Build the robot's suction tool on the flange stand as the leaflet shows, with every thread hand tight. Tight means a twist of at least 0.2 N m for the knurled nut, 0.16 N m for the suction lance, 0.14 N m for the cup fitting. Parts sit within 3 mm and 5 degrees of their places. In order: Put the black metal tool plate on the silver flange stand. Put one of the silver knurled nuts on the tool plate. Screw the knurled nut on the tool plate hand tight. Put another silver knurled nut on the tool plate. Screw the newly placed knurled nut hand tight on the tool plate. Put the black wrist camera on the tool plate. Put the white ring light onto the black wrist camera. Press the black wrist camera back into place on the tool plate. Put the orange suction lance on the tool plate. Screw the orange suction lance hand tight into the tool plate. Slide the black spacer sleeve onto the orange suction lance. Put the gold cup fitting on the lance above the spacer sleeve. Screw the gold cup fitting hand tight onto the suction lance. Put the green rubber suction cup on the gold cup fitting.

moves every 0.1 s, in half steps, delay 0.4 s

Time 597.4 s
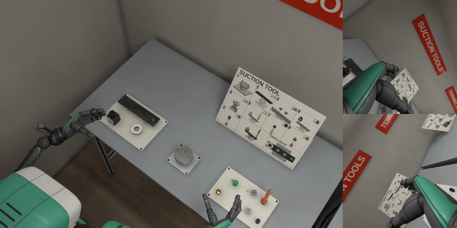C559 R533831360505487599600507496096t515488623i521606624m504606625r487607622l472604602e451848251 L414828436596485477477498403096t515512623i521394624m504394625r487393622l472396602e312862360

hold
R500494500 L500494500
R500480498e494492504 L500480500e506486498
R500462498e493480509 L500462498e510470493
R500446498e491470511 L498446498e510456495
R500446498e495470510 L498446498e506452498
R500450500e495470510 L500448500e504454500
R500454502e495470510 L502454502e506456498
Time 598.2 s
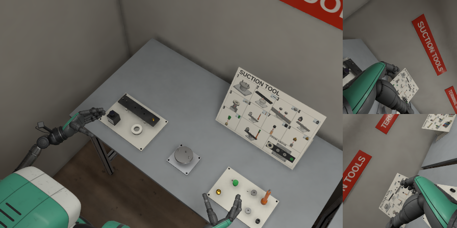C559 R533828360505487599600507496096t515488623i521606624m504606625r487607622l472604602e451848251 L414825436596485477477498403096t515512623i521394624m504394625r487393622l472396602e312861361

R500458502e493468511 L502460502e508458495
R500458500e491468511 L500458500e508458493
R500460500e491468513 L500460500e508458493
R500470500e489466511 L500470500e509460489
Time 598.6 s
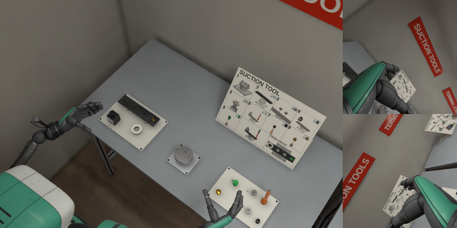C559 R532817359505487599600507496096t515488623i521606624m504606625r487607622l472604602e450842253 L414814436596485477477498403096t515512623i521394624m504394625r487393622l472396602e314852360

Re491478509 Le509476489
hold
hold
hold
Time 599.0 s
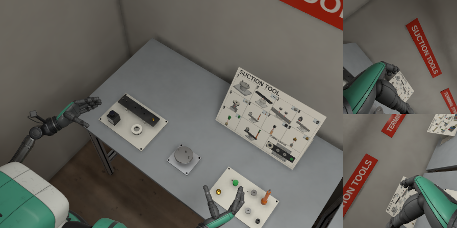C559 R533809360505487599600507496096t515488623i521606624m504606625r487607622l472604602e448836255 L414805436596485477477498403096t515512623i521394624m504394625r487393622l472396602e315843359

hold
hold
B502499498
B508497492
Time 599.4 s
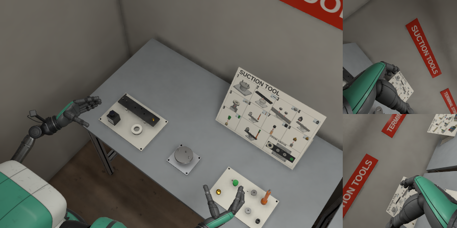C559 R533809360505487599600507496096t515488623i521606624m504606625r487607622l472604602e447833256 L414805436596485477477498403096t515512623i521394624m504394625r487393622l472396602e317840358

B517492484
L504502506 B527488475
B535484468
B540482462
B542480459
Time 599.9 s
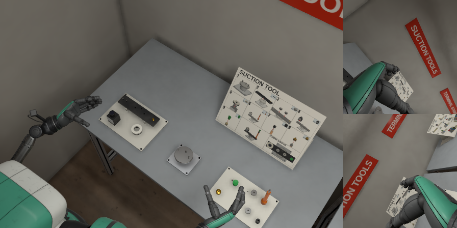C559 R533808359506486599600507495096t515488623i521606624m504606625r487607622l472604602e447833257 L416805436596485476476498403096t515512623i521394624m504394625r487393622l472396602e318840359

B543480459
B540481462
R500498498 B535483466
B528487473
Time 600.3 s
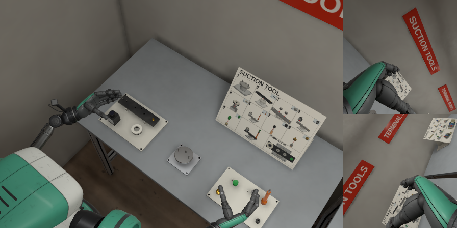C559 R547808358514487598599507487096t515488623i521606624m504606625r487607622l472604602e452833263 L436805445594485468468498405096t515512623i521394624m504394625r487393622l472396602e332840376

B520491482
B510496491
hold
hold
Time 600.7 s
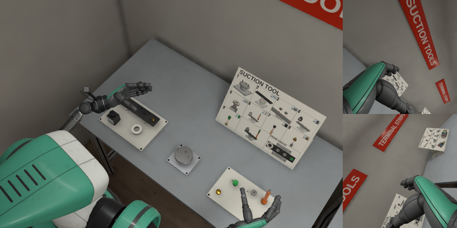C559 R564809353524487596597507476096t515488623i521606624m504606625r487607622l472604602e459833269 L463805452590485458458498409096t515512623i521394624m504394625r487393622l472396602e352840394

hold
hold
hold
hold
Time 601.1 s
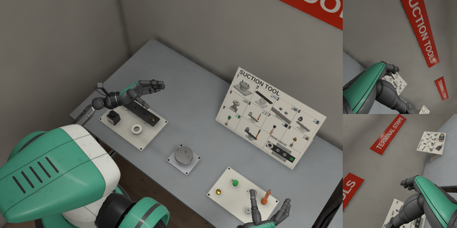C559 R569809351528487595596507473096t515488623i521606624m504606625r487607622l472604602e462833271 L472805453588486455454498411096t515512623i521394624m504394625r487393622l472396602e358840400

hold
hold
hold
hold
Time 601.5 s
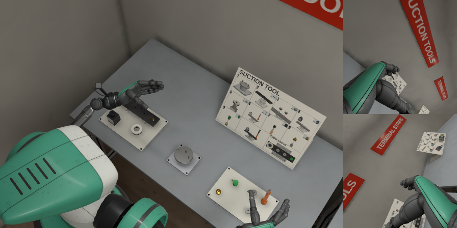C559 R569808351528487595596507473096t515488623i521606624m504606625r487607622l472604602e461833271 L472805453588485455455498411096t515512623i521394624m504394625r487393622l472396602e358840400

R502500502
R501498508498498498500
R497496520496494494500
R494492536493490490500e526502500
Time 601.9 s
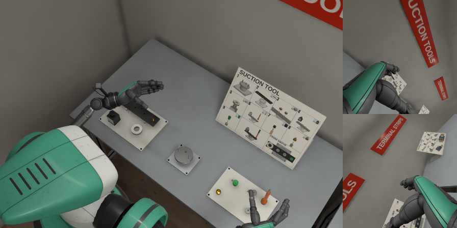C559 R569808351528487595596507473096t515488623i521606624m504606625r487607622l472604602e461833271 L471805453588485455455498411096t515512623i521394624m504394625r487393622l472396602e358840400

R491490551491486487500e536506504
R488486567489482481500e550506503
R483484579484478475500e564502500
R478482592482476469500e574498503
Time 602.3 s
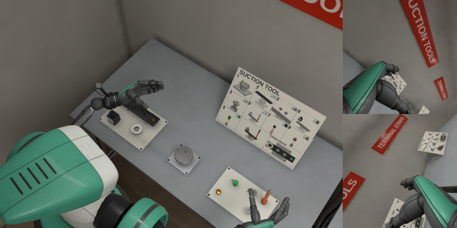C559 R569808353526488596597505475096t515488623i521606624m504606625r487607622l472604602e463833270 L471805453588485455455498411096t515512623i521394624m504394625r487393622l472396602e358840400

R471482598480474465500e584494504
R465482603475472460500e593488506
R459486603473470452500e599480509
R455490601470470446500e605468511
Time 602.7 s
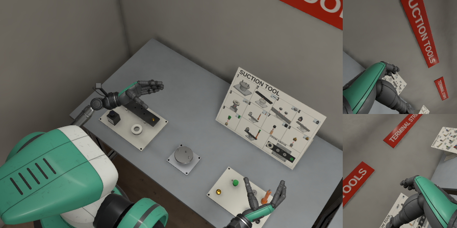C559 R566806366513493599599491487096t515488623i521606624m504606625r487607622l472604602e473834271 L471805453588485455455498411096t515512623i521394624m504394625r487393622l472396602e358840400

R454498597468472442500e607458513
R458504589468474436500e607448515
R461512581465474432500e605436517
R461526575463472430500e604424523
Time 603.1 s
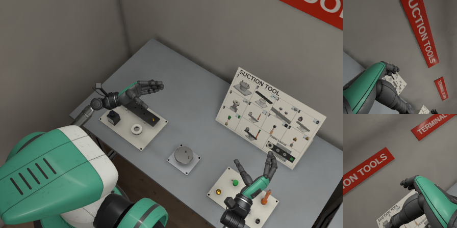C559 R558803387493508599593463510096t515488623i521606624m504606625r487607622l472604602e491832272 L471805453588485455455498411096t515512623i521394624m504394625r487393622l472396602e358840400

R453540569460468439500e596420530
R440554558457464453500e581424535
R434564539454462469500e565432536
R441570516452464477500e554430528
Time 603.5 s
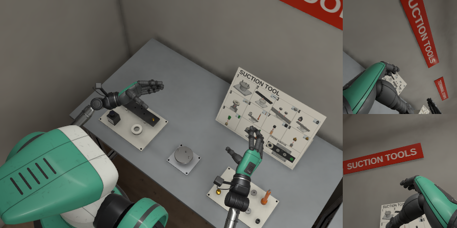C559 R549805405484536592565434537096t515488623i521606624m504606625r487607622l472604602e512822276 L471805453588485455455498411096t515512623i521394624m504394625r487393622l472396602e358840400

R457572493453466481500e544432521
R478570471453470481500e535432514
R497566454455476483500e524436504
R512560441457480485500e518436497
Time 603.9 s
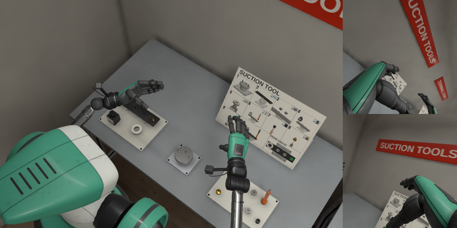C559 R538816417481566572528433569096t515488623i521606624m504606625r487607622l472604602e529808282 L471805453588485455455498411096t515512623i521394624m504394625r487393622l472396602e358840400

R521550432461484487500e512436493
R529542428463488490500e505444486
R531532426468492494500e499454480
R533526428472494496500e497462480
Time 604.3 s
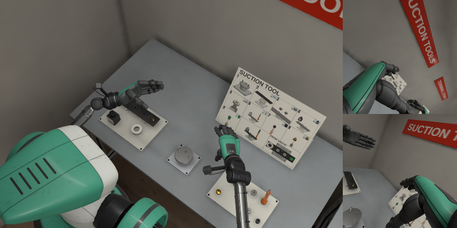C559 R533831411479588543503457590096t515488623i521606624m504606625r487607622l472604602e536794285 L471805453588485455455498411096t515512623i521394624m504394625r487393622l472396602e358840400

R529520430476494498500e495466480
R526514438480496499500
R520510447484498501500
R515508457488498501500
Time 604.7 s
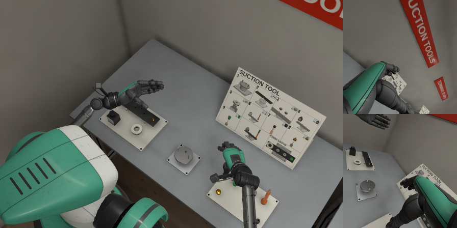C559 R538840396483597517493481598096t515488623i521606624m504606625r487607622l472604602e538783283 L471805453588485455455498411096t515512623i521394624m504394625r487393622l472396602e358840400

R512504467490500501500
R507502480
hold
R500500498
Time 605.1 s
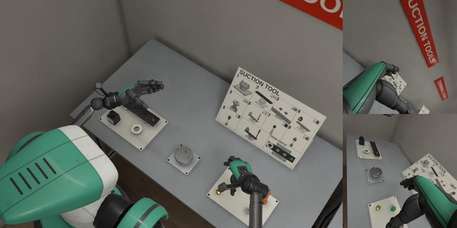C559 R543844383483599503490495599096t515488623i521606624m504606625r487607622l472604602e536777279 L471805453588485455455498411096t515512623i521394624m504394625r487393622l472396602e358840399

hold
hold
L500500500
L508508497504502506500
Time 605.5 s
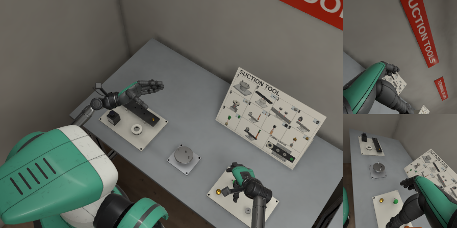C559 R545845378483599499490500599096t515488623i521606624m504606625r487607622l472604602e535774277 L471805453588485455455498411096t515512623i521394624m504394625r487393622l472396602e358840399

L523526490513506515500
L543552485524512530500
L553580486535516546500
L550612497548518561500e505460576
L529638518559518574500e500446584
L497654548566514584500e498436586
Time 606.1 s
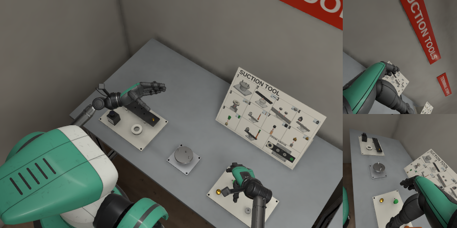C559 R545845377483599499490500599096t515488623i521606624m504606625r487607622l472604602e535774277 L474809451588494452452500412096t515512623i521394624m504394625r487393622l472396602e358839401

L456654585568508590500e495430580
L418638616566504590500e491428571
L391608634562500584500e488428559
L381574632555496574500e487436545
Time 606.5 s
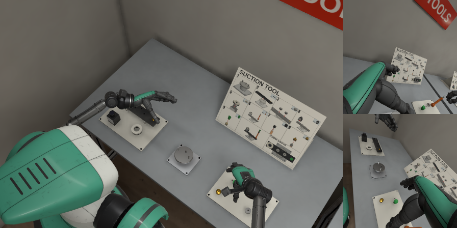C559 R545845378483599499490500599096t515488623i521606624m504606625r487607622l472604602e535774277 L482835452571548449440505420096t515512623i521394624m504394625r487393622l472396602e360832415

L388542616544492561500e488448533
L413520584531494542500e491466521
L451506545518496523500e495482510
L483502515
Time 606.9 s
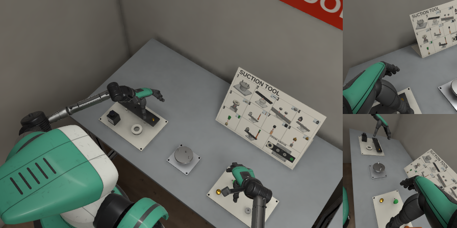C559 R545845378483599498490500599096t515488623i521606624m504606625r487607622l472604602e535774277 L463863476525595481435502424096t515512623i521394624m504394625r487393622l472396602e358818429

hold
hold
hold
hold
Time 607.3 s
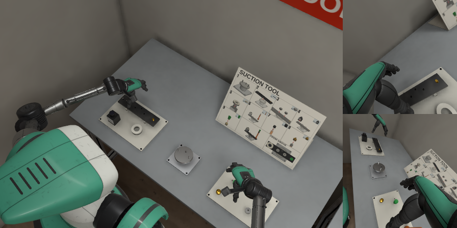C559 R545845378483599499490500599096t515488623i521606624m504606625r487607622l472604602e535774277 L447867492500600500437500422096t515512623i521394624m504394625r487393622l472396602e356810434

hold
L500514500t500496501i500504501m500504500r500505500l500503502
L500534500t500490501i500510501m500510500r500510500l500507504
L500562500t500489501i500512501m500512500r500512500l500509505
L500578502t500488500i500512500m500512500r500512500l501509504
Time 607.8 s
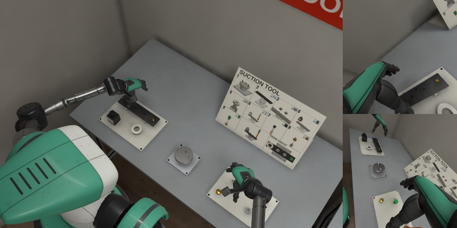C559 R545845378483599499490500599096t515488623i521606624m504606625r487607622l472604602e535774277 L447868492500600500437500422096t515512623i521394624m504394625r487393622l472396602e356810434

L502578500t500495501i500502500m500501500r500506500l500505502
L500562502t500480500i500509500m500505500r500505500l500504502
L500544500t500497500i500502500m500504500l500501500
L498530500t500488499i500506500l500502501
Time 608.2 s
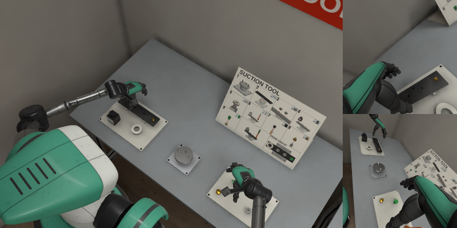C559 R545845378483599499490500599096t515488623i521606624m504606625r487607622l472604602e535774277 L447876492500600500437500422081t515502624i521406626m504405625r488404622l472404606e357812433

L500514500t500507499i500498500
L500504500i500499500
hold
hold
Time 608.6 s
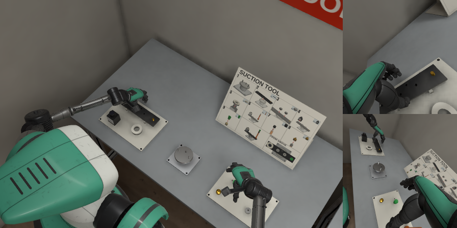C559 R545845378483599499490500599096t515488623i521606624m504606625r487607622l472604602e535774277 L447888492500600500437500422062t515489625i521413626m504411625r488411622l473410609e361817431

hold
L500514500
L498530500
L498536498
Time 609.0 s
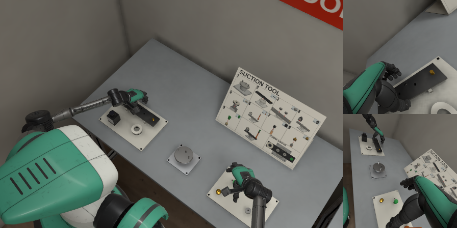C559 R545845378483599499490500599096t515488623i521606624m504606625r487607622l472604602e535774277 L447889492500600500437500422067t515494624i521412626m504411625r488411622l472409609e362818431

L498528500
L500514500
hold
hold
hold
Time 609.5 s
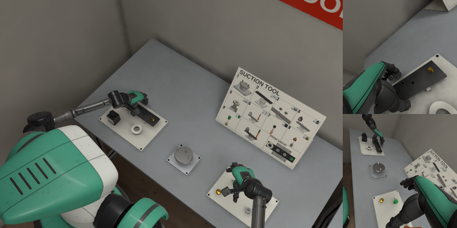C559 R545845378483599499490500599096t515488623i521606624m504606625r487607622l472604602e535774277 L447894492500600500437500422068t515495624i521412626m504411625r488411622l472409609e363819430

L500500500
Lt500494500i500504500m500505500r500505500l500505500
hold
Lt500494500i500504500m500505500r500505500l500505500
Lt500495500i500504500m500505500r500505500l500505500
Lt500501500i500504500m500505500r500505500l500506500
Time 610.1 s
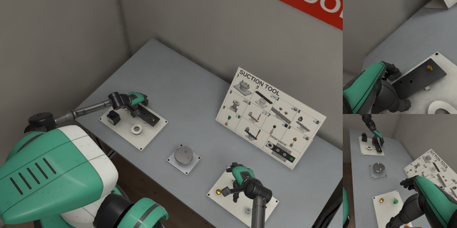C559 R545845378483599499490500599096t515488623i521606624m504606625r487607622l472604602e535774277 L447896492500600500437500422067t515494624i521412626m504412625r488411622l472410609e364820430

Lt500501500i500505500m500505500r500505500l500505500
Li500505500m500505500r500505500l500505500
Li500505500m500505500r500505500l500506500
Li500506500m500505500r500505500l500506500
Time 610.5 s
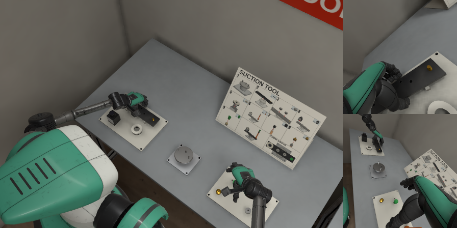C559 R545845378483599499490500599096t515488623i521606624m504606625r487607622l472604602e535774277 L447896492500600500437500422056t515489624i521418626m504419625r488418622l472417609e364820430

Li500506500m500502500r500505500l500505500
Li500506500m500499500r500505500l500505500
Lt500490500i500503499m500502499r500505500l500502500
Lt501476497i500509497m500506498r500502499l500501500
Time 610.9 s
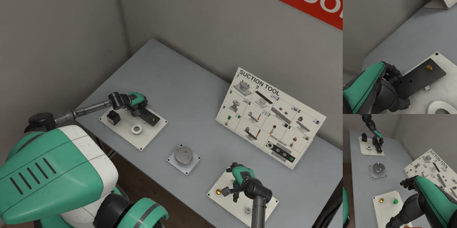C559 R545845378483599499490500599096t515488623i521606624m504606625r487607622l472604602e535774277 L447896493500600500437500422051t515490624i521424626m504424626r488424622l472425609e364820430

Lt502463492i500515495m500510497r500504499
Lt503461491i499518496r500505499
Li499520495m500511497l500501500
hold
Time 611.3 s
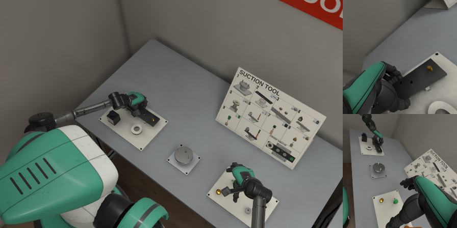C559 R545845378483599499490500599096t515488623i521606624m504606625r487607622l472604602e535774277 L447896492500600500437500422049t515491624i521427626m504426625r488428622l472430609e364820430

Lt502463490
Ll500501500
L500494498
L504472494
L513446485500500500500
L539440457e494488506
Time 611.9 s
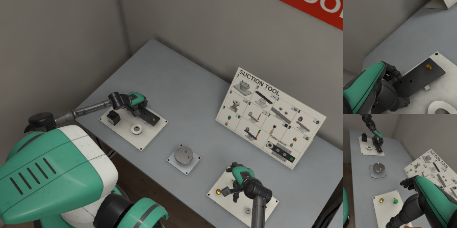C559 R545845378483599499490500599096t515488623i521606624m504606625r487607622l472604602e535774277 L447896492500600500437500422046t516488624i520427625m504427625r487427622l472430609e364820430

L565448423t500463490r501506498
L584460402
L585464400
L585466398
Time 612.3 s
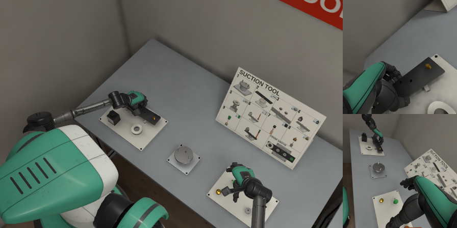C559 R545845378483599498490500599096t515488623i521606624m504606625r487607622l472604602e535774277 L448891491500600500437500422046t516487624i520427625m504427625r487427622l472431609e362819430

L585466398
L585466398e563520490
L585466400e571516489
L585466400e577516485
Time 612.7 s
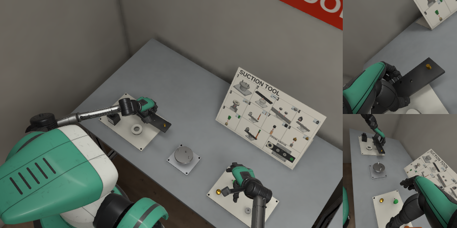C559 R545845378483599498490500599096t515488623i521606624m504606625r487607622l472604602e535774277 L463883474500600500437500422046t516487624i520427625m504427625r487427621l472431609e366821429

L585468400t499463490r500505499e583514478
L580474404e580512475
L570486415e574508473
L548510441
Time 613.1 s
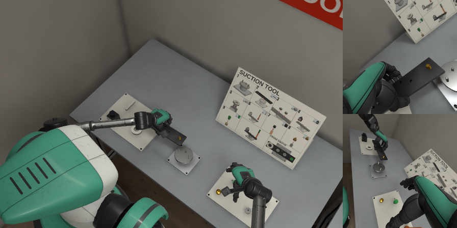C559 R545845378483599498490500599096t515488623i521606624m504606625r487607622l472604602e535774277 L480876454500600500437500422046t516487624i520427625m504427625r487427621l472431609e378826427

L526532466
L509542487
L504538496
L500522500
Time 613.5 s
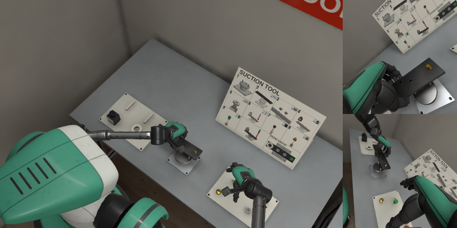C559 R545845378483599498490500599096t515488623i521606624m504606625r487607622l472604602e535774277 L496871435500600500437500422046t515487624i520427625m504427625r487427622l472431609e394828422

hold
hold
hold
L498498500498504500500
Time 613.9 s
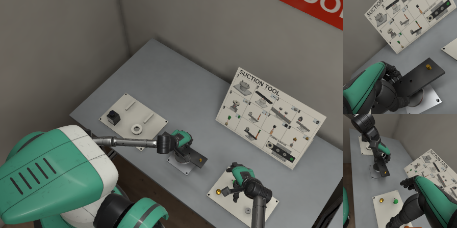C559 R545845378483599498490500599096t515488623i521606624m504606625r487607622l472604602e535774277 L500879430500600500437500422046t515487624i520427625m504427625r487427622l472431609e398830418

L496500500498508500500
L498502500t499463490
hold
L500502498
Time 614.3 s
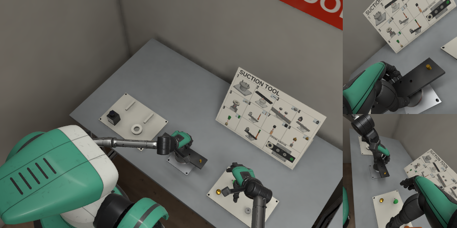C559 R545845378483599499490500599096t515488623i521606624m504606625r487607622l472604602e535774277 L500880430500600500437500422046t515487624i520427625m504427625r487427622l472431609e398831418

L500502500
L500504500
L500504500
hold
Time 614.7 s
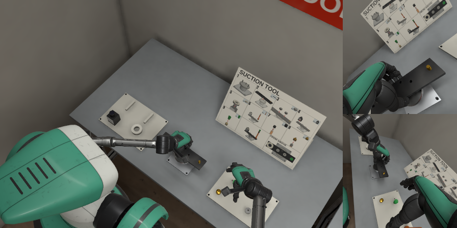C559 R545845378483599498490500599096t515488623i521606624m504606625r487607622l472604602e535774277 L499881430500600499434500424046t514487624i520427625m504426625r487427622l472431609e397830418

hold
hold
L498504500
L498512500
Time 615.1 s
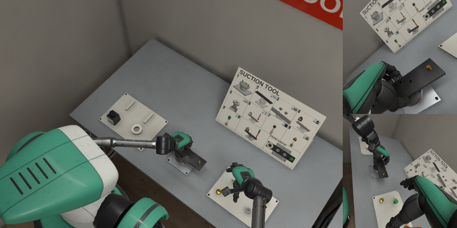C559 R545845378483599499490500599096t515488623i521606624m504606625r487607622l472604602e535774277 L499882430500600499434500424046t514487624i520427625m504426625r487427622l472431609e397831418

L498516500
L500516500
L500516500
L498514500
L498508498
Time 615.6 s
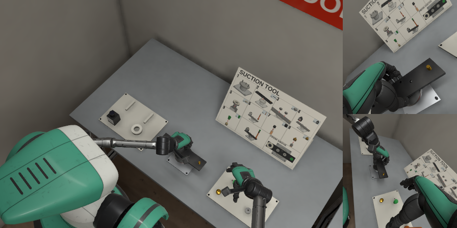C559 R545845378483599499490500599096t515488623i521606624m504606625r487607622l472604602e535774277 L499883430500600499434500424046t514487624i520427625m504426625r487427622l472431609e397831417

hold
hold
hold
Rr500499500
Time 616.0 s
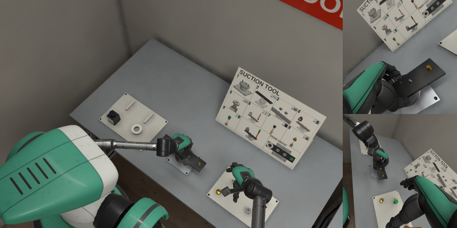C559 R545845378483599499490500599096t515488623i521606624m504606625r487607622l472604602e535774277 L500886430501600500434500424046t514487624i520427625m504427625r487427622l472431609e397832417

Ri501500500m501500500r500480501l501492504
Ri502500500m502500500r501448487l503463506
Ri502500500r502437457l507439486
Rr502458447l506446460
Rr502486461l505473456
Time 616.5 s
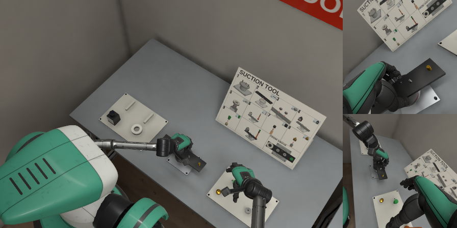C559 R545845377483599499490500599096t515488623i521606624m504606625r487606622l472604602e535774277 L500886430501600500435500424046t514487624i520427625m504427625r487427622l472431609e397832417

Rr501499487l501496474 Lt502463490r501506499
Rr500500498l500500491
Rt500502501i501494501m500497500r500500497l500501494 Lt501472494i500515497m501509498r501504499
Rt500508501i501489501m500492500 Lt500490499i500505499m500503499r500502500
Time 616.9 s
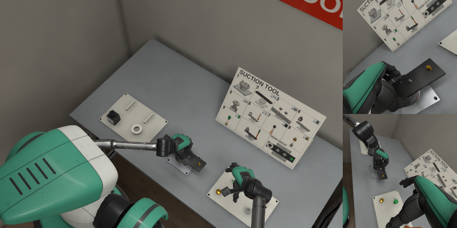C559 R545845377483599499490500599096t515488623i523606624m506606625r489540576l479539579e535774277 L500886430501600500435500424046t514487624i520427625m504427625r487427622l472431609e397832417

Rt500511501i500486501m500488500 Lt500501500i500499500m500499500r499500500l500499500
Rt500512501i500488500m500488500 L498508498t500501500i500498500r500499500l500498500
Rt500512500i500489500m500488500 Lt500501500i500498500m500498500r500498500l500497500
Rt500512500i500489500m500488500 Lt500502500i500498500m500497500r500497500l500497500
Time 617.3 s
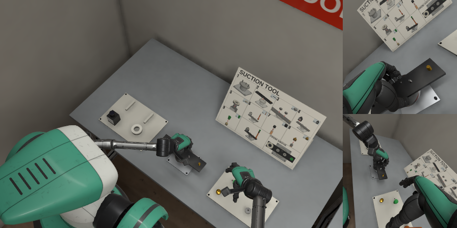C559 R545845377483599499490500599096t515489623i524602625m506605625r490540568l479539561e535774277 L500886430501600500435500424046t514488624i520427625m504427625r487426622l472431609e397832417

Rt500512500i500488500m500488500 Lt500504500i500494500m500493500r500493500l500493500
Rt500512500i500489500m501488500 Lt501508500i500487500m500487500r500488500l500483500
Rt500511500i500495500m501493500 Lt501509500i501483500m500484500r500489500
Rt500503500i500497500m500495500 Lt502508500i501486500m501486500l501491500
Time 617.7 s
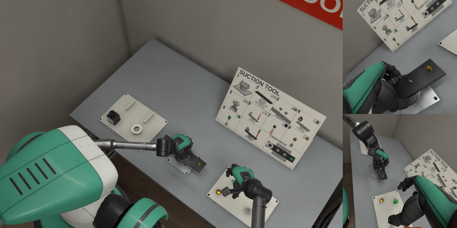C559 R545845377483599499490500599068t515504625i524586626m506589625r490540566l479539559e535774277 L500886430501600500434500424050t514490624i520425625m504425625r487425622l472429609e397832417

Rt500502500m500497500 L498504500t501502500i501497500m500496500
Rt500501500i500497500 Lt501500500i500503500m500503500l500498500
Rt500510498i499494499m500495499r500501498l500500499 Lt501498500
Rt500501500i500499500m500499500r500501500l501500500 Lt501497500m500503500
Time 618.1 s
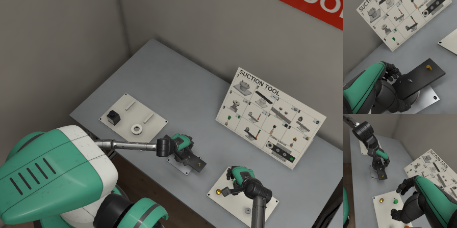C559 R545845378483599499490500599042t515518625i524574626m507576625r490540566l479539559e535774277 L500887430500600499434500424071t514496624i521410625m504410625r487413622l472412609e397832416

R502502500500498500500t499500500i500502500r500500501l500500501 L498498500i500501500
R512516495500496498500t500497501r500500501l500500501 L494476502500500498500t500497500
R523536490500492496500 L485452509498502496500t500497501e478488524
R535566486501488492500 L452444529491506493500
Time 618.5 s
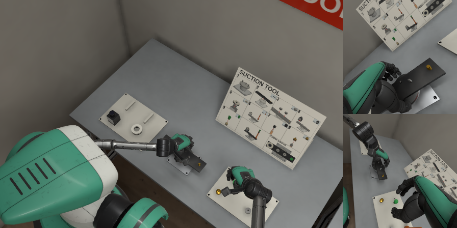C559 R545845377483599499490500599033t515523624i523570625m506572625r490541565l479539559e535774277 L499887430500600499434500424072t515498624i521411625m504411625r487412622l473411609e397832416

R545588481503484490500 L415454552487508487500
R547602479503482488500 L388466566483510483500t499500500
R549602479503480486500 L380470568481512483500
R549602479503482486500 L380472570479512483500e362444527
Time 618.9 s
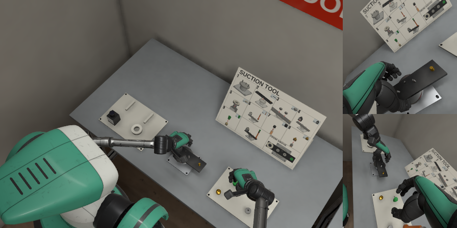C559 R548849376485599498486500599038t515521625i524573625m506573625r490541566l478539560e536776278 L497881431502600498434500425068t515495624i521411625m504411625r487412622l473411609e395831418

R549600479503482488500 L382472570479512483500e369430521
R541590481501486490500 L380472570479512481500e379422512
R529574488501490492500 L380472570481512481500e392418503
R516552493 L380474570481510481500
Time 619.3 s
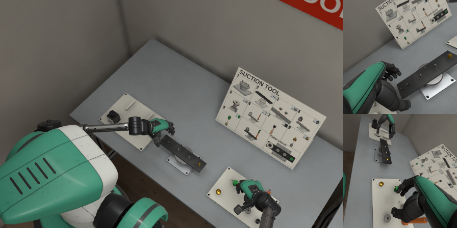C559 R558870372493600499473499596038t515521625i524573625m506573625r490541566l478539560e537784282 L476874443512598486428499430068t515494625i521411625m504411625r487411622l473411609e370826425

R506534498 L384472570481510483500
R502518500500500498500 L400476561483508485500
L423480547487506487500
R500500500 L456490527491504493500
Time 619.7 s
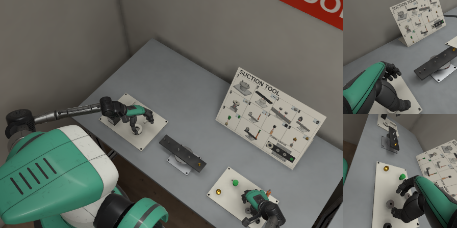C559 R566887369499600500464500593038t515521625i524573625m506573625r490541566l478539560e537795288 L453869456522593471423499437068t515494625i521411625m504411625r487411622l473411609e346811428

hold
hold
hold
hold
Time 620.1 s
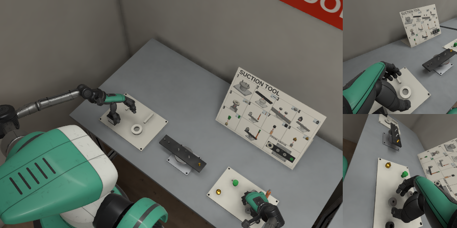C559 R566891369500600500464500593038t515521625i524573625m506573625r490541566l478539560e537799290 L435864467529587461420500441068t515494625i521411625m504411625r487411622l473411609e335801426

R500516500
R498532500
R498538500
R500532500
R500518498 L500498500
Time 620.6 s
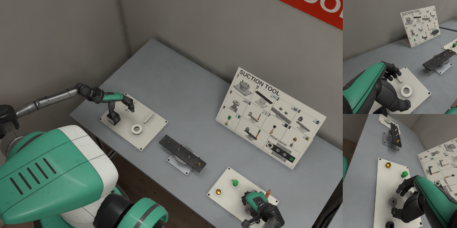C559 R566891369500600500464500593038t515521625i524573625m506573625r490541566l478539560e537798290 L434864467529587460419500441068t515494625i521411625m504411625r487411622l473411609e334800426

hold
hold
hold
R500502500t500504500i500497500m500497500
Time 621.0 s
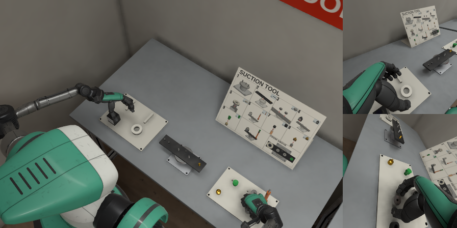C559 R566897369500600500464500593038t515521625i524573625m506573625r490541566l478539560e536803292 L434864467529587460419500441068t515494625i521411625m504411625r487411622l473411609e334800426

Rt500506500i500495500m500495500
Ri500495500m500495500
Rt500506500i500495500m500495500
Rt500506500i500495500m500495500
Rt500506500i500495500m500495500
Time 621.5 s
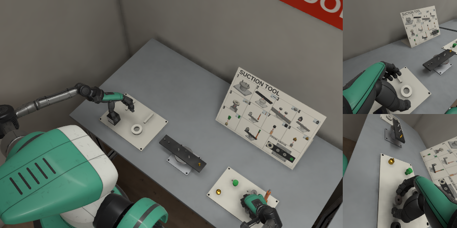C559 R566898369500600500464500593037t515521625i524573625m506573625r490541566l478539560e536803293 L434864467529587460419500441068t515494625i521411625m504411625r487411622l473411609e334800426

Rt500507499i500495500m500495500
Rt500507499i500494500m500495500
Rt500503499i500499500m500495500
Rt501506499i500497499m500499499
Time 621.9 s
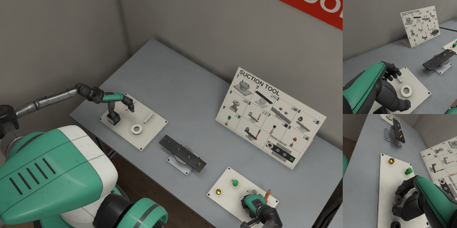C559 R566898368500600500464500593026t515525625i524566625m506566625r490541566l478539560e536803293 L434864467529587460419500441068t515494625i521411625m504411625r487411622l473411609e334800426

Rt501513497i499495498m500497498r500500498l500500498
Rt502519494i499491497m499494496r500500497l501500497
Rt502521494i498491497m499493497
Ri498490497m499492497r500500497l501501497
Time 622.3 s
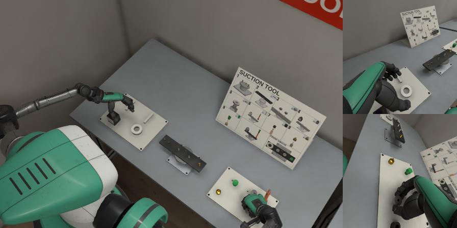C559 R566898369500600500464500593020t515527625i524562626m506561626r490541566l478539560e536803293 L434864467529587460419500441068t515494625i521411625m504411625r487411622l473411609e334800426

Rr500500497
Rl500500498
Rr500500497l500500498
hold
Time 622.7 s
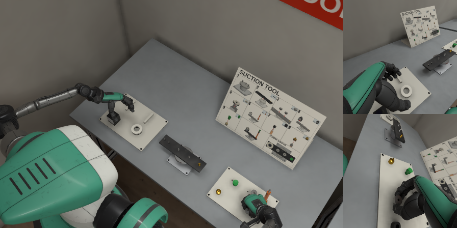C559 R566898369500600500464500593018t515529624i524562626m506561625r490540564l479539557e536803293 L434864467529587460419500441068t515494625i521411625m504411625r487411622l473411609e334800426

R496488504500496500500r500500497l500501498
R489462509500492500500
R470446530502480500500
R438448556500462500500r499501498l500501498
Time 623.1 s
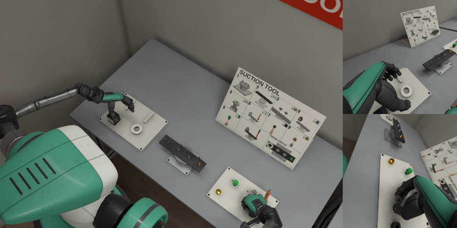C559 R566898369500600500464500593018t515529625i524562626m506560625r490540560l479540554e536803293 L434864467529587460419500441068t515494625i521411625m504411625r487411622l473411609e334800426

R411458580500448500500e509510543
R402464589500440500500e508518562
R402466591500440500500r500502499
R404466591498440500500
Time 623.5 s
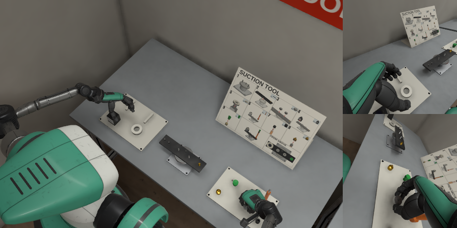C559 R562891373500600500455500589017t515529625i524562626m505561625r490540558l479541553e537800291 L434864467529587460419500441068t515494625i521411625m504411625r487411622l473411609e334800426

R404464591500440500500
R402464589500440500500
R402464589500440500500e484512615
R402464591500440500500e476504624
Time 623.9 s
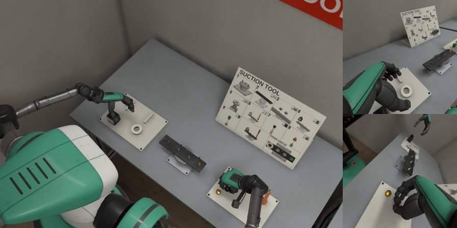C559 R542883390500600500423500564017t515529625i524562626m505561625r490542556l478542551e538803302 L434864468529587460419500441068t515494625i521411625m504411625r487411622l473411609e334800426

R404464591500440500500
R404466589498440500500
R406470587500442500500
R411476582500446500500t501518495
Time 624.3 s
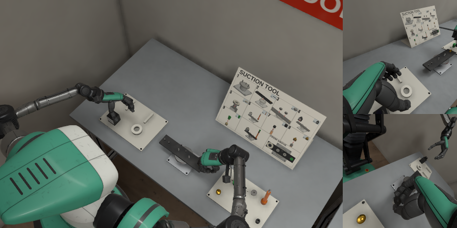C559 R523876409500600500404500527017t515529625i524562626m505561625r490543556l478542551e536808323 L434864467529587460419500441068t515494625i521411625m504411625r487411622l473411609e334800426

R428496565500456500500
R453520541500472500500
R477540520500486498500
R495542508
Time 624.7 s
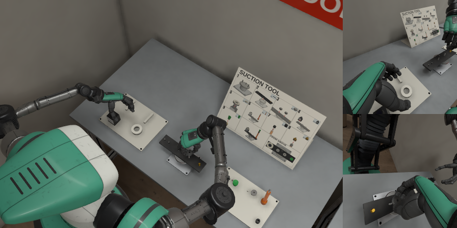C559 R503870426500600500401500485017t515529625i524562626m505561625r490543556l478542551e526807350 L434864468529587460419500441068t515494625i521411625m504411625r487411622l473411609e334800426

R500532502502498500500
R500516500
hold
hold
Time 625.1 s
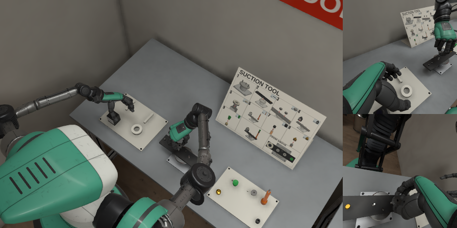C559 R495875434500600499406500467017t515529625i524562626m505561625r490543556l478542551e511806366 L434864468529587460419500441068t515494625i521411625m504411625r487411622l473411609e334800426

hold
R494502500498500502500
R490504501498500504500
R490504503
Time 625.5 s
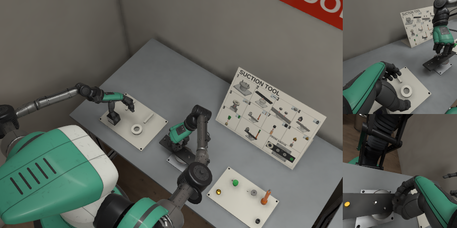C559 R495878434500600500406500467017t515529625i524562626m505561625r490543556l478542551e508806368 L434864467529587460419500441068t515494625i521411625m504411625r487411622l473411609e334800426

hold
R500502500
R500504500
R500506500
R500508500
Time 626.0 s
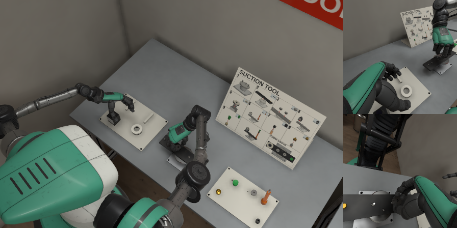C559 R493878435498600499406498467017t515529625i524562626m505561625r490543556l478542551e507807369 L434864467529587460419500441068t515494625i521411625m504411625r487411622l473411609e334800426

R500510500
R502512498
R502512498
hold
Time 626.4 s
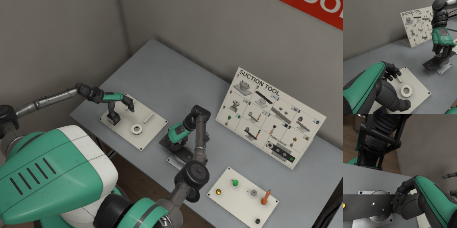C559 R493879435498600499406498467017t515529625i524562626m505561625r490543556l478542551e506806369 L434864467529587460419500441068t515494625i521411625m504411625r487411622l473411609e334800426

hold
hold
R502504498
R502498498
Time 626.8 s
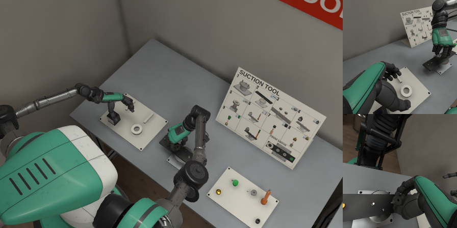C559 R493879435498600500406498467017t514529625i524562626m505561625r490543556l478542551e505806370 L434864467529587460419500441068t515494625i521411625m504411625r487411622l473411609e334800426

R502492498
R502488498
R500492500
R500500500
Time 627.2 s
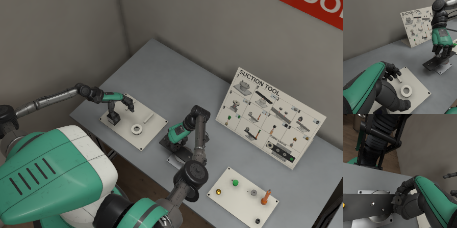C559 R493879435498600500406498467017t514529625i524562626m505561625r490543556l478542551e506807370 L434864467529587460419500441068t515494625i521411625m504411625r487411622l473411609e334800426

Rt501518494i498489496m501492496
hold
hold
R504500498502500506500
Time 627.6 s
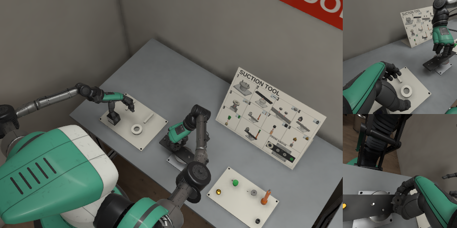C559 R493878435498600499406498467017t514529625i524562626m505561625r490543556l478542551e507807369 L434864468529587460419500441068t515494625i521411625m504411625r487411622l473411609e334800426

R506500498503500510500
R506500498503500508500
hold
R500500498
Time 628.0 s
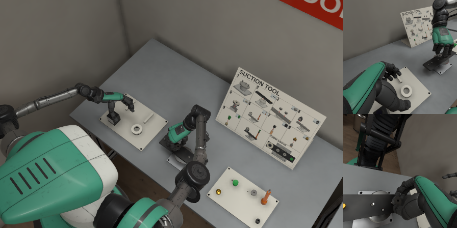C559 R493878435498600499406498467017t513529625i524561625m507561625r490543556l478542551e507807369 L434864468529587460419500441068t515494625i521411625m504411625r487411622l473411609e334800426

R500502500t503519494m500493497
R500504500
R500504500
R500506498
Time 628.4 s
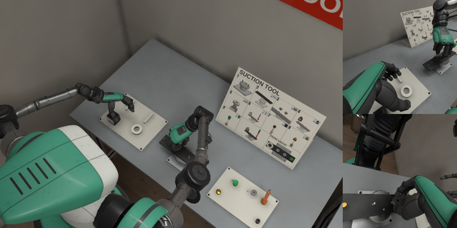C559 R494878435493600501406494467018t513529625i524561625m507561625r490543556l478542551e507807369 L434864467529587460419500441068t515494625i521411625m504411625r487411622l473411609e334800426

R500506500
R500504500
hold
hold
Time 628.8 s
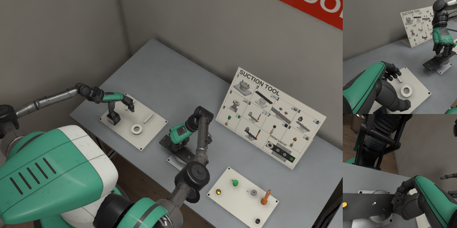C559 R494879435493600501406494467018t514529624i524561625m507561625r490543556l478542551e506807369 L434864467529587460419500441068t515494625i521411625m504411625r487411622l473411609e334800426

R500502500
R500506500t504519495
R500508500
R500508500500506500500
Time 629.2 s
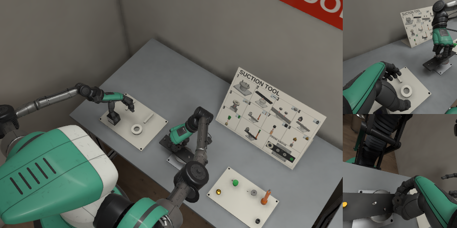C559 R494880434493600501406494467018t514529624i524561625m507561625r490543556l478542551e506807369 L434864468529587460419500441068t515494625i521411625m504411625r487411622l473411609e334800426

R500506500498528496500e536510468
R500502498497554490500
R500502496497570490500
R502502496498586494500
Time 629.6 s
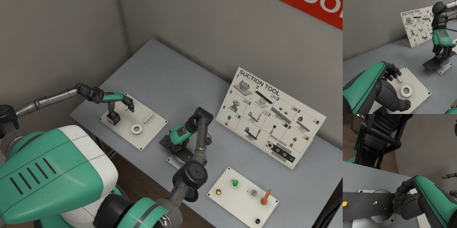C559 R493881435493600501406494467018t515529625i524562625m507561625r490543556l478542551e505807370 L434864467529587460419500441068t515494625i521411625m504411625r487411622l473411609e334800426

R502502496498600498500
R502502496500606500500
R500502496502606500500
R500502496502602502500
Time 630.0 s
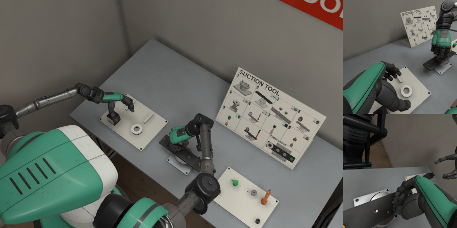C559 R494881435500600500400500504018t515529625i524561625m507561624r490543556l478542551e515811360 L434864467529587460419500441068t515494625i521411625m504411625r487411622l473411609e334800426

R500502496500596502500
R498502496500594502500
R496502496500594500500
R496502496502596500500
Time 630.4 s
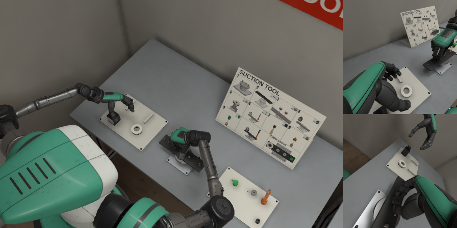C559 R494881435501600500428501569018t514529625i524562625m507561625r490543556l478542551e525815342 L434864467529587460419500441068t515494625i521411625m504411625r487411622l473411609e334800426

R496502496502602500500
R498500498500608500500t505519494m499492498
R498500498500612500500
R498500500500612500500
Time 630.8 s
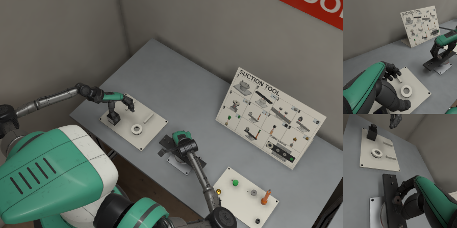C559 R494882435500600499485501599018t514529625i524562625m507562625r490543556l478542551e527818332 L434864468529587460419500441068t515494625i521411625m504411625r487411622l473411609e334800426

R496500500500612500500e416534558
R498500500500612500500
R498500502500612498500
R498500502500612498500
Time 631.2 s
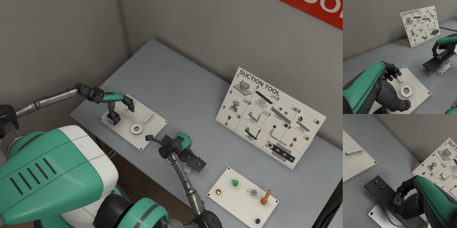C559 R494882434500600500556500583017t515529625i524562625m506561625r490543556l478542551e516829333 L434864467529587460419500441068t515494625i521411625m504411625r487411622l473411609e334800426

R498500502498612500500e426474587
R498500502500600500500e456454585
R498500502500564500500
R498500502500526500500
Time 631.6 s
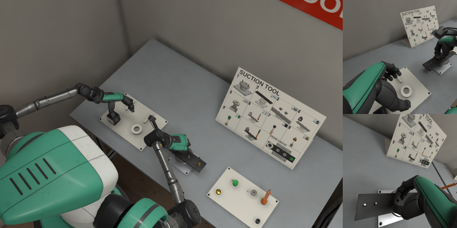C559 R494882434500600500598500521017t515528625i524561625m506560625r490543556l478542551e499835345 L434864467529587460419500441068t515494625i521411625m504411625r487411622l473411609e334800426

hold
hold
Rt504519494i498491497
Rt502509498i499495499m500497499
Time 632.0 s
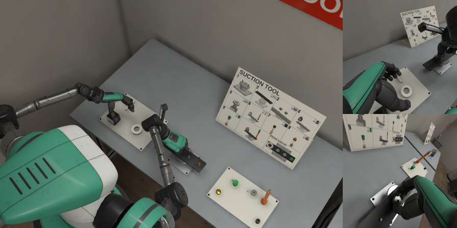C559 R494882434500600500594500465017t514529625i524561625m506561625r490543556l478542551e488829359 L434864468529587460419500441068t515494625i521411625m504411625r487411622l473411609e334800426

Rt500499500i500499500m500499500
Ri500501500m500501500
Rt500498500i500501500m500501500
Rt500498500i500502500m500502500
Rt500497500i500503500m500503500
Rt500496500i500506500m500507500r500499502l500499501
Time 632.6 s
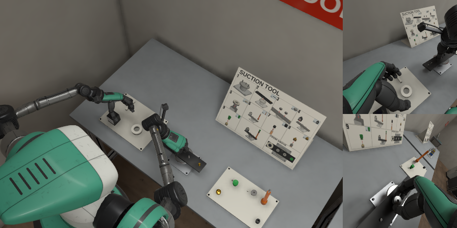C559 R494882434500600500593500464020t514527625i524563626m506562626r490543556l478542551e488828360 L434864467529587460419500441068t515494625i521411625m504411625r487411622l473411609e334800426

Rt501498500m500507500r500498506l501498505
Ri499503500m500504500r500499505l500499504
Rr500499503l500499503
Rm500499500r500500502l501498503
Rr500500502
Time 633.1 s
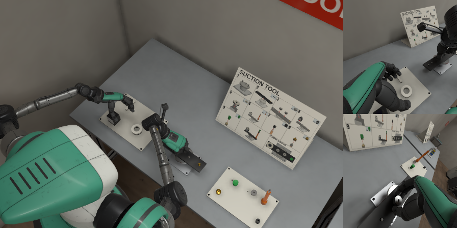C559 R494882434500600500593500464027t514524625i524566626m506566626r490543556l478541551e487828360 L434864468529587460419500441068t515494625i521411625m504411625r487411622l473411609e334800426

R502500500500470500500r500500502l501499503e539500485
R504504500500424500500r500500502
R506506496498390500500r500500502e602510431
R500506494498380500500r500500502l500501501
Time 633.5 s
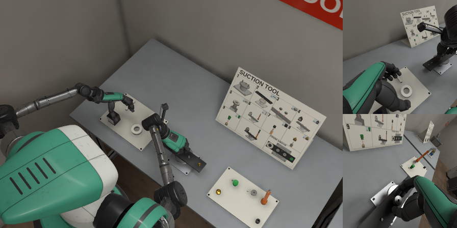C559 R494882434500600500593500464031t515523625i523569626m506570626r490541562l479539557e487828360 L434864467529587460419500441068t515494625i521411625m504411625r487411622l473411609e334800426

R500502494500378500500
R498500496500376500500r500499501
R498500498500376500500
R498500498500376502500
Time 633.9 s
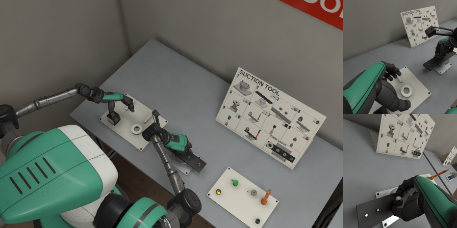C559 R494882435500600500598500517031t515523625i523569626m506570626r490541564l479538559e499829353 L434864468529587460419500441068t515494625i521411625m504411625r487411622l473411609e334800426

R500498498500382502500e570442461
R500498498500388502500
R500496500502396502500
R502498500502406502500
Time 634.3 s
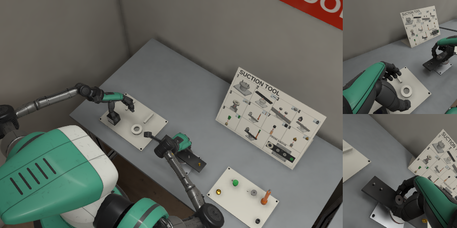C559 R494883434501600499552500586031t515523625i523569626m506570626r490540566l479539559e518826338 L434864467529587460419500441068t515494625i521411625m504411625r487411622l473411609e334800426

R504498502500414502500
R504498504500418502500
R502496504500416502500
R500496502502414502500
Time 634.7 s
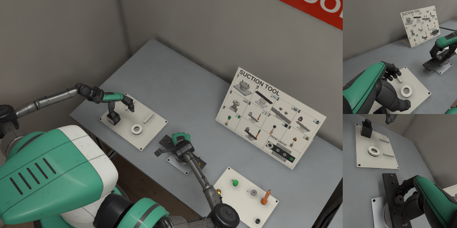C559 R493883434501600499478501598031t515523625i523569626m506570626r490540566l479539559e529814334 L434864467529587460419500441068t515494625i521411625m504411625r487411622l473411609e334800426

R498498502500404502500
R500500502498392500500
R500498502498386500500
R498498502500392500500
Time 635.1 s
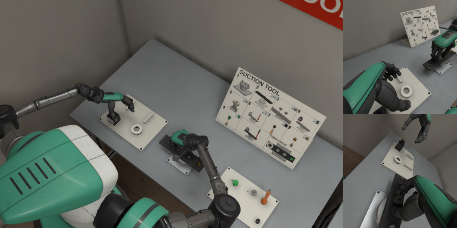C559 R494883434501600500428501569031t515523625i523569626m506570626r490540566l479539559e530809340 L434864467529587460419500441068t515494625i521411625m504411625r487411622l473411609e334800426

R498498502500406500500
R500498500498440500500
R500498498498474498500
hold
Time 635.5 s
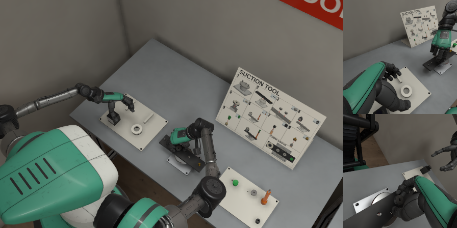C559 R494883434500600500400500502031t515523625i523569626m506570626r490540566l479539559e519809356 L434864467529587460419500441068t515494625i521411625m504411625r487411622l473411609e334800426

hold
hold
hold
Rt500505500i500497500m500497500
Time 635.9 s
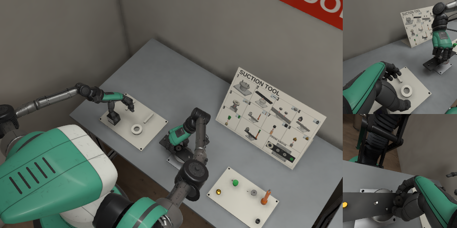C559 R493883434499600500406499467031t515523625i523569626m506570626r490540566l479539559e506806370 L434864468529587460419500441068t515494625i521411625m504411625r487411622l473411609e334800426

R500498500t500507500i500494500m500494500
Rt500507500
Rt500502500i500494500m500494500
Ri500494500m500494500
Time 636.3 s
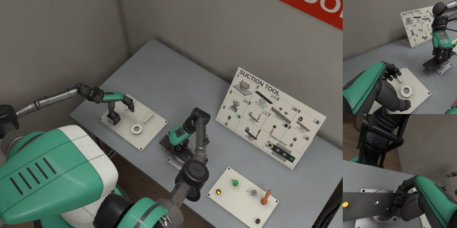C559 R494883434500600500406500467031t515524625i523569626m506570626r490540566l479539559e506806370 L434864467529587460419500441068t515494625i521411625m504411625r487411622l473411609e334800426

R500500500t500506498i500498499m500498499
Rt501512497i499497499m500497498r500500499l500500499
Rt501518495i499495498m500495497r500500497l500500497
R500500500500506500500t501518495i499493498m500493497l501500497
R500500500500540500500i499492497m500492497r500500497
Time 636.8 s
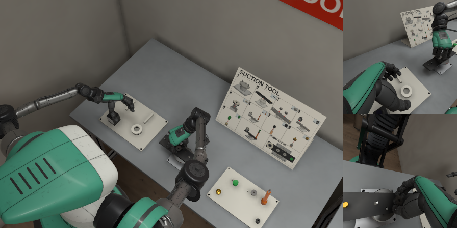C559 R494882434500600500406500467021t515527625i524563626m506563626r490540566l479539559e506806370 L434864467529587460419500441068t515494625i521411625m504411625r487411622l473411609e334800426

R500500498500576500500t501516495r500500497l501501498e587518420
R500500496502602500500l501500498
R500500498502614502500r500500497l500500498
R500498498502612502500r500500497l500500498
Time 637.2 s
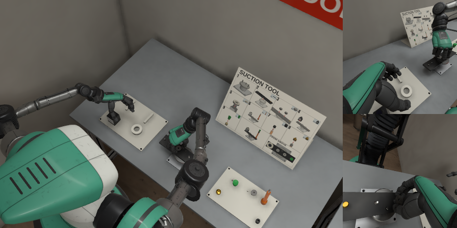C559 R494883434500600500405500468019t515530625i524563626m506564626r490540563l479539557e506806369 L434864468529587460419500441068t515494625i521411625m504411625r487411622l473411609e334800426

R500498498502600502500e549494425
R500500498502588502500t504515496r500501498l500501498
R500500498500584502500e523498454
R500500498500582502500
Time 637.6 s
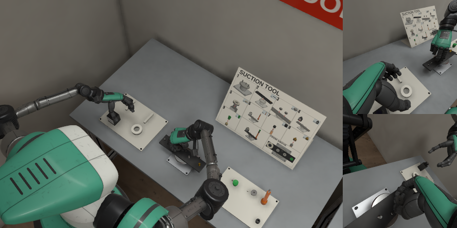C559 R494883434501600500405501531018t514530624i524563625m507563625r490540560l479539555e523810351 L434864467529587460419500441068t515494625i521411625m504411625r487411622l473411609e334800426

R498500498500582500500r499501499l500501499
R498500498500586500500
R498500498502596500500
R500500500502604498500r500501499l500501499
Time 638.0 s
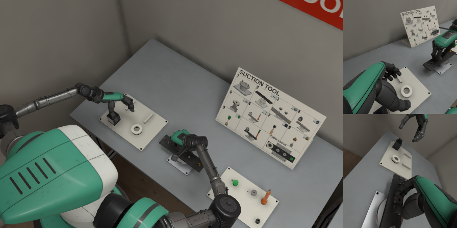C559 R494883434500600499443501582018t514530624i524563625m507564626r491540558l479540552e531809339 L434864468529587460419500441068t515494625i521411625m504411625r487411622l473411609e334800426

R500498500500614498500
R500498500500620498500e429554541
R502500500500624498500
R502498502500624498500
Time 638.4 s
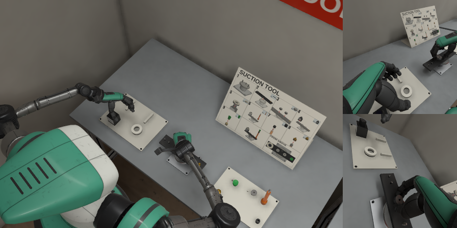C559 R494883434499600499500501600018t515531624i524563625m507564626r490541557l478541551e529815334 L434864468529587460419500441068t515494625i521411625m504411625r487411622l473411609e334800426

R502498500500624498500e403524577
R504498500498624498500
R504498500498624498500
R502500500498606498500e427474577
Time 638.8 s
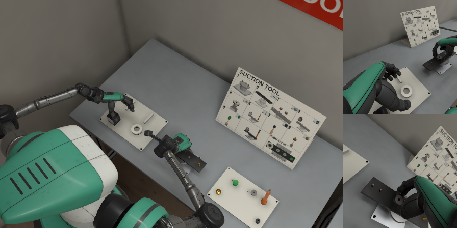C559 R494883434499600500572501569018t516530625i524563625m507563626r490542556l478542551e515827340 L434864468529587460419500441068t515494625i521411625m504411625r487411622l473411609e334800426

R502498498498562498500
R502498498
hold
hold
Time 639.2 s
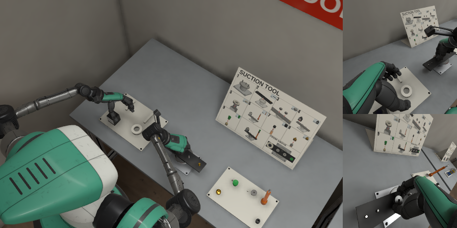C559 R494883434499600501600501491018t515529625i524562625m507562625r490542556l478542551e496830355 L434864467529587460419500441068t515494625i521411625m504411625r487411622l473411609e334800426

Rt503515496i499495499m499494498r500501500
Rt501506499i500498500m500498499
Rt500499500i500500499m500501500r500499500
Ri500501500r500499500
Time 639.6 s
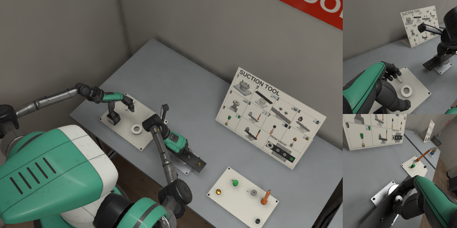C559 R494883434499600501593501464018t515529625i524562625m507562625r490542556l478542551e491827361 L434864468529587460419500441068t515494625i521411625m504411625r487411622l473411609e334800426

Rt500499500i500502500m500502500
Rt500499500i500503500m500503500
Rt500496500i500505500m500505500
Rt500496499m500505500r500499504l500499501
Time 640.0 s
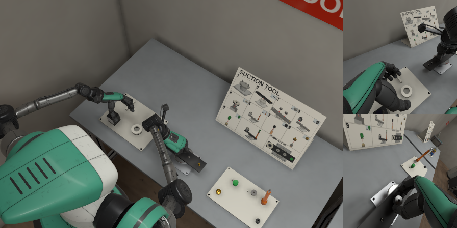C559 R494883434500600500593500464020t515528625i524563625m506563625r490542556l478542551e492826361 L434864468529587460419500441068t515494625i521411625m504411625r487411622l473411609e334800426

Rt500498499i500503500l501498505
Rr500499507l501497505
R500500500500498500500t500501500i500501500l501498506
R500500500500462500500r500500504
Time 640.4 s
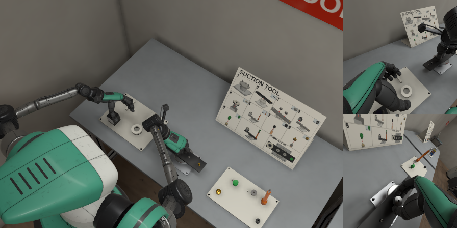C559 R494883434500600500593500464026t515525625i524566625m507566625r490542556l478542551e492826361 L434864467529587460419500441068t515494625i521411625m504411625r487411622l473411609e334800426

R500498502500416500500r500500502l500500503e567510449
R500500498500386498500r500500502
R500500496500378500500
R498502496500378500500l500500501e599480425
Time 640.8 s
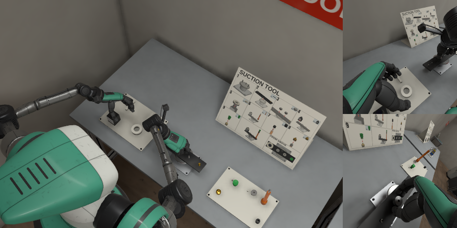C559 R494883434500600500594500465031t515523624i524569625m507570625r490540563l479539556e492826361 L434864467529587460419500441068t515494625i521411625m504411625r487411622l473411609e334800426

R498498498500378500500 L500500500
R496498500500378500500
R498498500500378502500e575448449
R500498498500384502500
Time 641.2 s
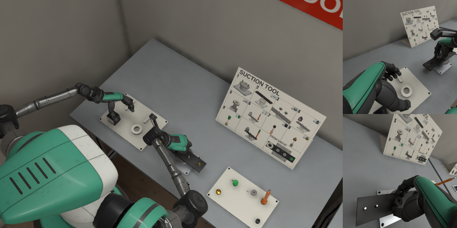C559 R494883434500600500595500532031t515524625i524569625m507570625r490540565l479539559e507828349 L434864467529587460419500441068t515494625i521411625m504411625r487411622l473411609e334800426

R502498498500392502500
R500498500500400502500
R502496504500412502500
R502496504500422504500
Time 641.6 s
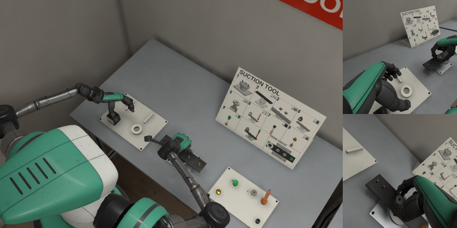C559 R494883434501600499538501592031t515524625i524569625m506570625r490540566l479539560e524820337 L434864468529587460419500441068t515494625i521411625m504411625r487411622l473411609e334800426

R502498504500424502500
R502498504500422502500
R502496504502420502500
R500498502500414502500
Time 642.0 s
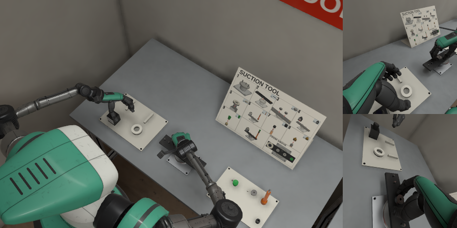C559 R494883434501600499469502595031t515524625i524569625m506570626r490540566l479539560e532809337 L434864467529587460419500441068t515494625i521411625m504411625r487411622l473411609e334800426

R500498502500400500500
R498498502500388500500
R498498502500390500500
R500498502498398500500
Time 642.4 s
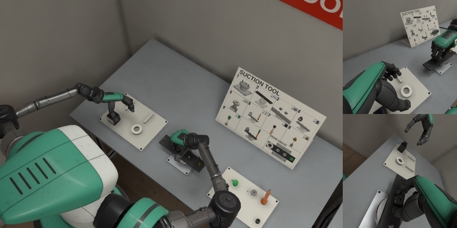C559 R494883434501600500425501566031t515524625i524569625m506570626r490540566l479539560e530807343 L434864467529587460419500441068t515494625i521411625m504411625r487411622l473411609e334800426

R500498500498428498500
R500498500498466498500
hold
hold
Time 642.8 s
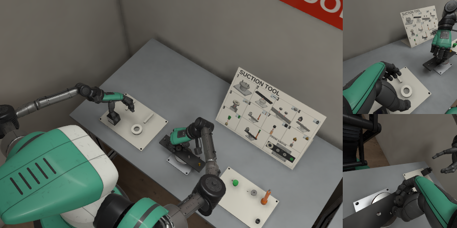C559 R494883434500600501400500499031t515524625i524569625m506570626r490540566l479539560e517808360 L434864468529587460419500441068t515494625i521411625m504411625r487411622l473411609e334800426

hold
Rt500505500i500497500m500496500
Rt500506500i500496500m500495500
Ri500496500m500495500
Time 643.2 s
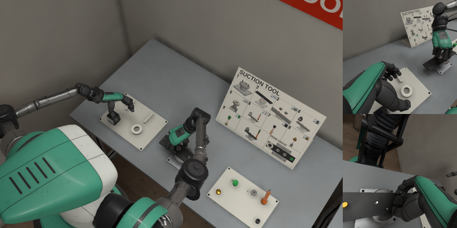C559 R494883434499600500405499468031t515524625i524569625m506570626r490540566l479539560e506805370 L434864468529587460419500441068t515494625i521411625m504411625r487411622l473411609e334800426

Rt500505500i500496500m500494500
Rt500500499i500496501m500494500
Ri500495500m500500499
Rt500506498i499499499m500497498
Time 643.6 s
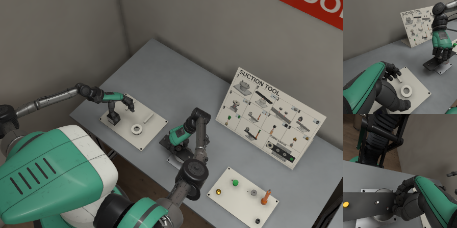C559 R494883434500600500405500468025t515527625i524567625m506567626r490540566l479539560e506805370 L434864468529587460419500441068t515494625i521411625m504411625r487411622l473411609e334800426

Rt501513497i499498498m499495497r500500498l500501498
Rt501515497i499497498m499493498r500500497l501500497
Rt501512498l501501497
R498498500500510500500t500510498r500500497l501501497
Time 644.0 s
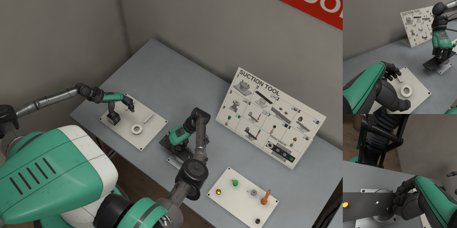C559 R494883434500600500405500468022t515527624i524563626m507564626r490540566l479539560e506805370 L434864467529587460419500441068t515494625i521411625m504411625r487411622l473411609e334800426

R498500498500546500500r500500497e563508450
R500500498502582500500l500500498
R500500496502606500500t501512497i499495499r500500497l500500498
R500498498502616502500t502513496l500500498e583508394
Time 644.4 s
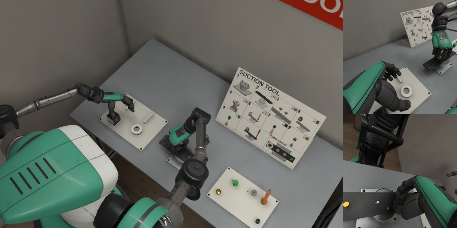C559 R494883434500600500405500468019t515530624i524564625m506564626r490540563l479540557e506805370 L434864468529587460419500441068t515494625i521411625m504411625r487411622l473411609e334800426

R500498498502608504500t502514496i499494499m500493497r500501497l500501498
R500500498502594502500t503515496l500501498
R498500498500586500500t503514496m500492497
R498500498500580500500r499501499l500501499
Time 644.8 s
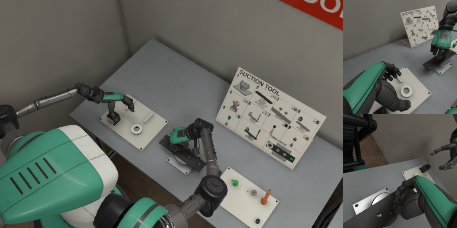C559 R494883434501600500403501525018t514530624i524563625m506563626r490540559l479540554e521808356 L434864468529587460419500441068t515494625i521411625m504411625r487411622l473411609e334800426

R498500498502576502500
R498500498502574502500
R498500498500580500500r500501499
R498500500500590500500
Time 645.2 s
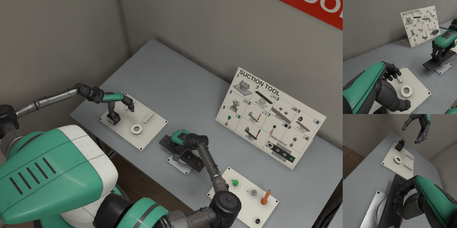C559 R494883434501600499439501579018t514531624i524563625m506564626r491541557l479541552e531806342 L434864468529587460419500441068t515494625i521411625m504411625r487411622l473411609e334800426

R500500500502600498500
R500500500502612498500
R500500502500620498500t504513496i498493497r500501500
R502500502500624498500e424552555
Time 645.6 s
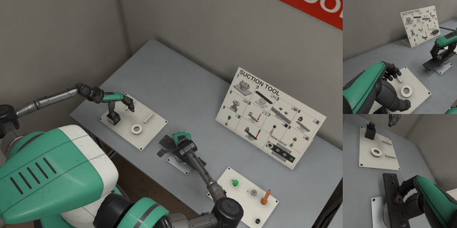C559 R494883434499600499488501599018t514531624i524564625m506564626r490542556l478542551e532808337 L434864468529587460419500441068t515494625i521411625m504411625r487411622l473411609e334800426

R502500502500624498500
R504498502500624498500
R504498500498624498500e399518577
R504498500498624498500
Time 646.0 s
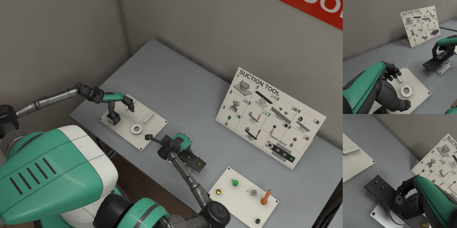C559 R494883434499600500561501579018t515531624i524564625m506564626r490543556l478542551e522821338 L434864467529587460419500441068t515494625i521411625m504411625r487411622l473411609e334800426

R504498500498614498500e413482576
R502498498498572498500t502516496i499495499m500495498
hold
hold
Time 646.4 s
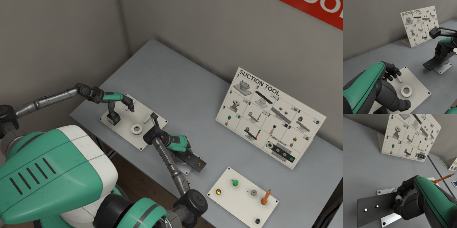C559 R494883434499600501600501506018t515529624i523563624m506562625r490543556l478542551e505827351 L434864467529587460419500441068t515494625i521411625m504411625r487411622l473411609e334800426

hold
Rt502515496
Rt501507498i500498499m500497499
Rt500499500i500501500m500501500
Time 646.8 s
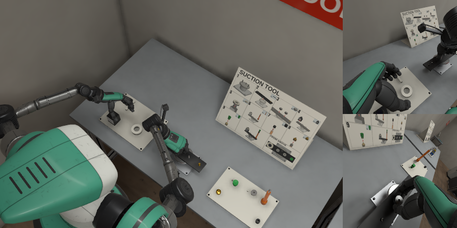C559 R494883434499600500593501464018t515529625i523563625m506562625r490543556l478542551e493825361 L434864468529587460419500441068t515494625i521411625m504411625r487411622l473411609e334800426

hold
Rt500499500i500502500m500502500
Rt500499500i500503500m500503500
Rt500498500i500504500m500504500
R500500500t500497499i500504500m500505500r500500503l500500502
Rr500498506l501498505
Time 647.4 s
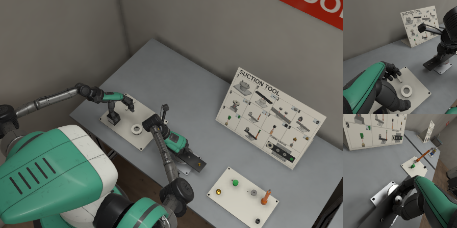C559 R494883434500600500593500465022t515527625i523563625m506563625r490543556l478542551e493825362 L434864468529587460419500441068t515494625i521411625m504411625r487411622l473411609e334800426

Rt500499500i500502501r500499504l500499503
Rr500497504l501498505
R500500500500472500500t501501500r500498504l500499504
R500500502500426500500l501499503e563510456
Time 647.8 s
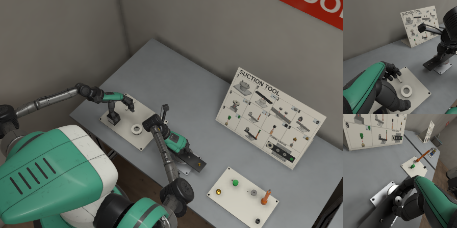C559 R494883434500600500594500465028t515524625i523567625m506567625r490543557l478542552e493825362 L434864468529587460419500441068t515494625i521411625m504411625r487411622l473411609e334800426

R500500498500390500500l500500502
R500500496500378500500r500501502
R500500496500378500500l500500501e597478427
R498500498500378500500
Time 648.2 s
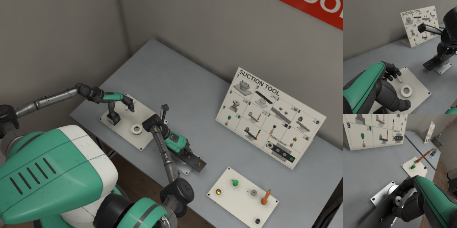C559 R494883434500600500596500470031t515523625i523570626m506569625r490540563l479540558e494825361 L434864468529587460419500441068t515494625i521411625m504411625r487411622l473411609e334800426

R498498500500378500500
R498498498500378502500e576448445
R500498500500382502500
R502498500502390502500e553434484
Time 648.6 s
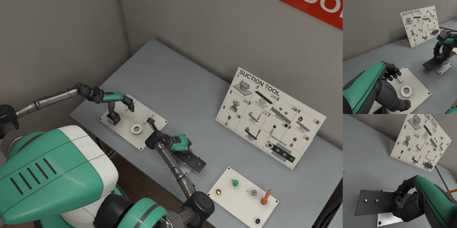C559 R494883434500600500588500548031t515524624i523569626m506569625r490540566l479539560e513825347 L434864467529587460419500441068t515494625i521411625m504411625r487411622l473411609e334800426

R500498500502400502500
R504498500500414502500
R504498502500424502500
R504498504500430502500
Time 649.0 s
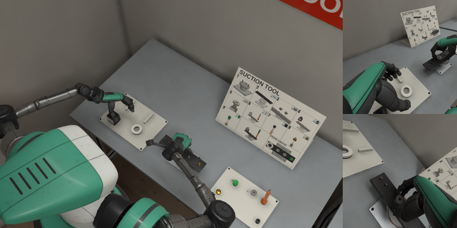C559 R494883434501600498523501597031t515524624i523569626m506569625r490540566l479539560e528815337 L434864468529587460419500441068t515494625i521411625m504411625r487411622l473411609e334800426

R502498504500430502500
R502498504500426502500
R500496502500424502500
R500498502500414502500
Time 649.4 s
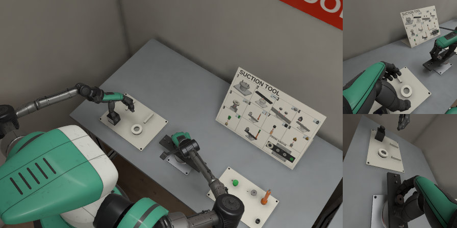C559 R494883434501600499461501592031t515524624i523569626m506569625r490540566l479539560e533804339 L434864468529587460419500441068t515494625i521411625m504411625r487411622l473411609e334800426

R500498502500398500500
R498500502500388500500e424498597
R498498502500392500500
R500498502500404498500
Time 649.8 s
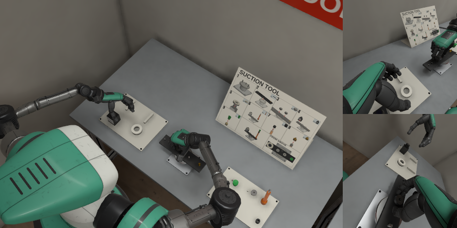C559 R494883434501600499421501561031t515524624i523569626m506569625r490540566l479539560e530805345 L434864467529587460419500441068t515494625i521411625m504411625r487411622l473411609e334800426

R500498500498440498500
R502498500498474498500
hold
hold
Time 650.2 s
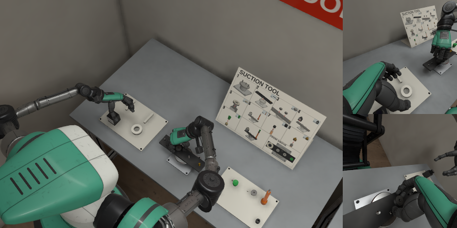C559 R494883434499600501400499494031t515524624i523569626m506569625r490540566l479539560e516806362 L434864468529587460419500441068t515494625i521411625m504411625r487411622l473411609e334800426

hold
hold
Rt500502500i500496500m501497500
Rt500504500i500494500m501495500
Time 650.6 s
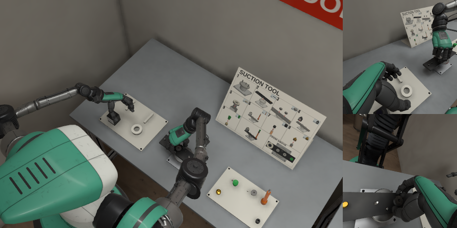C559 R494883434499600500406499467031t515524624i523569626m506569625r490540566l479539560e506804371 L434864468529587460419500441068t515494625i521411625m504411625r487411622l473411609e334800426

Rt500504500i500494500m500495500
Rt500504500i500494500m500495500
Rt500504500i500498500m500494500
Rt500502499i500497499m500498499
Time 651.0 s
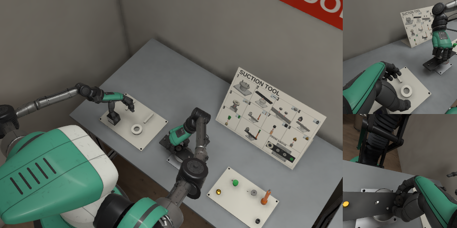C559 R494883434500600500406499467030t515524624i523569626m506569625r490540566l479539560e506804371 L434864468529587460419500441068t515494625i521411625m504411625r487411622l473411609e334800426

Rt500508498i499495498m500497498r500500498l500500498
Rt501513496i499492497m499494496r500500497
R500500500500506500500t501514496l501500497
R500500500500540500500i499492498m500493498r500500497
R500500500502576500500m500493498r500500497l501501498e593508422
R502498498502602500500r500500497l501500498
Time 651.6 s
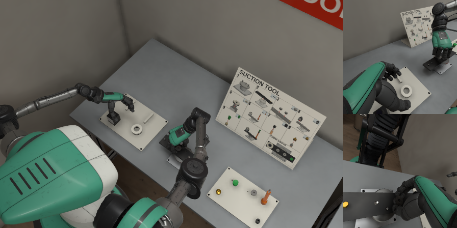C559 R494883434500600500406500467021t515528624i524563626m507564626r490540566l479539559e506804371 L434864468529587460419500441068t515494625i521411625m504411625r487411622l473411609e334800426

R502500496502614500500r500500497l500500498
R500500498502610502500e570494409
R500498498502594502500r500500497l500500498
R502500498500582502500
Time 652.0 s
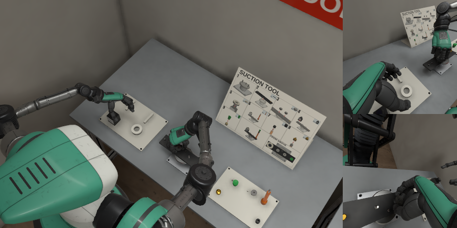C559 R494883434500600500400500492019t515529624i524562626m506563625r490540562l479540556e515805363 L434864468529587460419500441068t515494625i521411625m504411625r487411622l473411609e334800426

R502500498500576502500t504512497r500501498l500501498
R500500498500572500500e518486477
R500500496500568500500
R500500496500568500500i498492497r499501499l500501499
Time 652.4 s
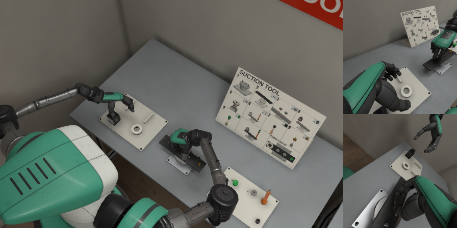C559 R494883434501600500420501561018t514530624i524562626m506563625r491540559l479540554e530804346 L434864467529587460419500441068t515494625i521411625m504411625r487411622l473411609e334800426

R500500496500578500500
R500500498500590498500
R500500498500600498500m500492496r500501499
R500500500500610498500
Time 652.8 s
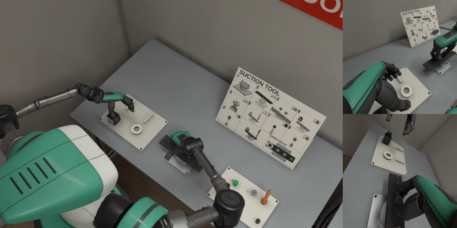C559 R494883434500600499460501592018t515530624i524562626m506564625r491541557l479541552e534802341 L434865468529587460419500441068t515494625i521411625m504411625r487411622l473411609e334801426

R502500500500620498500e439556540
R502500500500624498500
R502500500500624496500
R502498500500624496500e407530572
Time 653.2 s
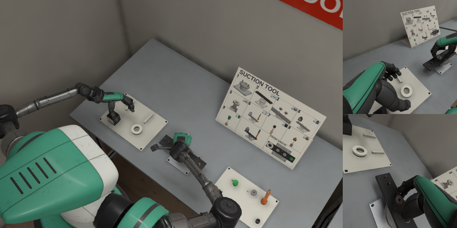C559 R494883434499600499518501598018t515530624i524563626m506564625r490542556l478542551e530811338 L434864468529587460419500441068t515494625i521411625m504411625r487411622l473411609e334800426

R504498500498624498500m500494499r500501500
R504498500498624498500
R502500498498606498500
R500500496498562498500t502515496i499494499
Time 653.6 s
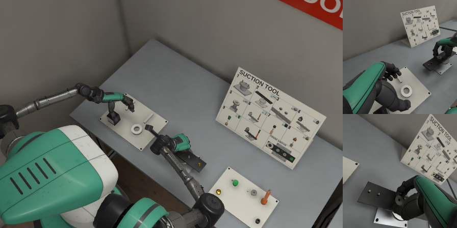C559 R494883434498600501585501553018t516529624i524562625m506563624r490542556l478542551e516822347 L434864468529587460419500441068t515494625i521411625m504411625r487411622l473411609e334800426

R500498498498522498500
Rt502513497i499494499m500496498
R502500498t502510497i499496498m500497498
Rt502509498
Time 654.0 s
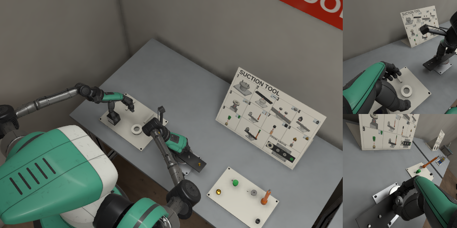C559 R494883434499600501596501474019t515528624i523561625m506562625r490543556l478542551e497824360 L434864468529587460419500441068t515494625i521411625m504411625r487411622l473411609e334800426

Rt501504499i500499499m500499499
Rt499500500i500500501m500500501
Rt500499500i500501501m500501501
Rt500499500i500502500m500502500
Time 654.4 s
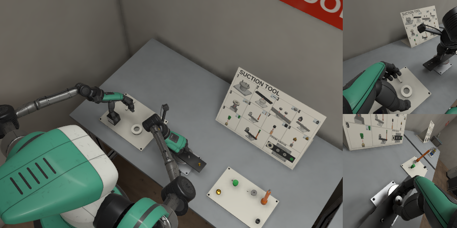C559 R494883434500600500593500464019t515528624i524561625m507562625r490543556l478542551e494824362 L434864468529587460419500441068t515494625i521411625m504411625r487411622l473411609e334800426

Rt500498500i500503500m500503500
Rt500496500i500505500m500505500
Rt500496500i500506500m500505500r500500503l500499504
Rt500498500r500499504l500499503
Rt500501500r500496505l501498506
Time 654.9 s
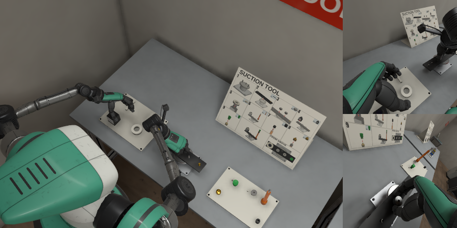C559 R494883434500600500593500464023t515525624i524563626m507564625r490543556l478542551e494824362 L434864467529587460419500441068t515494625i521411625m504411625r487411622l473411609e334800426

R500498500500496500500r500498505
R500498500500462500500r500500504l500500503e535502480
R500498500500418500500t500501500r500501503l500500502
R500500498500388500500r500500502
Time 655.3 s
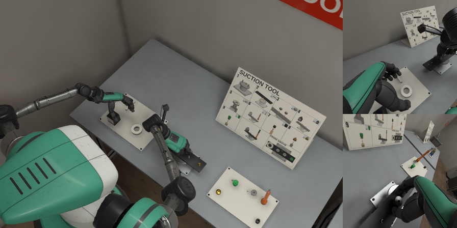C559 R494883434500600500593500464032t515522624i524569626m507569625r490542559l478541554e494824362 L434864468529587460419500441068t515494625i521411625m504411625r487411622l473411609e334800426

R498500498500378500500e599486429
R498500498500376500500r500499501l500500501
R498500498500378500500
R498500498500378502500r500500501e582452438
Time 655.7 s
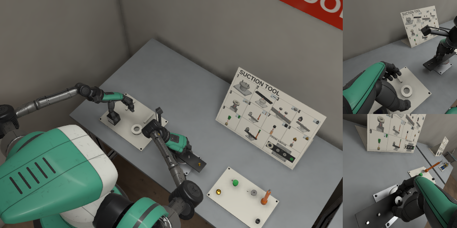C559 R494883434500600500600500500031t515524624i524570626m507570625r490541564l478540559e501824358 L434864468529587460419500441068t515494625i521411625m504411625r487411622l473411609e334800426

R498498500500378502500
R500498500500384502500
R500498500500392502500
R500498500500402502500e533436508
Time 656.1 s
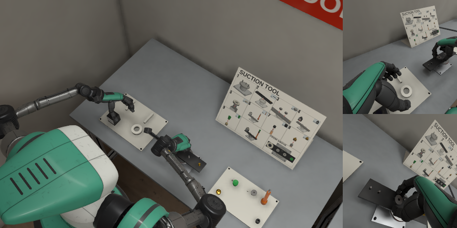C559 R494883434501600500565500576031t515524624i524570626m507570625r490540565l478539560e519820344 L434864467529587460419500441068t515494625i521411625m504411625r487411622l473411609e334800426

R502498502500418504500
R504498504500428504500
R504498504500432502500
R502498504502430500500
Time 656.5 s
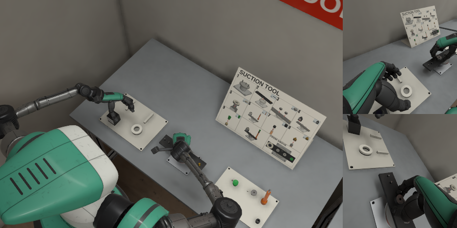C559 R494883434501600499492501600031t515524624i524570626m507570625r490540566l478539560e531809338 L434864467529587460419500441068t515494625i521411625m504411625r487411622l473411609e334800426

R500498502502428502500
R498498502500424502500e468538526
R500498502500412500500
R500500502500396500500
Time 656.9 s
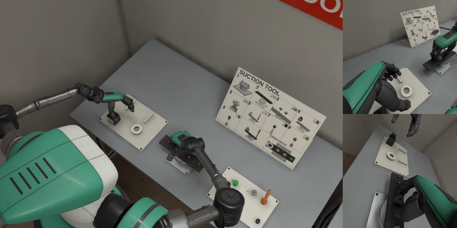C559 R494883434501600499444501583031t515524624i524570626m507570625r490540566l478539560e534800342 L434864468529587460419500441068t515494625i521411625m504411625r487411622l473411609e334800426

R500498502500388500500
R498498502500392500500
R498498502500408498500
R500498502498444498500
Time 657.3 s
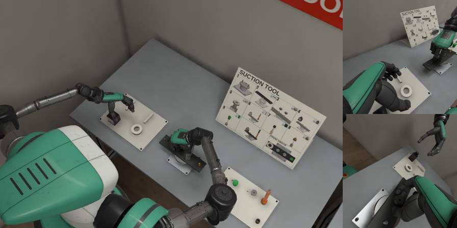C559 R494883434500600500408500539031t515524624i524570626m507570625r490540566l478539560e528806348 L434864467529587460419500441068t515494625i521411625m504411625r487411622l473411609e334801426

R502498500498478496500
hold
hold
R502500500
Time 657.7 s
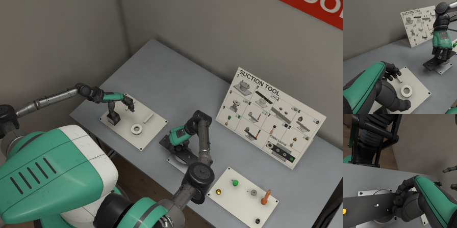C559 R493883434498600501404499471031t515524624i524570626m507570625r490540566l478539560e511806367 L434864468529587460419500441068t515494625i521411625m504411625r487411622l473411609e334800426

hold
Rt500503500i500496500m500496500
Rt500505500i500494500m500495500
Ri500494500m500495500
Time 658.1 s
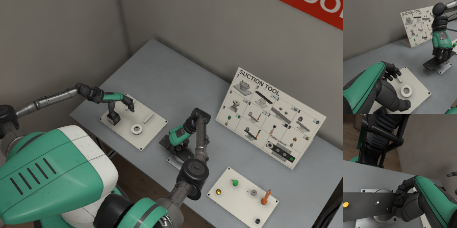C559 R494883434500600500405500467031t515524624i524570626m507570625r490540566l478539560e507805370 L434864467529587460419500441068t515494625i521411625m504411625r487411622l473411609e334800426

Rt500504500i500494500m500494500
Rt500499500i500494500m500494500
Rt500503499i500497499m500498499
Rt501510497i499496498m499497497r500500498l501500498
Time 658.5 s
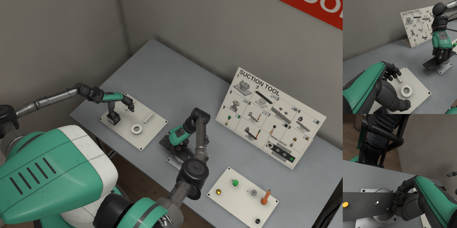C559 R494883434500600500405500467024t515527624i524565626m507566625r490540566l478539560e507805370 L434864468529587460419500441068t515494625i521411625m504411625r487411622l473411609e334800426

Rt501516496i499495498m499495497r500500497
R502500500500508500500i499494498l501500497
R500500500500542500500t501511497m500494498r500500497e553502458
R500500500500578500500t500508498i499495498m500494498r500500497l500500498
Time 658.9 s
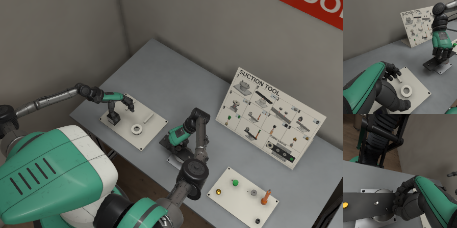C559 R494883434500600500405500467021t515527624i524562626m507564626r490540566l478539560e507805370 L434864467529587460419500441068t515494625i521411625m504411625r487411622l473411609e334800426

R500500498502604500500t500509498i498494498l500500498
R500500498502616502500t501511497i498493498m500493497r500500497l500500498
R500498498502610502500t501513496l500501498e570494407
R500498500502594502500r500501497l500501498
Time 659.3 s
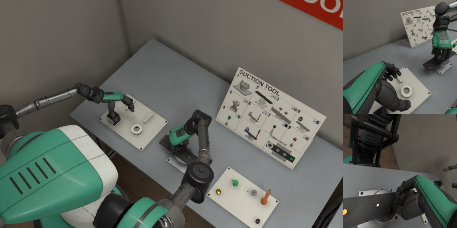C559 R494883434501600500401501485019t515530624i524563625m506564625r490540562l479539557e511805367 L434864468529587460419500441068t515494625i521411625m504411625r487411622l473411609e334800426

R502500500502584502500m500492497l500501498
R502500500502578502500r499501498l500501498
R500500498502572500500i499492498r499501498l500501498
R500500498500570500500
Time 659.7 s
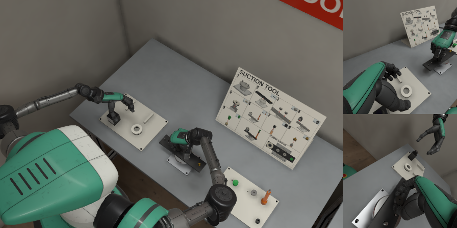C559 R494883434501600499417501556019t515530624i524563625m506564625r491540559l479540554e528806348 L434864467529587460419500441068t515494625i521411625m504411625r487411622l473411609e334800426

R500500498500572502500
R500500498500582500500t502512497r500502499
R502500498500592500500
R502500500500604500500
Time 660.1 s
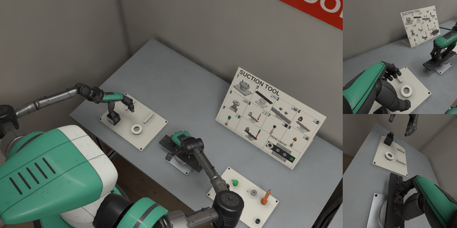C559 R494883434501600500457500590019t515530624i524563625m507565625r490541557l478541551e533803341 L434864468529587460419500441068t515494625i521411625m504411625r487411622l473411609e334800426

R502500500500616498500
R502500500500622498500e433556547
R504500500500624498500
R504500500498624498500
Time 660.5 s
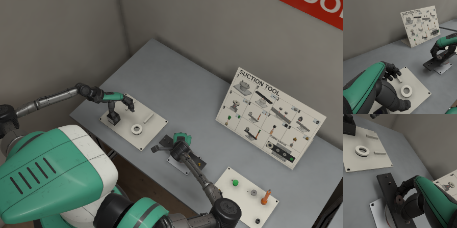C559 R494883434499600500514500599019t515530624i525563626m507565625r490543556l478542551e531810337 L434864468529587460419500441068t515494625i521411625m504411625r487411622l473411609e334800426

R504498498498624500500e403528573
R504498498498624500500
R504500498498624500500
R502500496496594498500t502515496i498495498m499495498
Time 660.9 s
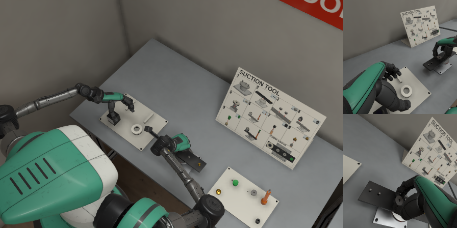C559 R494883435499600501583500556019t516529624i524562625m507563625r490543556l478542551e518822344 L434864467529587460419500441068t515494625i521411625m504411625r487411622l473411609e334800426

R500500496496548498500
hold
hold
hold
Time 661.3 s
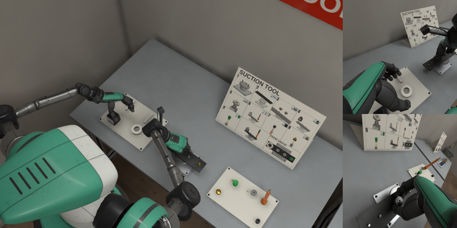C559 R494883434499600501597501475019t515528624i524560625m507562625r490543556l478542551e499826358 L434864468529587460419500441068t515494625i521411625m504411625r487411622l473411609e334800426

Rt501511497i500496499m500497499
Rt500503500i500499500m500499500
Rt500499500i500501500m500501500
Rt500499500i499501500m500501500
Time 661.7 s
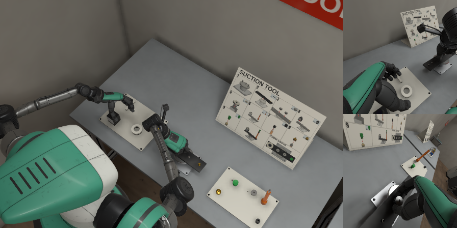C559 R494883434500600500593500464019t515528624i523561625m506562625r490543556l478542551e493824362 L434864468529587460419500441068t515494625i521411625m504411625r487411622l473411609e334800426

Rt500499500i500502500m500502500
R500500498t500498500i500503500m500503500
Rt500497500i500506500m500505500r500499502l500499501
Rt499497499r500498504l500499504
Rt499499499i500504500m500503500r500497505l500499503
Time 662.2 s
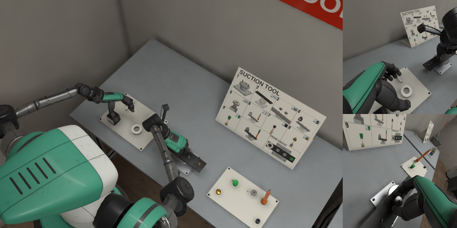C559 R494883434500600500593500464023t516525625i523562625m506564625r490543556l478542551e493824362 L434864468529587460419500441068t515494625i521411625m504411625r487411622l473411609e334800426

Rt500501500r500499506l501499505
R500498500500488500500l500500503
R500498500500448500500r500500504l500500503e548504471
R500500500500406500500l500500502
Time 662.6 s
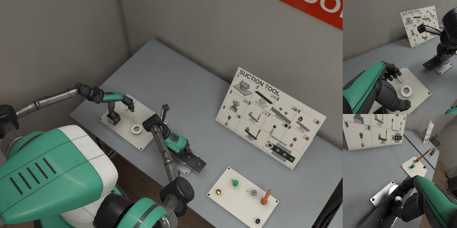C559 R494883434500600500593500464031t515522624i523568625m506568625r490542558l478541553e493825362 L434864468529587460419500441068t515494625i521411625m504411625r487411622l473411609e334800426

R500500498500382500500r500500502
R498500496500378500500e599484427
R498500498500378500500r500500501l501500501
R498500498500378502500
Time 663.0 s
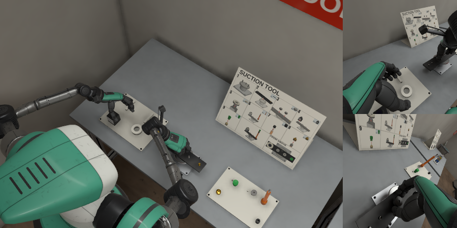C559 R494883434500600500599500486031t515524625i523569625m506569625r490541564l478540557e497825360 L434864468529587460419500441068t515494625i521411625m504411625r487411622l473411609e334800426

R498500498500376502500l501499501e580452438
R498498498500378502500
R500498498500386502500
R500500500500394502500e546430497
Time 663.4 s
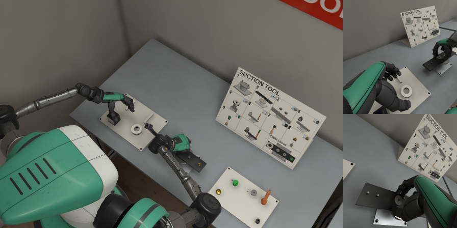C559 R494883434501600500576500565031t515524625i523569625m506569625r490541566l479540559e516822346 L434864467529587460419500441068t515494625i521411625m504411625r487411622l473411609e334800426

R502498500502406502500
R504498502500420502500
R502498502500430502500
R502498504500434502500
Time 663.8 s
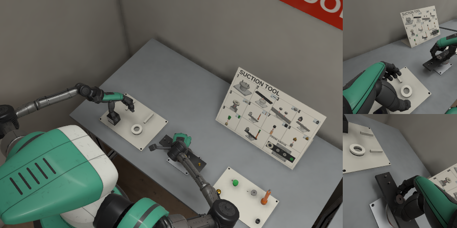C559 R494883434501600499504501600031t515524625i523569625m506569625r490540566l479539560e529813337 L434864467529587460419500441068t515494625i521411625m504411625r487411622l473411609e334800426

R502498502500430502500
R502498502500426502500
R498498502500420502500
R498500502500406500500
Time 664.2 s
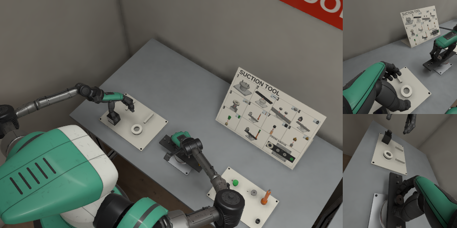C559 R494883434501600499451501587031t516524625i523569625m506569625r490540566l479539560e534801341 L434864468529587460419500441068t515494625i521411625m504411625r487411622l473411609e334800426

R498500502500392500500
R500498502500390500500
R500498502500396500500
R500498502500416498500
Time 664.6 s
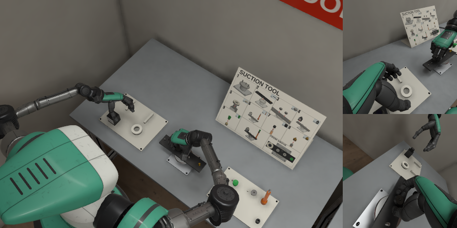C559 R494883434500600499414500550031t516524625i523569625m506569625r490540566l479539560e530804347 L434864467529587460419500441068t515494625i521411625m504411625r487411622l473411609e334800426

R500498500500454498500
hold
hold
hold
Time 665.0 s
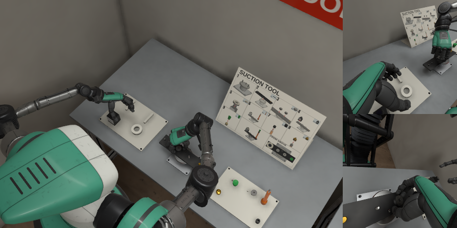C559 R494883434499600500402499479031t516524625i523569625m506569625r490540566l479539560e514805364 L434864468529587460419500441068t515494625i521411625m504411625r487411622l473411609e334800426

hold
hold
Rt499506500i500495500m500495500
R500500500
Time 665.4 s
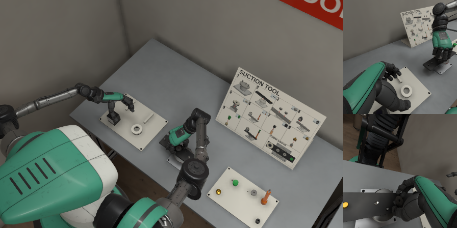C559 R494883434499600500405500467031t516524625i523569625m506569625r490540566l479539560e507804370 L434864467529587460419500441068t515494625i521411625m504411625r487411622l473411609e334800426

Rt500506500i500495500
Rt500501500i500495500m500495500
Ri500495500m500498500
Rt501506498i500498499m500498499
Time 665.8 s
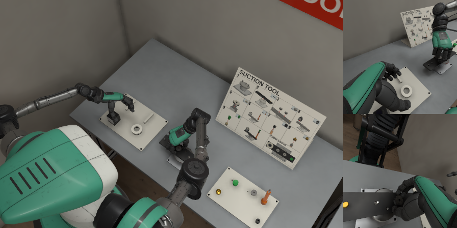C559 R494883434500600500405500468026t515526625i523567625m506567625r490540566l479539560e507804370 L434864468529587460419500441068t515494625i521411625m504411625r487411622l473411609e334800426

Rt501513496i499497498m500497498r500500497l500500498
Rt502518495i499495498m500495498
R500500500500516500500t502515496i499494498m500494498r500500497l501500497
R498500498500554500500r500500497e569506447
R500500498500588500500i499493498r500500497l501501497
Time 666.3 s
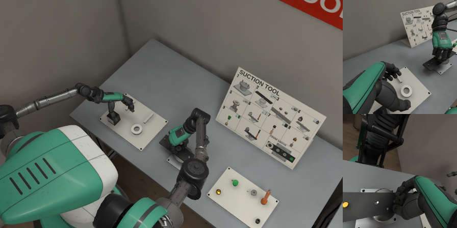C559 R494883434500600500405500468020t515529625i524563626m506564625r490540566l479539560e507804370 L434864467529587460419500441068t515494625i521411625m504411625r487411622l473411609e334800426

R500500496500608502500t501514496r500500497
R500500498502614502500e583500398
R498498498502604502500r500501497l500500498
R500498498502590502500
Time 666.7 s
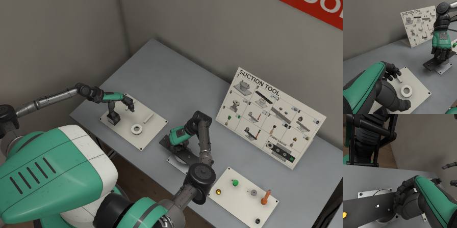C559 R494883434501600500400501491018t515530624i524563625m506564625r490540562l479539556e512805366 L434864468529587460419500441068t515494625i521411625m504411625r487411622l473411609e334800426

R500500500500580500500
R500500498500574500500m500493497r499501498l500501498
R500500498502570500500
R498500498502568502500e505512478
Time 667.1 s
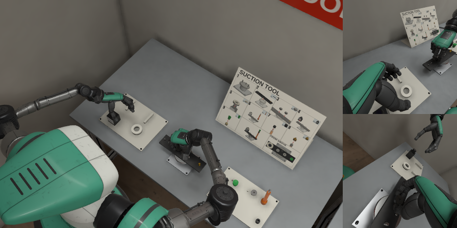C559 R494883434500600500420501560018t514531624i524563625m506564625r490541559l479540553e529805347 L434864467529587460419500441068t515494625i521411625m504411625r487411622l473411609e334801426

R498500498500570500500r500501499l500501499
R500500500500580500500
R500500500500592498500
R500500500500606498500
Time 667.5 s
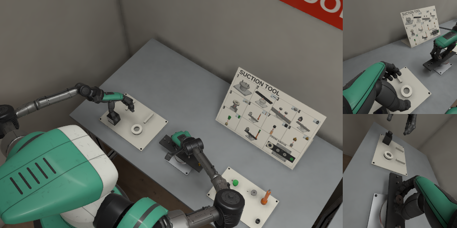C559 R494883434500600500459500591018t514531624i524564625m506565625r490542557l479541551e534801341 L434864468529587460419500441068t515494625i521411625m504411625r487411622l473411609e334800426

R502500502500616498500e446558530
R502500502500622498500
R504500502500624498500
R504500500500624498500e410538568
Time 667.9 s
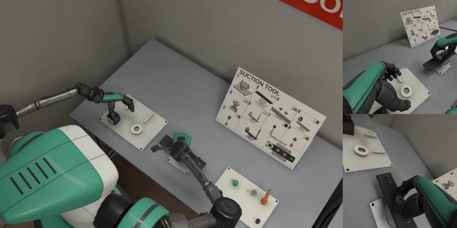C559 R494883434499600499516501599018t514531624i524564625m506565625r490542556l478542551e531810337 L434864468529587460419500441068t515494625i521411625m504411625r487411622l473411609e334800426

R504498500498624498500
R504498500498624498500
R506500500498622498500
R504500498496590498500
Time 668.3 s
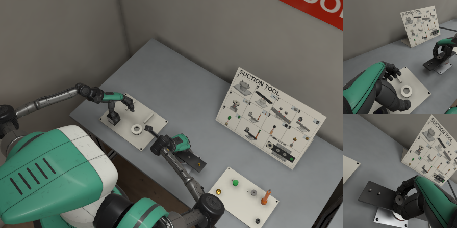C559 R494883434498600501584501554018t515530624i524563625m506564625r490542556l478542551e518821345 L434864467529587460419500441068t515494625i521411625m504411625r487411622l473411609e334800426

R502498496496544498500t504516496i499496499m500495498r500501500
hold
hold
hold
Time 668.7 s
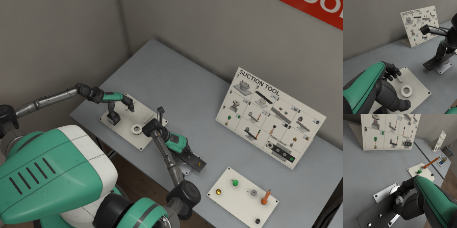C559 R494883434499600502597501474019t514529624i524562625m506563625r490542556l478542551e499825359 L434864468529587460419500441068t515494625i521411625m504411625r487411622l473411609e334800426

Rt501510498i499497499m500497499
R504500498t500502500i500499500m500499500
Rt500499500i500501500m500501500
Rt500499500m500502500
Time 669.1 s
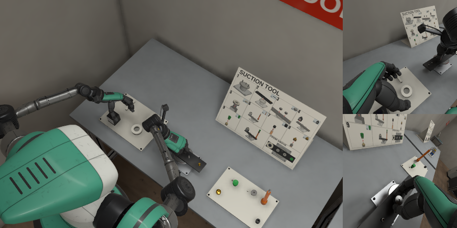C559 R494883434500600501593500464019t516529625i524563625m506563625r490543556l478542551e494824362 L434864468529587460419500441068t515494625i521411625m504411625r487411622l473411609e334800426

Rt500499500i500503500m500503500
Rt500499499i500503500m500503500
Rt500497499i500505500m500504500r500499502l500499501
Rr500500504l501497503
Rr500499504l501498505
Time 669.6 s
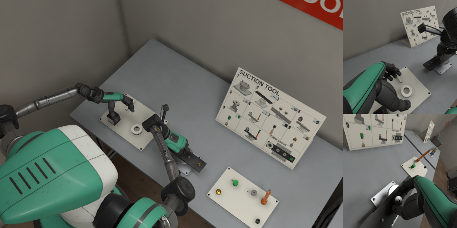C559 R494883434500600500593500464023t515526625i524563625m506564625r490543556l478542551e494824362 L434864468529587460419500441068t515494625i521411625m504411625r487411622l473411609e334800426

Rt499500500r500497504
R500498500500486500500t500501500r500497504l500500502e518498495
R500498500500444500500m500501500r500499505l500500503
R500500500500402500500
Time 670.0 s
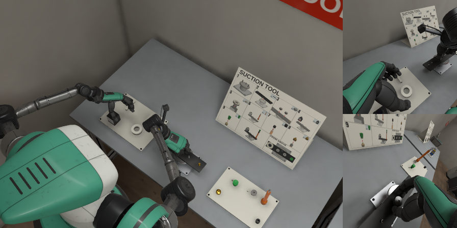C559 R494883434500600500593500464030t515524624i524568625m506568625r490542558l478540552e494824362 L434864468529587460419500441068t515494625i521411625m504411625r487411622l473411609e334800426

R500500498500382500500r500500502l500500503e598494431
R498500498500378500500r500500501
R498500498500378500500
R498500498500378500500e586460434
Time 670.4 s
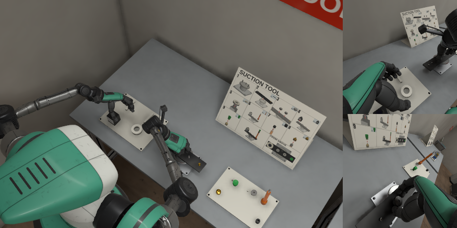C559 R494883434500600500598500479031t515524624i524569625m506569625r490540563l479539556e498824360 L434864468529587460419500441068t515494625i521411625m504411625r487411622l473411609e334800426

R500500498500378502500
R500498500500380502500
R498498500500386502500i500501500e552440474
R498500500500394502500
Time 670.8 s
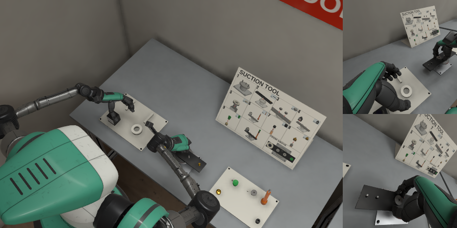C559 R494883434500600500581500558030t515524624i524569625m506570625r490540566l478539559e517821346 L434864467529587460419500441068t515494625i521411625m504411625r487411622l473411609e334800426

R502500500500408502500
R502500502500422504500
R504500502500432502500
R504500504500434502500
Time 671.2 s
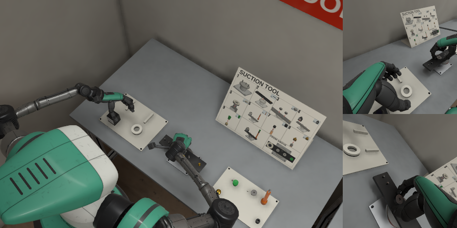C559 R494883434501600499511501599030t515524624i523569625m506570625r490540566l478539559e530811338 L434864467529587460419500441068t515494625i521411625m504411625r487411622l473411609e334800426

R502500504500430500500
R500498502500426502500i501499500
R498498502500424502500i501499501e466536530
R500500502500410500500
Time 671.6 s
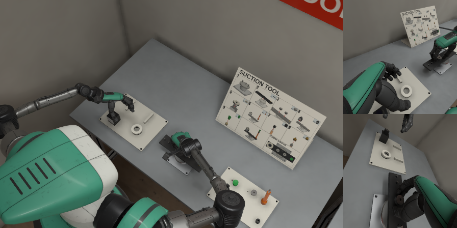C559 R494883434501600499455501589031t515524624i523570625m506570625r490540566l478539559e534801341 L434864468529587460419500441068t515494625i521411625m504411625r487411622l473411609e334800426

R500502502500392500500
R500500502500390500500
R498500502500398500500i499500499
R500500500500418498500
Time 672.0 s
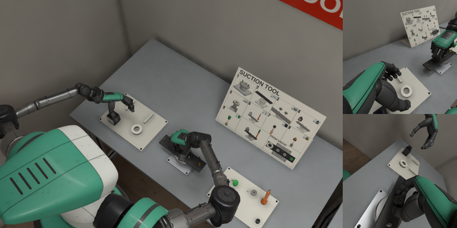C559 R494883434500600500418500557031t515524624i524569625m506570625r490540566l478539559e529805346 L434864467529587460419500441068t515494625i521411625m504411625r487411622l473411609e334800426

R500500500500452496500
hold
hold
R504498500
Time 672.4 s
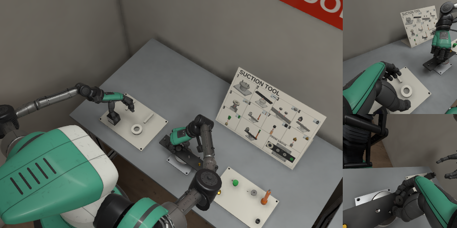C559 R494883434499600500401499488030t515524624i524569626m506570625r490540566l478539559e514806364 L434864468529587460419500441068t515494625i521411625m504411625r487411622l473411609e334800426

hold
hold
Rt500501500m500499500
Rt500505500i500496500m500496500
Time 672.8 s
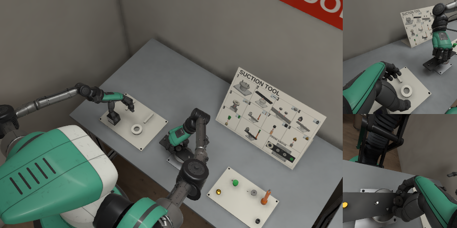C559 R494883434500600500405500467030t515524624i523569625m506570625r490540566l478539559e507805370 L434864468529587460419500441068t515494625i521411625m504411625r487411622l473411609e334800426

hold
Rt500504500m500496500
Rt500504500i500496500m500496500
R500500500t500499500m500496500
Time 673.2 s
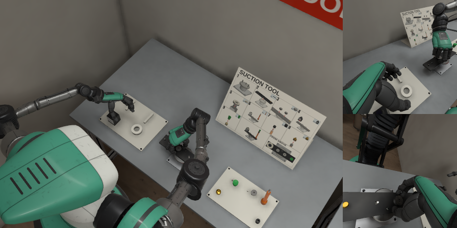C559 R494883434500600500405500468030t515524624i523569625m506570625r490540566l478539559e507805370 L434864468529587460419500441068t515494625i521411625m504411625r487411622l473411609e334801426

Ri500496500m500501500
Rt500505499i500499500m500499500
Rt500511498i500497499m500496499r500500498l501500498
Rt501512497m500495498r500500497
R500500500500502500500t500508498m500496499l501501497
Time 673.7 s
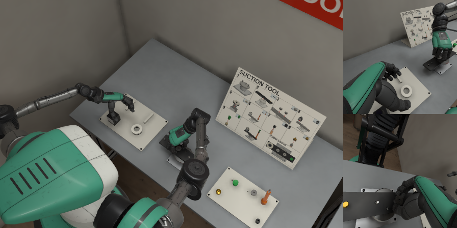C559 R494883434500600500405500468022t515528625i523564625m506564625r490540566l478539559e507805370 L434864468529587460419500441068t515494625i521411625m504411625r487411622l473411609e334801426

R500500500500530500500t501509497i499496498m500496498r500500497e536502473
R500500498500566500500r500500497l500500498
R500500498500594502500r500500497l500500498
R500500498502610502500t501511497i499494499m499495498r500500497l500500498e591508396
R500498498502612502500t501512497m499494498l500501498
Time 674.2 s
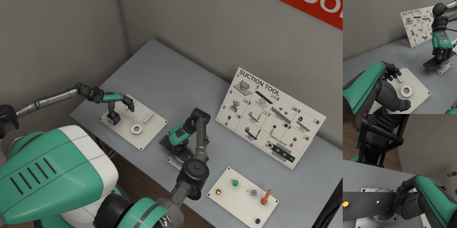C559 R494883434500600500405500468019t515530624i524564625m506564625r490540563l479539557e507805370 L434864468529587460419500441068t515494625i521411625m504411625r487411622l473411609e334801426

R498498498502600502500r500501497l500501498
R498500498502588502500i499493498l500501498e543480447
R500500498502580500500t502512497l500501498
R500500498500574502500t503512497r499501499e520488473
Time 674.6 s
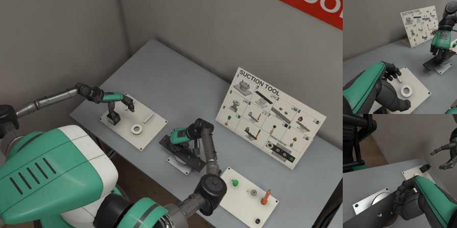C559 R494884434501600499403501525019t515530624i524564625m506564625r490540560l479540554e523807354 L434864467529587460419500441068t515494625i521411625m504411625r487411622l473411609e334800426

R500500498500570502500
R498500498500570502500
R498500498500578500500r500502499
R500500500500588500500
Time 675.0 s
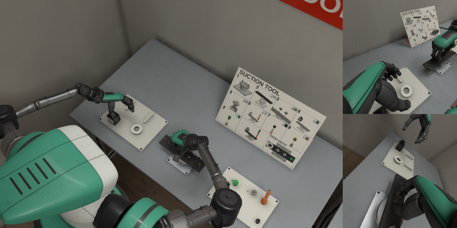C559 R494883434501600500438501578018t514531624i524563625m506564625r490541557l478541552e532803343 L434864467529587460419500441068t515494625i521411625m504411625r487411622l473411609e334800426

R500500500500600498500
R500500500500610498500
R502500500500620498500e438556538
R502500502500624498500
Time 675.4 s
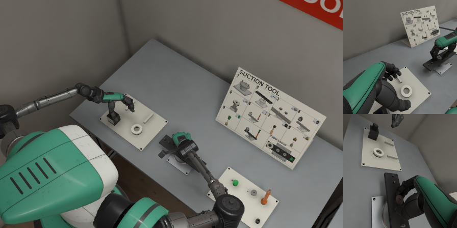C559 R494883434500600499483501599018t515531624i524564625m506564625r490542556l478542551e533806338 L434864468529587460419500441068t515494625i521411625m504411625r487411622l473411609e334800426

R504500502500624498500
R504500500498624498500e407532570
R504500500498624498500
R504500500498624500500
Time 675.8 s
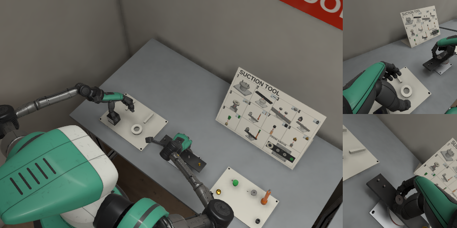C559 R494883434499600500554501584018t515531624i524564625m506564625r490543556l478542551e524818340 L434864467529587460419500441068t515494625i521411625m504411625r487411622l473411609e334800426

R504500498498610500500t504515496i498496499
R502500496496568498500
Rt507515496i499497499
R502500496498506500500
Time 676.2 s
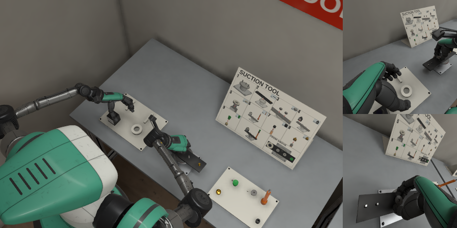C559 R494883434499600501599500515018t514529624i524562625m506563625r490543556l478542551e506825353 L434864467529587460419500441068t515494625i521411625m504411625r487411622l473411609e334800426

hold
Rt507514497m500496499
Rt503506499i499498500m500498500
Rt499500500i499500500m500501500
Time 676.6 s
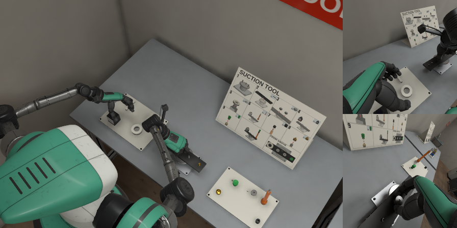C559 R494884434500600500594500465019t512529624i523562625m506563625r490543556l478542551e493825362 L434864468529587460419500441068t515494625i521411625m504411625r487411622l473411609e334800426

Rt500499500i500501500
Rt500499500i500502500m500502500
Rt501499500i500503500m500503500
Rt501497500i500504500m500504500
Rt501496500
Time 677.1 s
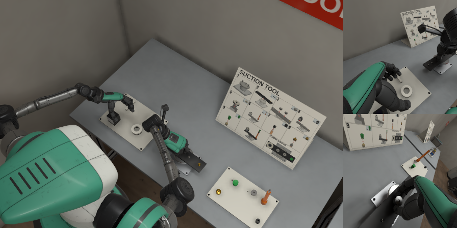C559 R494883434500600501593500464021t511527625i523563625m506564625r490543556l478542551e493825362 L434864468529587460419500441068t515494625i521411625m504411625r487411622l473411609e334800426

Rt500497499
Rt500497499
hold
R500498500502484500500t501500500i500501500m500501500r500499502l500499501e519498491
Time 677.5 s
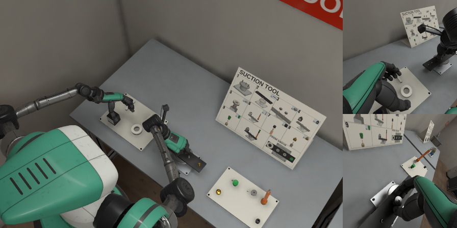C559 R494883434500600500593500464027t512525625i523566625m506567625r490543556l478542551e493825362 L434864467529587460419500441068t515494625i521411625m504411625r487411622l473411609e334800426

R500498500504462502500t502502500i500502500r500498506l501498505
R502498498506436504500m500501500r500498504l500499504
R502500496506418506500t502501500r500497504l500499503
R502500496508406505500r500498504l501498503
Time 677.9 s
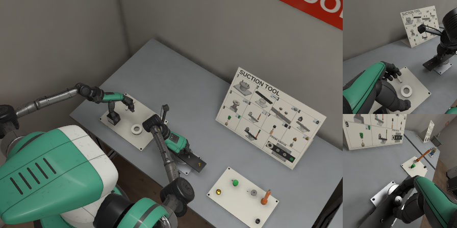C559 R494884434500600500594500465031t512521624i523567625m506568625r490543556l478542551e493825362 L434864468529587460419500441068t515494625i521411625m504411625r487411622l473411609e334800426

R500500498508404505500i500501500m501501500e585486430
R500500498508404505500t501501501m501502501l501499502
R502498500509404507500r500501501l500500501
R502500500511402507500r500501501e568462439
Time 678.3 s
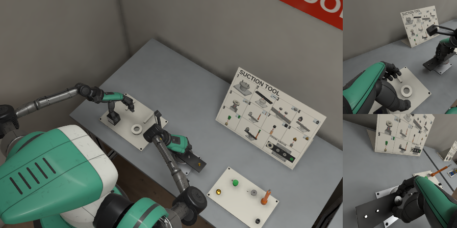C559 R494883434496600504599503511031t514523624i523569625m506569625r490540561l478540555e504826353 L434864468529587460419500441068t515494625i521411625m504411625r487411622l473411609e334800426

R502500500511402507500r500501501l500501501
R502500500509410507500
R500500500509420507500m500502501r500500501l500501501
R502500502506446506500
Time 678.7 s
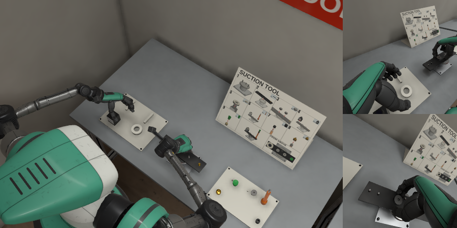C559 R494883434490599504570504571031t515524625i523570625m507569625r490540565l479538558e520822340 L434864467529587460419500441068t515494625i521411625m504411625r487411622l473411609e334800426

R502500504504476504500
hold
R500500500500500500500
hold
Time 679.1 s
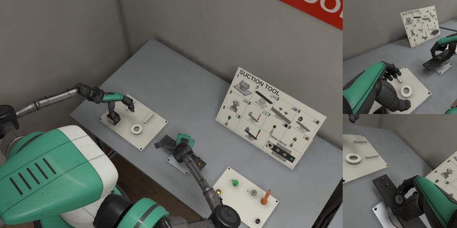C559 R494883434484599502517501598031t515524625i523570625m506569625r490540566l479539559e530814333 L434864467529587460419500441068t515494625i521411625m504411625r487411622l473411609e334800426

hold
R502500504
R502500506
R502500504
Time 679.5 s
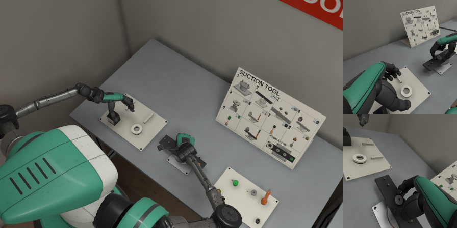C559 R494883434483599502512500599031t515524625i523570625m506570625r490540566l479539559e531812333 L434864467529587460419500441068t515494625i521411625m504411625r487411622l473411609e334800426

hold
Rm499501500
hold
hold
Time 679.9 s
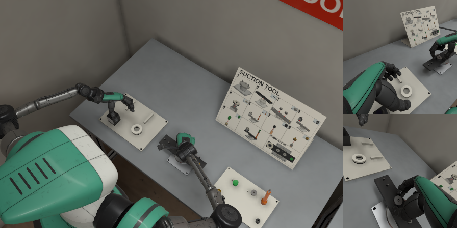C559 R494883435483599502512500599031t515524625i523570625m506570625r490540566l479539559e531812333 L434864467529587460419500441068t515494625i521411625m504411625r487411622l473411609e334800426

Rt500506499i500496500m500494500
Ri500490500m501488500
Rt500506500i500489501
Rt500499500i500496500m500495500
Rt500507498i500498499m500497498
Rt502525491i498491495m499489494r500501498l500500498
Rt504539483i497483493m499482491r500500497l501500497
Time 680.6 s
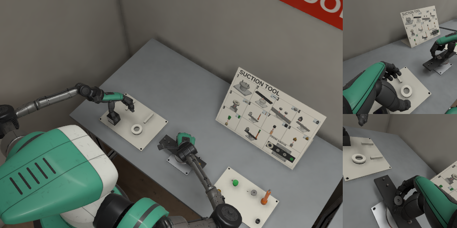C559 R494883435483599502512500599021t515527624i523564625m506563626r490540566l479539559e531812333 L434864468529587460419500441068t515494625i521411625m504411625r487411622l473411609e334800426

Rt505541480i497480492m499480490
R500498500500506500500t505541480i497480492m499479490r500500497l501501497
R500498500500516502500m497479489r500500497e498506498
R498498500500526502500l500500498
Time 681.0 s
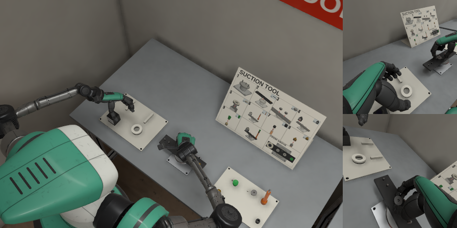C559 R494883435483599502512500599018t515529624i523562625m506561625r490540565l478539558e531812333 L434864468529587460419500441068t515494625i521411625m504411625r487411622l473411609e334800426

R500498502500530500500t506539481m504485493r500500497l500500498
R500498502500530500500t506537482m504487493l500500498
R500498502502530500500t507535483i497481492m503487493r500501497l500501498
R496500502502530500500t506533485i497482493m500487494l500501498
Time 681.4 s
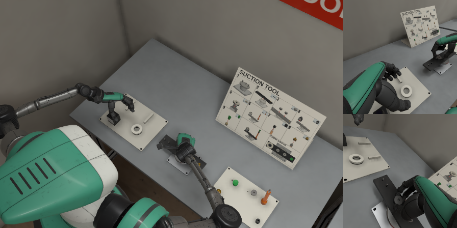C559 R494883434483598503519500598014t514531624i523562625m501557623r490540561l479540555e530813333 L434864467529587460419500441068t515494625i521411625m504411625r487411622l473411609e334800426

R494498502500530500500t506531486m500489494
R494498502500530500500t506530488i498484494m499489495r499501499l500501499
R496498502500530500500t508529488e485512511
R496498502500524500500t509528489
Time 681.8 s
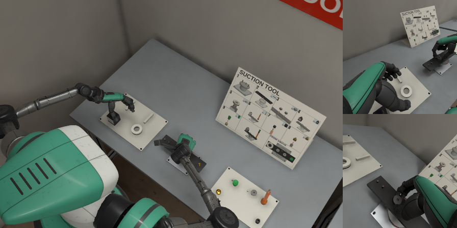C559 R495883434484598507539500592015t513530624i524562625m506558624r490541558l479540553e528817332 L434864467529587460419500441068t515494625i521411625m504411625r487411622l473411609e334800426

Rt510527489i496485494r500501499
Rt511527490
hold
Rt512528489r500501499
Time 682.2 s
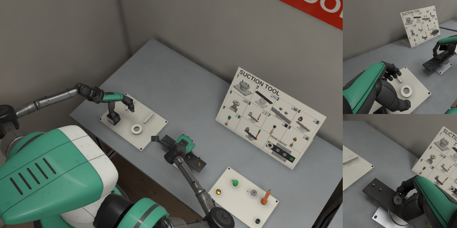C559 R495883434486599510557500582015t510531623i525561625m506560625r490542557l478542551e525820333 L434864467529587460419500441068t515494625i521411625m504411625r487411622l473411609e334800426

R498500504502504500500
R496500504502514500500t513529488m499487494
R496498504500524500500t514530488i497484494
R496498504500530502500
R496500506500532502500t515531487m500486493
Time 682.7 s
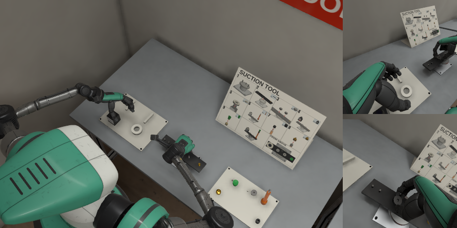C559 R495883434486599510559500580015t510530623i523562625m506560625r490542556l478542551e525820334 L434864467529587460419500441068t515494625i521411625m504411625r487411622l473411609e334800426

R496500506500532500500
R494498506500532500500
R494498506502532500500e478512524
R497500508502532500500t517531487
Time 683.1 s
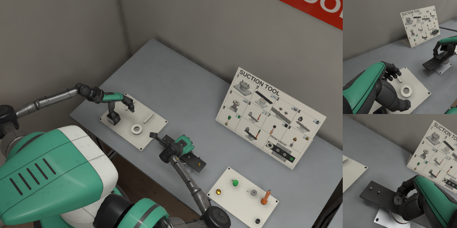C559 R495883434488599512570500572015t510530623i523562625m505560625r490543556l478542551e522823335 L434864467529587460419500441068t515494625i521411625m504411625r487411622l473411609e334800426

R497498508500532500500
R497498508500534500500
R497500508500534500500t519531487
R497498508502534500500
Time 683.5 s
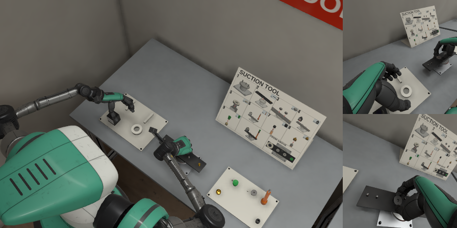C559 R495883434490599514583500555016t509530623i523562625m506560625r490543556l478542551e518825338 L434864467529587460419500441068t515494625i521411625m504411625r487411622l473411609e334800426

R497498508502532500500t521531486
R497498510502532500500
R497498514502532500500t521531487m499491496
R497498514502530500500t521530487i498483493e474500530
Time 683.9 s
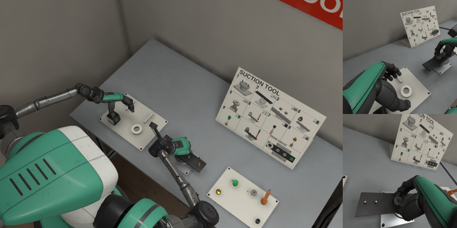C559 R495883434494599516593500536015t508530623i523561625m506560625r490543556l478542551e513828342 L434864467529587460419500441068t515494625i521411625m504411625r487411622l473411609e334800426

R497498516502522500500t509528489i499486495m499490495
hold
Rt506528489i498487495
Rt510527490
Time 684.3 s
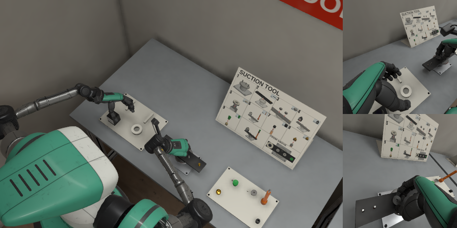C559 R495883433498599516599500515013t509531623i523561625m506556623r490543556l478542551e507830345 L434864467529587460419500441068t515494625i521411625m504411625r487411622l473411609e334800426

hold
R501498508502504500500t505514496i499494498m501494497
R500498502502510500500t500501500i501500500m500500501
R500496500502516500500t500499500i501501500m500501500
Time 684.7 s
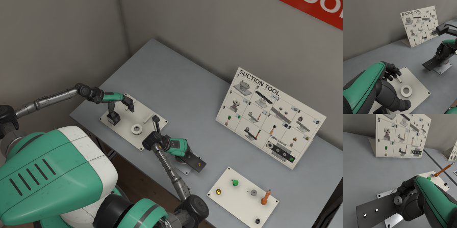C559 R494883434499599517600500505014t507531623i524561625m505558624r490543556l478542551e505830348 L434864467529587460419500441068t515494625i521411625m504411625r487411622l473411609e334800426

R498496500500520502500t500499500i500502500m499502500
R498496500500520502500t501499499i500502500m500502499
R498496500500520500500t501498500i500503500m500502500
R500496500500516498500t504494500i500506500m501508500r500499504l501498502
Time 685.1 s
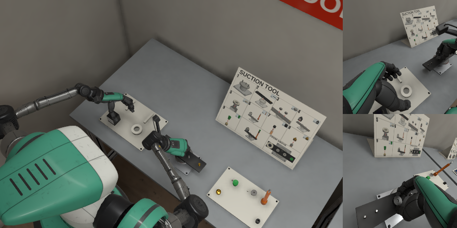C559 R494883434500599517600500502016t507530623i523562625m505559624r490543556l478542551e505830348 L434864467529587460419500441068t515494625i521411625m504411625r487411622l473411609e334800426

Rt507495501l501497503
R500500500500502500500t506497501r500498507l500498505
Rt504500501m501502501
Rt502501501r500500503l500500503
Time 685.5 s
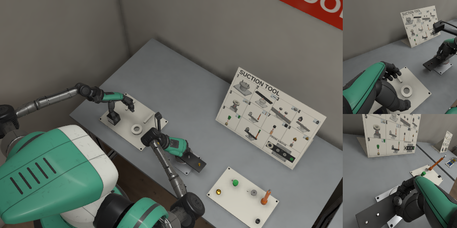C559 R494882434502598517599500488021t507527623i524564625m505562624r490543556l478542551e501830350 L434864468529587460419500441068t515494625i521411625m504411625r487411622l473411609e334800426

R502498500500496500500r500500502
R502500500500474500500r500500502l501500502
R502500502500450500500t501500500
R502502500500424500500r500500502l500500502e569484451
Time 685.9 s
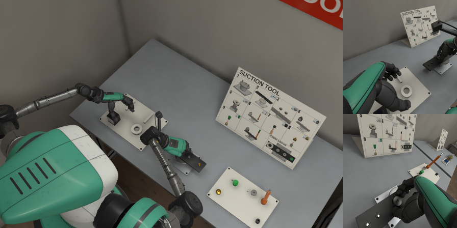C559 R494882434503598517599500484032t513523624i524569625m505569625r490541562l478539556e500830351 L434864468529587460419500441068t515494625i521411625m504411625r487411622l473411609e334800426

R502500502500406500500r500499501
R502500500500396500500l500500501
R500502500500394500500e578460443
R500500502500394502500
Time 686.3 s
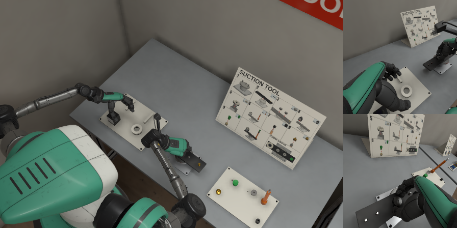C559 R494883434500599517600500501031t514524625i524569625m506569625r490541565l479539558e504830347 L434864468529587460419500441068t515494625i521411625m504411625r487411622l473411609e334800426

R500500504500396502500
R500500504500404502500m500501500e547444487
R502500504500420502500
R502500502502450502500
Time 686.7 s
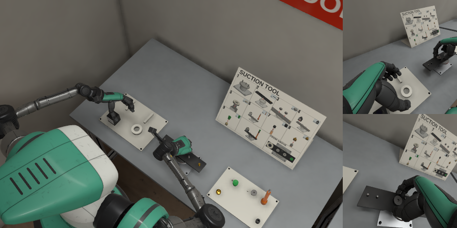C559 R494883434490599513577500564031t515524624i524569625m506569625r490540566l478539559e520824336 L434864467529587460419500441068t515494625i521411625m504411625r487411622l473411609e334800426

R502500502
hold
hold
Rt500503500i500498500m500498500
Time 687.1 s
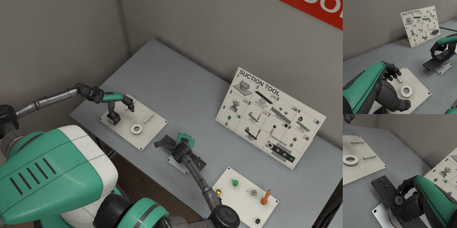C559 R494883435484599503521501598031t515524624i524569625m506569625r490540566l478539559e530814333 L434864468529587460419500441068t515494625i521411625m504411625r487411622l473411609e334800426

Rt500509500i500492500m500492500
Rt500507500i500494500m500494500
Rt501511497i499496499m500495498r500500499l500500499
Rt503525491i498492497m500492496r500500497l501500498
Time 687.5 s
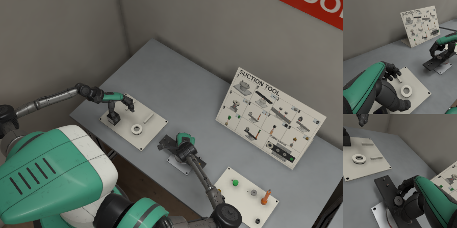C559 R494883435483598502512500599031t515524624i524569625m506570625r490540566l478539559e531812333 L434864467529587460419500441068t515494625i521411625m504411625r487411622l473411609e334800426

Rt505538482i498484494m499485492l501500497
R500498502500502500500t505539480i498482493m499483492r500500497
R500498504500512500500t505540480i497480492m499481491r500500497l501501497
R500498504500524500500r500500497
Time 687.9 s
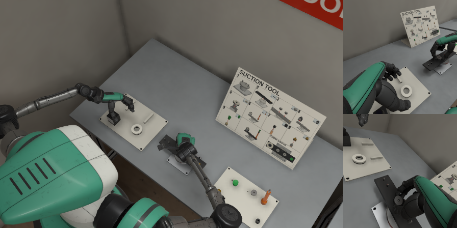C559 R494883434483598502512500599020t515529624i523564625m506564625r490540565l478539559e531812333 L434864467529587460419500441068t515494625i521411625m504411625r487411622l473411609e334800426

R500498504500530500500r500500497l500500498
R502498504500532500500t508540479r500500497l500500498
R504498504502532500500
R504498504502532500500e488516503
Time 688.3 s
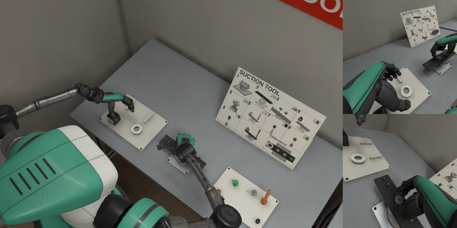C559 R494883434483598503517500599016t513531624i524562624m505563624r490540561l479540555e531813333 L434864467529587460419500441068t515494625i521411625m504411625r487411622l473411609e334800426

R504498504500534500500t513539480i497483493r500501498l500501498
R504498504500532498500
R504498504500522498500
R502498504t515538481m501483492r499502499l500501499
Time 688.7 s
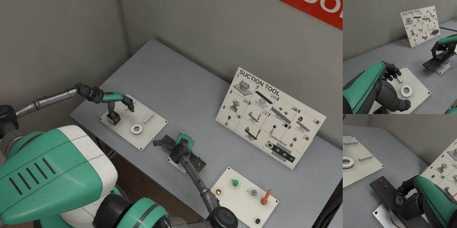C559 R494883434483598506537500593016t509531623i523561624m505564624r491540558l479540553e528817332 L434864467529587460419500441068t515494625i521411625m504411625r487411622l473411609e334800426

hold
Rt516537482m500484492
Rr500501499
R500498504502508500500t515536483i498483493m498484493
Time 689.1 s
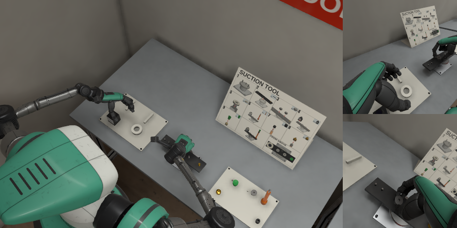C559 R494883434485599509552500585015t508532623i523562625m505562624r491541557l479541551e526820333 L434864467529587460419500441068t515494625i521411625m504411625r487411622l473411609e334800426

R498498506502518500500m499485493
R498498506502526500500
R498498506500530500500
R498498506500532500500
R499498508502532500500e481512519
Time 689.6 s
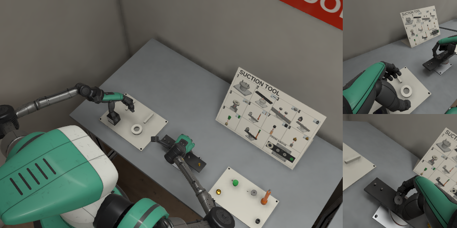C559 R494883434486599509554500584016t510531623i523562625m506562624r490543556l478542551e525820333 L434864467529587460419500441068t515494625i521411625m504411625r487411622l473411609e334800426

R500498506502532500500t515536483
R500498506502532500500
R502498506500532500500t518536483m498482492
R502498506500534500500
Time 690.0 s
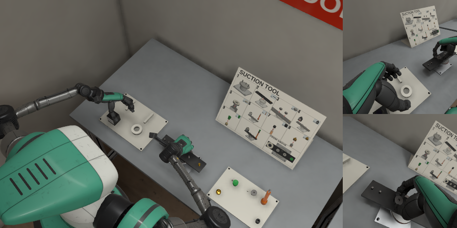C559 R494883434488599511568500573016t511531624i524561624m507563624r490543556l478542551e522823335 L434864467529587460419500441068t515494625i521411625m504411625r487411622l473411609e334800426

R502498506502528500500
R502498506502516500500t520536482m501484492
hold
hold
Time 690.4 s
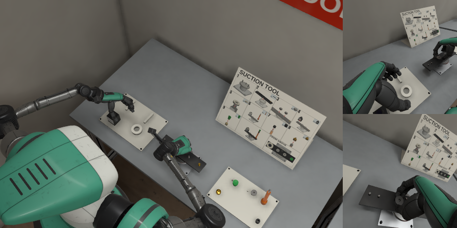C559 R494883435490599514582500558016t509531623i524560624m506564625r490543556l478542551e518825338 L434864467529587460419500441068t515494625i521411625m504411625r487411622l473411609e334800426

hold
R500496506502510500500t515528489i497487495m499489495
R500496502502518500500t506510498i499495499m500496499
R500496502502522500500t500499500i500500499m500501500
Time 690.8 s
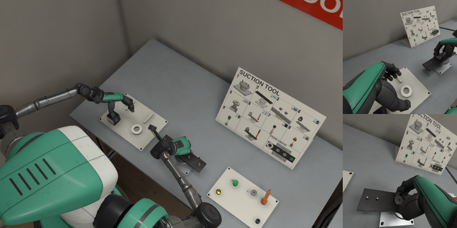C559 R494883434492599515588500548015t510531623i524562624m506561624r490543556l478542551e516827339 L434864467529587460419500441068t515494625i521411625m504411625r487411622l473411609e334800426

R500494502500522500500t500499500i500501500m500502500
R498494502500522500500t501498500i500502500m500502500
R498494502502520500500i500502500m500502500
Rt503494500i500506500m500506500r500499502l500499501
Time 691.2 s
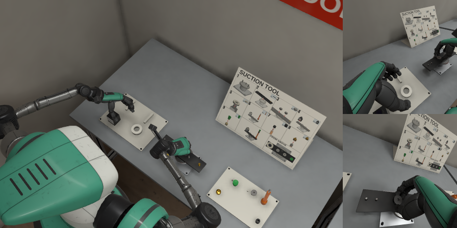C559 R494883434493599515590500543016t510531624i524563625m505561624r490543556l478542551e515827340 L434864467529587460419500441068t515494625i521411625m504411625r487411622l473411609e334800426

R500500500500506500500t505493500i500507500m500508500r500497503
Ri499504501m500506501r500498506l500499504e502494504
Rt503498501m500502501r500499504l501499504
Rt501501501r500500503l501499506
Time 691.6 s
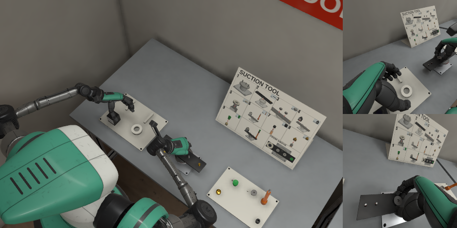C559 R494882434495598517595500530022t509528624i524565625m506564624r490543556l478542551e511829342 L434864468529587460419500441068t515494625i521411625m504411625r487411622l473411609e334800426

Rr500501504
R504486498500498500500t501499500i500503500m500502500r500500504l500499504
R508462495500496498500l500500502
R531454484496486496500r500500502
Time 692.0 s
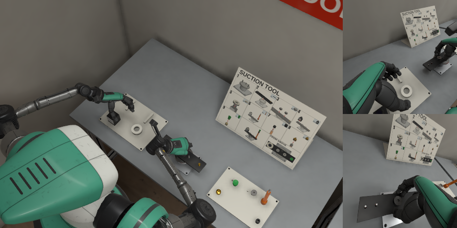C559 R494882434495598517596500528035t514521624i524570625m506571625r490540561l478540554e511828343 L434864468529587460419500441068t515494625i521411625m504411625r487411622l473411609e334800426

R564470464491470491500
R593490446489458487500e581460422
R604502439489452485500e582448408
R608506439489450485500e572442405
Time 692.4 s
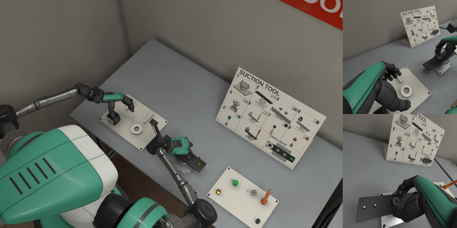C559 R495879434496598517596500529036t515521625i523572625m506572625r490540565l478539559e513828342 L434864468529587460419500441068t515494625i521411625m504411625r487411622l473411609e334800426

R606504439489450485500e560438404
R604506437489450487500e550436408
R604506437489450487500
R606506439489450485500
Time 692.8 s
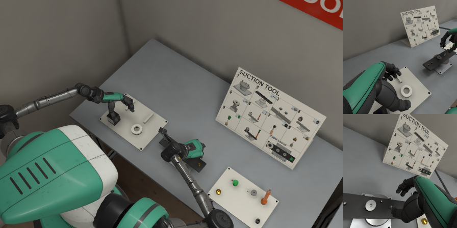C559 R511876424500600510585495552038t515521625i524573625m506573625r490540566l479539559e526820329 L434864467529587460419500441068t515494625i521411625m504411625r487411622l473411609e334800426

R608504439489450485500
R606506437489450485500
R606506437489450485500
R602508439489450487500
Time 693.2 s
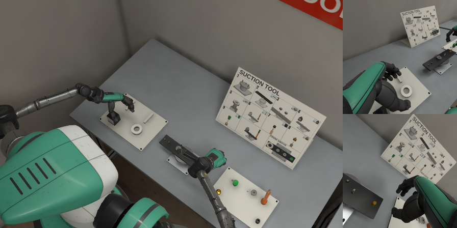C559 R533877412508600503560492579038t515521625i524573625m506573625r490540566l479539559e537808311 L434864467529587460419500441068t515494625i521411625m504411625r487411622l473411609e334801426

R600512441489452487500e507456480
R585524452493460486500e506470496
R560540468495474490500e505492514
R531552482496486496500
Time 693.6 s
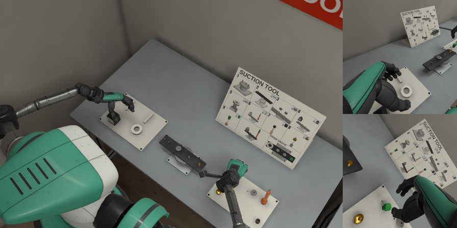C559 R555879399519598500528495596038t515521625i524573625m506573625r490540566l479539559e540796298 L434864467529587460419500441068t515494625i521411625m504411625r487411622l473411609e334800426

R512548493498492498500
R502534498
hold
R500504498
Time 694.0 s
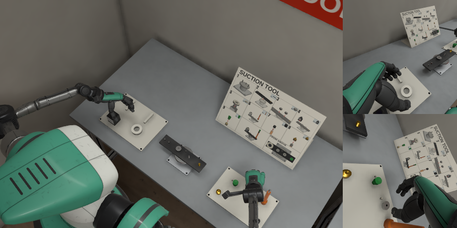C559 R572883389527596501501499600038t515521625i524573625m506573625r490540566l479539559e541790297 L434864467529587460419500441068t515494625i521411625m504411625r487411622l473411609e334800426

hold
hold
R500516500
R502532500
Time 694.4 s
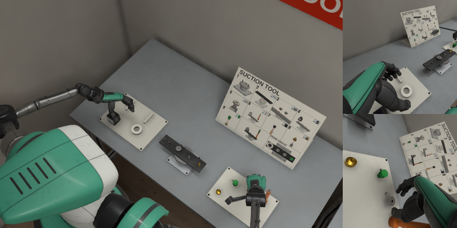C559 R574891388528596501498500600038t515521625i524573625m506573625r490540566l479539559e541793300 L434864468529587460419500441068t515494625i521411625m504411625r487411622l473411609e334800426

R502536500
R502526500
R500516500
R500506500
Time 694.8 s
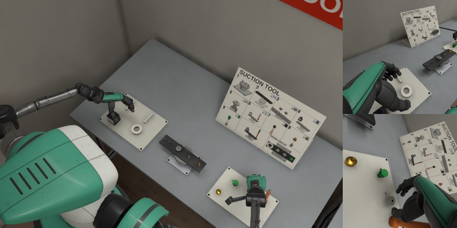C559 R574891388528596501498500600038t515521625i524573625m506573625r490540566l479539559e541794300 L434864467529587460419500441068t515494625i521411625m504411625r487411622l473411609e334800426

hold
hold
Rt500504500i501498500m500498500
Rt500506500i501496500m500495500
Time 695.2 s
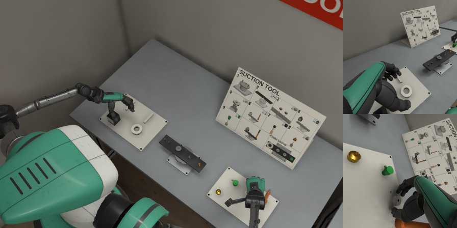C559 R574897388527596501498500600037t515521625i523572625m506573625r490540566l479539559e541796303 L434864468529587460419500441068t515494625i521411625m504411625r487411622l473411609e334800426

Rt500506500
Rt500505500i500495500m501495500
Rt500505500i500495500m501495500
Rt500505500i500495500m500495500
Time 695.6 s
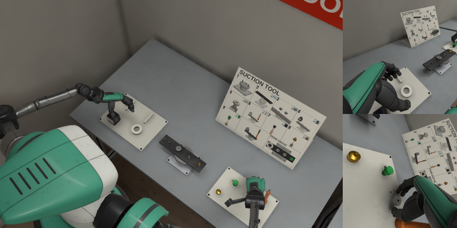C559 R574897388528596501498499600035t515522625i524572625m506572625r490540566l479539559e541796303 L434864467529587460419500441068t515494625i521411625m504411625r487411622l473411609e334800426

Rt500505500i500495500m500495500
Rt500500499i500494500m500495500
Rt500502499i500498499m500499499
Rt500509497i499496498m500497498r500500499l500500499
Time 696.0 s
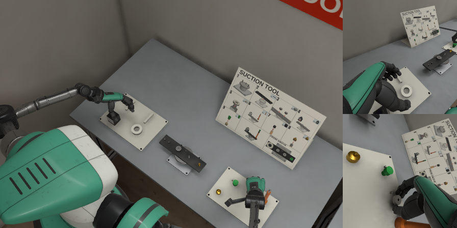C559 R574897388528596501498499600023t515529625i524568625m507565625r490540566l479539559e541796303 L434864468529587460419500441068t515494625i521411625m504411625r487411622l473411609e334800426

Rt501517495i499495498m499495497r500500497l500500497
Rt502520494i499492498m499493497l501500497
Rt502518495m499492497r500500497
Ri499491498m500492497r500500497l501501498
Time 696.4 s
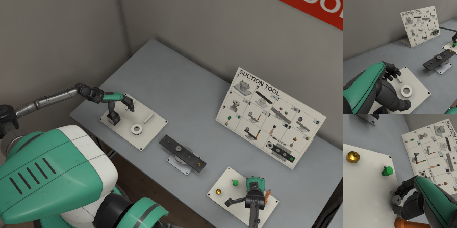C559 R574897388528596501498499600021t515528625i524566625m507563625r490540566l479539559e541796303 L434864468529587460419500441068t515494625i521411625m504411625r487411622l473411609e334800426

Rt501516495l501501498
Rr500500497l500500498
Rr500500497l500500498
hold
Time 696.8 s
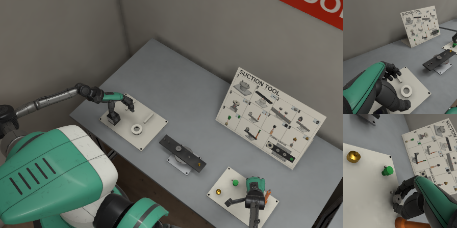C559 R574897388528596501498499600018t515532624i524566625m506563625r490540563l479539556e541796303 L434864467529587460419500441068t515494625i521411625m504411625r487411622l473411609e334800426

R496490498498498500500r500501497l500501498
R490464503498492500500
R473446514500478500500t501514496i499492498m500493497l500501498
R450452525500460500500t501512497i499493498m500494498r499501499
R430464533500448500500l500501499
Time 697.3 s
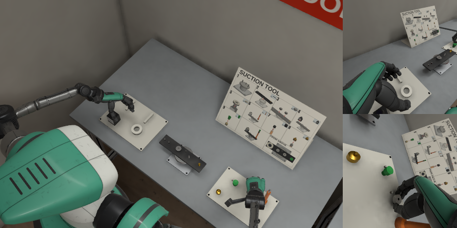C559 R574897388528596501498499600018t515532624i524566625m506563625r490540559l479540553e541796303 L434864467529587460419500441068t515494625i521411625m504411625r487411622l473411609e334800426

R422468539500440500500t501514496i498492498m500493498r499502499
R421470541500436500500t501516495m500492497
R419472544500434500500t501517495i498491498
R419470542500436502500m499492497
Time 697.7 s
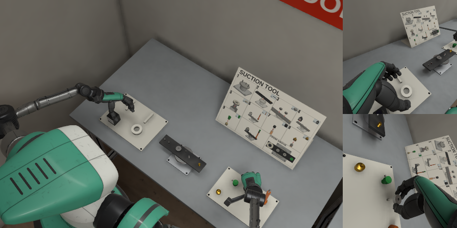C559 R567889392527596506478500598018t515531624i524566625m506563625r490542556l478541551e541792301 L434864467529587460419500441068t515494625i521411625m504411625r487411622l473411609e334800426

R419470542500436502500e503508542
R421470541500436500500
R423470543500436500500
R423472541498436500500
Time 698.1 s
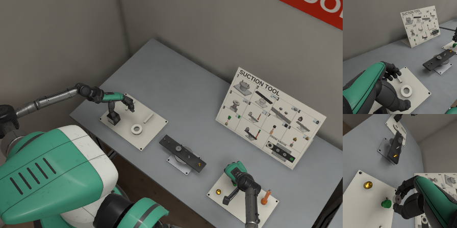C559 R551883400523596517439500579018t515531624i523566625m507563625r490543556l478542551e541794303 L434864468529587460419500441068t515494625i521411625m504411625r487411622l473411609e334800426

R423470541498436500500
R421470543498438500500
R421470543500438500500e486502583
R423474543500438500500e480500590
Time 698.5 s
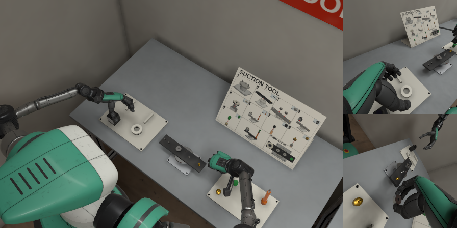C559 R534877409513596525411500545018t515531624i523566626m506563625r490543556l478542551e542796312 L434864467529587460419500441068t515494625i521411625m504411625r487411622l473411609e334800426

R427480541500438500500e472502592
R434496537498446500500e468508584
R454518525498464500500
R475536514500480500500
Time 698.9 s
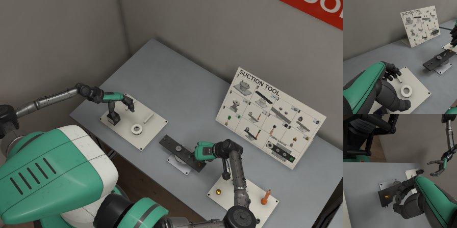C559 R518871418501596528400500502018t515531624i523566626m506563625r490543556l478542551e540798327 L434864468529587460419500441068t515494625i521411625m504411625r487411622l473411609e334800426

R490542505500492500500t501515495i499492497m500493497
R498534500t500511497i499494498m500495498
R500520498
hold
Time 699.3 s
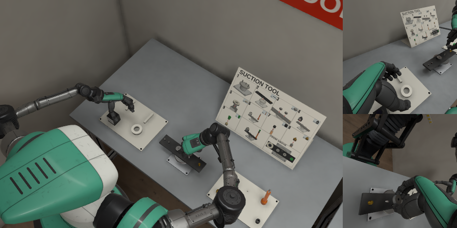C559 R506872424491596526405500470018t515531624i523566626m506563625r490543556l478542551e534799343 L434865468529587460419500441068t515494625i521411625m504411625r487411622l473411609e334801426

hold
R502500506496500500500
R505502510492500499500
R503504508
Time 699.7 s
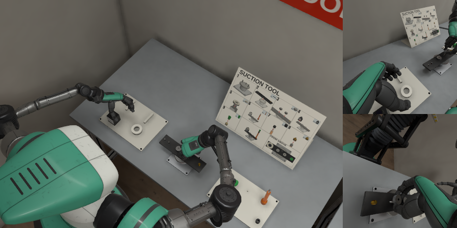C559 R505878425491596526405500467019t515531625i523566625m506563625r490543556l478542551e531802346 L434864467529587460419500441068t515494625i521411625m504411625r487411622l473411609e334800426

R500504502
R500504500
R500502500
R500502500
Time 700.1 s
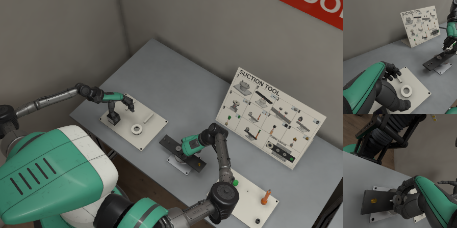C559 R506878426491597523405499467019t515531625i523566625m506563625r490543556l478542551e529803348 L434864467529587460419500441068t515494625i521411625m504411625r487411622l473411609e334800426

R500504500
R500506500
R500506500
R500504500
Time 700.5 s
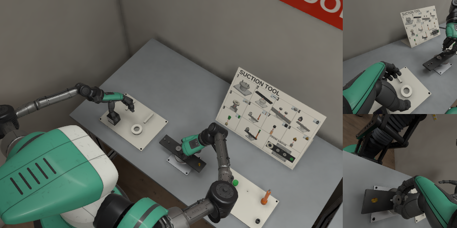C559 R506879426491597522405499467019t515531625i523566625m506563625r490543556l478542551e529803349 L434864467529587460419500441068t515494625i521411625m504411625r487411622l473411609e334800426

hold
hold
hold
R500504500
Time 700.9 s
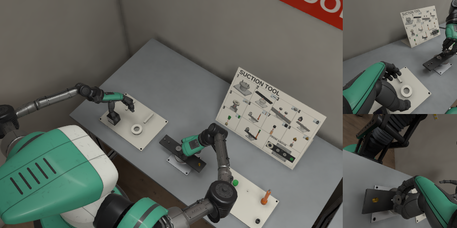C559 R506880426491597522405499467019t515531625i523566625m506563625r490543556l478542551e528803350 L434864468529587460419500441068t515494625i521411625m504411625r487411622l473411609e334800426

R500506500
R500508500
R500508500500506500500
R498506496504542500500e527500452
R496504494508582499500t501513496i500493498
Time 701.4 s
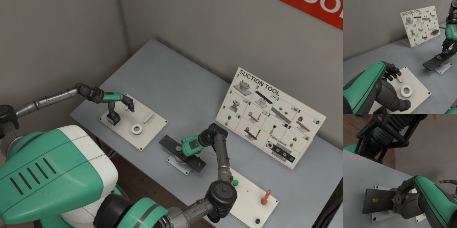C559 R506880426491597522405499467019t515531625i523566625m506563625r490543556l478542551e528804350 L434864468529587460419500441068t515494625i521411625m504411625r487411622l473411609e334800426

R493502492508602499500t501514496i499492498m500494498
R494500494504602500500t504517495i499491498m500493497e539478423
R494500496502588502500
R494500498502572502500t506517495i499492498
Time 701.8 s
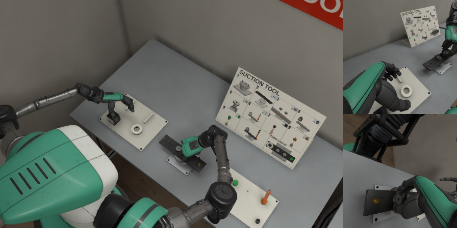C559 R505882426494597524403500477018t514531624i523566625m506562625r490543556l478542551e529804347 L434864468529587460419500441068t515494625i521411625m504411625r487411622l473411609e334800426

R492500499500562502500e509488481
R492500499500560502500
R492500499500560500500
R490500501502562500500
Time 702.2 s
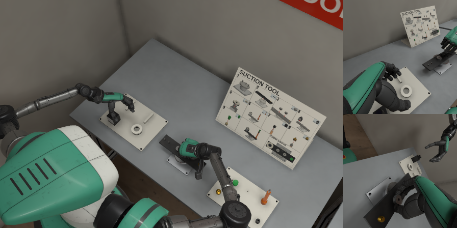C559 R506882425513596524410501543017t512532624i524565625m506562625r490543556l478542551e538801331 L434864467529587460419500441068t515494625i521411625m504411625r487411622l473411609e334800426

R492500503502566500500t507517494
R492500503500578500500
R492500505500594500500
R492500507502606500500e450568533
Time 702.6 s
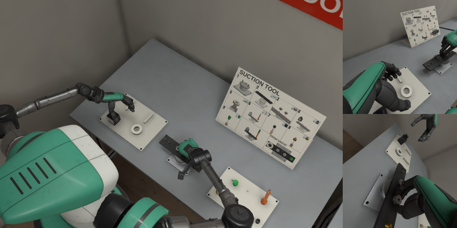C559 R506882425521596517436501577017t512531624i524564625m506562625r490543556l478542551e538800328 L434864468529587460419500441068t515494625i521411625m504411625r487411622l473411609e334800426

R495498508502612498500e441562552
R497498510502612498500t508518495i498493498e432554569
R497498510500612498500e425546575
R499498510500610498500e419538580
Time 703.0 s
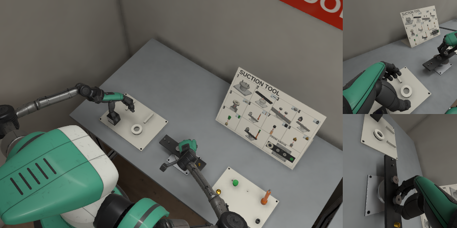C559 R506882425527596503484501599017t513531624i524564625m506561624r490543556l478542551e533812326 L434864467529587460419500441068t515494625i521411625m504411625r487411622l473411609e334800426

R501498510500610498500e417528582
R503498510500610498500e415516580
R505498510500610498500t508519494m500496498e415502580
R505498508500600498500e427490571
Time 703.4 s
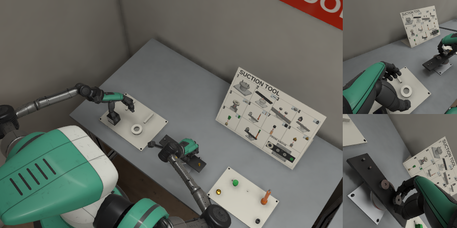C559 R505882425522596484558500582017t513530624i523564625m506561624r490543556l478542551e521822338 L434864467529587460419500441068t515494625i521411625m504411625r487411622l473411609e334800426

R505498508500582498500
R505498508500568500500e472466554
R505498508500556500500e495454548
R504498506502534498500e504464532
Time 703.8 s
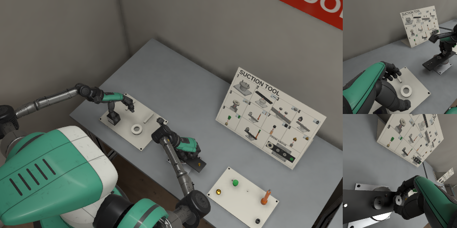C559 R505882425505596473598501519018t513530625i523563625m506561624r490543556l478542551e505826353 L434864467529587460419500441068t515494625i521411625m504411625r487411622l473411609e334800426

hold
hold
R505498508500500500500
Rt509518494i499492498m500494498
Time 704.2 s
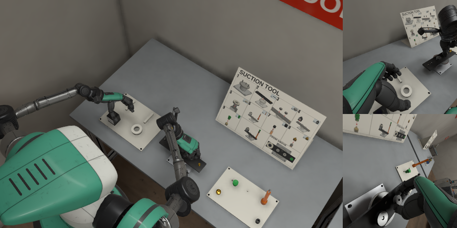C559 R505882425491596473595501470018t513531624i523564625m506562625r490543556l478542551e498821363 L434864467529587460419500441068t515494625i521411625m504411625r487411622l473411609e334800426

hold
Rt508516495i499493498
Rt503507498i500497499m500498499
Rt499500500i500500499m500501500
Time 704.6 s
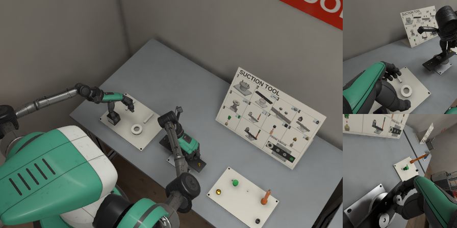C559 R505882425490596474593500464018t513531624i523565625m506562625r490543556l478542551e499819364 L434864467529587460419500441068t515494625i521411625m504411625r487411622l473411609e334800426

Rt500499500i500501500
R504498506t501499500i500502500m500502500
Rt501499499i500503500m500501499
Rt501496499i500505500m500504499
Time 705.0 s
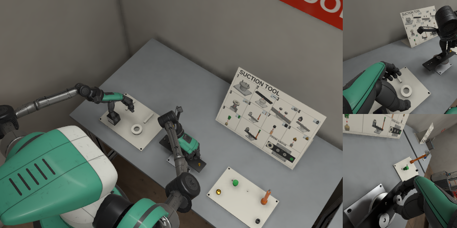C559 R505882425490596474593500464019t513530624i523565625m505562625r490543556l478542551e498819364 L434864467529587460419500441068t515494625i521411625m504411625r487411622l473411609e334800426

Rt502496500i500503501m501504500r500499502l500499501
R500500498500496500500i500501500r500498506l501498505
R498500496502462500500i500499500r500499504l500498504
R498502494506416500500r501497504l501498506
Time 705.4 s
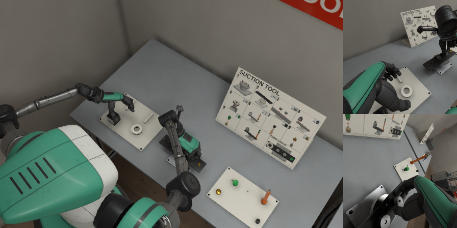C559 R505882426490596474593500464025t513527624i523568625m505566625r490543556l478542551e498819365 L434864468529587460419500441068t515494625i521411625m504411625r487411622l473411609e334800426

R495502492508386499500t500501500r500499505
R493502492508380501500l501500504e595496415
R493500492508378503500r500501503l500500502e597478415
R496500494506378506500e592464412
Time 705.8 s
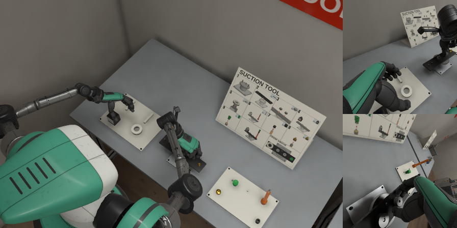C559 R505882426495596474598500481031t515523624i523569625m506569625r490541560l478540555e500820363 L434864468529587460419500441068t515494625i521411625m504411625r487411622l473411609e334800426

R498500496507378508500r500500501
R500498498505380510500
R500498496503382510500e562440434
R502498496503386510500
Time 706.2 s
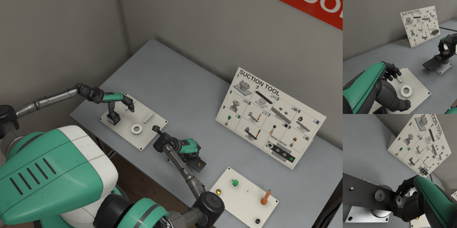C559 R505883425513598483580500561030t515524624i523569625m506569625r490540565l479539559e518820346 L434864467529587460419500441068t515494625i521411625m504411625r487411622l473411609e334800426

R504498500503402510500
R504496502501422510500
R504496504499438508500i501501500
R506496504498444506500
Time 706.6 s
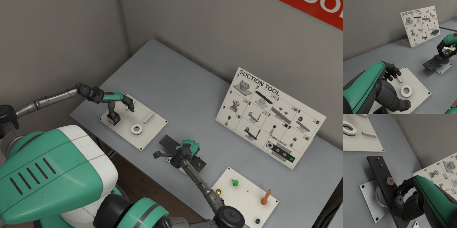C559 R505883425516599497508502600030t515524624i523569625m506569625r490540566l478539559e533810331 L434864467529587460419500441068t515494625i521411625m504411625r487411622l473411609e334800426

R506498504498444504500
R506496506498442504500
R504496506498440504500
R502496506498438504500e479542519
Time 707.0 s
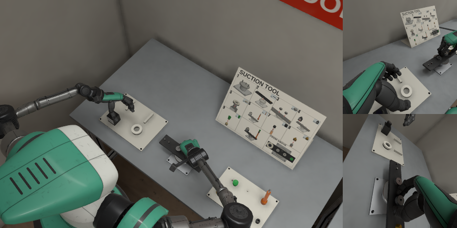C559 R505883424510599503455501590030t515524624i524569625m506569625r490540566l478539559e538799330 L434864468529587460419500441068t515494625i521411625m504411625r487411622l473411609e334800426

R502500502496428504500
R502502502492406503500
R502498506492388503500
R500498506490378501500
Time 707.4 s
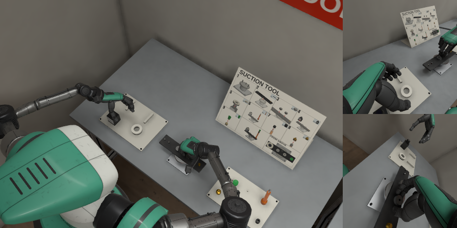C559 R505883425506600505423501564031t515524624i524570625m506569625r490540566l478539559e538798334 L434864467529587460419500441068t515494625i521411625m504411625r487411622l473411609e334800426

R498496504492398499500
R498496502494444498500
R502498500498482496500
hold
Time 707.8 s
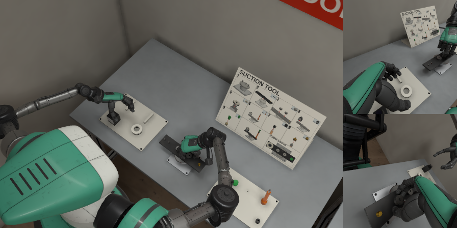C559 R505883425499600503400499503031t515524624i524570625m506569625r490540566l478539559e529805347 L434864467529587460419500441068t515494625i521411625m504411625r487411622l473411609e334800426

R504498500500500498500
hold
hold
R500500500
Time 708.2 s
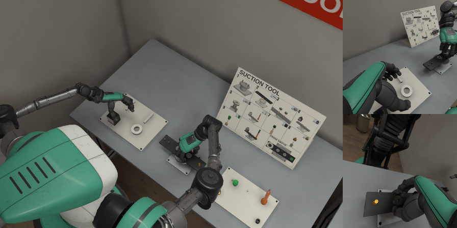C559 R505882426499600500406500467031t515524624i524570625m506569625r490540566l478539559e518804361 L434864468529587460419500441068t515494625i521411625m504411625r487411622l473411609e334800426

hold
Rt500505500i500496500m500495500
hold
Ri499496500m500495500
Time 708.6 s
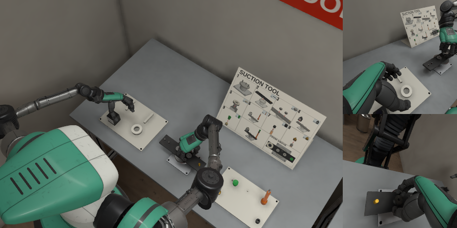C559 R505882426500600500406500467031t515524624i524570625m506569625r490540566l478539559e518804362 L434864468529587460419500441068t515494625i521411625m504411625r487411622l473411609e334800426

Rt500504500i499496500m500495500
Rt500499500i500496500m500499500
Rt501500500i500501500
Rt501506498i500499499m500497498r500500499
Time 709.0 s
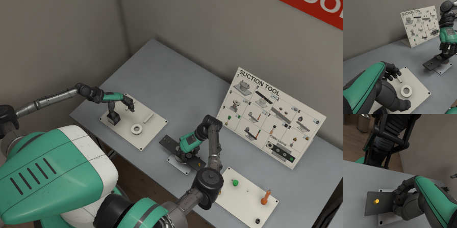C559 R505882425500600500406500467023t515528624i524567625m506565625r490540566l478539559e518804361 L434864467529587460419500441068t515494625i521411625m504411625r487411622l473411609e334800426

Rt501512497i499497499m500494498r500500497l501500498
R500500500500522500500t501513497i499495499
R500502498500566500500t501511497i499495499m499494498r500500497l501501497e552504436
R500500496500604500500t501511497i499495499m499493498r500500497
R500500496502620500500t500512497i499494499l501500497
R498500496502616502500t501513496i499494498m500493497r500500497l500500498e559492396
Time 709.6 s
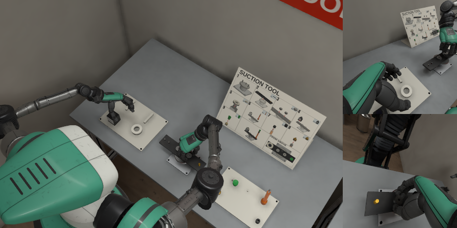C559 R505882426500600500406500467020t515530624i524565625m507564625r490540565l479539559e518804361 L434864468529587460419500441068t515494625i521411625m504411625r487411622l473411609e334800426

R498500498502602502500l500500498
R500500498500590502500r500501497l500500498
R498500498500582500500
R498500498502574500500r500501498l500501498
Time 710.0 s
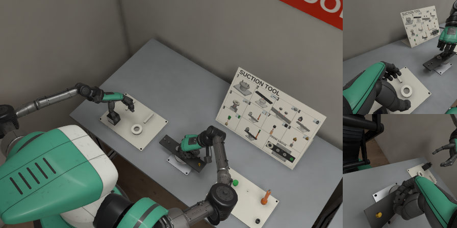C559 R505883425501600499404501527019t515530624i523564625m506563625r490540561l479540556e530805345 L434864468529587460419500441068t515494625i521411625m504411625r487411622l473411609e334800426

R498500498502570500500e508500473
R498500498502568502500
R498500498500574500500r500501499l500501499
R498500498500582500500
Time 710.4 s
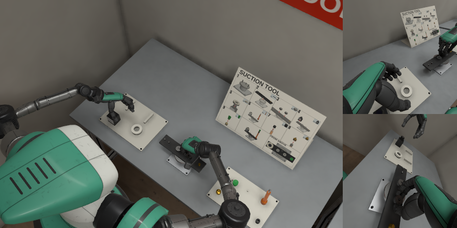C559 R505883425501600499440501580018t514531624i523564625m506563625r490541558l479540553e537801332 L434864468529587460419500441068t515494625i521411625m504411625r487411622l473411609e334800426

R498500500500590498500
R498500500500602498500m500492497r499501499
R500500500500616498500e452558535
R500500500502622498500
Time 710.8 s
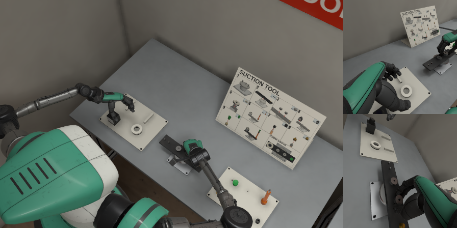C559 R505883425499600499485501599018t514531624i523564625m506564625r490541557l478541552e537803327 L434864468529587460419500441068t515494625i521411625m504411625r487411622l473411609e334801426

R502500500500624498500
R502500500500624498500e423548577
R502500500498624498500
R502500500498624498500
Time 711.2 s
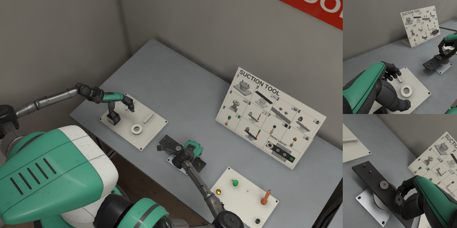C559 R505883425499600500552501585018t515531624i523564625m506564625r490542556l478541551e531815329 L434864467529587460419500441068t515494625i521411625m504411625r487411622l473411609e334800426

R502500500498614498500e417514576
R502498498498572498500
hold
hold
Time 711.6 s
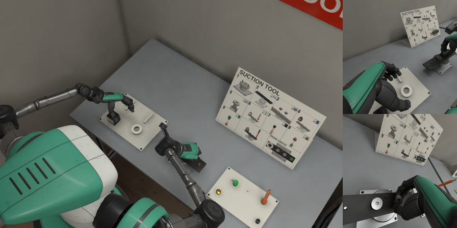C559 R505883425499600501599501517019t515530624i523564624m506563625r490543556l478541551e516824343 L434864467529587460419500441068t515494625i521411625m504411625r487411622l473411609e334800426

hold
Rt501510498i500497500m500496499
Rt500503500i500499500m500499500
Rt500499500i500501500m500501500
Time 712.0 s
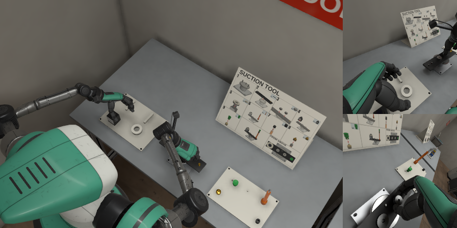C559 R505883425500600501593501465019t514529624i523563624m506562625r490543556l478541551e505826352 L434864468529587460419500441068t515494625i521411625m504411625r487411622l473411609e334800426

R502500498498500500500i500502500m500502500
Rt500499500i500503500m500502500
Rt500499500i500503500m500503500
Rt500498500m500503500
Rt500499499i499500500
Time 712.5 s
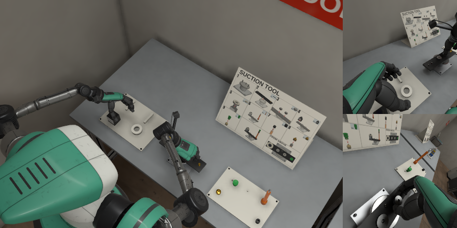C559 R505883425500600501594500465021t514528625i524564625m506563625r490543556l478541551e505826352 L434864468529587460419500441068t515494625i521411625m504411625r487411622l473411609e334800426

Rt500499499
Ri500501500m500502500r500499502l500499501
R500500500500490500500m500502500r500499504l501497503
R500500502500448500500i501502500m500502500r501497505l501498505
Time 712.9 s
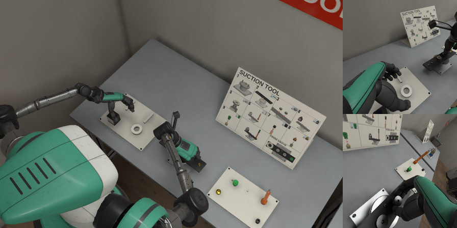C559 R505883425500600500593500464026t514525625i524567625m506566625r490543556l478541551e505826352 L434864468529587460419500441068t515494625i521411625m504411625r487411622l473411609e334800426

R500498502500406500500t501500501r500499506l501499503
R500498500500382500500i500501501l500500502e585476428
R500498498500378500500i500501501r500501503l500500502
R500500498500378500500r500500502
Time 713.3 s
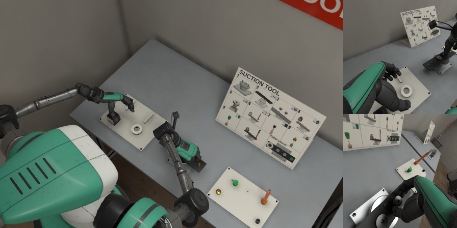C559 R505883425500600500595500470029t514524624i523568625m507569625r490541559l478539553e506826352 L434864468529587460419500441068t515494625i521411625m504411625r487411622l473411609e334800426

R498500498500378500500r500500502l501500502e573448427
R498500500500376502500r500500502
R498498500502380502500l500500502
R500496500502392502500
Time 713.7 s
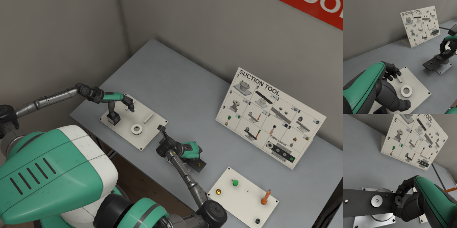C559 R506883425500600499588500547030t515524625i524569626m506569625r490541564l478539557e520822340 L434864467529587460419500441068t515494625i521411625m504411625r487411622l473411609e334800426

R500496500502402502500l500500501e536434500
R502498502500412504500
R504498502500424502500
R504496502500432502500
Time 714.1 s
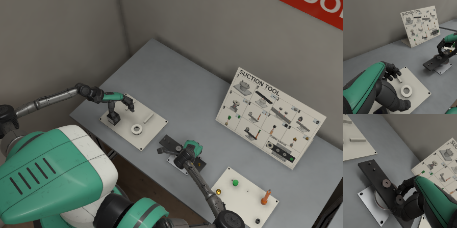C559 R505883425501600499523501597030t515524625i524569626m506569625r490540566l479539559e533812327 L434864468529587460419500441068t515494625i521411625m504411625r487411622l473411609e334800426

R502496502502434502500
R502496504500430502500
R500498504500424502500e478536526
R498498502500418502500
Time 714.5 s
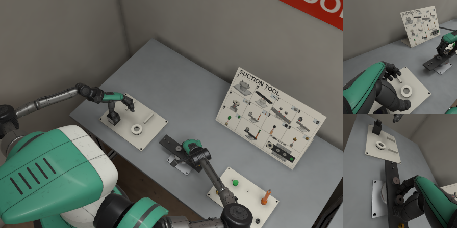C559 R505883425501600499466501594030t515524625i524569626m506569625r490541566l479539559e538800330 L434864468529587460419500441068t515494625i521411625m504411625r487411622l473411609e334800426

R498500500500406500500
R500498502500392500500
R500498504500382500500
R500498504500380500500
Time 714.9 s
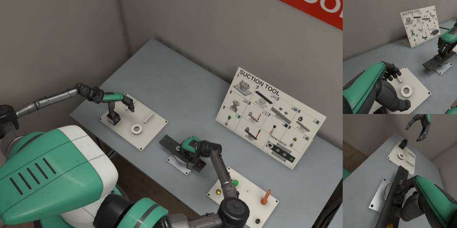C559 R505883425500600500425500566030t515524625i524569626m506569625r490541566l479539559e536801335 L434864467529587460419500441068t515494625i521411625m504411625r487411622l473411609e334800426

R500498502500410498500
R500498500
R502498498498490496500
R502498498500498498500
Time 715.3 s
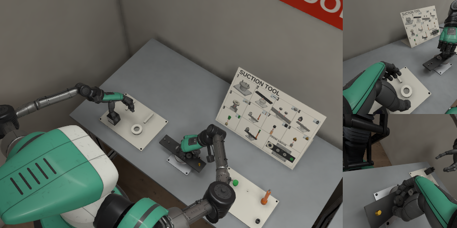C559 R505883425499600500400499496030t515524625i524569626m506569625r490541566l479539559e527806350 L434864468529587460419500441068t515494625i521411625m504411625r487411622l473411609e334800426

R502500500
hold
hold
hold
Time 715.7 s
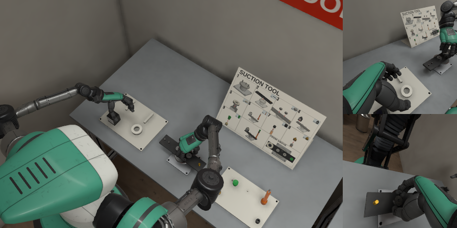C559 R505882425500600500405500467030t515524625i524569626m506569625r490541566l479539559e518805361 L434864468529587460419500441068t515494625i521411625m504411625r487411622l473411609e334800426

Rt500502500i500497500m500499500
Rt500506500i500494500m500495500
Ri500494500
Rt500505500i500493500m500495500
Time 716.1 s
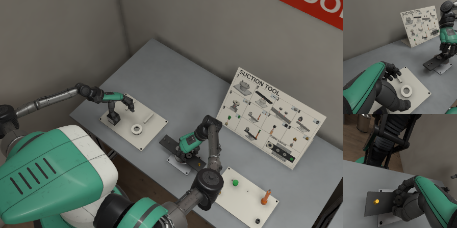C559 R505883425500600500406500467030t515524625i524569626m506569625r490541566l479539559e518805361 L434864468529587460419500441068t515494625i521411625m504411625r487411622l473411609e334800426

Rt500500499i500493500m500495500
Ri500498499m500495500
Rt500506498i499496498m500499499
Rt500513498i499494498m500498499r500500498l500501499
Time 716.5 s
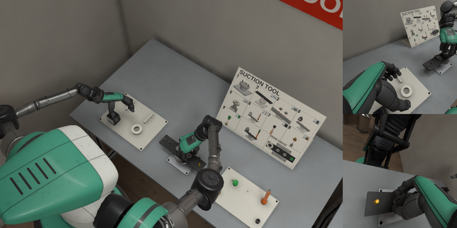C559 R505883425500600500406500467022t515528625i524564626m506565625r490541566l479539559e518805361 L434864467529587460419500441068t515494625i521411625m504411625r487411622l473411609e334800426

R502500500500502500500t501515497i499492498m500497498r500500497l501500497
R500500500500534500500t501512497i499493498l501501497
R500500498500580500500t501511497i498492498r500500497e561504426
R500500498500612500500m499496498r500500497l501500498
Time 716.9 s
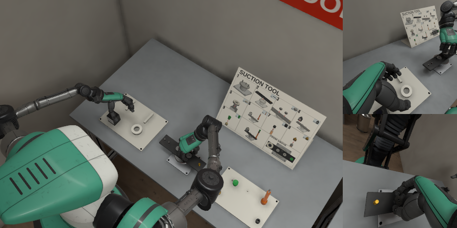C559 R505883425500600500406500467020t515528624i524562626m507563625r490541566l479539559e518805361 L434864467529587460419500441068t515494625i521411625m504411625r487411622l473411609e334800426

R500500498500620502500t502513497i498491498m499495498l500500498
R500500498502612502500t503514496i498491497m499494498r500500497l500500498e554492402
R500500498502600502500t503515496i498490497l500500498
R500500498502590500500r500501497l500501498
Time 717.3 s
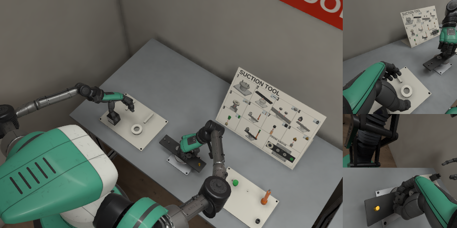C559 R505883425501600500400501502018t514530624i524562626m507563625r490541562l479540556e524805354 L434864468529587460419500441068t515494625i521411625m504411625r487411622l473411609e334800426

R500500498502582500500l500501498
R500500498502574500500r500501498l500501498e512492469
R500500498500570502500
R500500498500572500500t504515496m500493497r499501498l500501499
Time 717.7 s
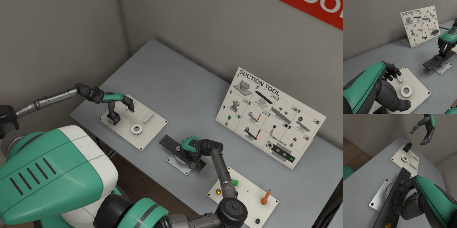C559 R505883425500600499428501570018t514530624i524562626m506563625r490540559l479540554e535804335 L434864467529587460419500441068t515494625i521411625m504411625r487411622l473411609e334800426

R498500500500578500500
R500500500500586498500
R500500500500596498500
R500500500500610498500
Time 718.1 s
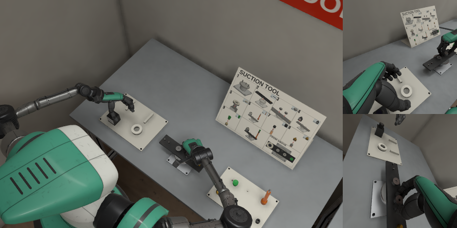C559 R505883425499600499472500596018t514530624i524562626m506563625r490541557l478541551e538802328 L434864468529587460419500441068t515494625i521411625m504411625r487411622l473411609e334800426

R502500500500620498500e445560546
R502500500500624498500
R502500500500624496500
R502500500498624498500e417542582
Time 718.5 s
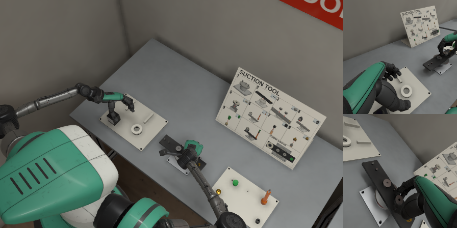C559 R505883425499600500533501594018t514530624i524563626m506563625r490542556l478542551e534811326 L434864468529587460419500441068t515494625i521411625m504411625r487411622l473411609e334800426

R504500500498624498500
R504498500498622498500
R502500498496594498500m500496498r500501500
R502500498496548498500
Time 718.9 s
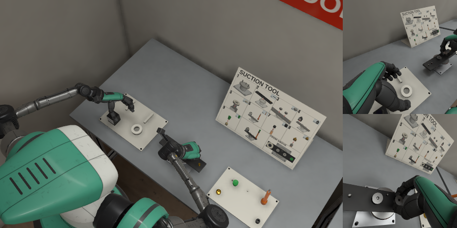C559 R505883425499600501593500537018t515530625i524562626m506562625r490542556l478542551e521823336 L434864468529587460419500441068t515494625i521411625m504411625r487411622l473411609e334800426

hold
hold
Rt503512497i499494498m500497499
Rt501503500i500498500m500499500
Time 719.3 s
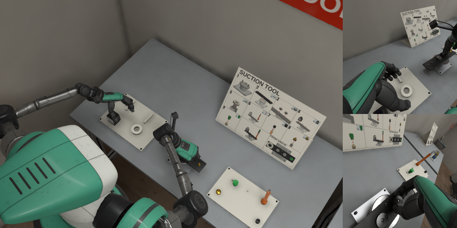C559 R505883425500600501594501466018t514529625i524561626m506562625r490542556l478542551e505828351 L434864468529587460419500441068t515494625i521411625m504411625r487411622l473411609e334800426

Rt500499500i500501500m500501500
Rt500499500i500502500m500502500
Rt500499500i500502500m500503500
Rt500499500i500503500m500503500
Rt501496499i500508499m500506500r500499502l500499501
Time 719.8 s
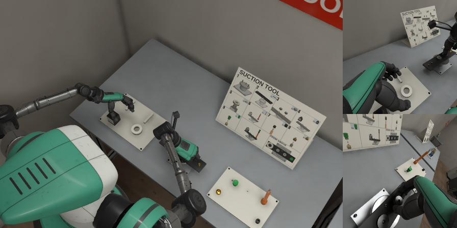C559 R505883425500600500593500464020t514527625i524561626m506562625r490543556l478542551e503828352 L434864468529587460419500441068t515494625i521411625m504411625r487411622l473411609e334800426

Rm500504500r500497503l501498503
Rt501498499i500505499r500498506l501498506
Rt501501500i500501500r500499504l501498504
R498498500500490500500r500500503l500500502
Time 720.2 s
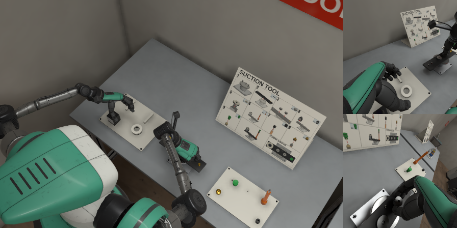C559 R506883425500600500593500464025t514525625i524564626m506566625r490543556l478542551e503828352 L434864468529587460419500441068t515494625i521411625m504411625r487411622l473411609e334800426

R500498500500448500500m501501500r500500502l500500502e542494469
R500500500500406500500t500501500r500500502
R500500498500382500500r500500502
R498500498500378500500r500500502l500500502e587468422
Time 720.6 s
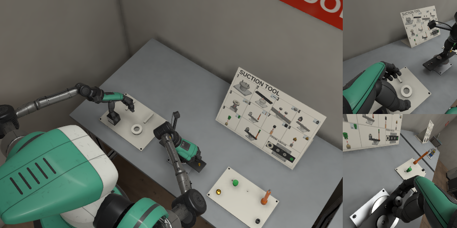C559 R506883425500600500594500465032t515523624i524570625m506569625r490540562l479539556e503828352 L434864468529587460419500441068t515494625i521411625m504411625r487411622l473411609e334800426

R498498498500376500500r500500502
R498498498500378500500
R498500498500378502500e566442435
R500498498500380502500l501500500
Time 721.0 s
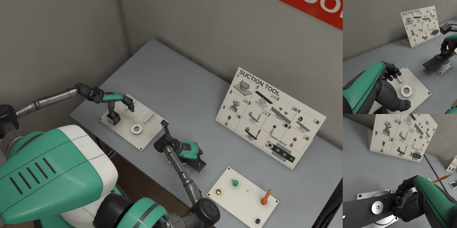C559 R506883425500600500596500528031t515524624i524570625m507570625r490540564l478539558e515826343 L434864468529587460419500441068t515494625i521411625m504411625r487411622l473411609e334800426

R500498498500390502500
R500498500502402502500e536436500
R500498502502412502500
R504496502502422502500
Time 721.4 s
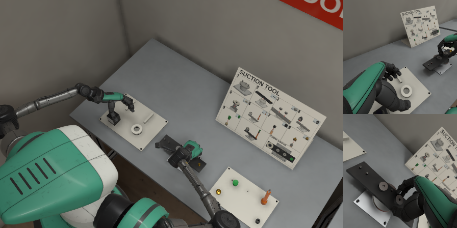C559 R505883425501600499543501591031t515524624i524570625m507570625r490540566l478539559e529816329 L434864468529587460419500441068t515494625i521411625m504411625r487411622l473411609e334800426

R504496502500430502500
R504498502500432502500
R502498504500428502500
R500498504500422502500
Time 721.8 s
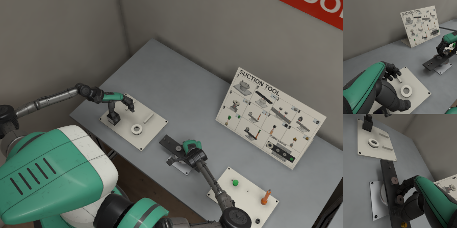C559 R505883425501600499477501597031t515524624i524570625m507570625r490540566l479539559e537804328 L434864467529587460419500441068t515494625i521411625m504411625r487411622l473411609e334800426

R498498502500414502500
R498498500500402500500
R500498500500388500500
R500500502500380500500
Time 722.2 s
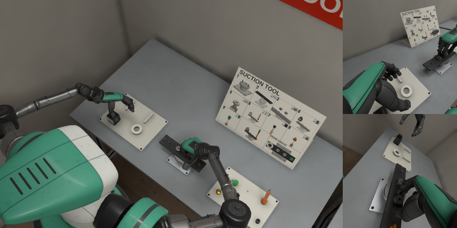C559 R506883425501600500433501575031t515524624i524570625m507570625r490540566l479539559e537800333 L434864467529587460419500441068t515494625i521411625m504411625r487411622l473411609e334800426

R500500502500382500500
R498498502498420498500
R500496500498464498500
hold
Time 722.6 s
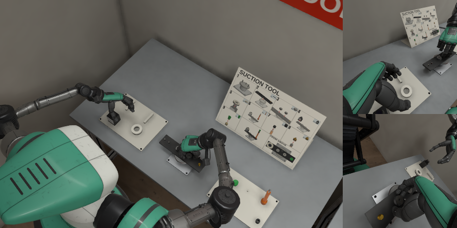C559 R505883425500600500401500513031t515524624i524570625m507570625r490540566l479539559e530805345 L434864467529587460419500441068t515494625i521411625m504411625r487411622l473411609e334800426

hold
R502500500
Rt500505500i500495500m500496500
hold
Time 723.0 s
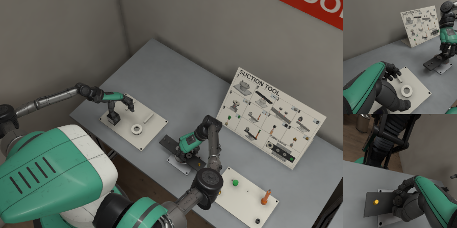C559 R505883425499600500406499467031t515524624i524570625m507570625r490540566l479539559e518805361 L434864468529587460419500441068t515494625i521411625m504411625r487411622l473411609e334800426

Rt500505500i500495500m500496500
Rt500499500i500495500m500496500
Rt500499500i500495500m500496501
Ri500499500m500496501
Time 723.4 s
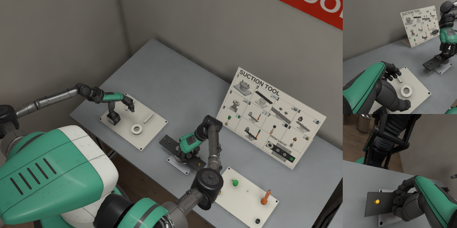C559 R505883425499600500406499467027t515526624i524567625m507568625r490540566l479539559e518805361 L434864468529587460419500441068t515494625i521411625m504411625r487411622l473411609e334800426

Rt500504499i499498499m500500499
Rt501510498i499496499m499498498r500500498l500500499
Rt501514496i499494498m499496497r500500497l500500497
Rt500510498
R500500500500522500500r500500497l501501497e521496481
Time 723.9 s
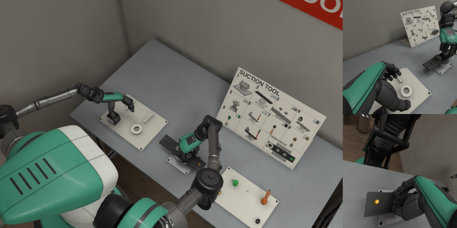C559 R505883425499600500406499467022t515526625i524563626m507563626r490540566l479539559e518805361 L434864467529587460419500441068t515494625i521411625m504411625r487411622l473411609e334800426

R500500500500566498500m500496499r500500497
R500500498502604500500t501510497i499494498l501501498
R500500498502620500500t502511497i499493498m500496499r500500497l500500498e572502385
R500500498502616502500t502513497i499492498m500495499l500500498
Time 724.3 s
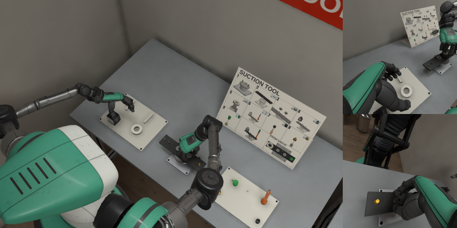C559 R505883425500600500405499468019t515529624i524563625m506563624r490540563l479539557e518805361 L434864468529587460419500441068t515494625i521411625m504411625r487411622l473411609e334800426

R500498498502602502500m500494498r500501497l500500498
R500500498502592502500i498492498l500501498e532478440
R500500498502582502500r500501498
R500500498502574502500t503512497r500501499l500501499e516484469
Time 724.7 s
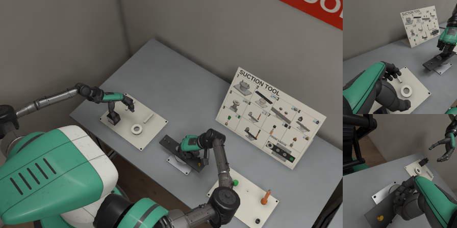C559 R505883425501600499407501536018t514530624i524562625m506563625r490540560l479540554e530805345 L434864467529587460419500441068t515494625i521411625m504411625r487411622l473411609e334800426

R500500498500570500500
R498500498500568500500
R498500498500574500500t504512496i498491497r499501499
R500500498500582500500
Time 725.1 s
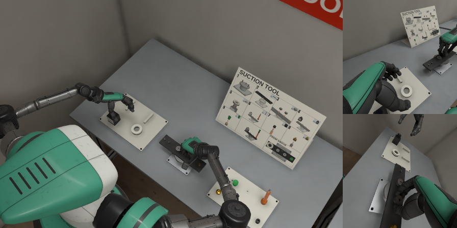C559 R505883425500600500445500584018t514530624i524562625m506563625r490541557l478541552e537801332 L434864468529587460419500441068t515494625i521411625m504411625r487411622l473411609e334800426

R500500500500590500500
R500500500500604498500
R500500500500616498500
R502500500500622498500e442558554
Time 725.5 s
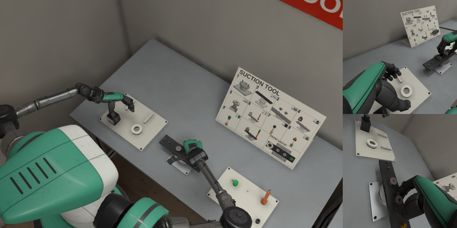C559 R505883425499600499492501600018t514530624i524563626m506563625r490542556l478542551e537803328 L434864468529587460419500441068t515494625i521411625m504411625r487411622l473411609e334800426

R502500500500624498500
R502498500500624498500m500496498r500501499
R502500500498624498500e415538582
R502498500498624498500
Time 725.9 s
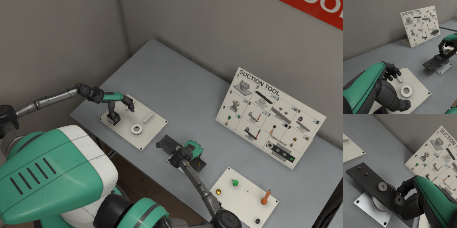C559 R505883425499600500561501579018t515530624i524562625m506563625r490542556l478542551e530815329 L434864467529587460419500441068t515494625i521411625m504411625r487411622l473411609e334800426

R502498500498612498500
R502500498498572498500
hold
R502498498
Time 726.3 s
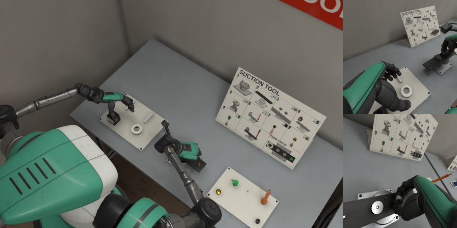C559 R505883425499600501600501506018t515528624i524561625m506562624r490543556l478542551e516825343 L434864467529587460419500441068t515494625i521411625m504411625r487411622l473411609e334800426

R502498498498500500500
Ri499494498m500497500
Rt501507499i499497499m500499500
Rt499500500i499500500m500500499
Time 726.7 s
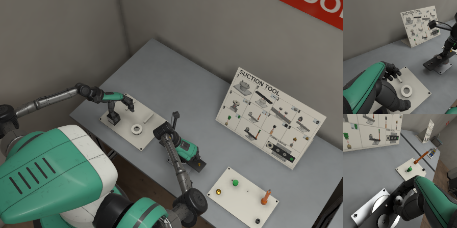C559 R505883425500600501593500464018t514528624i524561625m506562624r490543556l478542551e505827352 L434864468529587460419500441068t515494625i521411625m504411625r487411622l473411609e334800426

Rt500499500i500501500m500501499
Rt500499500i500502500m500502500
Rt501499500i500502500m500503501
Rt500498499i500503500m500504500
Rt500497499i500503500m500503500
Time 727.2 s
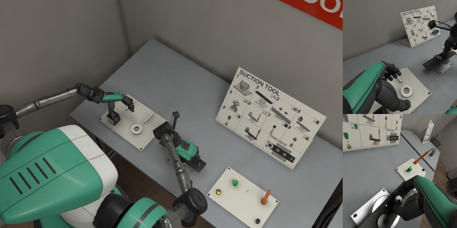C559 R505883425500600500594500465020t514527624i523562625m506562625r490543556l478542551e504827352 L434864468529587460419500441068t515494625i521411625m504411625r487411622l473411609e334800426

hold
Rt501500500i500503500m500501500r500498502l500499502
Rt501501501i500503500m500502501r500499504l501497503
R500500500500470500500r500497505l501498505
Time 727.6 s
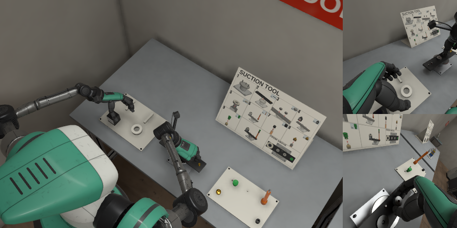C559 R506883425500600500593500464025t514525624i523564625m506565625r490543556l478542551e504827352 L434864468529587460419500441068t515494625i521411625m504411625r487411622l473411609e334800426

R500500500500424500500r500499506e557490456
R500500498500392500500i500501500m500501500r500500504
R498498498500380500500r500500504l500500502
R498500498500378500500r500500502e585462422
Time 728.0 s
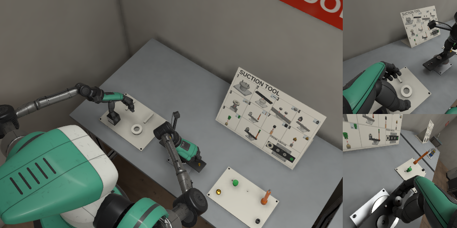C559 R506883425500600500593500464029t514523624i523568625m506568624r490541558l478540553e504827352 L434864468529587460419500441068t515494625i521411625m504411625r487411622l473411609e334800426

R498500498500376500500r500500502l500500502
R498498498500378502500
R496498498500378502500r500500501l501500502e558440444
R498498500500384502500
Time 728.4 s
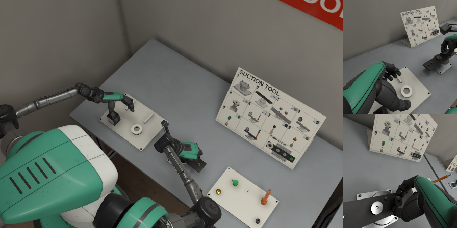C559 R506883425500600500596500528030t514524624i523569625m506569625r490541564l479539557e518824341 L434864468529587460419500441068t515494625i521411625m504411625r487411622l473411609e334800426

R500498500502396502500
R500498500502406502500e531434510
R500498500500418502500
R504498502500430502500
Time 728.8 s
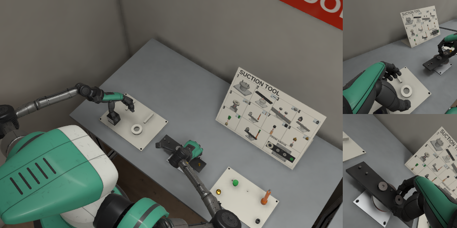C559 R505883425501600499542501591031t514524624i523569625m506569625r490540565l478539559e532814328 L434864468529587460419500441068t515494625i521411625m504411625r487411622l473411609e334800426

R502498504500434502500
R502498504500434502500
R500498502500428502500e484526523
R498498502500420502500e472546526
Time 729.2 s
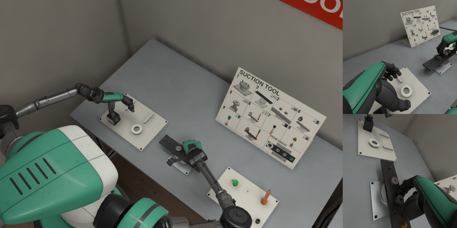C559 R505883425501600499476501597030t515524624i523569625m506569625r490540566l479539560e538801329 L434864467529587460419500441068t515494625i521411625m504411625r487411622l473411609e334800426

R500498500500412500500
R500500502500400500500
R500500502500386500500
R498500502500378500500
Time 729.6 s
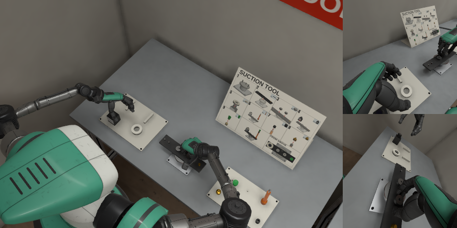C559 R505883425501600499435501576030t515524624i523569625m506569625r490540566l479539560e537800334 L434864467529587460419500441068t515494625i521411625m504411625r487411622l473411609e334800426

R500496502500392500500
R500496502498434498500
hold
hold
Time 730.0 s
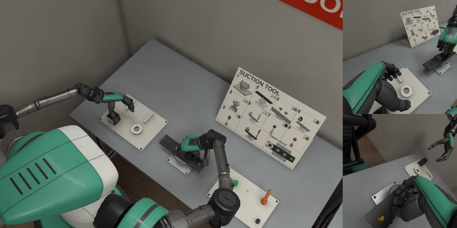C559 R505883425500600500402500517030t515524624i523569625m506569625r490540566l479539560e528806347 L434864467529587460419500441068t515494625i521411625m504411625r487411622l473411609e334800426

R504500498500500498500
Rt500501500m500499500
Rt500505500i500496500m500495500
hold
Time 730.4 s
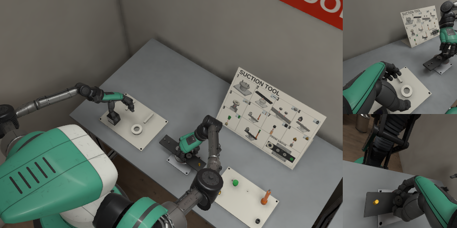C559 R505883426499600500405499467030t515524624i523569625m506569625r490540566l479539560e518805361 L434864468529587460419500441068t515494625i521411625m504411625r487411622l473411609e334800426

Rt500505500i500496500m500495500
Rt500500499i500496500m500495500
Ri500496500m500498500
Ri500495500m500501500
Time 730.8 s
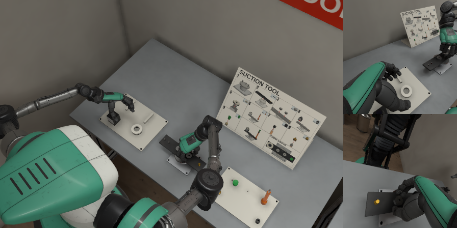C559 R505883425500600500406500467028t515525624i523569625m506568625r490540566l479539560e518805361 L434864467529587460419500441068t515494625i521411625m504411625r487411622l473411609e334800426

R500500500t501505500i500499500m500498499l500500499
Rt501511498i500498499m500495498r500500498l500500498
Rr500500497l500500497
Ri499497499r500500497l501500497
R500500500500534500500i499496499r500500497e530500470
R500502498500580500500r500500497l501501498
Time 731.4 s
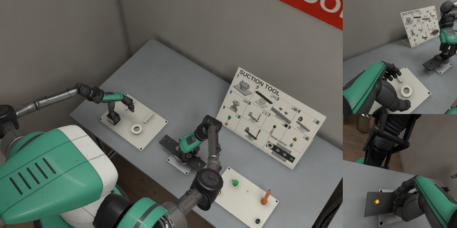C559 R505883425500600500405500467022t515527624i524563626m506564625r490540566l479539560e518805361 L434864467529587460419500441068t515494625i521411625m504411625r487411622l473411609e334800426

R500500496500612500500t500509498l500500498
R500500496502620502500t501511497i499495498m500495498r500500497l500500498e570500385
R500500498502614502500t502512497i499494498m500494498l500500498
R500500498502600502500t503513497r500501497l500501498
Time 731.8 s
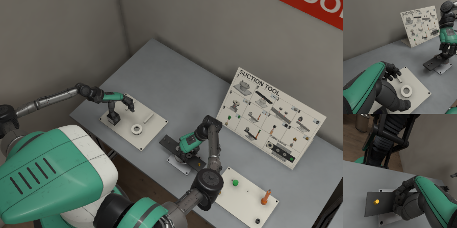C559 R505883426500600500403500474019t515529624i524564625m506563625r490540562l479539556e520805359 L434864468529587460419500441068t515494625i521411625m504411625r487411622l473411609e334800426

R500500498502590500500l500501498
R498500498502582500500t504512497m500493497
R498500498502576502500i499493498r500501499l500501499
R498500498502570502500
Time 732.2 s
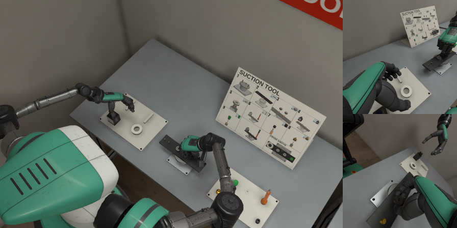C559 R505883425501600499413501550018t513530624i524564625m506563625r490540559l479540554e533805339 L434864467529587460419500441068t515494625i521411625m504411625r487411622l473411609e334801426

R498500498500572502500
R496500498500580500500r499501499l500501499
R498500498500586500500
R498500500502596498500
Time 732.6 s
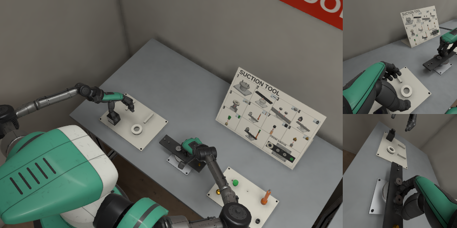C559 R505883425501600499455501589018t514530624i524564625m506563625r490541557l478541552e538802330 L434864468529587460419500441068t515494625i521411625m504411625r487411622l473411609e334801426

R498500500500610498500
R500500500500620498500
R500498502502624498500e434556563
R502498502500624498500
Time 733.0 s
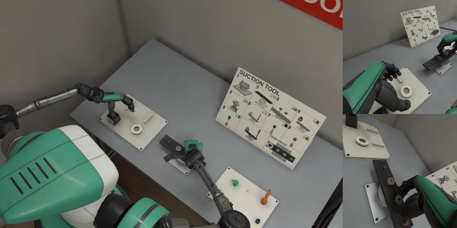C559 R505883425499600499508501600018t514531624i524564625m506563625r490542556l478542551e535808326 L434864468529587460419500441068t515494625i521411625m504411625r487411622l473411609e334801426

R502498502500624498500
R504500502500624498500e411532582
R504498502500624498500
R502498500498594498500t503514496i499495498m500495498r500501500
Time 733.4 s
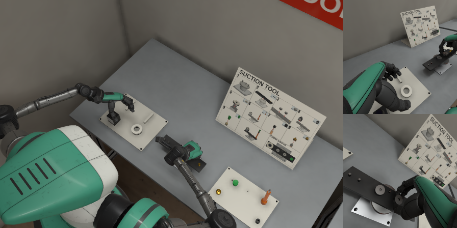C559 R505883425499600500576501565018t515530624i524564625m506563625r490542556l478542551e525821333 L434864467529587460419500441068t515494625i521411625m504411625r487411622l473411609e334800426

R502498500498548498500
R502498500
hold
hold
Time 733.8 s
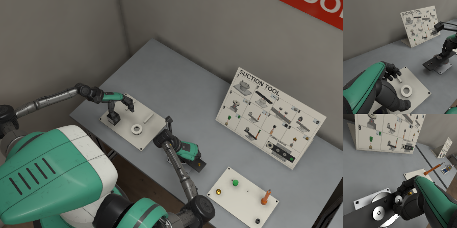C559 R505883425499600501599501485018t514529624i524562625m506562624r490542556l478542551e508827348 L434864467529587460419500441068t515494625i521411625m504411625r487411622l473411609e334800426

Rt503510497i499497499m500497499
Rt500503500i500499500m500499500
Rt500499500i500501500m500501500
Rt500499500i500501500m500501500
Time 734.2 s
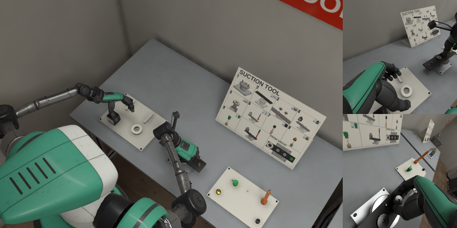C559 R505883425500600500594500465018t515529624i524562624m506562625r490543556l478542551e503828352 L434864468529587460419500441068t515494625i521411625m504411625r487411622l473411609e334800426

Rt500499500i500502500m500502500
Rt500499500i500503500m500503500
Rt501498500i500503500m500504500
Rt501498500
hold
Ri500501500m500502500r500498503l501498503
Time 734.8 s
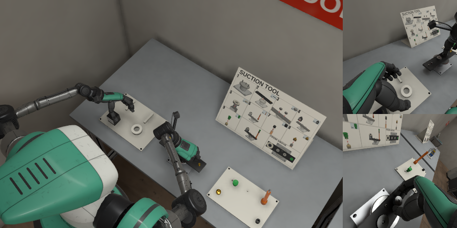C559 R505883425500600500594500465023t514526625i524564625m506564625r490543556l478542551e504828352 L434864467529587460419500441068t515494625i521411625m504411625r487411622l473411609e334800426

R500500500500490500500i500502500r500497504l500499503
R500500500500448500500i500502501r500498507l500499503
R500500500500406500500l501497503e572488441
R500500496500382500500r500500504l501498505
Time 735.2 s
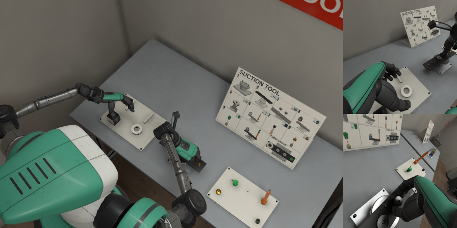C559 R506883425500600500594500465028t515524625i524567625m506567625r490543556l478542551e504828352 L434864468529587460419500441068t515494625i521411625m504411625r487411622l473411609e334800426

R500500496500378500500m500501500
R498500498500378500500r500500502e581458422
R498498500500378500500l500500501
R498498498500378500500l500500501
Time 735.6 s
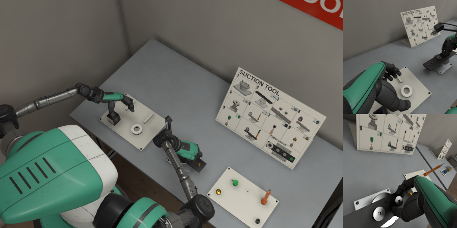C559 R506883425500600500600500507031t515524625i524569626m506569625r490540563l478539555e510827346 L434864468529587460419500441068t515494625i521411625m504411625r487411622l473411609e334800426

R498498498500380502500r500500501e557438454
R500498498500390502500
R500500500500402504500i500501500e538434499
R500500500500412504500
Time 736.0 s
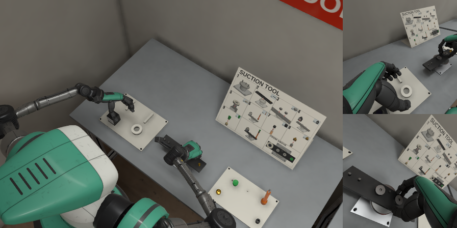C559 R505883425501600499561500580031t515524625i524569626m506570625r490540565l478539559e526819332 L434864467529587460419500441068t515494625i521411625m504411625r487411622l473411609e334800426

R504500502502422502500
R504498502502430502500
R504498502500432500500
R502498502500428500500
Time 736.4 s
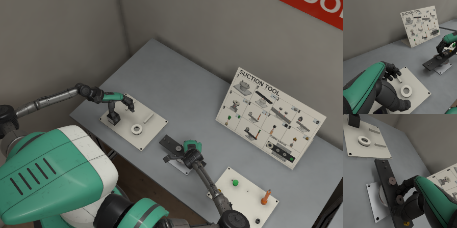C559 R505883425501600499491501600031t515524625i524569626m506570625r490540566l478539559e536807326 L434864467529587460419500441068t515494625i521411625m504411625r487411622l473411609e334800426

R500498502500422502500
R498498502500414502500
R498500502500402500500
R498500502500388500500
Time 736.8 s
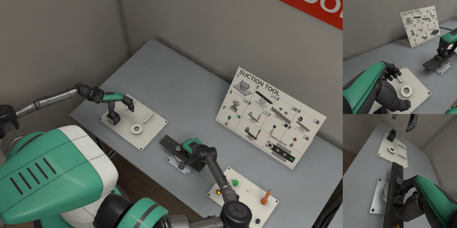C559 R505883425501600499444501583031t515524625i524570626m506570625r490540566l478539559e538800331 L434864468529587460419500441068t515494625i521411625m504411625r487411622l473411609e334800426

R500500502500380500500
R500498502500382500500
R500498502498420498500
R500498502498464498500t500501500
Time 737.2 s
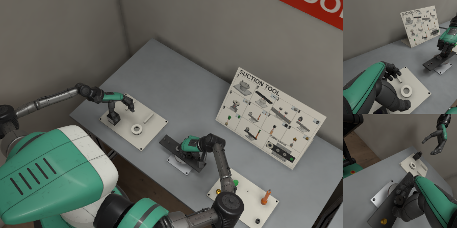C559 R505883425500600500406500534031t515524625i524570626m506570625r490540566l478539559e533804341 L434864467529587460419500441068t515494625i521411625m504411625r487411622l473411609e334800426

hold
hold
hold
hold
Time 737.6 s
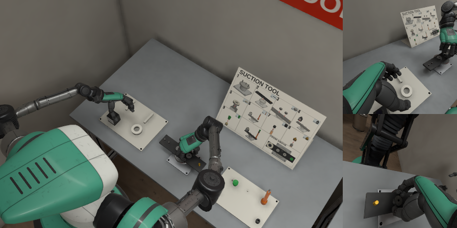C559 R505883426499600500405499468031t515524625i524570626m506570625r490540566l478539559e519805360 L434864468529587460419500441068t515494625i521411625m504411625r487411622l473411609e334800426

Rt500503500i500497500m500498500
Rt500505500i500494500m500496500
Rt500505500
Rt500502500i500494500m500496501
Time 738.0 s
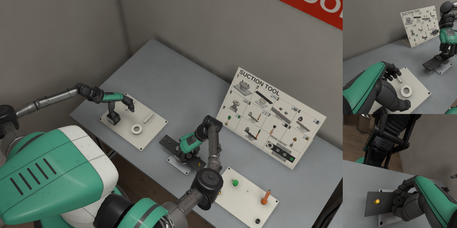C559 R505883425499600500406499467030t515525625i524570626m506570625r490540566l478539559e518805361 L434864467529587460419500441068t515494625i521411625m504411625r487411622l473411609e334800426

Rt500499500i500494500m500496501
Ri500499500m500495500
Rm500494499
Rt500505499i499496499m500498499
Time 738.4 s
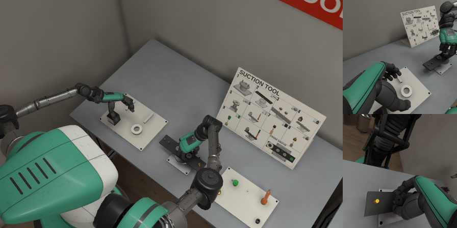C559 R505883425500600500406500467023t515528625i524565626m506566625r490540566l478539559e518805361 L434864468529587460419500441068t515494625i521411625m504411625r487411622l473411609e334800426

Rt500510497i499492498m500497498r500500498l501501499
Rt501513497i499491498m499496498r500500497l501501497
R502500500500506500500m499495498
R502500500500542498500t501511498r500500497l501500497e535498462
R502500498500588498500m500495498r500500497
R502500496502616500500t501511497i498491497l500500498e581500388
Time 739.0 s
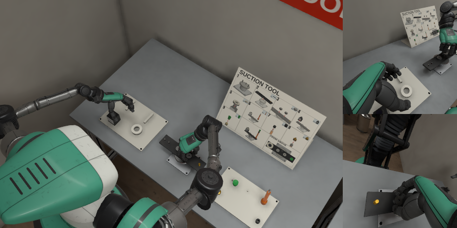C559 R505883425500600500406500467020t515528624i524563626m507563626r490540566l478539559e518805361 L434864468529587460419500441068t515494625i521411625m504411625r487411622l473411609e334800426

R502500496502620502500t502512497i498490497m500495498r500500497l500500498
R500500498502610502500t503514496m500494498l500500498
R500500498502596502500m500493497r500501497l500501498
R500500498502586502500i498490497l500501498e529474450
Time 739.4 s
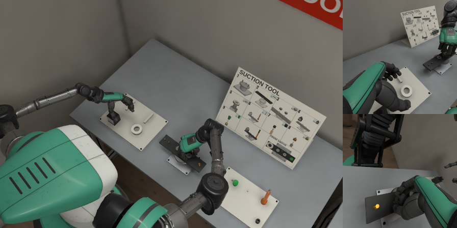C559 R505883426501600499400501495018t515529624i525562626m506562625r490540562l479540556e524805354 L434864468529587460419500441068t515494625i521411625m504411625r487411622l473411609e334800426

R500500498502578502500r500501498
R500500498500572502500e512488473
R498500496500568500500t504514496r500501499l500501499
R498500496500572500500
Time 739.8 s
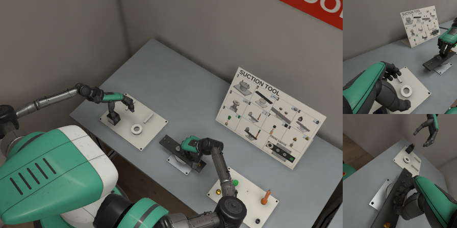C559 R505883425501600499424501565018t513530624i525562626m506563625r490540559l479540553e535804335 L434864467529587460419500441068t515494625i521411625m504411625r487411622l473411609e334800426

R498500498500578500500
R500500498502586500500t505513496i497489496r500501499
R500500498502596498500
R500500500500610498500e457562523
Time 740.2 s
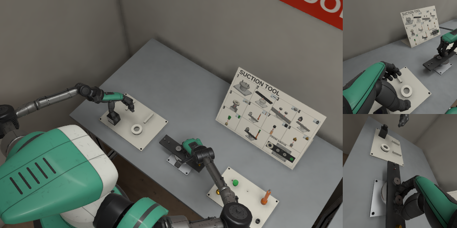C559 R505883425500600499467501594018t513530624i525562626m506563625r490541557l478541552e538801330 L434864468529587460419500441068t515494625i521411625m504411625r487411622l473411609e334800426

R500500500500620500500
R500500500500624498500e438556564
R500500500500624498500
R500500500498624498500
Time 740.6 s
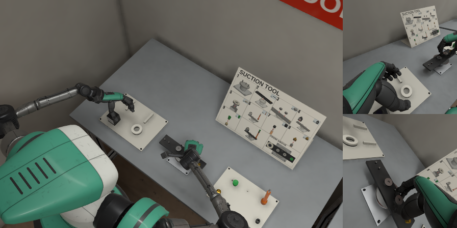C559 R505883425499600500524500597018t515530624i524562626m506563625r490542556l478542551e534810326 L434864468529587460419500441068t515494625i521411625m504411625r487411622l473411609e334800426

R502498500498624500500t503515496i498490497m500496499e411532580
R502498500498624498500
R500498498498594498500
R500500498498548498500
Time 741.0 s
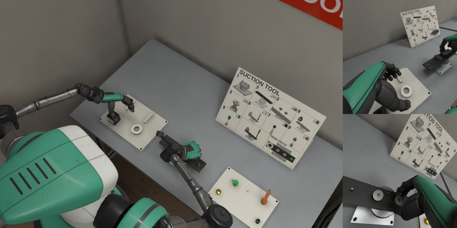C559 R506883425499600501588500547018t515528624i524561626m506561625r490543556l478542551e522822337 L434864467529587460419500441068t515494625i521411625m504411625r487411622l473411609e334801426

hold
hold
Rt503512497i499494498m500497499
Rt501503500i500498500m500499500
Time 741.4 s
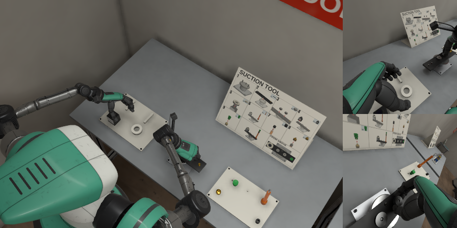C559 R505883425500600500595500470018t515528624i524561626m506561625r490543556l478542551e506827351 L434864468529587460419500441068t515494625i521411625m504411625r487411622l473411609e334800426

Rt500499500i500501500m500501500
Rt500499500i500501500m500502500
R500500500t500499500i500502500m500503500
Rt500498500i500503500m500503500
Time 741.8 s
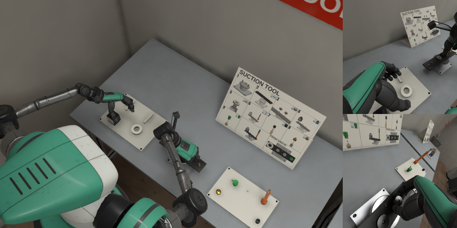C559 R505883425500600500594500465019t515527624i524561626m506561625r490543556l478542551e504827352 L434864468529587460419500441068t515494625i521411625m504411625r487411622l473411609e334800426

Rt500495500i500508500m500506500r500499502l500499501
Rr500499504l500499504
Rt500498500m500504500l500499503
Rr500499506l501499505
R500500500500490500500l500500503
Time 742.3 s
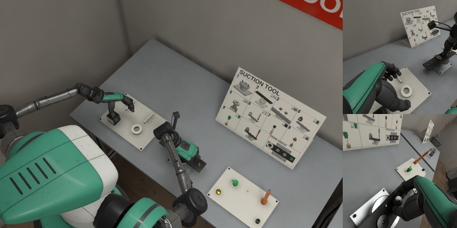C559 R506883425500600500593500465024t515525625i524563626m506564625r490543556l478542551e504827353 L434864467529587460419500441068t515494625i521411625m504411625r487411622l473411609e334800426

R500500500500448500500r500499505l500500503e542494469
R500500500500406500500t500501500r500500502l500500502
R500500498500382500500i500499500r500500502l501499503
R500500496500378500500t500501500l501499502e587466422
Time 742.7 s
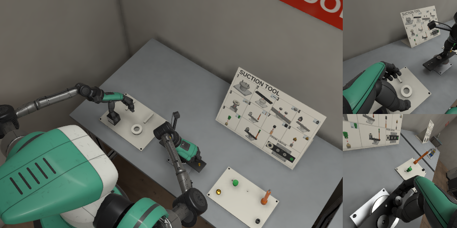C559 R506883425500600500593500465033t515521625i524570626m506569625r490541561l478540555e504827353 L434864468529587460419500441068t515494625i521411625m504411625r487411622l473411609e334800426

R498500496500378500500
R498500498500378500500
R498500498500376502500e564442436
R498500498500378502500t500501500
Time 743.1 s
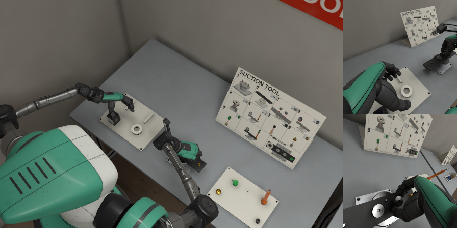C559 R506883425500600500598500517033t515522625i524570626m506569625r490540565l478540559e515825343 L434864468529587460419500441068t515494625i521411625m504411625r487411622l473411609e334800426

R500500498500390502500
R498500498500402502500e534438500
R500500500500412502500i500501499
R502500500500424502500
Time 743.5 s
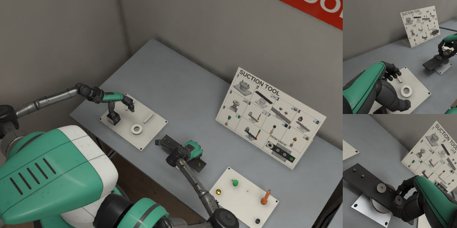C559 R505883425501600499552500586032t515523625i524569626m506569625r490540566l479539560e530815329 L434864467529587460419500441068t515494625i521411625m504411625r487411622l473411609e334800426

R504500502500432502500
R504500502500434502500
R502500502500430502500i500500501
R498498502502424502500e478534526
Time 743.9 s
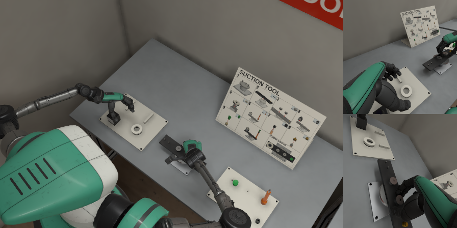C559 R505883425501600499483501599031t515524625i524569625m506569625r490540566l479539560e537803328 L434864467529587460419500441068t515494625i521411625m504411625r487411622l473411609e334800426

R498498502502418502500
R498500502500406500500
R500500502500392500500
R498500502500382500500
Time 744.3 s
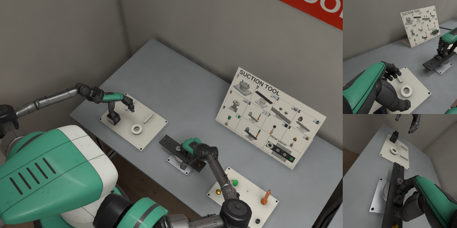C559 R506883425501600499440501580031t515524625i524570625m506569625r490540566l479539560e537799333 L434864467529587460419500441068t515494625i521411625m504411625r487411622l473411609e334800426

R500500502498380498500
R500500502498410498500
R500498500498456498500
hold
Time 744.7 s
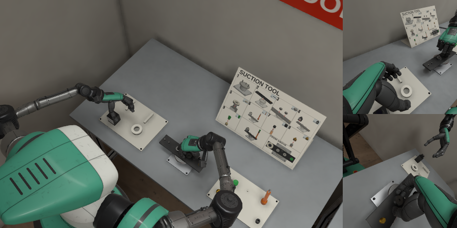C559 R505883425500600500404500527031t515524625i524570626m506569625r490540566l479539560e530805345 L434864467529587460419500441068t515494625i521411625m504411625r487411622l473411609e334800426

hold
R502500500
hold
hold
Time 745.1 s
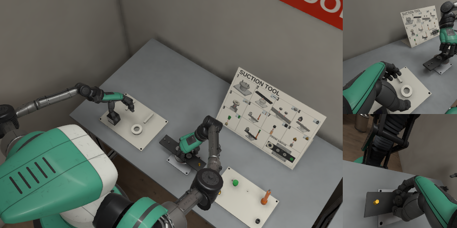C559 R505883426499600500405499468031t515524625i524570626m506569625r490540566l479539560e518805361 L434864468529587460419500441068t515494625i521411625m504411625r487411622l473411609e334800426

hold
Rt500502500i500497500m500499500
Rt500506500i500494500m500495500
Ri500493500
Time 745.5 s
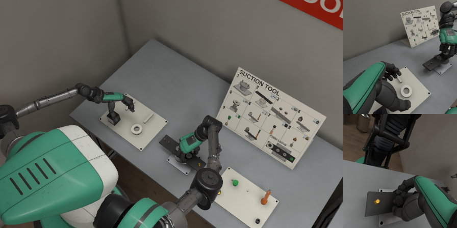C559 R505883425500600500406500467031t515524625i524570626m506569625r490540566l479539560e517805362 L434864467529587460419500441068t515494625i521411625m504411625r487411622l473411609e334800426

Rt500505500i500493500m500495500
Rt500500499i500493500m500495500
Ri500498499m500495500
Rt500505499i499496499m500499500
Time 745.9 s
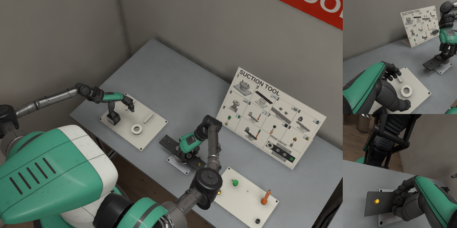C559 R505883425500600500406500467027t515526625i524567626m506568625r490540566l479539560e517805362 L434864468529587460419500441068t515494625i521411625m504411625r487411622l473411609e334800426

Rt501512498i499494498m500499499r500500499l500500499
R502500500500502500500t501515497i499492498m500497498r500500497l500500497
R502500500500534500500t501513497l501500497
R500502500500580500500m500495498r500500497e565506423
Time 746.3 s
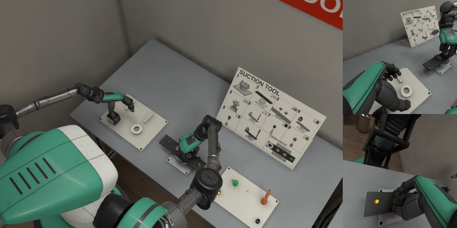C559 R505883425500600500406500467021t515526624i524563626m506562626r490540566l479539560e517805362 L434864467529587460419500441068t515494625i521411625m504411625r487411622l473411609e334800426

R500502498502610500500i498491497r500500497l501501498
R500502496502620500500t503513496m500495498l500500498
R502500498502614502500t504515496r499500497l500500498e553492400
R500500500502600502500i497491497m500494497r499500497l500500498
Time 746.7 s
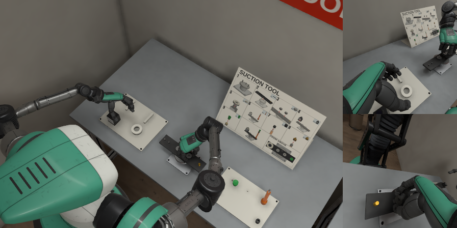C559 R505883426500600499402500482019t514529624i525563626m506563625r491540563l479539557e519805360 L434864468529587460419500441068t515494625i521411625m504411625r487411622l473411609e334800426

R500500498502590500500t505515496l500501498
R500500498502582500500r500501497l500501498
R500500498500574502500l500501498e512494469
R500500498500570502500
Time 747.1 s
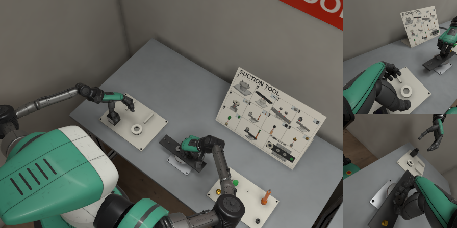C559 R505883425500600499418501558018t513530624i525562626m506563625r490540560l479539554e533805339 L434864467529587460419500441068t515494625i521411625m504411625r487411622l473411609e334800426

R498502498500572500500
R498500498500580500500t505515496r500502499l500501499
R500500498500586498500
R500500500500596498500
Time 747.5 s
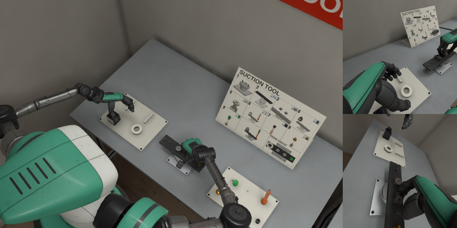C559 R505883425500600499461501592018t514530624i524562626m506563625r490541557l478541552e537802330 L434864468529587460419500441068t515494625i521411625m504411625r487411622l473411609e334800426

R500500500500610498500e455560523
R502500500500620498500
R502500500500624498500e434556563
R502500500500624498500
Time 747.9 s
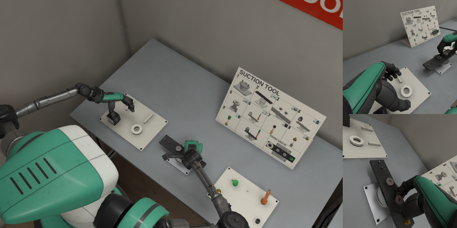C559 R505883425499600500515501599018t515530624i524563626m506563625r490543556l478542551e535809326 L434864468529587460419500441068t515494625i521411625m504411625r487411622l473411609e334800426

R502500500498624498500
R504500500498624498500e411530584
R504500500496624498500
R502500498496594498500
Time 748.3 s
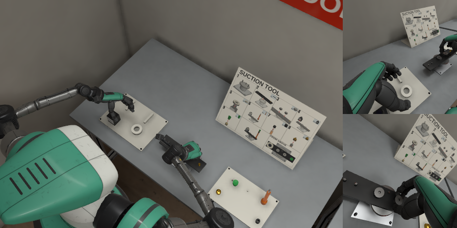C559 R505883425499600501583500556018t516530625i524562626m506563625r490543556l478542551e525820333 L434864467529587460419500441068t515494625i521411625m504411625r487411622l473411609e334800426

R502500496496548500500
R502500496498514500500
hold
Rt507516495i499493498
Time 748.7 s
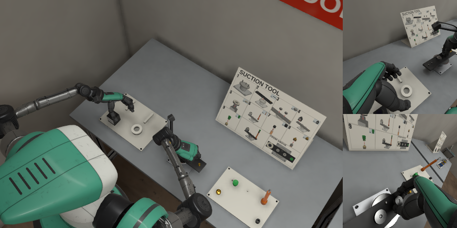C559 R505883425500600501597501476018t514529625i524561625m506562625r490543556l478542551e508827348 L434864468529587460419500441068t515494625i521411625m504411625r487411622l473411609e334800426

Rt505512497i499495499m500496499
Rt501503500i500498500m500499500
R502500498t499499500i500501500m500501500
Rt500499500m500501500
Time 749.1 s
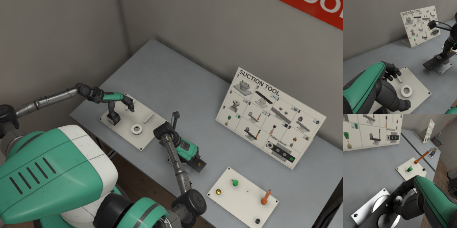C559 R505884425500600501594501465018t513529625i524561625m506563625r490543556l478542551e503828352 L434864468529587460419500441068t515494625i521411625m504411625r487411622l473411609e334800426

Rt500499500i499502500m500502500
Rt500499500i499503500m500503500
Rt500496500i500508500m500506500r500499502l500499501
Rt501496499r500499504l500498504
Rt502497499l501497504
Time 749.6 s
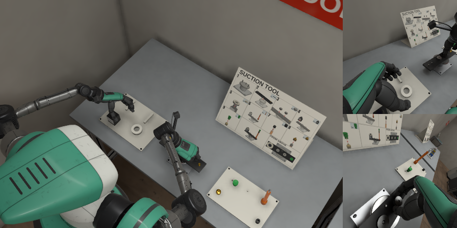C559 R506883425500600500593500464022t513526625i524562626m506564625r490543556l478542551e503827352 L434864467529587460419500441068t515494625i521411625m504411625r487411622l473411609e334800426

Rt502498499r500499506l501499505
R500500500500496500500t501501500
R500500500502476500500r500499505l500500503
R500500500504452502500r500500502
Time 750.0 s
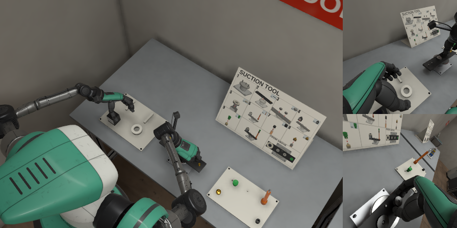C559 R506883425500600500593500464031t513523624i524569626m506569625r490542559l478540553e503827352 L434864468529587460419500441068t515494625i521411625m504411625r487411622l473411609e334800426

R500498498506428504500i499500499r500500502l500500502e562494444
R500498498508412505500
R502498496509406507500
R500500498509404507500e573470423
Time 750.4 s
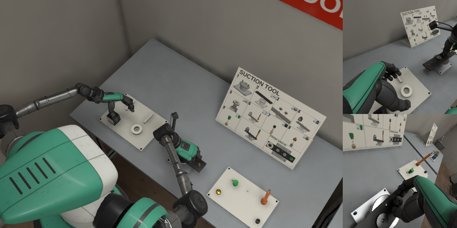C559 R506884425500600501597500475032t515523624i524570626m506570625r490540565l478539558e505828351 L434864468529587460419500441068t515494625i521411625m504411625r487411622l473411609e334800426

R500500498511402507500i501500501
R500498500510402505500m500501501
R500498500511402507500
R500500502509406507500e545446461
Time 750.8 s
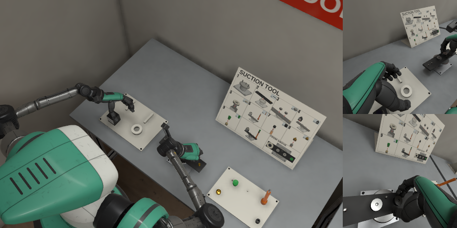C559 R506883425494600504594504534031t515523624i523570625m506570625r490541566l478539559e518826338 L434864467529587460419500441068t515494625i521411625m504411625r487411622l473411609e334800426

R502500500509414507500m500502501
R502500502508428505500
R504500502506458504500
Rm500502501
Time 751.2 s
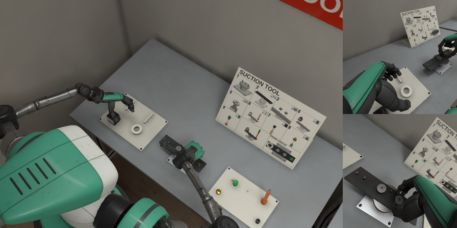C559 R505883425487599504551503586031t515523624i524570626m506569625r490541566l478539559e529818325 L434864467529587460419500441068t515494625i521411625m504411625r487411622l473411609e334800426

R500500500500498502500m500502501
R500500500
hold
hold
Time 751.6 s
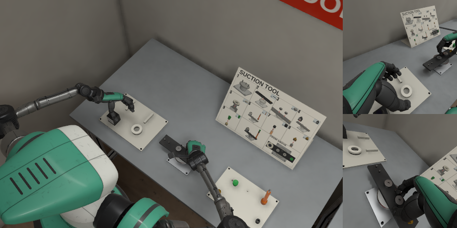C559 R505883425484599502512500599031t515523624i524570626m506570625r490541566l478539559e535809323 L434864468529587460419500441068t515494625i521411625m504411625r487411622l473411609e334800426

R502500502
R502500504
R502502504
hold
hold
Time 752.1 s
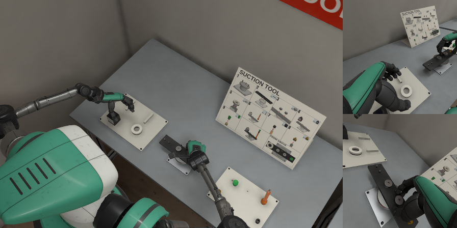C559 R505883425483599502512500599032t515523624i524570626m506570625r490541566l478539559e535809323 L434864467529587460419500441068t515494625i521411625m504411625r487411622l473411609e334800426

Ri500498500m500501501
Rt500506500i500493500m500494500
Rt500512500m500489500
Ri500493500m500492500
Rt500499500i499494500m500495500
Rt501511496i499494498m500495497
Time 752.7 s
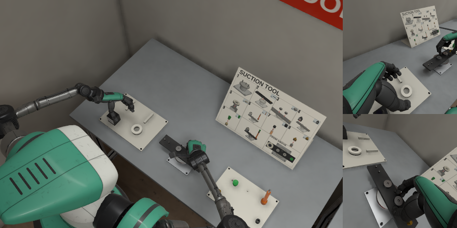C559 R505883426483599502512500599031t515523624i524569626m506570625r490541566l478539559e535809323 L434864467529587460419500441068t515494625i521411625m504411625r487411622l473411609e334800426

Rt503527490i498488495m499488494r500500497l501500498
Rt504540482i497483492m499483491
Rt505541480i496481492m499482491l501500497
R502500500500506500500t505542479i496481492m499481491r500500497
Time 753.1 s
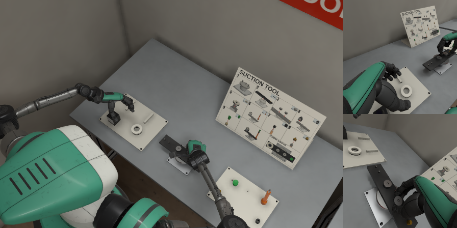C559 R506883426483599502512500599020t515527625i524562626m506563626r490541566l478539559e535809323 L434864467529587460419500441068t515494625i521411625m504411625r487411622l473411609e334800426

R500500500500518500500i496479491m499480490l500500498
R500500500500526500500r500500497l500500498
R502498502500530500500t504539481i497479491m502483492r500500497l500501498
R502498502500530500500t504537483i499480492m504485493l500501498
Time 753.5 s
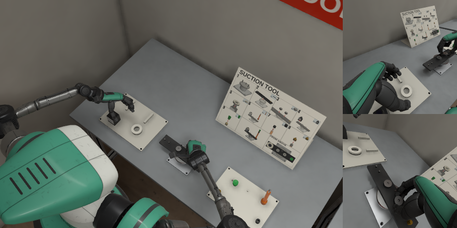C559 R505883426483599502512500599017t516530624i524561625m506562625r490541563l479539557e535809323 L434864467529587460419500441068t515494625i521411625m504411625r487411622l473411609e334800426

R502500500500530500500t503536483i499481492m503486493r500501497l500501498
R502498500500530500500t503535485i498482493l500501498
R500498502500530500500t503532486i496484494m500486493
R502500502500530500500t504530488i497485495m501486494r499501499l500501499e490514507
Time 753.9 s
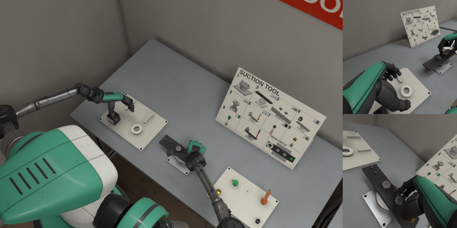C559 R505883426483598504527500596016t515530624i521561625m502559624r491540560l479540554e534812322 L434864467529587460419500441068t515494625i521411625m504411625r487411622l473411609e334800426

R502500502500530500500t505529489i498486495m501487494r499501499l500501499
R502500502500524500500t506528489i498487495
R502500500t508527490i498489495r500501499
Ri497490496m499487494
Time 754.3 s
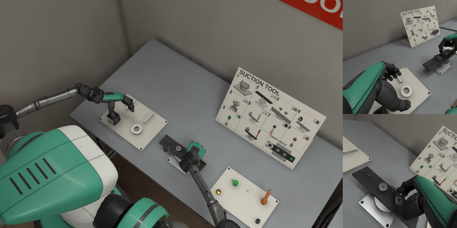C559 R505883425484598508547500588016t512530624i524560625m505561625r491541557l478541552e531816322 L434864467529587460419500441068t515494625i521411625m504411625r487411622l473411609e334800426

Rt509526491
Rt510528490i497488496m499486494
R502500502500502500500t510530489i497487495m500485493
R502500502500514500500t511530488
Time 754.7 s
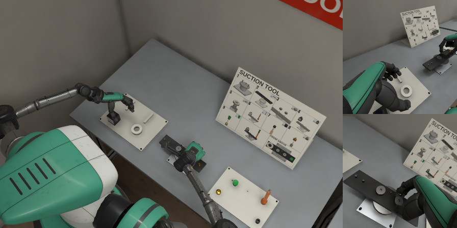C559 R505883426486598510560500580016t510530624i525559625m506562625r490542556l478542551e529818323 L434864467529587460419500441068t515494625i521411625m504411625r487411622l473411609e334800426

R502500500500524500500
R502500500500530500500
R500500502500532500500
R500500502500532500500
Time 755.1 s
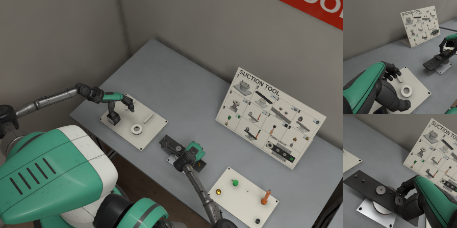C559 R505883426486598510560500580016t510530624i524559625m506562625r490543556l478542551e529818323 L434864467529587460419500441068t515494625i521411625m504411625r487411622l473411609e334800426

R500500502500532500500t512530488m498485493
R502500502500532500500e483512521
R500500502500532498500
R502500502500532498500t514531488
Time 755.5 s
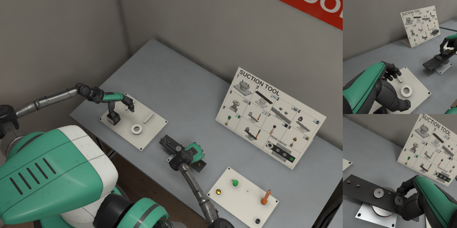C559 R505883425488598513574500567017t511529624i524560625m507562625r490543556l478542551e526822324 L434864467529587460419500441068t515494625i521411625m504411625r487411622l473411609e334800426

R502500502500532500500
R502500500500532500500t517531488
R502500500500532500500
R502500502500534500500
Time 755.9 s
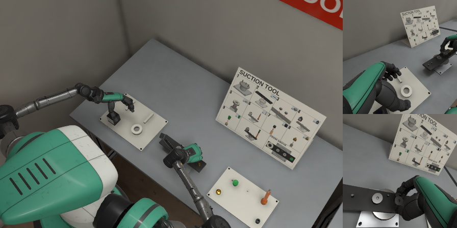C559 R505883426491598515587500550016t509530624i524559625m506562625r490543556l478542551e523824328 L434864467529587460419500441068t515494625i521411625m504411625r487411622l473411609e334800426

R502500502500534500500t518531487m499484492
R502500502500532500500
R500500506500530500500t519531487i497485494m500487494e480504527
hold
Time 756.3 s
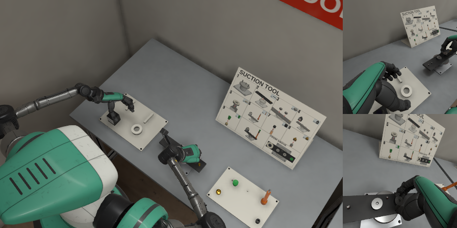C559 R505883426495598517595500530016t509530624i524559625m506563625r490543556l478542551e518828332 L434864467529587460419500441068t515494625i521411625m504411625r487411622l473411609e334800426

R501498508500508500500t518532486i497484493
hold
hold
R500498504502508500500t514523492i497488496m499491496
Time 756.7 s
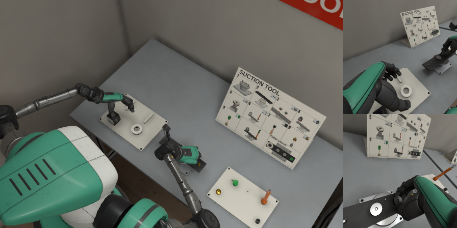C559 R506883425498598517600500509016t510530624i524561625m505560624r490543556l478542551e514830336 L434864467529587460419500441068t515494625i521411625m504411625r487411622l473411609e334800426

R500496500502516500500t504507499i499497499m500497499
R500496500500520500500t500499500i500501500m500501500
R500496502500522500500t500498500i500501500
R498496502500520500500t501498500i500502500m500502500
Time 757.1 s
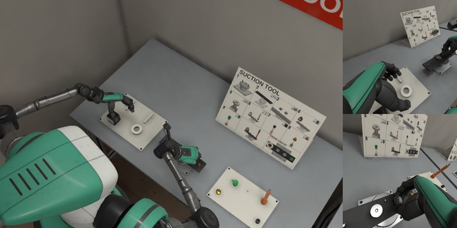C559 R506883425499599517600500506016t510530624i524561625m506560624r490543556l478542551e514830336 L434864467529587460419500441068t515494625i521411625m504411625r487411622l473411609e334800426

R498496500500518500500t502499500i500502500m500503500
R498498500500512500500t503496500i500506500m500507500r500499502l500499501
Rt504496500i500506500m500507500r500499504l500498503
Rt504498500i499505500m500505501l501498506
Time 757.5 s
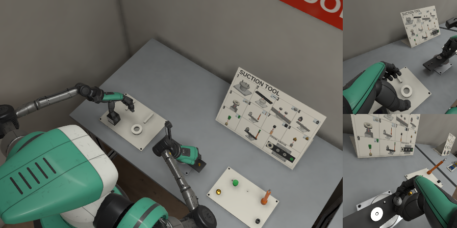C559 R506883425501598517600500493020t508527624i525562625m506561624r490543556l478542551e511831338 L434864468529587460419500441068t515494625i521411625m504411625r487411622l473411609e334800426

Rr500499506l500499504
Rl500500502
R500498500500486500500t501501500r500499505l500500502
R500500502500462500500r500500502
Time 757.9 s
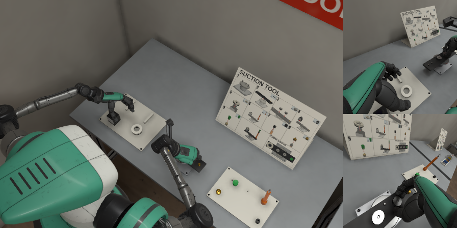C559 R506883425503598517599500484029t512524624i525568625m506568624r490542558l478541552e509831340 L434864468529587460419500441068t515494625i521411625m504411625r487411622l473411609e334800426

R502500502500436500500r500500502
R504502500500414500500l500500501e568468441
R504500500500400500500
R502502500500396500500l501500501
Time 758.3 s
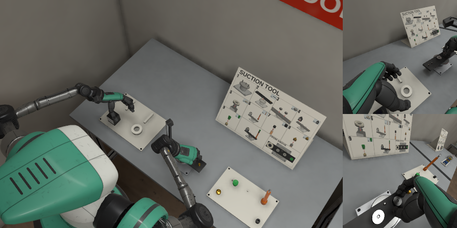C559 R505882425502598517599500488031t514523624i524570625m506570625r490541564l478540556e509831340 L434864468529587460419500441068t515494625i521411625m504411625r487411622l473411609e334800426

R500500502500394502500e563444448
R500500502500394502500
R502500504500400502500l500499501
R502502504500408502500
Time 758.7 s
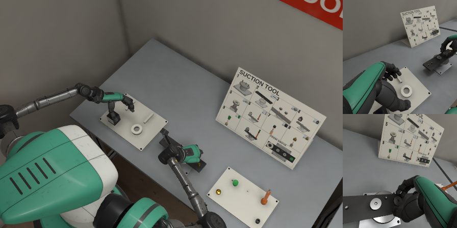C559 R506883425494599516591500541031t515524624i524570625m506570625r490541566l478540558e521826329 L434864467529587460419500441068t515494625i521411625m504411625r487411622l473411609e334800426

R502500502502432502500
R502500502502466502500m501502501
Rm501502501
hold
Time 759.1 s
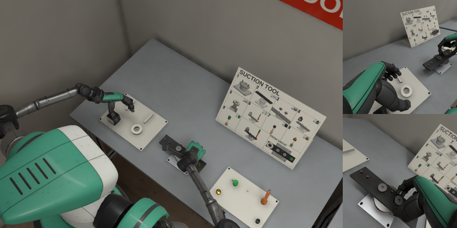C559 R505883425485599506541501591030t515524624i524570625m506569625r490541566l479540559e532815322 L434864467529587460419500441068t515494625i521411625m504411625r487411622l473411609e334800426

Rm500503501
Rt500502500i500497500m500498500
R500500500t500507500i500491500m500492500
Rt500511500i500489500m500489500
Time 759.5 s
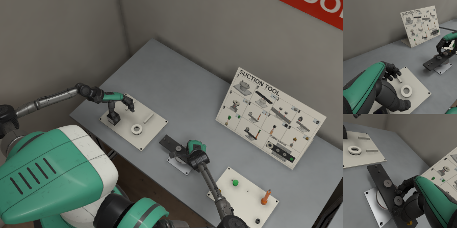C559 R506883426483599502512500599030t515524624i524570625m506569625r490541566l479539560e535810323 L434864468529587460419500441068t515494625i521411625m504411625r487411622l473411609e334800426

Rt501509498i499496498m499496498r500500499l500500499
Rt503523492i498493496m499493495r500500497l501500498
Rt505537482i497485493m499486491l501500497
R500498502500502500500t505538481i498482493m499483492r500500497
R502498502500512500500t506539480i498480492m499481491r500500497l501500497
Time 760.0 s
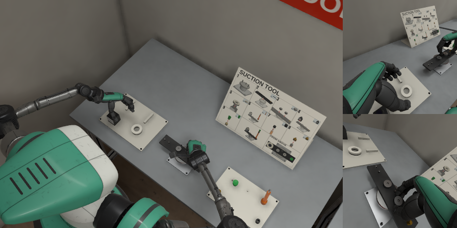C559 R506883426483598502512500599021t514527625i524563626m507563625r490541566l479539560e535810323 L434864468529587460419500441068t515494625i521411625m504411625r487411622l473411609e334800426

R500498504500524500500t507538481m499480491r500500497e496508496
R500498504502530500500r500500497l500501498
R500496504502532500500m500482492r500500497l500500498
R500498504502532500500
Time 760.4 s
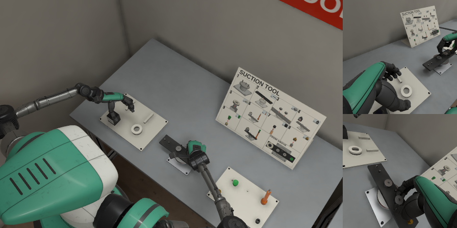C559 R505883425483598502512500599017t514531623i523563624m506563624r490540563l479539557e535810323 L434864467529587460419500441068t515494625i521411625m504411625r487411622l473411609e334800426

R500498504500532500500r500501497l500501498
R500498504500532500500
R502498504502532500500
R502498504502522500500t513537481r499501499l500501499
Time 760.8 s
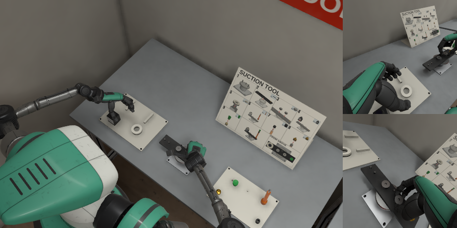C559 R505883425483598505530500595015t511532623i526561624m504561624r490540559l479540554e534812322 L434864467529587460419500441068t515494625i521411625m504411625r487411622l473411609e334800426

hold
Rt515536482m502484492r499501499l500501499
Rt515535483i494481492m502487493r500502499
hold
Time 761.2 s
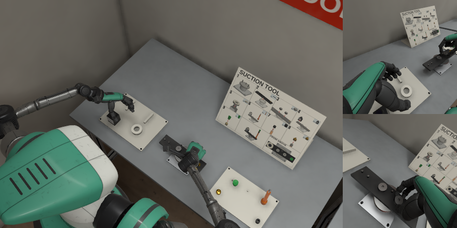C559 R505883425485598508549500587014t508532623i526561624m504561624r491541557l479540552e531816321 L434864467529587460419500441068t515494625i521411625m504411625r487411622l473411609e334800426

R494496506500506500500t514534484m500489495
R492496507500516500500t514533484i497480492m500490495
R489496509502526500500m499494497
R489496509502530502500i498481492m499494497
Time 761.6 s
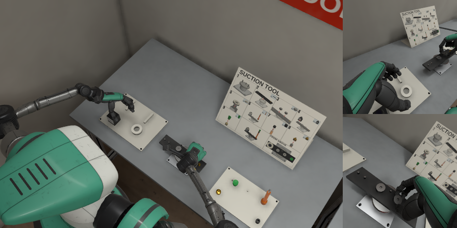C559 R506883425485599509553500585013t510532623i526562624m506559623r490542556l478542551e531817321 L434864467529587460419500441068t515494625i521411625m504411625r487411622l473411609e334800426

R489496511502530502500e483516519
R489496513502530500500t517531485e484514523
R489496513502530500500
R491496513502530502500t520532485m500492497
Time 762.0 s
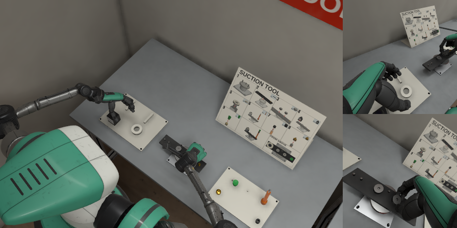C559 R507884425487599510561500579012t510532623i523563625m506556622r490543556l478542551e529819322 L434864467529587460419500441068t515494625i521411625m504411625r487411622l473411609e334800426

R491496513502530502500
R491496513502532500500t522533484i498481492m500491496
R489496515502524500500t512530486i500485494m500492495
Rt512532486i500481494m499490495
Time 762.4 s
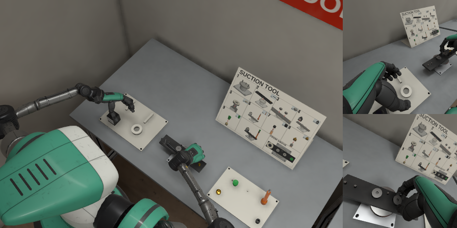C559 R506884425489599513576500565011t506534622i522562624m506558622r490543556l478542551e526822325 L434864467529587460419500441068t515494625i521411625m504411625r487411622l473411609e334800426

R489494517502504502500t513529487i499482494m499491496
Rt514521492
Rt512512496i498488496m500490496
R485496509t512509497i499489496m500491496
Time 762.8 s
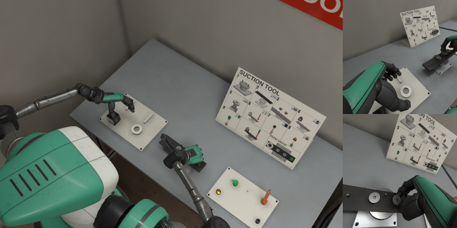C559 R507884424492599514587500548006t506537621i521561624m506554621r490543556l478542551e523825328 L434864467529587460419500441068t515494625i521411625m504411625r487411622l473411609e334800426

R492496505502506502500t510501501i500495498m500495498r500499502l500499501
R498496500502512502500t507486505i500506500m501506500r500497506l501498506
R498494500502518500500t505475506i501514501m501513501r500497509l501498505
R496494502500520500500t505473507i501516502m500512501l501499507
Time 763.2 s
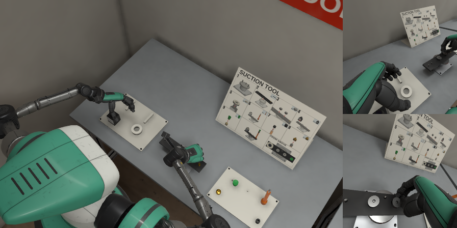C559 R507884425492599514589500546000t505550617i523556624m505556624r490543556l478542551e522825328 L434864467529587460419500441068t515494625i521411625m504411625r487411622l473411609e334800426

R490494503500520502500t508471506i500510501m500508501r500500504
R484496501502518502500t510469506r500500502l500500502
Rt513468505l500500501
Rt515467504
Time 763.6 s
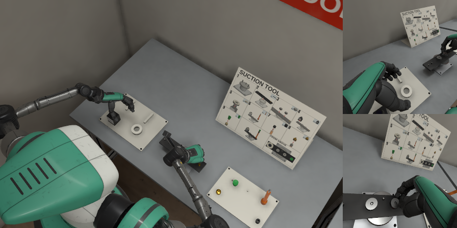C559 R509883425494599516592500539001t507546618i524561624m506563624r490540561l479540555e522826328 L434864468529587460419500441068t515494625i521411625m504411625r487411622l473411609e334800426

R478500507500500502500t517466503
R476500508t518464503
Rt519464503
Rt520465502 Lt500501500i500499500
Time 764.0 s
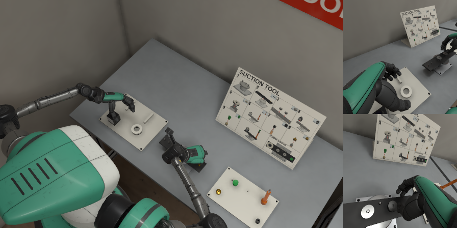C559 R511882424496599517596499528020t508536621i524571625m506570625r490540566l479539559e520827330 L434864467529587460419500441068t515494625i521411625m504411625r487411622l473411609e334800426

Rt520465501 Lt500504500i501495501m500497501r501506499l500499500
Rt520464501 Lt500511500i502489501m501492501r501528490l502517502
Rt520464500 Lt501515499i502489500m502486500r502546466l506543489
Rt519463500 Lt501513498i502489498m502486499r502539452l507550463
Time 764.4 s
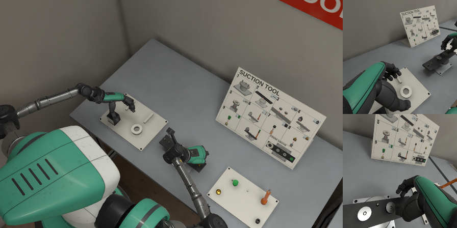C559 R512882424497599516596499527025t511531622i524571625m506570625r490540566l479539559e520827330 L435864467529587460419500441068t515494625i521411625m504411625r487411622l473411609e334800426

Rt518462500 Lr501518459l503530451
Rt517461499 Lt500503499r501503478l501507466
Rt517461499 Ll499496486
Rt517461499 Ll500498496
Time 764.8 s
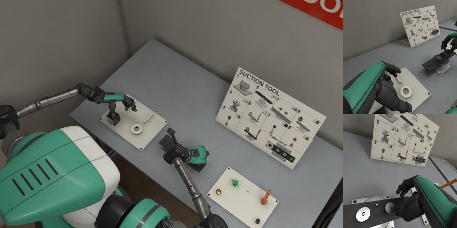C559 R512882424497599516596499527027t512529623i524571625m506570625r490540566l479539559e520826330 L435864467529587460419500441088t515505625i523400626m505403626r488441610l476432610e334800426

Rt516461499 Lr500500498l500499497
Rt515462499
Rt515463499
hold
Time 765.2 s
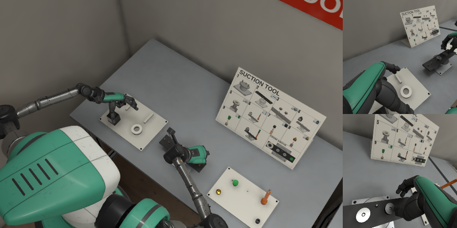C559 R513882424497599516596499527028t511528623i524571625m506570625r490540566l479539559e520826330 L435864467529587460419500441096t515512623i524394624m506394625r490460568l478461562e334800426

Rt515465500
R464498508t514466500 L488504505498498496500t500492501i500503501m500504500
R466476504500496504500t514467500e504494506 L473514520491492491500t500486501i500509501m500510500
R474452498500490504500t515467500 L452532537485484485500t500484501i500511501m500513500
R498440476502472502500t516474500 L430556555476476478500t500487500i500512500m500513500
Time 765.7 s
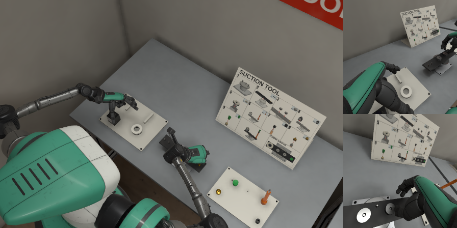C559 R512882424497599516596499527028t510528623i524571625m506570625r490540566l479539559e520826330 L435864467529587460419500441096t515512623i524394624m506394625r490460566l478460560e334800426

R539448449500456498500t497512501 L420574562472472472500t500493500i500511499m500511500
R558458432500446500500t492523501 L430578555474474474500t500496500i500504500m500505500
R561460428500442502500t492522500 L449570542479478479500i500505500m500504500
R559462428500440502500 L472556524487486489500
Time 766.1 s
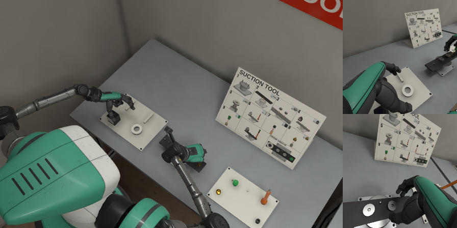C559 R509878424494599516595501531054t521502624i524571625m506571625r490540566l479539559e522825330 L430867471536583457423501437081t515499624i524403626m506403625r490460566l478460560e333802425

R555462430500440500500 L487540511i500503500
R554462432500440500500 L496522502
R554460432500440502500t500501500
R556460432500442502500
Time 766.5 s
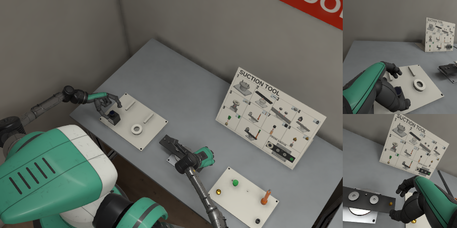C559 R518868412490599513579500561039t516518625i524571625m506571625r490540566l479539559e534813310 L417881482557566452435501424064t515492624i524412625m506413625r490460566l478460560e339814421

R556462434500444502500 L500500500
R556464436500446502500
R554464438500446500500
R548466445502450500500
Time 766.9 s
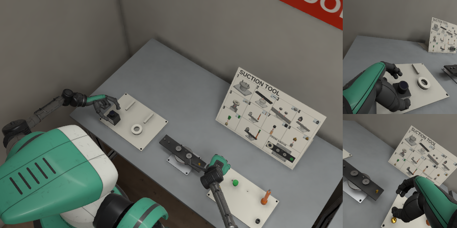C559 R528861398485599507547500588034t515522624i524571625m506571625r490540566l479539559e539793291 L416886483560564452437500422062t515492624i524415625m506415625r490460566l478460560e342818420

R541470451502456502500
R528480468500470502500
hold
hold
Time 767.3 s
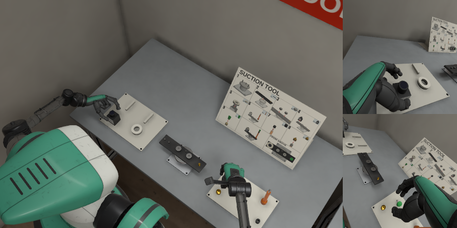C559 R539854385483599501511501599034t515522624i524571625m506571625r490540566l479539559e537780281 L416886483559564452437500422062t515492624i524415625m506415625r490460566l478460560e342818421

hold
L500516500
L502530500500502500500
L504534498
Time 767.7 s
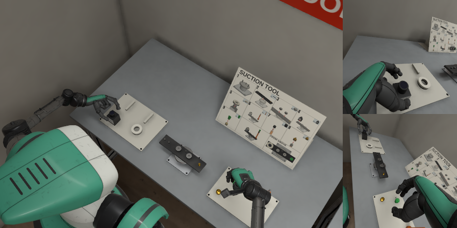C559 R545850378483599498489500599034t515522624i524571625m506571625r490540566l479539559e536776279 L416886483559565452437500422062t515492624i524415625m506415625r490460566l478460560e342818421

L502526500
L500516500
hold
hold
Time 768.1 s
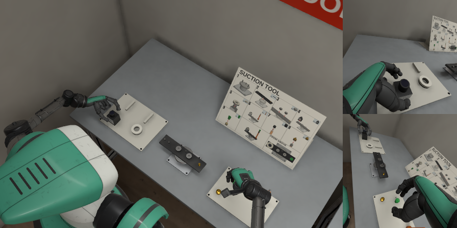C559 R545850378483598498489500599034t515522624i524571625m506571625r490540566l479539559e536777279 L416889483559564452437500423062t515492624i524415625m506415625r490460566l478460560e345819421

hold
Lt500495500i500505500m500505500
L500500500
Lt500495500i500505500m500505500
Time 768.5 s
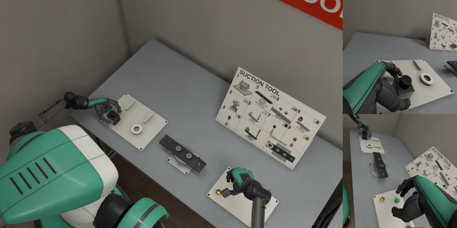C559 R545850378483598498490500599034t515522624i524571625m506571625r490540566l479539559e536777279 L416893483559564451436500423062t515492624i524415625m506415625r490460566l478460560e348821421

Lt500495500i500505500m500505500
Li500505500m500505500
Lt500496500i500505500m501505500
Lt500501500i500505500m501504500
Li500505500m500504500
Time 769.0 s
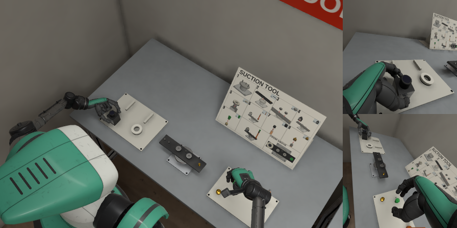C559 R545850378483598498490500599034t515522624i524571625m506571625r490540566l479539559e536777279 L416893483559565451436500423053t515487624i524420625m506419625r490460566l478460560e348821421

Li500505500m500505500
Li500501500
Li500499500m500505500
Lt500493499i500503499m500502499
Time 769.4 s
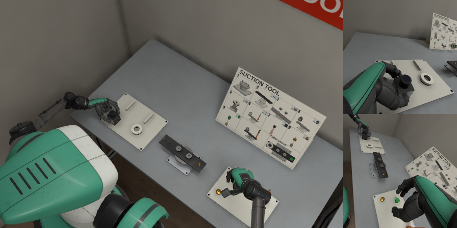C559 R545850378483598498490500599034t515522624i524571625m506571625r490540566l479539559e536777279 L416893483559565451436500423044t515485624i524426625m507425625r490460566l478460560e348821421

Lt501481497i499510498m499507497r500500497l501500498
Lt502470493i498515496m499512495
Lt502468492i498515496m499514495r500500497l501500497
Lt502468492i498516496m500515495r500500497
Lr500500497l501500498
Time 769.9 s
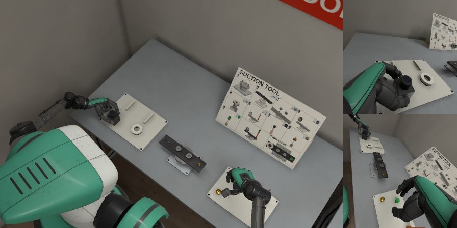C559 R545850378483598498490500599034t515522624i524571625m506571625r490540566l479539559e536777279 L416893483559565451436500423042t515486624i524428625m506430625r490460566l478460560e348821421

Lr500500497l500500498
Lr500500497l500500498
L502496500
L508474495r500499497l500499498
L519450489e460472499
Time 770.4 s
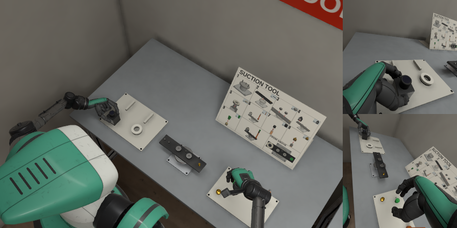C559 R545850378483598498490500599034t515522624i524571625m506571625r490540566l479539559e536777279 L416893483559564451436500423038t515484624i523431625m507431625r490460561l479460556e348821421

L552444470e458470497
R500498498 L585456450t504468492r500499499l500499498e474480498
L608464437e490492501
L612466436e500494506
L614468436r499499499e511496513
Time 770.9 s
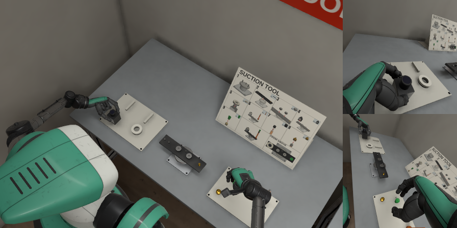C559 R545850378483598498490500599034t515522624i524571625m506571625r490540566l479539559e536777279 L418889482559565452436500423038t514484624i523431625m507431625r490459558l478459553e344819421

L612468436e519494521
L610468436500502498500e530494528
L610468436
L612468436
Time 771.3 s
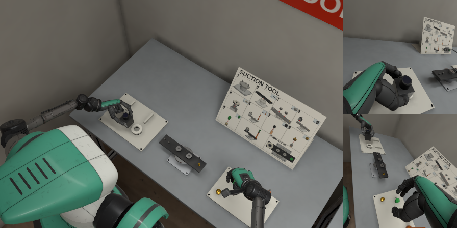C559 R545850378483598498490500599034t515522624i524571625m506571625r490540566l479539559e536777279 L437881471559565451436500423038t514484624i523431625m507431625r490459557l478458552e341816421

L608470439
L591478448
L568492461
L537510479
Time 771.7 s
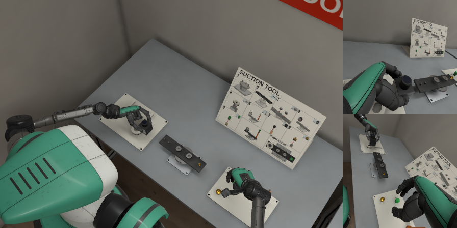C559 R545850378483598498490500599034t515522624i524571625m506571625r490540566l479539559e536777279 L460875458559564451436500423038t514484624i523431625m507430625r489458556l478458551e346815426

L514522493
L500518498t505468492r500499499
L500508500
hold
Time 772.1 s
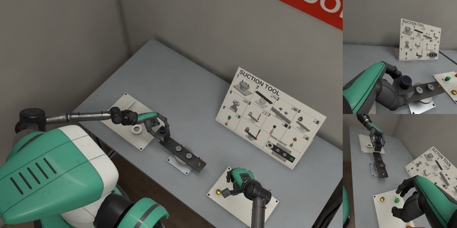C559 R545850378483598498490500599034t515522624i524571625m506571625r490540566l479539559e536777279 L479871447559564451435500424038t514484624i523431625m507431625r489458556l478458551e356815431

hold
hold
L500502498500502498500
L500504498498504498500
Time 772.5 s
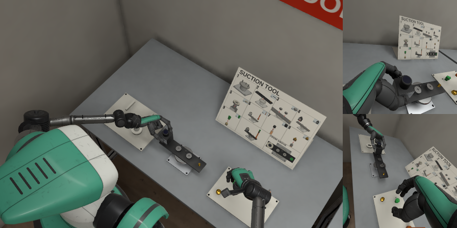C559 R545850378483598498490500599034t515522624i524571625m506571625r490540566l479539559e536777279 L480874446559564451436500423038t516484624i523431625m507431625r490457556l478458551e359817431

L500506500498504498500e506496506
L500506502e504496506
L500506502
L500504500
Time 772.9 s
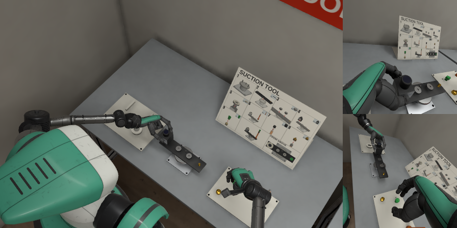C559 R545850378483598498490500599034t515522624i524571625m506571625r490540566l479539559e536777279 L481875446559564450435500424038t516484624i523431625m507431625r490457556l478458551e359817431

L500502500t502468491m499514495
L498504500
L498506500
L500506500
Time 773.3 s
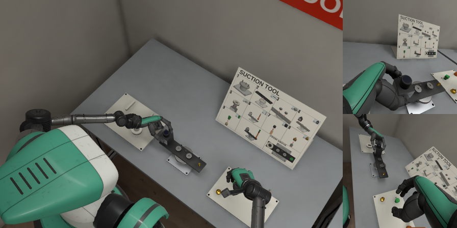C559 R545850378483598498490500599034t515522624i524571625m506571625r490540566l479539559e536777279 L481876446558563449434500425038t516484624i523431625m507431625r490457556l478458551e360816432

hold
L500500500
hold
hold
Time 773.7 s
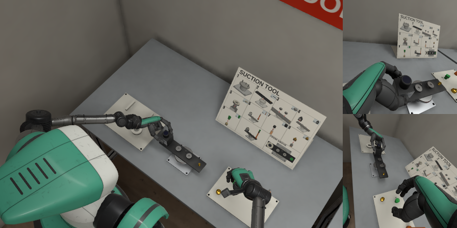C559 R545850378483598498490500599034t515522624i524571625m506571625r490540566l479539559e536777279 L481877446558563449434500425038t515483624i523430625m506430625r490457556l478458551e360817431

L500504500
L500508500
L500512500
L500512500
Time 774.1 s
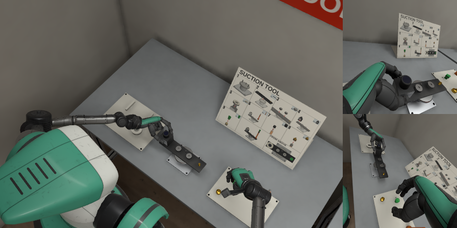C559 R545850378483598498490500599034t515522624i524571625m506571625r490540566l479539559e536777279 L481878446558563449434500425038t515483624i523430625m506430625r490457556l478458551e361817431

L498516500
L498520498
L498524498
L498528498
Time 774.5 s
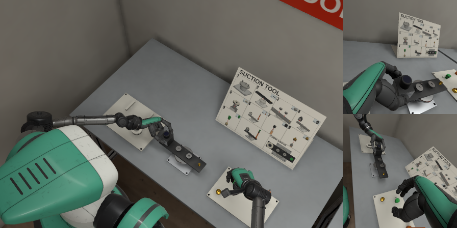C559 R545850378483598498490500599034t515522624i524571625m506571625r490540566l479539559e536777279 L481879446559563449434500425038t516484624i523430625m506431625r490457556l478458551e361818430

hold
hold
L500522498
hold
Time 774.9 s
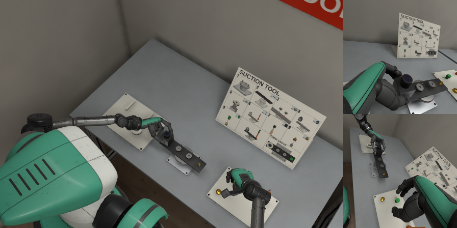C559 R545849377483599498490500599034t515522624i524571625m506571625r490540566l479539559e536777279 L481880446559563449434501425038t519484624i524431625m506431625r490457556l478458551e361820429

hold
L500512498
L500504498
L500498498
L500492498
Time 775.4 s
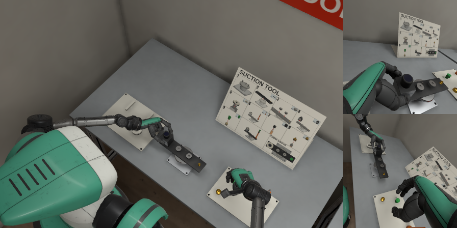C559 R545850377483599498490500599034t515522624i524571625m506571625r490540566l479539559e536777279 L481880446559562449434501425038t520484624i524431625m507431625r490457556l478458551e362820429

L500492498
hold
Lt502468491
hold
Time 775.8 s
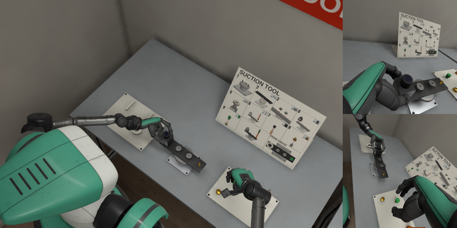C559 R545850378483598498490500599034t515522624i524571625m506571625r490540566l479539559e536777279 L481880446558563449434500425038t518484624i523430625m506431625r490457556l478458551e361819430

hold
Lt501483497i500508498m500508497
Lt499500500i500500501m500501500
Lt500501500i500499500m500499500
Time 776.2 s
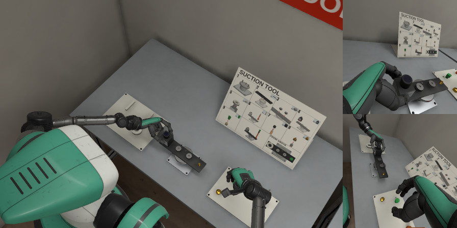C559 R545850378483598498490500599034t515522624i524571625m506571625r490540566l479539559e536777279 L481879446558563449434500425038t517483624i523430625m506431625r490457556l478458551e361818430

Lt500501500i500498500m500498500
Lt501501500m500498500
Lt501502500i500497500m500497500
Lt500506500i500491500m500491500r500501504l501502502
Lt499508500i500488500m500487500l501502503
Lt498504500r500502507l501502506
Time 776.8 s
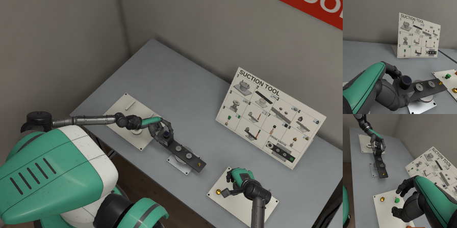C559 R545850378483598498490500599034t515522624i524571625m506571625r490540566l479539559e536777279 L481878446558563449434500425043t517486624i523428626m506428625r490457556l478458551e361818430

hold
Lr500500503
Li501499500r500500502l500500502
L496490504r500500502l500500502
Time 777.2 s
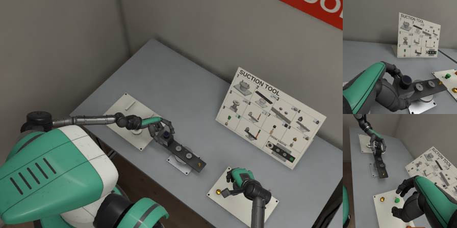C559 R545850378483598498490500599034t515522624i524571625m506571625r490540566l479539559e536777279 L481879446558563449434500425059t517492624i523418626m506418625r490458559l479460554e361818430

L489476511
L479460517r500500502
L473452522
L474448524
L473448522e473466510
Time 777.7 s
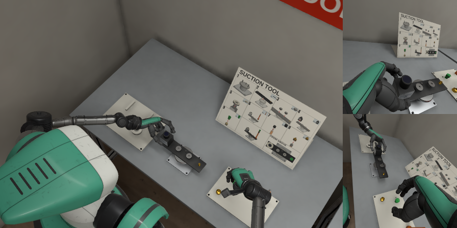C559 R545850378483598498490500599034t515522624i524571625m506571625r490540566l479539559e536777279 L480878446558563449434500425062t515492624i524415626m506415625r490459564l478461559e360818430

L479460517
hold
L498496500
hold
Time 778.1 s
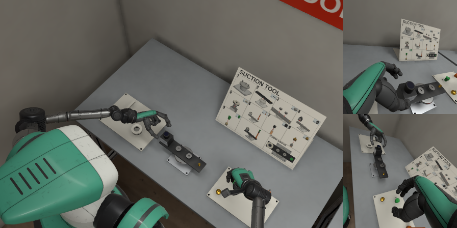C559 R545850378483598498490500599034t515522624i524571625m506571625r490540566l479539559e536777279 L476870450558563449434500425062t515492624i524415626m506415625r490459566l478461559e355813432

hold
hold
Lt500502500i499497500m500505499
Lt500508501i496490501m499522490
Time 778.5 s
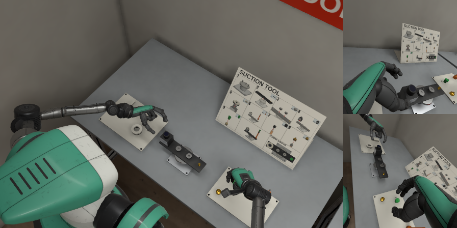C559 R545850378483598498490500599034t515522624i524571625m506571625r490540566l479539559e536777279 L473865452558563449434500425062t515492624i524415626m506415625r490459566l478461559e352809433

Lt500515500i494484499m499535472
Lt500517499i494484498m500533457
Lt500512498i495490497m500519465
Li498495498m500507480
Li498499499m501501491
Lm501500495
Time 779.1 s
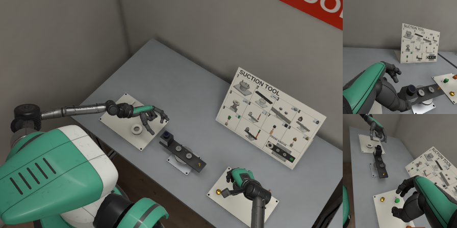C559 R545850378483598498490500599034t515522624i524571625m506571625r490540566l479539559e536777279 L473864452558563449434500425064t515500625i520404626m506437614r490459566l478461559e352810433

Li499500500m501500497
hold
hold
hold
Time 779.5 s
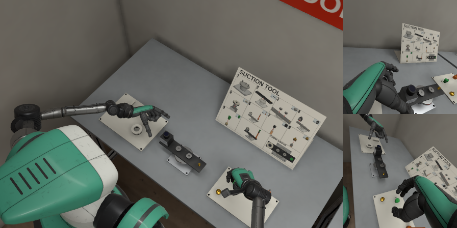C559 R545850378483598498490500599034t515522624i524571625m506571625r490540566l479539559e536777279 L473864452558563449434500425071t515512623i516395623m505456577r490459566l478461559e352810433

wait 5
L481510509502490504500t500496501i500511502
L459522521505480508500t500490501i500517502
L440536528507472512500t500489501i500511501e461496481
L434548529507470512500t500487500i500506500e457528459
L424562535507466516500t500496500i500504500e458546443
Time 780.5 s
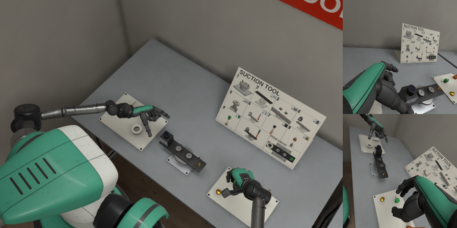C559 R545850378483598498490500599034t515522624i524571625m506571625r490540566l479539559e536777279 L473865453558563449434500425071t515512623i515395624m506456574r490459566l478461559e352810433

L419568542507460518500t500487501i500516500m500500498r500500498l500500499
L421568541507460516500t500498500i500502500m499500500r500501500l501500500
L432566535507466514500t500498500i500497500m500500501
L452558525507476510500m500500501r500500501l500500501
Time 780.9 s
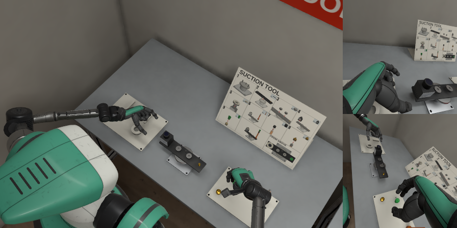C559 R545850378483598498490500599034t515522624i524571625m506571625r490540566l479539559e536777279 L461873459562570464450499413050t515498624i515410625m506456574r490459566l478461559e345809429

L475548514
L492532505
L500514500500498502500
L500504500
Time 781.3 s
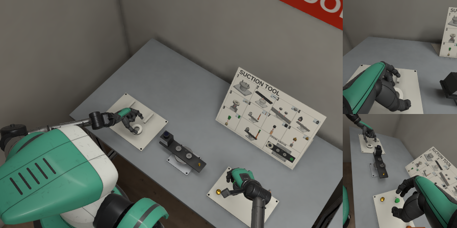C559 R545850378483598498490500599034t515522624i524571625m506571625r490540566l479539559e536777279 L446886467560578482473499404044t515494625i515413625m506456574r490460566l479461559e339819417

hold
hold
L498516500
L498532502
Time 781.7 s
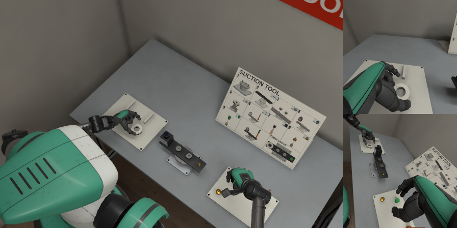C559 R545850378483598498490500599034t515522624i524571625m506571625r490540566l479539559e536777279 L444892468560579485476500403045t515494625i515412625m506456574r490460566l478461560e340823413

L498536500
L500528502
L500516500
hold
hold
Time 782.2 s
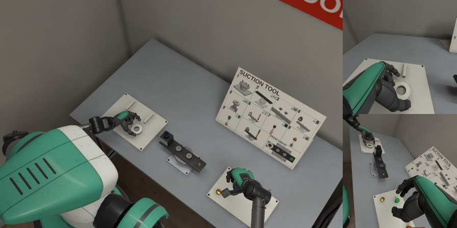C559 R545850378483598498490500599034t515522624i524571625m506571625r490540566l479539559e536777279 L444895468559579485476500403045t515494625i515412625m506456574r490460566l478461560e342824413

Lt498500500
hold
Lt498495500i500505500
Lt499496500
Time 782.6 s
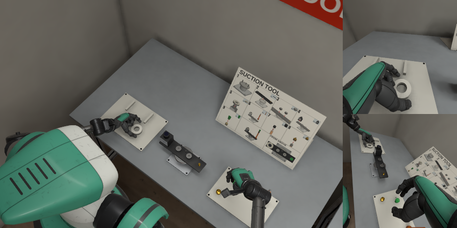C559 R545850378483598498490500599034t515522624i524571625m506571625r490540566l479539559e536777279 L444899468560579485476500403045t517494625i515412625m506456574r490460566l478461560e343826412

Li500505500
Lt499496500i500505500
Lt498496500i500505500
Li500505500
Lt498496500i499505500
Li499505500
Li500505500
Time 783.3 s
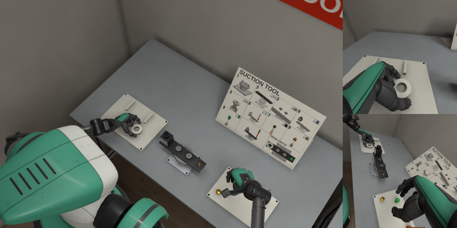C559 R545850378483598498490500599034t515522624i524571625m506571625r490540566l479539559e536777279 L444899468560579485476500403040t517492625i515418625m506456574r490460566l478461560e343826412

Lt499496500i500506500
Lt499496500i500506500
Lt499495500i500506500
Lt499494500i501506499
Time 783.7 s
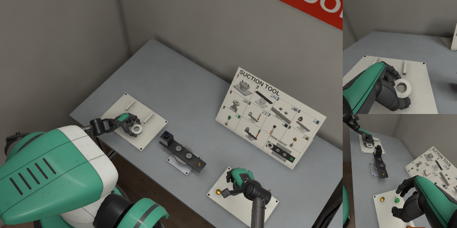C559 R545850378483598498490500599034t515522624i524571625m506571625r490540566l479539559e536777279 L444899468560579485476500403034t516489625i515423626m506456574r490460566l478461560e343826412

Lt500484498i502516496m500500497r500500497l501500498
Lt500474495i503525492
Lt500471494i503526492m500500497r500500497l501499497
Lt500470493i503527491m500500497r500500497l501500497
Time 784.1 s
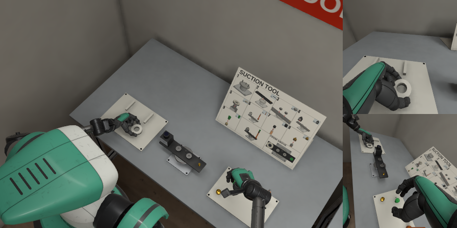C559 R545850378483598498490500599034t515522624i524571625m506571625r490540566l479539559e536777279 L444898468560579485476500403031t516488625i515427626m506456574r490460566l478461560e343826412

Lm500500497r500500497
Lm500500497r500500497l500500498
Lm500500497r500500497l500500498
hold
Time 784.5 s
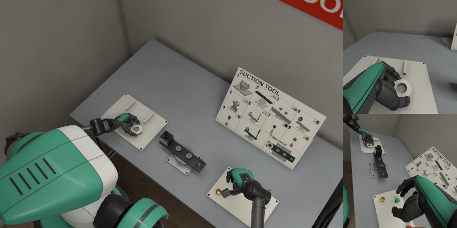C559 R545850378483598498490500599034t515522624i524571625m506571625r490540566l479539559e536777279 L444899468560579485476500403029t517487625i515429625m506456571r490460564l479461558e343826412

L498500500m500500497r500499497l500499498
L502478500
L510454495500502500500m500500497l500499498
L533434482500506500500t501474495i504525493m500499498r500499499
L556428464500512500500t502471494i505527492r500499499l500499499e503484522
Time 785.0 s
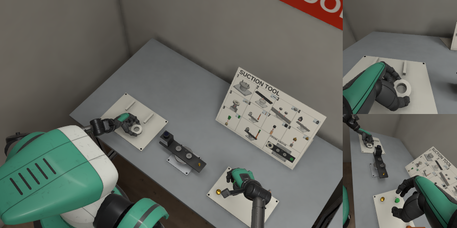C559 R545850378483598498490500599034t515522624i524571625m506571625r490540566l479539559e536777279 L444898468560579485476500403028t516486624i514429625m506456567r490460559l479461554e343826412

L573426455500516500500t502474495i504524493m500499499l500499499e516490527
L579426453500516500500t502473494i504526491r499499499e526496526
L583428450498516500500t502471494i503528491
L583428450500518500500r500499499
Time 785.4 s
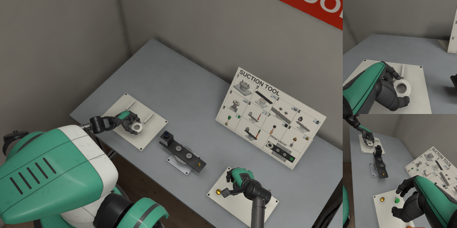C559 R545850378483598498490500599034t515522624i524571625m506571625r490540566l479539559e536777279 L447891467559579484475500403028t515486624i514429625m506456563r490459557l478459552e341824413

L581430450500518500500i504527491
L577434453500516498500t502474495i504524493
L565450460500514498500t502477496i504522494
L550470471498510500500t502481497i503518495
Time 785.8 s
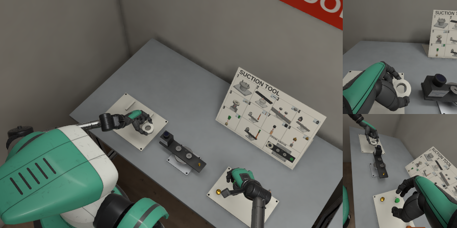C559 R545850378483598498490500599034t515522624i524571625m506571625r490540566l479539559e536777279 L462876457557579478464500407029t515486624i515429625m506455563r490458556l478458551e346823418

L529498484500506500500t502484498i503516497
L512514493t501486498i501513497
L500516498
hold
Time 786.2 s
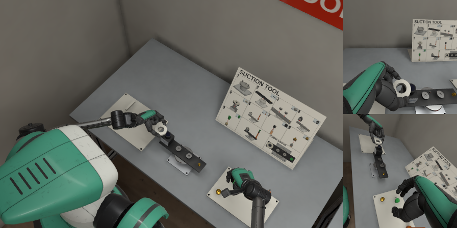C559 R545850378483598498490500599034t515522624i524571625m506571625r490540566l479539559e536777279 L477864448555579472454500411029t515486624i515429625m506455563r490457556l478458551e356825422

Li502514497
Lt502485498i503515497
Lt502482498i503518496
L502502502t502478496i503522494
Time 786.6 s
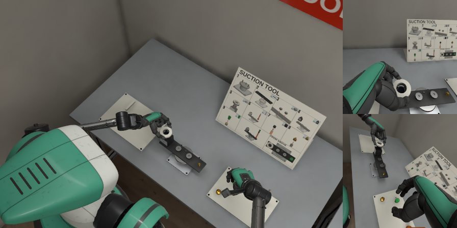C559 R545850378483598498490500599034t515522624i524571625m506571625r490540566l479539559e536777279 L481864445554579471452500412030t515486624i514428626m506455563r490457556l478458551e359827422

L502504502498500500500t502475496i503524493
L502504502498500498500t502472494i504527491
L500504502t502471494i504528491
L500504500t501479496i502521494
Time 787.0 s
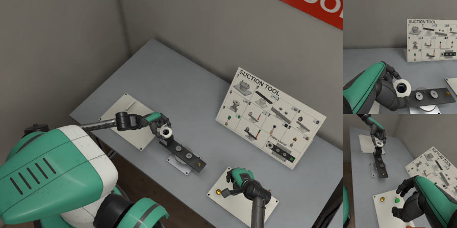C559 R545850378483598498490500599034t515522624i524571625m506571625r490540566l479539559e536777279 L481865445554579471452500412029t516486624i515428626m506455563r490457556l478458551e359827421

L500506500t501483498i501517496
L500506500t501487498i502513497
L500506500
L500504498
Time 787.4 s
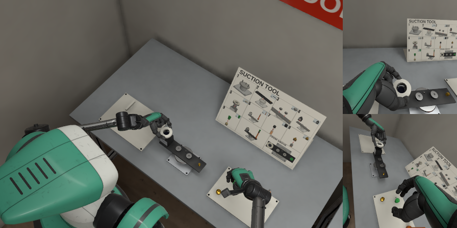C559 R545850378483598498490500599034t515522624i524571625m506571625r490540566l479539559e536777279 L482866446555578470452500412029t516486624i516429625m506455563r490457556l478458551e359827421

Lt501484498i502515497
L500500500t502481498i502517496
Lt502479497i503520495
Lt502476496i503523494
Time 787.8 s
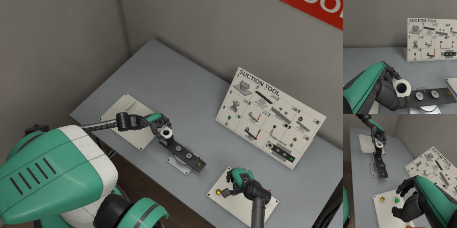C559 R545850378483598498490500599034t515522624i524571625m506571625r490540566l479539559e536777279 L482867446555578470452500412030t516487624i515428625m506455563r490457556l478458551e359827421

L500502500t502472494i504527492
L500508500t502471494i503528491
L500514500t502474495i503524493
L498518500t501483498i501516496e500500502
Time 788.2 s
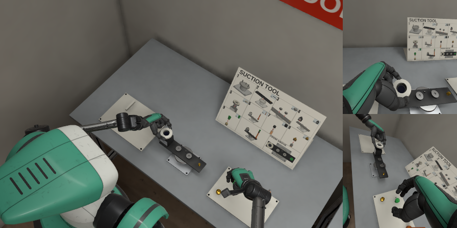C559 R545850378483598498490500599034t515522624i524571625m506571625r490540566l479539559e536777279 L482867446555578470452500412029t516486624i515428625m506455563r490457556l478458551e359827421

L498518500t501486498i502513497
L500512500i501513497
hold
hold
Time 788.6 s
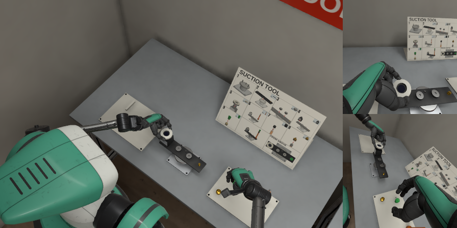C559 R545850378483598498490500599034t515522624i524571625m506571625r490540566l479539559e536777279 L482869446555578470452500412029t516486624i514429625m506455563r490457556l478458551e360828421

Lt501483498i502516496
Lt501480497i503519495
Lt500490499i501510498
Lt500501500i500499500
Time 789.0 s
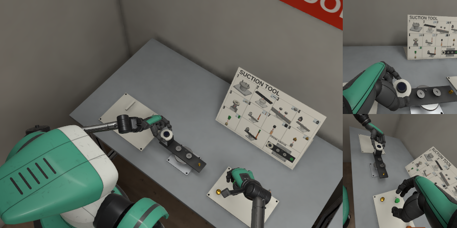C559 R545850378483598498490500599034t515522624i524571625m506571625r490540566l479539559e536777279 L482871446555578470452500412030t516486624i515428625m506455563r490457556l478458551e360828421

hold
Lt500502500i500498500
Lt500502500i500498500
Lt500503500i500497500
L500500500t499504500i500492500m500501504r500500503l500501503
Lt499501500i500494500m500501506r500501503
Lt499498500m500500506r500502507l501502506
Lt499496500m500500506r500501503
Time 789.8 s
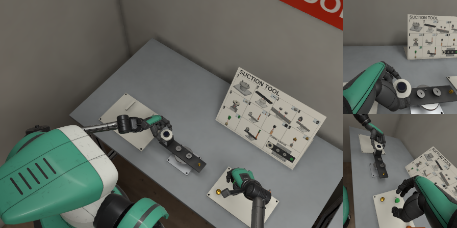C559 R545850378483598498490500599034t515522624i524571625m506571625r490540566l479539559e536777279 L482871445555578470452500412034t516489624i514425625m506455563r490457556l478458551e360828421

L500496500m500500505r500500502l500500503
L500492500t500498500m500501504r500500502l500500502
L500488500m500500503
L500486500l501501502
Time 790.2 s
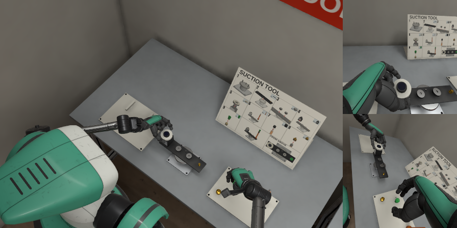C559 R545850378483598498490500599034t515522624i524571625m506571625r490540566l479539559e536777279 L482871445555578470452500412038t515490624i514419625m506456569r490459561l478460556e360828421

L500488500m500500501r500500502
Li501500500
Lr500500502
Lr500501501
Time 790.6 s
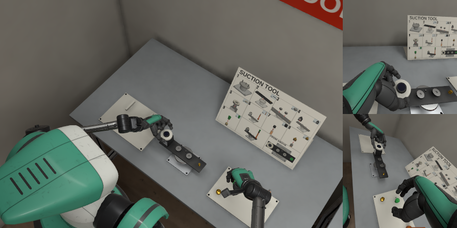C559 R545850378483598498490500599034t515522624i524571625m506571625r490540566l479539559e536777279 L482870445555578470452500412035t515488624i514419625m506456574r490459563l478461558e360828421

hold
Lt500497500i500503500
Lt500492500i500508500
Lt500488500i500511500
Lt500496500i500503500m500500499
Lt500491498i501508498m500500497r500499498l500499498
Li501507498r500500497l500500497
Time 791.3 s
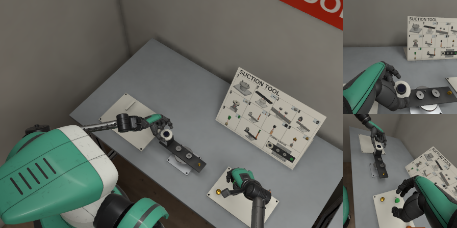C559 R545850378483598498490500599034t515522624i524571625m506571625r490540566l479539559e536777279 L482869446555578470452500412034t515487624i515420625m506456574r490460566l479461559e359827421

Lt500485497i501513497m500500497
L500508500i501513498m500500497r500500497l500500498
L500514500t500485497i501514497m500500497r500500497l501499498
L500520500t500483497i501515497m500500497l501499498
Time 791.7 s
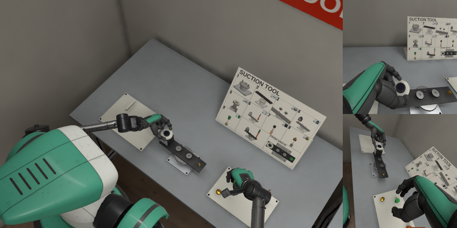C559 R545850378483598498490500599034t515522624i524571625m506571625r490540566l479539559e536777279 L481869445555578470452500412025t516482625i516427625m506456573r490460565l479461559e359827421

L498524502t499481496i501516496m500500497r500499497l501499498
L498530502t499480496i502517496m500500497l500500498
L498534502t498479495i501518495m500500497l500500498
L498534500t498478495i501519495r499499498l500499498
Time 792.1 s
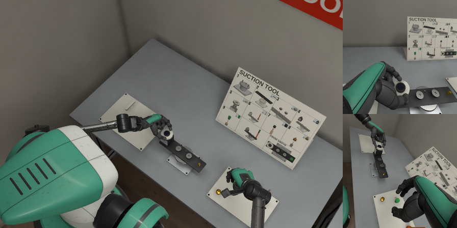C559 R545850378483598498490500599034t515522624i524571625m506571625r490540566l479539559e536777279 L482869445555578470452500412023t517480624i516429625m506456569r490460561l479461556e360828421

Lt498477495m500499498
hold
Lm500499498r500499498l500499499
hold
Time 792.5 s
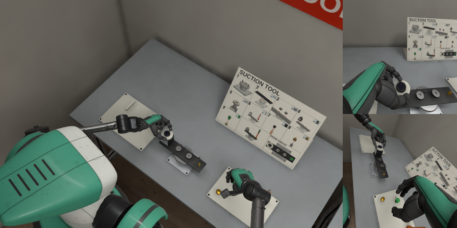C559 R545849377483599498490500599034t515522624i524571625m506571625r490540566l479539559e536777279 L482870445556577470452502412023t519481624i517430625m506456566r491459559l479460553e360828420

L498526500t498488498i500510498m500500499r500499500
L498516500t499500500i500501500m500500501r500501501l500501501
L500506500t500501500i500499500
L500500500t500502500i500498500
L500496500t500502500i499497500
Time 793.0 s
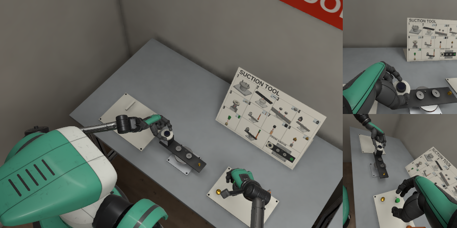C559 R545849377483599498490500599034t515522624i524571625m506571625r490540566l479539559e536777279 L482870445557577471452502413023t519481624i517430625m506455563r490458556l478458551e359828420

Lt500503500i499496500
Lt498506500i499489500m500501504r500500503l501501502
L502502500t497505500i498488500m500501507r500501504l501501504
L502506500t497503500i498489500m500501507l500501503
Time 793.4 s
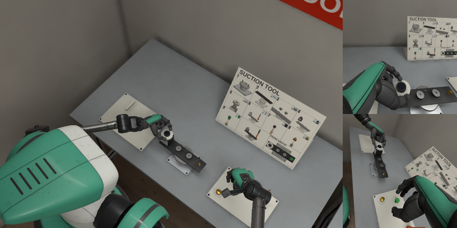C559 R545850378483598498490500599034t515522624i524571625m506571625r490540566l479539559e536777279 L481869446555578470452500412026t520483624i518429625m506455564r490459557l478459552e359828421

L500508500i499498500m500500506r500502503
L500510500t498500500m500500504r500501503l500500502
L500508500r500500502
L500506500r500500502
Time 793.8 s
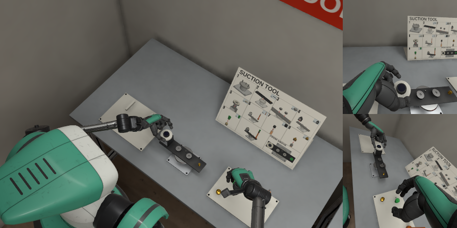C559 R545850378483598498490500599034t515522624i524571625m506571625r490540566l479539559e536777279 L482869446555578470452500412036t517488624i516418625m506456569r490459560l479460555e359828421

Lr500500502l500500502
Lr500500502
hold
Ll501500501
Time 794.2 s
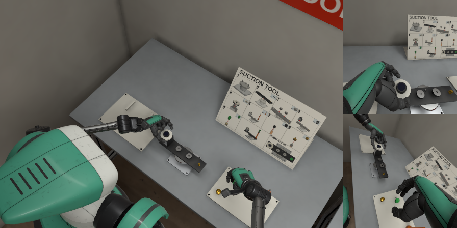C559 R545850378483598498490500599034t515522624i524571625m506571625r490540566l479539559e536777279 L482871445555578470452500412037t515489624i515417625m506456574r490460563l478460557e360828420

Lt500497500i500503500
Lt500495500i500506500
Lt499500500
Lt500501500i500505500
Li500505500
hold
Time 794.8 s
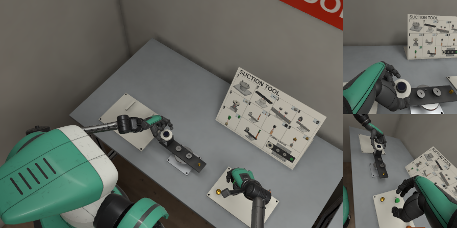C559 R545850378483598498490500599034t515522624i524571625m506571625r490540566l479539559e536777279 L482872445555578470452500412035t515488624i515419625m506456574r490460566l479460559e360828420

Li500504500
Li500504500
Lt500494500
Lt500483498i501513497m500500498r500499498l500500499
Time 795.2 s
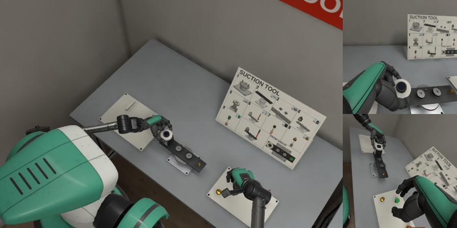C559 R545850378483598498490500599034t515522624i524571625m506571625r490540566l479539559e536777279 L482872446555578470452500412033t515489624i515426625m506456574r490460566l479460559e360828420

Lt501473496i503522494m500500497r500500497l500500497
Lt502472494i504525492m500500497
L500498500t502471494i504527492m500500497r500500497
L500494500m500500497r500500497l501499498
L500492500m500500497l501499498
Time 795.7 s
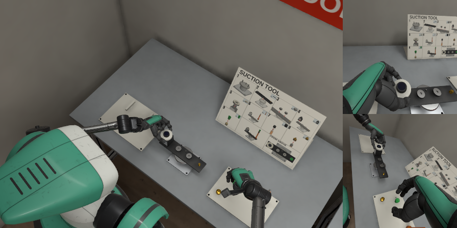C559 R545850378483598498490500599034t515522624i524571625m506571625r490540566l479539559e536777279 L482872446555578470452500412030t515487624i515428625m506456573r490460565l479460559e360828420

L500492500m500500497r500500497l500499498
hold
L500494500m500500497r500499497l500500498
hold
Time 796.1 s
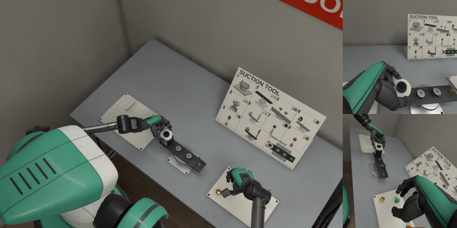C559 R545850378483598498490500599034t515522624i524571625m506571625r490540566l479539559e536777279 L481871445555578470452500412028t515486624i516428625m506456569r490460561l479460556e360828420

Lm500500497l500499498
L500498500
L500502500m500499498r499499499
L500504500
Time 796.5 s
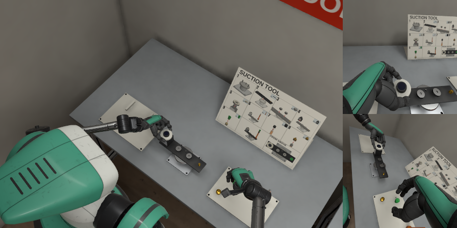C559 R545850378483598498490500599034t515522624i524571625m506571625r490540566l479539559e536777279 L481871445555578470452500412028t515486624i516428625m506456566r490460559l479459553e360828420

L500504500
Lt503471494r500498499l500500499
hold
hold
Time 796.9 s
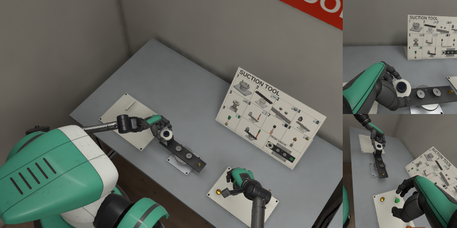C559 R545850378483598498490500599034t515522624i524571625m506571625r490540566l479539559e536777279 L482871446555578470452500412029t515486624i516429625m506456563r490459557l478458552e360828420

hold
hold
Lt502478496i502520495
Lt500492500i500507499
Lt500501500i500499500
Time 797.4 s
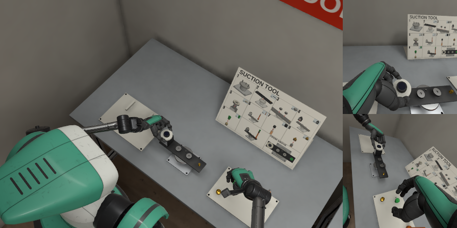C559 R545850378483598498490500599034t515522624i524571625m506571625r490540566l479539559e536777279 L482872446555578470452500412029t516486625i516429625m506455562r490457556l478458551e360828420

Lt500501500
Lt500501500i500498500
Lt500502500i500498500
Lt500504500i500493500m500500502r500501501l500501501
Lt500503500m500501506r500501502
Lt499500500m500501508r500502506l501502505
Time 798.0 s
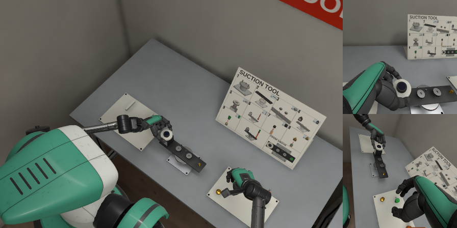C559 R545850378483598498490500599034t515522624i524571625m506571625r490540566l479539559e536777279 L482871446555578470452500412032t516488625i516426626m506455562r490457556l478458551e360828420

Lt499497500i499498500m500501507r500501504l501501504
Lm500500506r500503504l501501506
L500494500r500501505
L500490500l500501504
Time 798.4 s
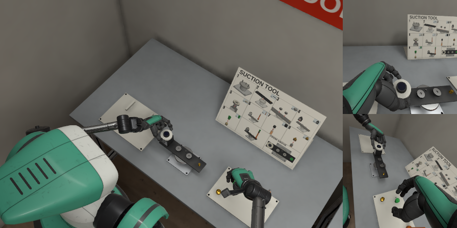C559 R545850378483598498490500599034t515522624i524571625m506571625r490540566l479539559e536777279 L482871446555578470452500412038t516491625i516421626m506456565r490458557l478459551e360828420

L500486500r500499503l500500502
L500486500t500499500m500500501
Lr500500501
hold
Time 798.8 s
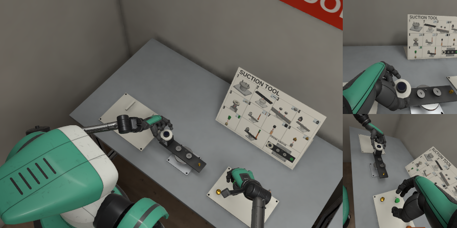C559 R545850378483598498490500599034t515522624i524571625m506571625r490540566l479539559e536777279 L482871445555578470452500412036t515489625i515419626m506456573r490461563l479461558e360828420

hold
Lt500498500i500503500
Lt500493500i500508500
Lt500489500i500511500
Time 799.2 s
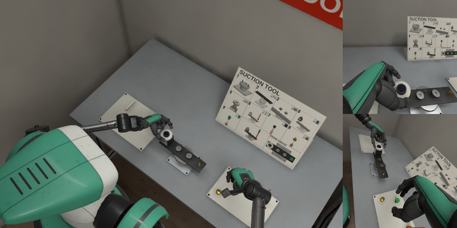C559 R545850378483598498490500599034t515522624i524571625m506571625r490540566l479539559e536777279 L482869446555578470452500412035t515488625i515419626m506456574r490460566l478461560e360828421

Lt500501500i500506500
Lt500500499i500501500
Lt500494499i501507499m500500499r500500499l501500499
Lm500500497r500500498l501500498
L500506500t500491499i501508498r500500497l500500497
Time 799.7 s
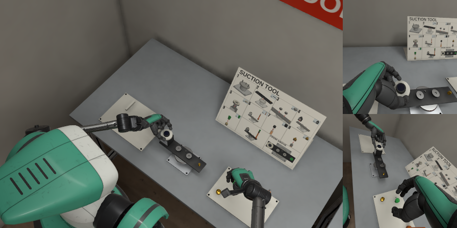C559 R545850378483598498490500599034t515522624i524571625m506571625r490540566l479539559e536777279 L482869445555578470452500412026t515483625i515427626m506456574r490460566l478461560e360828421

L500512500t500491499i500507499m500500497
L500518500t500490499i501508499m500500497r500499498l500499498
L498524500t499489498i500509498r500499498
L498532500t499488498i501510497m500500498r500499498l500499498
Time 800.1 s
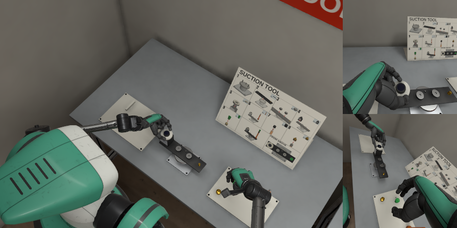C559 R545850378483598498490500599034t515522624i524571625m506571625r490540566l479539559e536777279 L482869446555578470452500412024t516483624i516431625m507456572r490460565l479461558e360828421

L498540498t498486498i501511497m500500498r500499498
L498540498t498485497i500512497m500500498r500499498l500500498
Lt498483497i500513497m500500498
hold
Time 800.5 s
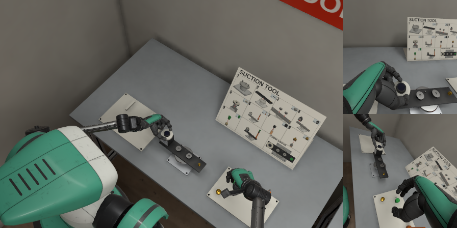C559 R545849377483599498490500599034t515522624i524571625m506571625r490540566l479539559e536777279 L482869446556577470452501412024t517483624i516431625m507456569r490459562l479460556e360828420

Lt497481497i500515497m500499498r499500498l500500499
Lt497480497i500516496l500499499
L498530498t498490499i500508498r500500499
L498518498t500501500i500500499m500501501r501500501l500500501
L500506498i500499500e500494506
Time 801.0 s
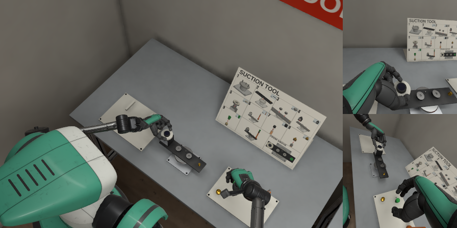C559 R545849377483599498490500599034t515522624i524571625m506571625r490540566l479539559e536777279 L482870446557577471452503413024t519483624i517432625m507456566r490458559l478460553e360828420

L500498498t500502500i500499500
L500496498t500503500i500498501
Lt500503500i500497500
Lt498506500i499488501m500500503r500500502l500500501
L500502500t497503500i498486500m500500505r499500502l500500502
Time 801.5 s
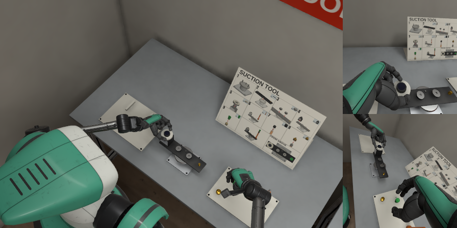C559 R545850378483598498490500599034t515522624i524571625m506571625r490540566l479539559e536777279 L482870446555578470452501412025t520484624i518430625m507456566r491458559l478459554e359828420

L500506502t497501500i497486500m500500506
L500508500t497500500i498496500r499500502l500500502
L500510500i499501500m500500503r500500502
L500510500i500503500r500500502l500500502
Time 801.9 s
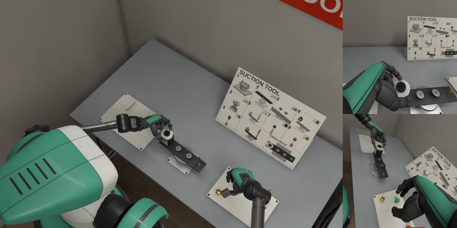C559 R545850378483598498490500599034t515522624i524571625m506571625r490540566l479539559e536777279 L481869445555578470452500412033t519488624i517423625m507457568r491458560l478459555e359827421

L500506500i500502500r500500502
Ll501500501
hold
Lr500501501l501501501
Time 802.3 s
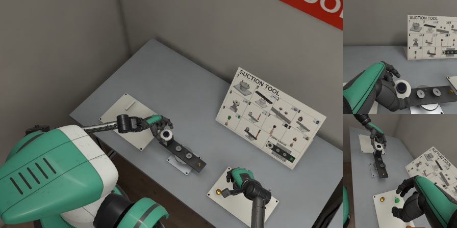C559 R545850378483598498490500599034t515522624i524571625m506571625r490540566l479539559e536777279 L482871446555578470452500412038t515489624i515416625m507457573r490458563l478459557e360828421

hold
Lt500497500i500503500r500501501l500501501
Lt500495500i500505500
Li500505500
Lt500501500i500505500
Li500505500
Li500505500
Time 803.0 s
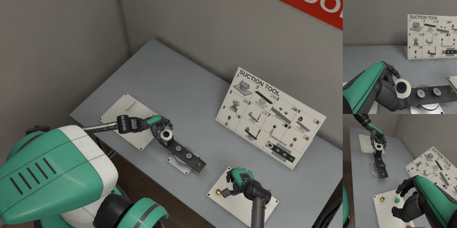C559 R545850378483598498490500599034t515522624i524571625m506571625r490540566l479539559e536777279 L482872446555578470452500412036t515489624i515418625m507457574r490459565l479460559e360828420

Li500505500
Lt500499500i500501500
Lt500488499i501509498m500500499r500500499l501500499
Lt501478497i502519495m500500497r500500497l501500497
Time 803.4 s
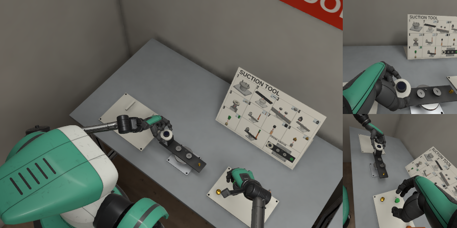C559 R545850378483598498490500599034t515522624i524571625m506571625r490540566l479539559e536777279 L481872445555578470452500412032t515488624i515425625m507457574r490460566l478461559e360828420

Lt502471494i504526492
L500496500m500500497r500500497
L500492500t502471494i504527492m500500497r500500497l501500498
Lt502472494m500500497l501499498
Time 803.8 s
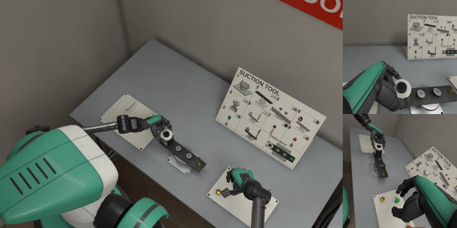C559 R545850378483598498490500599034t515522624i524571625m506571625r490540566l479539559e536777279 L482872446555578470452500412031t515488624i515427625m507457574r490460565l478461559e360828420

Lm500500497r500500497l500499498
Lm500500497l500500498
Lm500500497r500499497l500500498
hold
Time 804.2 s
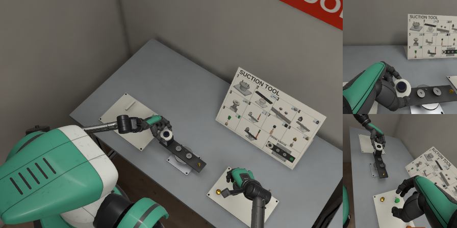C559 R545850378483598498490500599034t515522624i524571625m506571625r490540566l479539559e536777279 L481871445555578470452500412028t515486624i516428625m507456570r490460562l479461556e360828420

L500498500m500500497r500499498l500499498
L500502500
L500504500
Lm500499499r500499499l500499499
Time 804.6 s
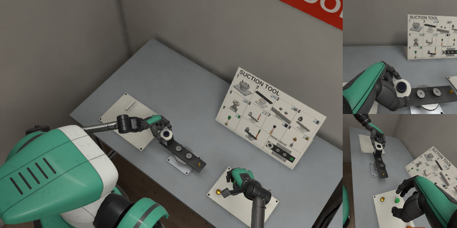C559 R545850378483598498490500599034t515522624i524571625m506571625r490540566l479539559e536777279 L482871446555578470452500412028t515486624i516429625m507456566r490460559l479460553e360828421

hold
hold
Lt501485498i501514497
Lt499500500i500501500m500501500r500501500l500501500
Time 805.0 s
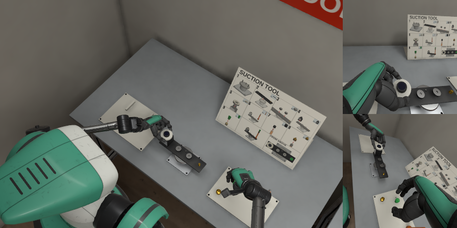C559 R545850378483598498490500599034t515522624i524571625m506571625r490540566l479539559e536777279 L482871446555578470452500412028t515486624i516429625m507456563r490459557l478459551e360828420

Lt500501500i500499500
Lt500501500i500499500
Lt500501500i500498500
Lt500502500i500498500
Lt500504500i500492500m500500505r500500503l500500503
Lt500502500i500493500m500500507r500501504l501501503
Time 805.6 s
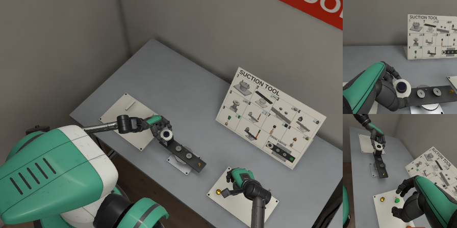C559 R545850378483598498490500599034t515522624i524571625m506571625r490540566l479539559e536777279 L482871446555578470452500412032t515488624i515427626m507456563r490459556l478459551e360828420

Lt500499500i500495500m500499507r500501507l501501506
Lt500497500m500500506l500500504
L500496500t500497500m499500505r500501503l500500503
L500492500r500500502l500500502
L500488500r500500503l501501502
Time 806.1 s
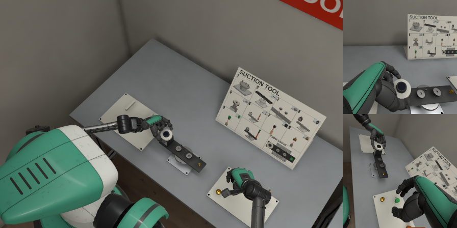C559 R545850378483598498490500599034t515522624i524571625m506571625r490540566l479539559e536777279 L482872446555578470452500412038t515491624i515419626m507457568r490460559l478460554e360828420

L500486500t500499500m500500501l501501502
L500488500
hold
hold
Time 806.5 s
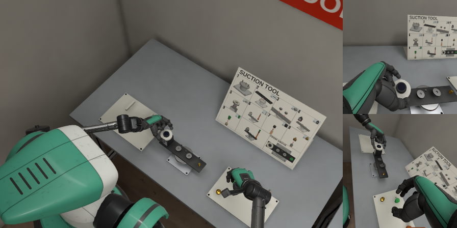C559 R545850378483598498490500599034t515522624i524571625m506571625r490540566l479539559e536777279 L482871446555578470452500412036t515489624i515419626m506456574r490460564l478460558e360828421

hold
Lt500495500i500505500
Lt500489500i500511500
Lt500488500i500511500
Lt500497499i500502499m500500499r500499499
Lt500497499i501500499m500500498r500499498l500500498
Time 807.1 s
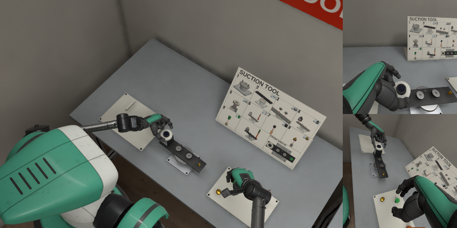C559 R545850378483598498490500599034t515522624i524571625m506571625r490540566l479539559e536777279 L482869446555578470452500412035t515488624i515419626m506457574r491460566l479461559e360827421

Lt500492499i501506499m500500497r500500497
L500504500m500500497r499500497l500500498
L500508500i500507499l500499498
L500516500t499491499i500508499m500500498r500499498
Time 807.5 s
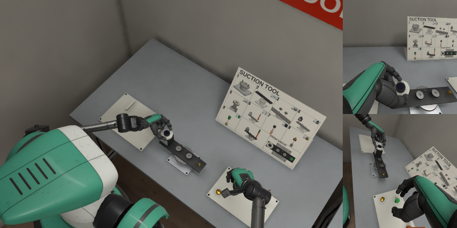C559 R545850378483598498490500599034t515522624i524571625m506571625r490540566l479539559e536777279 L482869445555578470452500412023t516481625i515428625m506457574r491460566l479461559e359827421

L500522500t499489498i500509498m500500498r500499498l500499498
L498530502t498488498i500509498m500500498r500499498
L498542502t498486497i501510498m500500498
L498546502t498485497i500511498r500499498l500500499
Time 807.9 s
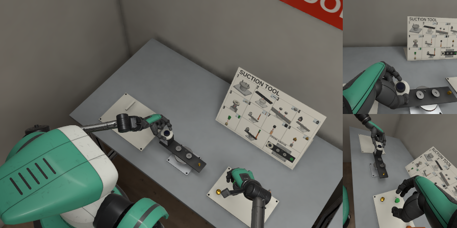C559 R545850378483598498490500599034t515522624i524571625m506571625r490540566l479539559e536777279 L482869445555578470452500412023t517480624i516429625m506457571r490460563l479461557e359827421

L498546500t498483497i500512498m500499498l500500499
Lt497481496i500512497l501500498
Lt497480496i500514497m500499498r500500499
hold
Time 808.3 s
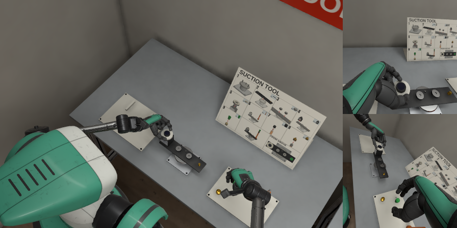C559 R545849377483599498490500599034t515522624i524571625m506571625r490540566l479539559e536777279 L482870446557577471452502413024t519482625i517430625m506456568r490459561l478460555e360828420

L500540498t497484498i500511498r500500499l500499499
L500526498t499494499i500504499l499500500
L500510498t500501500i500499500m500500501r500500501l500500501
L502500498t500502500r500500501
L502494498t499502500i499498500
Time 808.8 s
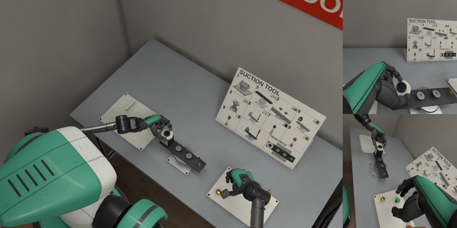C559 R544849377483599498490500599034t515522624i524571625m506571625r490540566l479539559e536777279 L482870446558576471452503413024t521482624i518431625m506455566r490458559l479460553e359828420

Lt500503500i500497500
Lt499505500i499491501m500501501r500500501
L500500500t497504500i498489501m500501504r500502503l500500502
L500502500t496503500m500501505r500501505l500500503
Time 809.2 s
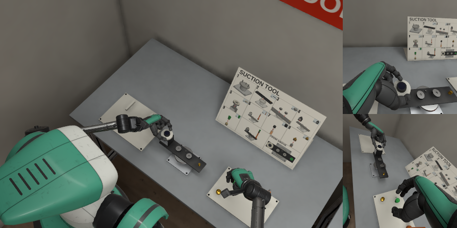C559 R545850378483598498490500599034t515522624i524571625m506571625r490540566l479539559e536777279 L482870446555578470452501412026t521484624i519430624m506455566r490458559l478460554e359828420

L500508500t496501500i498497500m500500505r500501505
L500510500i499499500m500500504r500500502
L500510500r500500502l500500502
L500508500t499500500
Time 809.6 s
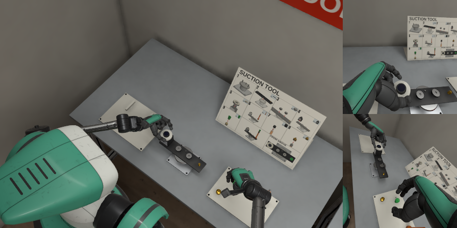C559 R545850378483598498490500599034t515522624i524571625m506571625r490540566l479539559e536777279 L481869445555578470452500412034t520488624i517422625m506456568r490459560l479460554e360828421

Li499500500
Ll500501501
hold
hold
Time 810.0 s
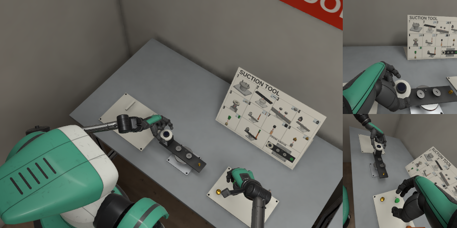C559 R545850378483598498490500599034t515522624i524571625m506571625r490540566l479539559e536777279 L482871445555578470452500412037t516489624i516418625m506456573r490460565l478460557e360828420

Lt500495500i500505500l501501501
hold
Lt499500500i500505500
Lt500502500i500505500
Li500505500
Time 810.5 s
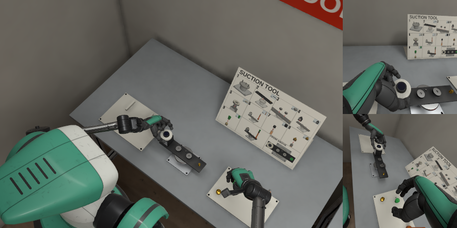C559 R545850378483598498490500599034t515522624i524571625m506571625r490540566l479539559e536777279 L482872445555578470452500412037t515489624i515418625m506456574r490460566l478461559e360828420

Li500505500
Li500505500
Lt500494500i501505499
Lt501483498i502515496m500500498r500500498l500499498
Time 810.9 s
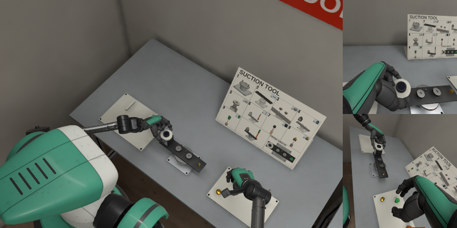C559 R545850378483598498490500599034t515522624i524571625m506571625r490540566l479539559e536777279 L482872445555578470452500412033t515488624i515425625m506456574r490460566l479461560e360828420

Lt501473495i503523493m500500497r500500497l501500497
L500498500t501471494i503526492m500500497l501500497
L500494500t502471494i504527492m500500497r500500497l501500497
L500492500m500500497r500500497
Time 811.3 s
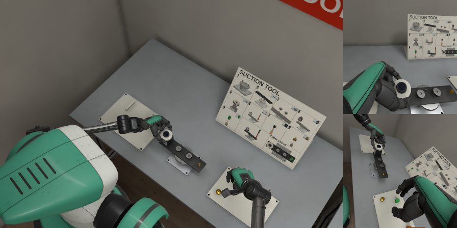C559 R545850378483598498490500599034t515522624i524571625m506571625r490540566l479539559e536777279 L482872446555578470452500412031t515488624i515428625m506456574r490460566l479461560e360828420

Lm500500497l500500498
Lm500500497r500500497l500500498
hold
L500494500t503471494m500500497r500499497l500499498
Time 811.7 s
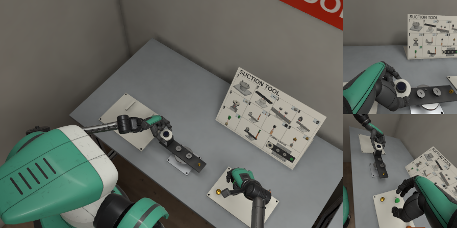C559 R545850378483598498490500599034t515522624i524571625m506571625r490540566l479539559e536777279 L481872445555578470452500412028t515486624i516429625m506456570r490460562l479461556e360828420

hold
hold
L500502500i502526491m500499498r499499498l500499499
L500508500
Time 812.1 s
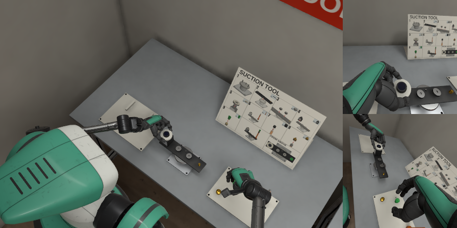C559 R545850378483598498490500599034t515522624i524571625m506571625r490540566l479539559e536777279 L482871445555578470452500412029t515486624i517429626m506456566r491460559l479461554e360828420

hold
L498504500
Lt503471494r500498499l500499499
hold
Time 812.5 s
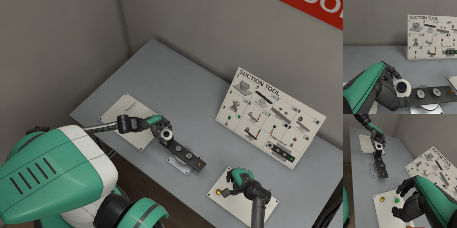C559 R545850378483598498490500599034t515522624i524571625m506571625r490540566l479539559e536777279 L482871445555578470452500412029t515486624i517429625m506456564r490459557l479459552e360828420

hold
hold
Lt502478496i501520494
Lt501492500i500507499
Lt500501500i501500500
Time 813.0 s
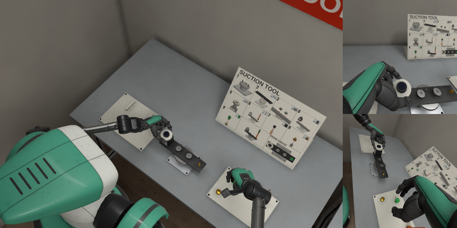C559 R545850378483598498490500599034t515522624i524571625m506571625r490540566l479539559e536777279 L482872446555578470452500412029t516486624i516429625m506455563r490457556l478458551e360829420

Li501499500
Lt500502500i501498500
Li500498500
Lt499505500i500493500m500500502r500501501l500501501
Lt499502500i499493500m500501506r500501502
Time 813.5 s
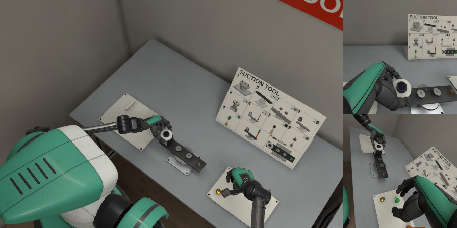C559 R545850378483598498490500599034t515522624i524571625m506571625r490540566l479539559e536777279 L481872446555578470452500412032t516488625i516427626m506455563r490457556l478458551e360829420

Lt499499500m500500506r500502506l501502505
Lt499496500i499498500m500500506r500501504l501501503
L500498500m500500505r500502507l501501506
L500492500t500498500m500501505r500501505
L500486500l500501504
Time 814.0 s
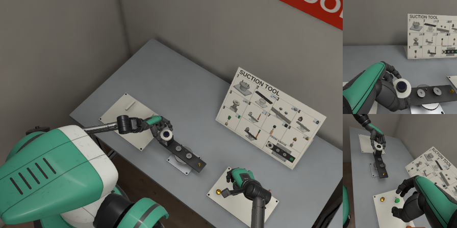C559 R545850378483598498490500599034t515522624i524571625m506571625r490540566l479539559e536777279 L481872445555578470452500412038t516492625i516421626m506456565r490458556l478459551e360829420

L500484502r500500502
L500484500e499490510
hold
hold
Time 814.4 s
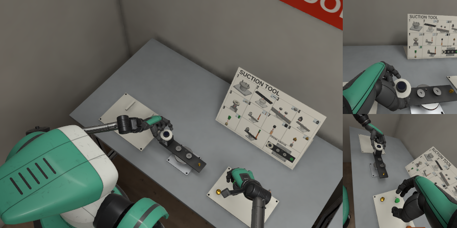C559 R545850378483598498490500599034t515522624i524571625m506571625r490540566l479539559e536777279 L482872445555578470452500412036t515488625i515419626m506456573r490460564l479460558e360829420

L500500500
hold
hold
Lt500495500i500505500
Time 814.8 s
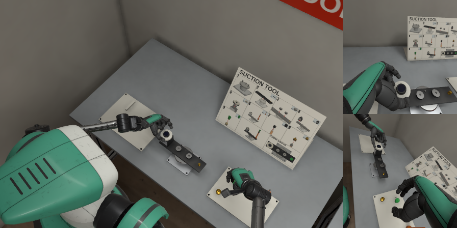C559 R545850378483598498490500599034t515522624i524571625m506571625r490540566l479539559e536777279 L482869446555578470452500412035t515488625i515419626m506457574r490460566l478461559e359827421

Lt500489500i500511500
Lt500488500i500511500
Lt500497499i500502499
Lt500498499i500500499m500500498r500500498l501500499
Lt500491499i501507499m500500497r500500497l501499498
L500504502t500491499m500500497
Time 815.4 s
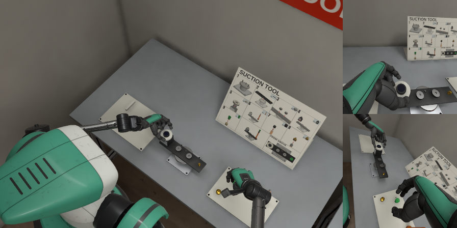C559 R545850378483598498490500599034t515522624i524571625m506571625r490540566l479539559e536777279 L482869446555578470452500412029t515485625i515424626m506457574r490460566l478461559e359827421

L500510500m500500497r500499498l500499498
L500516500t499491498i500508498r500499498l500500498
L500520500t498489498i500508498m500500498
L500532500t498487498i500509498m500499498r500499498l500500498
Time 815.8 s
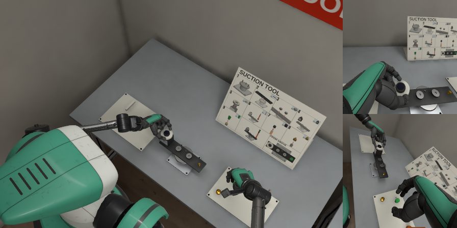C559 R545850378483598498490500599034t515522624i524571625m506571625r490540566l479539559e536777279 L481869445555578470452500412023t516481624i516429625m506457572r490460564l479461558e359827421

L500546500t498486498i501510498
L498552500t498485498i500511498m500500498r500499498
Lt497483497i500512497m500500498l500499499
L500550498t497481496i500513497r500500498l500499499
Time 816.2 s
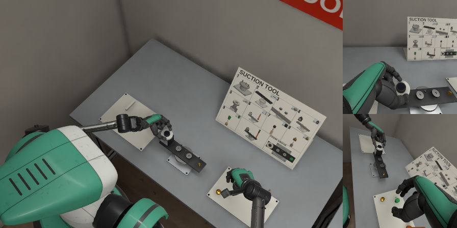C559 R545849377483599498490500599034t515522624i524571625m506571625r490540566l479539559e536777279 L482869445556578470452501412022t517481624i516430625m506457569r490459562l479460556e360827421

hold
Lt497479496i500515497m500500498l500500499
L500546498t497483498i500511498m500500499
L500528496t499495499i500504499
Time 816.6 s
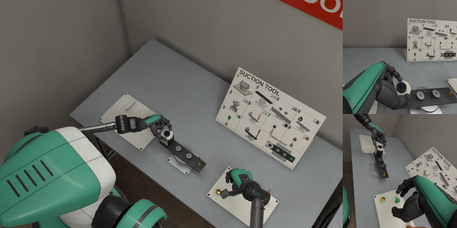C559 R544849377483599498490500599034t515522624i524571625m506571625r490540566l479539559e536777279 L482870446558576471452503413024t520482624i517431625m506456567r490458560l478460554e359828420

L500510496t500501500i500499500m500500501l500500501
L502500498t499502500i499499500r500500501
L502496498t499503500i499498500
L502496498t500503500
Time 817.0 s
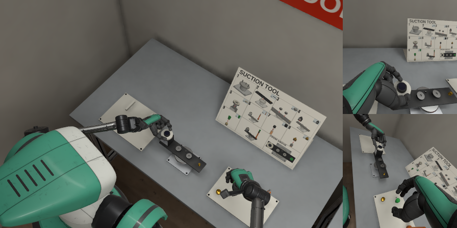C559 R544849377483599498490500599034t515522624i524571625m506571625r490540566l479539559e536777279 L481870446558576471452503413024t521482624i518431625m506456565r490458558l478459553e359828420

Lt499506500i499491501m500500502r500500501
L500500498t497504500i498488501m500501505r500500502l500500502
L500504500t496502500m500500506r499500503
L500508500t496500500m500500505r499500503
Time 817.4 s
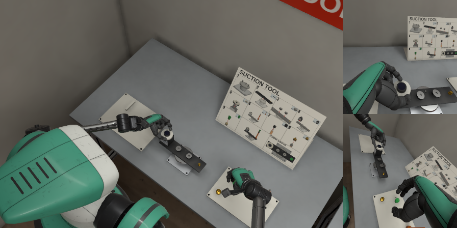C559 R545850378483598498490500599034t515522624i524571625m506571625r490540566l479539559e536777279 L482869446555578470452500412026t520485624i518430624m506456566r490458559l478459554e359828421

L500510500m500500503r500500502l500500502
R500500500 L500512500m500500502r500500502
L500512500t499500500r500500502
Ll501500501
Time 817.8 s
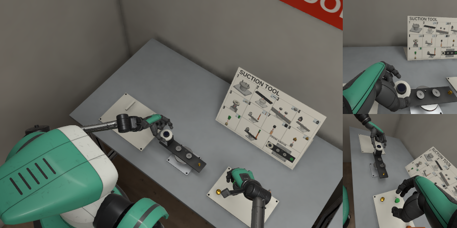C559 R545850378483598498490500599034t515522624i524571625m506571625r490540566l479539559e536777279 L481870446555578470452500412036t517489624i516418625m506456571r490458562l478459556e360828421

Lr500501501
Lr500501501l501501501
hold
Lr500501501
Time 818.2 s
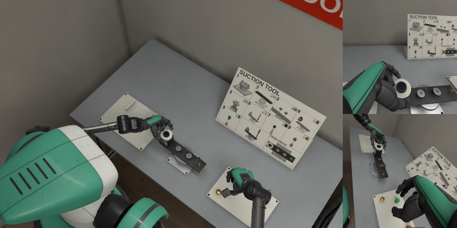C559 R545850378483598498490500599034t515522624i524571625m506571625r490540566l479539559e536777279 L482872445555578470452500412037t516489624i516418625m506456574r490458564l478459557e360828420

Lt500495500i500505500l500501501
hold
Lt499500500
Lt500502500i500505500
hold
Li499505500
Li500505500
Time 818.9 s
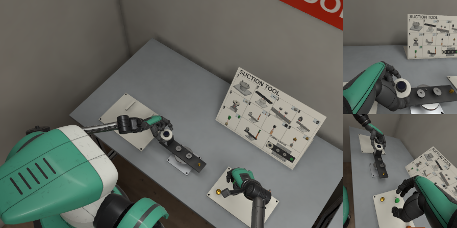C559 R545850378483598498490500599034t515522624i524571625m506571625r490540566l479539559e536777279 L482872445555578470452500412033t515487624i516421625m506456574r490460566l478461559e360828420

Li500505500
Lt500493500i501506499
Lt501482498i502515496m500500497r500500498l501500498
Lt502472495i503524492r500500497
Lt502471494i503525492m500500497l501499497
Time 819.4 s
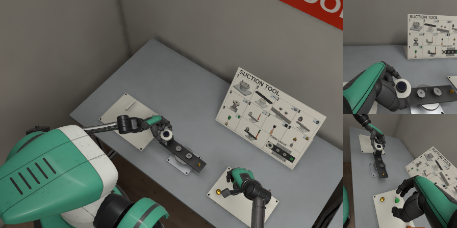C559 R545850378483598498490500599034t515522624i524571625m506571625r490540566l479539559e536777279 L482872446555578470452500412032t515489624i515427626m506456574r490460566l478461559e360828420

L500498500t502470494i503526492m500500497r500500497
L500494500m500500497r500500497l501500498
L500492500m500500497r500500497l500500498
Lt502471494m500500497r500500497l500500498
hold
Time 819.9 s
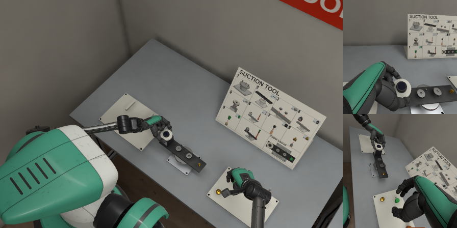C559 R545850378483598498490500599034t515522624i524571625m506571625r490540566l479539559e536777279 L482872446555578470452500412029t515486624i516429625m506456571r490460563l479460557e360828420

Li504527491m500500497r500499497l500499498
hold
L500496500
L500486500m500499498r500499498l500499498
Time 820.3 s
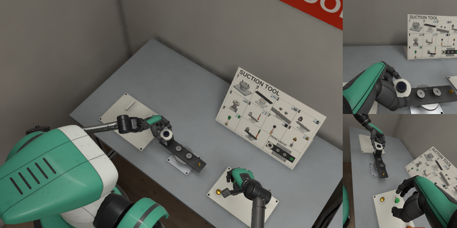C559 R545850378483598498490500599034t515522624i524571625m506571625r490540566l479539559e536777279 L482871445555578470452500412028t515486624i515429625m506456566r490460560l479460554e360828420

L500474500
L498470500
L498474498t504471494r500498499
L500484498
hold
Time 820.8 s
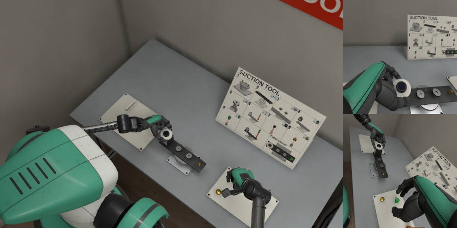C559 R545850378483598498490500599034t515522624i524571625m506571625r490540566l479539559e536777279 L482870446555578470452500412029t515486624i516429625m506456563r490459557l478459552e360828420

L500498500
hold
hold
L500500500500500504500
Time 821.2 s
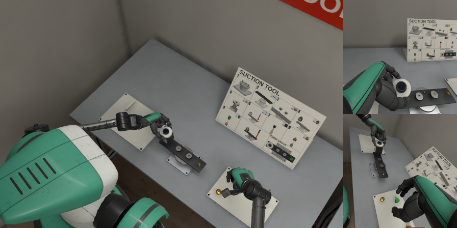C559 R545850378483598498490500599034t515522624i524571625m506571625r490540566l479539559e536777279 L482866445555578470452500412029t515486624i516429625m506455563r490457556l478458551e359827421

L500502500501500508500
hold
L500502500500500504500
L500504500
L500504500
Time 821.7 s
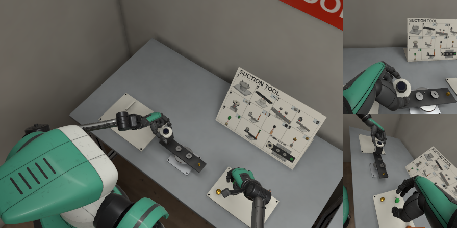C559 R545850378483598498490500599034t515522624i524571625m506571625r490540566l479539559e536777279 L481866446553579470452499412029t515486624i516429625m506455563r490457556l478458551e359827422

L500504500
L498506500
hold
hold
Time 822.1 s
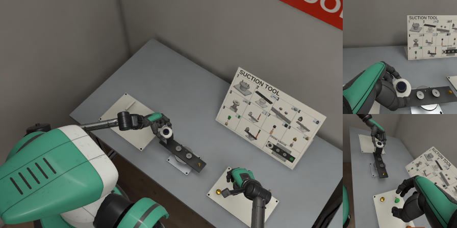C559 R545850378483598498490500599034t515522624i524571625m506571625r490540566l479539559e536777279 L482867446551580470452498412029t515486624i516429625m506455563r490457556l478458551e361827422

L500498500
hold
hold
L500500500500496500500t505471494
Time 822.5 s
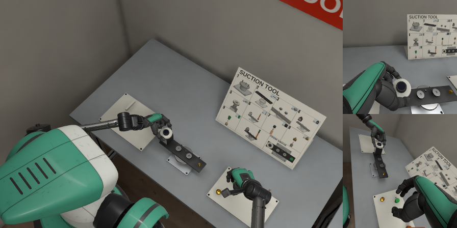C559 R545850378483598498490500599034t515522624i524571625m506571625r490540566l479539559e536777279 L481868446551580470452498412029t515486624i516429625m506455563r490457556l478458551e361827422

L498504498500492498500
L498504496500492498500
L500504498500494500500
hold
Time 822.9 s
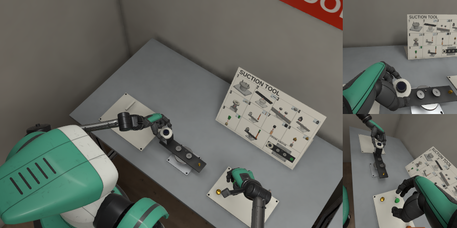C559 R545850378483598498490500599034t515522624i524571625m506571625r490540566l479539559e536777279 L482868446551580470452498412029t515486624i516429625m506455563r490457556l478458551e361827422

hold
hold
hold
L498498498504502500500
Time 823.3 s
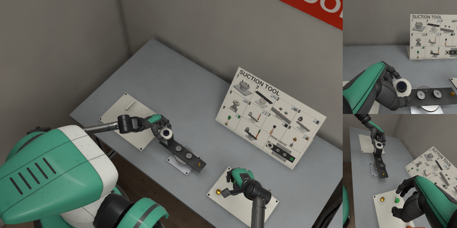C559 R545850378483598498490500599034t515522624i524571625m506571625r490540566l479539559e536777279 L482869445553580473456498410029t517486625i516429625m506455563r490457556l478458551e361829420

L496498498506506500500
Lt502471494
hold
hold
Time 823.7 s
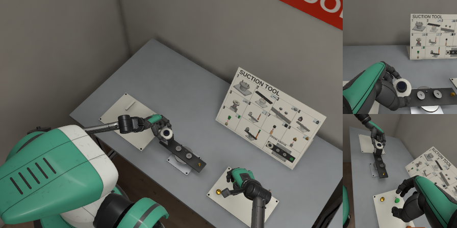C559 R545850378483598498490500599034t515522624i524571625m506571625r490540566l479539559e536777279 L482869446553580473456498410029t517486625i516429625m506455563r490457556l478458551e361829420

L500500502
L502502502
L502502500
L500502500
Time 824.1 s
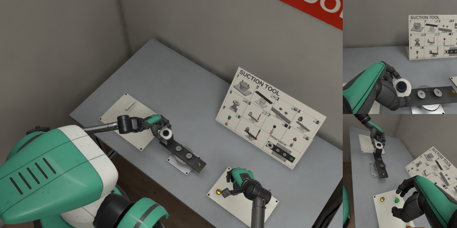C559 R545850378483598498490500599034t515522624i524571625m506571625r490540566l479539559e536777279 L481869445553581474454501411029t517486625i516429625m506455563r490457556l478458551e360829420

L498502500
L498504500
L500504500
L500504500e498496504
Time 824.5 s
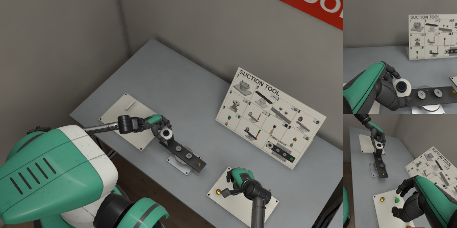C559 R545850378483598498490500599034t515522624i524571625m506571625r490540566l479539559e536777279 L482870446553581474454501411029t517486625i516429625m506455563r490457556l478458551e361829420

L500502498
hold
Lt501471493
hold
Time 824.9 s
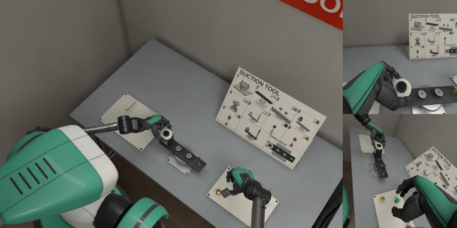C559 R545850378483598498490500599034t515522624i524571625m506571625r490540566l479539559e536777279 L481871446553581474454501411029t517486625i516429625m506455563r490457556l478458551e361829420

hold
hold
L500502502
L500506502
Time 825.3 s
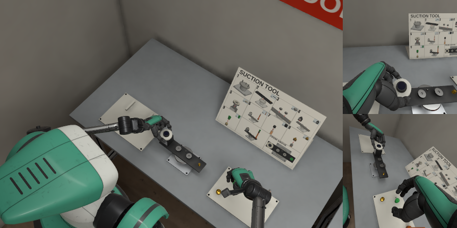C559 R545850378483598498490500599034t515522624i524571625m506571625r490540566l479539559e536777279 L481871445552581474454501411029t516486624i516429625m506455563r490457556l478458551e361829420

L500506500
hold
hold
Lt502479496i502520494
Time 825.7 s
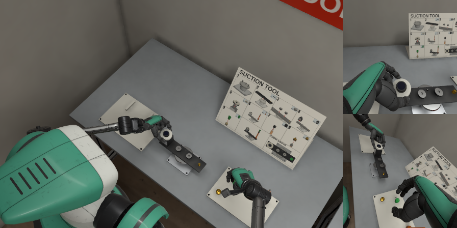C559 R545850378483598498490500599034t515522624i524571625m506571625r490540566l479539559e536777279 L481872446552581473454501411029t515486624i516429625m506455563r490457556l478458551e361829420

Lt501493500i501507499
Lt500501500i500499500
Li500499500
Lt500501500i500498500
Lt500502500i500498500
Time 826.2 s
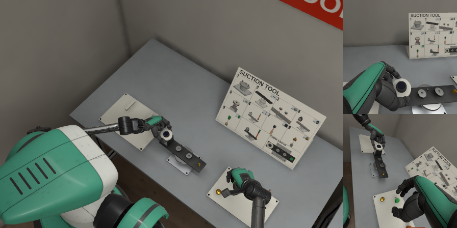C559 R545850378483598498490500599034t515522624i524571625m506571625r490540566l479539559e536777279 L481872446553581473454501411029t516486624i516428625m506455563r490457556l478458551e361829420

Lt500505500i500493500m500500502r500501501l500501501
Lt500503500m500501506r500501502
L500500500t499500500r500502506l501502505
Lt499497500m500500506r500501505l501501504
Li499499500m500500506l501502504
L500492500t500498500r500500502l500500504
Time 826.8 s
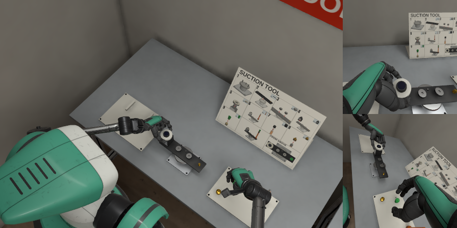C559 R545850378483598498490500599034t515522624i524571625m506571625r490540566l479539559e536777279 L481872446552581474454501411035t516490624i516424626m506455563r490457556l478459551e361829420

L500486500r500500502l500500504
L500482500t500499500m500500501
L500484500r499500502
Lr499500502
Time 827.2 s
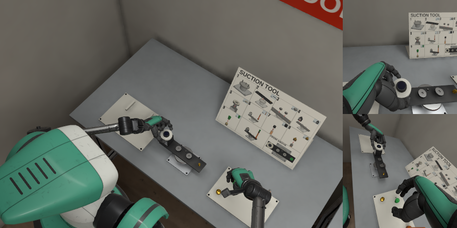C559 R545850378483598498490500599034t515522624i524571625m506571625r490540566l479539559e536777279 L481872446553581474454501411036t515489624i515419626m506456571r490459561l479461556e361829420

L498496500
Lr500500502
hold
L500500500
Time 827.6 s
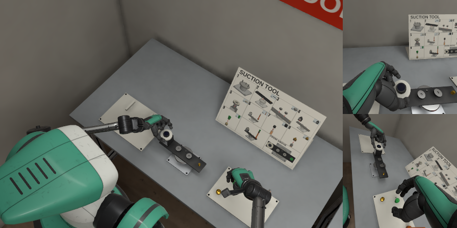C559 R545850378483598498490500599034t515522624i524571625m506571625r490540566l479539559e536777279 L482869445553581474454501411036t515488624i515419626m506456574r490459564l479461559e361828420

Lt500495500i500506500
Lt500489500i500511500
Lt500496500i500505500
Lt500496499i501503499r500500499l500500499
Lt500496499i501502499m500500497r500500497l501500498
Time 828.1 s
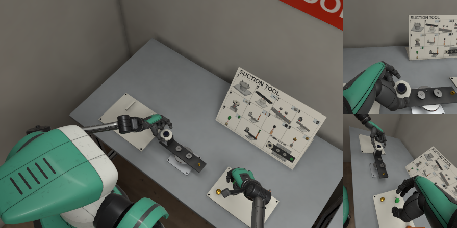C559 R545850378483598498490500599034t515522624i524571625m506571625r490540566l479539559e536777279 L481869446553581474454501411035t515488624i515419626m506456574r490459566l478461560e360828420

Ll501500497
L500504500t500492499i500505499m500500497r500500497
L500508500t500492499i500506499m500500498
L500514500t500492499l500499499
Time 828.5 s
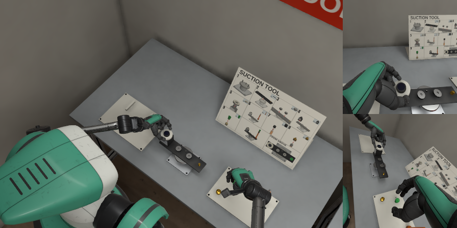C559 R545850378483598498490500599034t515522624i524571625m506571625r490540566l479539559e536777279 L481869445553581474454501411027t515483624i515426625m506456574r490459566l478461559e360828420

L500520502t499491499i500506499m500500498r500499499l500499499
L498526502t499490499i500507499r500499498l500499499
L498532502500500502500t499488498i501508499m500500498l500500499
L498536500t499487498i500509499r500500498l500500498
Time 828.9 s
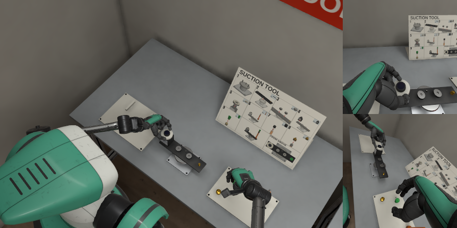C559 R545850378483598498490500599034t515522624i524571625m506571625r490540566l479539559e536777279 L481869445553581474454501411024t516481624i516428625m506456570r490459562l479461557e360828420

Lt499486498i500510499m500500498
Lt498484497i500511498r500499498
Lt498483497i500512498m500500498
Lt498482497i500513497l500499499
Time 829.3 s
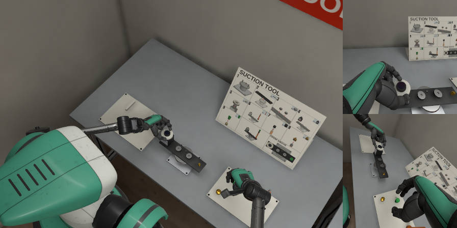C559 R545849377483599498490500599034t515522624i524571625m506571625r490540566l479539559e536777279 L481870446554580475454503411024t518482624i517429624m506456568r490459561l478460555e360829420

L500530500t499486498i500510498r500500499
L500520498t500495500i500504500r500501500l501500500
L500510498t500501500i500499500m500500501r500500501l500501501
L500502498i500499500
L500496500t500502500i500498500
Lt500502500i500497500
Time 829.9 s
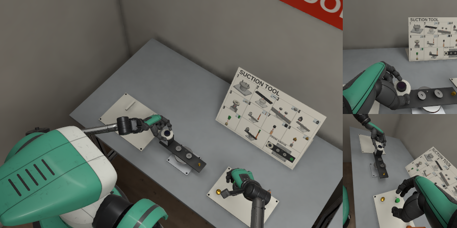C559 R545849377483599498490500599034t515522624i524571625m506571625r490540566l479539559e536777279 L481870446555580475454504411024t519482624i517429624m506456566r490458558l478459553e360829419

Lt499506500i499492501m500500501r500501501l501500501
Lt498505500i498490501m500500504r500502503l501501502
L502502500t497504500m500500506r500501504l501501504
L502508500t497501500m500500506r500501504l500501504
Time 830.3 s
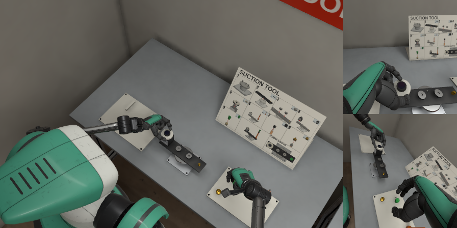C559 R545850378483598498490500599034t515522624i524571625m506571625r490540566l479539559e536777279 L481869446553581474454502411026t519484624i518428624m506456566r490458559l478460554e360829420

L500512500i499499500r500500502l500500502
L500512500r500500502l500500502
L500510500r500500502
Lt500499500m500500501
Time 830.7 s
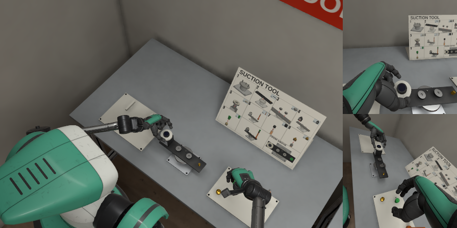C559 R545850378483598498490500599034t515522624i524571625m506571625r490540566l479539559e536777279 L481869446553581474454501411036t517489624i516419625m506456570r490460562l479461556e360829420

hold
hold
Lt500495500i500505500
hold
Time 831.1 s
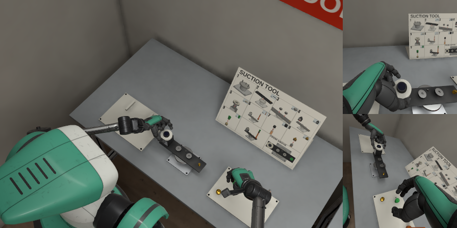C559 R545850378483598498490500599034t515522624i524571625m506571625r490540566l479539559e536777279 L481872446553581474454501411038t515490624i515418625m506456574r490460565l478461559e361829419

Lt499500500i500505500
Lt500502500i500505500
L500500500i500505500
Li500505500
Li500505500
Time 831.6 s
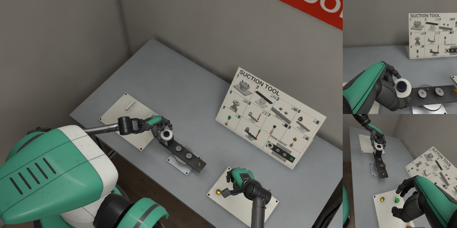C559 R545850378483598498490500599034t515522624i524571625m506571625r490540566l479539559e536777279 L481872446553581474454501411033t515487624i515421625m506456574r490460566l478461560e361829419

Li500502500
Lt500489499i501509498m500500499r500500499l500500499
Lt501478497i502519495m500500497r500500497l501500497
Lt502471494i504526491
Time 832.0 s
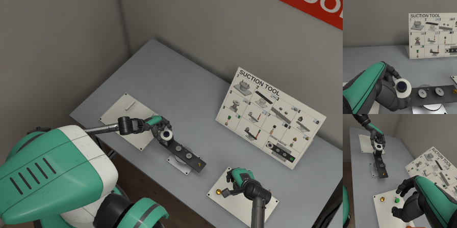C559 R545850378483598498490500599034t515522624i524571625m506571625r490540566l479539559e536777279 L481872446553581474454501411033t515489624i515427626m506456574r490460566l478461560e361829419

Lt502472495m500500497r500500497l501499497
Lt502471494i504527491m500500497r500500497l501500497
Lm500500497r500500497l500500498
Lm500500497r500500497l500500498
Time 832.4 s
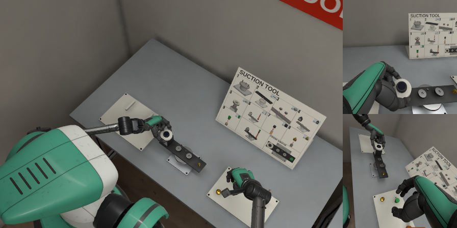C559 R545850378483598498490500599034t515522624i524571625m506571625r490540566l479539559e536777279 L481872446553581474454501411029t515487624i515429625m507456573r490460564l479461558e361829419

hold
Lm500500497r500499497l500499498
hold
Lt503471494m500500497l500499498
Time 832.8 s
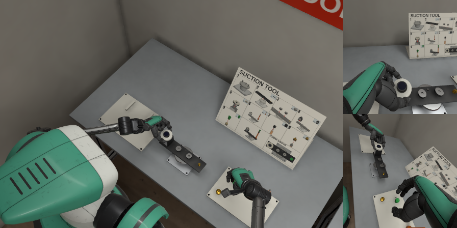C559 R545850378483598498490500599034t515522624i524571625m506571625r490540566l479539559e536777279 L481872446553581474454501411029t515487624i517430625m507456568r490460560l479461555e361829419

Lm500500497r499499498
hold
L500496500
Lm500499499r500498499l500499499
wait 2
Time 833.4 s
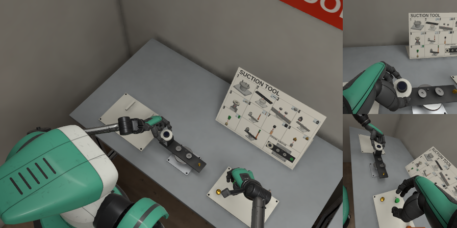C559 R545850378483598498490500599034t515522624i524571625m506571625r490540566l479539559e536777279 L481872446553581474454501411029t515487624i517430625m507456564r490459557l478459552e361829419

L500498500t501485498i500514497r499500500
Lt500499500i500501500m500501500r500501500l500501501
Lt500501500i500499500
Lt500502500i501499500
Lt501502500i501499500
Lt501502500i501498500
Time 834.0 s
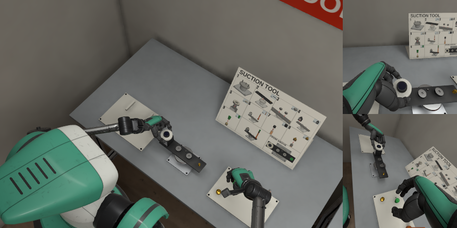C559 R545850378483598498490500599034t515522624i524571625m506571625r490540566l479539559e536777279 L481872446553581474454501411030t515487624i516429625m507455562r490457556l478458551e361829419

Lt500506500i500489500m500500505r500501502l501501502
Li499488500m500501507r500502506l501501505
Lt499502500i498490500m500501507r500501505l501501505
Lm500500506l500500503
L500490500m500499505r500500502l500500502
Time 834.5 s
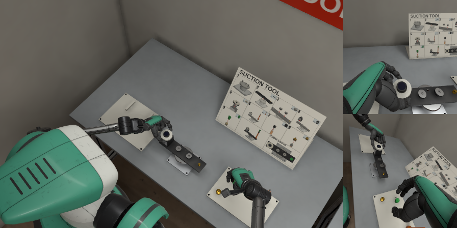C559 R545850378483598498490500599034t515522624i524571625m506571625r490540566l479539559e536777279 L482872446553581474454501411034t516490624i517426626m507456563r490458556l478459552e361829419

L500474500t500499500r500500502l500500502
L498464502496506494500r500500502
L496468502491514489500r500500502l501500502
L496474504487520483500r500500502
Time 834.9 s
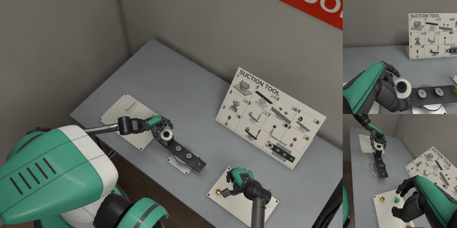C559 R545850378483598498490500599034t515522624i524571625m506571625r490540566l479539559e536777279 L481872446553581474454501411043t515494624i515414626m507457571r490459561l478460556e361829419

L496480504485522481500r500500502
L496484506485522481500
L496486504487520481500e490458533
L496490506491514487500e494468524
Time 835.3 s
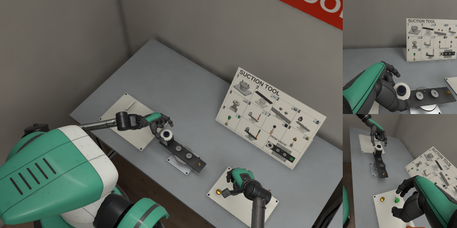C559 R545850378483598498490500599034t515522624i524571625m506571625r490540566l479539559e536777279 L481866445555577468449500414043t515493624i515414626m507456574r490460564l479461559e359826422

L496494504495506492500e497484512
hold
hold
hold
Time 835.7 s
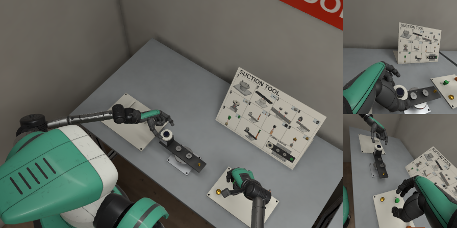C559 R545850378483598498490500599034t515522624i524571625m506571625r490540566l479539559e536777279 L481862446558566452437500422043t515493624i515414626m507456574r490460566l479460559e356819428

Li500499500m500500501
Lt500504501i502494501m499500512
Lt500511500i505487500m498491532
Lt500516499i506484499m499463547
Lt500515498i506488498m501440537
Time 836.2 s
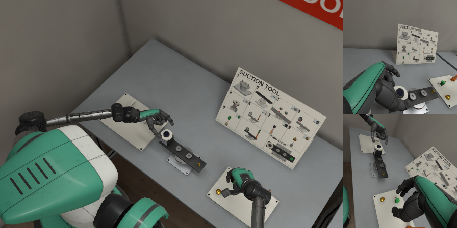C559 R545850378483598498490500599034t515522624i524571625m506571625r490540566l479539559e536777279 L480862446559564451436500423043t515493624i515414626m507456574r490460566l479460559e356817429

Li504493499m502454518
Lm501472502
Lm500489499
hold
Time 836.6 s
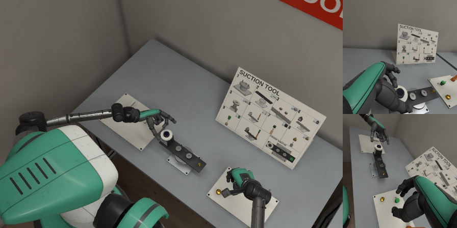C559 R545850378483598498490500599034t515522624i524571625m506571625r490540566l479539559e536777279 L481862446559564451436500423074t515506624i521398625m504436617r490460566l479460559e356817429

L500506500t500495501i500509501m500508500
L502518500t500489501i500515501m500512500
L502528500t500487501i500515501m500512500
L500530500t500487500i500510500m500511500
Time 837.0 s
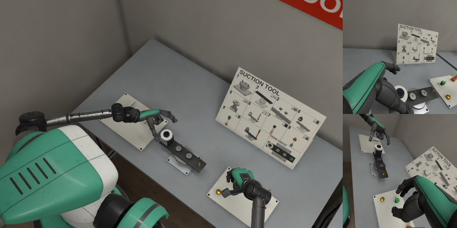C559 R545850378483598498490500599034t515522624i524571625m506571625r490540566l479539559e536777279 L481862446559564451436500423096t515512623i524395624m506395625r490460566l479460559e356817429

L500530500t500494500m500505500
L500528498t500494500m500505500
L500528500t500493500i500503500m500503500
L500528500t500497500i500501500m500502500
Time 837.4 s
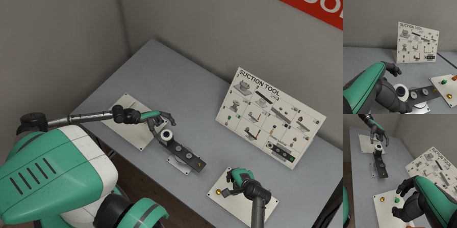C559 R545850378483598498490500599034t515522624i524571625m506571625r490540566l479539559e536777279 L481866446559564451436500423077t515500624i524410625m506407625r490460566l479460559e356818429

L500528500
L500526500i500499500
L498526502
L498526500
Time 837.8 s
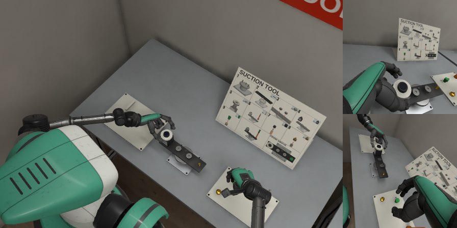C559 R545850378483598498490500599034t515522624i524571625m506571625r490540566l479539559e536777279 L481871446559564451436500423063t515492624i523415625m506413625r490460566l479460559e358820428

L500520500
hold
hold
hold
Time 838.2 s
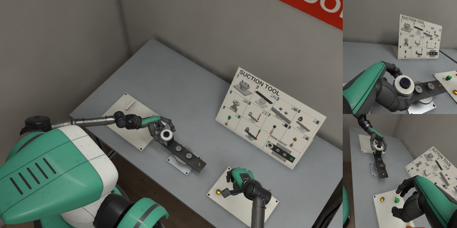C559 R545850378483598498490500599034t515522624i524571625m506571625r490540566l479539559e536777279 L481877446559564451436500423063t515492624i523414625m506414625r490460566l479460559e359821427

Lt500495500i500505500m500505500
L498500500
Lt500495500i500505500m500505500
Lt500495500i500505500m500505500
Lt500496500i500505500m500505500
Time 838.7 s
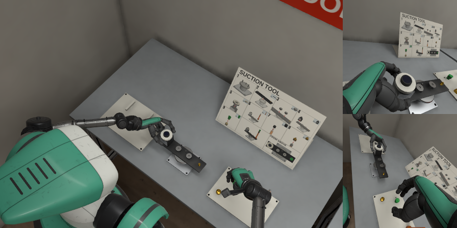C559 R545850378483598498490500599034t515522624i524571625m506571625r490540566l479539559e536777279 L481879446559564451436500423063t515492624i523414625m506414625r490460566l479460559e360822427

Lt500496500i500505500m500505500
Lt500501500i500505500m500505500
Li500505500m500505500
Li500505500m500505500
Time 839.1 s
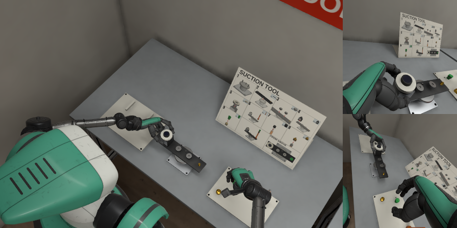C559 R545850378483598498490500599034t515522624i524571625m506571625r490540566l479539559e536777279 L481879446559564451436500423050t515486624i523421625m506420625r490460566l479460559e360822427

Li500505500m500505500
Li500505500m500505500
Lt500498500i500501500m500501500
Lt501486499i500505499m500505498r500500499l500500499
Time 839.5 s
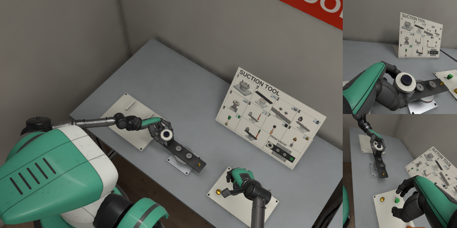C559 R545850378483598498490500599034t515522624i524571625m506571625r490540566l479539559e536777279 L481879446559564451436500423044t515486624i523427625m506427625r490460566l479460559e360822427

Lt502474495i499510497m500510496r500500497l500500497
Lt502467492i498515495m500515494
Lt502469492i498515495r500500497
Lt502468491i498518495m499517494r500500497l501499498
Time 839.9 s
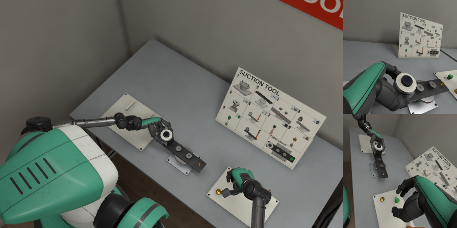C559 R545850378483598498490500599034t515522624i524571625m506571625r490540566l479539559e536777279 L481879446559564451436500423042t515487624i524430626m506430626r490460566l479460559e360822427

Lm499516494l501499498
Lr500500497l501499498
Li498517495l500500498
Lr500499497l500500498
hold
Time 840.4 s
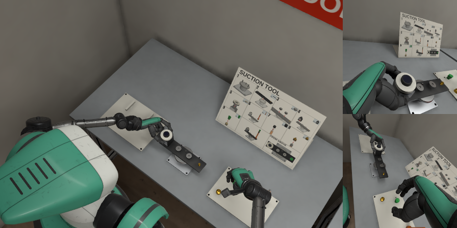C559 R545850378483598498490500599034t515522624i524571625m506571625r490540566l479539559e536777279 L481879446559564451436500423038t515484624i523431625m506430625r490460561l479460556e360822427

L500504500l500499498
L500510500
L500514500r499499499
L500518500
L500522498
L500526498t500467491m500515495r500499499
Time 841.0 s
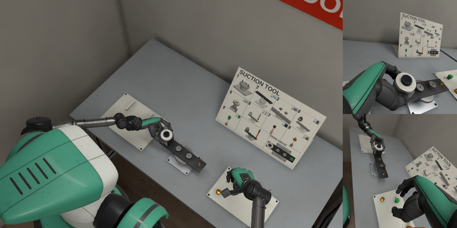C559 R545850378483598498490500599034t515522624i524571625m506571625r490540566l479539559e536777279 L481879446559564451436500423038t515484624i523431625m506431625r490459557l479459552e360822427

hold
Lt500466491i498516496m499514495l500500499
L500522496
hold
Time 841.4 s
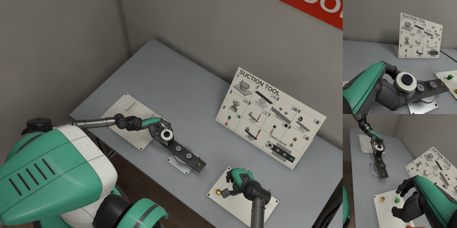C559 R545849378483599498490500599034t515522624i524571625m506571625r490540566l479539559e536777279 L481880446560563451436501423038t518484624i524431625m506431624r490458557l478458551e361823426

hold
L500514496
L500504496
L502496496
L502490496e497490508
hold
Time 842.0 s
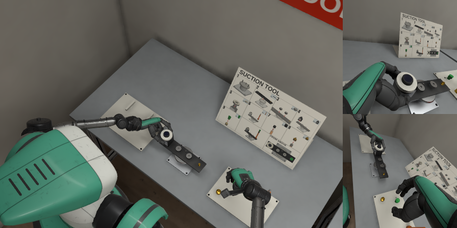C559 R545850378483599498490500599034t515522624i524571625m506571625r490540566l479539559e536777279 L481880446560563451436501423038t518484624i524431625m507432624r490457556l478458551e361823426

L500492498
L500492498t503467491m500515494
hold
hold
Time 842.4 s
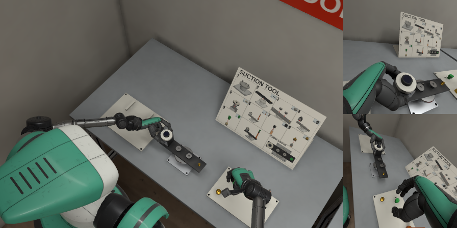C559 R545850378483598498490501599034t515522624i524571625m506571625r490540566l479539559e536777279 L481879446559564451436500423038t516484624i523431626m506431625r490457556l478458551e360822427

Rt500501500i500499500 Lt502483497i499509498m500508497
Lt499500500i500500501m499500500
Lt500501500i500499500m500499500
Lt501501500i500498500m500499500
Lt501501500i500498499m500498500
Lt501502500i500498500m500497500
Lt500506500i500491500m500490500r500500503l500501503
Lt500509500i500486500m500486500r500501504
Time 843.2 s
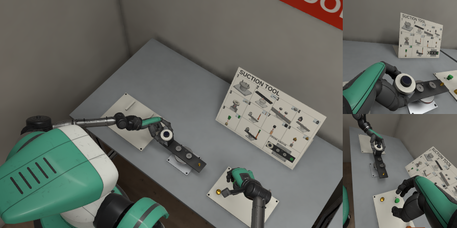C559 R545850378483598498490500599033t515523624i524570625m506571625r490540566l479539559e536777279 L481878446559564451436500423041t514486624i523430626m505430625r490457556l478458551e360821427

Lt500507500i500487500m501488500r500502507l501502506
Lt500503500l501501503
Lr500499504
Lt500499500m500499500r500500502l500500502
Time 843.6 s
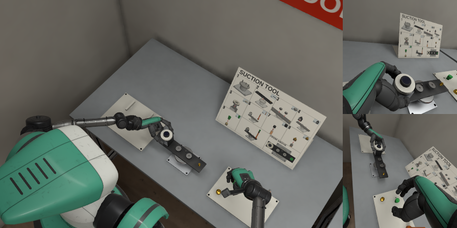C559 R545850378483598498490500599032t515523624i524570625m506571625r490540566l479539559e536777279 L481878446559564451436500423048t516488624i523426626m506425625r490457556l478459551e360821427

R512498501502500498500 L500486500r500500502
R536496500502500496500 L500462500r500501502
R568498501501500492500 L500436500i501500499l500500502
R598506501501500488500 L498420500
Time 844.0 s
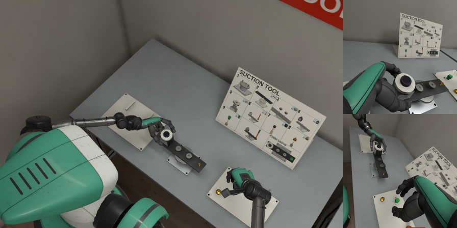C559 R545850378483598498490500599032t515523624i524570625m506571625r490540566l479539559e536777279 L481878446559564451436500423067t515495624i523413626m507413625r490459563l479460556e360821427

R614514502501500484500 L490414505502502502500l501500501
R620518502501500484500 L477418512504504504500
R610520501501500484500 L453434521507508508500
R590524500501500486500e511526537 L424454533511512511500
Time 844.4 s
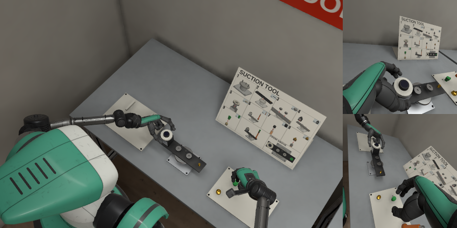C559 R552849378486599499489500599032t515523624i524570625m506571625r490540566l479539559e537778280 L481872446559564451436500423066t515494624i523413626m506413625r490459566l478461558e358819428

R560530500501500490500 L403476545515516515500
R532534502 L393498549517518515500
R510532499 L393510549517518517500
L391516549517516517500
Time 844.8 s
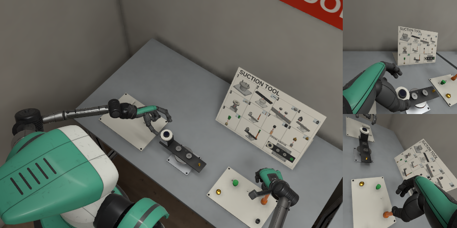C559 R576853378495600499489500599032t515523624i524570625m506571625r490540566l479539559e539785287 L476856448556567452434500425066t515494624i524413625m506413625r490459566l479461559e351812431

L397518547515516517500
R500498500500500498500 L405524545515516515500
R500500500 L428532535511512511500
L459538519506506506500
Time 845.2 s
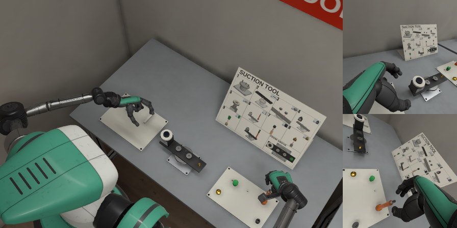C559 R584859378499600500489500599032t515523624i524570625m506571625r490540566l479539559e540789292 L455855458543578454426501432066t515494624i524413625m506413625r490459566l479461559e340802430

L486534505
L498518500
hold
hold
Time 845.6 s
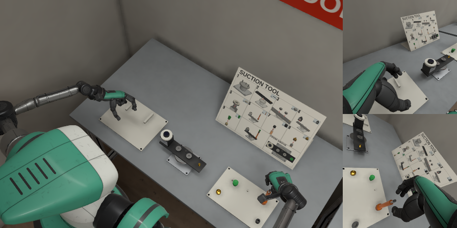C559 R584860378500600500489500599032t515523624i524570625m506571625r490540566l479539559e540789292 L436860467531586459420500440066t515494624i524413625m506413625r490459566l479461559e334796427

R498518500
R498536500
R498548500
R502546500
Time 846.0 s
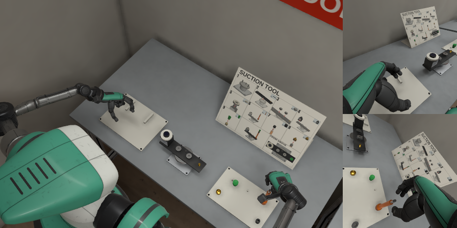C559 R584860378500600500489500599032t515523624i524570625m506571625r490540566l479539559e540789292 L434864468530587460419500441066t515494624i524413625m506413625r490459566l479461559e334798427

R500542500
R500532500
R498518500
R500506500
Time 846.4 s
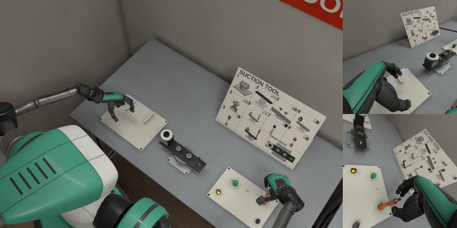C559 R584867378500600500489500599032t515523624i524570625m506571625r490540566l479539559e540791293 L434864468530587460419500441066t515494624i524413625m506413625r490459566l479461559e334798427

L500500500
hold
hold
Rt500505500i500496500m500495500
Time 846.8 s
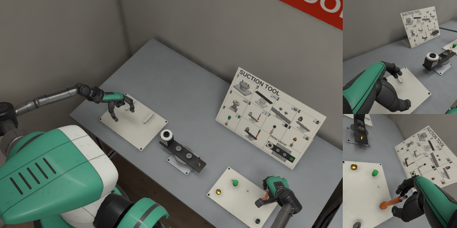C559 R584873378500600500489500599032t515523624i524570625m506571625r490540566l479539559e540795295 L434864468530587460419500441066t515494624i524413625m506413625r490459566l479461559e334798427

hold
Rt500505500i500496500m500495500
Rt500505500i500496500m500495500
Ri500496500m500495500
Rt500504500i500496500m500495500
Rt500504500i500496500m500495500
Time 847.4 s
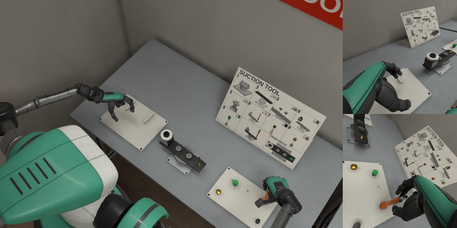C559 R584873378500600500489500599026t515527624i524567625m506567625r490540566l479539559e540795295 L434864468530587460419500441066t515494624i524413625m506413625r490459566l479461559e334798427

Rt499504500i500496500m500495500
Rt499505500i500495500m500495500
Rt500501500i500495500m500494500
Rt500502499i500499499m500499499
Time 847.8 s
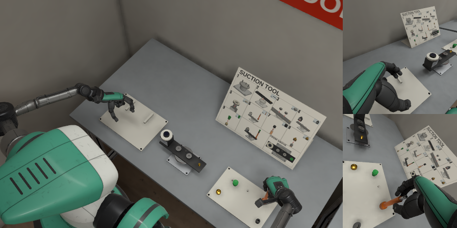C559 R584873378500600500489500599016t516532624i524563625m506561625r490540566l479539559e540795295 L434864468530587460419500441066t515494624i524413625m506413625r490459566l479461559e334798427

Rt501508497i499498499m500498498r500500499l500500499
Rt501515495i499496498m500497497r500500497l500500497
Rt501516495i499493498m499494497l501500497
Rr500500497
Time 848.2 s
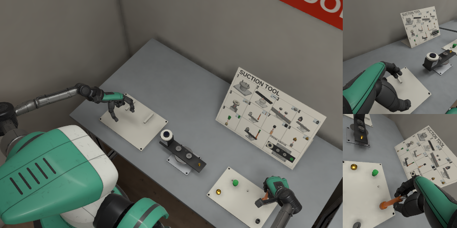C559 R584873378500600500489500599009t515534625i524559626m506556626r490540566l479539559e540795295 L434864468530587460419500441066t515494624i524413625m506413625r490459566l479461559e334798427

Rt501513496i498492497r500500497l501501498
Ri498491497l500500498
Rr500500497l500500498
Rm500497499r500500497l500500498
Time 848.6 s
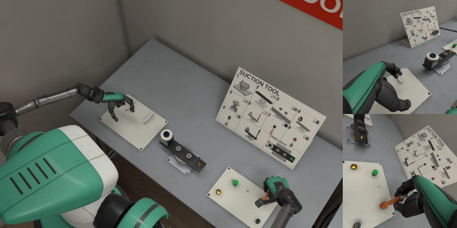C559 R584873378500600500489500599006t515536624i524560625m506555625r490540563l479539557e540795295 L434864468530587460419500441066t515494624i524413625m506413625r490459566l479461559e334798427

R500494500
R500470500r500501498l500501498
R496444502500496500500
R477436512500480500500
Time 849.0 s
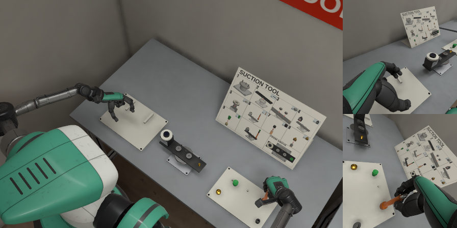C559 R584873378500600500489500599005t515537624i524560626m505553624r490540560l479540555e540795295 L434864468530587460419500441066t515494624i524413625m506413625r490459566l479461559e334798427

R455446523500460500500i497490497r499501499l500501499
R438464534500446500500
R432476539500438500500e507512538
R431484541500436500500i498490496r500501499e507512548
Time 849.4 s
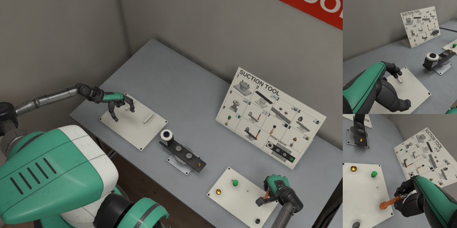C559 R584868379500600500488500599005t515537624i525560626m505554624r490541558l479541552e540792294 L434864468530587460419500441066t515494624i524413625m506413625r490459566l479461559e334798427

R430484539500436502500
R428486539498436502500
R428486539498436500500
R431484541500436500500
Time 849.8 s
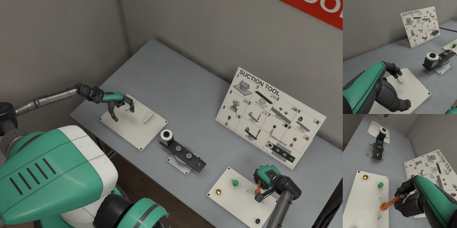C559 R573859384501600500456500590005t515537624i524560626m505553624r490541557l478542552e541792297 L434864468530587460419500441066t515494624i524413625m506413625r490459566l479461559e334798427

R430484539500436500500
R430486539498436500500
R430486539498438500500m501498499r500501499
R430484539500438500500e491498575
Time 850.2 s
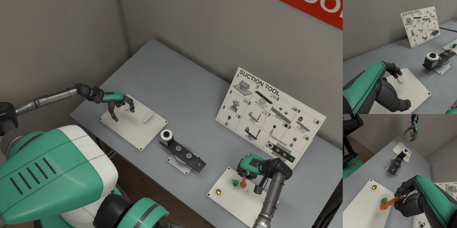C559 R559857392500600500421500562005t515537624i524560625m505553624r490542556l478542551e541796308 L434864468530587460419500441066t515494624i524413625m506413625r490459566l479461559e334798427

R430484539500436500500
R430484539498436500500
R428484539498438500500
R430484539500438500500
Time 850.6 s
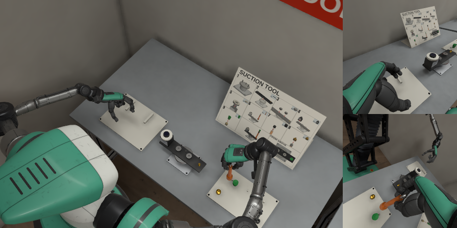C559 R544854400500600500402500521005t515537624i524560625m506553624r490542556l478542551e540798322 L434864468530587460419500441066t515494624i524413625m506413625r490459566l479461559e334798427

R430486539500438500500
R438492534500444500500e469486570
R450502527500454500500e474480558
R471514516500472500500e482488535
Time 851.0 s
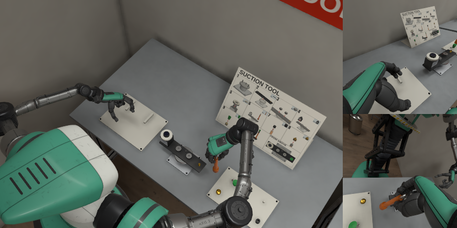C559 R530851408500600500403500477005t515537624i524560625m506553624r490543556l478542551e536797338 L434864468530587460419500441066t515494624i524413625m506413625r490459566l479461559e334798427

R486522507e489500517
R498518500500498500500
R500508498i498489496m500499500
hold
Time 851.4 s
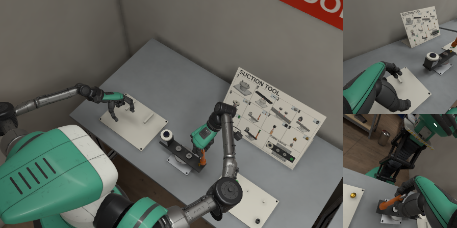C559 R518849415500600500419500441005t515537624i524560625m506553624r490543556l478542551e530795351 L434864468530587460419500441066t515494624i524413625m506413625r490459566l479461559e334798427

hold
hold
R502500502496500504500
R502502504494500506500
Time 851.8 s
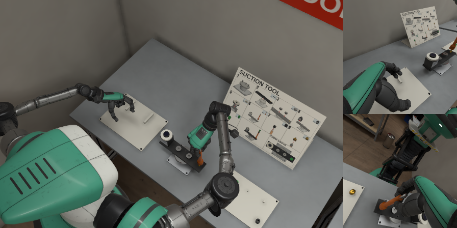C559 R516853416500600500423500437005t515537624i524560625m506553624r490543556l478542551e529795354 L434864468530587460419500441066t515494624i524413625m506413625r490459566l479461559e334798427

R500504506494500506500
R500506504
hold
R500500500500500500500
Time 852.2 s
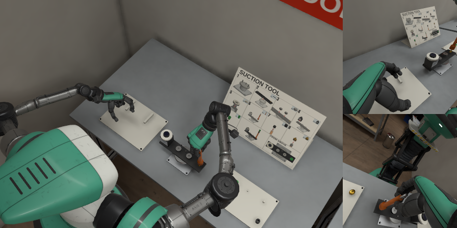C559 R516853416499600499423499437005t515537624i524560625m506554625r490543556l478542551e528795354 L434864468530587460419500441066t515494624i524413625m506413625r490459566l479461559e334798427

hold
hold
hold
R500502498500500502500
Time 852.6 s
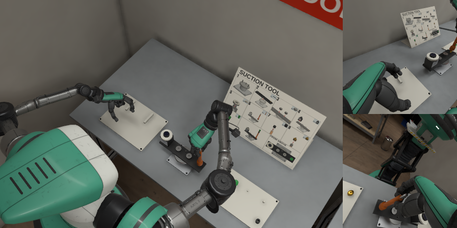C559 R516854417496600497423495437005t515537624i524560625m506554625r490543556l478542551e526796357 L434864468530587460419500441066t515494624i524413625m506413625r490459566l479461559e334798427

hold
R500504498
R500502500
R500504500
R500504500
R500506500
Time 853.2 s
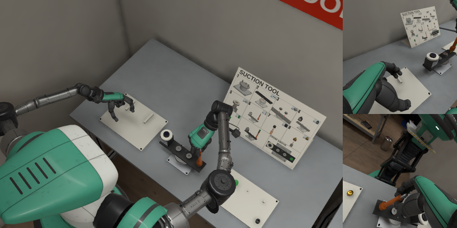C559 R516854417495600497423494437005t515537624i524560625m506554625r490543556l478542551e526796357 L434864468530587460419500441066t515494624i524413625m506413625r490459566l479461559e334798427

R500506500
hold
hold
hold
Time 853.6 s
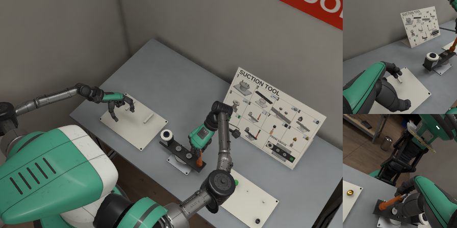C559 R516855417495600497423494437005t515537624i524560625m506554625r490543556l478542551e526796357 L434864468530587460419500441066t515494624i524413625m506413625r490459566l479461559e334798427

R500502498
R500504498t500511496i498488495
R500506500
R500504500500508500500
R498504496504542494500
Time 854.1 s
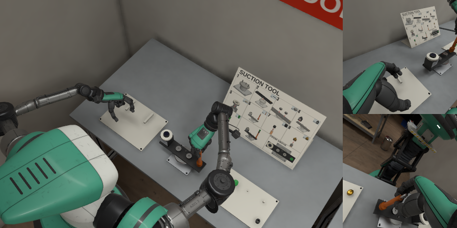C559 R516856417495600497423494437005t515537624i524560625m506554625r490543556l478542551e526797357 L434864468530587460419500441066t515494624i524413625m506413625r490459566l479461559e334798427

R497502492505578490500
R499500492503600492500e553512400
R500500494502606498500t504513496i497491497e545508401
R500502496500608500500
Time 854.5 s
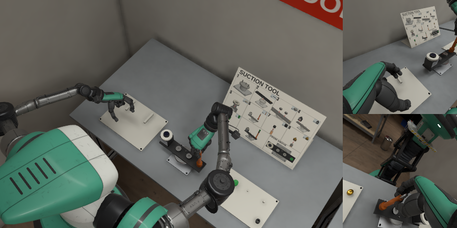C559 R516857417495600497422494438005t514537624i525559625m506554625r490543556l478542551e526797357 L434864468530587460419500441066t515494624i524413625m506413625r490459566l479461559e334798427

R500502496500606502500
R500502496500606502500t506513496
R500500496500606502500
R498500496500602500500e515482425
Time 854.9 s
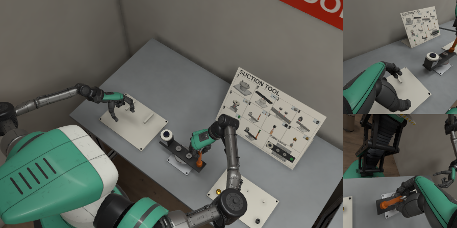C559 R516857416500600500400500495005t512536624i524557624m506555625r490543556l478542551e535800340 L434864468530587460419500441066t515494624i524413625m506413625r490459566l479461559e334798427

R496502496502598500500
R496502498502596502500
R496500498502594502500t507513496m500497499
R496500498500594502500
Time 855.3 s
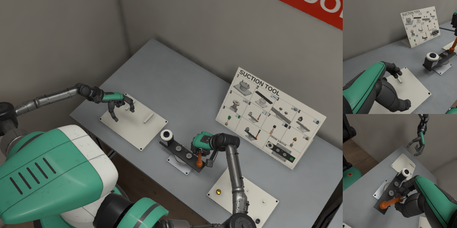C559 R517857416500600499423501564005t512536624i523558625m506555625r490543556l478542551e540800321 L434864468530587460419500441066t515494624i524413625m506413625r490459566l479461559e334798427

R496500498500596500500
R496500500500600500500
R496500500500604500500
R496500502500608500500
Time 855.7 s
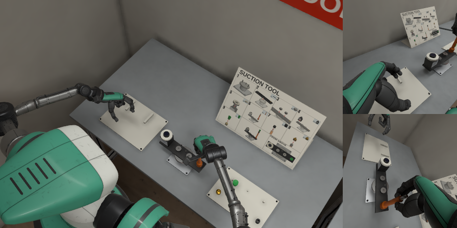C559 R517857416500600500479500598005t513536624i523558625m506555625r490543556l478542551e541797311 L434864468530587460419500441066t515494624i524413625m506413625r490459566l479461559e334798427

R496500502500608498500
R498500502500606498500
R498500502500606498500
R500500502500598498500e450538584
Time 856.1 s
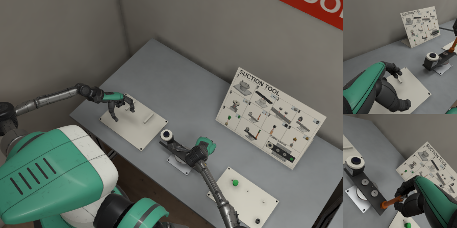C559 R517857415499600500546501589005t514536624i523559625m506554625r490543556l478542551e539804314 L434864468530587460419500441066t515494624i524413625m506413625r490459566l479461559e334798427

R498500504498582500500e469506574
R498500504498566500500e505448572
R500502504498562500500e521410573
R502502502500574500500e515394579
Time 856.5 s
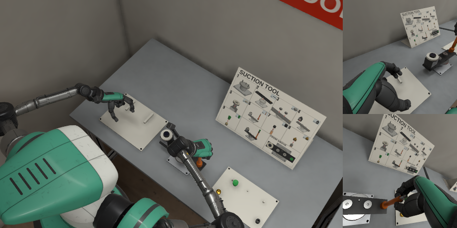C559 R516857415499600500594500535005t514536624i523558625m506554625r490543556l478542551e531814329 L434864467530587460419500441066t515494624i524413625m506413625r490459566l479461559e334798427

R502500502498590500500e497404578
R502500502498572500500e490438557
hold
R504500500500508500500
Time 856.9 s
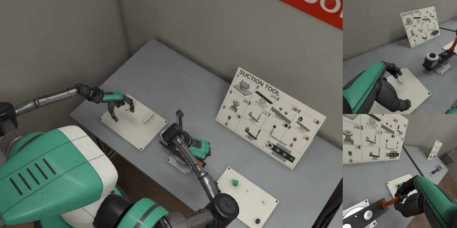C559 R516858415500600500599500484005t514536624i523559625m506554625r490543556l478542551e529807344 L434864467530587460419500441066t515494624i524413625m506413625r490459566l479461559e334798427

hold
hold
Rt504508498i499494498m500499500
Rt501501500i500499500m500500499
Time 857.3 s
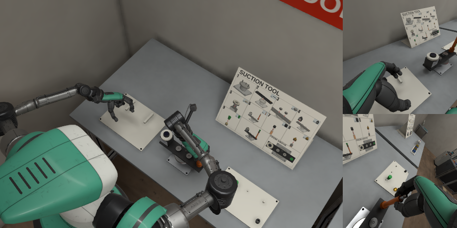C559 R516857416500600500582500443005t514536624i523559625m506554625r490543556l478542551e529795354 L434864468530586460419500441066t515494624i524413625m506413625r490459566l479461559e334798427

Rt500499500i500501500m500501500
Rt500499500i500502500m500502500
Rt500499500i500502500m500503501
Rt501498499i500503500m500503500
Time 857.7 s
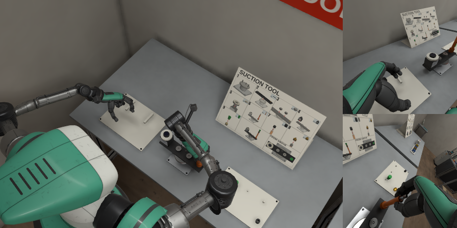C559 R516857416500600500582500443006t514536624i523559625m506554625r490543556l478542551e529795355 L434864468530587460419500441066t515494624i524413625m506413625r490459566l479461559e334798427

Rt501494499i500506500m500511500r500498502l500499502
Rt502494499i500505500r500499504l501497503
Rt501496500i500502500m500507500r500497505l501498505
Rt500499500r500499506l500499503
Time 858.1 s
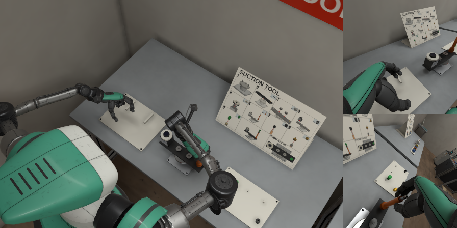C559 R516857415500600500582500443011t513533625i524561625m506556625r490543556l478542551e529795354 L434864468530587460419500441066t515494624i524413625m506413625r490459566l479461559e334798427

R500498500500484500500l500500502e506482500
R502498502500442500500r500501503l500500502e523460482
R504498500500406500500i500501500r500500502l501499502
R502498498500388500500r500500502l501500502e544454443
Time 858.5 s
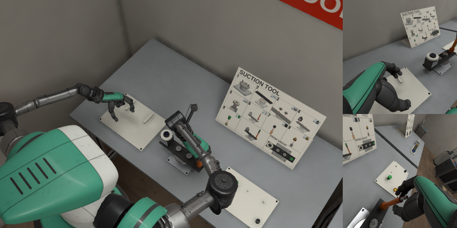C559 R516858416500600500582500443024t515527624i524565625m506566625r490540560l479539555e529795355 L434864468530587460419500441066t515494624i524413625m506413625r490459566l479461559e334798427

R500498496500386500500r500500502l500500502
R500498498500386500500
R500498500500386500500l500500501
R500498500500386500500
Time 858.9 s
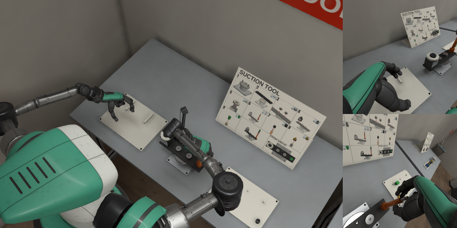C559 R517857416500600500599500484023t515527624i524565625m506566625r490540564l479539558e533789351 L434864468530586460419500441066t515494624i524413625m506413625r490459566l479461559e334798427

R498500500500386500500
R500500500502386502500e516476417
R500498500502392502500
R502496500502410502500
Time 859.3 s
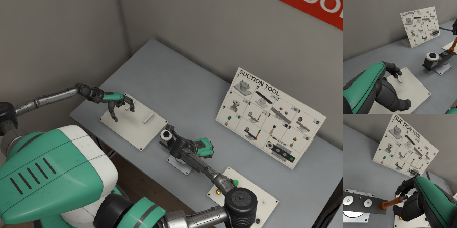C559 R517857416500600499580500560024t515527624i524566625m506566625r490540566l478539559e541782335 L434864468530587460419500441066t515494624i524413625m506413625r490459566l479461559e334798427

R502498502502426502500
R502498502500434502500
R502498504500436502500
R502498504500438502500
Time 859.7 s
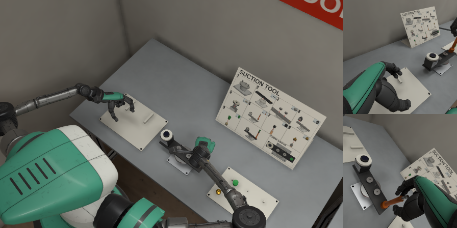C559 R516857416501600499516501599024t515527624i524566625m506566625r490540566l479539559e544778320 L434864468530587460419500441066t515494624i524413625m506413625r490459566l479461559e334798427

R504498504502438500500e499530508
R502498502502434500500e498552504
R502500498500418500500e493568520
R500500500500402500500
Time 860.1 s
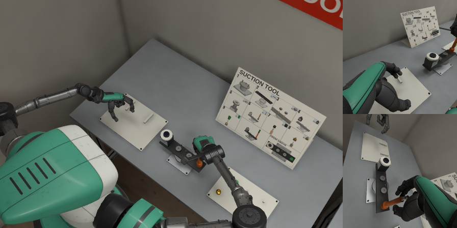C559 R516857416501600499469501595024t515527624i524566625m506566625r490540566l479539559e544773319 L434864468530587460419500441066t515494624i524413625m506413625r490459566l479461559e334798427

R498498502500392502500
R498500502500388500500
R498502500498386500500e465512603
R498500500498384498500
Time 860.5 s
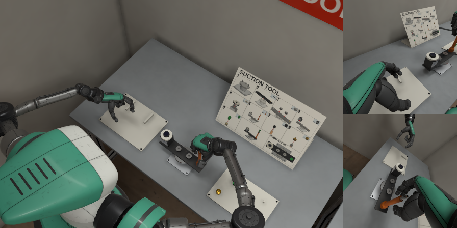C559 R517857416501600500426501568024t515527624i524566625m506566625r490540566l479539559e544782322 L434864467530587460419500441066t515494624i524413625m506413625r490459566l479461559e334798427

R500498500500384498500e451494606
R500498500500392498500
R502498502498430498500e464488563
R502500500498470496500
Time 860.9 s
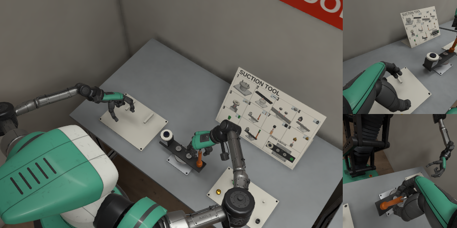C559 R516857416499600500400499497024t515527624i524566625m506566625r490540566l479539559e539788338 L434864468530587460419500441066t515494624i524413625m506413625r490459566l479461559e334798427

hold
hold
hold
hold
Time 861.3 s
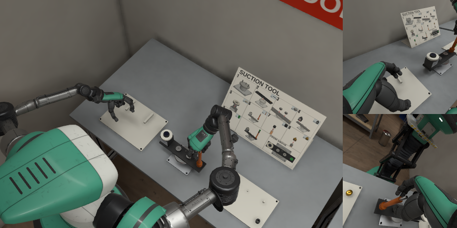C559 R516857416499600500420499440024t515527624i524566625m506566625r490540566l479539559e531787355 L434864468530587460419500441066t515494624i524413625m506413625r490459566l479461559e334798427

Rt500501500i500498500m500498500
Rt500503500i500496500m500496500
hold
Rt500503500i500496500m500496500
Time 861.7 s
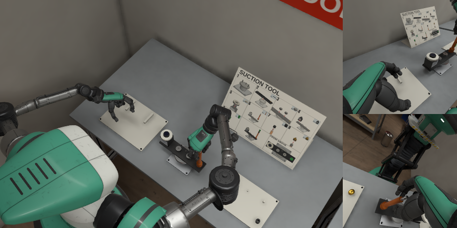C559 R516857416500600500420500439024t515527624i524566625m506566625r490540566l479539559e530786355 L434864467530587460419500441066t515494624i524413625m506413625r490459566l479461559e334798427

Rt500503500i500496500m500496500
Ri500496500m500496500
Rt500503500i500496500m500496500
Ri500496500m500496500
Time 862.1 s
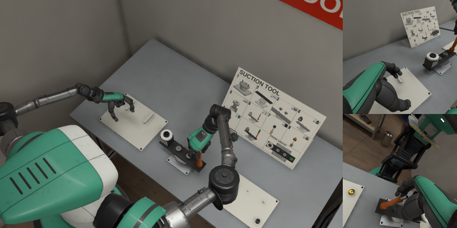C559 R516857416500600500420500439018t515530624i524562625m506562625r490540566l479539559e530786355 L434864468530587460419500441066t515494624i524413625m506413625r490459566l479461559e334798427

Rt500503500i500499500m500495500
Rt500501500i500499500m500499500
Rt501507498i499497498m500498498r500500498l500501499
Rt501511497i499494498m500496497r500500497l501500497
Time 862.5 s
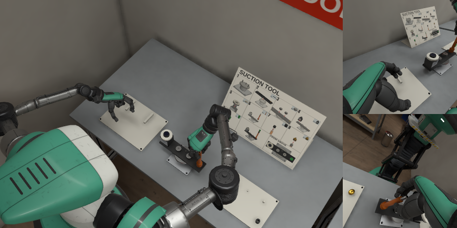C559 R516857416500600500420500439010t515533624i524558626m506557625r490540566l479539559e530786355 L434864468530587460419500441066t515494624i524413625m506413625r490459566l479461559e334798427

R500500500500506500500t501509497i499496498l501501497
R500498500500544500500i499495499m500495498r500500497
R500498498500584500500t501508498r500500497l501500498
R502498498500608500500l500500498e548498413
R502498498502614502500t502510497i499494498m499495498r500500497l500500498
R502498498502616502500t503512496m499494497l500500498
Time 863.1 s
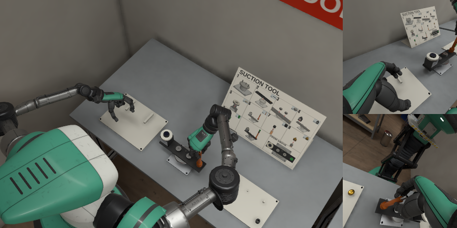C559 R516857416500600500418500442008t515534624i524557625m506557625r490540563l479539557e530786355 L434864468530587460419500441066t515494624i524413625m506413625r490459566l479461559e334798427

R500498498502614502500t503512496i499494498r500501497l500501498e533482398
R500498498502608500500m500493497l500501498
R500498498502604500500i498493497r499501498l500501498e516466433
R500498498502592500500r499501498
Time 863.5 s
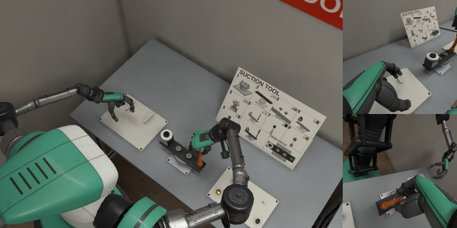C559 R516857416500600500401501512007t514535624i524556625m506557625r490540560l479540554e539786340 L434864468530587460419500441066t515494624i524413625m506413625r490459566l479461559e334798427

R500498498502580502500e506462470
R500498498502572502500e503480480
R500498498500570500500
R498498498500570500500
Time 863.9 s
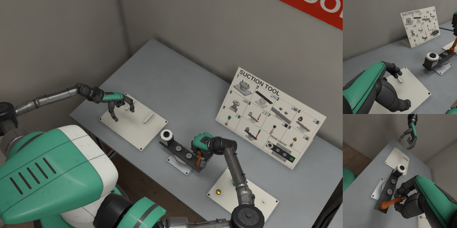C559 R516857416501600499436501577006t514535623i524556625m506556625r490541557l478541552e544782323 L434864468530587460419500441066t515494624i524413625m506413625r490459566l479461559e334798427

R500498498500570500500
R500498498500576500500t504511497r500501499l500501499
R500498498500592498500
R500498500500606498500
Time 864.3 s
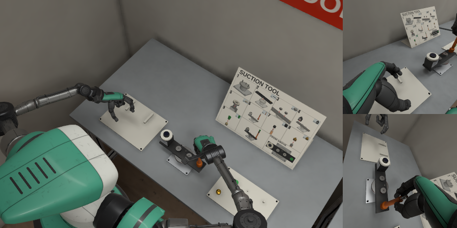C559 R517857416500600499481501598006t514535623i524557625m506556625r490542556l478541551e545777317 L434864468530587460419500441066t515494624i524413625m506413625r490459566l479461559e334798427

R500498500500612498500
R500498500500614498500e480530588
R502498500500616498500
R502498500500616498500
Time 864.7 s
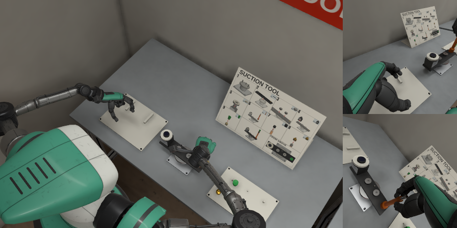C559 R516857416499600499538501593006t515536624i524557625m506556625r490543556l478542550e544782318 L434864468530587460419500441066t515494624i524413625m506413625r490459566l479461559e334798427

R502498500498616498500e456534591
R502498500498614498500
R502500500498614498500t503513496m500496498e455506579
R502500500498602498500e463482569
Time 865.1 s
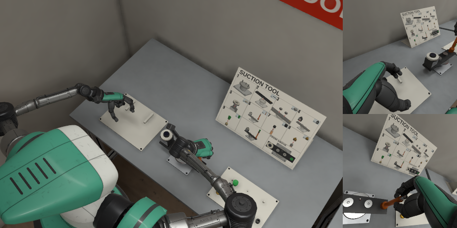C559 R516857416499600501592501538006t515535624i524557625m506555625r490543556l478542550e541788333 L434864468530587460419500441066t515494624i524413625m506413625r490459566l479461559e334798427

R502498500498562498500
R502498500498524500500
R504498498
hold
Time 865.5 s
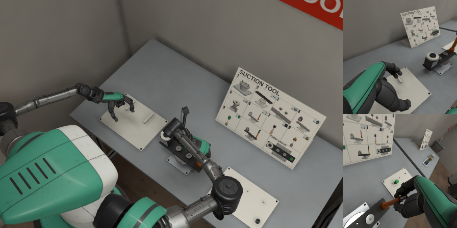C559 R516857416499600501592501461006t515534624i524556625m506555625r490543556l478542550e532794350 L434864468530587460419500441066t515494624i524413625m506413625r490459566l479461559e334798427

Rt503512496i498494498
Rt501506498i499497499m500498499
Rt500499500i500501500m500501500
hold
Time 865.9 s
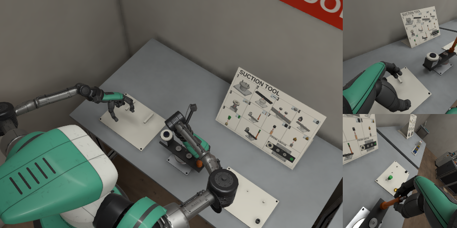C559 R516857416499600500584501445007t515534624i524556625m506555625r490543556l478542550e529792355 L434864468530587460419500441066t515494624i524413625m506413625r490459566l479461559e334798427

Rt500499500i500502500m500502500
Rt500499500i500503500m500503500
Rt501497500i500504500m500504500
Rt501495499i500506500m500508500r500500503l500498504
Ri500505500r500499503l500499503
Rt500499500r500498507l501498506
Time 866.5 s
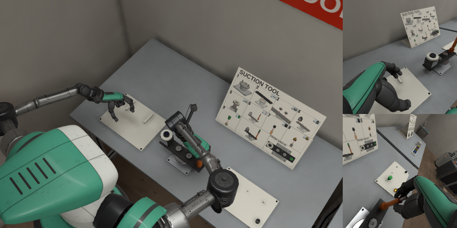C559 R516857415500600500584500445011t514531624i524557625m506556625r490543556l478542550e529792355 L434864468530587460419500441066t515494624i524413625m506413625r490459566l479461559e334798427

R498500500500498500500m500502501r500499503l501499503
R500500500500468500500r500500502l500500502e511484491
R500500500500426500500i500501500r500500502l500500502
R500498500500396500500
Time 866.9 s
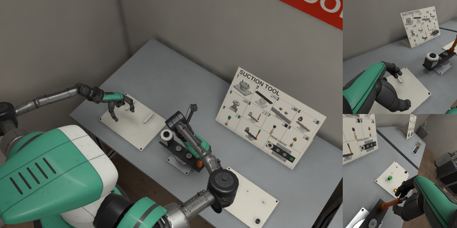C559 R517857415500600500584500445022t515527624i524563625m506564625r490542558l478540553e529792355 L434864468530587460419500441066t515494624i524413625m506413625r490459566l479461559e334798427

R500498498500388500500r500500502e544462435
R500498498502388500500r500500502l501500502
R500500498502386500500r500500502e538466415
R498500500500386500500
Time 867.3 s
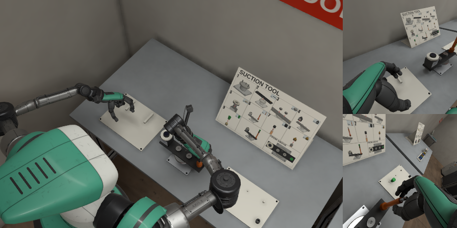C559 R517857416500600500594500466023t515527624i524565625m506566626r490541562l478540556e532789352 L434864468530586460419500441066t515494624i524413625m506413625r490459566l479461559e334798427

R498498500500386500500r500499501
R500500498500386502500e520474412
R500498498502388502500
R500498500502402502500e507464455
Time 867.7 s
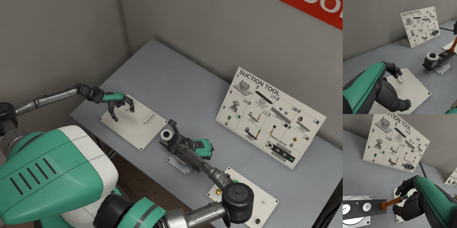C559 R517857416500600500590500543023t515528624i524566625m506566626r490541565l479539559e540782338 L434864468530587460419500441066t515494624i524413625m506413625r490459566l479461559e334798427

R502498502502420502500
R502498504500432502500
R502498502500438502500e499466514
R502498504502442502500
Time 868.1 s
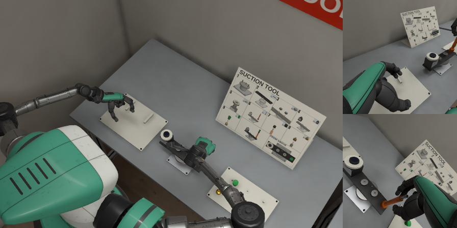C559 R516858415501600499532501595023t515528624i524566625m506566626r490540566l479539559e544777322 L434864467530587460419500441066t515494624i524413625m506413625r490459566l479461559e334798427

R504498504502444500500e500518502
R502500502500444500500e502552498
R502500498500438500500e500566500
R500498500500422500500e495562516
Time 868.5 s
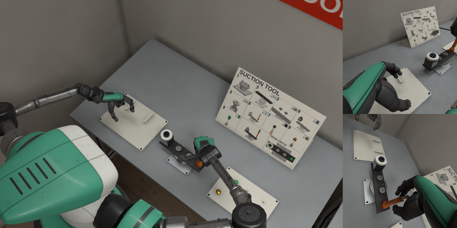C559 R516858415501600499481501598023t515528624i524566625m506566626r490540566l479539559e544770321 L434864468530587460419500441066t515494624i524413625m506413625r490459566l479461559e334798427

R500498500500406500500
R498500502500394502500
R498500502500388502500
R498500502500386500500e467512602
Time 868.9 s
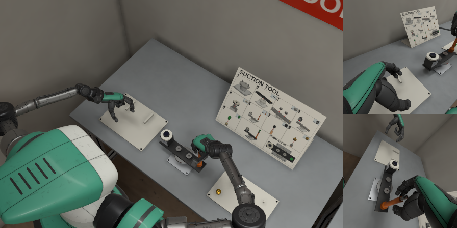C559 R517857416501600499444501583023t515528624i524566625m506566626r490540566l479539559e544777321 L434864467530587460419500441066t515494624i524413625m506413625r490459566l479461559e334798427

R498500502500386498500
R500498500500386498500
R500500500498390498500e446492596
R502500500498426496500
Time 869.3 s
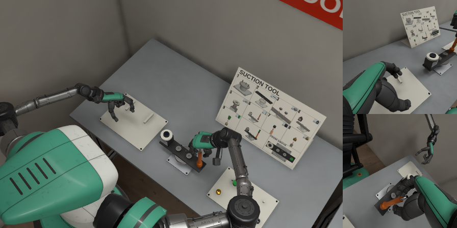C559 R516857416500600500404500527023t515528624i524566625m506566626r490540566l479539559e541785333 L434864468530587460419500441066t515494624i524413625m506413625r490459566l479461559e334798427

R502498502498466496500
hold
hold
hold
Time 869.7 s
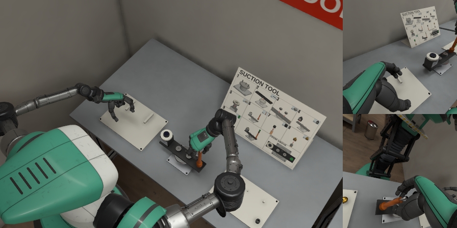C559 R516857416498600501413499451023t515528624i524566625m506566626r490540566l479539559e532786352 L434864468530587460419500441066t515494624i524413625m506413625r490459566l479461559e334798427

hold
Rt500502500i500499500m500497499
Rt500505500i500496500m500494499
Rm500495500
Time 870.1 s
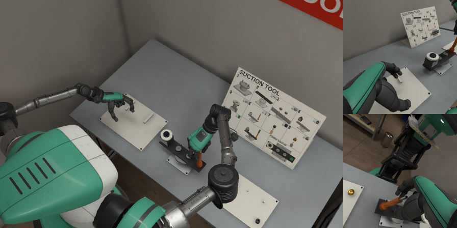C559 R516857416499600500421499439023t515528624i524566625m506566626r490540566l479539559e530785356 L434864468530587460419500441066t515494624i524413625m506413625r490459566l479461559e334798427

Rt500504500i500496500m500496500
Rt500504500i500496500m500496500
Rt500504500i500496500m500495500
Rt500499500i500496500m500495500
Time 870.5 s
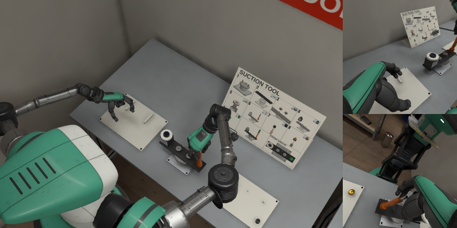C559 R516857416500600500421499439019t515529624i524564625m506563625r490540566l479539559e530785356 L434864468530587460419500441066t515494624i524413625m506413625r490459566l479461559e334798427

Rt500499500i500496500m500501500
Rt500502499i500499500m500499499
Rt500508498i499499499m500497498
Rt501512497i499497498m500494498r500500497l500500497
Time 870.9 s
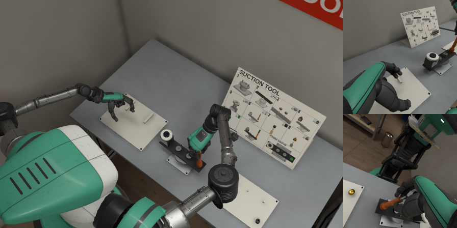C559 R516857416500600500421499439010t515533625i524559625m506558625r490540566l479539559e530785356 L434864468530587460419500441066t515494624i524413625m506413625r490459566l479461559e334798427

Ri499496498
R500500498500506500500r500500497l501500497
R500500498502540500500m499494498r500500497l501501498
R500500498502582500500l501501498e542498437
R500500498500606500500t501511497i499496499r500500497l500500498
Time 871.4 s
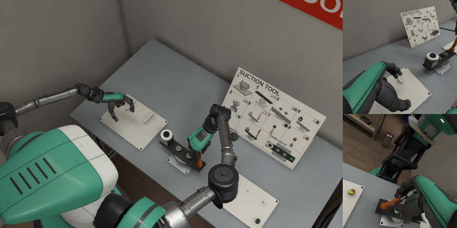C559 R516857416500600500421499439008t515535624i524558625m507557625r490540564l479540558e530785356 L434864468530587460419500441066t515494624i524413625m506413625r490459566l479461559e334798427

R502500498500614500500t501512496i499495498m500494497r500500497l500500498
R500500498500614500500t502513496l500500498e541488397
R500500498502614502500t502514495i499494498m500493496r500501498l500501498
R500500498502610502500r500501498l500501498e524476412
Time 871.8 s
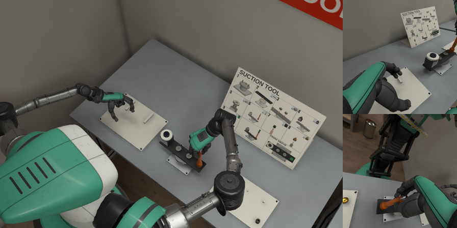C559 R516857416500600500404500472007t515535624i524557625m506556625r490540561l479540555e534785350 L434864468530586460419500441066t515494624i524413625m506413625r490459566l479461559e334798427

R500500498502604500500e517460427
R500500498502592500500r500501499l500501499
R500500498502578502500
R500500498502566502500
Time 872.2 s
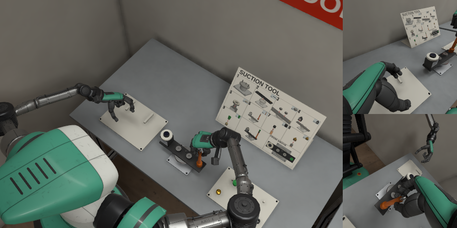C559 R516857416500600499412501548007t514535624i524557625m506557625r490540558l479541552e542783331 L434864468530587460419500441066t515494624i524413625m506413625r490459566l479461559e334798427

R498500498500562500500t503513496m499491496r499502499e501482488
R498500498500564500500
R498500498500566500500
R500500498500568500500
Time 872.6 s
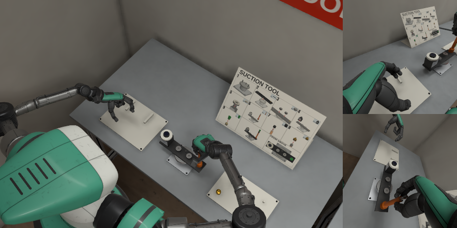C559 R517857416500600500456500590007t514536624i524557625m507557625r490541557l478542551e544776320 L434864468530587460419500441066t515494624i524413625m506413625r490459566l479461559e334798427

R500500500500578498500
R500500500500596498500
R500500500500610498500e490528561
R500500500500614500500
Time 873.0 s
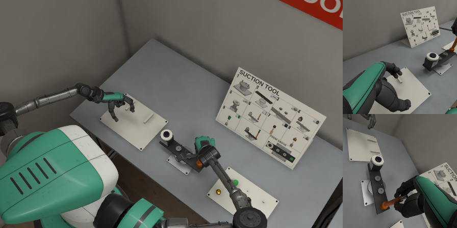C559 R516857416499600500499500600006t514536624i524557625m506557625r490543556l478542551e545775318 L434864468530587460419500441066t515494624i524413625m506413625r490459566l479461559e334798427

R502500500500614498500e476524592
R502500500498616498500
R502500500498616498500i498493498m500494497
R502500500498616500500e456534585
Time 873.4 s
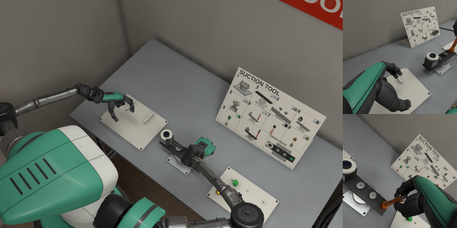C559 R516857416499600500561500579006t515536624i524558625m506555625r490543556l478542551e544781324 L434864468530587460419500441066t515494624i524413625m506413625r490459566l479461559e334798427

R502500500498614500500
R502502500496614500500e455514571
R502500500496586500500e467498552
R502500500498544498500
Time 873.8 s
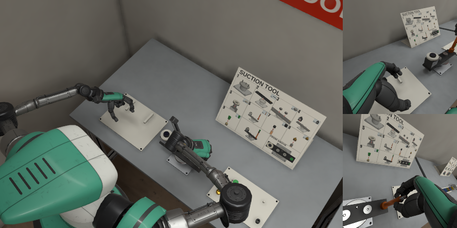C559 R516857416500600501599500511006t515535624i524557625m506554624r490543556l478542551e538787341 L434864468530587460419500441066t515494624i524413625m506413625r490459566l479461559e334798427

hold
R504500498
hold
Rt503510497i499496498m500496498
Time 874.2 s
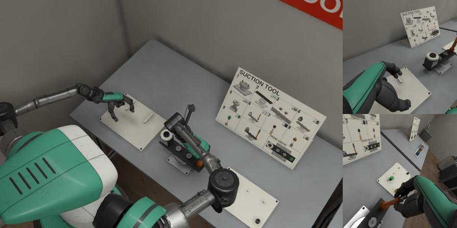C559 R516857416500600500585500447006t514535624i524556625m506555625r490543556l478542551e530790354 L434864468530587460419500441066t515494624i524413625m506413625r490459566l479461559e334798427

Rt501503499i500499499m500499499
Rt500499500i500501500m500501500
Rt500499500i500502500m500502500
Rt500499500i500502500m500503500
Rt500499500i500503500m500503500
Rt501495499i500506500m500508500r500499502l500499501
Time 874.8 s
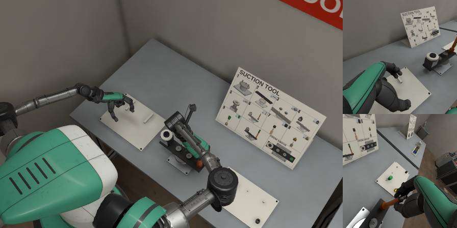C559 R516857416500600501584500445007t514534624i524556625m506555624r490543556l478542551e529790355 L434864468530587460419500441066t515494624i524413625m506413625r490459566l479461559e334798427

Ri500506501m500507501r500498504l501498503
Rm500506501r500499503l501498506
Rt501500501r500499506l500500504
R500500500500490500500i500501500l500499502
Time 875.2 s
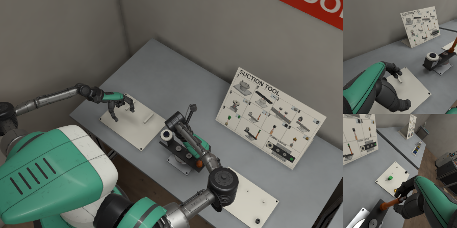C559 R516858416500600500584500445013t513531625i524559625m506558624r490543556l478542551e529790355 L434864468530587460419500441066t515494624i524413625m506413625r490459566l479461559e334798427

R500500500500452500500r500499505l500500502
R500498500500412500500t500501500r500500502e533468460
R500498498500392500500r500500502
R500498498500388500500l501500501e543460431
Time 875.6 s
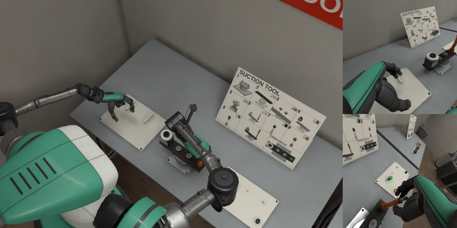C559 R517858415500600500584500446023t515527624i524565626m506565625r490541560l478540556e529790355 L434864468530587460419500441066t515494624i524413625m506413625r490459566l479461559e334798427

R500500498500386500500
R498498500500386500500l500500501e536468415
R498498500500386500500l500499501
R500500498500388502500e524474410
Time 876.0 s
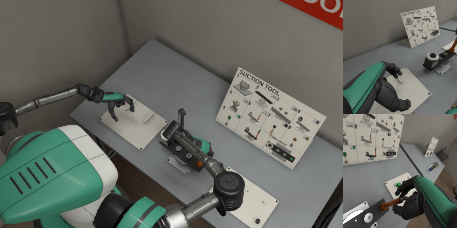C559 R517858416500600500600500493022t515528625i524565625m506565625r490540565l478540558e535785348 L434864468530587460419500441066t515494624i524413625m506413625r490459566l479461559e334798427

R500500498500388502500
R500498500502392502500e510470439
R500498500502408502500e504462470
R502498502502426502500
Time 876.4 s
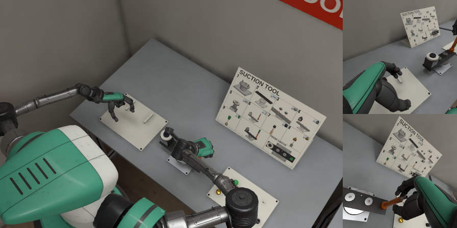C559 R516857416501600499575500566022t515528625i524565625m506565625r490540566l478540559e542779332 L434864468530586460419500441066t515494624i524413625m506413625r490459566l479461559e334798427

R502498502500438502500
R502498504500442502500
R504498504502446500500e500498506
R504498504502446500500e502534498
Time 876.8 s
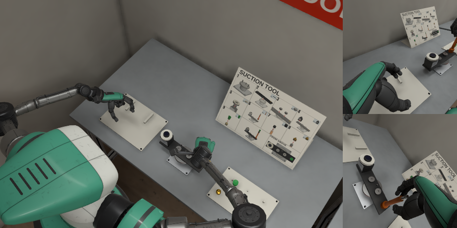C559 R516858415501600499511501599022t515528625i524565625m506565625r490540566l478539559e544773321 L434864467530587460419500441066t515494624i524413625m506413625r490459566l479461559e334798427

R502500498500446500500e503554490
R500500500500442500500e500562500
R500500500500426500500e495568514
R500500500500408500500
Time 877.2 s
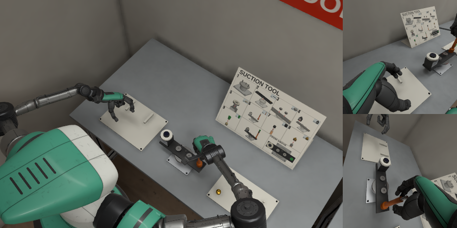C559 R516857416501600500469500595022t515528625i524565625m506565625r490540566l478539559e544768322 L434864468530587460419500441066t515494624i524413625m506413625r490459566l479461559e334798427

R500500500500394500500
R498500502500388500500
R498500502500386500500e467514602
R498500502498386500500
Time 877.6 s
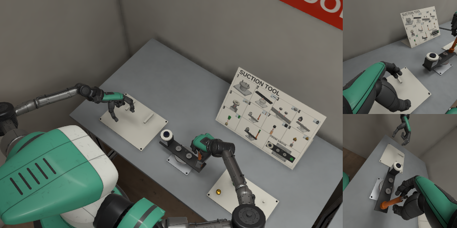C559 R517857416501600500433501574022t515528625i524565625m506565625r490540566l478539559e544780322 L434864467530587460419500441066t515494624i524413625m506413625r490459566l479461559e334798427

R500498502498384498500
R500498500500390498500e450490592
R500498500500426496500
R502498500498468496500
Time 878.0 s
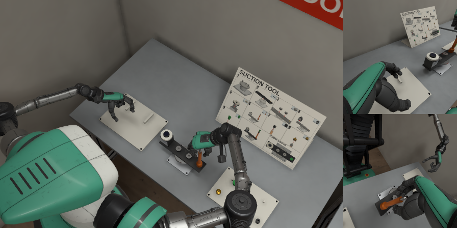C559 R516858416499600501400499508022t515528625i524565625m506565625r490540566l478539559e539786338 L434864468530587460419500441066t515494624i524413625m506413625r490459566l479461559e334798427

R504500500498492496500
hold
hold
Rt500506500i500495500m500495500
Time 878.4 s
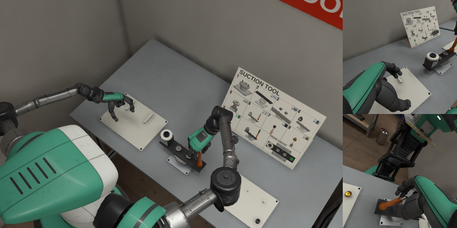C559 R515857416498600501419499442022t515528625i524565625m506565625r490540566l478539559e531786355 L434864468530587460419500441066t515494624i524413625m506413625r490459566l479461559e334798427

hold
Rt500506500i500495500m500495500
Rt500505500i500495500m500495500
Rt500500499i500495500m500495500
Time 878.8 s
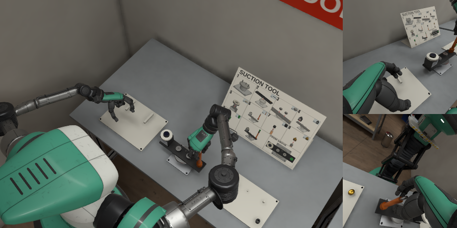C559 R516857416499600500421500439022t515528625i524565625m506565625r490540566l478539559e530786356 L434864468530587460419500441066t515494624i524413625m506413625r490459566l479461559e334798427

Ri500494500m500495500
Rt500504499i499498499m500499499
Rt501511497i499497498m500498498r500500499l501500499
Rt501516496i498496498m500496497r500500497l501500497
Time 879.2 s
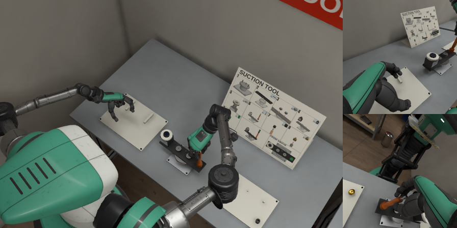C559 R516857416500600500421500439011t515534625i524559626m506559626r490540566l478539559e530785356 L434864468530587460419500441066t515494624i524413625m506413625r490459566l479461559e334798427

Rt502517495i498494498m500494497
R500498498500520500500r500500497l501500497
R498498498500562500500i499492497r500500497l501501497
R500500498502598500500e547498423
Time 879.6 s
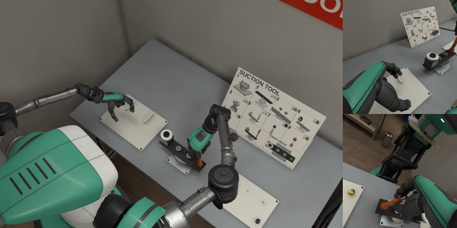C559 R516857416500600500421500439008t515534624i524557625m506557625r490540566l479539559e530785356 L434864468530587460419500441066t515494624i524413625m506413625r490459566l479461559e334798427

R500500498502612500500r500500497l500500498
R500498498502614502500r500501497l500500498e545488399
R500500498502614502500
R500500498502612502500
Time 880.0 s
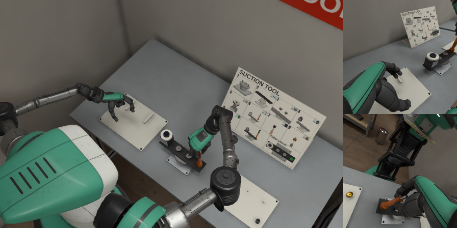C559 R516858416500600499411500454007t514536624i524557625m506557625r490540562l479539555e532786352 L434864468530586460419500441066t515494624i524413625m506413625r490459566l479461559e334798427

R500498500502608502500t504514495m499493497r500501498l500501499e521472418
R500500500502600500500
R500500500502584500500e508454465
R498498500502568502500r499501499l500501499
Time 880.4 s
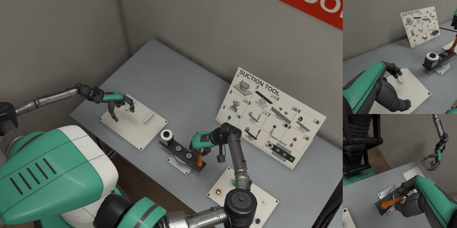C559 R517858416501600500405501530006t514536624i525556625m506557625r490541558l479540553e541784333 L434864468530587460419500441066t515494624i524413625m506413625r490459566l479461559e334798427

R498498500500560502500
R498500500500560502500e500474498
R498500500500562500500
R498500500500562500500
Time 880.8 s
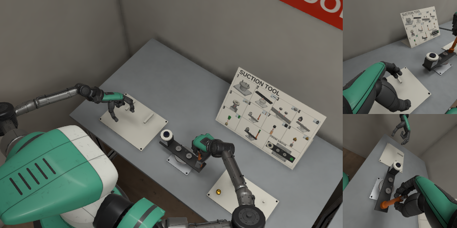C559 R517858416501600500445501584005t514537624i525557625m505556625r490542557l478541552e544777321 L434864467530587460419500441066t515494624i524413625m506413625r490459566l479461559e334798427

R500500500500564500500
R500500500500578500500
R500500500500598500500e495526538
R500500502500612498500
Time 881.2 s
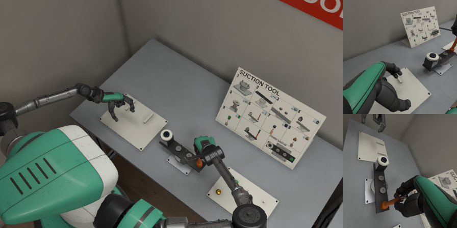C559 R517858416500600500484500599005t514536624i525557625m505556625r490542556l478541551e545772319 L434864468530587460419500441066t515494624i524413625m506413625r490459566l479461559e334798427

R502500502500616498500
R502500502498616498500e474526594
R504500502498616500500
R504498500498616500500
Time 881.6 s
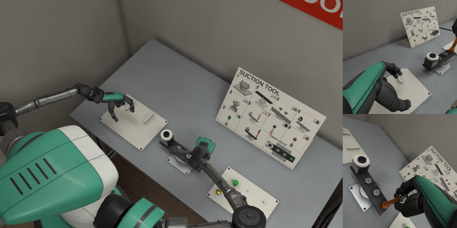C559 R516858415499600500537500593005t514537624i525557625m505556625r490542556l478541551e544778322 L434864467530587460419500441066t515494624i524413625m506413625r490459566l479461559e334798427

R504500500498616500500t505515495i497492497m501496498r500501499e457534581
R504500500496616498500
R504500500496614498500e454522567
R504500500498584500500e469506544
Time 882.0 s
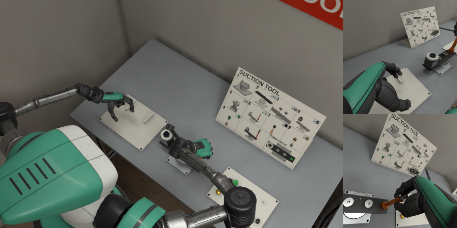C559 R516858416499600501592500539005t514536624i525556625m505556624r490542556l478541551e540783338 L434864468530587460419500441066t515494624i524413625m506413625r490459566l479461559e334798427

R504498498498542500500
hold
hold
Rt504514496i498493498
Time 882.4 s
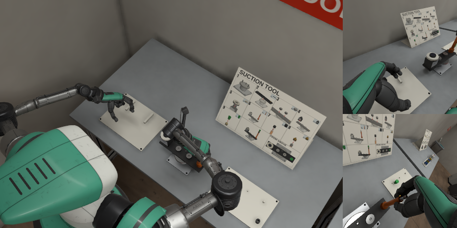C559 R516858416500600501592500461006t514535624i524556625m506555624r490543556l478541551e531789353 L434864467530587460419500441066t515494624i524413625m506413625r490459566l479461559e334798427

Rt502506498i499497499m500498499
Rt500500499i500500499m500501500
Rt500499500i500501500
Rt501499500i500502500m500502500
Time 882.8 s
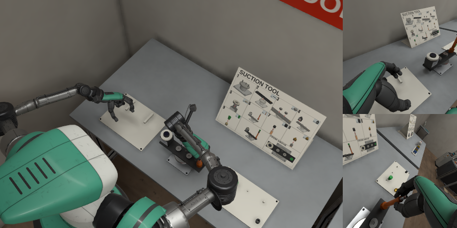C559 R516858416500600501584500445007t514535624i524557625m506556625r490543556l478541551e529789356 L434864468530587460419500441066t515494624i524413625m506413625r490459566l479461559e334798427

Rt501500500i500503500m500503500
Rt501498500i500504500m500504500
Rt501496499i500507500m500507500r500498504l500499504
Rt501496499r500499504l500499503
R500500500t501498500m500504501r500498507l501498506
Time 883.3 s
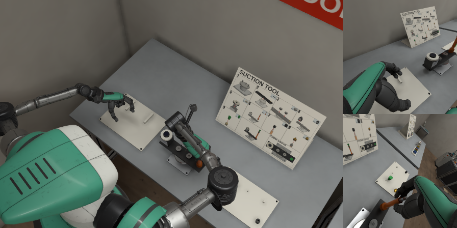C559 R517858416500600500584500445012t514531625i523558625m506557624r490543556l478541551e529789356 L434864468530587460419500441066t515494624i524413625m506413625r490459566l479461559e334798427

R500500500500498500500r500500504l500500503
R498500500500468500500t500501500r500500503l500500503
R500500500500426500500t500501500r500500502l500500502
R500500498500396500500r500500502e539460451
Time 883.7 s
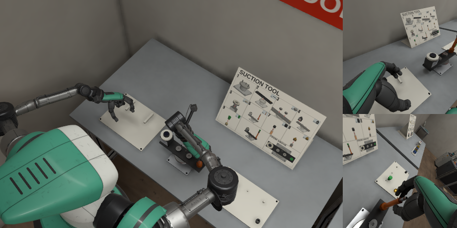C559 R517858416500600500584500445022t515527624i523565625m506564624r490542559l478540554e529789356 L434864468530587460419500441066t515494624i524413625m506413625r490459566l479461559e334798427

R500498498500388500500r500500502
R500498498500386500500l501500501
R500498498500386500500r500499501e540470413
R500498498500388502500
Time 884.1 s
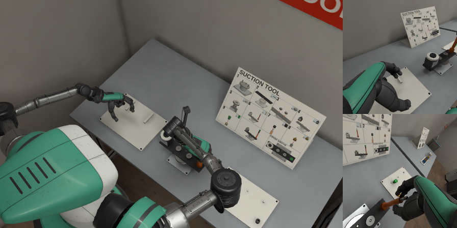C559 R517858416500600500597500475023t515528624i523565625m506565625r490541564l478540558e532787353 L434864468530586460419500441066t515494624i524413625m506413625r490459566l479461559e334798427

R498500500500388502500r500499501e528470410
R500500500502386502500
R500498500502386502500
R500498500502402502500l500499501e505470460
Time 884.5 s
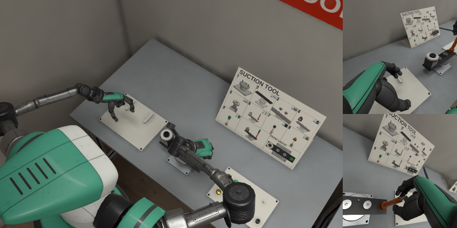C559 R517858416501600499585500552022t515528624i523565625m506565625r490541565l479540559e540780339 L434864468530587460419500441066t515494624i524413625m506413625r490459566l479461559e334798427

R502498502502424502500
R502498502502438502500e496456506 Le500500500
R502498502500442502500
R504496502500444500500e497480512
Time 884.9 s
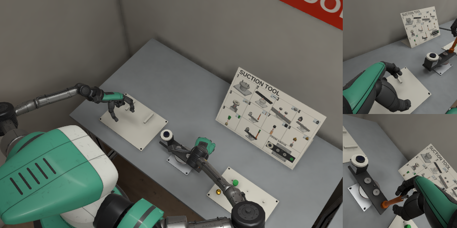C559 R516858415500600499523501597022t515528624i523565625m506565625r490540566l479540559e544775323 L434864468530587460419500441066t515494624i524413625m506413625r490459566l479461559e334798427

R504498504500448500500e502520498
R502500502500450500500
R500502500500450500500e503558492
R500498500502438500500e500570498
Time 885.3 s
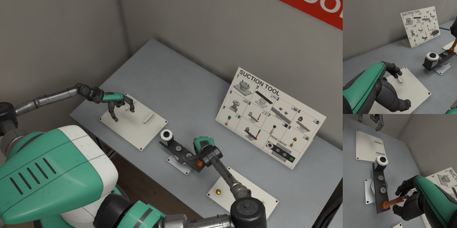C559 R516858416500600499478501598022t515528624i523565625m506565625r490540566l478539560e544766323 L434864468530587460419500441066t515494624i524413625m506413625r490459566l479461559e334798427

R500500498500418500500e495570516
R500498500500398500500
R498500502500388500500
R498498504500386500500
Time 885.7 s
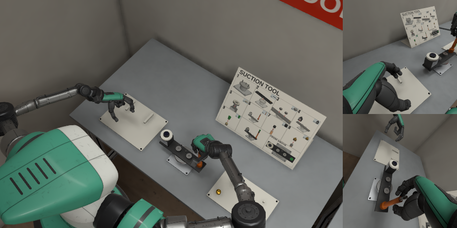C559 R516858416501600499446501584022t515528624i523565625m506565625r490540566l478539560e544773322 L434864468530587460419500441066t515494624i524413625m506413625r490459566l479461559e334798427

R498500502500386500500e463512603
R498500500498386500500
R500498500498386498500e447494604
R500500500498402496500
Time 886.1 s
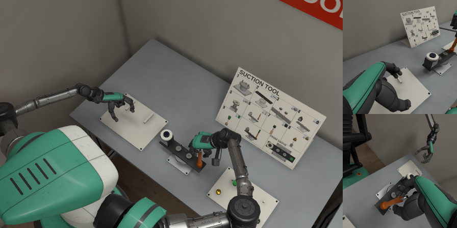C559 R516858416500600500404500529022t515528624i523565625m506565625r490540566l478539560e542784330 L434864468530587460419500441066t515494624i524413625m506413625r490459566l479461559e334798427

R502498502500442496500
R502500500
hold
hold
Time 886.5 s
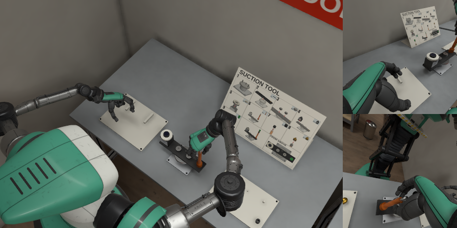C559 R516858416498600500412499453022t515528624i523565625m506565625r490540566l478539560e534786350 L434864468530587460419500441066t515494624i524413625m506413625r490459566l479461559e334798427

hold
hold
Rt500504500i500497500m500495500
Rt500505500i500496500
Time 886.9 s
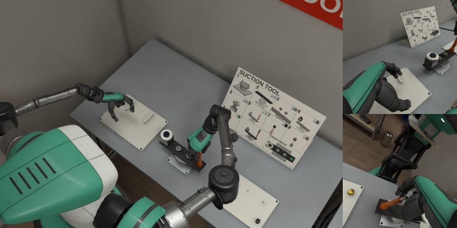C559 R516858416499600500420500439022t515528624i523565625m506565625r490540566l478539560e530786356 L434864468530587460419500441066t515494624i524413625m506413625r490459566l479461559e334798427

Rm500495500
Rt500504500i500496500m500494500
Rt500504500i500496500m500495500
Rt500499500i500496500m500494500
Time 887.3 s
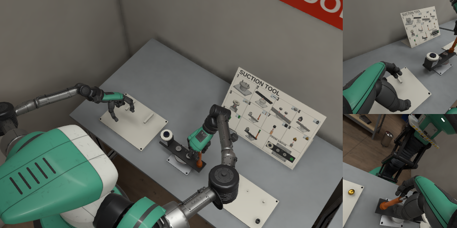C559 R516858416500600500420500439019t515530624i524564625m506563626r490540566l478539560e530785356 L434864468530587460419500441066t515494624i524413625m506413625r490459566l479461559e334798427

Ri500496500m500499499
Ri500496500
Ri500495500
Rt500506499i500499499m500496499r500500499l500500499
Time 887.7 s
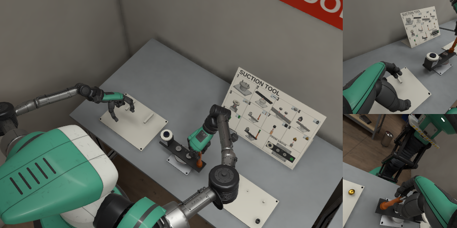C559 R516858416500600500420500439010t515533625i524559625m506557626r490540566l478539560e530785356 L434864468530587460419500441066t515494624i524413625m506413625r490459566l479461559e334798427

Rt501511497i499497498m500493498r500500497l501500498
Rt501511497l501501497
R500500500500516500500i499496498m499493497r500500497e507494491
R500500500500556500500r500500497l501501497
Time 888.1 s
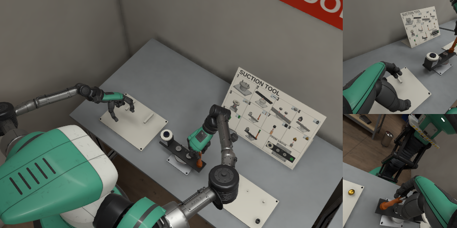C559 R516858416500600500420500439010t515531624i524556626m506557625r490540566l478539560e530785356 L434864468530587460419500441066t515494624i524413625m506413625r490459566l479461559e334798427

R502500498500594500500r500500497
R502500498500612502500t501510497i499495499r500500497l500500498e550496406
R502498498502614502500t502512497m500493497r500500497l500500498
R502500498502614500500t502513496i498494498m500492496l500500498
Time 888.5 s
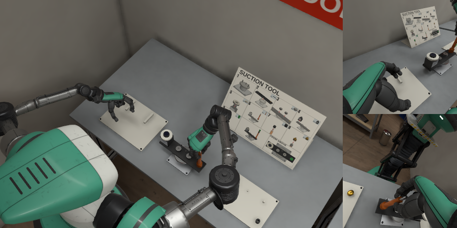C559 R516858416500600500416500446007t515534624i524556625m506556626r490540563l479540557e531785355 L434864468530587460419500441066t515494624i524413625m506413625r490459566l479461559e334798427

R500500498502612500500r500501497l500501498e530482406
R500500498500606502500l500501498
R502500498502600502500e514458439
R502500498502584502500
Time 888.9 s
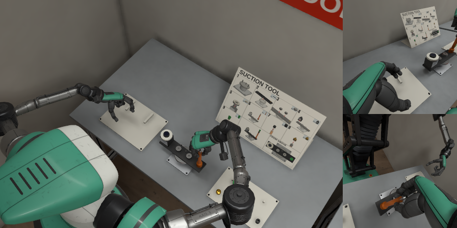C559 R516858416501600500402501519006t514535624i524556625m506556626r490540559l479540554e539784339 L434864468530587460419500441066t515494624i524413625m506413625r490459566l479461559e334798427

R500500498502568500500m499491496r500501499l500501499
R500500498500558500500e500460498
R500500498500556500500
R500500498500558500500r499502499
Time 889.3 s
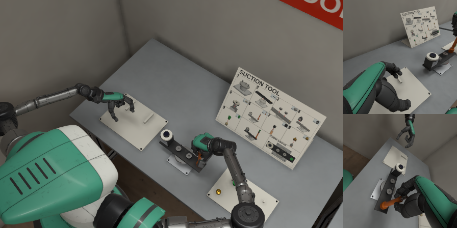C559 R517858416500600500439501579006t515535624i524557625m506556626r490541557l478541552e544779323 L434864468530587460419500441066t515494624i524413625m506413625r490459566l479461559e334798427

R500500498500560500500e500506498
R500500498500562500500
R500500498500570500500
R500500498500590500500
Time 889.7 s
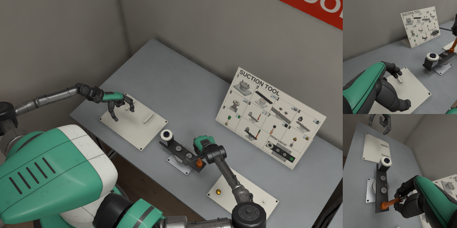C559 R517858416500600500476500597006t515535624i523557625m506555626r490542556l478542551e544771321 L434864468530587460419500441066t515494624i524413625m506413625r490459566l479461559e334797427

R500500498500606500500e492526553
R500500498500614500500
R502500500498614500500
R502500500498616500500e470528594
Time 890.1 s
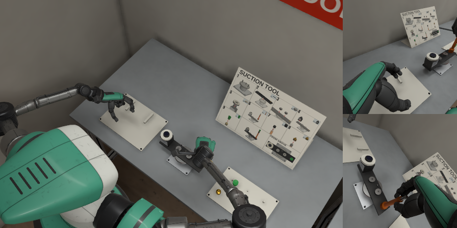C559 R516858416500600500522500598006t515535624i523557625m505555626r490543556l478542551e544774320 L434864468530587460419500441066t515494624i524413625m506413625r490459566l479461559e334798427

R502500498498616498500
R502500498498614498500e458532587
R502500500496614500500
R502500500498616500500e454536565
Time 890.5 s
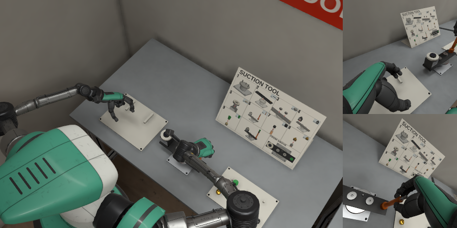C559 R516858416499600501584500554006t515535624i523557625m505554625r490543556l478542551e542780332 L434864468530587460419500441066t515494624i524413625m506413625r490459566l479461559e334798427

R500500498498600500500e461522553
R500500498498558500500i499496499
hold
hold
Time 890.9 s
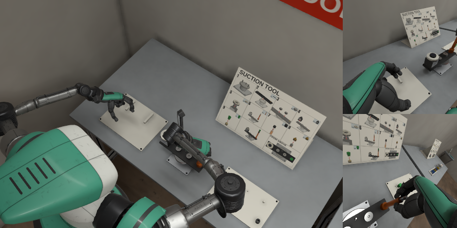C559 R516858416500600501598500478006t514534624i523556625m505554625r490543556l478542551e534786349 L434864468530587460419500441066t515494624i524413625m506413625r490459566l479461559e334798427

Rt501512497m500494497
Rt500505499i500498500m500497499
Rt500499500i500501500m500501500
hold
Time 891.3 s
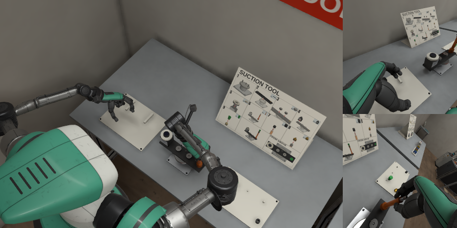C559 R516858416501600501584500445006t514534624i523556625m505554625r490543556l478542551e529789356 L434864468530587460419500441066t515494624i524413625m506413625r490459566l479461559e334798427

Rt500499500i500502500m500502500
Rt500498500i500503500m500503500
R500500500t500496500i500505500m500506500
Rt501494500i500507500m500509500r500499502l500499501
Rt501496500r500498506l501498505
Rt501500500m501505500r500498505l500498504
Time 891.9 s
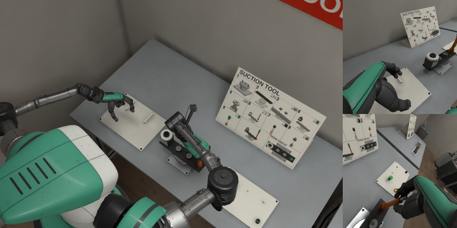C559 R516858416500600500584500445010t514531624i523557625m505555625r490543556l478542551e529789356 L434864468530587460419500441066t515494624i524413625m506413625r490459566l479461559e334798427

R500500500500498500500r501498504l501499506
R500498500500464500500i500501500r501498504
R500498498500422500500t500501500l501500504e530474464
R500498498500394500500r500500502
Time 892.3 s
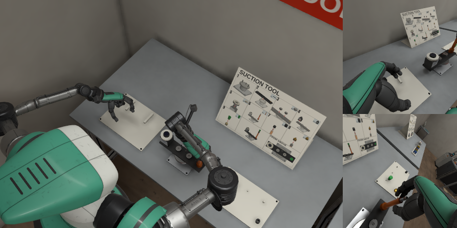C559 R517858416500600500584500445023t514526625i523564625m505564625r490542558l478541552e529789356 L434864468530587460419500441066t515494624i524413625m506413625r490459566l479461559e334798427

R500498498500386500500r500501501e542458437
R500500498500386500500r499501501
R500500498500386500500r499501501
R500500498500386500500r500500501e534472408
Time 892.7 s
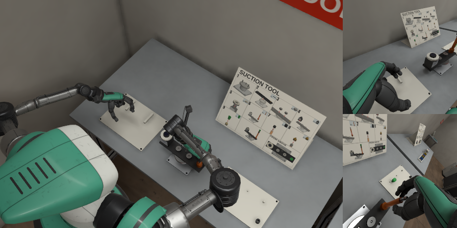C559 R516858416500600500595500468023t515528624i523565625m506566625r491539564l479540558e532787353 L434864468530586460419500441066t515494624i524413625m506413625r490459566l479461559e334798427

R500498500500386502500r500500501
R500498500500386502500e519472419
R500500498502388502500
R500498500502404502500e505468462
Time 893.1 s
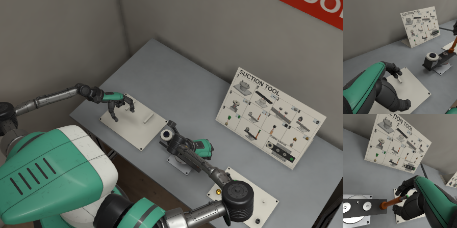C559 R517858416500600499589500545023t515528625i523566625m506566625r490540565l479540560e540780338 L434864468530587460419500441066t515494624i524413625m506413625r490459566l479461559e334798427

R502496502502426502500e501460490
R502496504502440502500
R502500502500444502500
R502498502500446502500
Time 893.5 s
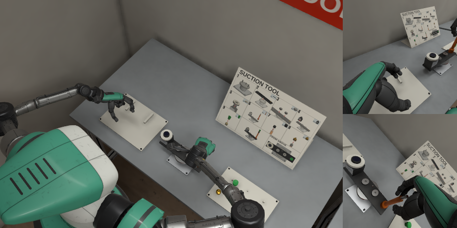C559 R516858415501600499529501596023t515528625i523566625m506566625r490540566l479540560e544775323 L434864467530587460419500441066t515494624i524413625m506413625r490459566l479461559e334798427

R504498502502450500500e502514500
R502498502502452500500e505548488
R500500498500452500500e505560488 Le500494502
R500500500500444500500e500562502
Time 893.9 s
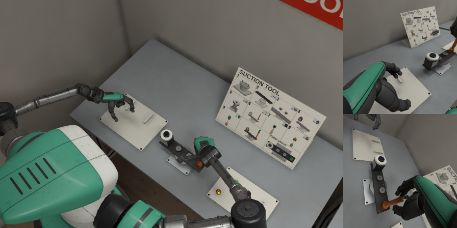C559 R516858415500600499482501598023t515528625i523566625m506566625r490540566l479540560e544767323 L434864468530587460419500441066t515494624i524413625m506413625r490459566l479461559e334798427

R500498500500424500500
R500502500500404500500
R498500502500390500500
R498500502500386500500
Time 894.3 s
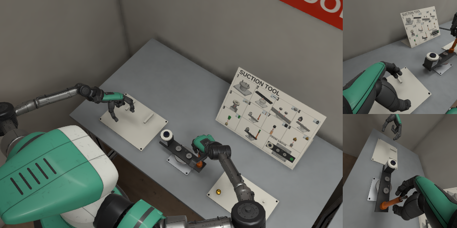C559 R516858416500600500450500587023t515528625i523566625m506566625r490540566l479540560e544773322 L434864467530587460419500441066t515494624i524413625m506413625r490459566l479461559e334798427

R498500502500386500500e465514601
R500500500498386498500
R500498500498384498500e447500602
R500498500498392498500e446492590
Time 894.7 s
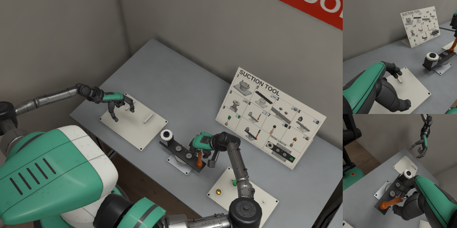C559 R516858416500600500409500542023t515528625i523566625m506566625r490540566l479540560e542783330 L434864467530587460419500441066t515494624i524413625m506413625r490459566l479461559e334797427

R500498502500428498500
hold
R504500498500494496500
hold
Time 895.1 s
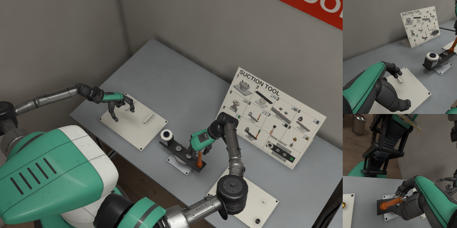C559 R516858416499600501407499464023t515528625i523566625m506566625r490540566l479540560e534785350 L434864468530587460419500441066t515494624i524413625m506413625r490459566l479461559e334797428

hold
Rt500506500i500495500m500495500
hold
Ri500495500m500495500
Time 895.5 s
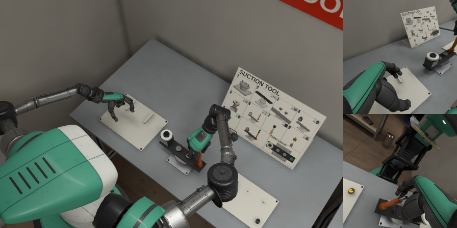C559 R516858416499600500422499437023t515528625i523566625m506566625r490540566l479540560e530784357 L434864468530587460419500441066t515494624i524413625m506413625r490459566l479461559e334797427

Rt500505500i500495500m500495500
R500498500t500500499i500495500m500495500
Ri500495500m500495500
Rt500499500i500494500m500499500
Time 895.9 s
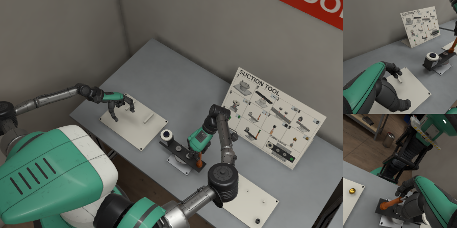C559 R516858416500600500422500437016t515532625i523562625m506562625r490540566l479540560e530784357 L434864468530587460419500441066t515494624i524413625m506413625r490459566l479461559e334797427

R500500500t501507499i500498499m500498499
Rt501514497i499497498m500496498r500500498l500500498
Rm500496498r500500497
R500500500500524500500t501511497i499496498l501500497
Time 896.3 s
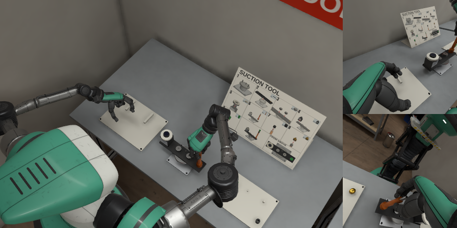C559 R516858416500600500422500437010t515532624i524557626m506557626r490540566l479540560e530784357 L434864468530587460419500441066t515494624i524413625m506413625r490459566l479461559e334797427

R500500498500566500500i499495498m499495497r500500497e531496458
R500500498500598500500i499494498r500500497l501501498
R500500498500612500500t502511496l500500498
R500500498502614502500t503512496i498494498m500494498r500500497l500500498e547492399
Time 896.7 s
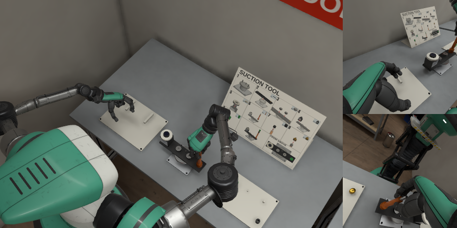C559 R516858416500600500422500437008t515535624i524557626m507557626r490540564l479540558e530784357 L434864468530587460419500441066t515494624i524413625m506413625r490459566l479461559e334797427

R500500498502614502500t503514495i498493497m500494497l500500498
R500500498502614502500r500501497l500501498e530476408
R500500498502612500500t503513496l500501498
R500498500502598500500l500501498e512454445
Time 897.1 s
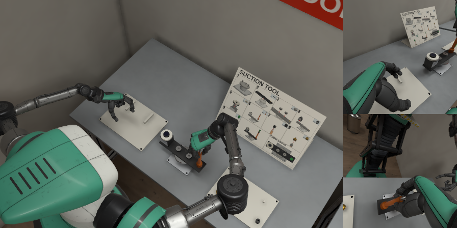C559 R516858416501600499401501490007t514535624i524556625m506557625r490540561l479540556e537783344 L434864468530587460419500441066t515494624i524413625m506413625r490459566l479461559e334797427

R500498500502576502500
R500500500502558502500r500501499l500501498
R500500500500550500500e498454500 Le500498500
R500500500500550500500t503509497i499495498m500495498
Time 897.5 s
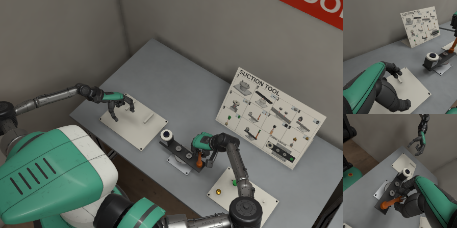C559 R516858416501600499423501564006t514536624i524557625m506557625r490540558l478541553e544779326 L434864468530587460419500441066t515494624i524413625m506413625r490459566l479461559e334797427

R500500498500550500500r499501499
R498500498500550500500e500494498
R500500498500552500500r500502499
R500500500500554500500t503511497i498494498m499494497
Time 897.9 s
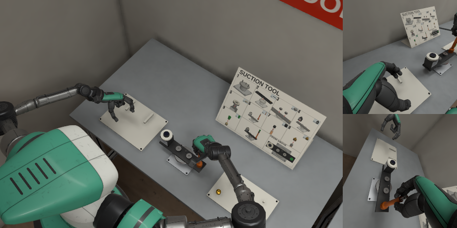C559 R516858416500600500459500591006t514536624i524557625m506557625r490541557l478542551e544770322 L434864468530587460419500441066t515494624i524413625m506413625r490459566l479461559e334797428

R500500498500564500500t504513496i498493498m499493497r500501500
R500500498500586500500e497532522
R502500500500606500500i498492497
R502500502500614500500e485522575
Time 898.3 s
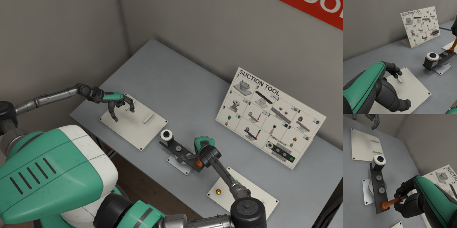C559 R516858416500600500493500600007t514535624i524557625m506557625r490542556l478542550e544768322 L434864468530587460419500441066t515494624i524413625m506413625r490459566l479461559e334797428

R502500500500614500500
R502500500498616498500e468524596
R504500500498616498500
R504500500498616498500
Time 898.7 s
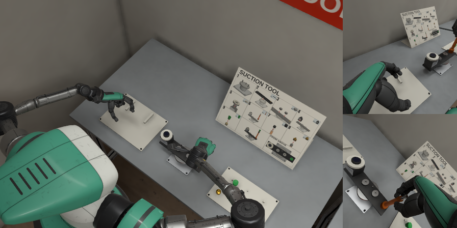C559 R516858416499600500547500588006t515536624i524558625m506557625r490543556l478542550e544774326 L434864468530587460419500441066t515494624i524413625m506413625r490459566l479461559e334797427

R504500500498614500500e457534573
R504500498498614500500t502514495m500496498
R502500498498596500500
R502500498496554500500t506515496i499494498
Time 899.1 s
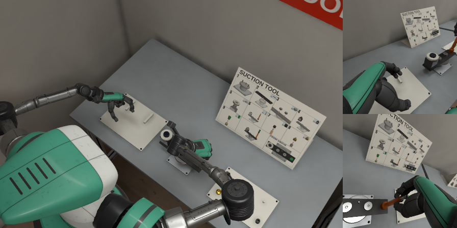C559 R516858416500600501596500528006t515535624i524557625m506556625r490543556l478542550e538779343 L434864468530587460419500441066t515494624i524413625m506413625r490459566l479461559e334797427

hold
Rt509514496
R502500498500502502500
R502500498
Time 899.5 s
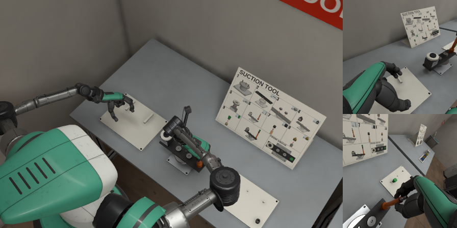C559 R516858416501600501589500455006t511535624i523555624m506555624r490543556l478542550e530787355 L434864468530587460419500441066t515494624i524413625m506413625r490459566l479461559e334797427

Rt510515495
R502500498498500500500t508512496i498495498m500497498
Rt503504499i499498499m500499499
Rt500499500i500501500m500501500
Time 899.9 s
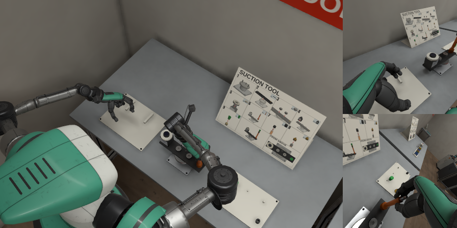C559 R516858416500600500586500448006t511535624i524555625m506556624r490543556l478542550e530788356 L434864468530587460419500441066t515494624i524413625m506413625r490459566l479461559e334797427

Rt500499500m500501500
Rt500499500i500502500m500502500
Rt501498500i500502500m500503500
Rt501496500i500506500m500506501r500499501l500500501
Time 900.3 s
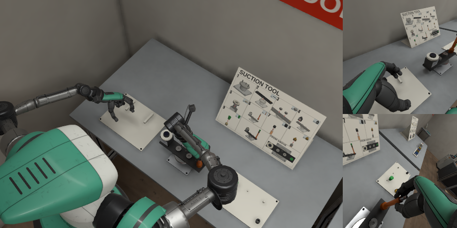C559 R516858416501600500585500448007t511534624i524556625m506556624r490543556l478542550e530788356 L434864468530587460419500441066t515494624i524413625m506413625r490459566l479461559e334797427

Rt503490500i500511501m500511501r500498503l500498504
Rt503487500i500515501m500514501r500497504l501498506
Rt503491500m500511500r500499506l500499503
Ri500506500r500499504l501498503
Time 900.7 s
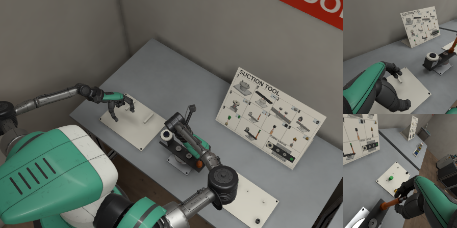C559 R516858416500600500585500448012t511531624i524558625m506558624r490543556l478542550e530788356 L434864468530587460419500441066t515494624i524413625m506413625r490459566l479461559e334797427

Rl501498503
Rm501501500r500500502
Rr500500502
Rr500500502l500501501
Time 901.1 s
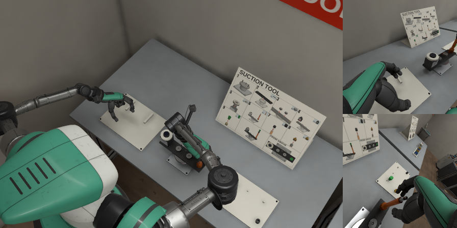C559 R516858416500600500585500448039t514519624i524573626m506573625r490540561l478540555e530788356 L434864468530587460419500441066t515494624i524413625m506413625r490459566l479461559e334797427

R500500498504488502500r500500502
R500500498510474503500l500501501
R504500496516458505500e533480456
R504500496520446505500
R504500496524440506500
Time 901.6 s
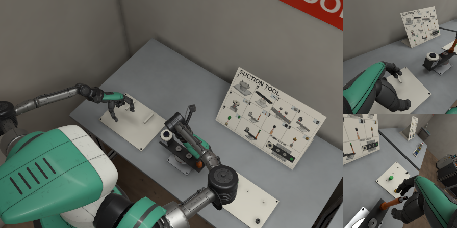C559 R516858416500600500585500448040t515519624i524574626m507574625r490540564l479538558e530788356 L434864468530587460419500441066t515494624i524413625m506413625r490459566l479461559e334797427

R502500496524438506500
R502500496524436506500
R502500496524436506500e528486414
R504502496525436508500
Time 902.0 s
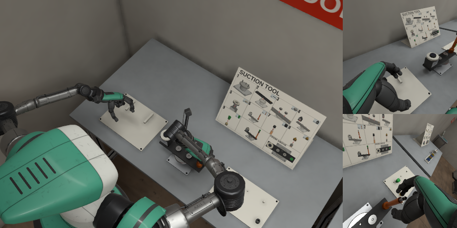C559 R517858416496599509596506472040t515519624i524574626m507574625r490540566l479539559e535785348 L434864468530586460419500441066t515494624i524413625m506413625r490459566l479461559e334797427

R504502498525436508500
R506502498525438508500
R506502498526438506500
R506502498526436506500e502490436
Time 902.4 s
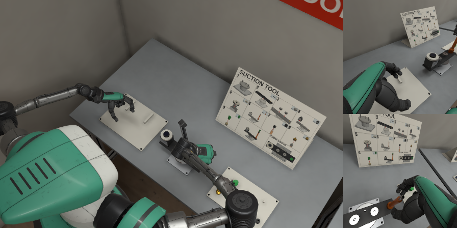C559 R517859416485596522598511518040t515519624i524574626m507574625r490540566l479539559e542782332 L434864468530587460419500441066t515494624i524413625m506413625r490459566l479461559e334797427

R506504500525438508500
R506520502520448507500
R506542502514460503500
R504560502508476499500
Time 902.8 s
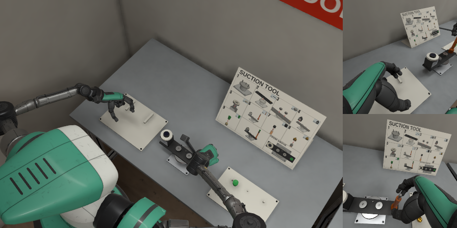C559 R517859415469591527580509560040t515519624i524574626m507574625r490540566l479539559e544782314 L434864468530587460419500441066t515494624i524413625m506413625r490459566l479461559e334797428

R504570502502492496500
R500572500498500494500
R500566500497502492500
R498550502495502492500
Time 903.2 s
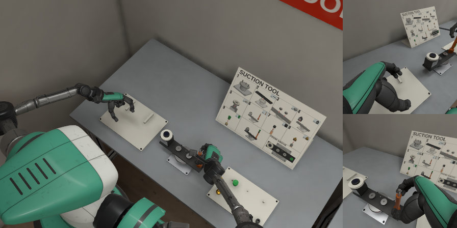C559 R517863415456586525551501586040t515519624i524574626m507574625r490540566l479539559e544780310 L434864467530587460419500441066t515494624i524413625m506413625r490459566l479461559e334797428

R498536502495502492500
R498518502498500494500
hold
R500500500500500498500
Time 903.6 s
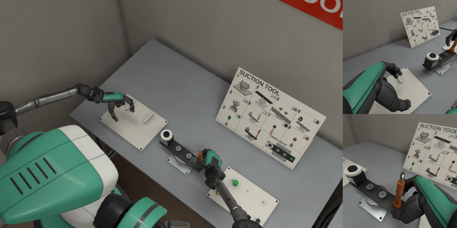C559 R517877415458588523548500588040t515519624i524574626m507574625r490540566l479539559e543789314 L434864468530587460419500441066t515494624i524413625m506413625r490459566l479461559e334797428

hold
hold
R500502502
R502502504
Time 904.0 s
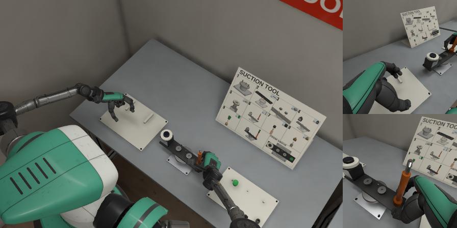C559 R517882416461590521548500588040t515519624i524574626m507574625r490540566l479539559e543792315 L434864468530587460419500441066t515494624i524413625m506413625r490459566l479461559e334797428

hold
hold
hold
Rt500506500i500493500m500495500
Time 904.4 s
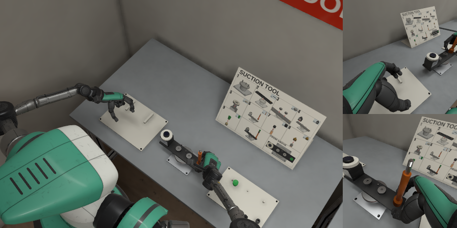C559 R517882416462590521548500588040t515519624i524574626m507574625r490540566l479539559e542792316 L434864468530587460419500441066t515494624i524413625m506413625r490459566l479461559e334797428

Rt500511500i500488500m500489500
Rt500512500i500487500m500488500
Rt500510500i500493499m500493500
R500500500t500498500i500496500m500495500
Rt502515495i498491497m499494497r500500499l500500499
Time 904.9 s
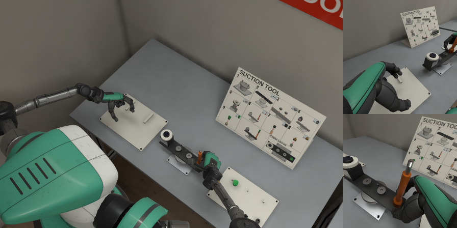C559 R517882416462590521548500588034t515522624i524570626m507572625r490540566l479539559e542792316 L434864468530587460419500441066t515494624i524413625m506413625r490459566l479461559e334797428

Rt504530488i497484494m499487493r500500497l501500497
Rt505538483i496482492m499485492
R500500500500506500500t505535485i497483493r500500497
R500500498500518500500t505535485i497482493m499485493r500500497l501500498
R500500498500526500500t505534485l500500498
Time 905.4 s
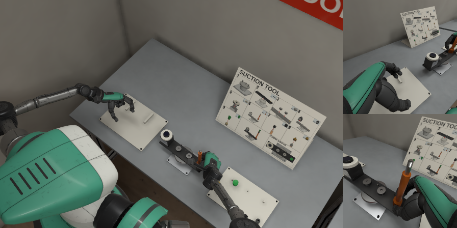C559 R517882416462590521548500588019t515528624i524561626m506562625r490540565l478539559e542792316 L434864468530587460419500441066t515494624i524413625m506413625r490459566l479461559e334797427

R500500498500530500500t505532487i497483493m499485493r500500497l500500498e493520490
R502500498500530500500t506529489i497485494m499486494r500500497l500500498
R502500500500532500500t506526491i497486495m499487495l500501498
R502500500500532500500t507524491i497487495m499488495r500501498l500501498
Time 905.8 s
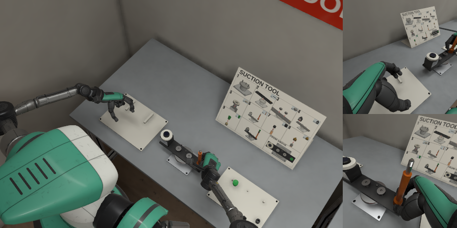C559 R517883416463590524555500584017t513529624i524561625m506562625r490540561l479539556e542794315 L434864468530587460419500441066t515494624i524413625m506413625r490459566l479461559e334797428

R502500498500530500500t507523492
R502500498500530500500t508522493i497488496m500489495r500501498l500501499
R500500498500530500500r499501499l500501499
R502500500500526500500
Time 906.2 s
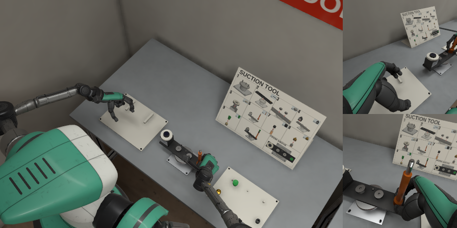C559 R517882416469590531571500571017t512529624i524560626m506563625r490540558l479540553e541798313 L434864468530587460419500441066t515494624i524413625m506413625r490459566l479461559e334797427

R502500500r500501499l500501499
R502500500
Rt510523492i498487495r500502499
hold
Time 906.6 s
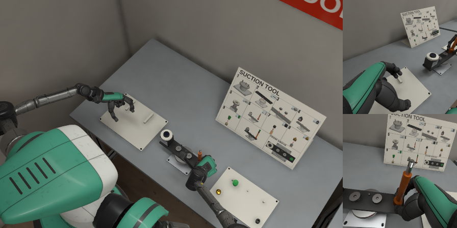C559 R517882416476590536584500555018t511529624i524561626m506563625r490541557l478541552e539802314 L434864468530587460419500441066t515494624i524413625m506413625r490459566l479461559e334797427

R500500502500502500500t510525492i498486495
R498500502500512500500
R498500502502522500500t510526491i497486494
R496500502502528500500e493514520
R496500504500528500500t511525492
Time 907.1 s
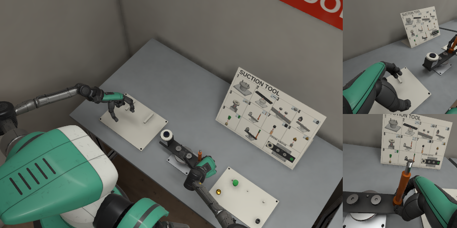C559 R517882415477590537586500552017t512529624i525561626m506561624r490543556l478542551e539803314 L434864467530587460419500441066t515494624i524413625m506413625r490459566l479461559e334797427

R498500504500528500500
R498500502500528500500t509526491m499489496
R498498502500530500500
R498500502500530500500t509527490i496487495m499488495
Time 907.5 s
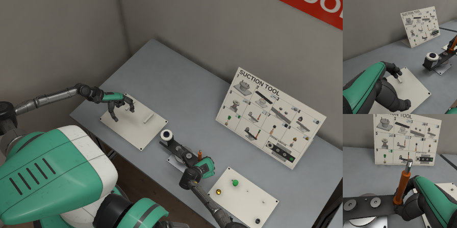C559 R517882415483590541592500539017t512529624i525560625m506562625r490543556l478542551e538805316 L434864467530587460419500441066t515494624i524413625m506413625r490459566l479461559e334797427

R500500502500530500500
R500500502500530500500
R500500500500530500500
R500500498500530500500e486514527
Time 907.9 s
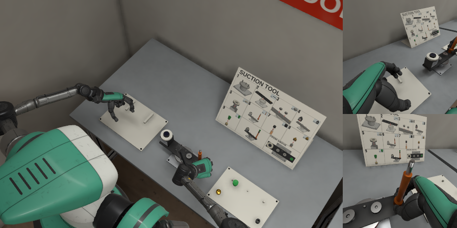C559 R517882416491590543598500520017t513529624i525559625m506562625r490543556l478542551e536808321 L434864468530587460419500441066t515494624i524413625m506413625r490459566l479461559e334797427

R498500498500528500500t504526491i498490496
R498500494500526500500t499521492m500487494
R498500494500518500500t496519493i499493497
Rt493514495m501490496
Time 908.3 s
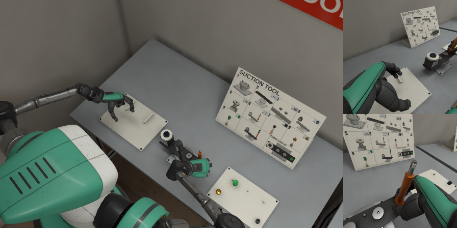C559 R517882417500590544600500500015t518530624i523557625m505562625r490543556l478542551e533813325 L434864468530587460419500441066t515494624i524413625m506413625r490459566l479461559e334797427

Rt493513495i500495498
Rt493513495i500496498m500491496
Rt493511496m500492497
R498500494498504502500t496506498i499498499m500496498
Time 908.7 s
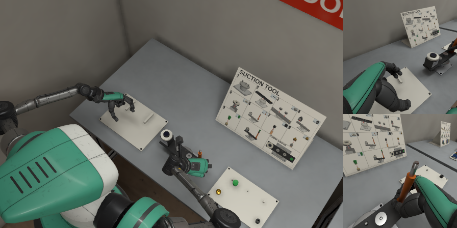C559 R517882417507590544599499485006t525537622i522554623m505561624r490543556l478542551e530815330 L434864468530587460419500441066t515494624i524413625m506413625r490459566l479461559e334797428

R500498498498510502500t500501500i499500500m501500500
R500498500500516502500t500499500i500501500m500501500
R498498498500518500500t500499500i500502500m500501500
R498498498500520500500t500499499i500503500m500502500
R498498500500520500500t500498500i500503501m500503500
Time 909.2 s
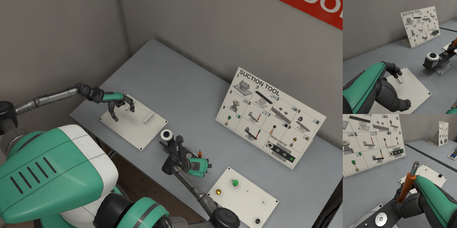C559 R517882417508590543598500482007t524536623i523553623m506562625r490543556l478542551e529816331 L434864468530587460419500441066t515494624i524413625m506413625r490459566l479461559e334797428

R498496500500516500500t496490500i501513501m500509500r500498504l500498503
R498498500t492485501i501516501m500510500r500499503l500499503
Rt492489501i500514501r500498507l501498506
Rr500500504l501500504
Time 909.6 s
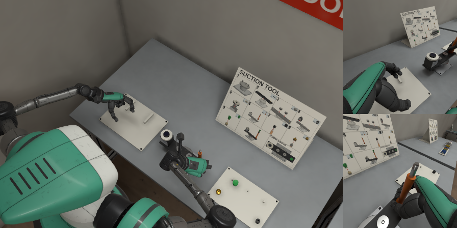C559 R517882417514590542595500469012t525533623i523556623m507564625r490543556l478542551e527818333 L434864468530587460419500441066t515494624i524413625m506413625r490459566l479461559e334797427

Ri500503501r500500504l500500503
R500498500500496500500t498503500i500498500m500498500r500499504l500499503
R500500500500478500500t499505500i500499500m500499500e519484485
R502500498500458500500t500515498i500494499m499495499r500499500l501499500
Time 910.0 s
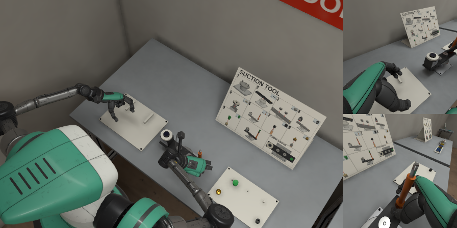C559 R517882417516590541593500464038t517520624i524572625m507574625r490541561l478540555e525819335 L434864468530587460419500441066t515494624i524413625m506413625r490459566l479461559e334797427

R506500496500434500500t500501500i500498500m500497500r500500501l501500501
R506500494500416502500t500508498i500495499m500495499r500500499l501500500e551448426
R508500493500406500500t499494501i500501501m500500501r500500501l500500501
R508500495500404500500
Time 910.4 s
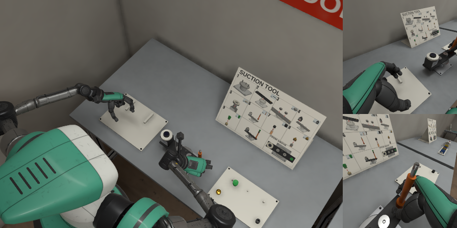C559 R517882417512590542596500473034t515523624i523572625m507573625r490540566l478539559e527818334 L434864468530587460419500441066t515494624i524413625m506413625r490459566l479461559e334797427

R508502497500404500500t498495501e532440442
R504500500500406502500t498497501e526440464
R504500500500414502500t499500500
R504500500502428502500t500501500
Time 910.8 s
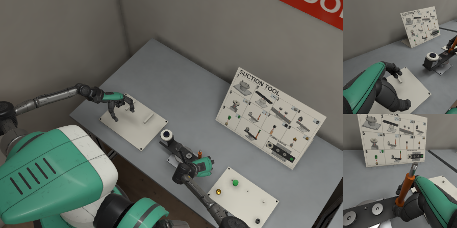C559 R517882417487590541595500530029t516525624i523569625m506569625r490540565l479539559e536809322 L434864468530587460419500441066t515494624i524413625m506413625r490459566l479461559e334797427

R504500502502456502500
hold
R500500500500496500500
hold
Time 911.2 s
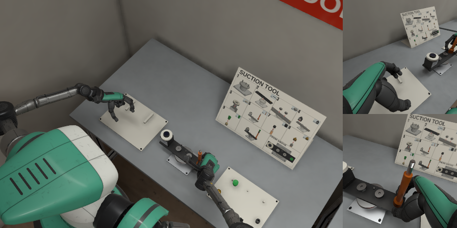C559 R517883416465590525560500580033t514522625i523570626m506570625r490540566l479539559e541797314 L434864468530587460419500441066t515494624i524413625m506413625r490459566l479461559e334797427

R500500500m500501501
Rt500506500i500494500m500495501
Rm500490500
Rt500506500i500493500m500494500
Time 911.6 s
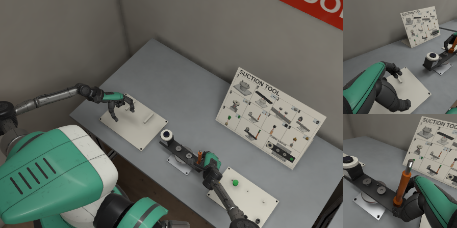C559 R517883416462590521548500588033t515523625i523570626m506570625r490540566l479539559e542793315 L434864468530587460419500441066t515494624i524413625m506413625r490459566l479461559e334797428

Rt500501499i500494499m500494499
Rt501513497i499494498m500496498r500500499l500500499
Rt503529489i498488495m499488494r500500497l500500498
Rt505541481i497482493m499482491l501500497
Rt505541480i497481492m499482491r500500497l501501497
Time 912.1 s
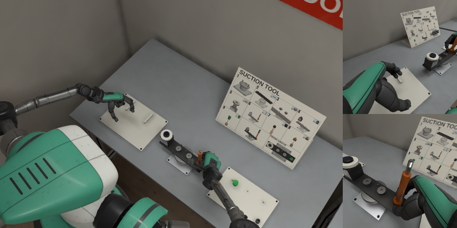C559 R517882416462590521548500588023t515526625i524564626m506563626r490540566l479539559e542793315 L434864468530587460419500441066t515494624i524413625m506413625r490459566l479461559e334797428

R500498500500506500500t505541480i497480492m499482491r500500497
R500498500500518500500t504539481i498481492r500500497l501501498
R500500498500528500500t504537483i498482493m500483492r500500497l500500498
R500500498500530500500t504531487i498485494m501486494r500500497l500500498
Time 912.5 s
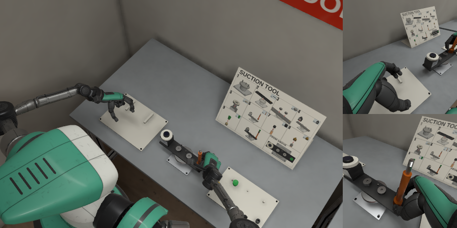C559 R517883416462590521548500588018t515529624i523561625m506562624r490540564l479539558e542793315 L434864468530587460419500441066t515494624i524413625m506413625r490459566l479461559e334797427

R500500498500530500500t505532487m500485493l500500498e494518496
R500500500500532500500t504525491i498488496m499488495r500501497l500501498
R500498500500532500500t505520494i498490497m499489496l500501498
R502500500502532500500t507522493m499488495
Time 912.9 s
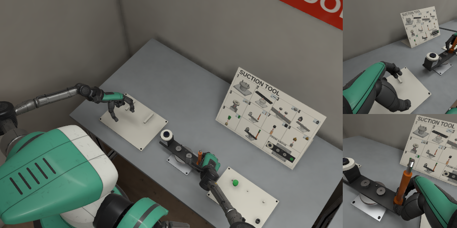C559 R517883416464590525557500582017t514530624i524561625m505562624r490540560l479540555e541796313 L434864468530587460419500441066t515494624i524413625m506413625r490459566l479461559e334797427

R502500500502524500500t509524492i498489496m499486494r499501499l500501499
R502500500500514500500r499502499
Rt511525492
Rt511525491i497488495m499485493
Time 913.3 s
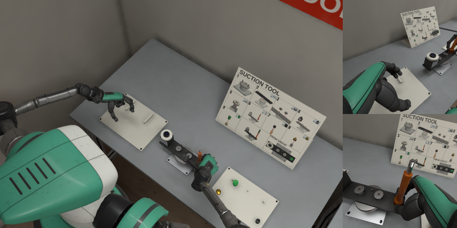C559 R517882416470590532574500568017t510530624i524561625m507563625r490541557l479541552e540800313 L434864468530587460419500441066t515494624i524413625m506413625r490459566l479461559e334797427

Rt512526491
R504500500500502500500m498485493
R502500500500512500500t513526491
R502500498500524500500
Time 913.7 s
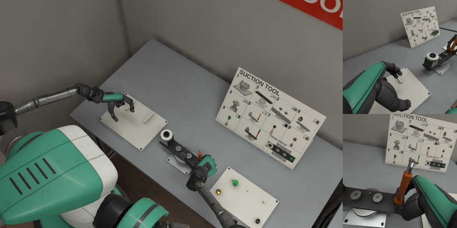C559 R517882416474590535581500559017t510530623i524561625m507563625r490543556l478542551e539802313 L434864468530587460419500441066t515494624i524413625m506413625r490459566l479461559e334797427

R502500498500530500500t514527490
R502500498500532500500e493516518
R502500498500532500500
R500500500500532500500
R500500500500532500500t515528490i497487495
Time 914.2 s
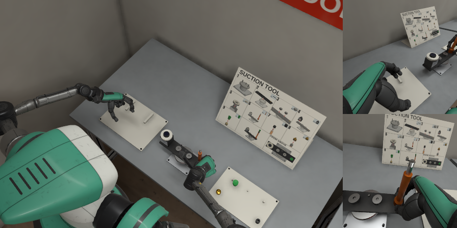C559 R517882416478590537586500551017t510530624i524561625m506563625r490543556l478542551e539804314 L434864468530587460419500441066t515494624i524413625m506413625r490459566l479461559e334797427

R498500502502530500500
R498500504500530500500
R498500504500530500500
R498500504500520500500t516528490m500488495
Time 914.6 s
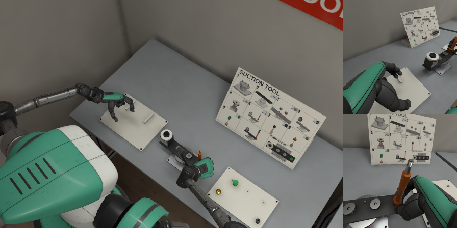C559 R517882415486590541595500532017t511530624i524562625m505562625r490543556l478542551e537807317 L434864467530587460419500441066t515494624i524413625m506413625r490459566l479461559e334797428

hold
R500500502500502500500t510527489
hold
hold
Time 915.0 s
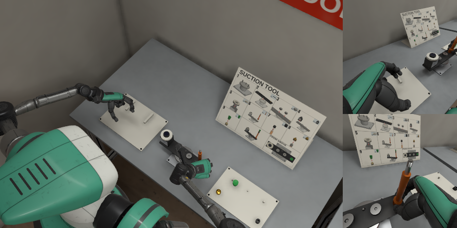C559 R517882415495590544599500513018t515529624i523561625m505562625r490543556l478542551e535811321 L434864468530587460419500441066t515494624i524413625m506413625r490459566l479461559e334797427

Rt505514496i499493498m500494497
Rt500500501i500500501m500499500
Rt500499500i500501500m500501500
Rt501499500i500502500m500502500
Rt501499499i500503499m500503500
Rt501498500i500503500m500503500
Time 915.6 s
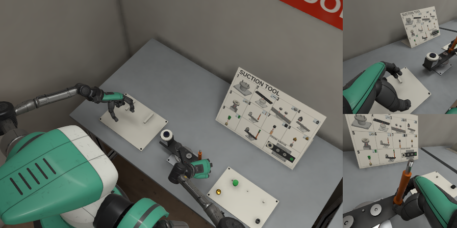C559 R517882415496590544599499511020t515527625i524562626m506562625r490543556l478542551e534812322 L434864468530587460419500441066t515494624i524413625m506413625r490459566l479461559e334797428

Rt500493500i500509500m500508500r500500503l500499503
R500500500t500493500i500509500m500509500r500499504
Rt499495500r500498507l501498506
Rl500499503
Rr500500504l500500503
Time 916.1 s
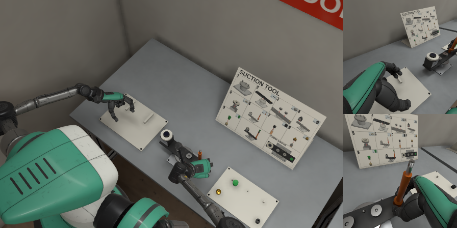C559 R517882416495590544599500511026t516525624i524565625m506566625r490543556l478542551e534812322 L434864468530587460419500441066t515494624i524413625m506413625r490459566l479461559e334797428

Rt500501500i500501500r500500502l500500502
Rt500501500r500500502e496506496
Re485526483
R500500500r500500502l501500501e474544470
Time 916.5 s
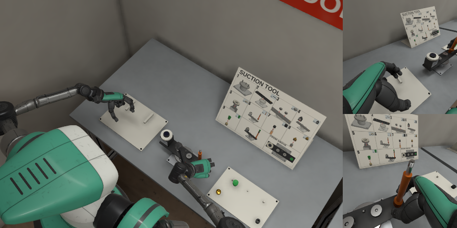C559 R517882416495590544599500511040t515519624i524573625m506574625r490541563l478540556e534812322 L434864468530587460419500441066t515494624i524413625m506413625r490459566l479461559e334797428

R500500500e466552464
Re460552467
Rl500499501e456552467
R500500500e452552469
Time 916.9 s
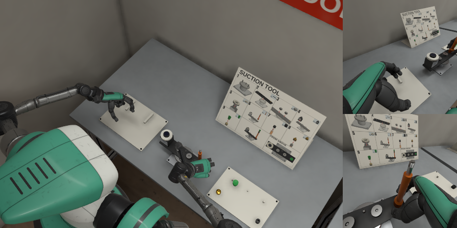C559 R517883416495590543599500511040t515519624i524574625m506574625r490541565l478540558e533814321 L434864468530587460419500441066t515494624i524413625m506413625r490459566l479461559e334797428

Re446552472
Re438550474
R500498500e432548477
Re427546481
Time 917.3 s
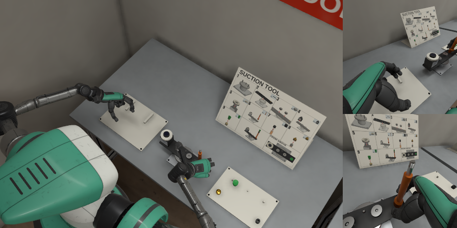C559 R517883416495590543599500511040t515519624i524574625m506574625r490541566l479539559e525824314 L434864468530587460419500441066t515494624i524413625m506413625r490459566l479461559e334797427

Re421546483
Re415544488
Re409538494
R500498502e404532500
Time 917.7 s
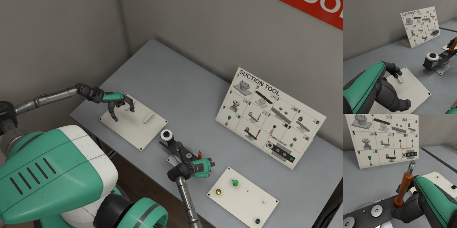C559 R517882416495590543599501511040t515519624i524574625m506574625r490541566l478539560e513834309 L434864468530587460419500441066t515494624i524413625m506413625r490459566l479461559e334797427

R500498502502502498500e400526505
Re397522511
R501494490e420512503
R506476470500498498500e480500475
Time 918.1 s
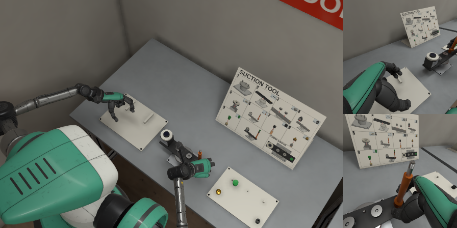C559 R517882416494590543599501511040t515519624i524574625m506574625r490541566l478539560e496843306 L434864468530587460419500441066t515494624i524413625m506413625r490459566l479461559e334797428

R523468448500490498500e530488444
R551480428496474498500e568474415
R579498417494458496500e591456398
R594510411492448495500e611432390
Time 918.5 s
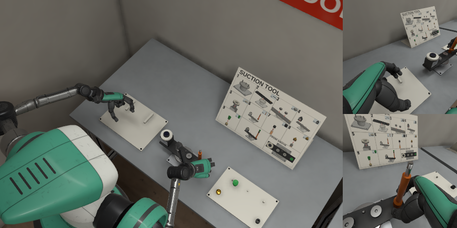C559 R517882414495590543599500511040t515519624i524574625m506574625r490541566l478539560e478847308 L434864468530586460419500441066t515494624i524413625m506413625r490459566l479461559e334797428

R600514413492444495500e621408396
R602514413494444494500e626382411
R597514417494446494500e624364434
R587510426494452494500e612360460
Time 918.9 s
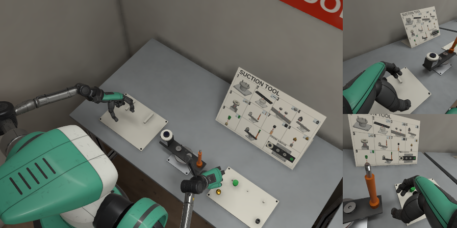C559 R528879400489591539595498531040t515519624i524574625m506574625r490541566l478539560e489842292 L434864468530587460419500441066t515494624i524413625m506413625r490459566l479461559e334797427

R578510435494456496500e601360489
R570510441494462496500e585372510
R566508445496470496500e555410516
R561506452496474496500e518468507
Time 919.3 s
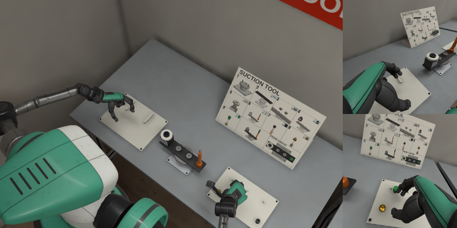C559 R547882382480594528576497565040t515519624i524574625m506574625r490541566l478539560e513821274 L434864468530587460419500441066t515494624i524413625m506413625r490459566l479461559e334797427

R555506456496472496500e490524499
R555510452496468496500e476554500
R562516444496464496500
R555526452496468496500
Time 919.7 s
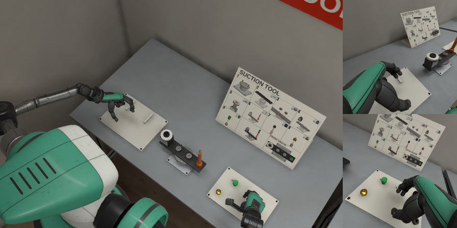C559 R561884370477595519558498582040t515519624i524574625m506574625r490541566l478539560e530796274 L434864468530587460419500441066t515494624i524413625m506413625r490459566l479461559e334797427

R532532474498480498500
R509528491498492498500
R500514498
hold
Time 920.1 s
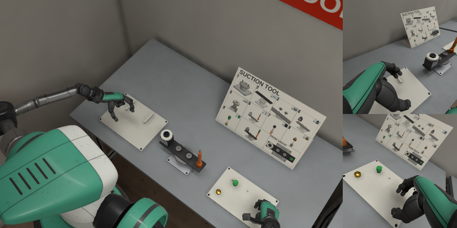C559 R573886360475596511538499592040t515519624i524574625m506574625r490541566l478539560e526804275 L434864468530587460419500441066t515494624i524413625m506413625r490459566l479461559e334797428

R500500498
hold
R502502500t500503500i500498500m500498500
R500516500t500505499m500499500
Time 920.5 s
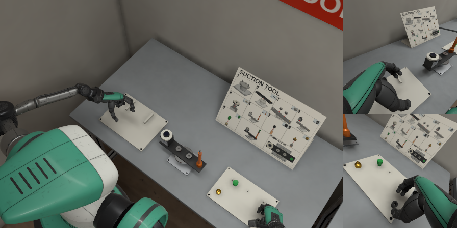C559 R575891358475597509532500595040t515519624i524574625m506574625r490541566l478539560e525810279 L434864468530587460419500441066t515494624i524413625m506413625r490459566l479461559e334797427

R500530498t501516497i499493499m500493499r500500498l501501498
R500534498t500501500i500499500m501500500r500499500l501500500
R502528500t501509498i500495499m500495499r500500498l500500499
R500516500t499494502i501501501m500501501r500500501l500500501
hold
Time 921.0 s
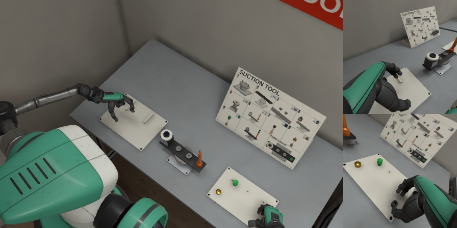C559 R575892358476597508533500595036t515522624i524573625m506573625r490541566l478539560e525811279 L434864468530587460419500441066t515494624i524413625m506413625r490459566l479461559e334797427

R498502498
Rt500497500
Rm500502501
Rt500507500i500494500m500496501
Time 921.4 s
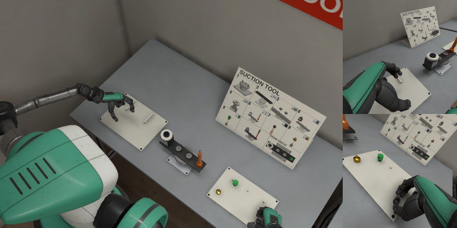C559 R575897358476597509533500595024t516530623i524569625m506569624r490540565l479539559e524815282 L434864468530587460419500441066t515494624i524413625m506413625r490459566l479461559e334797427

Rt500506500
Ri500493500
Rt500505500i500493500m500495500
Ri500493500m500495500
Rt500505500i499493500m500495500
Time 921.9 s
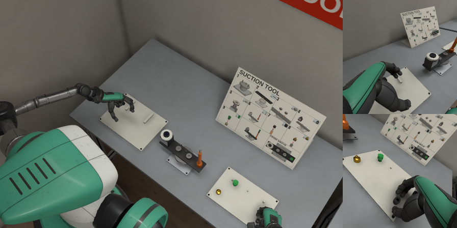C559 R575897357476597509533500595030t515525625i524569626m506569625r490540566l479539560e524815282 L434864468530587460419500441066t515494624i524413625m506413625r490459566l479461559e334797427

Rt500501499i499498499m500495500
Rm500495500
Rm500495500
Rm500496501
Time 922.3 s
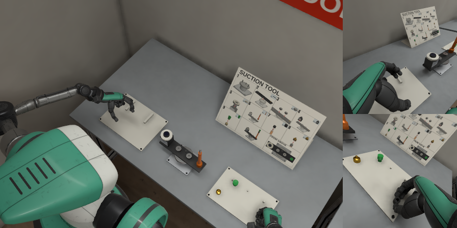C559 R575897358476597509533499595016t515532625i524560626m506563625r490540566l479539560e524815282 L434864468530587460419500441066t515494624i524413625m506413625r490459566l479461559e334797427

Rt501500500m500496500
Rt501503500m500500499
Rt501508498i500497499m500499498r500500498l500500498
Rt501514496i499494498m499497498r500500497
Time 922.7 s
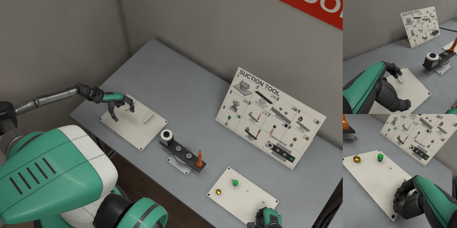C559 R575897358476597509533500595013t515531624i524560625m506557625r490540566l479539560e524815282 L434864468530587460419500441066t515494624i524413625m506413625r490459566l479461559e334797427

Rl501500497
Ri499493498m500495499r500500497
Rr500500497l501501497
hold
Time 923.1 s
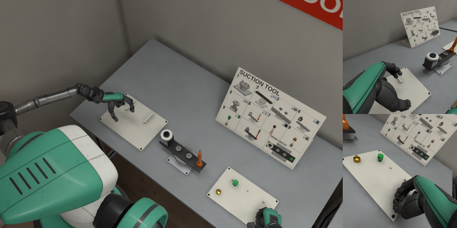C559 R575897357476597509533500595012t515531624i524559625m506556624r490541566l479539559e524815282 L434864468530587460419500441066t515494624i524413625m506413625r490459566l479461559e334797427

Rt500511497r500500497l500500498
R498498500l500500498
R494478502
R489452511t501509497i498495498m499496498r500501497l500501498
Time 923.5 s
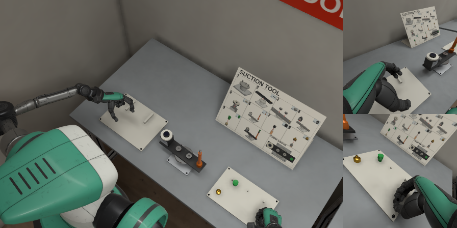C559 R575897357476597509533500595009t515533624i524559625m506556625r490540562l479540556e524815282 L434864468530587460419500441066t515494624i524413625m506413625r490459566l479461559e334797427

R470432532500502500500t501507498m499497498l500501498
R446428554500504500500t501508498m499496498e522436474
R426430569500506502500t502510497i499494498r500501499l500501499
R423430575500506502500t502512497m500496498
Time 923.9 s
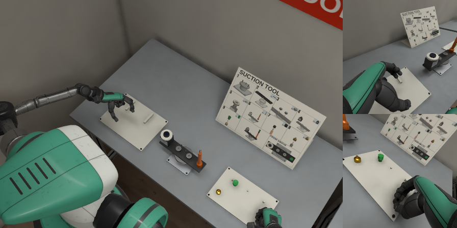C559 R575896357476597508533500595009t514533624i524559625m507556625r490540559l479540553e524814281 L434864468530587460419500441066t515494624i524413625m506413625r490459566l479461559e334797427

R423430577500506502500r500501499
R425430575502506500500i499493498r499501499
R425432575502508502500m500495498
R425432575500508502500
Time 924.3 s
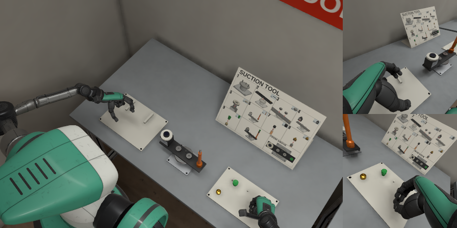C559 R566882367476597509535500594010t514533624i523559625m506556624r490541557l478541551e528802276 L434864467530587460419500441066t515494624i524413625m506413625r490459566l479461559e334797427

R425430575500508502500
R425430575502506500500
R425432575502506500500
R425432575500506500500
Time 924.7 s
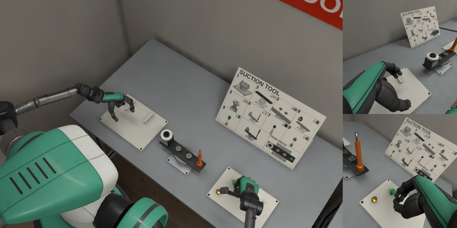C559 R550869382477597510539500592009t515533624i524559625m506556625r490542556l478542551e532795278 L434864468530587460419500441066t515494624i524413625m506413625r490459566l479461559e334797427

R427430575500506502500
R429434573500506500500
R438450562500506500500
R451470547
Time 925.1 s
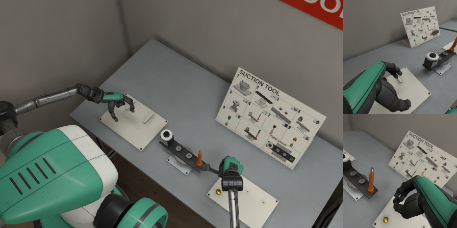C559 R535855398477597511543500590009t515533624i524559625m506556625r489542556l478542551e531805285 L434864468530587460419500441066t515494624i524413625m506413625r490459566l479461559e334797427

R472496528
R489516511t500507498i499495498m500497499
R498518500
R500508498
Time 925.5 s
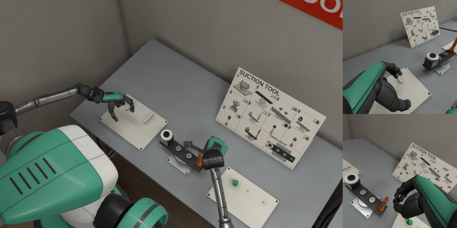C559 R521842412477597512547500588009t515533624i524559625m506556625r489542556l478542551e531816302 L434864468530587460419500441066t515494624i524413625m506413625r490459566l479461559e334797427

hold
hold
hold
R498502498497502490500
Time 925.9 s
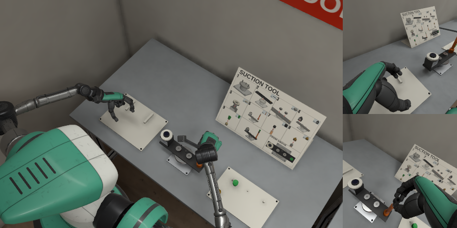C559 R517843416477597512548500588010t514533624i524559625m506556625r489542556l478542551e529819307 L434864468530587460419500441066t515494624i524413625m506413625r490459566l479461559e334797428

R496504498495502484500
R496504498495500486500
R498506500
R500506500
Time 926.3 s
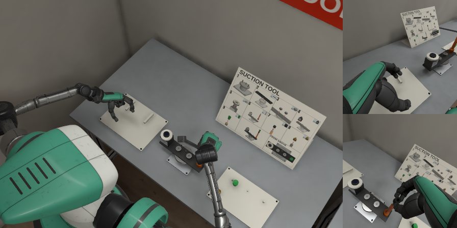C559 R517843416477597512548500588010t514533624i524559625m506556625r489542556l478542551e529819307 L434864468530587460419500441066t515494624i524413625m506413625r490459566l479461559e334797427

hold
R500504498
R500506500
R500506500
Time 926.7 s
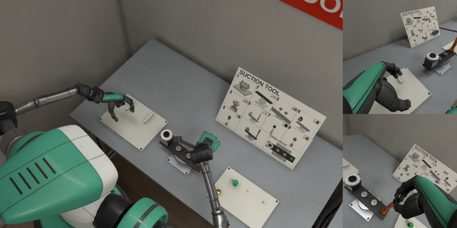C559 R517844416485598510548499588010t514533624i524559625m506556625r489542556l478542551e529819308 L434864468530587460419500441066t515494624i524413625m506413625r490459566l479461559e334797427

R500506500
hold
hold
hold
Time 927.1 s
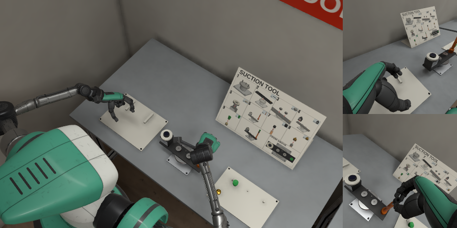C559 R517846416485598510548499588010t514533624i524559625m506556625r489542556l478542551e529819308 L434864468530587460419500441066t515494624i524413625m506413625r490459566l479461559e334797427

R500508500
R500516500
R500520500
R500518500t502508498
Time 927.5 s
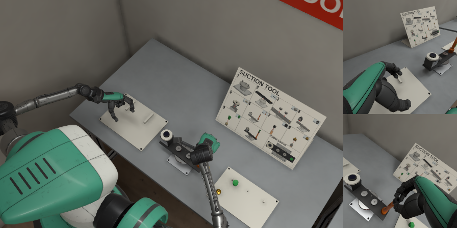C559 R517846416485598510548499588010t514533624i524559625m506556625r489542556l478542551e529820308 L434864468530587460419500441066t515494624i524413625m506413625r490459566l479461559e334797427

R500518500
R498518500
R498512500
hold
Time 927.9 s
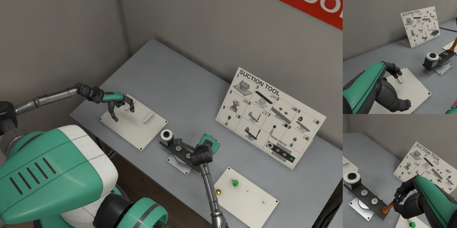C559 R517849416485598510548499588010t514533624i524559625m506556625r489542556l478542551e528820307 L434864468530587460419500441066t515494624i524413625m506413625r490459566l479461559e334797427

hold
Rt500505499i499497499m500498499
Rt500499500i500499500m500499500
Ri500501500m500501500
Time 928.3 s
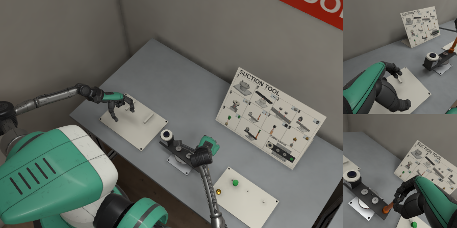C559 R517852416485598510548499588010t515533624i524559625m506556625r489542556l478542551e527821307 L434864468530587460419500441066t515494624i524413625m506413625r490459566l479461559e334797427

Rt500498500i500502500m500502500
Rt500498500i500503500m500503500
Rt500497500i500503500m500503500
Rt500493500i500508500m500512500r500500503l501498502
Rt500491500i500510500m500514500r500499504l501498503
Rt500494500r501497504l501498506
Rr500499505l500500504
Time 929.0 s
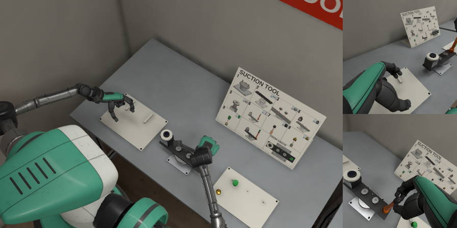C559 R517853416485598509548499588015t515530624i524561625m506558625r489542556l478542551e527821307 L434864468530587460419500441066t515494624i524413625m506413625r490459566l479461559e334797427

Rr500500504l500500502
Rr500500504l500500502
R500484500r500500502l501499503
R500460500r500500502
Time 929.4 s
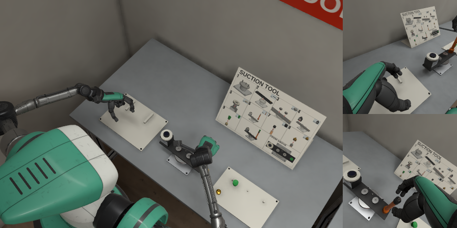C559 R517853416485598510548499588035t515522624i524571625m506572625r490540560l479539556e527821306 L434864468530587460419500441066t515494624i524413625m506413625r490459566l479461559e334797427

R504436496500496500500
R507428487498490498500
R518458475498476494500
R531516458499460492500
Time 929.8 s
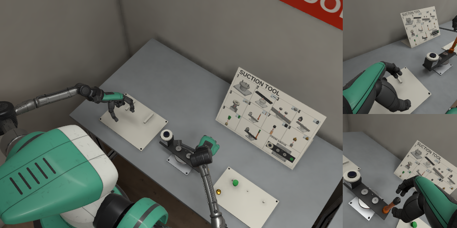C559 R517851416485598510548499588036t515521624i524572625m506573625r490540565l479539559e527821307 L434864468530587460419500441066t515494624i524413625m506413625r490459566l479461559e334797427

R542568445499448490500
R546594441499444488500
R546602441497442488500
R544604441497442488500
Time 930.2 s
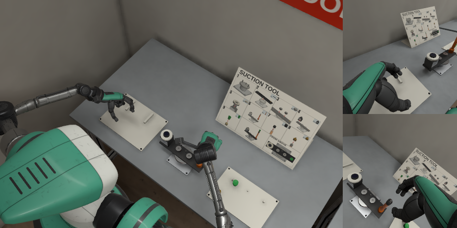C559 R519840412487599507538498593036t515521624i524572625m506573625r490541566l479539560e531816306 L434864468530587460419500441066t515494624i524413625m506413625r490459566l479461559e334797427

R542602443499444488500
R541602447499450490500
R531594458499460492500
R520582475500474494500
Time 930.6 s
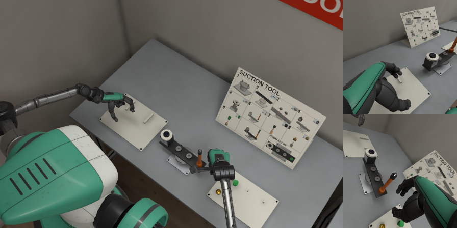C559 R529859400493600502499498600036t515521624i524572625m506573625r490541566l479539560e533808292 L434864467530587460419500441066t515494624i524413625m506413625r490459566l479461559e334797427

R509568487500486496500
R502554496
R500536500
R500516500
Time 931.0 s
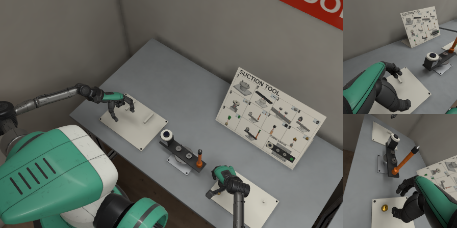C559 R536879391499600500468499595036t515521624i524572625m506573625r490541566l479539560e532808289 L434864468530587460419500441066t515494624i524413625m506413625r490459566l479461559e334797427

hold
hold
hold
R500520500
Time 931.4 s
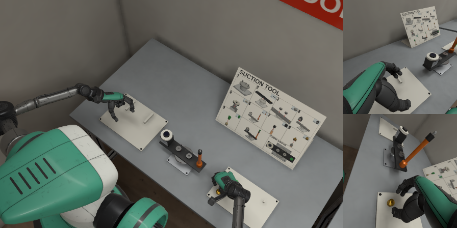C559 R537889390500600500464500593036t515521624i524572625m506573625r490541566l479539560e529813291 L434864468530587460419500441066t515494624i524413625m506413625r490459566l479461559e334797427

R500542502
R498550502
R500538502
R500522500
hold
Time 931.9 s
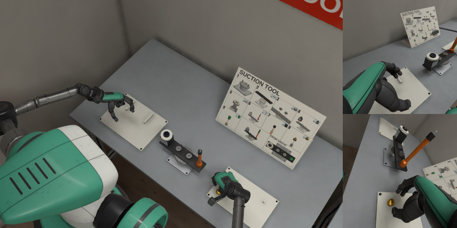C559 R537890390500600500464500593036t515521624i524572625m506573625r490541566l479539560e529814292 L434864468530587460419500441066t515494624i524413625m506413625r490459566l479461559e334797427

hold
hold
Rt501503500i500498500m500498500
Rt501505500i500495500m500496500
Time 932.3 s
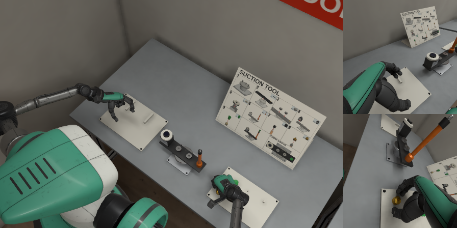C559 R537898390500600500464500593036t515521624i524572625m506573625r490541566l479539560e527818294 L434864468530587460419500441066t515494624i524413625m506413625r490459566l479461559e334797427

hold
Rt500505500i500495500m500496500
Rt500505500i500495500m500496500
Rt500505500i500495500m500496500
Rt500506499i500495500m500496500
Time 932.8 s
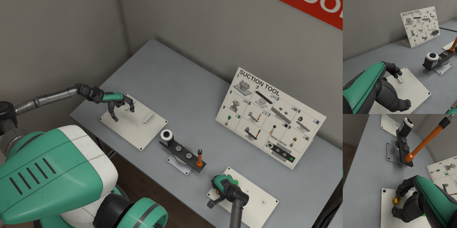C559 R537898390500600500464500593033t515522625i524570625m506571625r490541566l479539560e527818294 L434864468530587460419500441066t515494624i524413625m506413625r490459566l479461559e334797427

Rt500506499i500495500m500496500
Rt500506500i500495500m500496501
Rt501500500i499500500m500496500
Rm500495500
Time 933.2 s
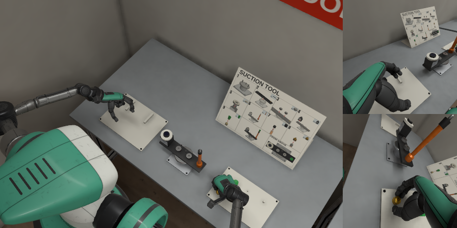C559 R537898390500600500464500593024t515526625i524564625m506566625r490541566l479539560e527818294 L434864467530587460419500441066t515494624i524413625m506413625r490459566l479461559e334797427

Rm500494500
hold
Rt500504499i500498499m500500499
Rt500510498i500495499m500499498r500500499l500501499
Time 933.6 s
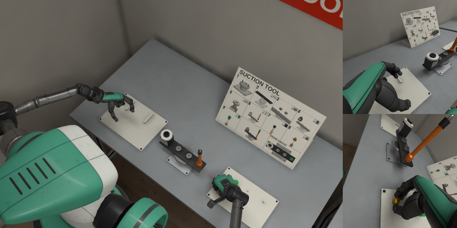C559 R537898390500600500464500593017t515529625i524561626m506561626r490541566l479539560e527818294 L434864468530587460419500441066t515494624i524413625m506413625r490459566l479461559e334797427

Rt501515496i499493498m500496497r500500497l500500497
Rt501516496i499493498m500495498l501500497
Rt502514496i499492497m499494498r500500497l501500497
Rr500500497l501501497
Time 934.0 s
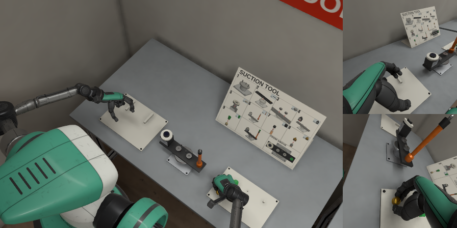C559 R537898390500600500464500593016t515528624i523561625m506557626r490541566l479539560e527818294 L434864468530587460419500441066t515494624i524413625m506413625r490459566l479461559e334797427

hold
Rm500496498r500500497l500500498
Rl500500498
R498488500500498500500r500501497l500500498
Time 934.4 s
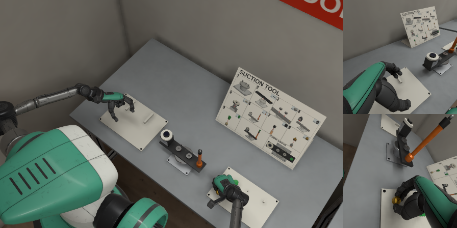C559 R537898390500600500464500593013t514531624i524561625m506557625r490540563l479539556e527818294 L434864468530587460419500441066t515494624i524413625m506413625r490459566l479461559e334797427

R498462502500494500500
R493434509500482500500
R485418519500464500500i498491497r500501498l500501499
R478416528500448500500
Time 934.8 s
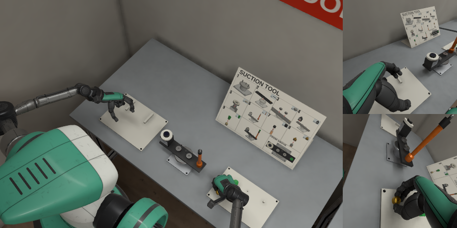C559 R537898390500600500464500593012t514531624i524561625m506556624r490540559l479540554e527818294 L434864468530587460419500441066t515494624i524413625m506413625r490459566l479461559e334797427

R476416534500440500500
R474418534498438500500
R474418532498438500500r499501499l500501499
R474420532498438500500
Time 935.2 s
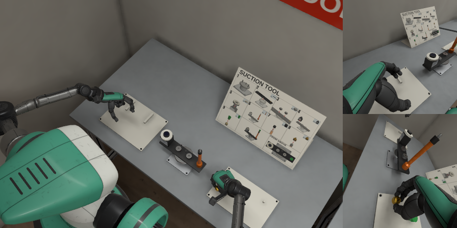C559 R535887392500600500452500588012t515531624i524561625m506556624r490541557l479540552e529815294 L434864467530587460419500441066t515494624i524413625m506413625r490459566l479461559e334797427

R474420532500438500500
R474418534498440502500
R474418534498440500500
R474418534498438500500
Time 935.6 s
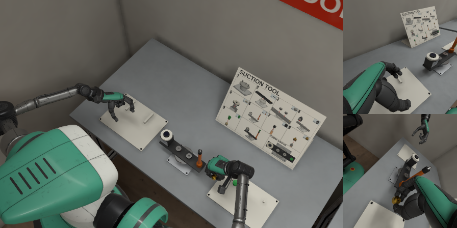C559 R530871398501600500421500561012t515531624i524561625m506556624r490542556l478541551e532814306 L434864468530587460419500441066t515494624i524413625m506413625r490459566l479461559e334797427

R472420532500438500500e500466588
R472420532500440500500e504446586
R474420532498440500500e504430584
R476434530498442500500m500497499e499426578
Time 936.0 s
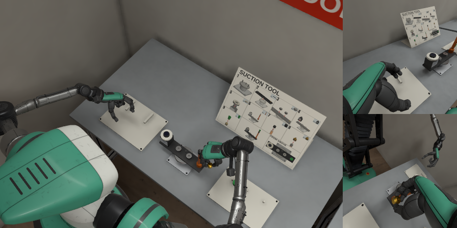C559 R525854405500600500403500523012t515531624i524561625m506556624r490543555l478542550e534812322 L434864468530587460419500441066t515494624i524413625m506413625r490459566l479461559e334797427

R478464528498446500500e490440567
R483500521500460500500e491456547
R491534513500476500500e494478524
R496550504e495500510
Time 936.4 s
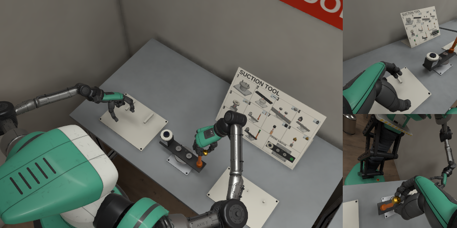C559 R520838411500600500402500480012t515531624i524561625m506556624r490543555l478542550e534802339 L434864468530587460419500441066t515494624i524413625m506413625r490459566l479461559e334797428

R498550500500498500500e494512502
R500534500
hold
hold
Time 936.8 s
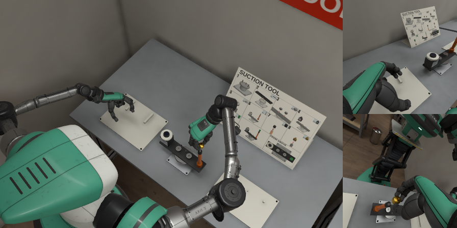C559 R516836416500600500412500452013t515531624i524561625m506556625r490543555l478542550e533792349 L434864468530587460419500441066t515494624i524413625m506413625r490459566l479461559e334797428

hold
hold
hold
hold
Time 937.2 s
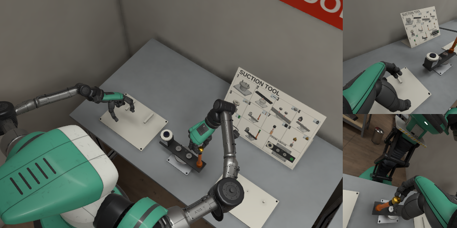C559 R516844416500600500413500451013t515531624i524561625m506556625r490543555l478542550e532794350 L434864468530587460419500441066t515494624i524413625m506413625r490459566l479461559e334797427

R498502502500500502500
R496504504498500504500
R496506504498500504500t503513497i498490497
R498504502
R500504500
R500504500
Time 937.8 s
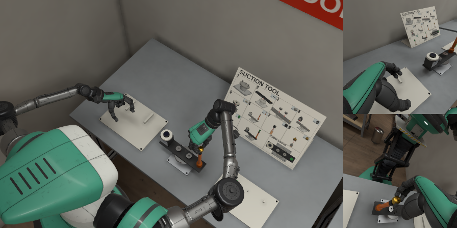C559 R516844416500600500413500452013t515531624i524561625m506556625r490543555l478542550e532794350 L434864468530587460419500441066t515494624i524413625m506413625r490459566l479461559e334797427

R500504500
R498504500
R500506500
R500506500
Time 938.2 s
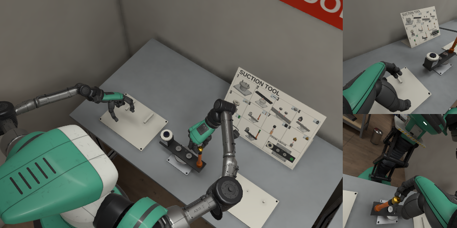C559 R515845417498600499413498452013t515531624i524561626m506556625r490543555l478542550e531795351 L434864468530587460419500441066t515494624i524413625m506413625r490459566l479461559e334797427

R500504498
hold
hold
hold
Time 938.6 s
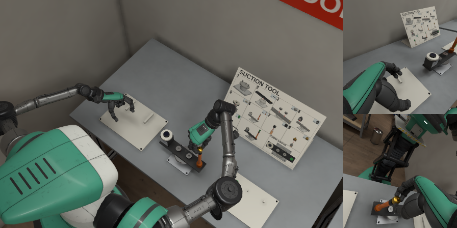C559 R515846417498600499413498452013t515531624i524561626m506556625r490543555l478542550e531795351 L434864468530587460419500441066t515494624i524413625m506413625r490459566l479461559e334797427

R500502500
R500506500500506500500
R502506498502540498500
R504504496502580496500t502514495i498489496m500498499
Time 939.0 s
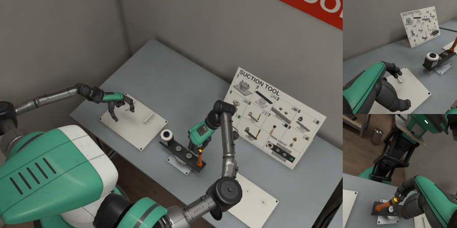C559 R515847417498600499413498452013t515531624i524561626m506556625r490543555l478542550e531796351 L434864468530587460419500441066t515494624i524413625m506413625r490459566l479461559e334797427

R506502494500604496500e542512405
R504502494500608500500
R502502496500608502500
R502502496500608502500
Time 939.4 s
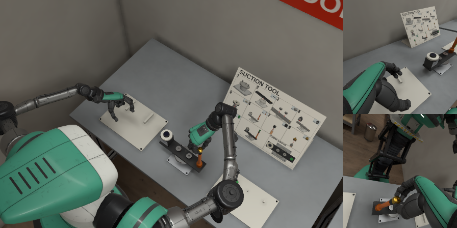C559 R516847417499600500405499467012t515531624i524561625m506556625r490543555l478542550e532796349 L434864468530586460419500441066t515494624i524413625m506413625r490459566l479461559e334797427

R500502496500608500500e518486405
R500502494502608500500
R498502494502604500500t506513497
R496502494502600502500
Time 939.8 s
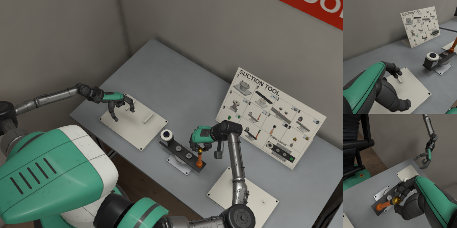C559 R516847417500600499408500540012t513531624i524560625m506557625r490543555l478542550e539798330 L434864468530587460419500441066t515494624i524413625m506413625r490459566l479461559e334797428

R496502496502598502500
R496502496500598502500
R494502496500600500500
R494502498500604500500
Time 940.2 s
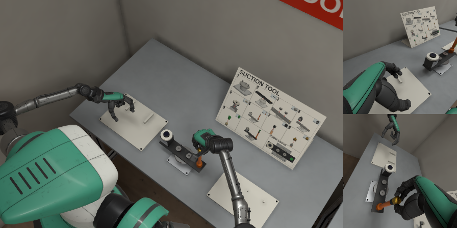C559 R517848416501600499459501591012t513531624i524560625m506557625r490543555l478542550e542795314 L434864468530587460419500441066t515494624i524413625m506413625r490459566l479461559e334797427

R494502498502608500500
R494502500500608500500t507513496m500496499
R494502500500608498500
R494502502500608498500
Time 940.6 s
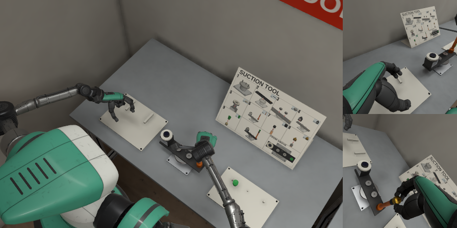C559 R517848416500600500526501597012t513532624i524561625m506557625r490543555l478542550e541797311 L434864468530587460419500441066t515494624i524413625m506413625r490459566l479461559e334797428

R494500502500598500500
R494500504498578500500e471512574
R494502506498564500500e501452570
R494502506498562500500e517404573
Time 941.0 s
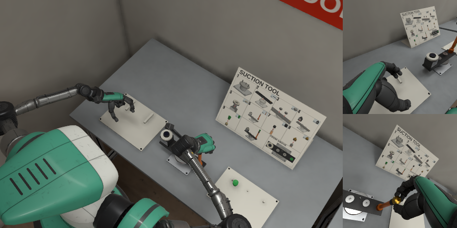C559 R517848415500600500585500553012t514531624i524560625m506556625r490543555l478542550e537806324 L434864467530587460419500441066t515494624i524413625m506413625r490459566l479461559e334797427

R496502504500578500500e508380584
R498502504500590500500e491392581
R500500506498566500500e486434555
R500500506498530500500
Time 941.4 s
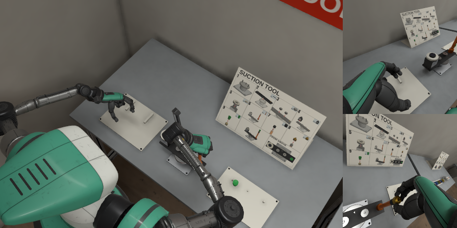C559 R516848415500600500600500502013t515531624i524561625m506557625r490543555l478542550e532807339 L434864467530587460419500441066t515494624i524413625m506413625r490459566l479461559e334797428

hold
hold
hold
Rt503507498i499495498m500498499
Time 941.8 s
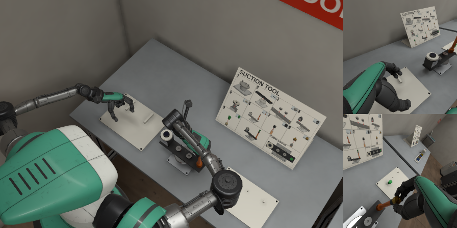C559 R516848415500600500590499455012t515532624i524561625m506557625r490543555l478542550e532788353 L434864468530587460419500441066t515494624i524413625m506413625r490459566l479461559e334797427

Rt500501500i500500501m500501500
Rt500499500i500501500
Rt500498500i500501500m500502500
Rt501498500i500502499m500502500
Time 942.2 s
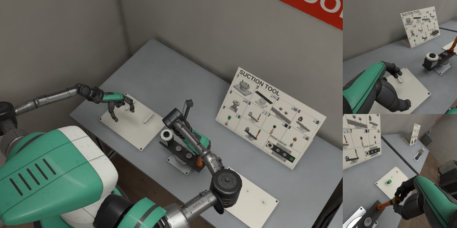C559 R516848415500600500589499455013t515531624i524561625m506557625r490543555l478542550e531788353 L434864467530587460419500441066t515494624i524413625m506413625r490459566l479461559e334797428

Rt501497500i500503500m500502500
Rt501495500i500505500m500509499r500499504l500499503
Rm500510499
Rt500499500i499502500r500498507l501498506
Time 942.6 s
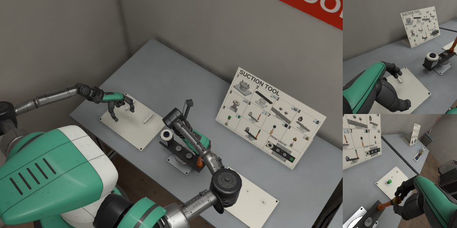C559 R516848416500600500589500454017t514529624i524563626m506560626r490543555l478542550e531788353 L434864468530587460419500441066t515494624i524413625m506413625r490459566l479461559e334797428

Rm501502500r500499504l501499503
R502500498500476500500m501499500r500500502e511480489
R504500498500432500500m500498500r500500502l500500502
R504500498500398500500e542460437
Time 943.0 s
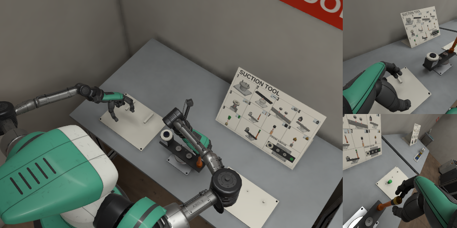C559 R516848416500600500589500455029t515525624i524568625m506569625r490542559l478541553e531788354 L434864468530587460419500441066t515494624i524413625m506413625r490459566l479461559e334797428

R502498496500386500500r500500502
R500498498500384500500r500500502l501500502
R500500498500384500500e536476403
R498500500500384502500
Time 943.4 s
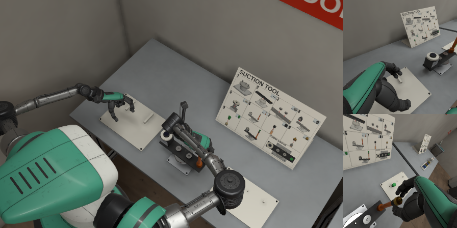C559 R516848416500600500598500483028t515526624i524568625m506569625r490541563l478540557e534784351 L434864468530586460419500441066t515494624i524413625m506413625r490459566l479461559e334797428

R498498500500384502500e521478402
R500498500502388500500
R500498498502396502500
R502498500502406502500r500499501
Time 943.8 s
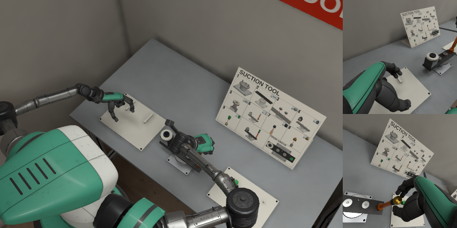C559 R517848416500600499581500559028t515526624i523568625m506568625r490541565l479539559e542779334 L434864468530587460419500441066t515494624i524413625m506413625r490459566l479461559e334797427

R502498502502416502500
R502500502502424502500e500484498
R502498502500428502500
R502498504500426500500
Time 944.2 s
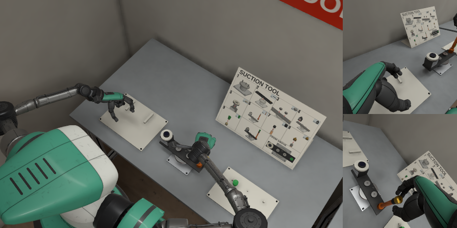C559 R516848415500600499518501598028t515526624i523568625m506568625r490541565l479540559e545775318 L434864467530587460419500441066t515494624i524413625m506413625r490459566l479461559e334797427

R502498504500424500500e499536516
R500500502500422502500e496560526
R500500500500410502500
R500500500500396502500
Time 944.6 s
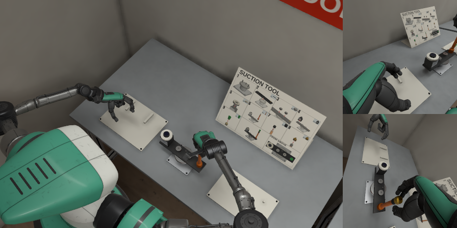C559 R516848416501600499465501594028t515526624i523568625m506568625r490540566l479540559e545772316 L434864468530587460419500441066t515494624i524413625m506413625r490459566l479461559e334797428

R500500502500386500500
R498500502500384500500e471512604
R498500502500384498500
R500498502500386498500e457492605
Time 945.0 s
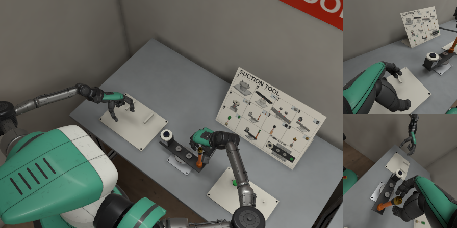C559 R516848416500600500419500558028t515526624i523568625m506568625r490540566l479540559e544781322 L434864468530587460419500441066t515494624i524413625m506413625r490459566l479461559e334797428

R500498500498420498500
R502498500498462498500
hold
hold
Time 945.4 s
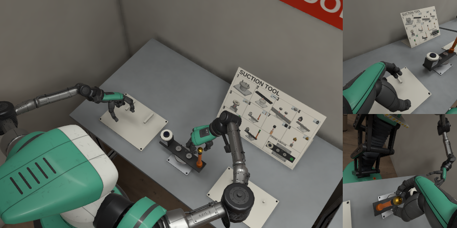C559 R516848416499600501402499482028t515526624i523568625m506568625r490540566l479540559e539785340 L434864468530587460419500441066t515494624i524413625m506413625r490459566l479461559e334797428

hold
hold
Rt500501500i500498500m500499500
Rt500504500i500495500m500496500
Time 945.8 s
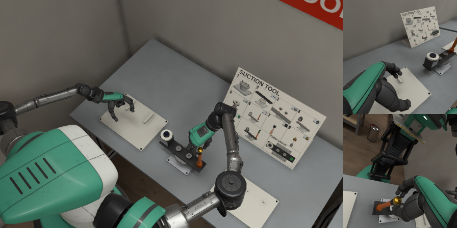C559 R516848416499600500410499457028t515526624i523568625m506568625r490540566l479540559e534784350 L434864468530587460419500441066t515494624i524413625m506413625r490459566l479461559e334797428

Ri500495500
Rt500504500i500495500m500496500
Rt500504500i500494500m500496500
Rm500496500
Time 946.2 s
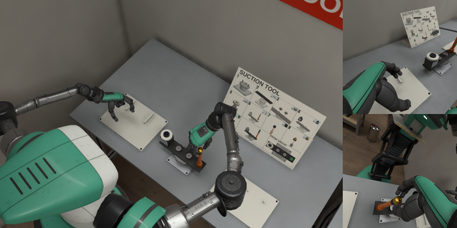C559 R516848416500600500410500457026t515526624i523567626m506568625r490540566l479540559e534784350 L434864468530587460419500441066t515494624i524413625m506413625r490459566l479461559e334797428

Rt500499500i500499499m500496500
Ri500500499m500496500
R500500500t500501500i500498499m500501500
Rt501507499i499494499m500499499r500500499
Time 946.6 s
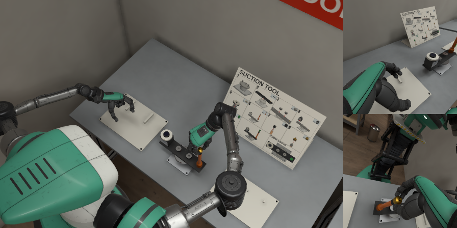C559 R516848416500600500410500457017t515530624i524561626m506562625r490540566l479540559e534784350 L434864468530587460419500441066t515494624i524413625m506413625r490459566l479461559e334797428

Rt501512497i499492498m500497498r500500497l500500497
Rm500496498
R500500500500504500500r500500497
R500500500500536500500i498492498m500496499r500500497l501501498
R500500500500578500500l501501498e532494438
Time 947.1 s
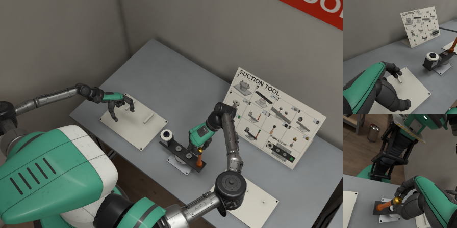C559 R516848416500600500410500457016t515530624i524560626m506561625r490540566l479540559e534784350 L434864468530587460419500441066t515494624i524413625m506413625r490459566l479461559e334797428

R502500498500606500500t501510497r500500497l501501498
R502498498502614500500t502512497i498492497m500496498r500500497l500500498
R502500500502614500500t502513496i498491497m500495498l500500498e531488396
R502500500502614500500t503514496r500501497l500500498
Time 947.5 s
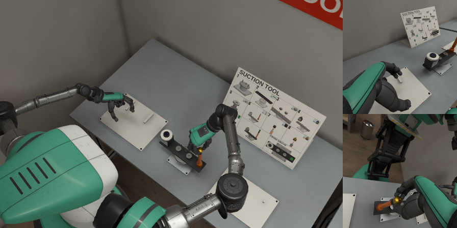C559 R516848416500600500404500472014t514531624i524560626m506560625r490540562l479540556e535784348 L434864468530586460419500441066t515494624i524413625m506413625r490459566l479461559e334797428

R502500500502606502500m500494498l500501498
R502500498502594502500
R502500498502586500500r500501499l500501499e503474462
R500500498500580500500
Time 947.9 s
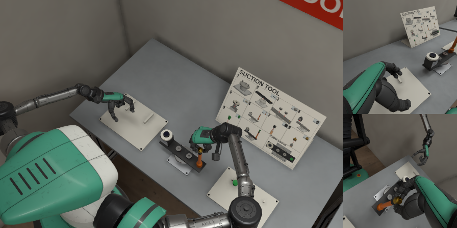C559 R516848416501600499412501548014t514531624i524560626m506560625r490540559l479541553e543782329 L434864467530587460419500441066t515494624i524413625m506413625r490459566l479461559e334797427

R500500498500578500500
R500500498500578500500t503513496r500502499
R500500498500582498500
R500500498500588498500
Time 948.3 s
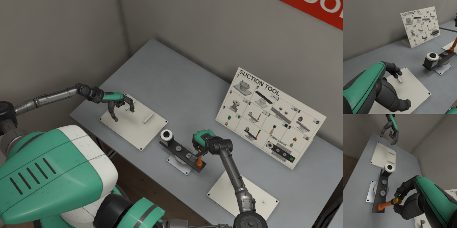C559 R517848416500600500460500591014t514531624i524560626m506560625r490541557l478542551e545778316 L434864468530587460419500441066t515494624i524413625m506413625r490459566l479461559e334797428

R500500498500598498500
R500500498500606498500
R500500500500612498500e486520589
R502500500498616498500
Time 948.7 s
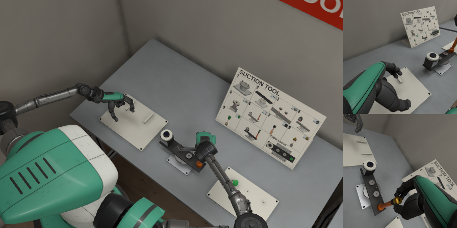C559 R516848416499600500514500599014t514532624i524560626m506560625r490543556l478542551e545777315 L434864468530587460419500441066t515494624i524413625m506413625r490459566l479461559e334797427

R502500500498616498500e469522604
R500500498498616498500
R500500498496614498500e458516593
R500502498496614500500t504514496i498491497e456490591
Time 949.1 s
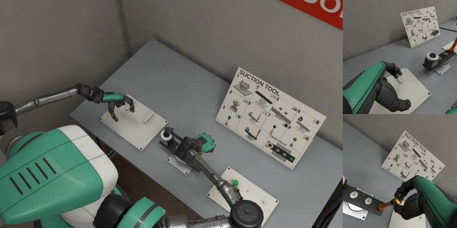C559 R516848416499600501577500564014t514531624i524560626m506560625r490543556l478542551e543781326 L434864468530587460419500441066t515494624i524413625m506413625r490459566l479461559e334797428

R500500498496588498500e465474571
R500498500498546498500
hold
R502500498
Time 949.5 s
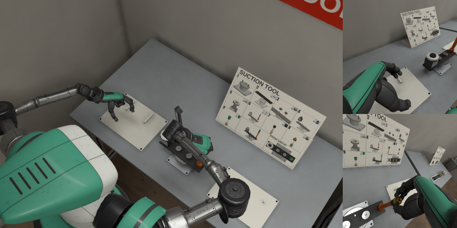C559 R516848416499600501599501489014t514531624i524559626m506559625r490543556l478542551e537786344 L434864468530587460419500441066t515494624i524413625m506413625r490459566l479461559e334797427

hold
Rt502510498i499494498m500497499
Rt500503500i500498500m500499500
Rt500499500i500501500m500501500
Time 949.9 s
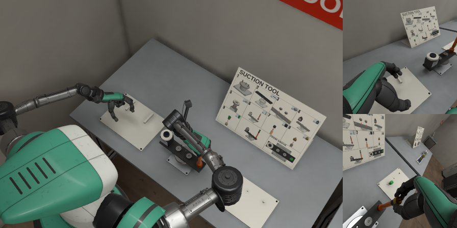C559 R516848416500600501592500460014t515530624i524559626m506559625r490543556l478542551e532782353 L434864468530587460419500441066t515494624i524413625m506413625r490459566l479461559e334797428

Ri500502500m500502500
Rt500499500i500502500m500503500
Rt500498500i500503500m500503500
Rt500495500i500507500m500506500r500499502l500499501
Rt500495499m500506500r500500504l501498503
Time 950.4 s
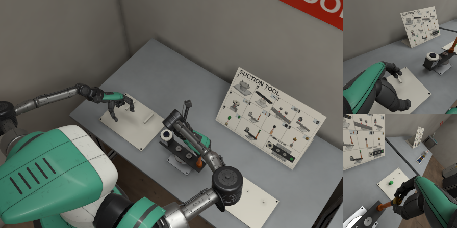C559 R516848416500600500592500460016t515529625i524560626m506559625r490543556l478542551e532782353 L434864468530587460419500441066t515494624i524413625m506413625r490459566l479461559e334797428

Rt500498499r500499503l501498506
Rt500501500r500498506
R500498500500490500500t500502500r500498505e502486500
R500498500500452500500r500499505l500500502e517462479
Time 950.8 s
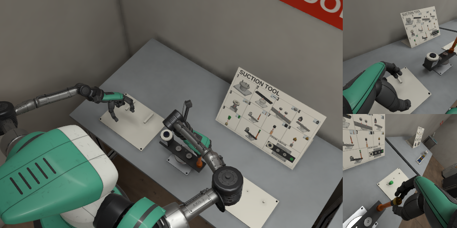C559 R517848416500600500592500460023t515526625i524564626m506564625r490543556l478542551e532782353 L434864468530587460419500441066t515494624i524413625m506413625r490459566l479461559e334797428

R500498500500412500500l500500502
R500498498500390500500
R500500496500386500500
R500500498500386500500r500500501
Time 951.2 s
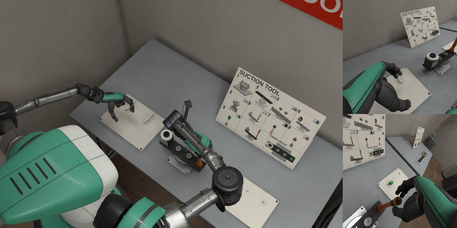C559 R516848416500600500593500462029t515524624i524568626m506568625r490540563l479540557e533782353 L434864468530587460419500441066t515494624i524413625m506413625r490459566l479461559e334797428

R500498500500386500500e531484400
R500498502500386502500
R500498500502388502500e516486409
R500498500502396502500
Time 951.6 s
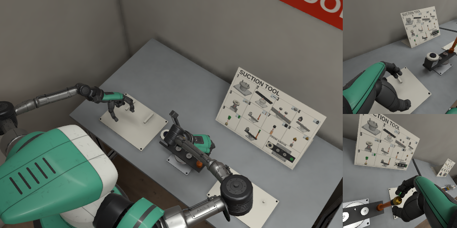C559 R517848416500600500596500529028t515525624i524568626m506568625r490540565l479540559e539775341 L434864468530587460419500441066t515494624i524413625m506413625r490459566l479461559e334797428

R500498500502406502500
R500498500502416502500
R502498502502424502500
R504498504500430502500
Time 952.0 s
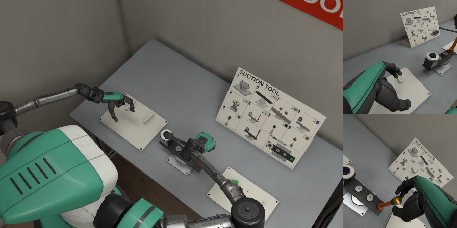C559 R516848416500600499546501589028t515525624i524568626m506568625r490540566l479540559e544772322 L434864468530586460419500441066t515494624i524413625m506413625r490459566l479461559e334797427

R502498504500430500500
R502498504502426500500e501538510
R500500502500424502500e499558516
R500500500500416502500
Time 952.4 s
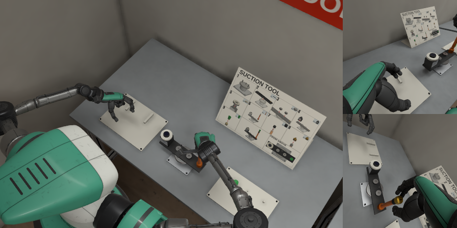C559 R516848415501600499487501599028t515525624i524568626m506568625r490540566l479540559e545770316 L434864468530587460419500441066t515494624i524413625m506413625r490459566l479461559e334797428

R500498500500402500500
R500500502500392500500
R498500502500386500500e475518600
R498500502500384500500
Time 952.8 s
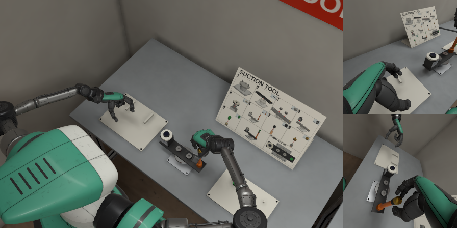C559 R516848416501600499440501580028t515525624i524568626m506568625r490540566l479540559e545776319 L434864468530587460419500441066t515494624i524413625m506413625r490459566l479461559e334797428

R500500500500384498500e459500605
R500500500498402498500
R502498500498444498500
R502498500498480498500
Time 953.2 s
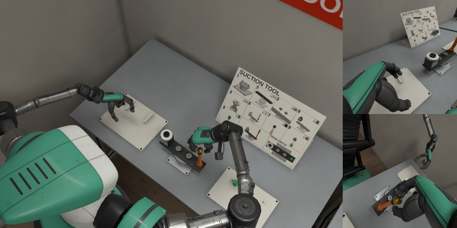C559 R516848416500600500402500521028t515525624i524568626m506568625r490540566l479540559e541782334 L434864468530587460419500441066t515494624i524413625m506413625r490459566l479461559e334797427

hold
hold
hold
hold
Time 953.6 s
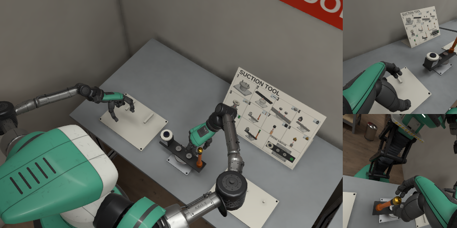C559 R516848416499600500409499458028t515525624i524568626m506568625r490540566l479540559e535782350 L434864468530587460419500441066t515494624i524413625m506413625r490459566l479461559e334797428

Rt500504500i500493499m500496500
hold
Rt500504500i500493499m500495500
Rt500503500i500495500m500495500
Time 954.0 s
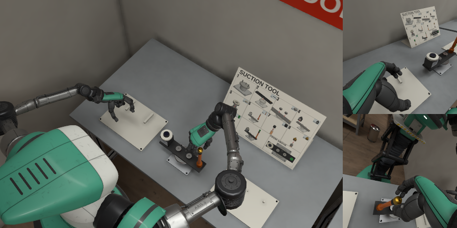C559 R516848416499600500410499457028t515525624i524568626m506568625r490540566l479540559e534782350 L434864468530587460419500441066t515494624i524413625m506413625r490459566l479461559e334797427

Rt500503500i499501500m500495500
R500500500t500499500m500495500
Rt500502499i499497499m500499499
Rt501507498i499493498m500498498r500500498l500500499
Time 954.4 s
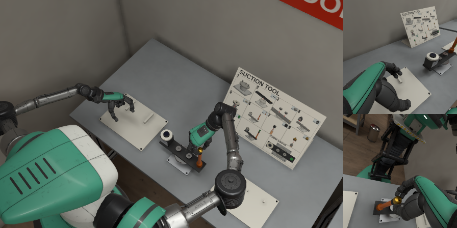C559 R516848416500600500410500457020t515529624i524562625m506564625r490540566l479540559e534782350 L434864468530587460419500441066t515494624i524413625m506413625r490459566l479461559e334797428

Rt501508498i500493499m500497498r500500497l500500497
Rt501508498
R502500500500516500500t501509498i499494499m500496499r500500497
R502500500500558500500r500500497l501501498
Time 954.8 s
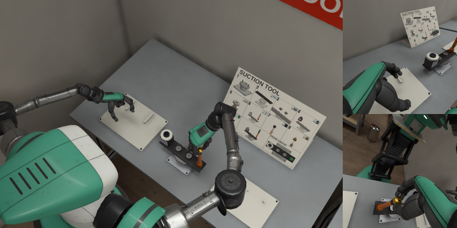C559 R516848416500600500410500457017t515529624i524562625m506561625r490540566l479540559e534782350 L434864468530587460419500441066t515494624i524413625m506413625r490459566l479461559e334797428

R502500498500594500500i498494498l501501498e539496419
R502500498502612500500t502510497i498493497m499496498r499500497l501501498
R502500498502616500500t502511497i498492497m499495498l500500498e535486397
R502500498502616500500t503512497r500501497l500500498
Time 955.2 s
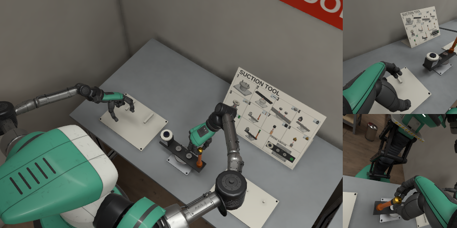C559 R516848416500600500407500464015t514531624i524561626m507560625r491540562l479540556e535782350 L434864468530587460419500441066t515494624i524413625m506413625r490459566l479461559e334797428

R500500498502610502500l500500498
R500500498502598502500i499491497r500501498l500501498e511474431
R500500498502588500500
R500500498500582500500
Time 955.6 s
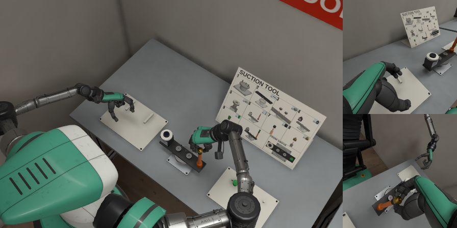C559 R516848416501600499408501539014t514531624i524561625m506560625r490540559l479541553e542781332 L434864467530587460419500441066t515494624i524413625m506413625r490459566l479461559e334797427

R498500498500576502500r500501499
R498500498502574500500
R498500498500576500500
R500500498500584500500
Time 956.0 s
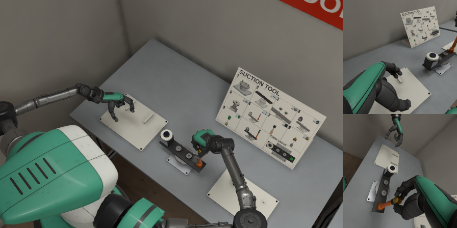C559 R517848416501600499452501588014t514532624i525561625m506560625r490541557l478542551e545776318 L434864468530587460419500441066t515494624i524413625m506413625r490459566l479461559e334797428

R500500498500590500500
R500500500500600498500
R500500500500610498500
R500500500500614498500e484518591
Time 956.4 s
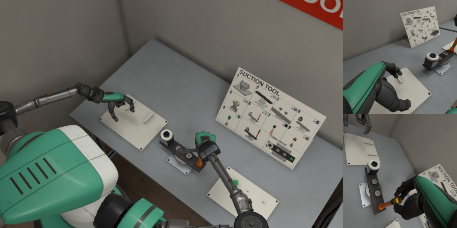C559 R517848416499600499503501600014t514532624i525561625m506560625r490542556l478542551e545774315 L434864468530587460419500441066t515494624i524413625m506413625r490459566l479461559e334797428

R500500500500616498500
R500500500498616498500e465520607
R500500500498616498500
R500500500498614498500e456518591
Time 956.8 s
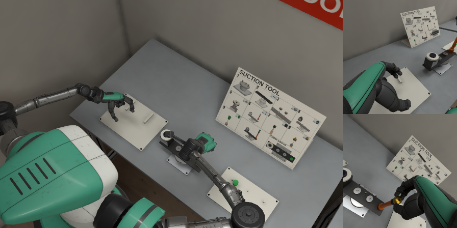C559 R517848416499600500568501574014t515532624i525561625m506560625r490542556l478542551e544778323 L434864468530587460419500441066t515494624i524413625m506413625r490459566l479461559e334797428

R500500500498610498500e459492579
R502500500498576498500t503513496i497491497m501497499r499501499e470480556
hold
R502498498498508500500
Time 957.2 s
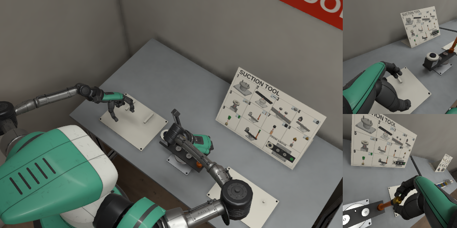C559 R516848416499600501600501503014t514531624i525560625m506559625r490542556l478542551e538783342 L434864468530587460419500441066t515494624i524413625m506413625r490459566l479461559e334797428

hold
hold
Rt502508498i499495498m500499499
Rt500501500i500499500m499500500
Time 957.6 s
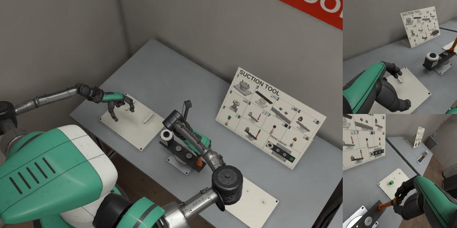C559 R516848416500600501592500461014t514531624i523560625m506559625r490543556l478542551e533781353 L434864468530587460419500441066t515494624i524413625m506413625r490459566l479461559e334797428

Rt500499500i500501500m500501500
Rt500499500i500502500m500502500
Rt500498500i500502500m501503500
Rt500498500i500503500m500503500
Rt501496500i500505500m500506500r500499502l500499501
Rr500498506l500499503
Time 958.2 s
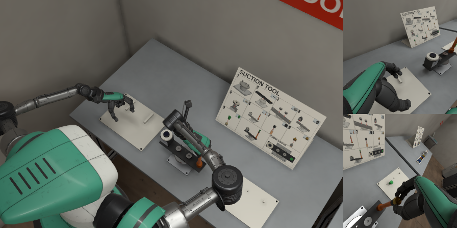C559 R516848416500600500592500460018t514528624i523561625m506560625r490543556l478542551e532781353 L434864468530587460419500441066t515494624i524413625m506413625r490459566l479461559e334797428

Rt501499500i500503500r500500505l501497504
Rm500502501r500499503l501499505
R500500500500480500500t500501500r500500502
R500500500500438500500r500500502l500500503
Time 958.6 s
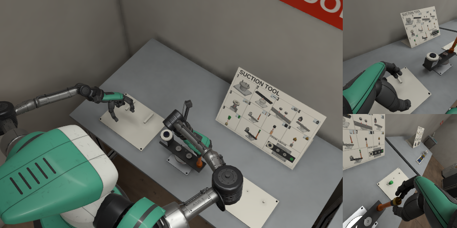C559 R516848416500600500592500460025t514525624i523566625m507565625r490542557l478541552e532781353 L434864468530587460419500441066t515494624i524413625m506413625r490459566l479461559e334797428

R500498498500402500500r500500502l500499502e534468444
R500498496500388500500r500500502l500500502
R500498498500386500500r500500502
R500500498500386500500r500500502e536478403
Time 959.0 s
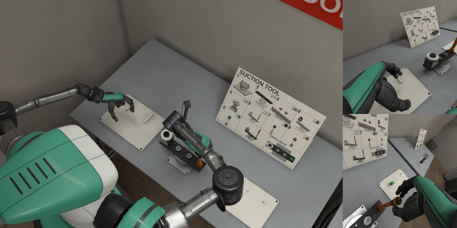C559 R516848416500600500595500469028t515525624i523568625m507568626r490541562l479540557e533781353 L434864468530587460419500441066t515494624i524413625m506413625r490459566l479461559e334797428

R500498500502386500500l501500501
R498498500502386502500r500499501e521486400
R500498500502390502500
R500498500502398502500
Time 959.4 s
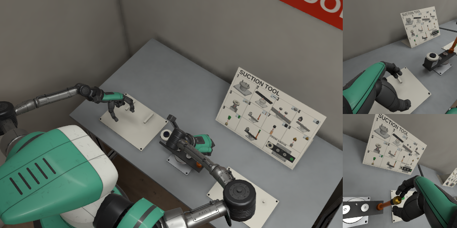C559 R516848416500600499590500544028t515525624i523568625m507568626r490541564l478539559e540776339 L434864467530587460419500441066t515494624i524413625m506413625r490459566l479461559e334797427

R502502498500408502500e502474466 Le500504500
R502498502502418502500
R502496504502428500500
R502496504502432500500
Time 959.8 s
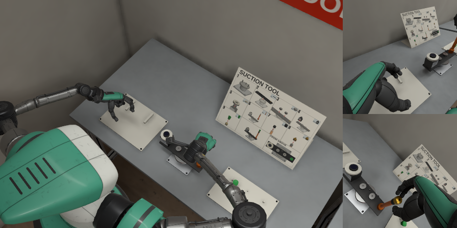C559 R516848416500600499533501594028t515525624i523568625m507568626r490540566l479539560e544772321 L434864468530587460419500441066t515494624i524413625m506413625r490459566l479461559e334797427

R502498502500432500500e500522504
R502500502500428502500e501552512
R500500500500422502500e499566518
R500500502500412502500
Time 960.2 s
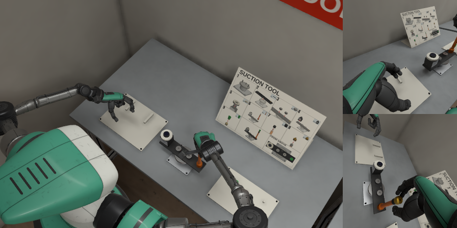C559 R516848416501600499478501597028t515525624i523568625m507568626r490540566l479539560e544768317 L434864468530587460419500441066t515494624i524413625m506413625r490459566l479461559e334797427

R500500500500400500500
R500498502500390500500
R498500502500386500500
R498500502500384500500
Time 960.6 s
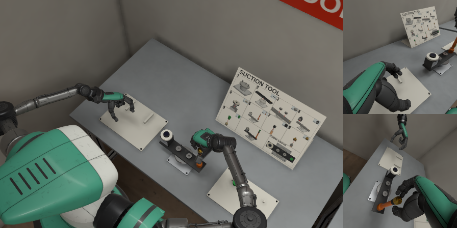C559 R516848416500600500432501574028t515525624i523568625m507568626r490540566l479539560e544776319 L434864467530587460419500441066t515494624i524413625m506413625r490459566l479461559e334797427

R500500500500384498500e457502603
R500500500498410498500
R502498500498452498500
hold
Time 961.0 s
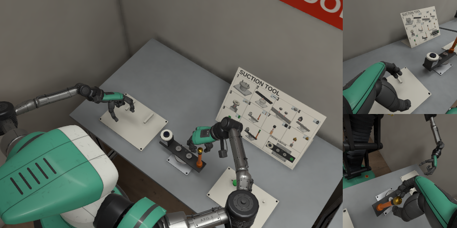C559 R516848416500600500400499507028t515525624i523568625m507568626r490540566l479539560e541783334 L434864468530587460419500441066t515494624i524413625m506413625r490459566l479461559e334797427

hold
hold
R500500500500500498500
hold
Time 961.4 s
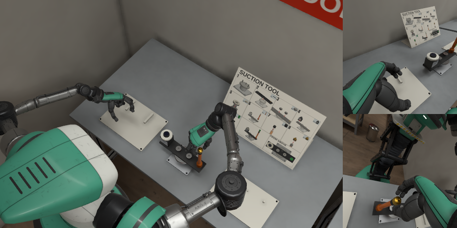C559 R516848416499600500410499457028t515525624i523568625m507568626r490540566l479539560e534783350 L434864468530587460419500441066t515494624i524413625m506413625r490459566l479461559e334797427

Rt500505500i500495500m500494500
hold
Rt500505500i500495500m500494500
Rt500504500i500495500m500494500
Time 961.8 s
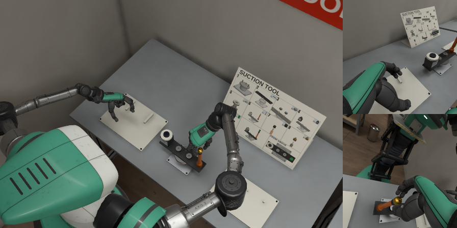C559 R516848416500600500410500457028t515525624i523568625m507568626r490540566l479539560e534783350 L434864468530587460419500441066t515494624i524413625m506413625r490459566l479461559e334797427

Rt500499500i500495500m500494500
Rt500501500i500499500m500498499
Rt501507498i500498499m500497498r500500499l500500499
Rt501514496i499496498m499496497r500500497l500500497
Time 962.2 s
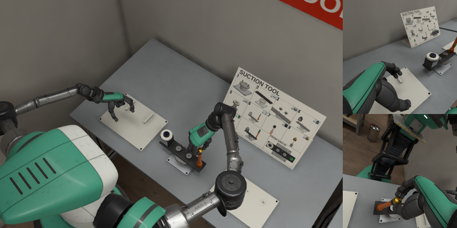C559 R516848416500600500410500457018t515529625i523562625m507562626r490540566l479539560e534783350 L434864468530587460419500441066t515494624i524413625m506413625r490459566l479461559e334797427

Rt502516495i499494498m499494497
Ri499494498r500500497l501500497
R500498500500524500500i499493498m500493497r500500497l501501497
R500500500500566500500t501514496e528498446
R500500498500600500500r500500497l500500498
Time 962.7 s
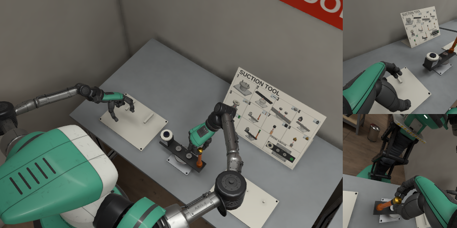C559 R516848416500600500410500457015t515531624i524561625m506560625r490540564l479539558e534783350 L434864468530587460419500441066t515494624i524413625m506413625r490459566l479461559e334797427

R502498498502612500500r500501497l500500498
R502498498502616500500e533488396
R500500498502616502500r500501498l500501498
R500498498502608502500
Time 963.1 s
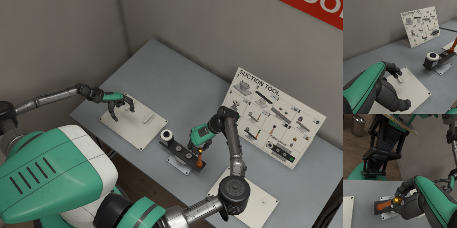C559 R516848416500600500401500484014t515531624i524561625m506560625r490540561l479540555e537783346 L434864468530586460419500441066t515494624i524413625m506413625r490459566l479461559e334797427

R500500498502596502500e510474435
R500500498502586500500t503513496r500501499l500501499
R500500498500580500500
R498500498500578500500
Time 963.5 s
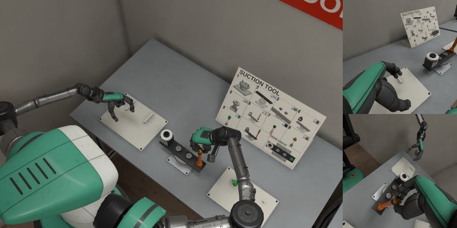C559 R516848416500600499420501559014t514532624i524561625m506560625r490541558l478540552e543781326 L434864468530587460419500441066t515494624i524413625m506413625r490459566l479461559e334797427

R498500498500576500500r499501499
R498500496500580500500
R498500498500586500500
R500500498502594498500
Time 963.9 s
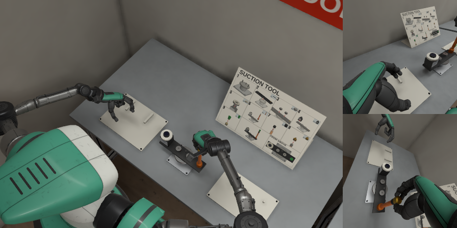C559 R517848416500600499467501594014t514532624i524561625m506560625r490542557l478542551e545776316 L434864468530587460419500441066t515494624i524413625m506413625r490459566l479461559e334797427

R500500498500604498500
R500500498500612498500i498492497
R500500500500614498500e481518598
R500500500498614498500
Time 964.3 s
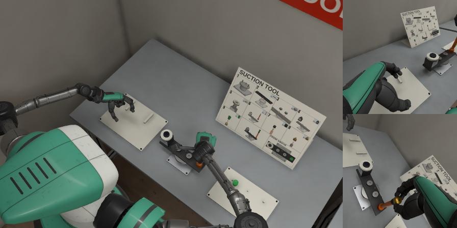C559 R517848416499600499523501597014t514532624i524561625m506560625r489543556l478542551e545777315 L434864468530587460419500441066t515494624i524413625m506413625r490459566l479461559e334797427

R500498500498616498500
R500498500498616498500e458526597
R500500498498616498500e456500593
R500500498498602498500e461474579
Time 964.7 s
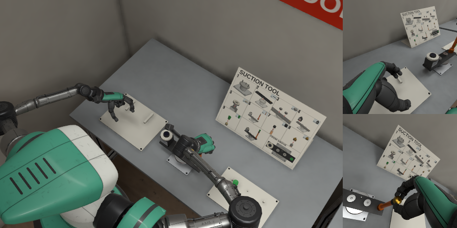C559 R516848416499600501584500554014t515531624i524561625m506560625r489543556l478542551e543781329 L434864468530587460419500441066t515494624i524413625m506413625r490459566l479461559e334797427

R502498498498562498500
R502498498
hold
hold
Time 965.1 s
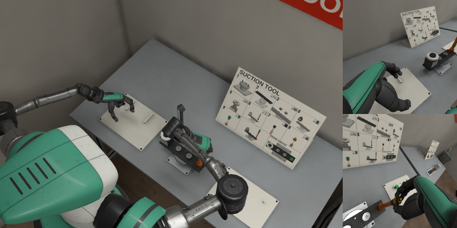C559 R516848416499600501597501477014t515531624i523560625m506559625r489543556l478542551e536785347 L434864468530587460419500441066t515494624i524413625m506413625r490459566l479461559e334797427

Rt501509498i499496499m500496499
Rt500502500i500499500m500499500
Rt500499500i500501500m500501500
Ri500502500m500502500
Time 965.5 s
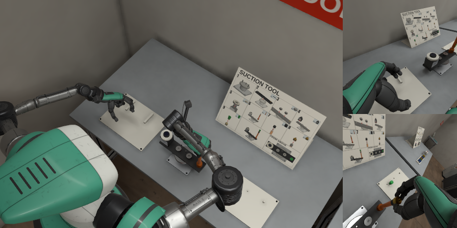C559 R516848416500600500592500461014t515531624i523560625m506559625r489543556l478542551e533782353 L434864468530587460419500441066t515494624i524413625m506413625r490459566l479461559e334797427

Rt500499500i500502500m500503500
R500500500t500499500i500503500m500503500
Rt500497500i500504500m500504500
Rt500497499
Rm500503500r500500501
Rt501500500i500502500m500503500r501498503l500500503
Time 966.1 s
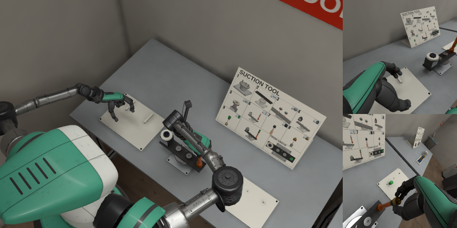C559 R516848415500600500592500461019t515528624i523562625m506561625r489543556l478542551e533782353 L434864468530587460419500441066t515494624i524413625m506413625r490459566l479461559e334797427

R500498500500488500500t500501500m500503500r500498506l501498505e504482498
R500498500500448500500r500499504l500499503e517458479
R502498500500408500500i500501500l501498505
R500500498500388500500r500500502
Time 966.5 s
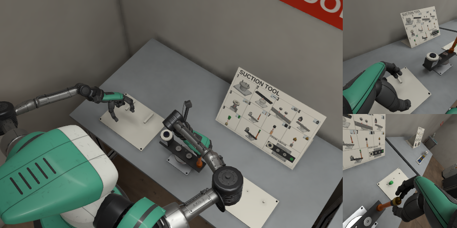C559 R516848415500600500592500461026t515525624i524566625m506565625r489543556l478542551e533782353 L434864468530587460419500441066t515494624i524413625m506413625r490459566l479461559e334797427

R500500498500384500500
R500498498500384500500r500500502l500500502
R500498500500384502500r500500502e529484400
R498498500500384502500r500500502
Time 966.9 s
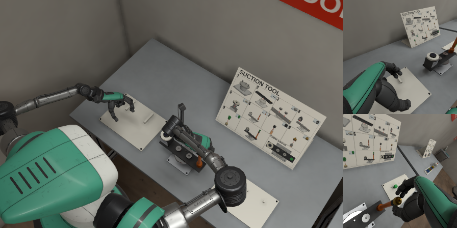C559 R517848416500600500600500493027t515526624i524567625m506568625r490541561l478540556e536776349 L434864468530586460419500441066t515494624i524413625m506413625r490459566l479461559e334797427

R500498500502388502500r500500502
R500500498502398502500e508488435
R502498500502408502500
R502498502502416502500
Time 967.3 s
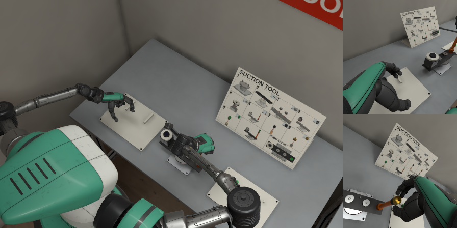C559 R517848416500600499574501567027t515526624i524568625m506568625r490541564l478539559e543773331 L434864467530587460419500441066t515494624i524413625m506413625r490459566l479461559e334797427

R502498504502424502500
R502498504502432502500
R502498504500432500500e501522508
R502500502500426500500e501554510
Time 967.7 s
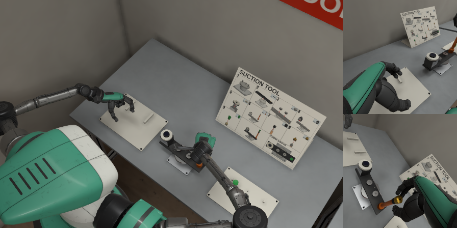C559 R516848415501600499511501599027t515526624i524568625m506568625r490541566l478539560e545770318 L434864467530587460419500441066t515494624i524413625m506413625r490459566l479461559e334797427

R500500500500420502500e499566516
R502498500500412502500
R500500500500400500500
R498498504500390500500
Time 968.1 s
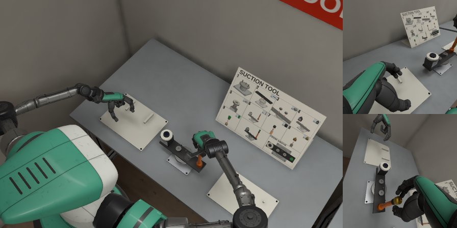C559 R516848416501600499461501592027t515526624i524568625m506568625r490541566l478539560e545770318 L434864468530587460419500441066t515494624i524413625m506413625r490459566l479461559e334797427

R498500502500384500500
R498500502500382500500
R500500500500382498500e455498609
R500498500498400498500
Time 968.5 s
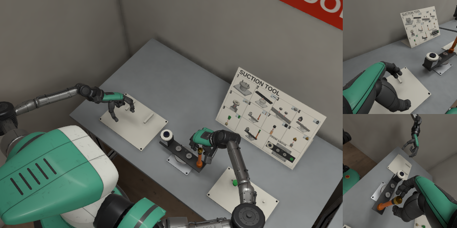C559 R517848416500600500415501553027t515526624i524568625m506568625r490541566l478539560e544781325 L434864467530587460419500441066t515494624i524413625m506413625r490459566l479461559e334797427

R502496500498442498500e473484552
hold
R504500500
hold
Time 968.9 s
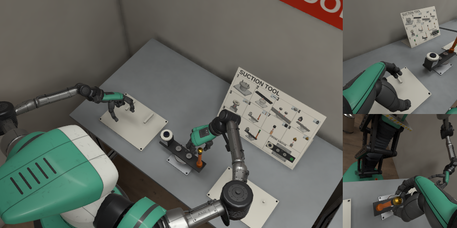C559 R516848416499600501403499475027t515526624i524568625m506568625r490541566l478539560e537784345 L434864468530587460419500441066t515494624i524413625m506413625r490459566l479461559e334797427

Ri500499500m500498500
R500500500t500503500i500496500m500495500
hold
Rt500503501i500496500m500495500
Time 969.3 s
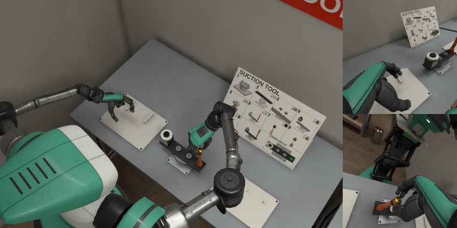C559 R516848416499600500413499451027t515526624i524568625m506568625r490541566l478539560e534782351 L434864468530587460419500441066t515494624i524413625m506413625r490459566l479461559e334797427

Rt500503501i500496500m500495500
Rt500503500i500496500m500495500
Rt500505500i500496500m500499500
Rt500504499i500499500m500498499
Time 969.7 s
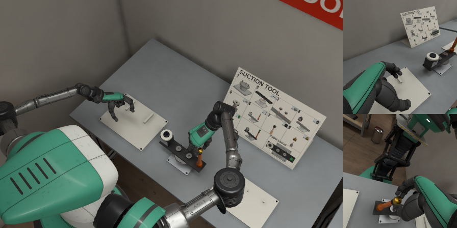C559 R516848416500600500413499451022t515528624i524565625m506564625r490541566l478539560e534782352 L434864468530587460419500441066t515494624i524413625m506413625r490459566l479461559e334797427

Rt501509498i499497499m500496498r500500499l501500498
Rt501514496i499495498m499493497r500500497
R500500500500502500500t502515495i499493497m499492496l501500497
R500500500500536500500i499493498m499491497r500500497
R500500498500578500500i499493498r500500497l501500497
R500500498500606500500e544496405
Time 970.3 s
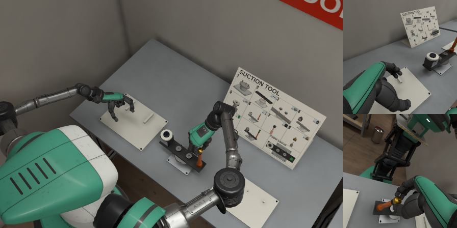C559 R516848416500600500413500451016t515531625i524562626m507561626r490541566l478539559e534782352 L434864468530587460419500441066t515494624i524413625m506413625r490459566l479461559e334797427

R500500496502614500500t501514496i498492498r500500497l500500498
R502500498502616500500m500494497l500500498
R500500498502614502500r500501497l500500498e523484402
R500500498502606502500
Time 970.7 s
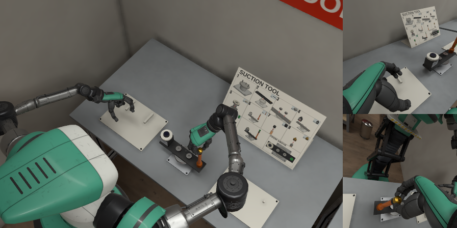C559 R516848416500600500403500474013t515532624i524561625m506559625r490540562l479539556e537783346 L434864468530586460419500441066t515494624i524413625m506413625r490459566l479461559e334797427

R500500498502596500500r500501498l500501498
R500500498500590500500e505472458
R500500498500582502500
R498500498502576502500i499492497r500501499l500501499
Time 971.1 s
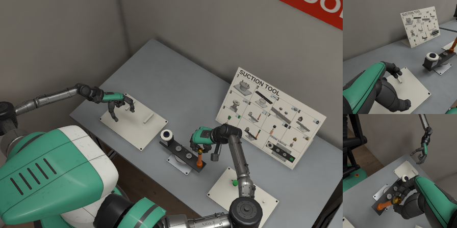C559 R516848416501600499414501551013t515532624i524561626m505559625r490540559l479539553e543781326 L434864468530587460419500441066t515494624i524413625m506413625r490459566l479461559e334797427

R498500496500574500500
R498500498500578498500
R498500498500582498500
R498500498500590498500
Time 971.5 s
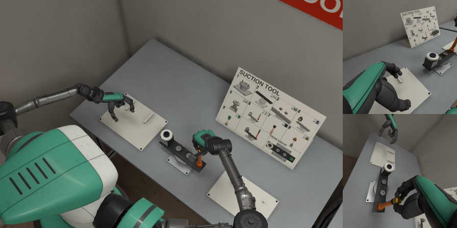C559 R517848416500600499461501592013t514532624i524561626m505559625r490541557l478540552e545775316 L434864468530587460419500441066t515494624i524413625m506413625r490459566l479461559e334797427

R500500500500602500500
R500500500500612498500e489516581
R500500500500614498500
R500500500498614498500
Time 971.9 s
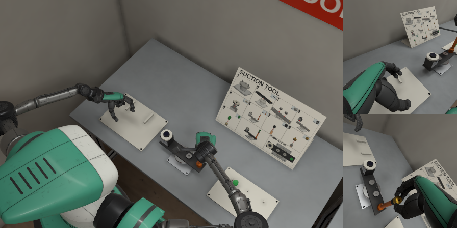C559 R517848416500600499514501599013t514532624i524561625m505560625r490542556l478541551e545776316 L434864468530587460419500441066t515494624i524413625m506413625r490459566l479461559e334797427

R502500500498616498500e467526598
R502500500498616498500
R502500500498616498500t505515496r499501500l500501500e458512587
R500500500496594498500e463492573
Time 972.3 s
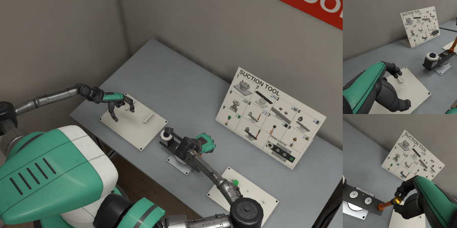C559 R516848416499600501577500564013t514532624i524561625m505559625r490542556l478541551e543779329 L434864467530587460419500441066t515494624i524413625m506413625r490459566l479461559e334797427

R500498500496554498500
Rt509515495
hold
hold
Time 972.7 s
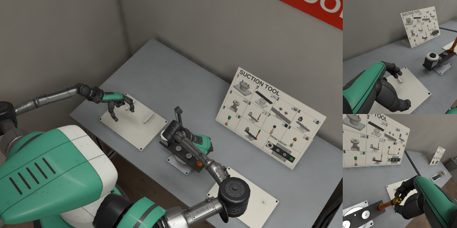C559 R516848416499600501599501489013t511532624i524560625m506559625r490542556l478541551e536784347 L434864468530587460419500441066t515494624i524413625m506413625r490459566l479461559e334797427

R502500500500500500500t506512497i498494498m500495498
Rt502505499i499498499m500498499
Rt499500500i500501500m500501500
Rt499499500
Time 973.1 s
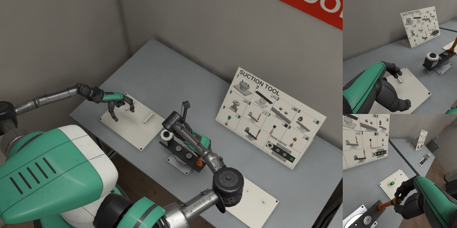C559 R516848416500600500594500466013t513532624i524560625m506559625r490543556l478542551e533783352 L434864468530587460419500441066t515494624i524413625m506413625r490459566l479461559e334797427

Rt500499500i500502500m500502500
Rt500498500i500502500m500503500
Rt501496500i500505500m500507500r500500501l500500501
Rt502495499i500505500m500507500r500499502l501498503
R500498498t502497500r500498506l501497504
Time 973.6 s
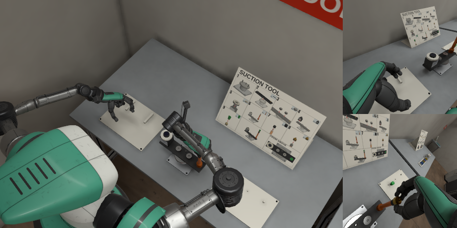C559 R516848416500600500594500466017t512529624i524561625m505560625r490543556l478542551e533783352 L434864468530587460419500441066t515494624i524413625m506413625r490459566l479461559e334797427

Rt502499500i499502500m501503500r500499504l500499504
R500498500500498500500l500500502
R500500500502482502500t501501500r500498503l501500502
R500500500504460502500r500498504l501500502e518484473
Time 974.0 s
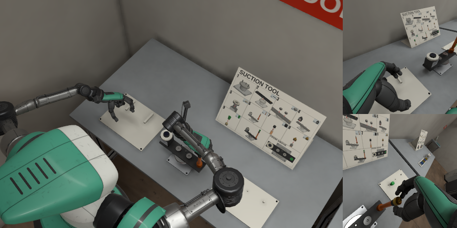C559 R516848416500600500594500466027t513525624i524567625m506567625r490542558l478541553e533783352 L434864468530587460419500441066t515494624i524413625m506413625r490459566l479461559e334797427

R502500498506434504500
R500500498508416505500l500500502
R500500496508408505500r500501501e537476417
R500500498510406505500
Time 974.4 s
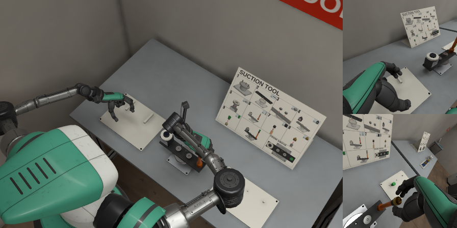C559 R516848416499600501596501474028t515525624i523568625m506569625r490540563l478540556e534783351 L434864468530587460419500441066t515494624i524413625m506413625r490459566l479461559e334797427

R500498500510406505500r500501501
R500500500511406507500l501499501
R502500498511406507500e514490407
R502500498511406507500
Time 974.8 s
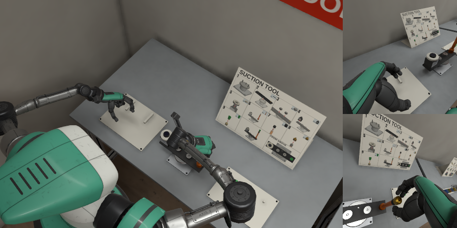C559 R516848416495600504595504531028t515525624i523568625m506569625r490540565l478540559e540778339 L434864468530587460419500441066t515494624i524413625m506413625r490459566l479461559e334797427

R502498500510414505500
R502500502508426505500
R502498504506454504500
R502496504504480502500
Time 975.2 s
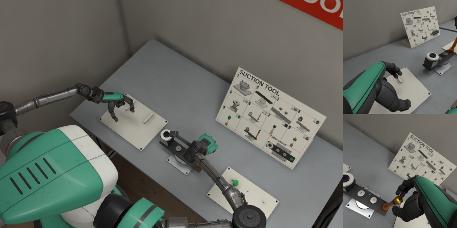C559 R516849416487599504556504583028t515525624i523568625m506569625r490540566l479539560e544776320 L434864468530587460419500441066t515494624i524413625m506413625r490459566l479461559e334797427

hold
hold
R502500500
R504502502
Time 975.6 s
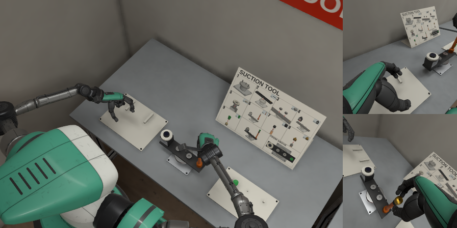C559 R516848416483599502516500599028t515525624i523568625m506569625r490540566l479539560e545775313 L434864468530587460419500441066t515494624i524413625m506413625r490459566l479461559e334797427

hold
hold
hold
Rt500502500i500499500m500498500
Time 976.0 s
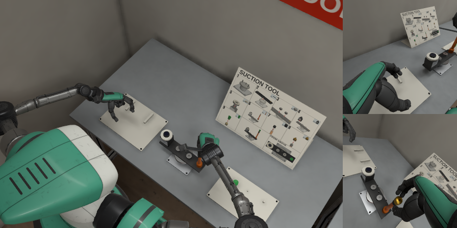C559 R516848416483599503515500599028t515525624i523568625m506569625r490540566l479539560e545775313 L434864468530587460419500441066t515494624i524413625m506413625r490459566l479461559e334797427

Rt500508500i500493500m500492500
Rt500506500i500494500m500494500
Rt501511497i500496499m500496498r500500499l500500499
Rt503524491i499491497m499491496r500500497l500500498
Rt505537482i498484493m499485492l501500497
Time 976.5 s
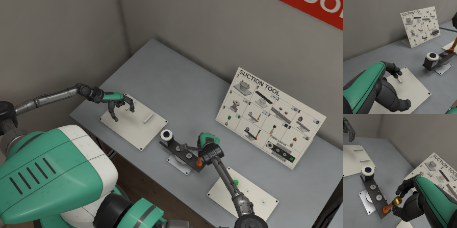C559 R517849416483599503515500599026t515526624i523567625m506568625r490540566l479539560e545775313 L434864468530587460419500441066t515494624i524413625m506413625r490459566l479461559e334797427

R500498502500502500500t505538480i497482492m499484492r500500497
R500498502500512500500t505538480i497481492m499483492r500500497l501501497
R500496502500522500500r500500497
R500496502500528500500r500500497l500500498
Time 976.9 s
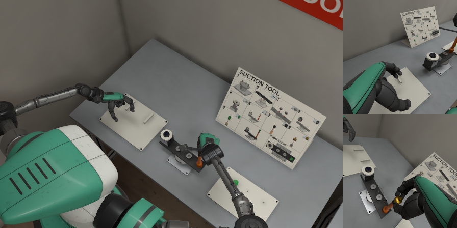C559 R517849416483599502515500599014t515533623i524562624m506561624r490540565l479539558e545775313 L434864467530587460419500441066t515494624i524413625m506413625r490459566l479461559e334797427

R500496504502530500500r500500497l500500498
R498496504502530500500e501500508
R500496504502532500500r500501497l500501498
R500496504500532500500
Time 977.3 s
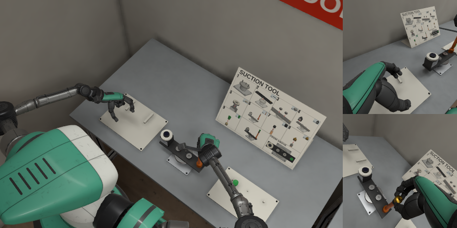C559 R517849415483599504525501597011t514534623i526560624m505559623r490540561l479540555e545775313 L434864467530587460419500441066t515494624i524413625m506413625r490459566l479461559e334797427

R500496504500530500500t509536482m501486494l500501498
R500498504500530500500
R502496504502528500500t512534483i494484493m500485493r500501499l500501499
R500498504502520500500t512533484m499485493
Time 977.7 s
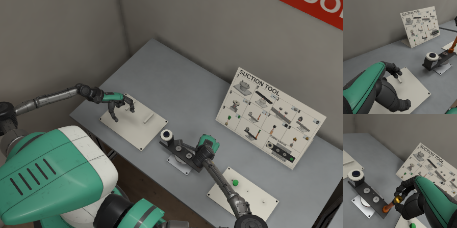C559 R517849415485598508545500589010t511535623i526559624m505559623r490540558l479540553e545776314 L434864467530587460419500441066t515494624i524413625m506413625r490459566l479461559e334797427

Rt513532485i495485494m499486493r500502499
R500498504m500488494
Rt513532485
hold
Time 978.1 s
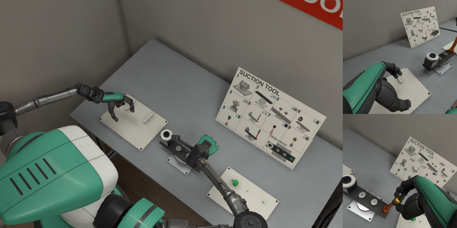C559 R516849416486598511561500579011t510534623i525560624m506560624r490541557l478541551e545778316 L434864467530587460419500441066t515494624i524413625m506413625r490459566l479461559e334797427

R500498504500506500500
R498498504500516500500
R498498506500526500500
R498498506500530500500
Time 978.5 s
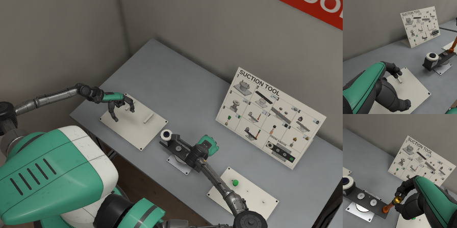C559 R517849416487598511563500578011t511534623i524561625m506559624r490543556l478542551e545778317 L434864467530587460419500441066t515494624i524413625m506413625r490459566l479461559e334797427

R497498508500530500500t513531485i496483493m500490495e498498530
R497498508500528500500
R497498508500528500500t515531485
R499498508502530500500
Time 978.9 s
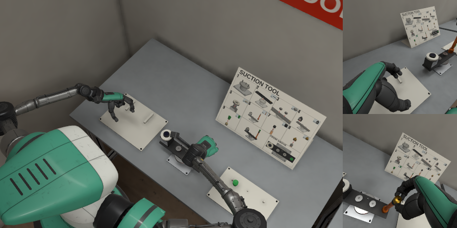C559 R517849415488599512572500570010t511534623i524561625m506558623r490543556l478542551e544778319 L434864467530587460419500441066t515494624i524413625m506413625r490459566l479461559e334797427

R499498508502530500500t516532484i498481492
R497496510502530500500
R497496512500530500500
R497496512500528500500t517531485i496481491
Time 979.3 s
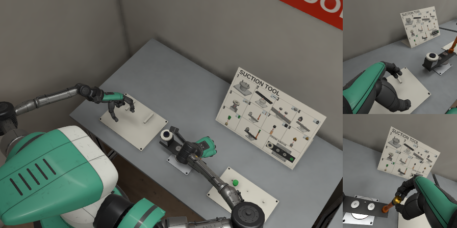C559 R517849415490599514584500555010t510534623i523561625m506558623r490543556l478542551e544779324 L434864467530587460419500441066t515494624i524413625m506413625r490459566l479461559e334797427

R497496512502528500500
R499496514502530498500t519529486i495481491m499494497e490500537
R499496514502524498500
hold
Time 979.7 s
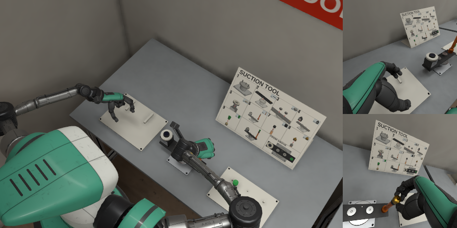C559 R517849415493599515593501536008t509536622i525561625m506556622r490543556l478542551e543780329 L434864467530587460419500441066t515494624i524413625m506413625r490459566l479461559e334797427

R501496512502504500500t520530485
hold
hold
R500496506502508500500t511516495i497489497m500497499
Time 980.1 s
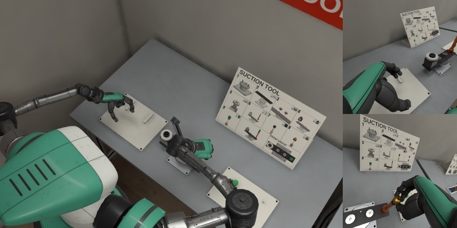C559 R516849415497599516598500520008t509536622i525561624m505556622r490543556l478542551e541781335 L434864467530587460419500441066t515494624i524413625m506413625r490459566l479461559e334797427

R500494502502516500500t499500500i500499500m500500501
R500494502500522500500t500499500i500501500m500501500
R500494502500522500500t500499499i500501499m500502499
R498494500500520500500t501499499i500502499m500502499
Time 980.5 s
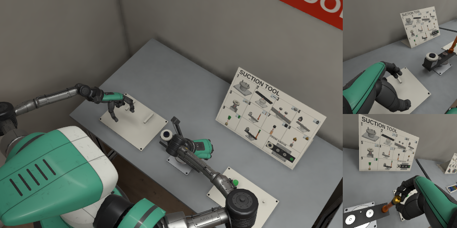C559 R516849415497599517598500520008t510535622i525561624m505556622r490543556l478542551e541781335 L434864467530587460419500441066t515494624i524413625m506413625r490459566l479461559e334797427

R498494500500518500500t502498500i500503500m500503500
R500498500500514500500t504493501i500506500m500508501r500500503l500499503
Rt506492502i499505501m501508502r500499504
R500500500t505494502i499502501r500498507l501498506
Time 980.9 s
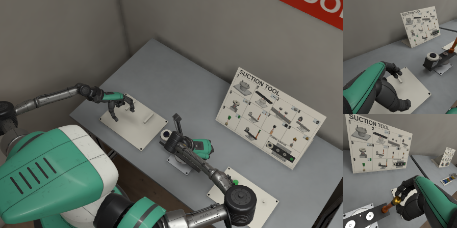C559 R517848415499599517600500506013t508532622i525563624m505558622r490543556l478542551e540782337 L434864468530587460419500441066t515494624i524413625m506413625r490459566l479461559e334797428

Rt503498501m501503502
Rr499500503l500500503
R500498500500488500500r500500502l500500502
R502500502500468500500m500501500r500500502l500500502
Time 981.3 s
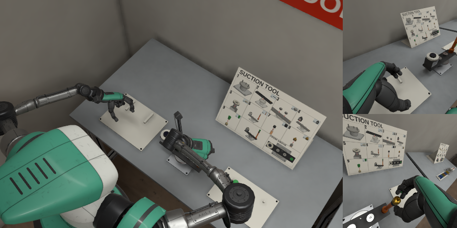C559 R516848415500598517600500498027t513526623i524569625m506566624r490542559l478541554e539783340 L434864468530587460419500441066t515494624i524413625m506413625r490459566l479461559e334797427

R502500502500444500500e517482453
R502502500500424500500
R502500500500410500500r500499501
R502500500500406500500e516482413
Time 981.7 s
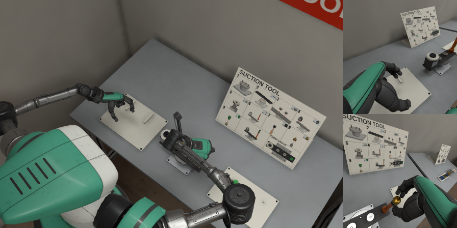C559 R516848415499599517600500504028t515525624i524568625m506568625r490541564l478540558e540783339 L434864468530587460419500441066t515494624i524413625m506413625r490459566l479461559e334797427

R502500502502404500500
R500500504502404502500
R500502504500410502500
R502500504502420502500e501478480
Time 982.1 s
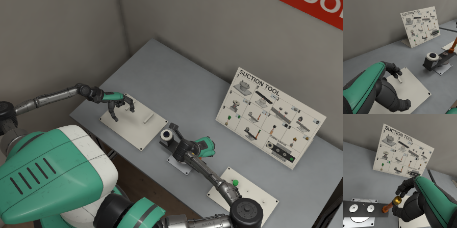C559 R516848416491599514584500554029t515525624i524568625m506569625r490540566l478539559e543780327 L434864468530587460419500441066t515494624i524413625m506413625r490459566l479461559e334797427

R502498504502442502500
R502496504502470502500
R500498502
hold
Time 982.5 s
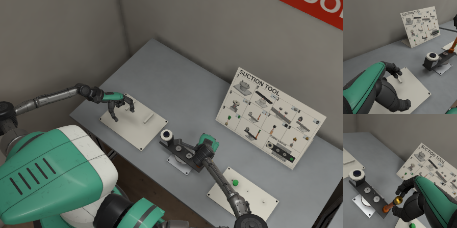C559 R516849416484599505535501594029t515525624i524568625m506569625r490540566l478539559e545777314 L434864468530587460419500441066t515494624i524413625m506413625r490459566l479461559e334797427

hold
Rt500505500i500494500m500494500
Rt500510500i500489500m500489500
Rt501505499i500497499m500498499
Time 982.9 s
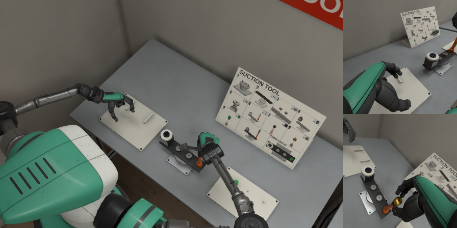C559 R516849416483598502515500599029t515525624i524568625m506569625r490540566l478539559e545774313 L434864468530587460419500441066t515494624i524413625m506413625r490459566l479461559e334797427

Rt502518495i499492497m500493497r500501498l501500499
Rt504532486i497486494m499487493r500500497l501500497
Rt505540480i497481492m499481491r500500497
R500498502500506500500r500500497
R500498502500518500500t505539480i497480492m499481491r500500497l500500498
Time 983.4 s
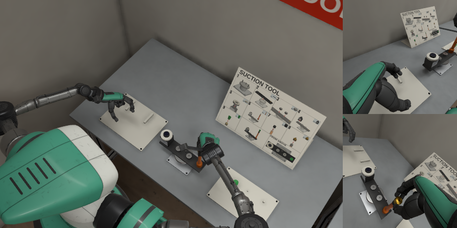C559 R516849416482598502516500599017t515530624i524561626m506562626r490540566l478539559e545774313 L434864468530587460419500441066t515494624i524413625m506413625r490459566l479461559e334797427

R500498502500528500500i496482492r500500497l500500498
R502498502502532498500r500500497l500501498
R502498504502532498500t506536481i495485493m505486493r500500497l500501498
R504498506500532500500t506533483m505487493l500501498
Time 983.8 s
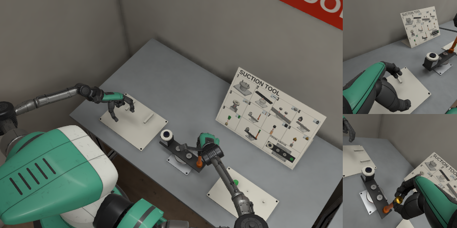C559 R516849416482598502517501599012t515533623i524559624m506561624r490540563l479539556e545774313 L434864467530587460419500441066t515494624i524413625m506413625r490459566l479461559e334797427

R504498506500532500500t507531485i496485494r500501498l500501498
R502498506500532500500t507530486m502486493l500501498
R500498506502526500500t507529487i496484494m501488494
Rt507528488r499501499
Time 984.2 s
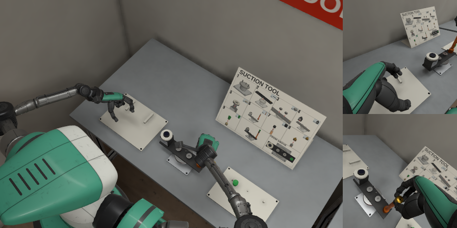C559 R516849416484599506536500593008t512535623i525558624m501559624r490540559l479540554e545776313 L434864467530587460419500441066t515494624i524413625m506413625r490459566l479461559e334797427

Rt508528488i497486494m500489495
Rt509527489r499501499
Rr500502499
R500498504500502500500
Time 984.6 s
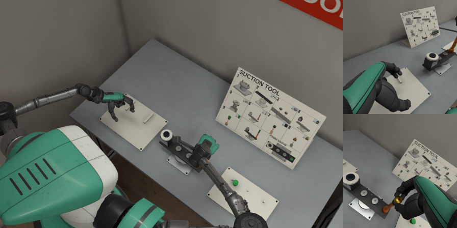C559 R516849416486599509554500584011t511534623i524560625m505560624r491541557l478541551e545777316 L434864467530587460419500441066t515494624i524413625m506413625r490459566l479461559e334797427

R500498504500512500500
R498498506500524500500t509528488i496486494
R498498506500530500500e498498528
R498498506500530500500t511529487i496486494m500488494
R500500506502530500500
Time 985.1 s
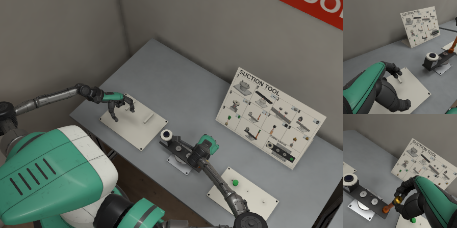C559 R516849416486598510556500583011t511533623i525559625m505560624r490543556l478542551e545777316 L434864467530587460419500441066t515494624i524413625m506413625r490459566l479461559e334797427

R500500506502530500500t514529487i497485494m500486494
R500498506500532500500
R500498506500532500500t515530486m500486493
R500500506500532500500
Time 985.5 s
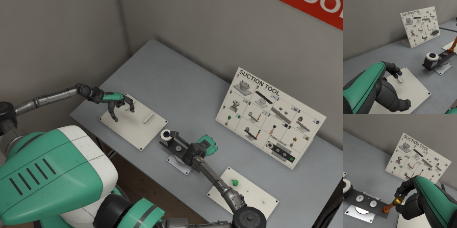C559 R516849416488599512571500570011t509534623i524559625m505561624r490543556l478542551e544777320 L434864467530587460419500441066t515494624i524413625m506413625r490459566l479461559e334797427

R500500506500530500500t517529487
R500498506500520498500
hold
R499498508502502500500t518529487i495484493m500489495
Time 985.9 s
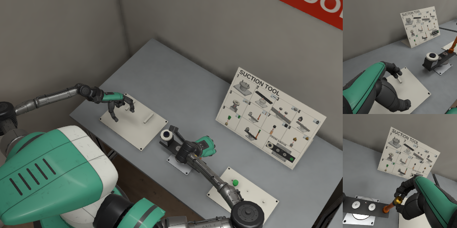C559 R516849416490598514584500554011t508534623i525558625m505561624r490543556l478542551e544779324 L434864467530587460419500441066t515494624i524413625m506413625r490459566l479461559e334797427

hold
hold
R498498504502508500500t511515496i499491497m500495498
R500496500502516500500t500501500i501499500m500500499
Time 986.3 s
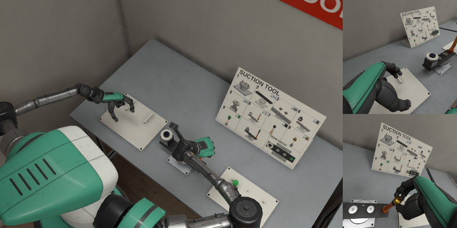C559 R517849416493599515590500544010t508534623i525559625m505558623r490543556l478542551e543780328 L434864467530587460419500441066t515494624i524413625m506413625r490459566l479461559e334797427

R500496500500520500500t500499500i501500500m500501500
R500496500500522500500t500499500i500501500m500501500e495494522
R498496500500522500500t501499500i500502500m500502500
R498496500500520500500t502498500m500503500
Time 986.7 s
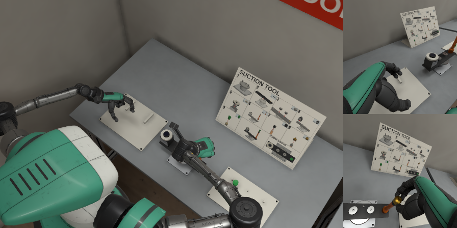C559 R517849416493598516591500542011t508533623i524560625m505559624r490543556l478542551e543780328 L434864467530587460419500441066t515494624i524413625m506413625r490459566l479461559e334797427

Rt504491500i500508499m500510500r500498504l500500502
Rt506491501i499508500m501510501r500499503l500499503
R502500500t505494501m501506501r500498507l501497504
Rm501502501r500500504l501498505
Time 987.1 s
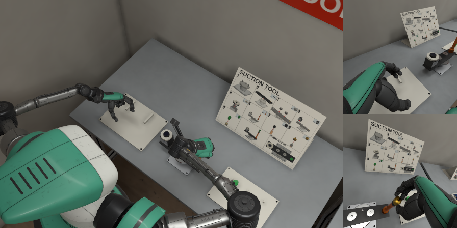C559 R516848416495598517596500528016t507531623i525562625m505561624r490543556l478542551e542780332 L434864468530587460419500441066t515494624i524413625m506413625r490459566l479461559e334797427

Rt502500500r500500504l500500503
Rr500500502l500500503
R500496500t501499500i500502500m500502500r500500502
R500474500
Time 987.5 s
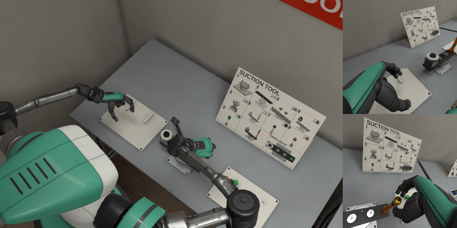C559 R517848416495598517597500525033t513522624i524570625m506570625r490541561l479539555e542780333 L434864468530587460419500441066t515494624i524413625m506413625r490459566l479461559e334797427

R504454498r500499501l500500501
R520456493500488500500r500499501
R537480483502472502500
R556526474502460504500r500500501
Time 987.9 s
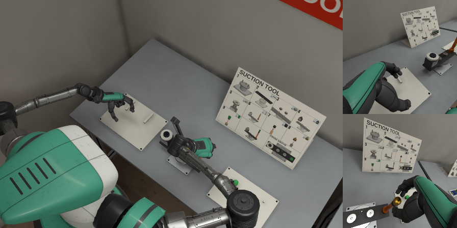C559 R517847416495598517597500525034t515522624i524571625m506572625r490541564l478539558e542780333 L434864468530587460419500441066t515494624i524413625m506413625r490459566l479461559e334797427

R570566467504452504500
R576590465504446504500
R576592467504444504500e496510416
R576592467504444504500e494506440
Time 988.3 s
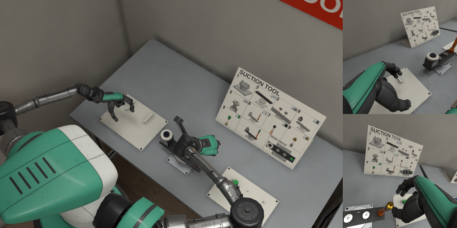C559 R521841414493598517593501536036t515522624i524572625m506573625r490540565l478539559e544777326 L434864468530586460419500441066t515494624i524413625m506413625r490459566l479461559e334797427

R574590467506446504500e495504462
R564578470506456504500e497506484
R553562476504464502500
R543550481502470502500
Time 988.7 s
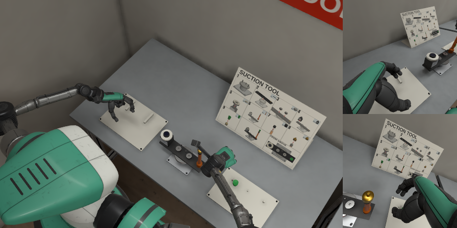C559 R536858407484598514573502568036t515522624i524572625m506573625r490541566l478539559e544780307 L434864467530587460419500441066t515494624i524413625m506413625r490459566l479461559e334797427

R539548483502472502500e504498526
R535544488504478500500e501512520
R533542490502480498500e496532506
R525540490502484500500
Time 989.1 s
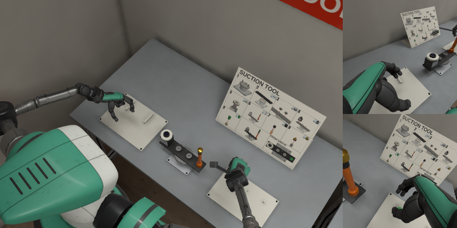C559 R548873402478597511550501587036t515522624i524572625m506573625r490541566l478539559e544781303 L434864468530587460419500441066t515494624i524413625m506413625r490459566l479461559e334797427

R515538491502490500500
R506532496502496500500
R500516500
hold
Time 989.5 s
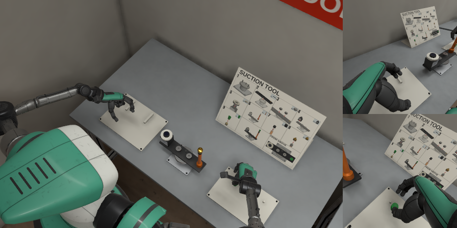C559 R555882399476597508535501593036t515522624i524572625m506573625r490541566l478539559e544783307 L434864468530587460419500441066t515494624i524413625m506413625r490459566l479461559e334797427

R500500500
hold
hold
R498516502
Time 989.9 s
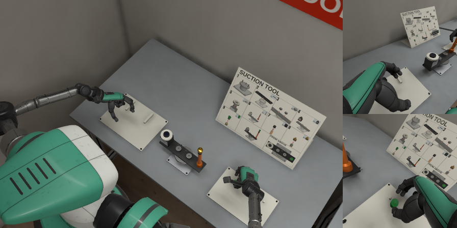C559 R556887398475597509533500594036t515522624i524572625m506573625r490541566l478539559e543789307 L434864468530587460419500441066t515494624i524413625m506413625r490459566l479461559e334797427

R498532502
R498538500
R500530500
R500516500
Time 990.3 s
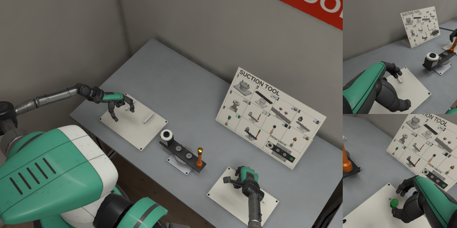C559 R556887398476597509533500594036t515522624i524572625m506573625r490541566l478539559e543790307 L434864468530587460419500441066t515494624i524413625m506413625r490459566l479461559e334797427

hold
hold
hold
R500500500
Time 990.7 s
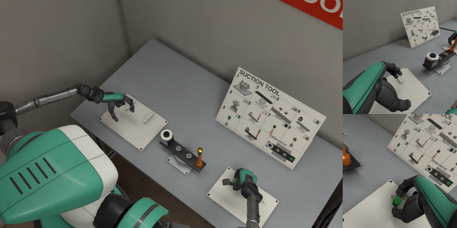C559 R555894399475597509533500595036t515522624i524572625m506573625r490541566l478539559e542794309 L434864468530587460419500441066t515494624i524413625m506413625r490459566l479461559e334797427

Rt500504500i500495500m500495500
hold
Rt500504500i500495500m500495500
Rt500503500i500495500m500495500
Rt500503500i500495500m500495500
Rt500503500i500495500m500495500
Rt500504500i500494500m500495500
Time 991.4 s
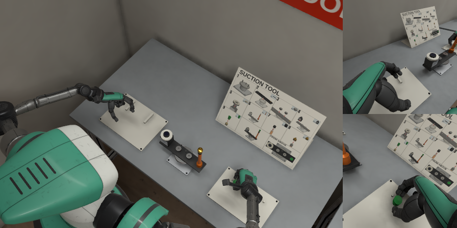C559 R556895398476597509533500594030t515524624i524569625m506569625r490541566l478539559e542795309 L434864468530587460419500441066t515494624i524413625m506413625r490459566l479461559e334797427

Rt500504500i500494500m500495500
Rt500499500i500499500m500495500
Rt500503499i499497499m500499499
Rt501510497i499495498m500497498r500500498l501500499
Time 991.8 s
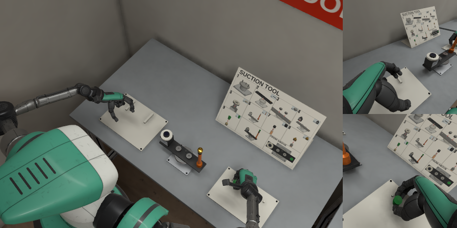C559 R556895398476597509533500594020t515528624i524563626m506563625r490541566l478539559e542795309 L434864468530587460419500441066t515494624i524413625m506413625r490459566l479461559e334797427

Rt501515497i499493498m500497498r500500497l501501497
Rt501513497m500496498
Ri499493498m499495498r500500497l501500497
Rt502511497i498492498r500500497l500500498
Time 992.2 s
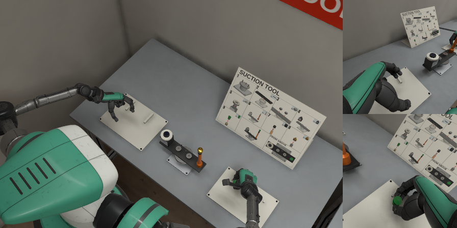C559 R556895399476597509533500594018t515527624i524560626m506559626r490541566l478539559e542795309 L434864468530587460419500441066t515494624i524413625m506413625r490459566l479461559e334797427

Rl500500498
Rt502512497i498492497m500494498r500500497l500500498
R500494500t502513496i499491497l500501498
R498474500t502514496r500501497l500501498
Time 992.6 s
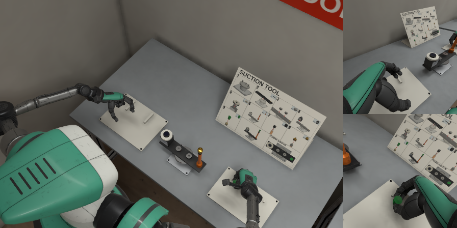C559 R556895398476597509533500594014t514531624i524559626m506559625r490541563l479540556e542795309 L434864468530587460419500441066t515494624i524413625m506413625r490459566l479461559e334797427

R492448505l500501498
R473426512500502500500r500501498e516428501
R453414519500504500500t503516495i498491496m500494497l500501499e515412507
R445414522498506502500i498491497r499501499e508432495
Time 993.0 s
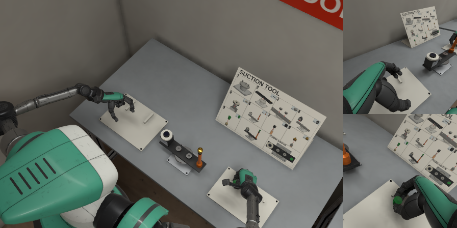C559 R556894398476597509533500594012t514531624i524558626m506558625r490540559l479540553e542795309 L434864468530587460419500441066t515494624i524413625m506413625r490459566l479461559e334797427

R441416524498508502500t503517495i498490497m500493497e500470474
R439420524498508500500r499501499e498492466
R440410526500508500500
R436402528500508500500
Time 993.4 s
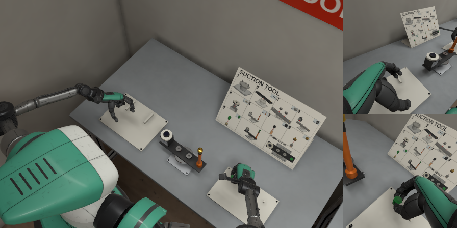C559 R551881401476597509534499594011t514532624i524558625m506558625r490541557l478541551e544782309 L434864467530587460419500441066t515494624i524413625m506413625r490459566l479461559e334797427

R432402531500508500500
R430404531500508500500
R430404531500508502500
R436412528500508502500
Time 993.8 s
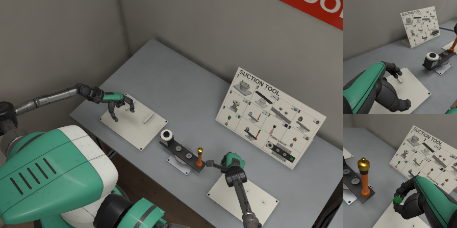C559 R539864406477597510539500592010t514533624i525558626m507558625r490542556l478542551e544778303 L434864467530587460419500441066t515494624i524413625m506413625r490459566l479461559e334797428

R447432524498506500500
R461462517498504500500e502482530
R478496507
R492514503
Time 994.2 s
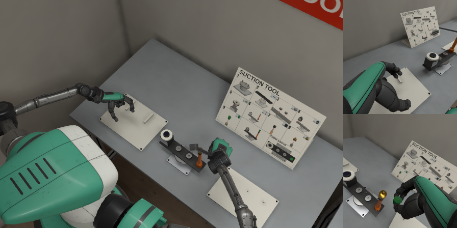C559 R525844412477597512545499589010t514533624i525558626m507558625r490542556l478542551e544774304 L434864468530587460419500441066t515494624i524413625m506413625r490459566l479461559e334797428

Rt504517495i497489496m499493497
R500504500
hold
hold
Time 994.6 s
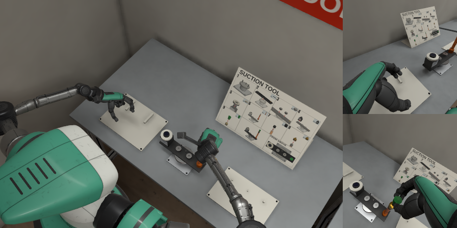C559 R517835416478597512548500588011t514532624i525558626m507558625r490542556l478542551e545771309 L434864468530587460419500441066t515494624i524413625m506413625r490459566l479461559e334797427

R500502500502500500500
R502506500
R502506500502500500500
R502504500
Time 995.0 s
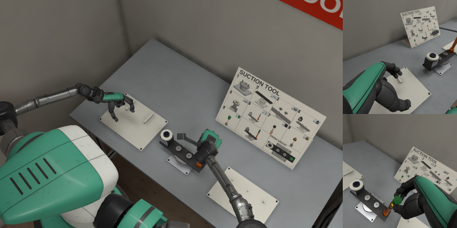C559 R517837416477597512548500588013t515530625i525559626m506558625r490542556l478542551e545772309 L434864468530587460419500441066t515494624i524413625m506413625r490459566l479461559e334797427

R500504500
R498506500
R498506500
R500506500
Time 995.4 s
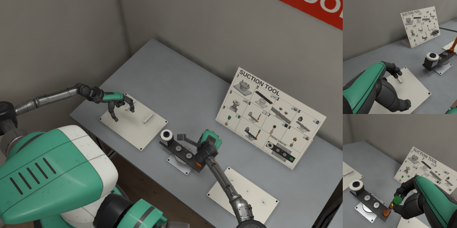C559 R517838416477597513548499588014t515530625i525559626m506558625r490542556l478542551e545772309 L434864468530587460419500441066t515494624i524413625m506413625r490459566l479461559e334797427

R500506500
hold
hold
hold
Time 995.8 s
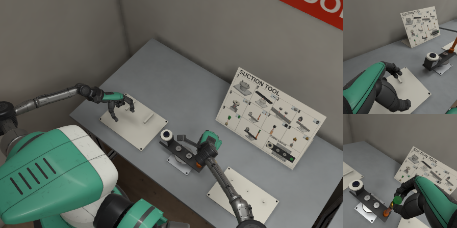C559 R517839416478597514548499588014t515530625i525559626m506558625r490542556l478542551e545773309 L434864468530587460419500441066t515494624i524413625m506413625r490459566l479461559e334797427

R500502500t505527490i496484494m499490496
R500504500t505530488i496483493m499489495
R500508500i496482492
R500510500
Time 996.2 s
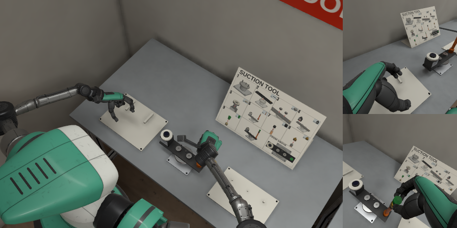C559 R517840416478597513548499588014t515530625i525559626m506558625r490542556l478542551e545773309 L434864468530587460419500441066t515494624i524413625m506413625r490459566l479461559e334797427

R500514498m500489495
R500518498
R500522498
R500526500
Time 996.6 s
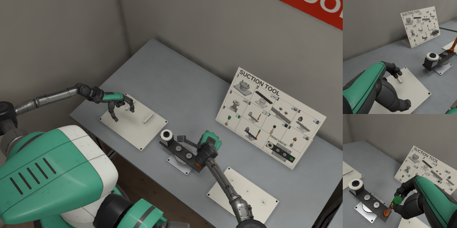C559 R517841416478597514548499588013t515531625i524559626m505558625r490542556l478542551e545773309 L434864468530587460419500441066t515494624i524413625m506413625r490459566l479461559e334797427

R500526500
Rt503529489i497484494m499488494
R500524498
hold
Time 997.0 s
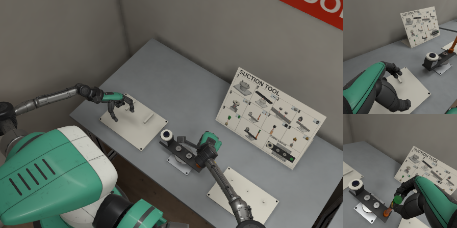C559 R517841416478596514548498588013t516531624i524559626m506558625r490542556l478542551e545774309 L434864467530587460419500441066t515494624i524413625m506413625r490459566l479461559e334797427

hold
R500514498
R500506498
R500498498
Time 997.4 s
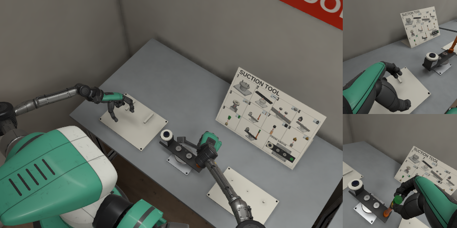C559 R517842416478596515548498588012t516531624i526559626m505557624r490542556l478542551e545774310 L434864467530587460419500441066t515494624i524413625m506413625r490459566l479461559e334797427

R500492498
hold
hold
hold
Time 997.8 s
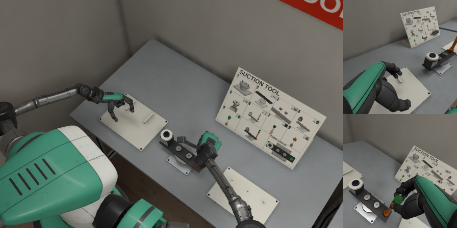C559 R517842416478596514548498588012t516531624i526558626m504557624r490542556l478542551e545774310 L434864467530587460419500441066t515494624i524413625m506413625r490459566l479461559e334797427

R500494500t501515495i497492497m501493497
Rt500499500i500499500m500499500
Ri500501500m500501500
Rt500499500i500502500m499502500
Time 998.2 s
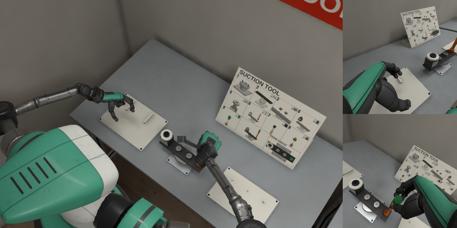C559 R517841416478597513548499588012t516531625i526559626m504557624r490542556l478542551e545774309 L434864468530587460419500441066t515494624i524413625m506413625r490459566l479461559e334797427

Rt500499500m500502500
Rt500498500i500502500m500502500
Rt500493499i499510499m500509500r500500503l501498502
Rt500489499i499514499m501514500r500499504l500499502
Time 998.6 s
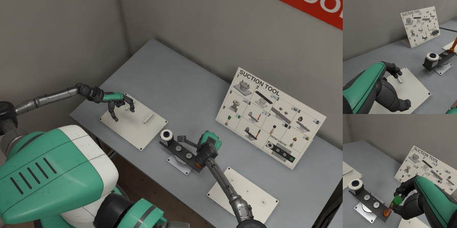C559 R517841416478597514548499588016t516528625i526560626m504559625r490542556l478542551e545774309 L434864468530587460419500441066t515494624i524413625m506413625r490459566l479461559e334797427

Rt500486499i498517499m501518500r501497504l501498506
Rt500486500i499515500m502517500r500499505l500500504
Rt500491500m501511500r500499505l500499502
Rm501505500r500500504l500500502
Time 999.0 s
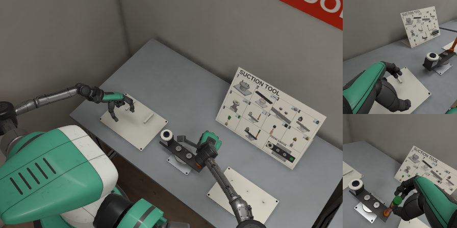C559 R517841416478597514548499588027t516524624i525567626m504565625r490542558l478541552e545774309 L434864468530587460419500441066t515494624i524413625m506413625r490459566l479461559e334797427

hold
Rr500500502
R500486496l500500501
R501462492
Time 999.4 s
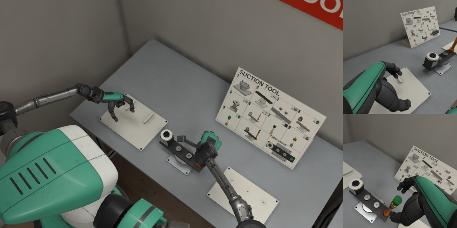C559 R517841416478597513548499588059t515510624i524584626m506584625r490540564l478540556e545774309 L434864468530587460419500441066t515494624i524413625m506413625r490459566l479461559e334797427

R508448469502502504500l501500501
R519454431505506508500
R527468396505506510500
R530476382507506512500l500499501
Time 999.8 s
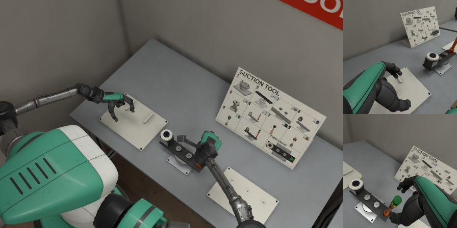C559 R517839415477597513548499588061t515509624i524584626m506584625r490540566l478540558e545773309 L434864468530587460419500441066t515494624i524413625m506413625r490459566l479461559e334797427

R530480378507506514500
R530482380505506514500e410532358
R529484392505506512500
R522486414505504510500
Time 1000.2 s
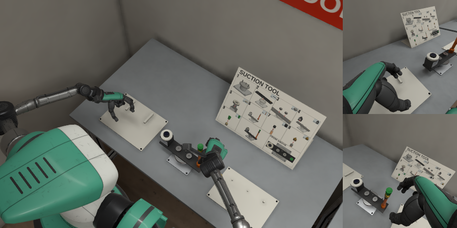C559 R521831401474595517551499586061t515509624i524584626m506584625r490540566l479540559e542774292 L434864468530586460419500441066t515494624i524413625m506413625r490459566l479461559e334797428

R516492441
R508496471498500504500
R504500494498500502500
hold
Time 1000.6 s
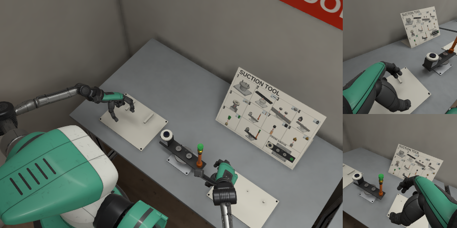C559 R527827378467591523555499583061t515509624i524584626m506584625r490540566l479539560e525779263 L434864467530587460419500441066t515494624i524413625m506413625r490459566l479461559e334797427

hold
hold
hold
hold
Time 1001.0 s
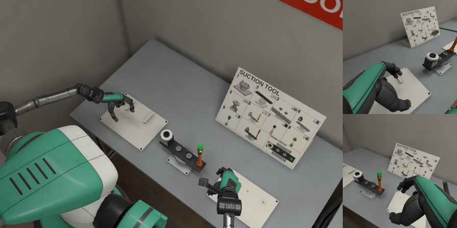C559 R528826372465591524556500583061t515509624i524584626m506584625r490540566l479539560e517781256 L434864468530587460419500441066t515494624i524413625m506413625r490459566l479461559e334797427

hold
hold
hold
hold
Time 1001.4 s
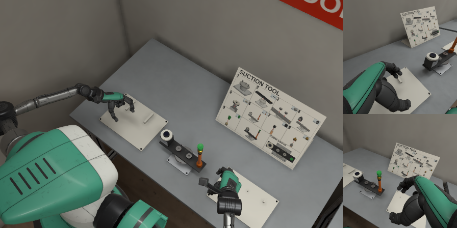C559 R528826372465591523556500583061t515509624i524584626m506584625r490540566l479539560e518781257 L434864468530587460419500441066t515494624i524413625m506413625r490459566l479461559e334797427

hold
hold
hold
hold
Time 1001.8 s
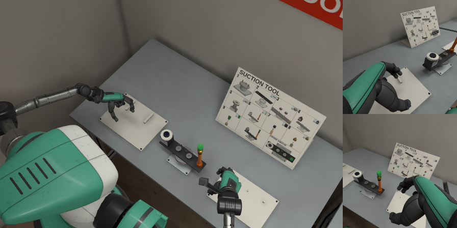C559 R528826372465591523556500583061t515509624i524584626m506584625r490540566l479539560e518781257 L434864468530587460419500441066t515494624i524413625m506413625r490459566l479461559e334797427

hold
hold
hold
hold
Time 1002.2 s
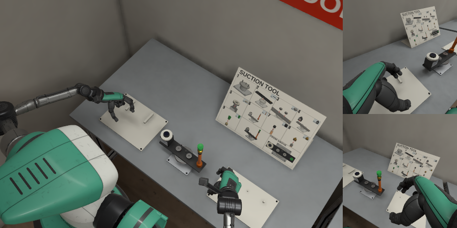C559 R528826372465591523556500583061t515509624i524584626m506584625r490540566l479539560e518781257 L434864468530587460419500441066t515494624i524413625m506413625r490459566l479461559e334797427

done
